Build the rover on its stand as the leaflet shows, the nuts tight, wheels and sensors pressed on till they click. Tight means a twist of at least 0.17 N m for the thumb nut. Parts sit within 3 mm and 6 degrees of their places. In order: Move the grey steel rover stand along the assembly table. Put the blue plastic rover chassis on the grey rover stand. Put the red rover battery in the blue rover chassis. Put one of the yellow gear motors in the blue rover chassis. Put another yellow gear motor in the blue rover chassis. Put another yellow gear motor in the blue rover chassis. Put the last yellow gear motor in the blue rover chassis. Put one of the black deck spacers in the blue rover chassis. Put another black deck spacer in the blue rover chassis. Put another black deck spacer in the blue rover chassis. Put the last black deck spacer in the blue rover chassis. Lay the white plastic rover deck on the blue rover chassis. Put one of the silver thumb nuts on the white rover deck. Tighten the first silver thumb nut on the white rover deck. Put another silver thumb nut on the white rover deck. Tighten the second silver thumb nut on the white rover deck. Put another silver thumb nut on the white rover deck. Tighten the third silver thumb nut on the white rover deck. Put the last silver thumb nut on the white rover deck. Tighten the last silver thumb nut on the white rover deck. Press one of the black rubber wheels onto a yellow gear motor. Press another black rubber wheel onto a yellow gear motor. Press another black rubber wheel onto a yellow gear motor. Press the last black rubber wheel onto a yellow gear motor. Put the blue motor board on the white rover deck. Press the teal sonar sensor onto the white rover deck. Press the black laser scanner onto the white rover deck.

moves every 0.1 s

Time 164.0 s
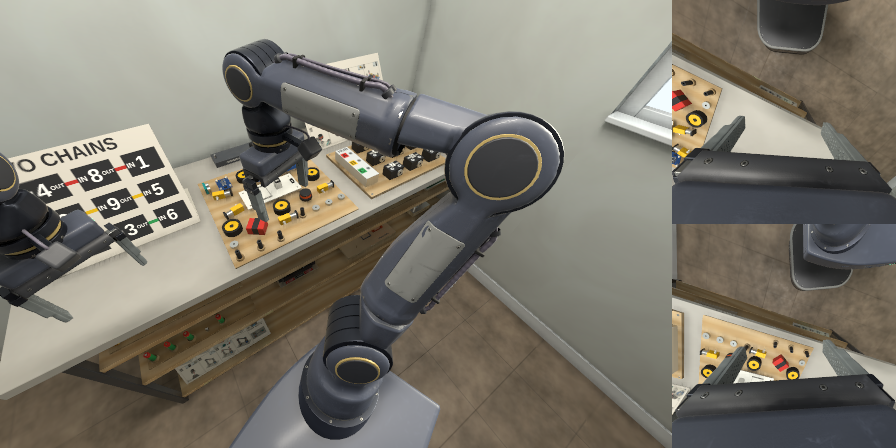C549 R474589346500600500444500417110e542538308 L404597302500600500444500417110e425537226 E444549

R500499499 L500499499
R500497499 L500497499
R501492499e500493500 L500492499e500493500
R501485498e501485500 L501485498e500484499
R500478498e500478500 L501478498e500478499
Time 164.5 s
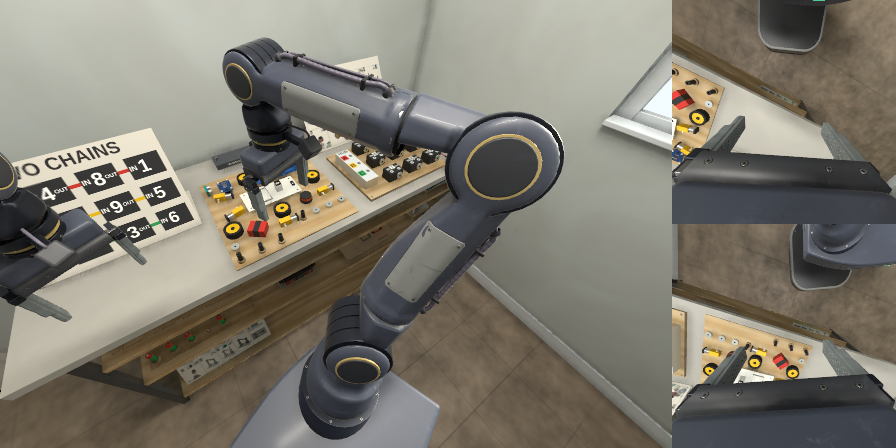C549 R474589346500600499444499417110e542539308 L404597302500600500444500417110e425538226 E444549

R500473498e499478500 L500474498e500478500
R500473499e499478500 L500473499e500478501
R501475499e499479500 L501475499e500479501
R501479499e500479500 L501479499e500479500
R500478498e500478500 L500478499e500478500
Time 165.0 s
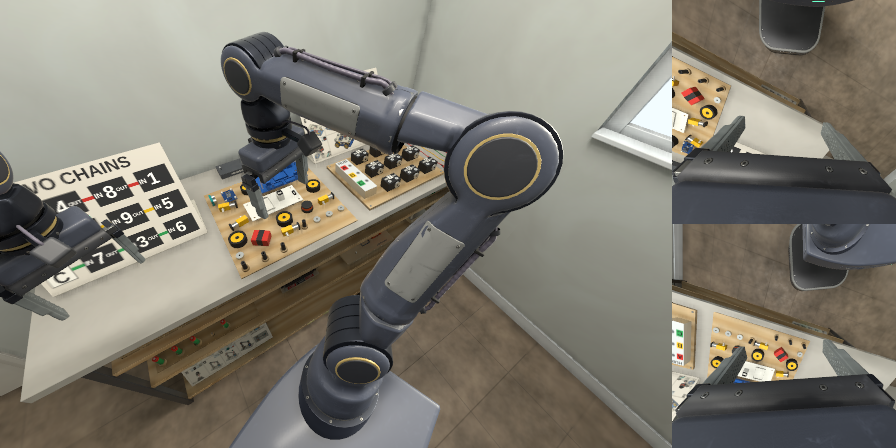C549 R474587346500600499444499417110e542539308 L404595302500600500444500417110e425538226 E444549

R500479498e500478500 L500479498e500478500
R500477498e500478500 L500477498e500478500
R501478499e500478500 L501478499e500478500
R501477499e500478500 L501477499e500478500
R501479499e500478500 L500479499e500478500
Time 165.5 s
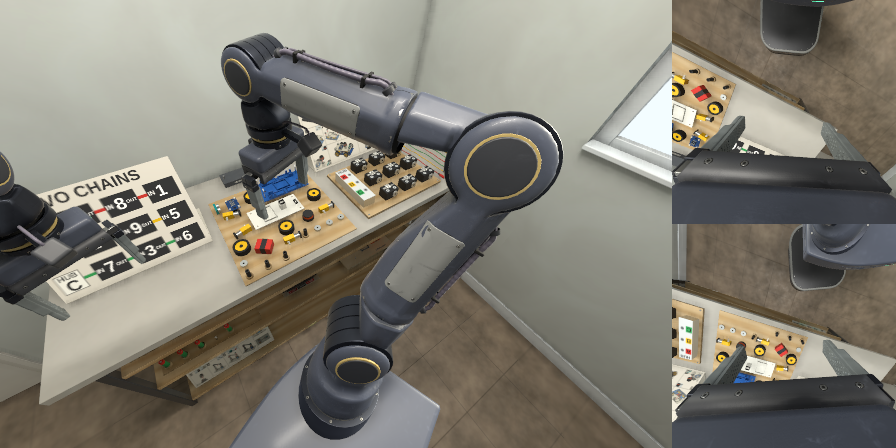C549 R474587346500600499444500417110e542539308 L404595302500600500444500417110e426538226 E444549

R500482498e500478499 L500482498e499478500
R500489498e500484499 L500490498e499484500
hold
hold
hold
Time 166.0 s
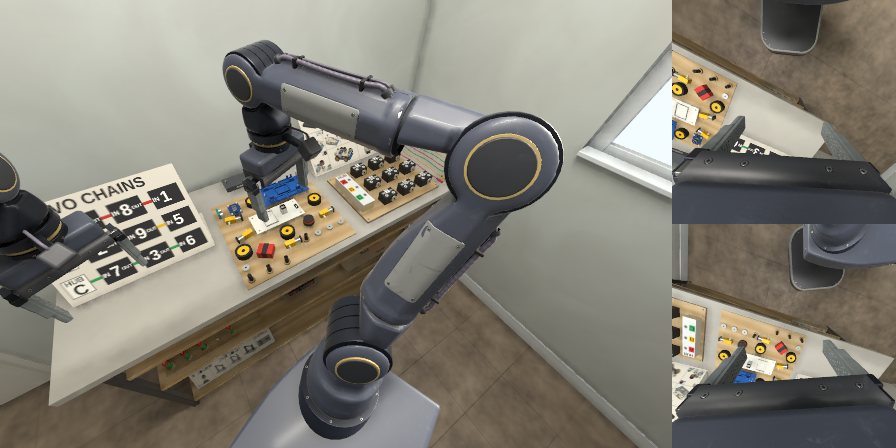C549 R474589346500600499444500417110e542538308 L404597302500600500444500417110e425537226 E444549

hold
hold
B502496496
B507490488
B513481479
B518473470
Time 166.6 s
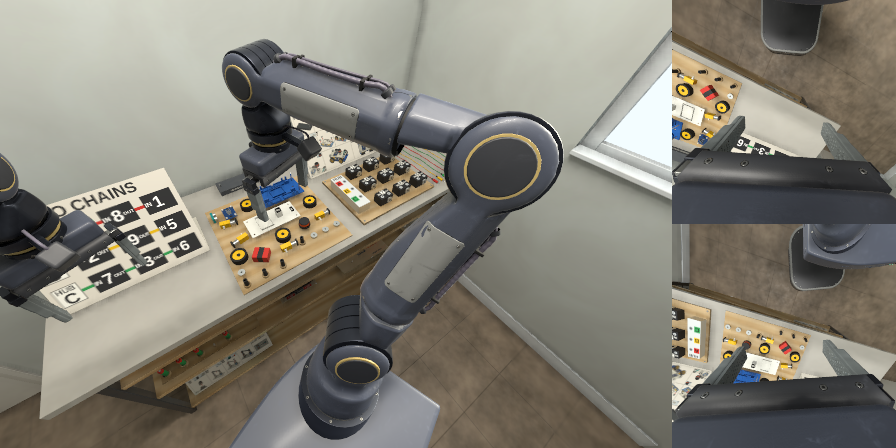C549 R474589346500600500444500417110e542538309 L404597302500600500444500417110e425537227 E444549

B523465461
B527459454
B530453449
B533447443
B536442437
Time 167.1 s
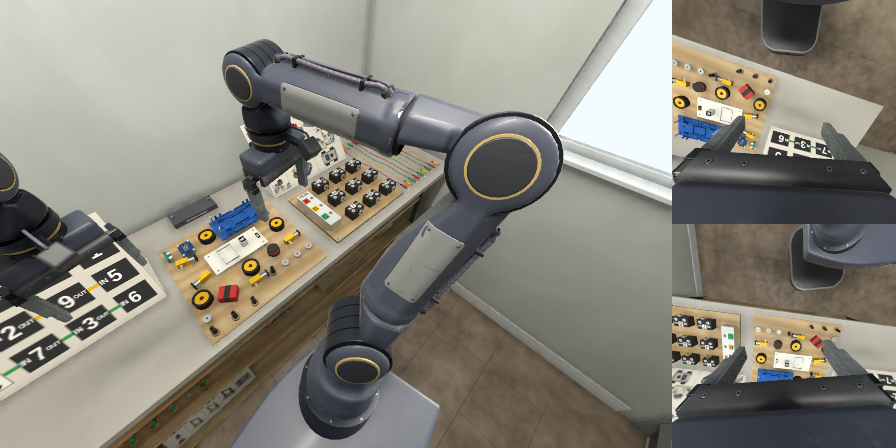C549 R474589346500600500444500417110e542538309 L404597302500600500444500417110e426537227 E444549

B536441435
B537440434
B537439434
B537439434
B534444439
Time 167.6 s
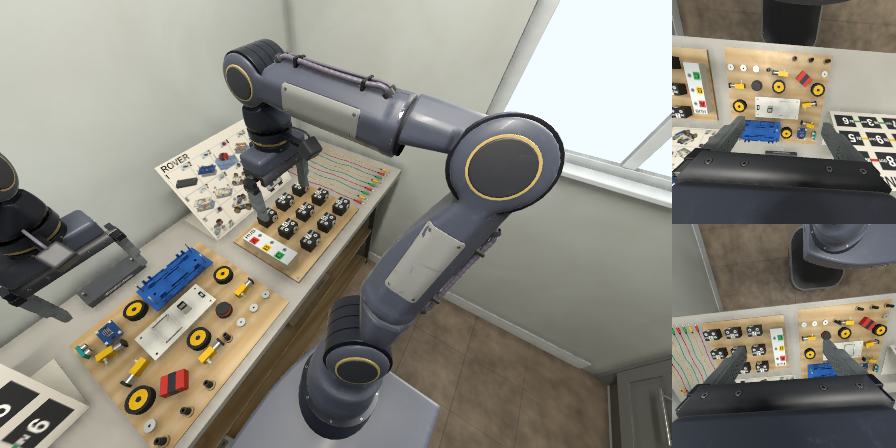C549 R474589346500600499444499417110e543538307 L404597302500600500444500417110e426537226 E444549

B533448442
B531452446
B526459454
R500499497 B522465461
B518472469
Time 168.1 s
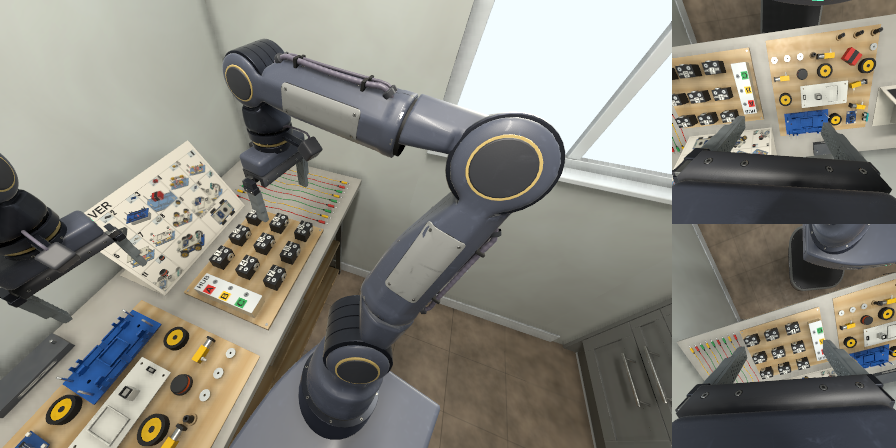C549 R474589345500600499444499417110e543538307 L404597301500600500444500417110e426537225 E444549

B513481479
B508490488
hold
hold
hold
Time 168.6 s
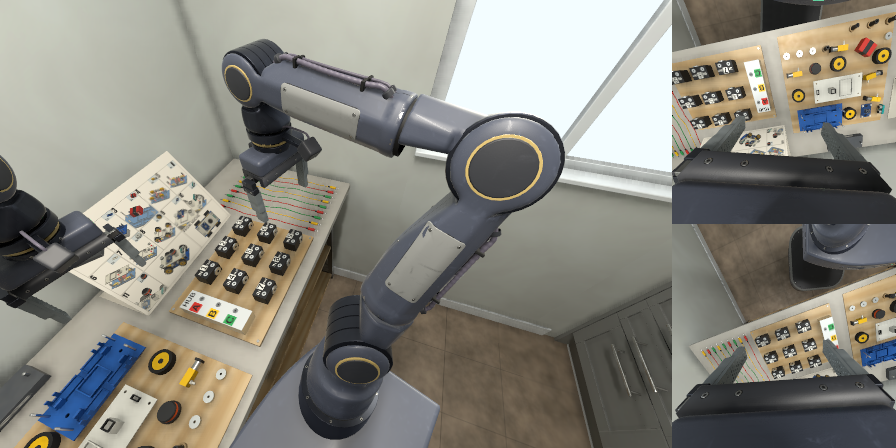C549 R474589345500600500444500417110e542538308 L404597301500600500444500417110e426537226 E444549

hold
hold
hold
hold
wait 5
L501499497
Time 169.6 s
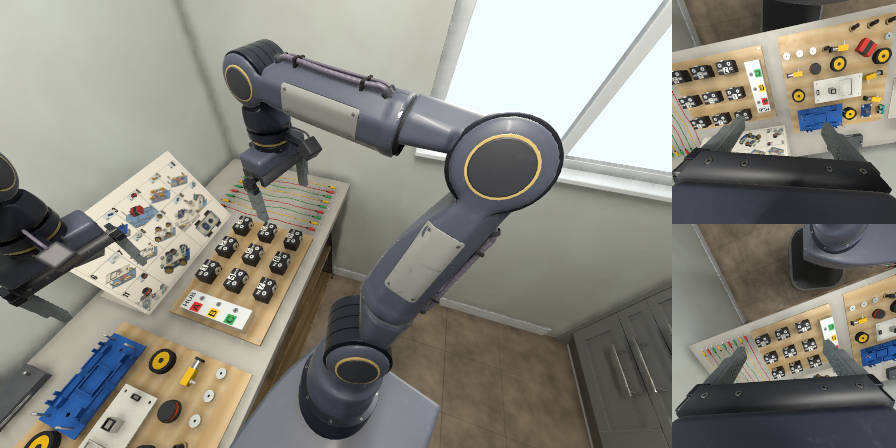C549 R474589346500600499444500417110e542538308 L404597302500600500444500417110e425537226 E444549

hold
hold
hold
L494504497500497500500
L486509494501492500494
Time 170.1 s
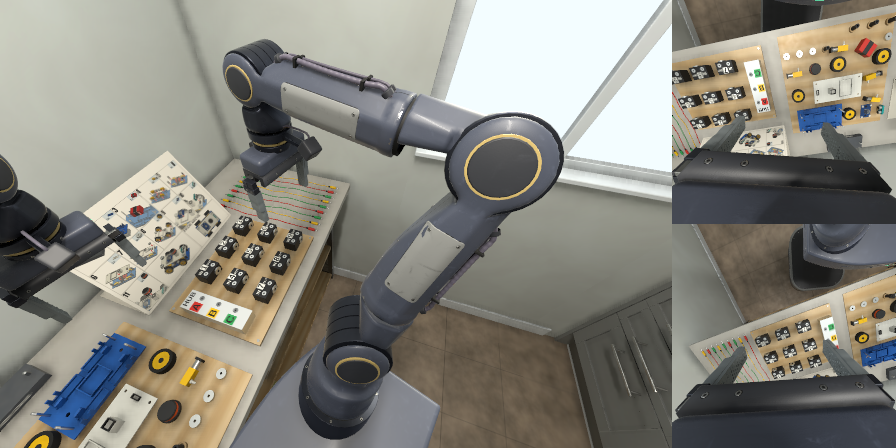C549 R474589346500600499444499417110e542538308 L403598301500600500446500416110e425537226 E444549

L473518489501485500500
L462525484502479501489
L452532481502475501500
L448535480502472501495
L445537479502470501500
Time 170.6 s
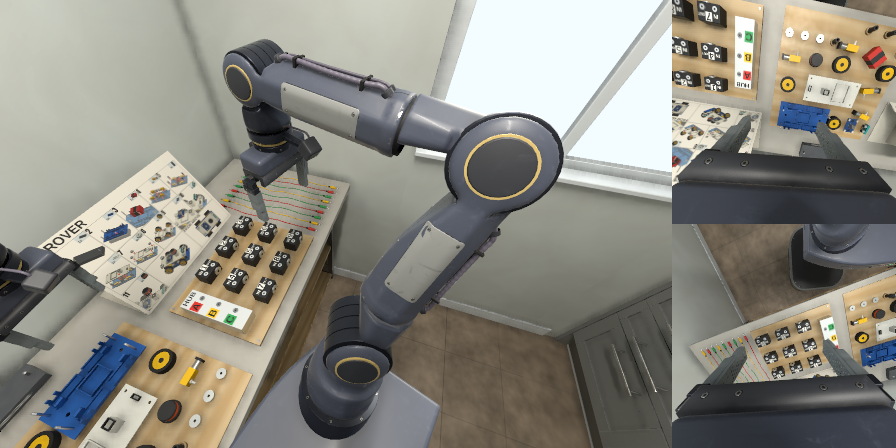C549 R474589346500600499444499417110e542538308 L382612294499600502482502402094e419539224 E444549

L446536480503470501496
L444537479503470501500
L445536480502471501500
L444537479502470501500
L446536480502471502500
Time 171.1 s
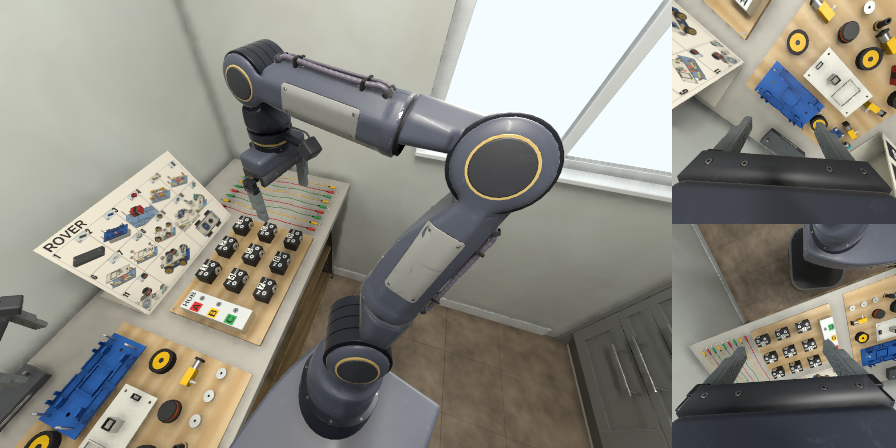C549 R474589346500600500444500417110e542538308 L353632284496600504536506407090e408547229 E444549

L446536479503471502500
L446536480503471502497
L444537479502470501500
L444537480502470501500
L445537480503470502500
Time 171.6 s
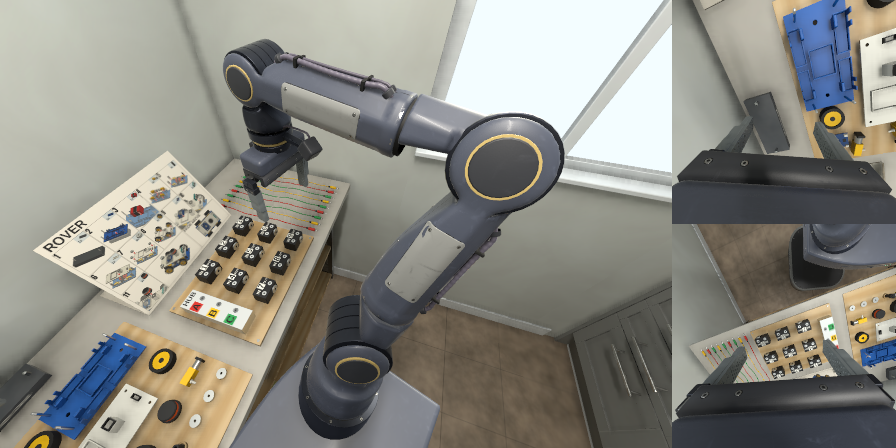C549 R474589346500600500444500417110e543538308 L324652273492600504579509439087e393565234 E444549

L449536481503472502500
L461536485502479501500
L475534491501487501500
L488528496501493501500
L496519499
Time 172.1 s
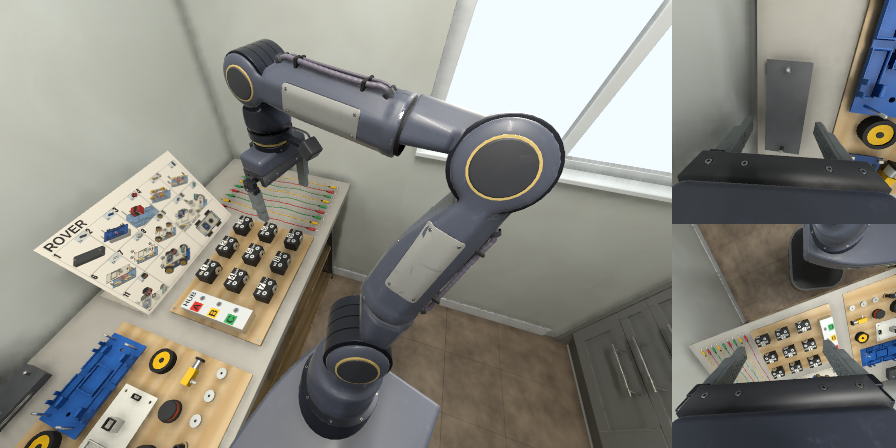C549 R475589346500600500444500417110e543538308 L307668267489599504594512468087e382586236 E444549

L500510500
hold
hold
hold
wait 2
L502498501
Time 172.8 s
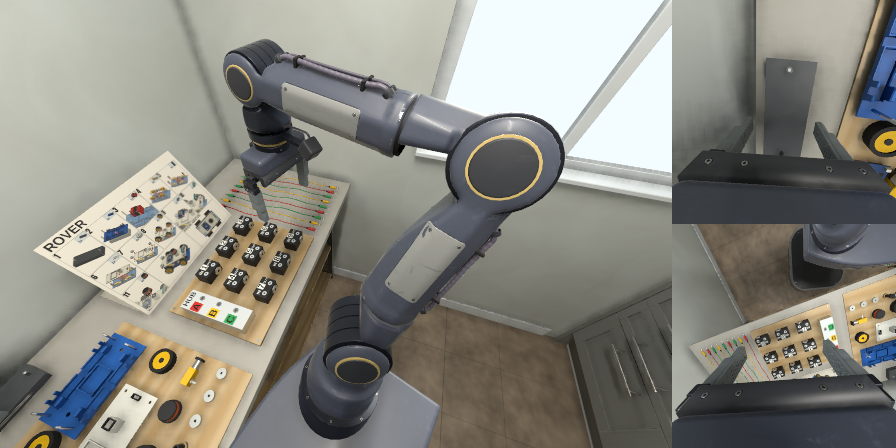C549 R475589346500600500444500417110e543538308 L306673267488599504594512469087e381587236 E444549

hold
L501499500
hold
hold
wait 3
L501504500
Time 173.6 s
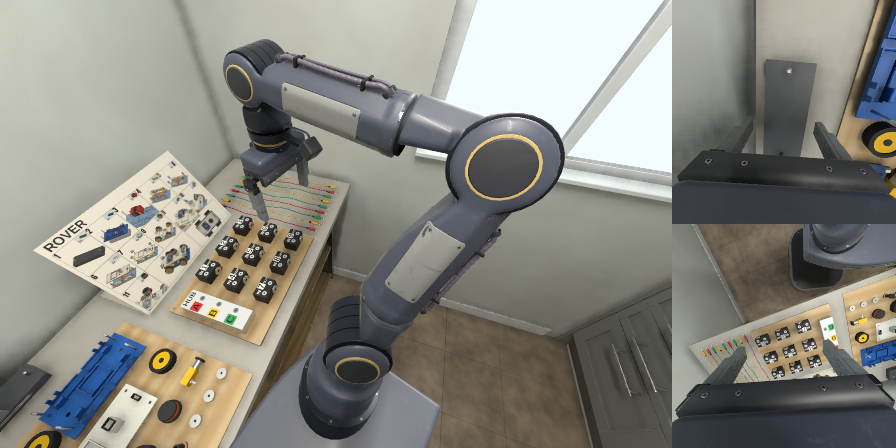C549 R475589346500600500444500417110e543538308 L306672267488599504594512469087e381587236 E444549

L501510500
L501517500
L501519500
L501515499
L500509499
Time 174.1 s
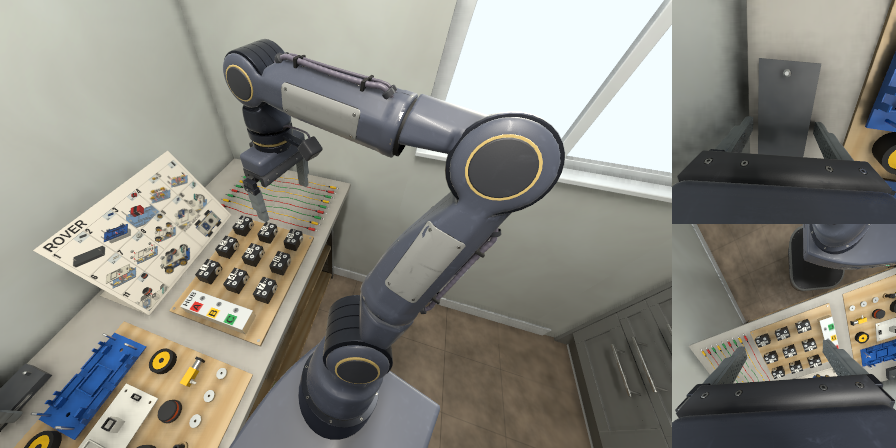C549 R475589346500600500444500417110e543538308 L306680267489599504594512469087e380592237 E444549

L500504499
L501502500
hold
L501499499500501500460
L501499499500501500460
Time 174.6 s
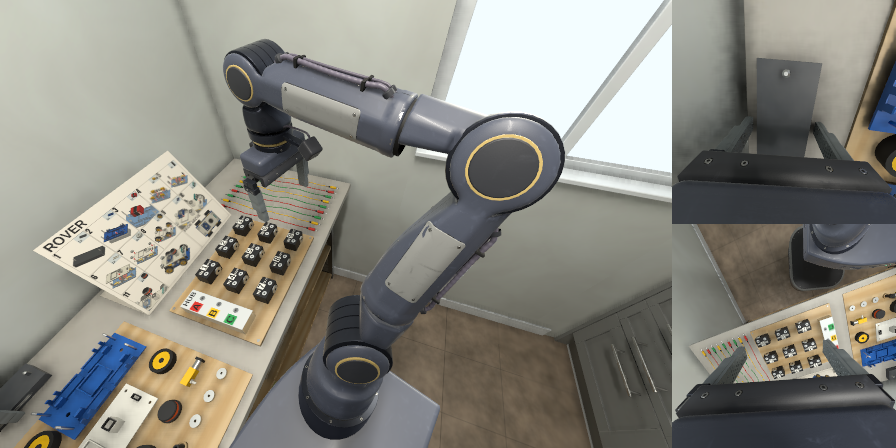C549 R475589346500600500444500417110e543538308 L306682267489599504594512468087e380593237 E444549

L501499499500500500460
hold
L501499499500500500460
L501499499500500500490
L501499499500500500490
L501499499500500500490
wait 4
L501492499
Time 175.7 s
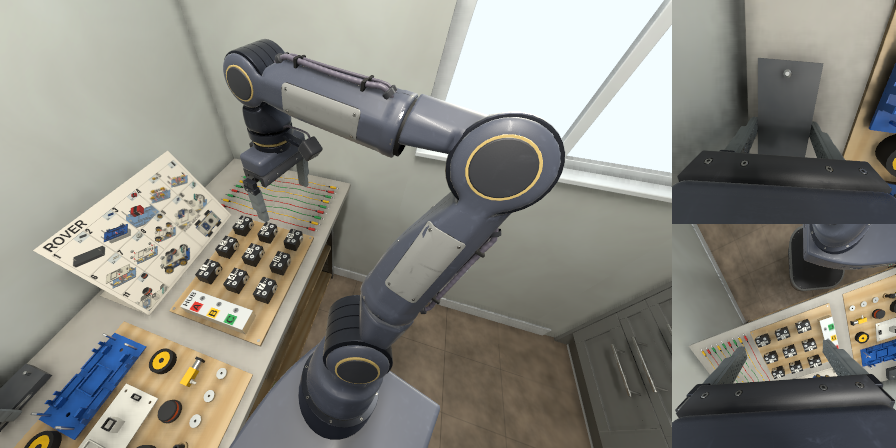C549 R475589346500600500444500417110e543538308 L306682267489599504594512468072e380593237 E444549

L502482498500501501500
L506465493499505501500
L510450487499511502500
L516450476499520504500
L524452468498528503500
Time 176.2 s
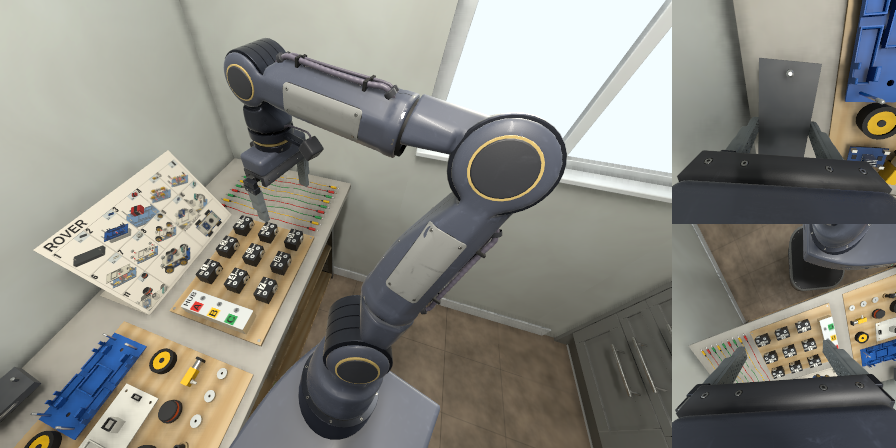C549 R475589345500600500444500417110e544538307 L311668262488599504587513453070e385577232 E444549

L529463461496531502500
L529467464497531503500
L531471465497532503500
L533470468497532503500
L536470473497532503500
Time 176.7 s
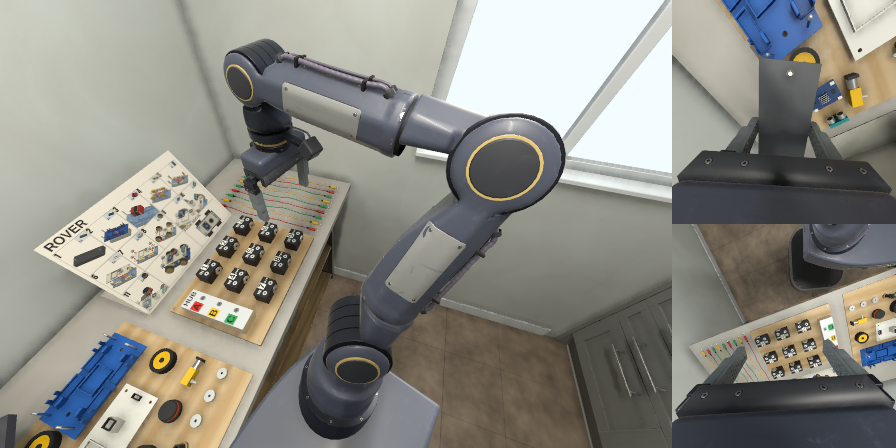C549 R475589346500600500444500417110e543538308 L326655243486599505545511411070e396554214 E444549

L538471478497531503500
L541471482497532503500
L542472486497531503500
L545472491497531502500
L547472494497531502500
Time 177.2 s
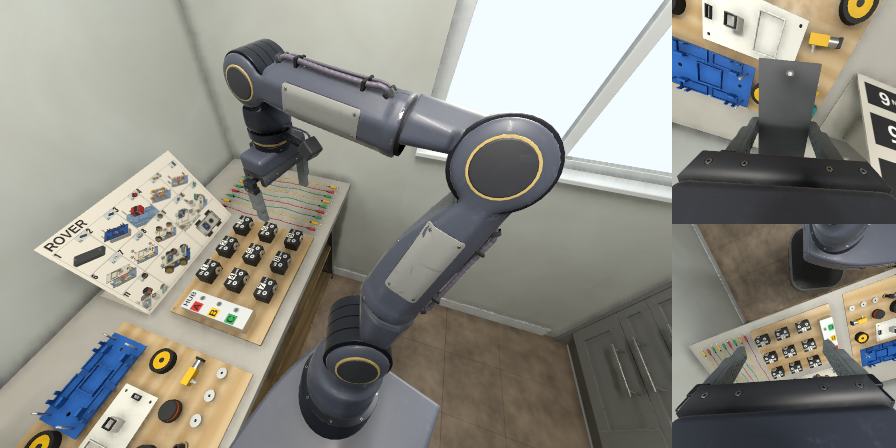C549 R475589346500600500444500417110e543538308 L348644234485599508487506401070e412540198 E444549

L546472495497530503500
L543474495497529503500
L532478496498521502500
L520484498499513501500
L509489500499506501500
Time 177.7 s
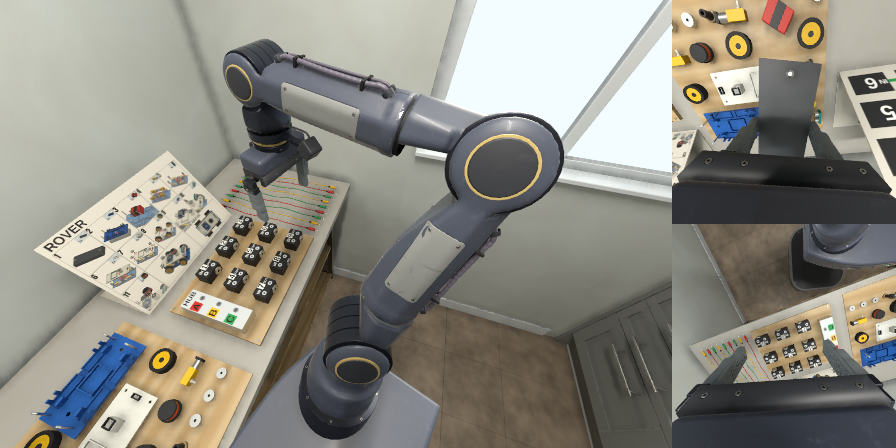C549 R474589346500600500444500417110e542538308 L366636232486599509446500416070e427535187 E444549

hold
hold
hold
B500500501
B500500510
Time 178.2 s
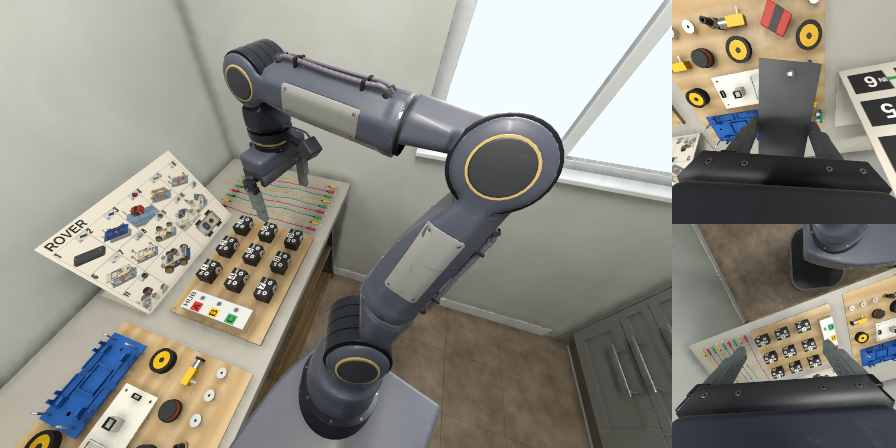C549 R474589346500600500444500417110e543538308 L367636232486599509444499417070e427535187 E444549

B500500527
B499500544
L501493498 B499500557
B499501562
B499501558
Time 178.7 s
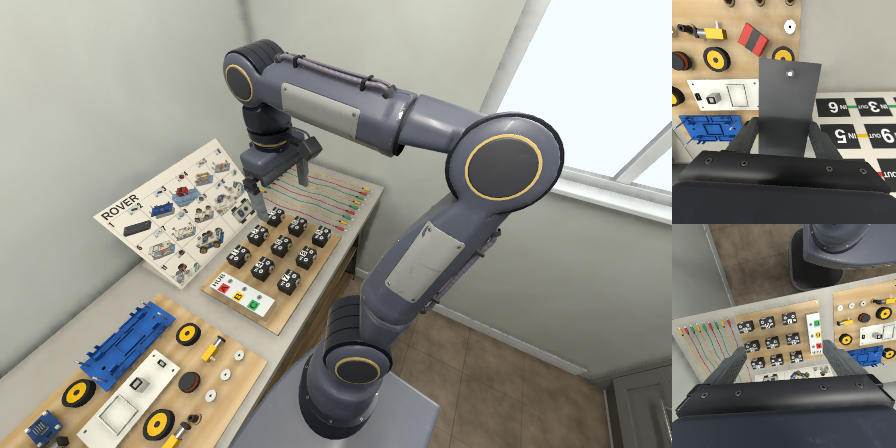C549 R474589346500600500444500417110e544538307 L367636232486599509444499417070e426535188 E444549

B499501549
L502493500501500501500 B499500533
B499500514
hold
hold
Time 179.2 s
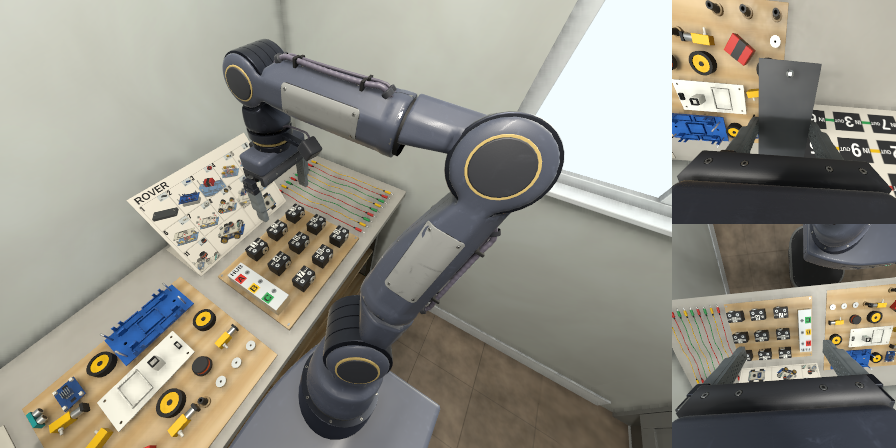C549 R474589346500600500444500417110e543538308 L367636232485598509444500417070e427535186 E444549

hold
hold
hold
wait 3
L502498494500499500500
L502506487501497498500
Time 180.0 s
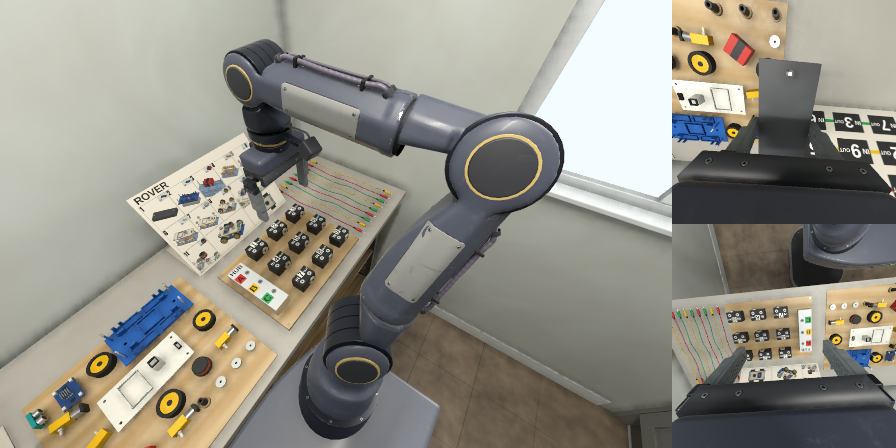C549 R474589346500600500444500417110e543538308 L367637230486599509445500416070e427535186 E444549

L502518474501495496500
L501527463501493494500
L501535454501491492500
L501540449501489492500
L501541451501489492500
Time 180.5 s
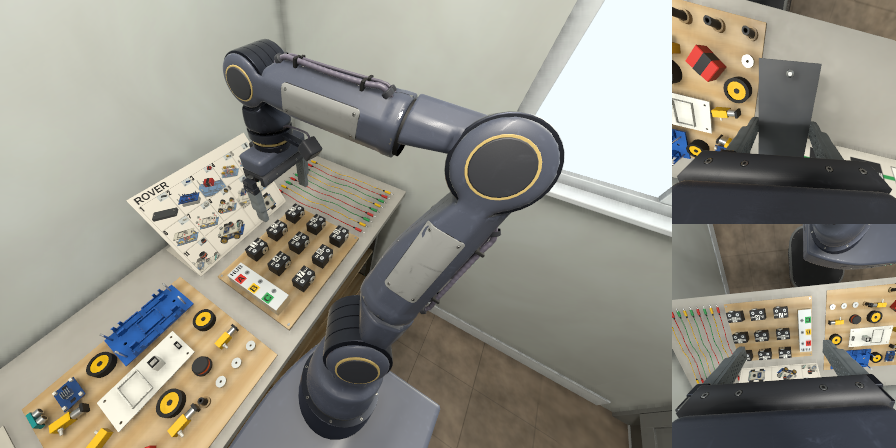C549 R474589346500600500444500417110e543538308 L366657210497599511459508409070e419538187 E444549

L502539455501490492500
L501534467501493494500
L501528480500496497500
L502520492
L502511498
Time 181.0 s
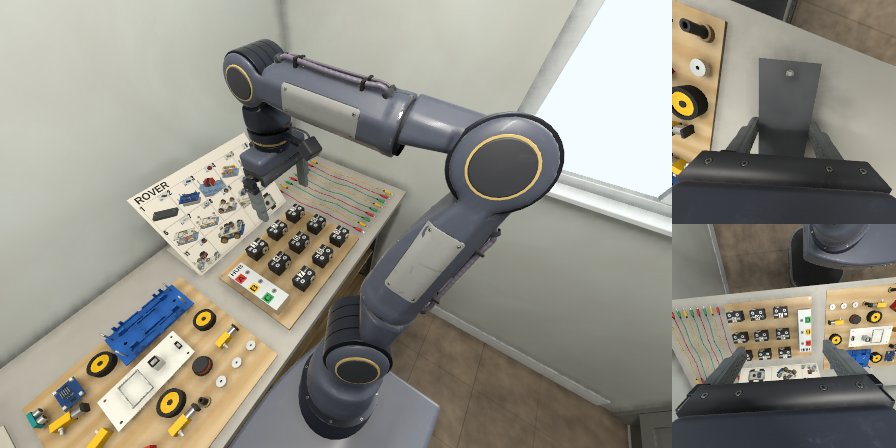C549 R475589346500600500444500417110e543538308 L366676197503599511468512406070e403548186 E444549

L502502500
hold
hold
hold
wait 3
L502493500499500500500
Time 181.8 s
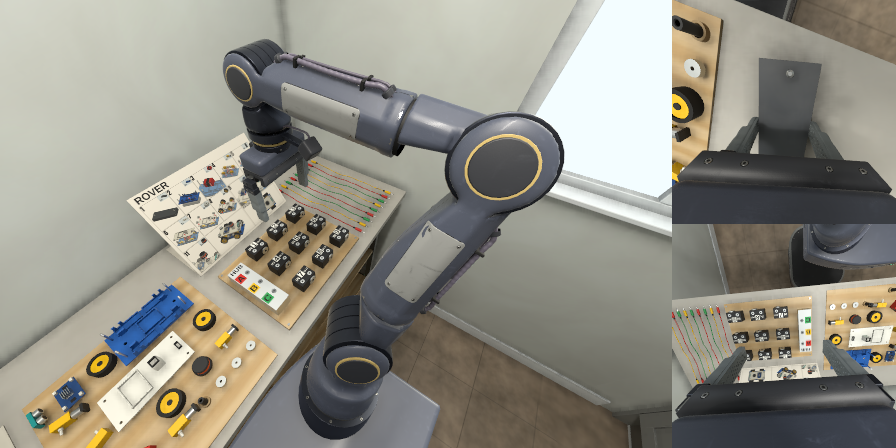C549 R474589346500600500444500417110e543538308 L366678197503599511468512406070e401550186 E444549

L502493501497500501500
L502492501494500502500
L502492502493500503500
L502494501494500502500
L502497501
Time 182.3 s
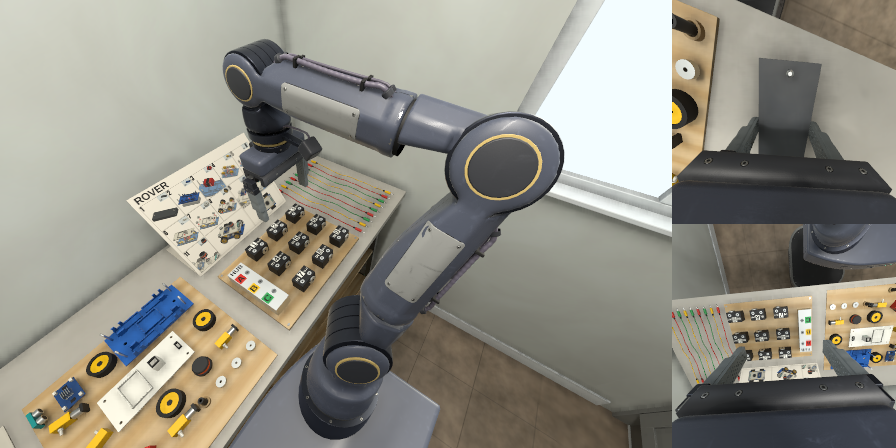C549 R474589346500600500444500417110e543538308 L367678198500600501468501405070e401548192 E444549

L501499500
L501500499
L501500500
L501498500
hold
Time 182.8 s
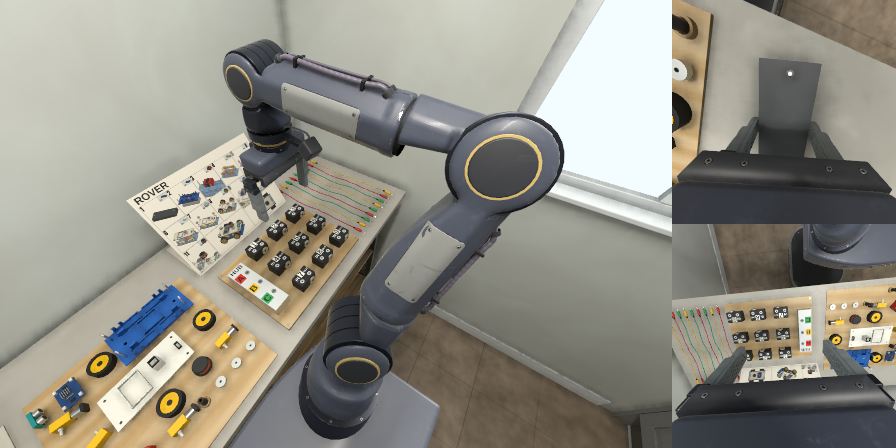C549 R474589346500600500444500417110e543538308 L367680198500600500468500405070e399550194 E444549

hold
hold
L501495500
L501500500500500500510
L501499500500500500508
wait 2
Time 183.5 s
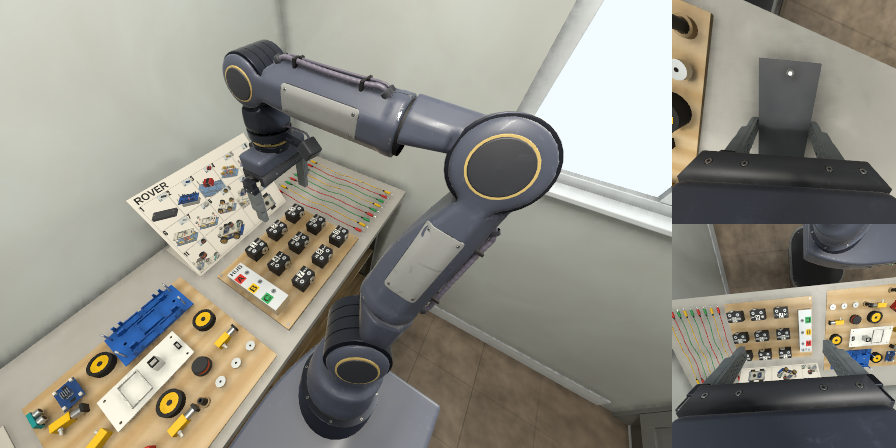C549 R474589346500600500444500417110e542538308 L366680198500600500468500405078e398550194 E444549

hold
hold
L502500500
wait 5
L502499499
hold
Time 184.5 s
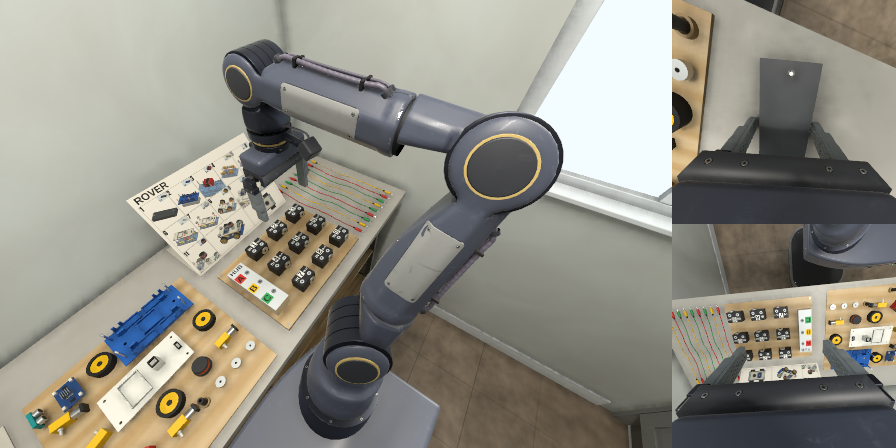C549 R474589346500600500444500417110e542538308 L367680198500600500468500405078e399550194 E444549

hold
hold
L500492499
L500483499
L501468501
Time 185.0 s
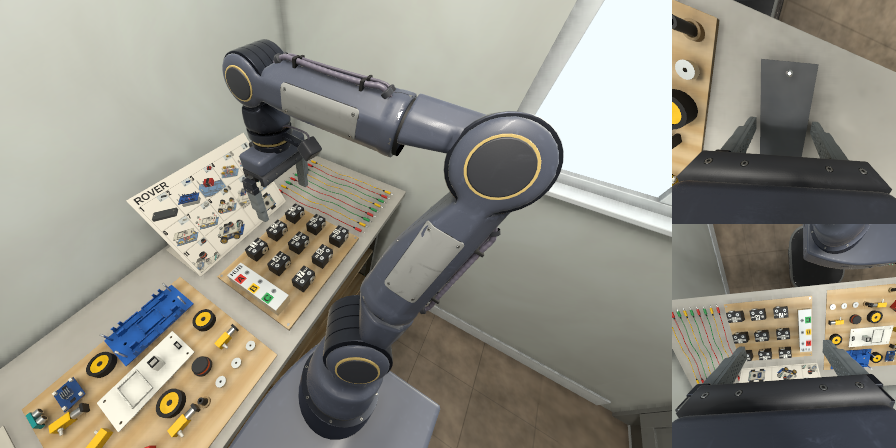C549 R474589346500600500444500417110e542538308 L367676197500600500468500405078e401548193 E444549

L502459506500501500500
L502467527500502500500
L502481550500503500500
L502493564500504500500
L502497567500504500497
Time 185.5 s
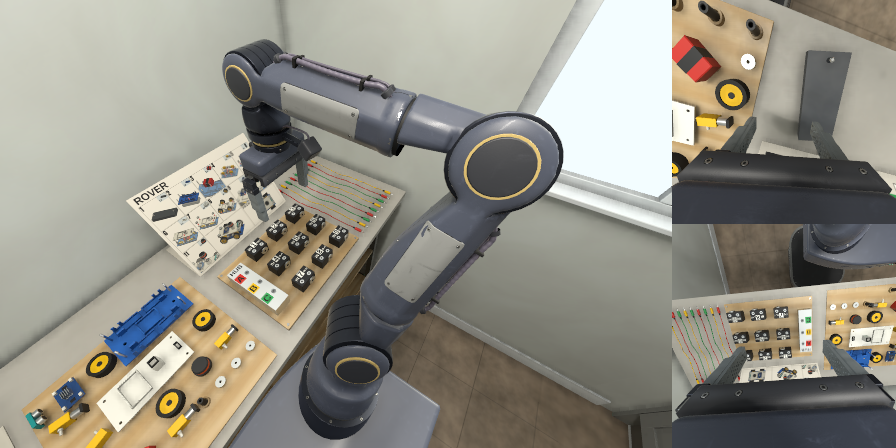C549 R474589346500600500444500417110e542538308 L367664215500600500464500407078e409541198 E444549

L503499568500505500500
L504499567500505500500
L503499568501504500500
L503498567501504500500
L503499566501504500500
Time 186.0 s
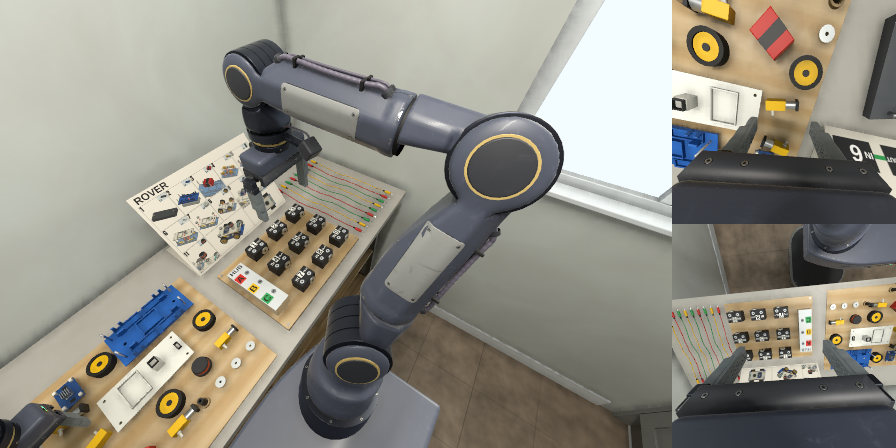C549 R474589346500600500444500417110e542538308 L368663255500600500456500410075e406545218 E444549

L503499569501505500500
L502499566500504500500
L502498567500504500500
L503499566501504500500
L503499566501505500500
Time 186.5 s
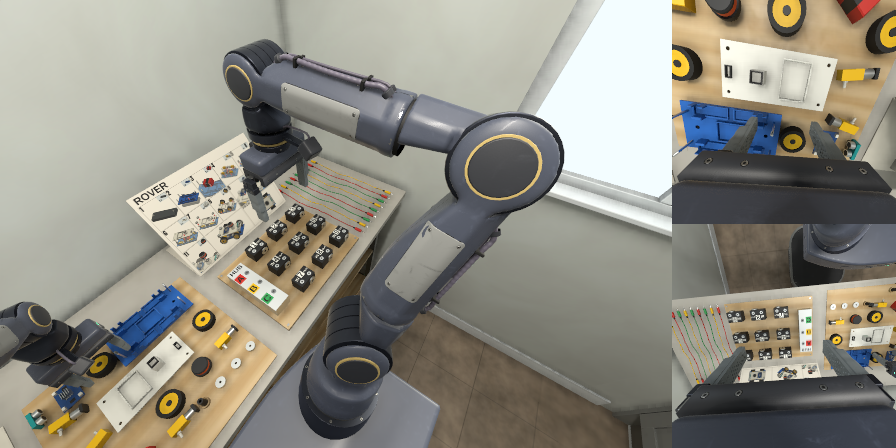C549 R474589346500600500444500417110e542538308 L370663290501600500450500414075e405554239 E444549

L502499566501505500500
L502501565501504500500
L502509549500503501500
L502517533
L500520516501501500500
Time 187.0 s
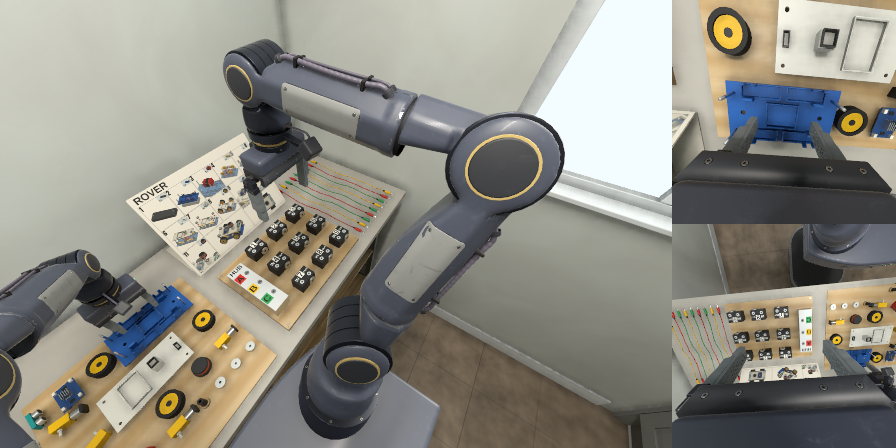C549 R474589346500600500444500417110e542538307 L371668317500600499445500417075e406570257 E444549

L499517505501501500500
L499509499
hold
L500500498
hold
hold
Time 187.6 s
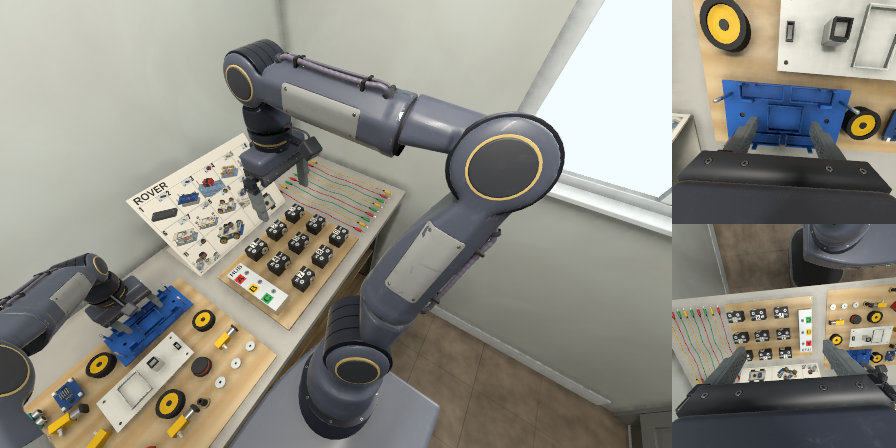C549 R474589346500600499444499417110e543538308 L370672317500600500444500417075e405573259 E444549

hold
L500499498
L499499498
L499499498
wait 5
L500503499
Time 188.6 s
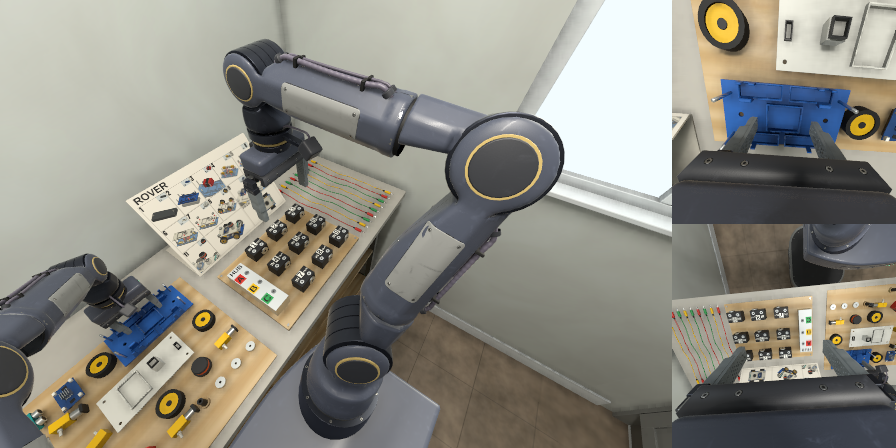C549 R474589346500600499444500417110e542538308 L370672317500600500444500417075e405573259 E444549

L500507499
L500512499500499500500
L500514499
L500512499
L500508499
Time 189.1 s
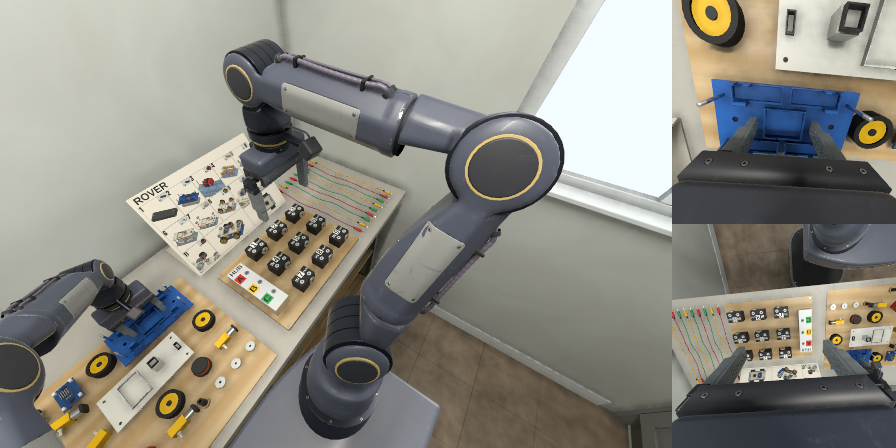C549 R474589346500600499444500417110e542538308 L370678317500600500445500417075e404577260 E444549

hold
hold
L500499499501500501460
L500499499501500501460
L500499499500500500460
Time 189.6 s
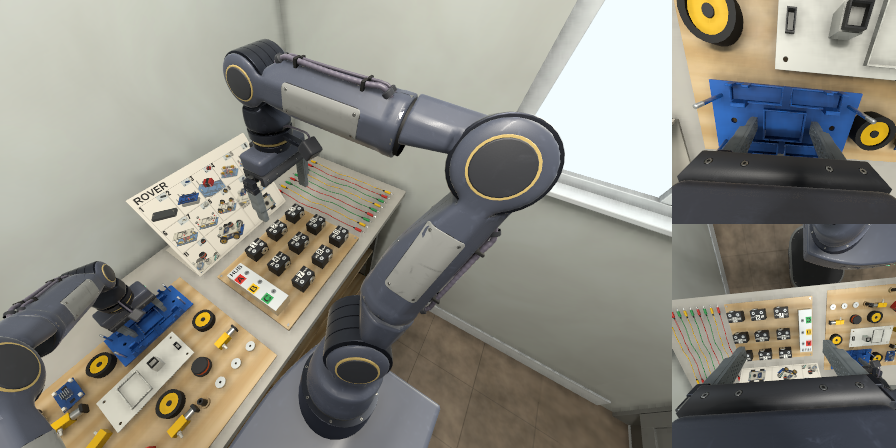C549 R474589346500600499444499417110e542538308 L370679317500600500445500417070e404577260 E444549

hold
L501500499500500500460
L501500498500500500490
L501500498500500500490
L500500499500500500490
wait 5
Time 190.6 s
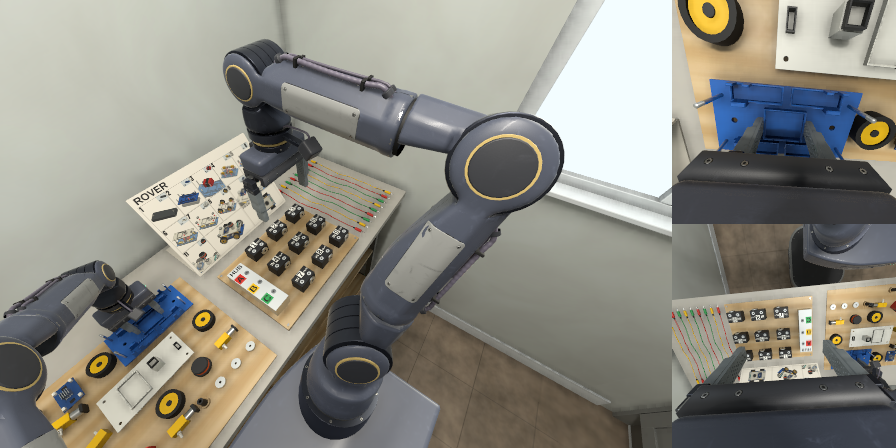C549 R474589346500600499444500417110e542538308 L370679317500600500445500417057e404577261 E444549

L501493498
L501485497
L502472493500502500500
L505464484500506500500
L510471465501512500500
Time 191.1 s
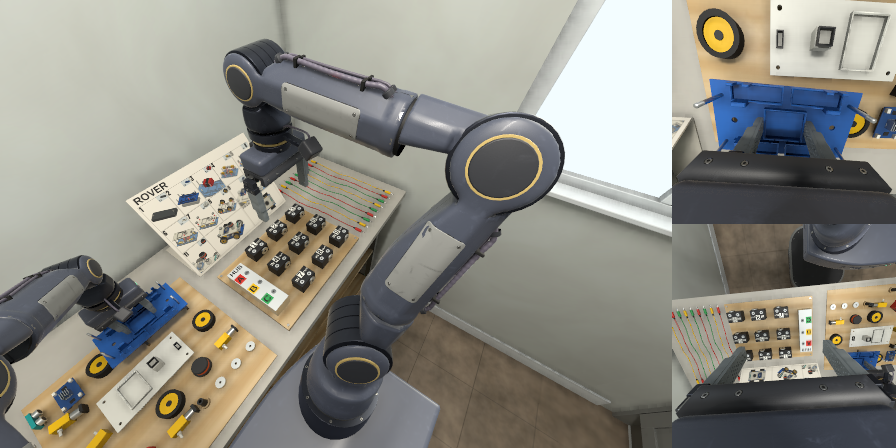C549 R474589346500600499444499417110e543538307 L371667313500600500440500420057e406570256 E444549

L515485447500518500500
L518494436500522500500
L519496436500522499500
L518497437499522499500
L516497436499522500500
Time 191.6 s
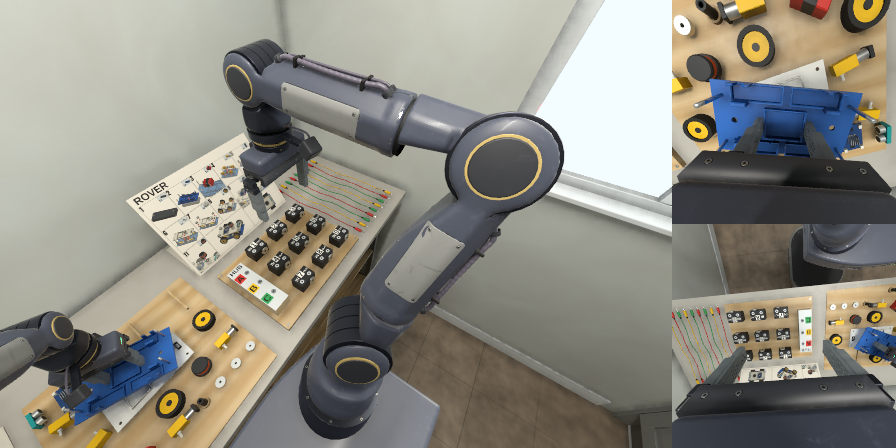C549 R474589346500600499444499417110e542538308 L380665281500600500414500449057e406551235 E444549

L512497435500522500500
L507496435500523500500
L499496436499523500500
L494497435499523500500
L489497436499522500500
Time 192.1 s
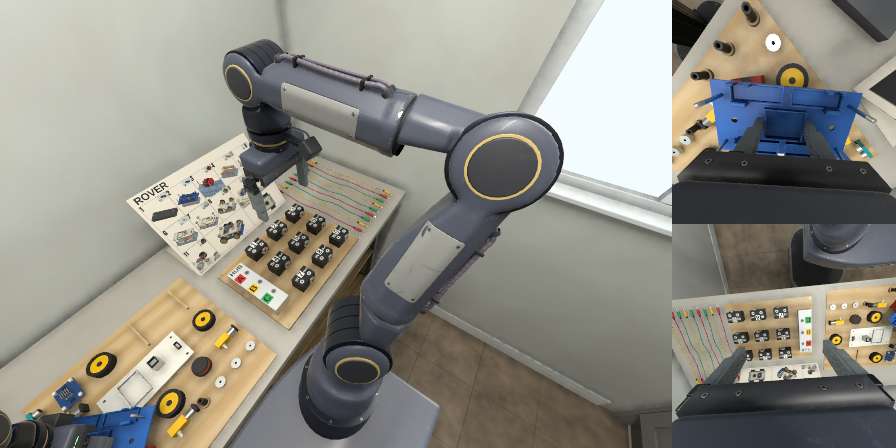C549 R474589346500600499444499417110e542538308 L381664247500600500401500489057e407543210 E444549

L485497436500522500500
L483497436500522500500
L483497437500522500500
L486500445499519500500
L488504453499516500500
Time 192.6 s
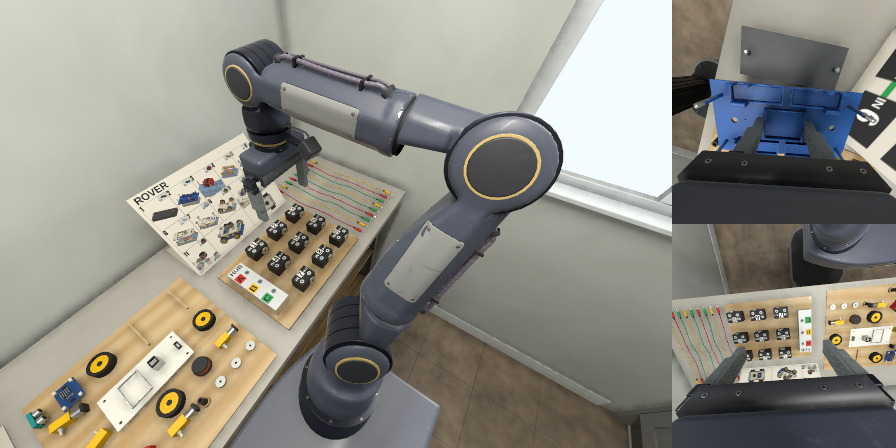C549 R474589346500600499444500417110e542538308 L373663216500600500403500526057e411542190 E444549

L493509473500510500500
L497511490
L500508499
hold
hold
hold
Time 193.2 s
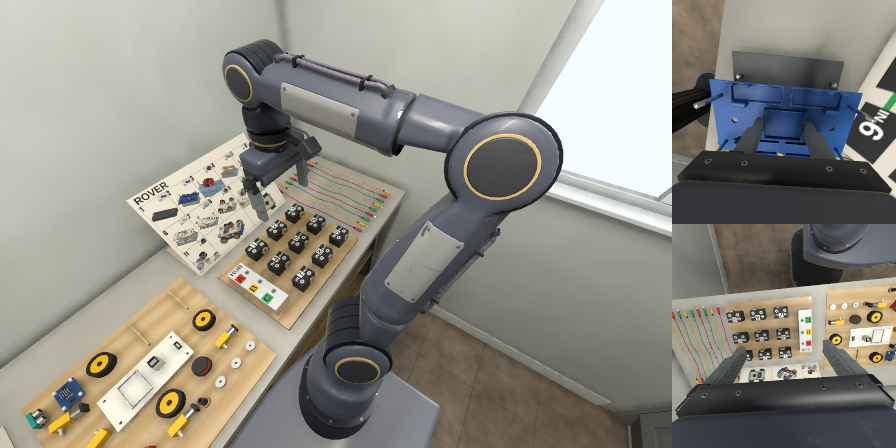C549 R474589346500600500444500417110e542538308 L371667212500600501405500532057e408544188 E444549

hold
hold
L502499501
hold
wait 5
L499500494
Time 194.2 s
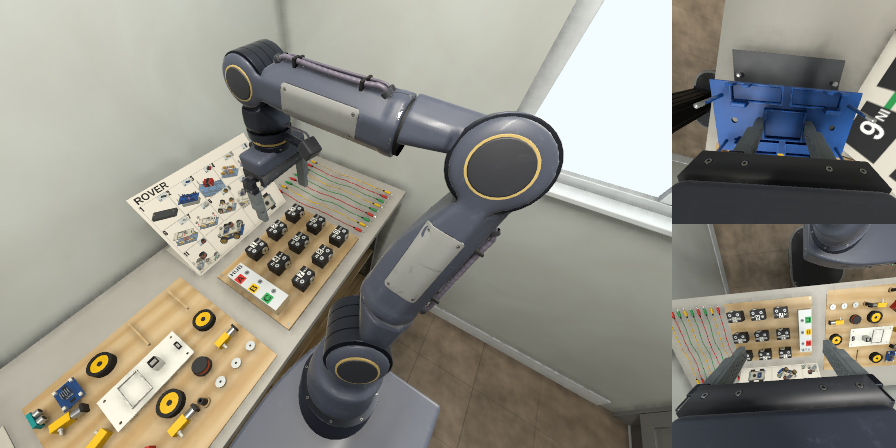C549 R474589346500600500444500417110e542538308 L371667212500600501405500532057e408544188 E444549

L497501487
L494502479499500501500
L492503473
L492504473
L493504476
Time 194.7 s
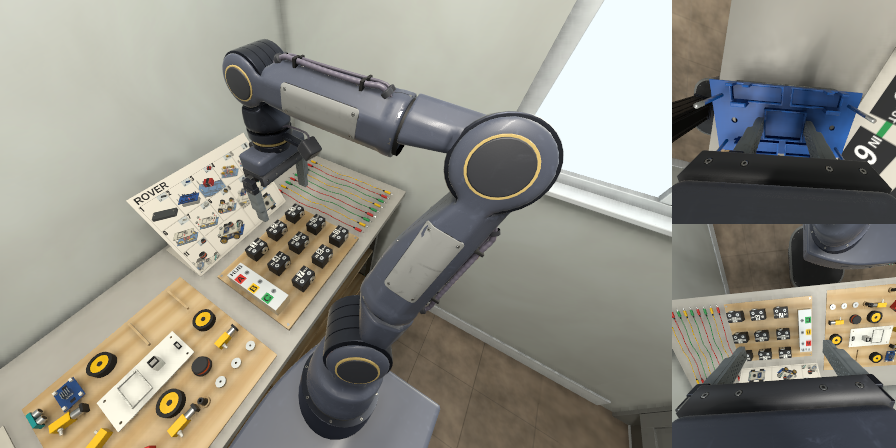C549 R474589346500600500444500417110e542538308 L367669200500600500405500532057e408545184 E444549

L496504486
L499505493
L501506498
L501506499
L501507500
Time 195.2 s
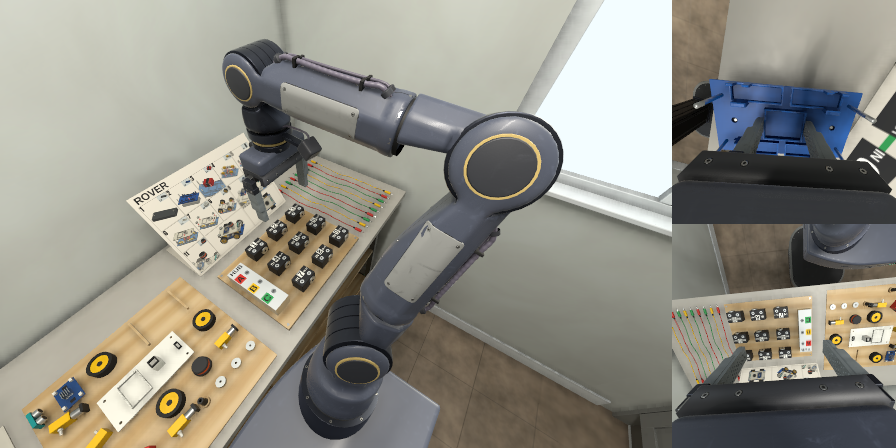C549 R474589346500600500444500417110e542538308 L367673198500600500405500532057e405547183 E444549

L501508500
L501509500
L501507500
hold
L501500499
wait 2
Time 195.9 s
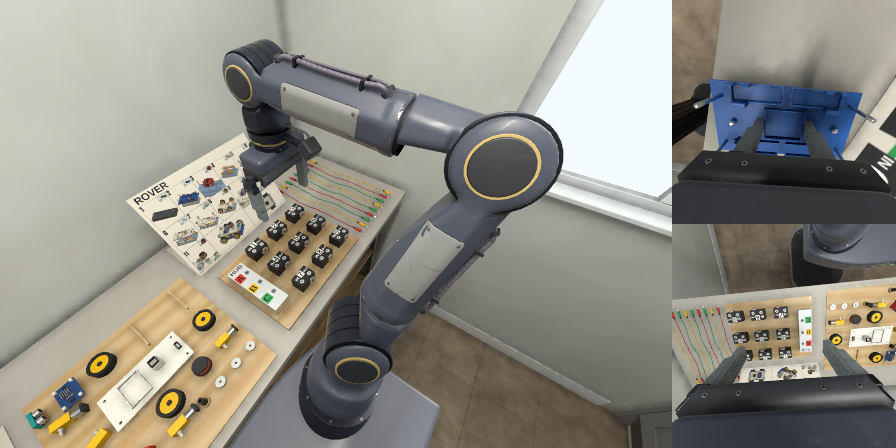C549 R474589346500600500444500417110e542538308 L367676198500600500405500532057e402549184 E444549

L501500499500500500510
L501500500500500500509
hold
hold
L500500499
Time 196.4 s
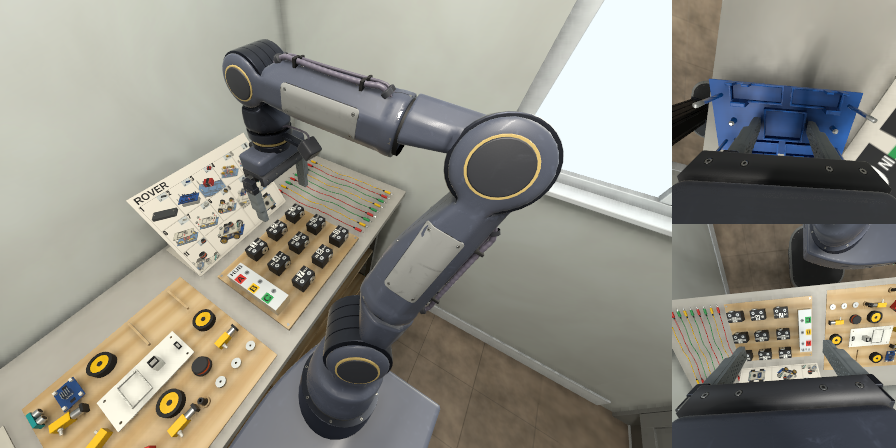C549 R474589346500600500444500417110e542538308 L367677198500600500405500532066e402549184 E444549

hold
hold
L501499500
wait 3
E507501
E527502
E557504
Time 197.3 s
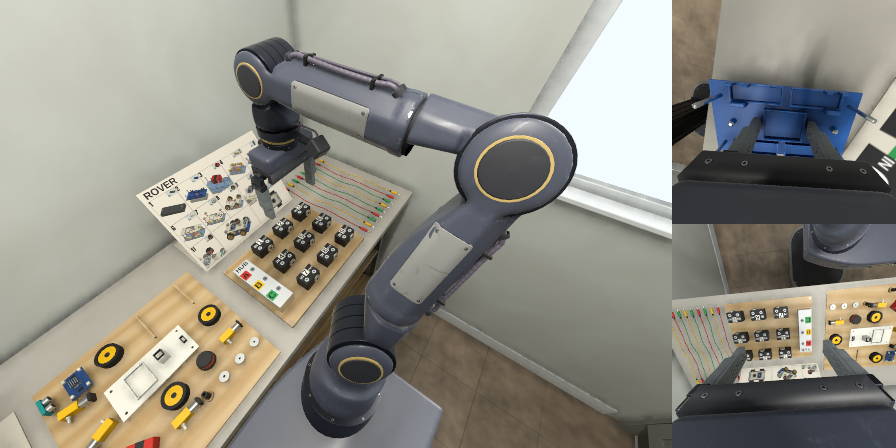C549 R481589347500600500440500420110e546538306 L365677205500600500407500537066e399549189 E447549

E591507
E620509
E642511
E653511
E651511
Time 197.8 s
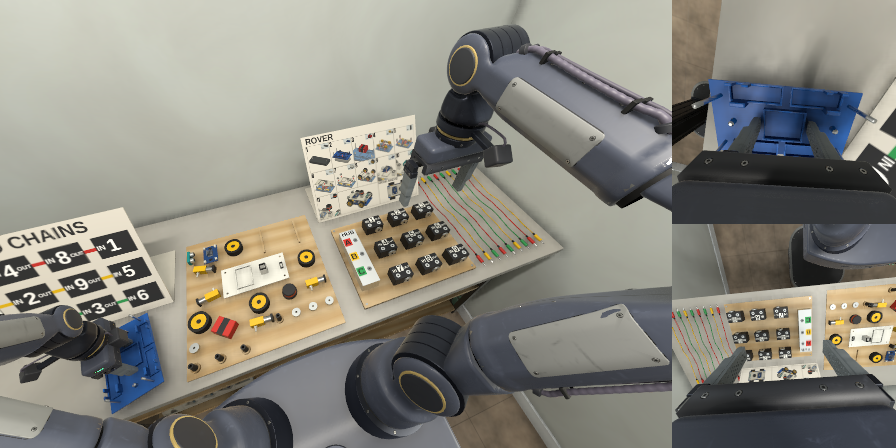C552 R555588336500600500403500474110e582537263 L377676295500600500449500586066e394548261 E485552

E638510
E613508
E580506
hold
hold
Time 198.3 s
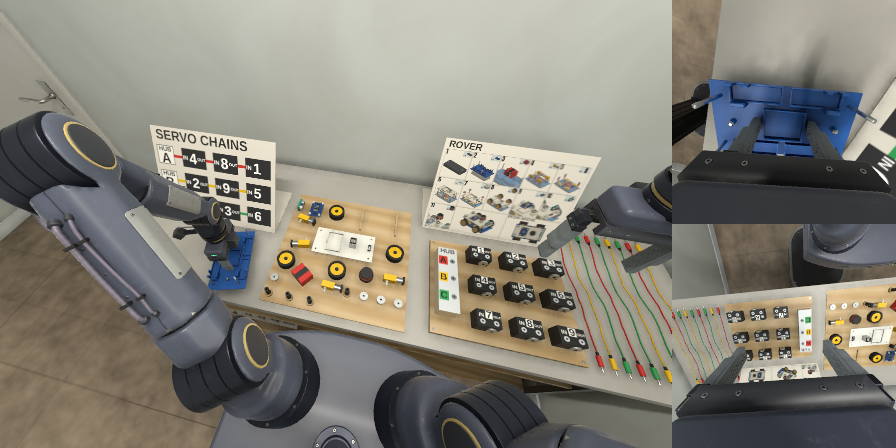C554 R598588298500600500403500523110e586536221 L421675347500600500497500600066e420548309 E513554

hold
hold
hold
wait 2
L500493499
L500484499
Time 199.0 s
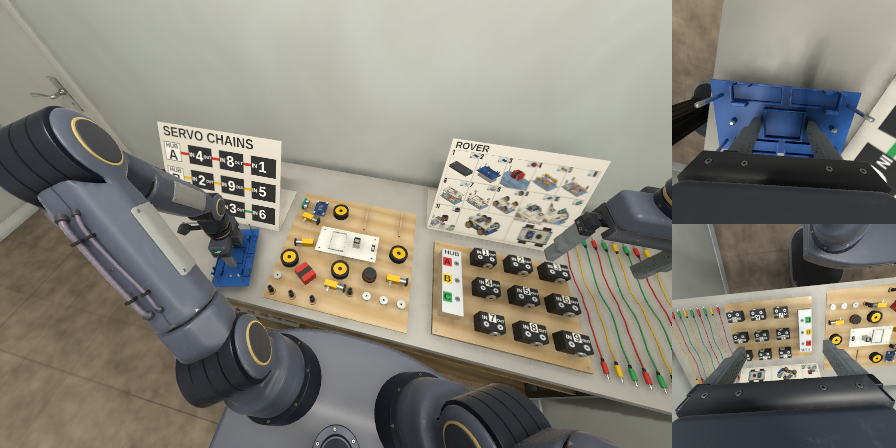C554 R598587297500600500403500524110e586536220 L422673348500600500498500600066e421547310 E514554

L500471499
L504463497500499500500
L522467493500492500500
L543481488500485500497
L557493485500480500500
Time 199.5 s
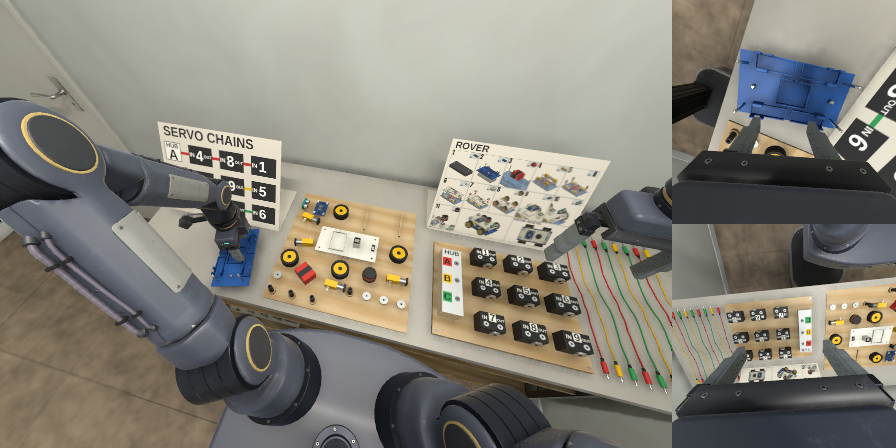C554 R598587297500600500403500524110e586536220 L434660345499600500483499599066e426539299 E514554

L560501483500479499500
L562504482500478499500
L561504483500478499500
L562505483500478500500
L558507483500479500500
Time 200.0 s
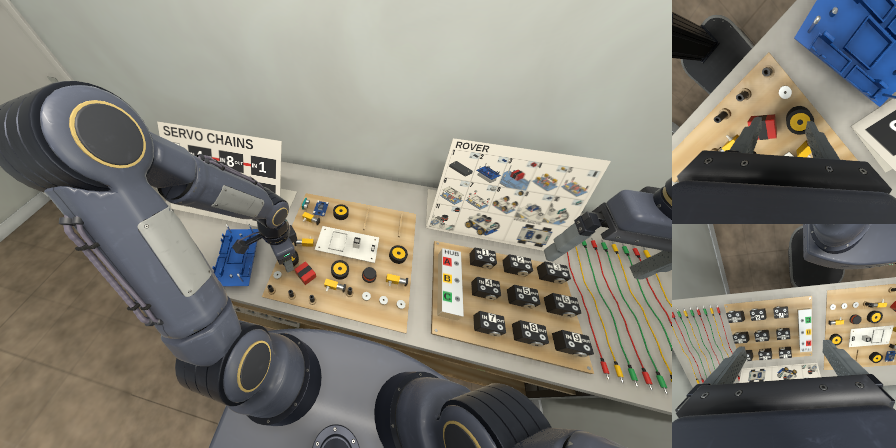C554 R598588297500600500403500524110e586536220 L467662337499600500447499585063e438537303 E514554

L543513487500484499500
L527520492500489499500
L513521496
L503517498
L499509499
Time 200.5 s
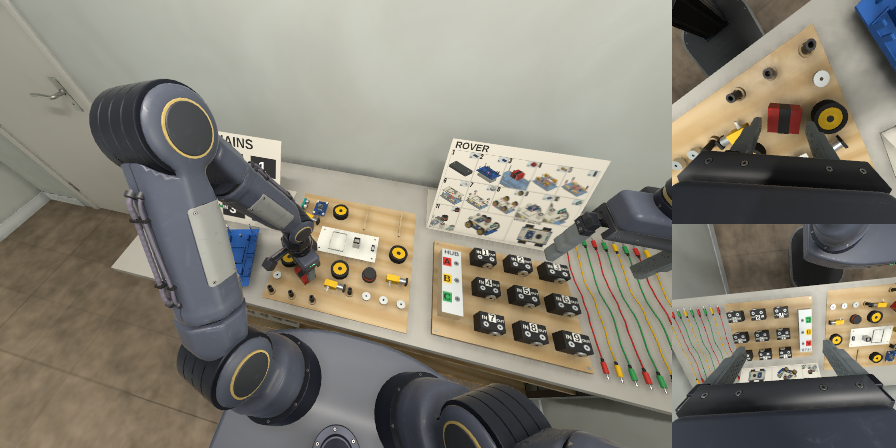C554 R598588297500600500403500524110e585536220 L477671334499600500436499577063e452540313 E514554

L499503499
hold
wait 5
L499499500
hold
L499500499
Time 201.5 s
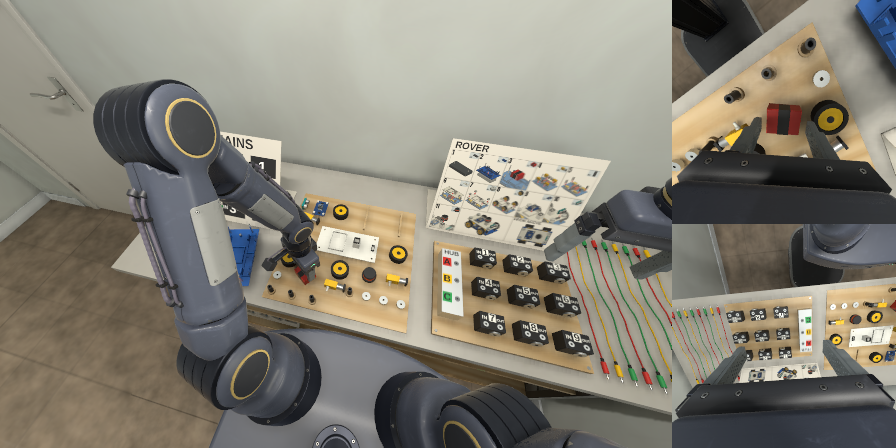C554 R598588297500600500403500524110e585536220 L477671334499600500437499577063e452541314 E514554

hold
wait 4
L500503499
L500507499500499499500
L500512500
L500514500
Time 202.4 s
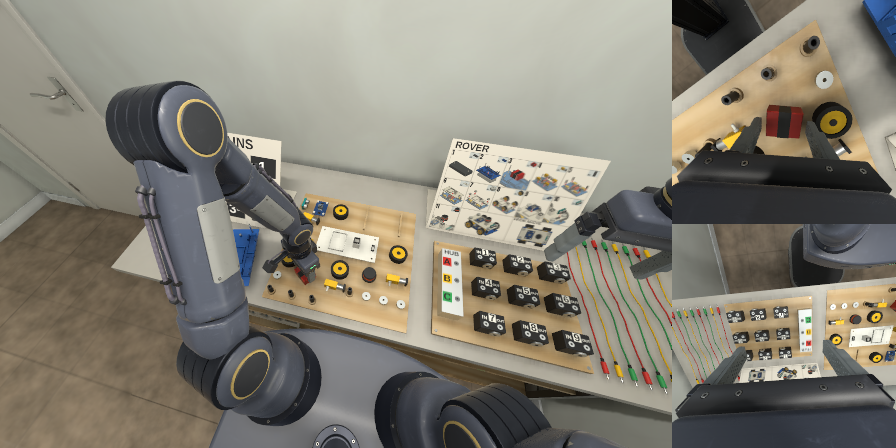C554 R598588297500600500403500524110e585536220 L477674334500600500436500577063e454543317 E514554

L500512499
L500507499
L500503499
L499501499
hold
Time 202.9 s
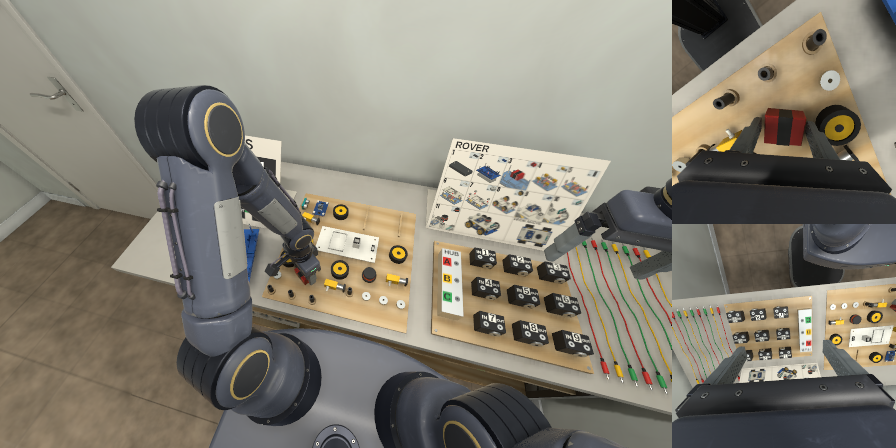C554 R598588297500600500403500524110e585536220 L477678334500600500436500577063e457545320 E514554

hold
L499499499500500500460
L500499499500500500460
L500499499500500500460
hold
L499500500500500500460
L499500500500500500490
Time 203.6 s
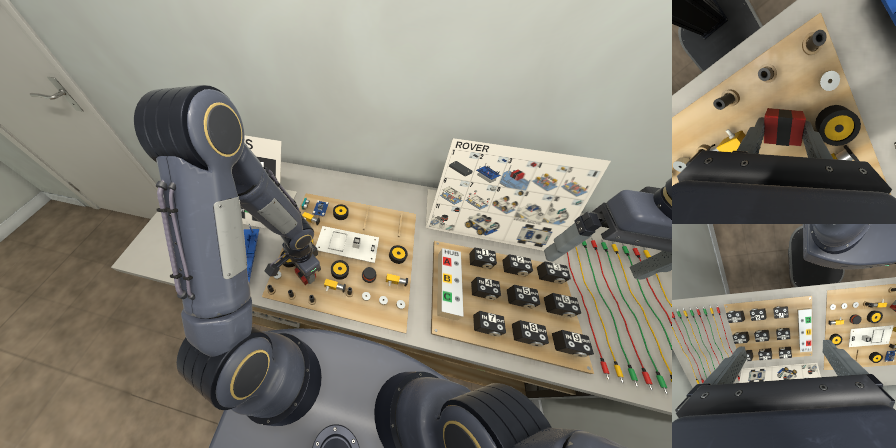C554 R598588297500600500403500524110e585536220 L477678334500600500436500577051e457545320 E514554

L499500500500500500490
L499500499500500500490
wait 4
L500494499
L499486499
L495474500500502500500
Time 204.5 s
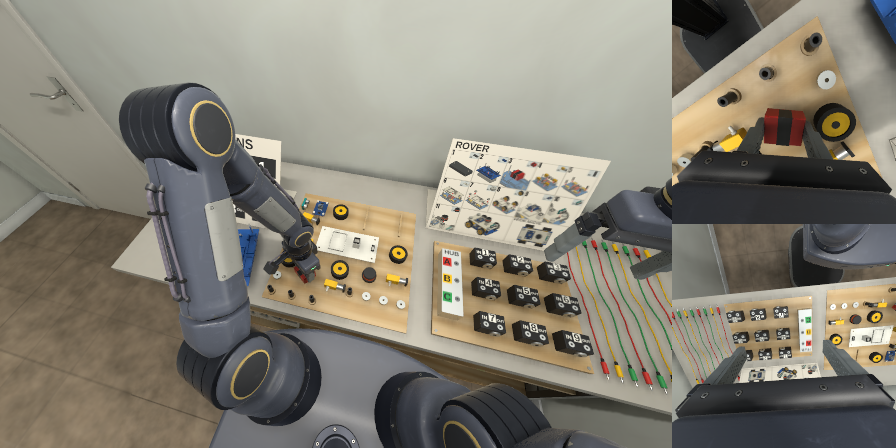C554 R598588297499600500403500524110e585536220 L477674334500600500436500577051e455543318 E514554

L487465502500504500500
L469471507500511500500
L452483512500517500500
L441491515500520500500
L438493516500521500500
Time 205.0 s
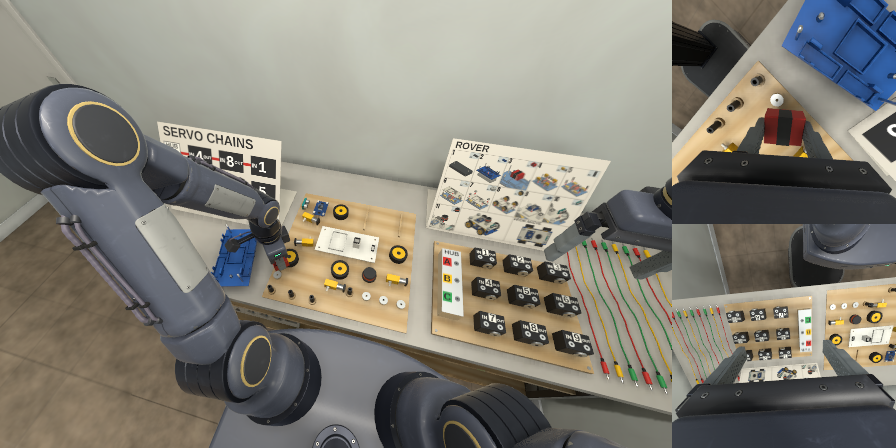C554 R598588297499600500403500524110e585536220 L459664339500600500454500589051e435539305 E514554

L439493515500522500500
L439493515501522500500
L441495514501521500500
L447498513501519501500
L461507510500515501500
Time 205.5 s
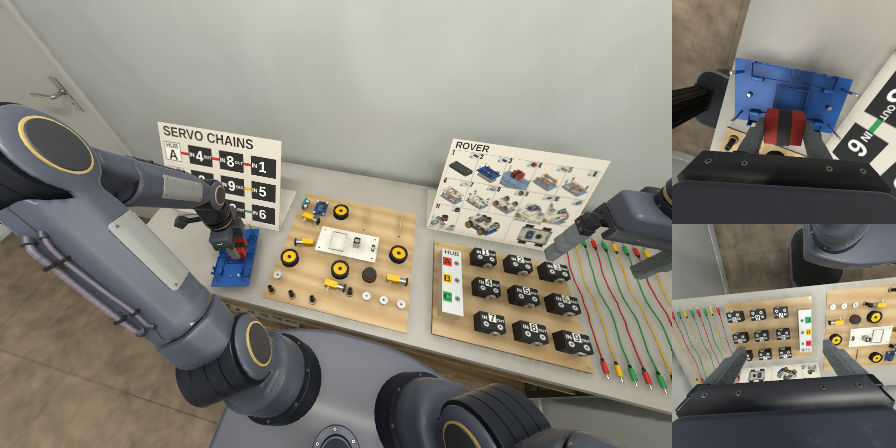C554 R598587297500600500403500524110e586536220 L426662347501600500492500600051e424541299 E514554

L478516505500509501500
L490518502
L497514500
L501508499
L501502499
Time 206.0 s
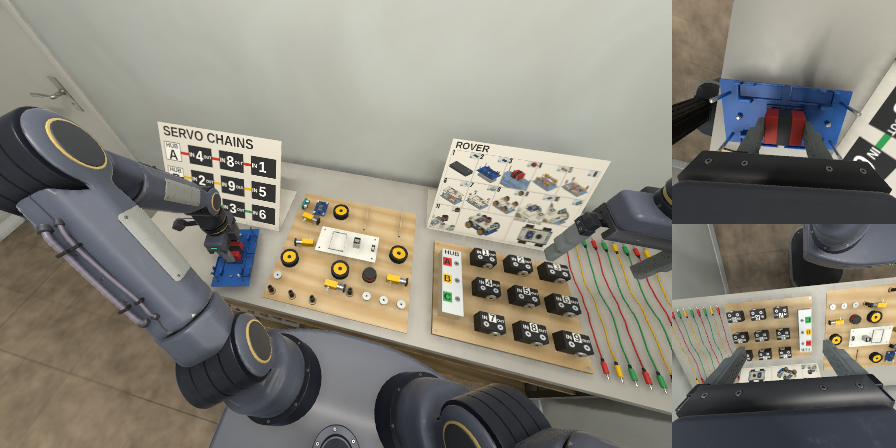C554 R598587297500600500403500524110e586536220 L422669348500600500497500600051e421545305 E514554

hold
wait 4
L501501499500501500500
L501503499
L501505499
L500505499
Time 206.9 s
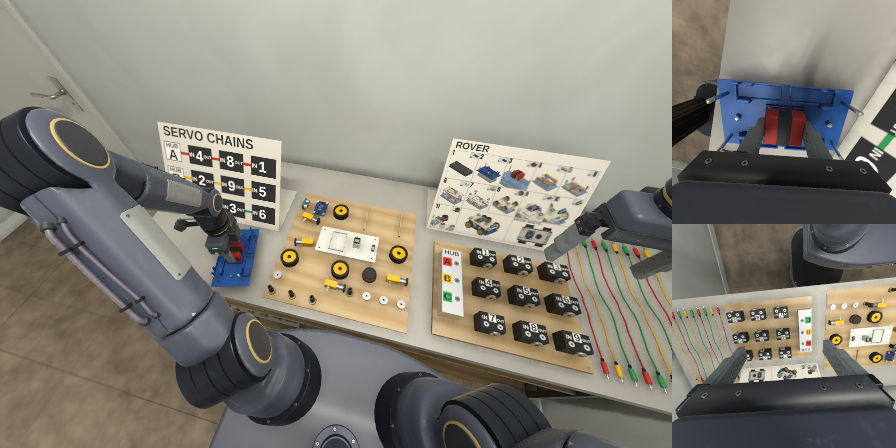C554 R598587297500600500403500524110e586536220 L422671348500600500498500600051e420546306 E514554

L500505499
L500505499500500499500
L500502499
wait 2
L500500499500500500510
L500500499500500500509
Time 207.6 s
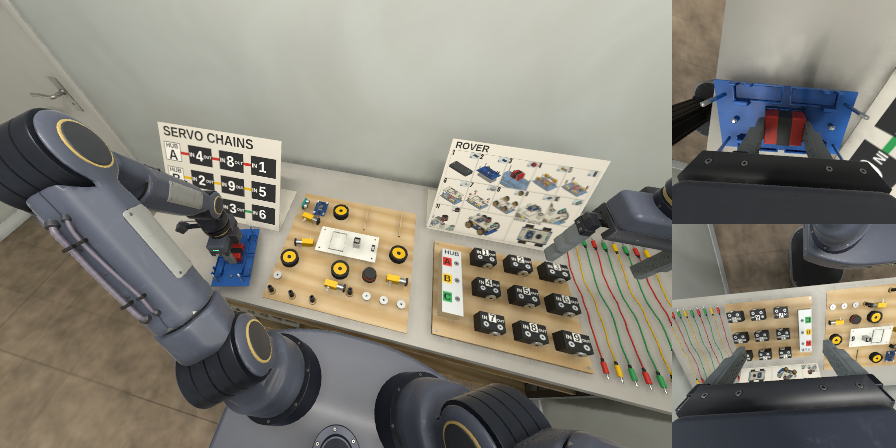C554 R598588297500600500403500524110e586536220 L422672348500600500498500600051e420547308 E514554

hold
hold
hold
hold
hold
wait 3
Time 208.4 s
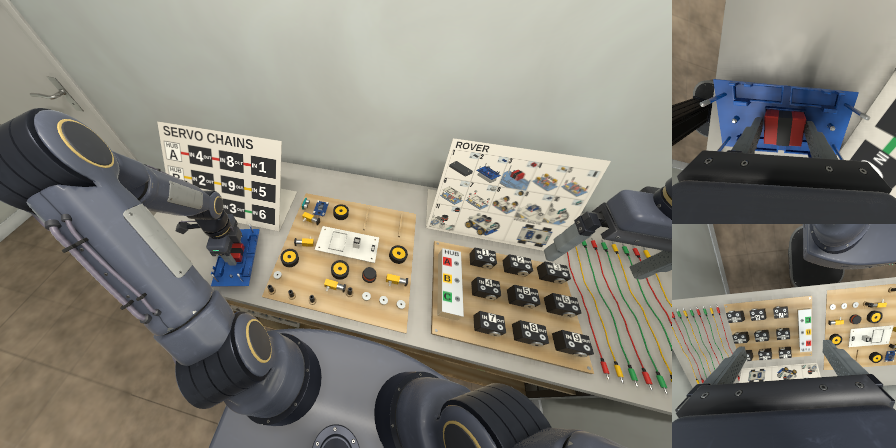C554 R598587297500600500403500524110e586536220 L422673348501600500498500600060e420547308 E514554

L500492499
L500482499500500500497
L503467499
L510459501
L531472507500501500500
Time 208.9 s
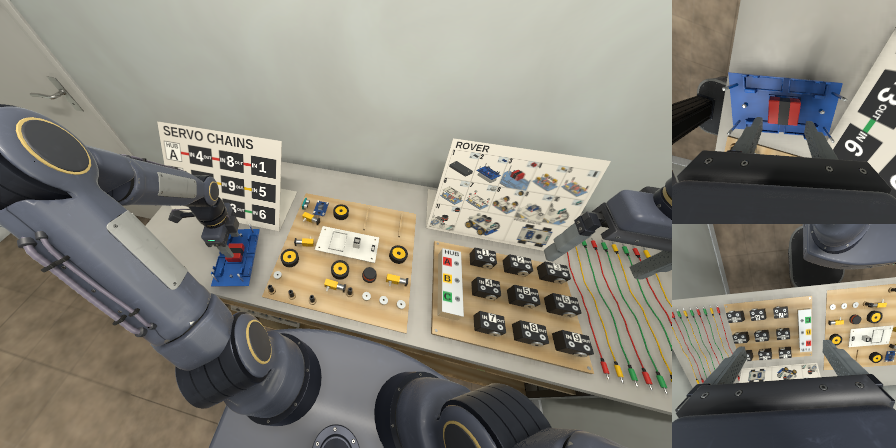C554 R598587297500600500403500524110e586536220 L425659349500600500498500600060e422541299 E514554

L553492514500502500500
L565506517500503500500
L569509518500503500500
L568510517500503500475
L565511516
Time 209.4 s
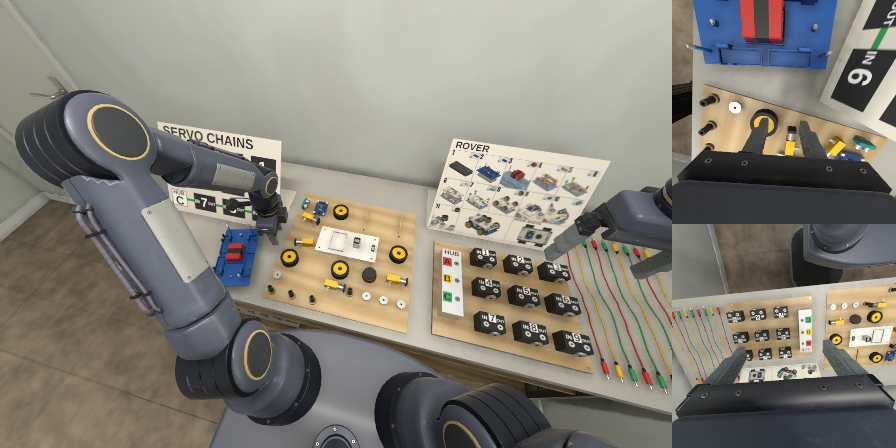C554 R598587297500600500403500524110e586536220 L459662358500600500503500600036e432544312 E514554

L553517513501502499500
L536522509
L518523504
L505519501
L499510499
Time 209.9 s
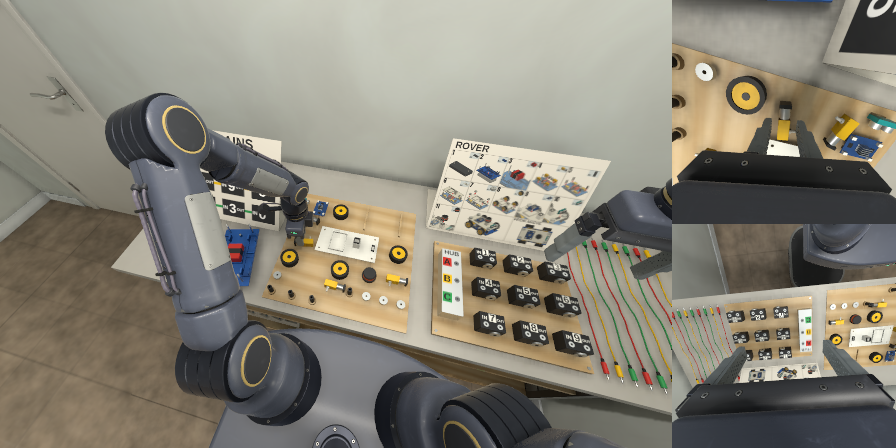C554 R598588297500600500403500524110e585536220 L472673362500600500505500600035e442551325 E514554

L499503499500500500500
hold
hold
L499500499
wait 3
L499506499
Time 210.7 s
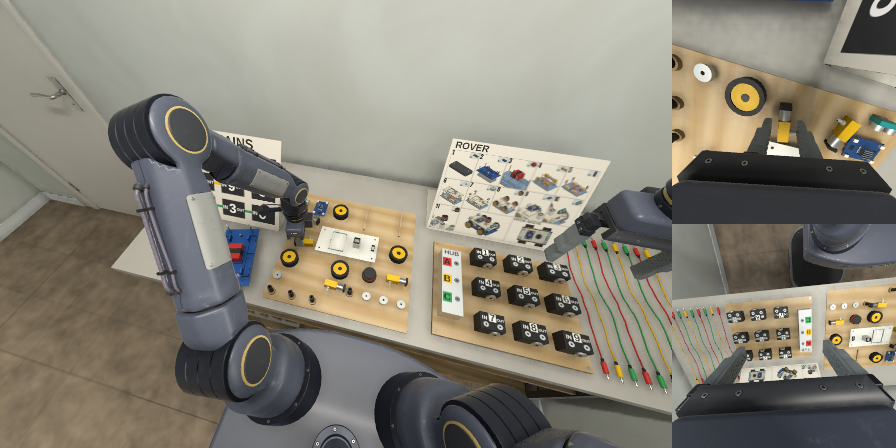C554 R598588297500600500403500524110e585536220 L472673362500600500505500600035e442551325 E514554

L499512499
L499513499
L499510500
L499506499
hold
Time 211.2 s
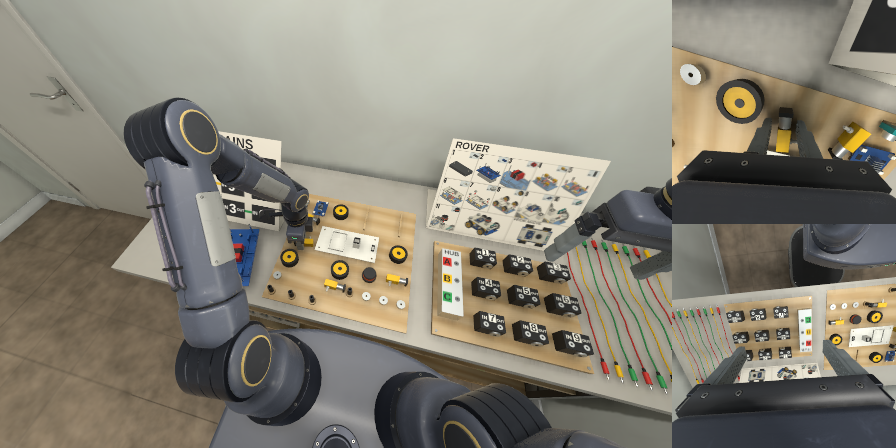C554 R598588297500600500403500524110e585536220 L472679362500600500505500600035e443555329 E514554

hold
L500499500500500500465
hold
hold
hold
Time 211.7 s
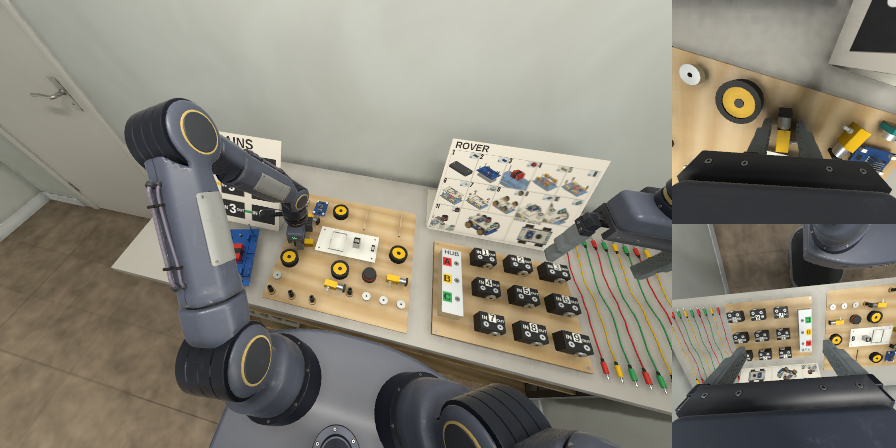C554 R598588297500600500403500524110e585536220 L472679362500600500505500600031e443555329 E514554

hold
hold
hold
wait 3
L500493499
L499484498500499500500
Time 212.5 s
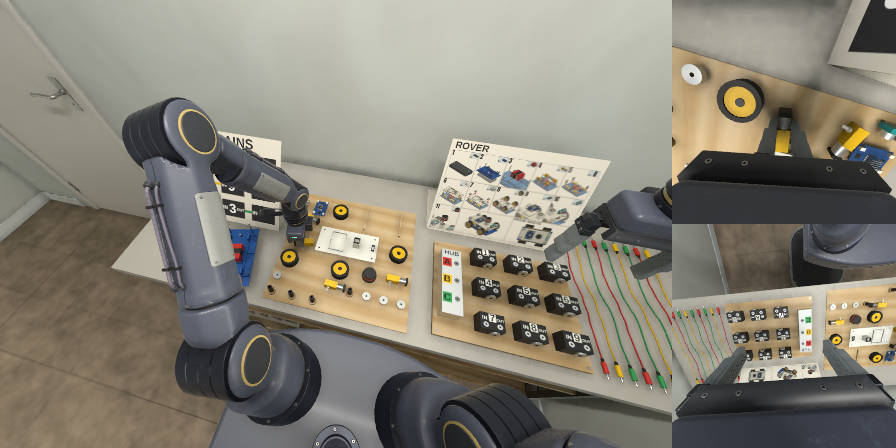C554 R598588297500600500403500524110e585536220 L472677362500600500504500600018e443554328 E514554

L493471495500495500500
L486465490500489500500
L474473484500480500500
L464484478500472500500
L460492477500468500500
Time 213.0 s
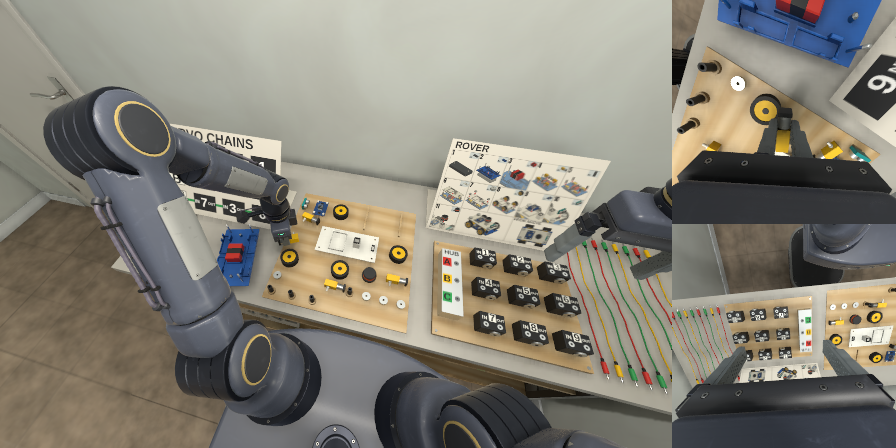C554 R598588297500600500403500524110e585536220 L460664354500600501471500596018e437544314 E514554

L459494478499467500500
L459494482499468500500
L459494487500468500500
L458494493500467501500
L457494499500467501500
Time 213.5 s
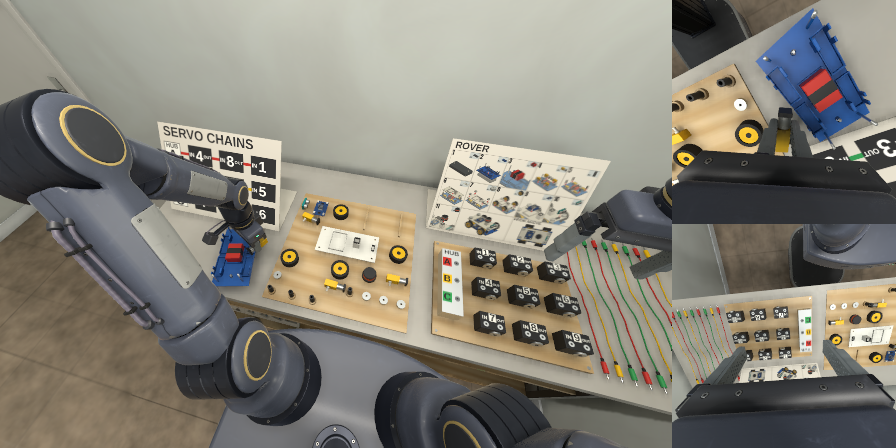C554 R598588297500600500403500524110e586536220 L438662348500600500422500562018e431539303 E514554

L457494506500468500500
L457494511500469500500
L456495514500468500500
L457497515500469500500
L466505512500475500500
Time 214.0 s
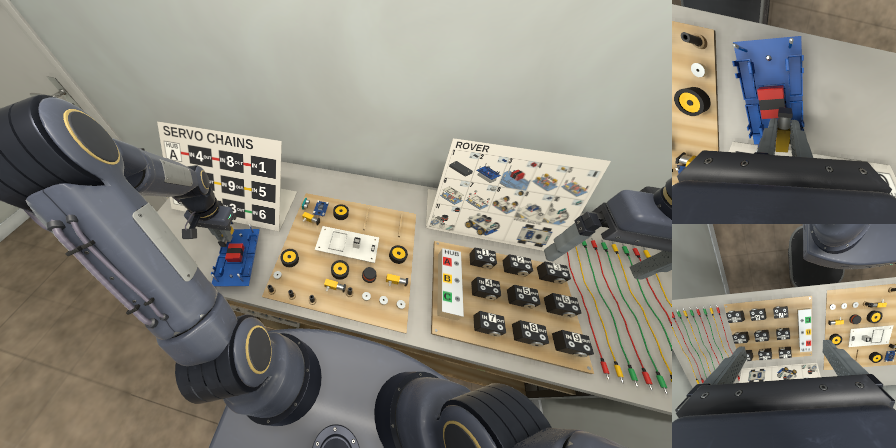C554 R598587297500600500403500524110e586536220 L416660355501600500401501510018e427541304 E514554

L477514509500483501500
L488518504500491501500
L496516501
L500509499
hold
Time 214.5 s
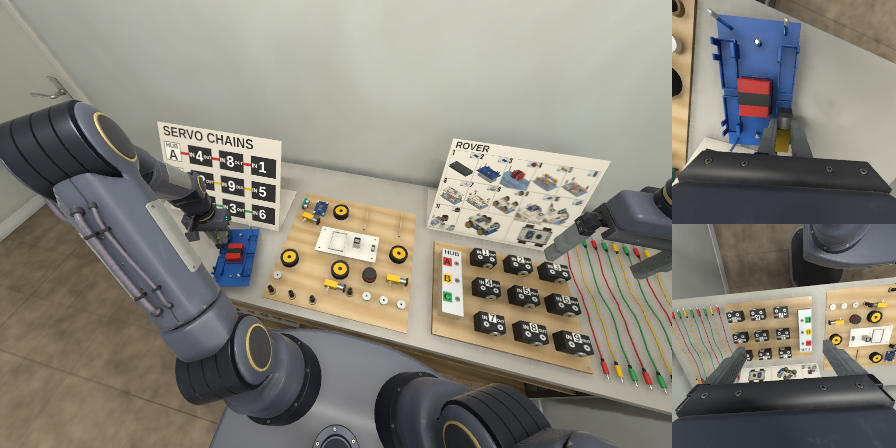C554 R598587297500600500403500524110e586536220 L411667356500600500400500498018e426546311 E514554

hold
hold
hold
hold
hold
L501499498
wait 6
L499501499
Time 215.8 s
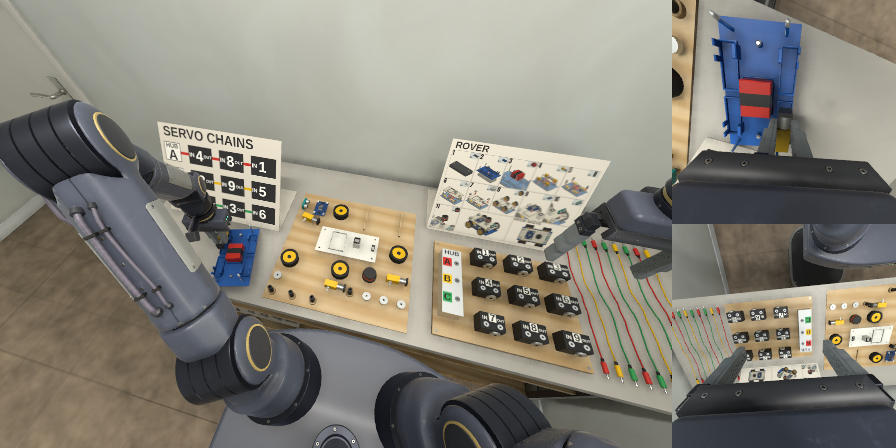C554 R598587297500600500403500524110e586536220 L412667356500600500400500499018e426546311 E514554

L499503498501500500500
L500505498
L501506499
L500508500
L500510499
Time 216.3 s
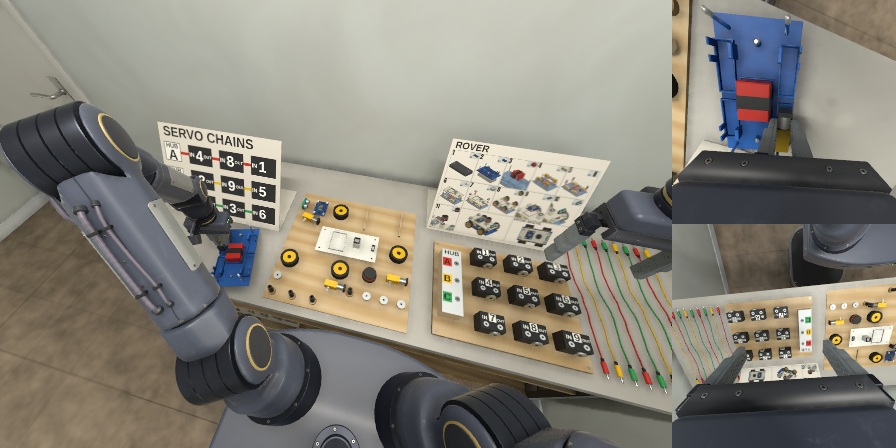C554 R598587297500600500403500524110e586536220 L412670356500600500400500499018e425547313 E514554

L500509499
L500507499
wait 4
L500500499500500500510
L500500499500500500505
hold
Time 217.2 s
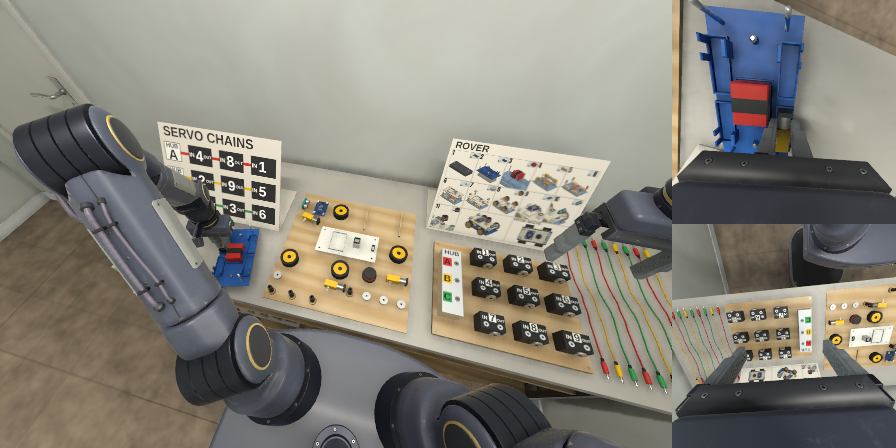C554 R598588297500600500403500524110e586536220 L412673356500600500400500499018e425549315 E514554

hold
hold
hold
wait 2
L500492499
L500482499
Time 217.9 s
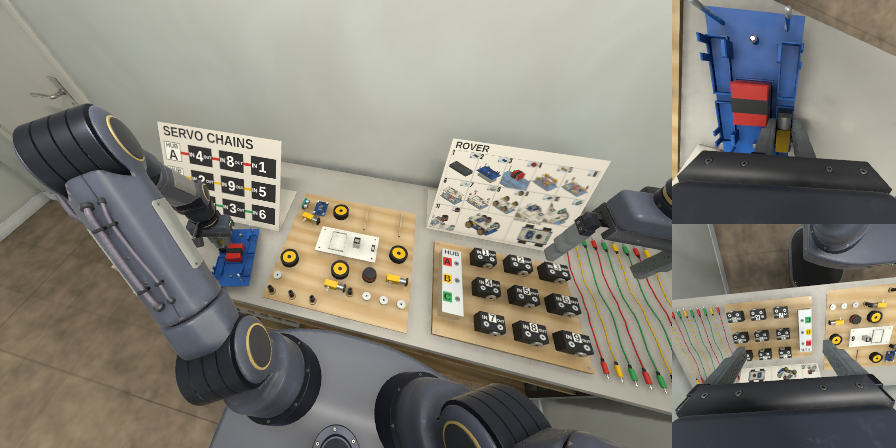C554 R598587297500600500403500524110e586536220 L412672356500600500400500499023e425549314 E514554

L502468498500501500500
L508459497500503500503
L529469493500511500500
L552485489500520500505
L566497486500526500500
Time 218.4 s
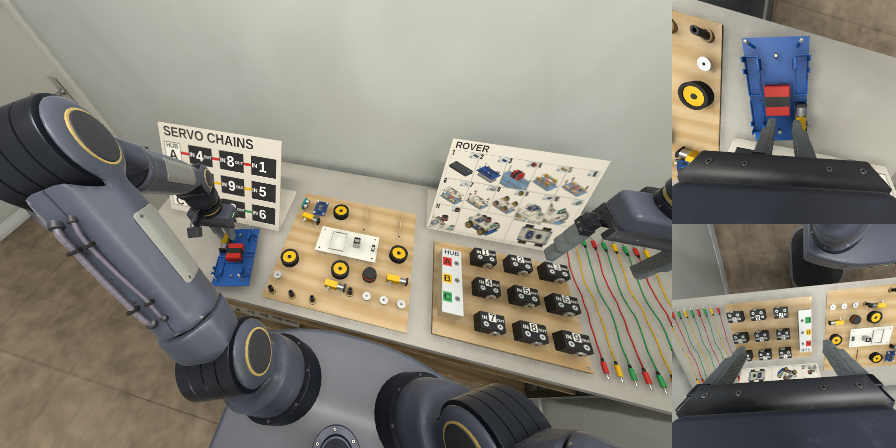C554 R598587297500600500403500524110e586536220 L423658354500600500401500514028e429540303 E514554

L567501485500526500503
L568503485500526500500
L569504485500526499500
L568504485500527499500
L566503485500526500503
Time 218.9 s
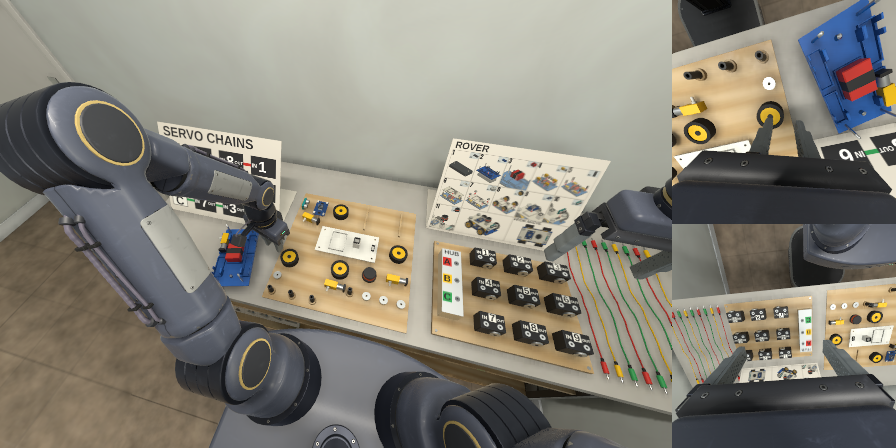C554 R598588297500600500403500524110e586536220 L459660346500600501419500559031e438538305 E514554

L567503485500526500500
L567503485500526500500
L567503485500526499500
L567503485500526499500
L567503486500526500500
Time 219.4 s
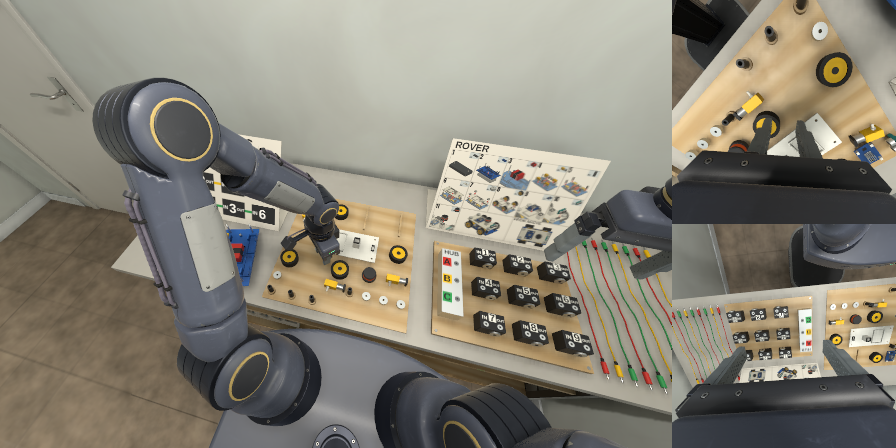C554 R598588297500600500403500524110e585536220 L494661339500600501455499589034e455540313 E514554

L568503486500526500500
L567503485500526499500
L568503485500527499500
L568503485500527500500
L565504486500525500500
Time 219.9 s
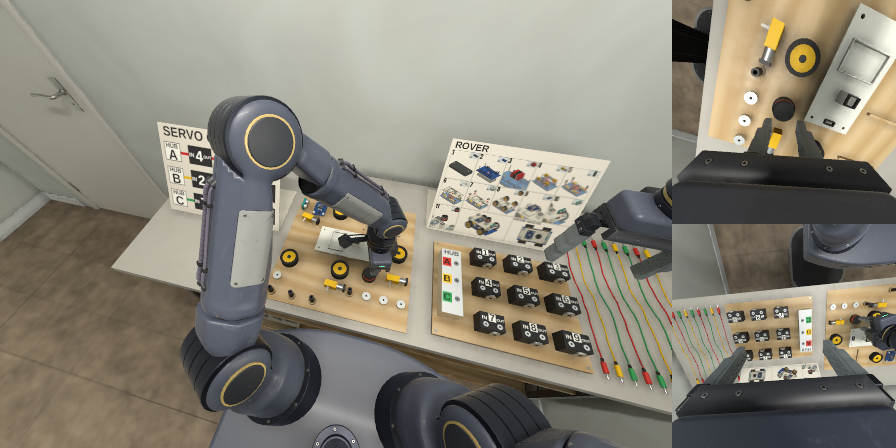C554 R598588297500600500403500524110e585536220 L530663332499600501502499600034e478548319 E514554

L552512488500520499500
L535519492500514499500
L516520496500507499500
L505517499
L499510500
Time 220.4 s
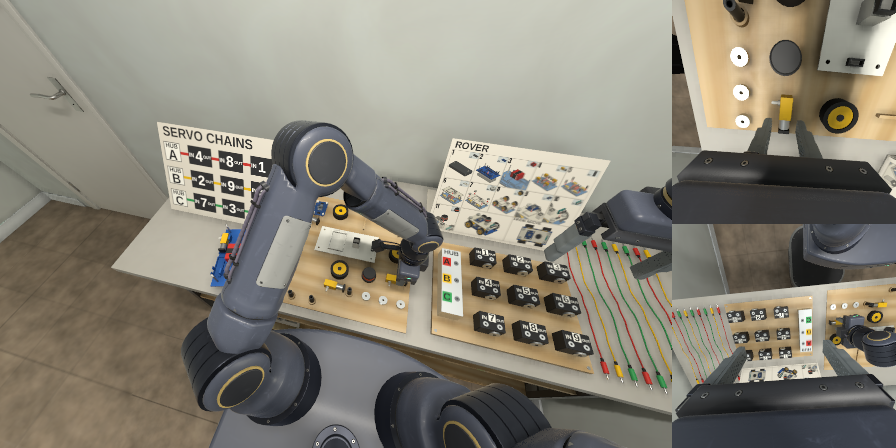C554 R598588297500600500403500524110e585536220 L547672328500600500524500597034e492558322 E514554

hold
hold
L499499500
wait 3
L498500500
hold
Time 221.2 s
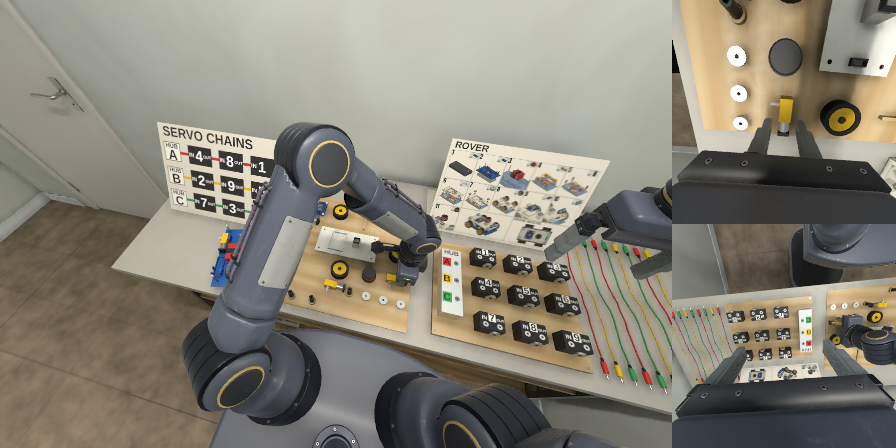C554 R598588297499600500403499524110e585536220 L547673328500600500524500597034e492558323 E514554

hold
L499499500
hold
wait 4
L499506499
L500512498
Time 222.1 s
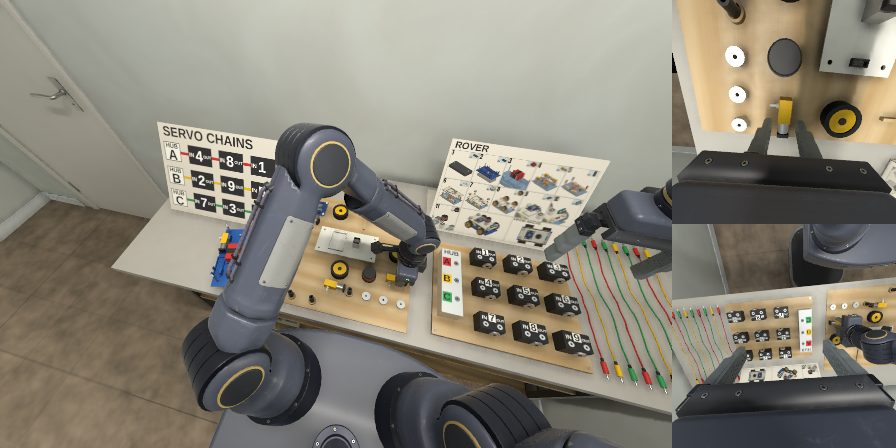C554 R598588297499600500403500524110e585536220 L547675329500600500524500597034e492558323 E514554

L500513498
L499511499
L499506500500500500500
hold
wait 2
L499499499500500500466
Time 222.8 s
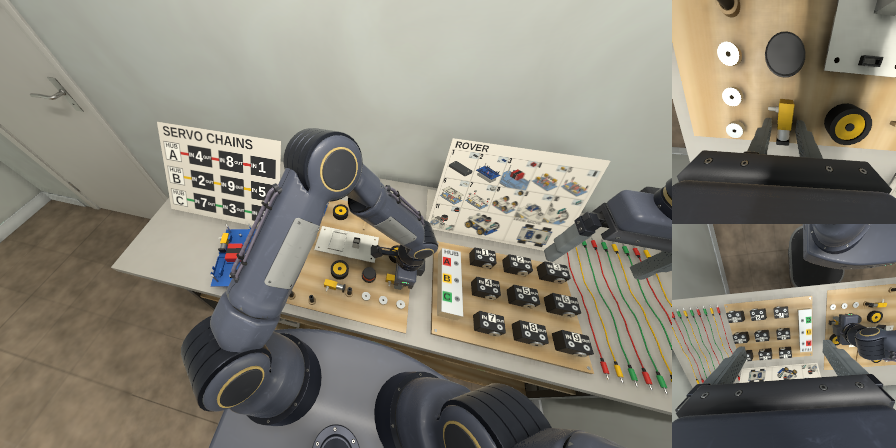C554 R598588297499600500403500524110e585536220 L547679329500600500524500597034e495561324 E514554

hold
hold
hold
hold
hold
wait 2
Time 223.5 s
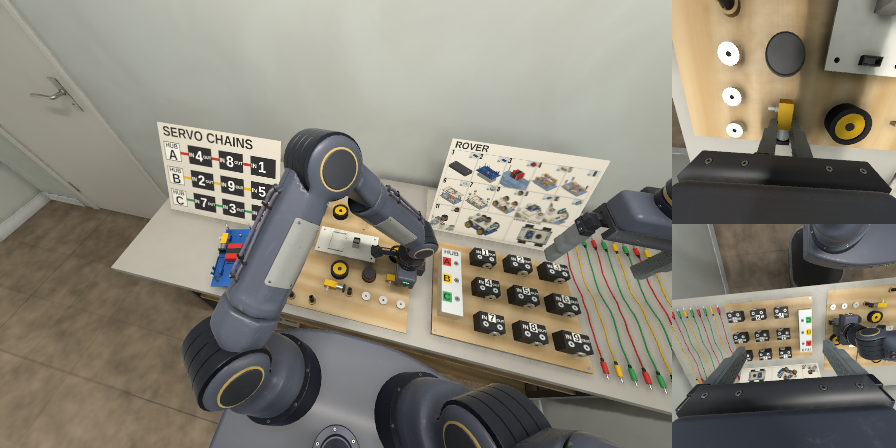C554 R598588297499600500403499524110e585536220 L547679329500600500524500597018e495561324 E514554

L499492499
L497483499
L488471500500496500500
L475465502500489500500
L456473504500480500500
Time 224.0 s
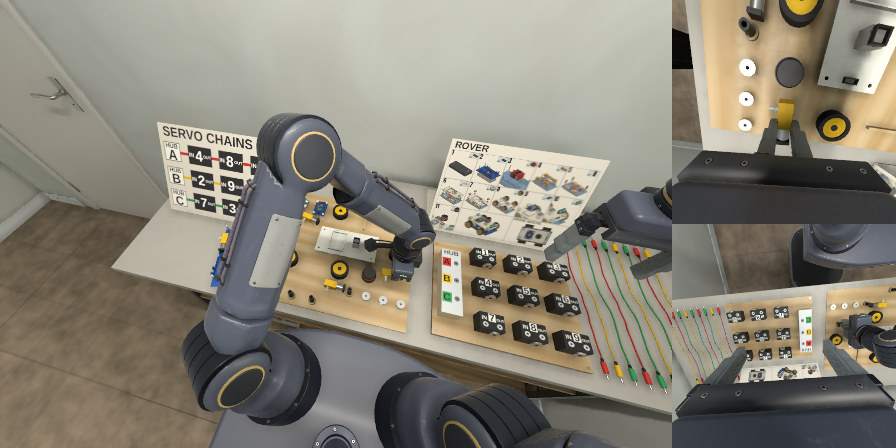C554 R598588297499600500403499524110e585536220 L540666329500600500513499599018e487554321 E514554

L439486506500472500500
L431494507499469500500
L429494507499468500500
L428494506500468501500
L428494506500467501500
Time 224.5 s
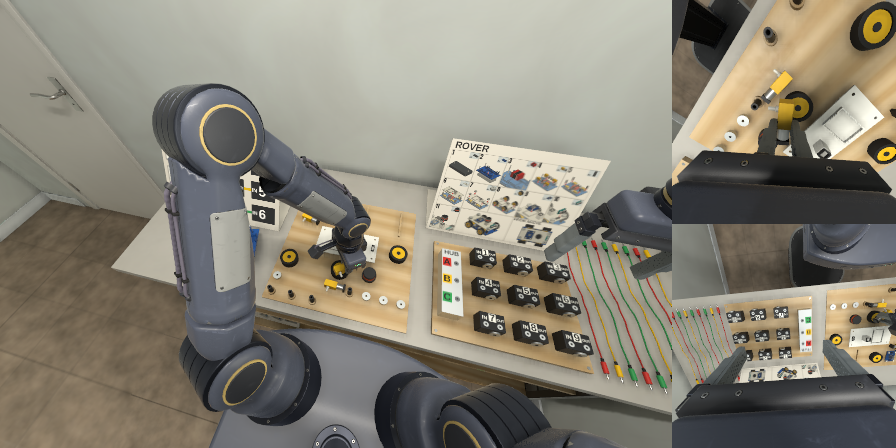C554 R598588297499600500403499524110e585536220 L504663333500600500458500591018e465541314 E514554

L429495506500467501500
L429495507500468500500
L428495507500468500500
L429495507500468501500
L429495506500468501500
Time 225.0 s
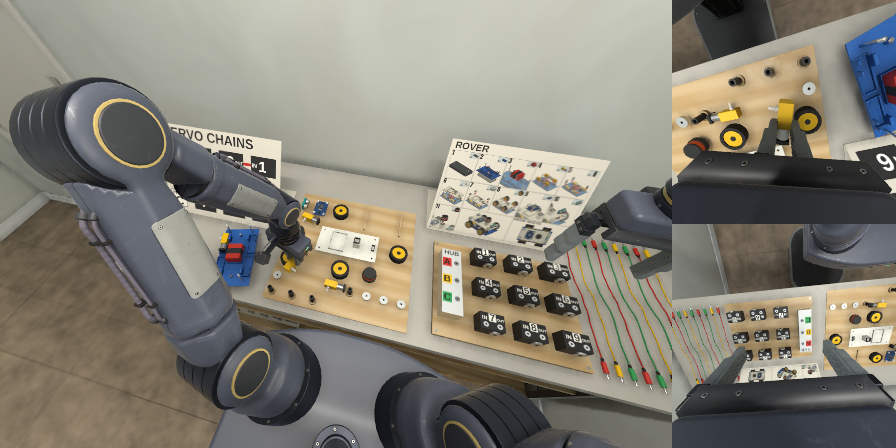C554 R598588297499600500403500524110e586536220 L468661337500600500414500551018e444536304 E514554

L430494506500468501500
L430494507500468501500
L434497507500470501500
L448506505500477501500
L466515503500485501500
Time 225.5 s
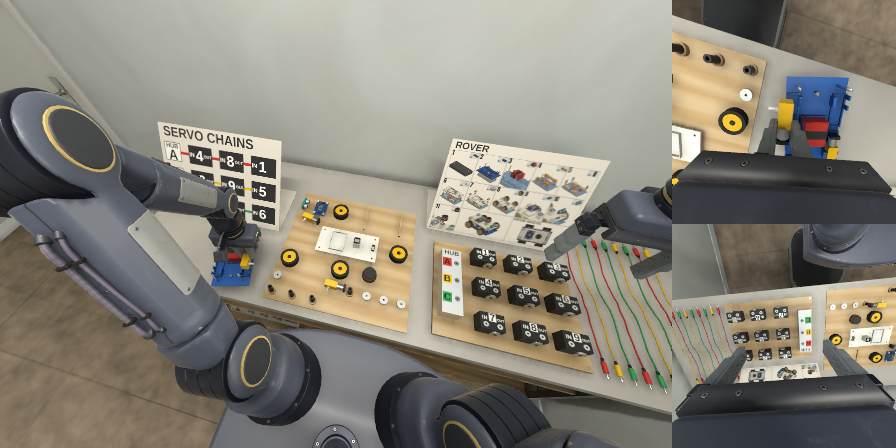C554 R598587297500600500403500524110e586536220 L436661340500600500400500503018e433536297 E514554

L484518502500492501500
L495517500
L499510499501500500500
L500503499
hold
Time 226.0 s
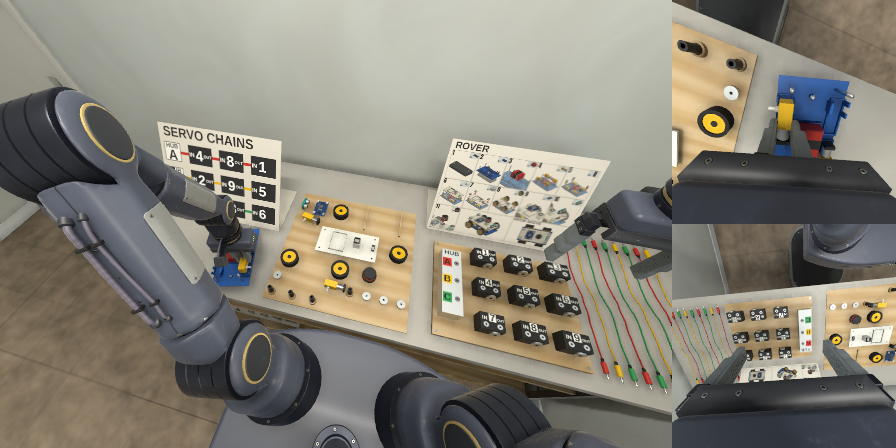C554 R598587297500600500403500524110e586536220 L433667340500600500400500498018e433539304 E514554

hold
hold
hold
hold
L501499499
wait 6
L499502499
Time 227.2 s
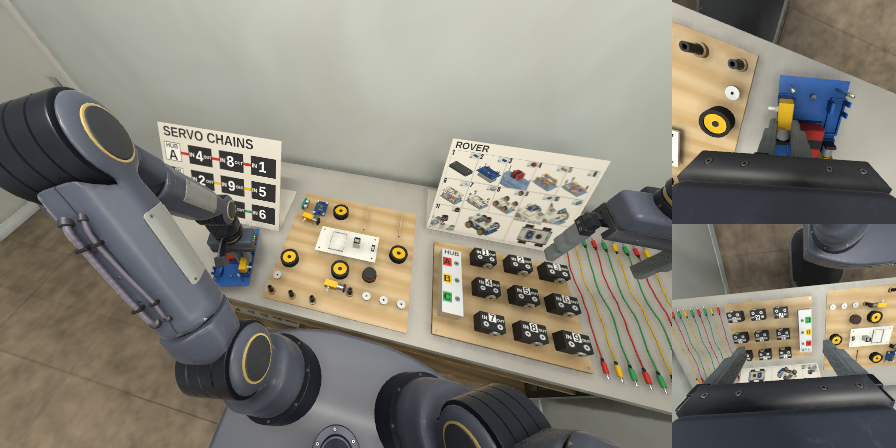C554 R598588297500600500403500524110e586536220 L433667340500600500400500498018e433539304 E514554

L499504499
L499505499
L500506499
L500509499
L500511499
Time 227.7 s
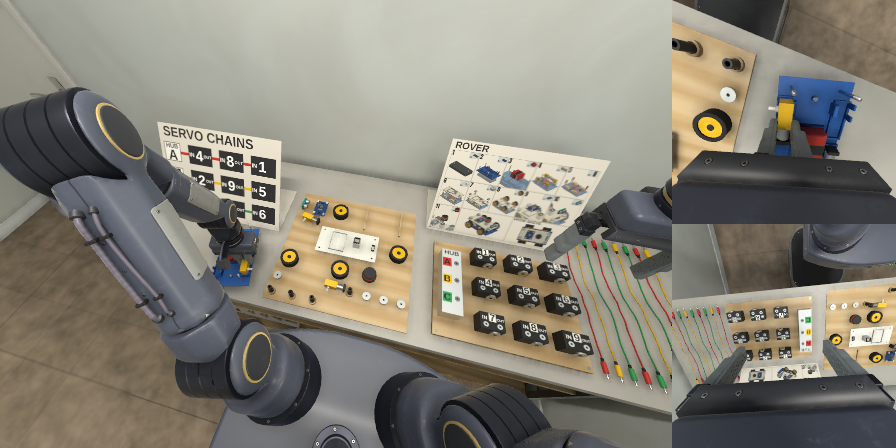C554 R598588297500600500403500524110e586536220 L433671340500600500400500498018e433540307 E514554

L500509499
L500506499
hold
hold
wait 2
L500501499500500500510
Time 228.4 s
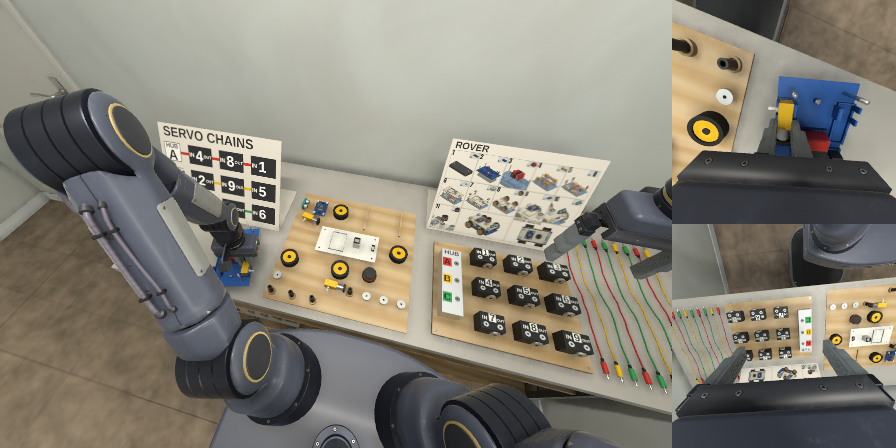C554 R598588297500600500403500524110e586536220 L433673340500600500400500499018e433542310 E514554

L500501499500500500505
hold
L499500499
hold
hold
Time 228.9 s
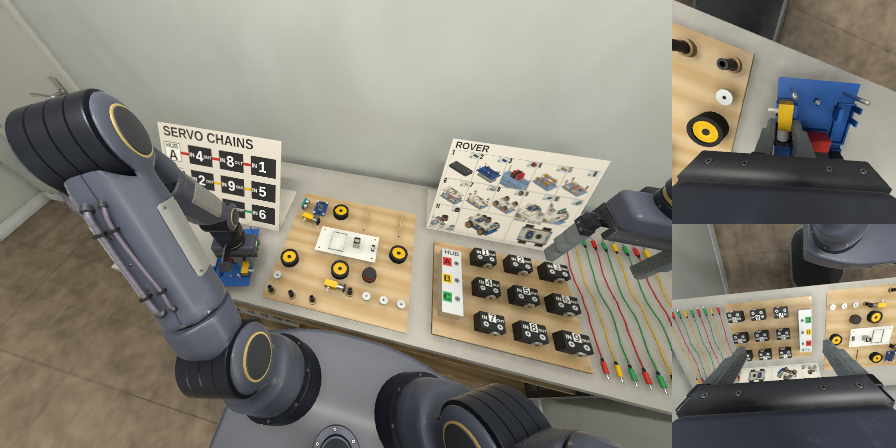C554 R598587297500600500403500524110e586536220 L433673340500600500400500499023e433542310 E514554

hold
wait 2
R495503503500498500496 L500493500
R488508508500496500485 L500484500
R477515516500493500500 L500471499
R467521523500489500470 L500463499
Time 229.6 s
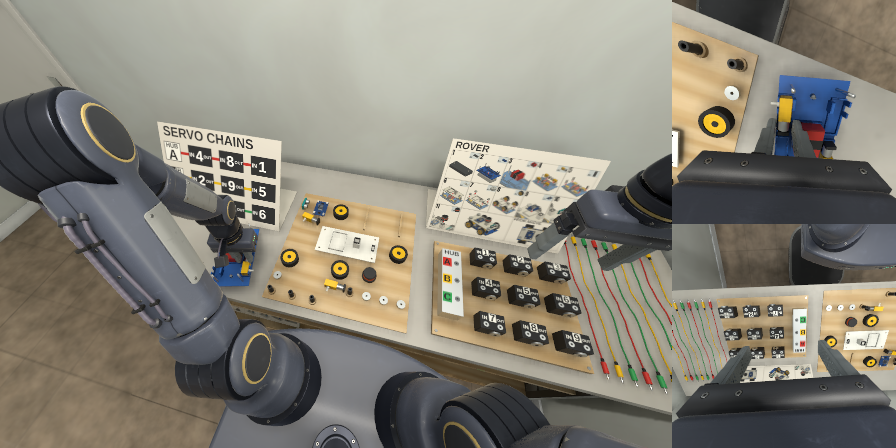C554 R592592302500600500401500517089e585535223 L433665340500600500400500499023e433539304 E514554

R459527529500486500500 L499468499
R454530533501485500483 L499479499
R452531536501484500500 L500489499
R452531536501484500484
R452532536500484501500
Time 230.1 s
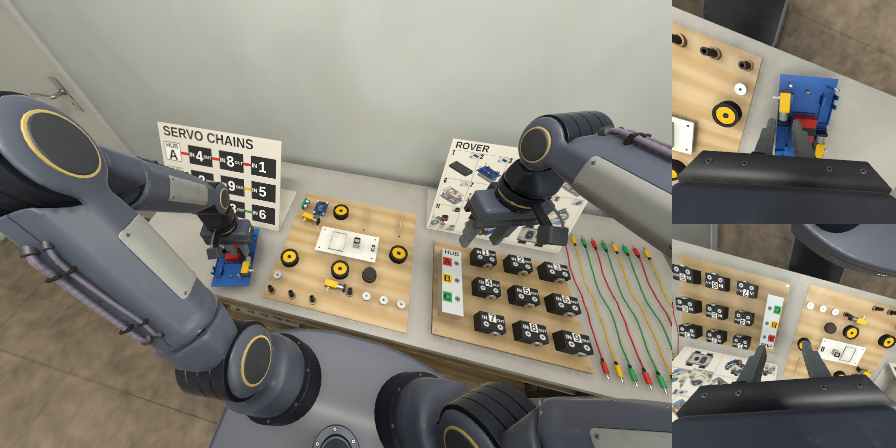C554 R568608320500600499401500489050e581531243 L433657340500600500400500499023e432535294 E514554

R452532535500483501486
R452532536501483500500
R452531535501484500492
R452531535501484501500
R452531536501484501497
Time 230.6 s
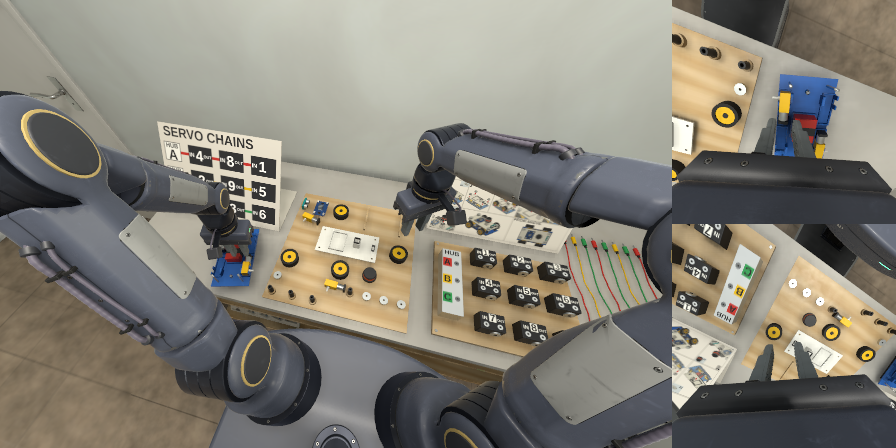C554 R543625339500600499408500460026e569533270 L433657340500600500400500499023e432535293 E514554

R453531536501484500500
R453531535501484500500e467521547
R452532536501484501500
R452531536501484501500 L500499499
R453532536501483501500
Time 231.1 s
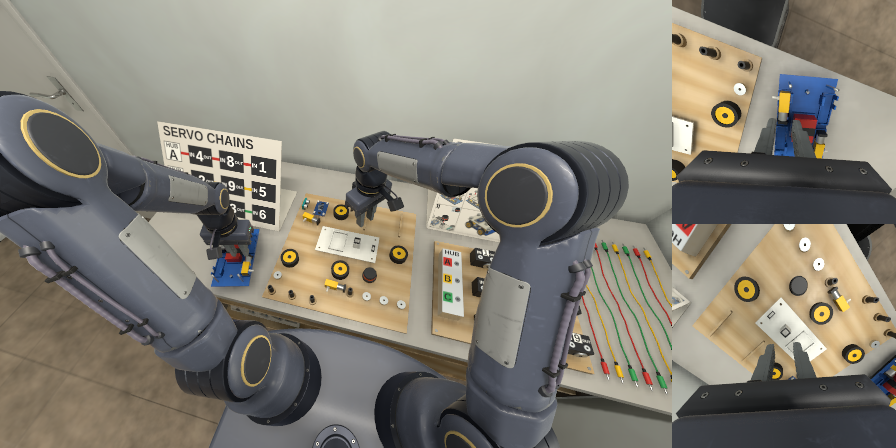C554 R518642357500600499423499436026e552545295 L433657340500600500400500499023e433535293 E514554

R454531536501483500500
R453532537501483500500
R453531536501484501500
R454531535501485501500
R458531533502486500500
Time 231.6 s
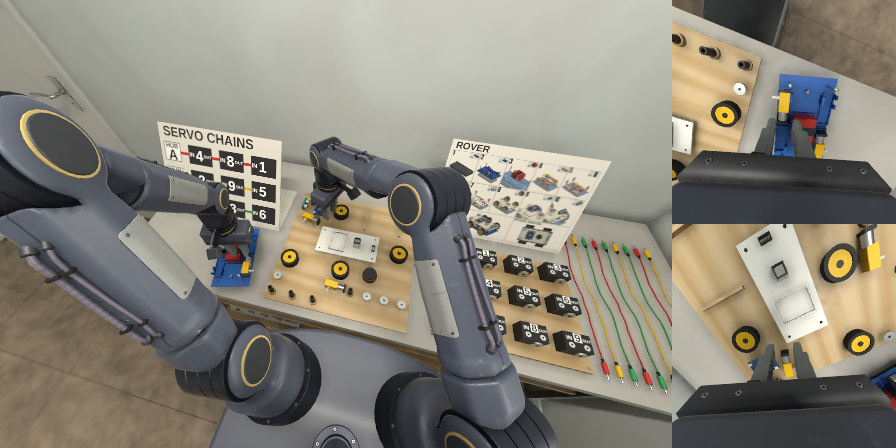C554 R493659376500600499445499417026e534570313 L433657340500600500400500499023e433535293 E514554

R468531525502489500500
R480531516501492501500
R491525508
R498518502501499500500
R501509500
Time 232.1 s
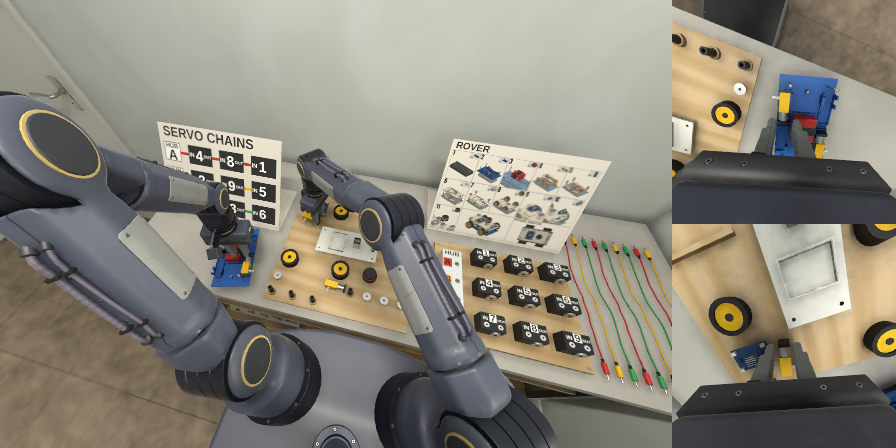C554 R485672382500600500453500412026e525590319 L433657340500600500400500499023e433535293 E514554

hold
hold
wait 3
R501498498
hold
hold
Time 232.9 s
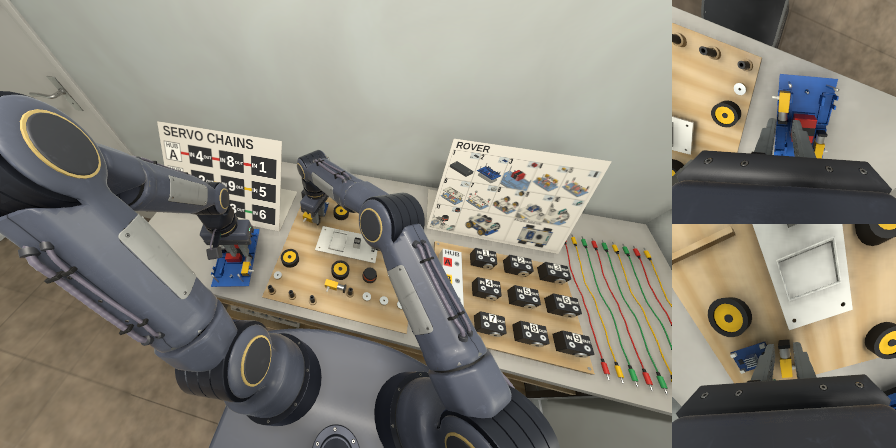C554 R485673382500600500453500412026e525590319 L433657340500600500400500499023e433535293 E514554

hold
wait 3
R501503498
R501508499
R501513499500499501500
R501514499
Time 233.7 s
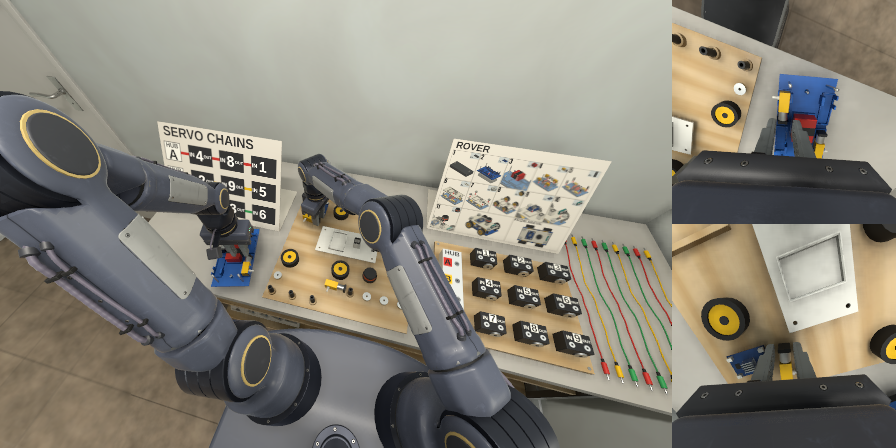C554 R486677382500600500454500411026e525592319 L433657340500600500400500499023e433535293 E514554

R501511499500500500500
R501507499
hold
R501500498
R500499498500500500474
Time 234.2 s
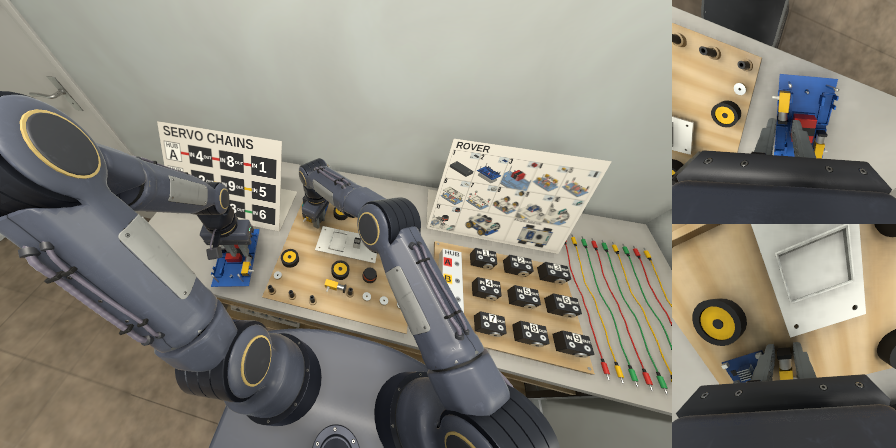C554 R486680382500600500454500411026e525594320 L433657340500600500400500499023e433535293 E514554

R500499499
hold
hold
hold
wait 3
R501493498
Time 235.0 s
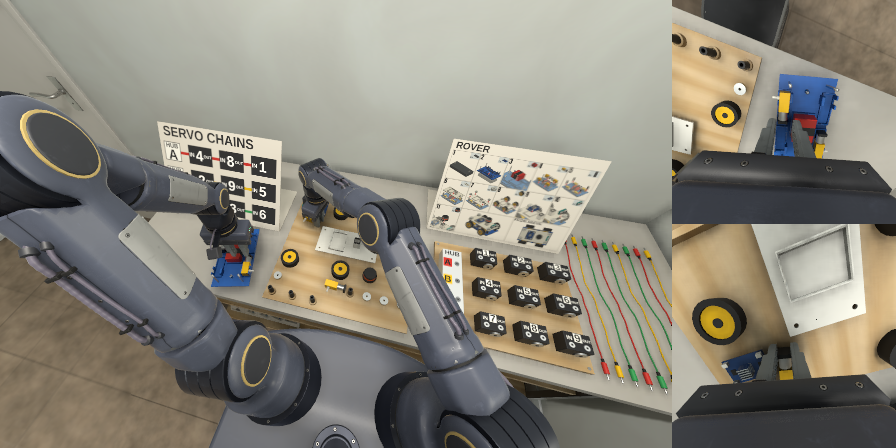C554 R485680382500600500454500411018e524594320 L433657340500600500400500499023e433535293 E514554

R501484498500500501500 L502499499500500499500
R502471496498502504500 L506498501500500495500
R503464492494504508500 L511498503501499490505
R505467486489508515500 L522496507502498482500
R507476482484511521500 L531494510503498474508
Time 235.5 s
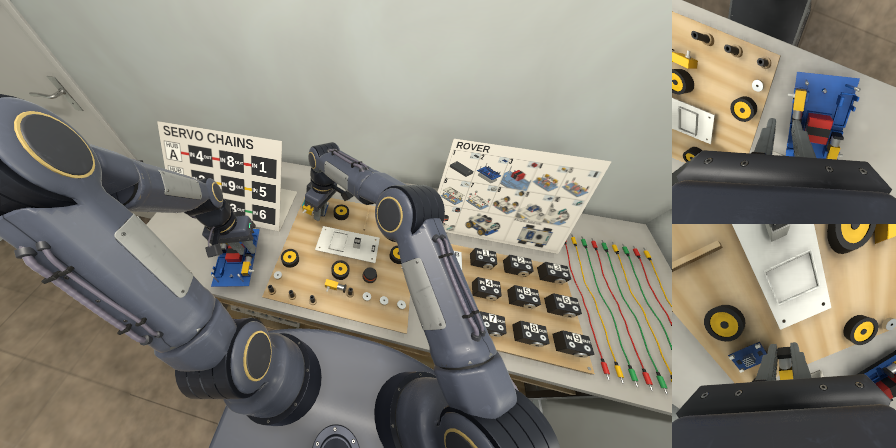C554 R487666379484598490448483416018e532585320 L440656342519598502402519497025e431536293 E514554

R508483481482513524500 L536492512503498470500
R508484481482513524500 L538491513503497467500
R507485480482512524500 L538489514504497467500
R507484481482513524500 L537488514504496466504
R508483482482513524500 L537488514504497466500
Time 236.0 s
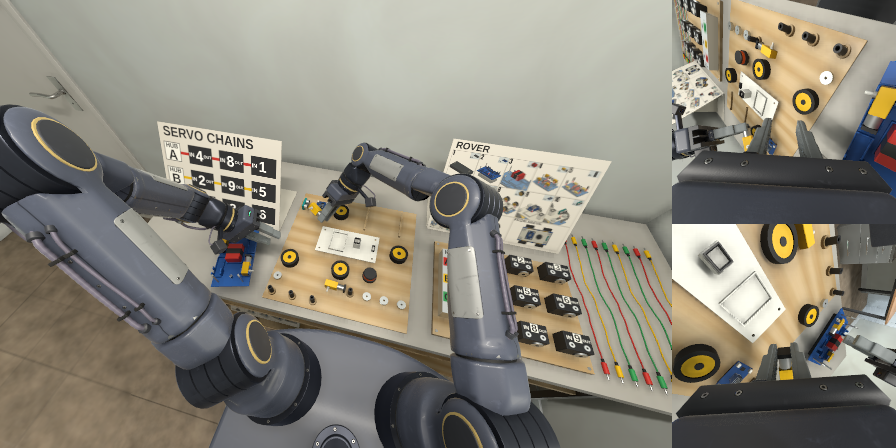C554 R490657369442576470448437442018e557584323 L458651349569571509429570495035e422542300 E514554

R508482482482513524500 L536487514504497466500
R509482483482513525500 L535486514504497465500
R509482484482512524500 L534486514504496466500
R510482485482512524500 L536486514503496466500
R510482485482512524500 L538486513503497468500
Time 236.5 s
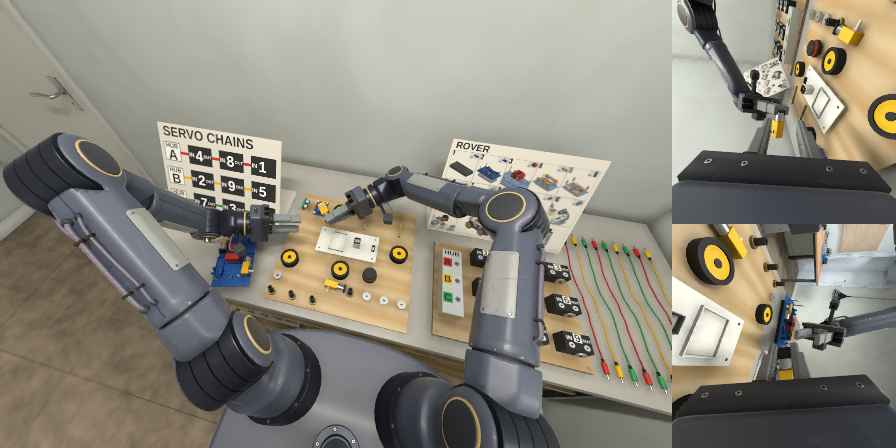C554 R494648361411533470473406477018e580591321 L477645357597519517481598497035e410560315 E514554

R511482486483512523500 L538489511503498476500
R510483487485511521500 L536493509502498485500
R508487490489509516500 L529496505
R505492494493505510500 L521498502500500498500
R503496497497502505500 L511499500
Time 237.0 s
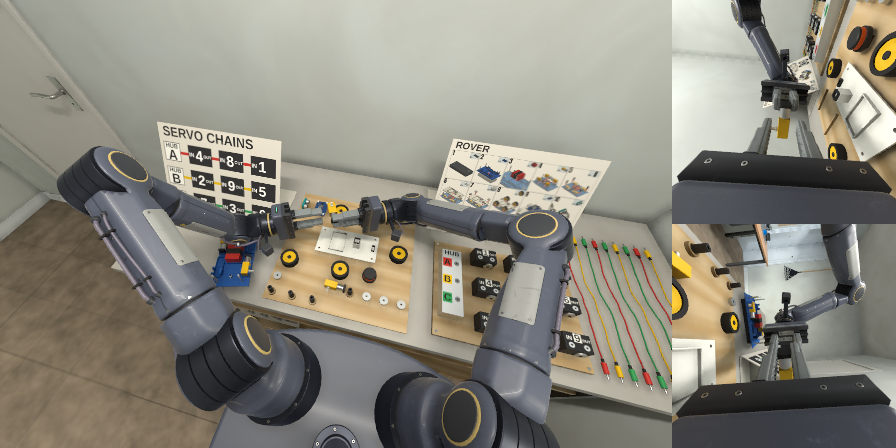C554 R498642357402501481499400500018e596601315 L491642362598499519501600500035e408573324 E514554

L504500499
hold
R500499498500500500500
hold
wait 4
L505499500
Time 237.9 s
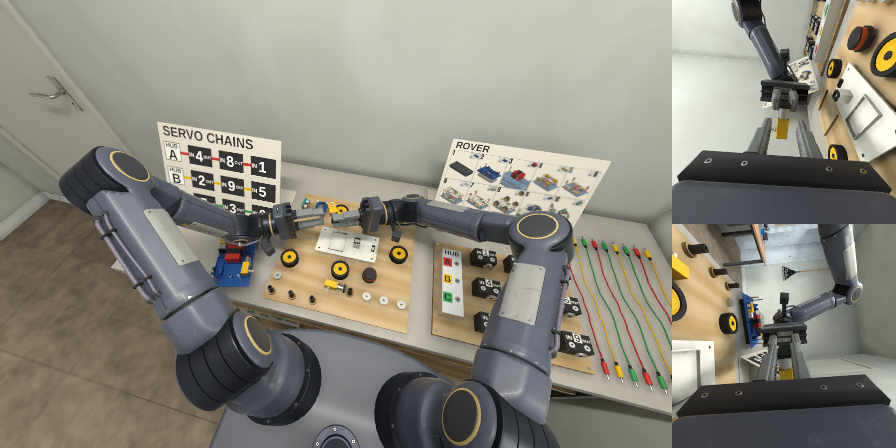C554 R498642357402500481500400500018e597601315 L492642361598500519501600500035e409573325 E514554

L510498501500500501500
L515498502
L517499502
L515500501
L510500500
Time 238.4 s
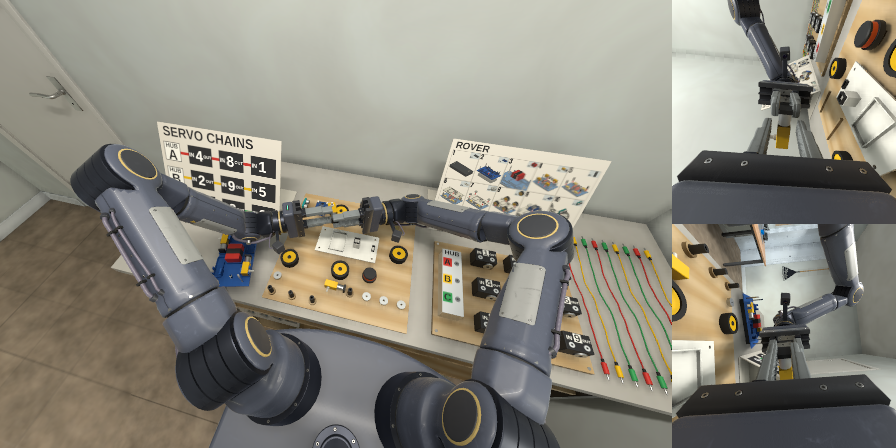C554 R498642357402500481500400500018e597601315 L498642363598500519500600499035e411574327 E514554

hold
L502499499
hold
L501499499501500500465
L500499499
hold
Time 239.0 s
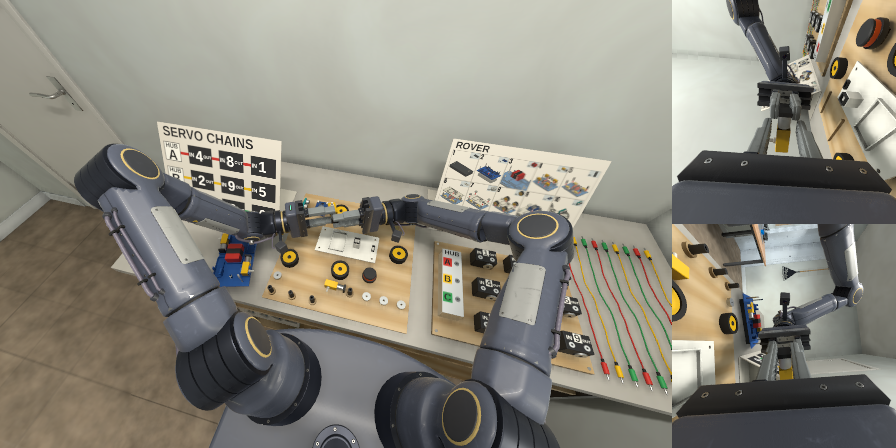C554 R498642357402500481500400500018e597601315 L499642363598500519500600500028e412574328 E514554

hold
hold
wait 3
R500499499500500500517
hold
hold
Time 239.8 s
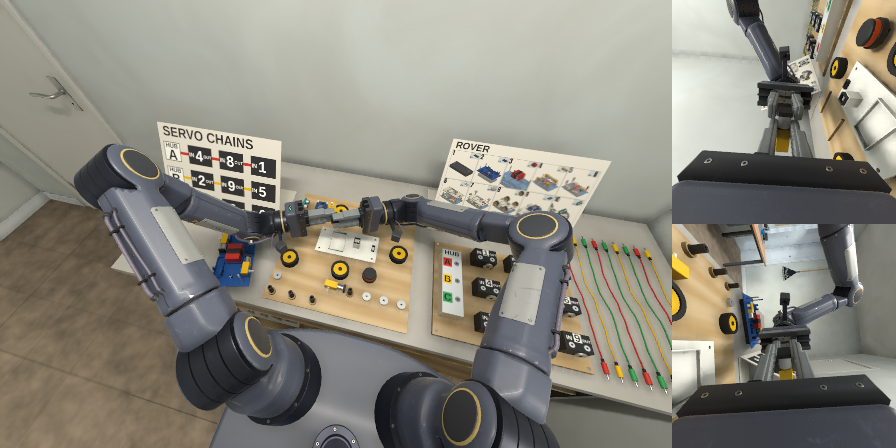C554 R498642357402500481500400500032e597601315 L499642363598500519500600500018e412574328 E514554

hold
hold
R501500499
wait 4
R506499500 L494499498
R514499501 L486500496500500501500
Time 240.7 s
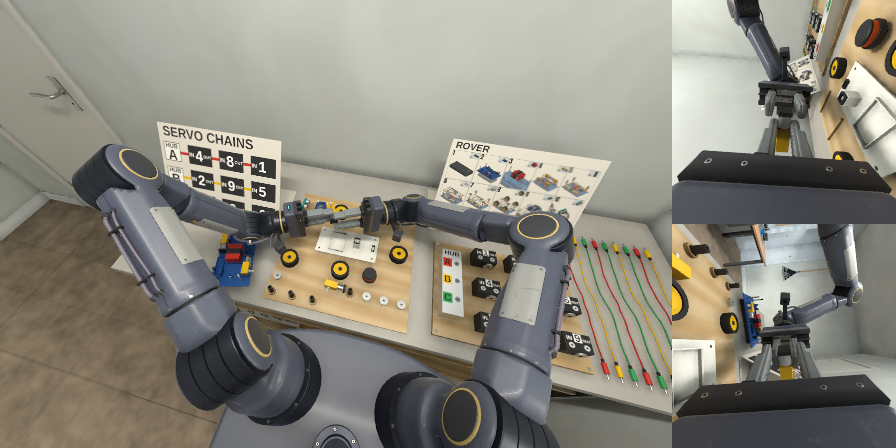C554 R500642357402500481500400500035e597601315 L497642363598500519500600500018e411574327 E514554

R527499504 L474502494499501508500
R538499506 L466506493498501515500
R544499506 L463509494498502523500
R542499506 L464511495497503528500
R533500505 L462512496497503531500
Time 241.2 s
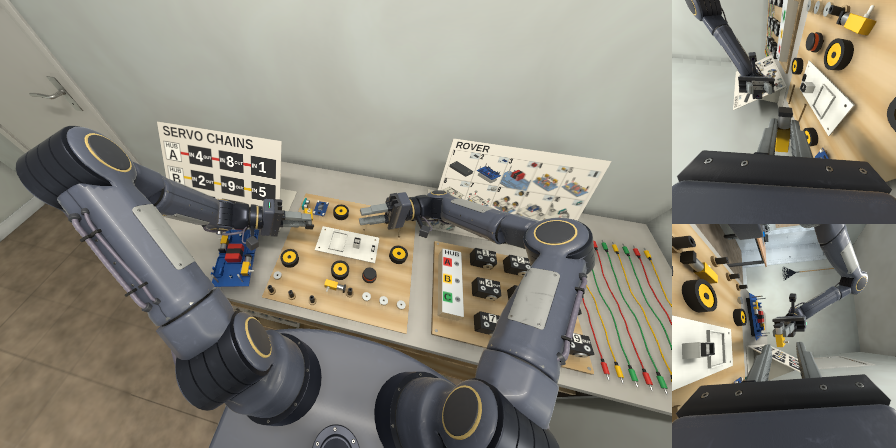C554 R519642361402500481500400500035e603601311 L479647360592536515464593497018e413559317 E514554

R520500503 L462513496497503531500
R508499501 L462512495497503531500
L461511495497503531500
L460511496497503531500
L458511496497503532500
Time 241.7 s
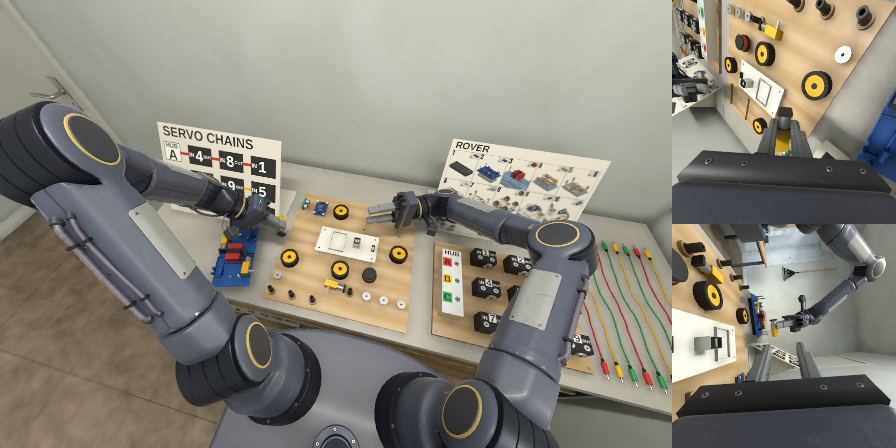C554 R523642362402500481500400500035e604602310 L459653358560580508420560495018e424545307 E514554

L458510496497503532500
L457509496497503532500
L458509496497503531500
L460510496497502530500
L468516496497502524500
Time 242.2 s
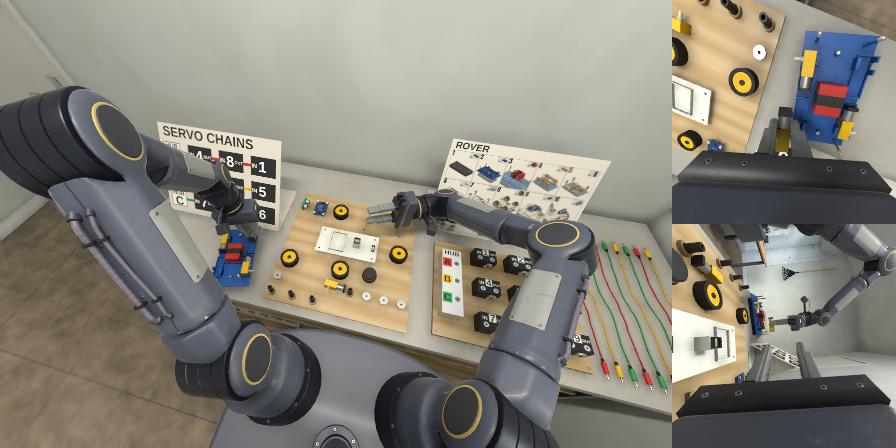C554 R522642362402500481500400500035e604602310 L437659357511599501401511497018e434540305 E514554

L479520498498502516500
L489521498499501509500
L497516498
L500508498
hold
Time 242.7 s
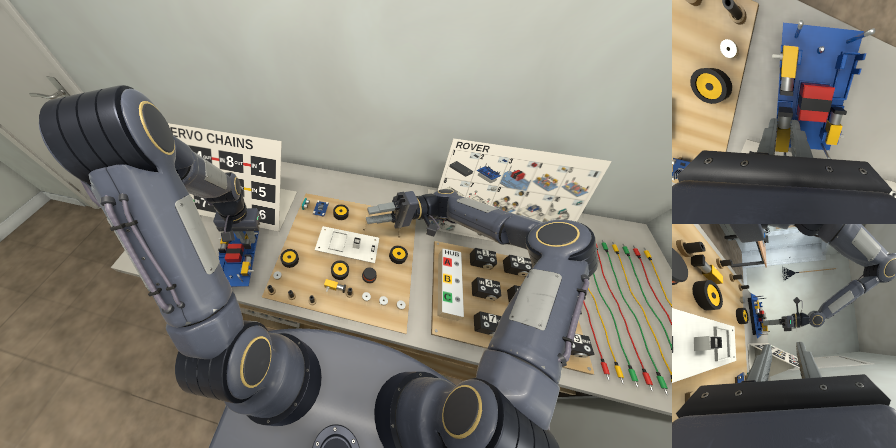C554 R522642362402500481500400500035e604602310 L433667356500600500400500498018e439543313 E514554

L501500499
hold
hold
hold
R500500498
hold
R500500499
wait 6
L499501499
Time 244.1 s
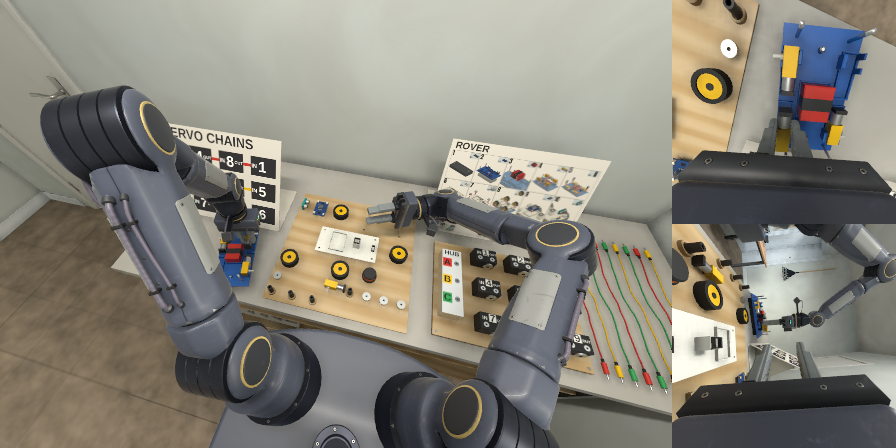C554 R522642362402500481500400500035e604602310 L433667356500600500400500498018e439543313 E514554

L499503499500501500500
L499505499
L500506499
L500508499
L500510499
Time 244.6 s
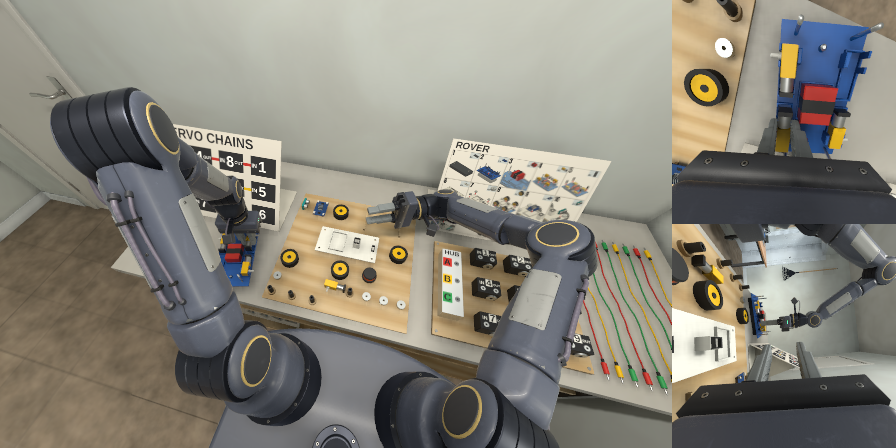C554 R522642362402500481500400500035e604602310 L433670356500600500400500499018e438544315 E514554

L500510499
L500507499
hold
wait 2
L500499499500500500510
L500499499500500500505
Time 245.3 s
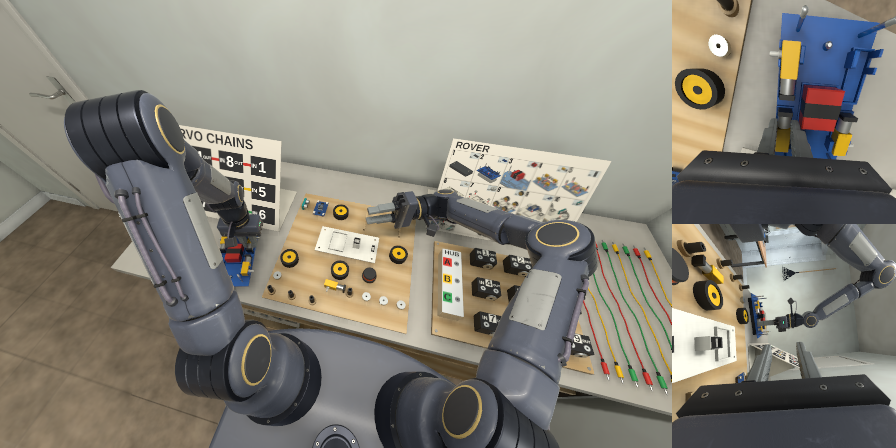C554 R522642362402500481500400500035e604602310 L433673356500600500400500499018e438546318 E514554

hold
hold
hold
hold
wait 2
R497501495503498497500 L500492499
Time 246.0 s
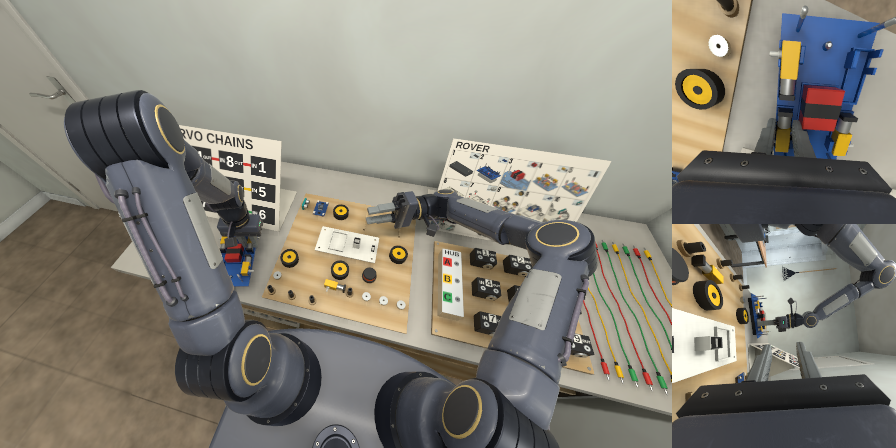C554 R522642362402500481500400500035e604602310 L433673356500600500400500499023e438546318 E514554

R494504491506496494497 L500484499
R488507484511492488500 L500471499
R485511479515489483500 L500464499
R483513475518486480500 L499467499
R482514475519485479496 L499478498
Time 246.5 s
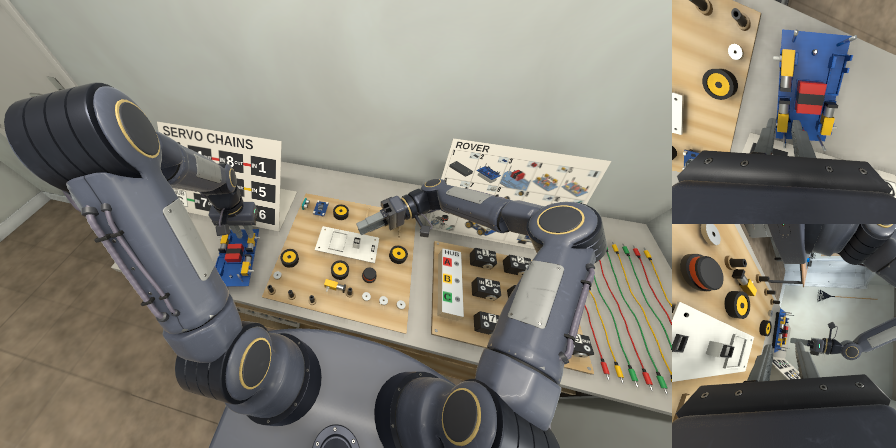C554 R515648352411532467476407474028e599590312 L432659356500600500400500499023e438539307 E514554

R482515476519486479500 L500489499
R483514476519486478500
R484514476519485478500
R484513477519485478500
R484513477520485478500
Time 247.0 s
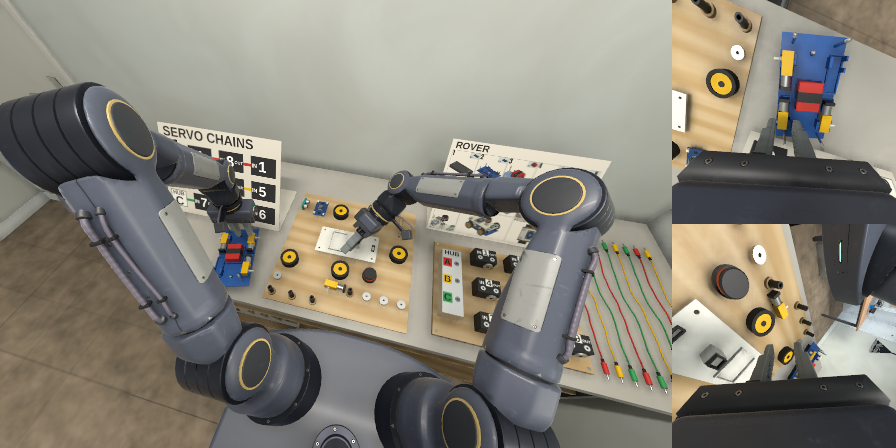C554 R506656340441573466457436436028e584571311 L433657356500600500400500499023e438538305 E514554

R485512478520485478497
R485512478519485478497
R486511479519486479500
R485511480520485479500
R485512481519485479500
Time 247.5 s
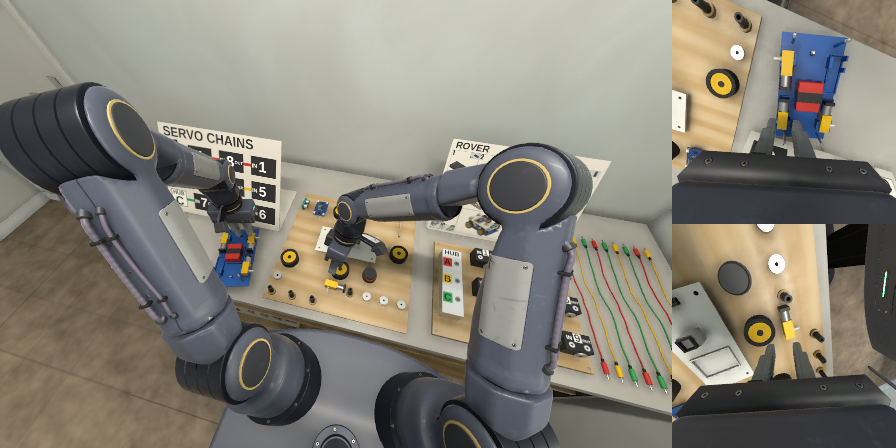C554 R498662330482597486462480410025e558554304 L433657356500600500400500499023e438539305 E514554

R487518484516488482500
R491523487512491486500
R496522492507495492500
R499518496
R501510499
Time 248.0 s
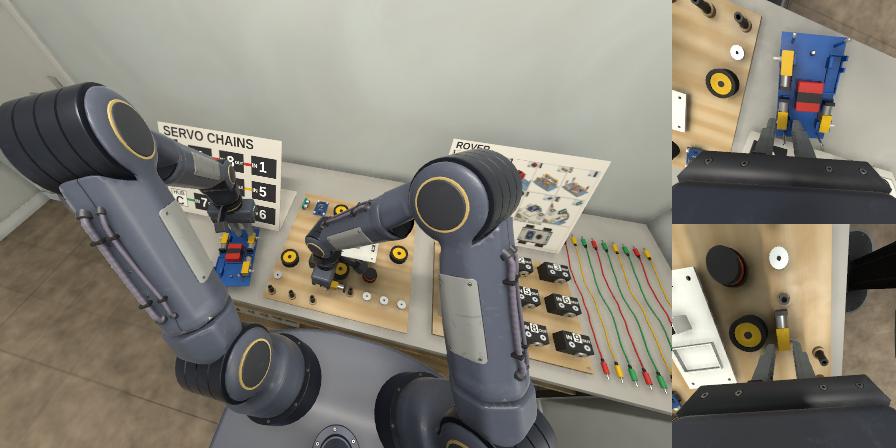C554 R495673326500600500471500404025e536552300 L433657356500600500400500499023e438539306 E514554

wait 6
L501499498
hold
hold
L501499499
hold
hold
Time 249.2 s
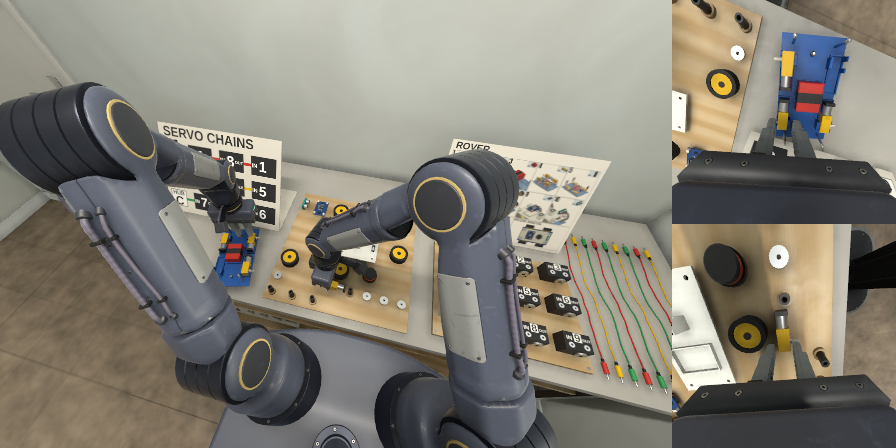C554 R495673326500600500470500404025e536553300 L433657356500600500400500499023e438538305 E514554

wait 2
R501503498
R502507498
R502509498
R501507499
hold
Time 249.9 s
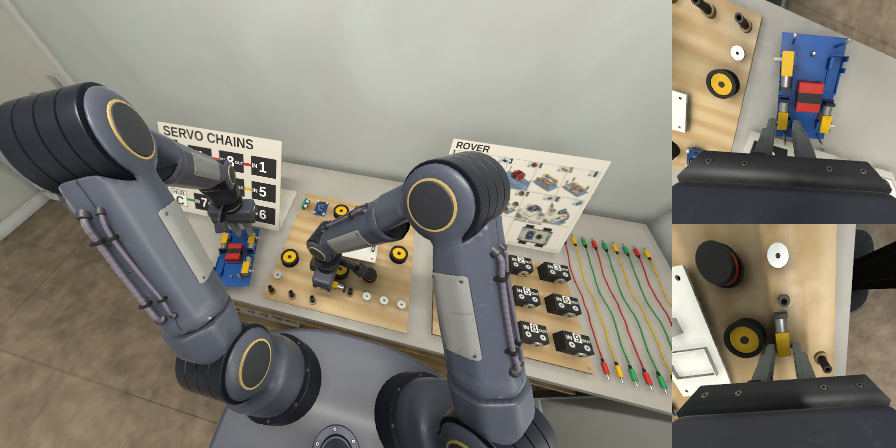C554 R495676325500600500471500404025e535554302 L433657356500600500400500499023e438538305 E514554

hold
R501500499
R501500499500500500475
hold
hold
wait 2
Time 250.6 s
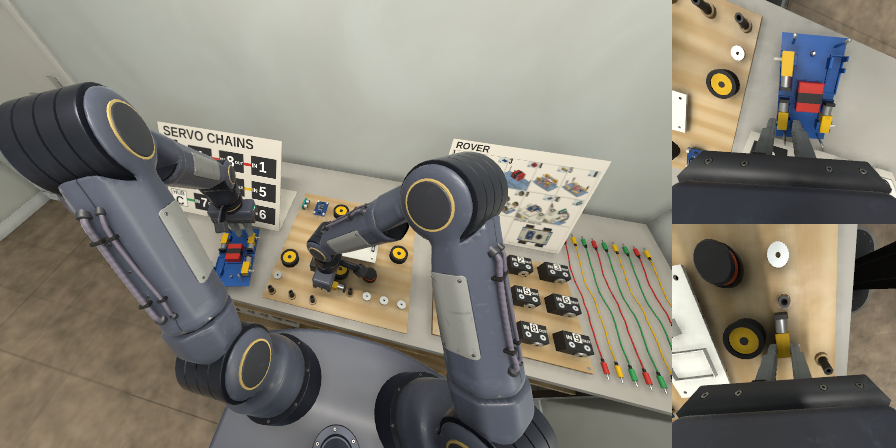C554 R495677326500600500471500404018e534555302 L433657356500600500400500499023e438538305 E514554

hold
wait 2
R501492499 L505498498498499496500
R501484499501499501500 L511498496496497491505
R500472501503498504500 L519498492491495484500
R499465502506496508500 L527497490487493477508
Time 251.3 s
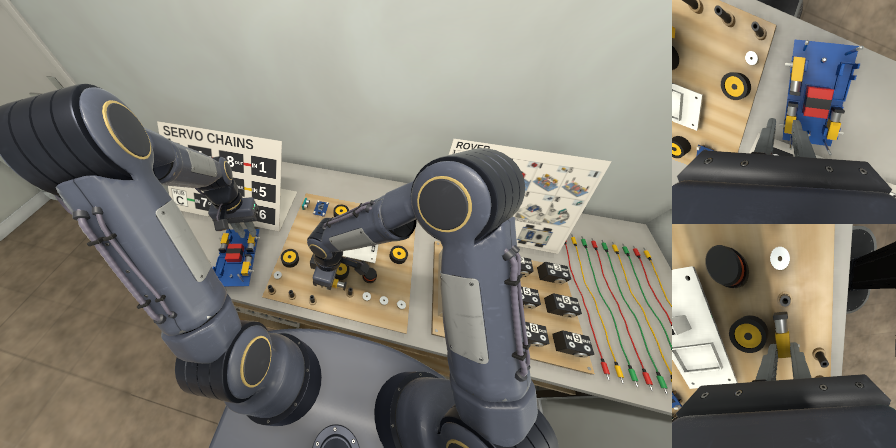C554 R495671326498600502472501404018e538551299 L437657355512599493401512495023e436540307 E514554

R498469505511493514500 L531495490485492473500
R498479507515490519500 L532493490485492472511
R498485508517488522500 L533493490484492471500
R498487508518488523500 L532492490484491471512
R497487508518488523500 L532492490484491471500
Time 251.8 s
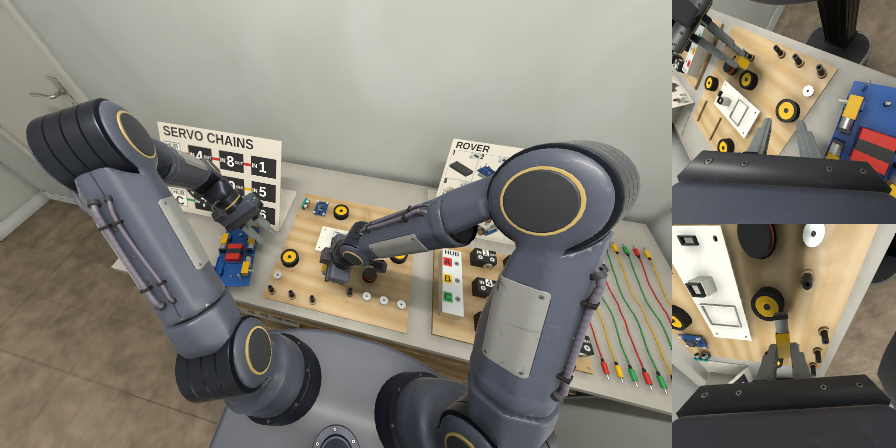C554 R494659330463590523486519403018e554543292 L453654350560575473420553471035e428549316 E514554

R497485507518488524500 L531491490484491470500
R498485506518489524500 L530490492484491471500
R499485506518488524500 L530490492484491471500
R499485505518488524500 L532490492484492471500
R499484505518488523500 L533490492485492472500
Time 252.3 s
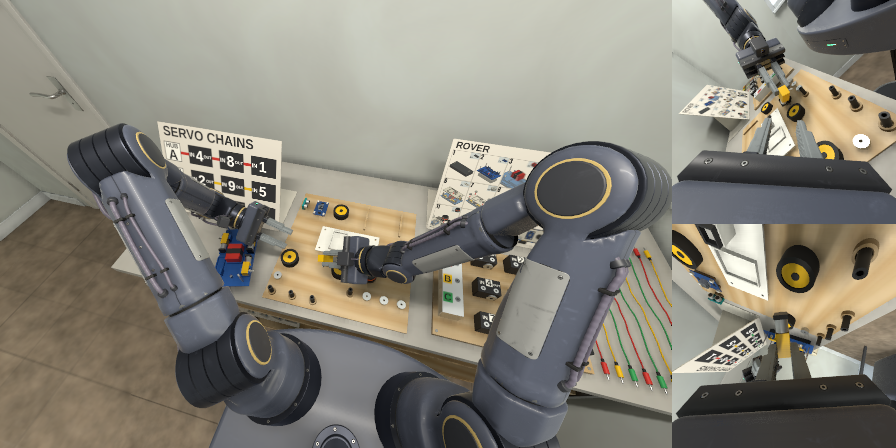C554 R493652334425556536492546411018e569550299 L469649346592526471461572443035e419565327 E514554

R499483504518488524500 L535491491488493478500
R500483504518488524500 L535494491492496486500
R501484502517489523500 L530497491496498493500
R501485502516490520500 L522499493
R501489501512492516500 L511499495
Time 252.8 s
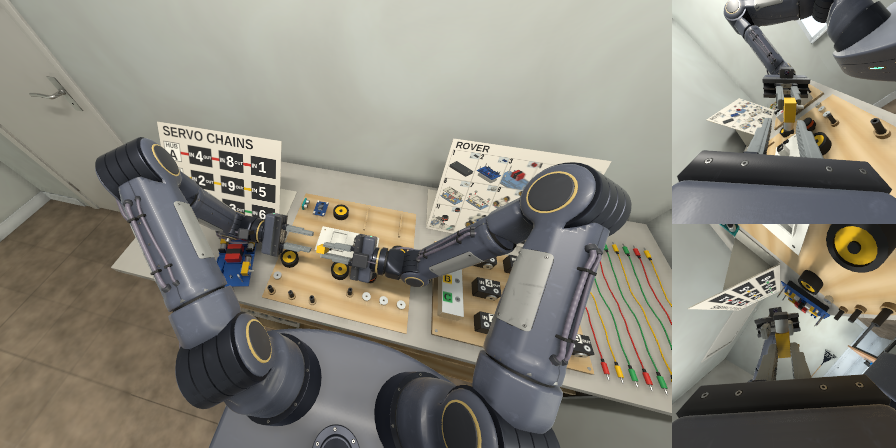C554 R492644336405511528486567427018e582568310 L485647342597499476483571431035e418573332 E514554

R501493500507495510500
R501496499504498505500
hold
hold
R500500499
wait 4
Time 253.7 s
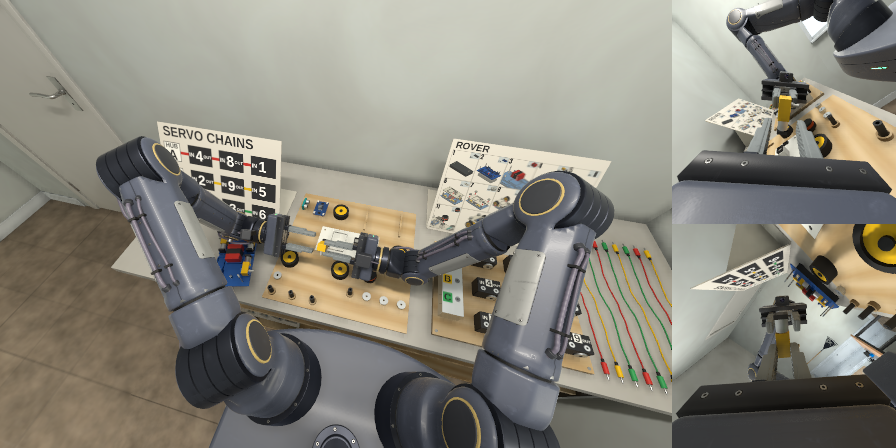C554 R493642336403500525483571431018e585573312 L485647342597500476483571431035e419573332 E514554

L505500499
L511500498500500501500e508499504
L515500497
L516499496
L514499496
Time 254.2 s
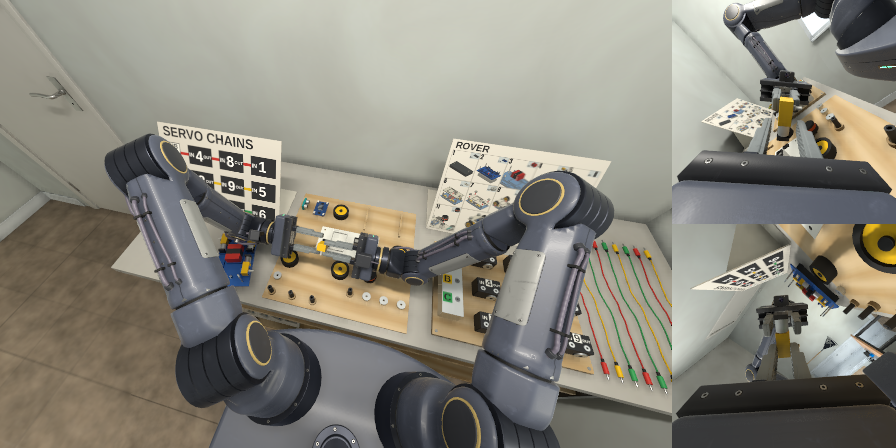C554 R493642336403500525483571431018e584573312 L492647341597500476482570431035e421573333 E514554

L510499496
hold
hold
hold
L501500499500500500465
hold
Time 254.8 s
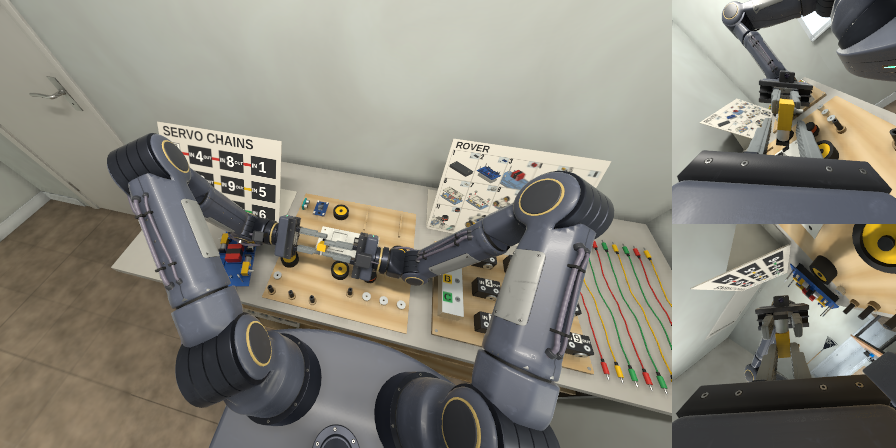C554 R493642336403500525483571431018e584573312 L493647341597500476483570431035e422573334 E514554

hold
L500499499
hold
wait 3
R501499499500500500517
hold
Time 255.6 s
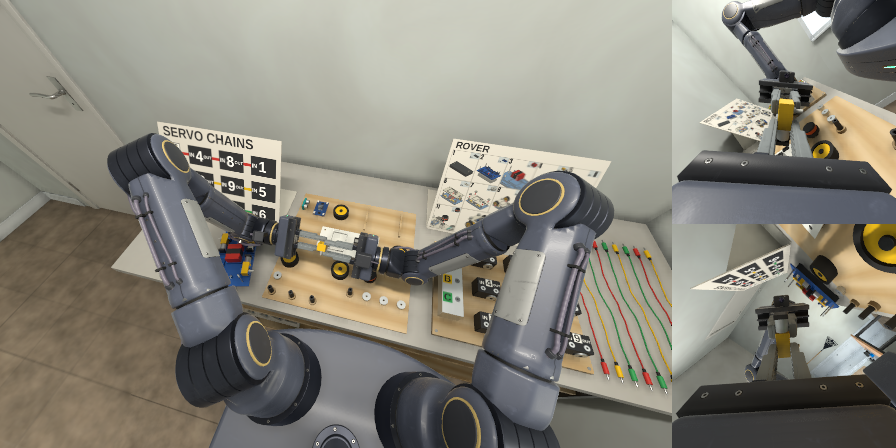C554 R493642336403500525483571431018e584573312 L493647341597500476483570431018e422573334 E514554

hold
hold
hold
hold
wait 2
R506500497 L494499501
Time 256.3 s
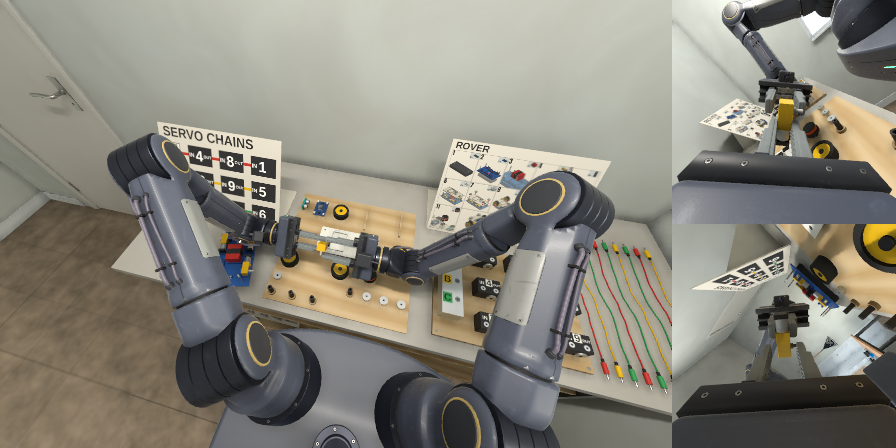C554 R493642336403500525483571431035e585573312 L493647341597500476482570431018e422573334 E514554

R514500495 L485500502500501501500
R526499492 L472502502503502507500
R537499490 L461504500508504513500
R542499488 L456506497512506520500
R542500488 L454508496514508525500
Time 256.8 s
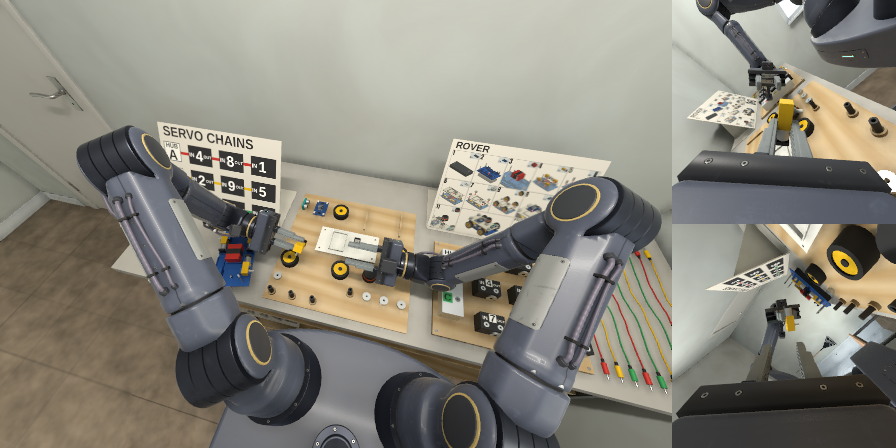C554 R509642332403500525482571431035e593570306 L475649341592525471462572442018e420565327 E514554

R531499491 L453509496515508527500
R520499494 L452509496515508527500
R509499497 L450509495515509527500
R503500498 L450508496515509527500
R500500499 L450508497515509528500
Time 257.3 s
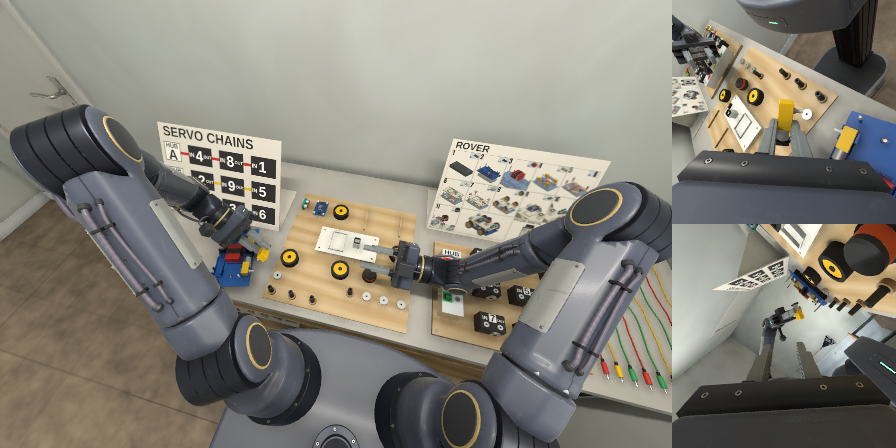C554 R517642330403500525482571431035e597569302 L449654340564572473424556468018e424549314 E514554

L450507498515508528500
L449506498516508528500
L448505498516509528500
L449505498515509527500
L450507499515508527500
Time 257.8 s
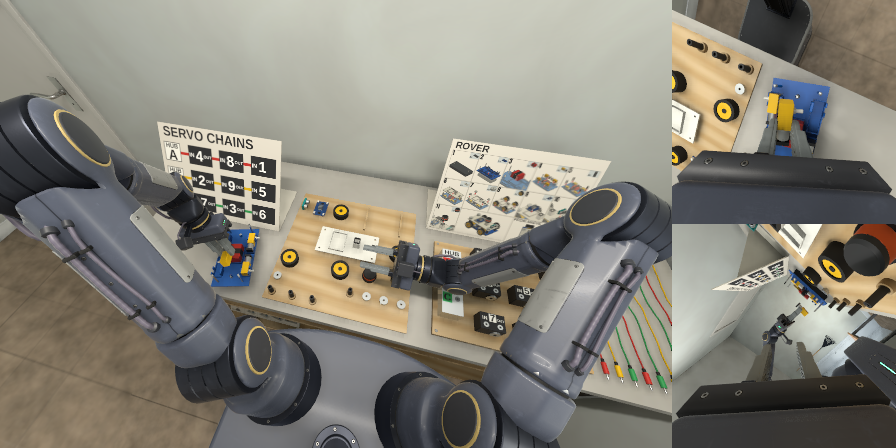C554 R517642330403500525482571431035e597569302 L422658340518598490402518492018e428539300 E514554

L461513500512506521500
L473519500508505515500
L487521500504502508500
L496517499
L500509499
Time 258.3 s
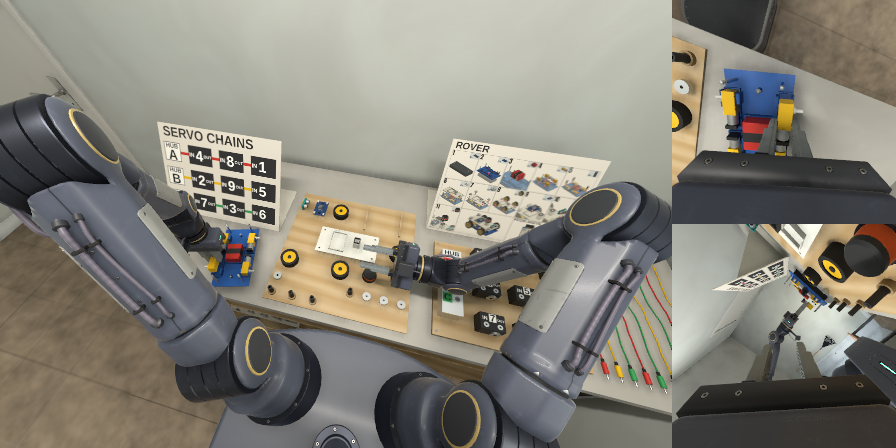C554 R517642330403500525482571431035e597569302 L412666340500600500400500498018e428540302 E514554

hold
hold
hold
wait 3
L500501498
L500503497
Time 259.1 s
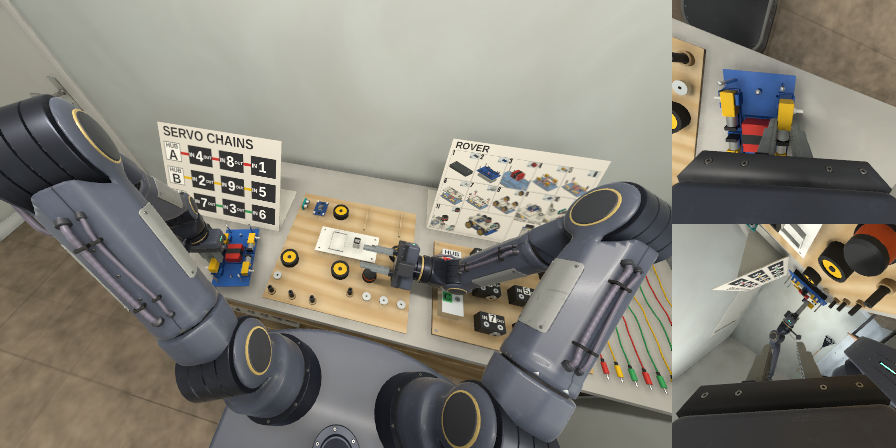C554 R517642330403500525482571431035e597569302 L412667340500600500400500498018e428541303 E514554

L500505497
L500506498
L500509498
L500511499
L500509499
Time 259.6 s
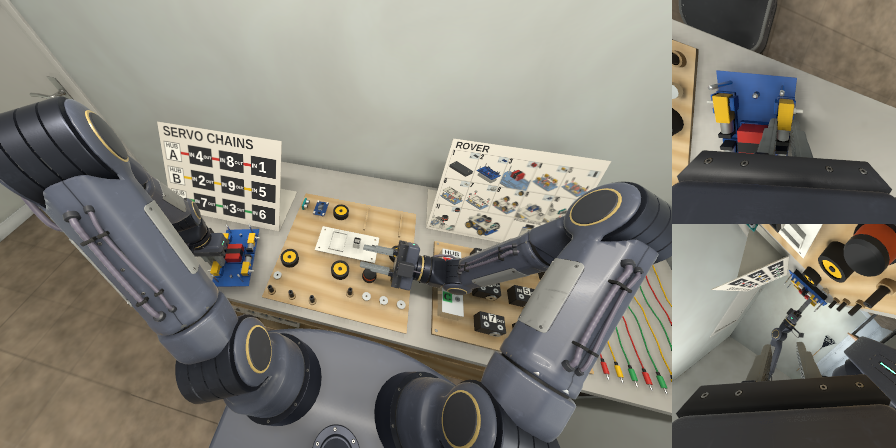C554 R517642330403500525482571431035e597569302 L412672339500600500400500498018e427543307 E514554

L500507499
L500503499500501500500
hold
L500499498
hold
L500499498500500500510
L500499498499500500505
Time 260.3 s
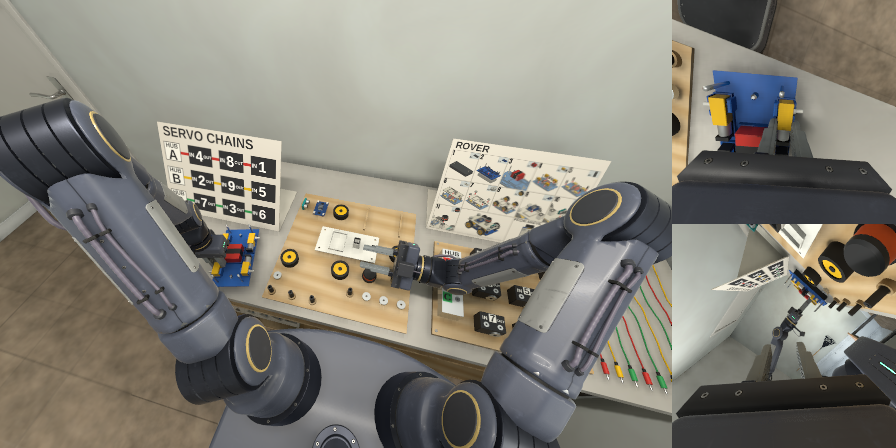C554 R517642330403500525482571431035e597569302 L412673339500600500400500498018e426544308 E514554

hold
hold
hold
hold
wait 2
L501493499
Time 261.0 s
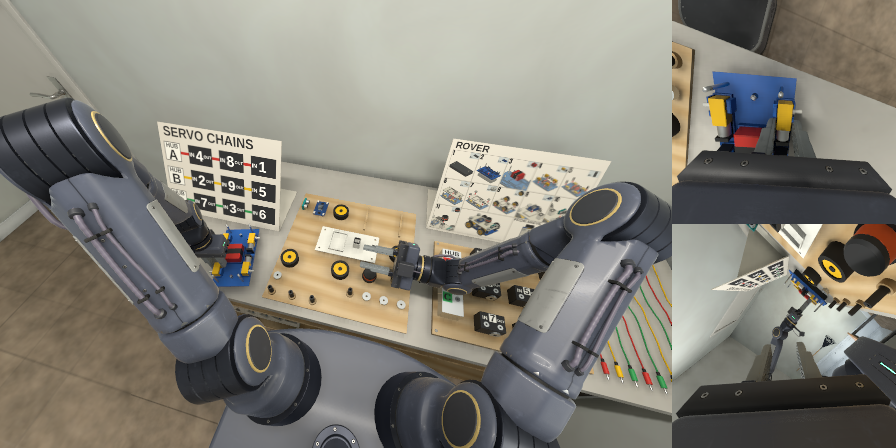C554 R517642330403500525482571431035e597569302 L412673339500600499400500499023e427544308 E514554

L501484499
L501470499
L504461497501500500504
L522469489501502500500
L543485480500503500506
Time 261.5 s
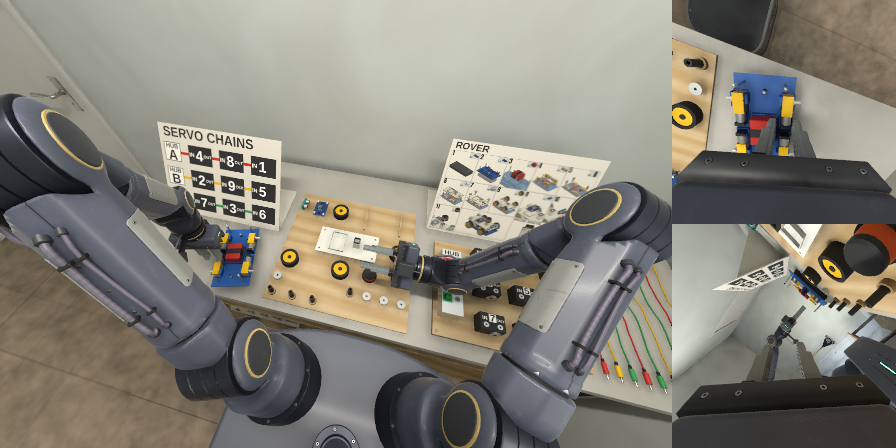C554 R517642330403500525482571431035e597569302 L415660338500600500400500500023e430536295 E514554

L556497474499504500500
L560503472500505500500
L559506472500505500500
L555508474500505500500
L543515480
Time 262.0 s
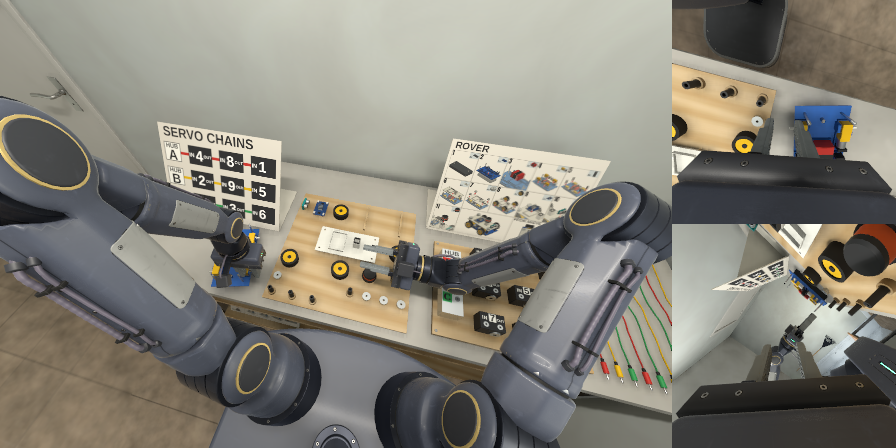C554 R517642330403500525482571431035e597569303 L445661325499600500400499508029e435533290 E514554

L528521486500502499500
L514522493
L505517497
L500509499
hold
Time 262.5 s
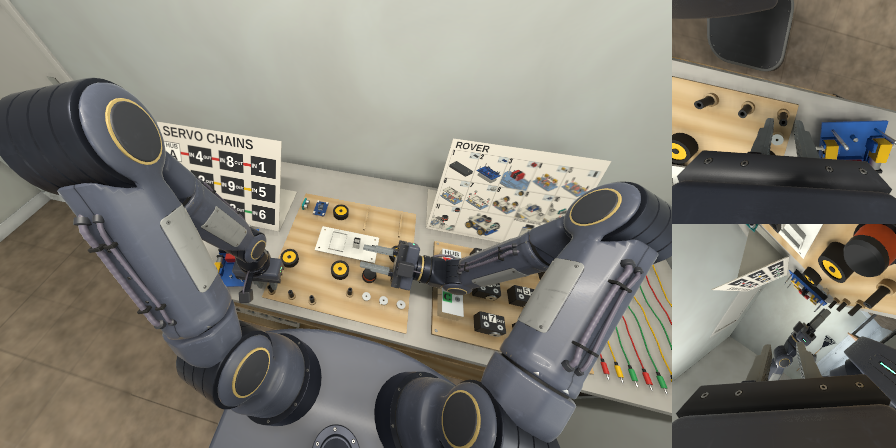C554 R517642330403500525482571431035e597569302 L452670321500600500401500510029e443536302 E514554

L500500499
hold
hold
hold
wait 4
L499500499
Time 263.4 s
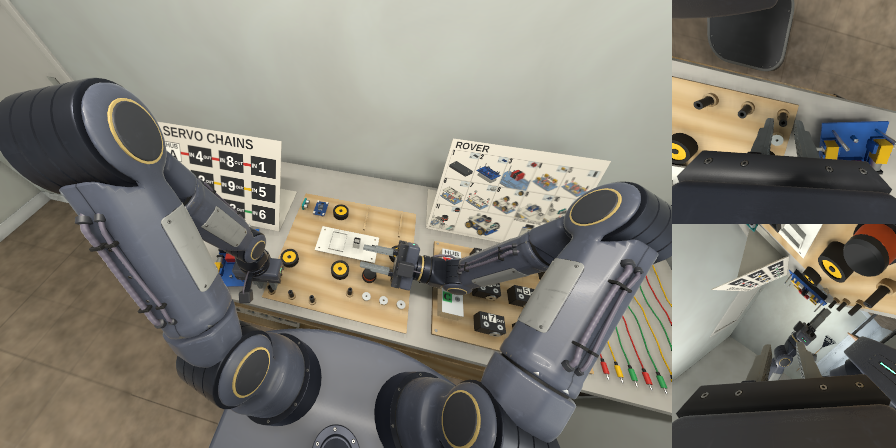C554 R517642330403500525482571431035e597569302 L453670321500600500401500510029e443536303 E514554

hold
hold
hold
L501503500
L501507500
L501511500
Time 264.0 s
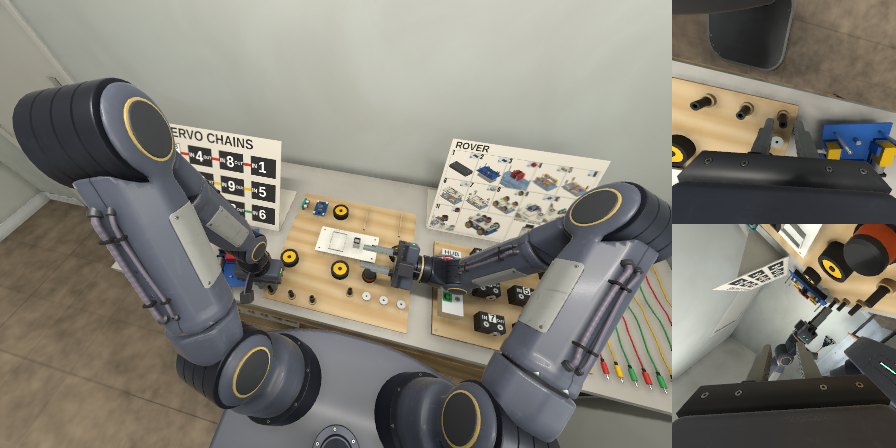C554 R517642330403500525482571431035e597569302 L453672321500600500401500510029e444537305 E514554

L500513500
L500510499
L500507499
hold
hold
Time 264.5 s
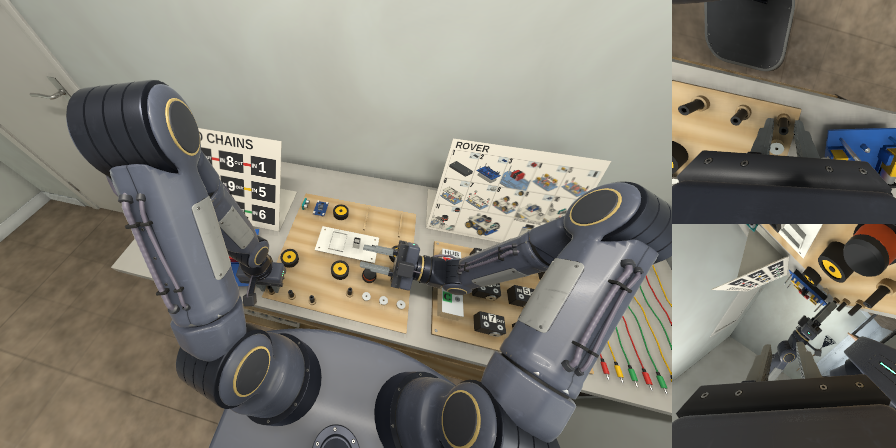C554 R517642330403500525482571431035e597569302 L453677321500600500400500510029e448540312 E514554

hold
L500500499500500500471
hold
hold
hold
hold
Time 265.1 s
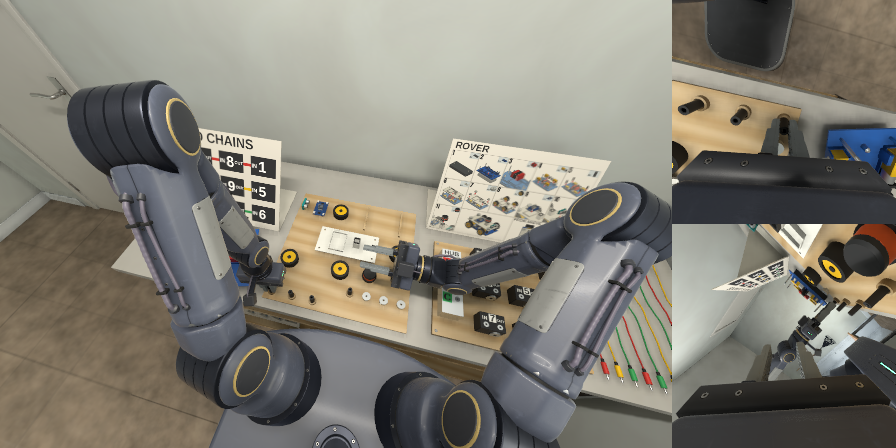C554 R517642330403500525482571431035e597569302 L453677321500600500400500510012e448540312 E514554

hold
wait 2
L500493499
L499486499
L496474499
L491465500500499500500
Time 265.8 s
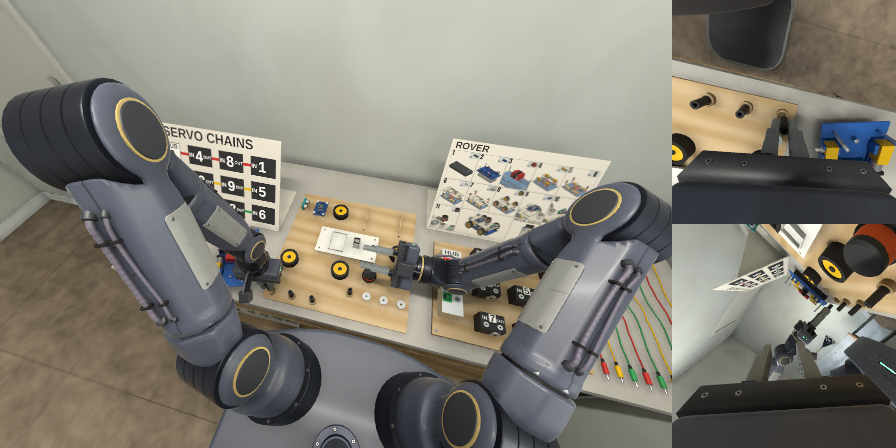C554 R517642330403500525482571431035e597569302 L452669321500600500400500510012e443537304 E514554

L474464503500498500500
L457470505500496500500
L446475506500495500500
L444477506500495501500
L444479506499495501500
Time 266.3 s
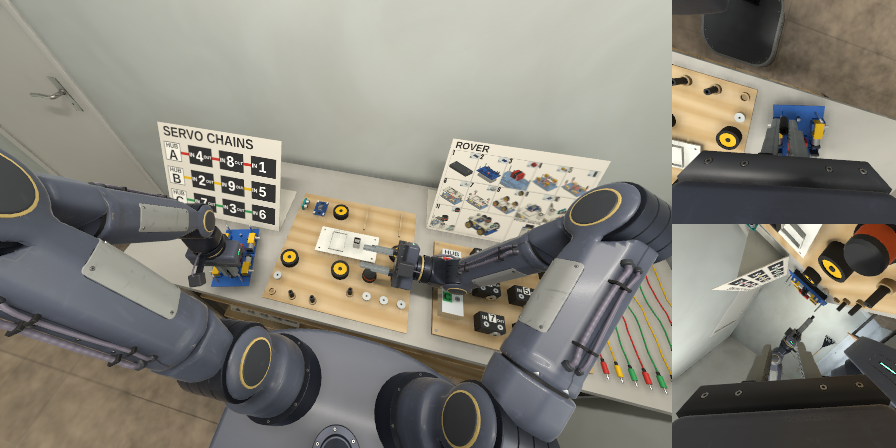C554 R517642330403500525482571431035e597569303 L428654325500600500400500503012e430532279 E514554

L449484506500496501500
L462497505500497500500
L476510503500498500500
L490516501500499501500
L497514500
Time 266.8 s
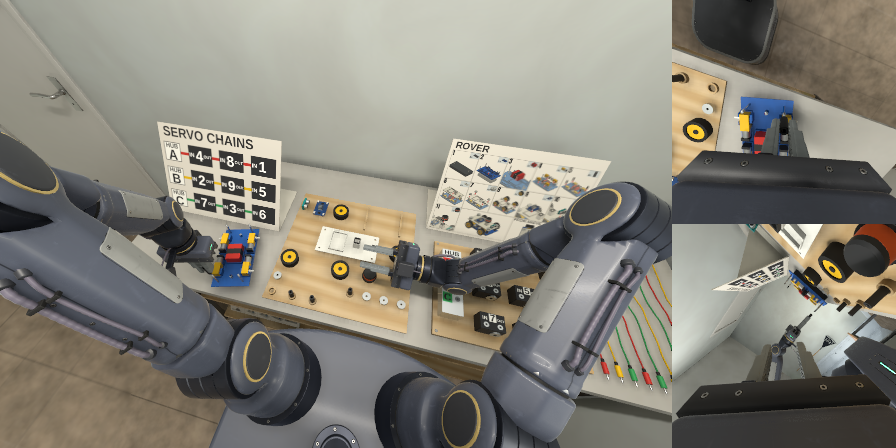C554 R517642330403500525482571431035e597569302 L414656327500600500400500499012e430533283 E514554

L500507498
L500502498
hold
hold
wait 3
L501501499
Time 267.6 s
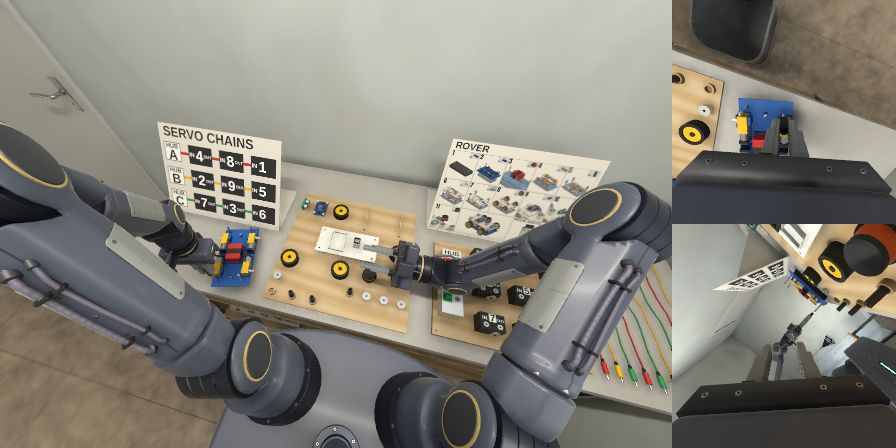C554 R517642330403500525482571431035e597569302 L414658326500600500400500499012e430534286 E514554

L501503499500499500500
L501504499
L501504499
L501504499
L500504499
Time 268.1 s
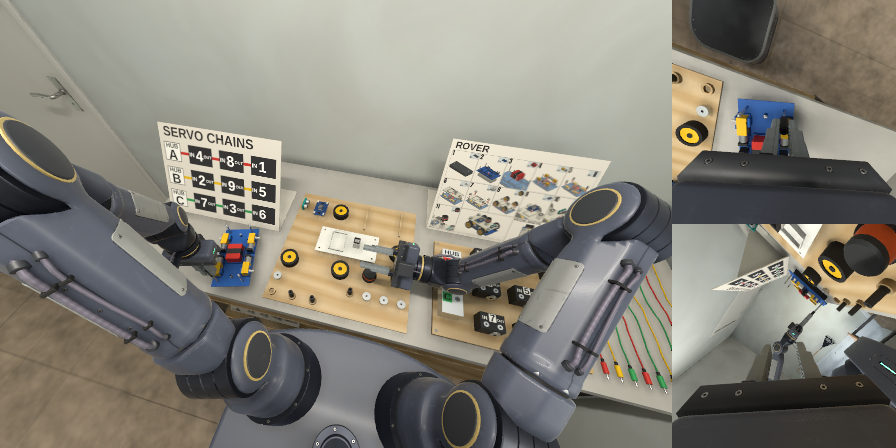C554 R517642330403500525482571431035e597569302 L414660327500600500400500498012e430534288 E514554

hold
hold
hold
L500504499
L500509499
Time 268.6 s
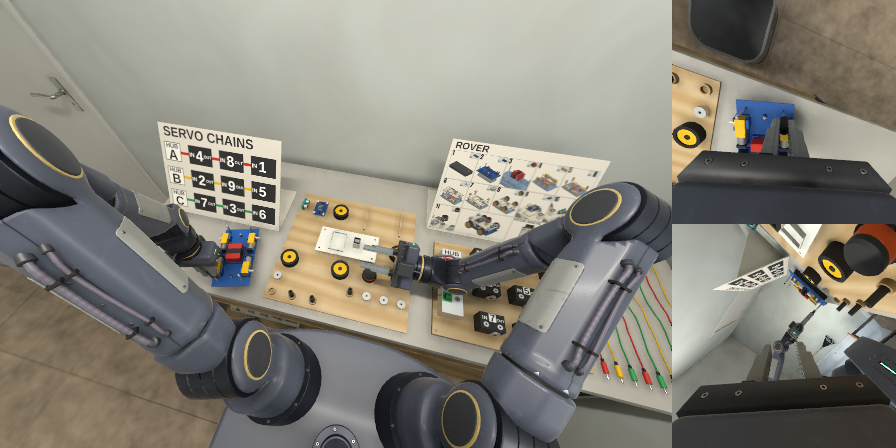C554 R517642330403500525482571431035e597569303 L414662327500600500400500498012e430535290 E514554

L500513499
L500514499e501507519
L500516499
L501515499
L501511499
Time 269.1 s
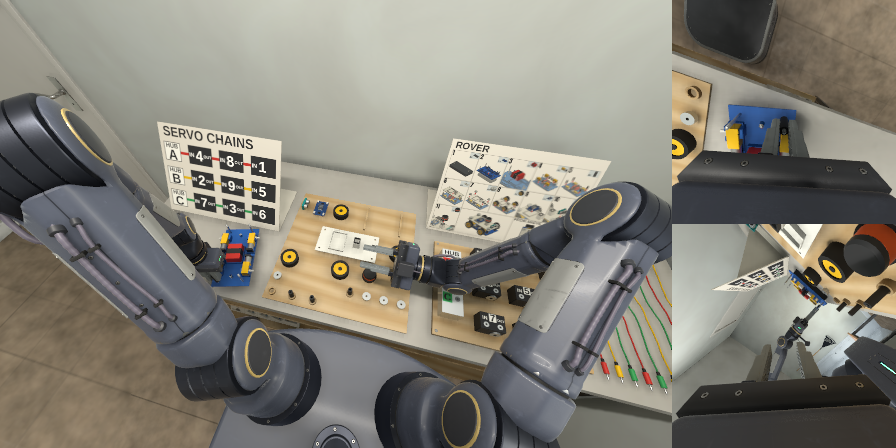C554 R517642330403500525482571431035e597569302 L414670326500600500400500498012e429538299 E514554

L500507499
L500503499
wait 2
L500499499500500500510
L500499499500500500509
hold
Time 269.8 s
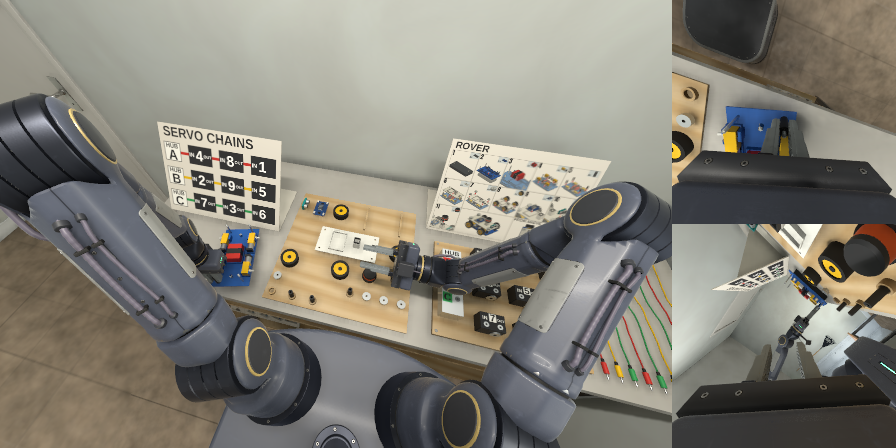C554 R517642330403500525482571431035e597569302 L414671326500600500400500498012e429539301 E514554

hold
hold
hold
hold
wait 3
R497501498497502497500 L500493499
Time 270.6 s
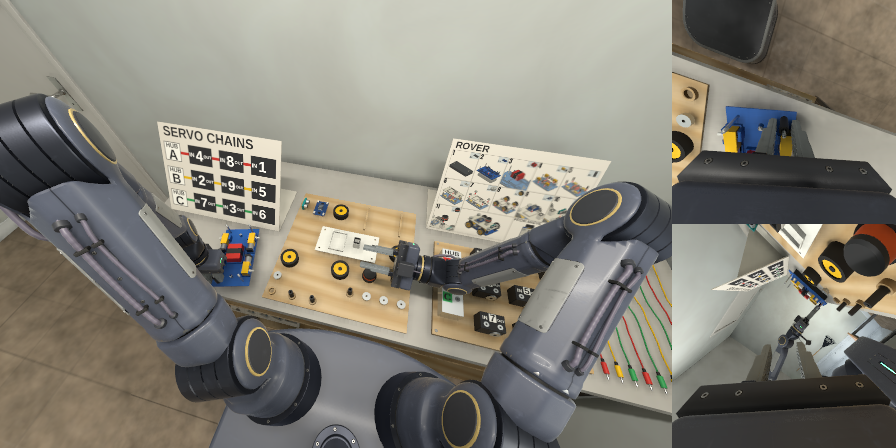C554 R517642330403500525482570431035e597569302 L414671326500600500400500498021e429539301 E514554

R493503498494504494500 L500484499
R487506496489508489500 L500471499
R483509495484512485497 L501464499
R480511493481515482500 L500468499
R479513492479516481500e463465487 L500479498
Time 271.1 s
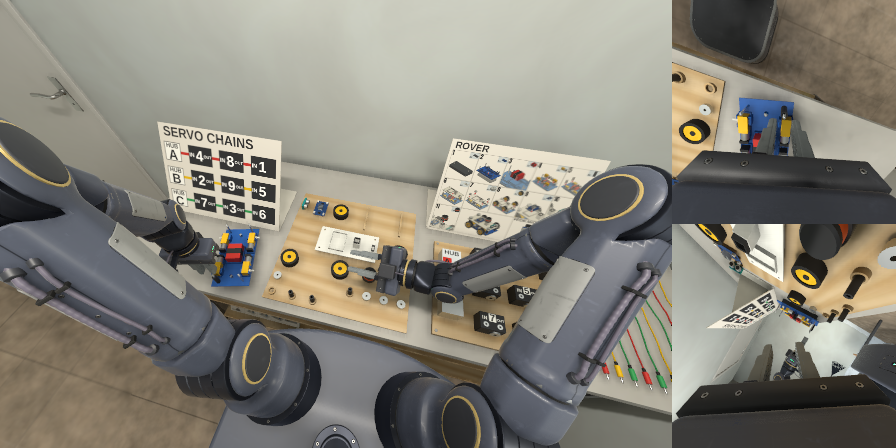C554 R508647329413531539483555418032e589558299 L414656327500600500400500498021e430533286 E514554

R479514491478516480500e454463485 L500489499
R480513491479516480500
R481512490479516480500
R481512489479516480497
R481511489479516480500
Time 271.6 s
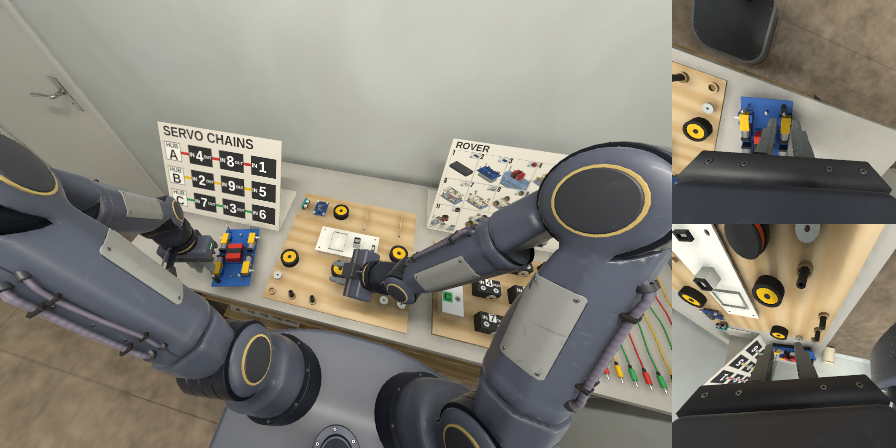C554 R498654324443573539473528408029e563541289 L414655327500600500400500498021e430533283 E514554

R481510488478517480500
R481510487478517480500
R481509486479516480500
R481510485479515480500
R482511485480515480500
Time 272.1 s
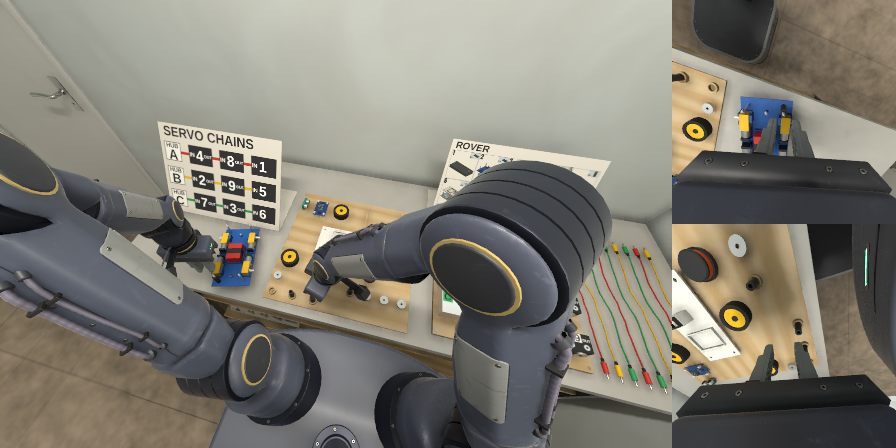C554 R488660317483597515452505412029e531537276 L414655327500600500400500498021e431533283 E514554

R486517487483513483500
R489522489486510487500
R495522493492506493500
R499517497
R501510499
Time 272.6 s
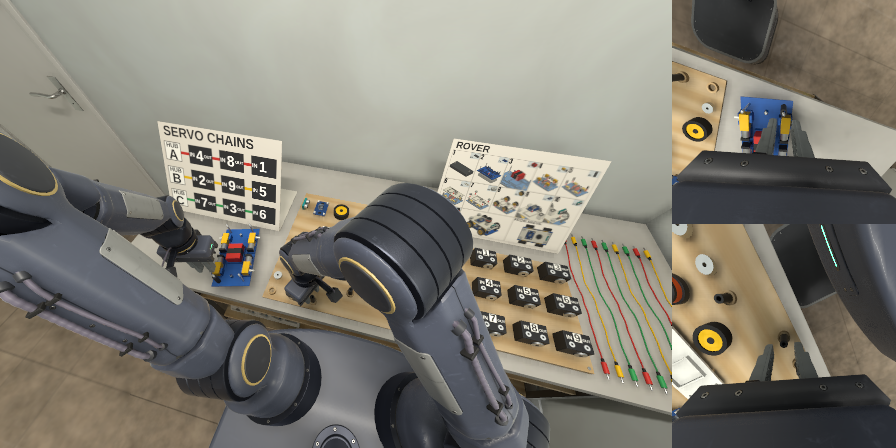C554 R484669314500600500442500419029e515547280 L414655327500600500400500498021e431533283 E514554

hold
hold
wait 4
R501503498
R501507498
R501512498
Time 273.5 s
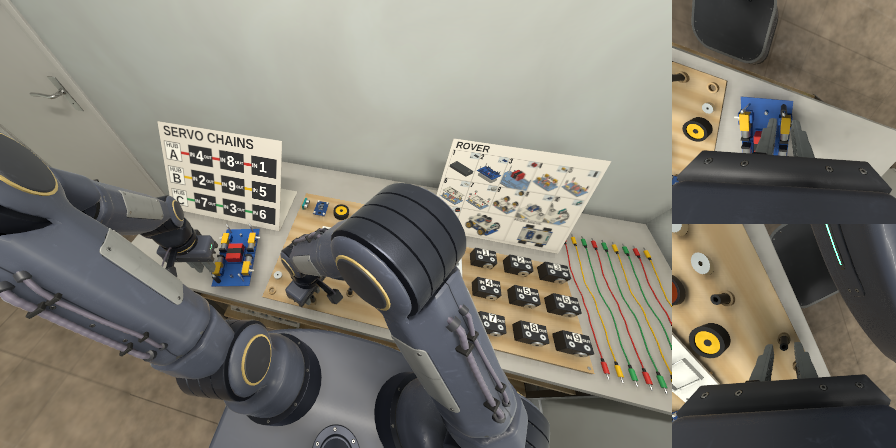C554 R484671314500600500442500419029e514548281 L414655327500600500400500498021e431533283 E514554

R501514499
R501511499
R500506499500500500500
hold
R501501499
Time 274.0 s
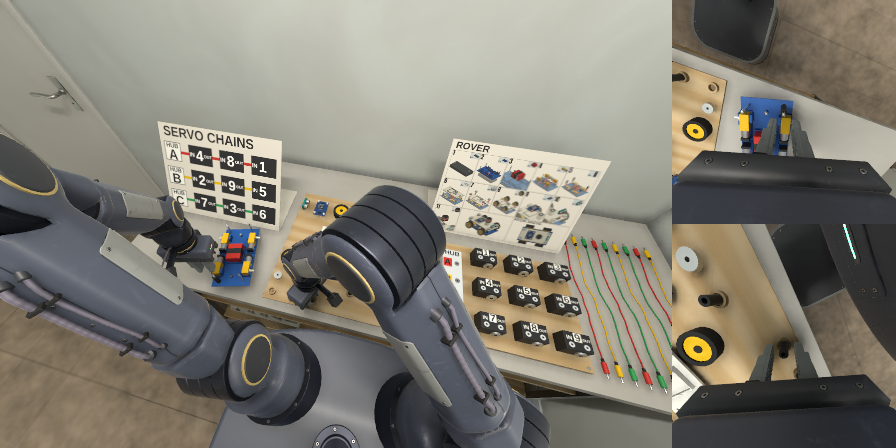C554 R484676314500600500442500419029e512551283 L414655327500600500400500498021e431533283 E514554

R501500499500500500471
hold
hold
hold
hold
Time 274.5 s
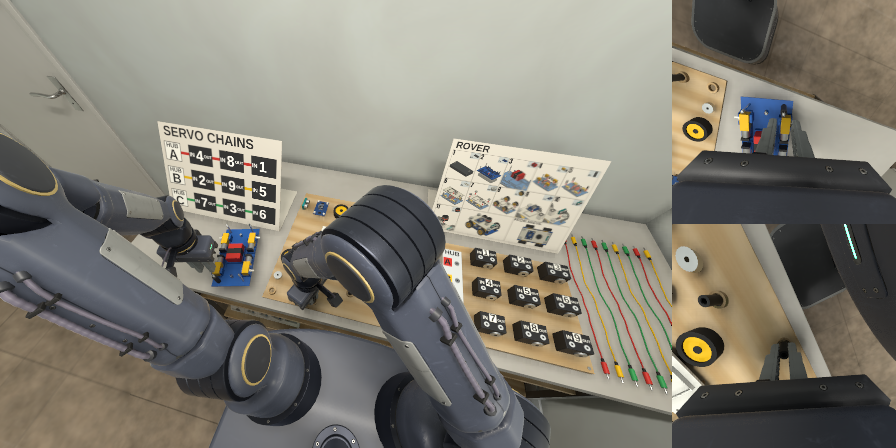C554 R484676314500600500442500419011e512551283 L414655327500600500400500498021e431533283 E514554

hold
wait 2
L501493501501500500500
R501498499 L501485505
R501491499 L501471510503499500500
R499482499500501500500 L501460515504499500500
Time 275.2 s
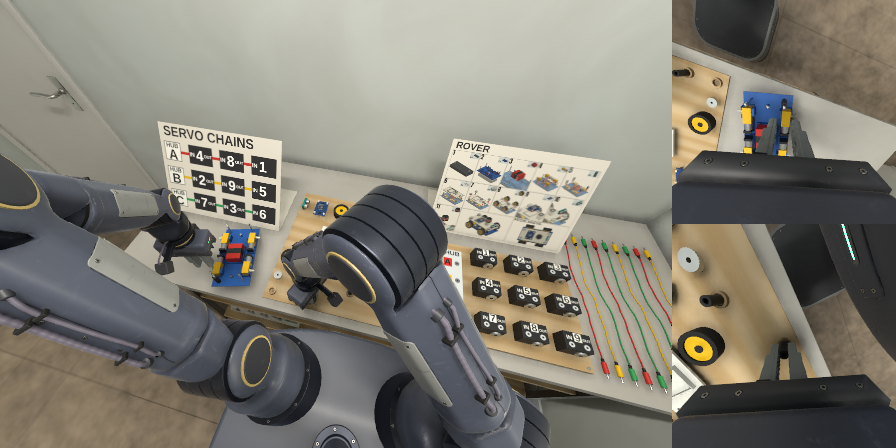C554 R484676314500600500442500419011e512550283 L414651328500600501400500498021e430532277 E514554

R491470501500505500500 L501450519505498500500
R480462505500510500500 L501443522505498500500
R462465509500520500500 L501439524506498500500
R445473513500529500500 L501438524506498501500
R436480515500533500500 L501439524506498501500
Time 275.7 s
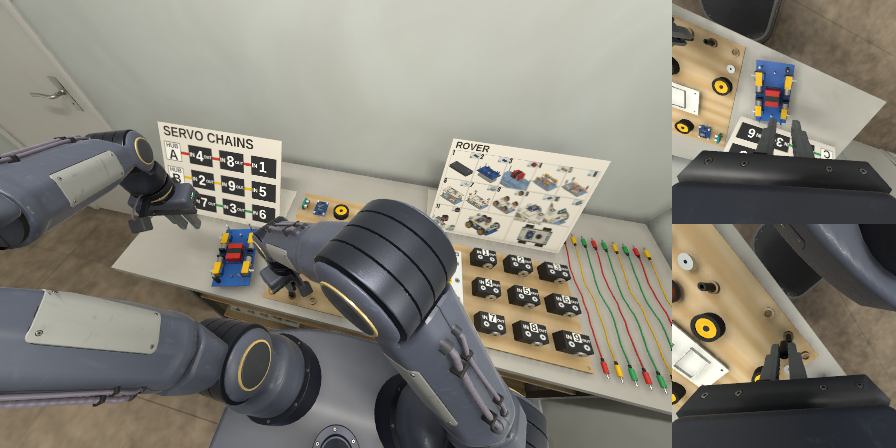C554 R472660317500600500426500433011e508549275 L414623340499599511400500494021e426533262 E514554

R435481517501534500500 L501439525506499500500
R437481516501533500500 L502440524506499500500
R438483515500532501500 L502440524506498500500
R451495512500526501500 L502446522505498500500
R467508508501518501500 L502455519504499500500
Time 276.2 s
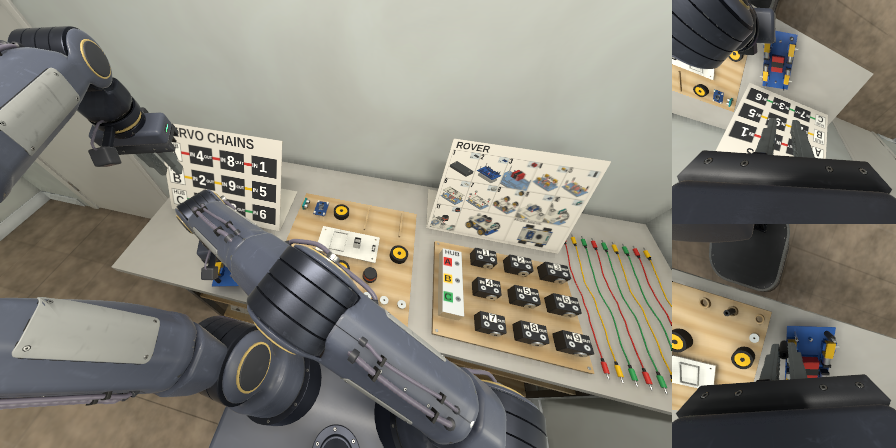C554 R437652326501600499401501490011e491567276 L415589353498597522400500490021e426533263 E514554

R483515504501509501500 L502467513503499501500
R495515501 L502479508502499501500
R501510500 L502490503502500500500
hold
hold
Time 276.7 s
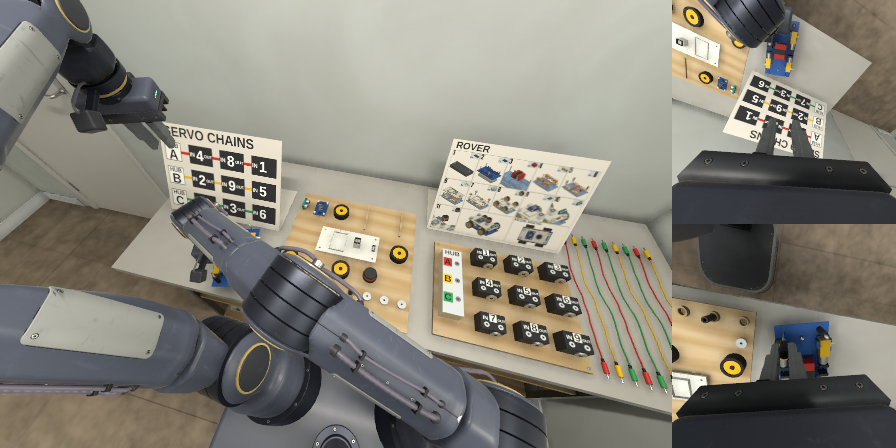C554 R432657327500600500400500498011e488574278 L415579358498597526401500490021e427533265 E514554

hold
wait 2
R502499499
L502499498
hold
hold
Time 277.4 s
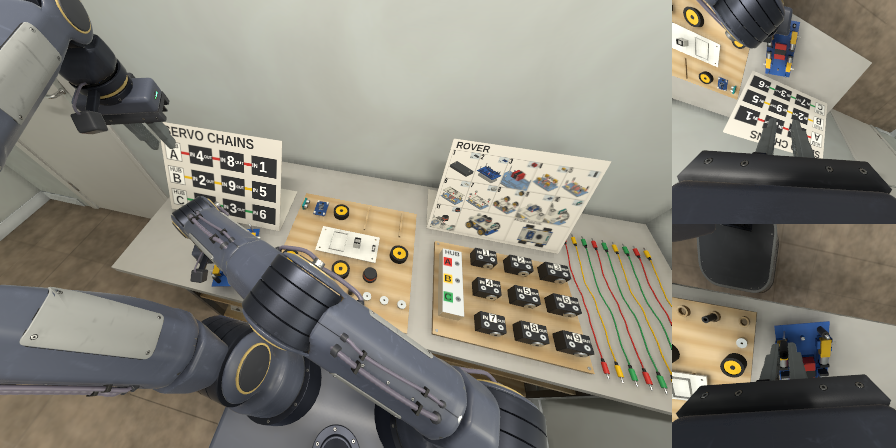C554 R433657327500600500400500498011e488574278 L415579358498597526401500490021e427533265 E514554

hold
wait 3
R501501498
R501503497500501501500
R500504497
R500504498
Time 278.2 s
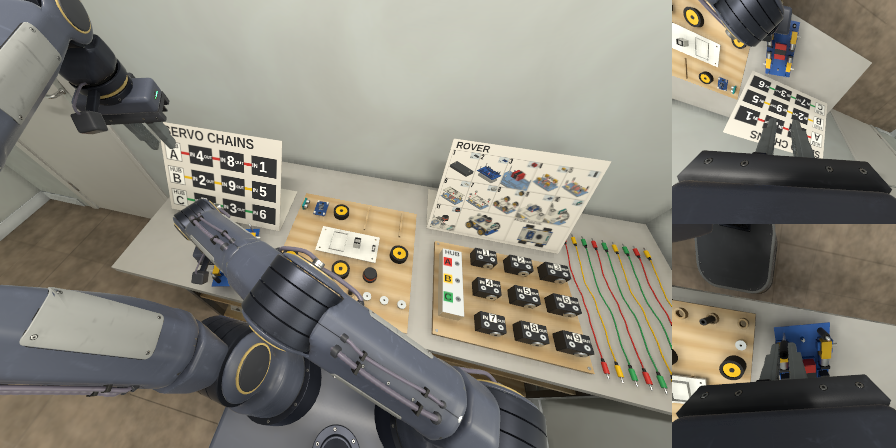C554 R433659327500600500400500498011e488573277 L415579358498597526401500490021e427533265 E514554

R500504499
R501504499
hold
hold
hold
R501504499
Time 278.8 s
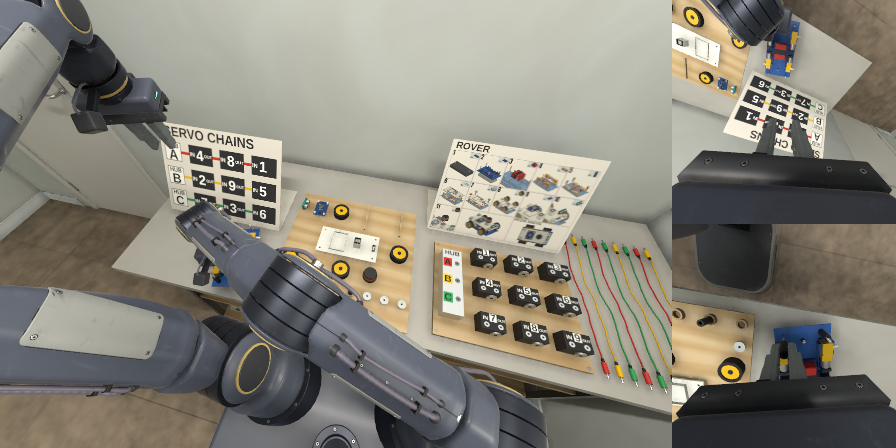C554 R433660327500600500400500498011e488574278 L415579358498597526401500490021e427533265 E514554

R501509499
R501513499
R500515499
R501516499
R501515499
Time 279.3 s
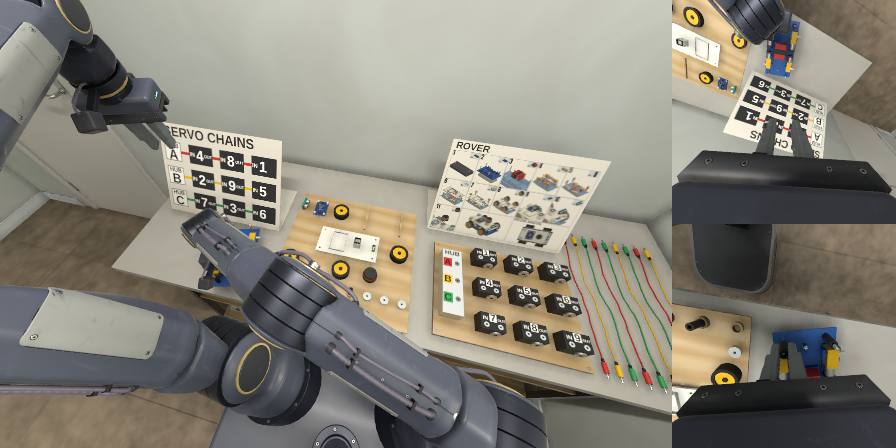C554 R433667327500600500400500498011e487578279 L415579358498597526401500490021e427533265 E514554

R501511499
R501507499
R500503499
hold
hold
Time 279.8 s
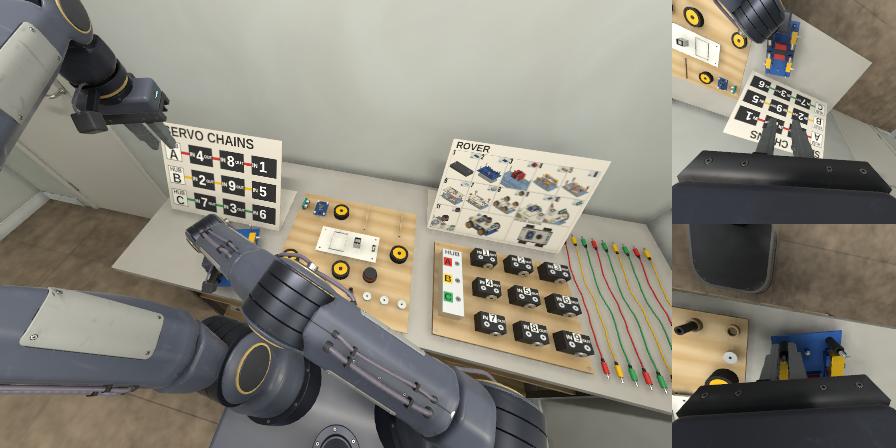C554 R433671327500600500400500498011e486579279 L415579358498597526401500490021e427533265 E514554

hold
R501499499500500500510
hold
hold
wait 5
R501493499
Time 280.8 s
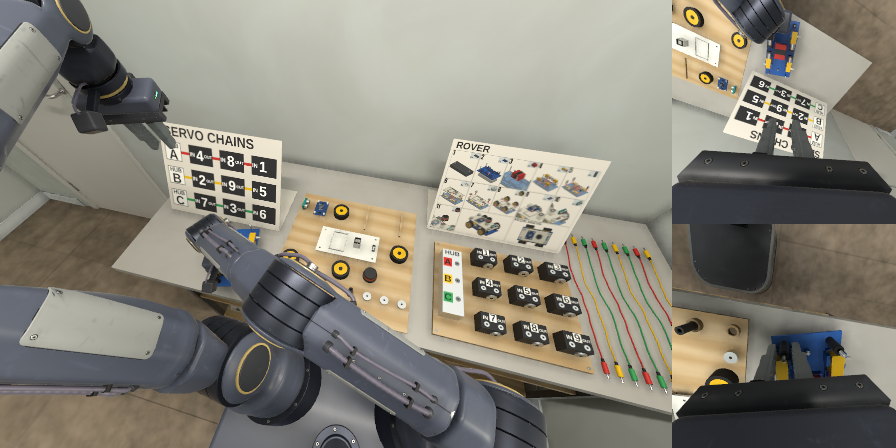C554 R433671327500600500400500498021e486580279 L415579358498597526401500490021e427533265 E514554

R501483499
R502468499
R507459498e506479491 L502500498
R526463498501501500500e514465487 L506504497499500500500
R548474498502502500500 L513509494499500500503
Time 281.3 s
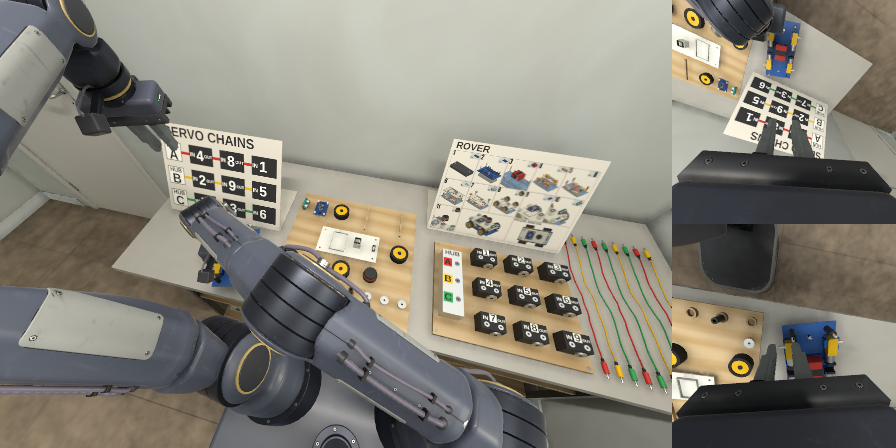C554 R440655327499600501400499499021e490569276 L417581357498597525401500490021e427533265 E514554

R563483498502503499500 L524518490498499500500
R566489497502503499500 L534526485498499500504
R569491497502503499500 L543535482497499500500
R568491498502503499500 L548539480497500499505
R568491498502503499500e532473491 L550542479496500499500
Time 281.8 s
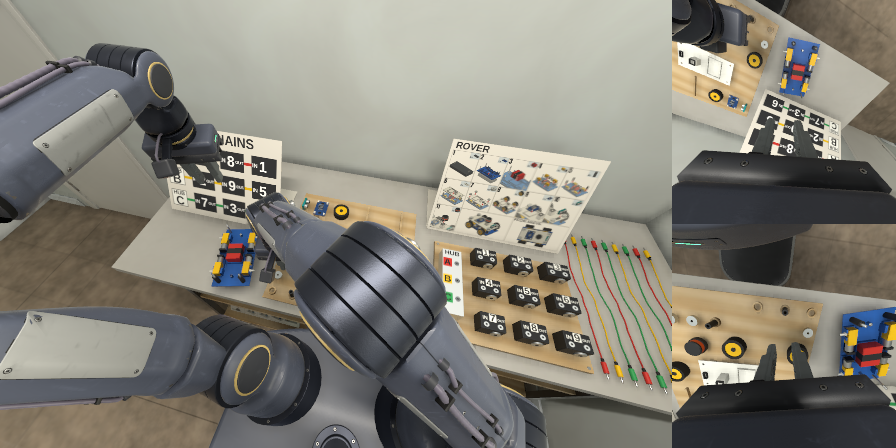C554 R474650326500600504400500505021e507547270 L436597349498598520401500489027e425534260 E514554

R568491498502503499500e533476491 L550541479496499499500
R568491497502503499500e535477492 L550541478496499500500
R568491498502503500500e536479494 L550541479496499499500
R567492498502503499500 L550541480496499499500
R567492498502503499500 L550541479496499499503
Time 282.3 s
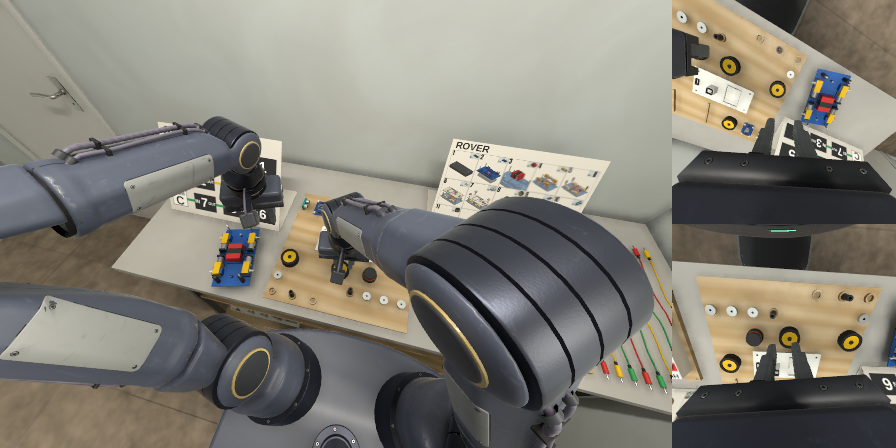C554 R509646325501600508401500510021e526535266 L462620339498599513401500486027e426533267 E514554

R568491498502503499500 L550541479496499499500
R569491498502504499500 L550541479496500499500
R569491498502504499500 L551541479496500499500
R568491498502503499500 L551541479497499499500
R567491498502503499500 L550541480497499499500
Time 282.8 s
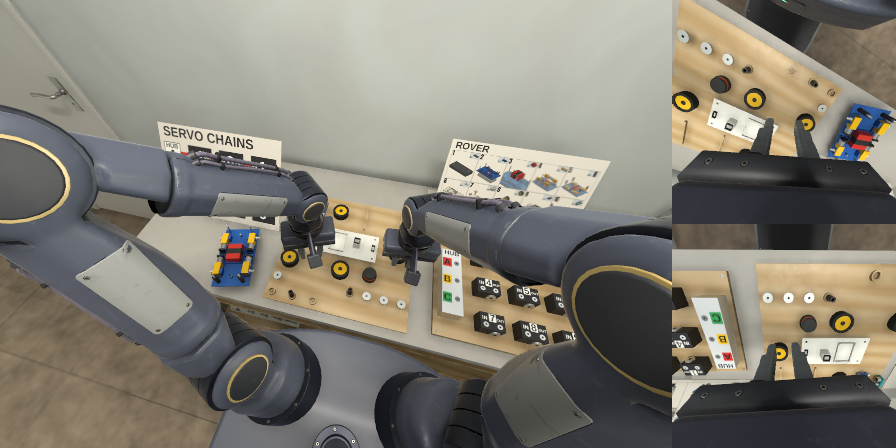C554 R544641324502599512401500516021e547529262 L488642328498600506401499485030e438532288 E514554

R568491498502503499500 L550542479496499499500e552507544
R568491498502503499500e531499490 L548541480496499498500e557510539
R569491498502503499500 L545540482497499498500e558514534
R566491498502503499500 L533537487498500499500
R565491498502503499500 L521534492
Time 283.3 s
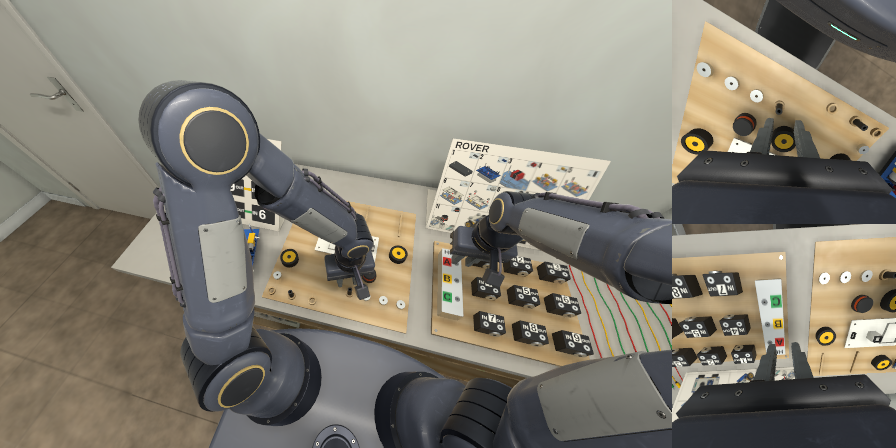C554 R579637323502599515402499521021e565529256 L509663319499600500401499484030e466538308 E514554

R559491498501503498500 L510526497500500499500
R552492499501503498500 L503519499
R536494500501502499500 L499509500
R524496500
R511497500 L499500500
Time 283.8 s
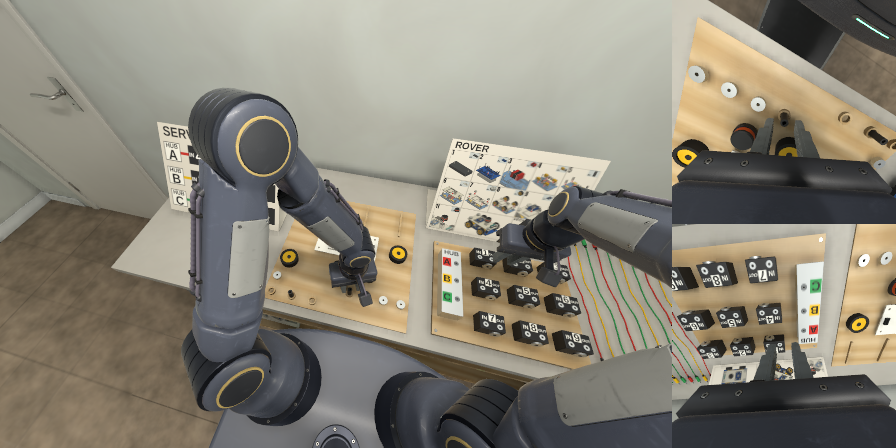C554 R600634323504599516403499524021e572530256 L510670319500600500401500484030e475542312 E514554

hold
hold
hold
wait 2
R497500499 L498499500
hold
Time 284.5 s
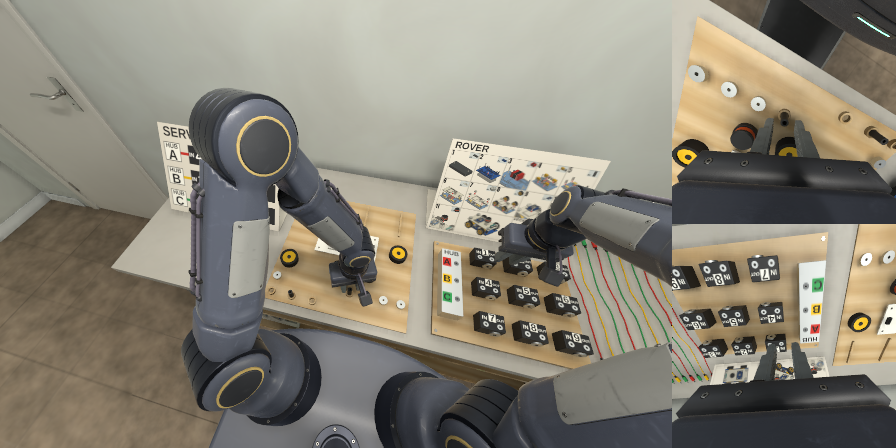C554 R600634323504599516403500524021e572530256 L510670319500600500401500484030e475542312 E514554

hold
hold
R499499499
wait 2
L499504500
L500508500
L500512499499500500500
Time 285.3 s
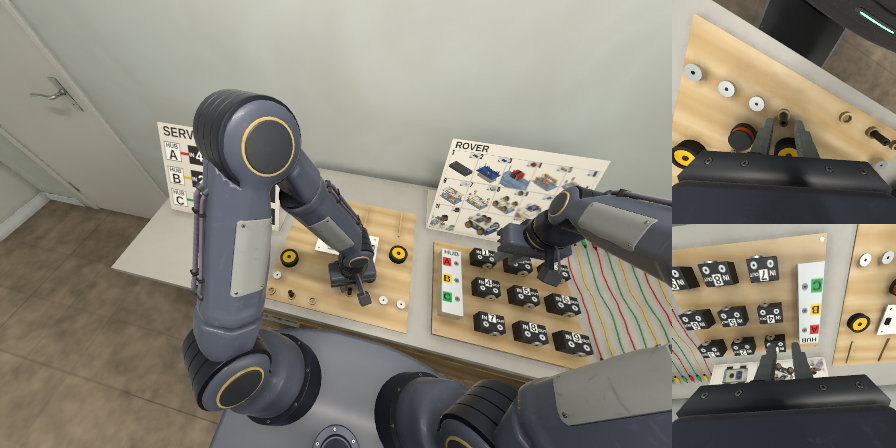C554 R599634323504599516403500524021e572530256 L510672320500600500401500484030e476543313 E514554

L500513499
L499511500
L499507500
L499503499
hold
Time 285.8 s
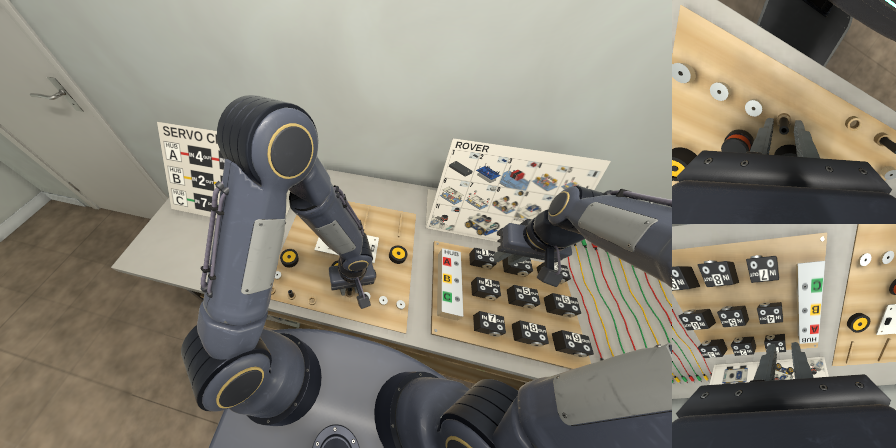C554 R599634323504599516403500524021e572530256 L510677320500600499401500484030e480546315 E514554

hold
L500500499500500500471
hold
hold
hold
hold
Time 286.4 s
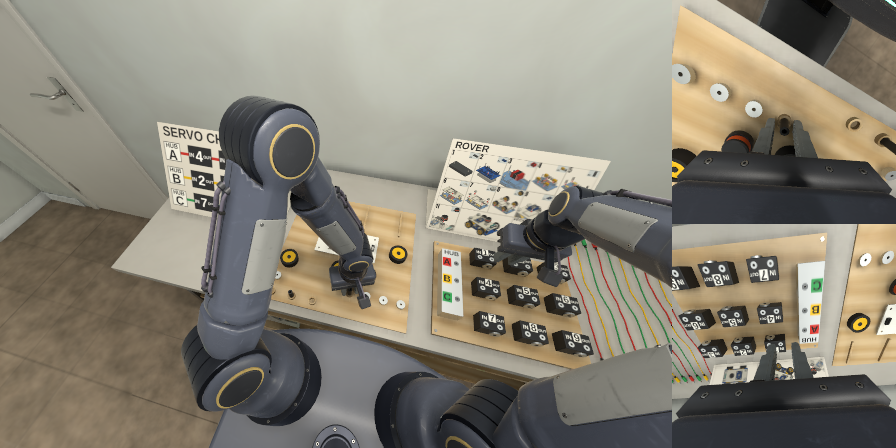C554 R599634323504599516403500524021e572530256 L510677319500600499401500484026e481546315 E514554

hold
hold
hold
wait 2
L499492500
L498483500
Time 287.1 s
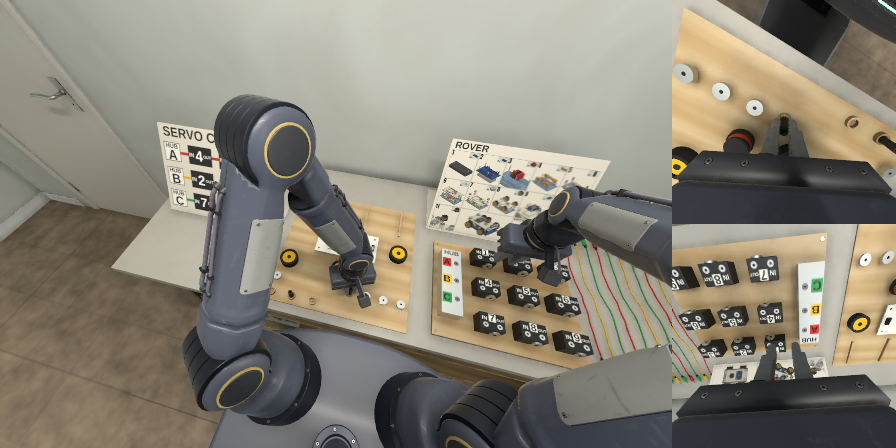C554 R599634323504599516403500524021e572530256 L510675320500600499401500484011e479545315 E514554

L492471503
L483464509500499500500
L466470520
L451481530500498500500
R499499500 L443488535500497500500
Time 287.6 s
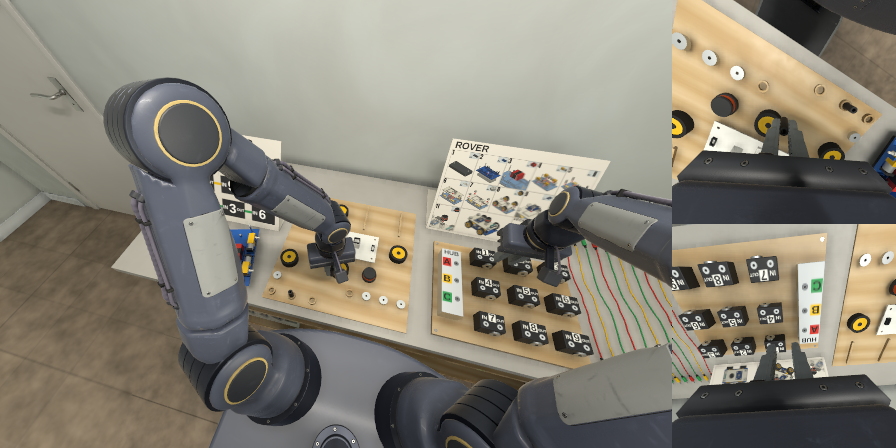C554 R599634323504599516403500524021e572530256 L495661330501600499402501481011e457538310 E514554

L442489535
L441489535501498501500
L443489534500497501500
L443489536500497501500
L442488537
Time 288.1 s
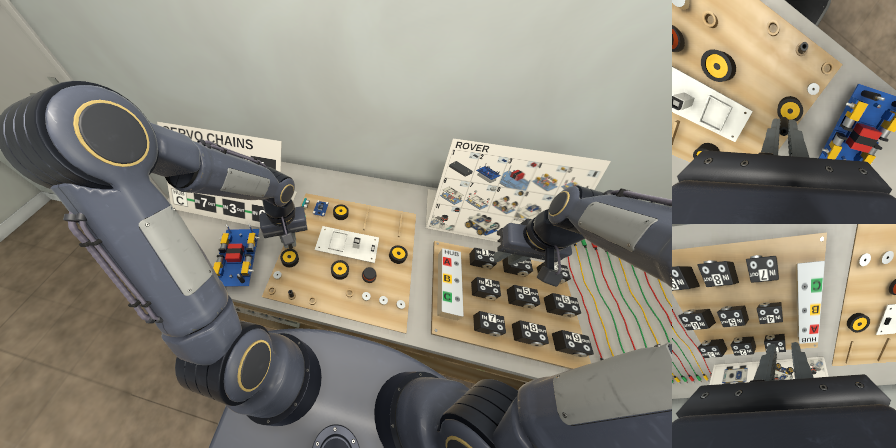C554 R599634323504599516403500524021e572530256 L465656348500600499403500477011e439538305 E514554

L443489535501498500500
L443489535501497500500
L445490534
L448492532500498501500e485511510
L460502525
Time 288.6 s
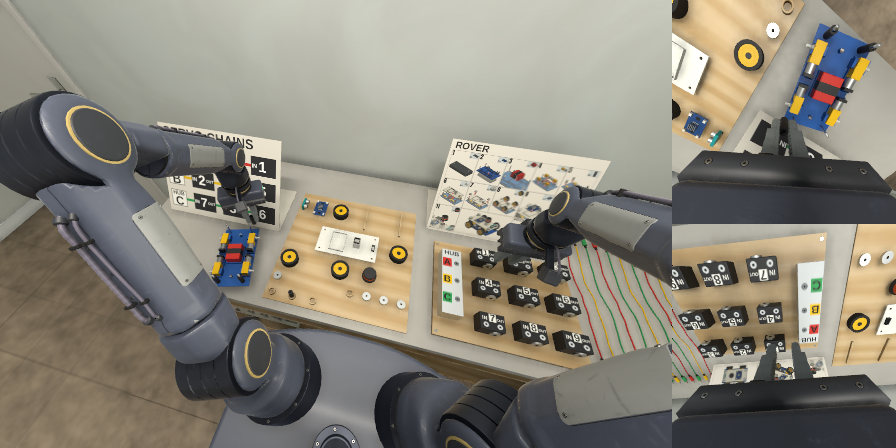C554 R599634323504599516403500524021e572530256 L436651366500600499404500473011e430541306 E514554

L472512517
L487518507
L497516501
L501509499
L501502499500499500500
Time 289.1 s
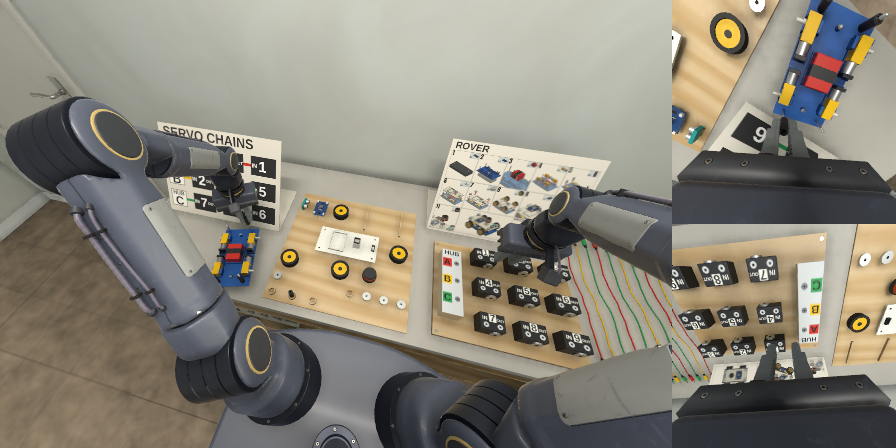C554 R600634323504599516403500524021e572530256 L431658369500600499404500473011e428546312 E514554

hold
L500499499
hold
hold
hold
L501499498
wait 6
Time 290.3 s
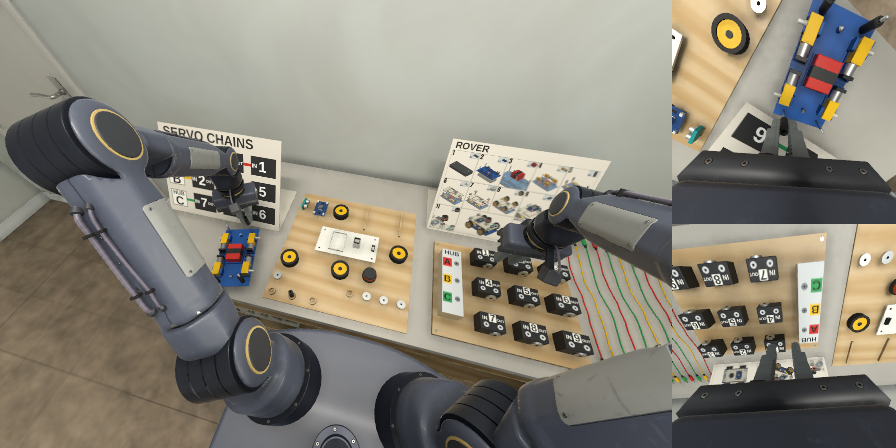C554 R600634323504599516403500524021e572530256 L431658369500600499404500472011e428546312 E514554

L500502500501500500500
L499504500
L499506499
L500506499
hold
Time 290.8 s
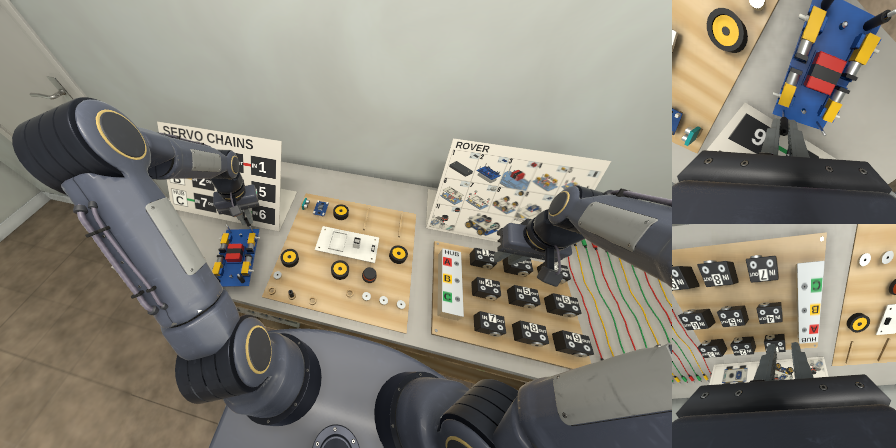C554 R600634323504599516403500524021e572530256 L431661370500600500404500472011e428547313 E514554

hold
hold
L500504499
L500509499
L500513499
L500514499
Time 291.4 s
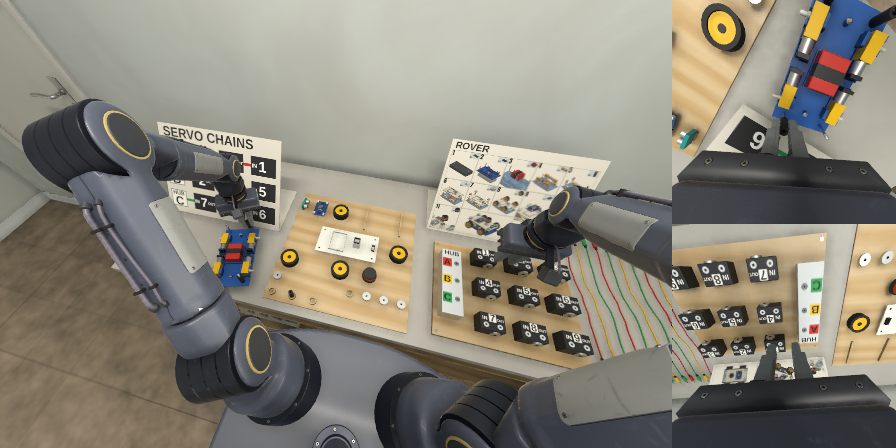C554 R599634323504599516403500524021e572530256 L431663370500600500404500472011e427548315 E514554

L500516499
L500515499
L500511499
L500506499
L500503498
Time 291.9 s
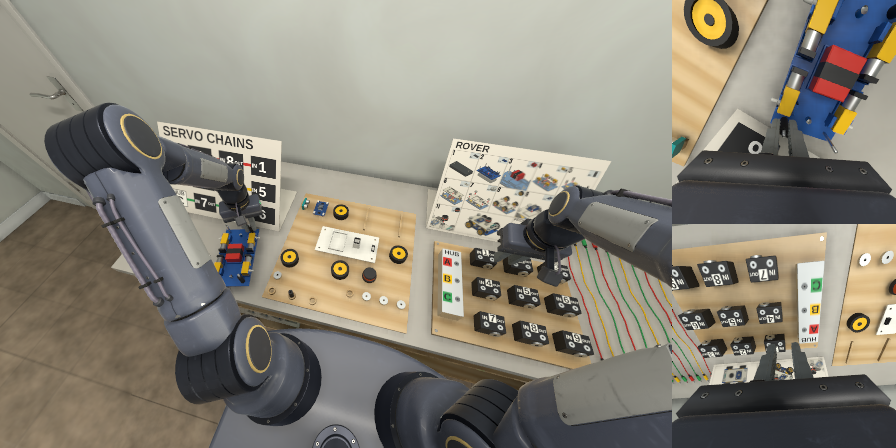C554 R600634323504599516403500524021e572530255 L431671370500600500404500472011e427552319 E514554

hold
hold
L500499499
L500499499500500500510
hold
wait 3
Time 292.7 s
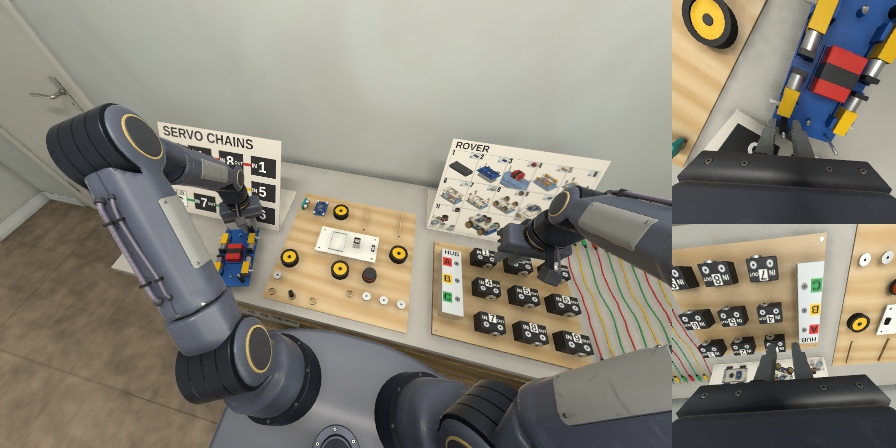C554 R599634323504599516403500524021e572530255 L431671369500600500404500472021e427552320 E514554

hold
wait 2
L501492499
L501483499
L501468498
L504459493499500500503
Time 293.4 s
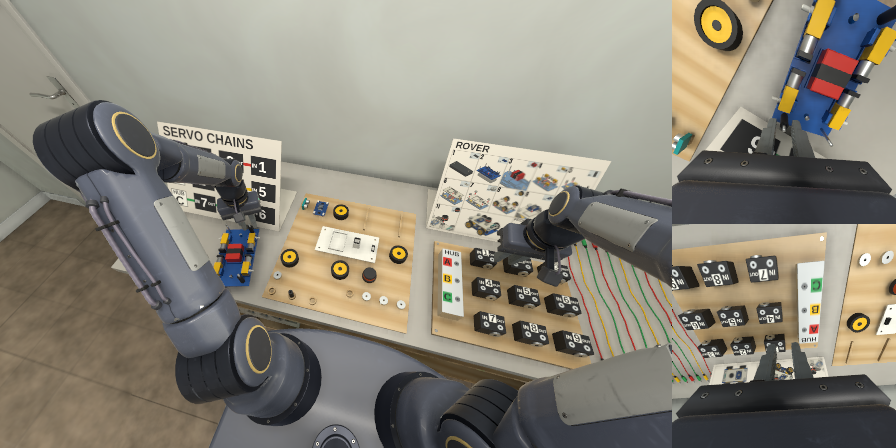C554 R600634323504599516403500524021e572530255 L431665369500600500404500472021e428549315 E514554

L517468475497502499500
L531486456494503499506
L538499445492504498500
L539504443492504498508
L541506441492504498500
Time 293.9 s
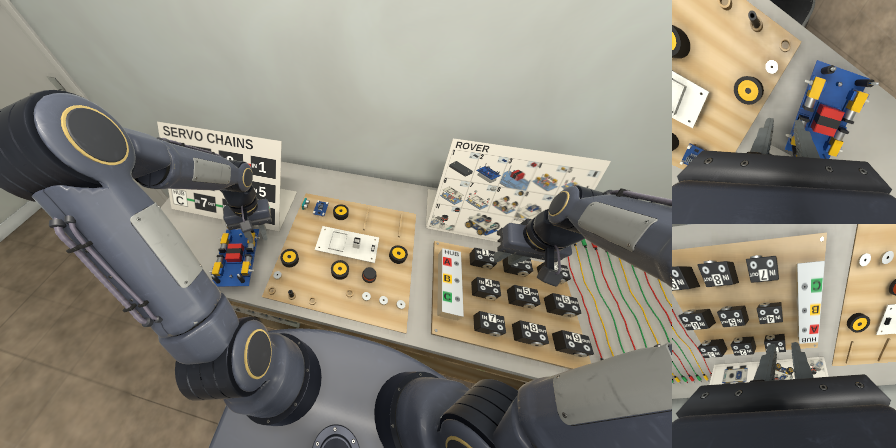C554 R599634323504599516403500524021e572530256 L444657352502600492403500476029e431540304 E514554

L540506441492503498500
L540507442491503498500
L538508445492504498500
L530514457494503498500
L520520470495502499500
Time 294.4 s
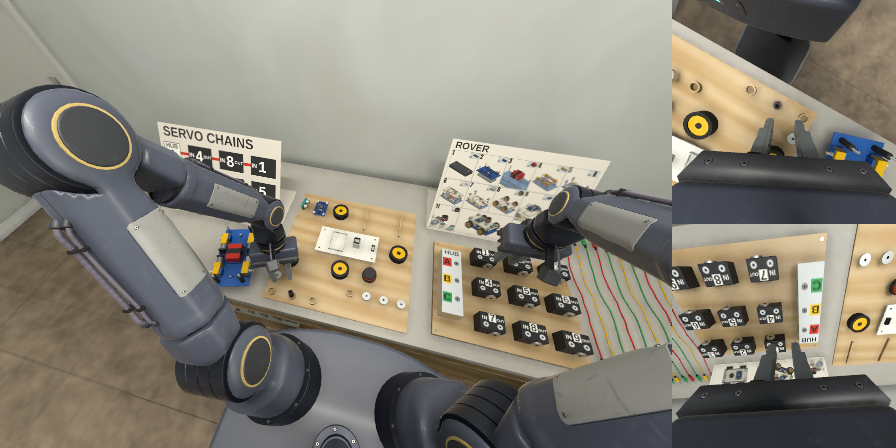C554 R599634323504599516403500524021e572530256 L465662321504597477401500483029e435538304 E514554

L510522484
L503518494
L500510498
hold
L500500500
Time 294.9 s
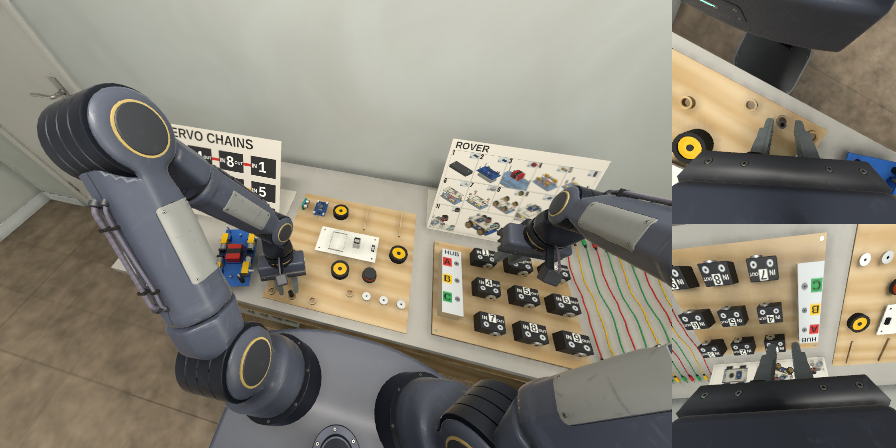C554 R599634323504599516403500524021e572530256 L468670317504597475401500484029e439542312 E514554

hold
hold
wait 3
L500503499
L501507499
L501511500
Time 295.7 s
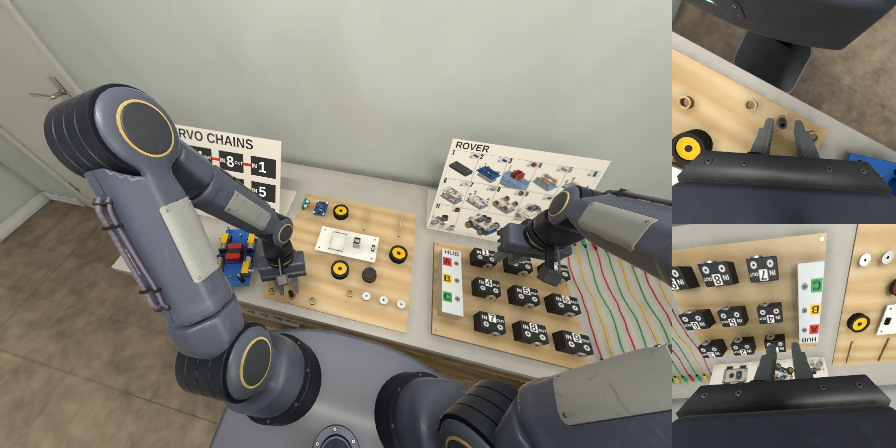C554 R599634323504599516403500524021e572530256 L468671317504597475401500484029e439543314 E514554

L501513500
L500511499
L500507499
hold
L500501500
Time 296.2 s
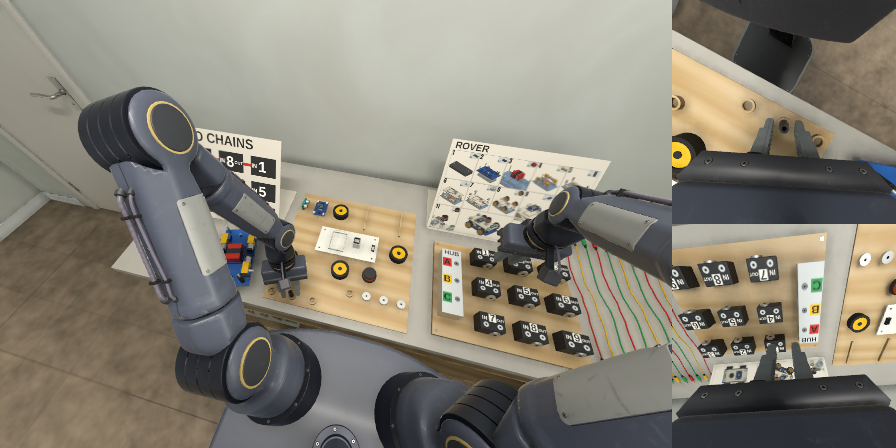C554 R599634323504599516403500524021e572530256 L468676317504597474401500484029e442546319 E514554

hold
L499500499500500499471
hold
hold
L500499499
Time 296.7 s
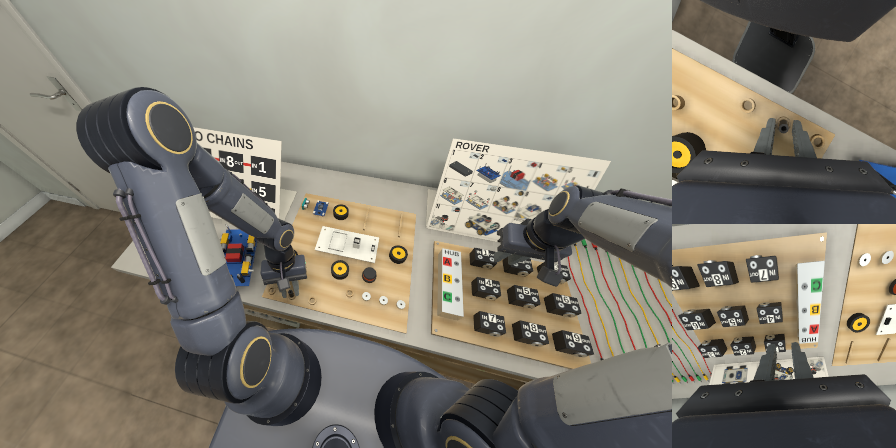C554 R599634323504599516403500524021e572530256 L468676317505597475401501484017e441546319 E514554

hold
hold
hold
hold
L500493499
L499484500
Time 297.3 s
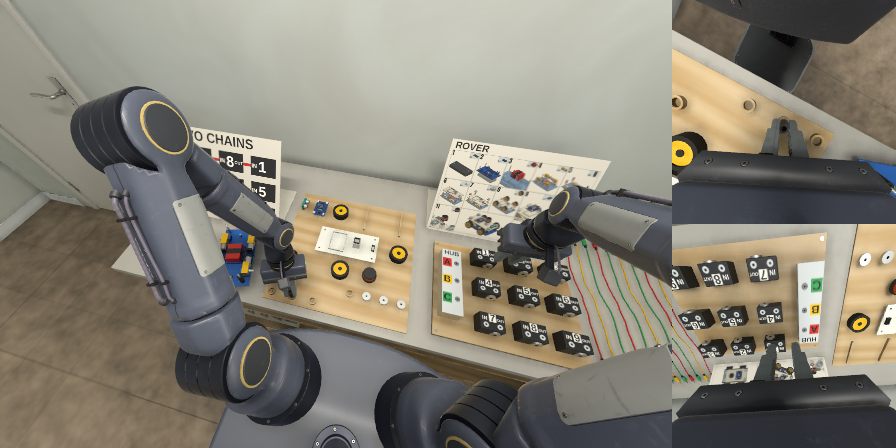C554 R599634323504599516403500524021e572530256 L468674317505597475401501484011e441545318 E514554

L495472504
L488464510
L474468523500502500500
L461479535500503500500
L454485543499503501500
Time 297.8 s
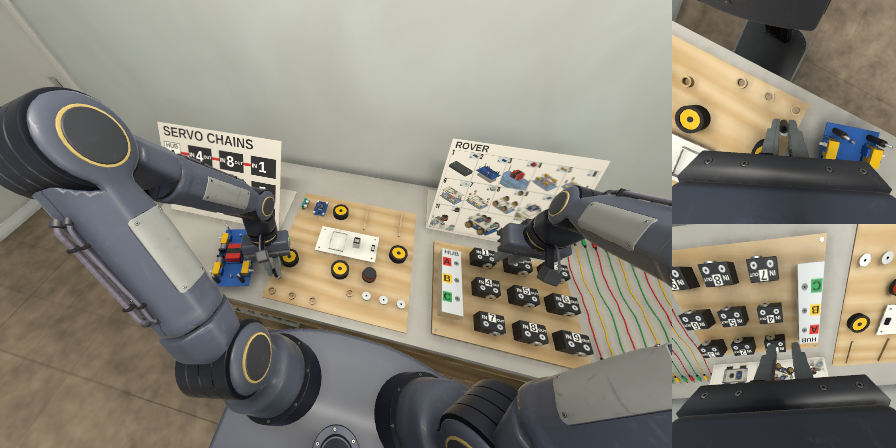C554 R599634323504599516403500524021e572530256 L456660329504597475401501487011e433539304 E514554

L450486545500504501500
L452487543500504501500
L451487544500504500500
L452487544500504500500e488514514
L453488543501503501500e488515516
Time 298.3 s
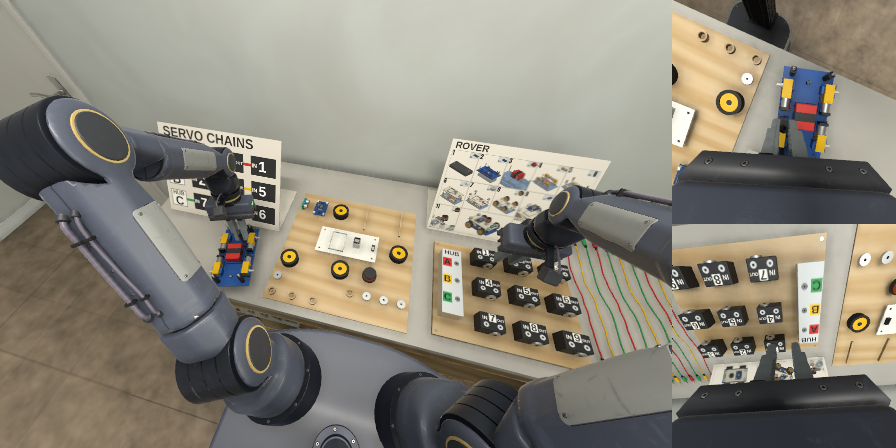C554 R599634323504599516403500524021e572530256 L431653352503596474400501493011e427544308 E514554

L454488542501503501500
L456490540500503501500
L467502529500503500500
L479513519
L490517509
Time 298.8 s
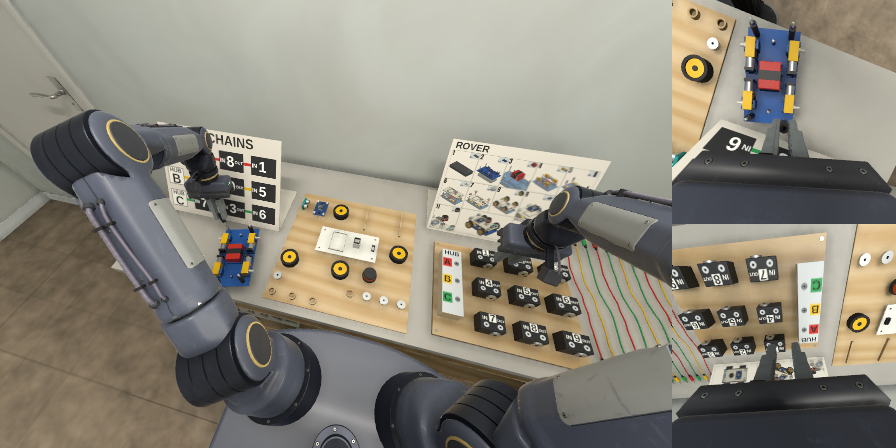C554 R600634323504599516403500524021e573530255 L413654369502596474400501497011e422553318 E514554

L498515502
L500509499
hold
hold
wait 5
L501501499
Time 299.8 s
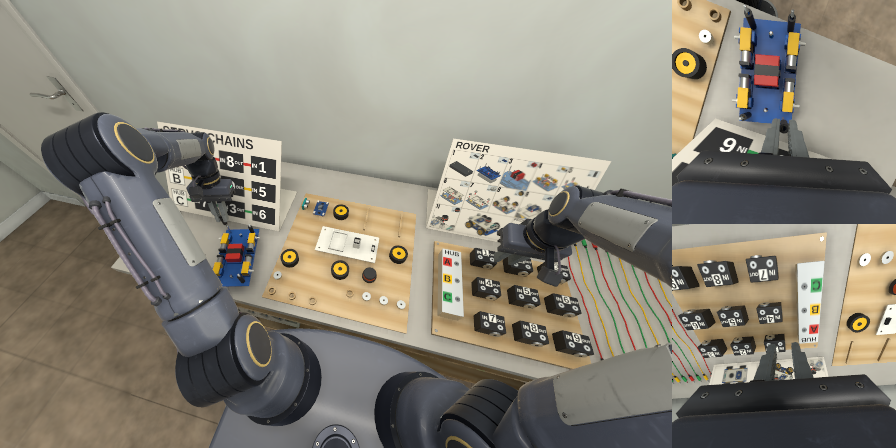C554 R600634323504599516403500524021e573530256 L413657369501597474400501498011e422556320 E514554

L502504499500501501500
L501506499
L501506499
hold
L500501498
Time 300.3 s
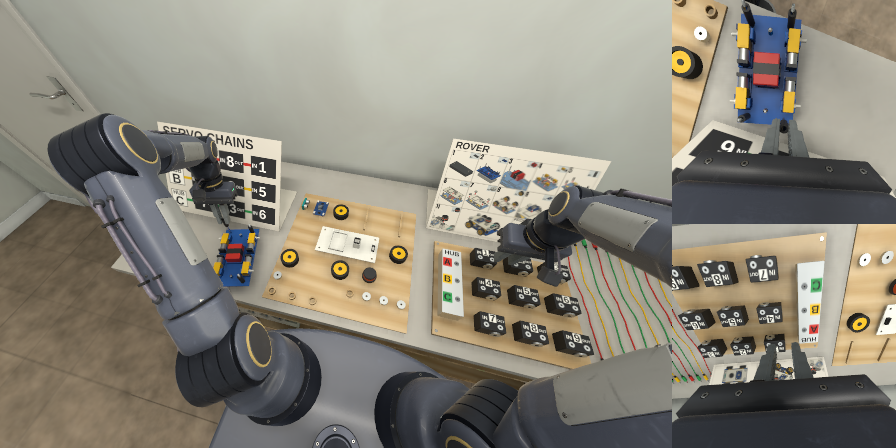C554 R600634323504599516403500524021e573530255 L413660369500597474400500498011e422557321 E514554

hold
hold
L500503499
L500508499
L500513499
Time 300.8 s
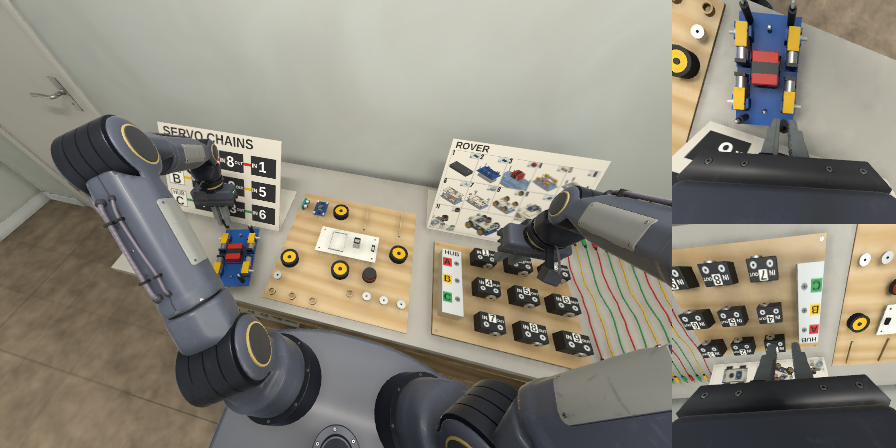C554 R600634323504599516403500524021e572530256 L413662369500597474400500498011e422558322 E514554

L501515499
L501516499
L500515499
L500511500501500500500
L500506499
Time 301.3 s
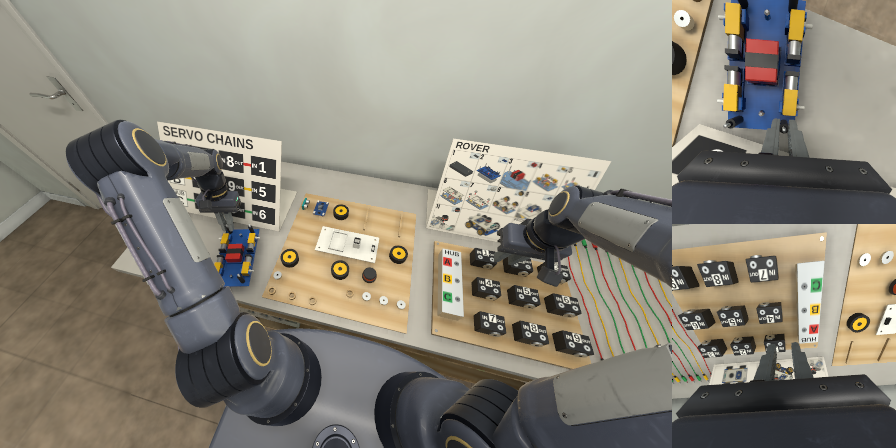C554 R600634323504599516403500524021e573530255 L413670369500597474400500498011e421561325 E514554

L501502499
L500500499
hold
L500499499
L501499499500500500510
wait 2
L500499499
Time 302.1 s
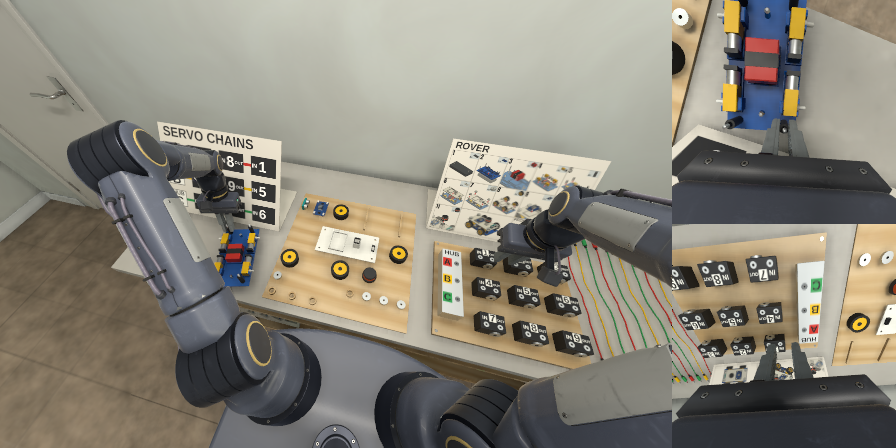C554 R600634323504599516403500524021e573530255 L413671369500597474400500498015e421562326 E514554

hold
hold
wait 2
L500492499
L500483499
L502468499
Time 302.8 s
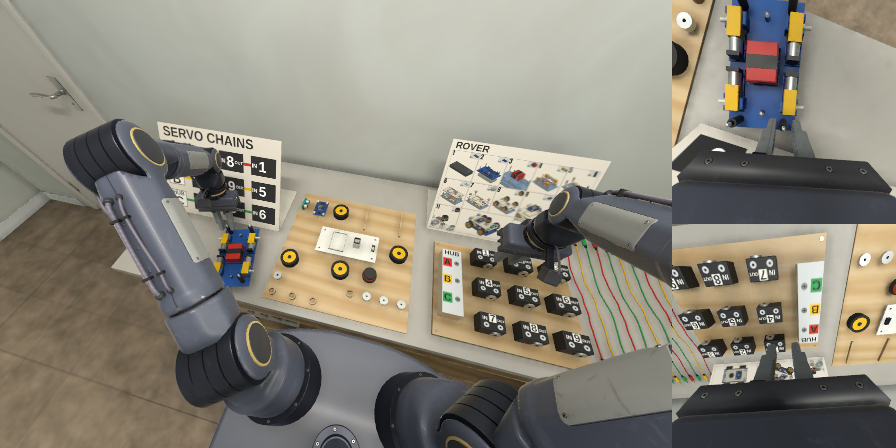C554 R600634323504599516403500524021e573530255 L413667369500597474400500498021e421560324 E514554

L507460498500500500504
L527467496502502500500
L550483493504504500509
L564495492504505499500
L566500492504505499504
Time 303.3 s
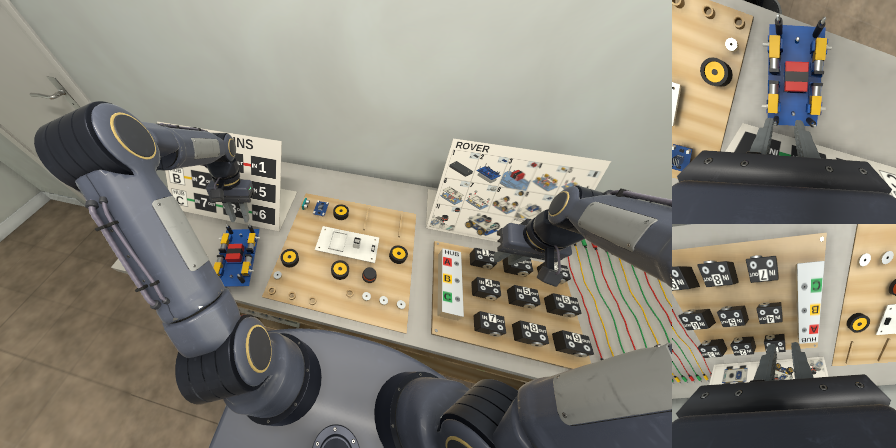C554 R599634323504599516403500524021e572530256 L431655367499598479400500503030e428550317 E514554

L566502492505505499500
L567502492505504499503
L568502491505505499500e520497504
L566502492505505499500
L568502492505505499500
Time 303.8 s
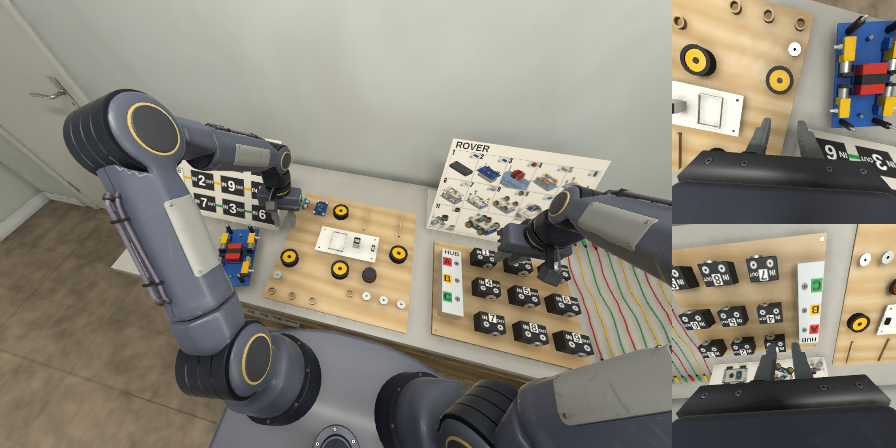C554 R599634323504599516403500524021e572530255 L466656363499599488401500512037e439546318 E514554

L568502492505505499500
L567502492505505499500
L566502492505505499500
L566502492505504499500
L563504493505504499500
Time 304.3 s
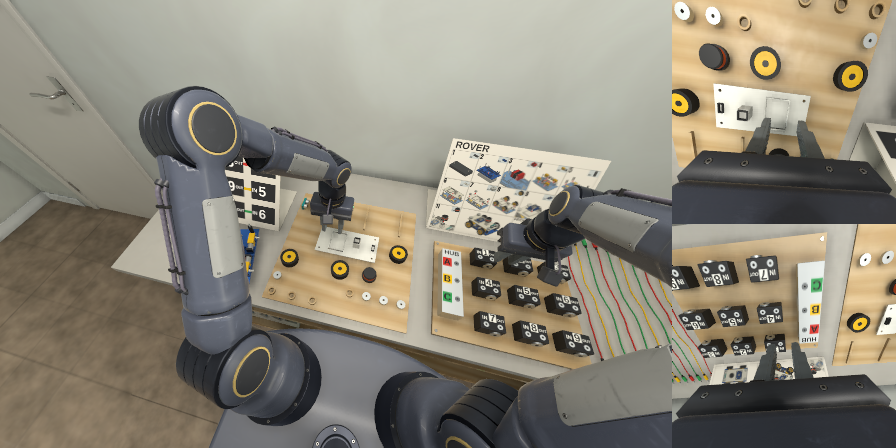C554 R599634323504599516403500524021e572530255 L501658360499600496402500520037e457547323 E514554

L550511494504504499500
L534519495
L516521498501501499500
L504517500
L499510500
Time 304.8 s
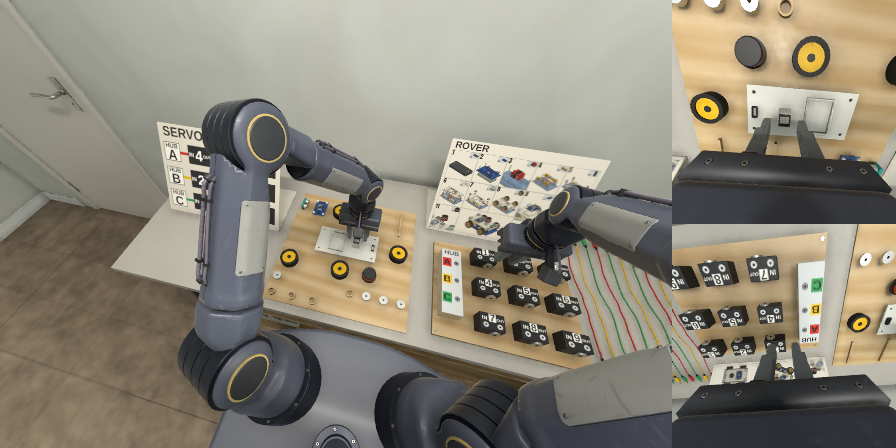C554 R599634323504599516403500524021e572530255 L517666358500600500403500524037e470553327 E514554

hold
hold
hold
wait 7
L499504500
L499509501
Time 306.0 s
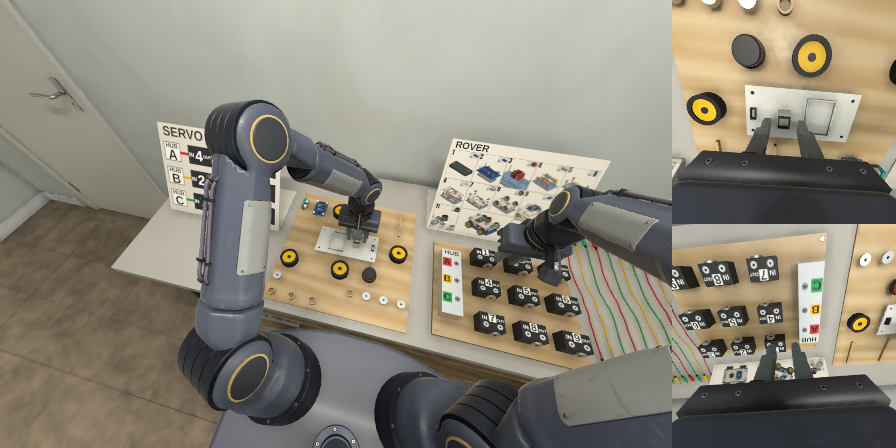C554 R599634323504599516403500524021e572530255 L517668358500600500403500524037e470553327 E514554

L499515501
L500517500
L500515499
L499509499
L499504499
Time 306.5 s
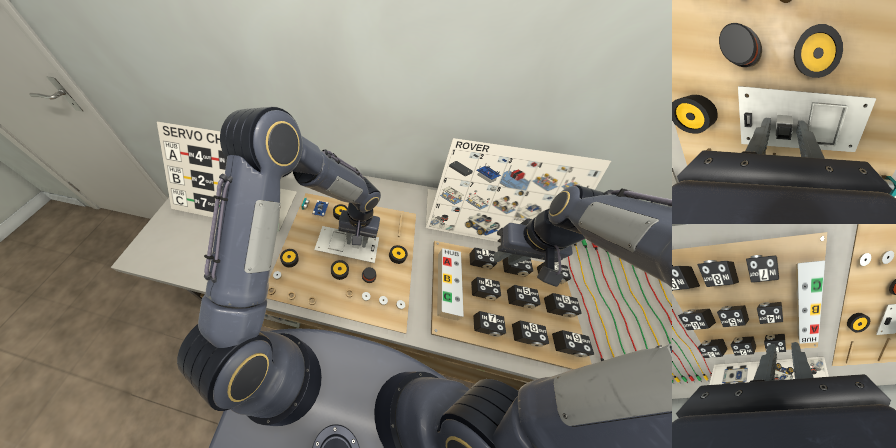C554 R599634323504599516403500524021e572530255 L517675359500600500403500524037e473557330 E514554

L499501499
hold
L499499499500500500463
hold
hold
hold
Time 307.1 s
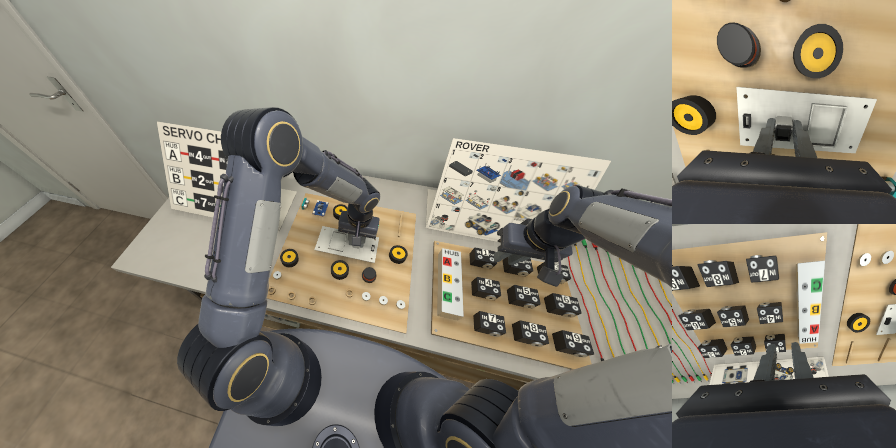C554 R599634323504599516403500524021e572530255 L516675359500600500403500524022e473557330 E514554

hold
hold
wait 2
L500492500e495498500
L498483499500501500500
L490471498500504500500
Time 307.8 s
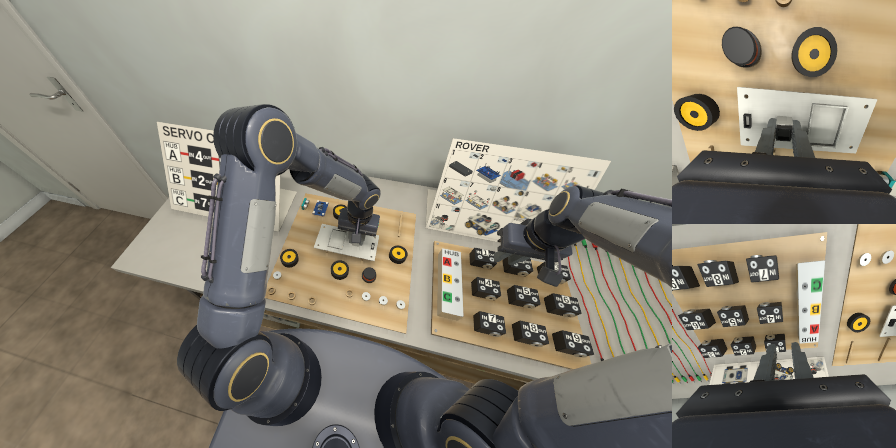C554 R599634323504599516403500524021e572530255 L516671358500600500403500525021e471556330 E514554

L480463495500508500500
L460469492500515500500
L442482488500522500500
L433489487500526500500
L430490487500527501500
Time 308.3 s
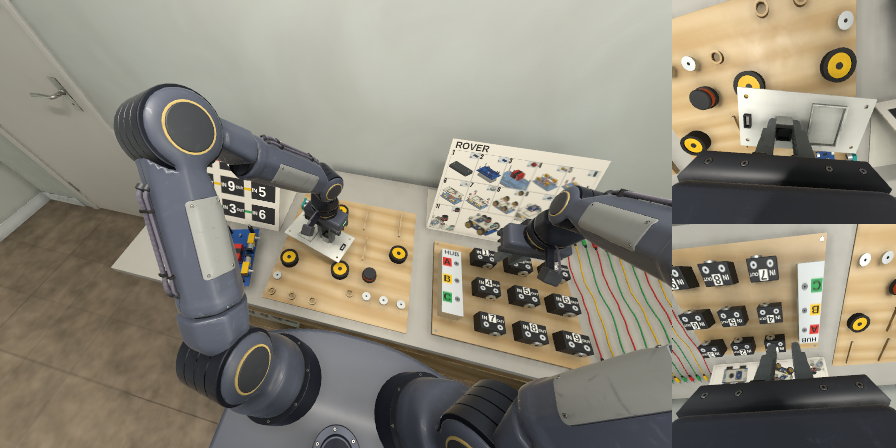C554 R599634323504599516403500524021e572530255 L490659354501600501418500557021e450545320 E514554

L433490487500527501500
L432490486500527501500
L432490486500527501500
L432490487499527501500
L433490487499527500500
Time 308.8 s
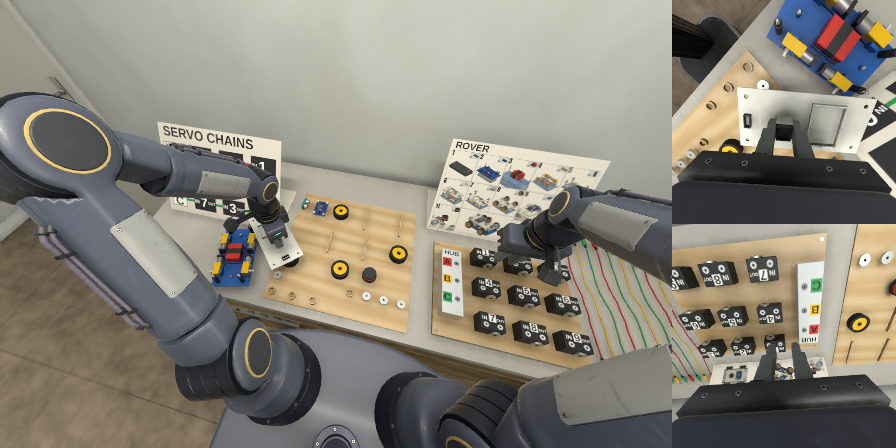C554 R599634323504599516403500524021e572530256 L455654347500600500455500589021e429539302 E514554

L433490487500527500500
L434491487500527501500
L437493487500525501500
L451502490500520501500
L467512493501514500500
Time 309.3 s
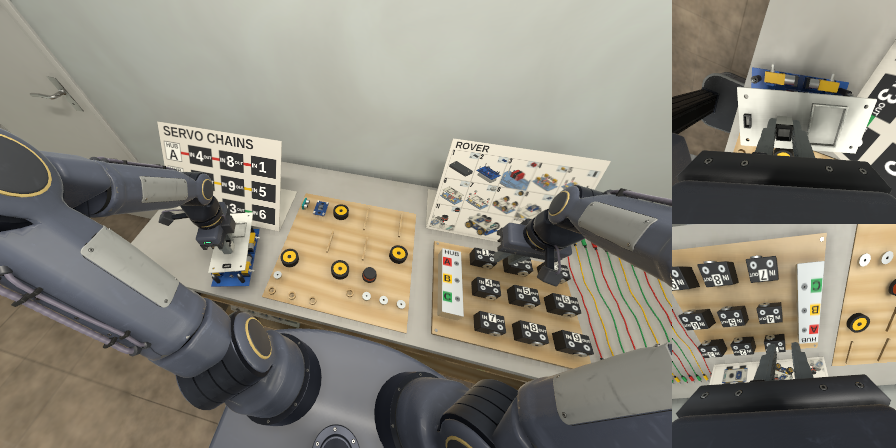C554 R600634323504599516403500524021e573530256 L425653342500600500494500600021e424537288 E514554

L485518497500507500500
L494516498
L500509499
hold
hold
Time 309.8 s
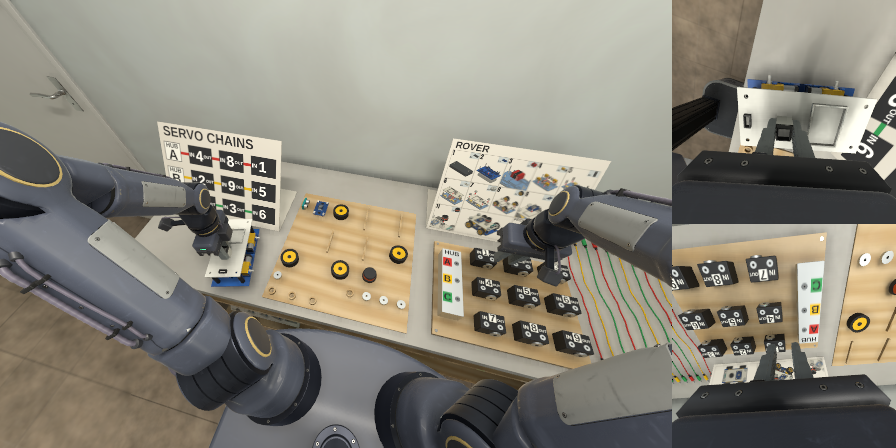C554 R600634323504599516403500524021e572530256 L422659341500600500498500600021e421539292 E514554

hold
hold
hold
L501499499
hold
L501499499
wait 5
L500502498
L500504498
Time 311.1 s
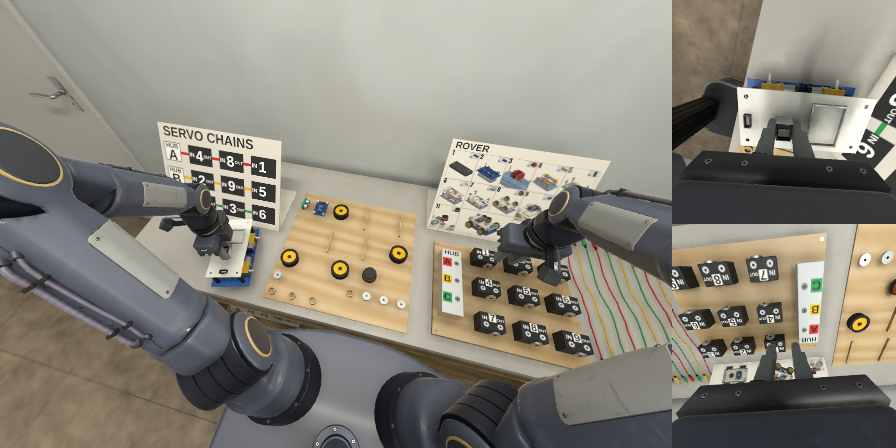C554 R600634323504599516403500524021e572530256 L422659341500600500498500600021e421539292 E514554

L500506498501500501500
L500507498
L500508499
L500508499
hold
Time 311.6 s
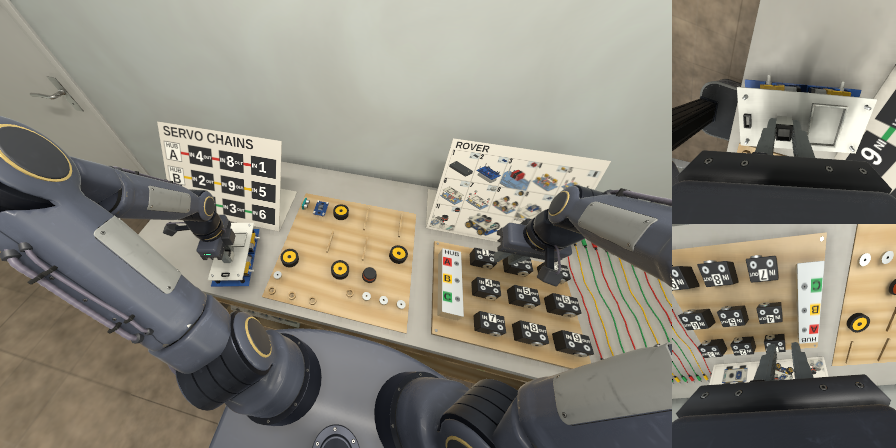C554 R600634323504599516403500524021e572530256 L422664341499600500498500600021e420541295 E514554

L501501499
hold
hold
L500500499500500500510
L500500499500500500509
hold
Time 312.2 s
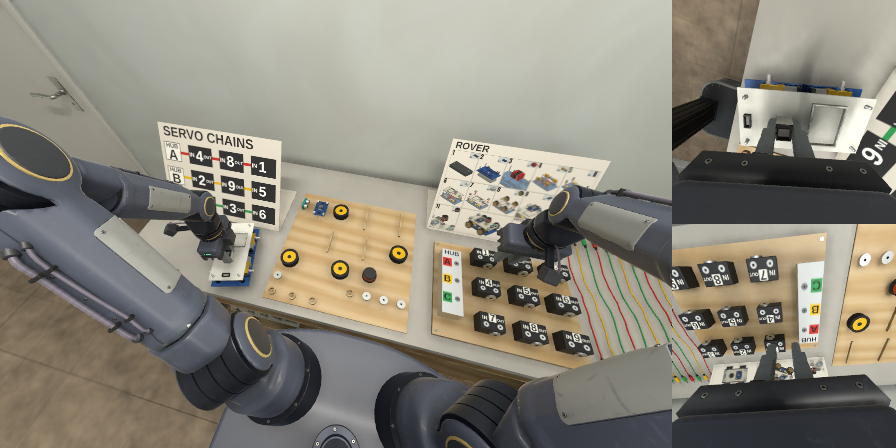C554 R600634323504599516403500524021e572530256 L423664341500600500498500600021e420541295 E514554

hold
hold
hold
hold
hold
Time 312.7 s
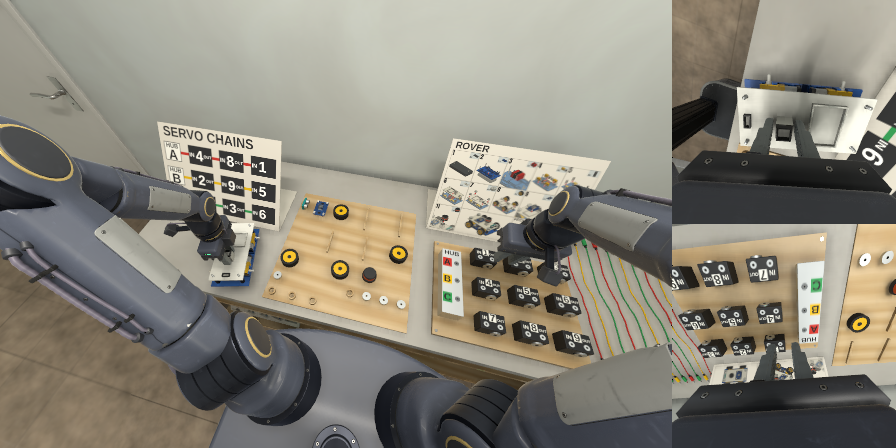C554 R600634323504599516403500524021e572530256 L423664341500600500498500600030e420541296 E514554

L500493499
L500485499
L500472499
L503466498500499500506
L519478495500490500500
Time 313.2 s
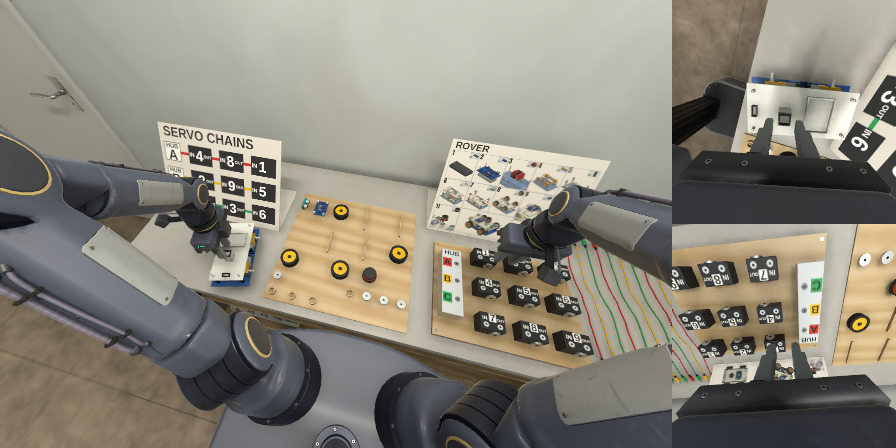C554 R600634323504599516403500524021e572530256 L424653340499600501496499600030e423537288 E514554

L537497491500479500509
L548515488500472500500
L550525487500471500500
L549529487500471499500
L545529488500473499500
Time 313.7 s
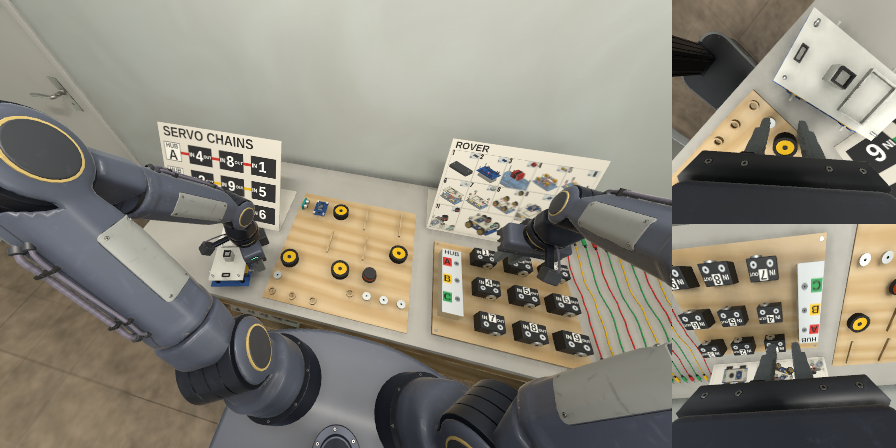C554 R600634323504599516403500524021e572530256 L448663335499600500450500586039e426538296 E514554

L533529491501480499500e511514539
L520529494501488500500
L509524497500494500500
L503517498
L500508499
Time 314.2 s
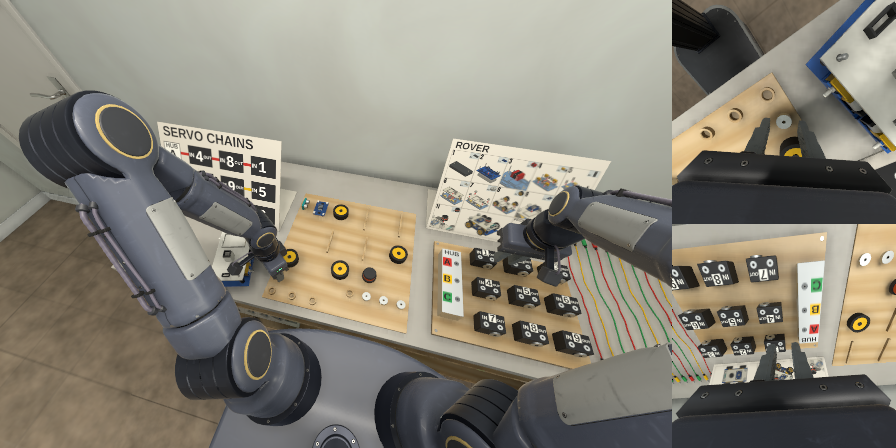C554 R599634323504599516403500524021e572530256 L456675333499600500437500578039e432544312 E514554

L499502499
hold
hold
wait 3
L501505499500500499500
L501509499
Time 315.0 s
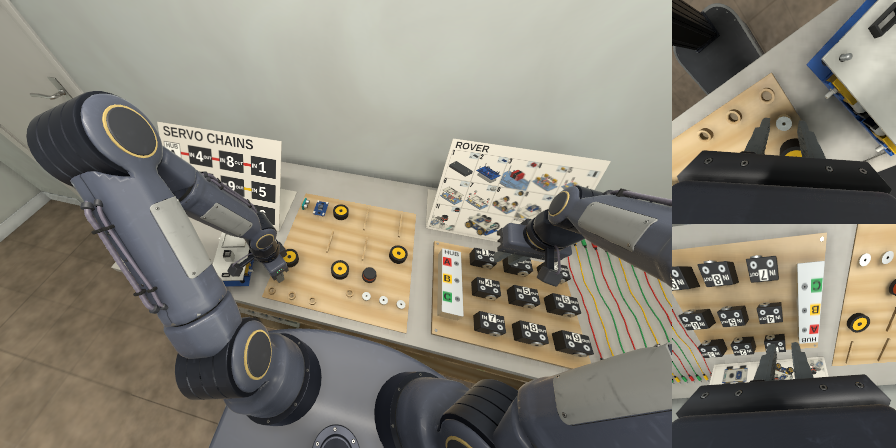C554 R599634323504599516403500524021e572530256 L456677333500600500437500578039e432545314 E514554

L501510500
L500508500
hold
L500501499
hold
L500500499500500500461
hold
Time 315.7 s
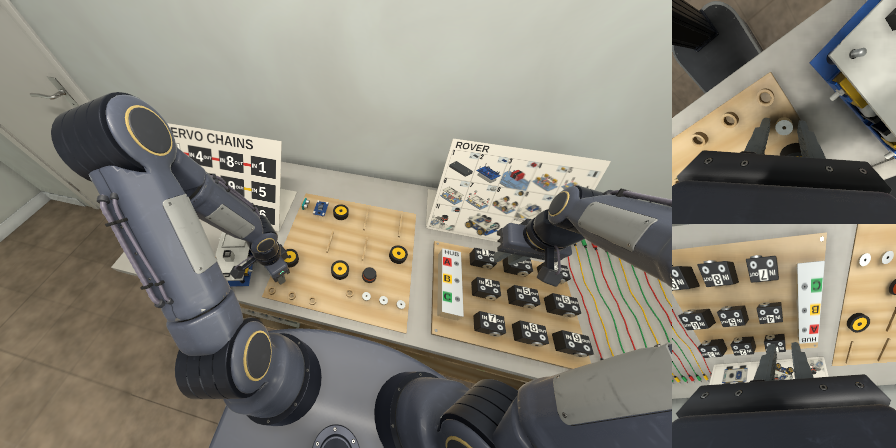C554 R599634323504599516403500524021e572530256 L456680333500600500437500578039e434547318 E514554

hold
hold
hold
hold
hold
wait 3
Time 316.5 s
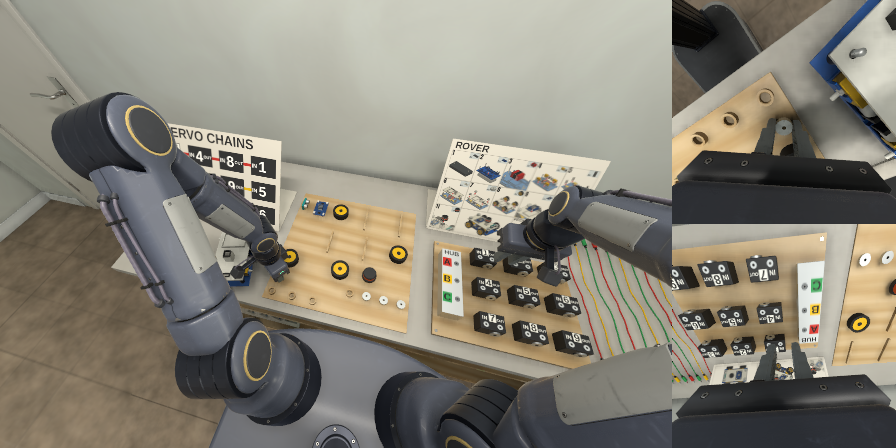C554 R599634323504599516403500524021e572530256 L456680333500600500437500578023e434547318 E514554

L500493499
L499485500500499500500
L496473502500497500500
L490465507500494500500
L477466519500486500500
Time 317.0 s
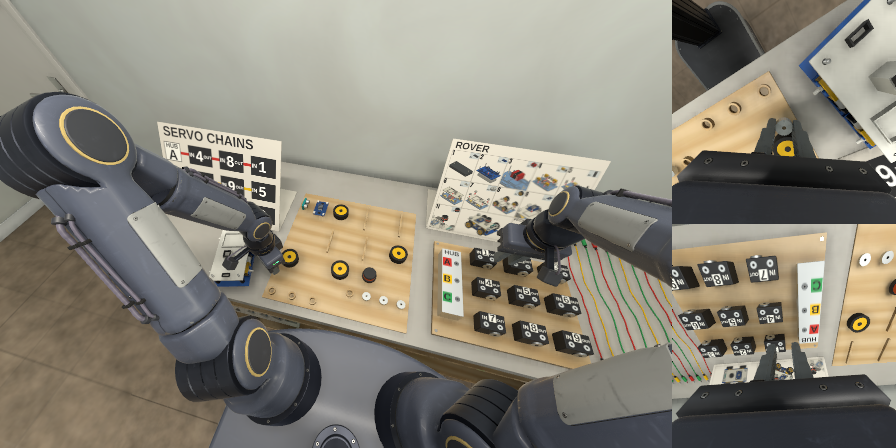C554 R599634323504599516403500524021e572530256 L453668335500600500432500573023e429542307 E514554

L464475530500478500500
L455480538500473500500
L452482540500472500500
L453483538500472500500
L452483538500472500500
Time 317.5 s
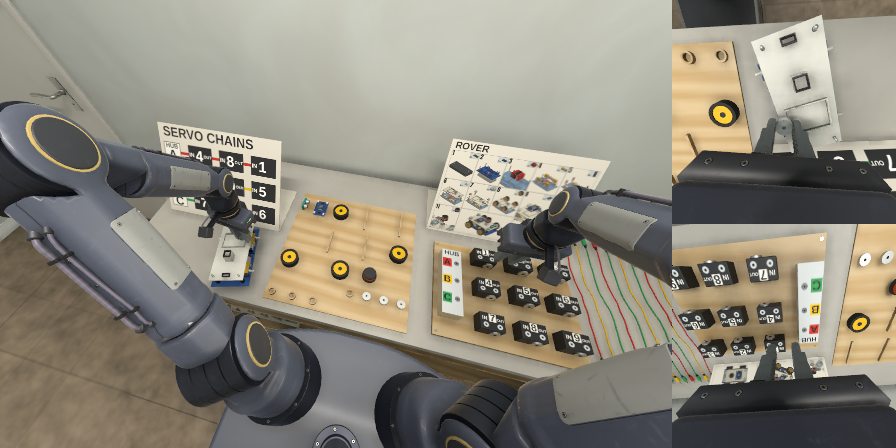C554 R600634323504599516403500524021e572530256 L432659353501600500407501537023e424542301 E514554

L454485537501473501500
L457488535501474501500
L469500525500481500500
L480511516500488500500
L492517507
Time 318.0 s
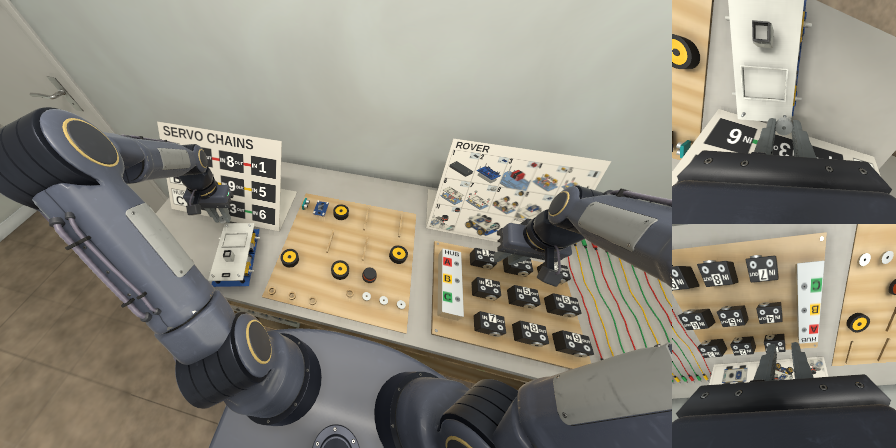C554 R600634323504599516403500524021e573530256 L413658369501600500400501498023e421548309 E514554

L498515501
L500508499
hold
hold
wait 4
L501500499
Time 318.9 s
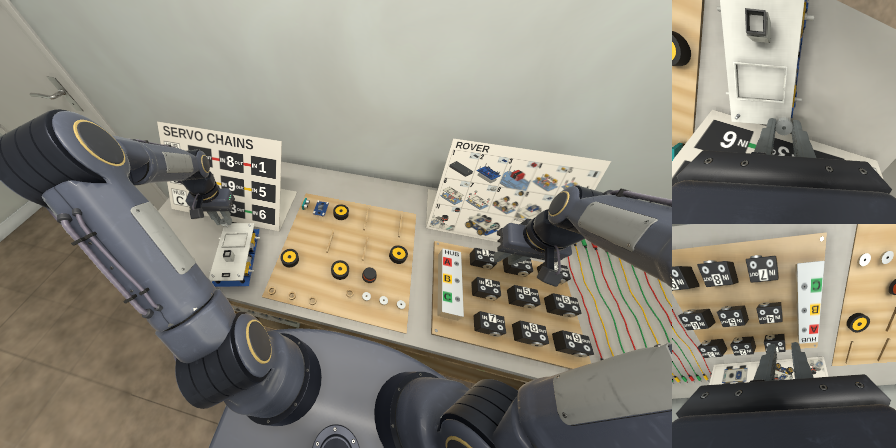C554 R600634323504599516403500524021e573530256 L413661369500600500400500499023e420550311 E514554

L502502499
L502503499
L501503499
L500503499
L500503498500499500500
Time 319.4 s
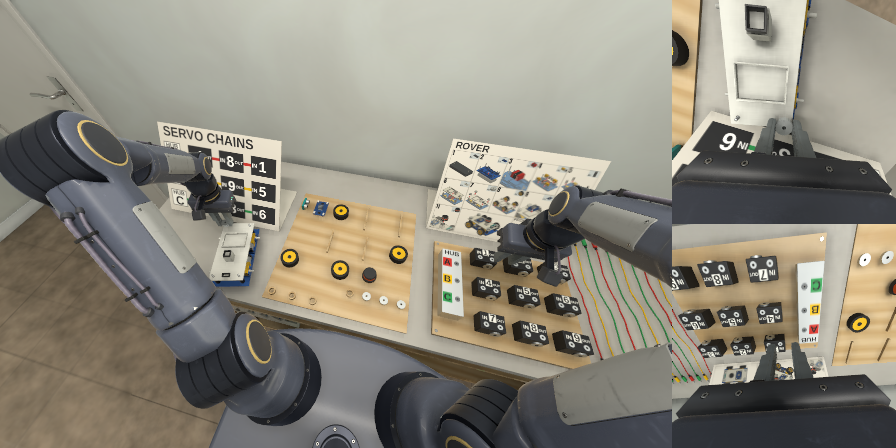C554 R600634323504599516403500524021e572530256 L413663369500600500400500499023e420550312 E514554

L500503498
L501502499
L501501499
hold
hold
hold
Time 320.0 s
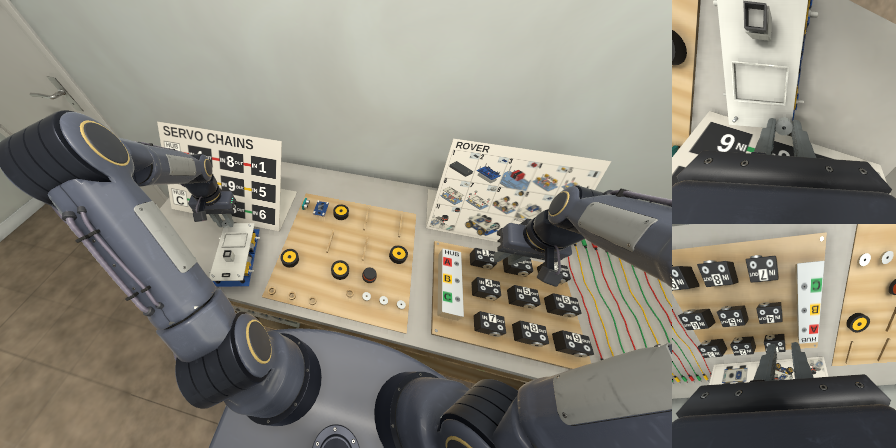C554 R600634323504599516403500524021e573530256 L413664369500600500400500498023e420551313 E514554

L501499499500524500500
L501499499500548500500
L500500499500558500500
L500500499500558500500e486506494
L500499499500559500500
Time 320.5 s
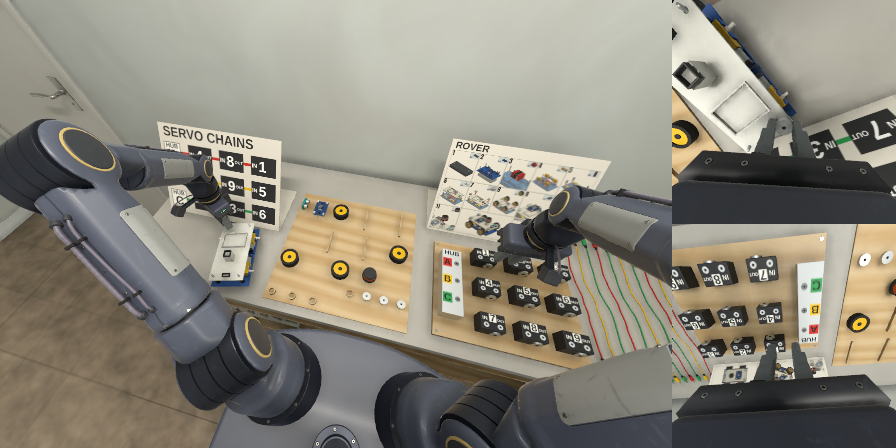C554 R600634323504599516403500524021e573530256 L413664369500600500433500575023e415552311 E514554

L501499499500559500500
L501499499500559500500
L501499499500560500500
L501499499500559499500
L500499499500559499500
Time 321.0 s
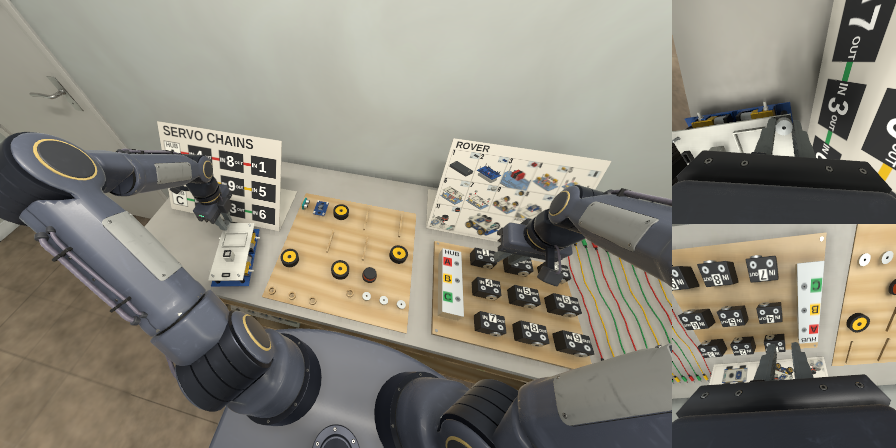C554 R600634323504599516403500524021e573530255 L413664369500600500534500594023e409555309 E514554

L500499499500559500500
L500499499500558500510
L501499499500559500508e486509495
L501499499500556500500
L501499499501536500500
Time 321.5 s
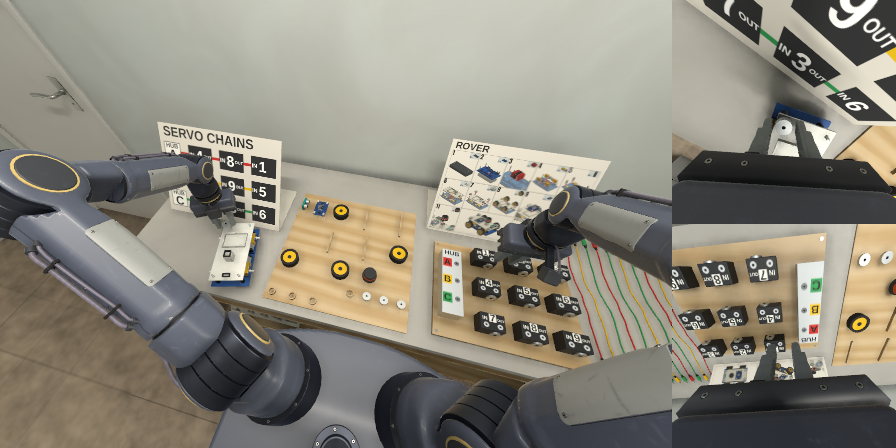C554 R600634323504599516403500524021e573530256 L414664369500600500598500521031e403560306 E514554

L500499499501510500500
L500499499500479500500
L500499499500455500500
L500499499500443500500
L501499499500440500500
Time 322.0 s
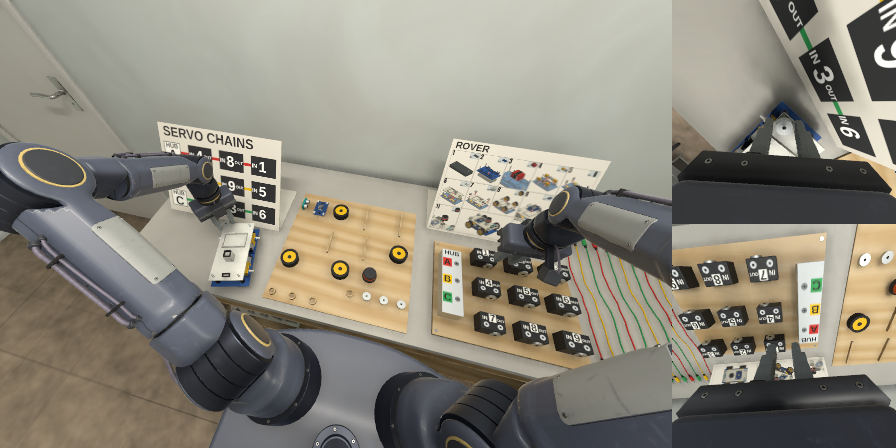C554 R600634323504599516403500524021e573530256 L413664369500600500570500572031e405558307 E514554

L501499499500441500500
L500499499500441500500
L500499499500441500500
L501499499500440500500
L501499499500441500500
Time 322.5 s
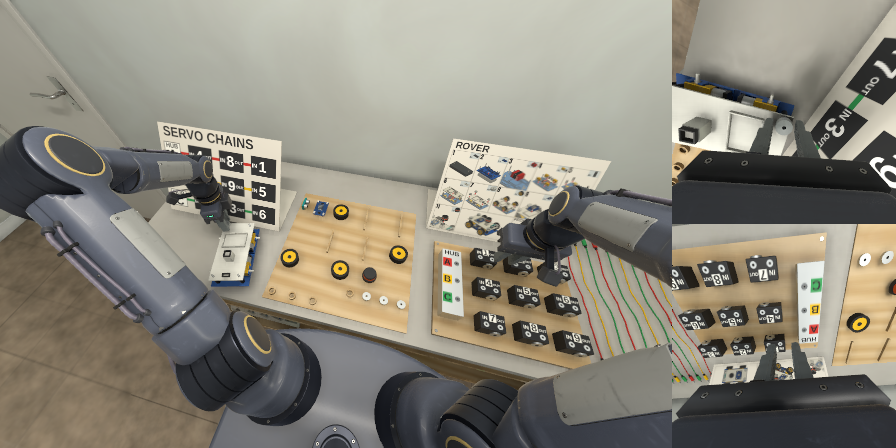C554 R600634323504599516403500524021e573530256 L413664369500600500480500598031e412554310 E514554

L500499499500442500500e509496503
L500499499500442500500
L500499499500442500500
L501499499500442500500
L501499499500442500500
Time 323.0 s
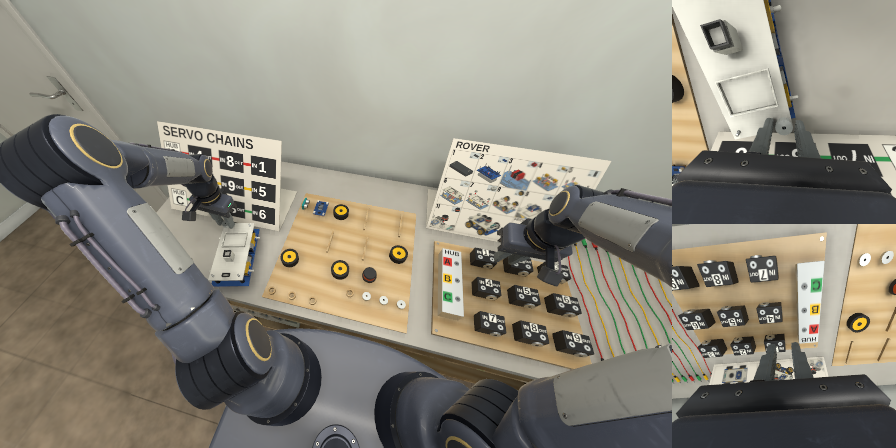C554 R600634323504599516403500524021e573530255 L413664369500600500402500521031e418551312 E514554

L500499498500442500500
L500499499500440500500
L500499499500441500500
L501499499500442500500
L501499499500442500500
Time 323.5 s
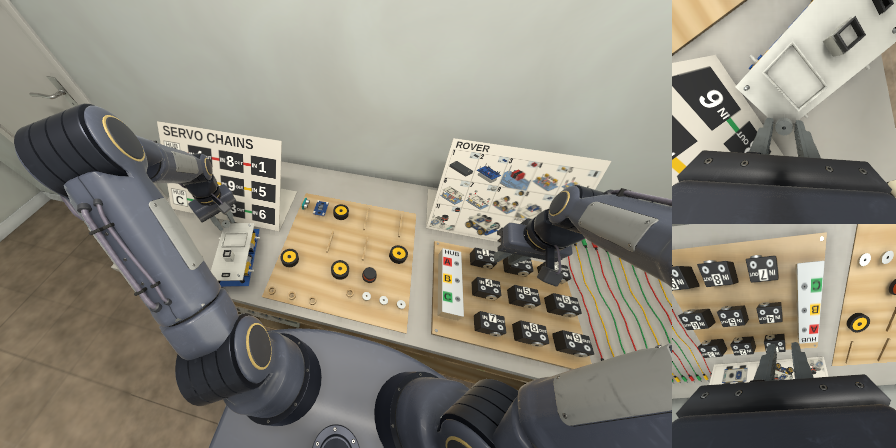C554 R600634323504599516403500524021e573530255 L413664369500600500435500424031e424549315 E514554

L501499499500440500500e511498505
L500499499500441500500
L500499499500441500500
L500499499500442500500
L500499499500441500500
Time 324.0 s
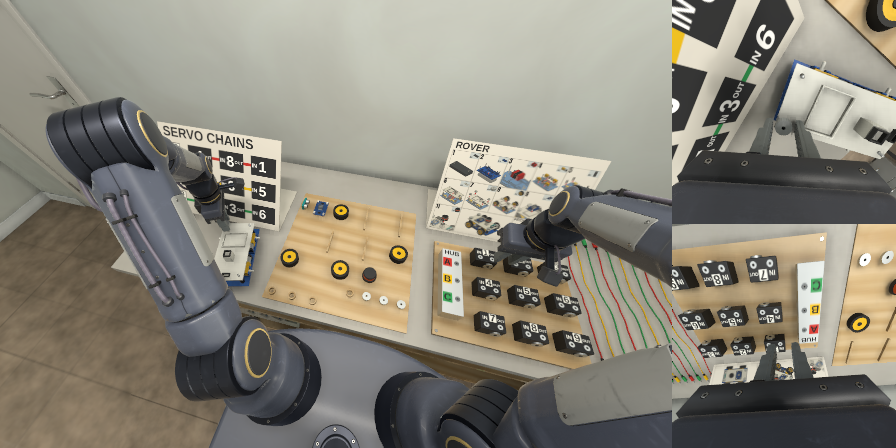C554 R600634323504599516403500524021e572530255 L413664369500600500536500407031e431549318 E514554

L500500499500442500500
L500500499500442500500
L500499499500442500500
L500499499500442501481
L500499499500441501500
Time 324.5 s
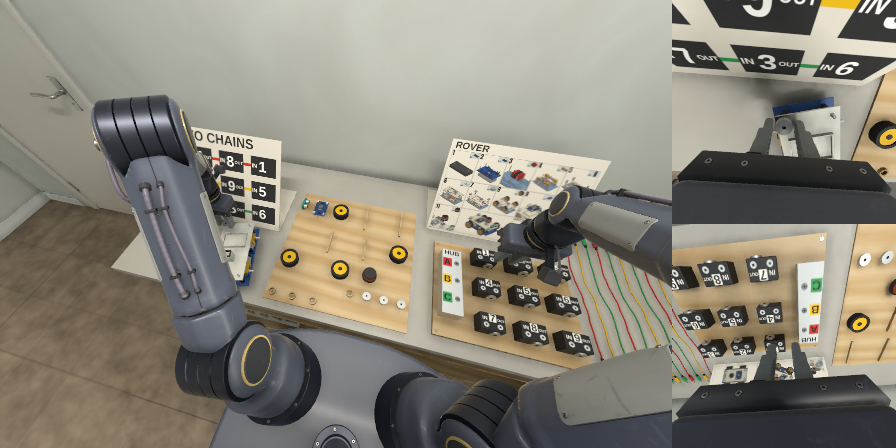C554 R600634323504599516403500524021e572530255 L413664369500600500599500486031e440549322 E514554

L501499499500444500500
L501499499501465500500
L500500499500491500500
L501500498500522500500e489499496
L501500498500546500500
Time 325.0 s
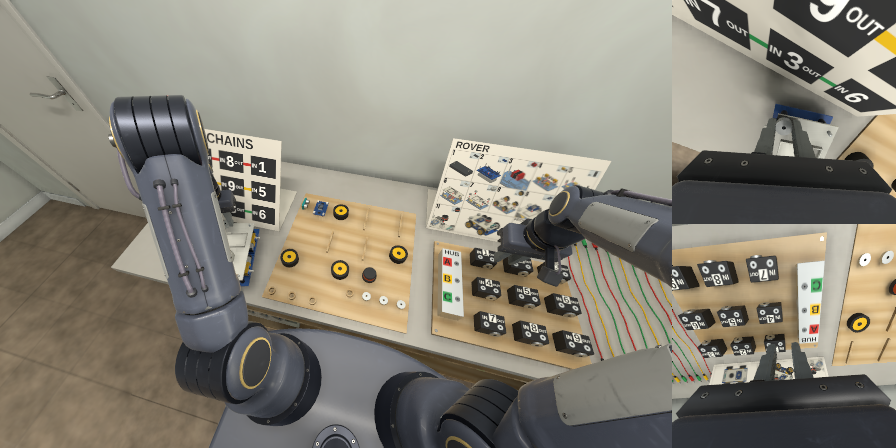C554 R599634323504599516403500524021e572530255 L413664369500600500600500506023e444549323 E514554

L501500498500558500500
L501500498500560500500
L501500498500560500500
L501500498500561500500
L500500499500560500500
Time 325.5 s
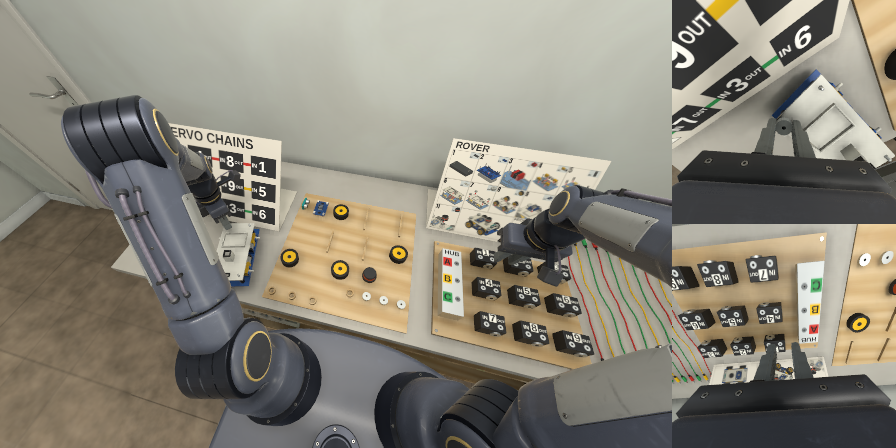C554 R600634323504599516403500524021e573530255 L413664369500600500555500416022e435548319 E514554

L500500499500559500500
L500500499500561500500
L500500499500560500500
L500500499500560500500
L500500499500560500500
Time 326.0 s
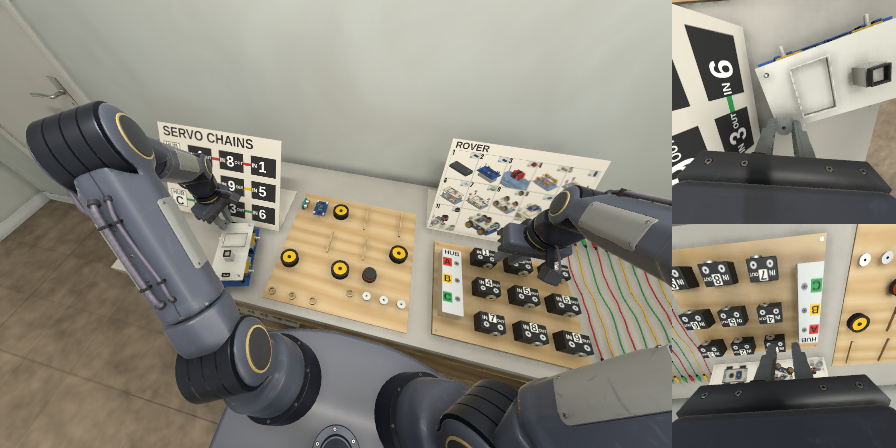C554 R600634323504599516403500524021e572530256 L413664369500600500452500413022e427549316 E514554

L500500499500559500500
L500500499500558500500
L500500499500560500500e484504494
L501500499500559500500
L501500499500558500500
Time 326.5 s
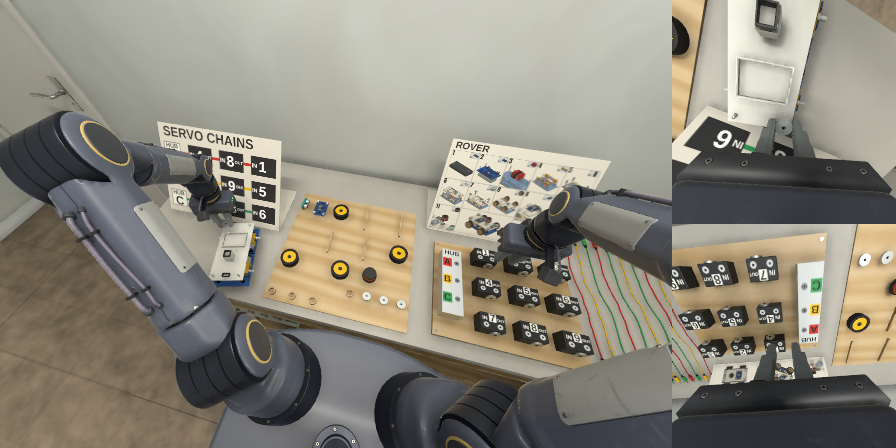C554 R600634323504599516403500524021e573530256 L413664369500600500400500500022e420551313 E514554

L501500499500559500500
L501500499500559500500
L501500499500559500500
L501500499501559500500
L501500499501558500500
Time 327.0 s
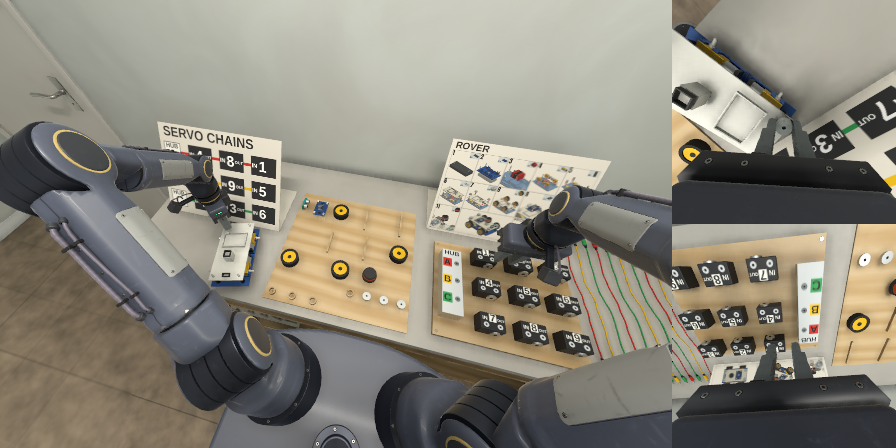C554 R600634323504599516403500524021e573530256 L413664369500600500451500587023e414553311 E514554

L501500499500559500500
L501500499500560500500
L501500499500559500500e485509495
L501500499500559500500
L501500499500559500500
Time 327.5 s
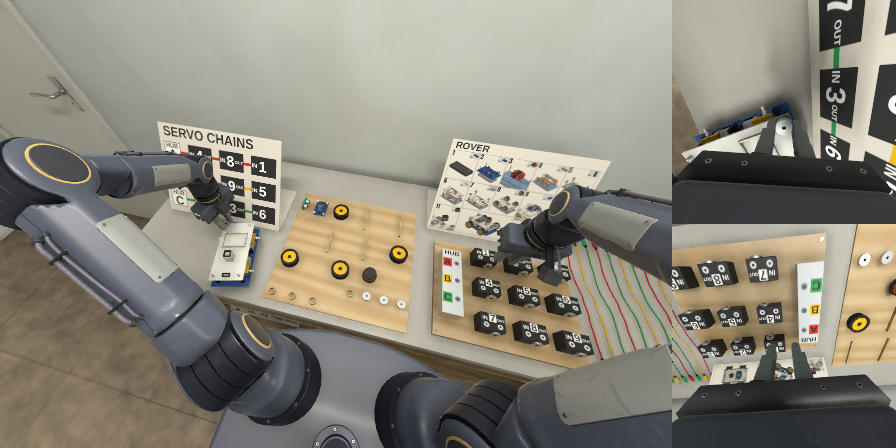C554 R600634323504599516403500524021e573530256 L413664369500600500553500585022e407556308 E514554

L501500499500559500510
L501501498500559500509
L501501498500555500500
L501500498500536500500
L500499500500514500500
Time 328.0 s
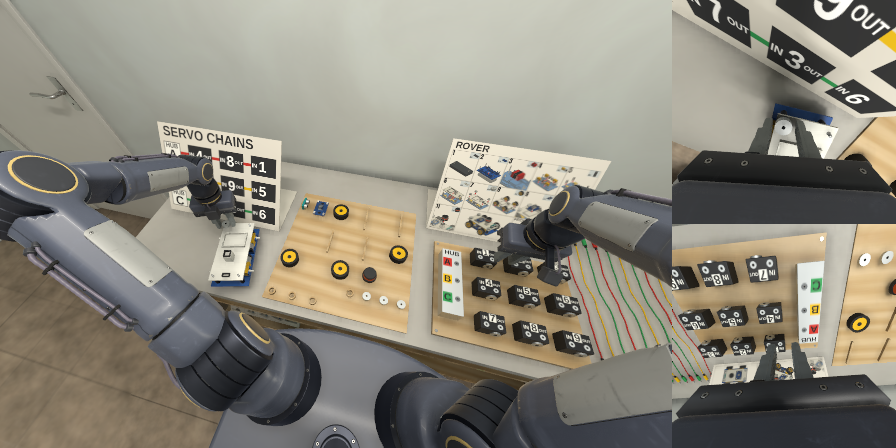C554 R600634323504599516403500524021e573530256 L413664369500600500599500516031e402560306 E514554

hold
hold
hold
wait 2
L500499498500476500500
L500499498500453500500
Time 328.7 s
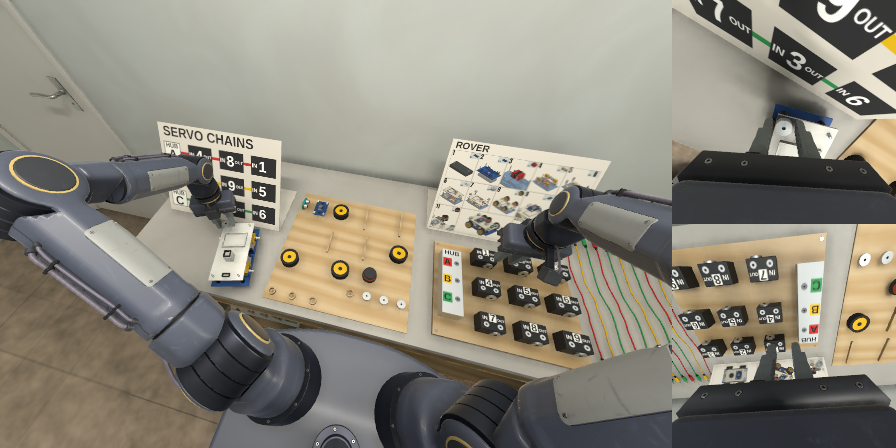C554 R600634323504599516403500524021e573530256 L413664369500600500596500529031e403559306 E514554

L501499499500443500500
L501499499500442500500
L500499499500442500500
L500499499500442500500e509495504
L500499499500441500500
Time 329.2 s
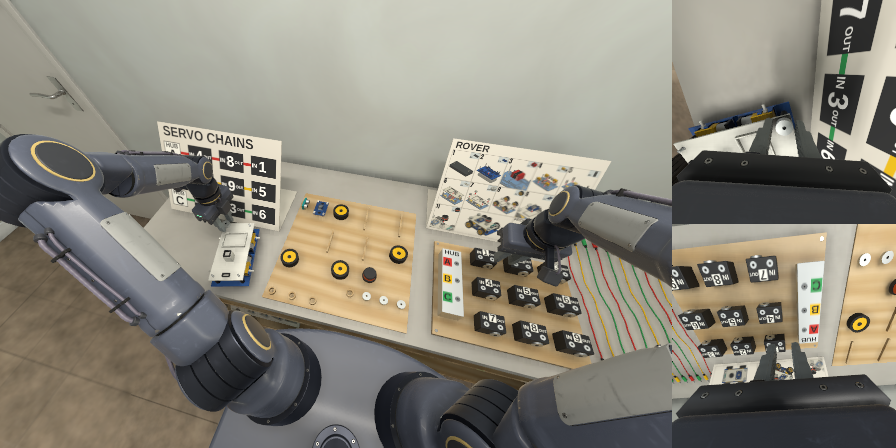C554 R600634323504599516403500524021e573530256 L413664369500600500523500597031e409556309 E514554

L501499499500441500500
L501499499500442500500
L500499499500441500500
L500499499500441500500
L500499499500442500500
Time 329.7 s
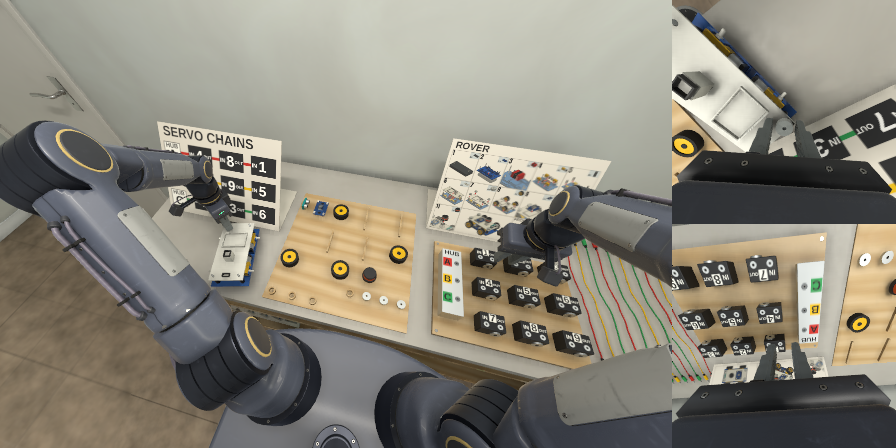C554 R600634323504599516403500524021e573530255 L413664369500600500433500575031e415553311 E514554

L501499499500441500500
L500499499500441500500
L500499499500441500500e510497505
L500499499500442500500
L501499499500442500500
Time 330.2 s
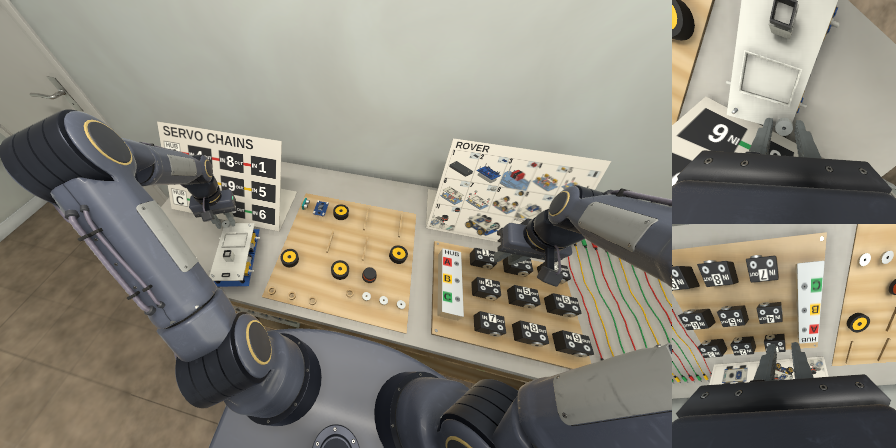C554 R600634323504599516403500524021e573530256 L413664369500600500405500468031e421550314 E514554

L501499499500441500500
L500499499500441500500
L500499499500442500500
L500499499500441500500
L500499499500440500500
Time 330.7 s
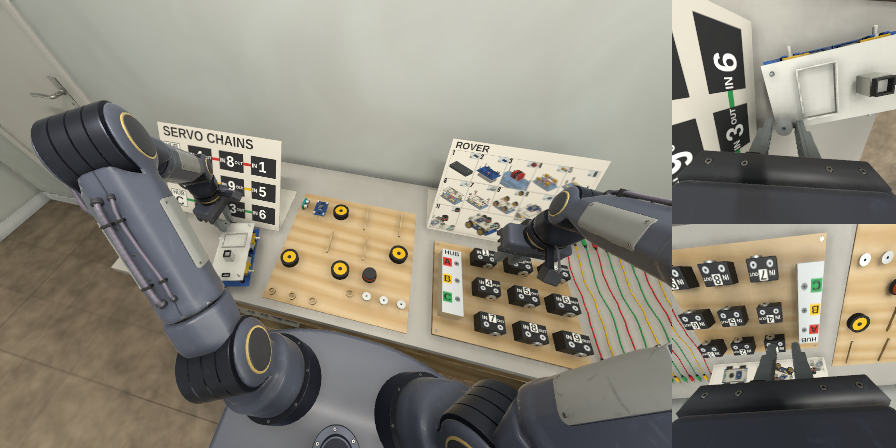C554 R600634323504599516403500524021e572530256 L413664369500600500482500402031e429549317 E514554

L500499499500441500500
L501500499501441500500e513500506
L501500499501442500500
L500499498500441500500
L500499499500441500500
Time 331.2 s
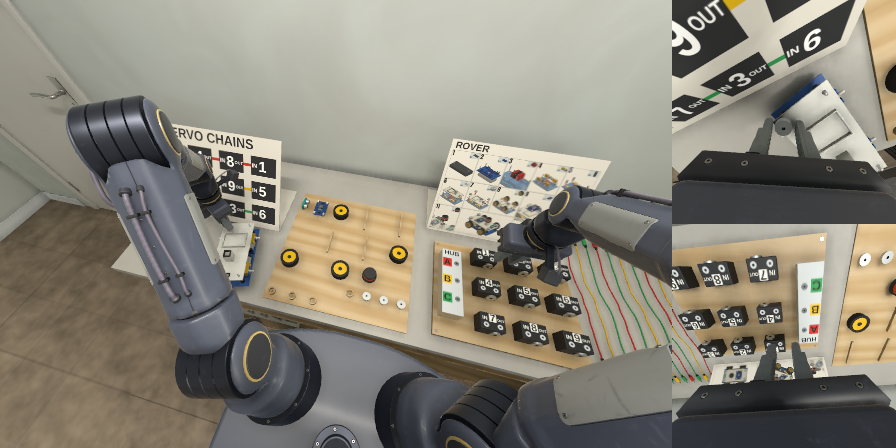C554 R600634323504599516403500524021e573530256 L413664369500600500578500437031e436549320 E514554

L500499499500441500481
L500499499500442500500
L500499499500446500500
L500499500500465500500
L500499499500490500500
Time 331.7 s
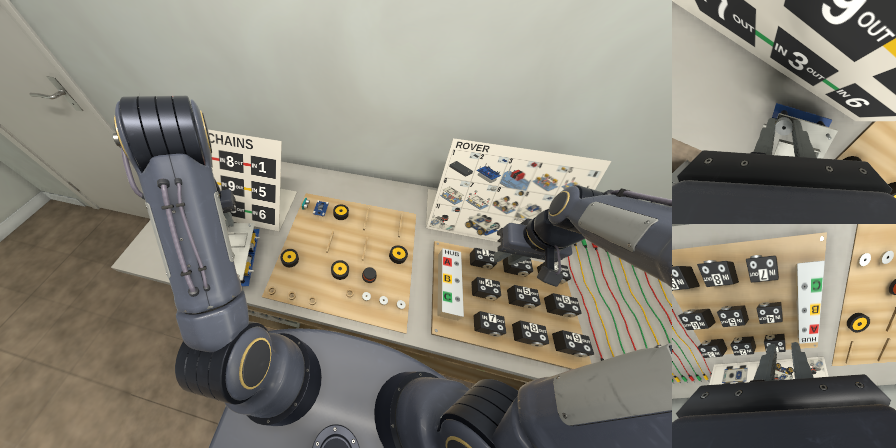C554 R599634323504599516403500524021e572530255 L413664369500600500597500525023e445550324 E514554

L501500499500521500500e490498496
L501500499500546500500
L501500499500558500500
L501500499500559500500
L501500499500560500500
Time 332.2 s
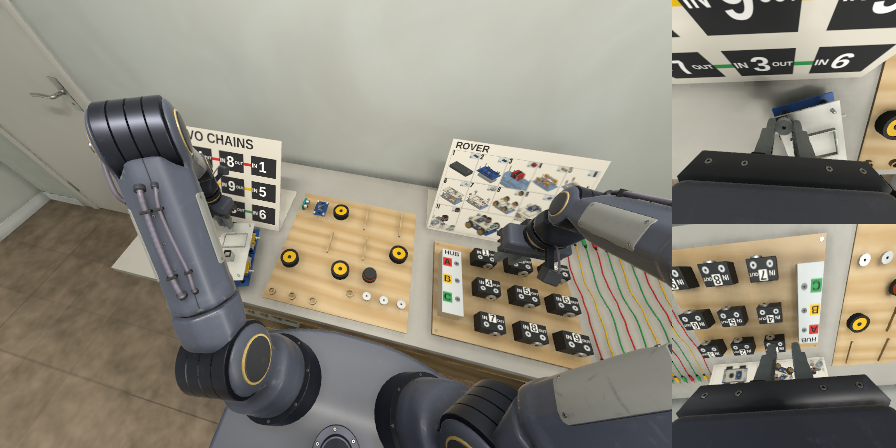C554 R600634323504599516403500524021e573530256 L413664369500600500589500455023e438549321 E514554

L501500499500559500500
L501500499500560500500
L501500499500559500500
L501500499500558499500
L501500499500558499500
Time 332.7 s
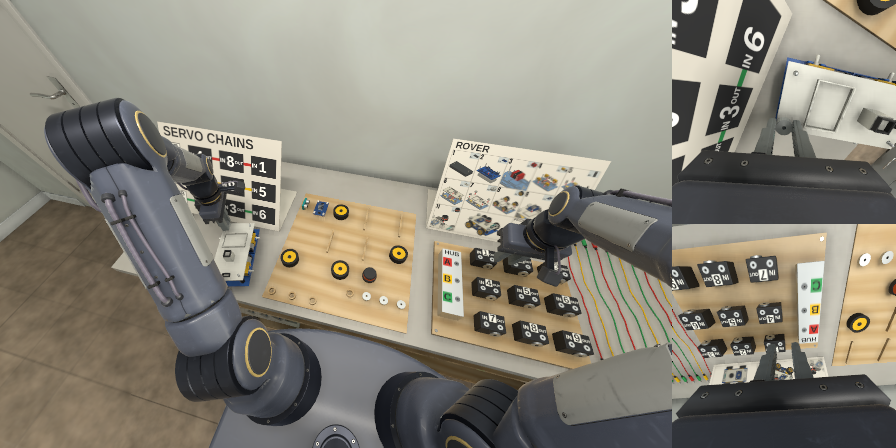C554 R600634323504599516403500524021e572530256 L413664369500600500503500400023e430549317 E514554

L501500499500558500500
L501500499500559500500
L501500499500558500500
L501500498500560500500
L501500498500560500500e483505494
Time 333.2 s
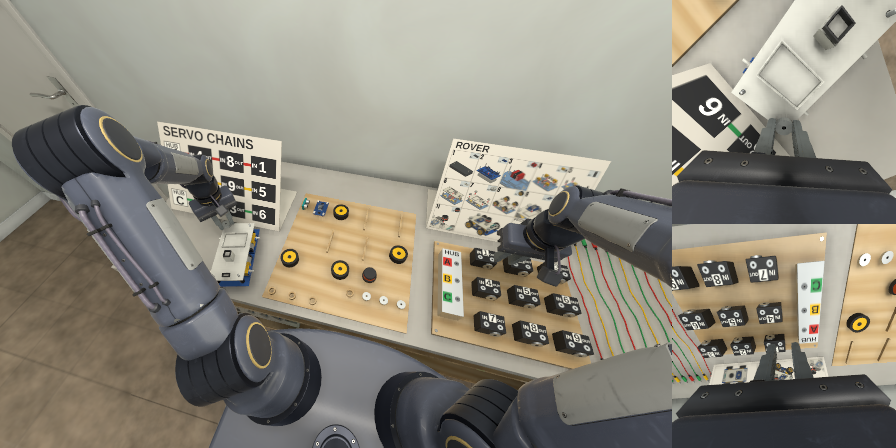C554 R600634323504599516403500524021e573530256 L413664369500600501413500450023e423550314 E514554

L501500498499558500500
L501500498499559500500
L501500498500559500500
L501500498500558500500
L501500498500559500500
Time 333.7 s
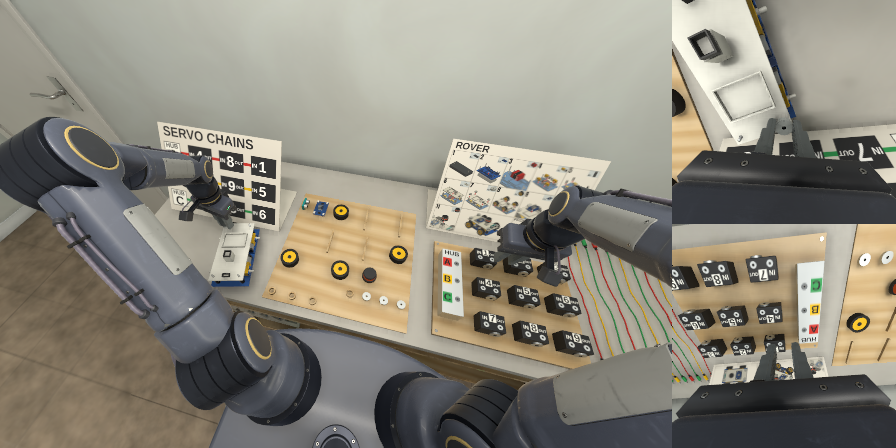C554 R600634323504599516403500524021e573530256 L413664369500600501414500551023e416552311 E514554

L500500498500559500500
L500500498500558500500
L500500499500558500500
L500500499500558500500
L500500499500558501500
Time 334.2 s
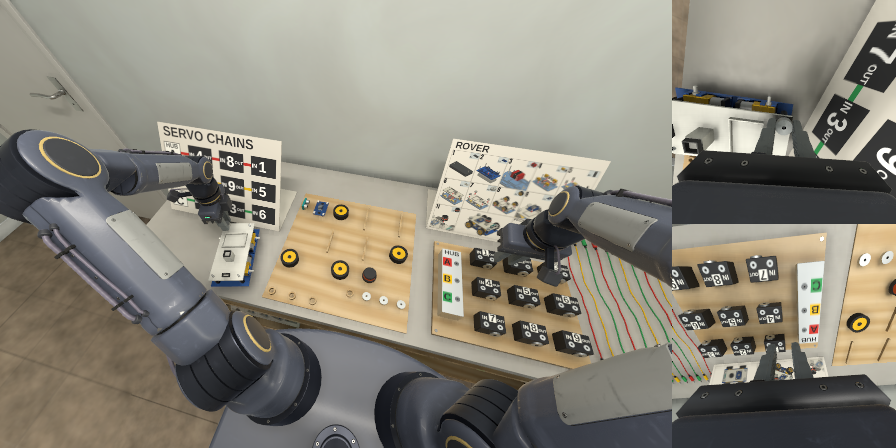C554 R600634323504599516403500524021e573530256 L413664369500600500503500600023e410555309 E514554

L500500499500559501500
L500500499500559500500e486510495
L500500499500559500510
L500500499500558500508
L501500499500555500500
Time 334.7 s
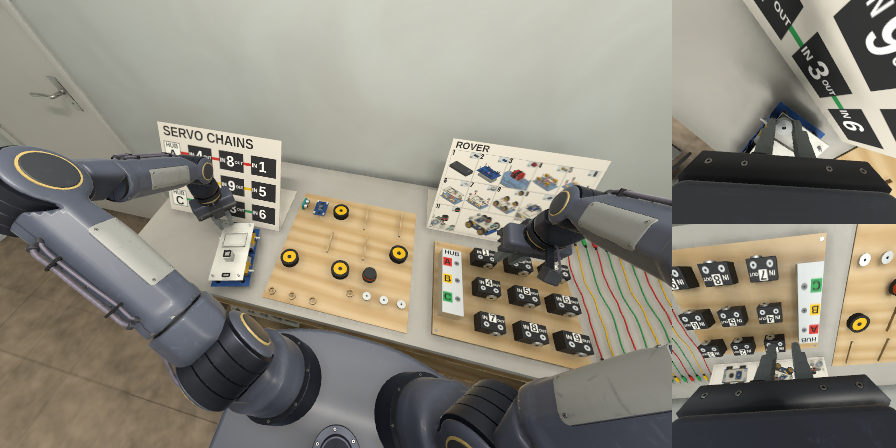C554 R600634323504599516403500524021e573530256 L413664369500600500584500555023e404559307 E514554

L501500499500535500500
L500499499500513500500
hold
hold
hold
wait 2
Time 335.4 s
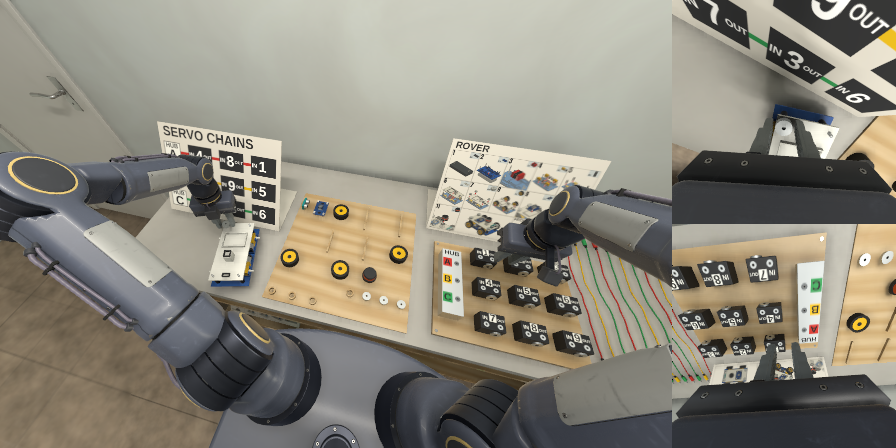C554 R600634323504599516403500524021e573530256 L413665369500600500599500516031e402560306 E514554

L500499499500476500500
L500499499500452500500
L501499499500443500500
L501499499500442500500
L501499499500441500500
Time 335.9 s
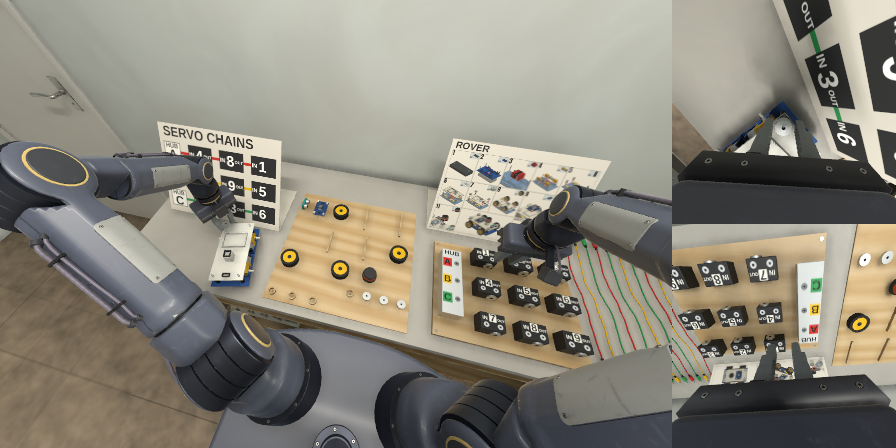C554 R600634323504599516403500524021e573530256 L413665369500600500561500579031e406557308 E514554

L500499499500441500500
L500499499500441500500e509495504
L500499498500441500500
L500499499500441500500
L501499499500442500500
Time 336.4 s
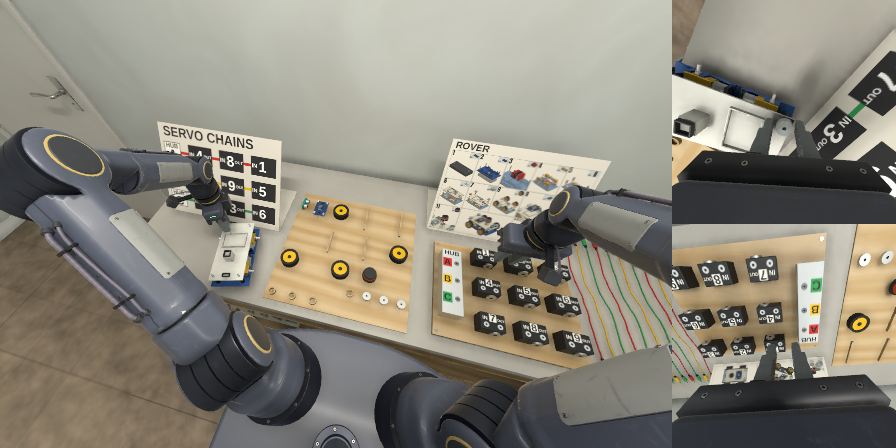C554 R600634323504599516403500524021e573530256 L413665369500600500459500591031e412554310 E514554

L501499499500442500500
L500499499500441500500
L500499499500442500500
L500499499500441500500
L500499499500441500500
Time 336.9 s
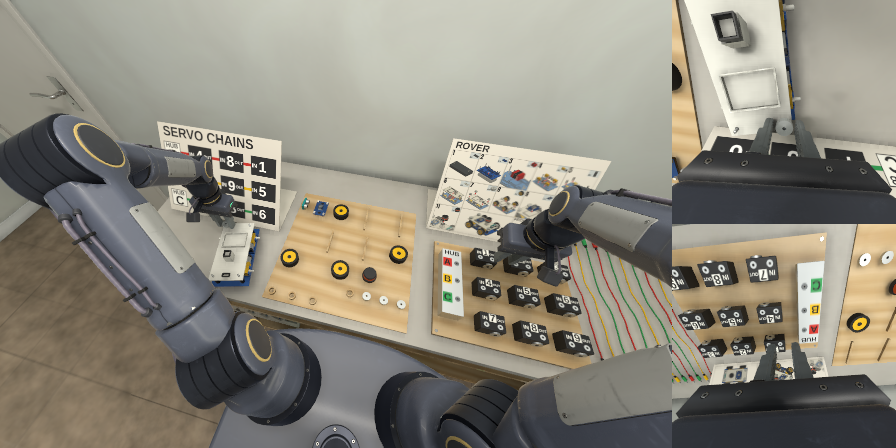C554 R600634323504599516403500524021e573530256 L413665369500600500402500520031e419551313 E514554

L500499499500442500500e510498505
L501499499500441500500
L500500498500441500500
L501499499500442500500
L500499499500441500500
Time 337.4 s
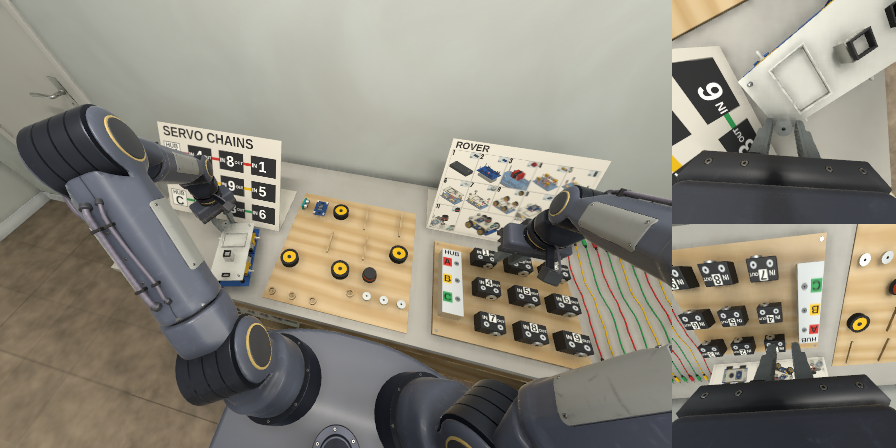C554 R600634323504599516403500524021e573530255 L413665369500600500443500417031e425550315 E514554

L500499499500441500500
L500499499500441500500
L500499499500442500500
L500500499500441500500
L501500499501442500500e513500506
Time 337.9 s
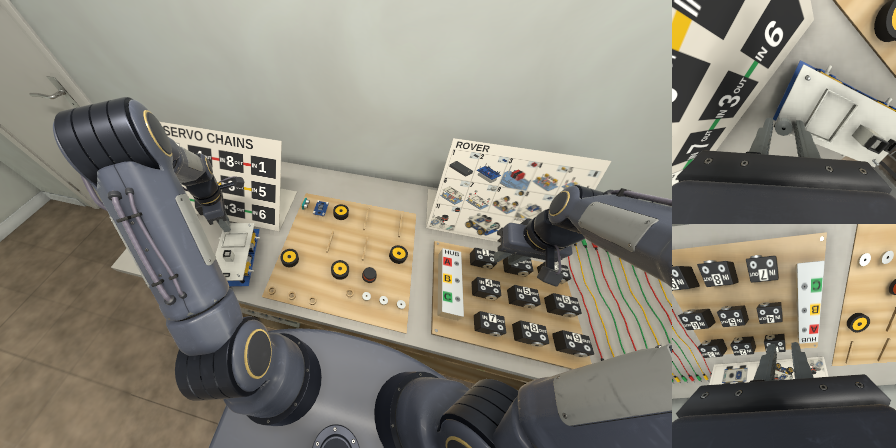C554 R600634323504599516403500524021e572530255 L413665369500600500545500411031e433549319 E514554

L501499499501441500500
L500499498500441500500
L500499499500441500481
L500499500500441500500
L500499499500444500500
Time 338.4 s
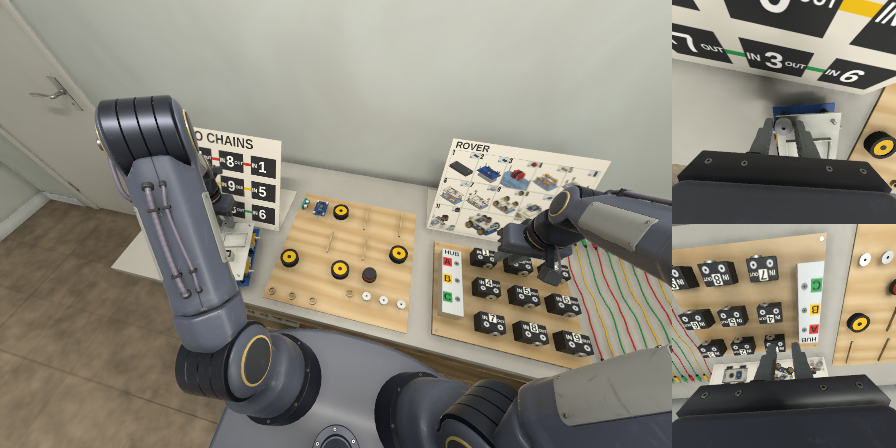C554 R599634323504599516403500524021e572530255 L413665369500600500600500497027e442549323 E514554

L500499499500465500500
L501499499500490500500
L501499499500522500500
L501499499500546500500
L501499499500557500500
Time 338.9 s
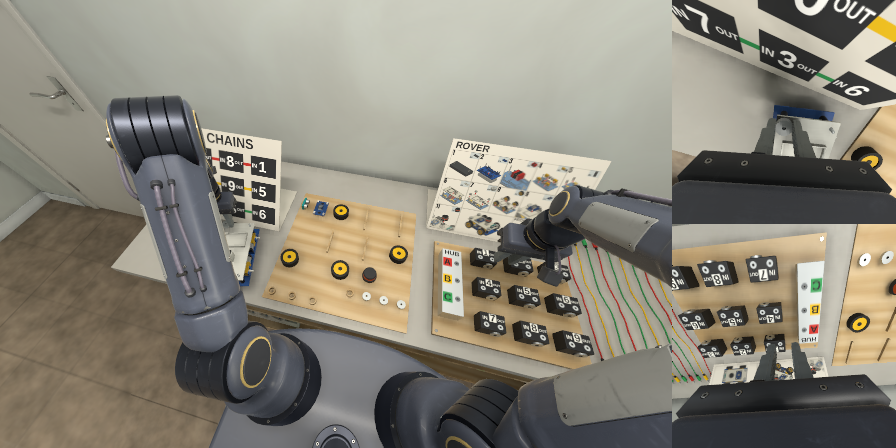C554 R600634323504599516403500524021e573530255 L413665369500600500600500495023e442549323 E514554

L501499499500558500500e479498491
L501499499500560500500
L501500499500560500500
L501500499500559500500
L501499499500558500500
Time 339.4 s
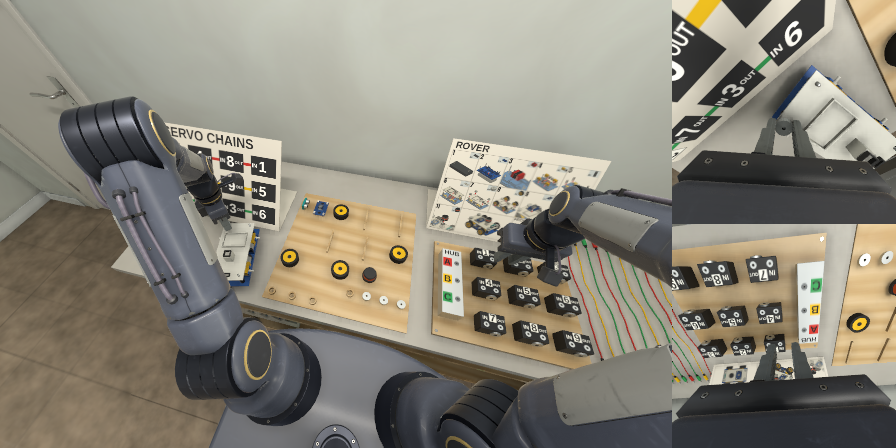C554 R600634323504599516403500524021e573530256 L413665369499600500544500410023e433549319 E514554

L501499499500559499500
L501500499500560499500
L501500499500559500500
L501500499500558500500
L501500499500558500500
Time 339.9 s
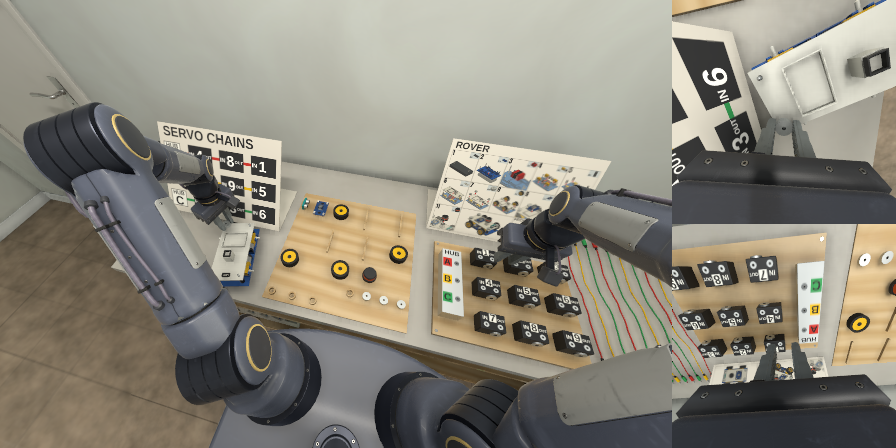C554 R600634323504599516403500524021e573530256 L413665369499600500442500418023e425550316 E514554

L501500499500558500500
L501500499500558500500
L501500499500558500500
L501500499500558500500
L501500499499559500500e484506495
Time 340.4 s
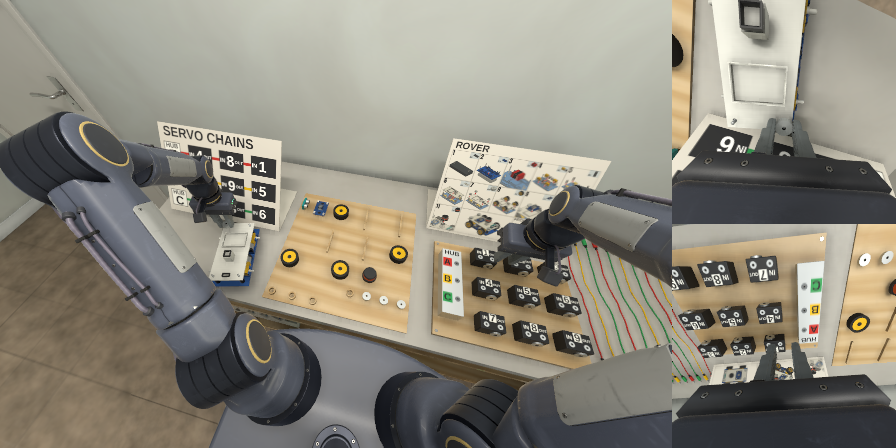C554 R600634323504599516403500524021e573530256 L413665369500600501401500511023e419551313 E514554

L501500499500559500500
L501500499500558500500
L501500499500558500500
L501500499500559500500
L501500499500560500500
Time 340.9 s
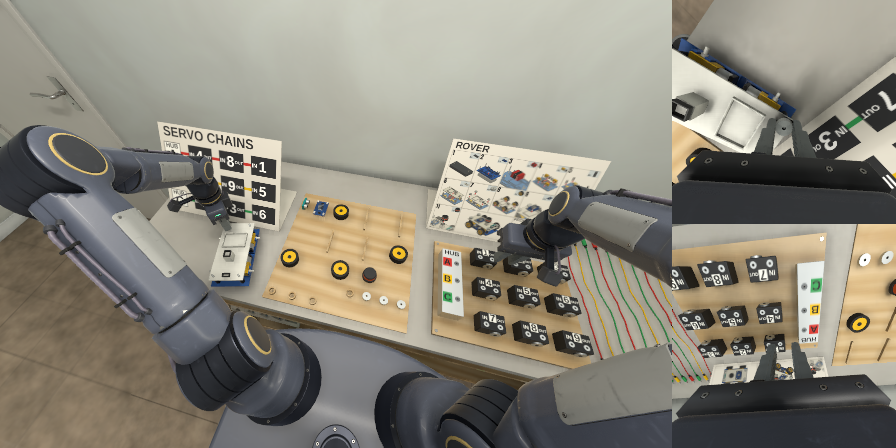C554 R600634323504599516403500524021e573530256 L413665369500600500462500592023e412554310 E514554

L501500499500558500500
L501500499500559500500
L501500499500558500500
L501500499500559500500
L501500499500559500510
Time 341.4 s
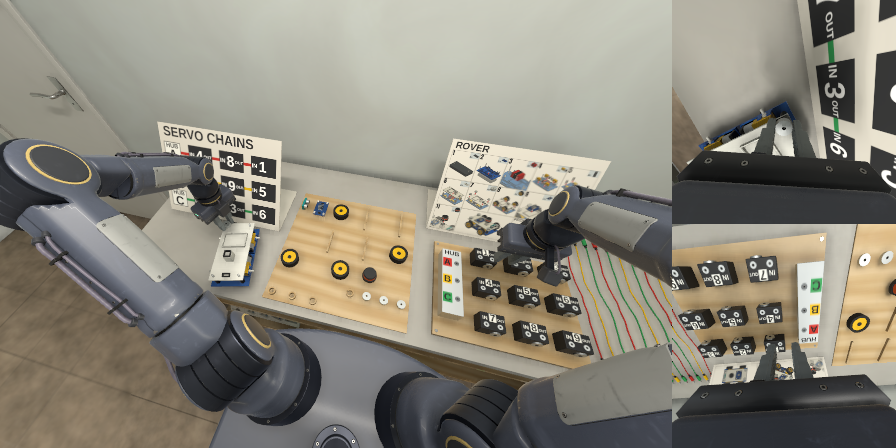C554 R600634323504599516403500524021e573530256 L413665369500600500562500579023e406557308 E514554

L501500499500559500508e486511495
L501500499500555500500
L501500499500536500500
L500500499500514500500
hold
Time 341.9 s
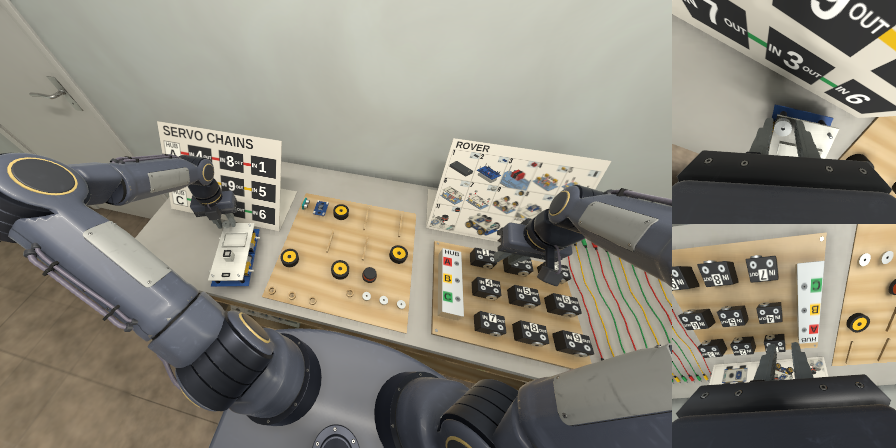C554 R600634323504599516403500524021e573530256 L413665369500600501599500516031e402561306 E514554

L500499498
hold
hold
hold
hold
L500499499500477500500
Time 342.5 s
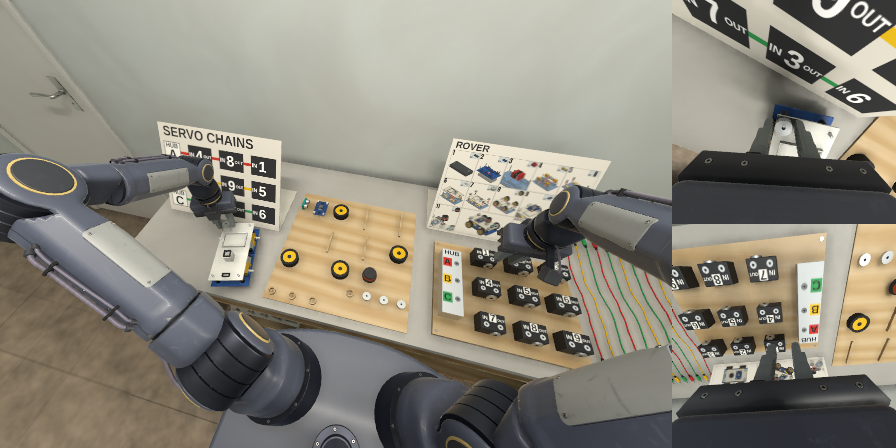C554 R600634323504599516403500524021e573530255 L413665369500600501598500519031e402561306 E514554

L500499499500453500500
L501499500500442500500
L501499499500441500500
L500499499500441500500
L500499499500442500500
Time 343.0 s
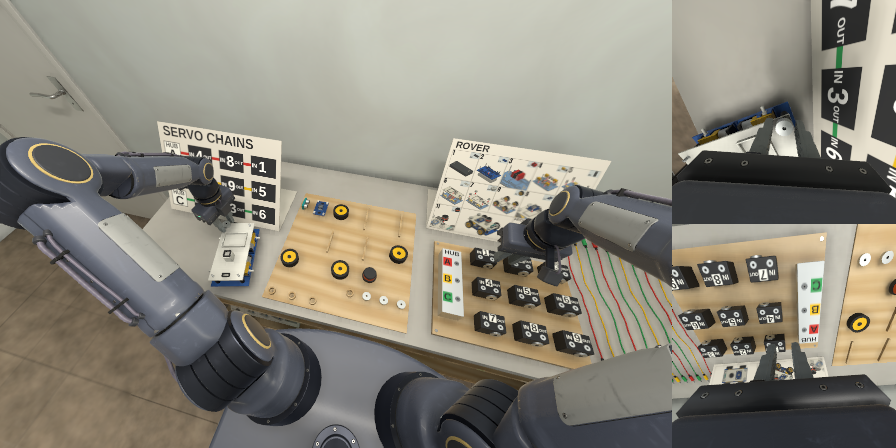C554 R600634323504599516403500524021e573530255 L413665369500600500533500594031e407557308 E514554

L500499499500441500500
L500499499500442500500
L501499499500441500500
L501499499500441500500e509495504
L500499498500442500500
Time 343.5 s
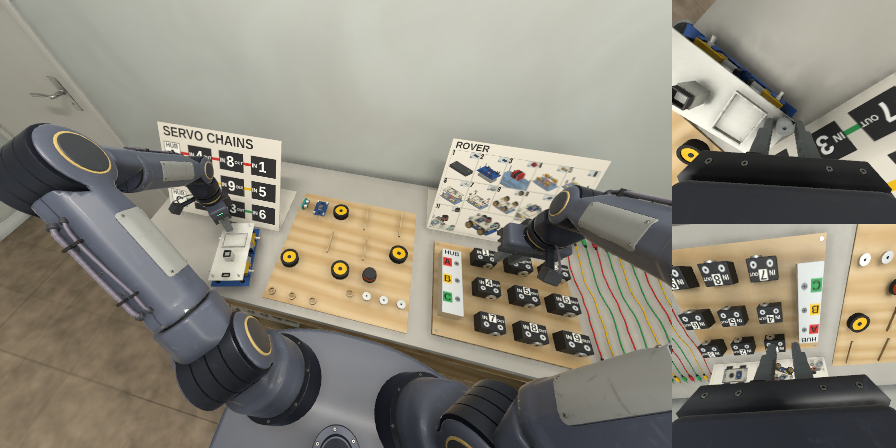C554 R600634323504599516403500524021e572530255 L413665369500600500442500581031e413554311 E514554

L499499499500441500500
L501499499500441500500
L501499499500441500500
L500499499500441500500
L500499499500440500500
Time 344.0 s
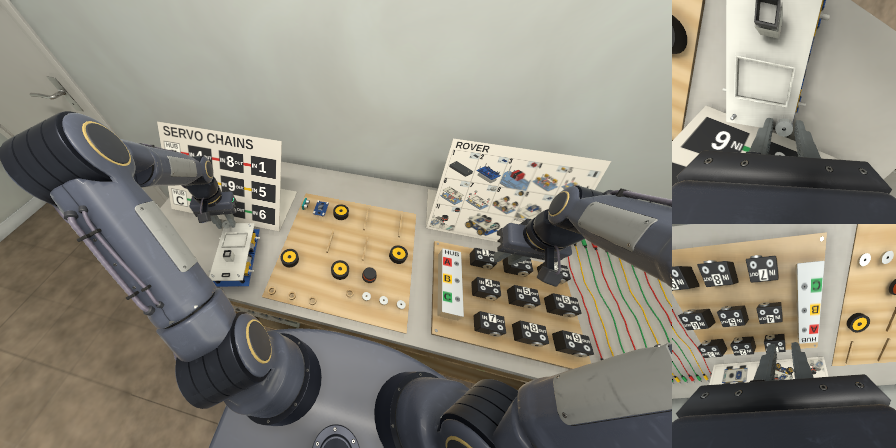C554 R600634323504599516403500524021e573530256 L413665369500600500403500477031e419551313 E514554

L500499499500441500500
L501499499500442500500
L501499499500441500500
L500499499500442500500e511498505
L500499499500441500500
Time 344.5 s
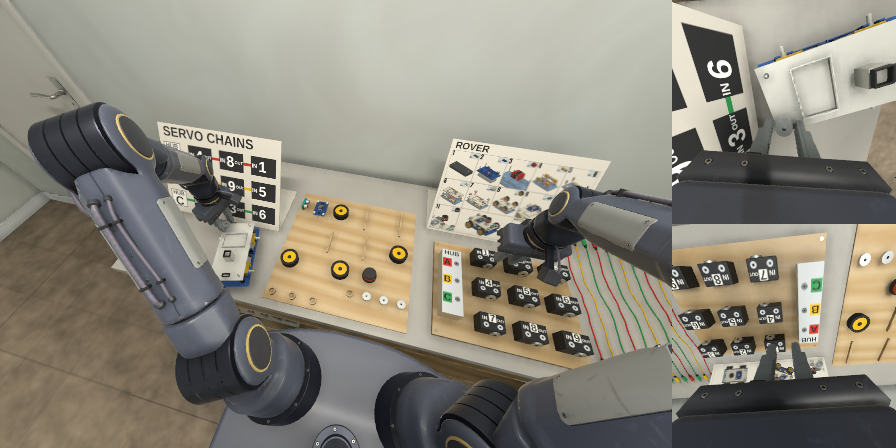C554 R600634323504599516403500524021e572530256 L413665369500600500473500404031e426550316 E514554

L500499499500441500500
L501500499500441500500
L500500499500442500500
L500499499500442500500
L500499499500442500500
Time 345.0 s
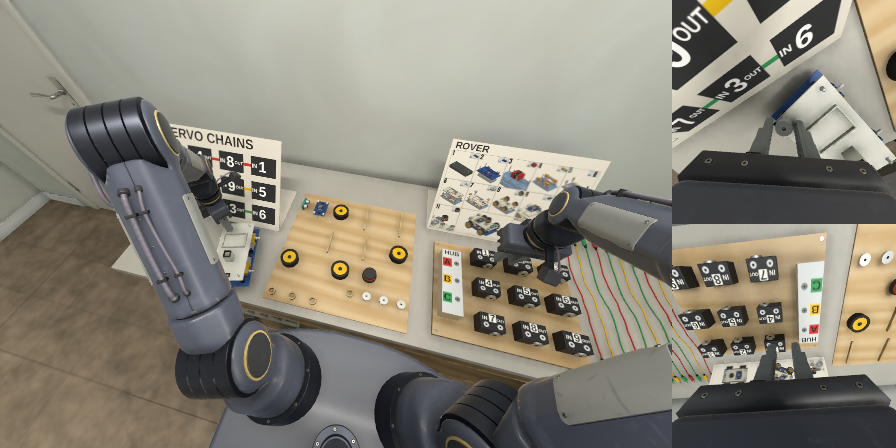C554 R600634323504599516403500524021e572530256 L413665369500600500571500429031e434549320 E514554

L501499498500441500500
L500499499500441500481e516501506
L500499499500441500500
L500499499500446501500
L501499499500465501500
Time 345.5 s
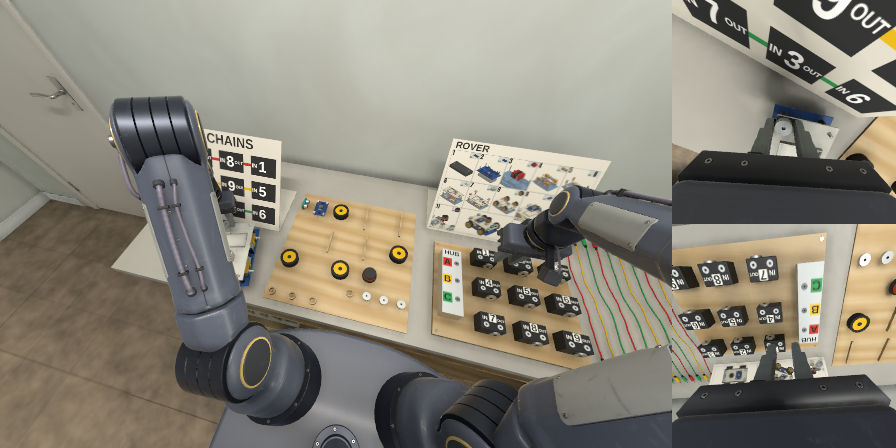C554 R600634323504599516403500524021e572530255 L413665369500600500597500523023e444550324 E514554

L500500499500491500500
L501500499500523500500
L501500499500547500500
L501500499500558500500
L501500499500561500500
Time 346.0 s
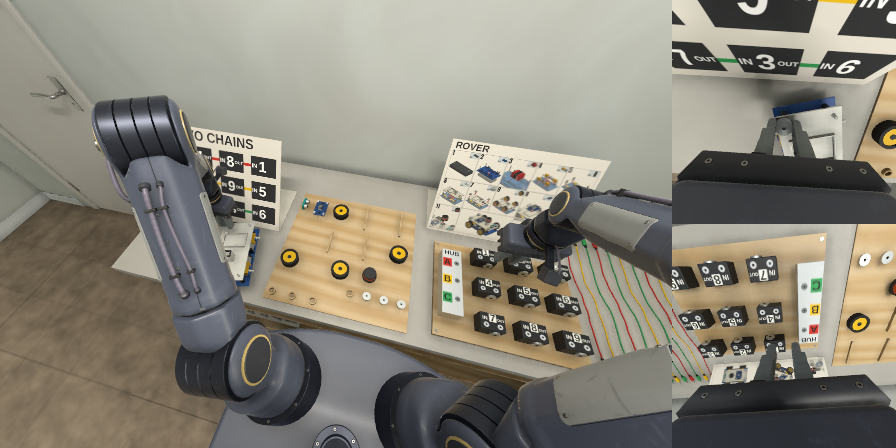C554 R600634323504599516403500524021e573530256 L413665369499600500593501463023e440549322 E514554

L501500499500560500500
L501500499500561499500
L501500499500562499500e478501492
L501500499500560500500
L501500499500561500500
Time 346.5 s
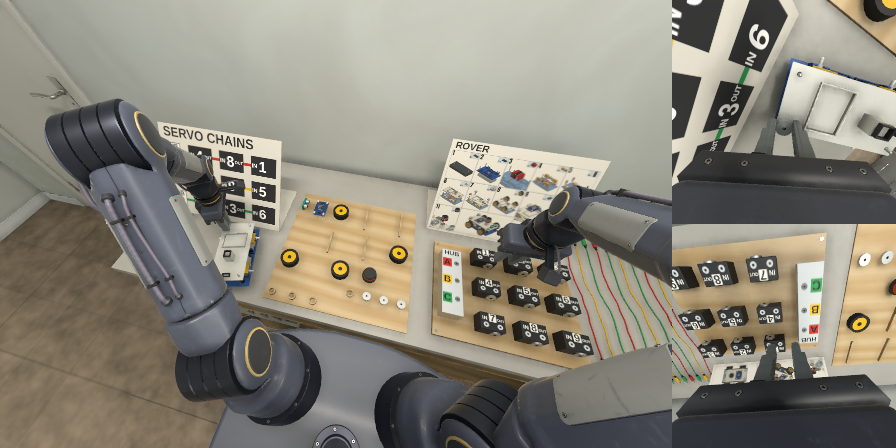C554 R600634323504599516403500524021e573530256 L413665369499600500509500400023e430549318 E514554

L501500499500559500500
L501500499500561500500
L501500499500561500500
L501500499500560500500
L501500498499560500500
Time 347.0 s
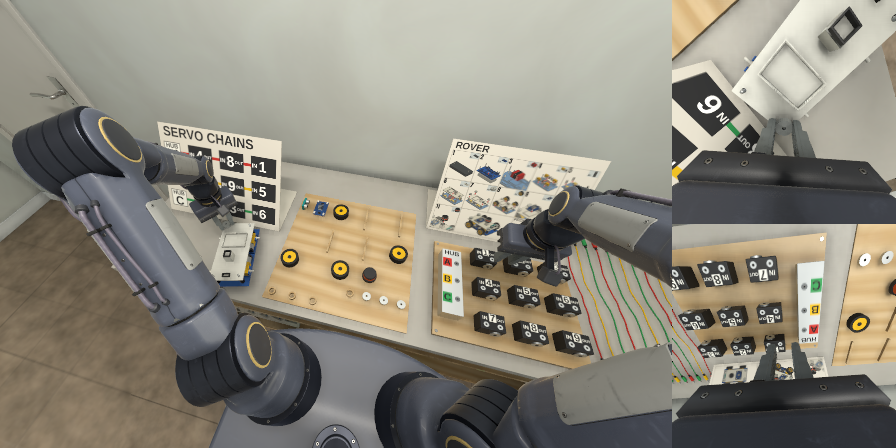C554 R600634323504599516403500524021e573530256 L413665369500600501416500446023e423550315 E514554

L501500498499560500500
L501500498500561500500
L501500498500560500500
L501500498500559500500
L501500498499559500500e485507495
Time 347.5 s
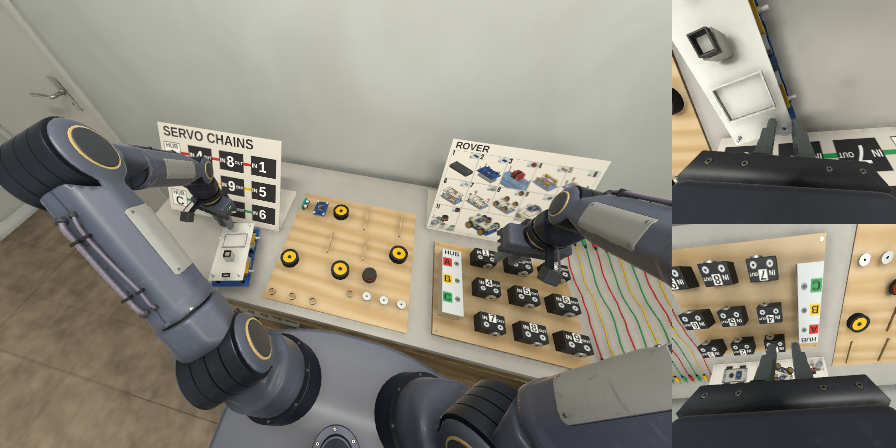C554 R600634323504599516403500524021e573530256 L413665369500600501413500550022e417552312 E514554

L501499498499561500500
L500499499500560500500
L500499499500560500500
L500499499500560500500
L500499499500556500500
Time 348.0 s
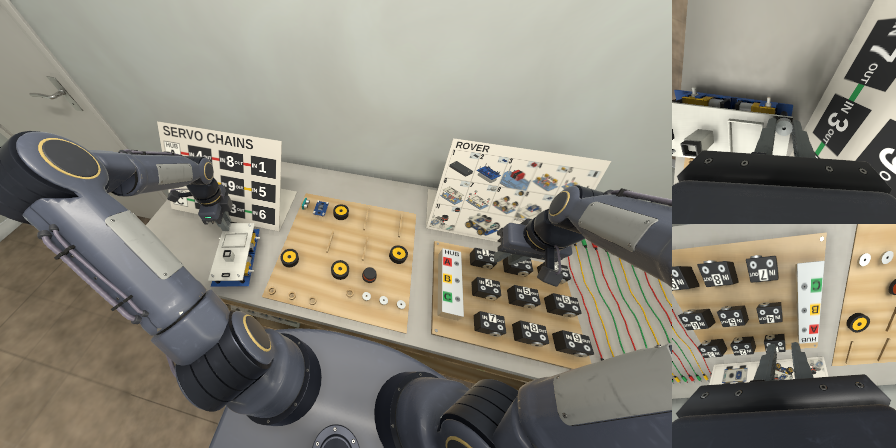C554 R600634323504599516403500524021e573530255 L413665369500600500504500600023e410555309 E514554

L500499499500536500500
hold
hold
hold
L501499499500522500500
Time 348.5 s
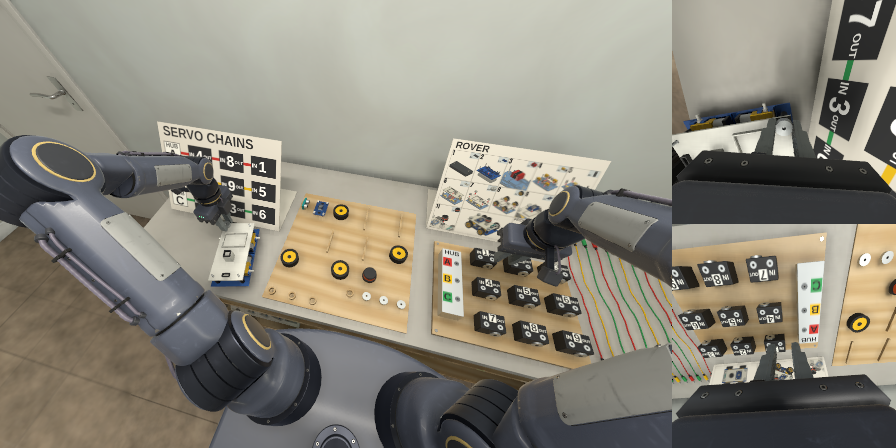C554 R600634323504599516403500524021e573530256 L413665369500600500525500597022e408556309 E514554

L501499499500539500500
L500499499500531500500
L500499499501512500500
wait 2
L501500499
L501501499500500500510
hold
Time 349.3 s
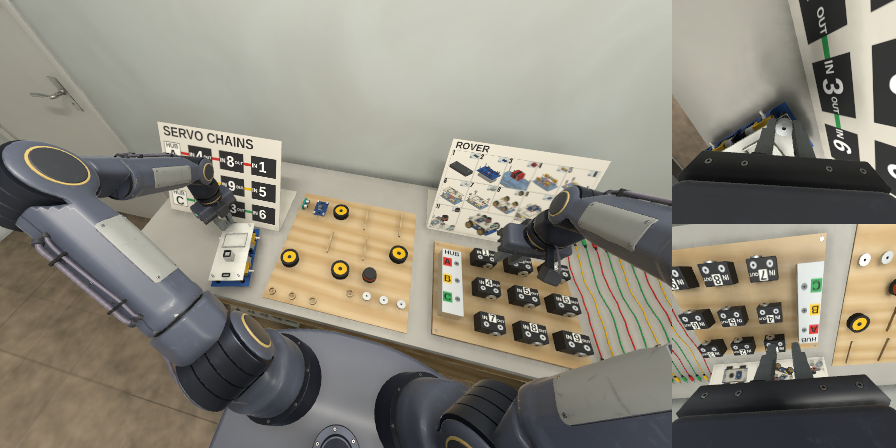C554 R600634323504599516403500524021e573530256 L413665369500600500559500580022e406558308 E514554

hold
hold
hold
L500500499
hold
hold
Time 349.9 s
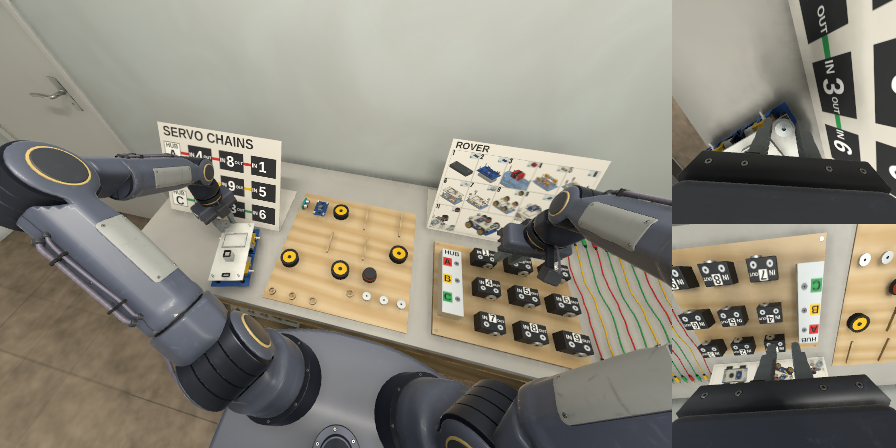C554 R600634323504599516403500524021e573530256 L413666369500600500559500580033e406558308 E514554

L500492499
L501482499
L503466498500499500500
L509458494500496500500
L529470485500485500500e514479483
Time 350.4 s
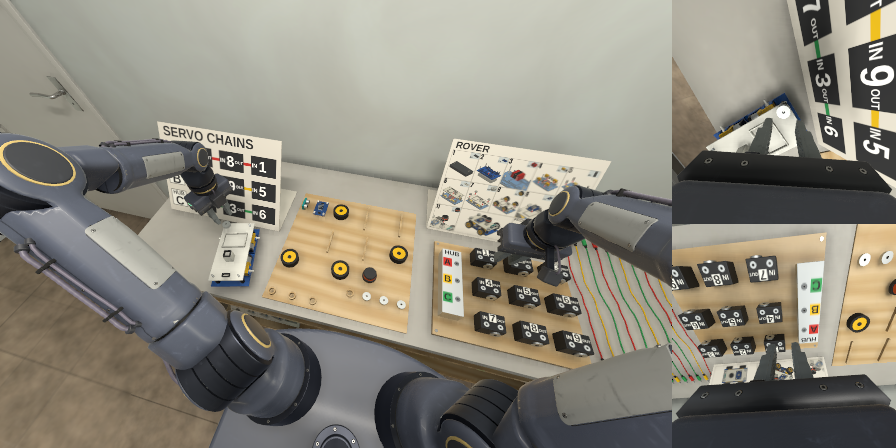C554 R600634323504599516403500524021e573530256 L416652368500600501555500583033e409552303 E514554

L549492475500473500503
L559505471500467500500
L562508469500466500505
L562509469500465499500
L560509469500465499500
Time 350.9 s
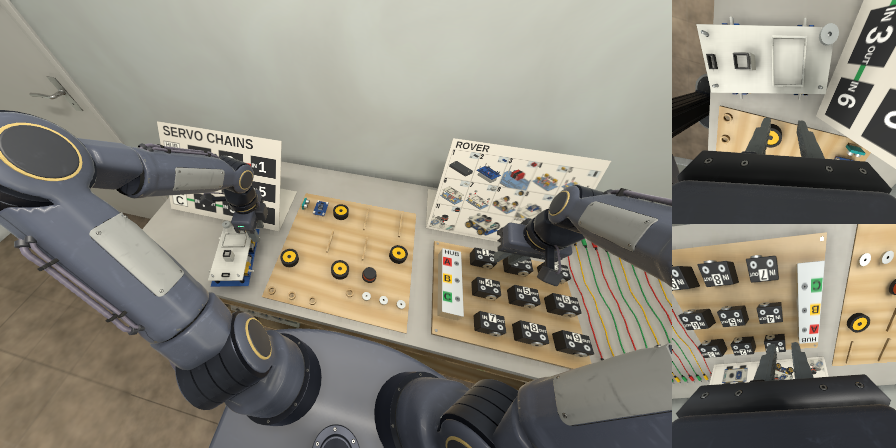C554 R599634323504599516403500524021e572530256 L447655353500600501500499600038e419544301 E514554

L560509469499466499500
L561509469499466500500
L560509470500466500500
L561510470500465500503
L560509470500465499500
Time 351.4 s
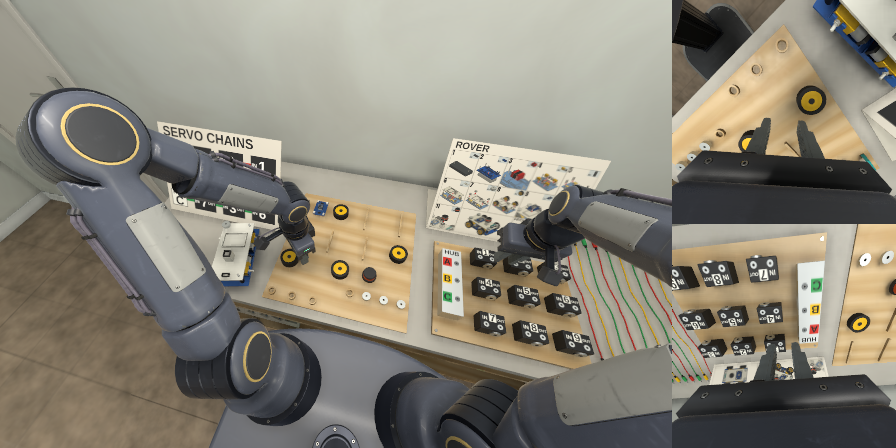C554 R599634323504599516403500524021e572530256 L479660338499600500442499581038e433542310 E514554

L560509470500466499500e542503523
L560509470500466499500e549504520
L561510469500465499500e557504515
L561509470500465499500e562504507
L558510471500467500500e561506501
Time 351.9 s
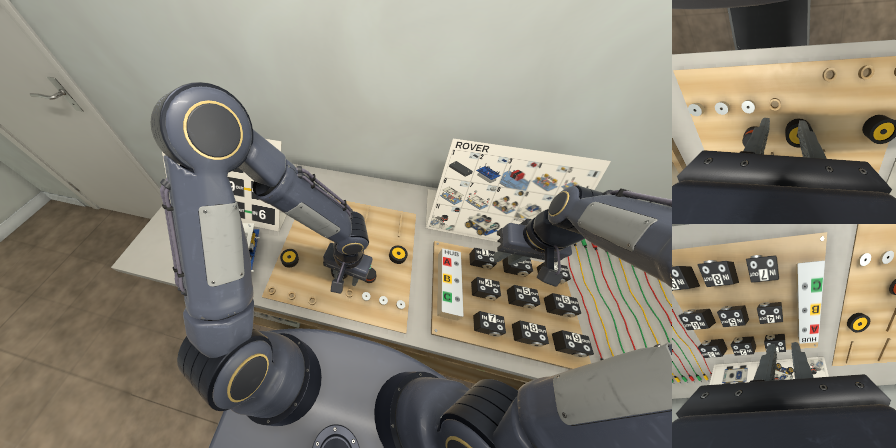C554 R599634323504599516403500524021e572530256 L510665322500600500406499533041e460544318 E514554

L546516477500473500500e555509500
L533523482500480499500
L517522491500490499500
L505519496500497499500
L499510500
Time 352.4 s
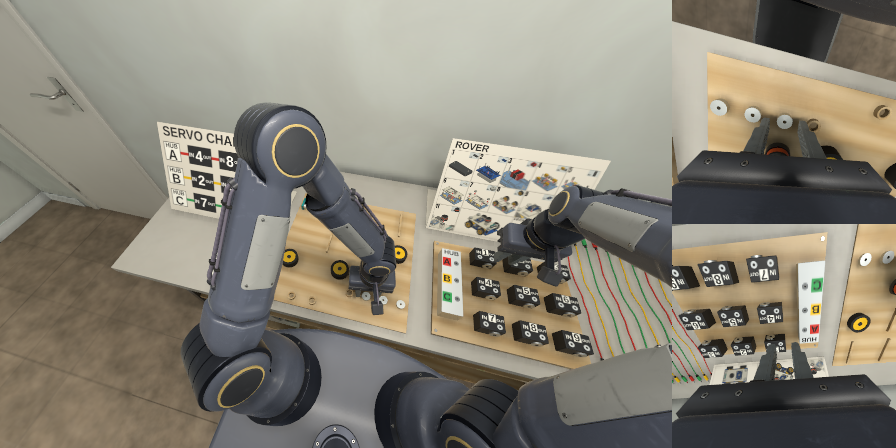C554 R599634323504599516403500524021e572530256 L522676316499600500400499509041e482549318 E514554

hold
hold
L500499499
hold
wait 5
L498499500
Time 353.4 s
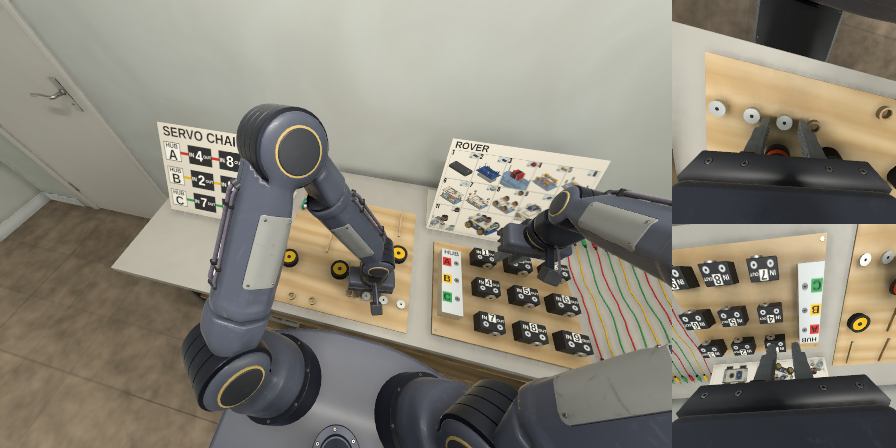C554 R599634323504599516403500524021e572530256 L522676317500600500400500510041e483549319 E514554

hold
hold
L499500499
hold
L499501499
L499504499
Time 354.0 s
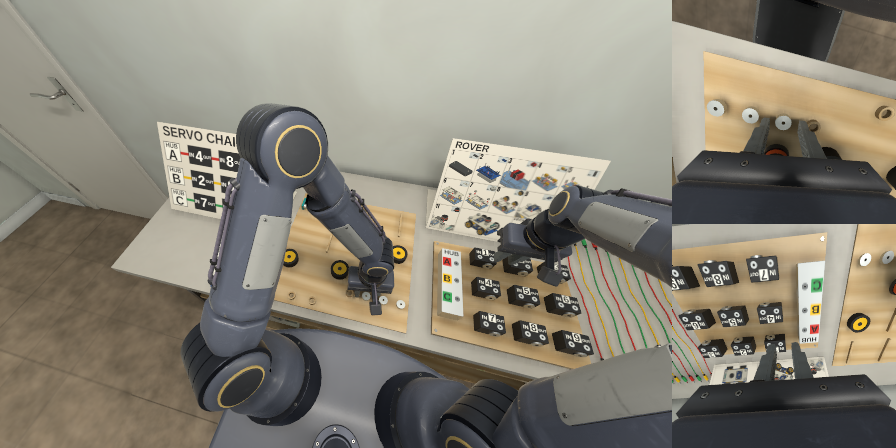C554 R599634323504599516403500524021e572530256 L522676317500600500400500510041e483549319 E514554

L499507499
L500508499
L500506499
L499503499
L499501500
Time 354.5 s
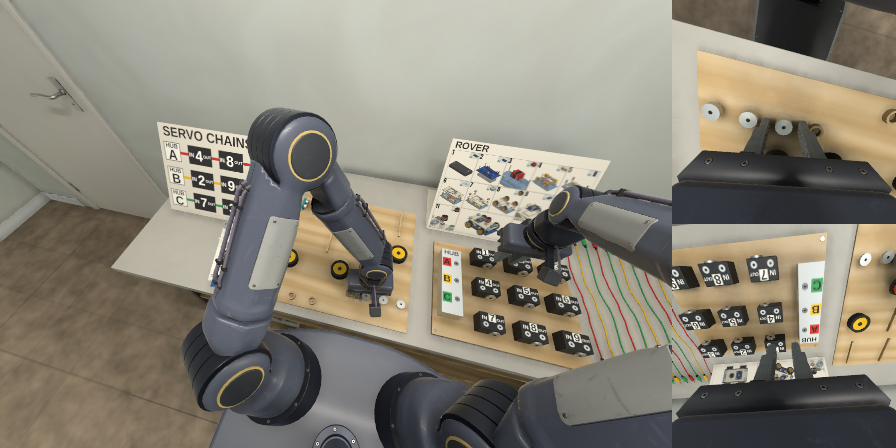C554 R599634323504599516403500524021e572530256 L522679317500600500400500510041e486551319 E514554

hold
hold
L499500499500500500460
hold
hold
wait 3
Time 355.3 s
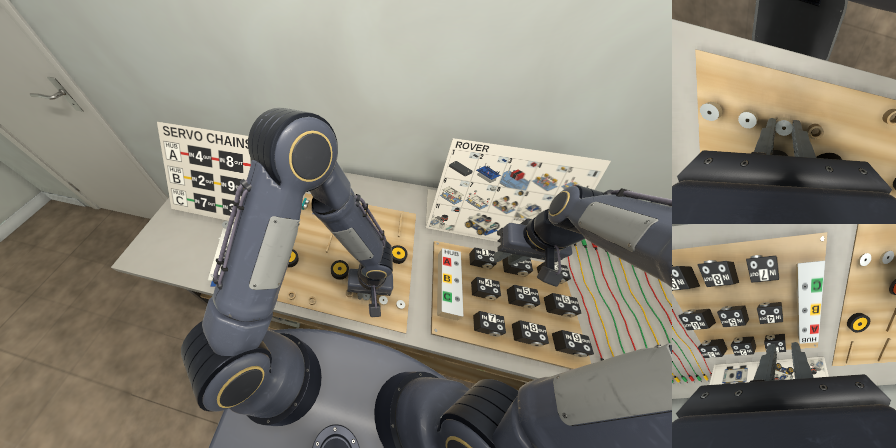C554 R599634323504599516403500524021e572530256 L522680317500600500400500510023e486551319 E514554

hold
hold
L499492499
L498483500
L493471503500497499500
L484465508500492500500
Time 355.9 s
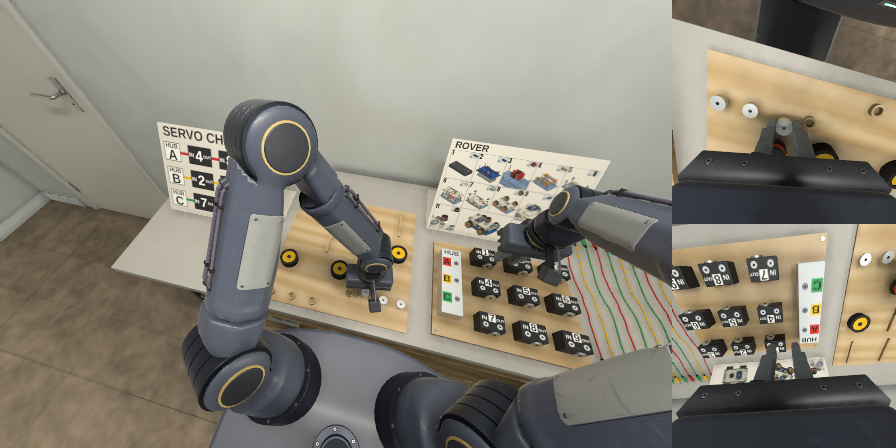C554 R599634323504599516403500524021e572530256 L520671318501600500400501507023e480547318 E514554

L467471518500483500500
L451481527500474500500
L442488532500469500500e451490493
L441490532500469500500
L443491532500470501500
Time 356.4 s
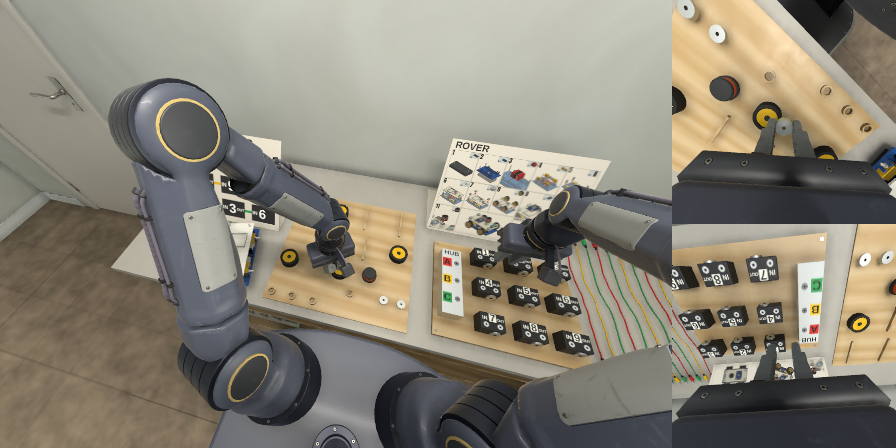C554 R599634323504599516403500524021e572530256 L497663331501600500406501465023e455540313 E514554

L442490533500470501500
L442490533500470500500
L442490532500470500500
L442490533500469501500
L443490533500469501500
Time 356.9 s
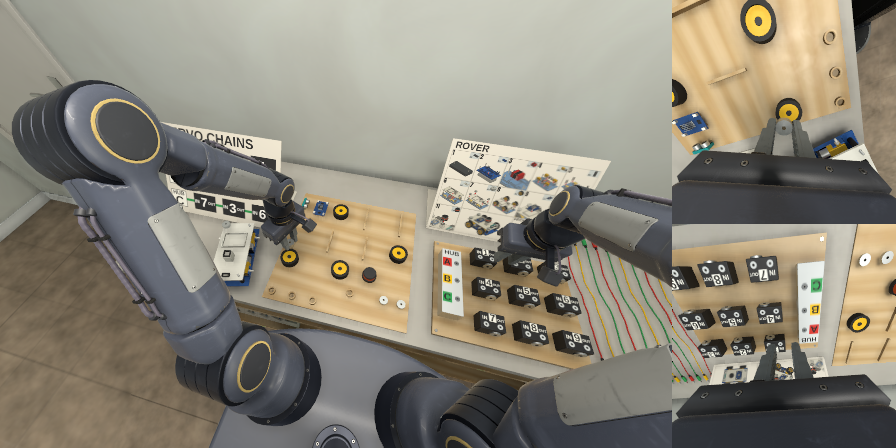C554 R600634323504599516403500524021e572530256 L464657350500600499444500417023e440538307 E514554

L443490533501470501500
L441490533501469500500
L444491531500471500500
L447493530500472500500
L460503523500478501500e491511515
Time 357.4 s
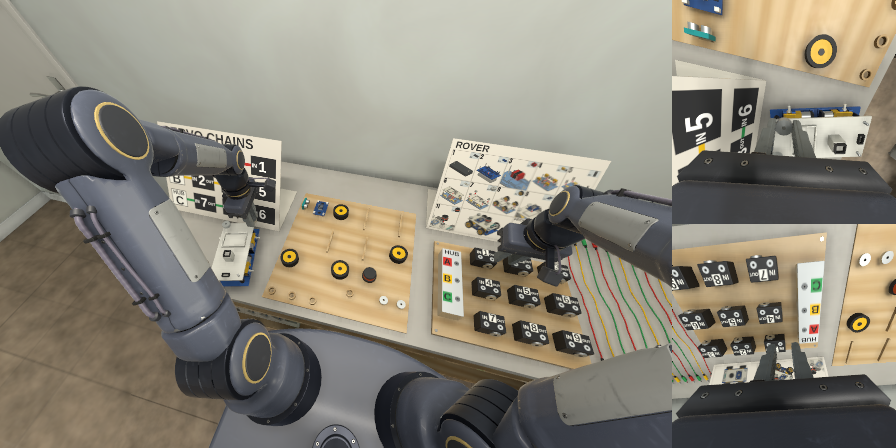C554 R600634323504599516403500524021e572530256 L435653367501600500494500400023e434541308 E514554

L475513514501486501500e493512516
L488518506501494501500
L496516502
L500509499500500500500
L501503498
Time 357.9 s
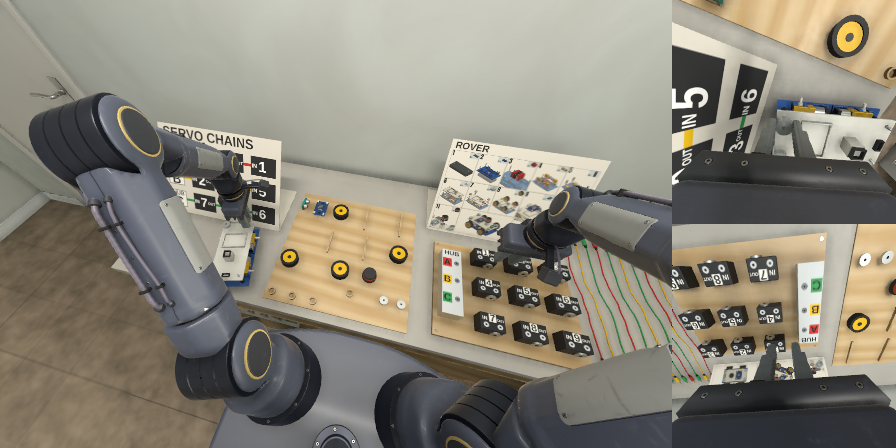C554 R599634323504599516403500524021e572530255 L431661369500600500502500400023e432546314 E514554

hold
hold
hold
hold
hold
L501499499
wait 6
L500500499
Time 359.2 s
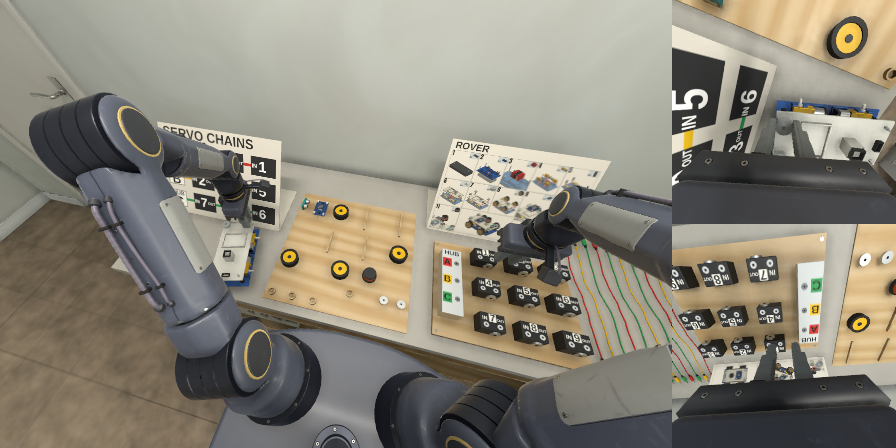C554 R599634323504599516403500524021e572530256 L431661369500600500502500400023e432546314 E514554

L501502500
L501503500
L500503499
L500503499
L500504499
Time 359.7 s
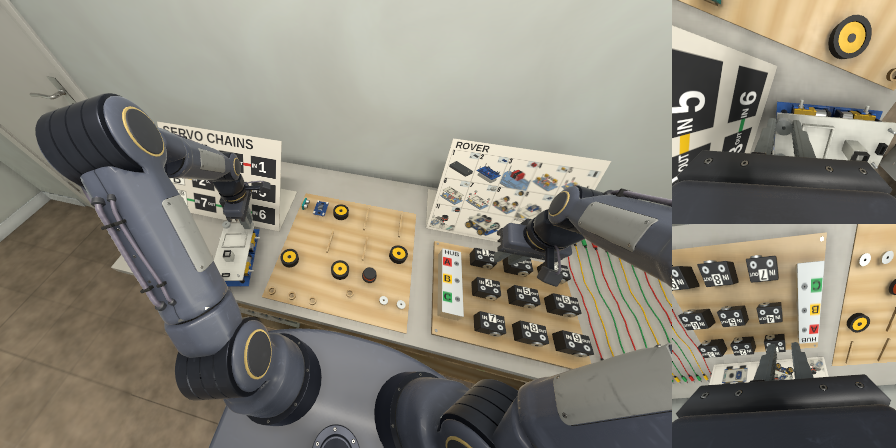C554 R600634323504599516403500524021e572530256 L431663370500600500502500400023e432547316 E514554

L500503499
L500503499
hold
hold
hold
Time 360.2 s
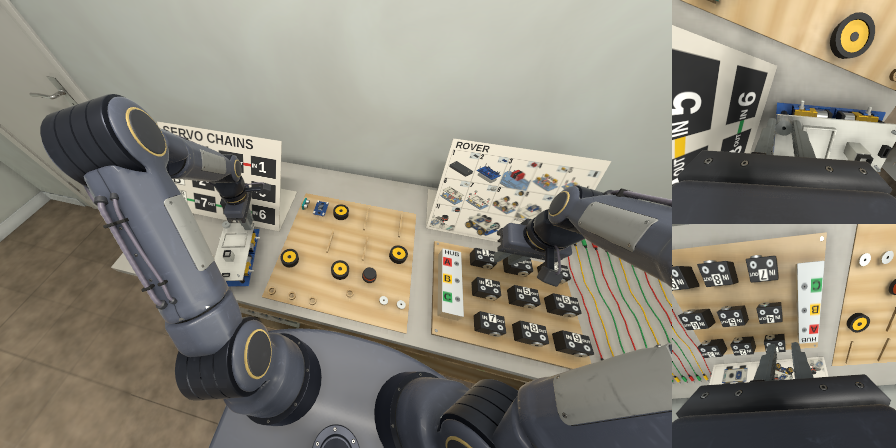C554 R600634323504599516403500524021e572530255 L431664370500600500502500400023e432547316 E514554

L501498499501525500500
L501498499501549500500
L501499499500560500500
L500499499500560500500
L501499499500560500500
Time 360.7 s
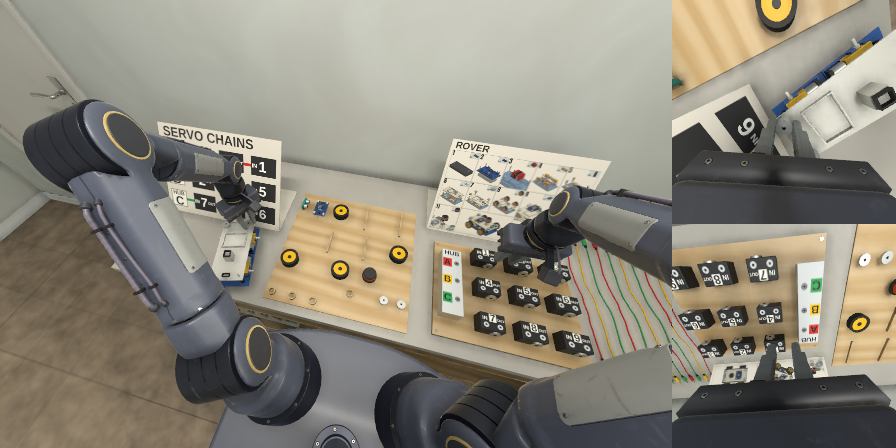C554 R600634323504599516403500524021e573530255 L431664370500600500424500435023e427548315 E514554

L501499499500560500500
L501499499500561500500
L501499499500560500500
L501499499500560500500e484507496
L501499499500561500500
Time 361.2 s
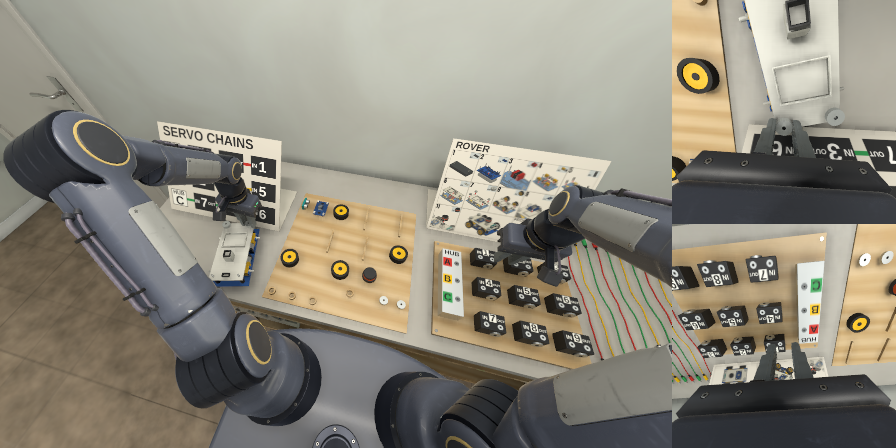C554 R600634323504599516403500524021e573530255 L431664370500600500407500538023e420551314 E514554

L501499499500560500500
L501499499500560500500
L501499499500561500500
L501499499500561500500
L501499499500560500500
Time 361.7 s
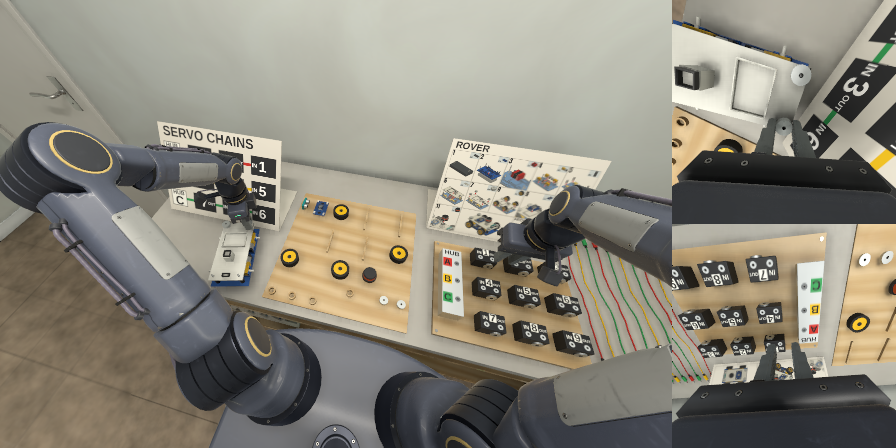C554 R600634323504599516403500524021e573530255 L431664370500600500490500599023e414554312 E514554

L501499499500561500500
L501499499500561500500e485510497
L501499499500560500500
L501499499500560500500
L501499499500561500510
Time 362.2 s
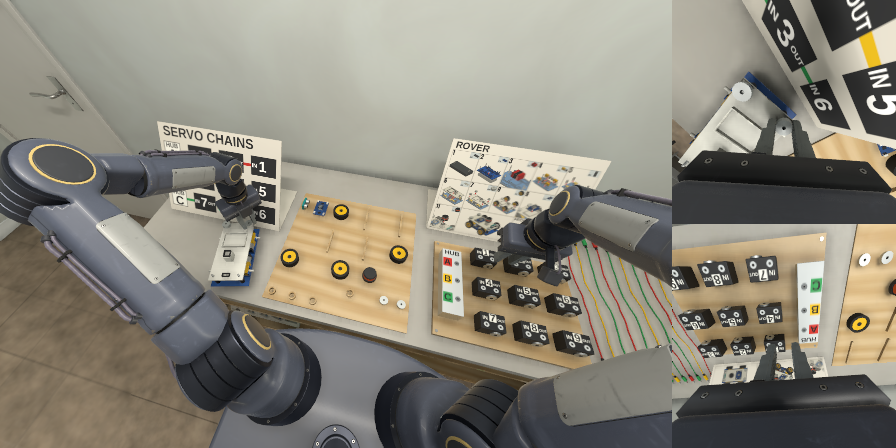C554 R600634323504599516403500524021e573530255 L431664370500600500584500554023e407559311 E514554

L501499499500560500509
L501499499500556500500
L500499498500536500500
L499499498500510500500
L500499499500478500500
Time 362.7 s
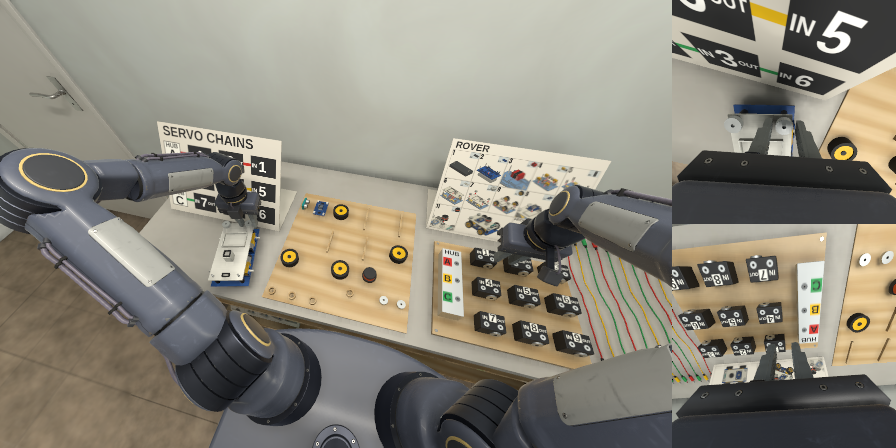C554 R600634323504599516403500524021e573530255 L431664369500600500600500498033e403562310 E514554

L501499500500454500500e506495502
L500499499500443500500
L500500498500439500500
L500499499500441500500
L501499499500441500500
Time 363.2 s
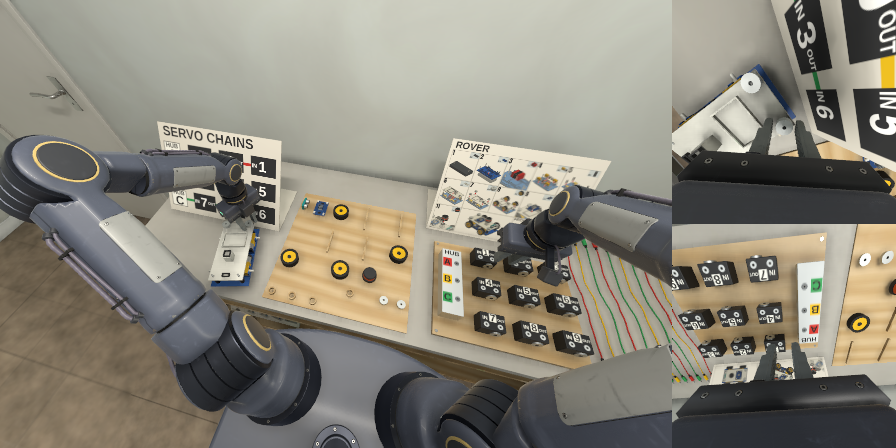C554 R600634323504599516403500524021e572530255 L431664370500600500554500584032e408558311 E514554

L500499499501440500500
L500499499500440500500
L500499499500440500500
L501499499500440500500e510494503
L501499499500441500500
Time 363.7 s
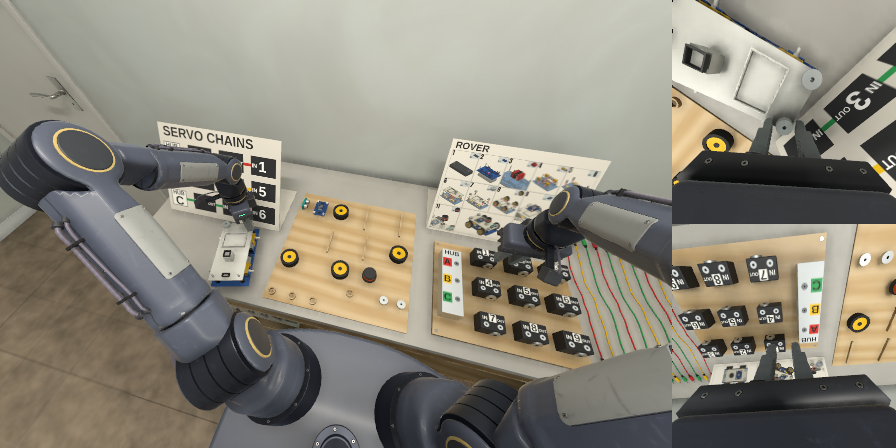C554 R600634323504599516403500524021e572530255 L431664370500600500450500587032e415554312 E514554

L500499499500440500500
L500499499500441500500
L500499499500441500500
L500499499500440500500
L500499499500441500500
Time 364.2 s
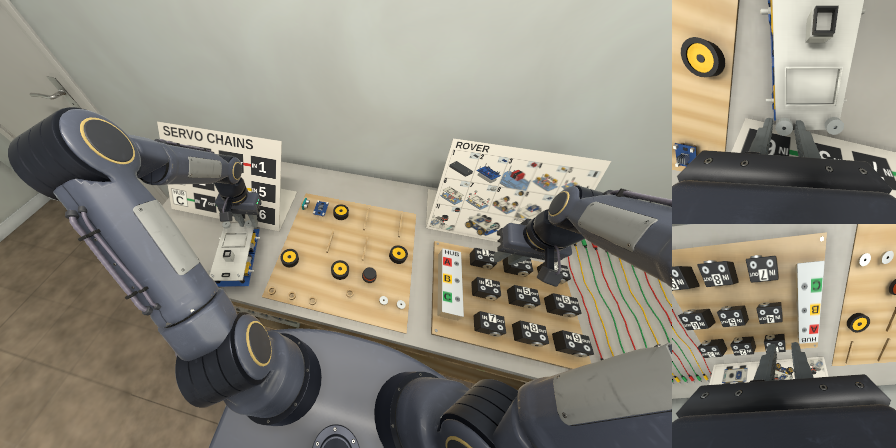C554 R600634323504599516403500524021e572530256 L431664370500600500400500497032e422551314 E514554

L500499499500441500500
L500499499500441500500e510497502
L501499499501441500500
L500499499501442500500
L500499499500441500500
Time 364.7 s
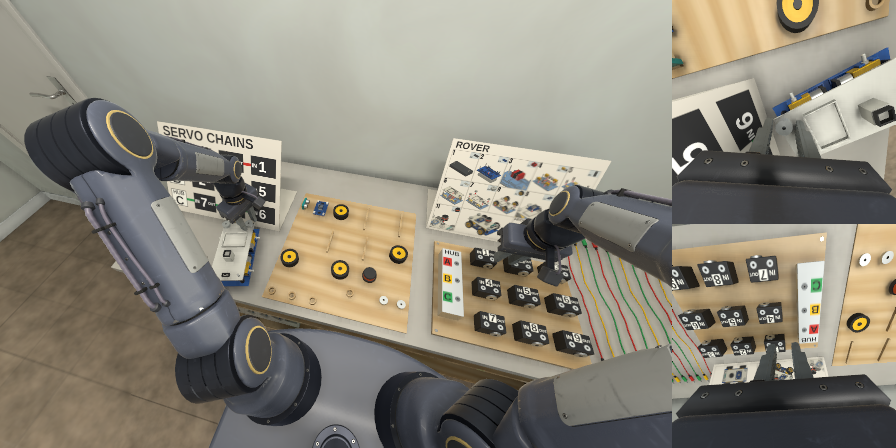C554 R599634323504599516403500524021e572530255 L431664370500600501455500411032e428548315 E514554

L500500499500440500500
L501500499500440500500
L500499499500441500500
L500499499500440500500
L500499499501441500480e514498504
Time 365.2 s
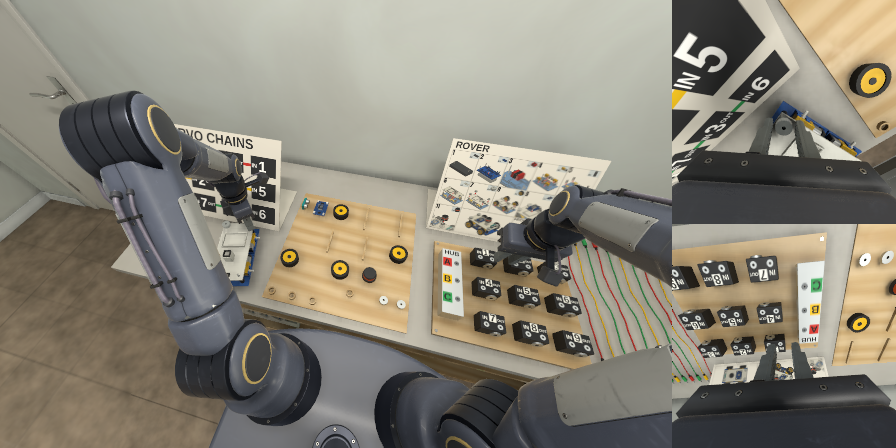C554 R599634323504599516403500524021e572530255 L431664370500600500557500418032e437547318 E514554

L500499499501441500500
L500499498500444500500
L501499499500465500500
L500499499500487500500
hold
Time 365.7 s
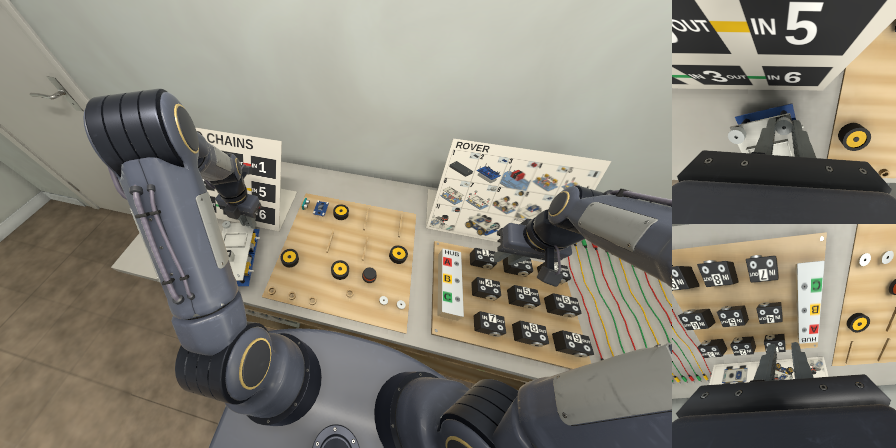C554 R600634323504599516403500524021e572530256 L431664369500600500595500469023e443546319 E514554

hold
hold
hold
L501500499500524500500
L501500499500548500500
L501500499500559500500
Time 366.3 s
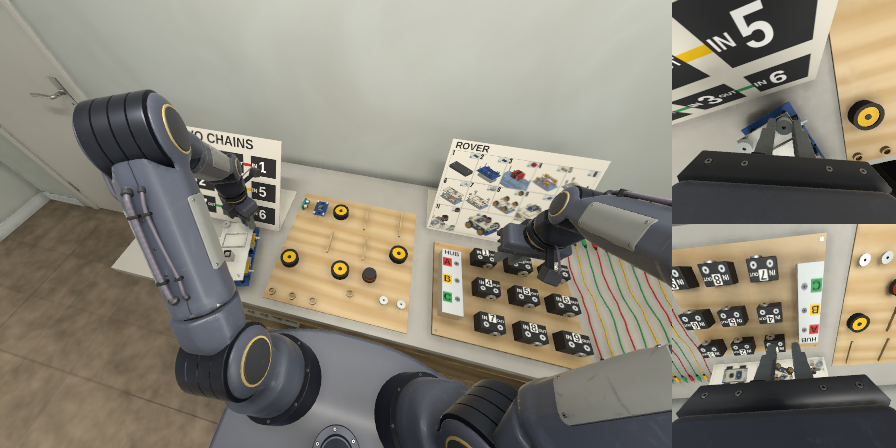C554 R600634323504599516403500524021e572530256 L431664370500600500574500432023e440546319 E514554

L501500499500561500500
L501500499500561500500
L501500499500560500500e480504496
L501500499500560500500
L501500499500559499500
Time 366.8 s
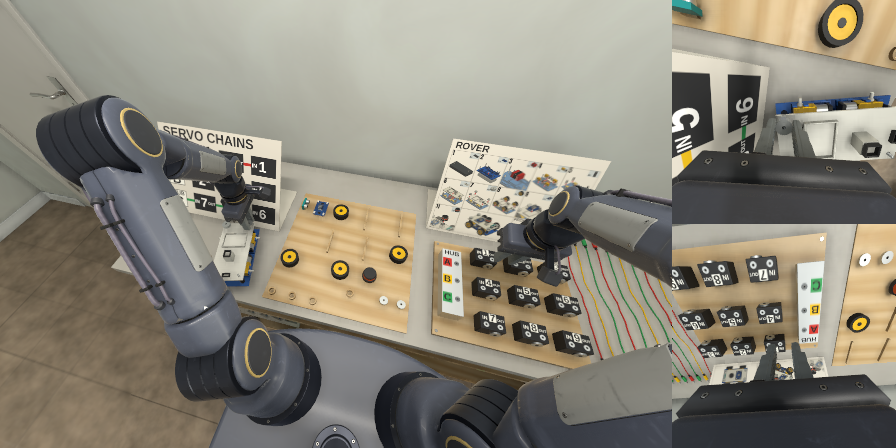C554 R600634323504599516403500524021e573530256 L431664370499600500474500404023e431548316 E514554

L501500499500560499500
L501500499500559500500
L501500499500560500500
L501500499500559500500
L501500498500559500500
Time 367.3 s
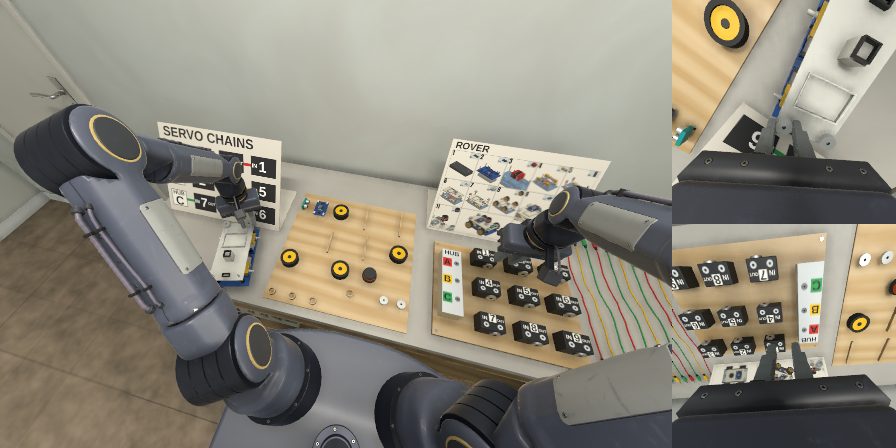C554 R600634323504599516403500524021e573530256 L431664370500600500403500477023e424550315 E514554

L501500498500559500500
L501500498500560500500
L501500498500560500500e484508497
L501500498500560500500
L500500499500559500500
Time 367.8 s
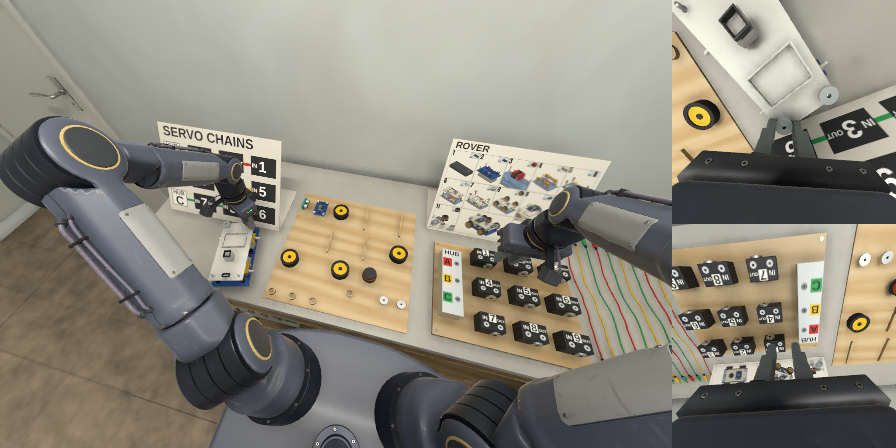C554 R600634323504599516403500524021e573530255 L431664370500600500434500575023e417553313 E514554

L500500499500560500500
L500500499500560500500
L500500499500559500500
L500500499500558500500
L500500499500559500500
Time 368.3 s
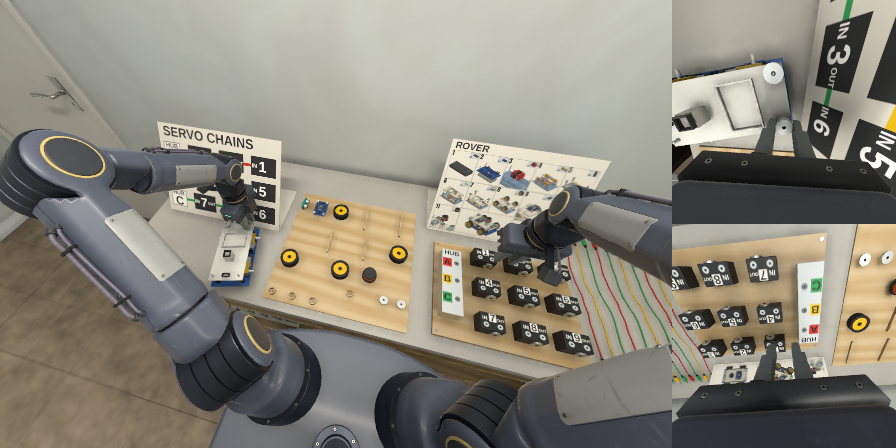C554 R600634323504599516403500524021e573530256 L431664370500600500534500594023e411556312 E514554

L500500499500559500500e486511498
L500500499500560500500
L500500499500560500510
L500500499500560500508
L501500499501555500500
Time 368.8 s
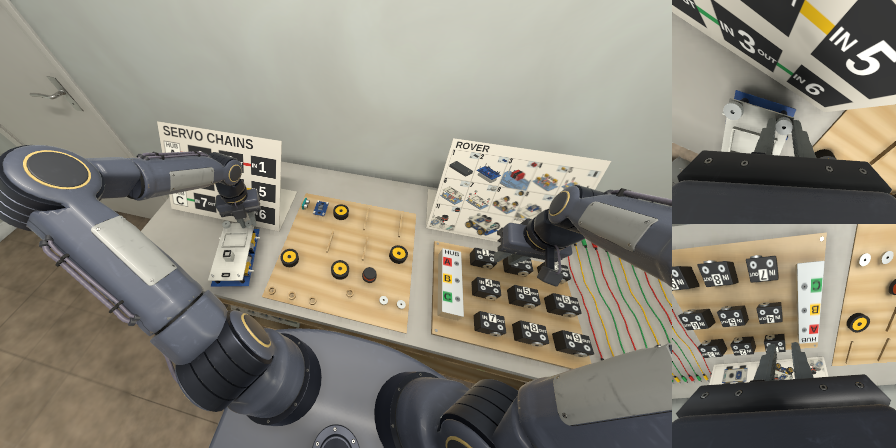C554 R600634323504599516403500524021e573530256 L431664370500600500599500514023e404561310 E514554

L501500499501536500500
L500500499500510500500
L500499499500479500500e502499502
L500499499500454500500
L501499499500442500500
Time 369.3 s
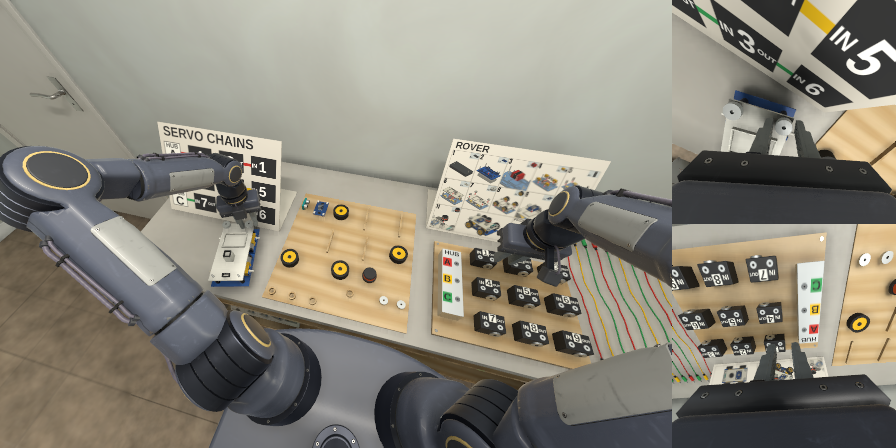C554 R600634323504599516403500524021e573530256 L431665370500600500594500535031e404561310 E514554

L500499499500439500500
L500499499500440500500
L500499499500441500500
L501499499500441500500e510494502
L500499499500441500500
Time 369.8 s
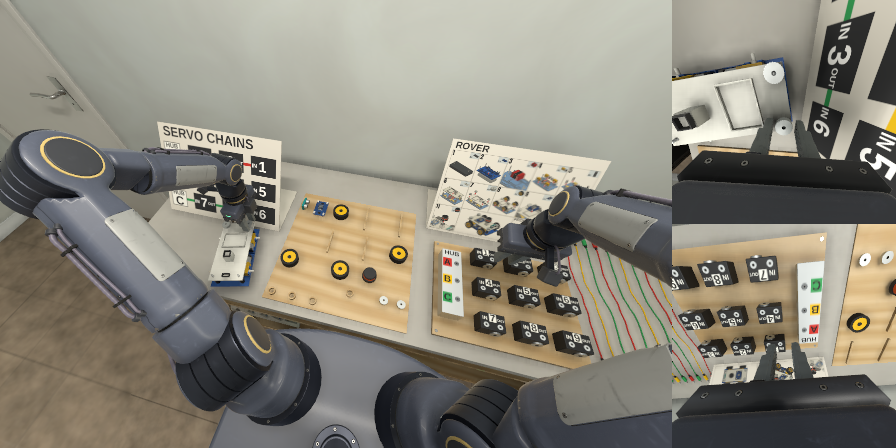C554 R599634323504599516403500524021e572530256 L431664370500600500513500599031e411556312 E514554

L500499499500440500500
L500499499500440500500
L501499499500441500500
L500499499500440500500
L500499499500441500500
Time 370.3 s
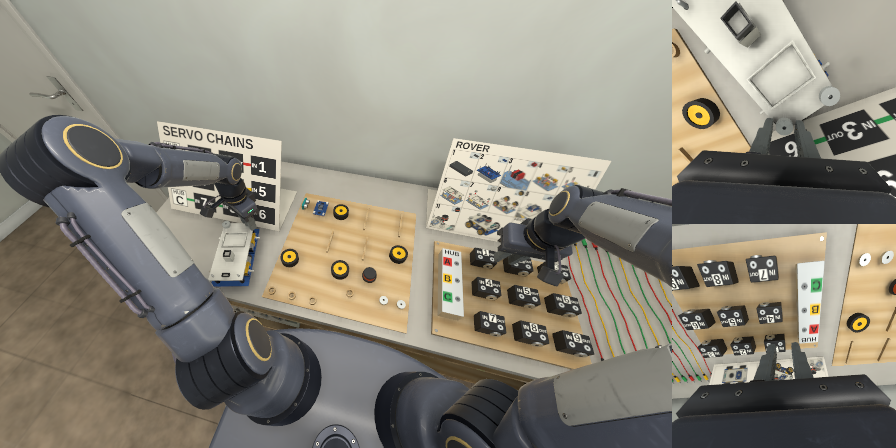C554 R600634323504599516403500524021e572530255 L431664370500600500419500559031e417552313 E514554

L500499499500442500500
L500499499500440500500e510495503
L500499499500441500500
L500500499500440500500
L501499499500440500500
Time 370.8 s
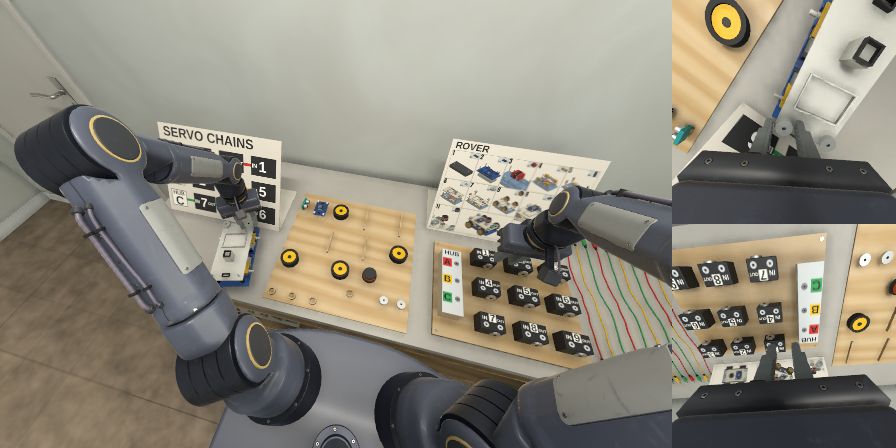C554 R600634323504599516403500524021e572530256 L431665370500600500410500456031e424550315 E514554

L501499499500441500500
L500499499500440500500
L500499499500441500500
L500499499500440500500
L500499499501440500500e512498503
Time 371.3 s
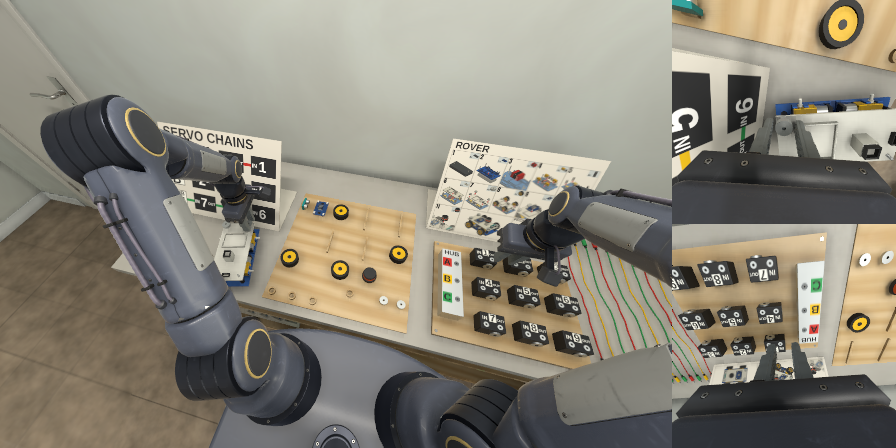C554 R599634323504599516403500524021e572530256 L431664370500600500497500400031e432548317 E514554

L500499499501441500500
L500499498500441500500
L500500499500441500481
L500500499500442500500
L500499499500445500500
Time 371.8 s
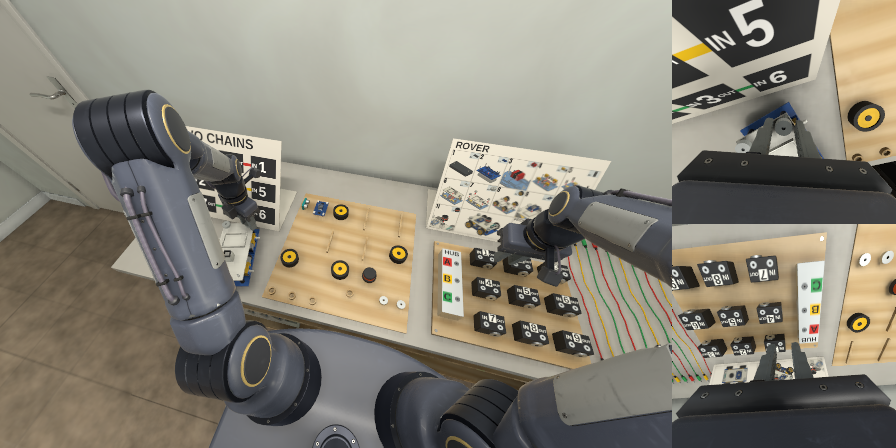C554 R599634323504599516403500524021e572530255 L431664369500600500586500449031e440546319 E514554

L500499499500465500500
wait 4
L501499499500500500500
hold
hold
L501500499500524500500
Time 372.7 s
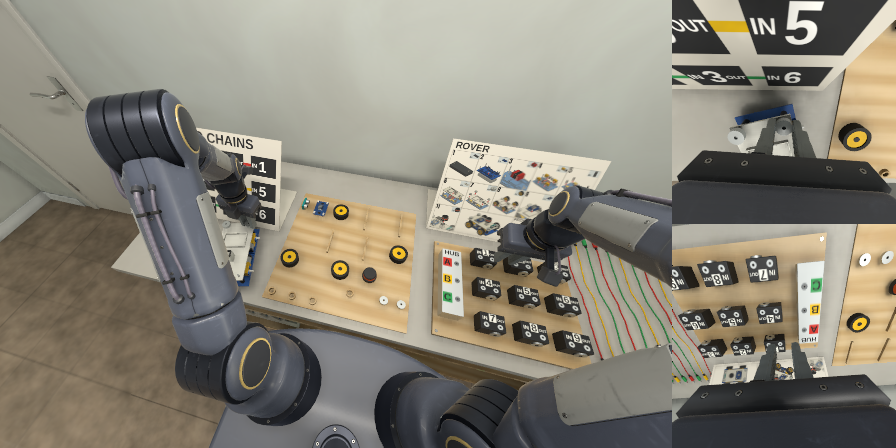C554 R600634323504599516403500524021e573530255 L431664370500600500595500469023e443546319 E514554

L501500499500548500500
L500500499500559500500e479502495
L500500499500561500500
L500500499500561500500
L501500499500560500500
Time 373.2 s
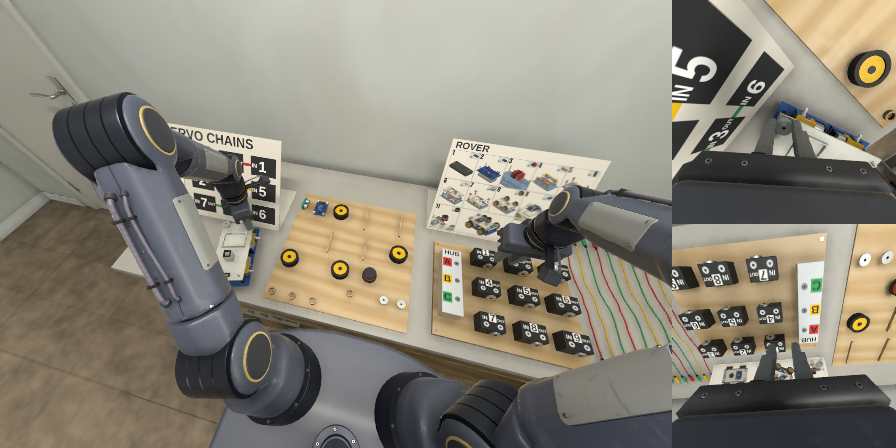C554 R600634323504599516403500524021e572530256 L431664370499600500528500404023e434547317 E514554

L501500499500560500500
L501500499500560500500
L501500499500559500500
L501500499500560500500
L500500499500559500500
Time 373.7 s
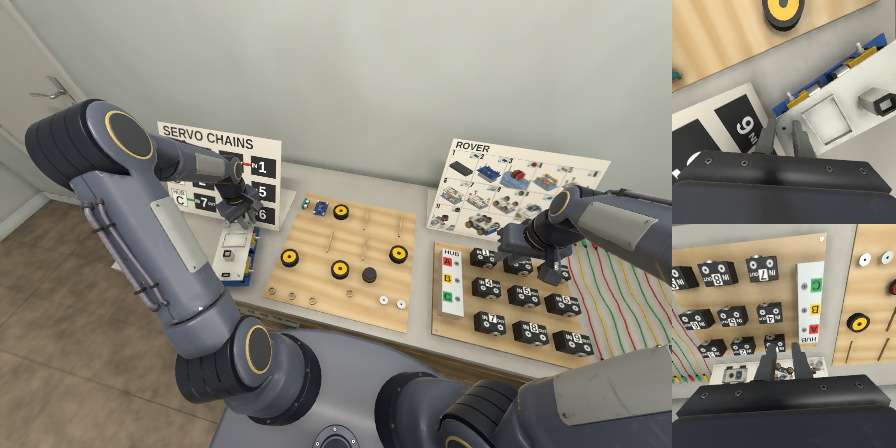C554 R600634323504599516403500524021e573530256 L431664370500600501428500430023e427549315 E514554

L500500499500559500500e483507497
L501500499500560500500
L501500499500560500500
L501500499500559500500
L501500499500559500500
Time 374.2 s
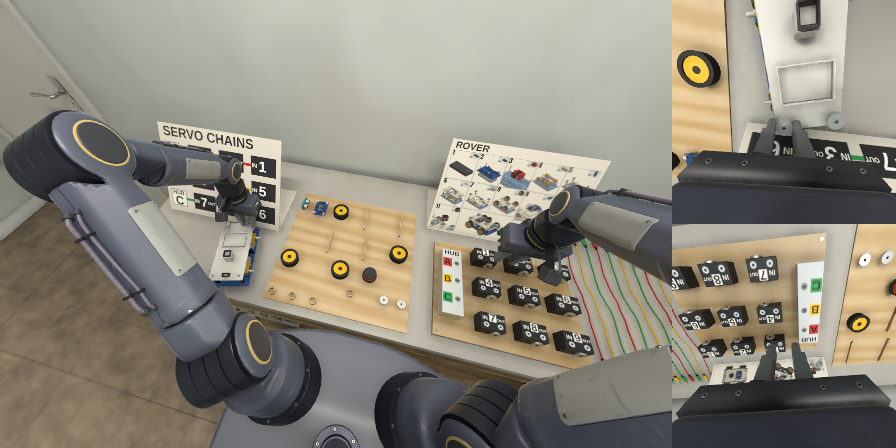C554 R600634323504599516403500524021e573530255 L431664370500600501405500530023e419551313 E514554

L500500499500560501500
L500500499500560501500
L500500499500560500500
L501500499500559500500e485509498
L501500499500560500500
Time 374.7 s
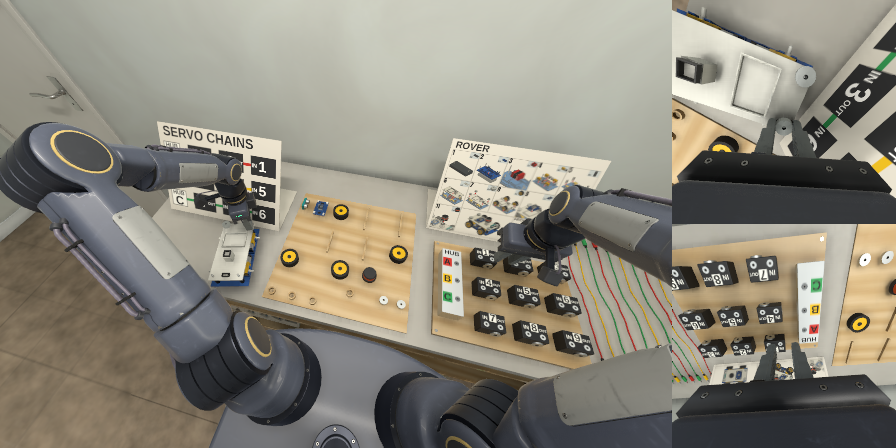C554 R600634323504599516403500524021e572530255 L431664370500600500482500598023e413555312 E514554

L501500499500559500500
L501500499500559500500
L501500499500559500500
L501500499500559500500
L500500499500559500510e486512498
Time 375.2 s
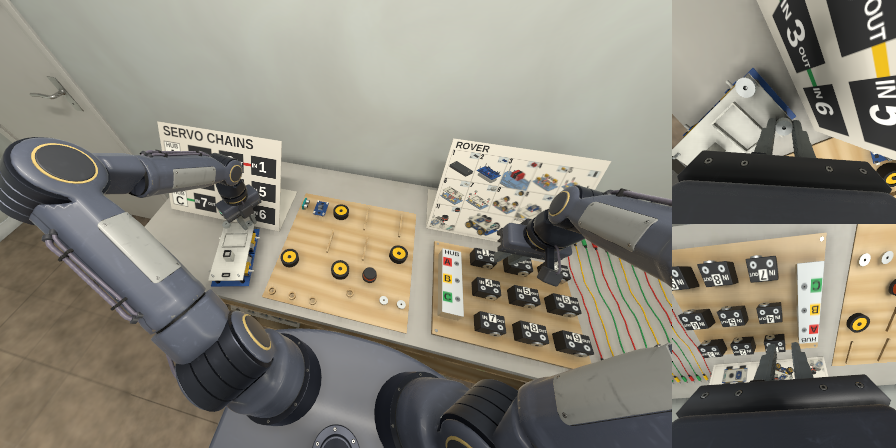C554 R600634323504599516403500524021e573530256 L431664370500600500578500563023e407559311 E514554

L500500499500560500508
L500500499500556500500
L501500499500535500500
L501500499500510500500
L500499499500478500500
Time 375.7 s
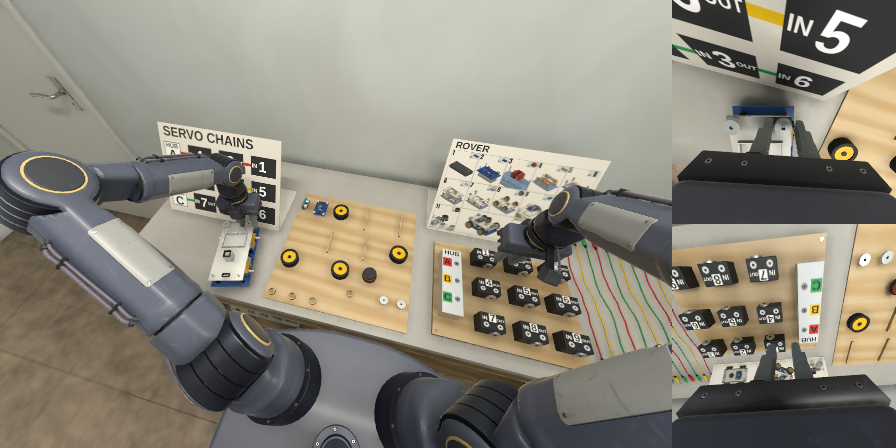C554 R600634323504599516403500524021e573530256 L431665370500600500600500494031e402563310 E514554

L500499499500454500500
L501499499500443500500
L500499499500440500500e510492502
L500499499501441500500
L500499498500441500500
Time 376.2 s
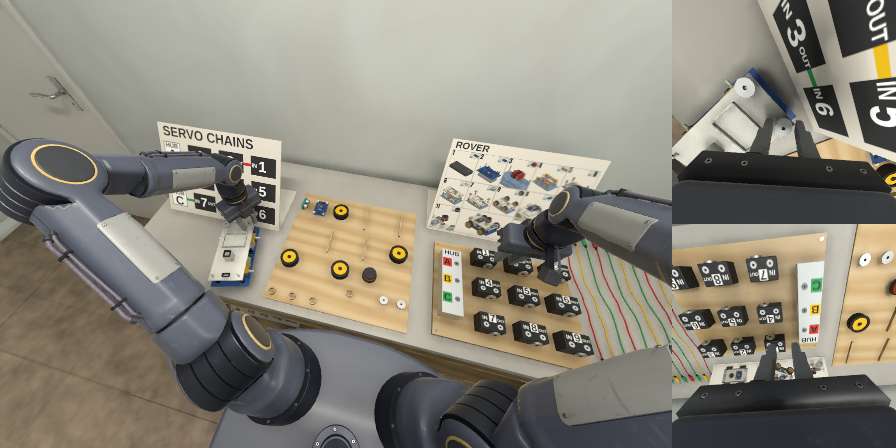C554 R600634323504599516403500524021e573530255 L431665370500600500562500579031e408559311 E514554

L501499499500441500500
L500499500500441500500
L500499499500441500500
L500499499500441500500e510494502
L500499499500440500500
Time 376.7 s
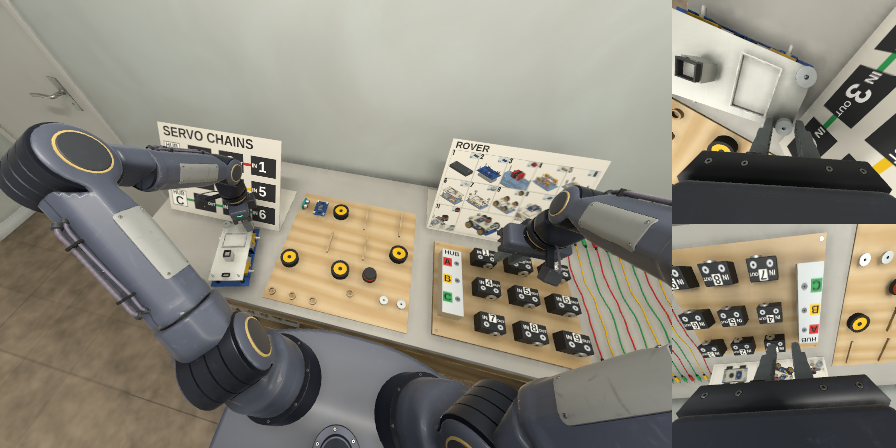C554 R600634323504599516403500524021e572530255 L431665370500600500461500592031e414554313 E514554

L500499499500440500500
L500499499500441500500
L501499499500441500500
L500499498500440500500
L500499499500441500500
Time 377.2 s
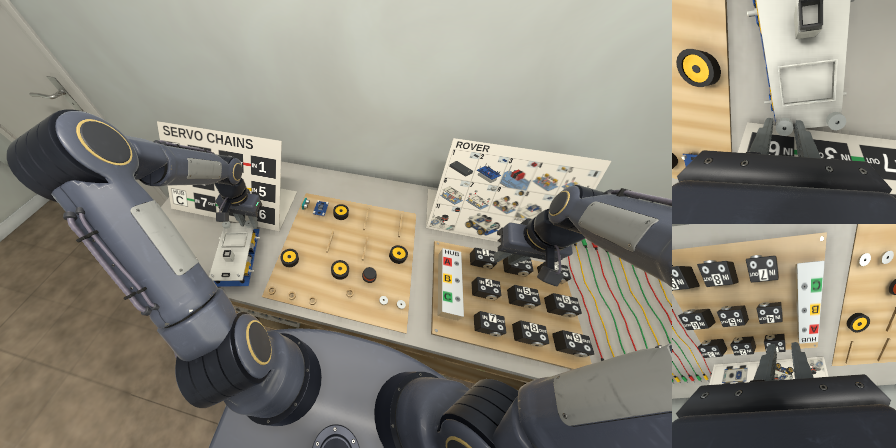C554 R600634323504599516403500524021e572530255 L431665370500600500400500508031e421551314 E514554

L500499499500440500500
L501499499500441500500e510496503
L501499499500441500500
L500500499500441500500
L500499499501441500500
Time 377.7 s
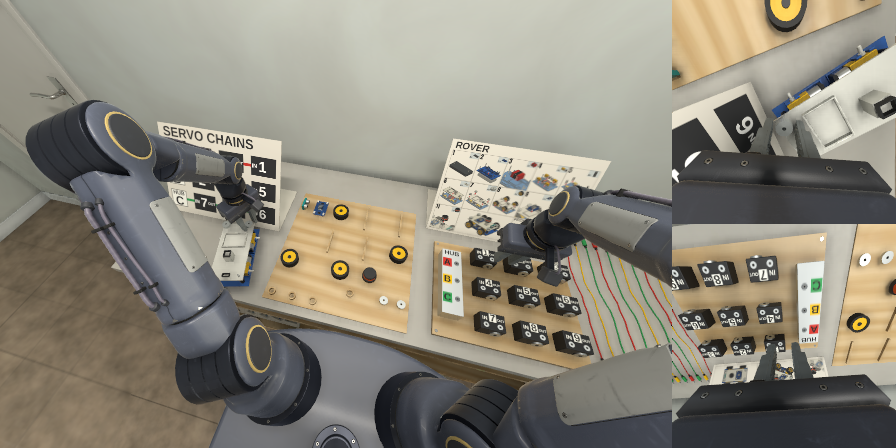C554 R600634323504599516403500524021e572530256 L431665370500600500446500416031e428549316 E514554

L500499499501442500500
L500499499500441500500
L500499499500440500500
L500499499500441500500
L500500499500441500481e514499504
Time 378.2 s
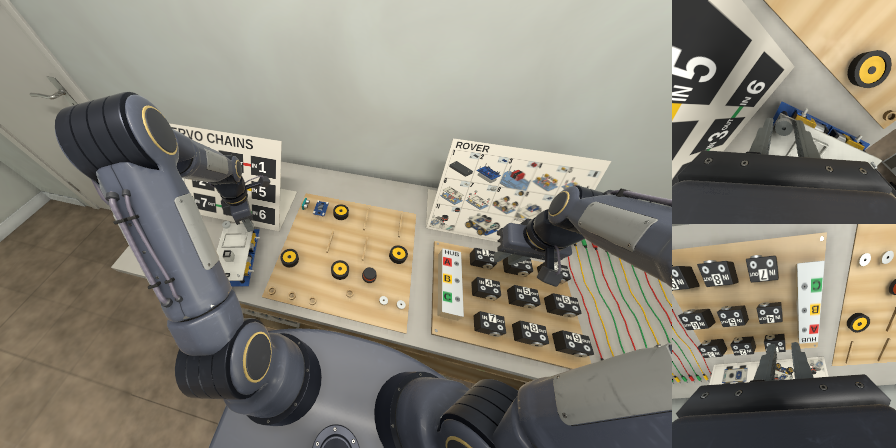C554 R599634323504599516403500524021e572530256 L431665370500600500548500412031e436547318 E514554

L500500499500440500500
L500499499501444500500
L501499499501465500500
L501499499500487500500
hold
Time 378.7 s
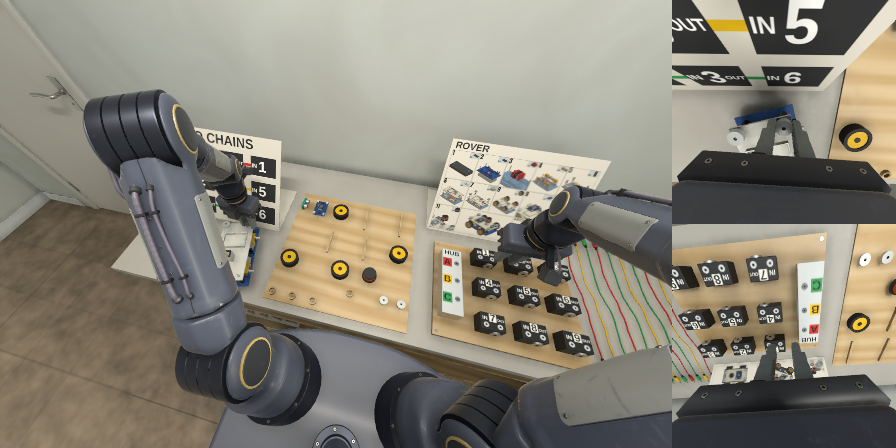C554 R599634323504599516403500524021e572530255 L431665370500600500595500469023e442546319 E514554

hold
L501499499500524500500
L501499499500548500500
L500499499500559500500
L500499499500561500500
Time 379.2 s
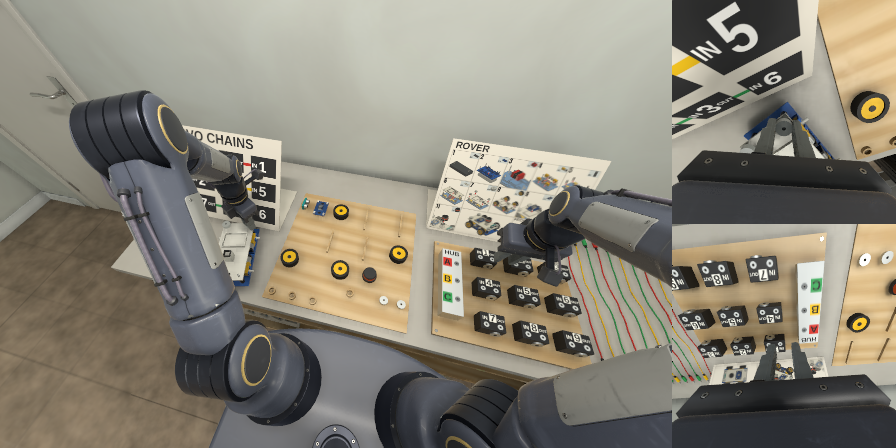C554 R600634323504599516403500524021e573530255 L431665370500600500565500424023e438547318 E514554

L500499499500559500500
L501499499500559500500e480503496
L501499499500559500500
L501499499500560500500
L501499499500559500500
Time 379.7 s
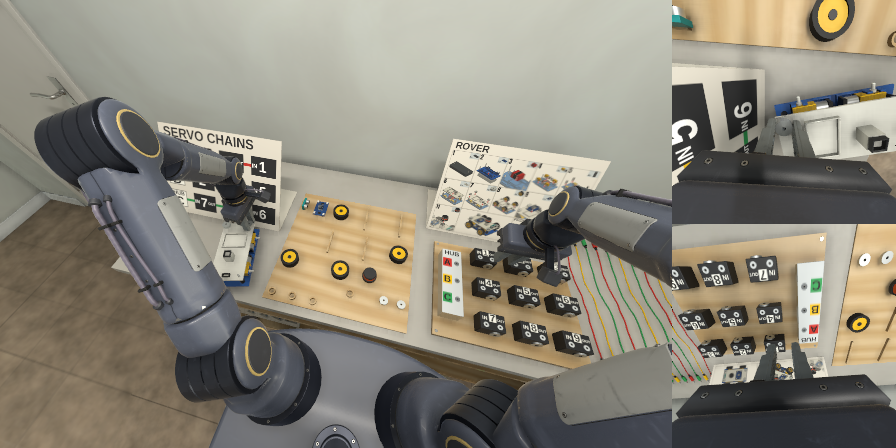C554 R600634323504599516403500524021e573530256 L431665370499600500464500407022e429548316 E514554

L501499499500560500500
L500499499500559500500
L500499499500560500500
L500499499500559500500
L501499499500560500500
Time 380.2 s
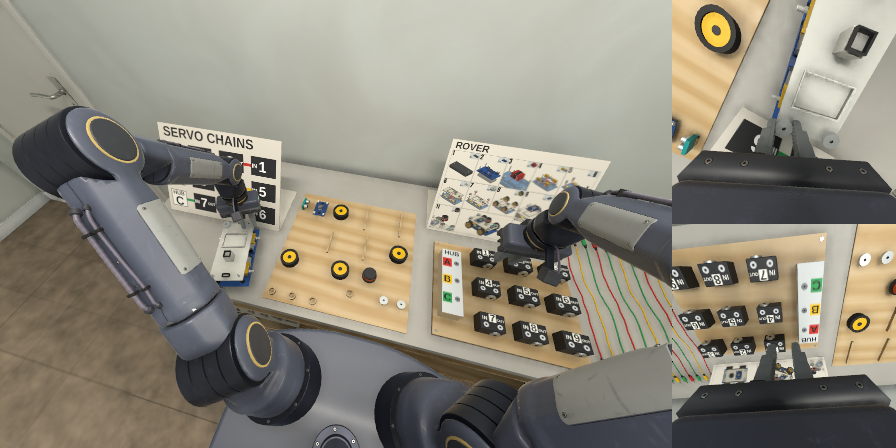C554 R600634323504599516403500524021e572530256 L431665370500600501401500487022e422551314 E514554

L501499499500560500500
L501499499500560500500e485508497
L501499499500560501500
L501499499500559501500
L501499499500560500500
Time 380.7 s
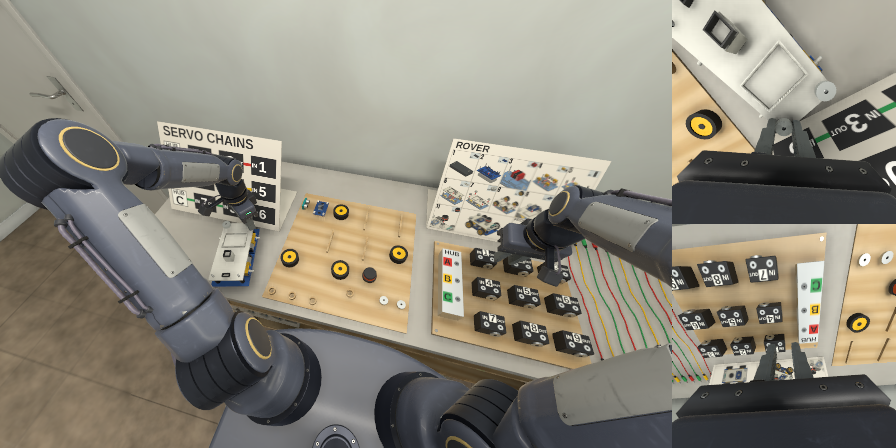C554 R600634323504599516403500524021e573530255 L431665370500600500443500582023e415554313 E514554

L501499499500559500500
L501499499500559500500
L501499499500560500500e486510497
L501499499500560500500
L501499499500559500500
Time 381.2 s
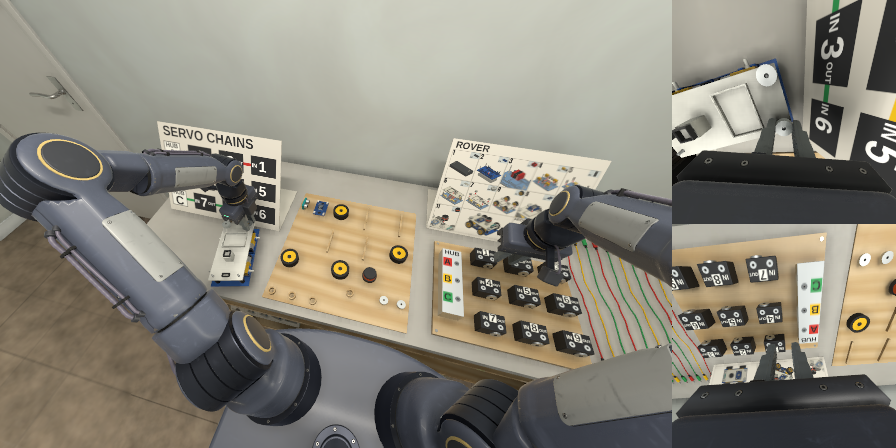C554 R600634323504599516403500524021e573530255 L431665370500600500535500594022e409558311 E514554

L501499499500559500500
L501500499500559500510
L501500499500561500509
L501500499500557500500e487512498
L500499499500536500500
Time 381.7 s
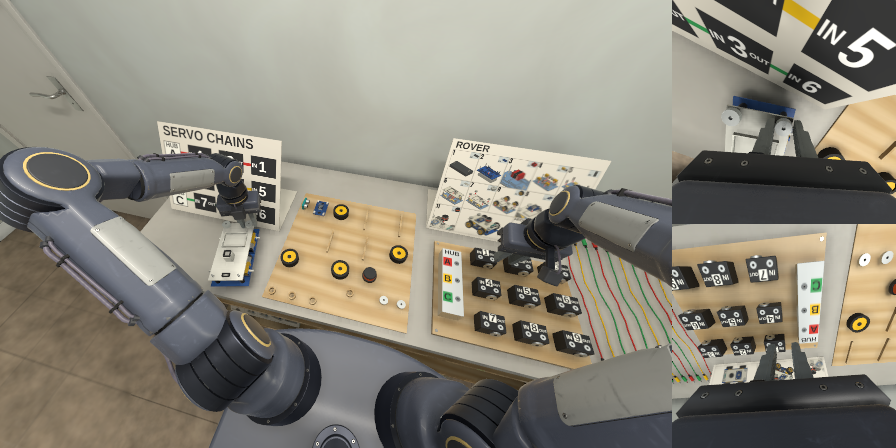C554 R600634323504599516403500524021e573530255 L432665370500600501600500505032e403563310 E514554

L499500498500510500500
L500499499500478500500
L501499499500454500500
L500499499500442500500
L500499498500441500500
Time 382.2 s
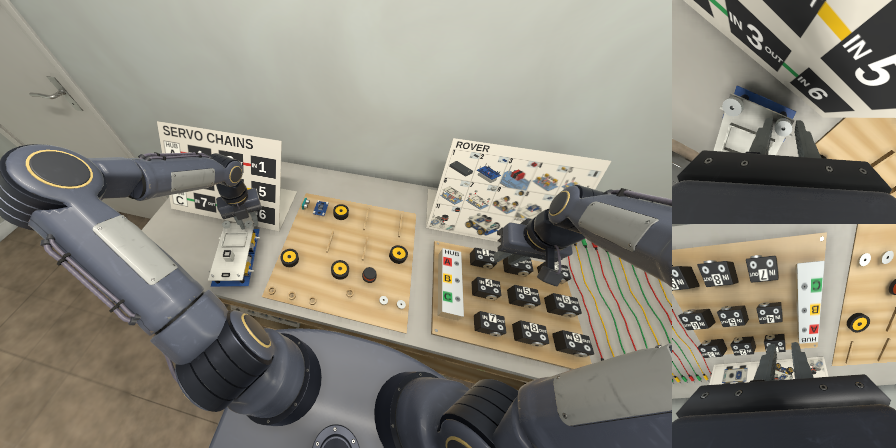C554 R600634323504599516403500524021e572530255 L431665370500600500589500545031e405561311 E514554

L500499499500440500500e510492502
L501499499500441500500
L500499499500440500500
L500499499500441500500
L500499499500441500500
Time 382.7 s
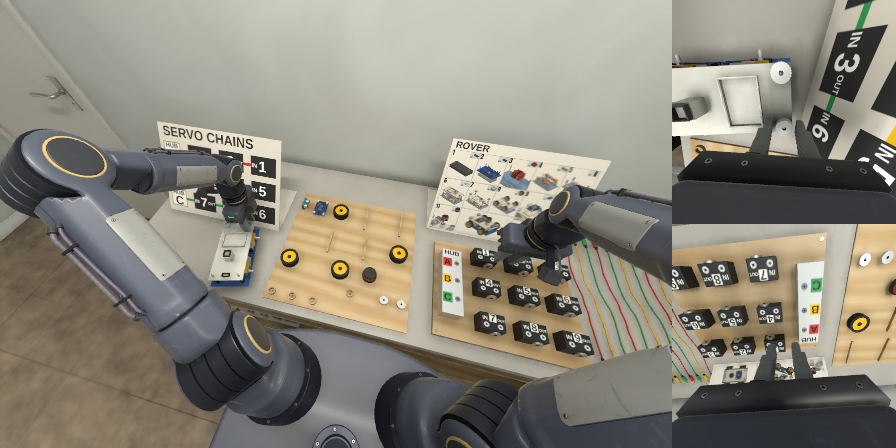C554 R600634323504599516403500524021e573530255 L431665370500600500502500600031e412556312 E514554

L500499499500441500500
L500499499500440500500e510494503
L500499499500440500500
L500499499500440500500
L501499499500441500500
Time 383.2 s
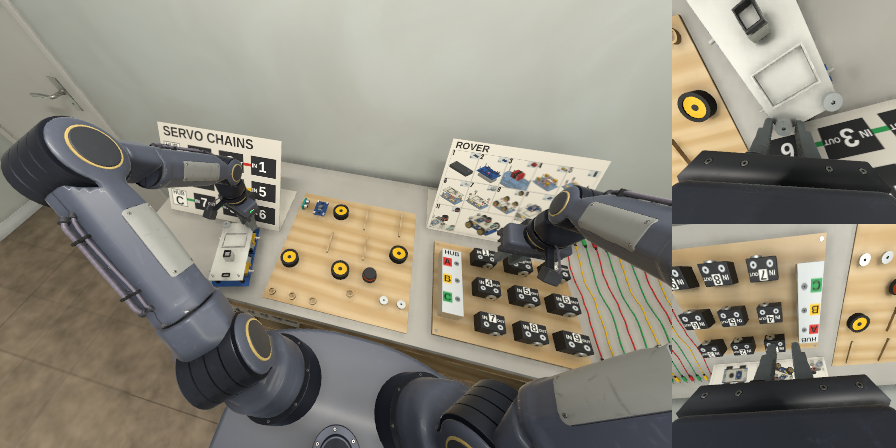C554 R600634323504599516403500524021e573530256 L431665370500600500413500549031e418553314 E514554

L501499498500441500500
L500499499500441500500
L500499499500441500500
L500499499500441500500e511496503
L500499499500441500500
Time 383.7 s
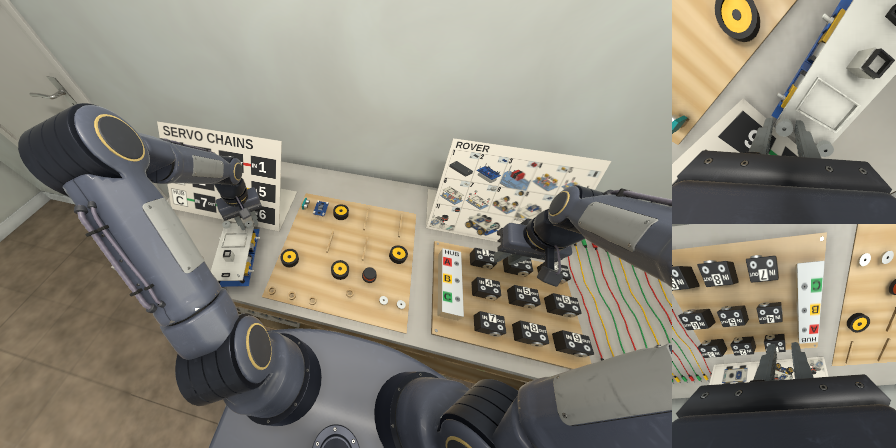C554 R599634323504599516403500524021e572530255 L431665370500600500416500446031e425550315 E514554

L500499499500441500500
L500499499500441500500
L500500499500442500500
L500500499501442500500
L501499499501440500500
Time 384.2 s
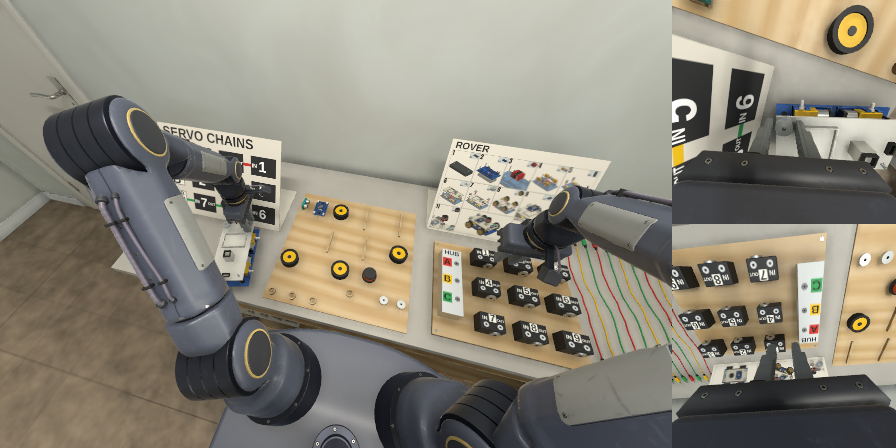C554 R599634323504599516403500524021e572530256 L431665370500600500507500400031e433548317 E514554

L501499499500440500500e514498503
L500499499500440500481
L499499499500441500500
L500499499500446500500
L500499499500466500500
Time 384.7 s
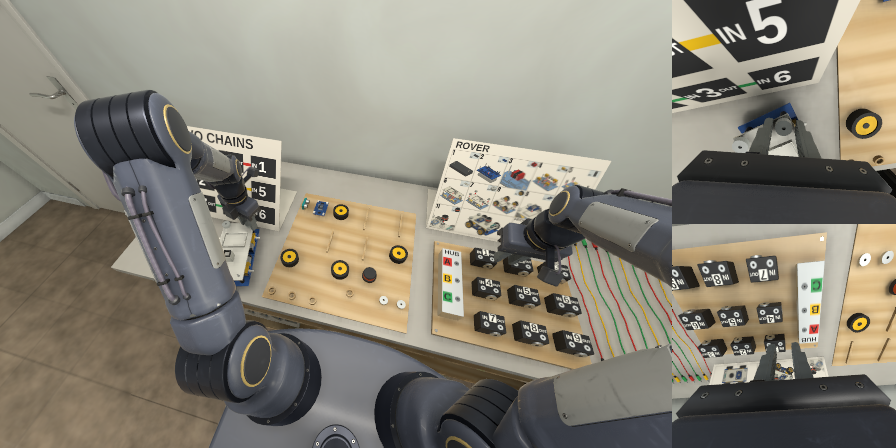C554 R599634323504599516403500524021e572530255 L431665370500600500590500457031e441547319 E514554

L500500499500486500500
hold
hold
hold
hold
L501500499500523500500
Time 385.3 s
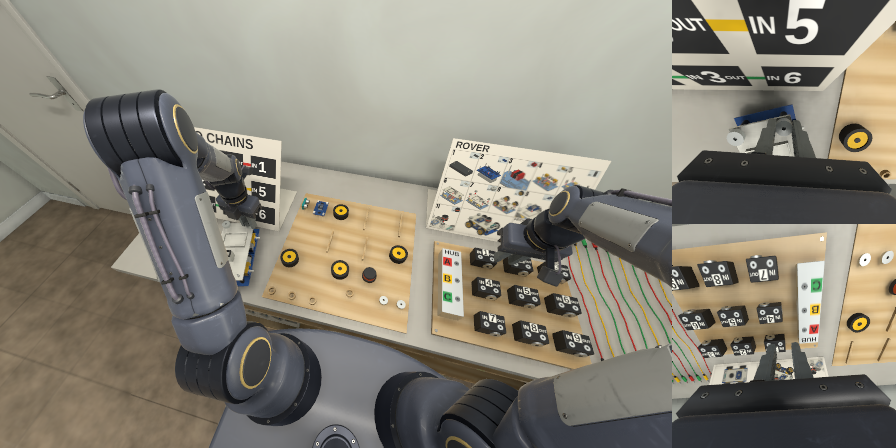C554 R599634323504599516403500524021e572530255 L431665370500600500594500466023e442547319 E514554

L501500499500546500500
L500500499500556500500
L500500499500558500500
L500500499500557500500e481503496
L500500499500558500500
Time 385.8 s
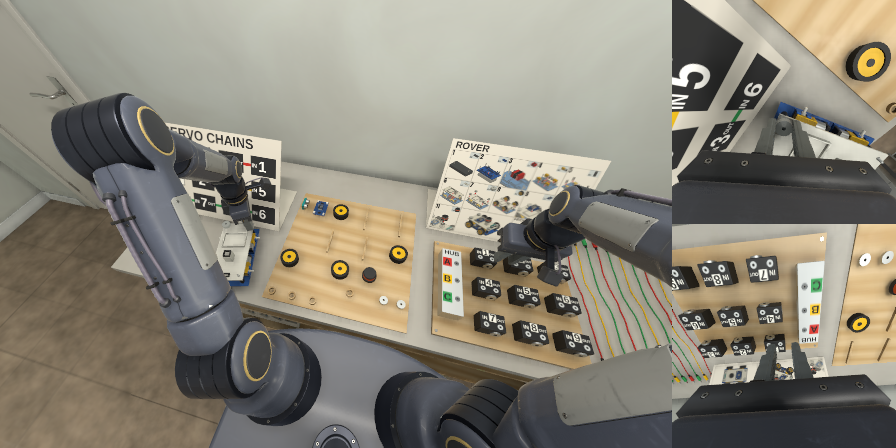C554 R599634323504599516403500524021e572530256 L431665370500600500521500402023e434547318 E514554

L500500499500556500500
L500500499500556500500
L500500499500557500500
L500500499500557500500
L500500499500556500500
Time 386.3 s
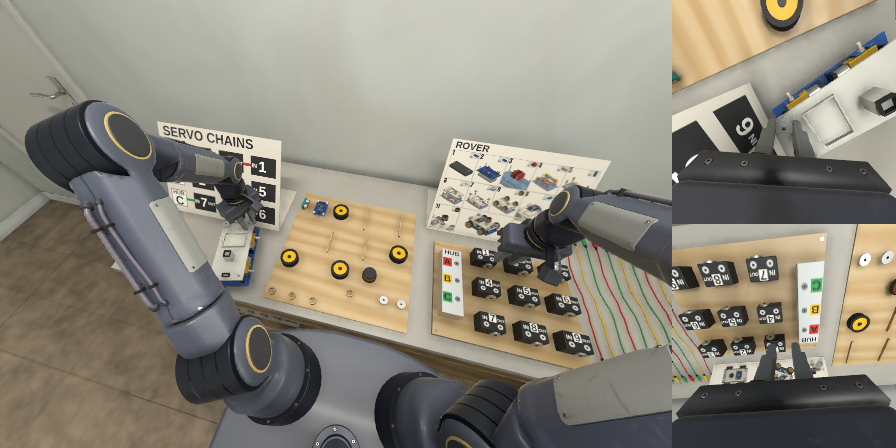C554 R600634323504599516403500524021e572530256 L431665370500600500427500432023e427549316 E514554

L500500499500557500500
L500500499500557500500e484506497
L500500499500557500500
L500500499500557500500
L500500499500557500500
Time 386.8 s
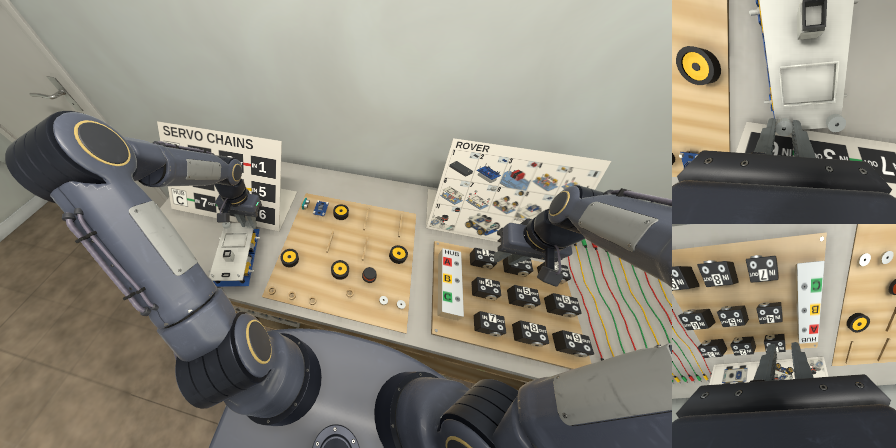C554 R600634323504599516403500524021e572530256 L431665370500600500404500527023e420552314 E514554

L501499499500558500500
L501499499500558500500
L501499499500558500500
L501499499500556500500e486508498
L501499499500557500500
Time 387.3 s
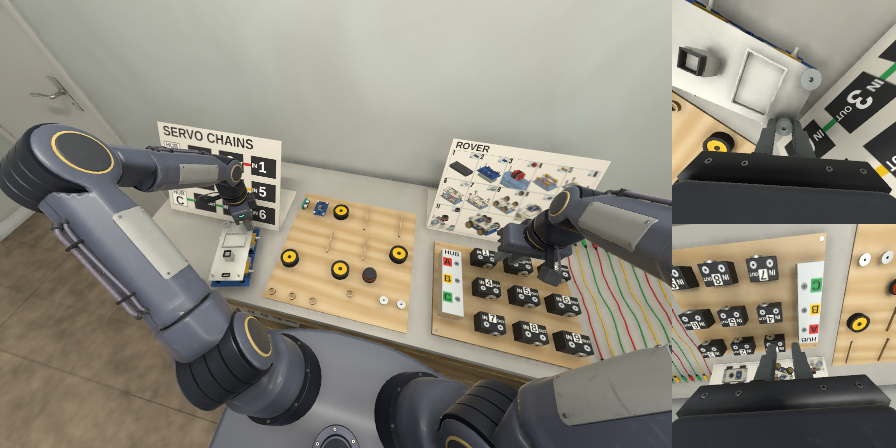C554 R600634323504599516403500524021e573530255 L431665370500600500473500596023e414555313 E514554

L500499499500554500500
L501499499500536500500
hold
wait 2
L500500499
L500501499501501500510
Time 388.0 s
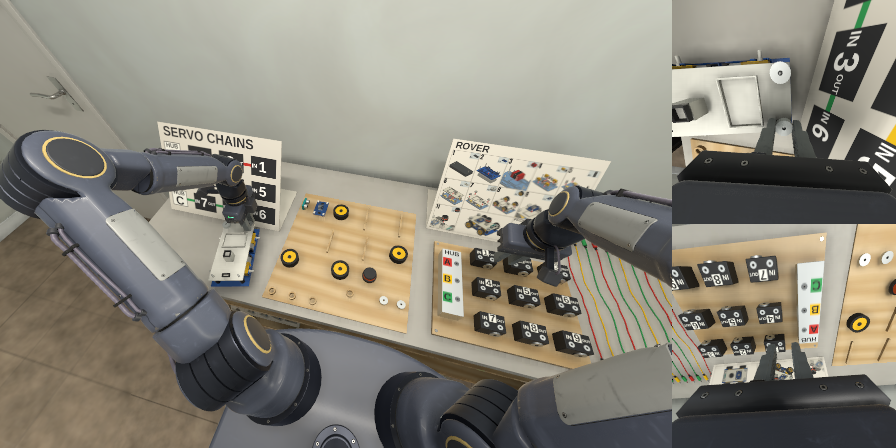C554 R600634323504599516403500524021e573530256 L431665370500600500513500599023e410557312 E514554

L500501499501501500509
hold
hold
hold
hold
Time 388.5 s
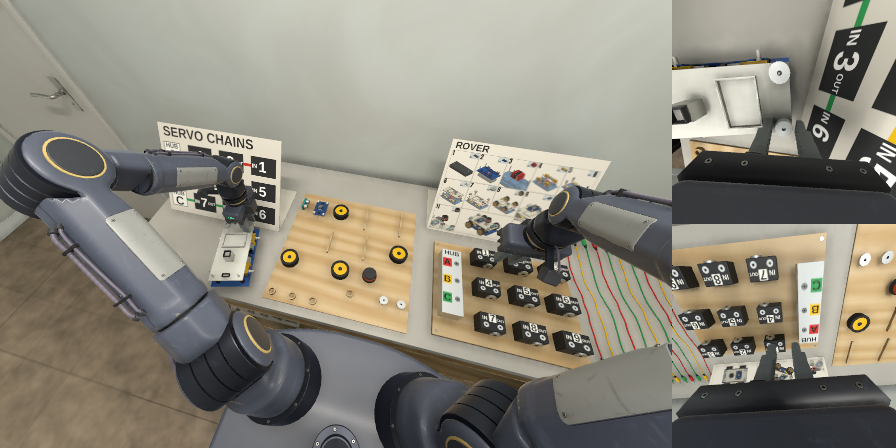C554 R600634323504599516403500524021e572530256 L431666370500600501514499599032e410557312 E514554

R494502498500498500500 L500492499
R486507497499495500507 L500484499
R472513495498489499500 L500471499
R460519493497484499514 L500463499
R449524492497479499500 L500467499
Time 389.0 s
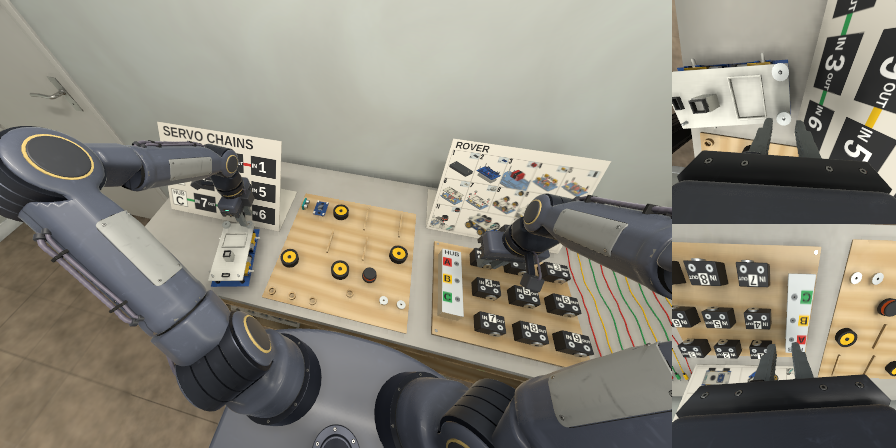C554 R588640322503599514400501510028e570530257 L431655370500600501514499599032e412552307 E514554

R444527491496477499511 L500479498
R441528491496476499500e477503523 L500489499
R439529491496476500500e473504527
R440528491496476500500
R442528490495476500500
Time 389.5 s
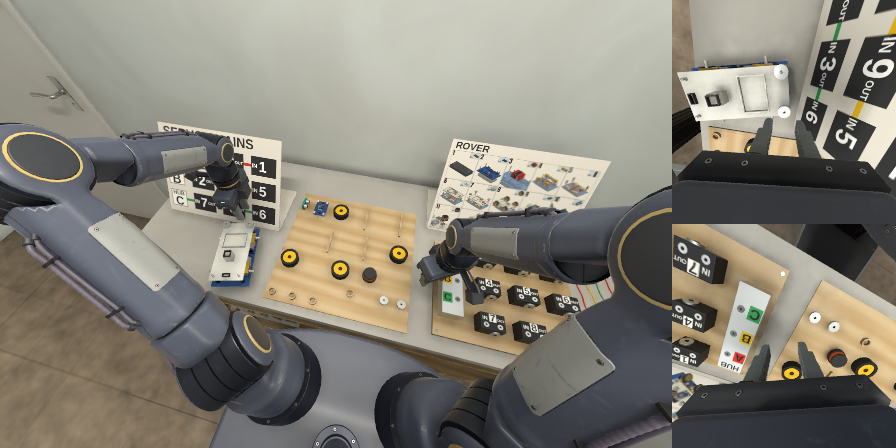C554 R558654318500600507405503467039e558531269 L431649369500600501514499599032e413550304 E514554

R442529490495476500500
R447528491496479500500
R460529494498484500500
R475529496499490500500
R488526498499495501500
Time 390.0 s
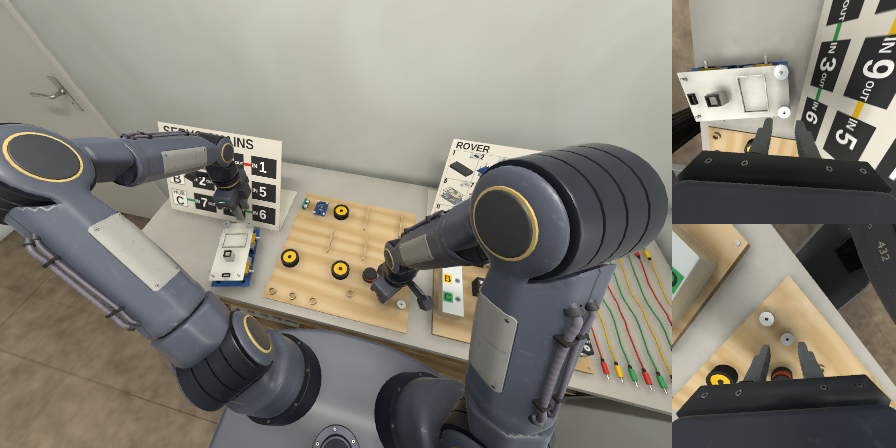C554 R535670314501600501422501438039e542539285 L431649369500600501514499599032e413550304 E514554

R497518499
R501509500
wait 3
L501499499
hold
R502500498
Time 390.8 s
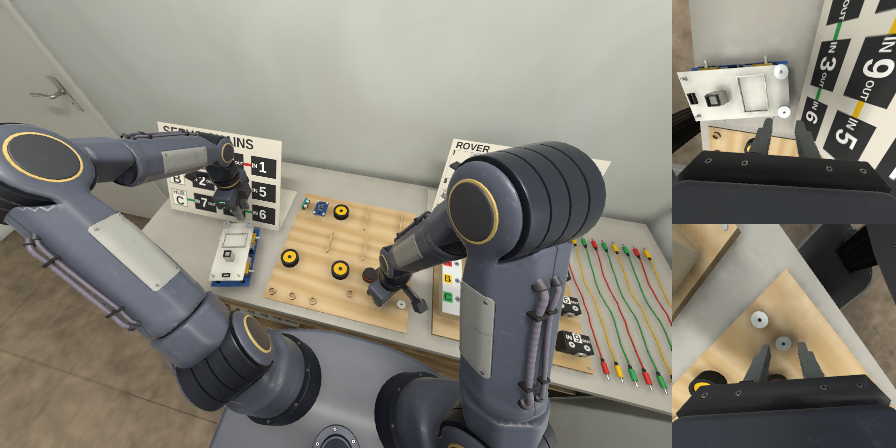C554 R534675314500600500422500437039e541542290 L431649369500600501514499599032e413550304 E514554

L501499499
R502499499
hold
hold
hold
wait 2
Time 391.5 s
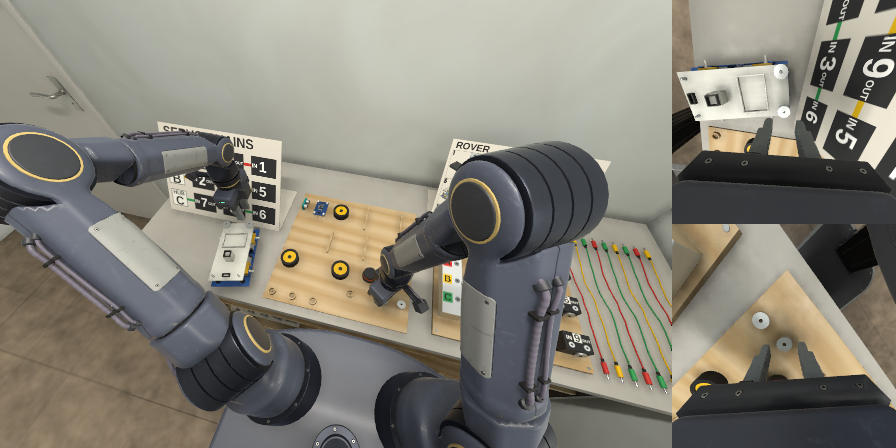C554 R534675314500600500422500437039e542542290 L431649369500600501514499599032e413550304 E514554

R501505498
R502510497500499500500
R502510497 L501499499
R501508498
hold
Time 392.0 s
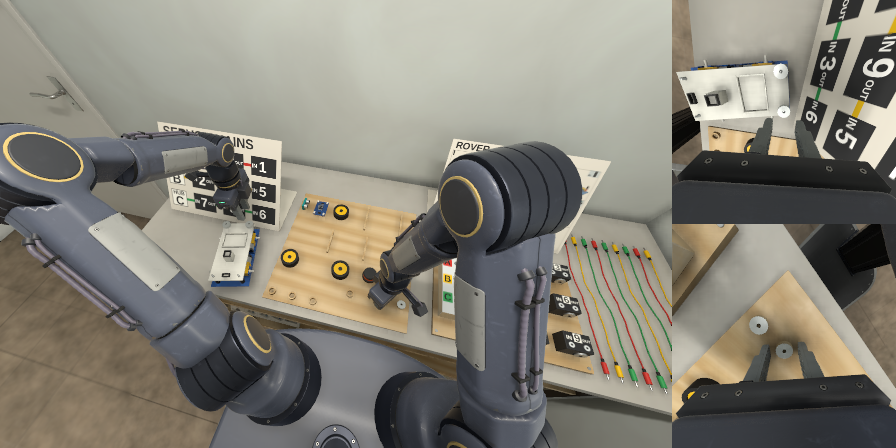C554 R535679313500600500423500436039e541545293 L431649369500600501514499599032e413550304 E514554

R500502499
hold
R501500499500500500461
hold
hold
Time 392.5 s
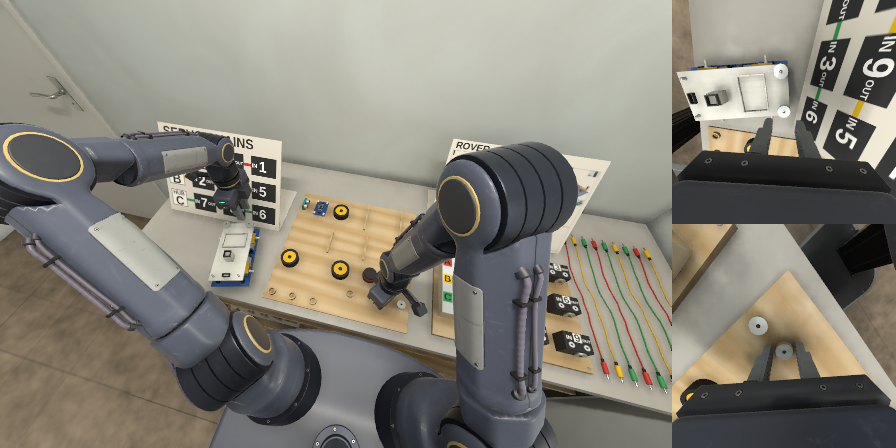C554 R535680313500600500423500436025e540546294 L431649369500600501514499599032e413550304 E514554

hold
hold
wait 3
R500493499 L500493498500495500500
R499484499 L498485496501490499500
R494472499500497500500 L495473494502482498500
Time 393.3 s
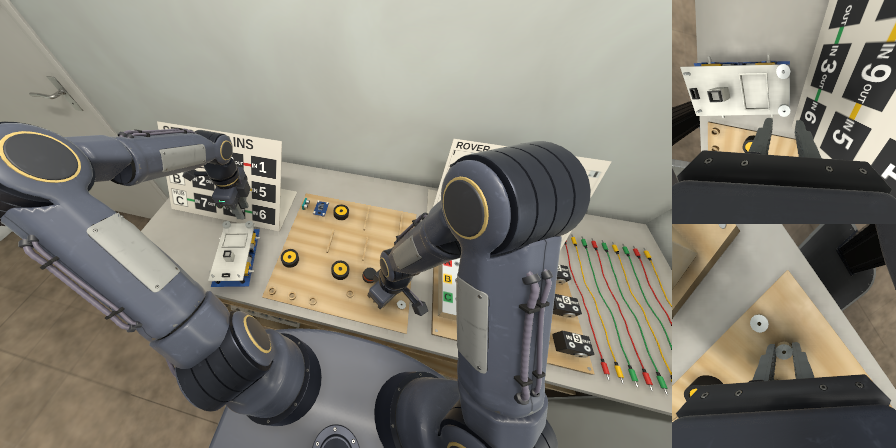C554 R534677313500600500423500436023e541543291 L431647369501600501507499600032e414548302 E514554

R485465501500492500500 L493464492503474497500
R465470504500483500500 L491457492504469496500
R447481506500475500500 L491456491504467496500
R437488507500471500500e473505496 L490456492504467496500
R435490508500469500500 L490455491503467496500
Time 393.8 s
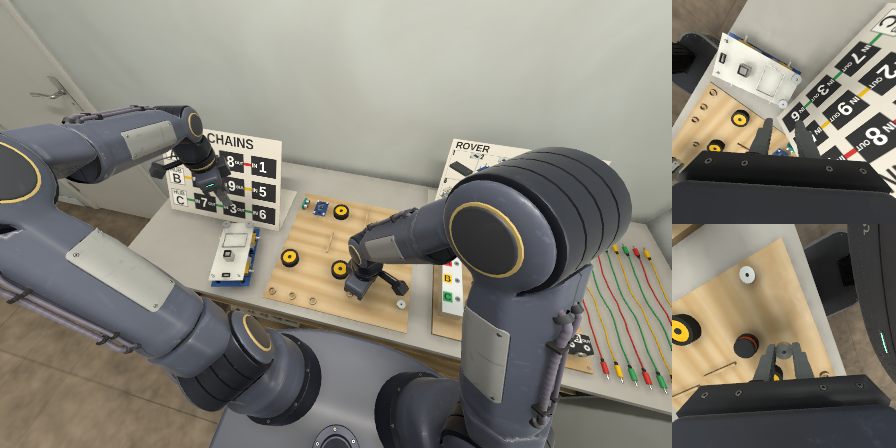C554 R514664316501600500448500415023e536539281 L426626366504599509455494589032e421538287 E514554

R434490508500469500500 L490454491504467496500
R436490507500470501500 L491455491504468496500
R434490508500469501500 L491454491504467495500
R435490508500469501500 L490454491503467495500
R435490508500469501500 L489455491503466496500
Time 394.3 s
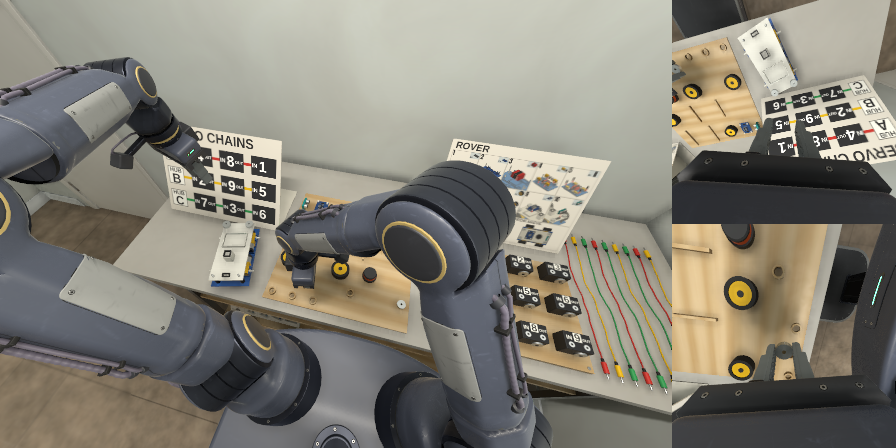C554 R479659321501600500502500400023e523546286 L421602361504598519412494547032e430532274 E514554

R437490507501470501500 L490457491503468496500
R437490507501470500500e468526508 L491457491504469496500
R437491507500470500500e466531508 L491460491504471497500
R437492507500470501500 L493470493502478498500
R441494508500472501500 L496480496501486498500
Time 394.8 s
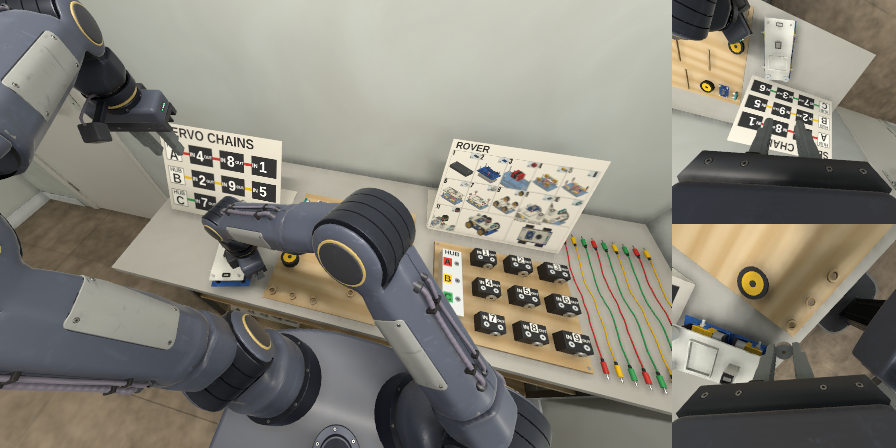C554 R446655325501600500555499416023e507561291 L416582358498597526400499496032e436530267 E514554

R455503506501479501500 L499490498501493499500
R471513503501487501500 L500496498
R488517501501494501500
R497515500
R500508499
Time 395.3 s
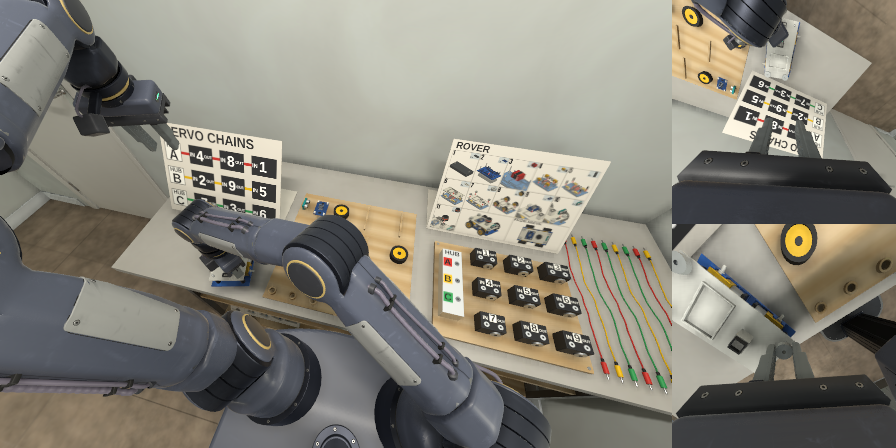C554 R432660327501600500572500431023e498575292 L415580357497596526401500489032e436530266 E514554

R501503499
hold
hold
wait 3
R501500498
R501501498500501500500
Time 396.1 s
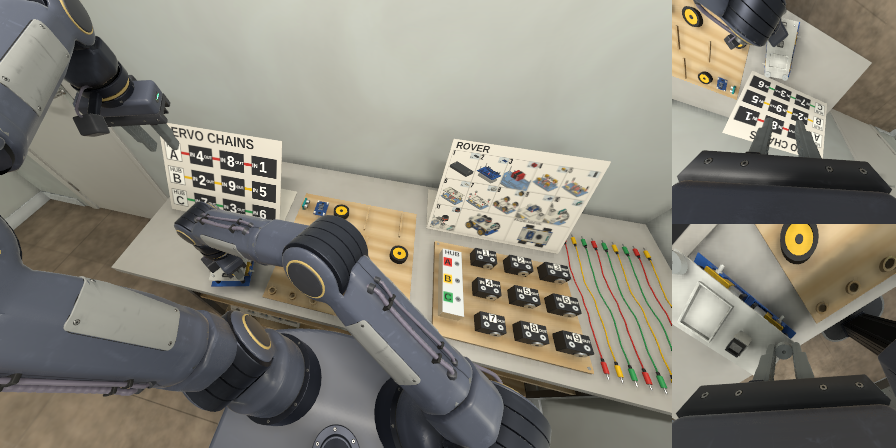C554 R433661327500600500572500430023e497575292 L415580357497596526401500490032e436530266 E514554

R501502498
R501503499
R501503499
R501503499
R501503499
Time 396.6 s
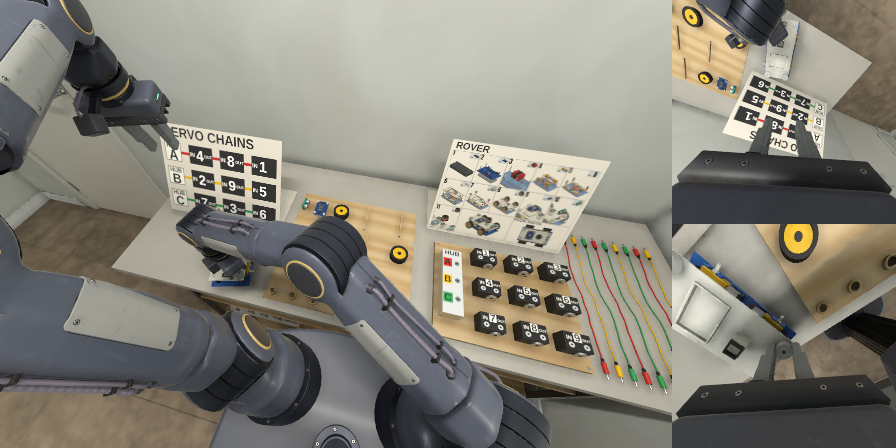C554 R432663327500600500571500430023e497576293 L415580357497596526401500490032e436530266 E514554

R501503499
hold
R501500499
hold
hold
R501499499500524501500
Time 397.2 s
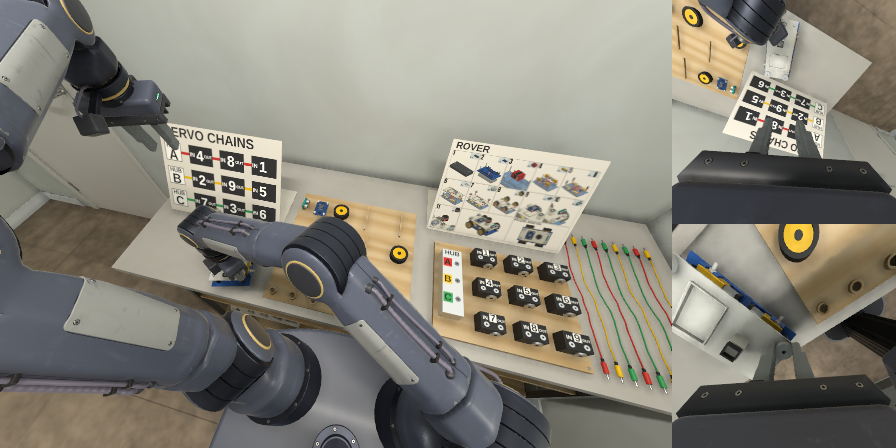C554 R433664327500600500571500430023e497576293 L415580357497596526401500490032e436530266 E514554

R501498499500548501500
R500498499500559500500
R500498499500560500500
R501498499500560500500
R501498499500560500500
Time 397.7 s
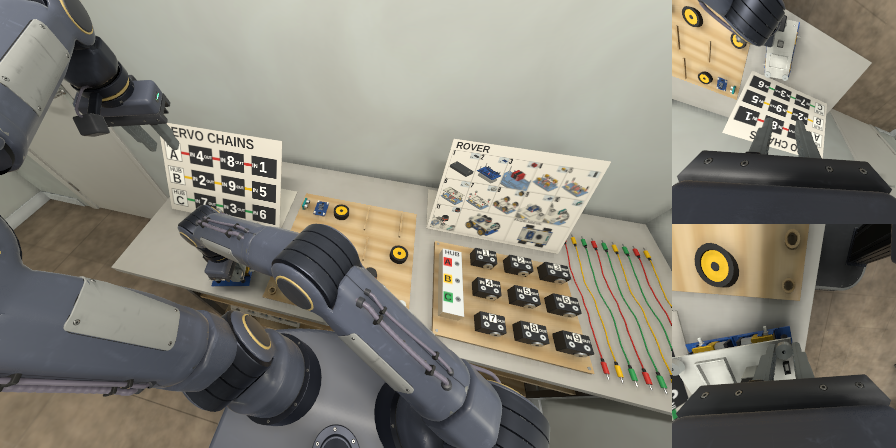C554 R433664327500600500481500402023e494575289 L415580357497596526401500490032e436530266 E514554

R501499499500560500500
R501499499501560500500
R501499499501559500500
R501498499500559500510e491503487
R501498499500560500508
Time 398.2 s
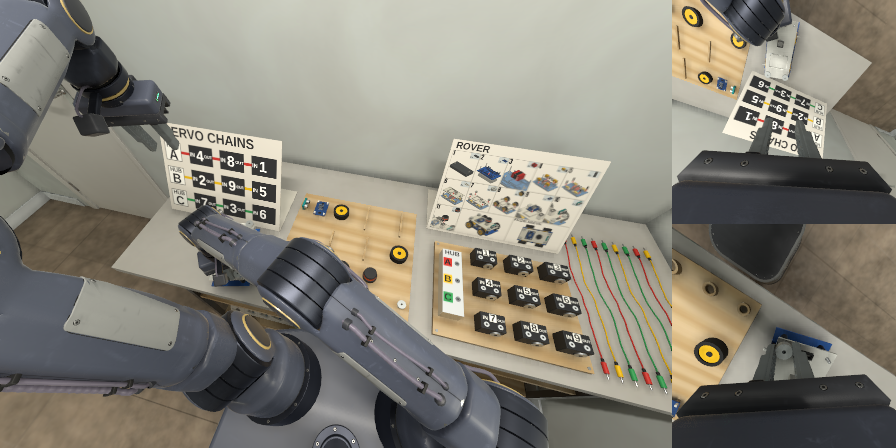C554 R433664327500600500405500470023e490575283 L415580357497596526401500490032e436530266 E514554

R500498498500556500500
R501499498500536500500
R501500499500510500500
R501500500501479500500
R501499499500455500500
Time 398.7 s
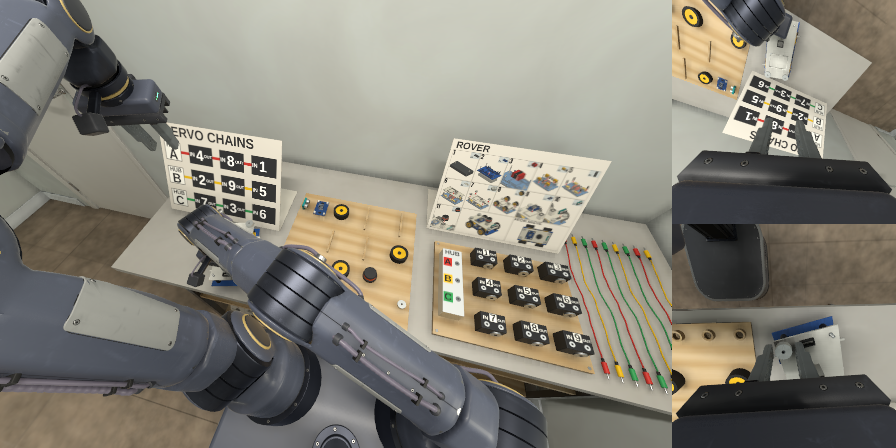C554 R432664327500600500401500510031e489575281 L415579357497596526401500490032e436530266 E514554

R501499499500445500500
R501499499500443500500
R501499499500442500500
R501499499500443500500
R501499499500443500500
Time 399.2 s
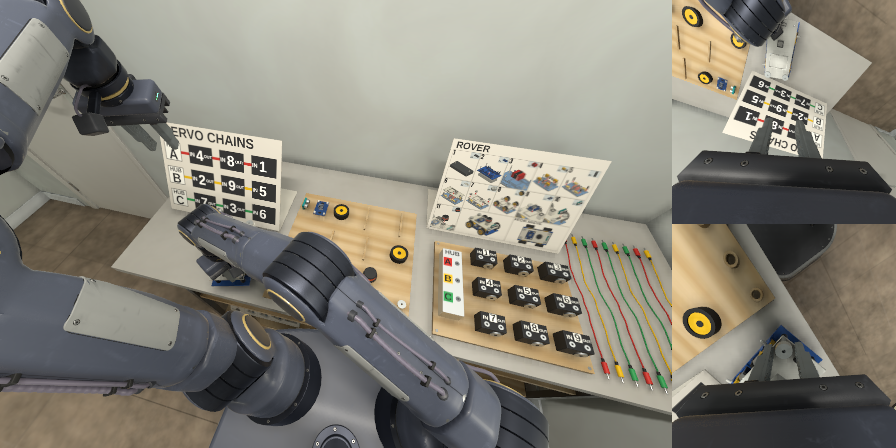C554 R433663327500600500440500420031e493575286 L415579357497596526401500490032e436530266 E514554

R501499498500443500500
R501499499500442500500
R501500499500442500500
R501500499500443500500
R500499499500442500500
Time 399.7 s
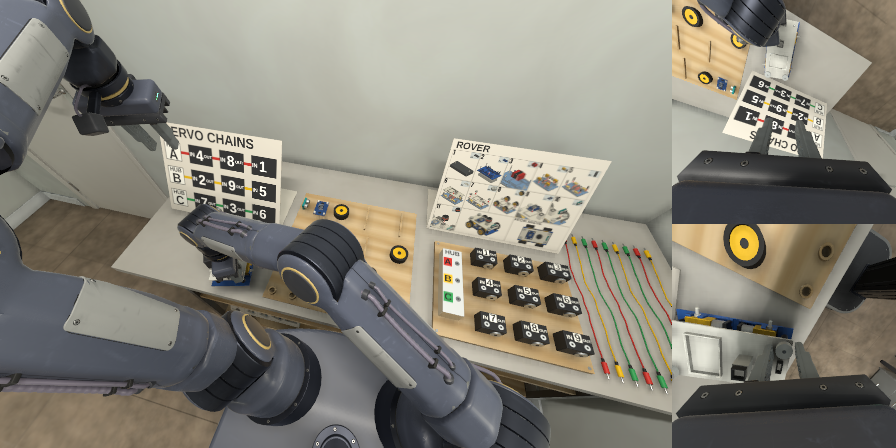C554 R433664327500600500538500407031e496576292 L415579357497596526401500490032e436530266 E514554

R500499499500442500500
R501499499500443500500e504502506
R501500499500443500500
R501500498500443501481
R501500498500443501500
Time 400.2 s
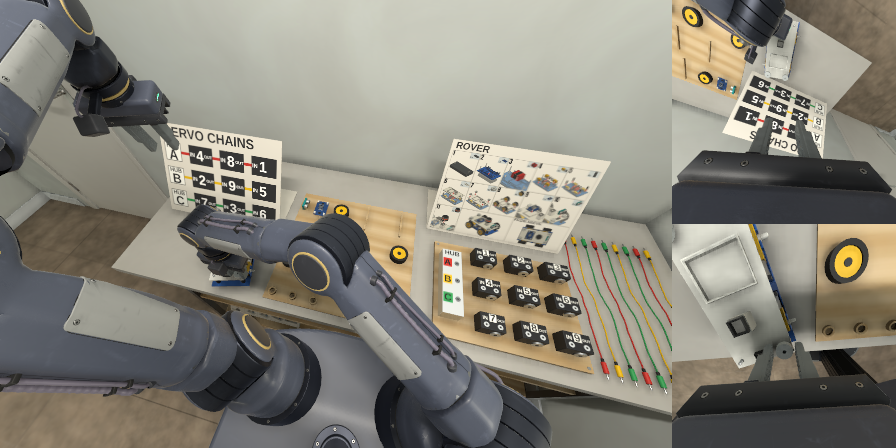C554 R433664327500600500599500486031e499577296 L415580357497596526401500490032e436530266 E514554

R501498499500445500500
R500499499500466500500
R501499499500490500500
R501499499500521500500
R501499499500544500500
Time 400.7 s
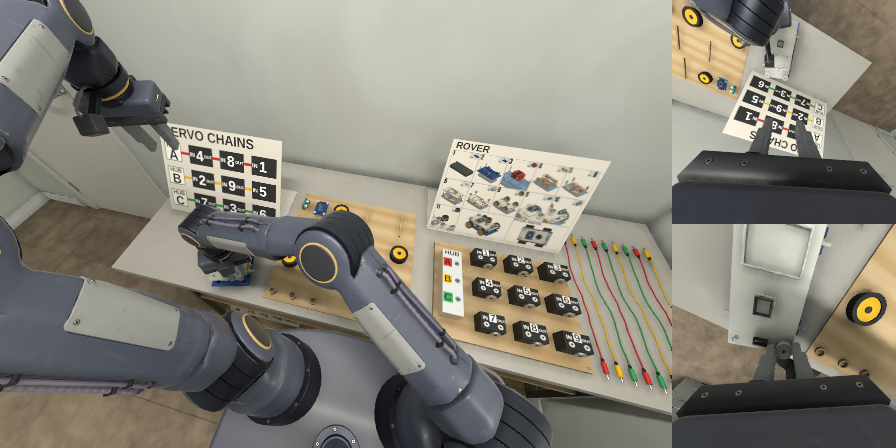C554 R433664327500600499597500525023e500578298 L415580357497596526401500490032e436530266 E514554

R501499499501555500500
R501499499501558500500
R500499499500558500500
R500499499500558500500
R501499499500557500500
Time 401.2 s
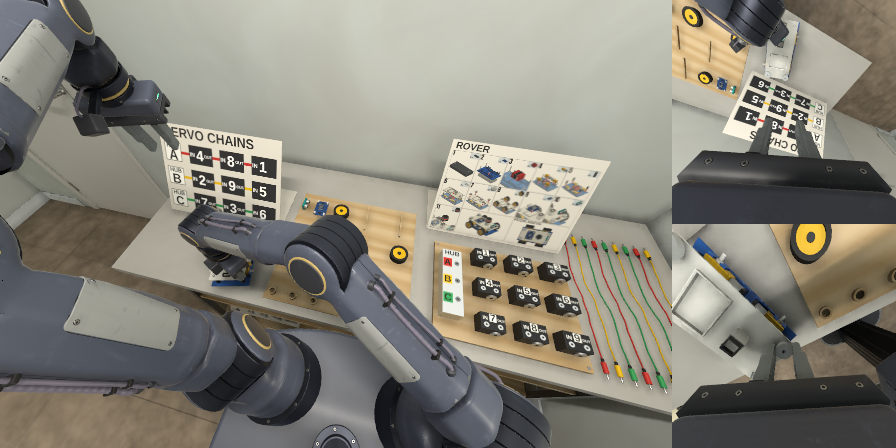C554 R432664327500600500572500430023e497576293 L415580357497596526401500490032e436530266 E514554

R501499499500557500500
R501499499500557500500
R501499499500557500500
R501499499500557499500
R501499499500557499500
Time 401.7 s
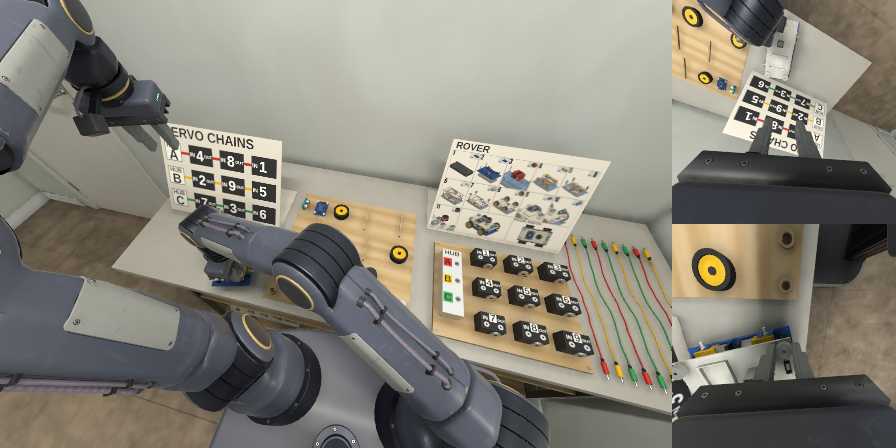C554 R433664327500600500477500403023e494575289 L415580357497596526401500490032e436530266 E514554

R501499499500559500500e490501487
R501499499501559500500
R501499499501557500500
R501499499500558500510
R501499499500558500508
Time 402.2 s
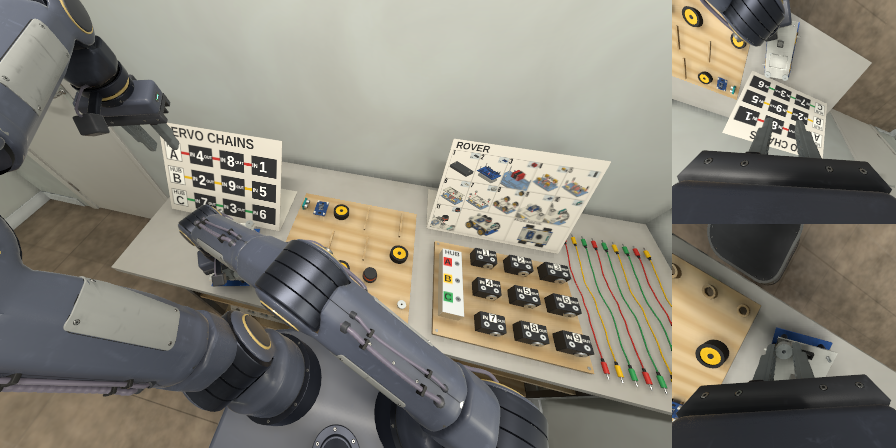C554 R433664327500600499404500473023e490575283 L415580357497596526401500490032e436530266 E514554

R500499499501553500500
R501499499501534500500
R501499498500510500500
R501499499500479500500
R501499499500455500500
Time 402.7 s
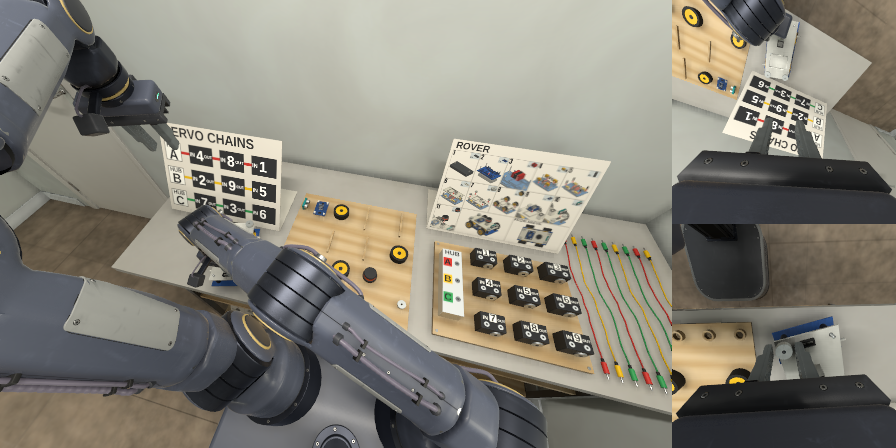C554 R433664327500600500401500510031e489575281 L415580357497596526401500490032e436530266 E514554

R501499499500445500500
R501499499500443500500
R501499499500442500500
R500499499500443500500
R501500499500443500500
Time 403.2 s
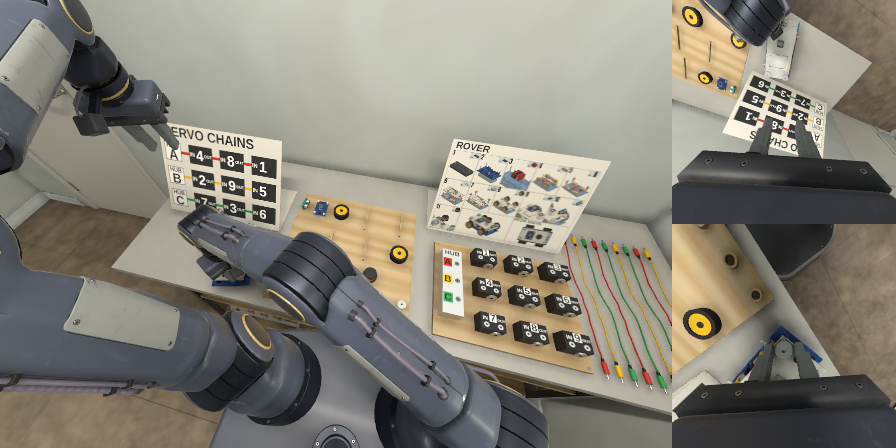C554 R433664327500600500431500427031e493575286 L415580357497596526401500490032e436530266 E514554

R501500499500442500500
R501499499500443500500
R500499499500442500500
R501499499500443500500e504502506
R501499498500443500500
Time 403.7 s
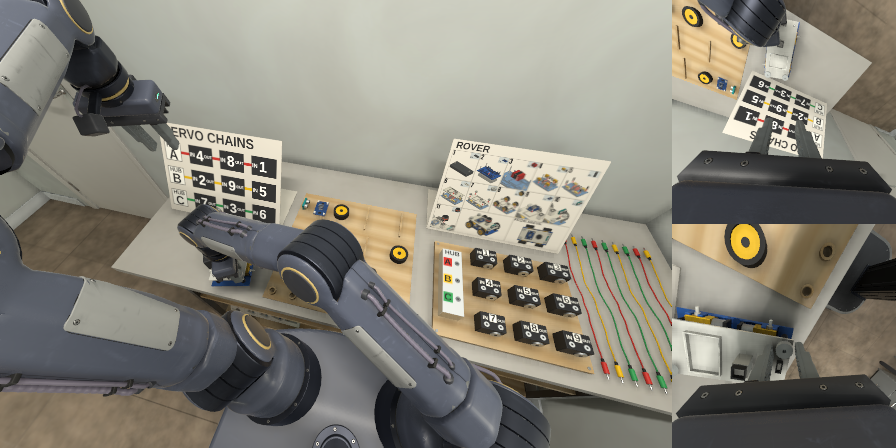C554 R433664327500600500539500408031e496576291 L415580357497596526401500490032e436530266 E514554

R501499498500443500500
R501500499500443500500
R501499499500443500500
R501499499500442500481
R500499499500442500500
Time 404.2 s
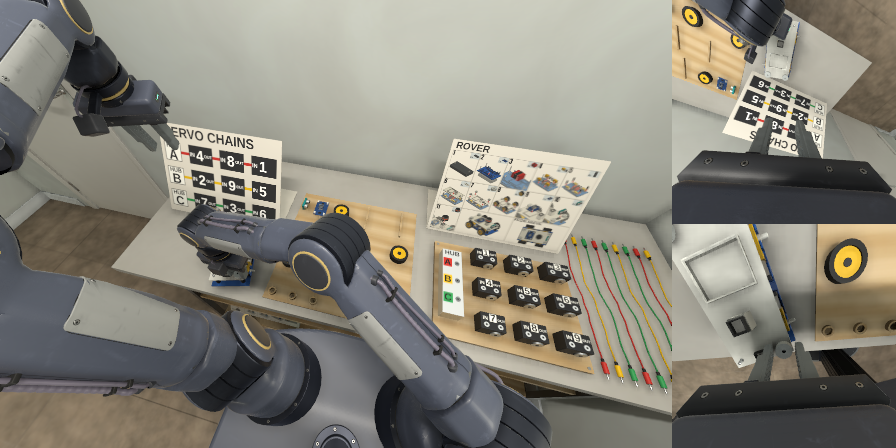C554 R433664327500600500599500487031e499577296 L415580357497596526401500490032e436530266 E514554

R501500499500446500500
R501499499500466501500
R501499499500486501500
hold
hold
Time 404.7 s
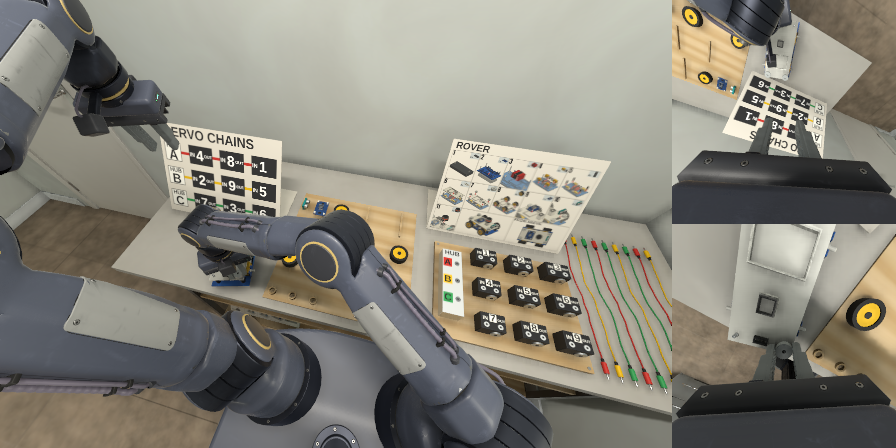C554 R433664327500600500592500538023e501578298 L415580357497596526401500490032e436530266 E514554

R500499499500524500500
R500499499500547500500
R500499499500557501500
R501499499501557500500
R501499499501558500500
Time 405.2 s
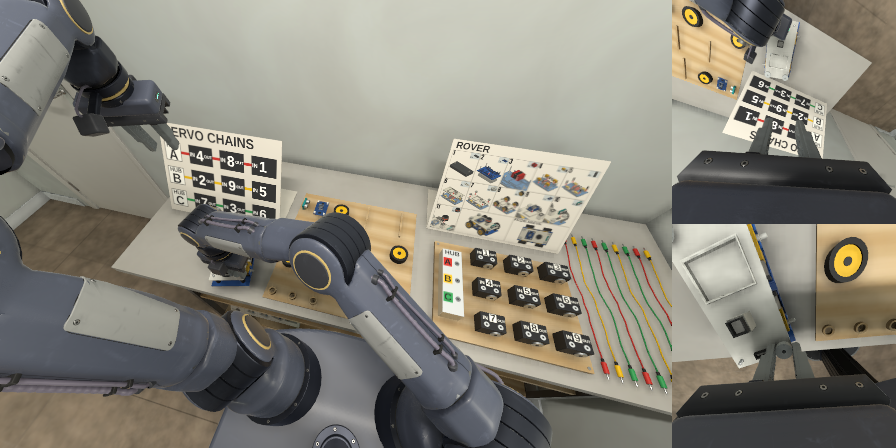C554 R433664327500600500597500476023e499577295 L415580357497596526401500490032e436530266 E514554

R501499499500557500500
R501499499500557500500
R501499499501558500500
R501499499501558500500
R501499499500557500500
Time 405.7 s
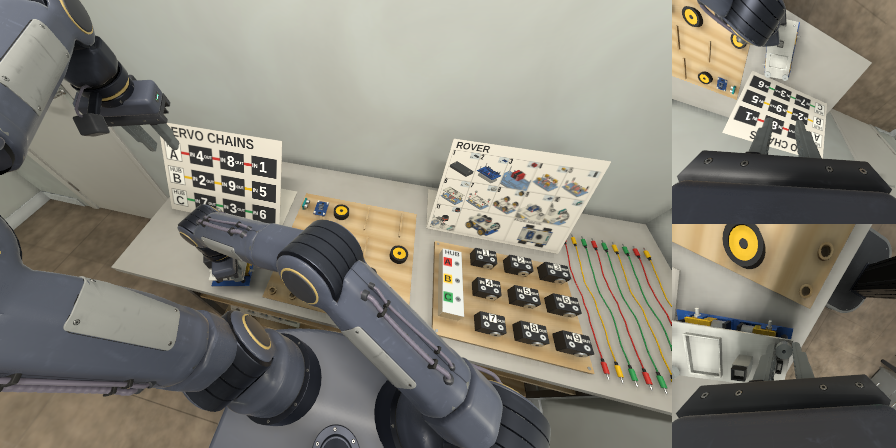C554 R433664327500600500517500401023e496575290 L415580357497596526401500490032e436530266 E514554

R501499499500557500500
R501499499501558500500
R501499499501557500500e489501487
R500499499500558500500
R501499499500558500500
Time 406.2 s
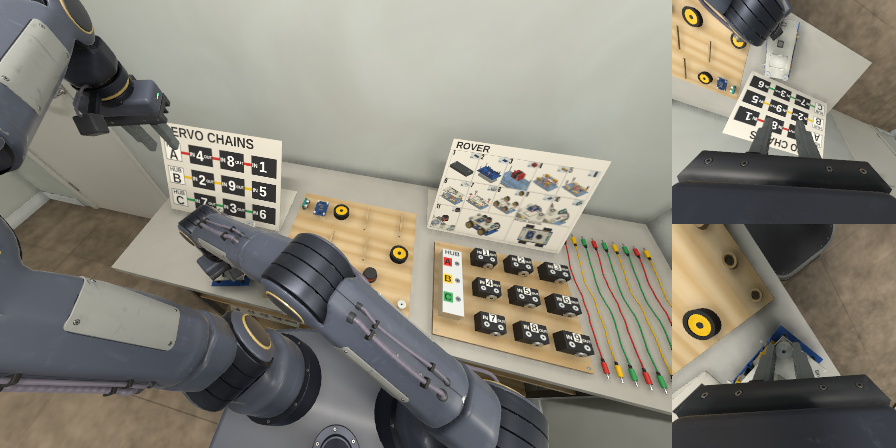C554 R433664327500600500424500436023e492575285 L415579357497596526401500490032e436530266 E514554

R501499499501558500510
R501499499501558500508
R501499499500553500500
R501499499500535500500
R501500499500509500500
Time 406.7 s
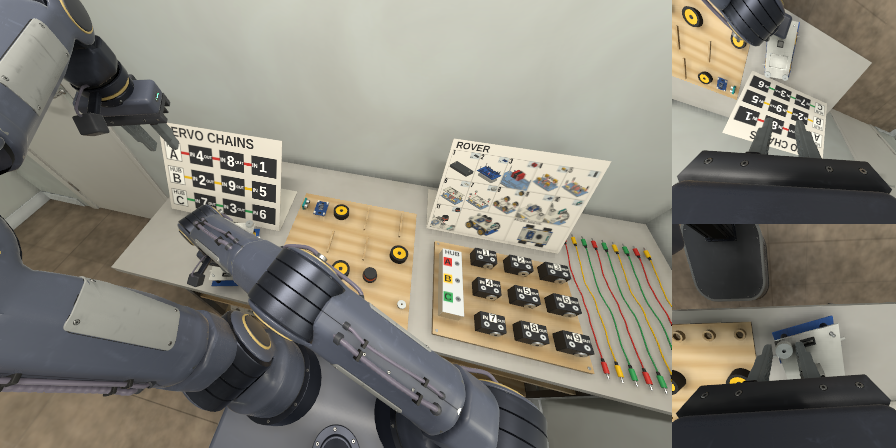C554 R433664327500600500402500521033e489575280 L415579357497596526401500490032e436530266 E514554

R501500499500479500500
R501499499500456500500
R500498499500444500500
R500499499500443500500
R501500499500443500500
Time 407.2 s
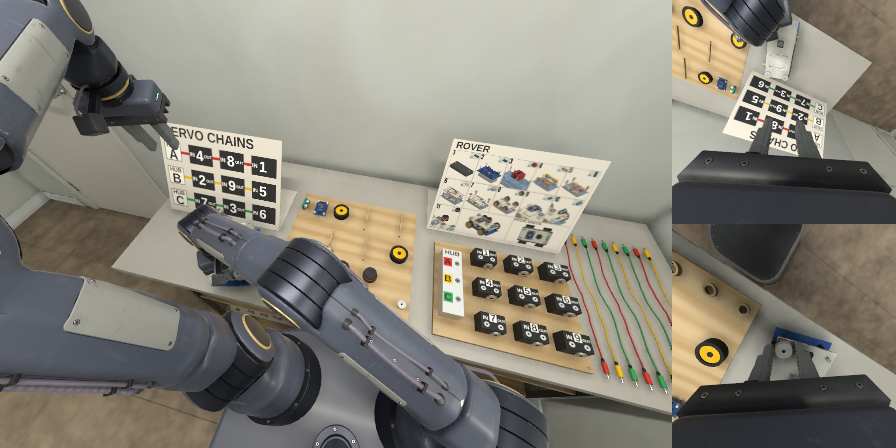C554 R432664327500600500412500452031e491575284 L415579357497596526401500490032e436530266 E514554

R501499499500443500500
R501499499500442500500
R501499499500443500500
R501499499500443500500e504502507
R501499498500443500500
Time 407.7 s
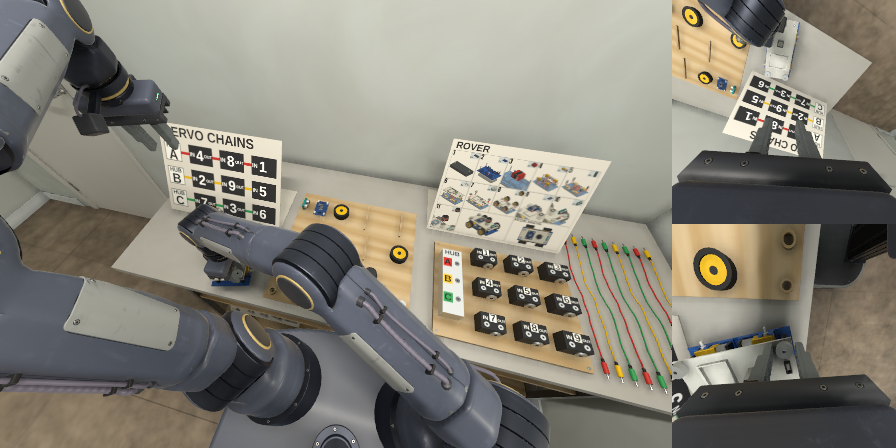C554 R432664327500600500498500400031e495575289 L415580357497596526401500490032e436530266 E514554

R501499498500443500500
R501499499500443500500
R501500499500442500500
R501500499500443500500
R500499498500443500500
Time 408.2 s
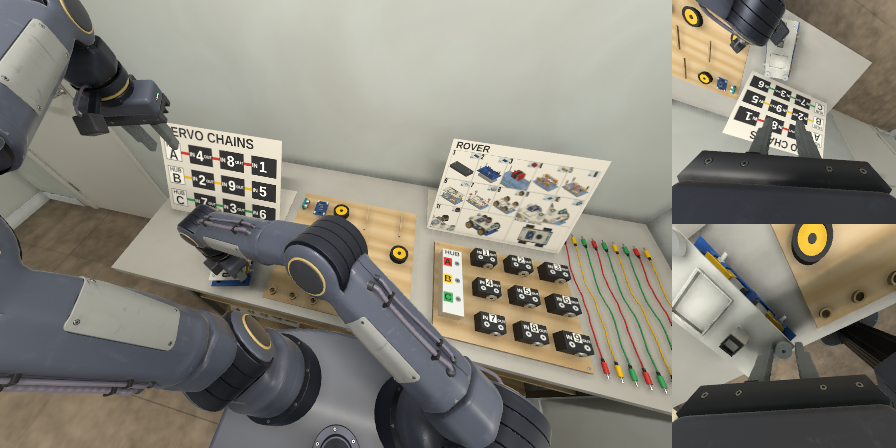C554 R433664327500600500586499448031e498577294 L415580357497596526401500490032e436530266 E514554

R500499499500443501481
R501499499500443501500
R502500499500446500500
R501499499500466500500
R500499499500491500500
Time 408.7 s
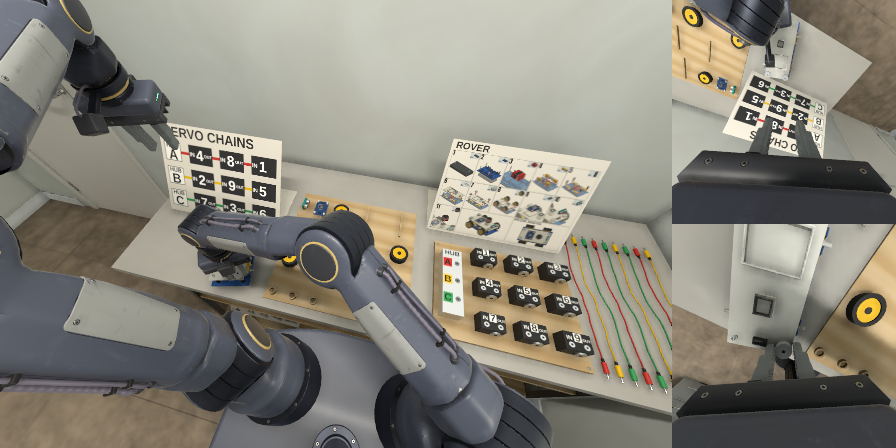C554 R433664327500600500593500536023e501579298 L415580357497596526401500490032e436530266 E514554

R500499499500521500500
R500499499501544500500
R501499499501556500500
R501499499500557500500
R501499499500558500500
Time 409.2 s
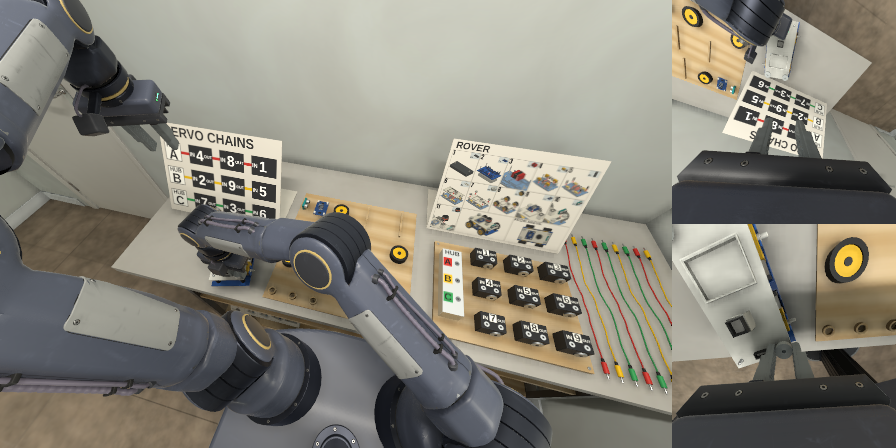C554 R433664327500600500594500466022e499577296 L415580357497596526401500490032e436530266 E514554

R501499499501558500500
R501499499501559500500
R501499499500559500500
R501499499500558500500
R501499499500558500500e490499487
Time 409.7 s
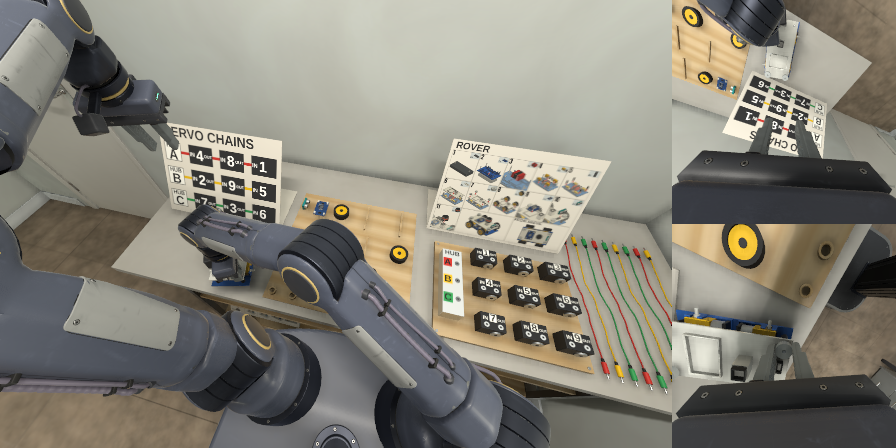C554 R433664327500600500517500401022e496575291 L415580357497596526401500490032e436530266 E514554

R501498499500557500500
R501498499500557500500
R501499499500557500500
R501499499500558500500
R501499499500557500500
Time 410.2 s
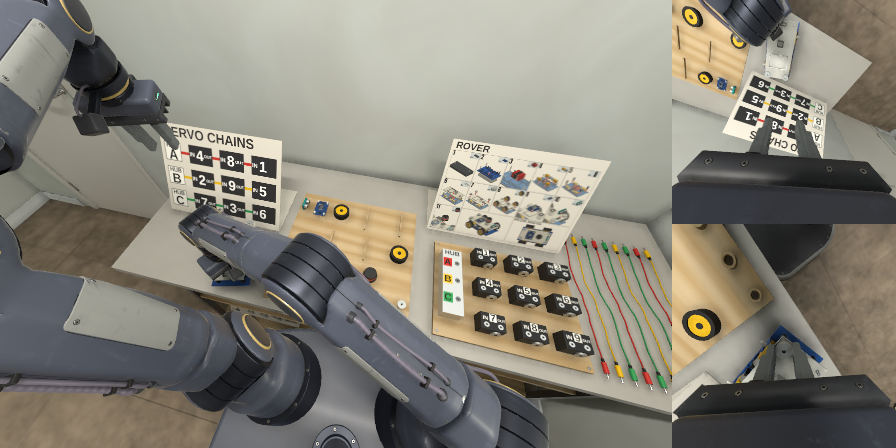C554 R433664327500600500423499436022e492575285 L415579357497596526401500490032e436530266 E514554

R501498499500557500510
R501498499500557499509
R500499498500554500500
R500499498501535500500
R501499498500509500500
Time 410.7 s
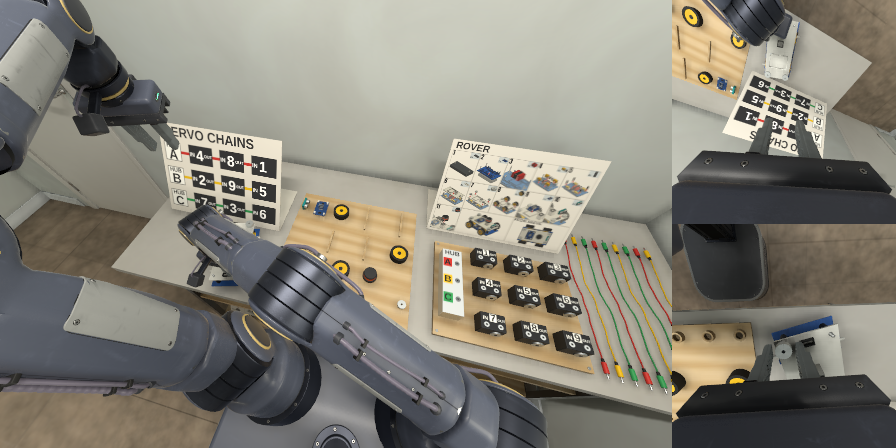C554 R432664327500600500402500519032e489575280 L415580357497596526401500490032e436530266 E514554

R501499499500479500500
R501499500500456500500
R501499499500444500500
R501499499500442500500
R501500499500442500500
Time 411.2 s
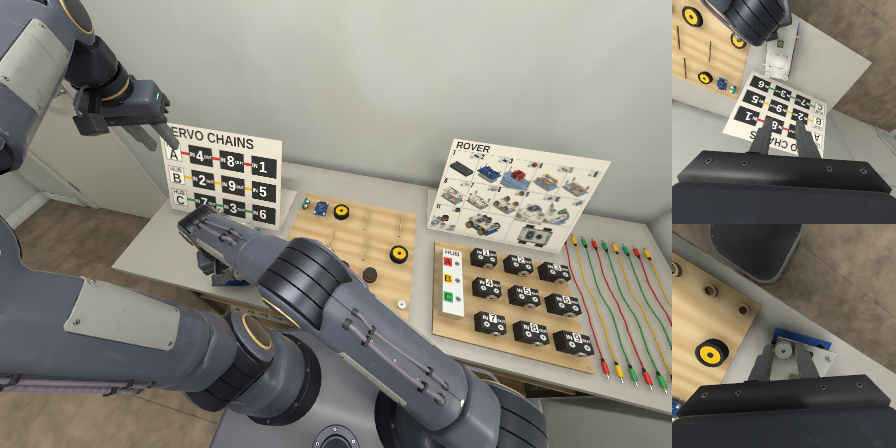C554 R433664327500600500412500452031e491575284 L415580357497596526401500490032e436530266 E514554

R501500499500442500500
R501499499500442500500
R501499499500442500500e504501507
R501499499500443500500
R500499498500443500500
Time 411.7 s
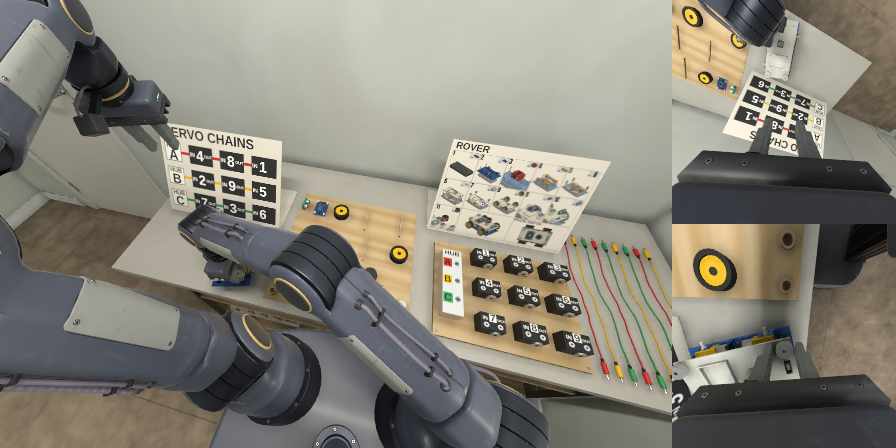C554 R433664327500600500498500400031e494575289 L415580357497596526401500490032e436530266 E514554

R501499499500442500500
R501499499500442500500
R501500499500443500500
R501500499500443500500
R501499499500443500500
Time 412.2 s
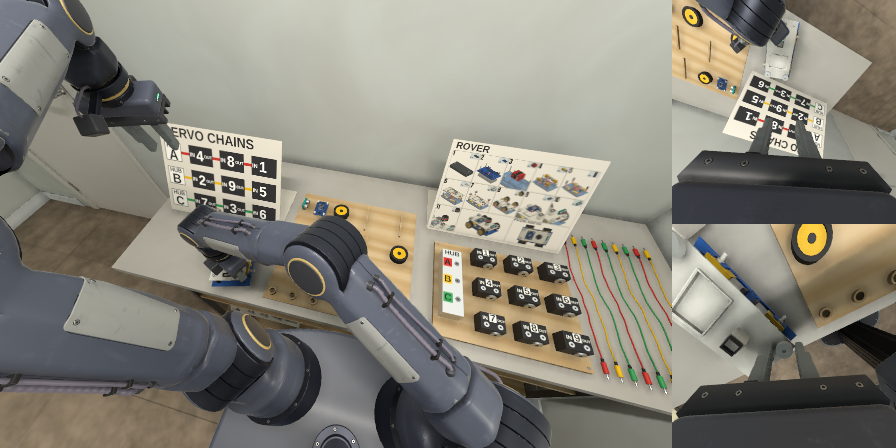C554 R433664327500600500585499448031e498577294 L415580357497596526401500490032e436530266 E514554

R501499499500442501481
R500499498500443501500
R501499499500446500500
R501499499500466500500
hold
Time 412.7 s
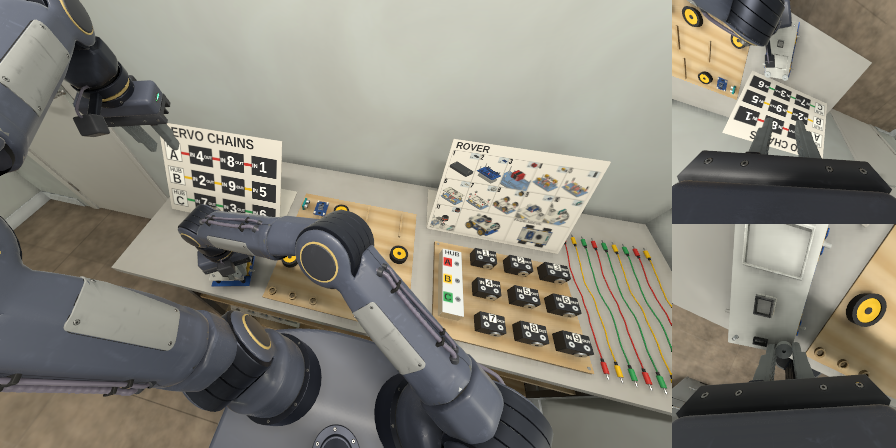C554 R433664327500600500593500536022e501579299 L415580357497596526401500490032e436530266 E514554

R501499499500498500500
hold
hold
R501499499500523500500
R501499499500547500500
R500499499501557500500
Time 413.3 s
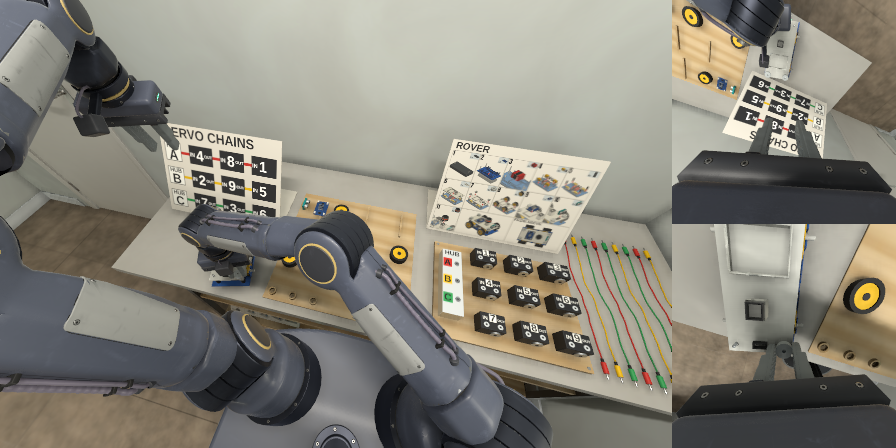C554 R433664327500600499600500507022e500578297 L415580357497596526401500490032e436530266 E514554

R500499499501558500500
R500499499500557500500
R501499499500558500500
R501499499500558500500
R501499499500557500500
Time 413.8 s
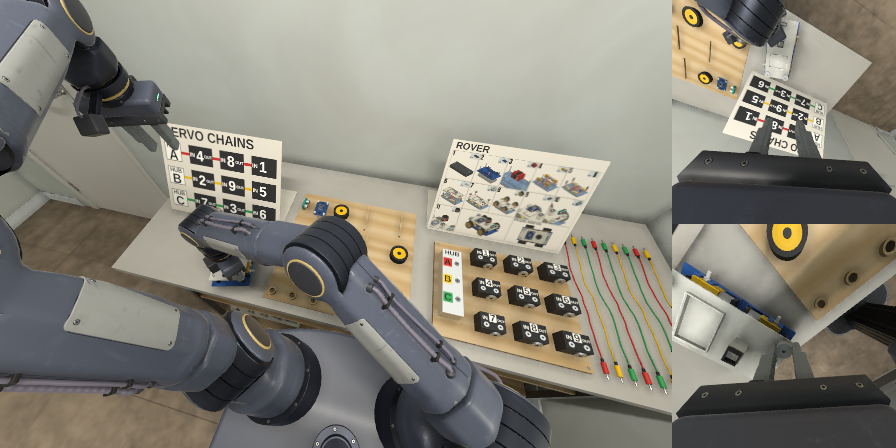C554 R432664327500600499555500416022e497576293 L415580357497596526401500490032e436530266 E514554

R501499499500556500500
R501499499500557499500
R501499499500558499500e490501486
R501499499500557500500
R501499499501557500500
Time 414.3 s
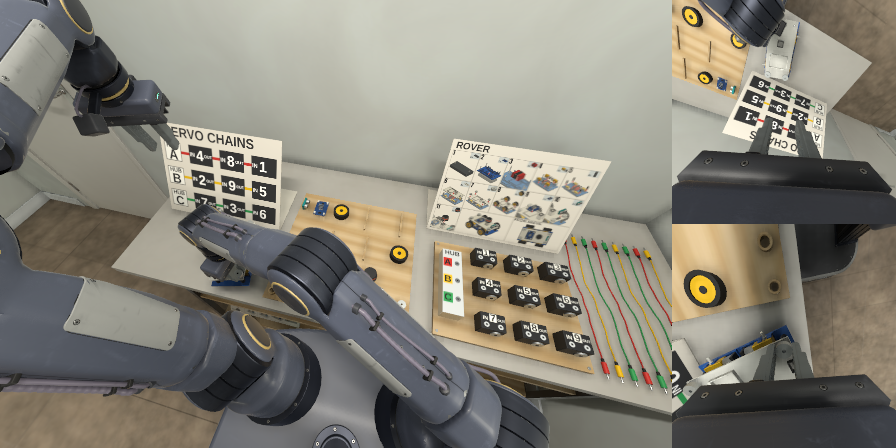C554 R433664327500600499456499410022e493575287 L415580357497596526401500490032e436530266 E514554

R501499499501557500500
R501499499501558500500
R501499499500557500510
R501499499500557500509
R501499499500554500500
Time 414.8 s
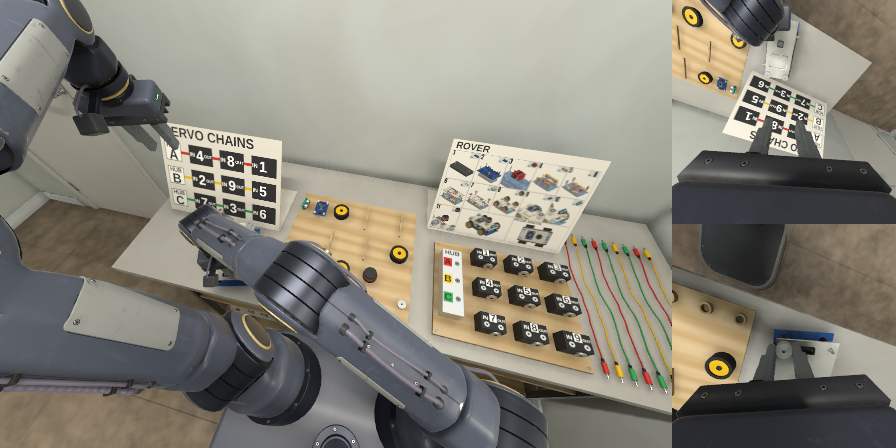C554 R433664327500600499400500492022e490575282 L415580357497596526401500490032e436530266 E514554

R501499499501535500500
R501499499501509499500
R501499499500479500500
R501500499500456500500
R501499499500445500500
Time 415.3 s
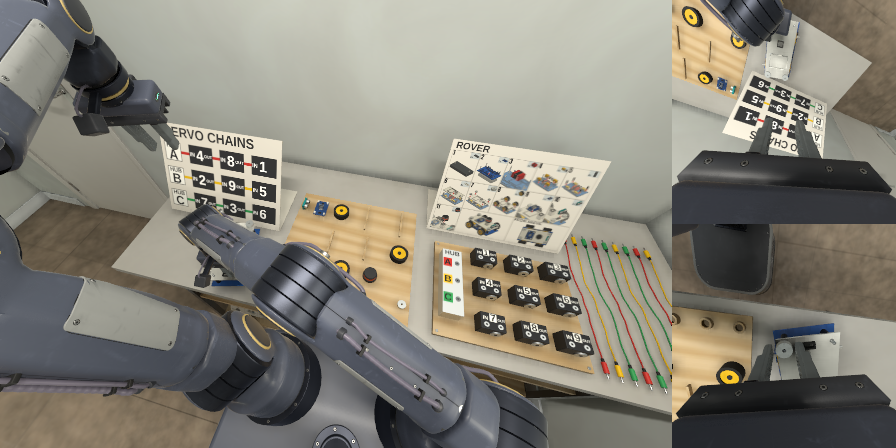C554 R433664327500600500400500492031e490575282 L415580357497596526401500490032e436530266 E514554

R500499498500441500500
R501499499500441500500
R501499499500443500500
R501499499500442500500e504502508
R500499499500442500500
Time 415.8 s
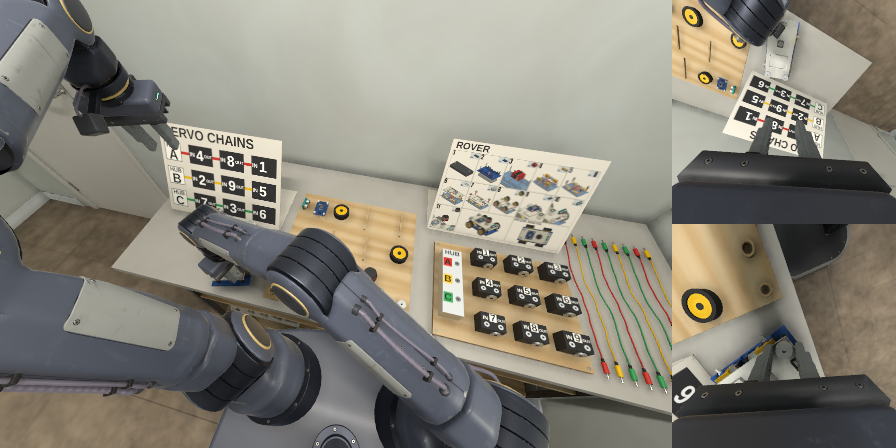C554 R433664327500600500458500409031e493575287 L415580357497596526401500490032e436530266 E514554

R501499499500443500500
R501500499500442500500
R501499499500443500500
R501499499500442500500
R501499499500443500500
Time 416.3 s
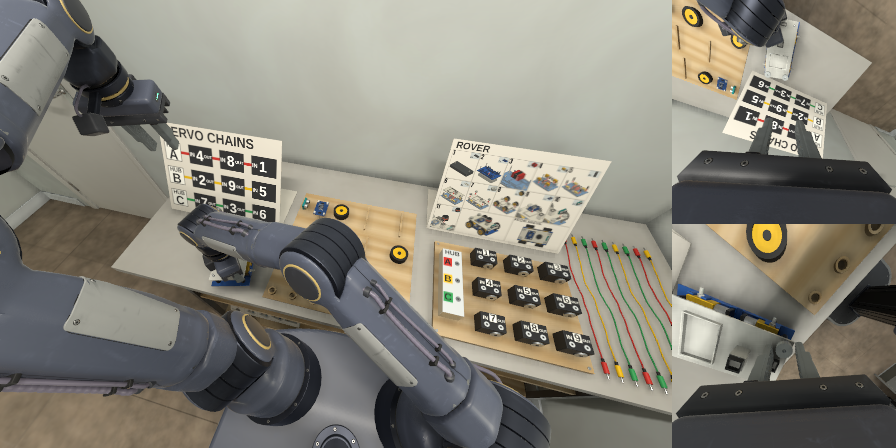C554 R433663327500600500557500418031e497576292 L415579357497596526401500490032e436530266 E514554

R500500498500443500500
R500500498500443500500
R501499499500442500481
R501499499500441501500
R501499499500446501500
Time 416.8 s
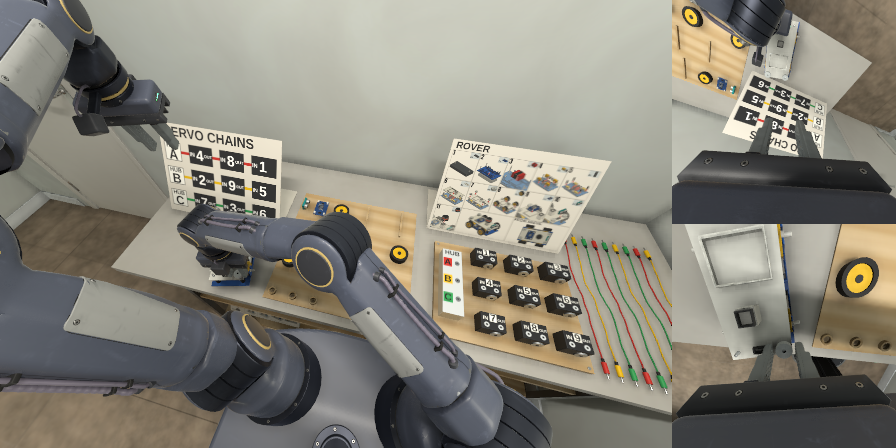C554 R433664327500600500600500507025e500578297 L415579357497596526401500490032e436530266 E514554

R501499499500465500500
R501499499500491500500
R501499499500521500500
R501499499501545500500
R501499499501556500500
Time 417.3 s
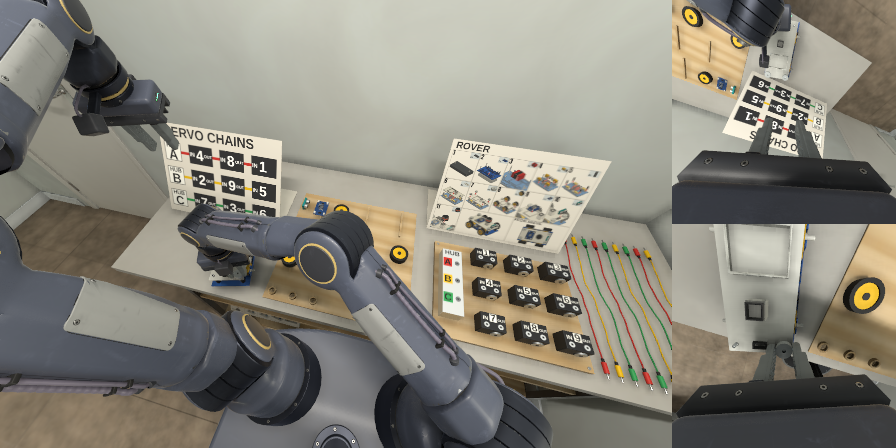C554 R433664327500600500600500507023e500578297 L415579357497596526401500490032e436530266 E514554

R500499499500558500500
R500499499500558500500
R501499499500558500500
R501499499501558500500
R501499499501558500500
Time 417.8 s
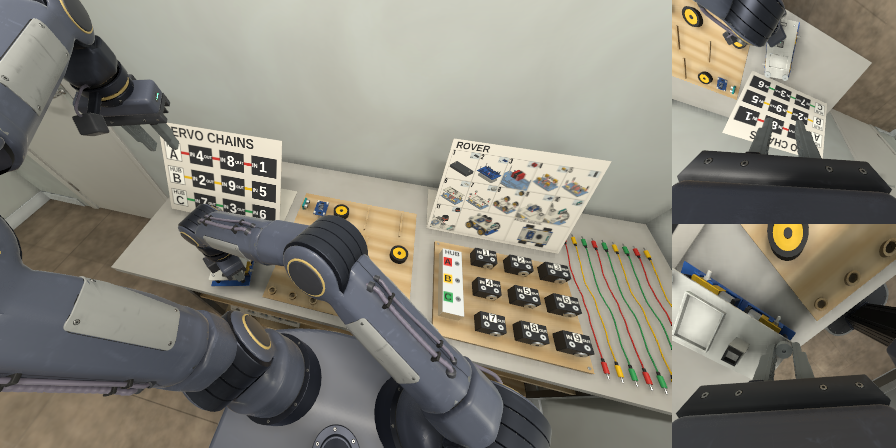C554 R433664327500600500556500417023e497576293 L415579357497596526401500490032e436530266 E514554

R501499499500557500500e490498487
R501499499500559500500
R501499499500557500500
R501499499500557500500
R501499499500558500500
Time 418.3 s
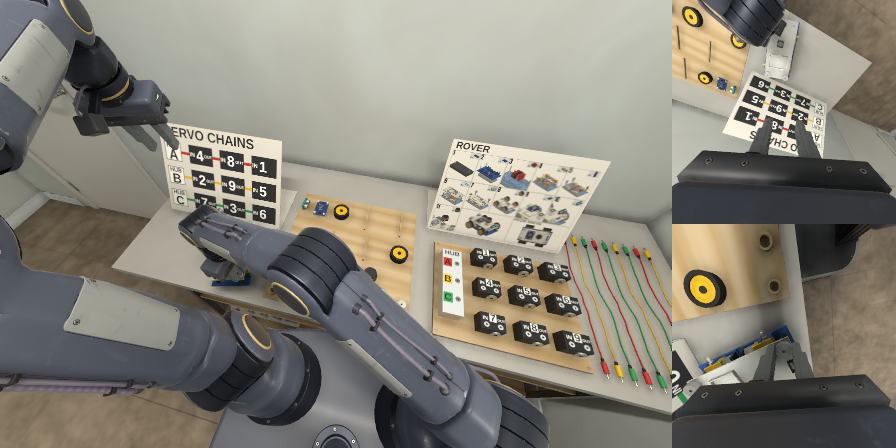C554 R433664327500600500456499410023e493575287 L415580357497596526401500490032e436530266 E514554

R501499499500557500500
R501499499500557500500
R501499499500558499510
R501499499500558499508
R501499499501554500500
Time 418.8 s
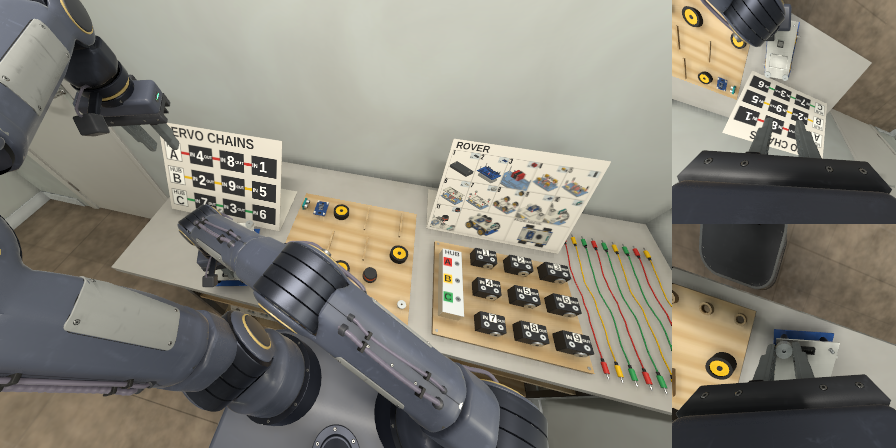C554 R433664327500600499400500493023e490575282 L415580357497596526401500490032e436530266 E514554

R501499499501534500500
R500499499500509500500
R501500499500479500500
R501500499500456500500
R501499499500445500500
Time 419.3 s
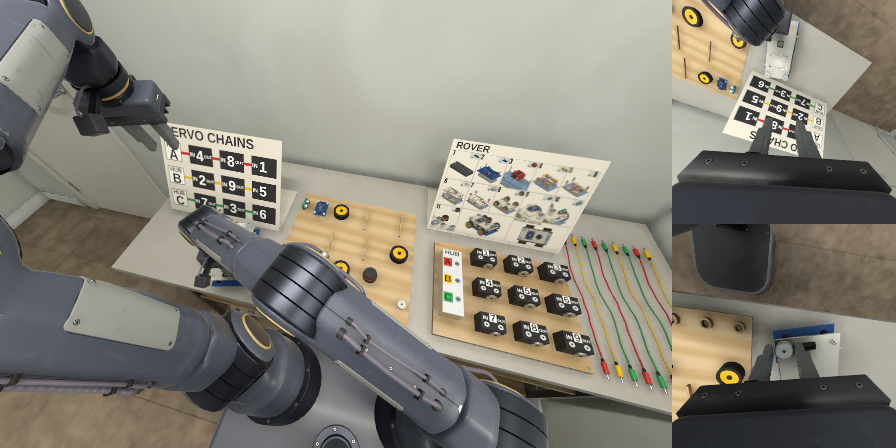C554 R433664327500600500400500492031e490575282 L415580357497596526401500490032e436530266 E514554

R501499499500442500500
R501499499500443500500
R501499498500442500500
R501499499500442500500
R501499499500443500500
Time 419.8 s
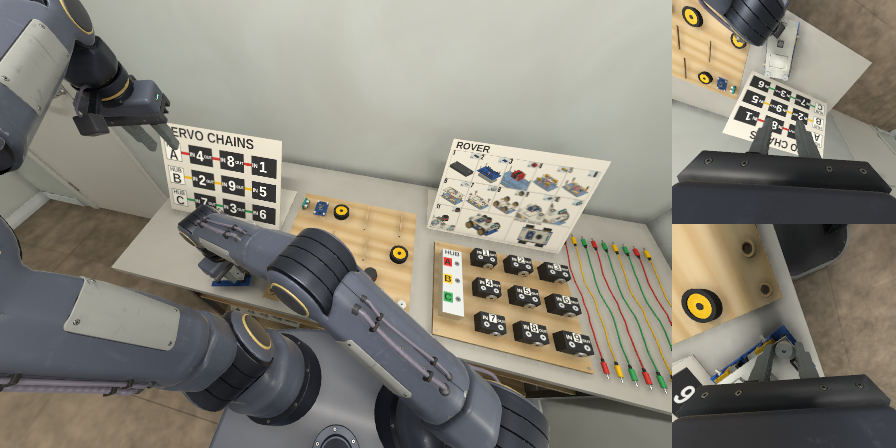C554 R433664327500600500458500409031e494575288 L415580357497596526401500490032e436530266 E514554

R500499499500443500500e504503507
R500499499500443500500
R501500499500442500500
R501500499500442500500
R501499499500443500500
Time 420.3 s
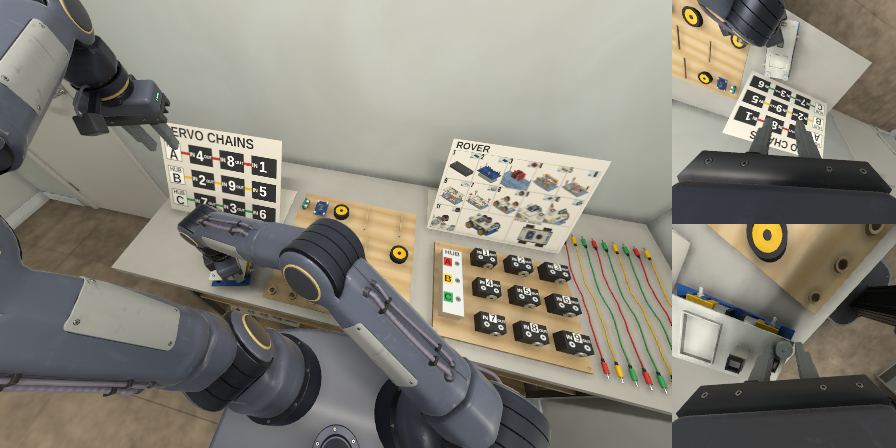C554 R433664327500600500557500418031e497576292 L415579357497596526401500490032e436530266 E514554

R501499498500443500500
R501499498500443500500
R501500499500442500481
R501499499500443501500
R501499499500446501500
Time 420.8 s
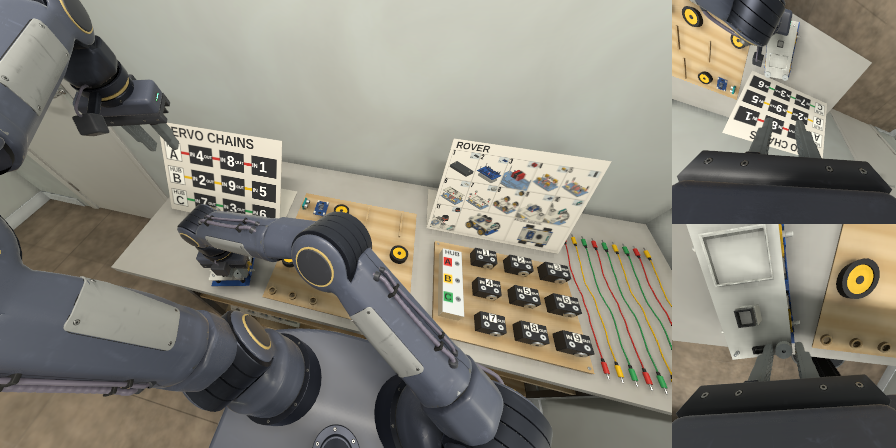C554 R433664327500600500600500509031e500578297 L415580357497596526401500490032e436530266 E514554

R500499499500467500500
R501500499500487500500
hold
hold
hold
hold
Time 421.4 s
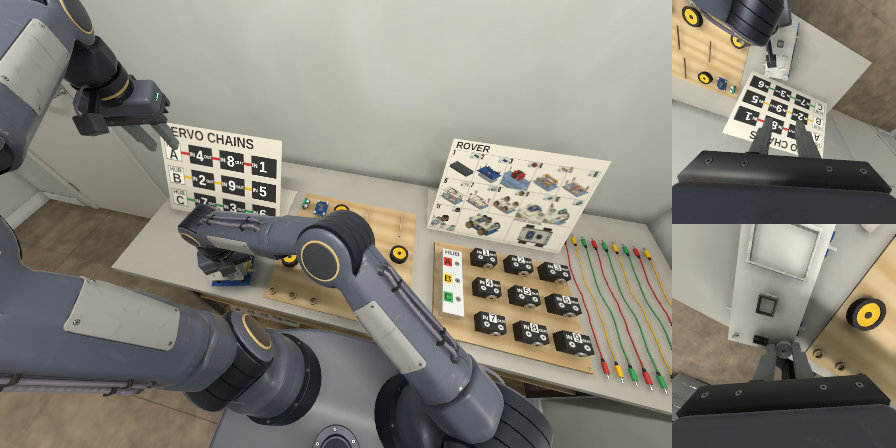C554 R433664327500600500592500538022e501579299 L415580357497596526401500490032e436530266 E514554

R501500499500524500500
R501500499500547500500
R501500499500557500500
R500500499500558500500
R500500499501557500500
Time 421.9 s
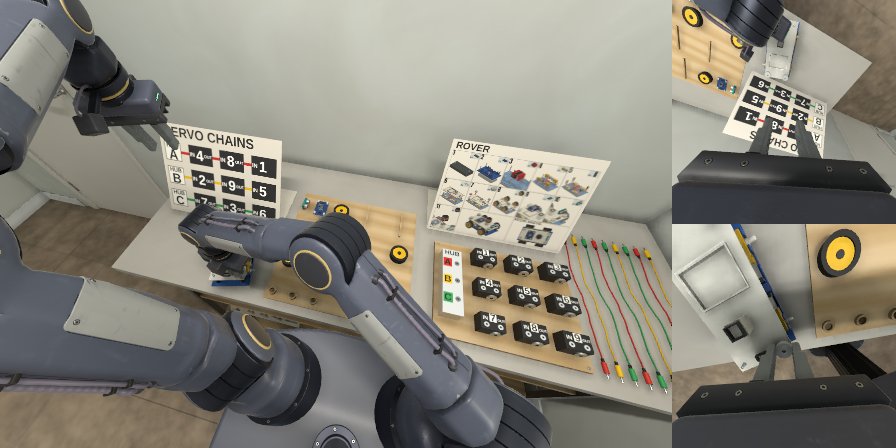C554 R432664327500600499590500456022e499577296 L415580357497596526401500490032e436530266 E514554

R500500499501558500500
R501500499500558500500
R501499499500558500500
R501499499500558500500e490498487
R500499499500557500500
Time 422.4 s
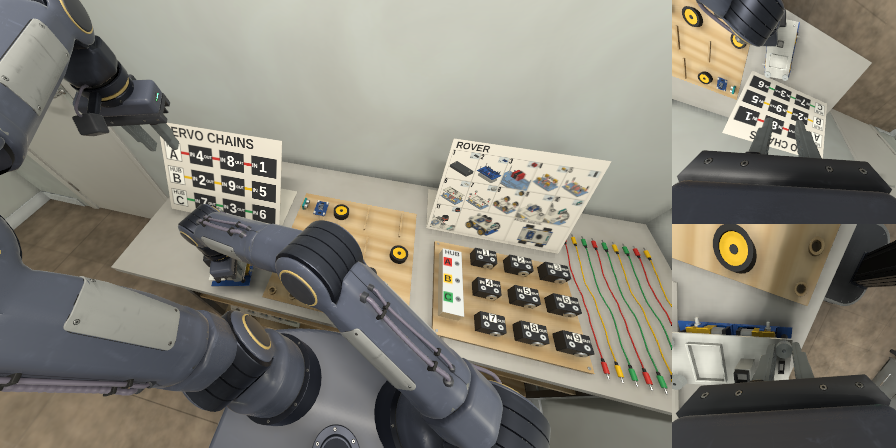C554 R433664327500600500506500400022e496575290 L415580357497596526401500490032e436530266 E514554

R500499499500557500500
R501499499500557500500
R501499499500557500500
R501499499500558499500
R501499499500557499500
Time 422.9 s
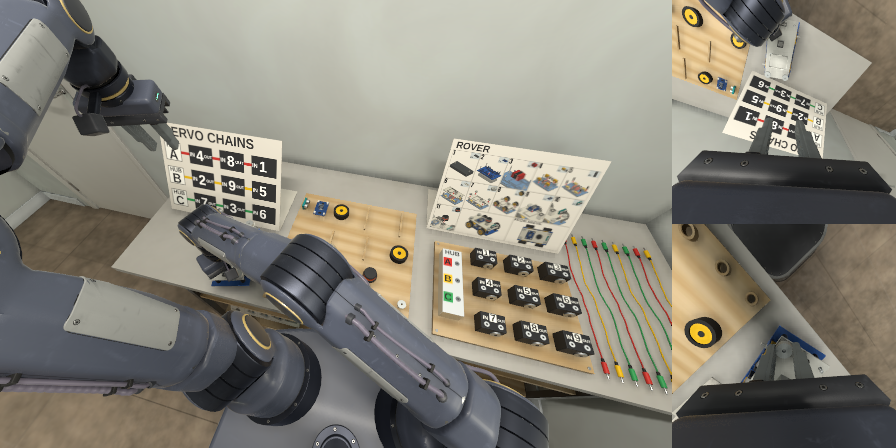C554 R433664327500600499417500444022e492575285 L415579357497596526401500490032e436530266 E514554

R501499499501557500510
R501499499501558500509
R501499499500555500500
R501499499500536500500
R501500499500510500500
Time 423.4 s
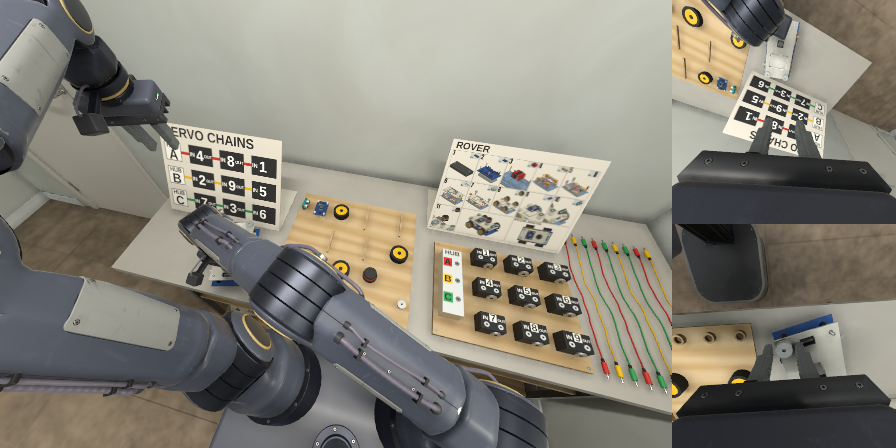C554 R433664327500600500403500523031e489575281 L415579357497596526401500490032e436530266 E514554

R501500499500479500500
R501499499500455500500
R501498499501443500500
R501499499501441500500
R501500499500443500500
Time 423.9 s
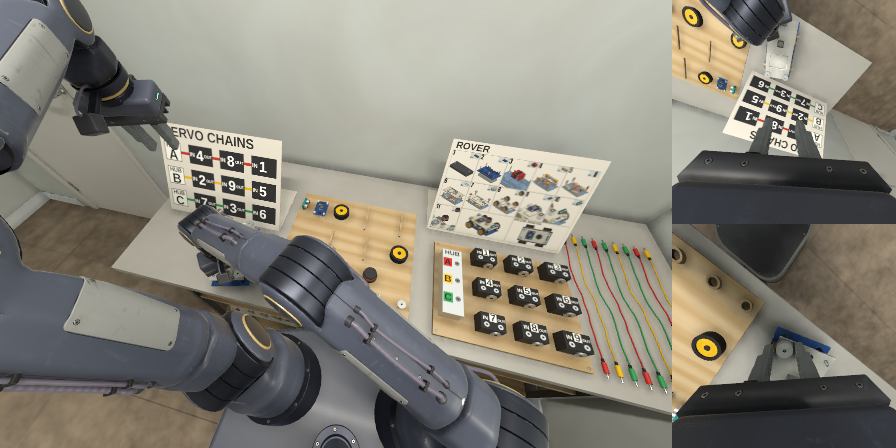C554 R433664327500600500418500443031e491575284 L415579357497596526401500490032e436530266 E514554

R500500499500442500500
R501499499500443500500e503502507
R501499498500443500500
R501499499500442500500
R501499499500442500500
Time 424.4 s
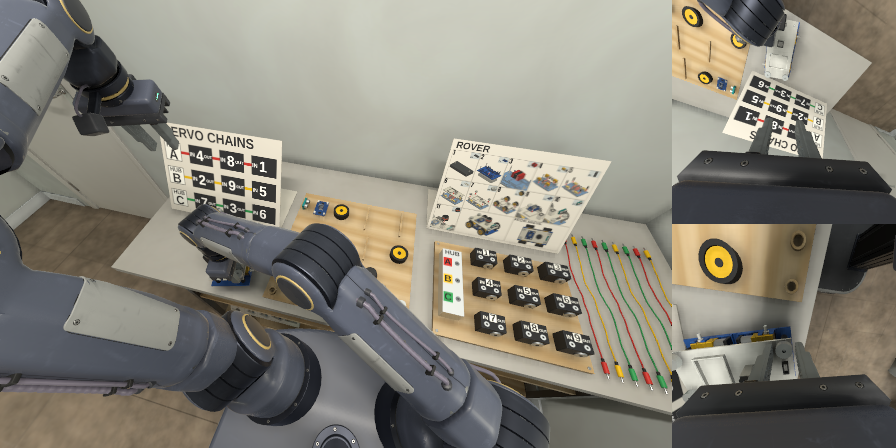C554 R433664327500600500498500400031e495575289 L415579357497596526401500490032e436530266 E514554

R501499499500443500500
R500499498500442500500
R500499499500443500500
R501499499500443500500
R501500499500442500500
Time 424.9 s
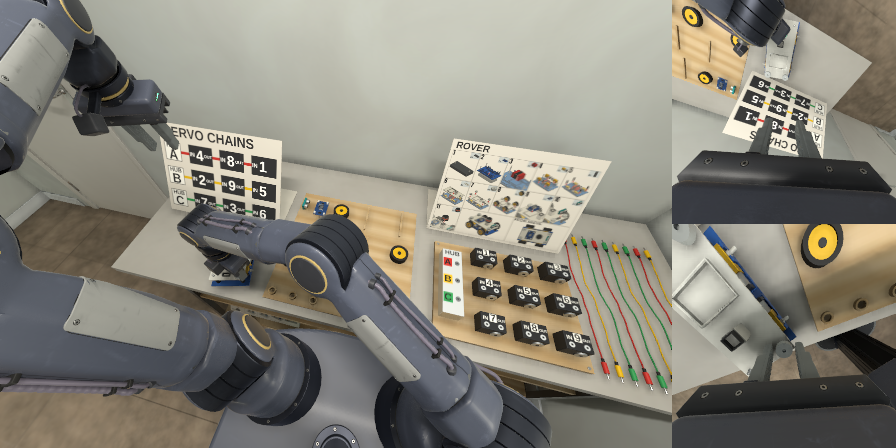C554 R433663327500600500590500457031e498577294 L415579357497596526401500490032e436530266 E514554

R501500499500442500481
R501499499500442500500
R501499499500446501500
R501499498500465501500
R501500498500489500500
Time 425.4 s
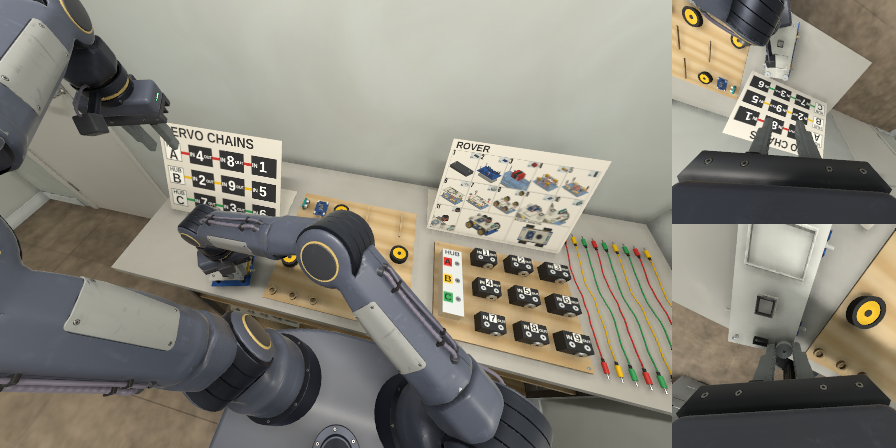C554 R433663327500600500593500537023e501578298 L415579357497596526401500490032e436530266 E514554

R501500498500519500500
R500500498500540500500
R500500498500551500500
R501500499500552500500
R501500499500552500500
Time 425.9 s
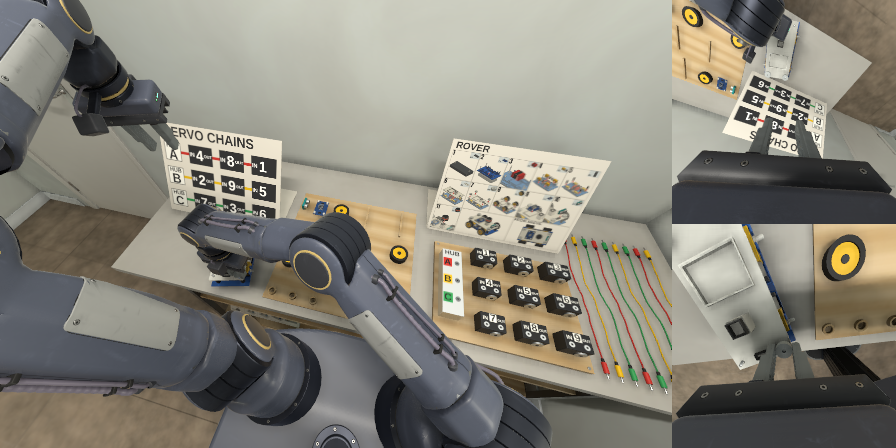C554 R433664327500600499593500464023e499577296 L415579357497596526401500490032e436530266 E514554

R501500499501552500500
R500499499501552500500
R500499499500552500500
R501499499500551500500
R501499499500552500500
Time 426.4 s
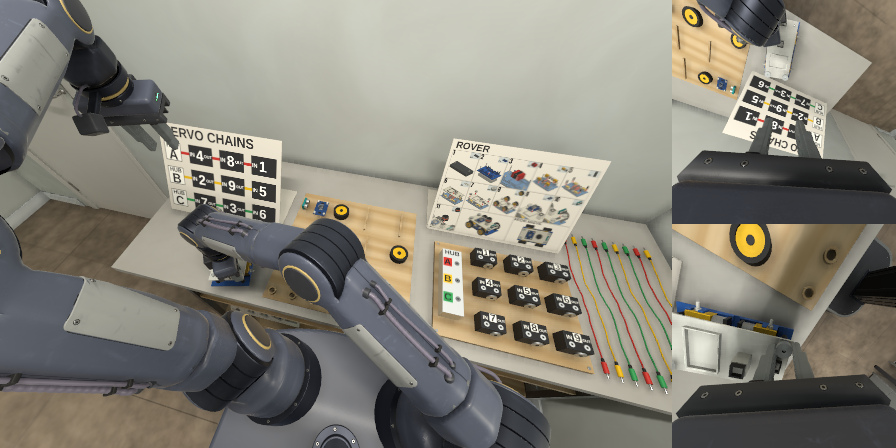C554 R433664327500600500526500403023e496575292 L415579357497596526401500490032e436530266 E514554

R500499499500552500500
R500499499500549500500
R500499499500531500500
R500499500501512500500
hold
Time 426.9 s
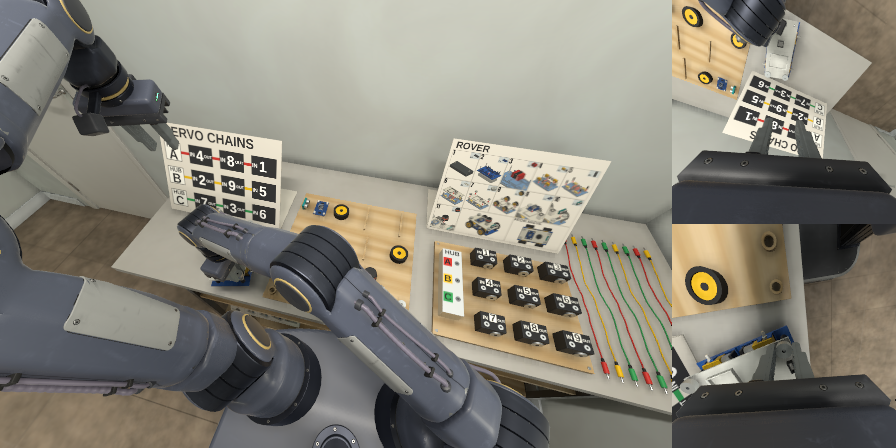C554 R433664327500600500469500405023e494575288 L415579357497596526401500490032e436530266 E514554

hold
R500499500500516500500
R500499500500533500500e494501491
R501499499501540501500
R501499499501538501500
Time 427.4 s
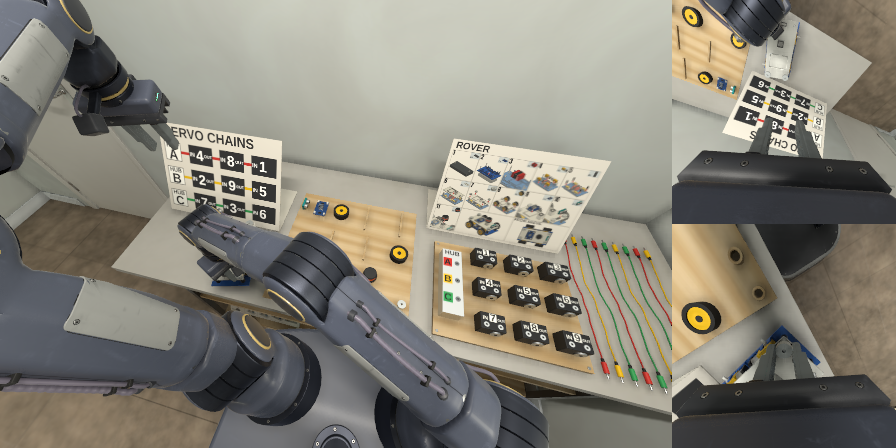C554 R433664327500600500431500427023e492575286 L415580357497596526401500490032e436530266 E514554

R501499499501525500500
hold
R501499499500502500500
hold
R501499499500502500500
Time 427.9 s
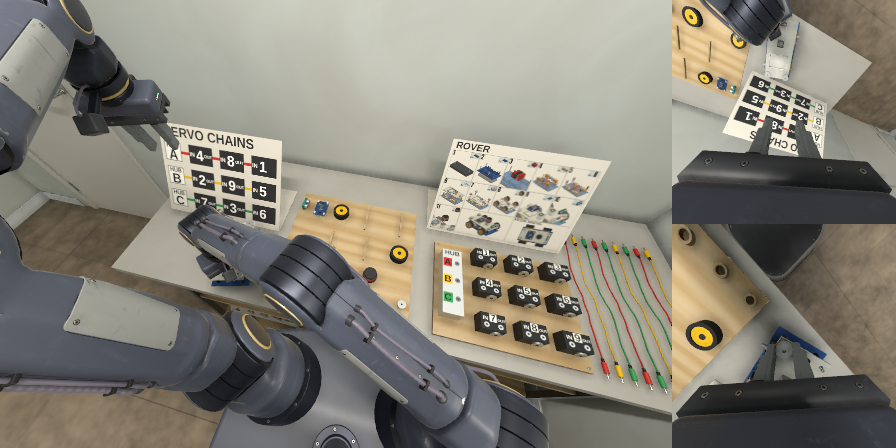C554 R433664327500600500421500439023e492575284 L415580357497596526401500490032e436530266 E514554

R501499499500516500500
R501499499500532500500
R501499499500540500500
R501499499500538500500
R501499499500525500500
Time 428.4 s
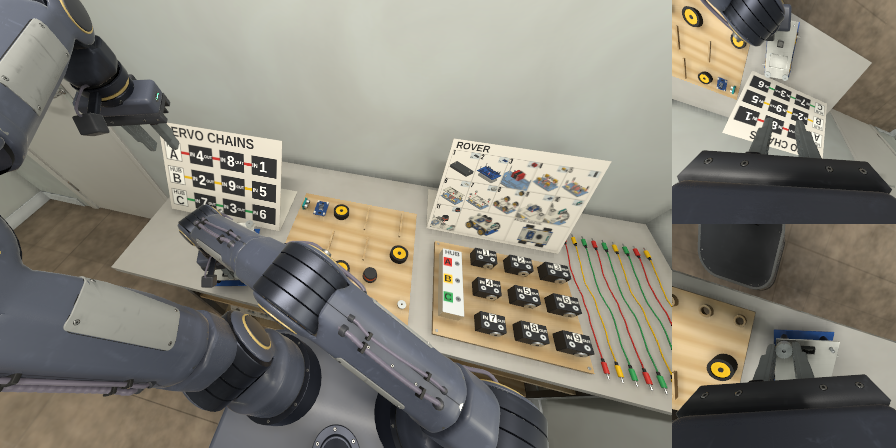C554 R433664327500600500400500490023e490575282 L415579357497596526401500490032e436530266 E514554

R501499499500510500500
hold
hold
R501499499501500500510
R501499499501500500509
hold
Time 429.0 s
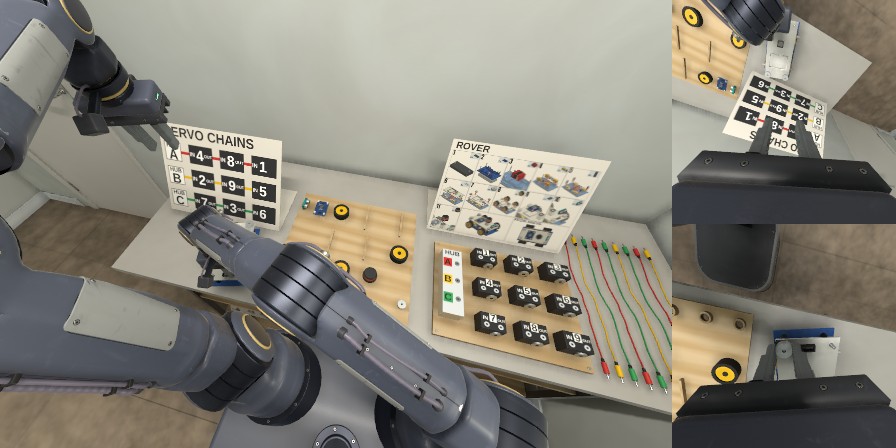C554 R433664327500600500400500494022e490575282 L415579357497596526401500490032e436530266 E514554

hold
hold
hold
R500500499500496500500
R500500499500479500500
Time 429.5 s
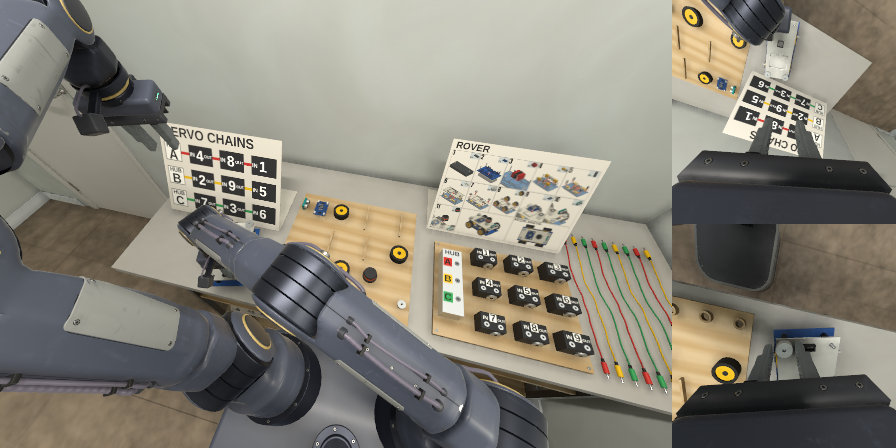C554 R432664327500600500400500492031e490575282 L415579357497596526401500490032e436530266 E514554

R501499499500460500500
R501498499500450500500
R501499499500448500500
R501499499500447500500
R501499499500447500481
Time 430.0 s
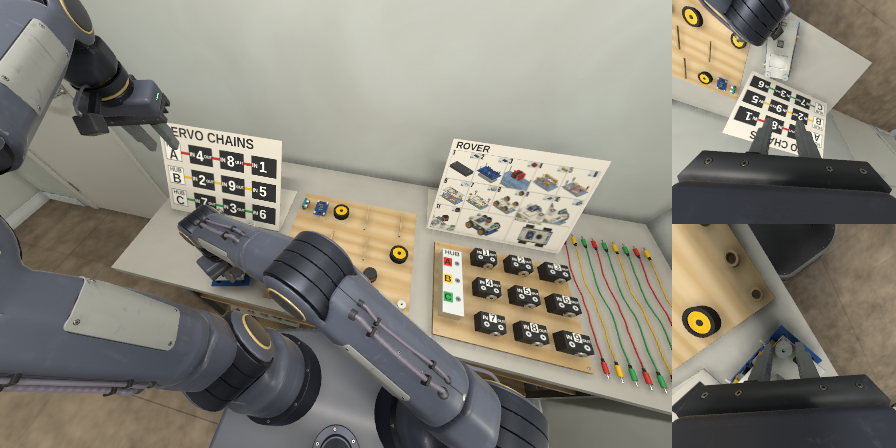C554 R433664327500600500440500420031e493575286 L415580357497596526401500490032e436530266 E514554

R501499499500449500500
R501499499500452500500
R501499499500468500500
R501499499500491500500
R501499499500516500500
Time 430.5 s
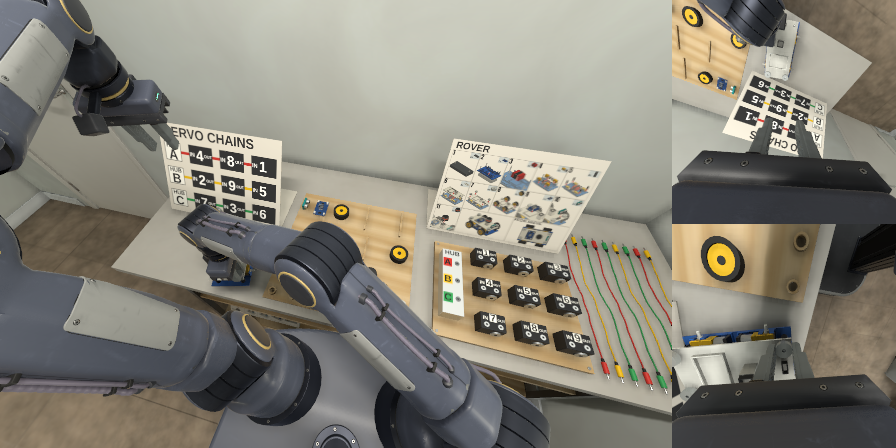C554 R433664327500600500500500400022e495575290 L415580357497596526401500490032e436530266 E514554

R500499499500532500500
R500499499500526500500
R501499499
hold
hold
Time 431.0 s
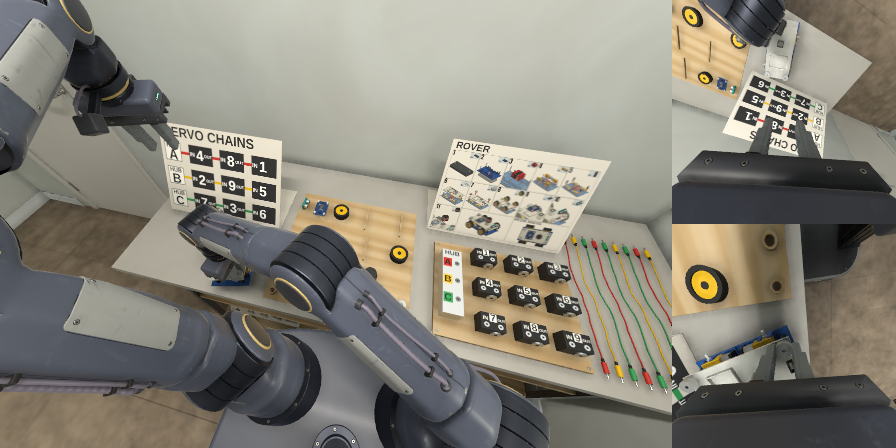C554 R432664327500600499470499404022e494575289 L415579357497596526401500490032e436530266 E514554

R501499499501510500500
R501499499501517500500
R501499499500514500500
hold
hold
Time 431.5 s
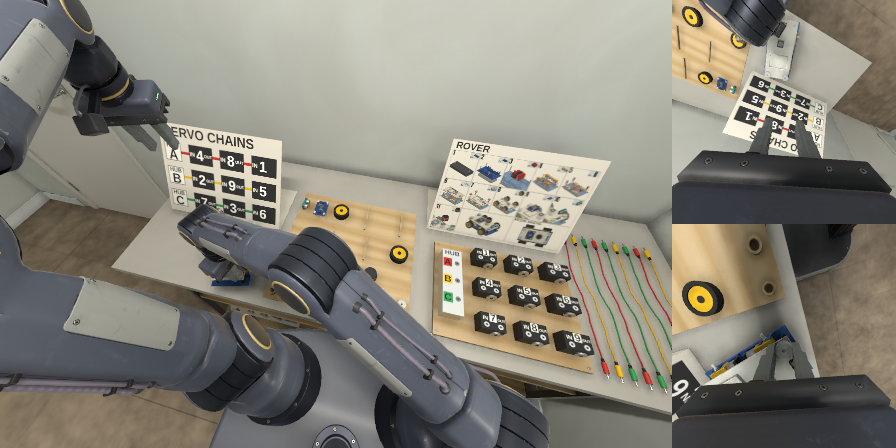C554 R433664327500600500455500410022e494575288 L415580357497596526401500490032e436530266 E514554

R501500499500501500510
hold
hold
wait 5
R501499498
hold
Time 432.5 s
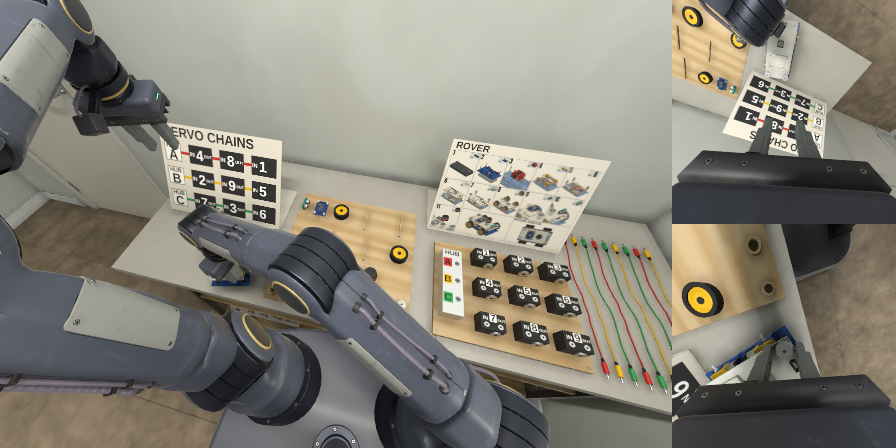C554 R433664327500600499455500411032e494575288 L415580357497596526401500490032e436530266 E514554

hold
hold
R500492499
R501483499
R502468498
R506459498501501500500e508479491
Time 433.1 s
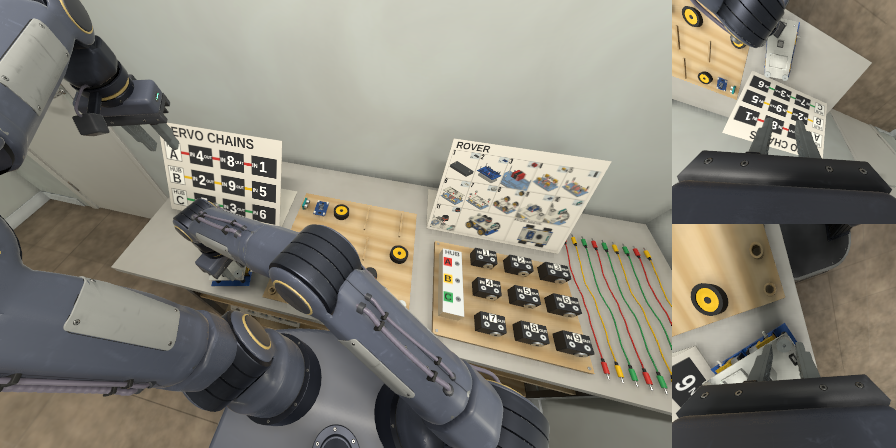C554 R433657327500600499455500411032e495572287 L415580357497596526401500490032e436530266 E514554

R526464498501506501500e518465489
R548475498501511501500e531454489 L502499498
R563486498502514501500 L508503498500497500500
R567491498502515500500 L516508497500493499500e506498498
R568494497502515500500 L528516495499488498500
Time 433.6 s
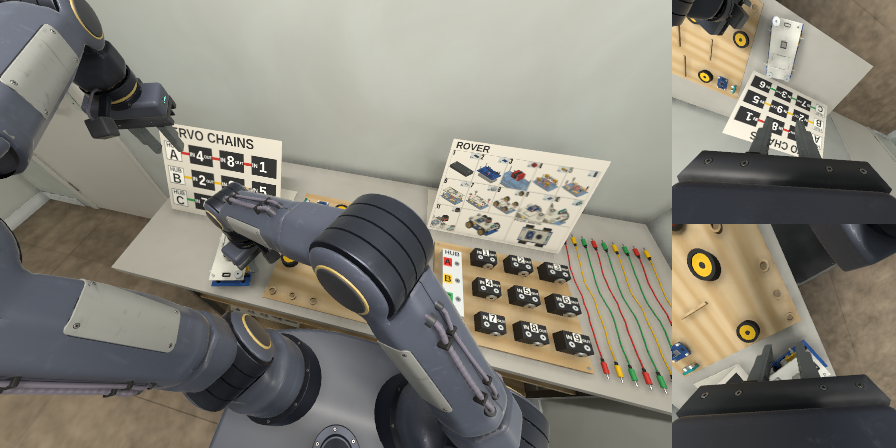C554 R457645326499600503439501421032e511550281 L418581357497597526401501485032e437529265 E514554

R566495497502515500500 L540524493499483498503
R568494497502516500500 L551531492499478497500
R568494498501516500500 L557534491499475496505
R568494498502515501500 L559535491498474496500
R567494498502515501500 L559535491498474496500
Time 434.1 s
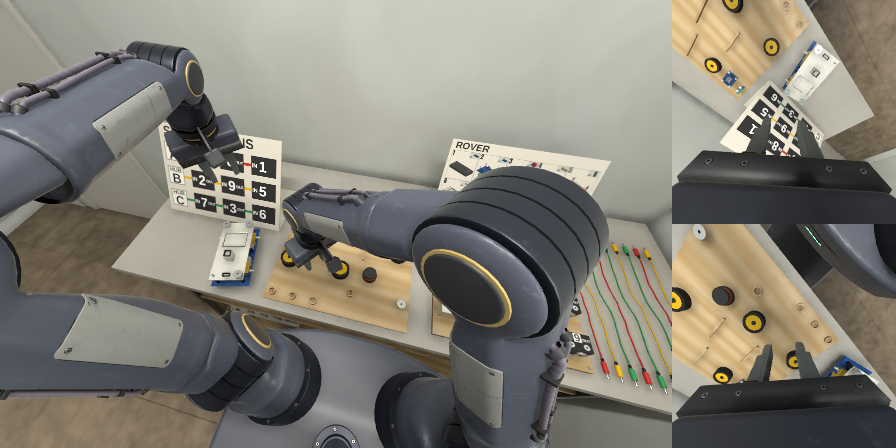C554 R491643326498600506419502441032e531536274 L443597354493597521414505449037e437529264 E514554

R566494497502515500500 L557535491499475496500
R561494497501514500500 L554533491499476497500
R560494498501514500500e529491484 L553532491499476496500
R561495498502514500500 L553532490499476496503e473525566
R564494497502514500500 L555533487499475496500e489525568
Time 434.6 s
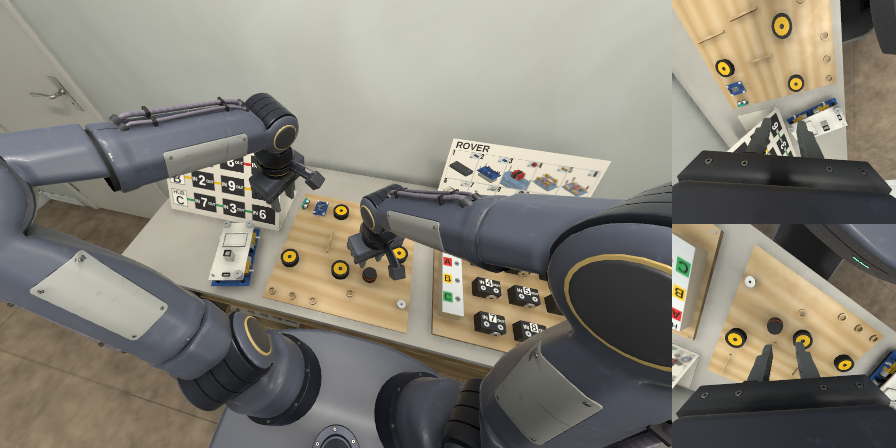C554 R524640325499600510406503465032e550530265 L472616349491598515445507417037e423537289 E514554

R565494498502515500500 L556534483499475496500e508522563
R569494498502516500500 L557536478499473496500e522519557
R568494497502515500500 L554536474499473496500e532516549
R556495497502513500500 L544530476500478496500e531512536
R542496498501510500500 L533522480500484497500e528506522
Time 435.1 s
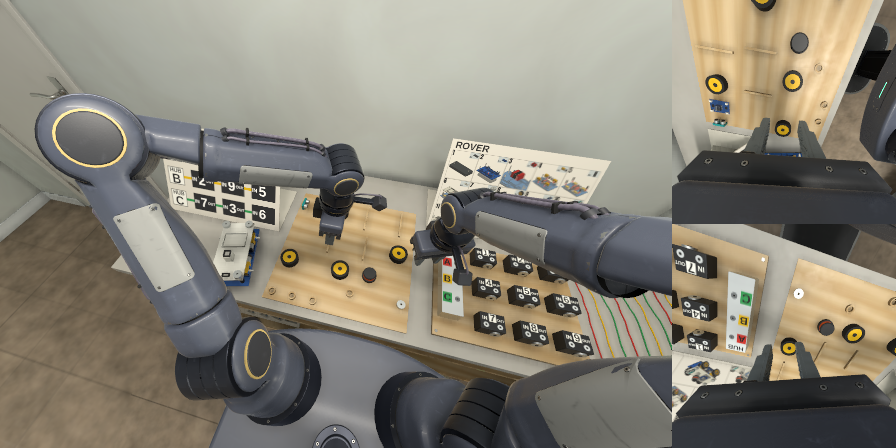C554 R557637324500599513400502491032e565529256 L499634339491599509486508401040e433547317 E514554

R530497499501507499500 L523516485499488498500e524499509
R526496499501506499500 L520514486499489498500e531488494
R527497498501506500500 L520514486499489498500e541477479
R527497499501506500500 L521513486500490498500e546474470
R528497499500507500500 L522514486500489498500e549478469
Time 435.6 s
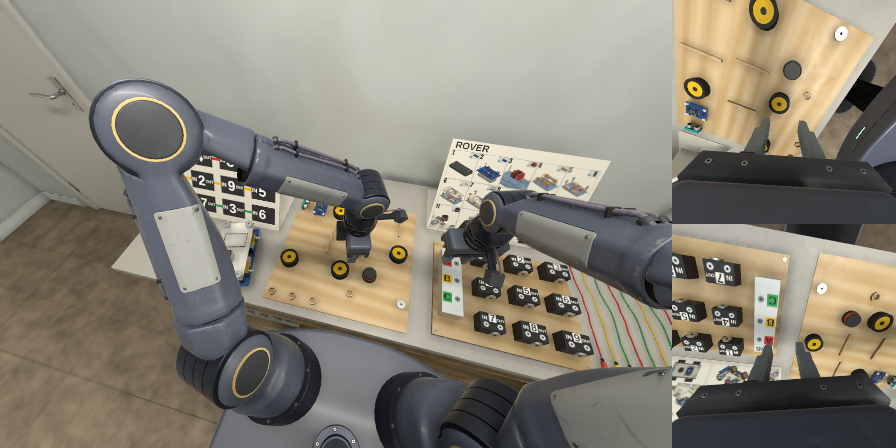C554 R572636324502599515400502503032e570529254 L511642332492600506507506400040e452540312 E514554

R528497499500507500500 L522514486500489498500e549485470
R528497499501506500500 L521514487500489498500e546490472
R530497498502507500500 L523516485499488498500e549495473
R534496498501508500500 L530521480499484497500e559501468
R540496498501509500500 L539527475499480497500e570508460
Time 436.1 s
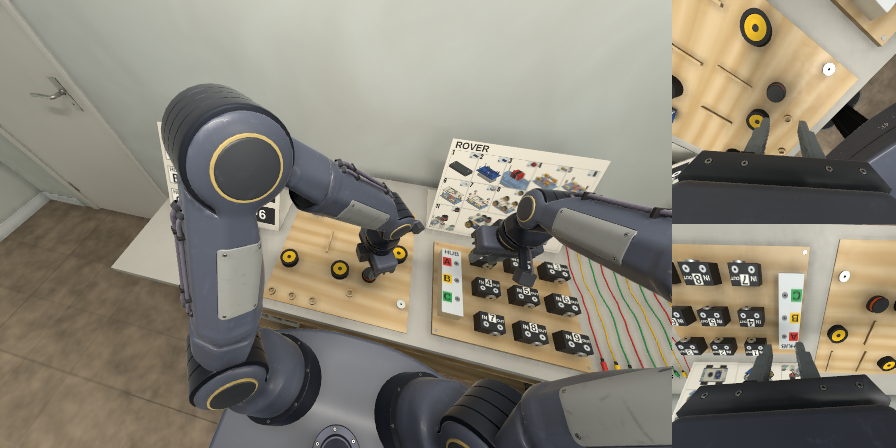C554 R588635323503599516401501516032e574530253 L524652324495600503530504405040e480536297 E514554

R535497498501508500500 L545531472500478497500e573518455
R526497498501506500500 L547534471500477496500e570527452
R513498499501503500500 L539535475499480496500e558530461
L527535482499486497500e544529476
R499499500 L513529490499492498500e528523490
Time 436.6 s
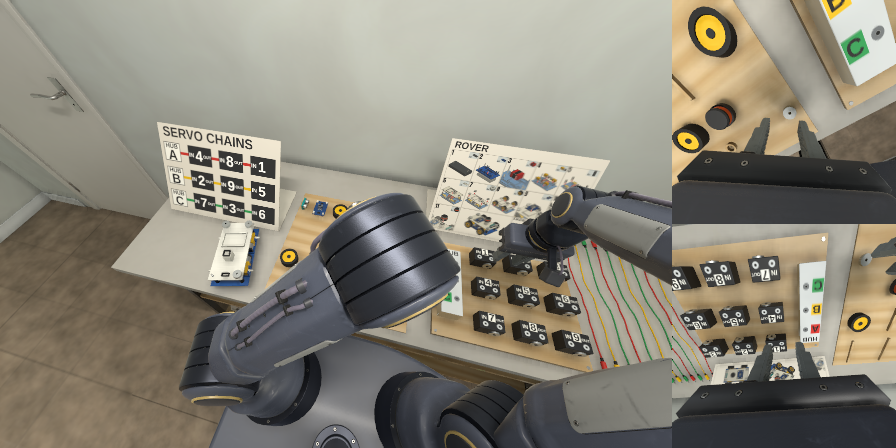C554 R600634323504598517403500524032e575530254 L544669312499600501562501421040e512548277 E514554

R498499500 L504523495e519517496
L500513498e510510498
Le504504500
hold
hold
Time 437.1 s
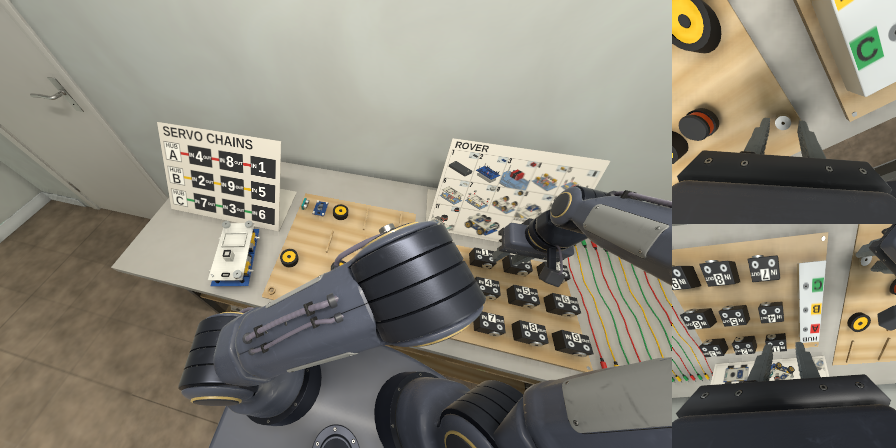C554 R600634323504599517403500524032e575530254 L546676311500600500564500423040e517553275 E514554

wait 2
L498500499
R497499500 L497500500
hold
R497499500
hold
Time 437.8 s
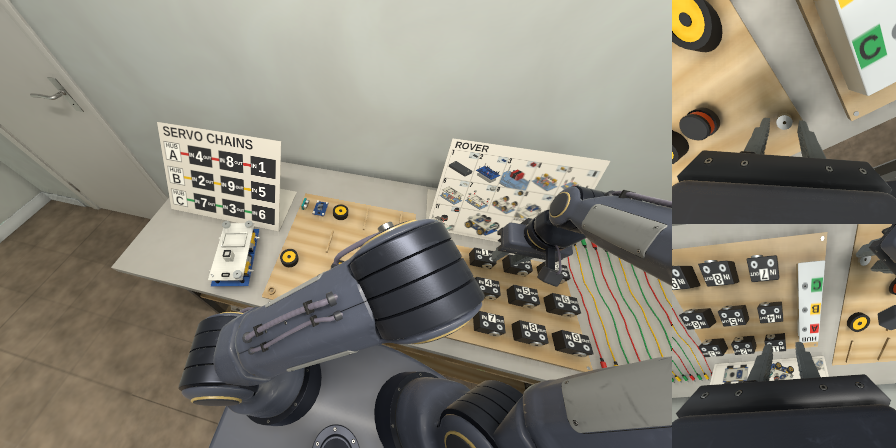C554 R599634323504599517403500524032e575530254 L545676311500600500564500423040e517553276 E514554

hold
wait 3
L499503499
L499507500500501500500e506507499
L499508500e507508497
L499506499e506507496
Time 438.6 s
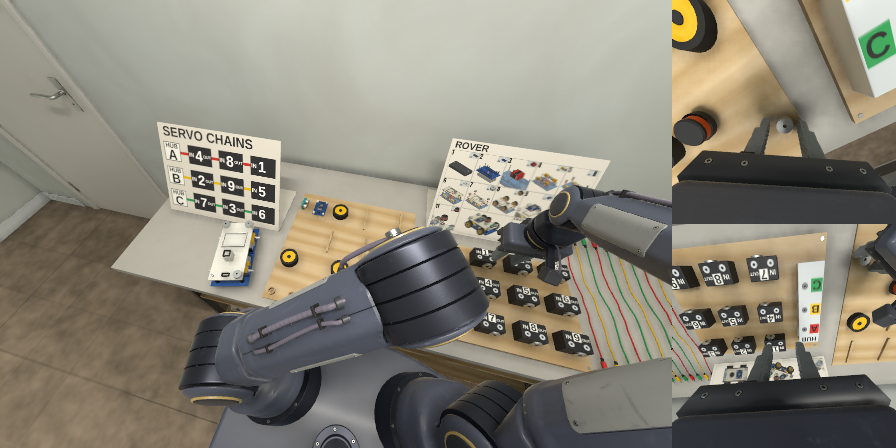C554 R599634323504599517403500524032e575530254 L545679311500600500563500422040e519555275 E514554

L499503499e505504496
Le504503496
hold
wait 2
L499499500500500500460
hold
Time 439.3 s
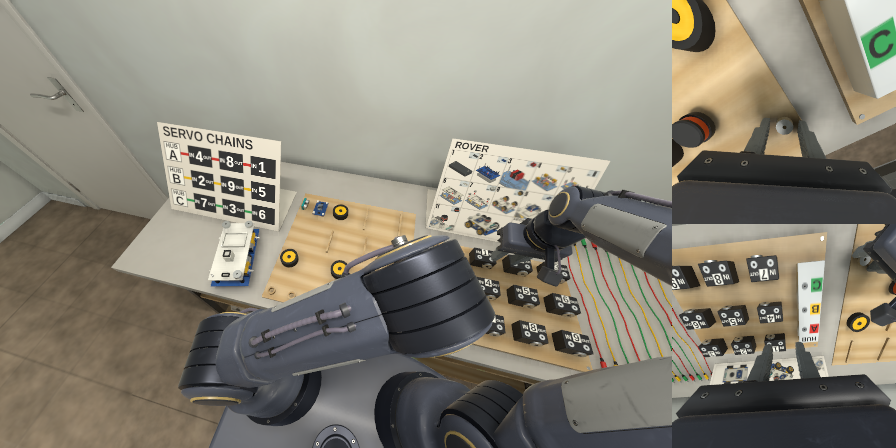C554 R599634323504599517403500524032e575530254 L546680311500600500563500422040e520557274 E514554

hold
L499500499
hold
hold
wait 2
L499493499e499499492
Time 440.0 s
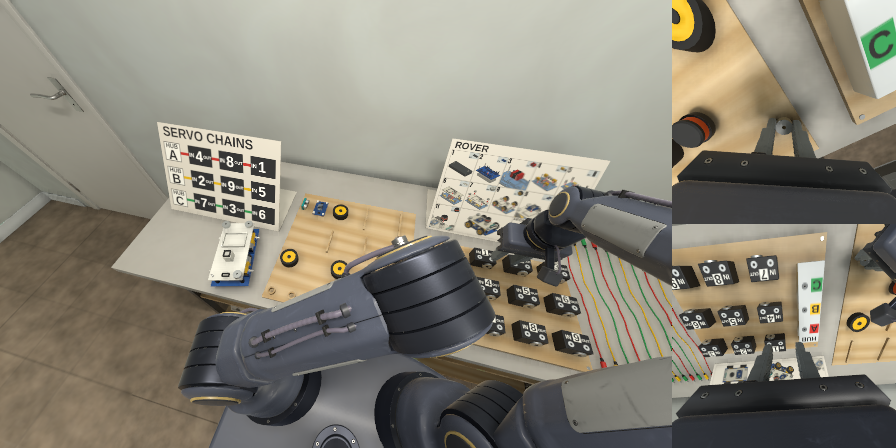C554 R599634323504599517403500524032e575530254 L546680311500600500563500422023e520557274 E514554

L498484499e497496483
L492472500e491490476
L482465501e483482480
L462471504500499500500
L444483506500498500500
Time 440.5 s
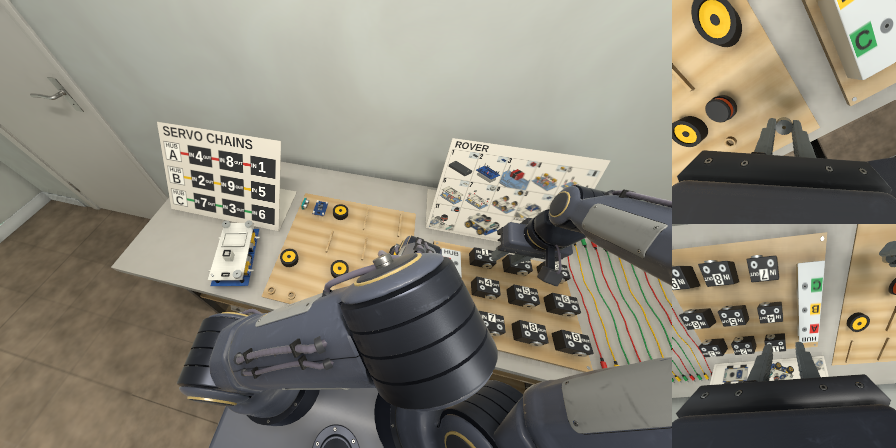C554 R599634323504599517403500524032e575530254 L538667312500600500563500423023e513549266 E514554

L434490508500498501500
L434492507500498501500
L432492507
L432492507500499500500
L433492507500499501500
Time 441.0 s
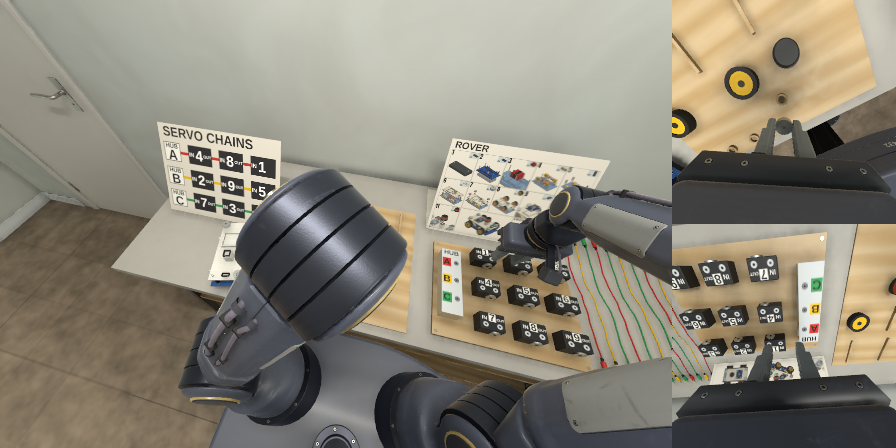C554 R599634323504599517403500524032e575530254 L504662316501600500566499425023e495537275 E514554

L432492507501498501500
L432492508501498501500
L432492508
L432492508500499501500
L433492508500498501500
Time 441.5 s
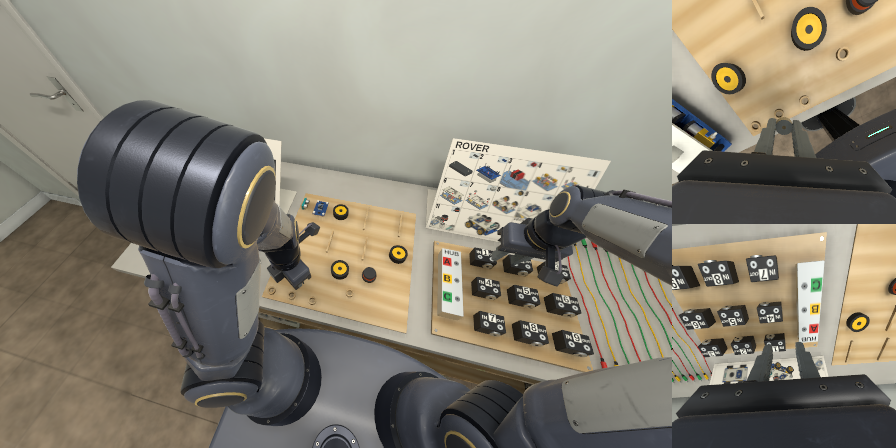C554 R599634323504599517403500524032e575530254 L469658320501600500568499426023e474530283 E514554

L432492508
L432492508500498501500e462498507
L431492509e462500506
L432492509501499502500e464501505
L433492509501499502500e467503506
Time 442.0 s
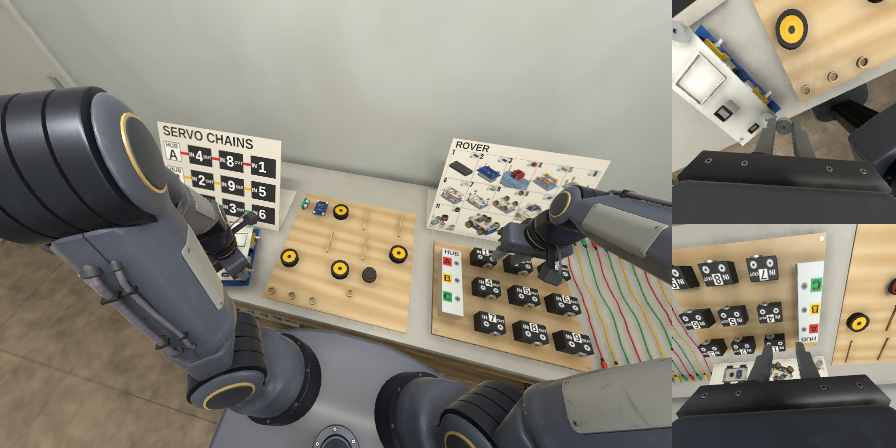C554 R599634323504599517403500524032e575530254 L435654324501600500570499428023e452529286 E514554

L438494507500498502500
L451504506
L469514504
L485518502
L495515500
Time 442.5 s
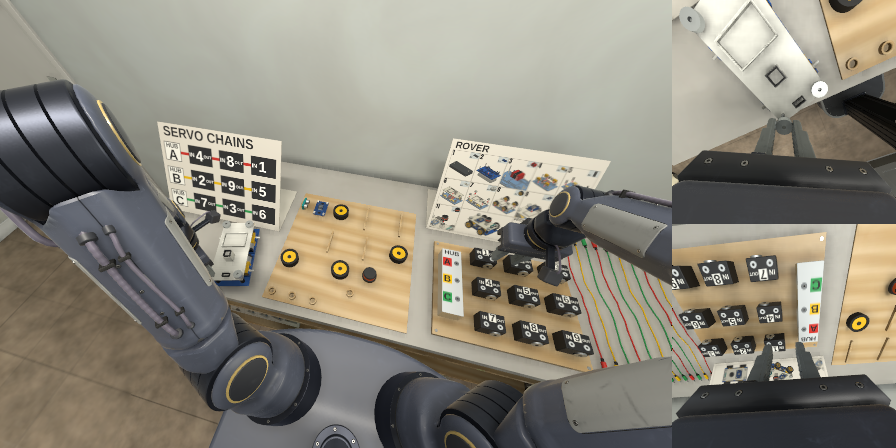C554 R599634323504599517403500524032e575530254 L414658326500600500571500430023e443533296 E514554

L500508499
hold
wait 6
L500500499
hold
L499502500500499499500
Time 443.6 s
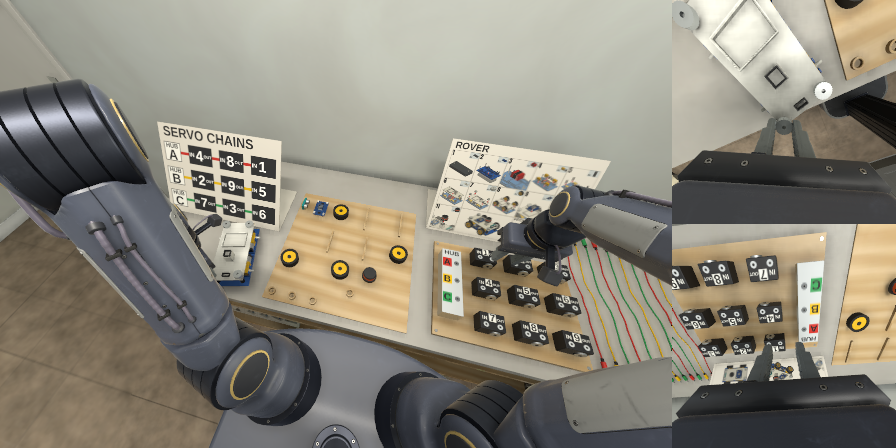C554 R599634323504599517403500524032e575530254 L414660326499600500571500430023e442534298 E514554

L499503500
L500504500
L500504500
L500504499
L500503499
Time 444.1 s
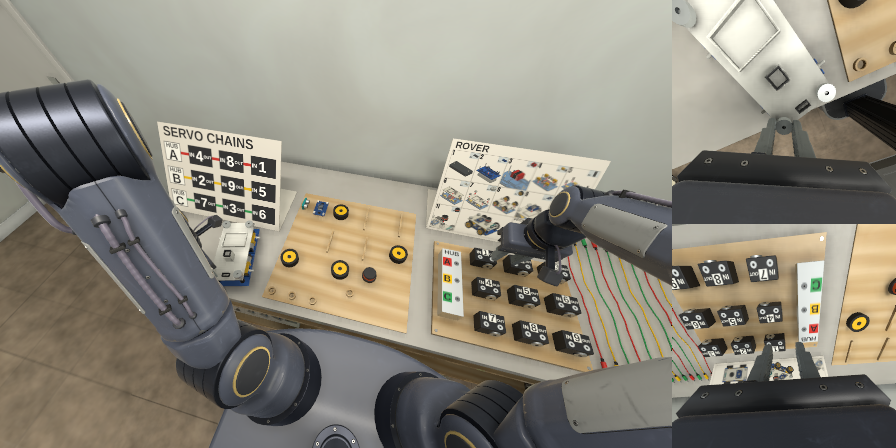C554 R599634323504599517403500524032e575530254 L413662327500600500572500430023e441535301 E514554

L500504499
L500504499
hold
hold
L499500500500523500500
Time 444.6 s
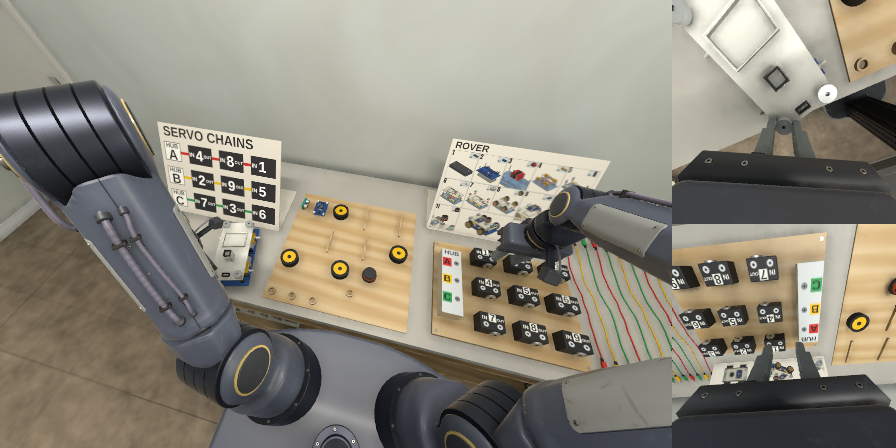C554 R599634323504599517403500524032e575530254 L413664327500600500572500430023e441536302 E514554

L499500500500546500500
L499500500501558500500
L499500499501559500500
L499500499501558500500
L500500499501557500500
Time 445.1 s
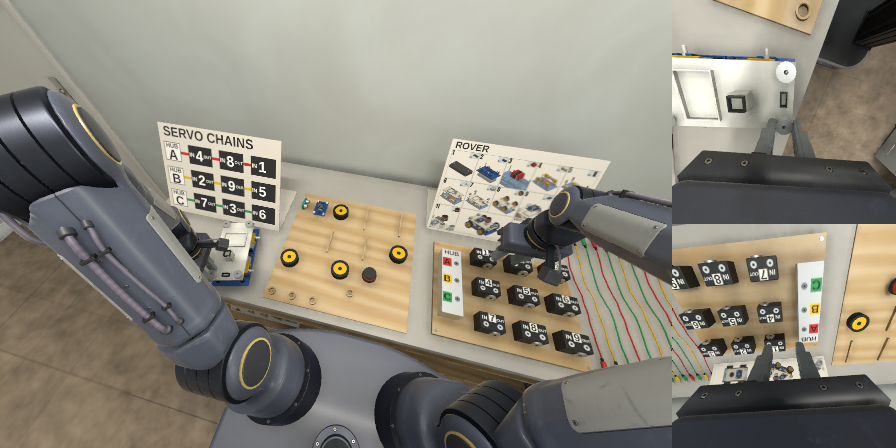C554 R599634323504599517403500524032e575530254 L413664327500600500486500401023e434536297 E514554

L500500499500557500500
L500500499500557500500
L499500499500558500500
L499500499500558500500
L499500499501557500500
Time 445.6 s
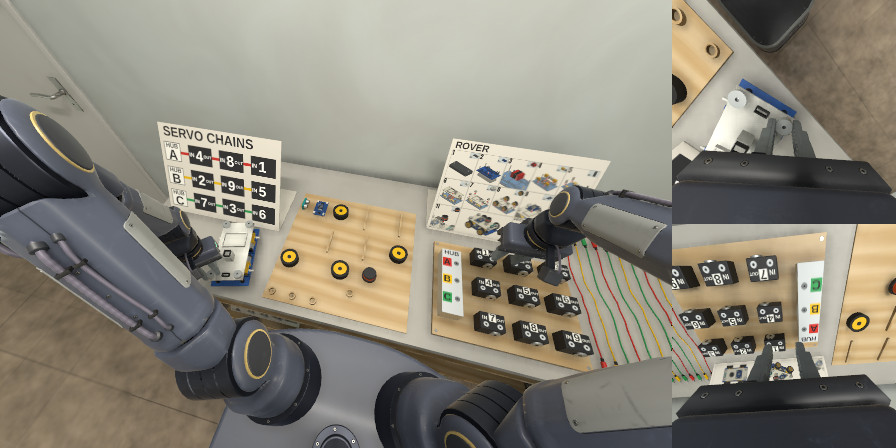C554 R599634323504599517403500524032e575530254 L414664327500600500408500462023e429536293 E514554

L499500499501558500500
L499500499500557500500
L499500499500557500500
L499500499501557500500
L499500499501557500500
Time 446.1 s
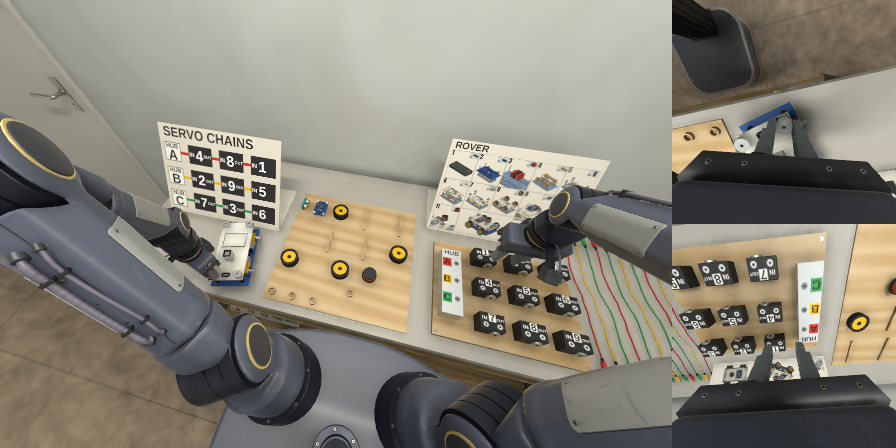C554 R599634323504599517403500524032e575530254 L414664327501600500421500561023e425537291 E514554

L499500499500557500500
L499500499500557501500
L499500499501557500500
L499500499501559500500
L499500499501557500500
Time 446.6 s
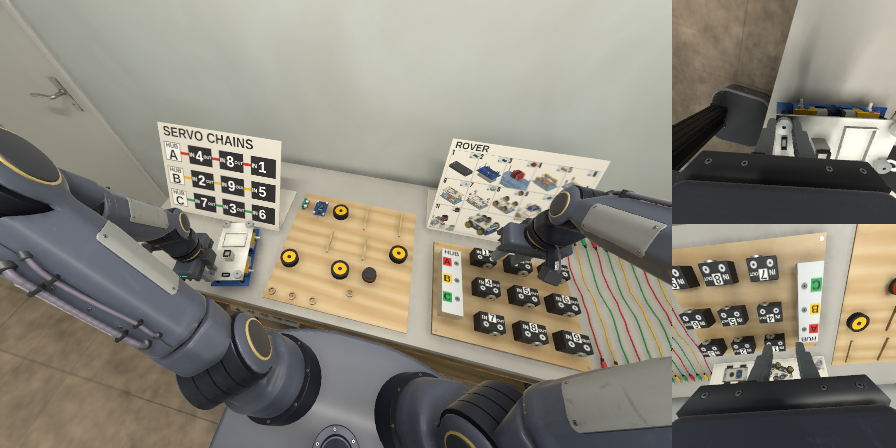C554 R599634323504599517403500524032e575530254 L414664327501600500513500599023e423537289 E514554

L499500499500556501510
L499500499501557501509
L499499500501554500500
L499499500500535500500
L499500499500509500500
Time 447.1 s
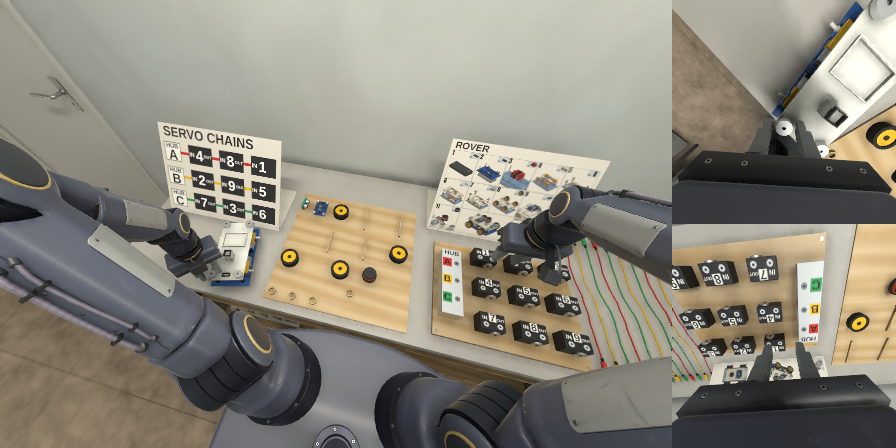C554 R599634323504599517403500524032e575530254 L413664327500600500586500551033e422538288 E514554

L500500499500479500500
L501499498500454500500
L501499499500442500500
L500499499500441500500
L500500499500441500500
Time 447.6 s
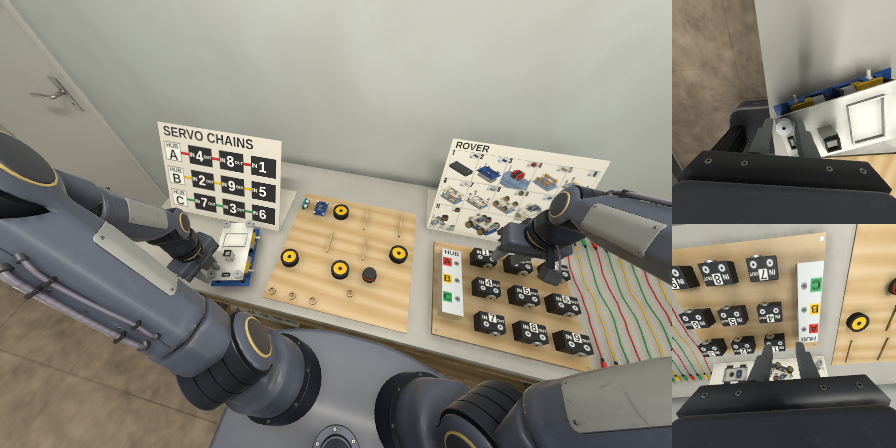C554 R599634323504599517403500524032e575530254 L414664327500600500530500595032e423537289 E514554

L500500499500441500500
L500499499500442500500
L500499499500440500500
L500499499500440500500
L500500498499441500500
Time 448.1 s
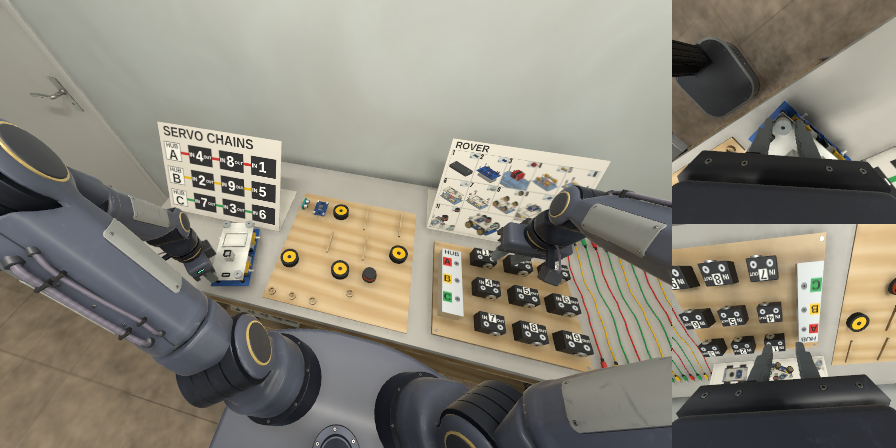C554 R599634323504599517403500524032e575530254 L413664327500600500430500572032e425537290 E514554

L500500499499442500500
L500500499500442500500
L500499499500441500500
L501499498500441500500
L500499499500440500500e510499507
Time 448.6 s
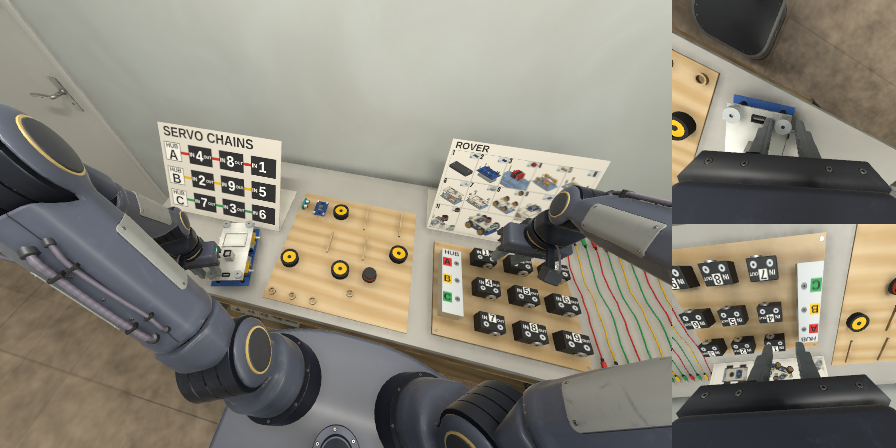C554 R599634323504599517403500524032e575530254 L413664327500600500403500474032e428536293 E514554

L500500499500440500500
L500499500500442500500
L500499499500441500500
L500499499500442500500
L500500499500440500500
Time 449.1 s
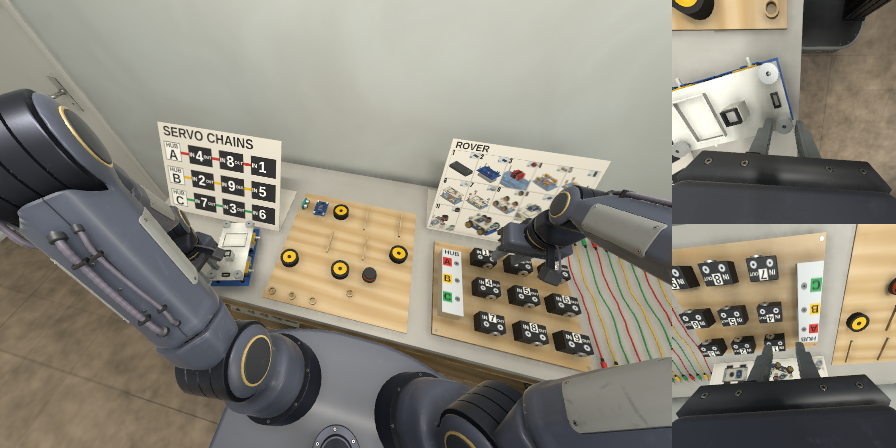C554 R599634323504599517403500524032e575530254 L413664327500600500477500403032e433536297 E514554

L500500499500441500500
L500499499500441500500
L500499498500441500500
L500500499500442500500
L501500499500442500500
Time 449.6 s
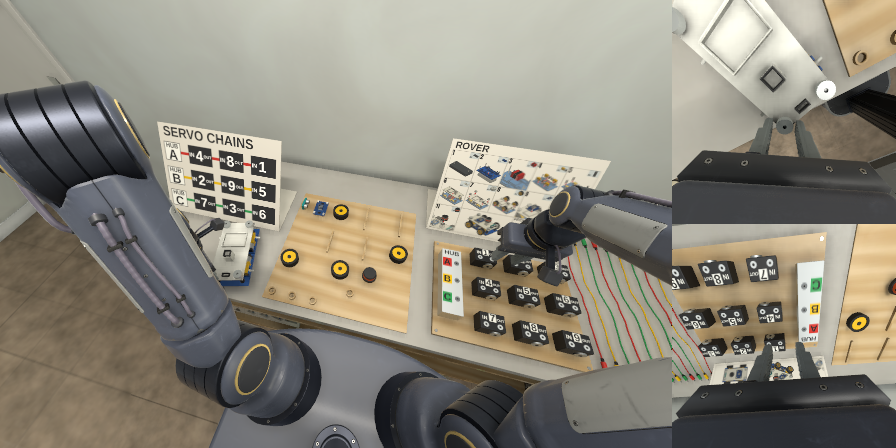C554 R599634323504599517403500524032e575530254 L413664327500600500574500433032e441536302 E514554

L500499499500441500480
L500499499500442500500
L500500499500445500500
L500500499500465500500
L499499499500487501500
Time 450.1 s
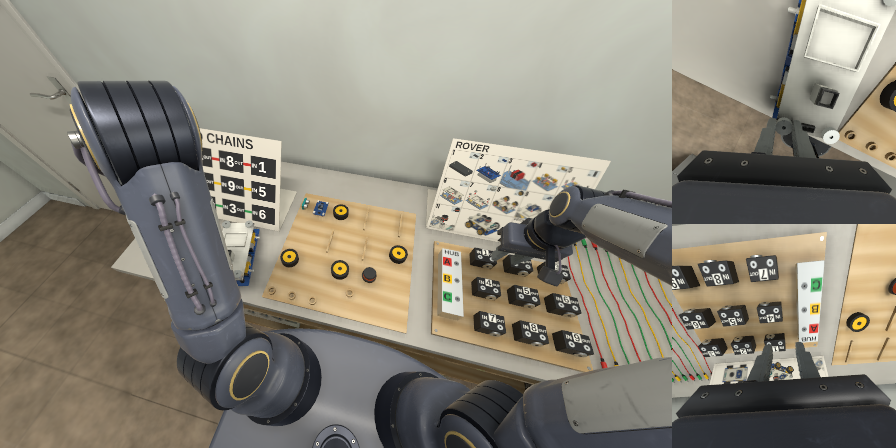C554 R599634323504599517403500524032e575530253 L413664327501600500598499520023e450538310 E514554

hold
hold
L499500499500524500500
L499500499500548500500
L499500499501559500500
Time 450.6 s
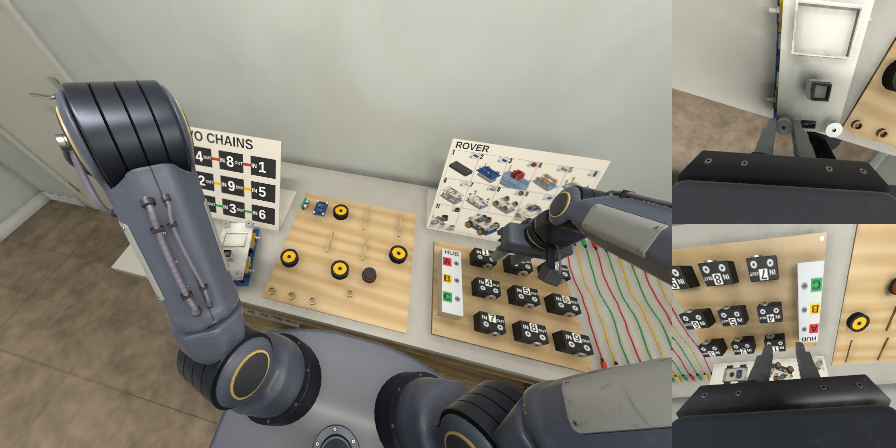C554 R599634323504599517403500524032e575530253 L413664327500600500599500489022e447538307 E514554

L499500499501559500500
L499500499500559500500
L499500499500559500500
L499499499501559500500
L499499499501559500500
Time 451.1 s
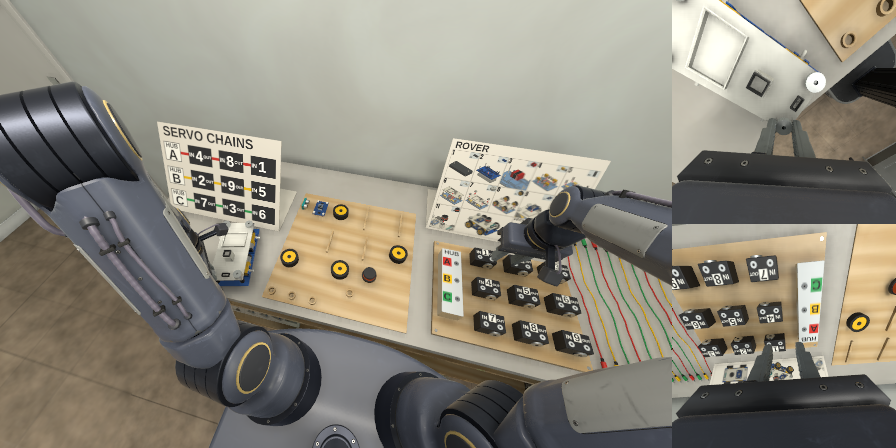C554 R599634323504599517403500524032e575530254 L414664327500600500537500407022e437536300 E514554

L499499499500558500500
L499499499500559500500
L499499499501559500500
L499499499501559500500
L499499499501559500500
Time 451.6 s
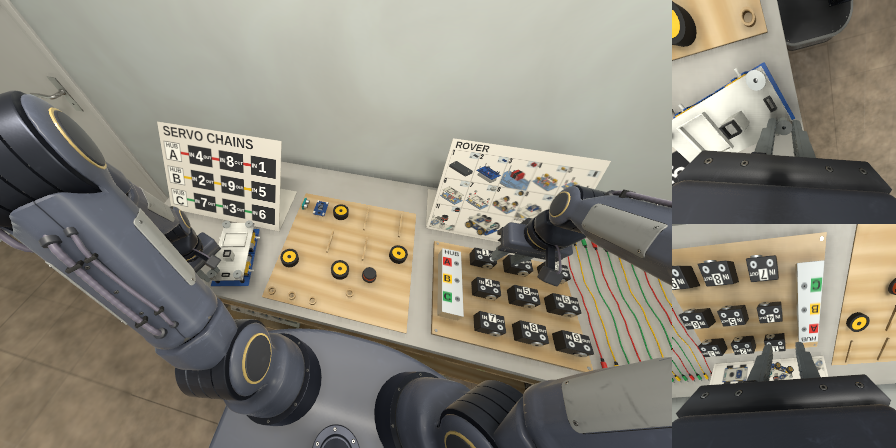C554 R599634323504599517403500524032e575530254 L414664327500600500437500422022e431536295 E514554

L499499499501559500500
L499499500501559500500
L499499500500559500500
L499499500500559500500
L499499499501559500500
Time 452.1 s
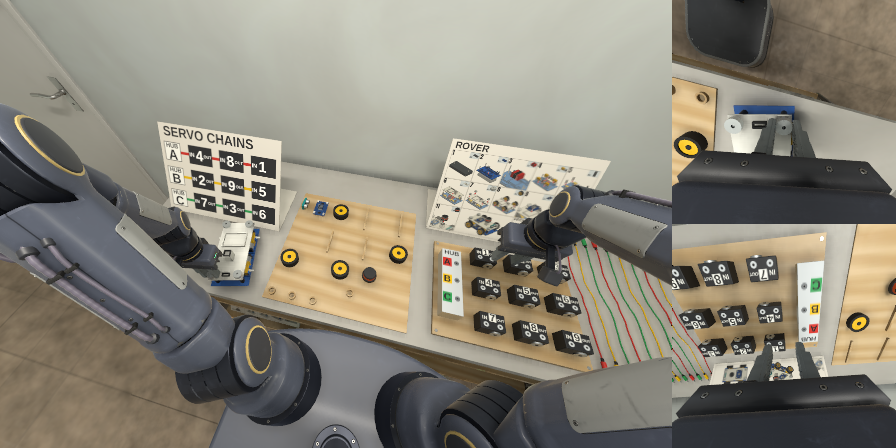C554 R599634323504599517403500524032e575530254 L414664327501600500401501517022e427536292 E514554

L499499499501559500500
L499499499501559500500
L499499499500559500500
L499499499500559501500
L499499499501558500500
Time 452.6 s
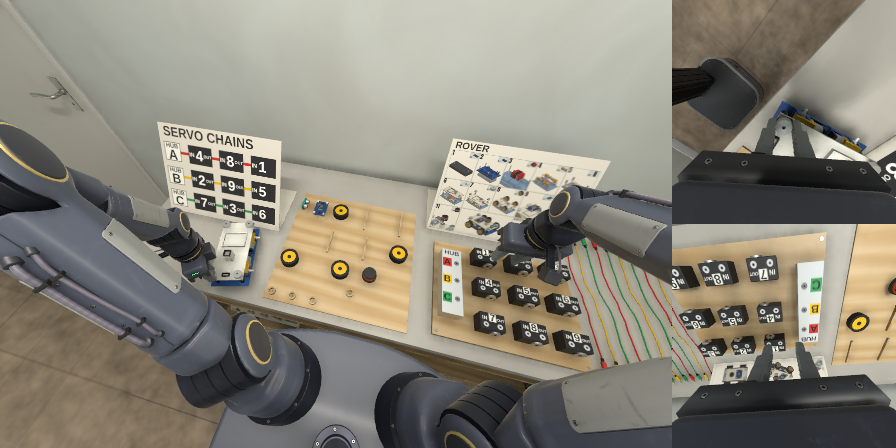C554 R599634323504599517403500524032e575530254 L414664327500600500468500595022e424537290 E514554

L499499499501559500500
L499499499501558500500
L499499499501560501510
L499499499501559500509
L499499499501556500500
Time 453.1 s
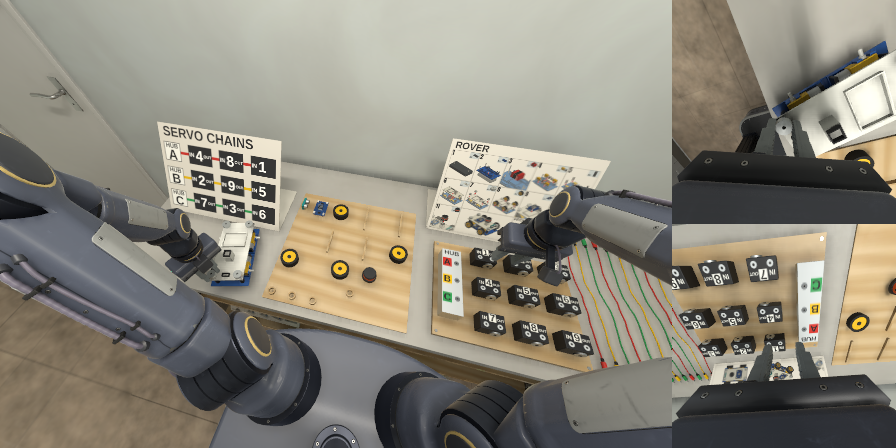C554 R599634323504599517403500524032e575530254 L414664327500600500568500574022e422537288 E514554

L499499499500535500500
L499499499500509500500
L500499499500479500500
L501499499500455500500
L501499499500443500500
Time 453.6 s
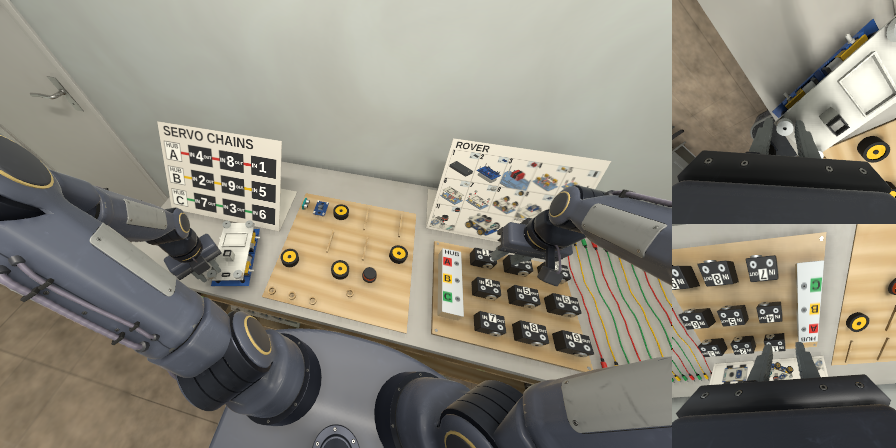C554 R599634323504599517403500524032e575530254 L413664327501600500567500574031e422537288 E514554

L500500499500440500500
L500500499500441500500
L500500499500441500500
L500499499500442500500
L501499498500440500500
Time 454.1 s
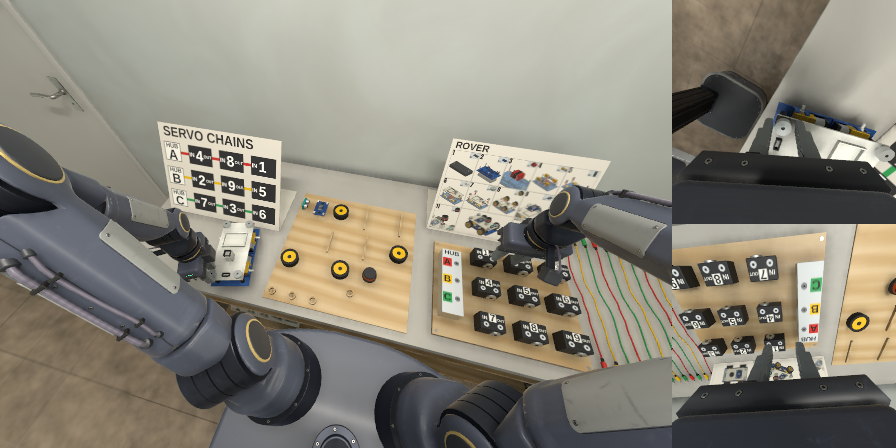C554 R599634323504599517403500524032e575530254 L413664327501600500467500594031e424537290 E514554

L501499498499441500500
L500499499499440500500
L500500499500442500500
L500500499500442500500
L500500499500441500500
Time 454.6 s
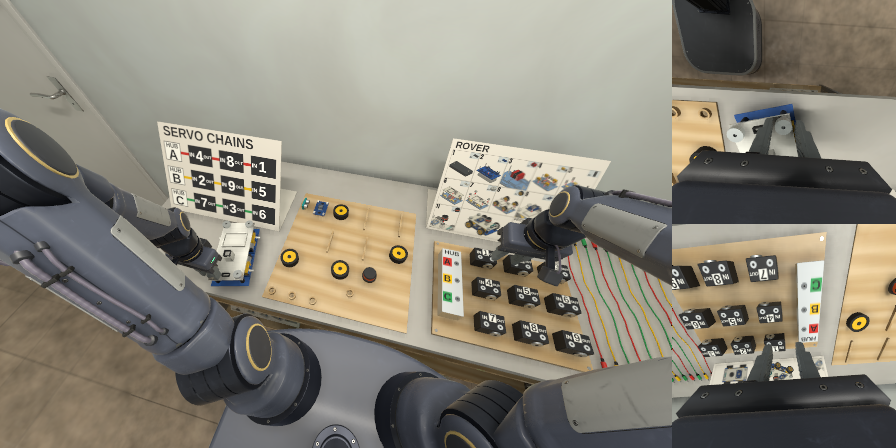C554 R599634323504599517403500524032e575530254 L414664327500600500401500517031e427536292 E514554

L500499499500440500500
L500499499500441500500
L500499499500441500500
L500499499500441500500
L500499499500442500500
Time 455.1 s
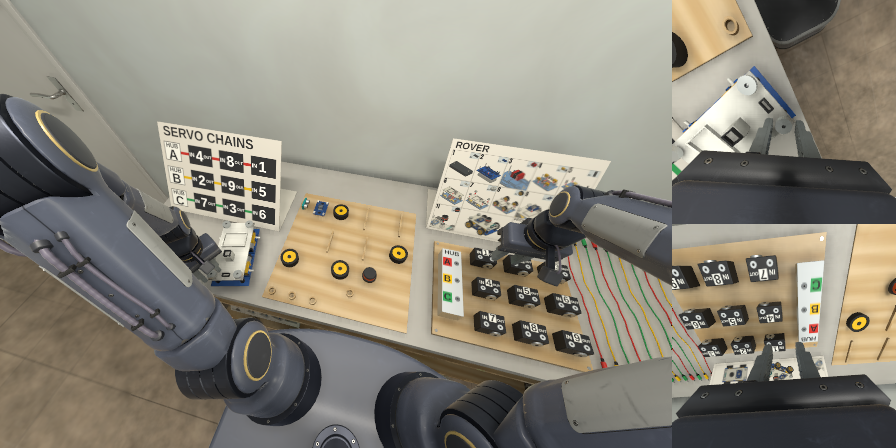C554 R599634323504599517403500524032e575530254 L413664327500600500439500421031e430536294 E514554

L500500499500442500500e512499510
L500500499500442500500
L501499499500442500500
L500499499500442500500
L500499499500441500500
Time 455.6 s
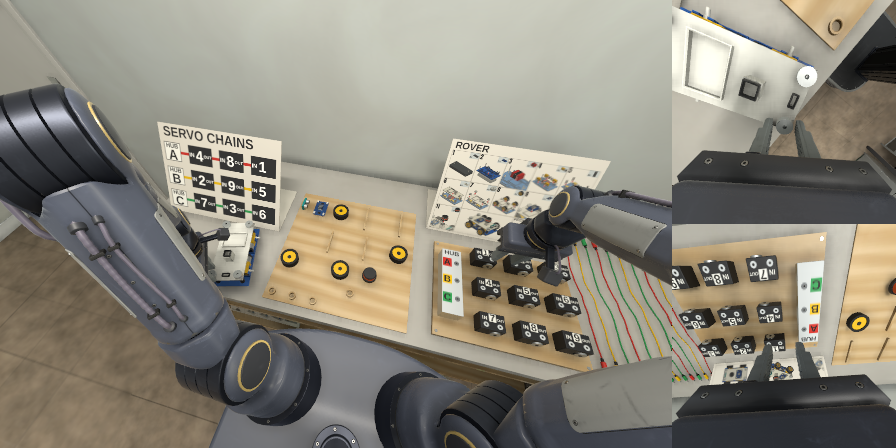C554 R599634323504599517403500524032e575530254 L413664327500600500540500408031e437536299 E514554

L500500499500442500500
L500500499500441500500
L500500499500442500481
L500499499500441500500
L500499499500446500500
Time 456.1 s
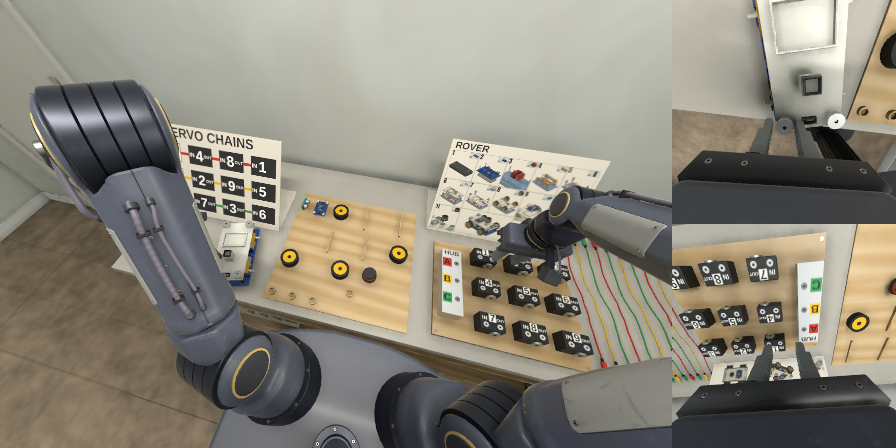C554 R599634323504599517403500524032e575530254 L413664327500600500600500491031e447537307 E514554

L500499499500466500500
L500500499500487500500
hold
hold
L499500499500525500500
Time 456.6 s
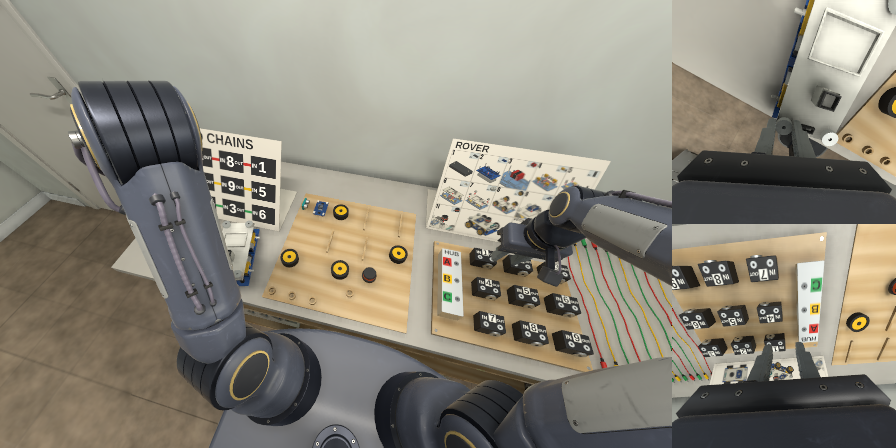C554 R599634323504599517403500524032e575530254 L414664327501600500597499522022e450538310 E514554

L499500499500548500500
L499500499501558500500
L499500499501558500500
L499500499501559500500
L499500499501559500500
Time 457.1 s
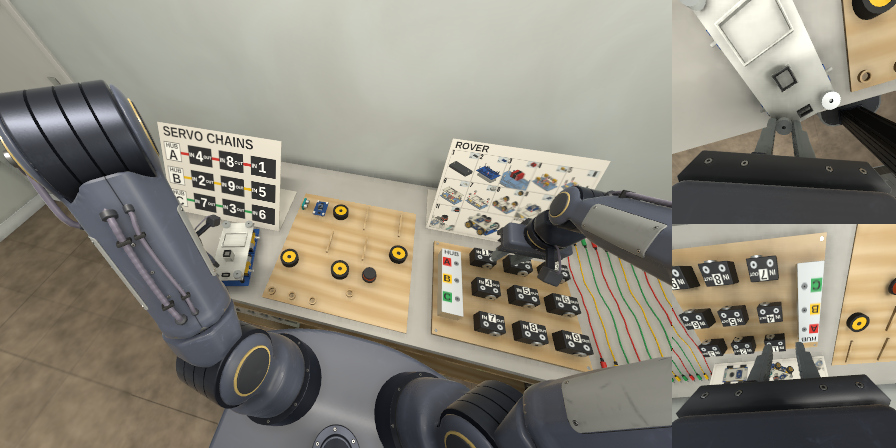C554 R599634323504599517403500524032e575530254 L414664327500600500574500433022e440536302 E514554

L499500499501560500500
L499500499500559500500
L499500499500560500500
L499500499501559500500
L499500499501559500500
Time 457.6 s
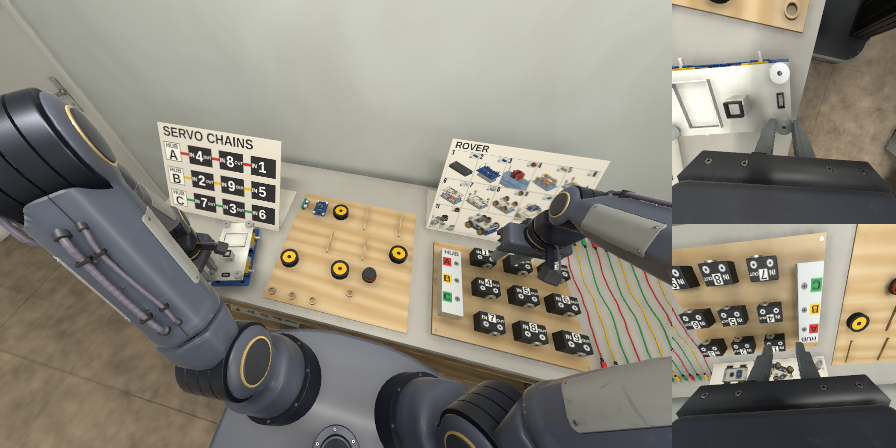C554 R599634323504599517403500524032e575530254 L414664327501600500485500401022e433536296 E514554

L499500499501559500500
L499499500500559500500
L499499500501559501500
L499499500501558500500
L499499500501559500500
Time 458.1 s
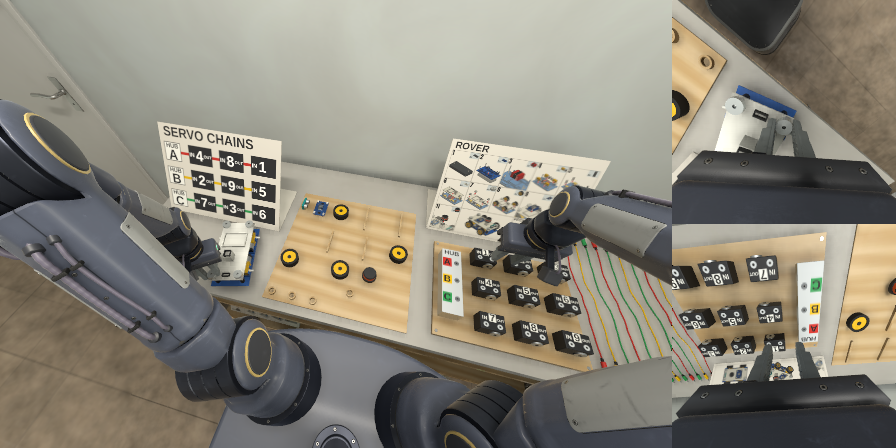C554 R599634323504599517403500524032e575530254 L414664327500600500403500475022e428536293 E514554

L499499500501559500500
L499499500501559500500
L499499500501559500500
L499499500501559500500
L499499500501559500500
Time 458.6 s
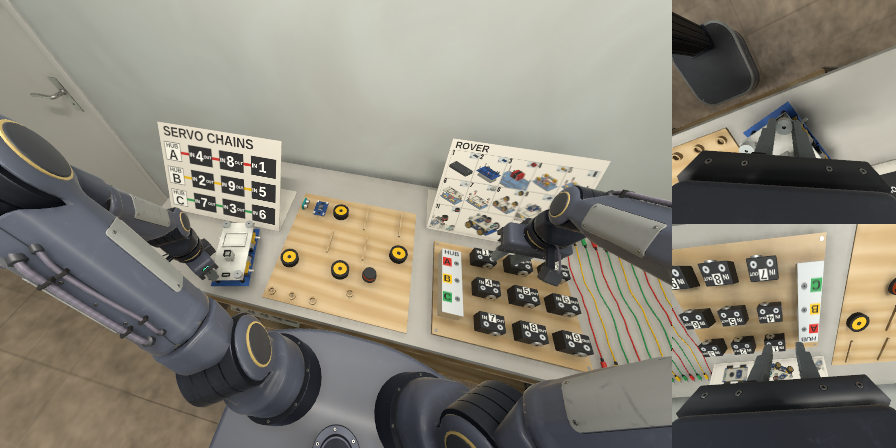C554 R599634323504599517403500524032e575530254 L414664327501600500432501573022e425537291 E514554

L499499500501559500500
L499499499501558500500
L499499499501559501500
L499499499501559501500
L499499499501559500510
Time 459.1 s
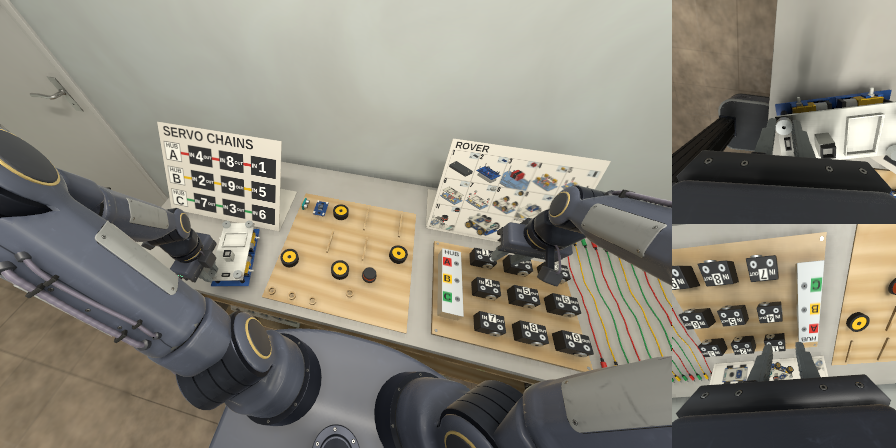C554 R599634323504599517403500524032e575530254 L414664327500600500531500595022e423537289 E514554

L499499499501559500509
L499499499501555500500
L499499499500535500500
L500499499500509500500
L501499499500479500500
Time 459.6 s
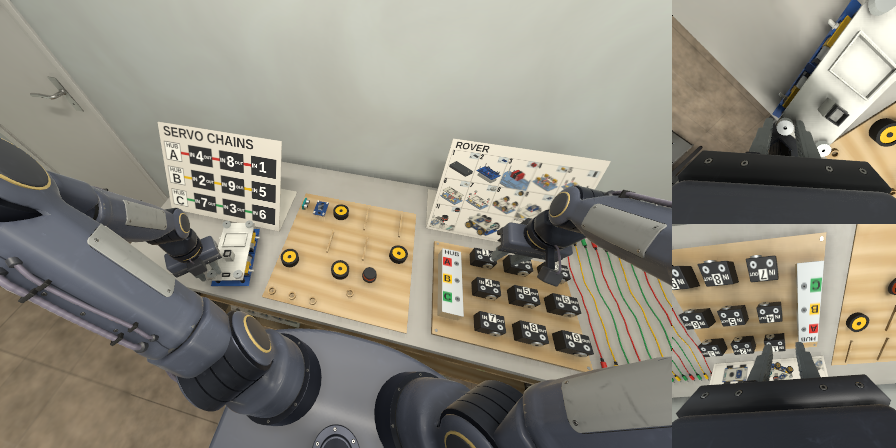C554 R599634323504599517403500524032e575530254 L413664327500600500586500551031e421538288 E514554

L501499499500454500500
L501500499500443500500
L500500499500441500500
L500500499500441500500
L500499499500442500500
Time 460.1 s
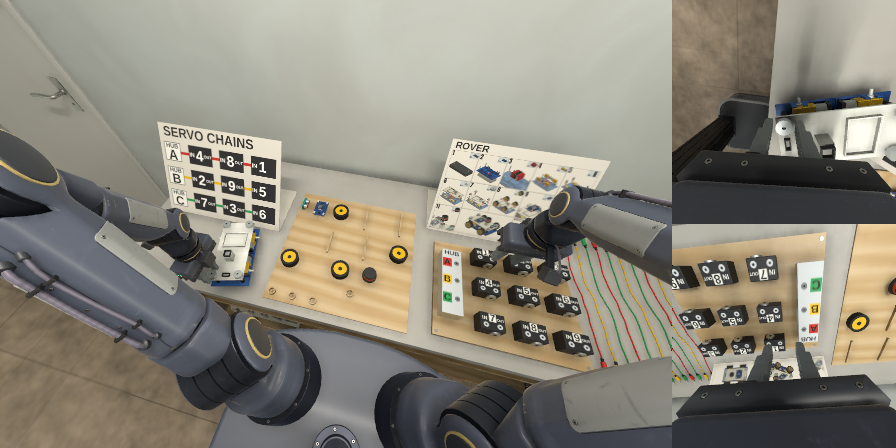C554 R599634323504599517403500524032e575530254 L413664327501600500509500600031e423537289 E514554

L500499499500441500500
L500499499500441500500
L501500499500440500500
L501500499499441500500
L500499499499441500500
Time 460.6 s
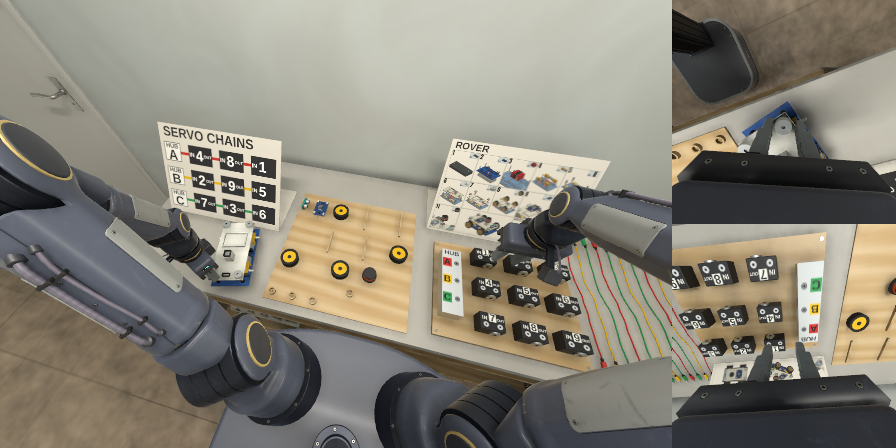C554 R599634323504599517403500524032e575530254 L414664327500600500417500555031e426537291 E514554

L500499499500442500500
L500499498500442500500
L500500498500441500500
L500500499500442500500
L500499499500442500500
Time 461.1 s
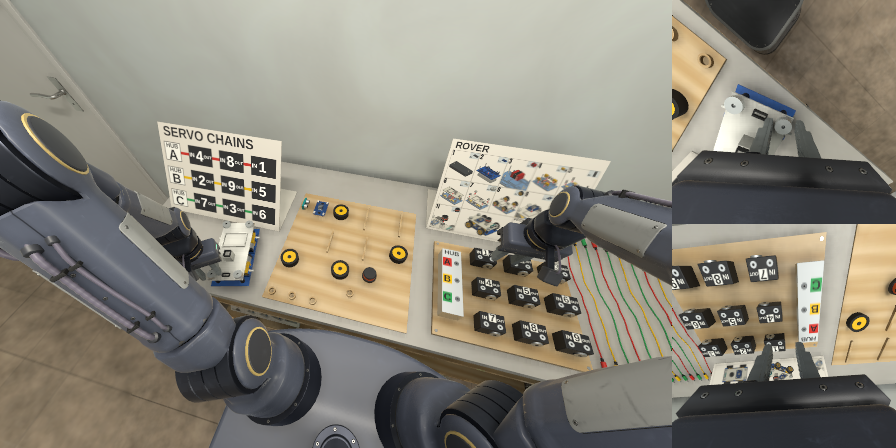C554 R599634323504599517403500524032e575530254 L413664327500600500411500454031e429536293 E514554

L500499499500441500500
L500499499500440500500
L500500499500440500500e513500509
L500499499500442500500
L500499499500442500500
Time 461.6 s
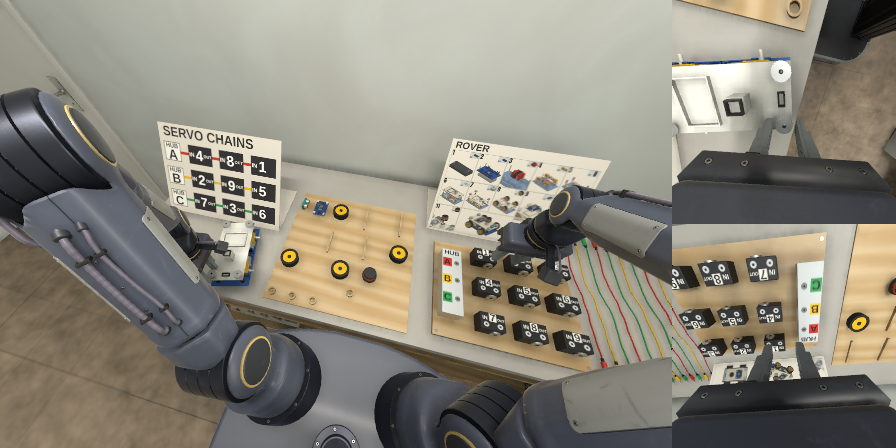C554 R599634323504599517403500524032e575530254 L413664327500600500487500401031e434536297 E514554

L500499499500441500500
L500500499500441500500
L501500499500442500500
L500500499500443500500
L500499499500442500481
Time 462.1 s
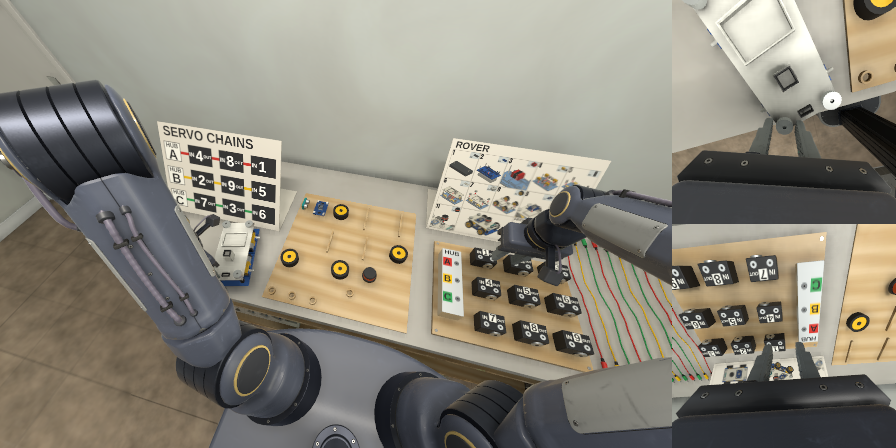C554 R599633323504599517403500524032e575530253 L413664327500600500587500450031e442536303 E514554

L500499499500441500500
L500499499500446500500
L500500499500466500500
L500500499500487500500
hold
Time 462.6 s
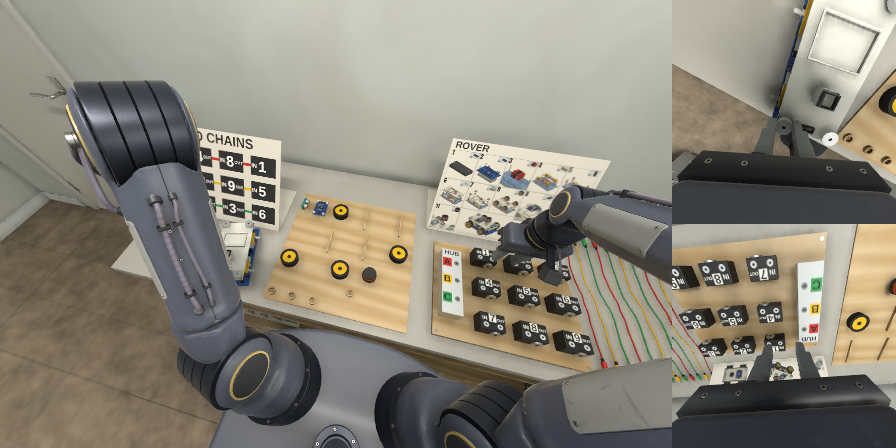C554 R599634323504599517403500524032e575530253 L413664327501600500598499522023e450538309 E514554

hold
hold
hold
L499500499500524500500
L499500499500548500500
L499500499501558500500
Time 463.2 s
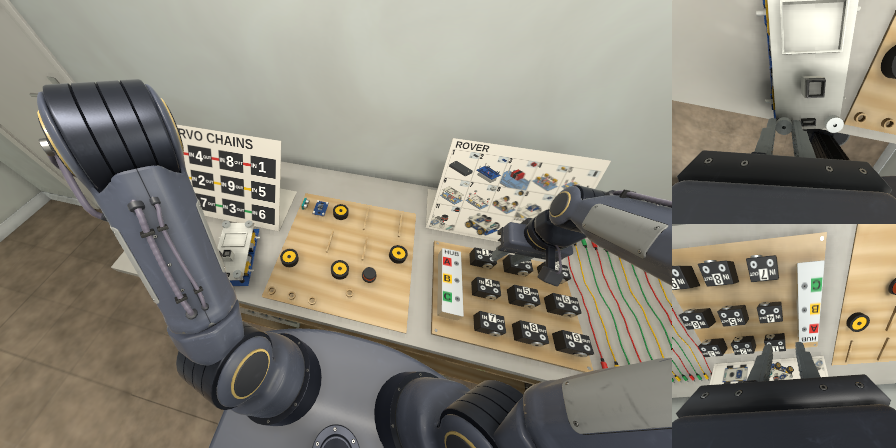C554 R599634323504599517403500524032e575530253 L413664327500600500598500479022e446537307 E514554

L499500499501558500500
L499500499501560500500
L499500499500559500500
L499500499500560500500
L499500499501560500500
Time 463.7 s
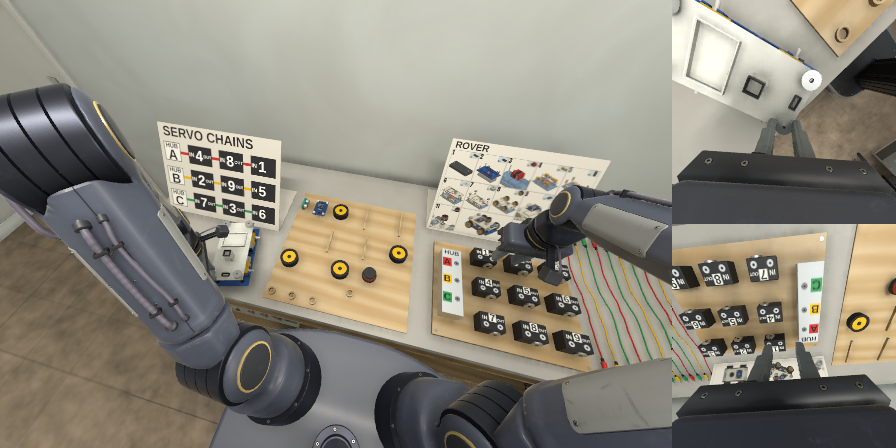C554 R599634323504599517403500524032e575530253 L414664327500600500529500404022e437536299 E514554

L499500499501561500500
L499499499501560500500
L499499499500559501500
L499499500501559501500
L499499500501559500500
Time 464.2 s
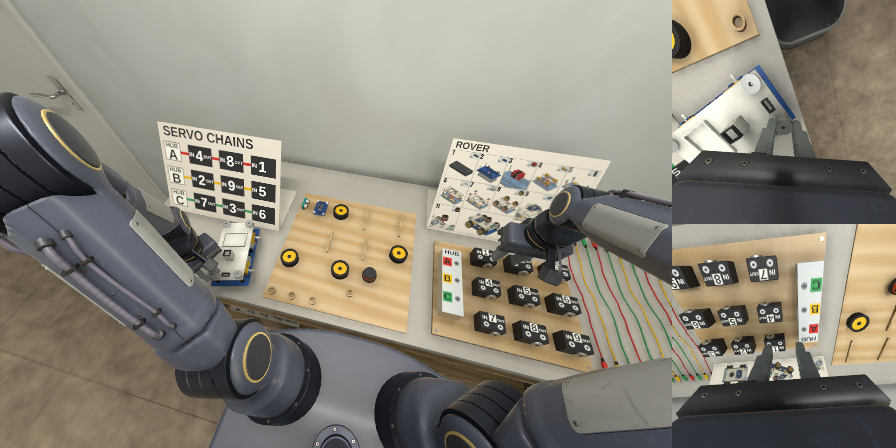C554 R599633323504599517403500524032e575530253 L414664327500600500429500429022e431536294 E514554

L499499500500559500500
L499499500500559500500
L499499500501559500500
L499499500501560500500
L499499500501559500500
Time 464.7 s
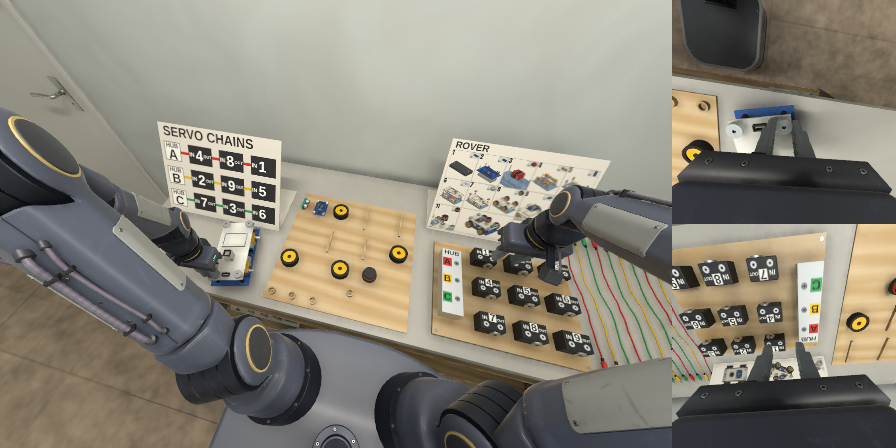C554 R599633323504599517403500524032e575530254 L414664327500600500404500527022e427536292 E514554

L499499500501559500500
L499499500501560500500
L499499500500558500500
L499499500500559500500
L500499500501559500500
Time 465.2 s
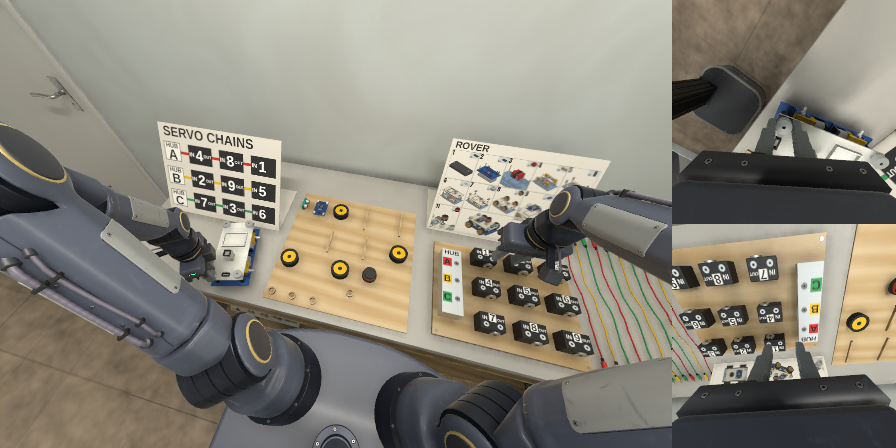C554 R599633323504599517403500524032e575530254 L413664327500600500479500598022e424537290 E514554

L500499500501559500500
L500499499501559500500
L500499499501558500510
L500499499501559500509
L499499499501555500500
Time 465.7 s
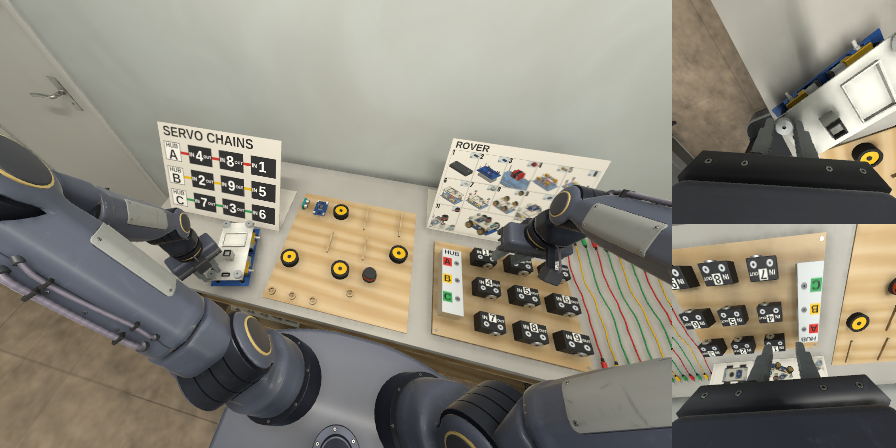C554 R599633323504599517403500524032e575530254 L414664327500600500575500566032e422537288 E514554

L500499499501535500500
L500499499500510500500
L501499499500479500500
L501500499500454500500
L500500499500443500500
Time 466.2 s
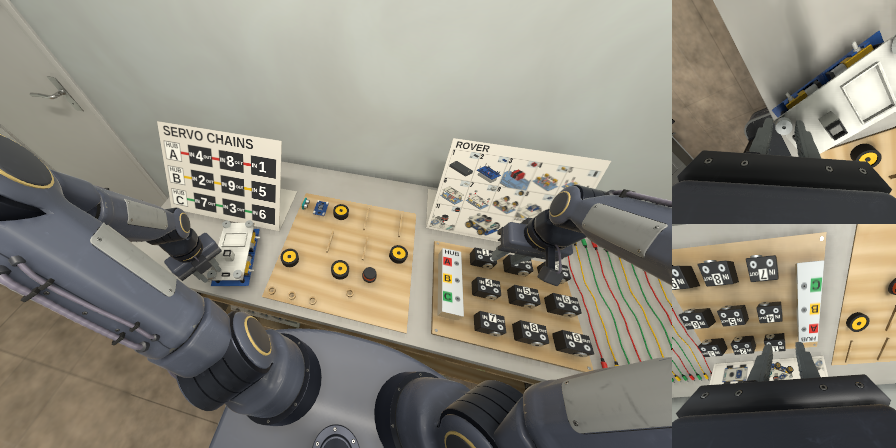C554 R599633323504599517403500524032e575530254 L414664327500600500558500581031e422537288 E514554

L500500499500441500500
L500499499500441500500
L500499498500441500500
L500499499500441500500
L500499499500441500500
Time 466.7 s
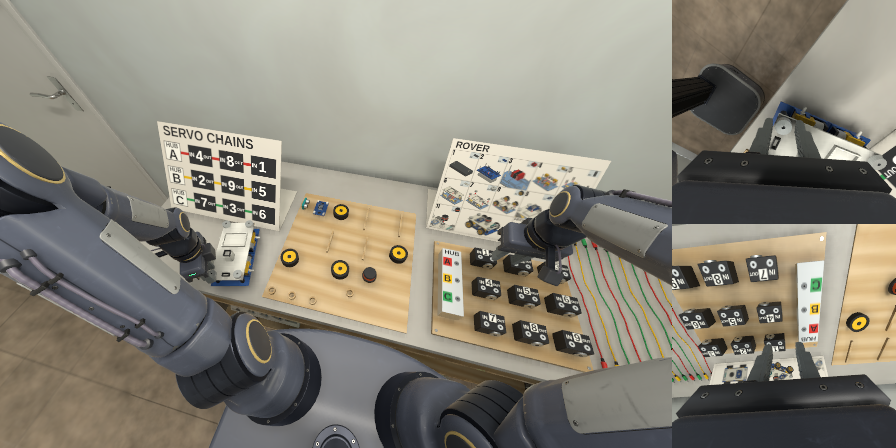C554 R599633323504599517403500524032e575530254 L413664327500600500456500590031e424537290 E514554

L500500499500441500500
L500500499500442500500
L500499499500442500500
L500499499500440500500
L501500499500441499500
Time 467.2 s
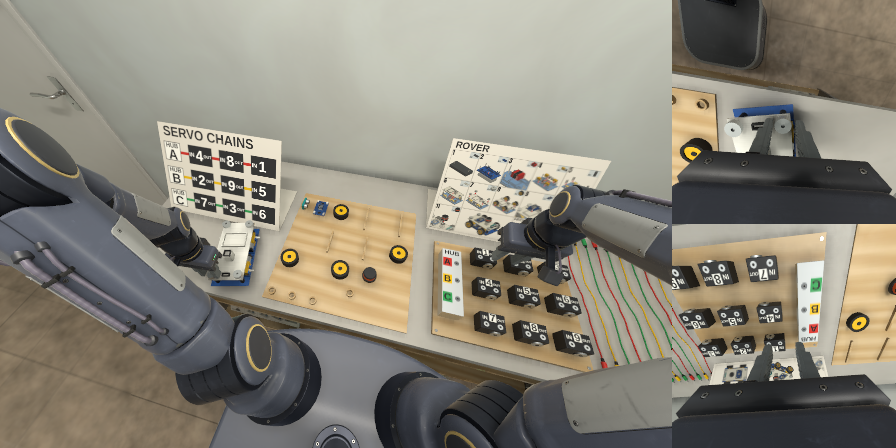C554 R599633323504599517403500524032e575530254 L413664327500600500400500505031e427536291 E514554

L501500498500441499500
L500499499500442500500
L500499499500441500500
L500499499500442500500
L500499499500441500500
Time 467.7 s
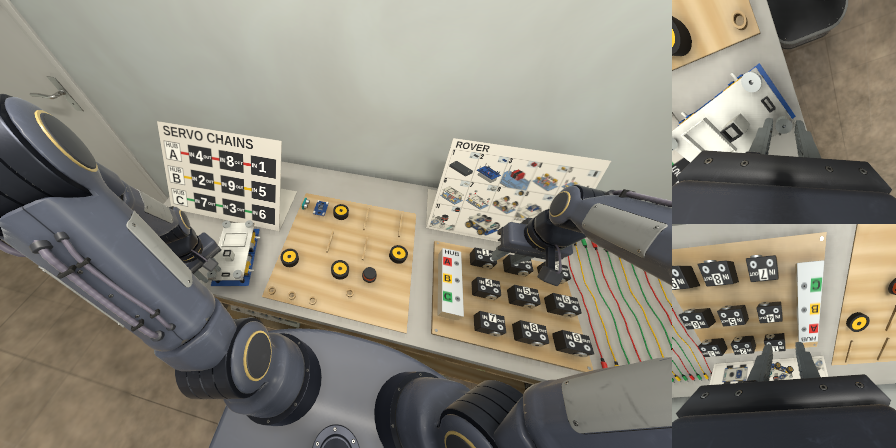C554 R599633323504599517403500524032e575530254 L413664327500600500438500421031e430536294 E514554

L500500499500441500500
L500500499500442500500e512500511
L500499499500441500500
L500499499500441500500
L500500498500441499500
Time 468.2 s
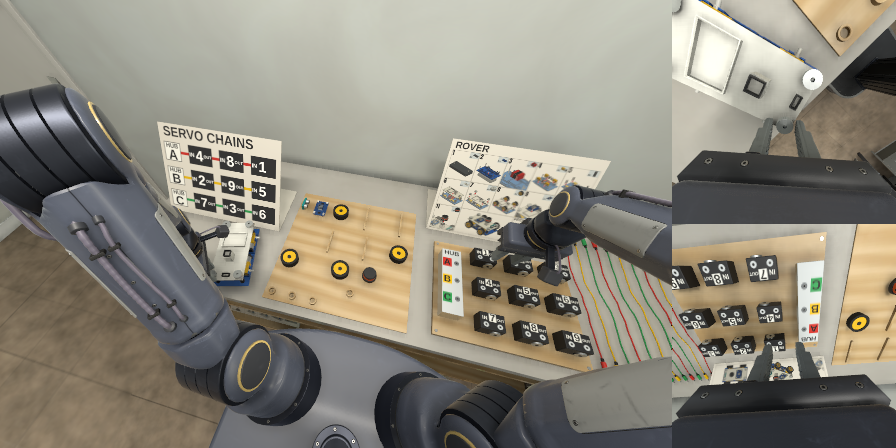C554 R599634323504599517403500524032e575530254 L413664327500600500549500413031e436536299 E514554

L500500498500441500500
L500499499500441500500
L500499499500441500481
L500499499500442500500
L500500499500446500500
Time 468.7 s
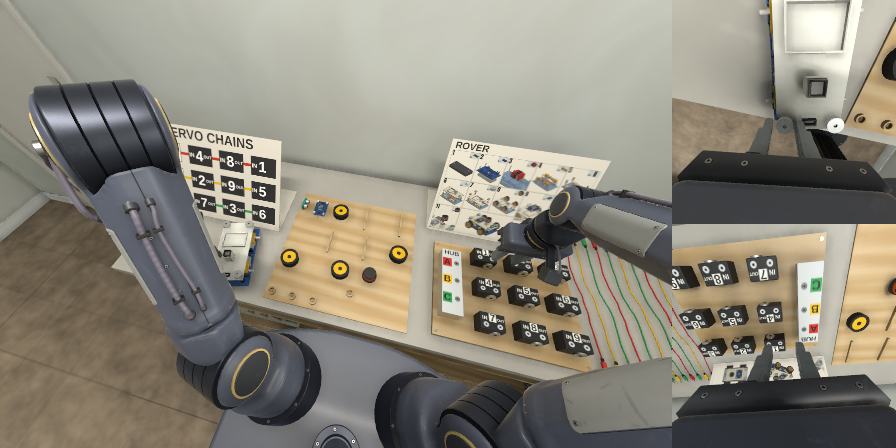C554 R599634323504599517403500524032e575530254 L413664327500600500600500501028e446537306 E514554

L500500500500465500500
hold
hold
hold
L499500499500523500500
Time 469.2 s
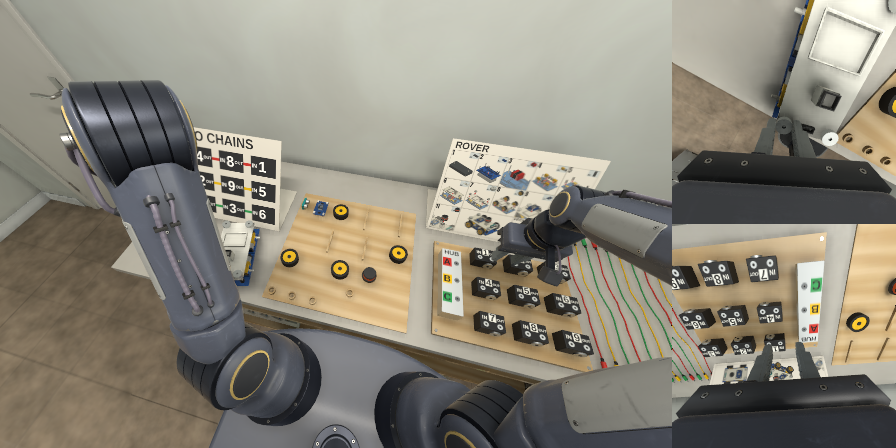C554 R599634323504599517403500524032e575530254 L414664327500600500598500522023e449538309 E514554

L499500499500546500500
L499500499501557500500
L499500499501556500500
L499500499501556500500
L499500499500557500500
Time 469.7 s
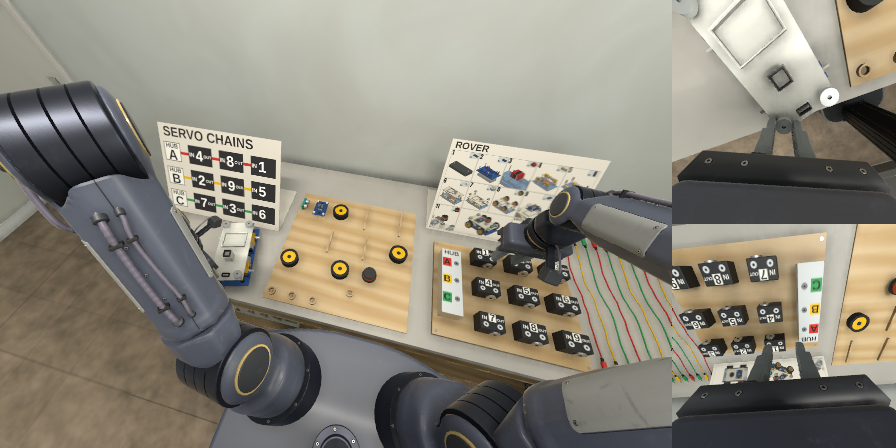C554 R599634323504599517403500524032e575530254 L413664327500600500569500427023e440536302 E514554

L499500499500557500500
L499500499501555500500
L499500499501556500500
L499499499500556500500
L499499499500557500500
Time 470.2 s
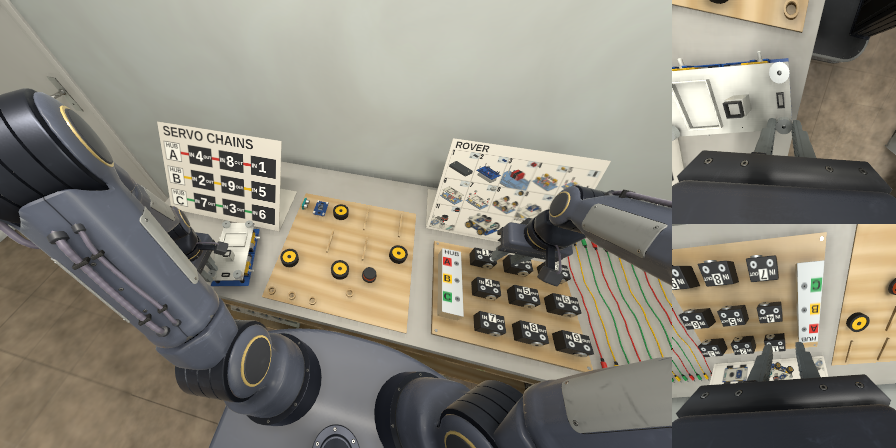C554 R599634323504599517403500524032e575530254 L414664327500600500485500401023e433536296 E514554

L499499499501556500500
L499499499501556500500
L499499499501557500500
L499499499500556500500
L499499499500556500500
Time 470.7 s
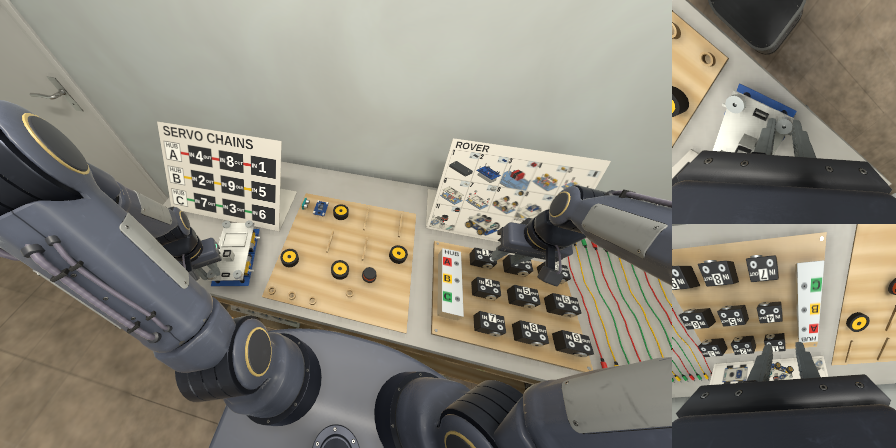C554 R599634323504599517403500524032e575530253 L414664327501600500404501471023e428536293 E514554

L499499499501556500500
L499499499501556500500
L499499499501556501500
L499499499500556501500
L499499499500557500500
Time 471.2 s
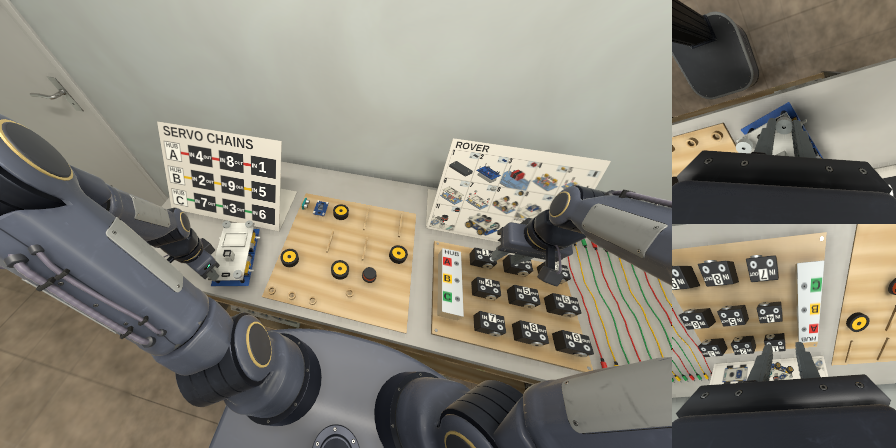C554 R599634323504599517403500524032e575530254 L414664327500600500425500566023e425537291 E514554

L499499500500553500500
L499499500501534500500
L500499500501515501500
hold
hold
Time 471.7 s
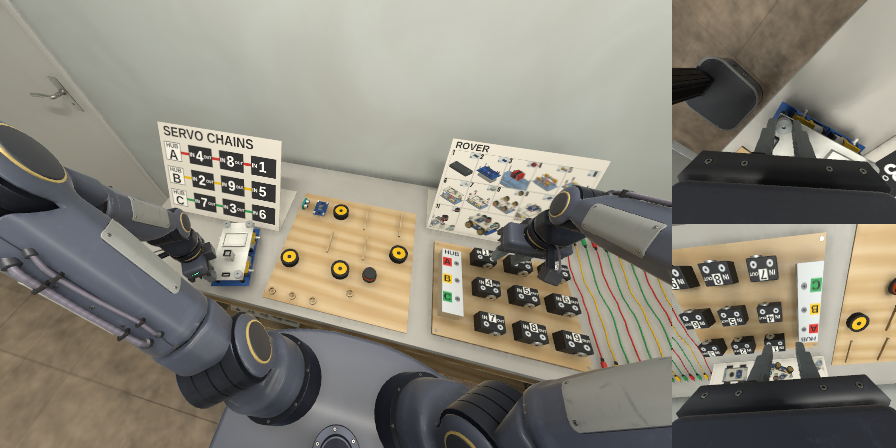C554 R599634323504599517403500524032e575530254 L413664327500600500457500590023e424537290 E514554

L500499500500508500500
L500499500500514500500
L500499499500512500500
hold
hold
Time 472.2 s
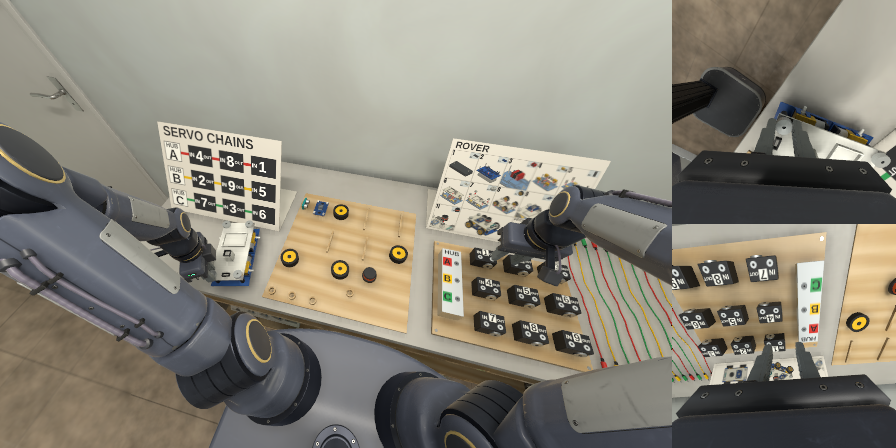C554 R599634323504599517403500524032e575530254 L414664327500600500470500595023e424537290 E514554

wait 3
L501499499
hold
hold
L501499499501520500500
L501499499501537499500
L500499498500529500500
L499499499500512500500
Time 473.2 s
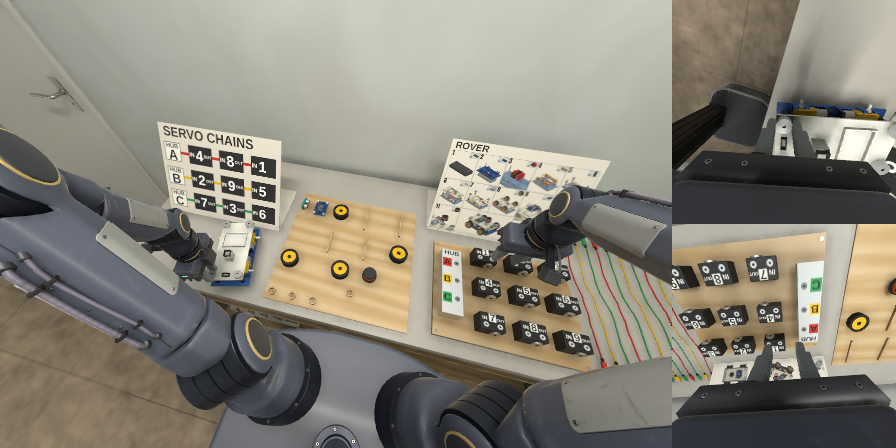C554 R599634323504599517403500524032e575530254 L414664327500600500503500600023e423537289 E514554

L500499499
hold
L500499499500501500510
hold
hold
hold
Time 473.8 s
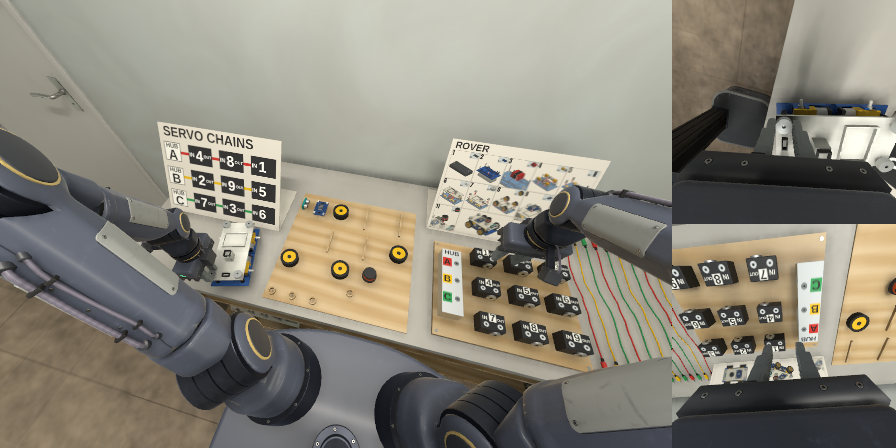C554 R599634323504599517403500524032e575530254 L414664327500600500506500600031e423537289 E514554

hold
hold
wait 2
L500493499
L500484499
L501470499
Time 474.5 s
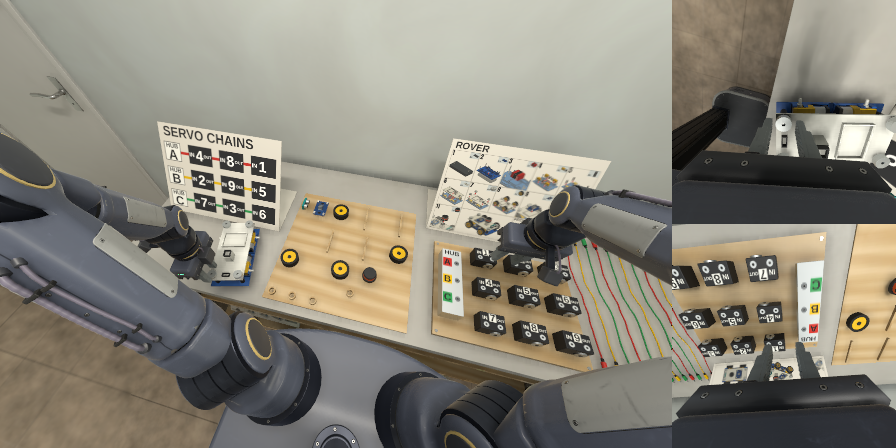C554 R599634323504599517403500524032e575530254 L414661327500600500506500600033e424536286 E514554

L504462500500500502518
L517473506500500509500
L531492512501500516500
L539505516501501519532
L541510517502501520500
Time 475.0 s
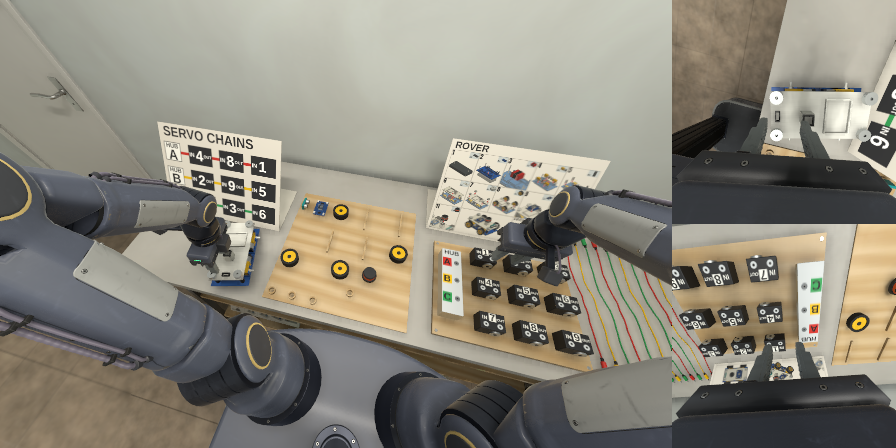C554 R599634323504599517403500524032e575530254 L424651331481598501507500600054e428533282 E514554

L541512518502501521518
L544513520503500522500
L549514522503500524500
L552515522503501525500
L553515521503501526500
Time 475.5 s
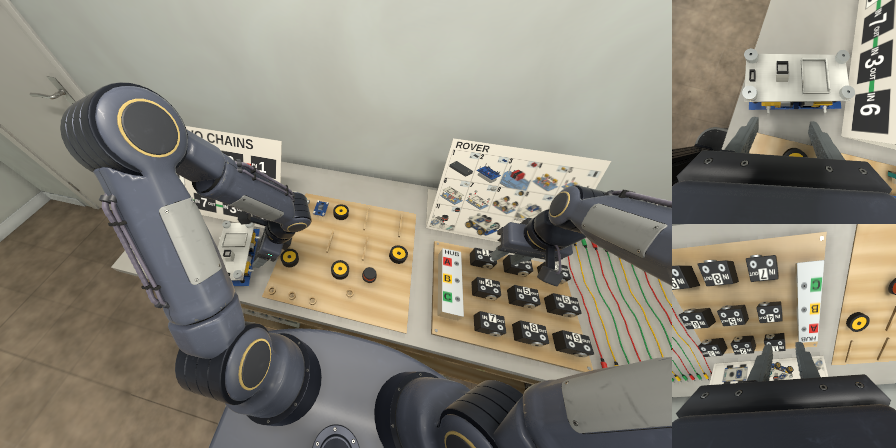C554 R599634323504598517403500524032e575530253 L449659342443582505509500600072e445545318 E514554

L543520516502501521500
L528525510501501514500
L511523504501500506500
L503519500
L500512499
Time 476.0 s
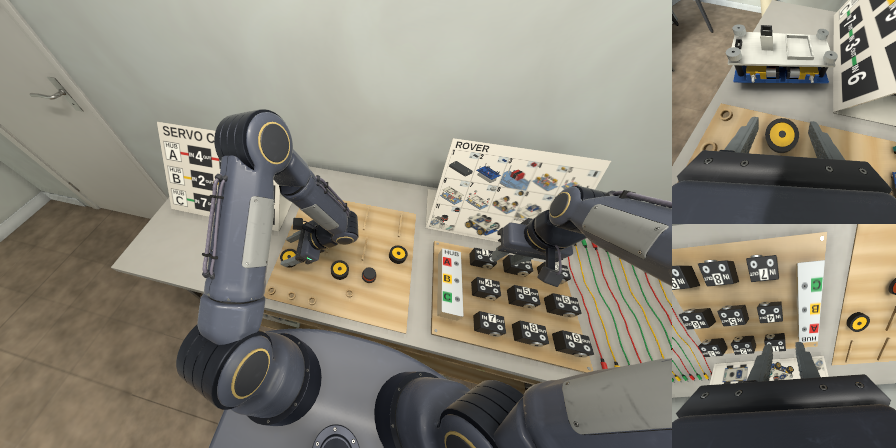C554 R599634323504598517403500524032e575530253 L462669347426567507509500600072e469562335 E514554

hold
L499500500500500500500
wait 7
L499500499
hold
hold
L499503499
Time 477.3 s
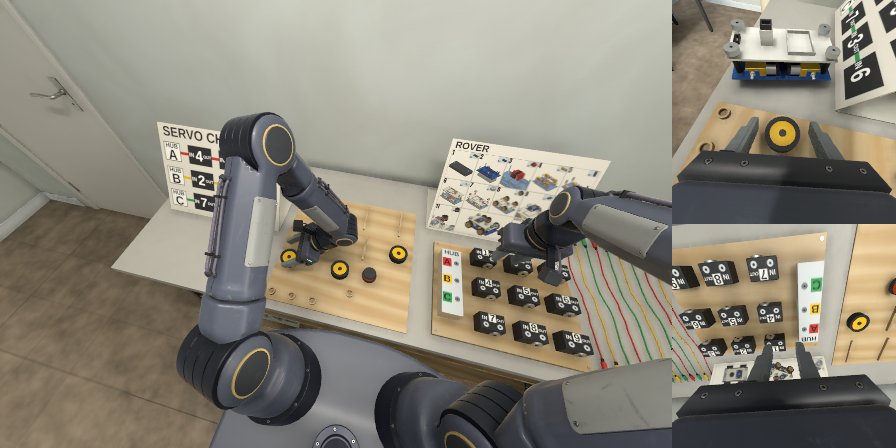C554 R599634323504599517403500524032e575530253 L462671348426567507510500600072e469563335 E514554

L499508499
L500513499
L500515499
L499513499
L499508499
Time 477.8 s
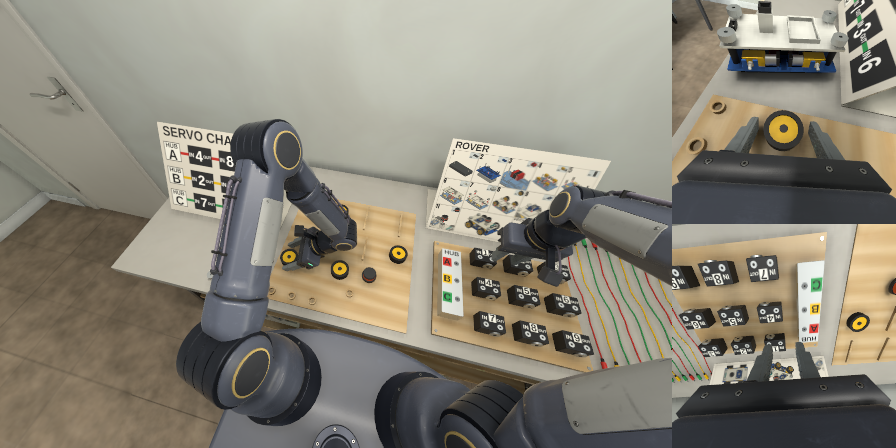C554 R599634323504599517403500524032e575530253 L462677347426567507509500600072e472567338 E514554

L500503499
L500501499
hold
L499500499500500500460
L499499499500500500460
L499499499500500500460
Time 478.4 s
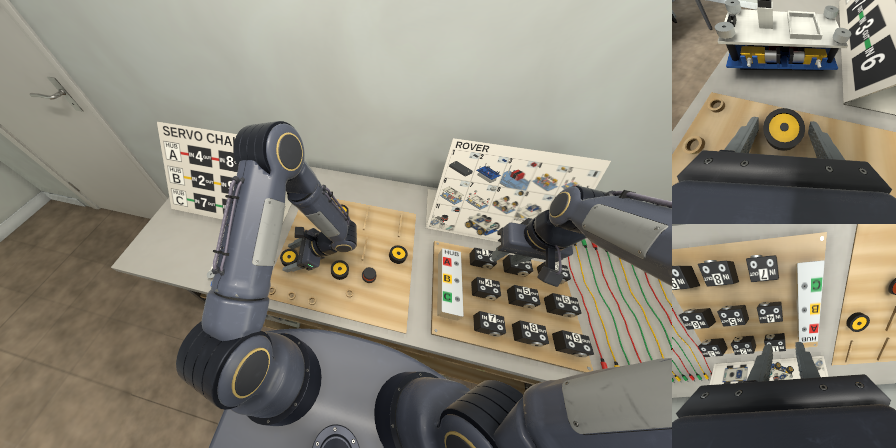C554 R599634323504599517403500524032e575530253 L462678347426567507509500600072e472568338 E514554

hold
L500500499500500500460
L500500499500500500490
L500500499500500500490
L500500499500500500490
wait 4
R492500501 L500492499
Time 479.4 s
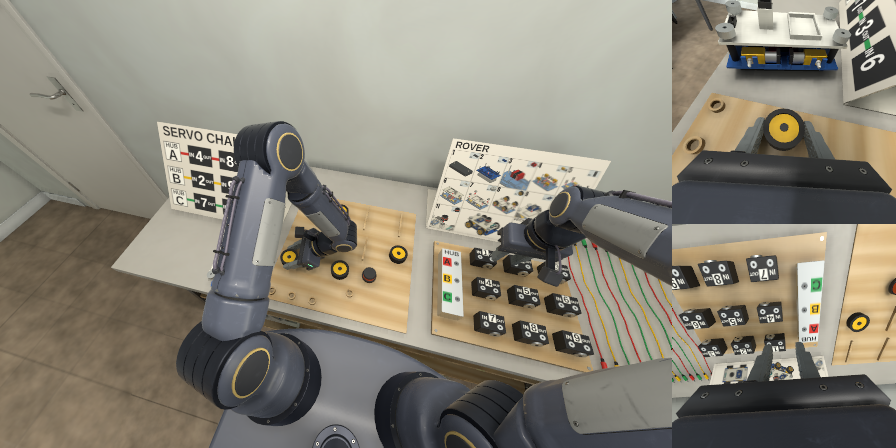C554 R599634323504599517403500524032e575530253 L462678347426567507509500600055e472568338 E514554

R482501503501498500496 L499483499500500499500
R467503505503496500500 L498467500500500497500
R455504507505494500494 L496455500500500493500
R444505509506493501500 L492448501499499485500
R437505511506492501500 L484449502499498476500
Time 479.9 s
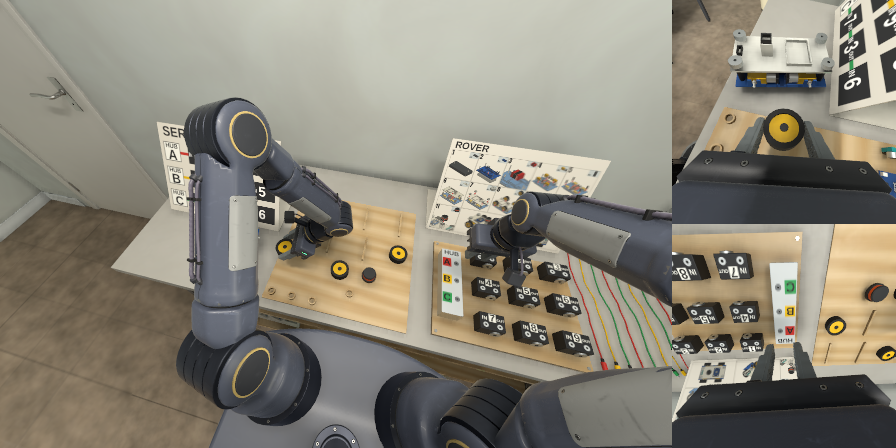C554 R581636327502597523401498517026e572529253 L460660348434575507509499600055e458551327 E514554

R435506512506492501497 L469464506498498471500
R433506512507491502494 L455478509498498469500
R433506512507491502500 L446490512498498468500
R435506511506492501497 L445496512499498470500
R435507511506492501500 L443499513500499471500
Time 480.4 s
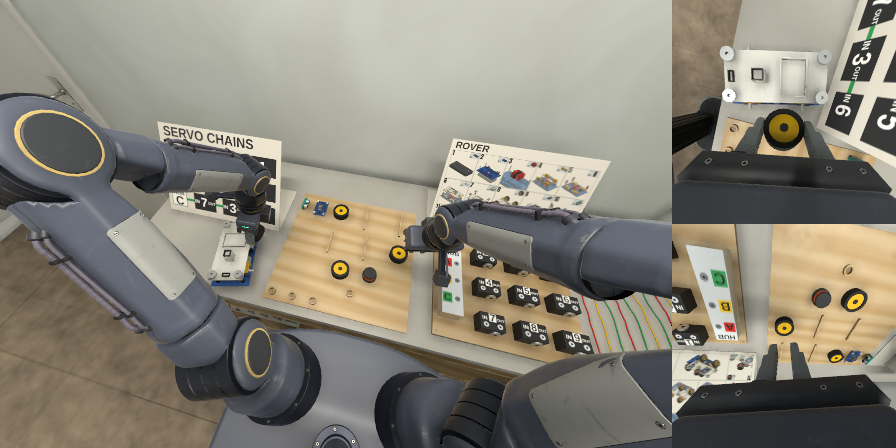C554 R547639333497594533400496502017e560529260 L439650353483599502504499600055e428538298 E514554

R435506511506491502500 L441499513500499472500
R436506511506491502500 L442499513499499471500
R434506512507492502497 L441500513499499469500
R432506512507491502500 L443506512500499468500e450543518
R433506511507491502500 L450515510500498468500
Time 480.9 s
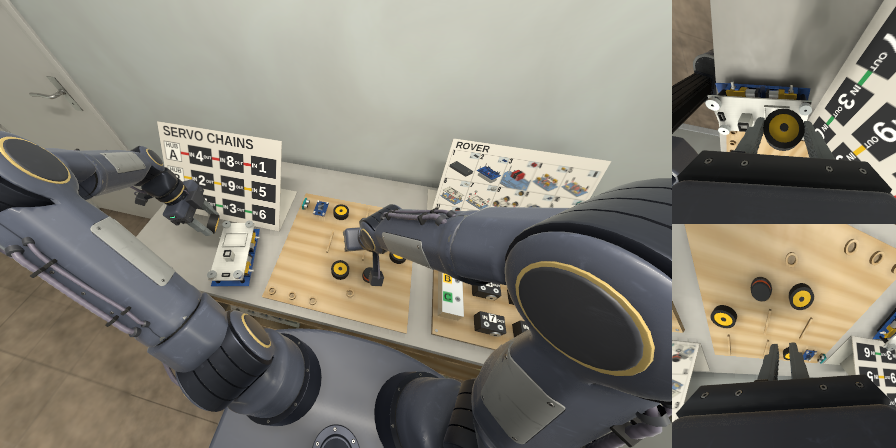C554 R513643340489590542401495486014e539532266 L408651360536593501501499600055e409550300 E514554

R433506511507491501500 L465528507500498471500
R433506511507492501500 L484540504499499476500
R435506511506492502500 L501540501499500485500
R435506511507491502500 L508535500500500493500
R434506511507491502500 L509526499
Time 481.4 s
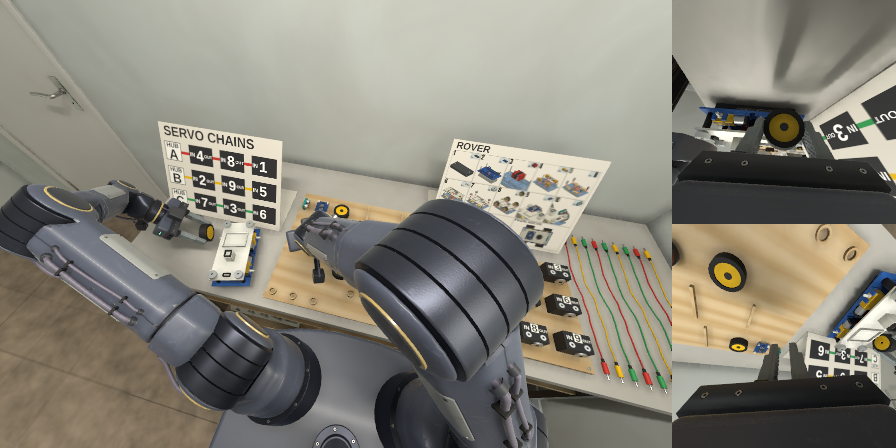C554 R478647346480584550405496470014e516541269 L400668363567574501499500600054e392577308 E514554

R434505510507491501500 L507519498
R434505511506491501500 L505511498
R433506511507491501500
R434506511507491502500 L501500499
R436507511507492502500
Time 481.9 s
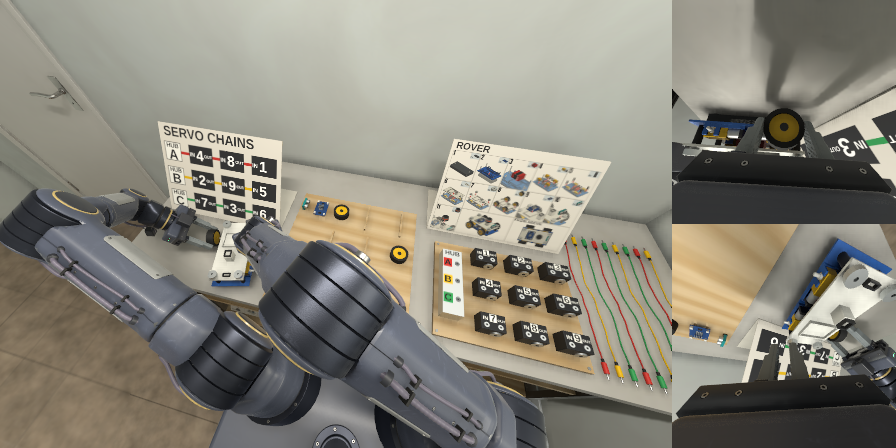C554 R443651352471578555411499455014e498557270 L402674362567574501499500600054e391580309 E514554

R449511512505494501500
R466518511503496501500
R483519511502498501500 L501498499
R492517509
R498510505
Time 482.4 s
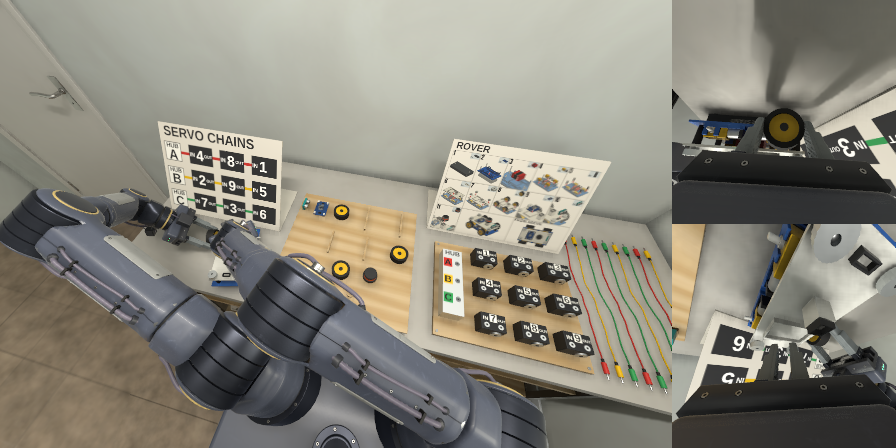C554 R425659358466575557414500449014e488572275 L402674362567574501499500600054e392580309 E514554

hold
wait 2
R501499499
hold
hold
R503499498 L502499498
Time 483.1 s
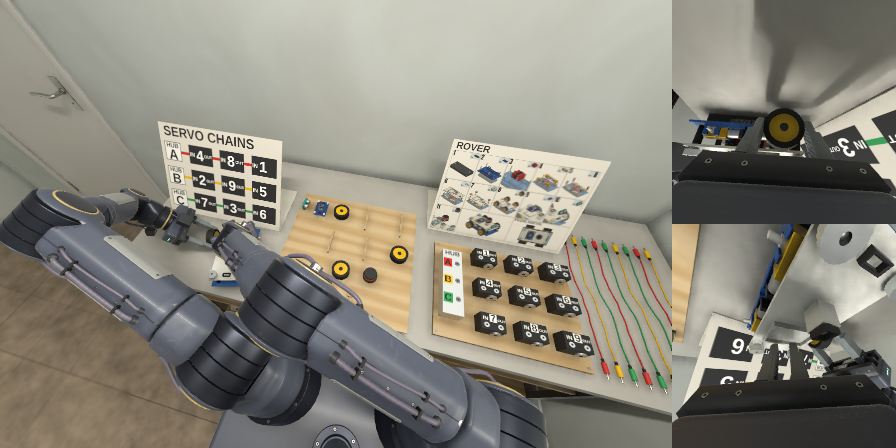C554 R425661358466574558414500449014e488573276 L402674362567574501499500600054e392580309 E514554

hold
hold
hold
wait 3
R501503499 L503499499
R501506498 L505499499
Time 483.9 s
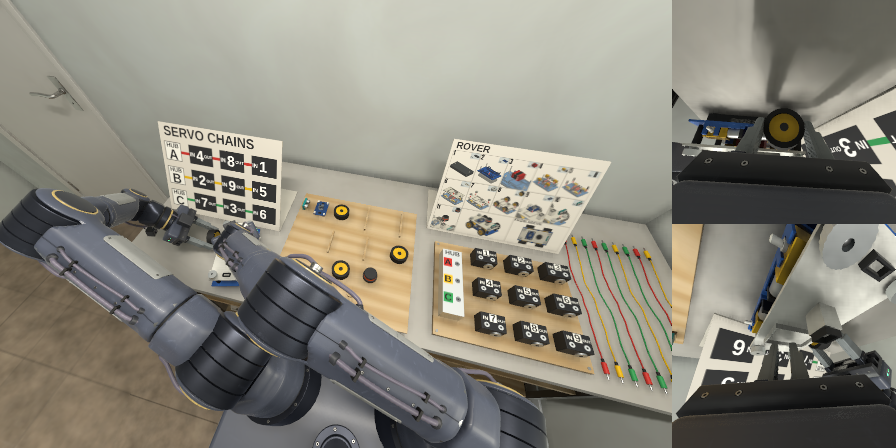C554 R426662358466575557414500449014e488573275 L403674362567574501499500600054e392579309 E514554

R501508498 L507498499
R501507498 L507498499
R501507498 L507499499
R500505499 L506499499
R500505499
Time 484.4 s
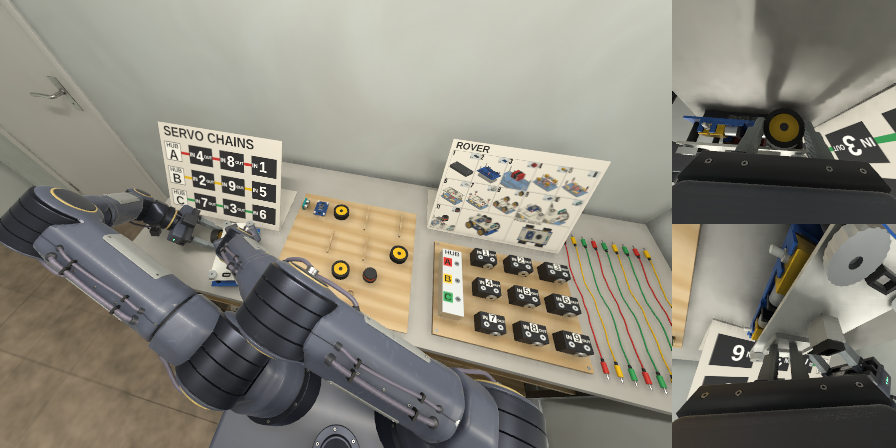C554 R425664358466574558414500449014e486575276 L405674363567574501499500600054e392578309 E514554

hold
hold
hold
L504499499
R500506499 L507500499
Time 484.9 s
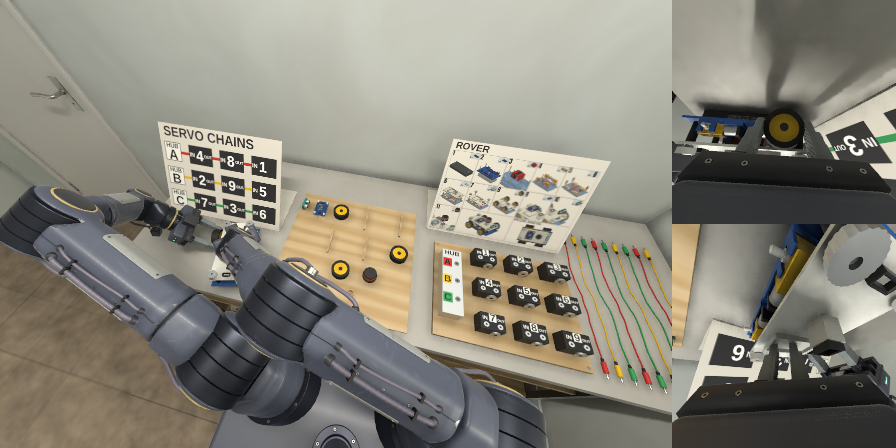C554 R425664358466574558414500449014e486575276 L406674363567574501499500600054e392578309 E514554

R499507499 L509500499
R498508499 L511501499
R497509498 L514501499499501499500
R496510498 L516502499
R496510498499500500500 L516502499
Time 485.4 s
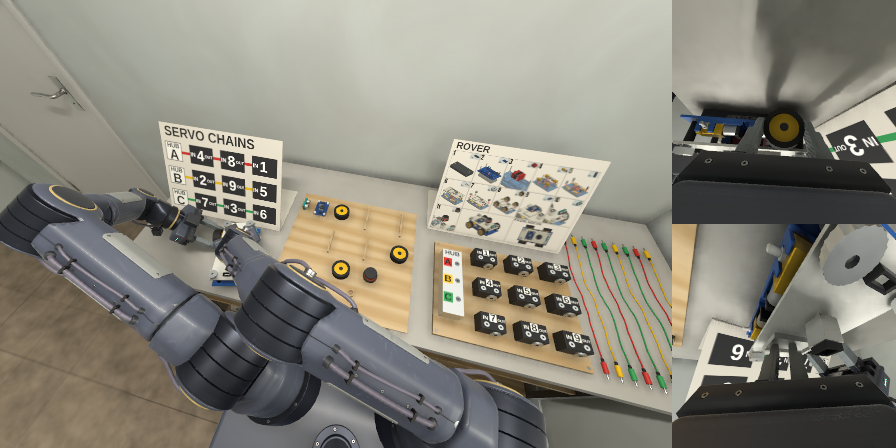C554 R425664359466574559414501450012e486575275 L407674363565576502498499600054e393577309 E514554

hold
hold
hold
R499509498 L513502499
R500508498 L510501499
R501507498 L507501499
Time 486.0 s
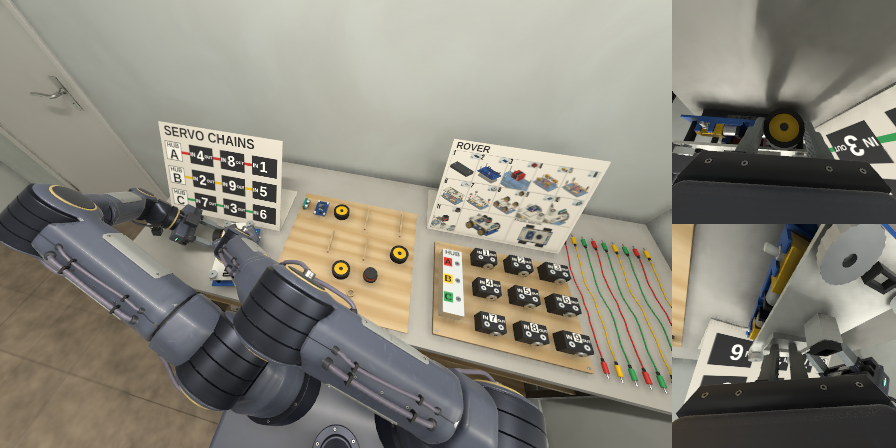C554 R425664358466574559413500450013e486575275 L407674363566575501499500600054e393577309 E514554

R502506499 L503500499
R504505499 L500499499
R505504499 L498499499
hold
hold
hold
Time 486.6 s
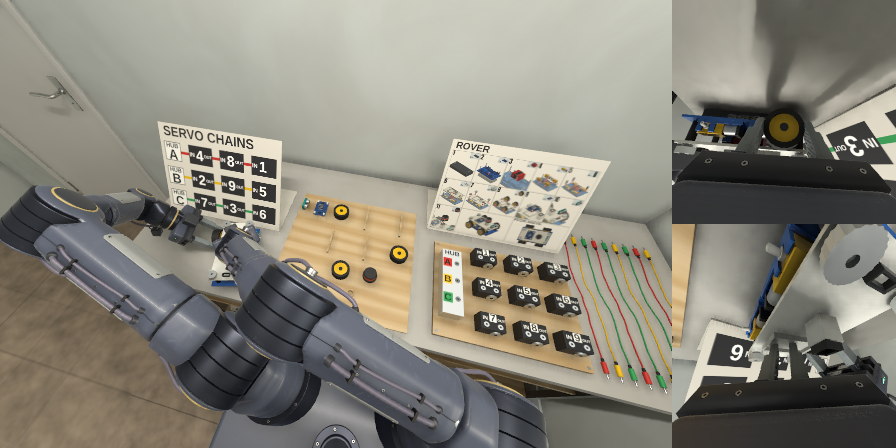C554 R425664358465574558414500449014e487575275 L406674362567574500499500600054e392578309 E514554

L500499499
L501498499500500500510
L501498499500500500509
hold
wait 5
R503496499 L496494499
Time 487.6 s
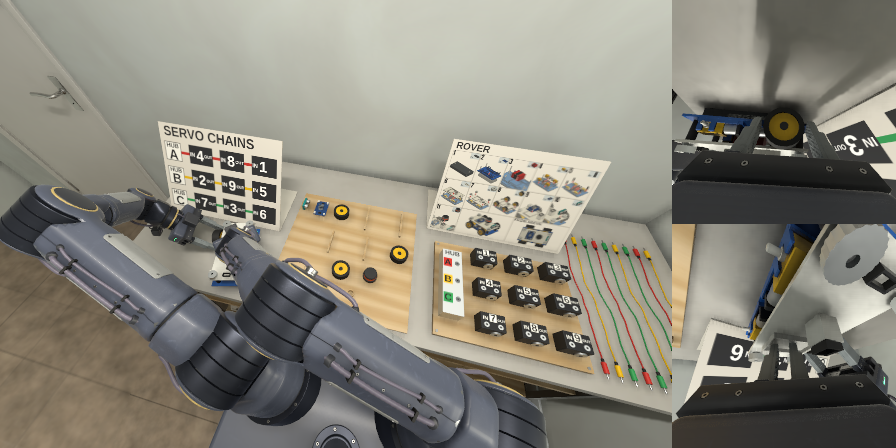C554 R425664358465574558414500449014e487575275 L406674362567574500499501600063e393578309 E514554

R503486499 L491487499
R502468500 L489476499
R506458498498500498517 L490467499
R524471493490498491500e525473513 L493469499
R544491487481495483534e532478526 L498478499
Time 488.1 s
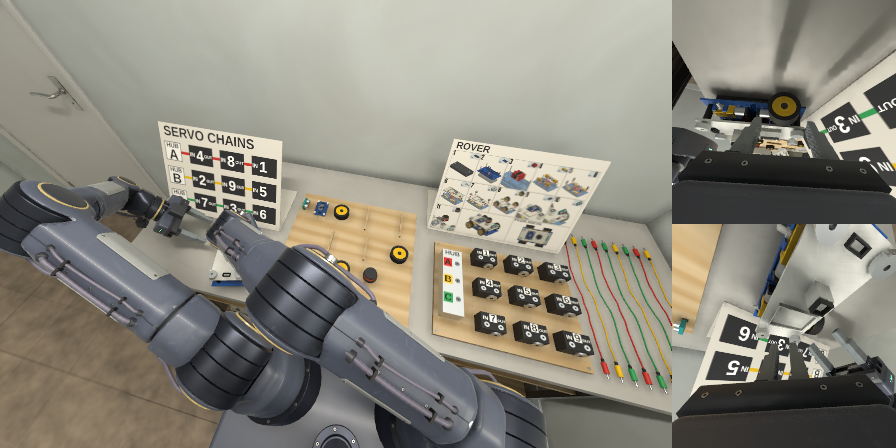C554 R430651357470579553414502449015e494565277 L401662363567574500499500600063e394573307 E514554

R555505484476493479500 L501490499
R559510482475493477532
R559513481475493477500 L501499499
R560513480474493477511
R560512481474493478500
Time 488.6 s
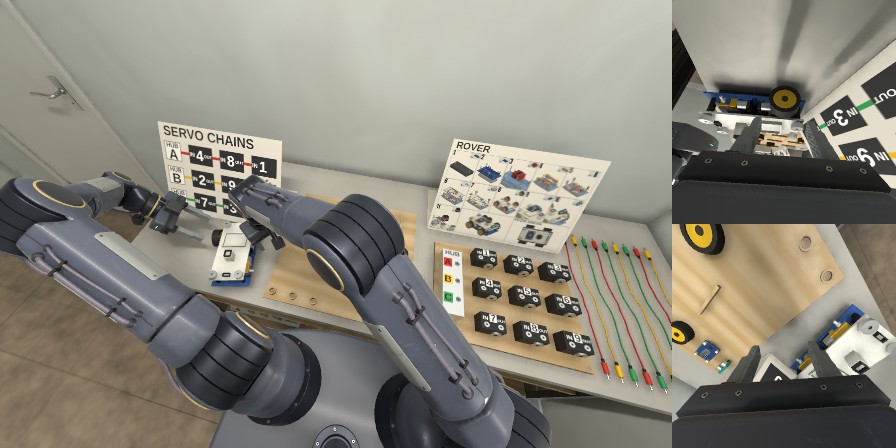C554 R459656349501599512424509436070e507562291 L401659362567574500499501600063e394571306 E514554

R561511481474493477500
R559510482475493477500
R560509482475493477500
R560508483475493477500
R558508483476493477503
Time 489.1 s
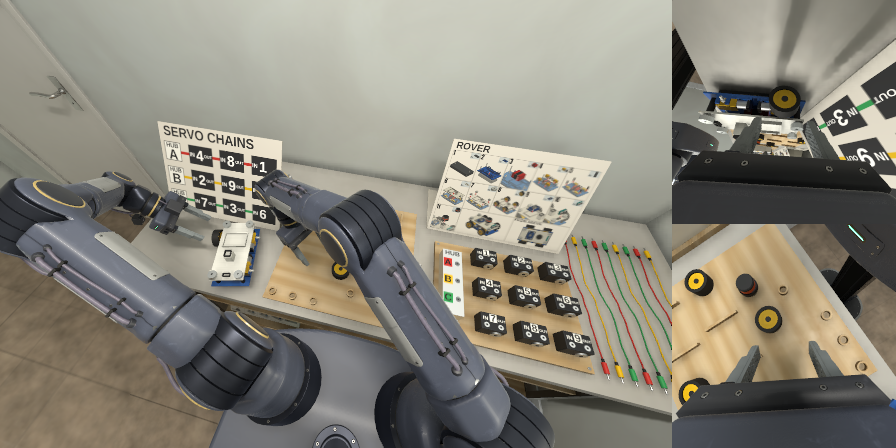C554 R490661340541586471436505423070e509574302 L401660362567574500499501600063e394571306 E514554

R548514486480495481500
R536521489485496486500
R521523494491498492500
R508519497497499496500
R502511498
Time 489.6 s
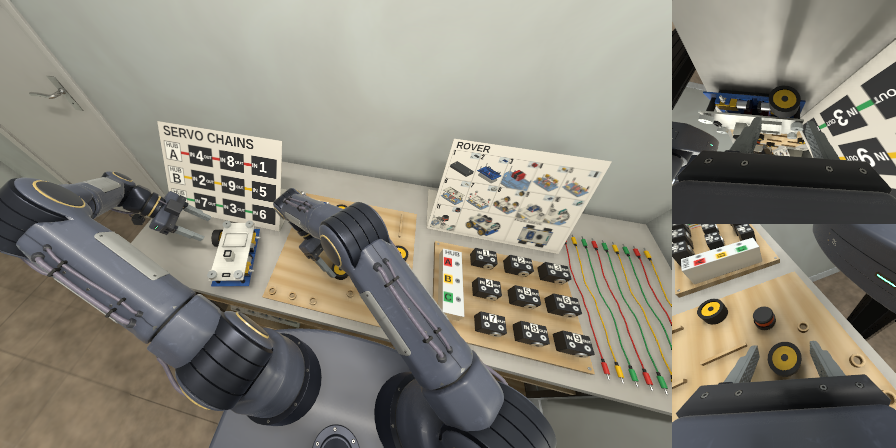C554 R505670336560566456441499419073e508587308 L401660362567574500499501600063e394571306 E514554

hold
hold
hold
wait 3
R501504500500500501500
R501509500
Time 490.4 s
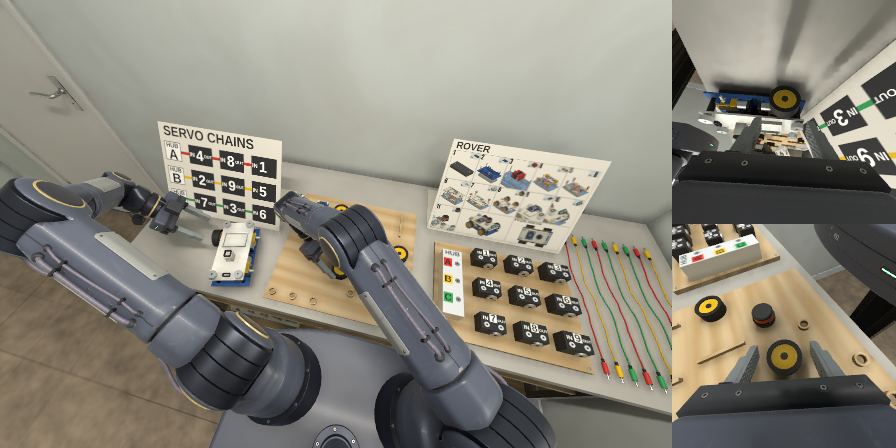C554 R505672336560567456442500419073e508588308 L401660362567574500499501600063e394571306 E514554

R501513500
R501515500501500500500
R501513499
R501508499
hold
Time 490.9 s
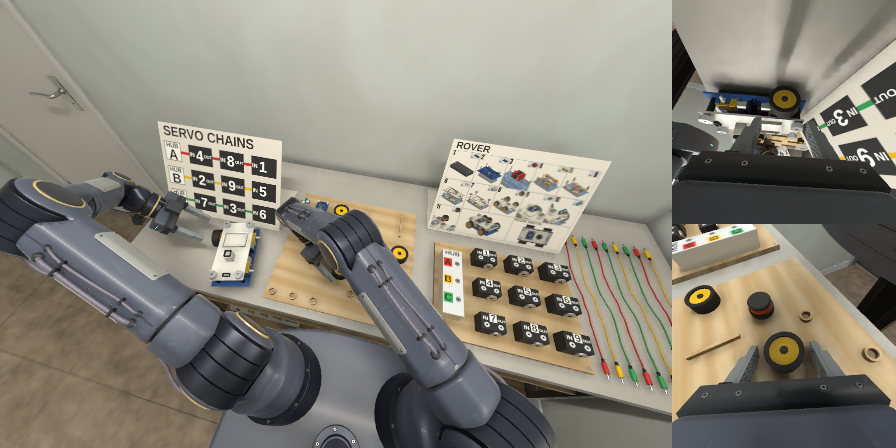C554 R505678336560567457442500419073e507593309 L401660362567574500499501600063e394571306 E514554

R501501499
R501500499500500500460
R501499498500500500460
R501499498500500500460
R500499499500500501460
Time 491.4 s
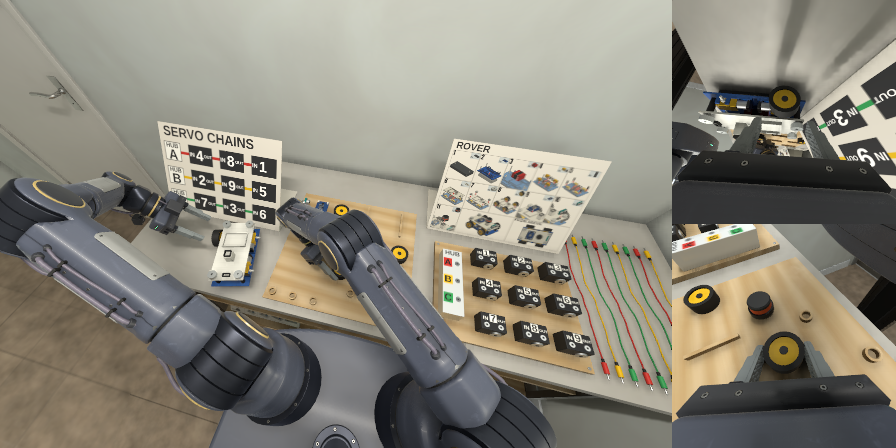C554 R505678336560567457442500419055e507593309 L401660362567574500499501600063e394571306 E514554

R501499499500500500490
R501500499500500500490
R501500499500500500490
hold
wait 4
R501492499 L503497494501500500489
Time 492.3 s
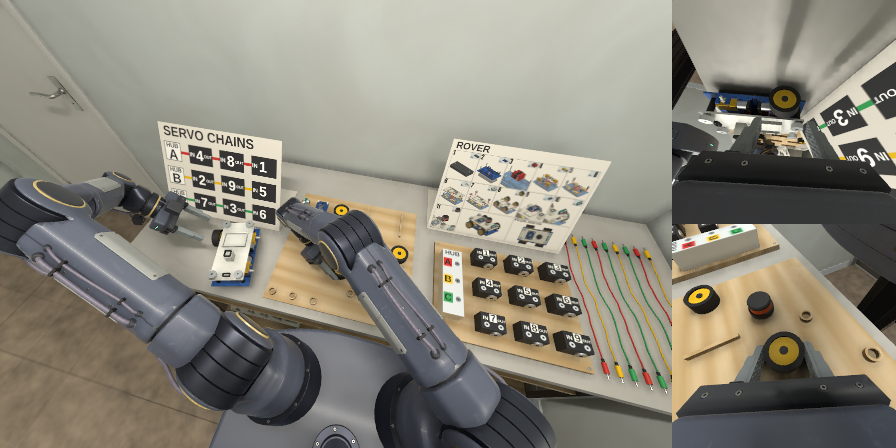C554 R505678336560567456441500419055e507593310 L401660362567574500499500600063e394571306 E514554

R499483499501499501500 L506495487501500500460
R492472498503498507500 L512491476500500500460
R484468498504496514500e505458486 L516487466500500500460
R473477498507493522500e509455485 L521485457
R466491498509491527500 L522488456500500500463
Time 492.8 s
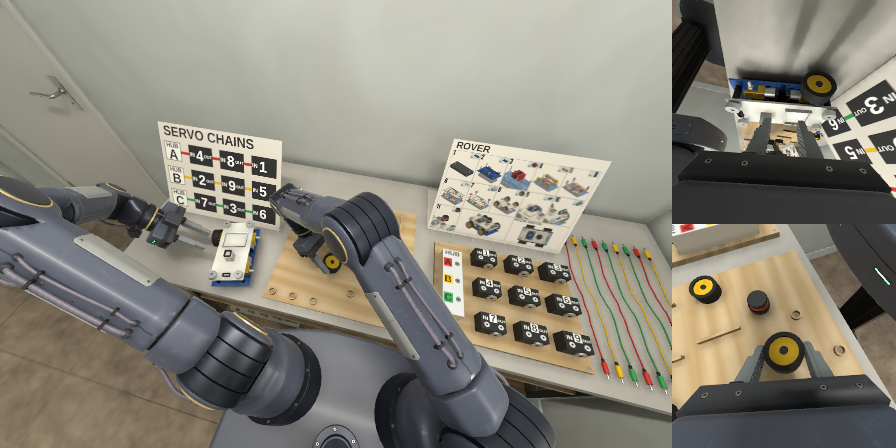C554 R497667336546582466449493414055e510577305 L409655347567574501499500600029e398560297 E514554

R461498498510490530500 L522500467
R459499499510490532500 L519512480
R459499498510490532500 L513516492
R458497498510490532500 L509514497
R459496497510490532500
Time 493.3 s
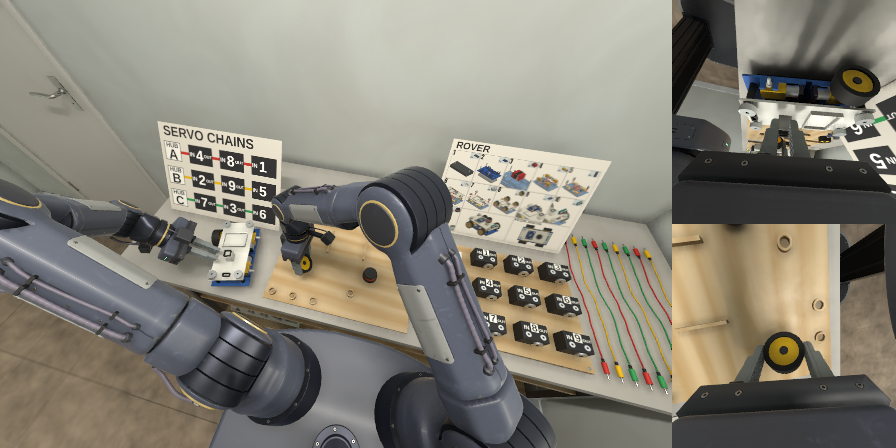C554 R475666335497599487472487405055e522561301 L416660340567574501499500600014e399556293 E514554

R460496497510490532500 L502501499
R460495497510490532500
R459495497510490532500
R459497497509490531500
R461502496509491529500
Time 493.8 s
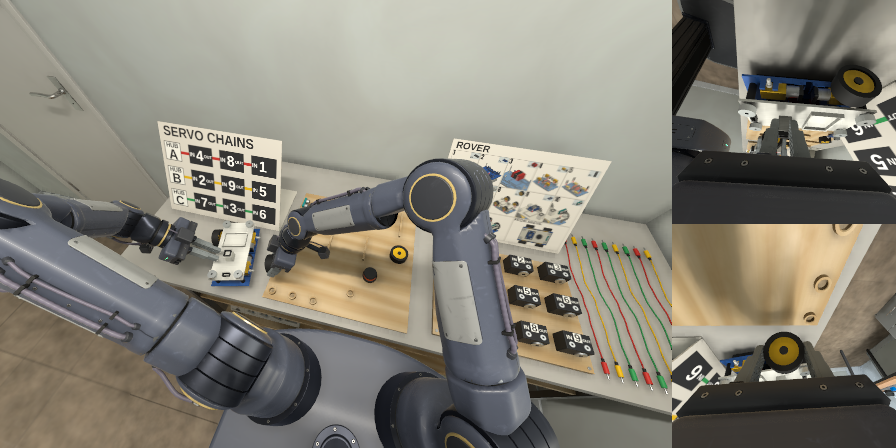C554 R453664334445584499496495400055e538562310 L416660340567574501499500600014e399557294 E514554

R469511497507494522500
R479518498504497512500
R487521498
R493518498
R498511499500500501500
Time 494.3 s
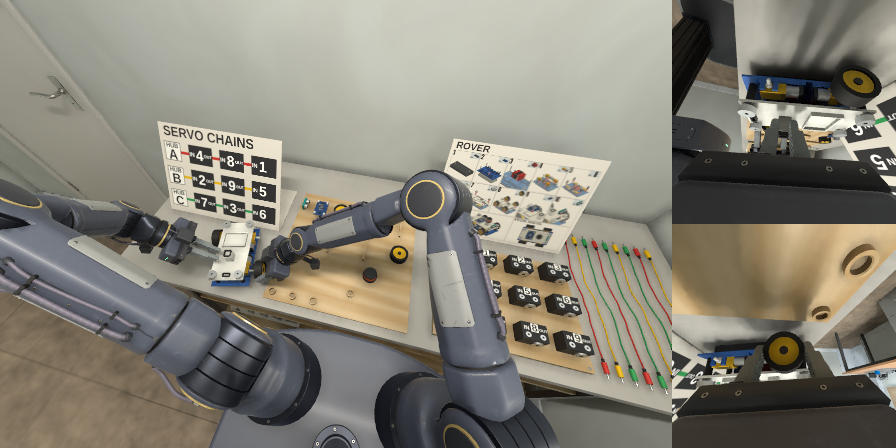C554 R444673334433574500500500400055e541578319 L416660340567574501499500600014e399557294 E514554

R500504499
hold
hold
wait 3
R499499499500499499500 L501503499
R496500499 L501507499
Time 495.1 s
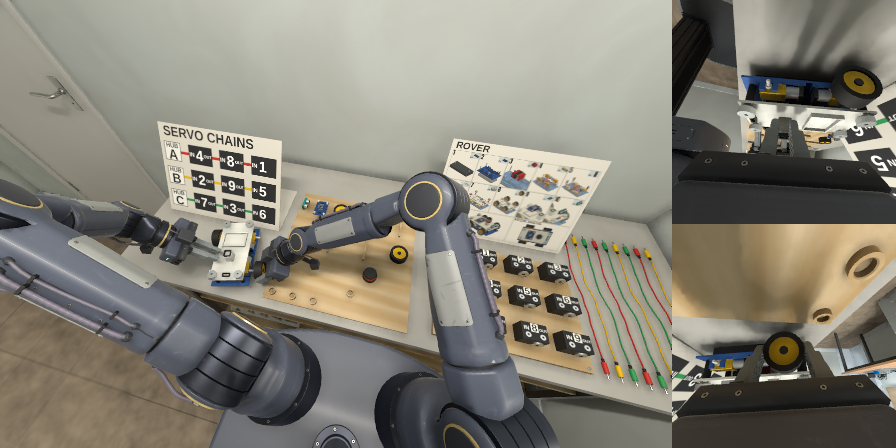C554 R444674334433574499501500400055e541579320 L416661340567574501499500600014e399557294 E514554

R495500499 L500509499
R495499499 L500508499
R495499499 L501506499
R496499499 L502505499
R497499499
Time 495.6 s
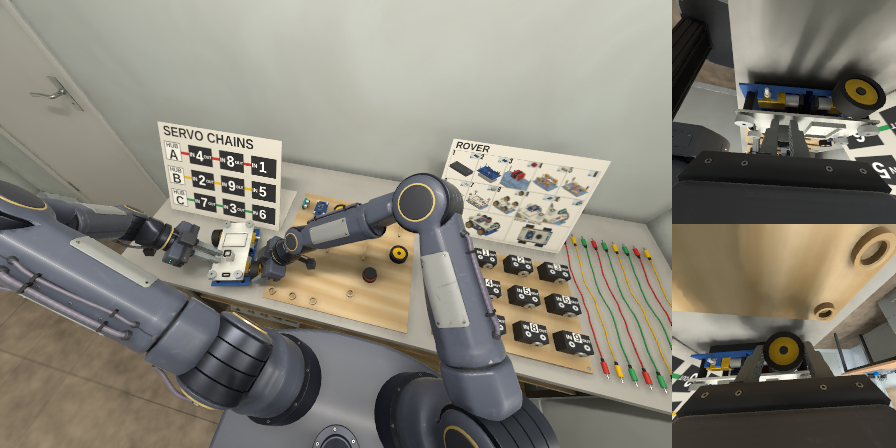C554 R441674334433575499501500400055e538579320 L416664340567574501499500600014e397559295 E514554

hold
hold
hold
R500499499
R497499499
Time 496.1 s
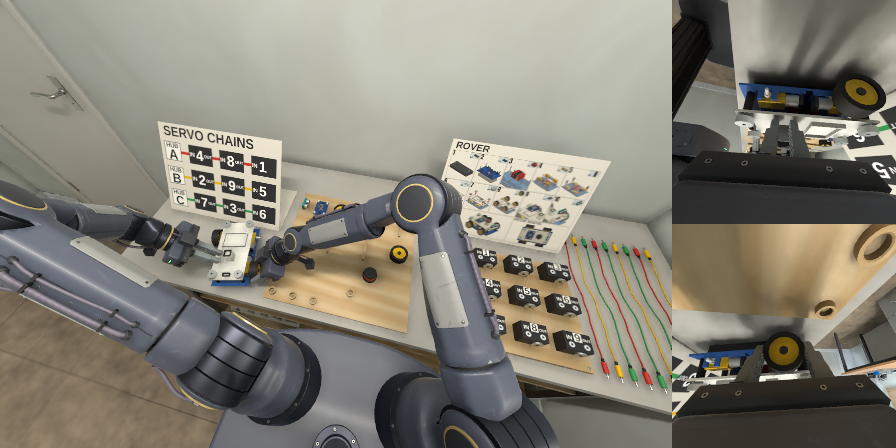C554 R440674334433574499501500400055e538580320 L416664340568574501499500600014e397559295 E514554

R495500499 L502504499
R493501499 L503505499
R490501499 L504506499
R488502499 L505506499
R485502499 L506507499
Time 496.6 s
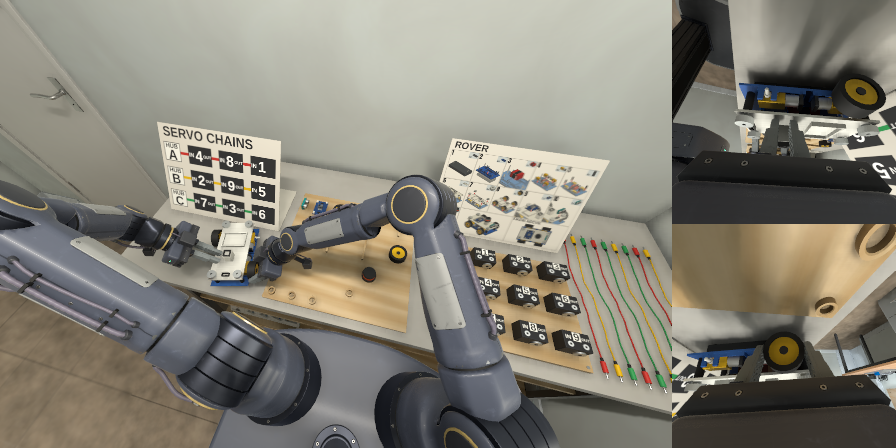C554 R439674334434575499501500400055e535580319 L415664341567574501499500600014e396560296 E514554

hold
hold
R489502500
R492502500 L505506499
R495501500 L504505499
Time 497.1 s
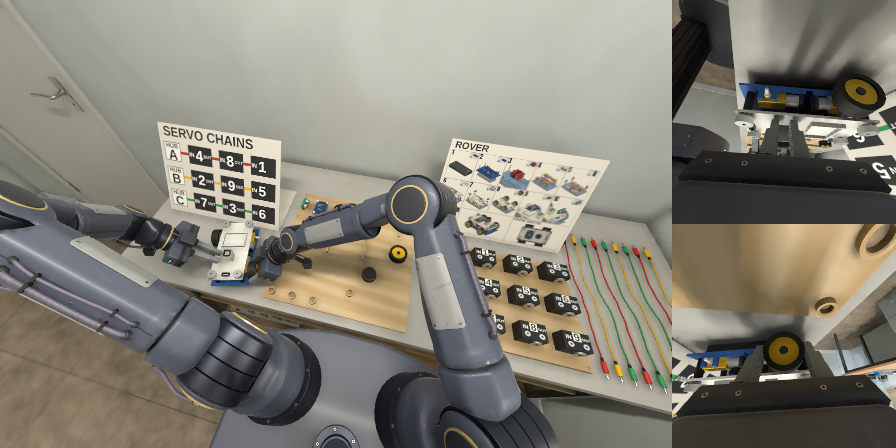C554 R439674334434575499501500400055e535580319 L415664341567574501499500600014e396559296 E514554

R498500499 L503504499
R501500499 L501503499
R503500499
R504499499
hold
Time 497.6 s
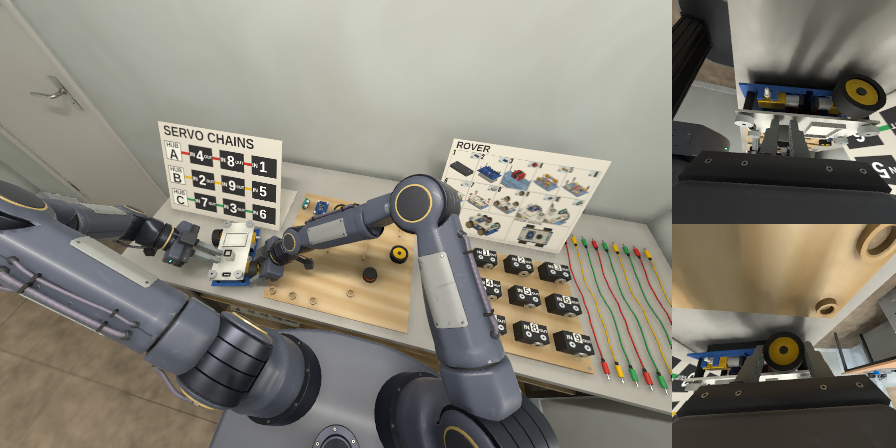C554 R440674334433574499501500400055e537580320 L416664340568573500499500600014e397560295 E514554

hold
R502499499
R501499499500500500510
R500499499500500500509
hold
hold
L501503499
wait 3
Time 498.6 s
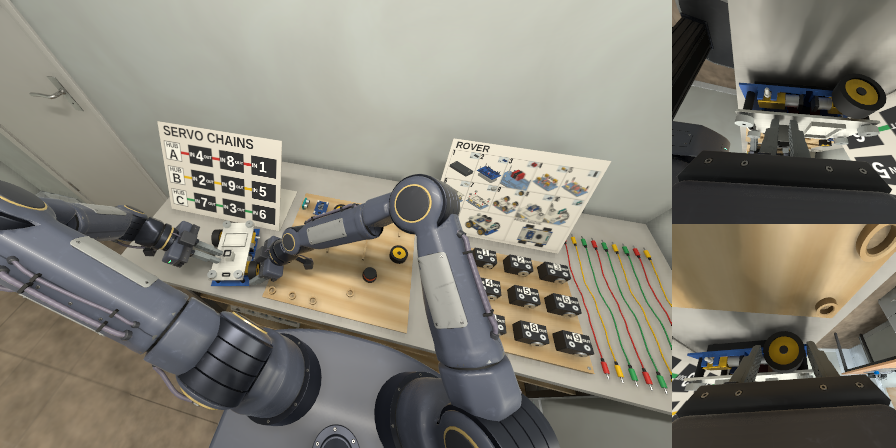C554 R440674334433574499501500400064e537580319 L416664340568574501499500600014e397560295 E514554

R506494499 L501495499
R512486499 L501486499
R516471501501499498500 L502470498
R519463505502498495503 L501460498
R528472519506495485500 L500464498
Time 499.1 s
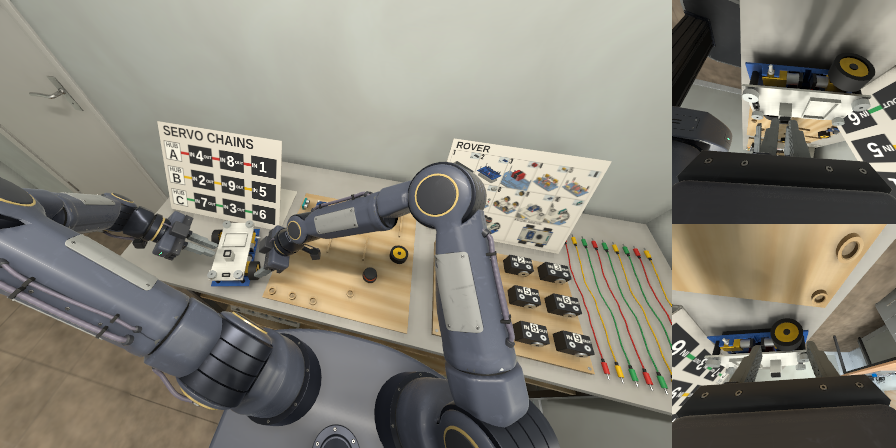C554 R447662336437578500503502400064e542570316 L416652340567574501499500600014e402553292 E514554

R537491531509491475505 L501476499
R542500540511489470500 L501488500
R544504542511489469506
R546504542511490469500 L501499499
R546504542512490469500
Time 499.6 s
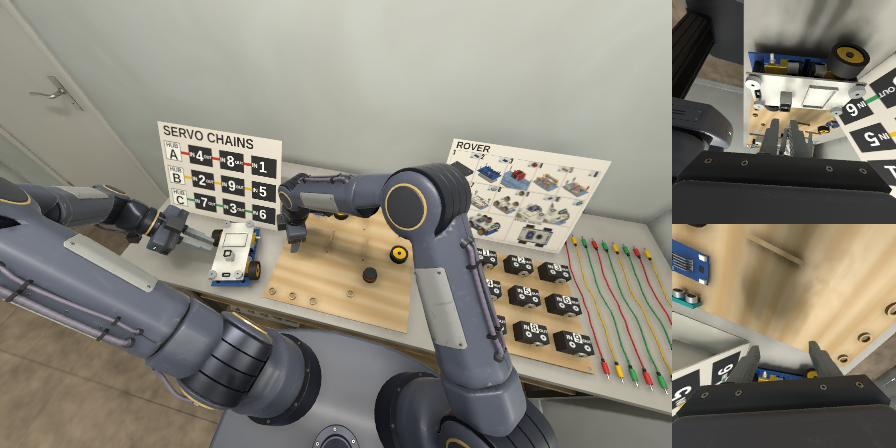C554 R469662357484598509526513404070e531563308 L416647340567574501499500600014e405550290 E514554

R545503542512489469500
R545501543512489468500
R545500543512489468500
R545499544512489468500
R544499543512489469500
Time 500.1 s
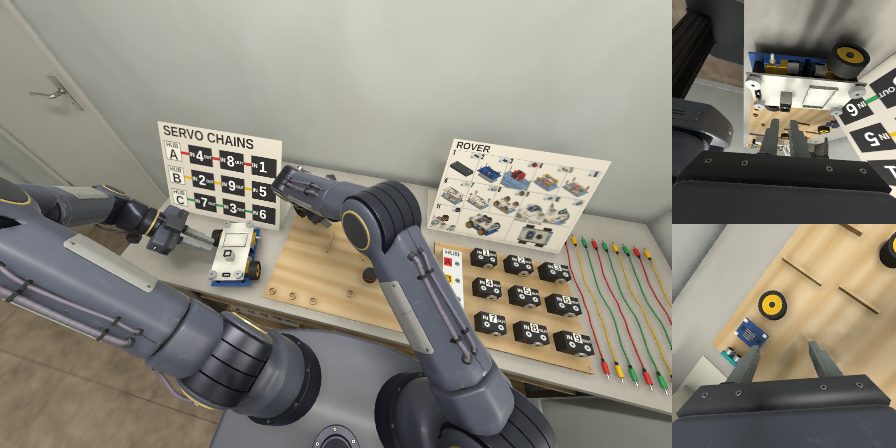C554 R492663380534589530551510415070e517572307 L416648340567574501499500600014e405550290 E514554

R542500542512489469500
R536507536510491473500
R528515528508493479500
R516519516505495488500
R506518505
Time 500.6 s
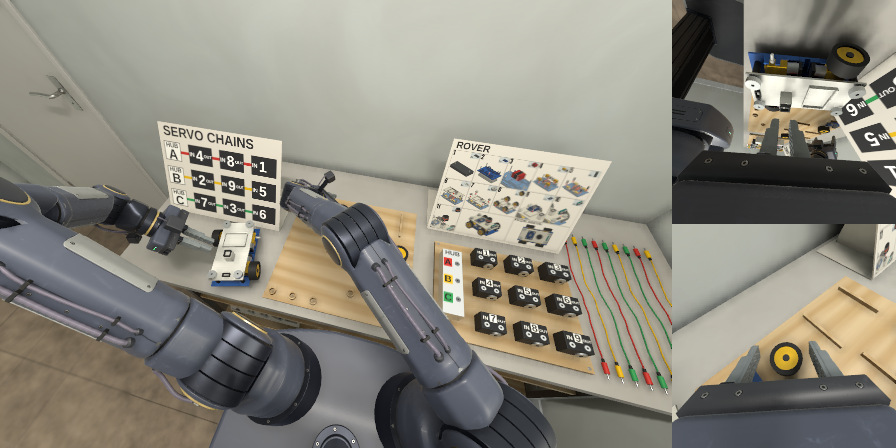C554 R506669394557567547563500423070e509588309 L416648340567574501499500600014e405550290 E514554

R502512500
hold
hold
hold
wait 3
R500503498
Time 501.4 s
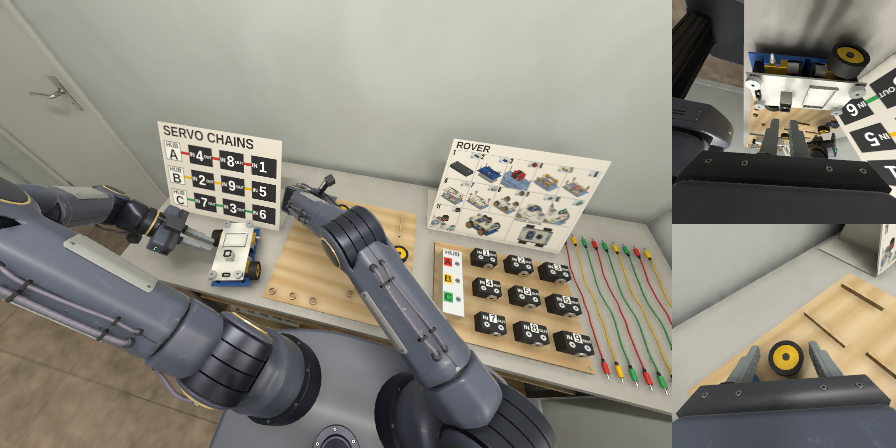C554 R506671394557567547564500423070e508590310 L416648340567574501499500600014e405550290 E514554

R500508497
R501513498
R501515499
R501512499
R501507499
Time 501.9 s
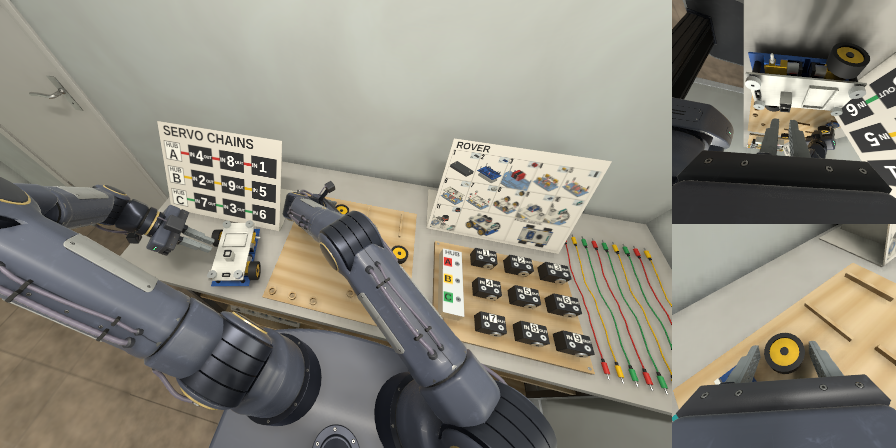C554 R506677394557567547564500423070e507595310 L416648340567574501499500600014e405550290 E514554

R501503499501500500500
hold
R500499498
hold
R500499499500500500460
R501499499500500500460
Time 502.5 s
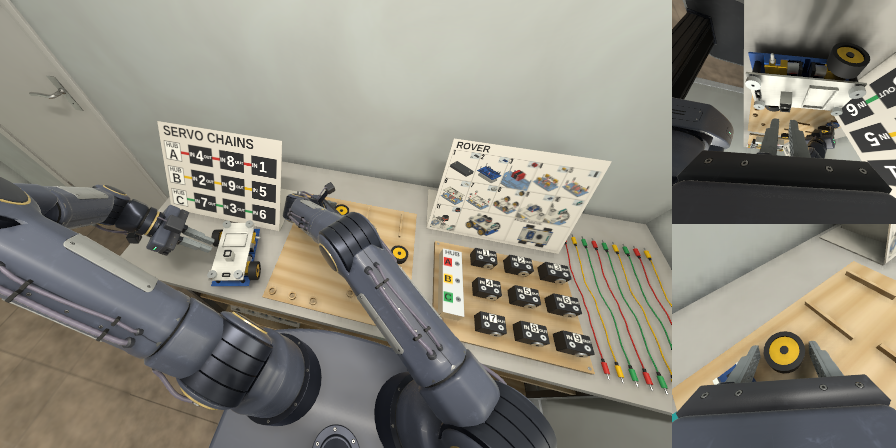C554 R506678394557567548564500423070e507596310 L416648340567574501499500600014e405550290 E514554

R501499499500500500460
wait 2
R501500498500500500460
R501500498500500500490
R501500498500500500490
R501500498500500500490
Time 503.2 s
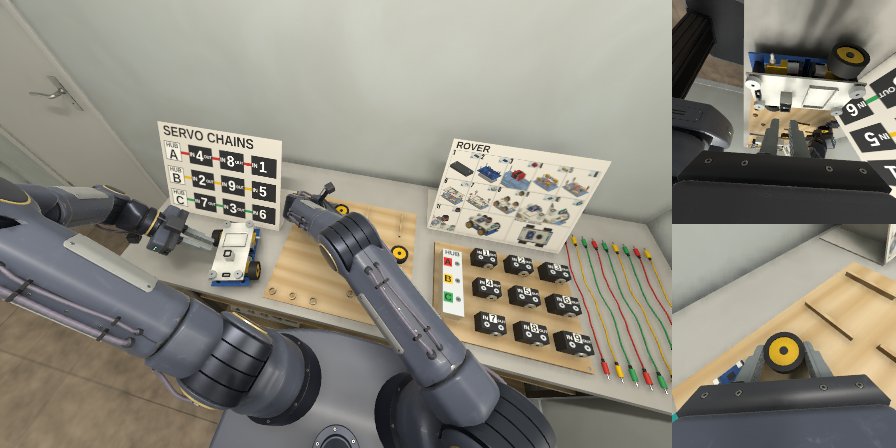C554 R506678394558567548564500423054e507596310 L416648340567574501499500600014e405550290 E514554

hold
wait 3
R501493499 L501500504499500503500
R500485498500501501500 L502501511497501506500
R495473496499502504500 L503502523495502512500
R489468492497503509500 L504504534492503517500
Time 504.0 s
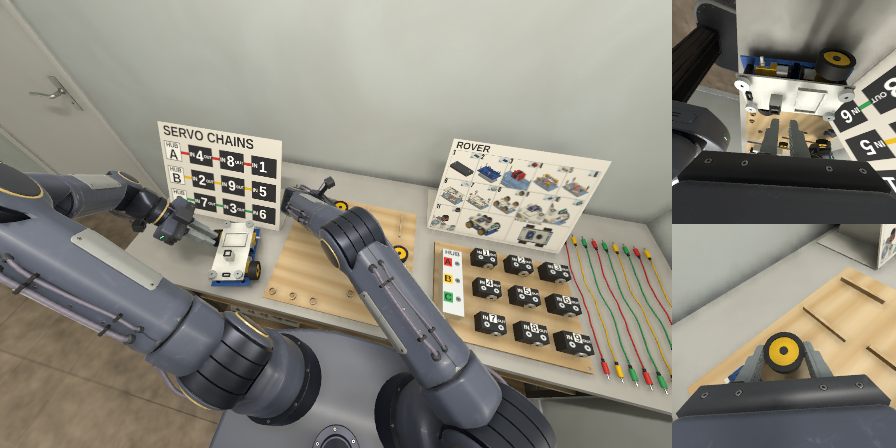C554 R505672393557568546563501422054e508591310 L417648345560580496500504600014e406550293 E514554

R479476486494506517500 L505506543491503521500
R470489481491509524500 L506510546490504522500
R464497478489510528500 L506517533493503517500
R463499478489510529500 L506523514496501509500
R462499478490510529500 L505521501499500504500
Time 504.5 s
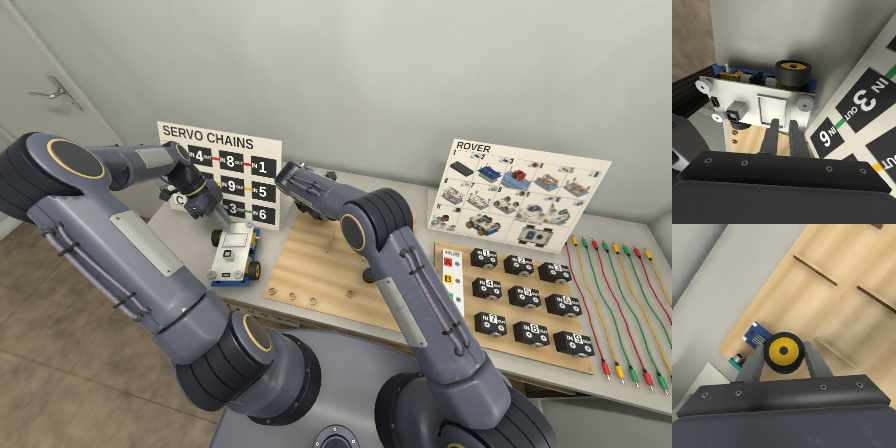C554 R490666384528592527548511413054e516580311 L419656363534592481502519598014e410556310 E514554

R461499478490510529500 L504516498
R462499478490510528500 L503508498
R462497479490510529500
R461497479489510529500
R462496479489510529500
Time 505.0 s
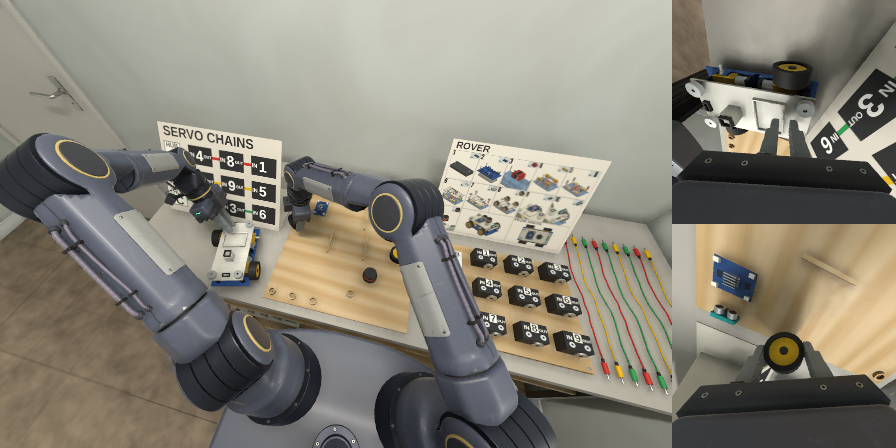C554 R467665373477597507522512403054e528577315 L420660363533593482502519598014e410558312 E514554

R461496479490510529500
R462496480490510529500
R462500481490509528500
R465505483491509525500
R474513489495506516500
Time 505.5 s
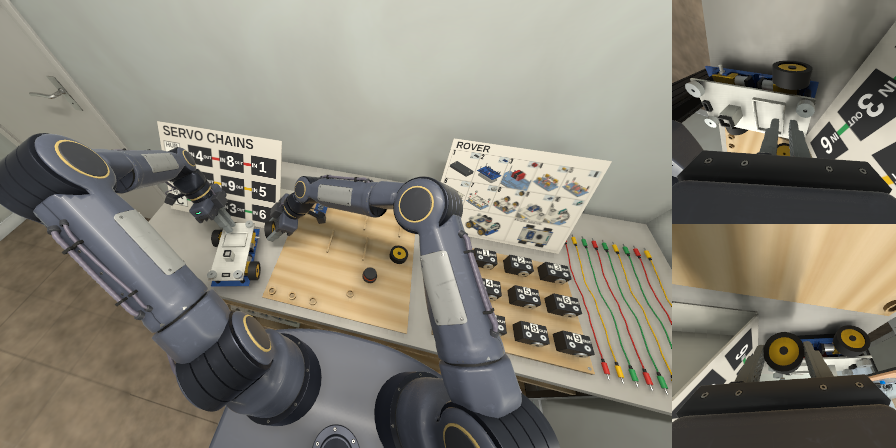C554 R448666364436577499502501400054e540583321 L420660363533593482502519598014e410558311 E514554

R483520494497503508500
R491520497499501503500
R494517498
R498509499
hold
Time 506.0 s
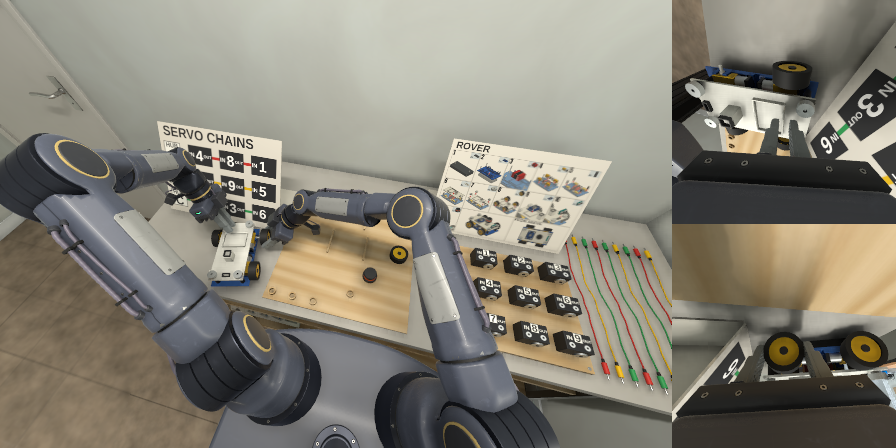C554 R443674363433575499501500400054e539593323 L420660363533593482502519598014e410558311 E514554

hold
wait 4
R499498498 L500503498
R497498498 L500507498
R495498498 L501508498
R495499498 L501507499
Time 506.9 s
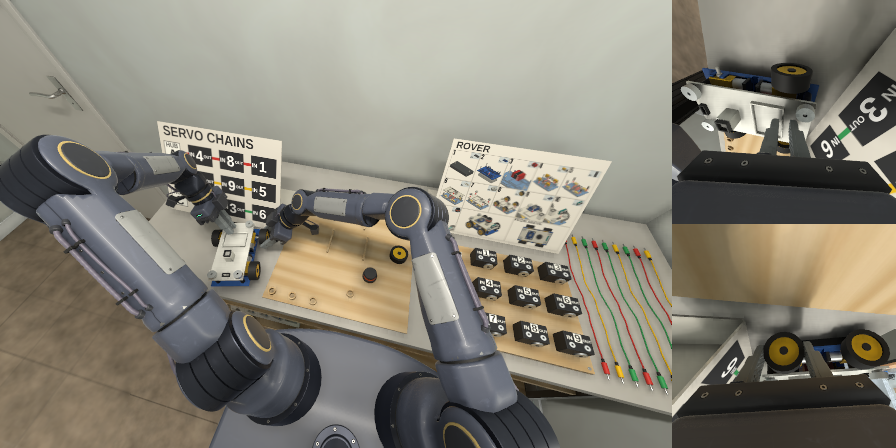C554 R442674363433575499501500400054e538592323 L420663363533593482502519598014e409559312 E514554

R495499499 L502506499
R496499499 L502505499
L502503499
hold
hold
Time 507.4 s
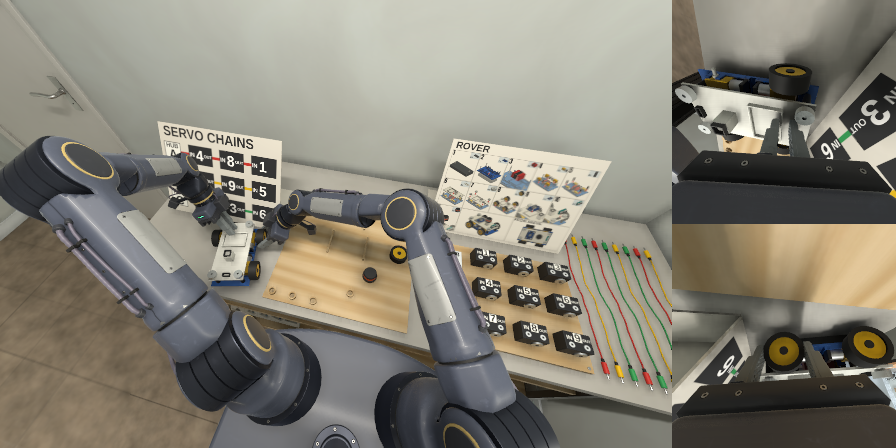C554 R440674363433575499501500400054e536593323 L420664363533593482502519598013e409560313 E514554

R497500499 L502504498
R494500499
R492500498 L503506498
R491501498 L505507498
R488502499 L506508498
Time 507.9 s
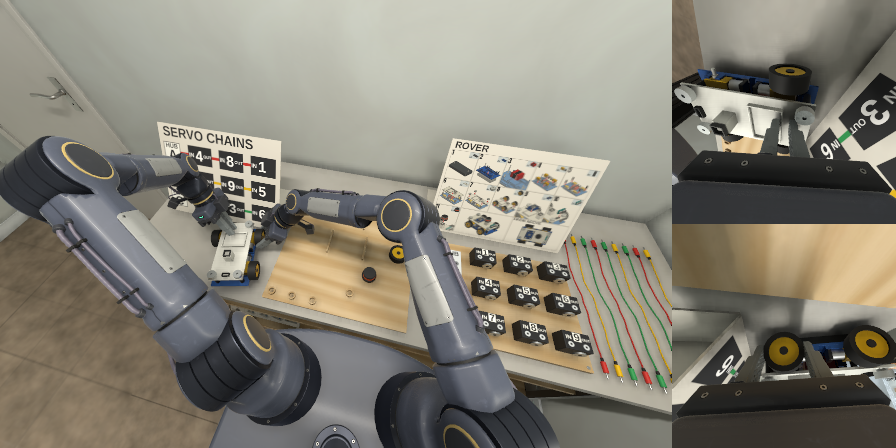C554 R439674363434575499501500400054e534594323 L419664364532593483501518598013e408560314 E514554

R486502498 L507509498
R486502498
hold
R486502498 L507509498
hold
R487502498
R489502498 L506508498
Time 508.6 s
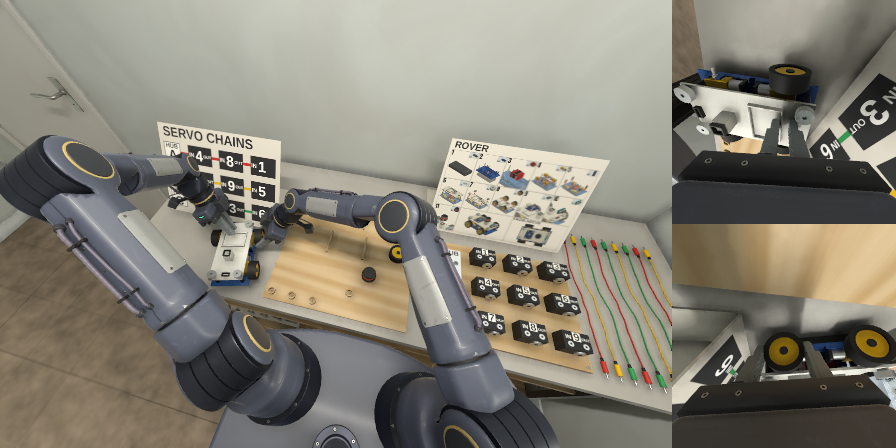C554 R438674364435576499501500400054e532594323 L419664364531594483500518598013e408560314 E514554

R492501498 L505507498
R495501498 L504505498
R498500498 L502504498
R501500498 L501503498
R503499498 L500502498
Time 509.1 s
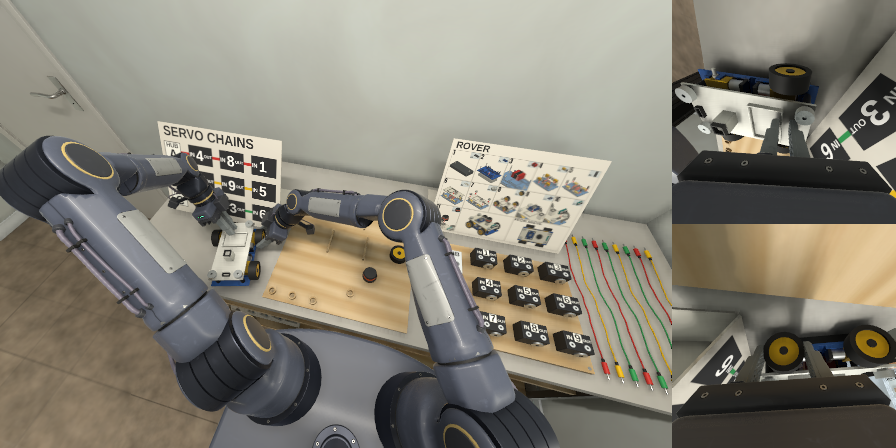C554 R439674363433575499501500400054e535594323 L420664363533593482501519598013e409560313 E514554

hold
R503499499
hold
hold
R502499499
R500499499500500500510
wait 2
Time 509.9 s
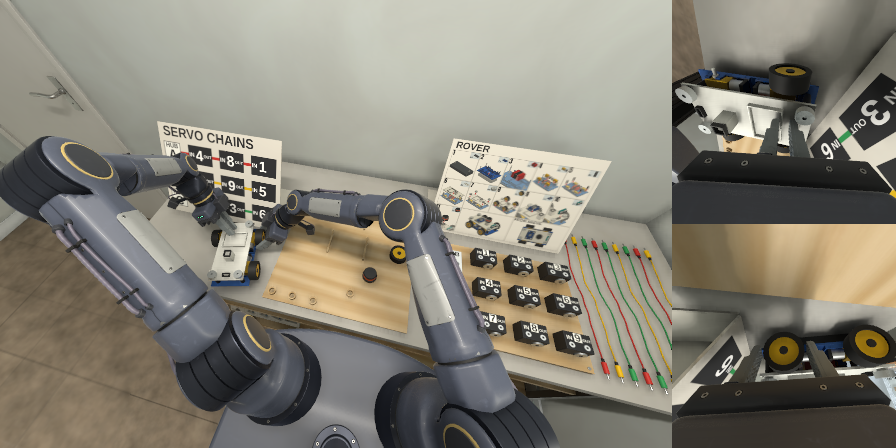C554 R439674363433574499501500400064e535594323 L420664363533593482502519598013e409560313 E514554

hold
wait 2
R506494499
R511486499
R514472499
R518462497500502499500e514466493 L501501498
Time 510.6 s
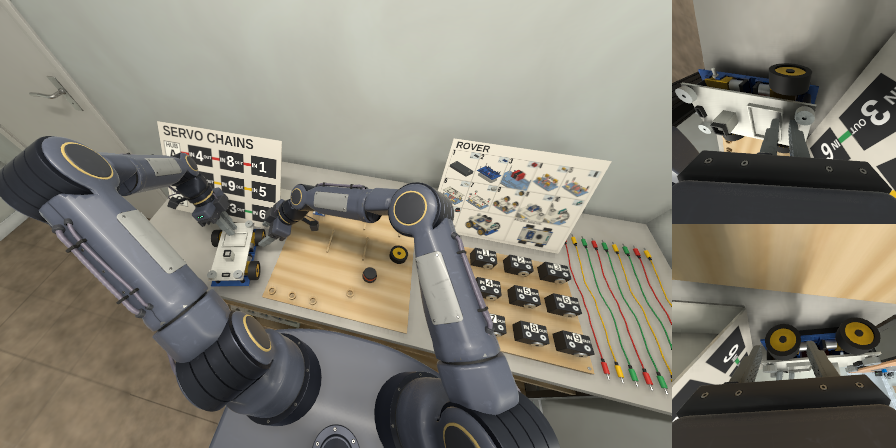C554 R443666362433574500501500400064e539589322 L420664363533593482502519598013e409560313 E514554

R534464493498509498500e524453487 L501495498
R552474488495516497500 L501485499
R564483485494520496500 L501468499
R567487484494521495500 L506458499501501501511
R567489483493521495500 L525468496505506505500
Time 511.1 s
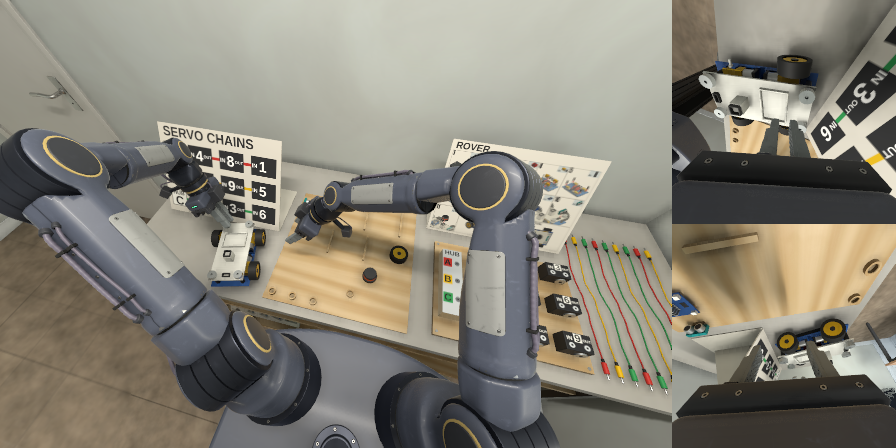C554 R472655356441579513469493405064e555563312 L422652363531593483502517598014e411554309 E514554

R567489483493522495500 L546485493508512510524
R568489483493522495500 L560499492511515513500
R568490483494522494500 L563505493512516513529
R567490484494522494500 L564508493512516513500
R567489483493522495500 L564508493512516514512
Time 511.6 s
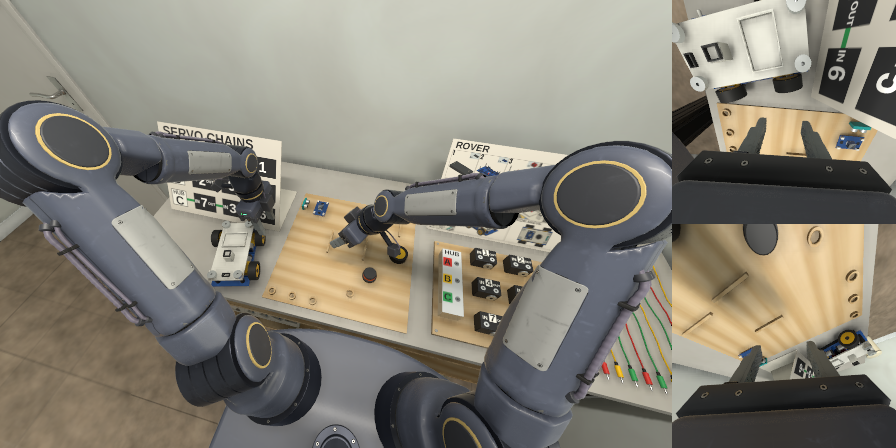C554 R507649348456586525434487426064e567544293 L453653360506600497528502596056e424544306 E514554

R568489483493522495500 L564507493512516514500
R570489482493522495500 L567507493513516513508
R568489482494521495500 L566507493513515513500
R570489482493522494500 L567507493513516514500
R570489482493522494500 L567506494512516514500
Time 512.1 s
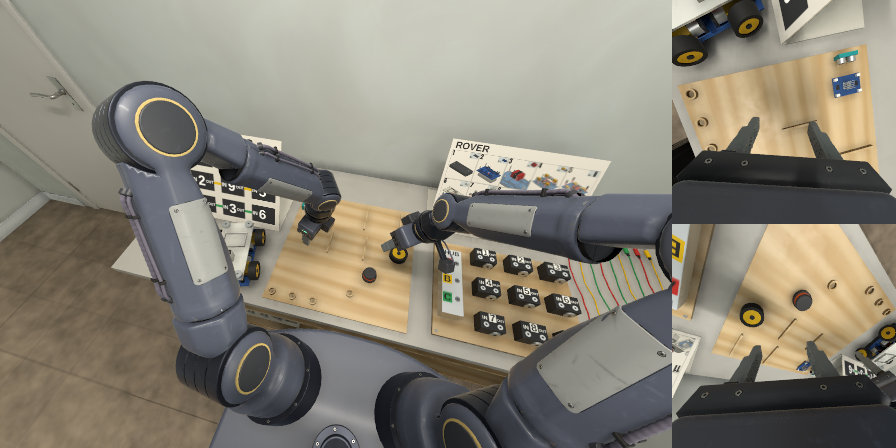C554 R543643339474592528409487460064e574534271 L487657357483596521556492583069e447543316 E514554

R568489482493522494500 L566506494512516513500
R568489481493522494500 L566506494513516513500
R569488481493523494500 L568506494513516513503
R570488481494523494500 L568505494512516513500e572524499
R567489482494522494500 L566505494512516513500e569527493
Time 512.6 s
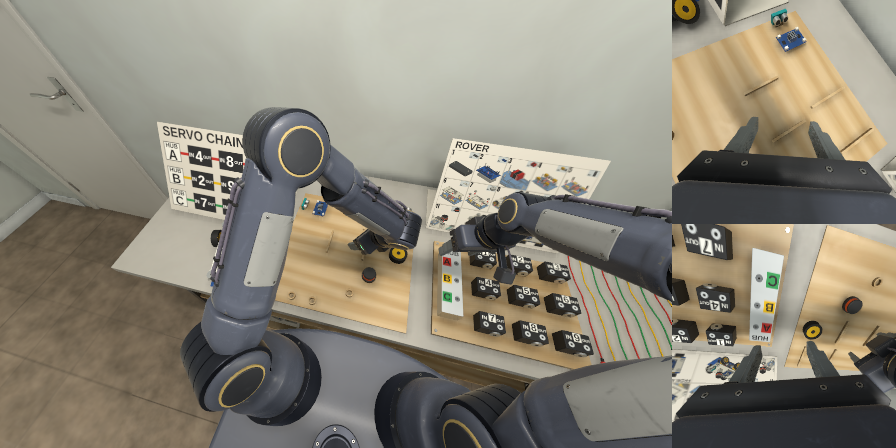C554 R578638329493597524400493500064e578531256 L522660354470583548579493561072e484552321 E514554

R563489483494520494500 L566505493513516514500e568530486
R553490485494517495500 L562506494512515513500
R539493489495513496500 L552513495509513510500
R524495493497508497500 L534520497506509506500
R510497497 L515521499504505503500
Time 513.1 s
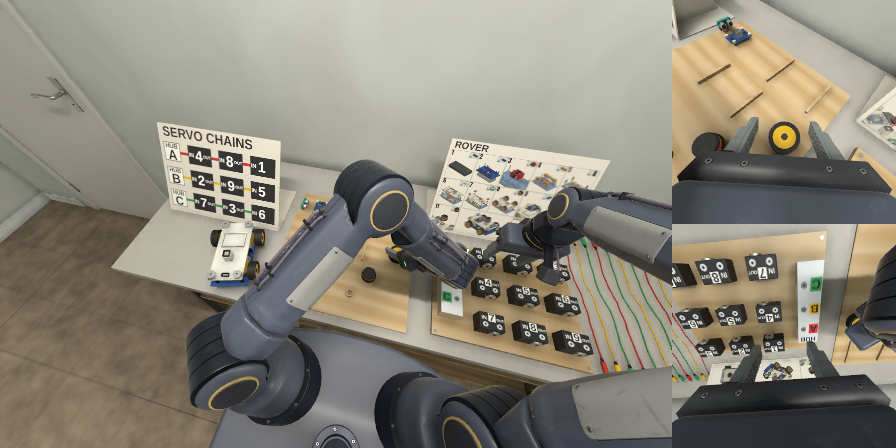C554 R599634324504599517403500524064e579531252 L548667352469568567591500542072e513568313 E514554

R502498499500501499500 L504518500
R499499500 L499510499
hold
R499499499
L499499500
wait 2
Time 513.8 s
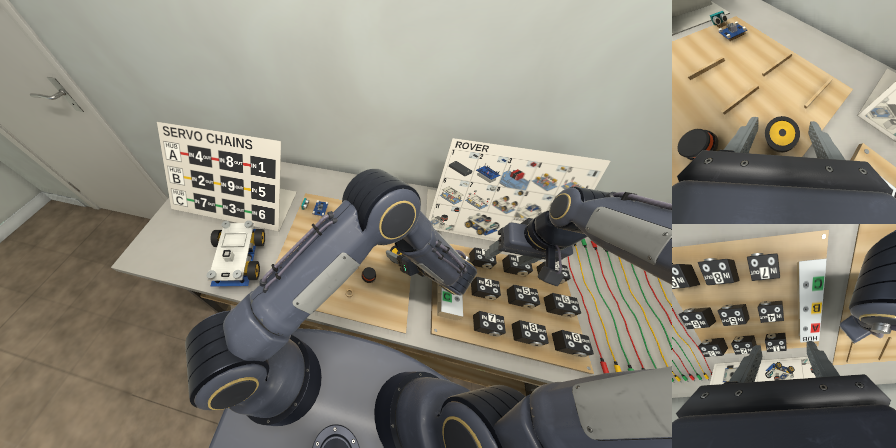C554 R600634324504598517403500524064e580531252 L549671352469567568591500541072e516572313 E514554

R498499500 L498499500
R497499500
R497499500 L498500500
L498500500
hold
hold
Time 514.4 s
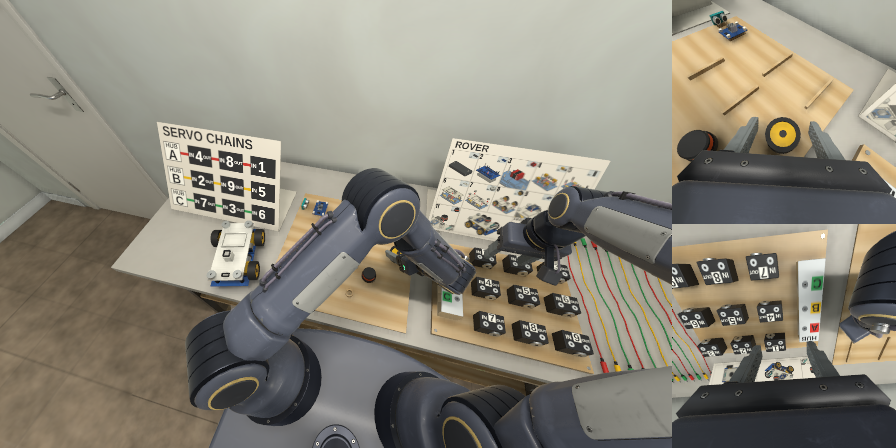C554 R599634324504598517403500524064e579531252 L549671352469567568591500541072e516572313 E514554

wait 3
L499503499
L500508498
L500513498
L499515499
L498513499
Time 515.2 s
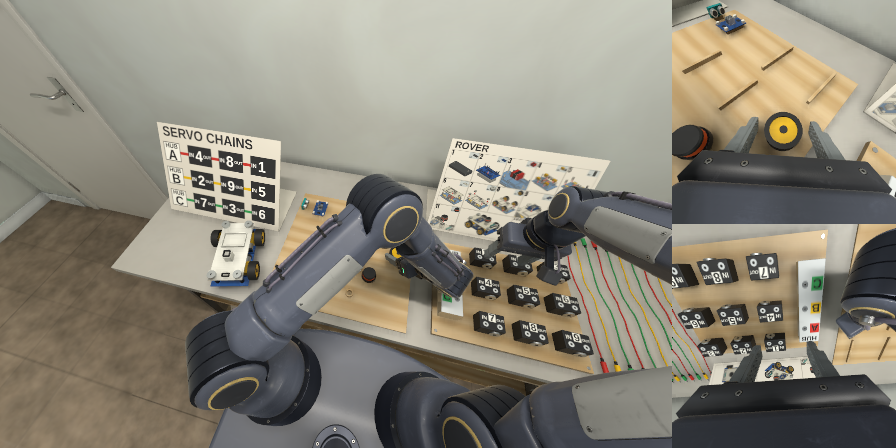C554 R599634324504598517403500524064e579531252 L549676352469567568591500541072e518575313 E514554

L499508499
L499504499
hold
hold
L499499499499500500460
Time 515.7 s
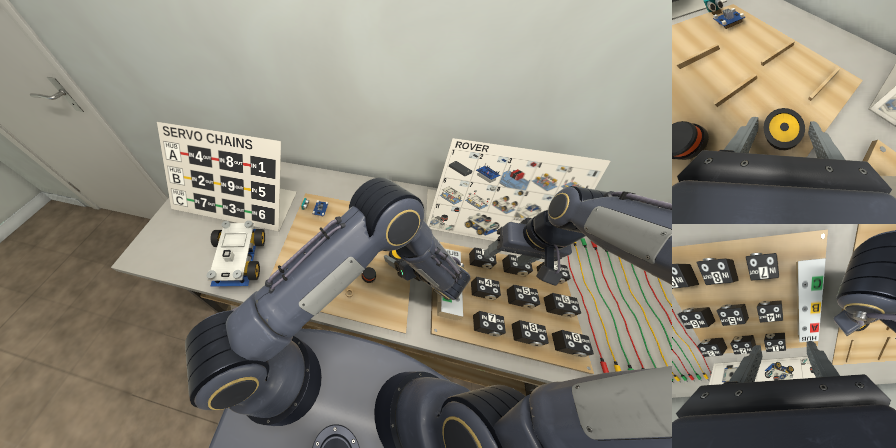C554 R599634324504598517403500524064e579531252 L549678352469567568591500541072e519577313 E514554

L499499499499500500460
L499499500500500500460
L499499500500500500460
L499499499500500500460
L499499499500500499490
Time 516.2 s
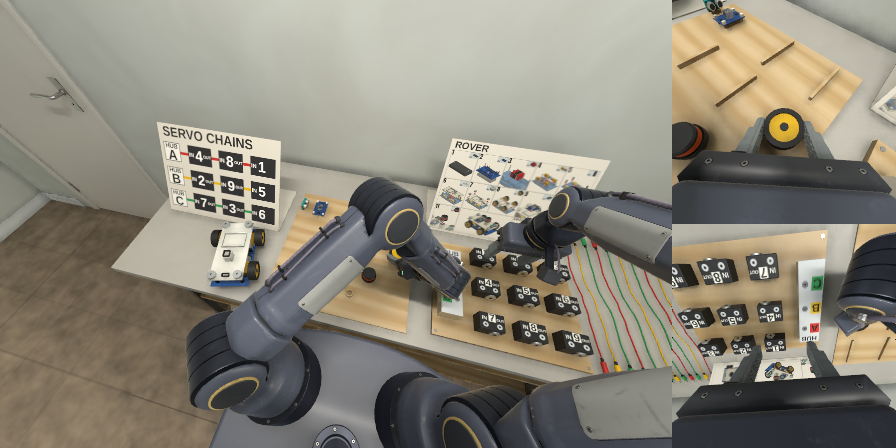C554 R599634324504598517403500524064e579531252 L549678352469567567591501541054e519577313 E514554

L499499499501500499490
L499499500501500500490
L499500499
hold
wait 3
L499492499
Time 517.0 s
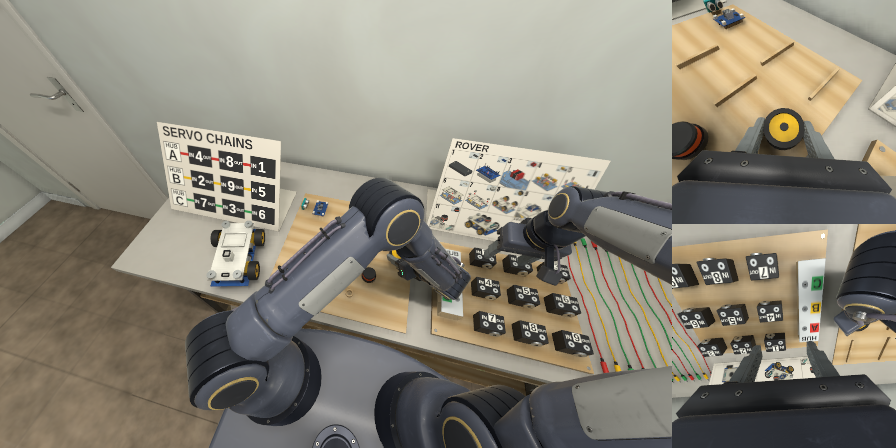C554 R599634324504598517403500524064e579531252 L549678352469567568591500541054e519577313 E514554

L498482499
L496465499
L492453499
L481445498499499499500e466459501
R497499499500500500497 L467445497497497496500
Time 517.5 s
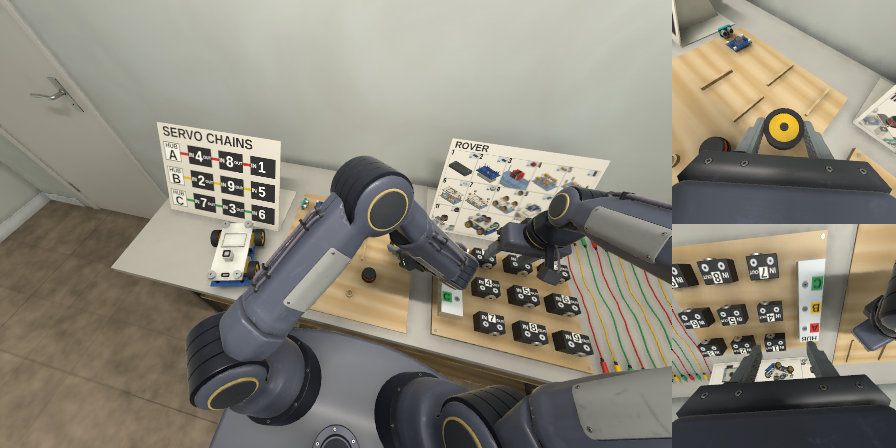C554 R599634324504598517403500524064e579531252 L545660351470568567591499541054e509562312 E514554

R491500500 L451460495494494491500
R482501501500501501500 L439478493491490487500
R468502503501502502500e492498503 L433491491489488484500
R454503505501502502500e489498504 L430498490488487481500
R442504507502502502486 L431502490487487480500
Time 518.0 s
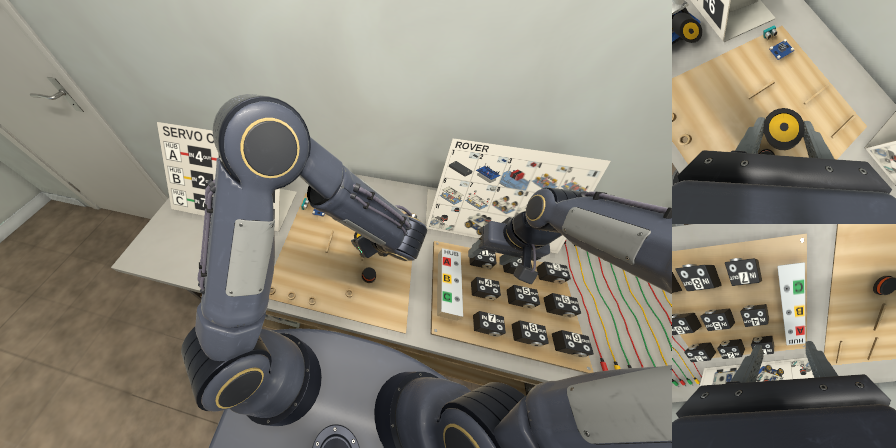C554 R587635325502598517404498526061e577531253 L516648348479583551581486556054e474542313 E514554

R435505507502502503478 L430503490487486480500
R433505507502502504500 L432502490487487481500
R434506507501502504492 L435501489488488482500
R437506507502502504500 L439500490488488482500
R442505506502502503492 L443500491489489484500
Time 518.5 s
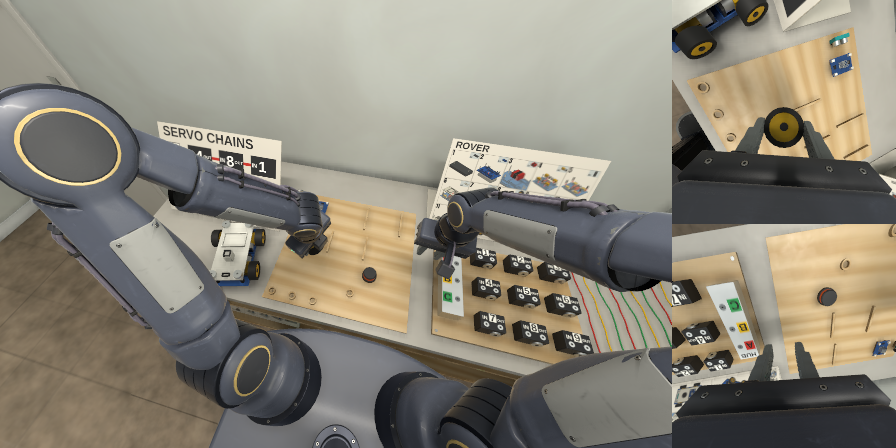C554 R554639330498598520405492530031e568530260 L481649343502596528559476577054e437535296 E514554

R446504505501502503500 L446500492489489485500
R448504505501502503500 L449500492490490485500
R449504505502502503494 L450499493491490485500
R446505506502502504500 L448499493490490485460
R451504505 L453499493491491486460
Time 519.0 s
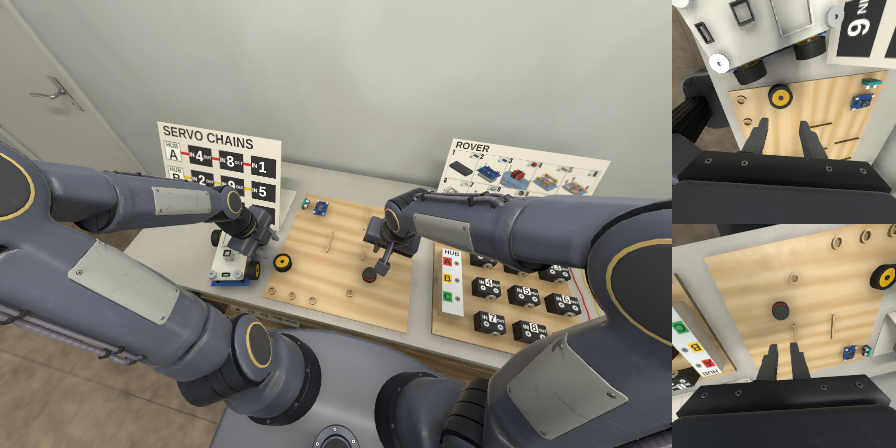C554 R526641333494597523407486534017e553531268 L453649339525596513535479591044e427534282 E514554

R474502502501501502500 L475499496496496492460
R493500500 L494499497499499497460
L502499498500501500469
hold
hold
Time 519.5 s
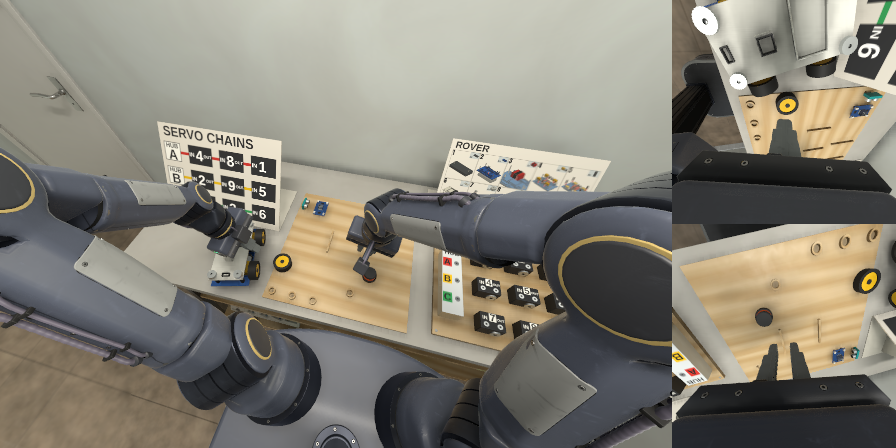C554 R519642334492597524407484534017e549531269 L447649339532594510531479593000e426534282 E514554

L500499499500500500540
L501499498500500500540
L501499498500500500540
L501499499500500500540
L501499499500500500540
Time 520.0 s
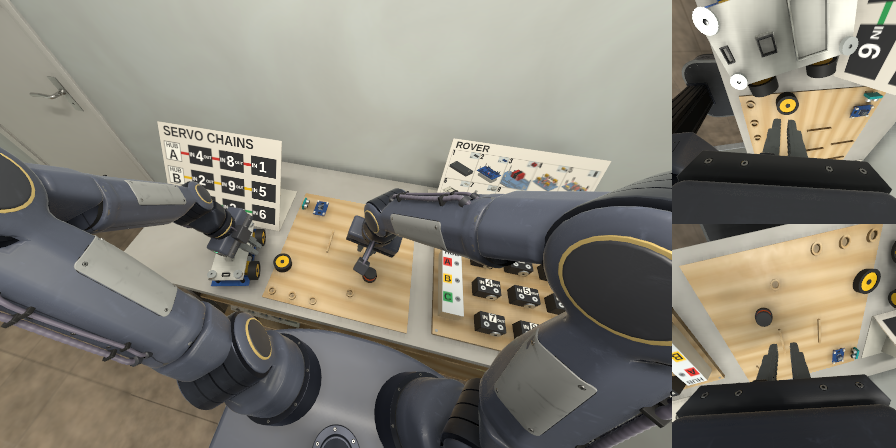C554 R519642334492597524407484534017e549531269 L447649339532594510530480593016e426534282 E514554

L501499499500500500540
L501499498501500500540
L500499498501500500527
hold
hold
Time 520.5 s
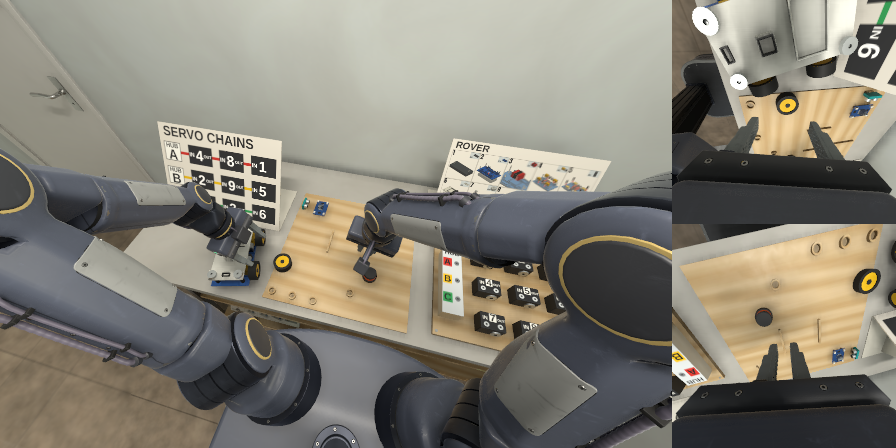C554 R519642334492597524407484534017e549531269 L447649338532594511530479593072e426534281 E514554

hold
L501499499
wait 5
L502499498
hold
L502499498
hold
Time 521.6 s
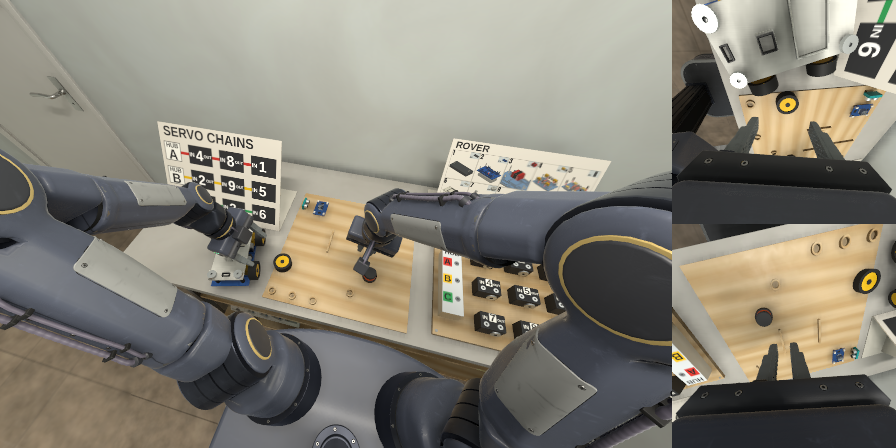C554 R519642334492597524407484534017e549531269 L447649338532594511530479593072e427534281 E514554

hold
R507499498500500500497 L502502499500500504500
R515498497500500499500 L503505500501499509500
R526497495500499499500 L505508501502499515500
R533496494499499498500 L506509501503499520500
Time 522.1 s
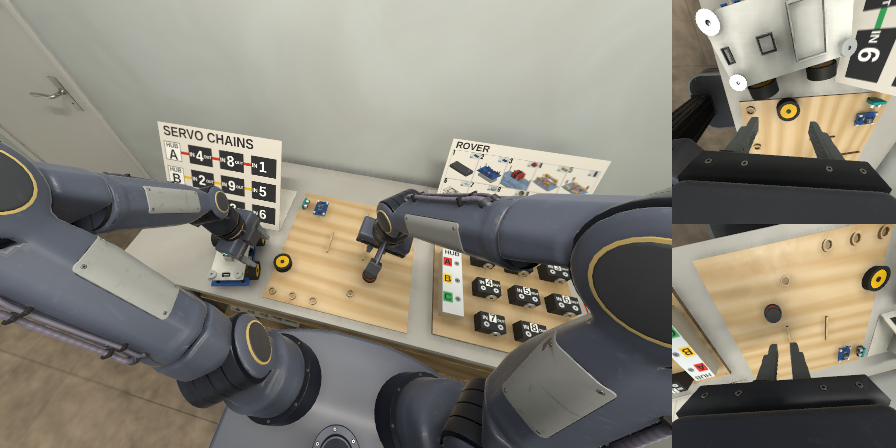C554 R525641333493597523407485534017e553531268 L448651339520597512532482593072e427534282 E514554

R538495494499498498500 L508509502504499522500e512499517
R543495494499498498500 L508509503505498522500e520499524
R545496494499499498500 L507509504505498523500
R550495493499499497500 L508510504505498526500
R556494492498498497500 L508510505505498528500
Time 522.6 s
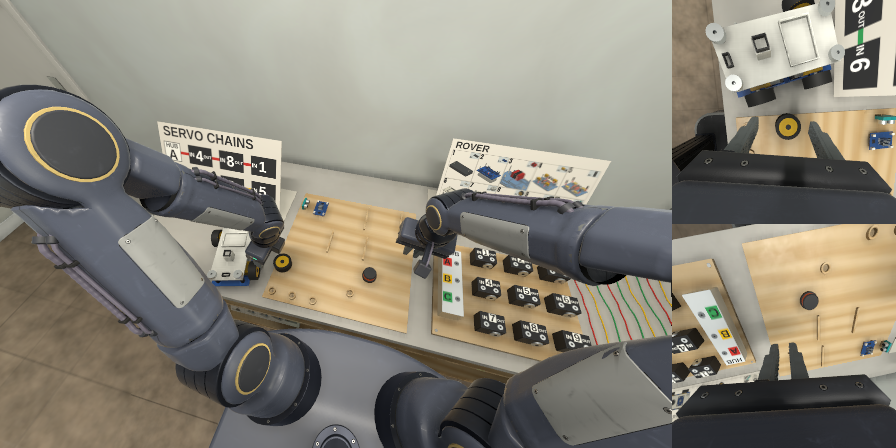C554 R550639330497598521405490531014e565530262 L452658341475595519536491593072e437535296 E514554

R563493490498497496500 L510511505507498531500
R566493491499497496500 L511511506507498532500
R566493491499498496500 L511514504507498530500
R565493490498498496500 L509521503505498524500
R560493491498498496500 L505523501503499515500
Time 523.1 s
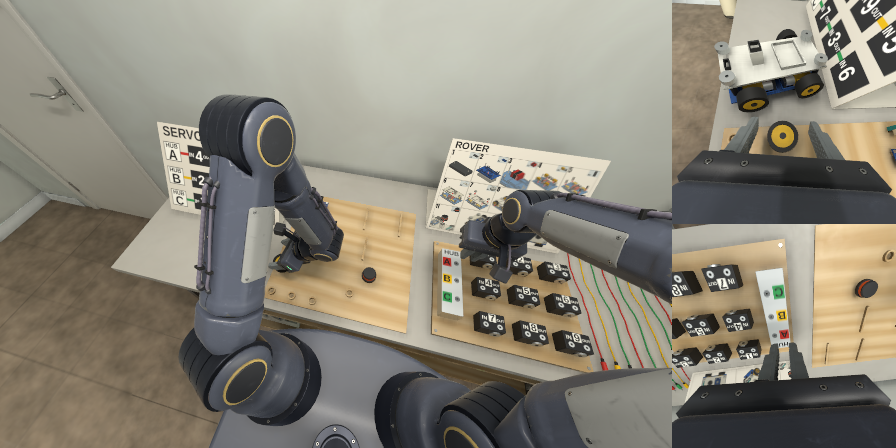C554 R583636325501598518404496526014e576531253 L457666343433569526536500593072e472548321 E514554

R554494492498498497500 L501521499501500507500
R542495494499498497500 L499514498
R528496496 L499507499
R514497498
L499500499
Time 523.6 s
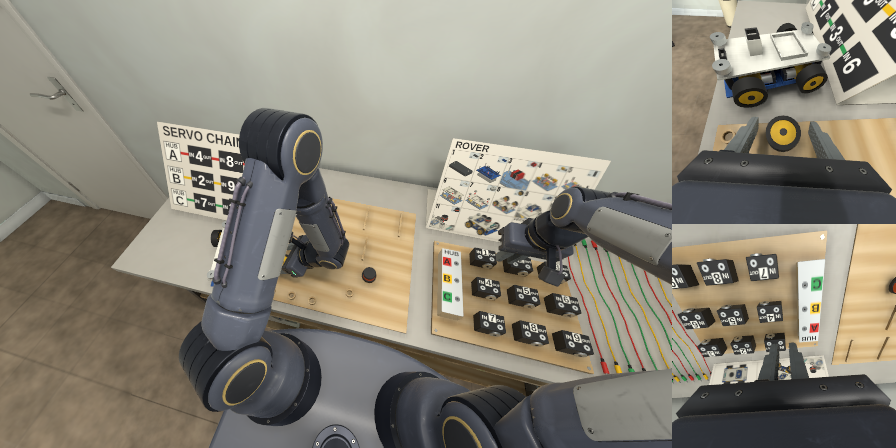C554 R600634324504598517403499524014e580531251 L457671343430567527536500593072e481556326 E514554

hold
hold
R499500499
hold
hold
L498500500
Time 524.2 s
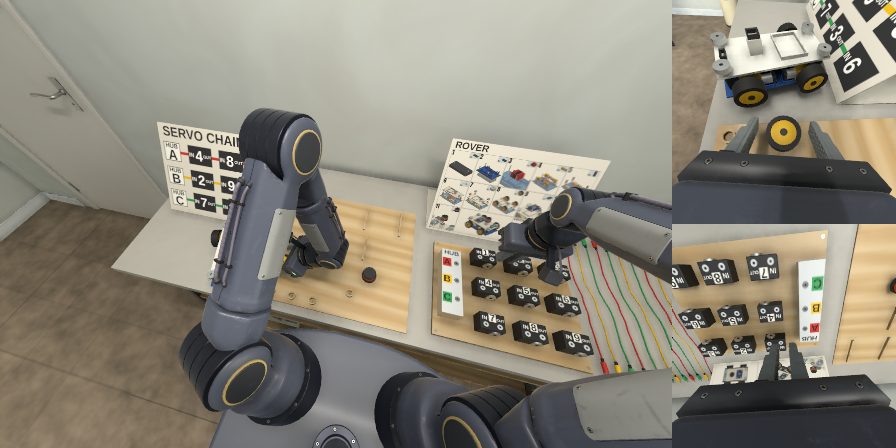C554 R600634324504598517403500524014e580531252 L457671343430567526536501593072e481556326 E514554

hold
hold
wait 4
L500503499
L500508500
L499513500
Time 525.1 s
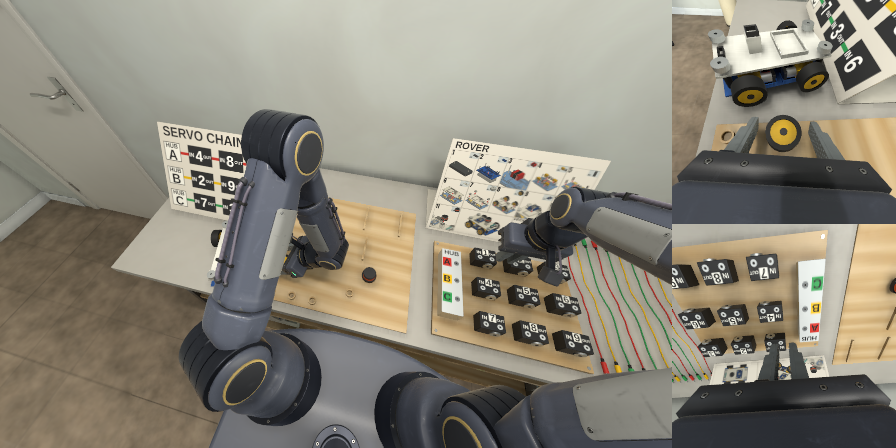C554 R600634324504598517403500524014e580531252 L457673343430567527536500593072e482557327 E514554

L499515499
L500512499
L500508499501500499500
hold
hold
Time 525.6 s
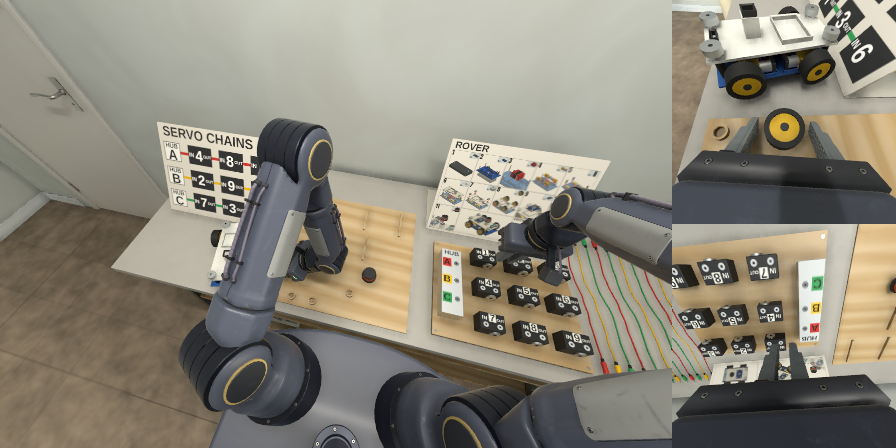C554 R600634324504598517403500524014e580531252 L457678343431567527536500593072e485562330 E514554

L500500500
L500500500500500500460
L500500499500500500460
L499499499500500500460
hold
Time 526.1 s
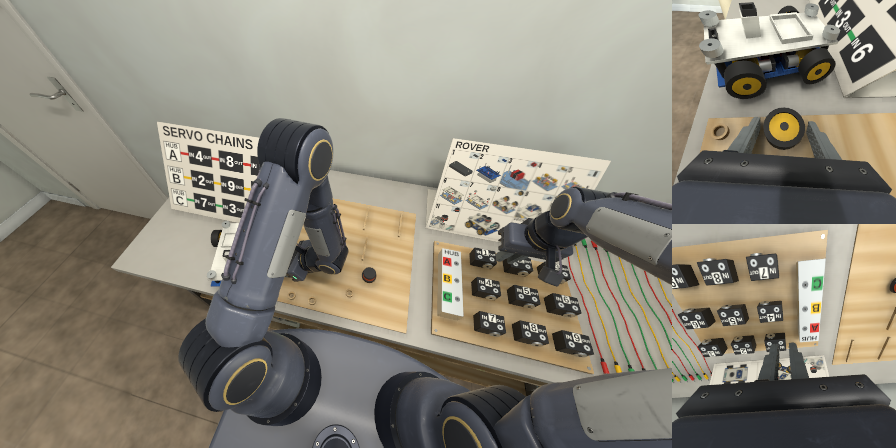C554 R600634324504598517403500524014e580531252 L457678343431567527536500593059e485562330 E514554

L499499499500500500460
L499500499500500500490
L500500499500500500490
L500500500500500500490
hold
hold
L499500499
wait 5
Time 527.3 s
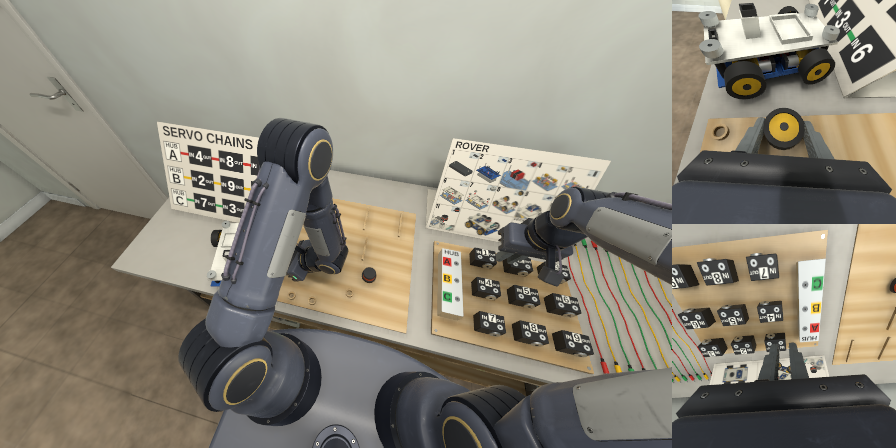C554 R600634324504598517403500524014e580531252 L457678343431567527536500593054e485562330 E514554

R492499500 L499492499
R482500501 L499483500
R467502503501501501500 L497468503500499497500
R455504505501502502500 L495456509499498494500
R444505506501502503500 L488453520498497487500
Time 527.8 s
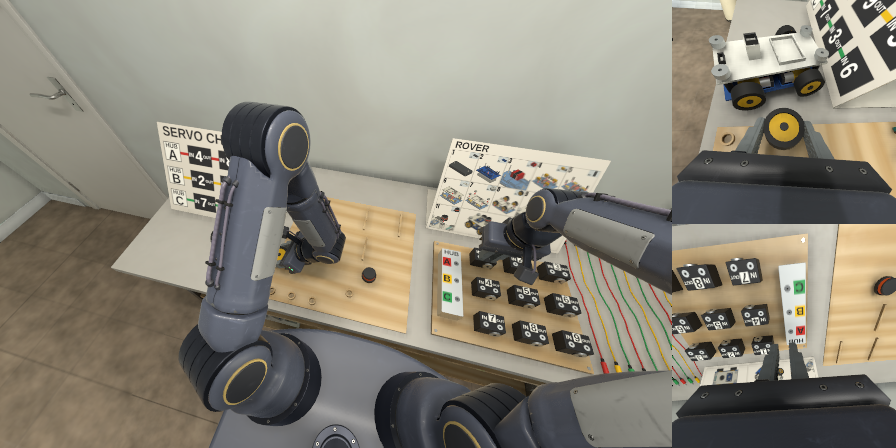C554 R588635325503598518403498526014e578531252 L456666345433570525535499594054e474550323 E514554

R436505507501502504500 L483454531496496481500
R432505507502503504500e480497514 L477455535495495476500
R433506507502503504500 L472457533496495474500
R432506507502502504500 L461463527496495471500
R433506507502502504500 L451473517495495470500
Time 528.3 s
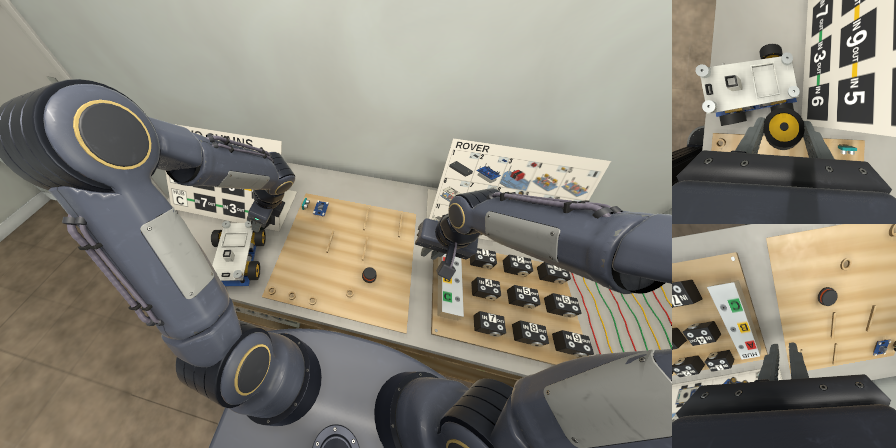C554 R554639329498598520405491530014e568530260 L443644361467594514524494597054e438536301 E514554

R432506507502502504500 L443483506496495472500
R432506508502503504500 L439492496496496473500
R433506508502503504500 L439500489496496474500
R433506508502502504500 L441506483496495473500
R434505507502502504500 L450516473495495472500
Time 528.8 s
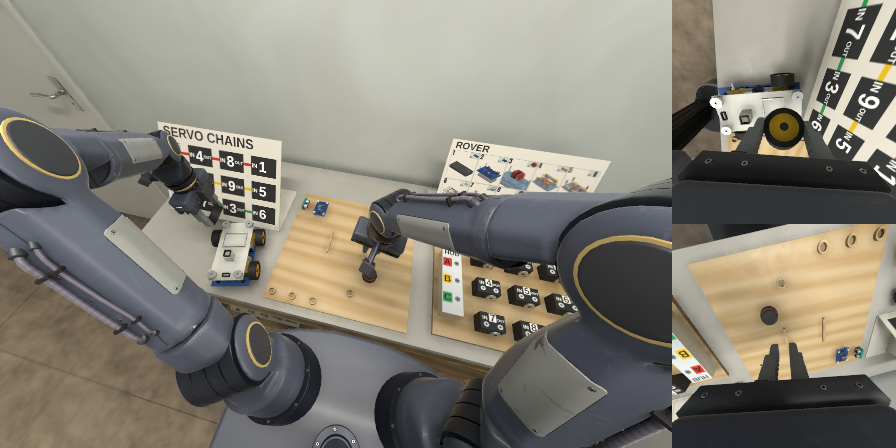C554 R519642334493597523407485534014e549531269 L412641360516599505511493599054e424539295 E514554

R435505507502502504500 L460525464495495471500
R433506507502502504500 L472534456496495471500
R433506508502503504500 L484539453496495474500
R433505507502503504500 L493541457496496478500
R435505507502502504500 L498538466497497483500
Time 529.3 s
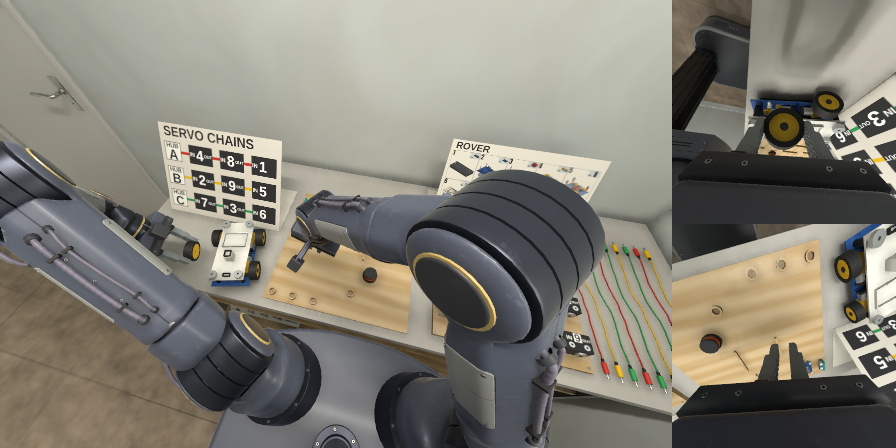C554 R484645338489596527410479538014e526539274 L399659339559580502500498600054e406555302 E514554

R436506507502502504500 L504533479498498490500
R435506507502502504500 L507529489499499496500
R435505507502502504500 L508522496
R436505508502503504500 L506516498
R437506508502503504500 L504508499
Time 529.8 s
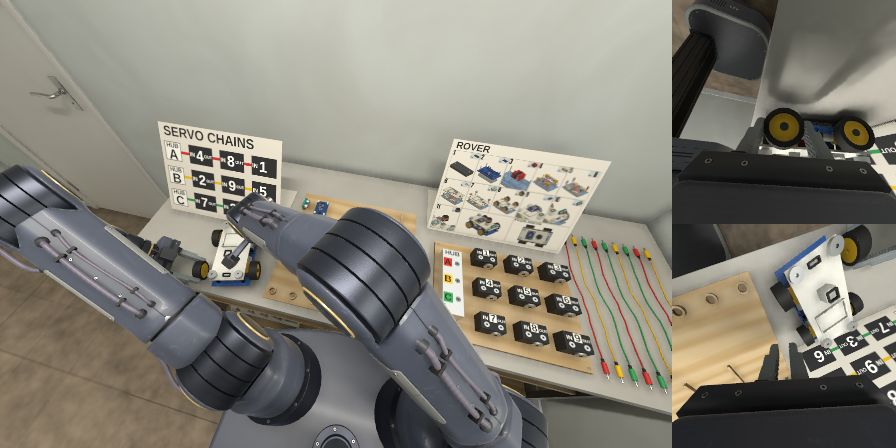C554 R449649342484594530414472542014e505553276 L402673333567574501498500600054e398565305 E514554

R441508508502502504500 L502502499
R456515507502501503500
R475522507
R489522506 L501499499
R497517504
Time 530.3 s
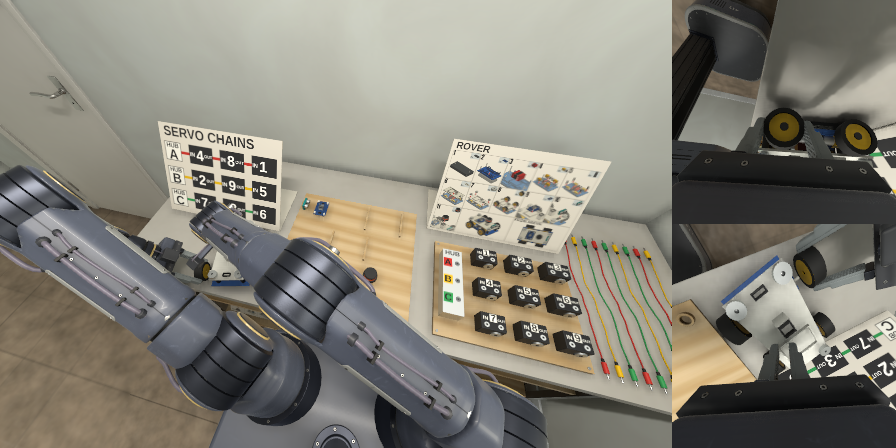C554 R429658346482593532415469543014e492569280 L402674333567574501498500600054e398565305 E514554

R500508502
R501503500500500501500
hold
hold
hold
hold
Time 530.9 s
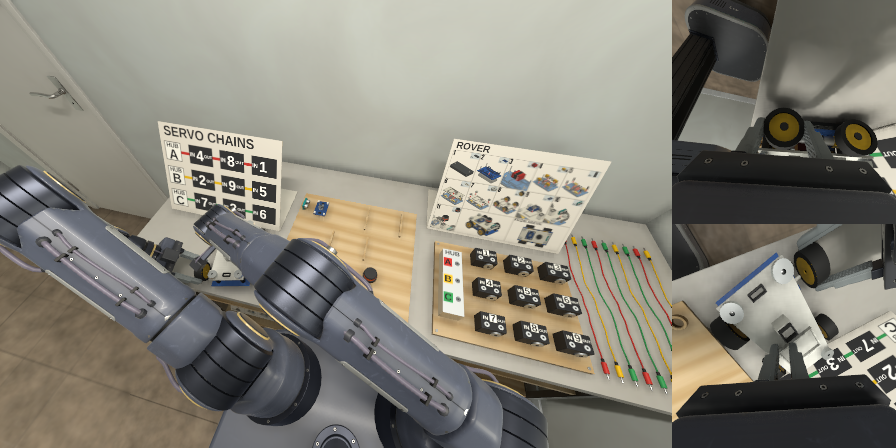C554 R428660347481593532416468543014e492571281 L402674333567574501498500600054e398565305 E514554

R502499498
R503499498 L502499499
hold
hold
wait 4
R501503498 L502499498
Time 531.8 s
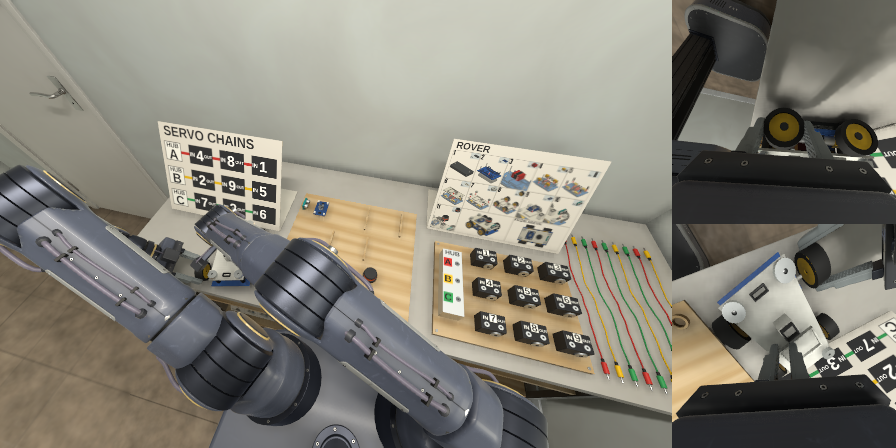C554 R429660346481593532416468543014e492570280 L402674333567574501498500600054e398565305 E514554

R501507498 L505499498500501500500
R501508498 L506499499
R501507498 L507499499
R501506498 L507498499
R501505499 L506498499
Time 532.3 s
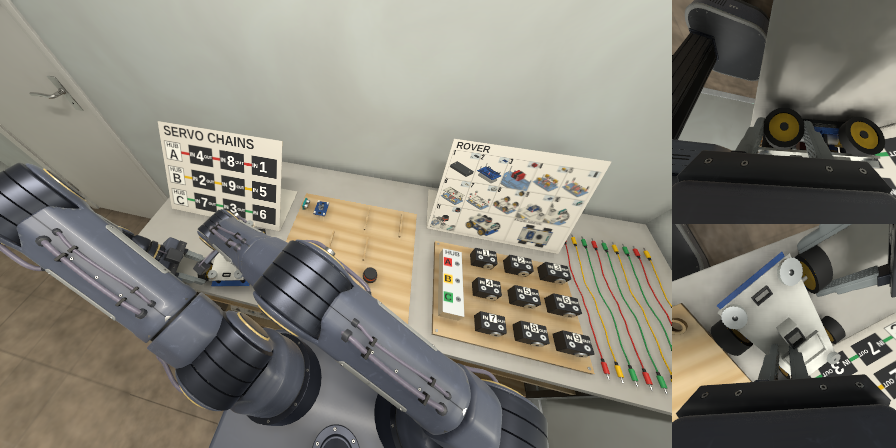C554 R429664346481593532416468543014e491572281 L405674333567574501499500600054e399564305 E514554

R500504499
L503500499
hold
hold
R500505499 L503499499
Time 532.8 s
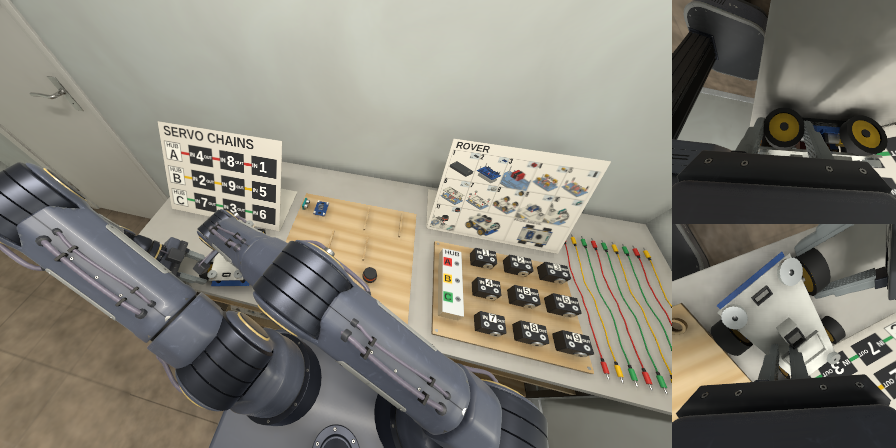C554 R429664346481593532416468543014e491572281 L405674333567574501499500600054e399564306 E514554

L507500499
R499507499 L509500499
R497508499 L510501499
R496510499 L513501499
R495511498 L515502499
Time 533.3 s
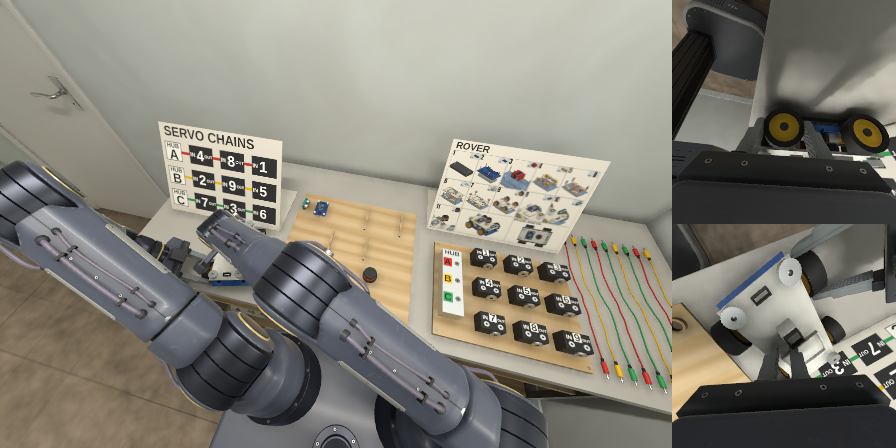C554 R429664347482593532415469543015e491573281 L407674334566575502498500600054e400563306 E514554

L514502499
hold
hold
R497510498 L511502499
R498508498 L509501499
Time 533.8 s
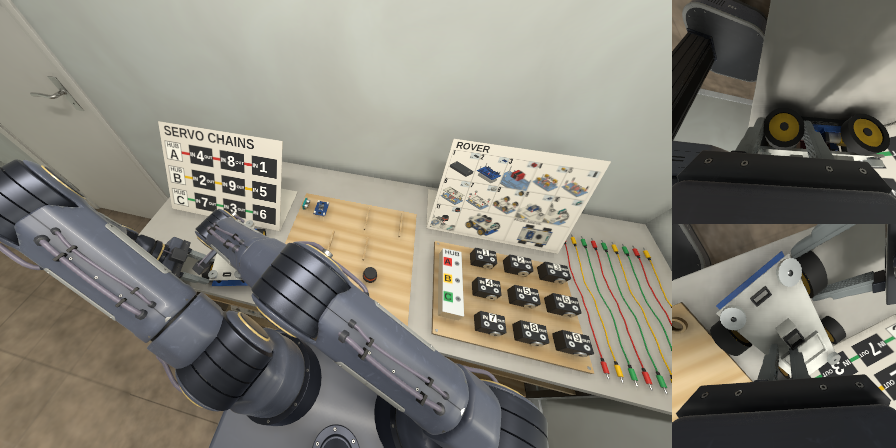C554 R429664347482593532415469543014e490573281 L407674334565576502498500600054e400563306 E514554

R499507498 L506501499
R500505498 L502500499
R501504498 L500500499
R502503499 L498499499
L498499499
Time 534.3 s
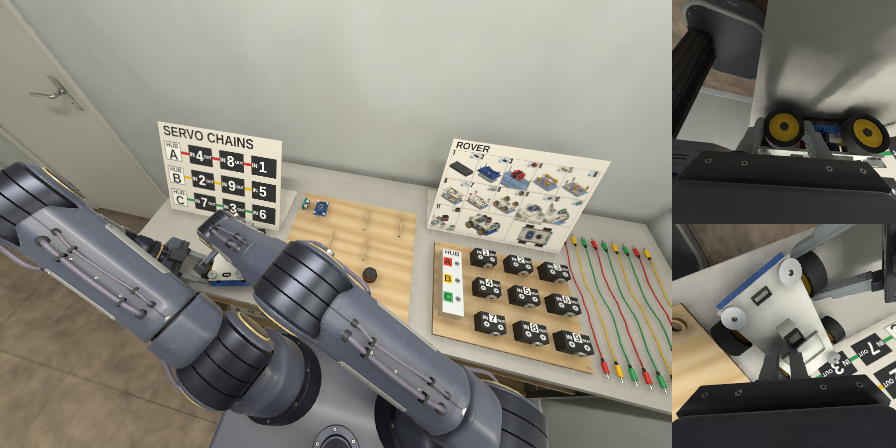C554 R429664346481593532416468543013e491572281 L407674333567574501499500600054e399564305 E514554

hold
hold
L499499499
L500499499500500500510
hold
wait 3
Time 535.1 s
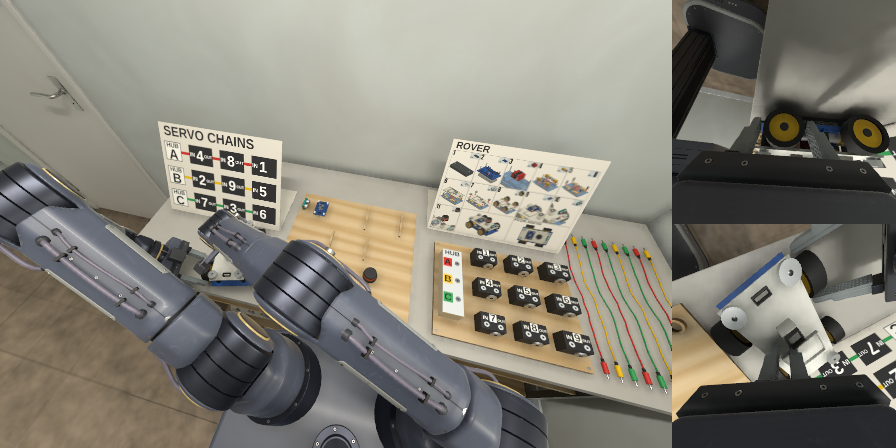C554 R429664346480593532416467543013e491572281 L407674333567574501499500600064e399564306 E514554

L501499499
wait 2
R501496499 L496494499
R501486499 L492486499
R501469499 L490473499
R506457498 L495462500500498502493
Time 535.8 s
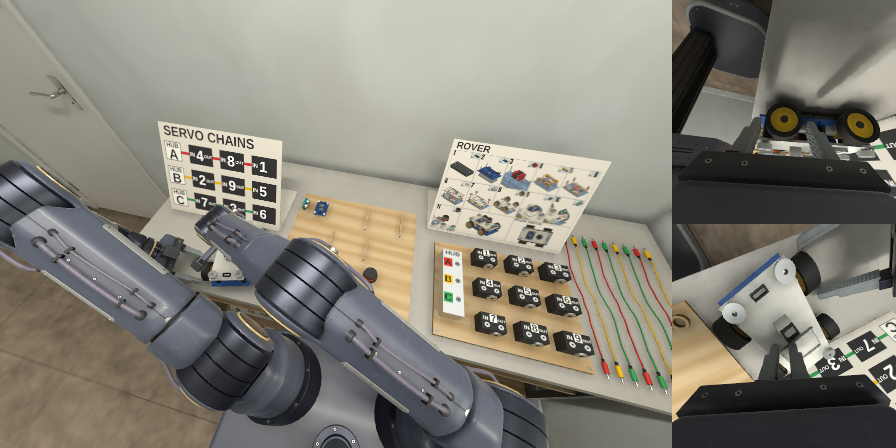C554 R429660346481593532416468543014e493569280 L405670333567574501499500600064e401561303 E514554

R526462496500499499500 L516463508497492505500
R547474493499498497500 L540471516494486507485
R562485492499498497500 L555478521493482508500
R567491490499498497500 L558482522493480509493
R568494490498498496500 L558484522492480510500
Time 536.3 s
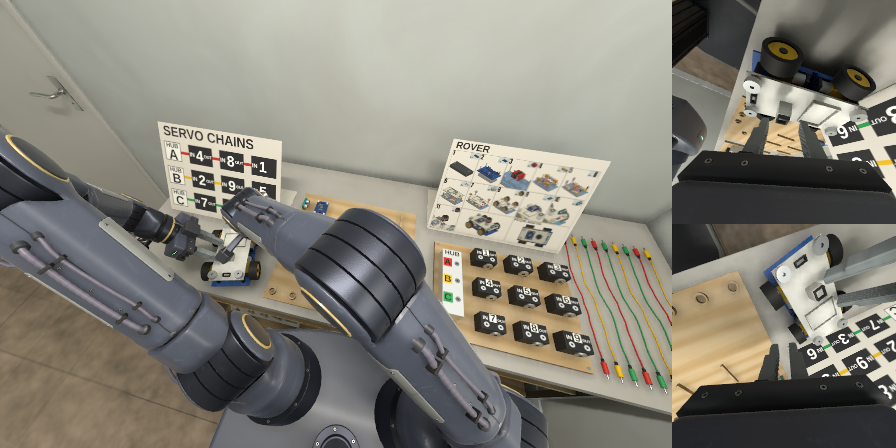C554 R452646343483594530414471541014e508550276 L423654342556583509473508596042e416543296 E514554

R569494490498497496500 L559485523492480510494
R570494490498497496500 L559487526492479510500
R570494489498498496500 L557491529492478510497
R570494489498498496500 L554497535492478511500
R570495490498497496500 L551503539492478511500
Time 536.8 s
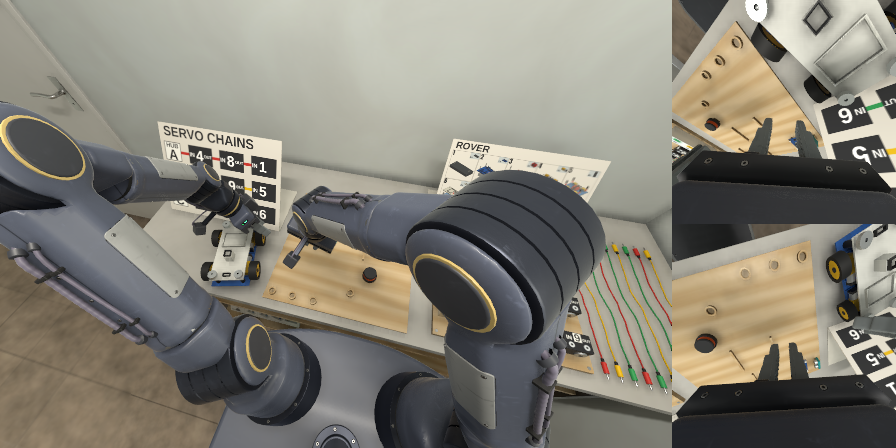C554 R488643338488596527410478537014e530536273 L452649357534593513438512578033e428537296 E514554

R570495491498497496500 L546510544492478510500e539509546
R570494491498498496500 L543515547492478510500
R569494490498498496500 L540517547492479510500
R571493489498498495500 L540518548493479510500
R571494489498497495500 L538519547493479510500
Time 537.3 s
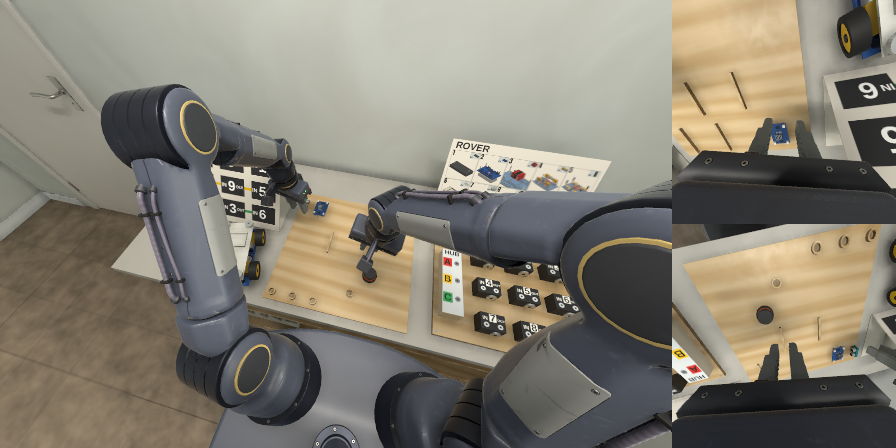C554 R524640333493597523407485534014e553530267 L474657381513599507412508547033e453546320 E514554

R571494490498497496500 L537520544493480510500
R569494491499498496500 L528523533495485507500
R569494490499498496500 L518526521497490504500
R568493490498497496500 L507524510499495502500
R569493490498498495500 L502518503
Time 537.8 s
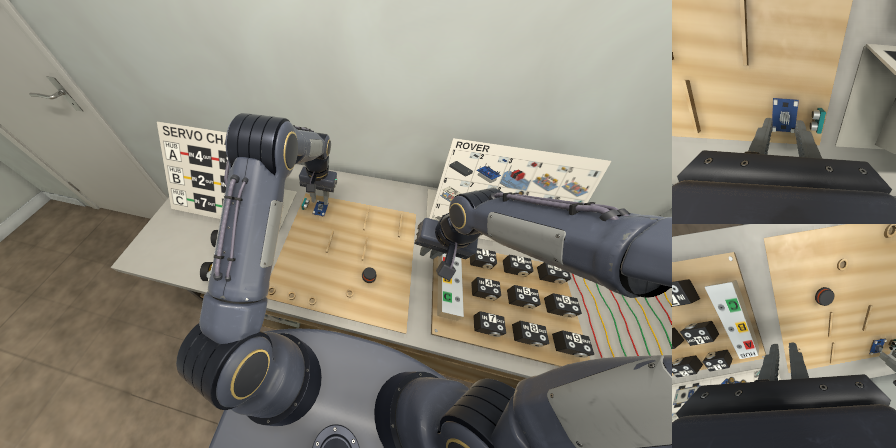C554 R560637328497598520405491529014e572530256 L486669397500600500403500525033e472564335 E514554

R569494491498498495500 L499510499
R569494490498498496500
R563494491498498496500
R554495493499498496500 L500499499
R541496495
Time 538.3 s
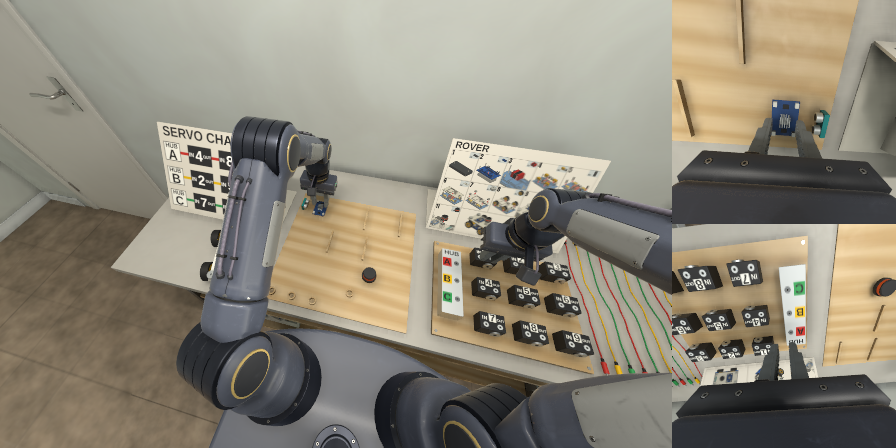C554 R593634324503598517403498525014e579531251 L486672397500600500403500525033e472565336 E514554

R525497497499499498500
R511498498
hold
hold
hold
hold
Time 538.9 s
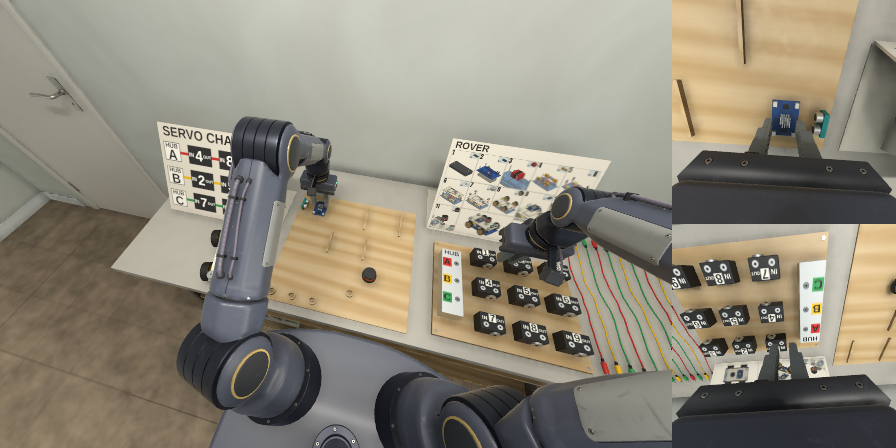C554 R600634323504599517403500524014e580531251 L486672397500600500403500525033e472565336 E514554

hold
R498499500 L498499500
hold
hold
hold
L500500499
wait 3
L499505499500499500500
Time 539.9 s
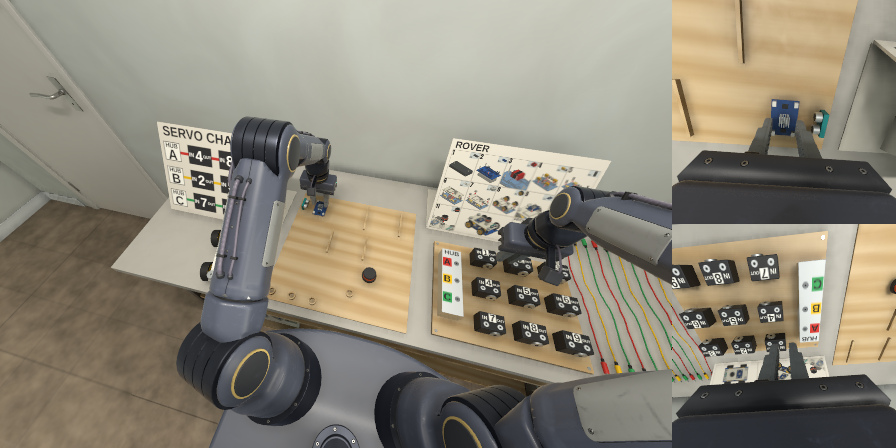C554 R600634323504599517403500524014e580531251 L486672397500600500403500525033e472565336 E514554

L500511500
L500513500
L500510500
hold
L500501499
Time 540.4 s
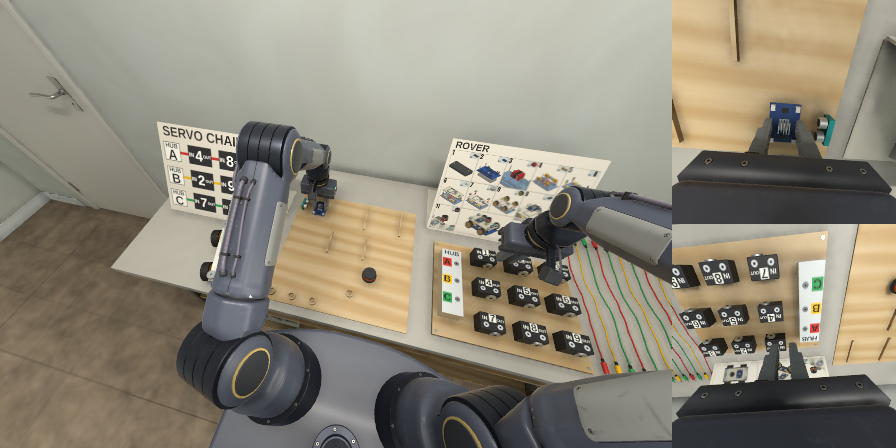C554 R600634323504599517403500524014e580531251 L486677398500600500403500524033e473568338 E514554

hold
L499500499500500500467
hold
hold
L500499499
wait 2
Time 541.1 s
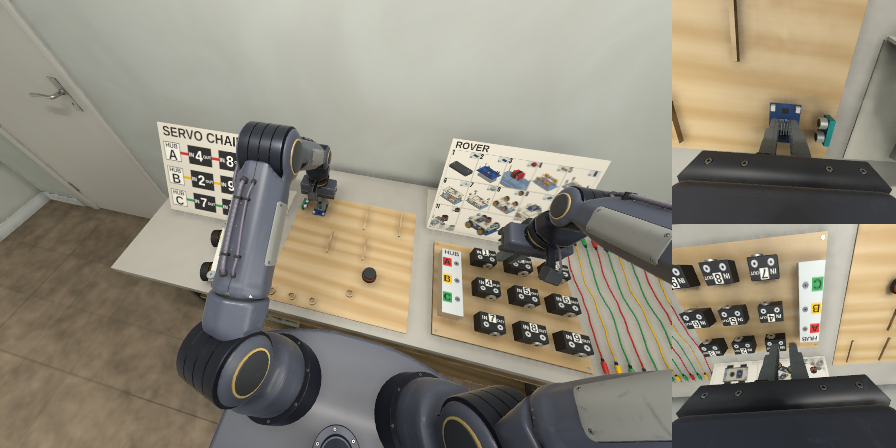C554 R600634323504599517403500524014e580531251 L486677398500600500403500524015e473568338 E514554

hold
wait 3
L499492499
L499483498
L495470492500504500500
L488464483500509500500
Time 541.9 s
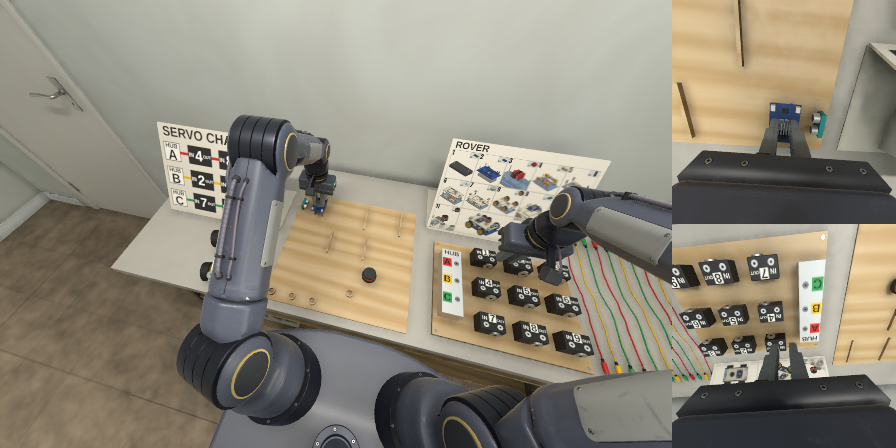C554 R600634323504599516403500524014e580531251 L485669396500600500404500528015e471564336 E514554

L476469467500518500500
L465481452499526500500
L458487446499531500500
L455489447500532500500
L451490453500533500500
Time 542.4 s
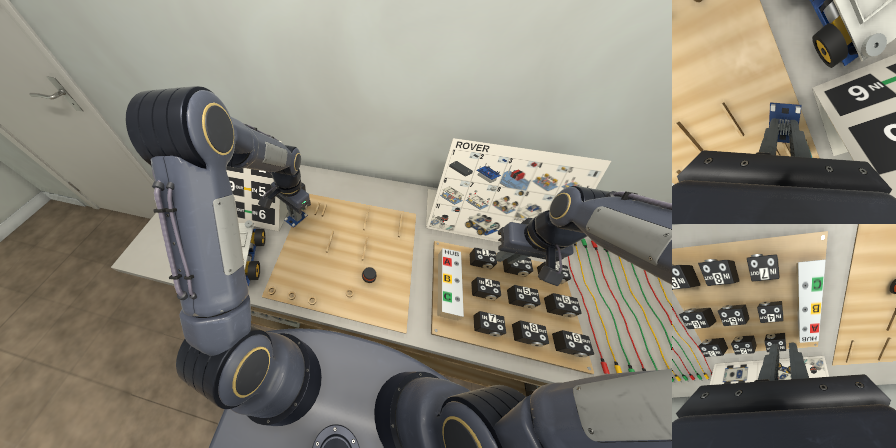C554 R600634323504599516403500524014e580531251 L466660372500600501429500571015e454546320 E514554

L445490460499533500500
L440489469499532500500
L436489476500532500500
L436490482500531500500
L439493485500529501500
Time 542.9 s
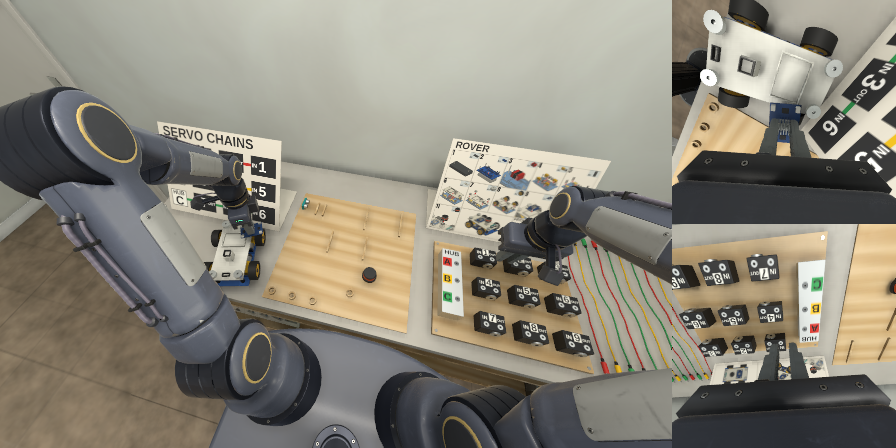C554 R600634324504599517403500524014e580531252 L434655358501600500479500598015e433539305 E514554

L453503489500523501500
R500500499 L469513493500515501500
L485518496500508500500
L495516498
L500509499
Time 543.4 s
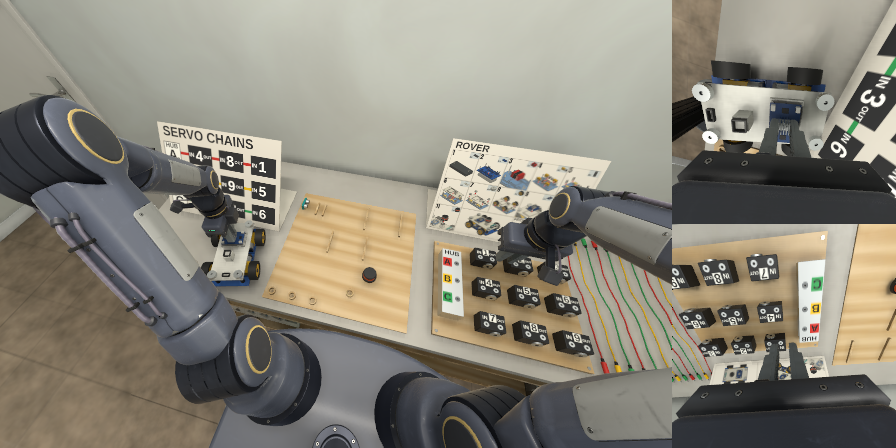C554 R600634324504599516403500524014e580531252 L422661356501600500499500600015e427542305 E514554

hold
hold
hold
hold
L501500499
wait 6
L499501499500499501500
L499502500
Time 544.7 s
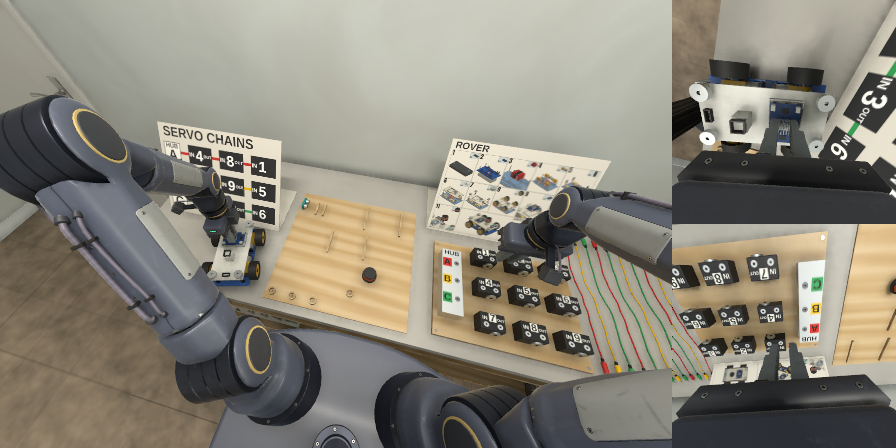C554 R600634324504599517403500524014e580531252 L422662356500600500498500600015e427542306 E514554

L499504500
L499504499
L499504499
L500504499
hold
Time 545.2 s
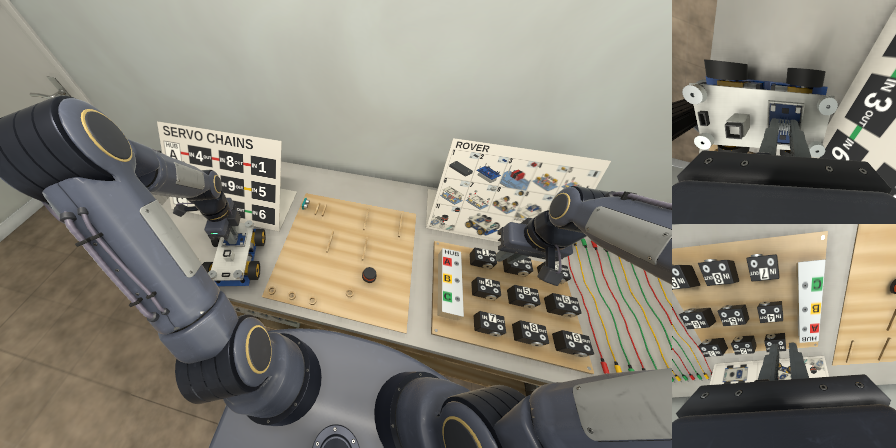C554 R600634324504599517403500524014e580531252 L422664356500600500498500600015e427544308 E514554

hold
hold
L500499499500500500510
hold
hold
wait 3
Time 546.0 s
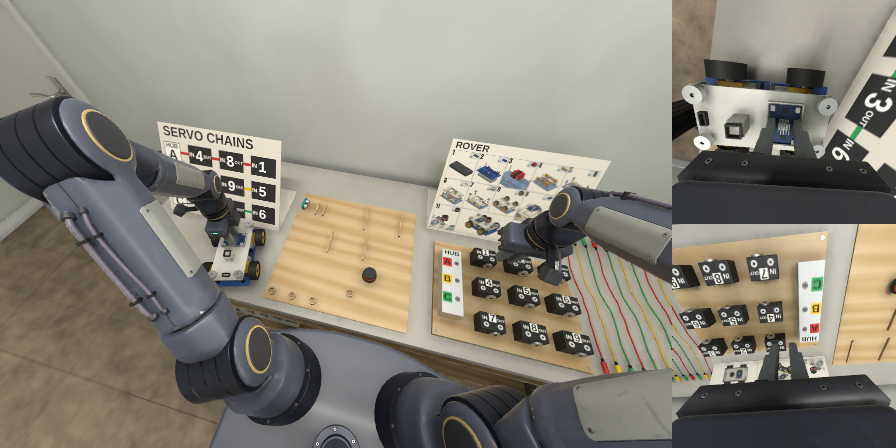C554 R600634323504599517403500524014e580531252 L422664356500600500498500600024e427544308 E514554

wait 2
L500492499
L500482499
L502467500501498500500
L506460500501494500506
L515469504502483500500
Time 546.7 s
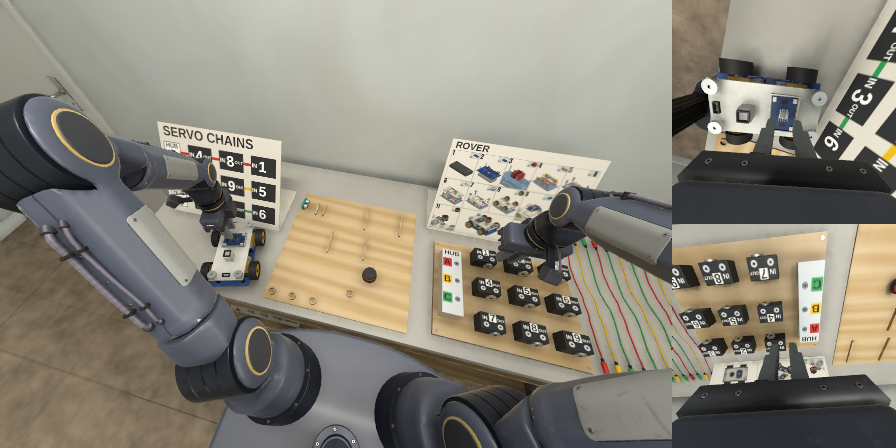C554 R600634323505599517403500524014e580531252 L423653356500600501494499600025e428539300 E514554

L523487507503473500511
L528500510504468499500
L528504510505467499516
L528505508505467499500e518498509
L529504509505466500505
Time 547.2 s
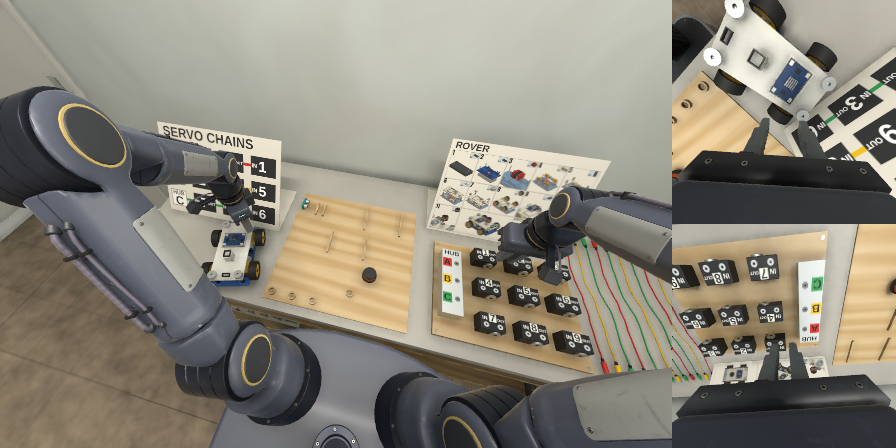C554 R600634324505599516403500524014e580531252 L435651361499600507448493585041e435537301 E514554

L528504510504466500500
L526505511504466499504
L523505512505467499500
L523505513505467499503
L522504515505467499500
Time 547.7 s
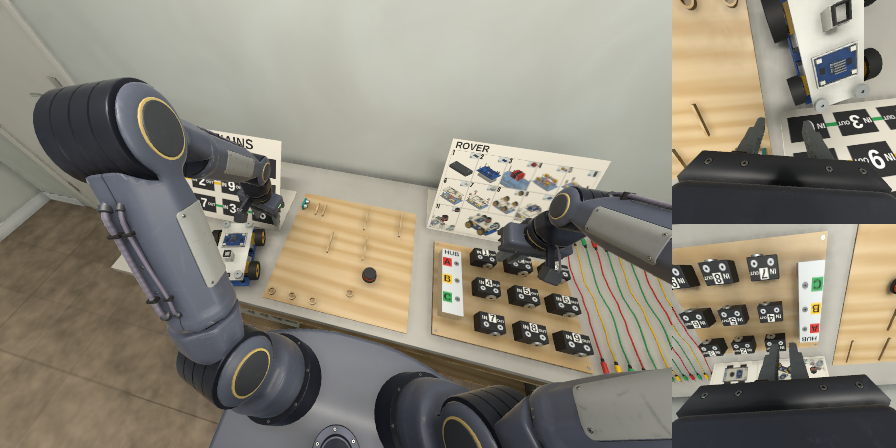C554 R600634324505599517403500524014e580531252 L450654368493599513406489533053e448538308 E514554

L520504516504467500500
L519505518505466500500
L517505519505467499503
L516504520505467499500
L514504522505467499500
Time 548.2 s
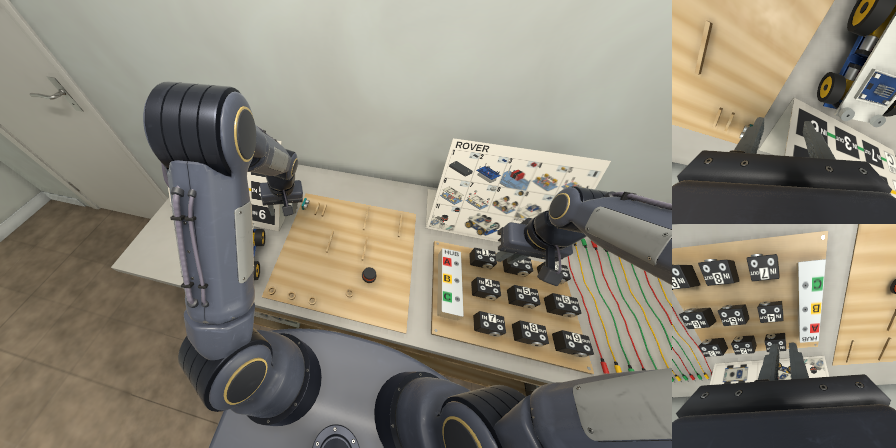C554 R600634323505599517403500524014e580531252 L460657378485598514404489473056e465542315 E514554

L513505524505467500500
L512505524504467500500
L513505525505467499500
L511505525505467499500
L510506525505467499500
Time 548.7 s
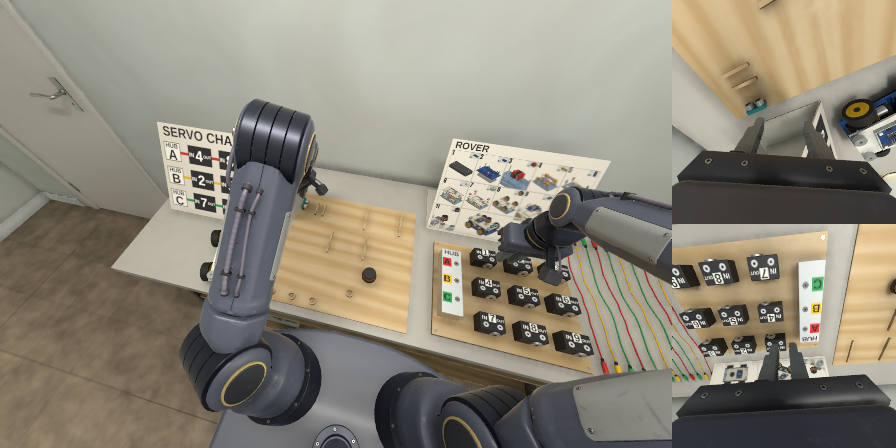C554 R600634323504599517403500524014e580531251 L466660391478597511437494423056e481553324 E514554

L511508525505467499500
L510514522504471500500
L507519517503477500500
L504521509502487500500
L500517502
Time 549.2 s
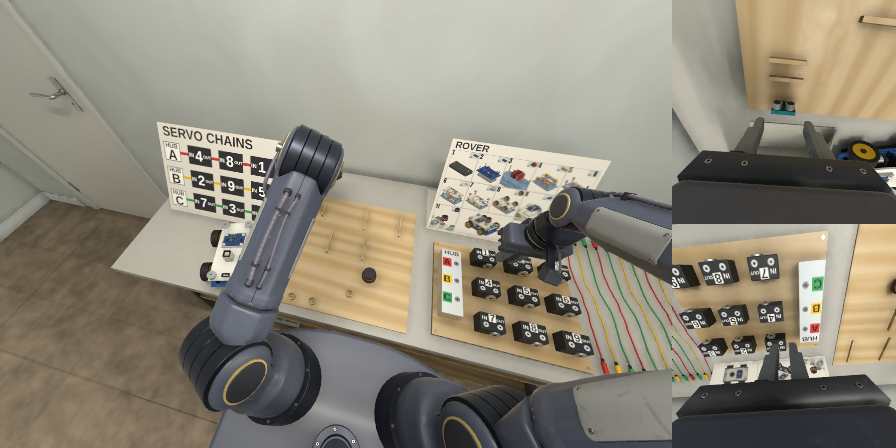C554 R600634323504599517403500524014e580531251 L471668401474596505478499403056e490568332 E514554

L500510500
hold
hold
L499499499
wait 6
L498499499
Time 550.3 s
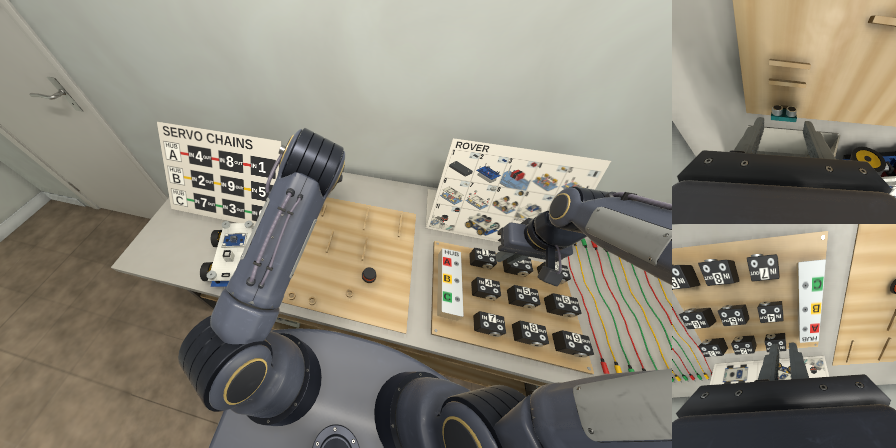C554 R600634323504599517403500524014e580531251 L471670401474596506478500403056e490570333 E514554

hold
hold
hold
L499505500500501499500
L499511500
L499513500
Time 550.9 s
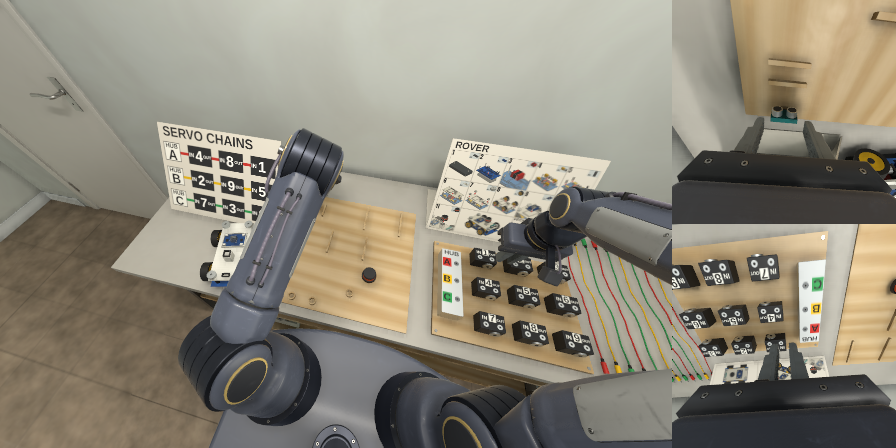C554 R600634323504599517403500524014e580531251 L470673402475597506477500403056e489571334 E514554

L500510500501501500500
hold
L500501499
hold
L499500499500500500460
L499499499500500500460
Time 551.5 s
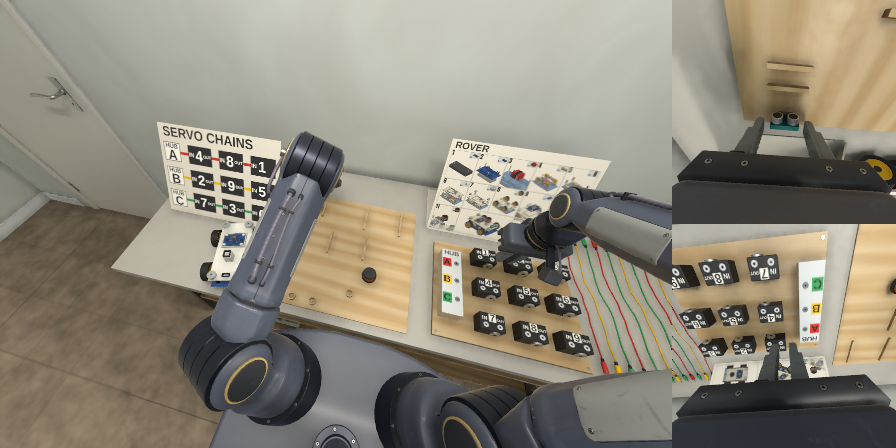C554 R600634323504599517403500524014e580531251 L471676402475597507476501403056e490572335 E514554

L499499499500500500460
hold
L499499499500500500460
L499499499500500500490
L500499499500500500490
L500500499500500500490
hold
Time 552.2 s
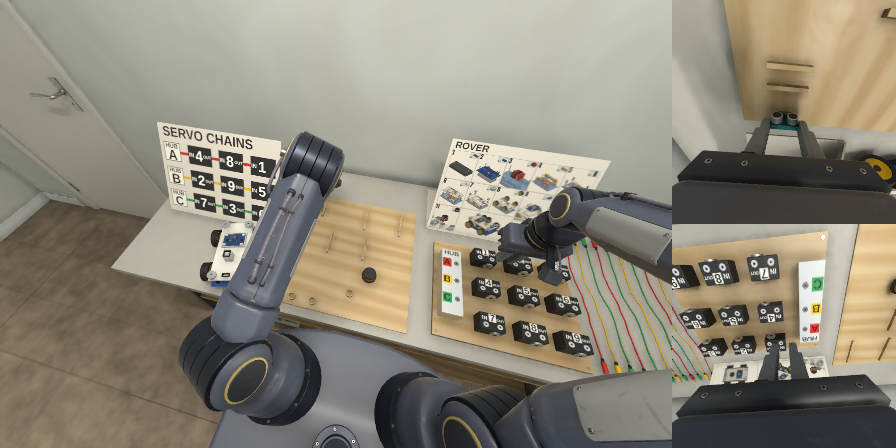C554 R600634323504599517403500524014e580531251 L471676402475597507476500403039e490572335 E514554

hold
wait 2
L499492499
L498484498
L495471494500503500500
L490464486500507500500
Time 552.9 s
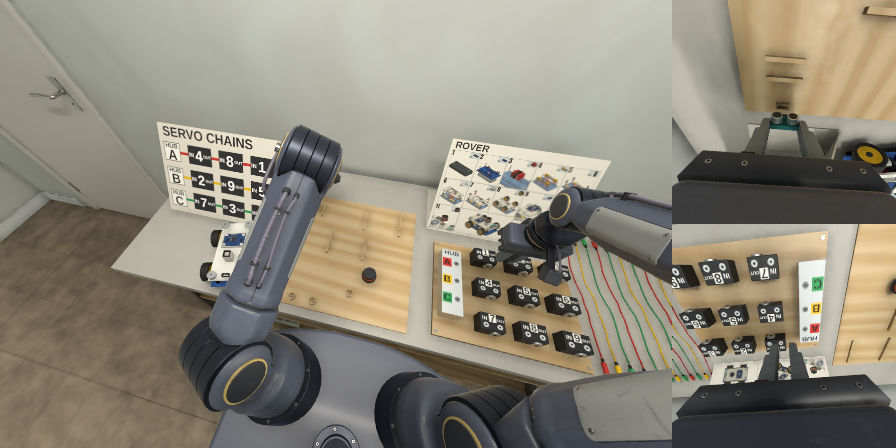C554 R600634323504599516403500524014e580531251 L469667400475597507473500404039e489568332 E514554

L480469470500515500500
L470480454500522500500
L465488446500526500500
L463489445500527500500
L464490446499527500500
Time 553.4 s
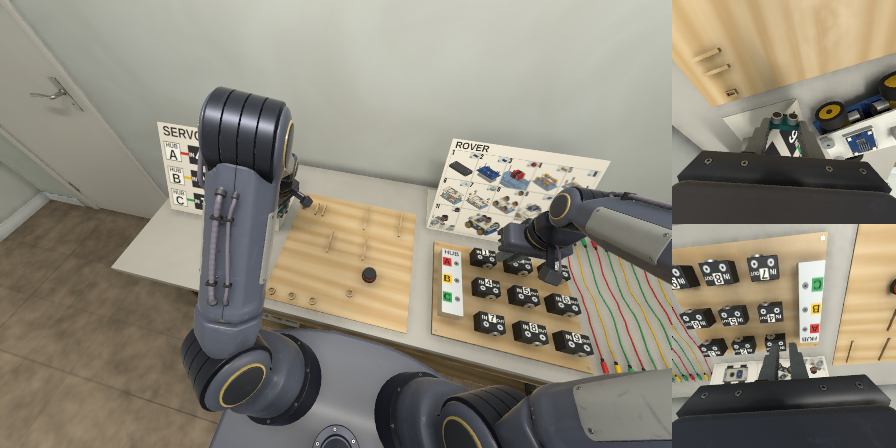C554 R600634323504599516403500524014e580531252 L455659379480597517440501420039e474545316 E514554

L464490445499527501500
L464490445499527501500
L464489444500527500500
L464489444500527500500
L465490444499527500500
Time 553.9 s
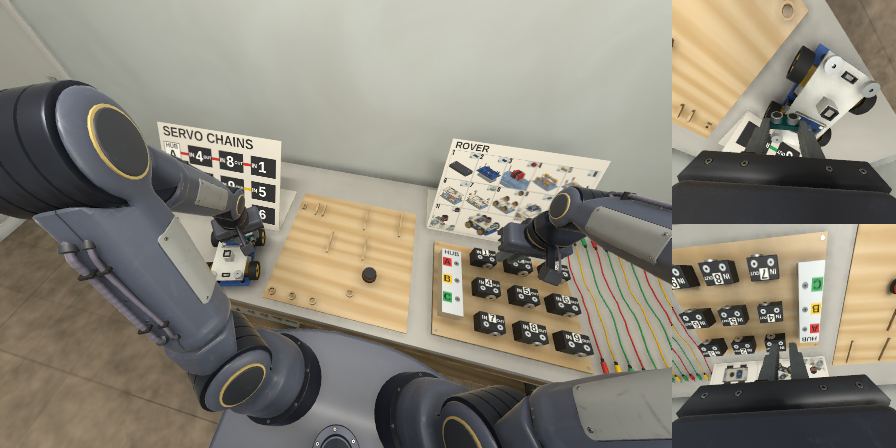C554 R600634323504599516403500524014e580531252 L435653348491596525407501464039e446531293 E514554

L467491446499527501500
L469494451499524501500
L476503462500518501500
L483512474500512501500
L492514487499506500500
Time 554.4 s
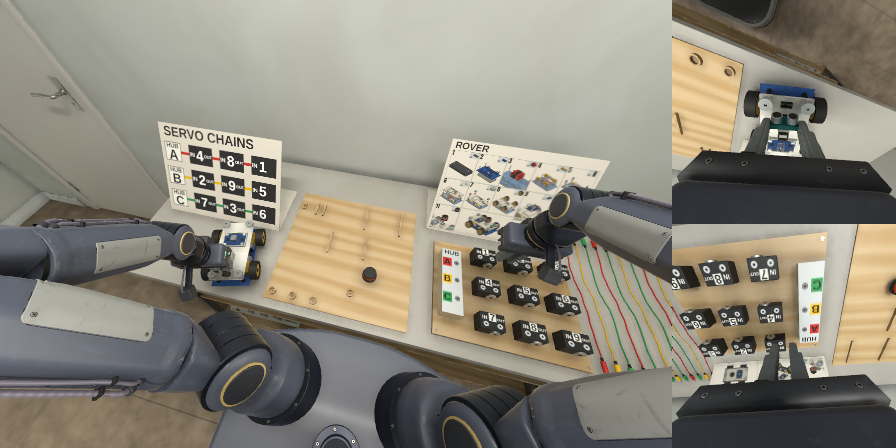C554 R600634324504599517403500524014e580531252 L423654328500596527400501497039e421535265 E514554

L497510496499502500500
L501507498499500500500e518493522
L502506498499500499500e527491528
L499505500500500500500e527493528
L497502501501500501500e516496517
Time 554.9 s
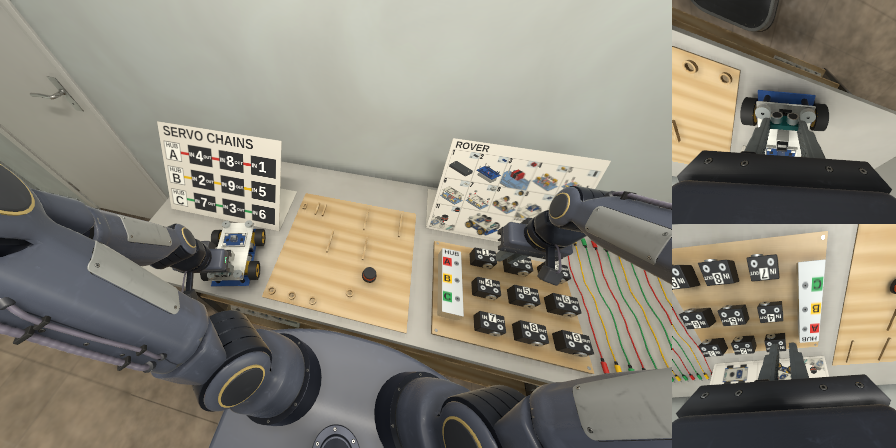C554 R600634324504599517403500524014e580531252 L423658328500597525400501498039e431532277 E514554

Le506499506
hold
hold
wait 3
L500500499
hold
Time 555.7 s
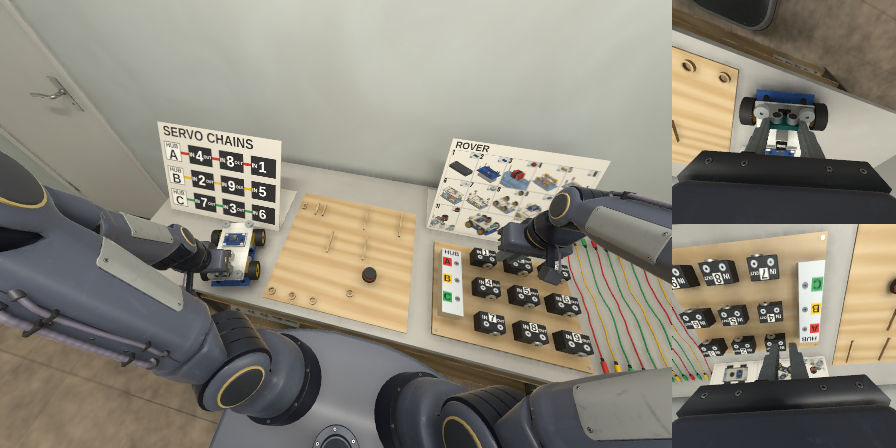C554 R600634324504599517403500524014e580531252 L423658328500597526400500498039e432531278 E514554

hold
hold
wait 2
L500501500
L501504501
L501506500
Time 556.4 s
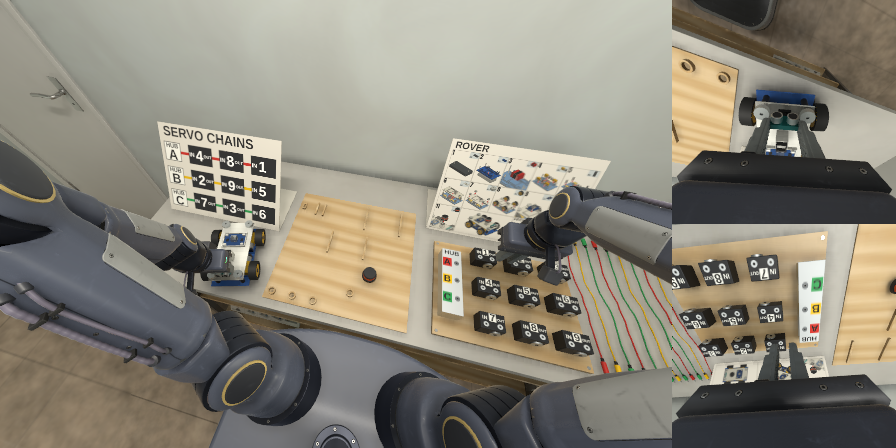C554 R600634324504599517403500524014e580531252 L423659328500597526400500498039e433531281 E514554

L500505499
L500503499
hold
hold
hold
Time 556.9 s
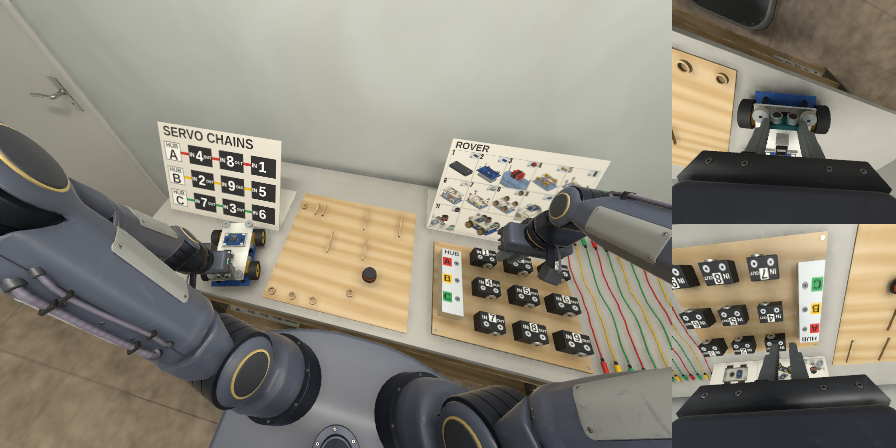C554 R600634324504599517403500524014e580531252 L423660328500597526400500498039e433532283 E514554

L500501499
L500503499
L500504499
L500505499
L500505499
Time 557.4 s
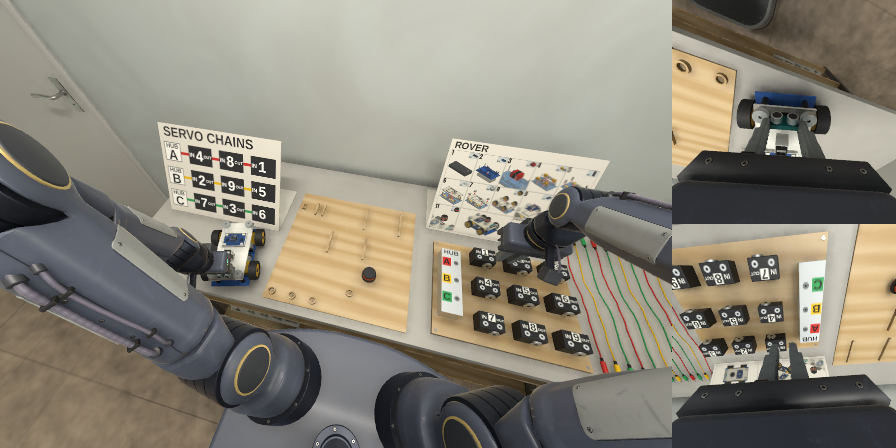C554 R600634324504599517403500524014e580531253 L422661329500596527400500498039e432532285 E514554

hold
hold
hold
L500502499
L500499499
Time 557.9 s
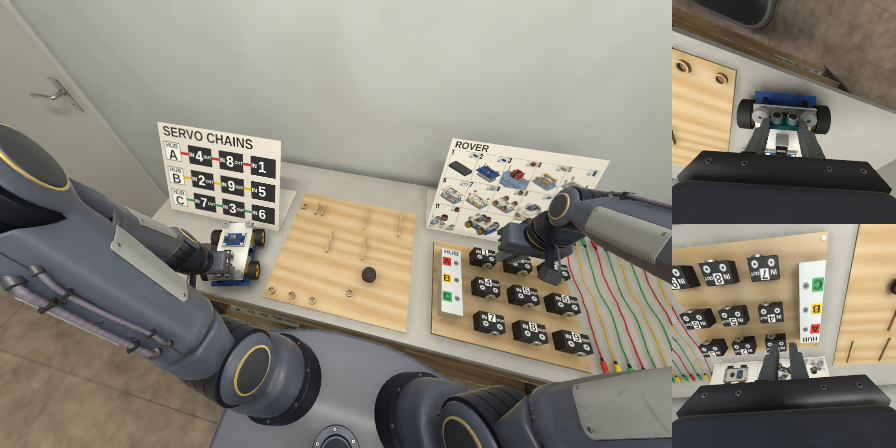C554 R600634324504599516403500524014e580531252 L423661328500596526400500498039e432532284 E514554

hold
hold
hold
hold
L500499499500500500510
L500499499500500500509
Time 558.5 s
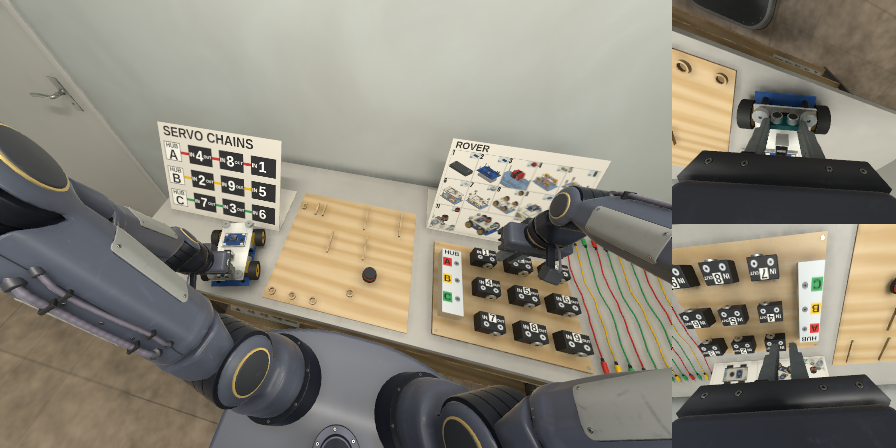C554 R600634324504599517403500524014e580531252 L423661328500596526400500498039e433532283 E514554

hold
hold
hold
hold
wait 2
L500496499
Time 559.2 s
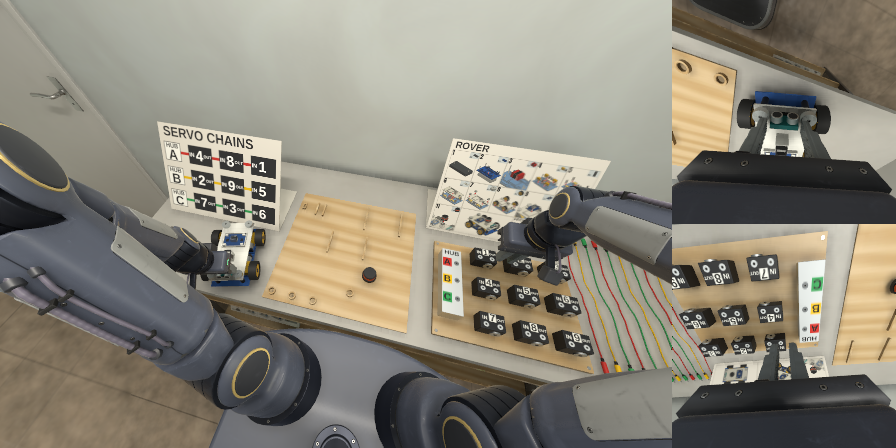C554 R600634324504599517403500524014e580531252 L423661328500597526400500498048e433532283 E514554

L500492499
L501490499e494499480
L501491499e486502477
L504493497499500498500e472507471
L502490498499500500500e463513461
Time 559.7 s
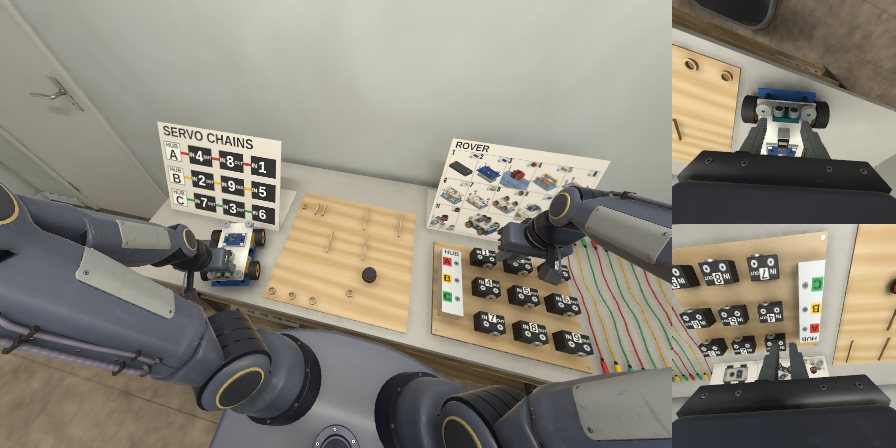C554 R600634324504599516403500524014e580531252 L424657328501597526400502498048e427533273 E514554

L498487499e468514462
L495484500501499502500e480511468
L499486500e488508476
L500487500
L501487500
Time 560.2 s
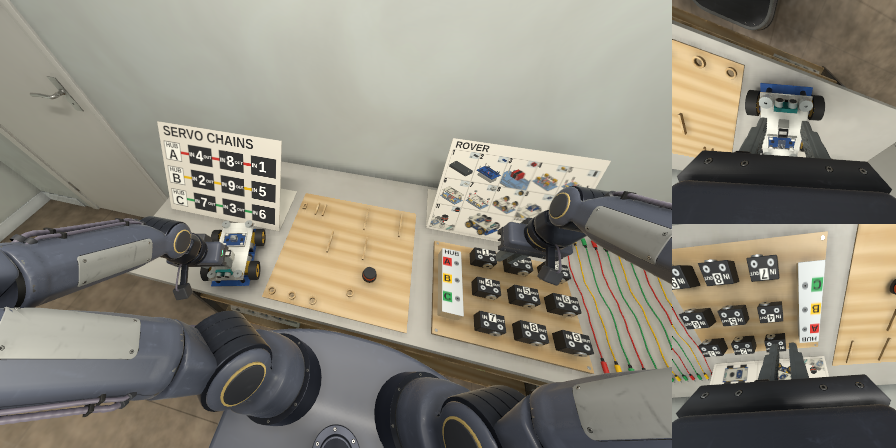C554 R600634324504599516403500524014e580531252 L423650328500597526400500498048e416538257 E514554

L510488499499500500503
L533493500498500500500
L555499502496500500506
L564505502495500500500
L567509502495500500503
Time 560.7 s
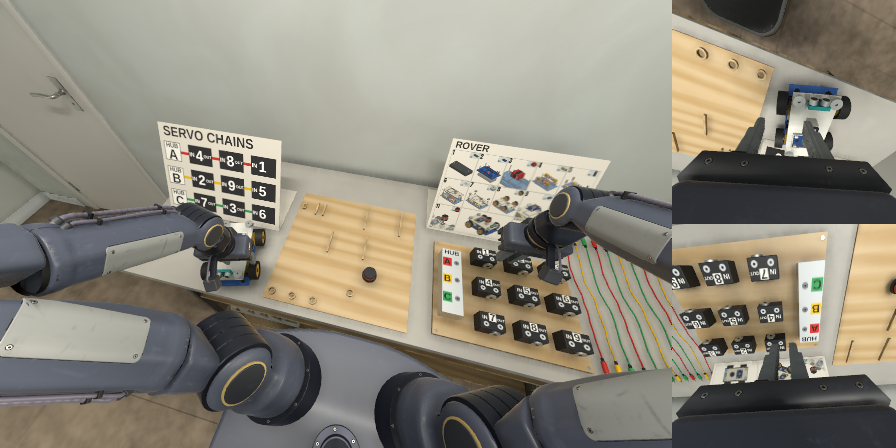C554 R600634324505599517403500524014e580531252 L442647329499598521400499498054e421535265 E514554

L568511502495500499500
L568512501495500499500
L568511501495500499500
L567510502496501499503
L566510502496501499500
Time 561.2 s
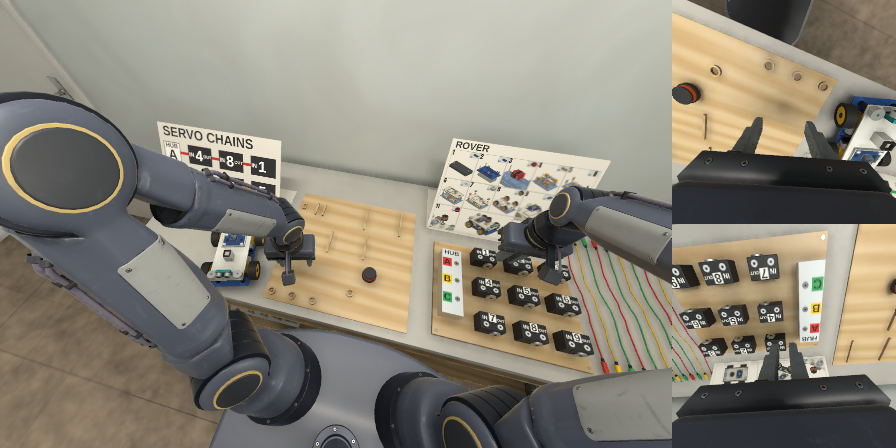C554 R600634324505599517403500524014e580531252 L474653330498599513400499498060e449530290 E514554

L566511502495500498500
L568511502495500498500
L568511502495500499500
L565510502495501499500
L559513502496500499500
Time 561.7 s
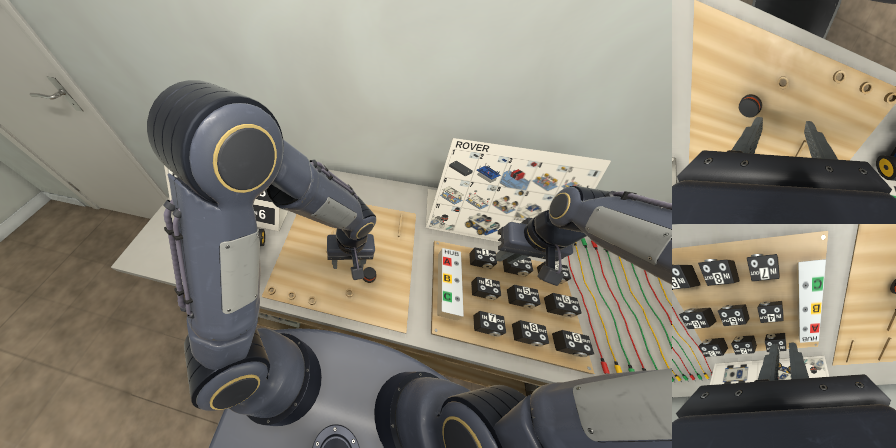C554 R600634324504599517403500524014e580531252 L512659331499600503400499498060e475537303 E514554

L543520502497500499500
L527524501
L512522501
L502515500
L499507500500500499500
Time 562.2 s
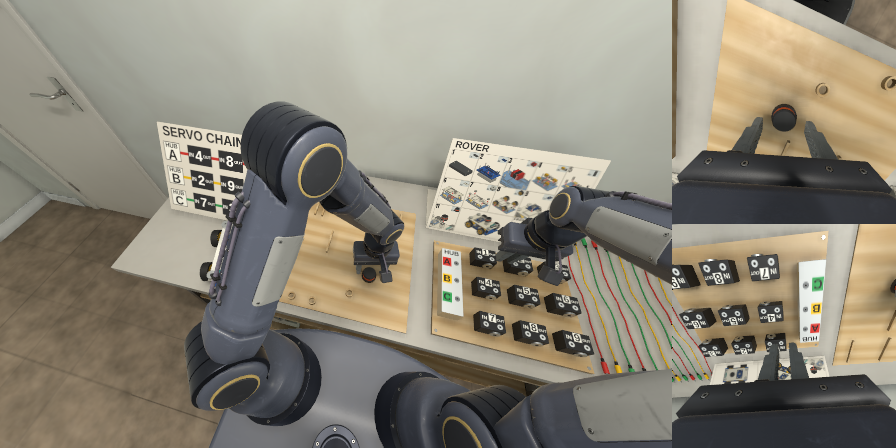C554 R600634323504599517403500524014e580531251 L525669332499600500400499498060e489545309 E514554

hold
hold
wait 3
L498499500
hold
hold
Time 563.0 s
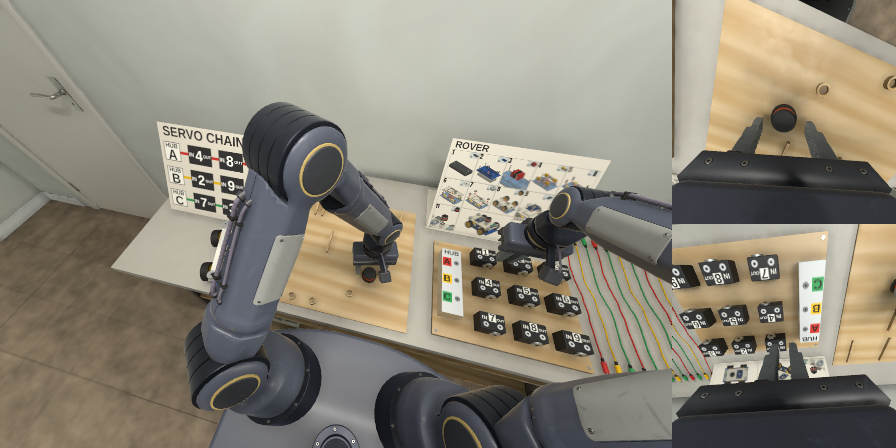C554 R600634323504599517403500524014e580531252 L525670332500600500400500498060e489545309 E514554

hold
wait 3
L499505500
L499510500
L499515499
L500517499
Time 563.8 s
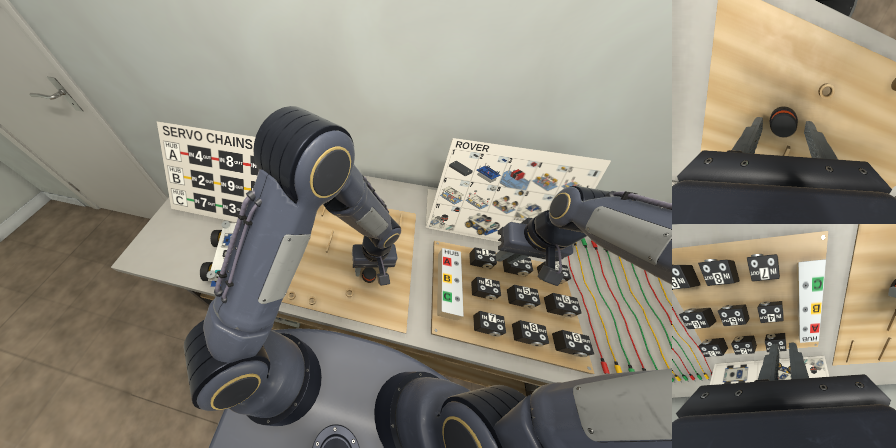C554 R600634323504599517403500524014e580531252 L525675332500600500400500498060e491547311 E514554

L499515499
L499509500
hold
L499501499
L499500499500500499460
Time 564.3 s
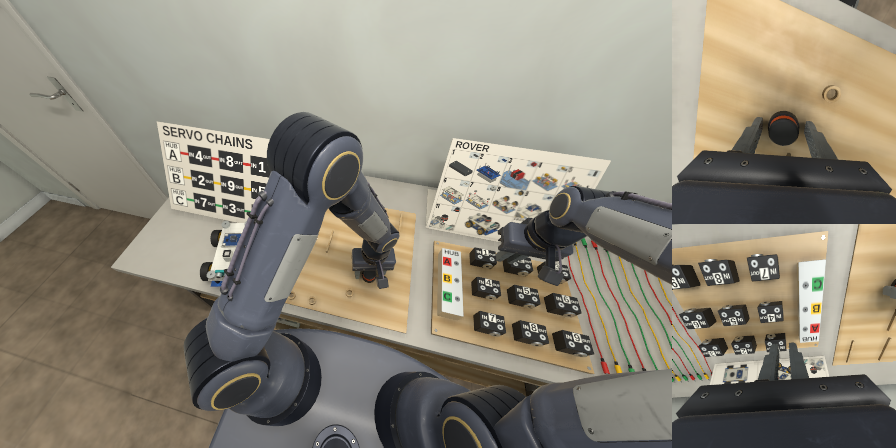C554 R600634323504599517403500524014e580531252 L525678332500600500400500498060e494550313 E514554

L499500499500500500460
L499499500500500500460
hold
L499499499500500500460
L499500499500500500490
L499500499500500500490
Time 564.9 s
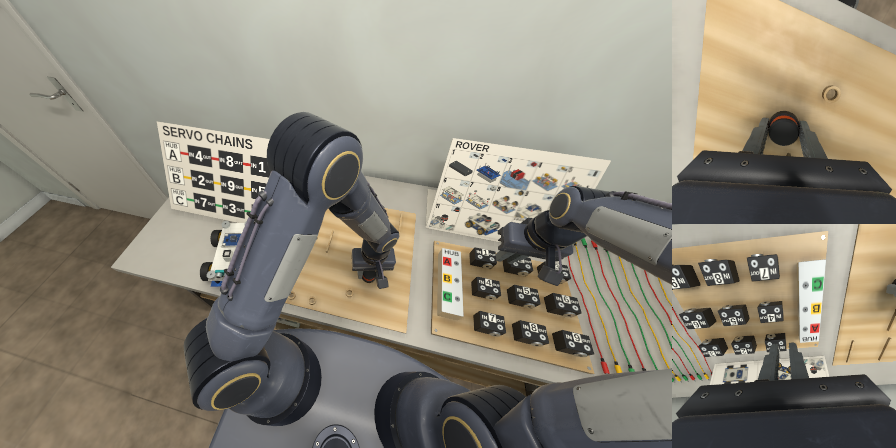C554 R600634324504599517403500524014e580531252 L525678332500600500400500498042e494550313 E514554

L499500500500500500490
hold
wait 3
L499493499
L498484499500501499500
L493471499501503499500
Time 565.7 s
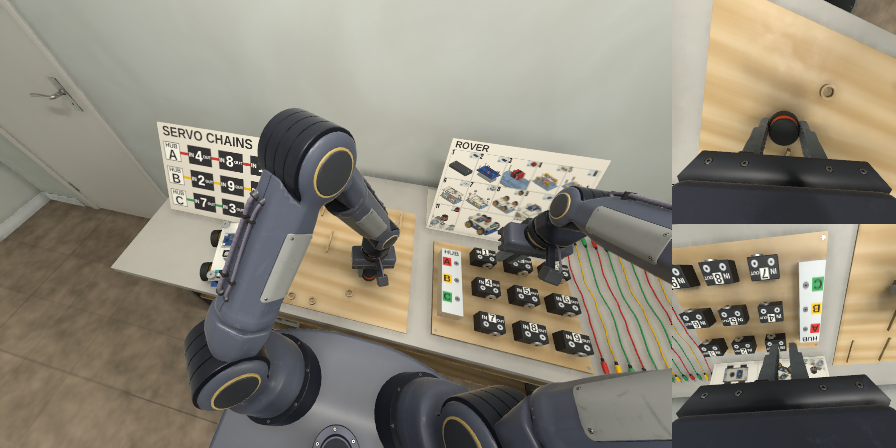C554 R600634323504599516403500524014e580531252 L525675332500600500400500499042e491548312 E514554

L483464500500506500500
L463468502500513501500
L445478504500519500500
L436485505500522500500
L435487505500523501500
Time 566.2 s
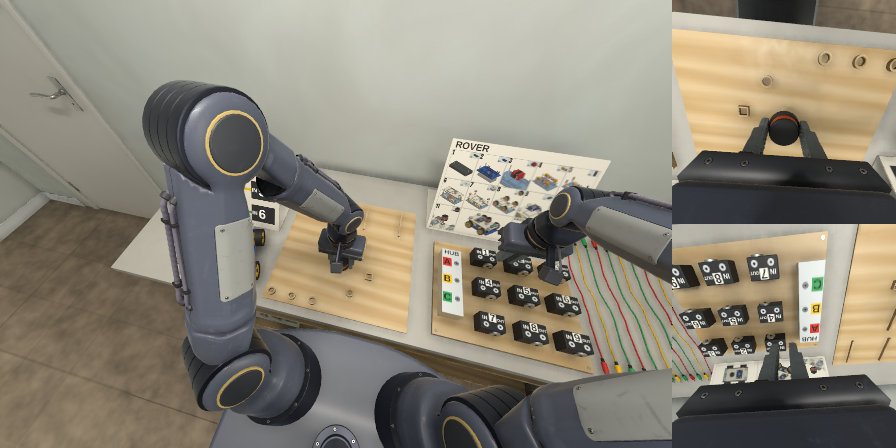C554 R600634323504599517403500524014e580531252 L501661334501600500404501528042e468538308 E514554

L435487505500524501500
L434487505500524500500
L433486505500524500500
L435487504500523501500
L435487504500523501500
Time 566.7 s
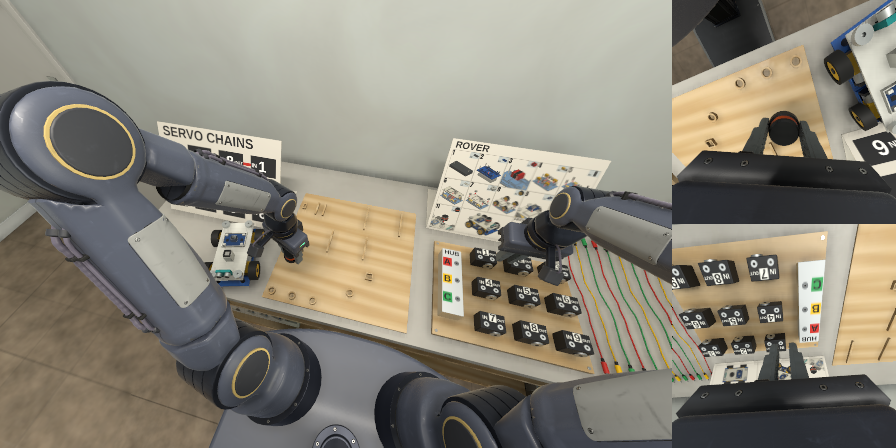C554 R600634324504599517403500524014e580531252 L467654337501600500425501566042e440534298 E514554

L435487505500524501500
L434486506500525501500
L434487506500524501500
L435487505500523501500
L440490505501522500500
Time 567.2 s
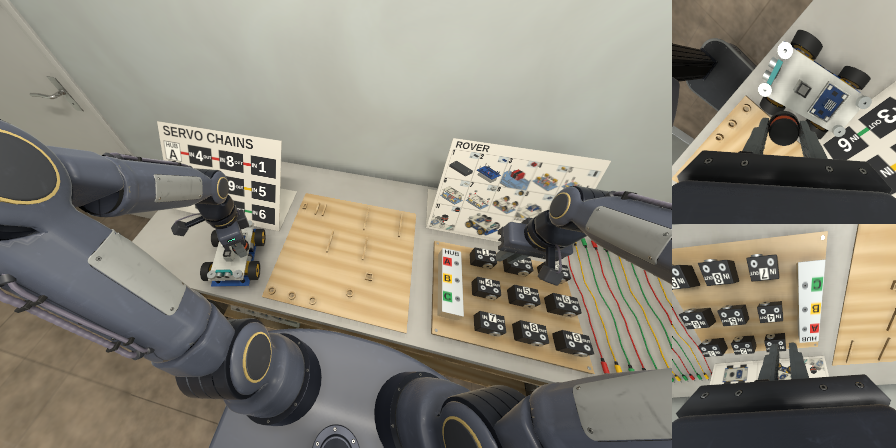C554 R600634324504599517403500524014e580531252 L433648340500600500459500591042e430533285 E514554

L455501504501517500500
L470512502500511501500
L486517501500505501500
L496516500
L500509499
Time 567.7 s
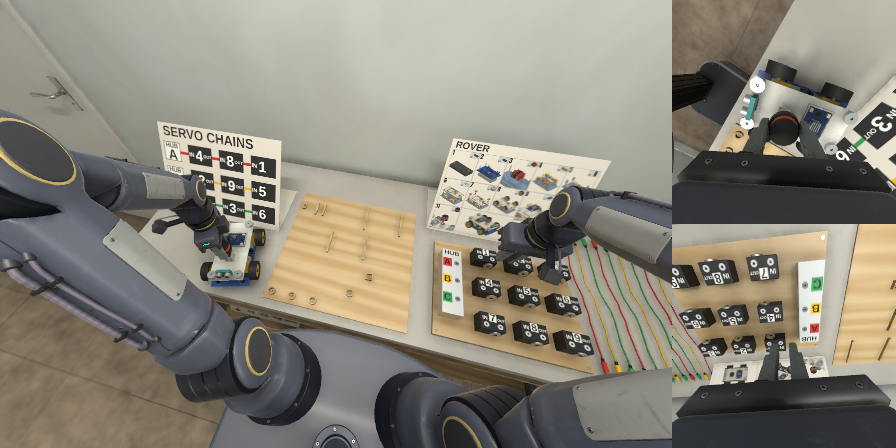C554 R600634324504599516403500524014e580531252 L422654341500600500472500596042e428535290 E514554

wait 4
L501499499
hold
L501499499
hold
hold
hold
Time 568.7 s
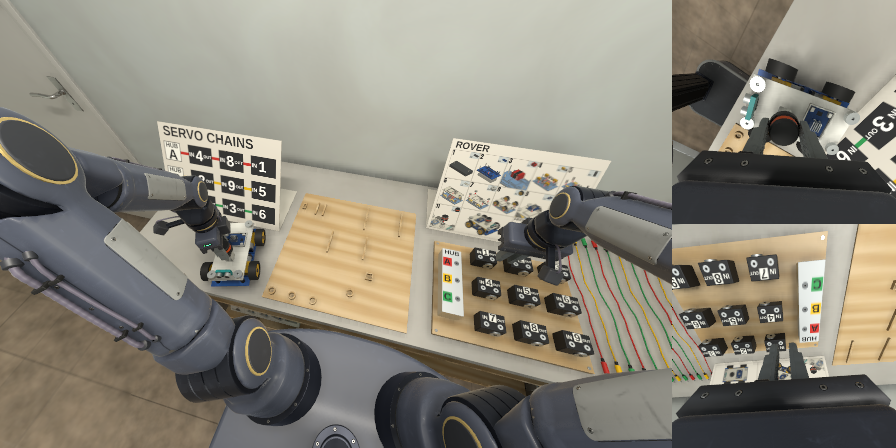C554 R600634324504599517403500524014e580531252 L423654341500600500472500596042e428535290 E514554

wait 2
L500501499
L500503498
L500504498
L500504498
L500504499
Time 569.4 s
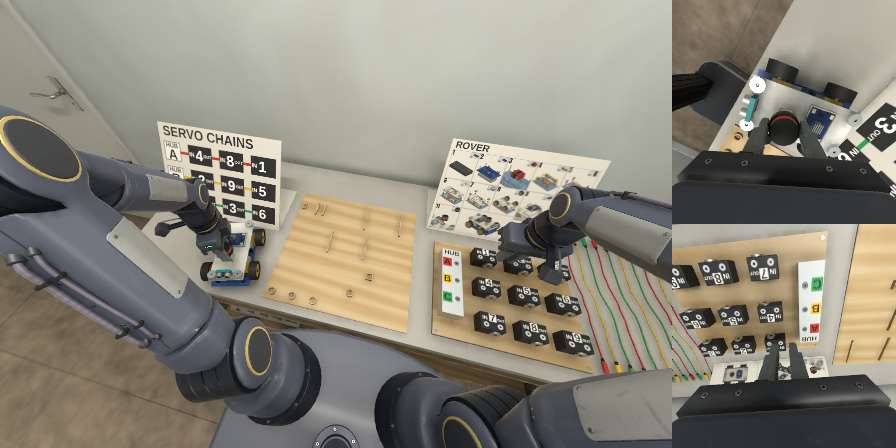C554 R600634324504599517403500524014e580531252 L423656341500600500472500596042e428536292 E514554

L500504499
hold
hold
L500502499
L500504499
L500506499
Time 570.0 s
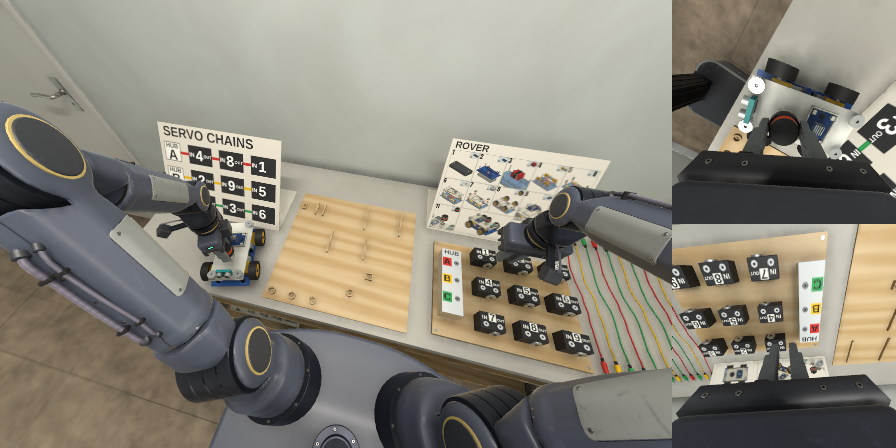C554 R600634324504599517403500524014e580531252 L423657341500600500472500596042e428536293 E514554

L500507499
L500508499
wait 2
L500505499
L500503499
L500501499
L500499499
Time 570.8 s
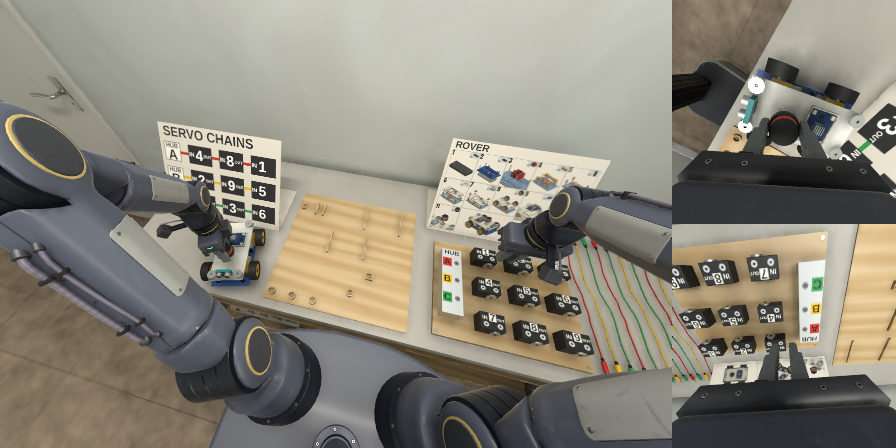C554 R600634324504599516403500524014e580531252 L423657341500600501472499596042e428536293 E514554

hold
L500498499
L500498499499500500500
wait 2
L500499499500500500510
L500499499500500500509
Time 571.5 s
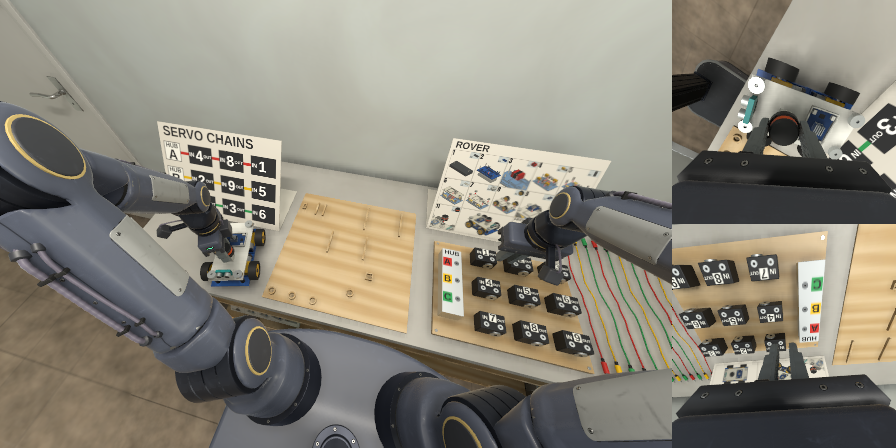C554 R600634324504599517403500524014e580531252 L423657341500600501472499596042e428536293 E514554

hold
hold
hold
hold
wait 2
L500493499
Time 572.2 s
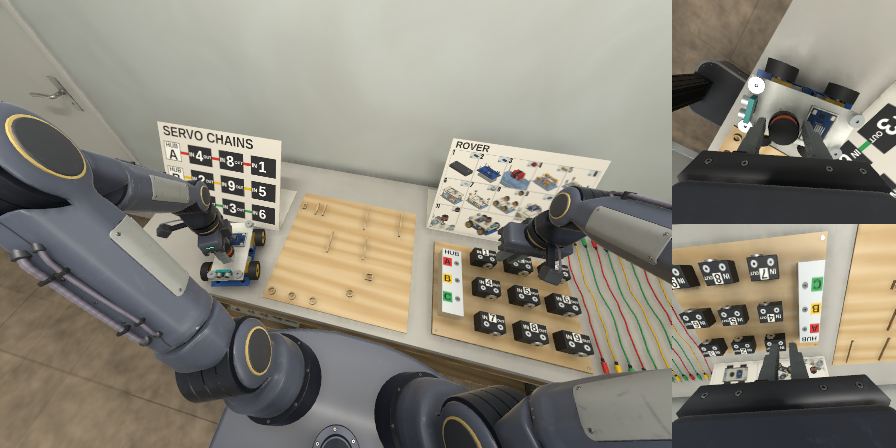C554 R600634324504599516403500524014e580531252 L423657341500600500472500596051e428536293 E514554

L500484499
L500470498
L501459496500500500516
L507453484
L514455470500500500528
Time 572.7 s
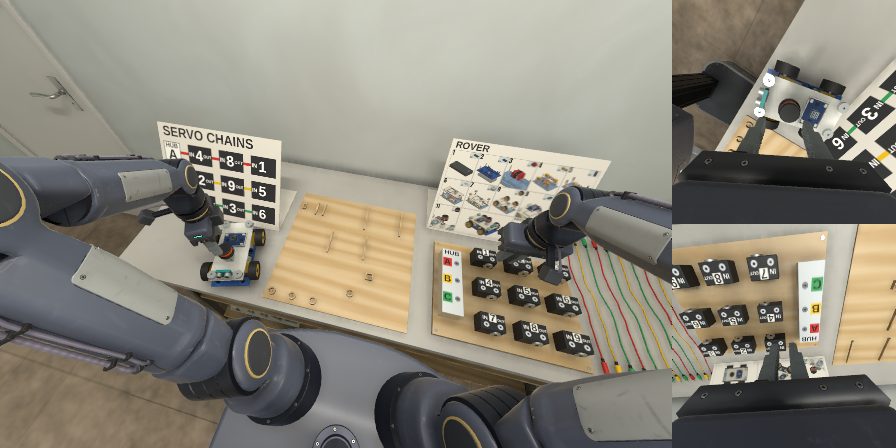C554 R600634324504599516403500524014e580531252 L425638337500600501472499596060e429532277 E514554

L518457459
L520459455
L519463457
L517469463
L512479473
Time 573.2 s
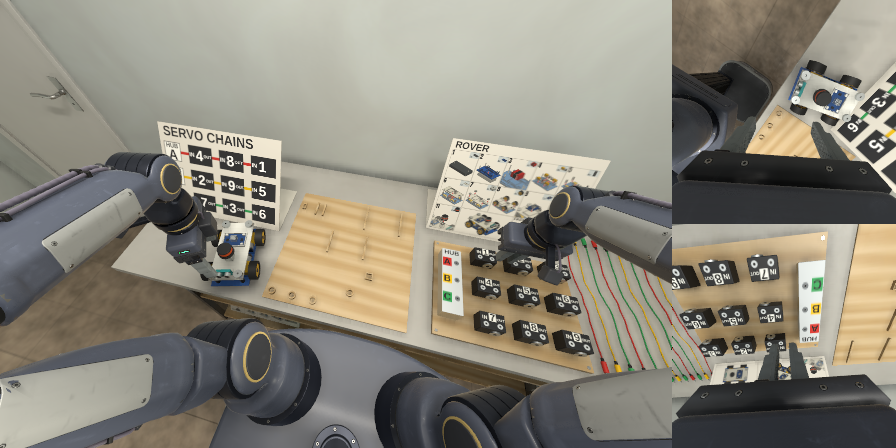C554 R600634324504599516403500524014e580531252 L434619317499600501472499596079e429535244 E514554

L508487483
L504494492
L501498497
hold
hold
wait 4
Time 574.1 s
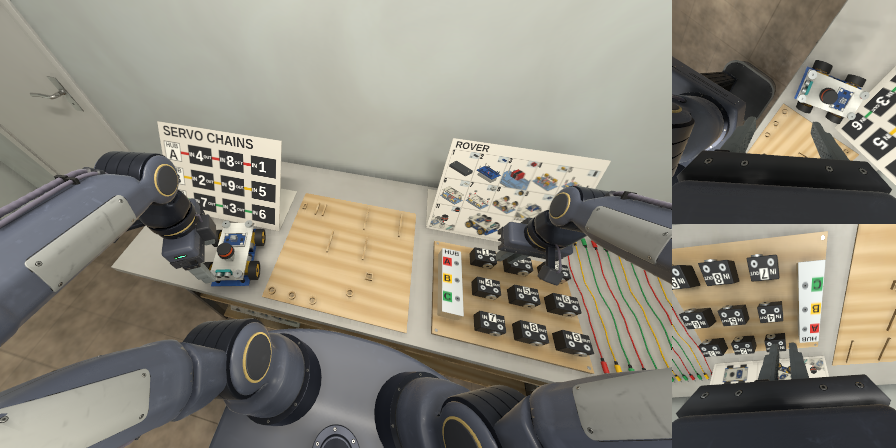C554 R600634324504599517403500524014e580531252 L435617314500600500472500596079e429537238 E514554

R500499499501500500540
R500499499501500500540
R500500499500500500540
R500500500499500500540
R500500500500500500540
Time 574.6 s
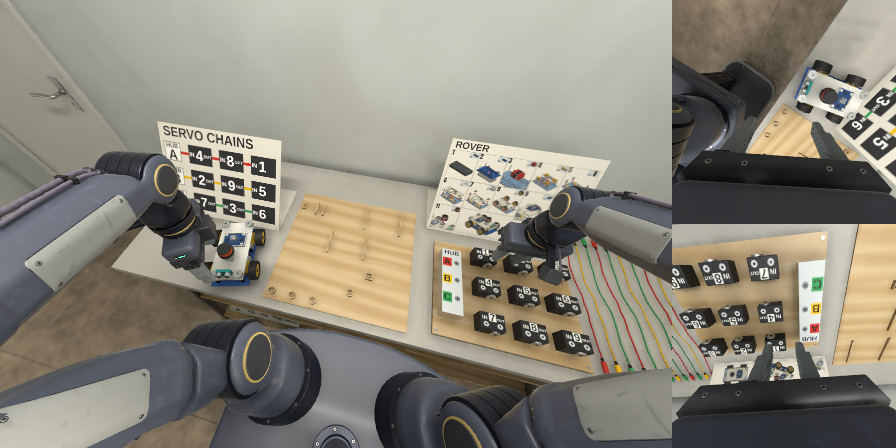C554 R600634324504599517403500524039e580531252 L435617314500600500472500596079e429537238 E514554

R500499499500500500540
R500499499500500500533
hold
hold
hold
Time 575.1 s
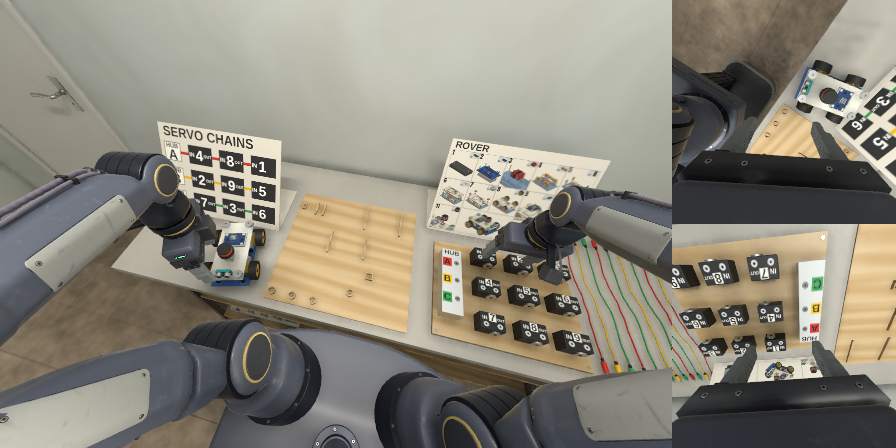C554 R600634324504598517403500524079e580531252 L435617314500600500472500596079e429537238 E514554

hold
hold
hold
hold
hold
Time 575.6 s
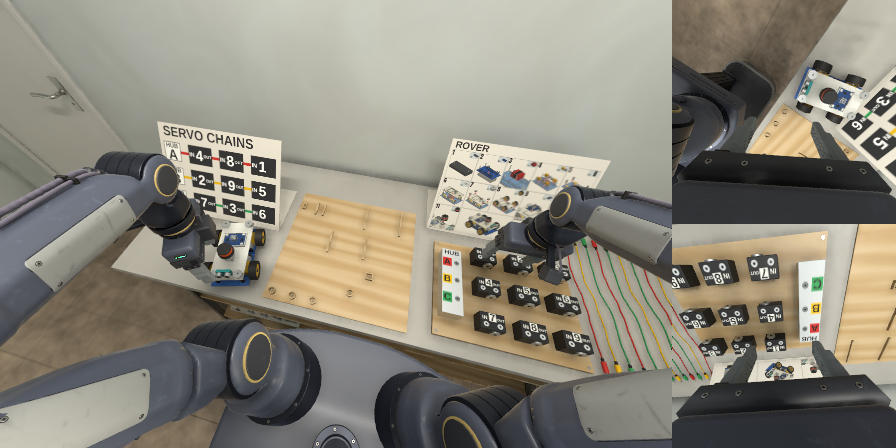C554 R600634324504598517403500524079e580531252 L435617314500600500472500596079e429537238 E514554

hold
hold
hold
hold
hold
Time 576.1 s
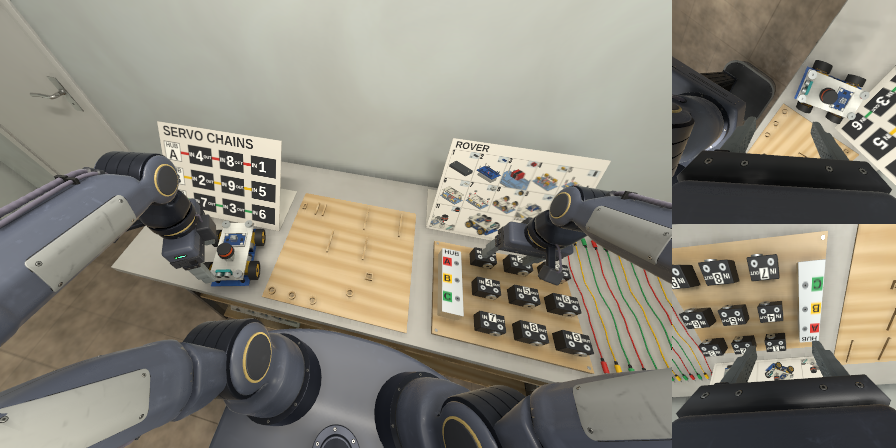C554 R600634324504598517403500524079e580531252 L435617314500600500472500596079e429537238 E514554

done
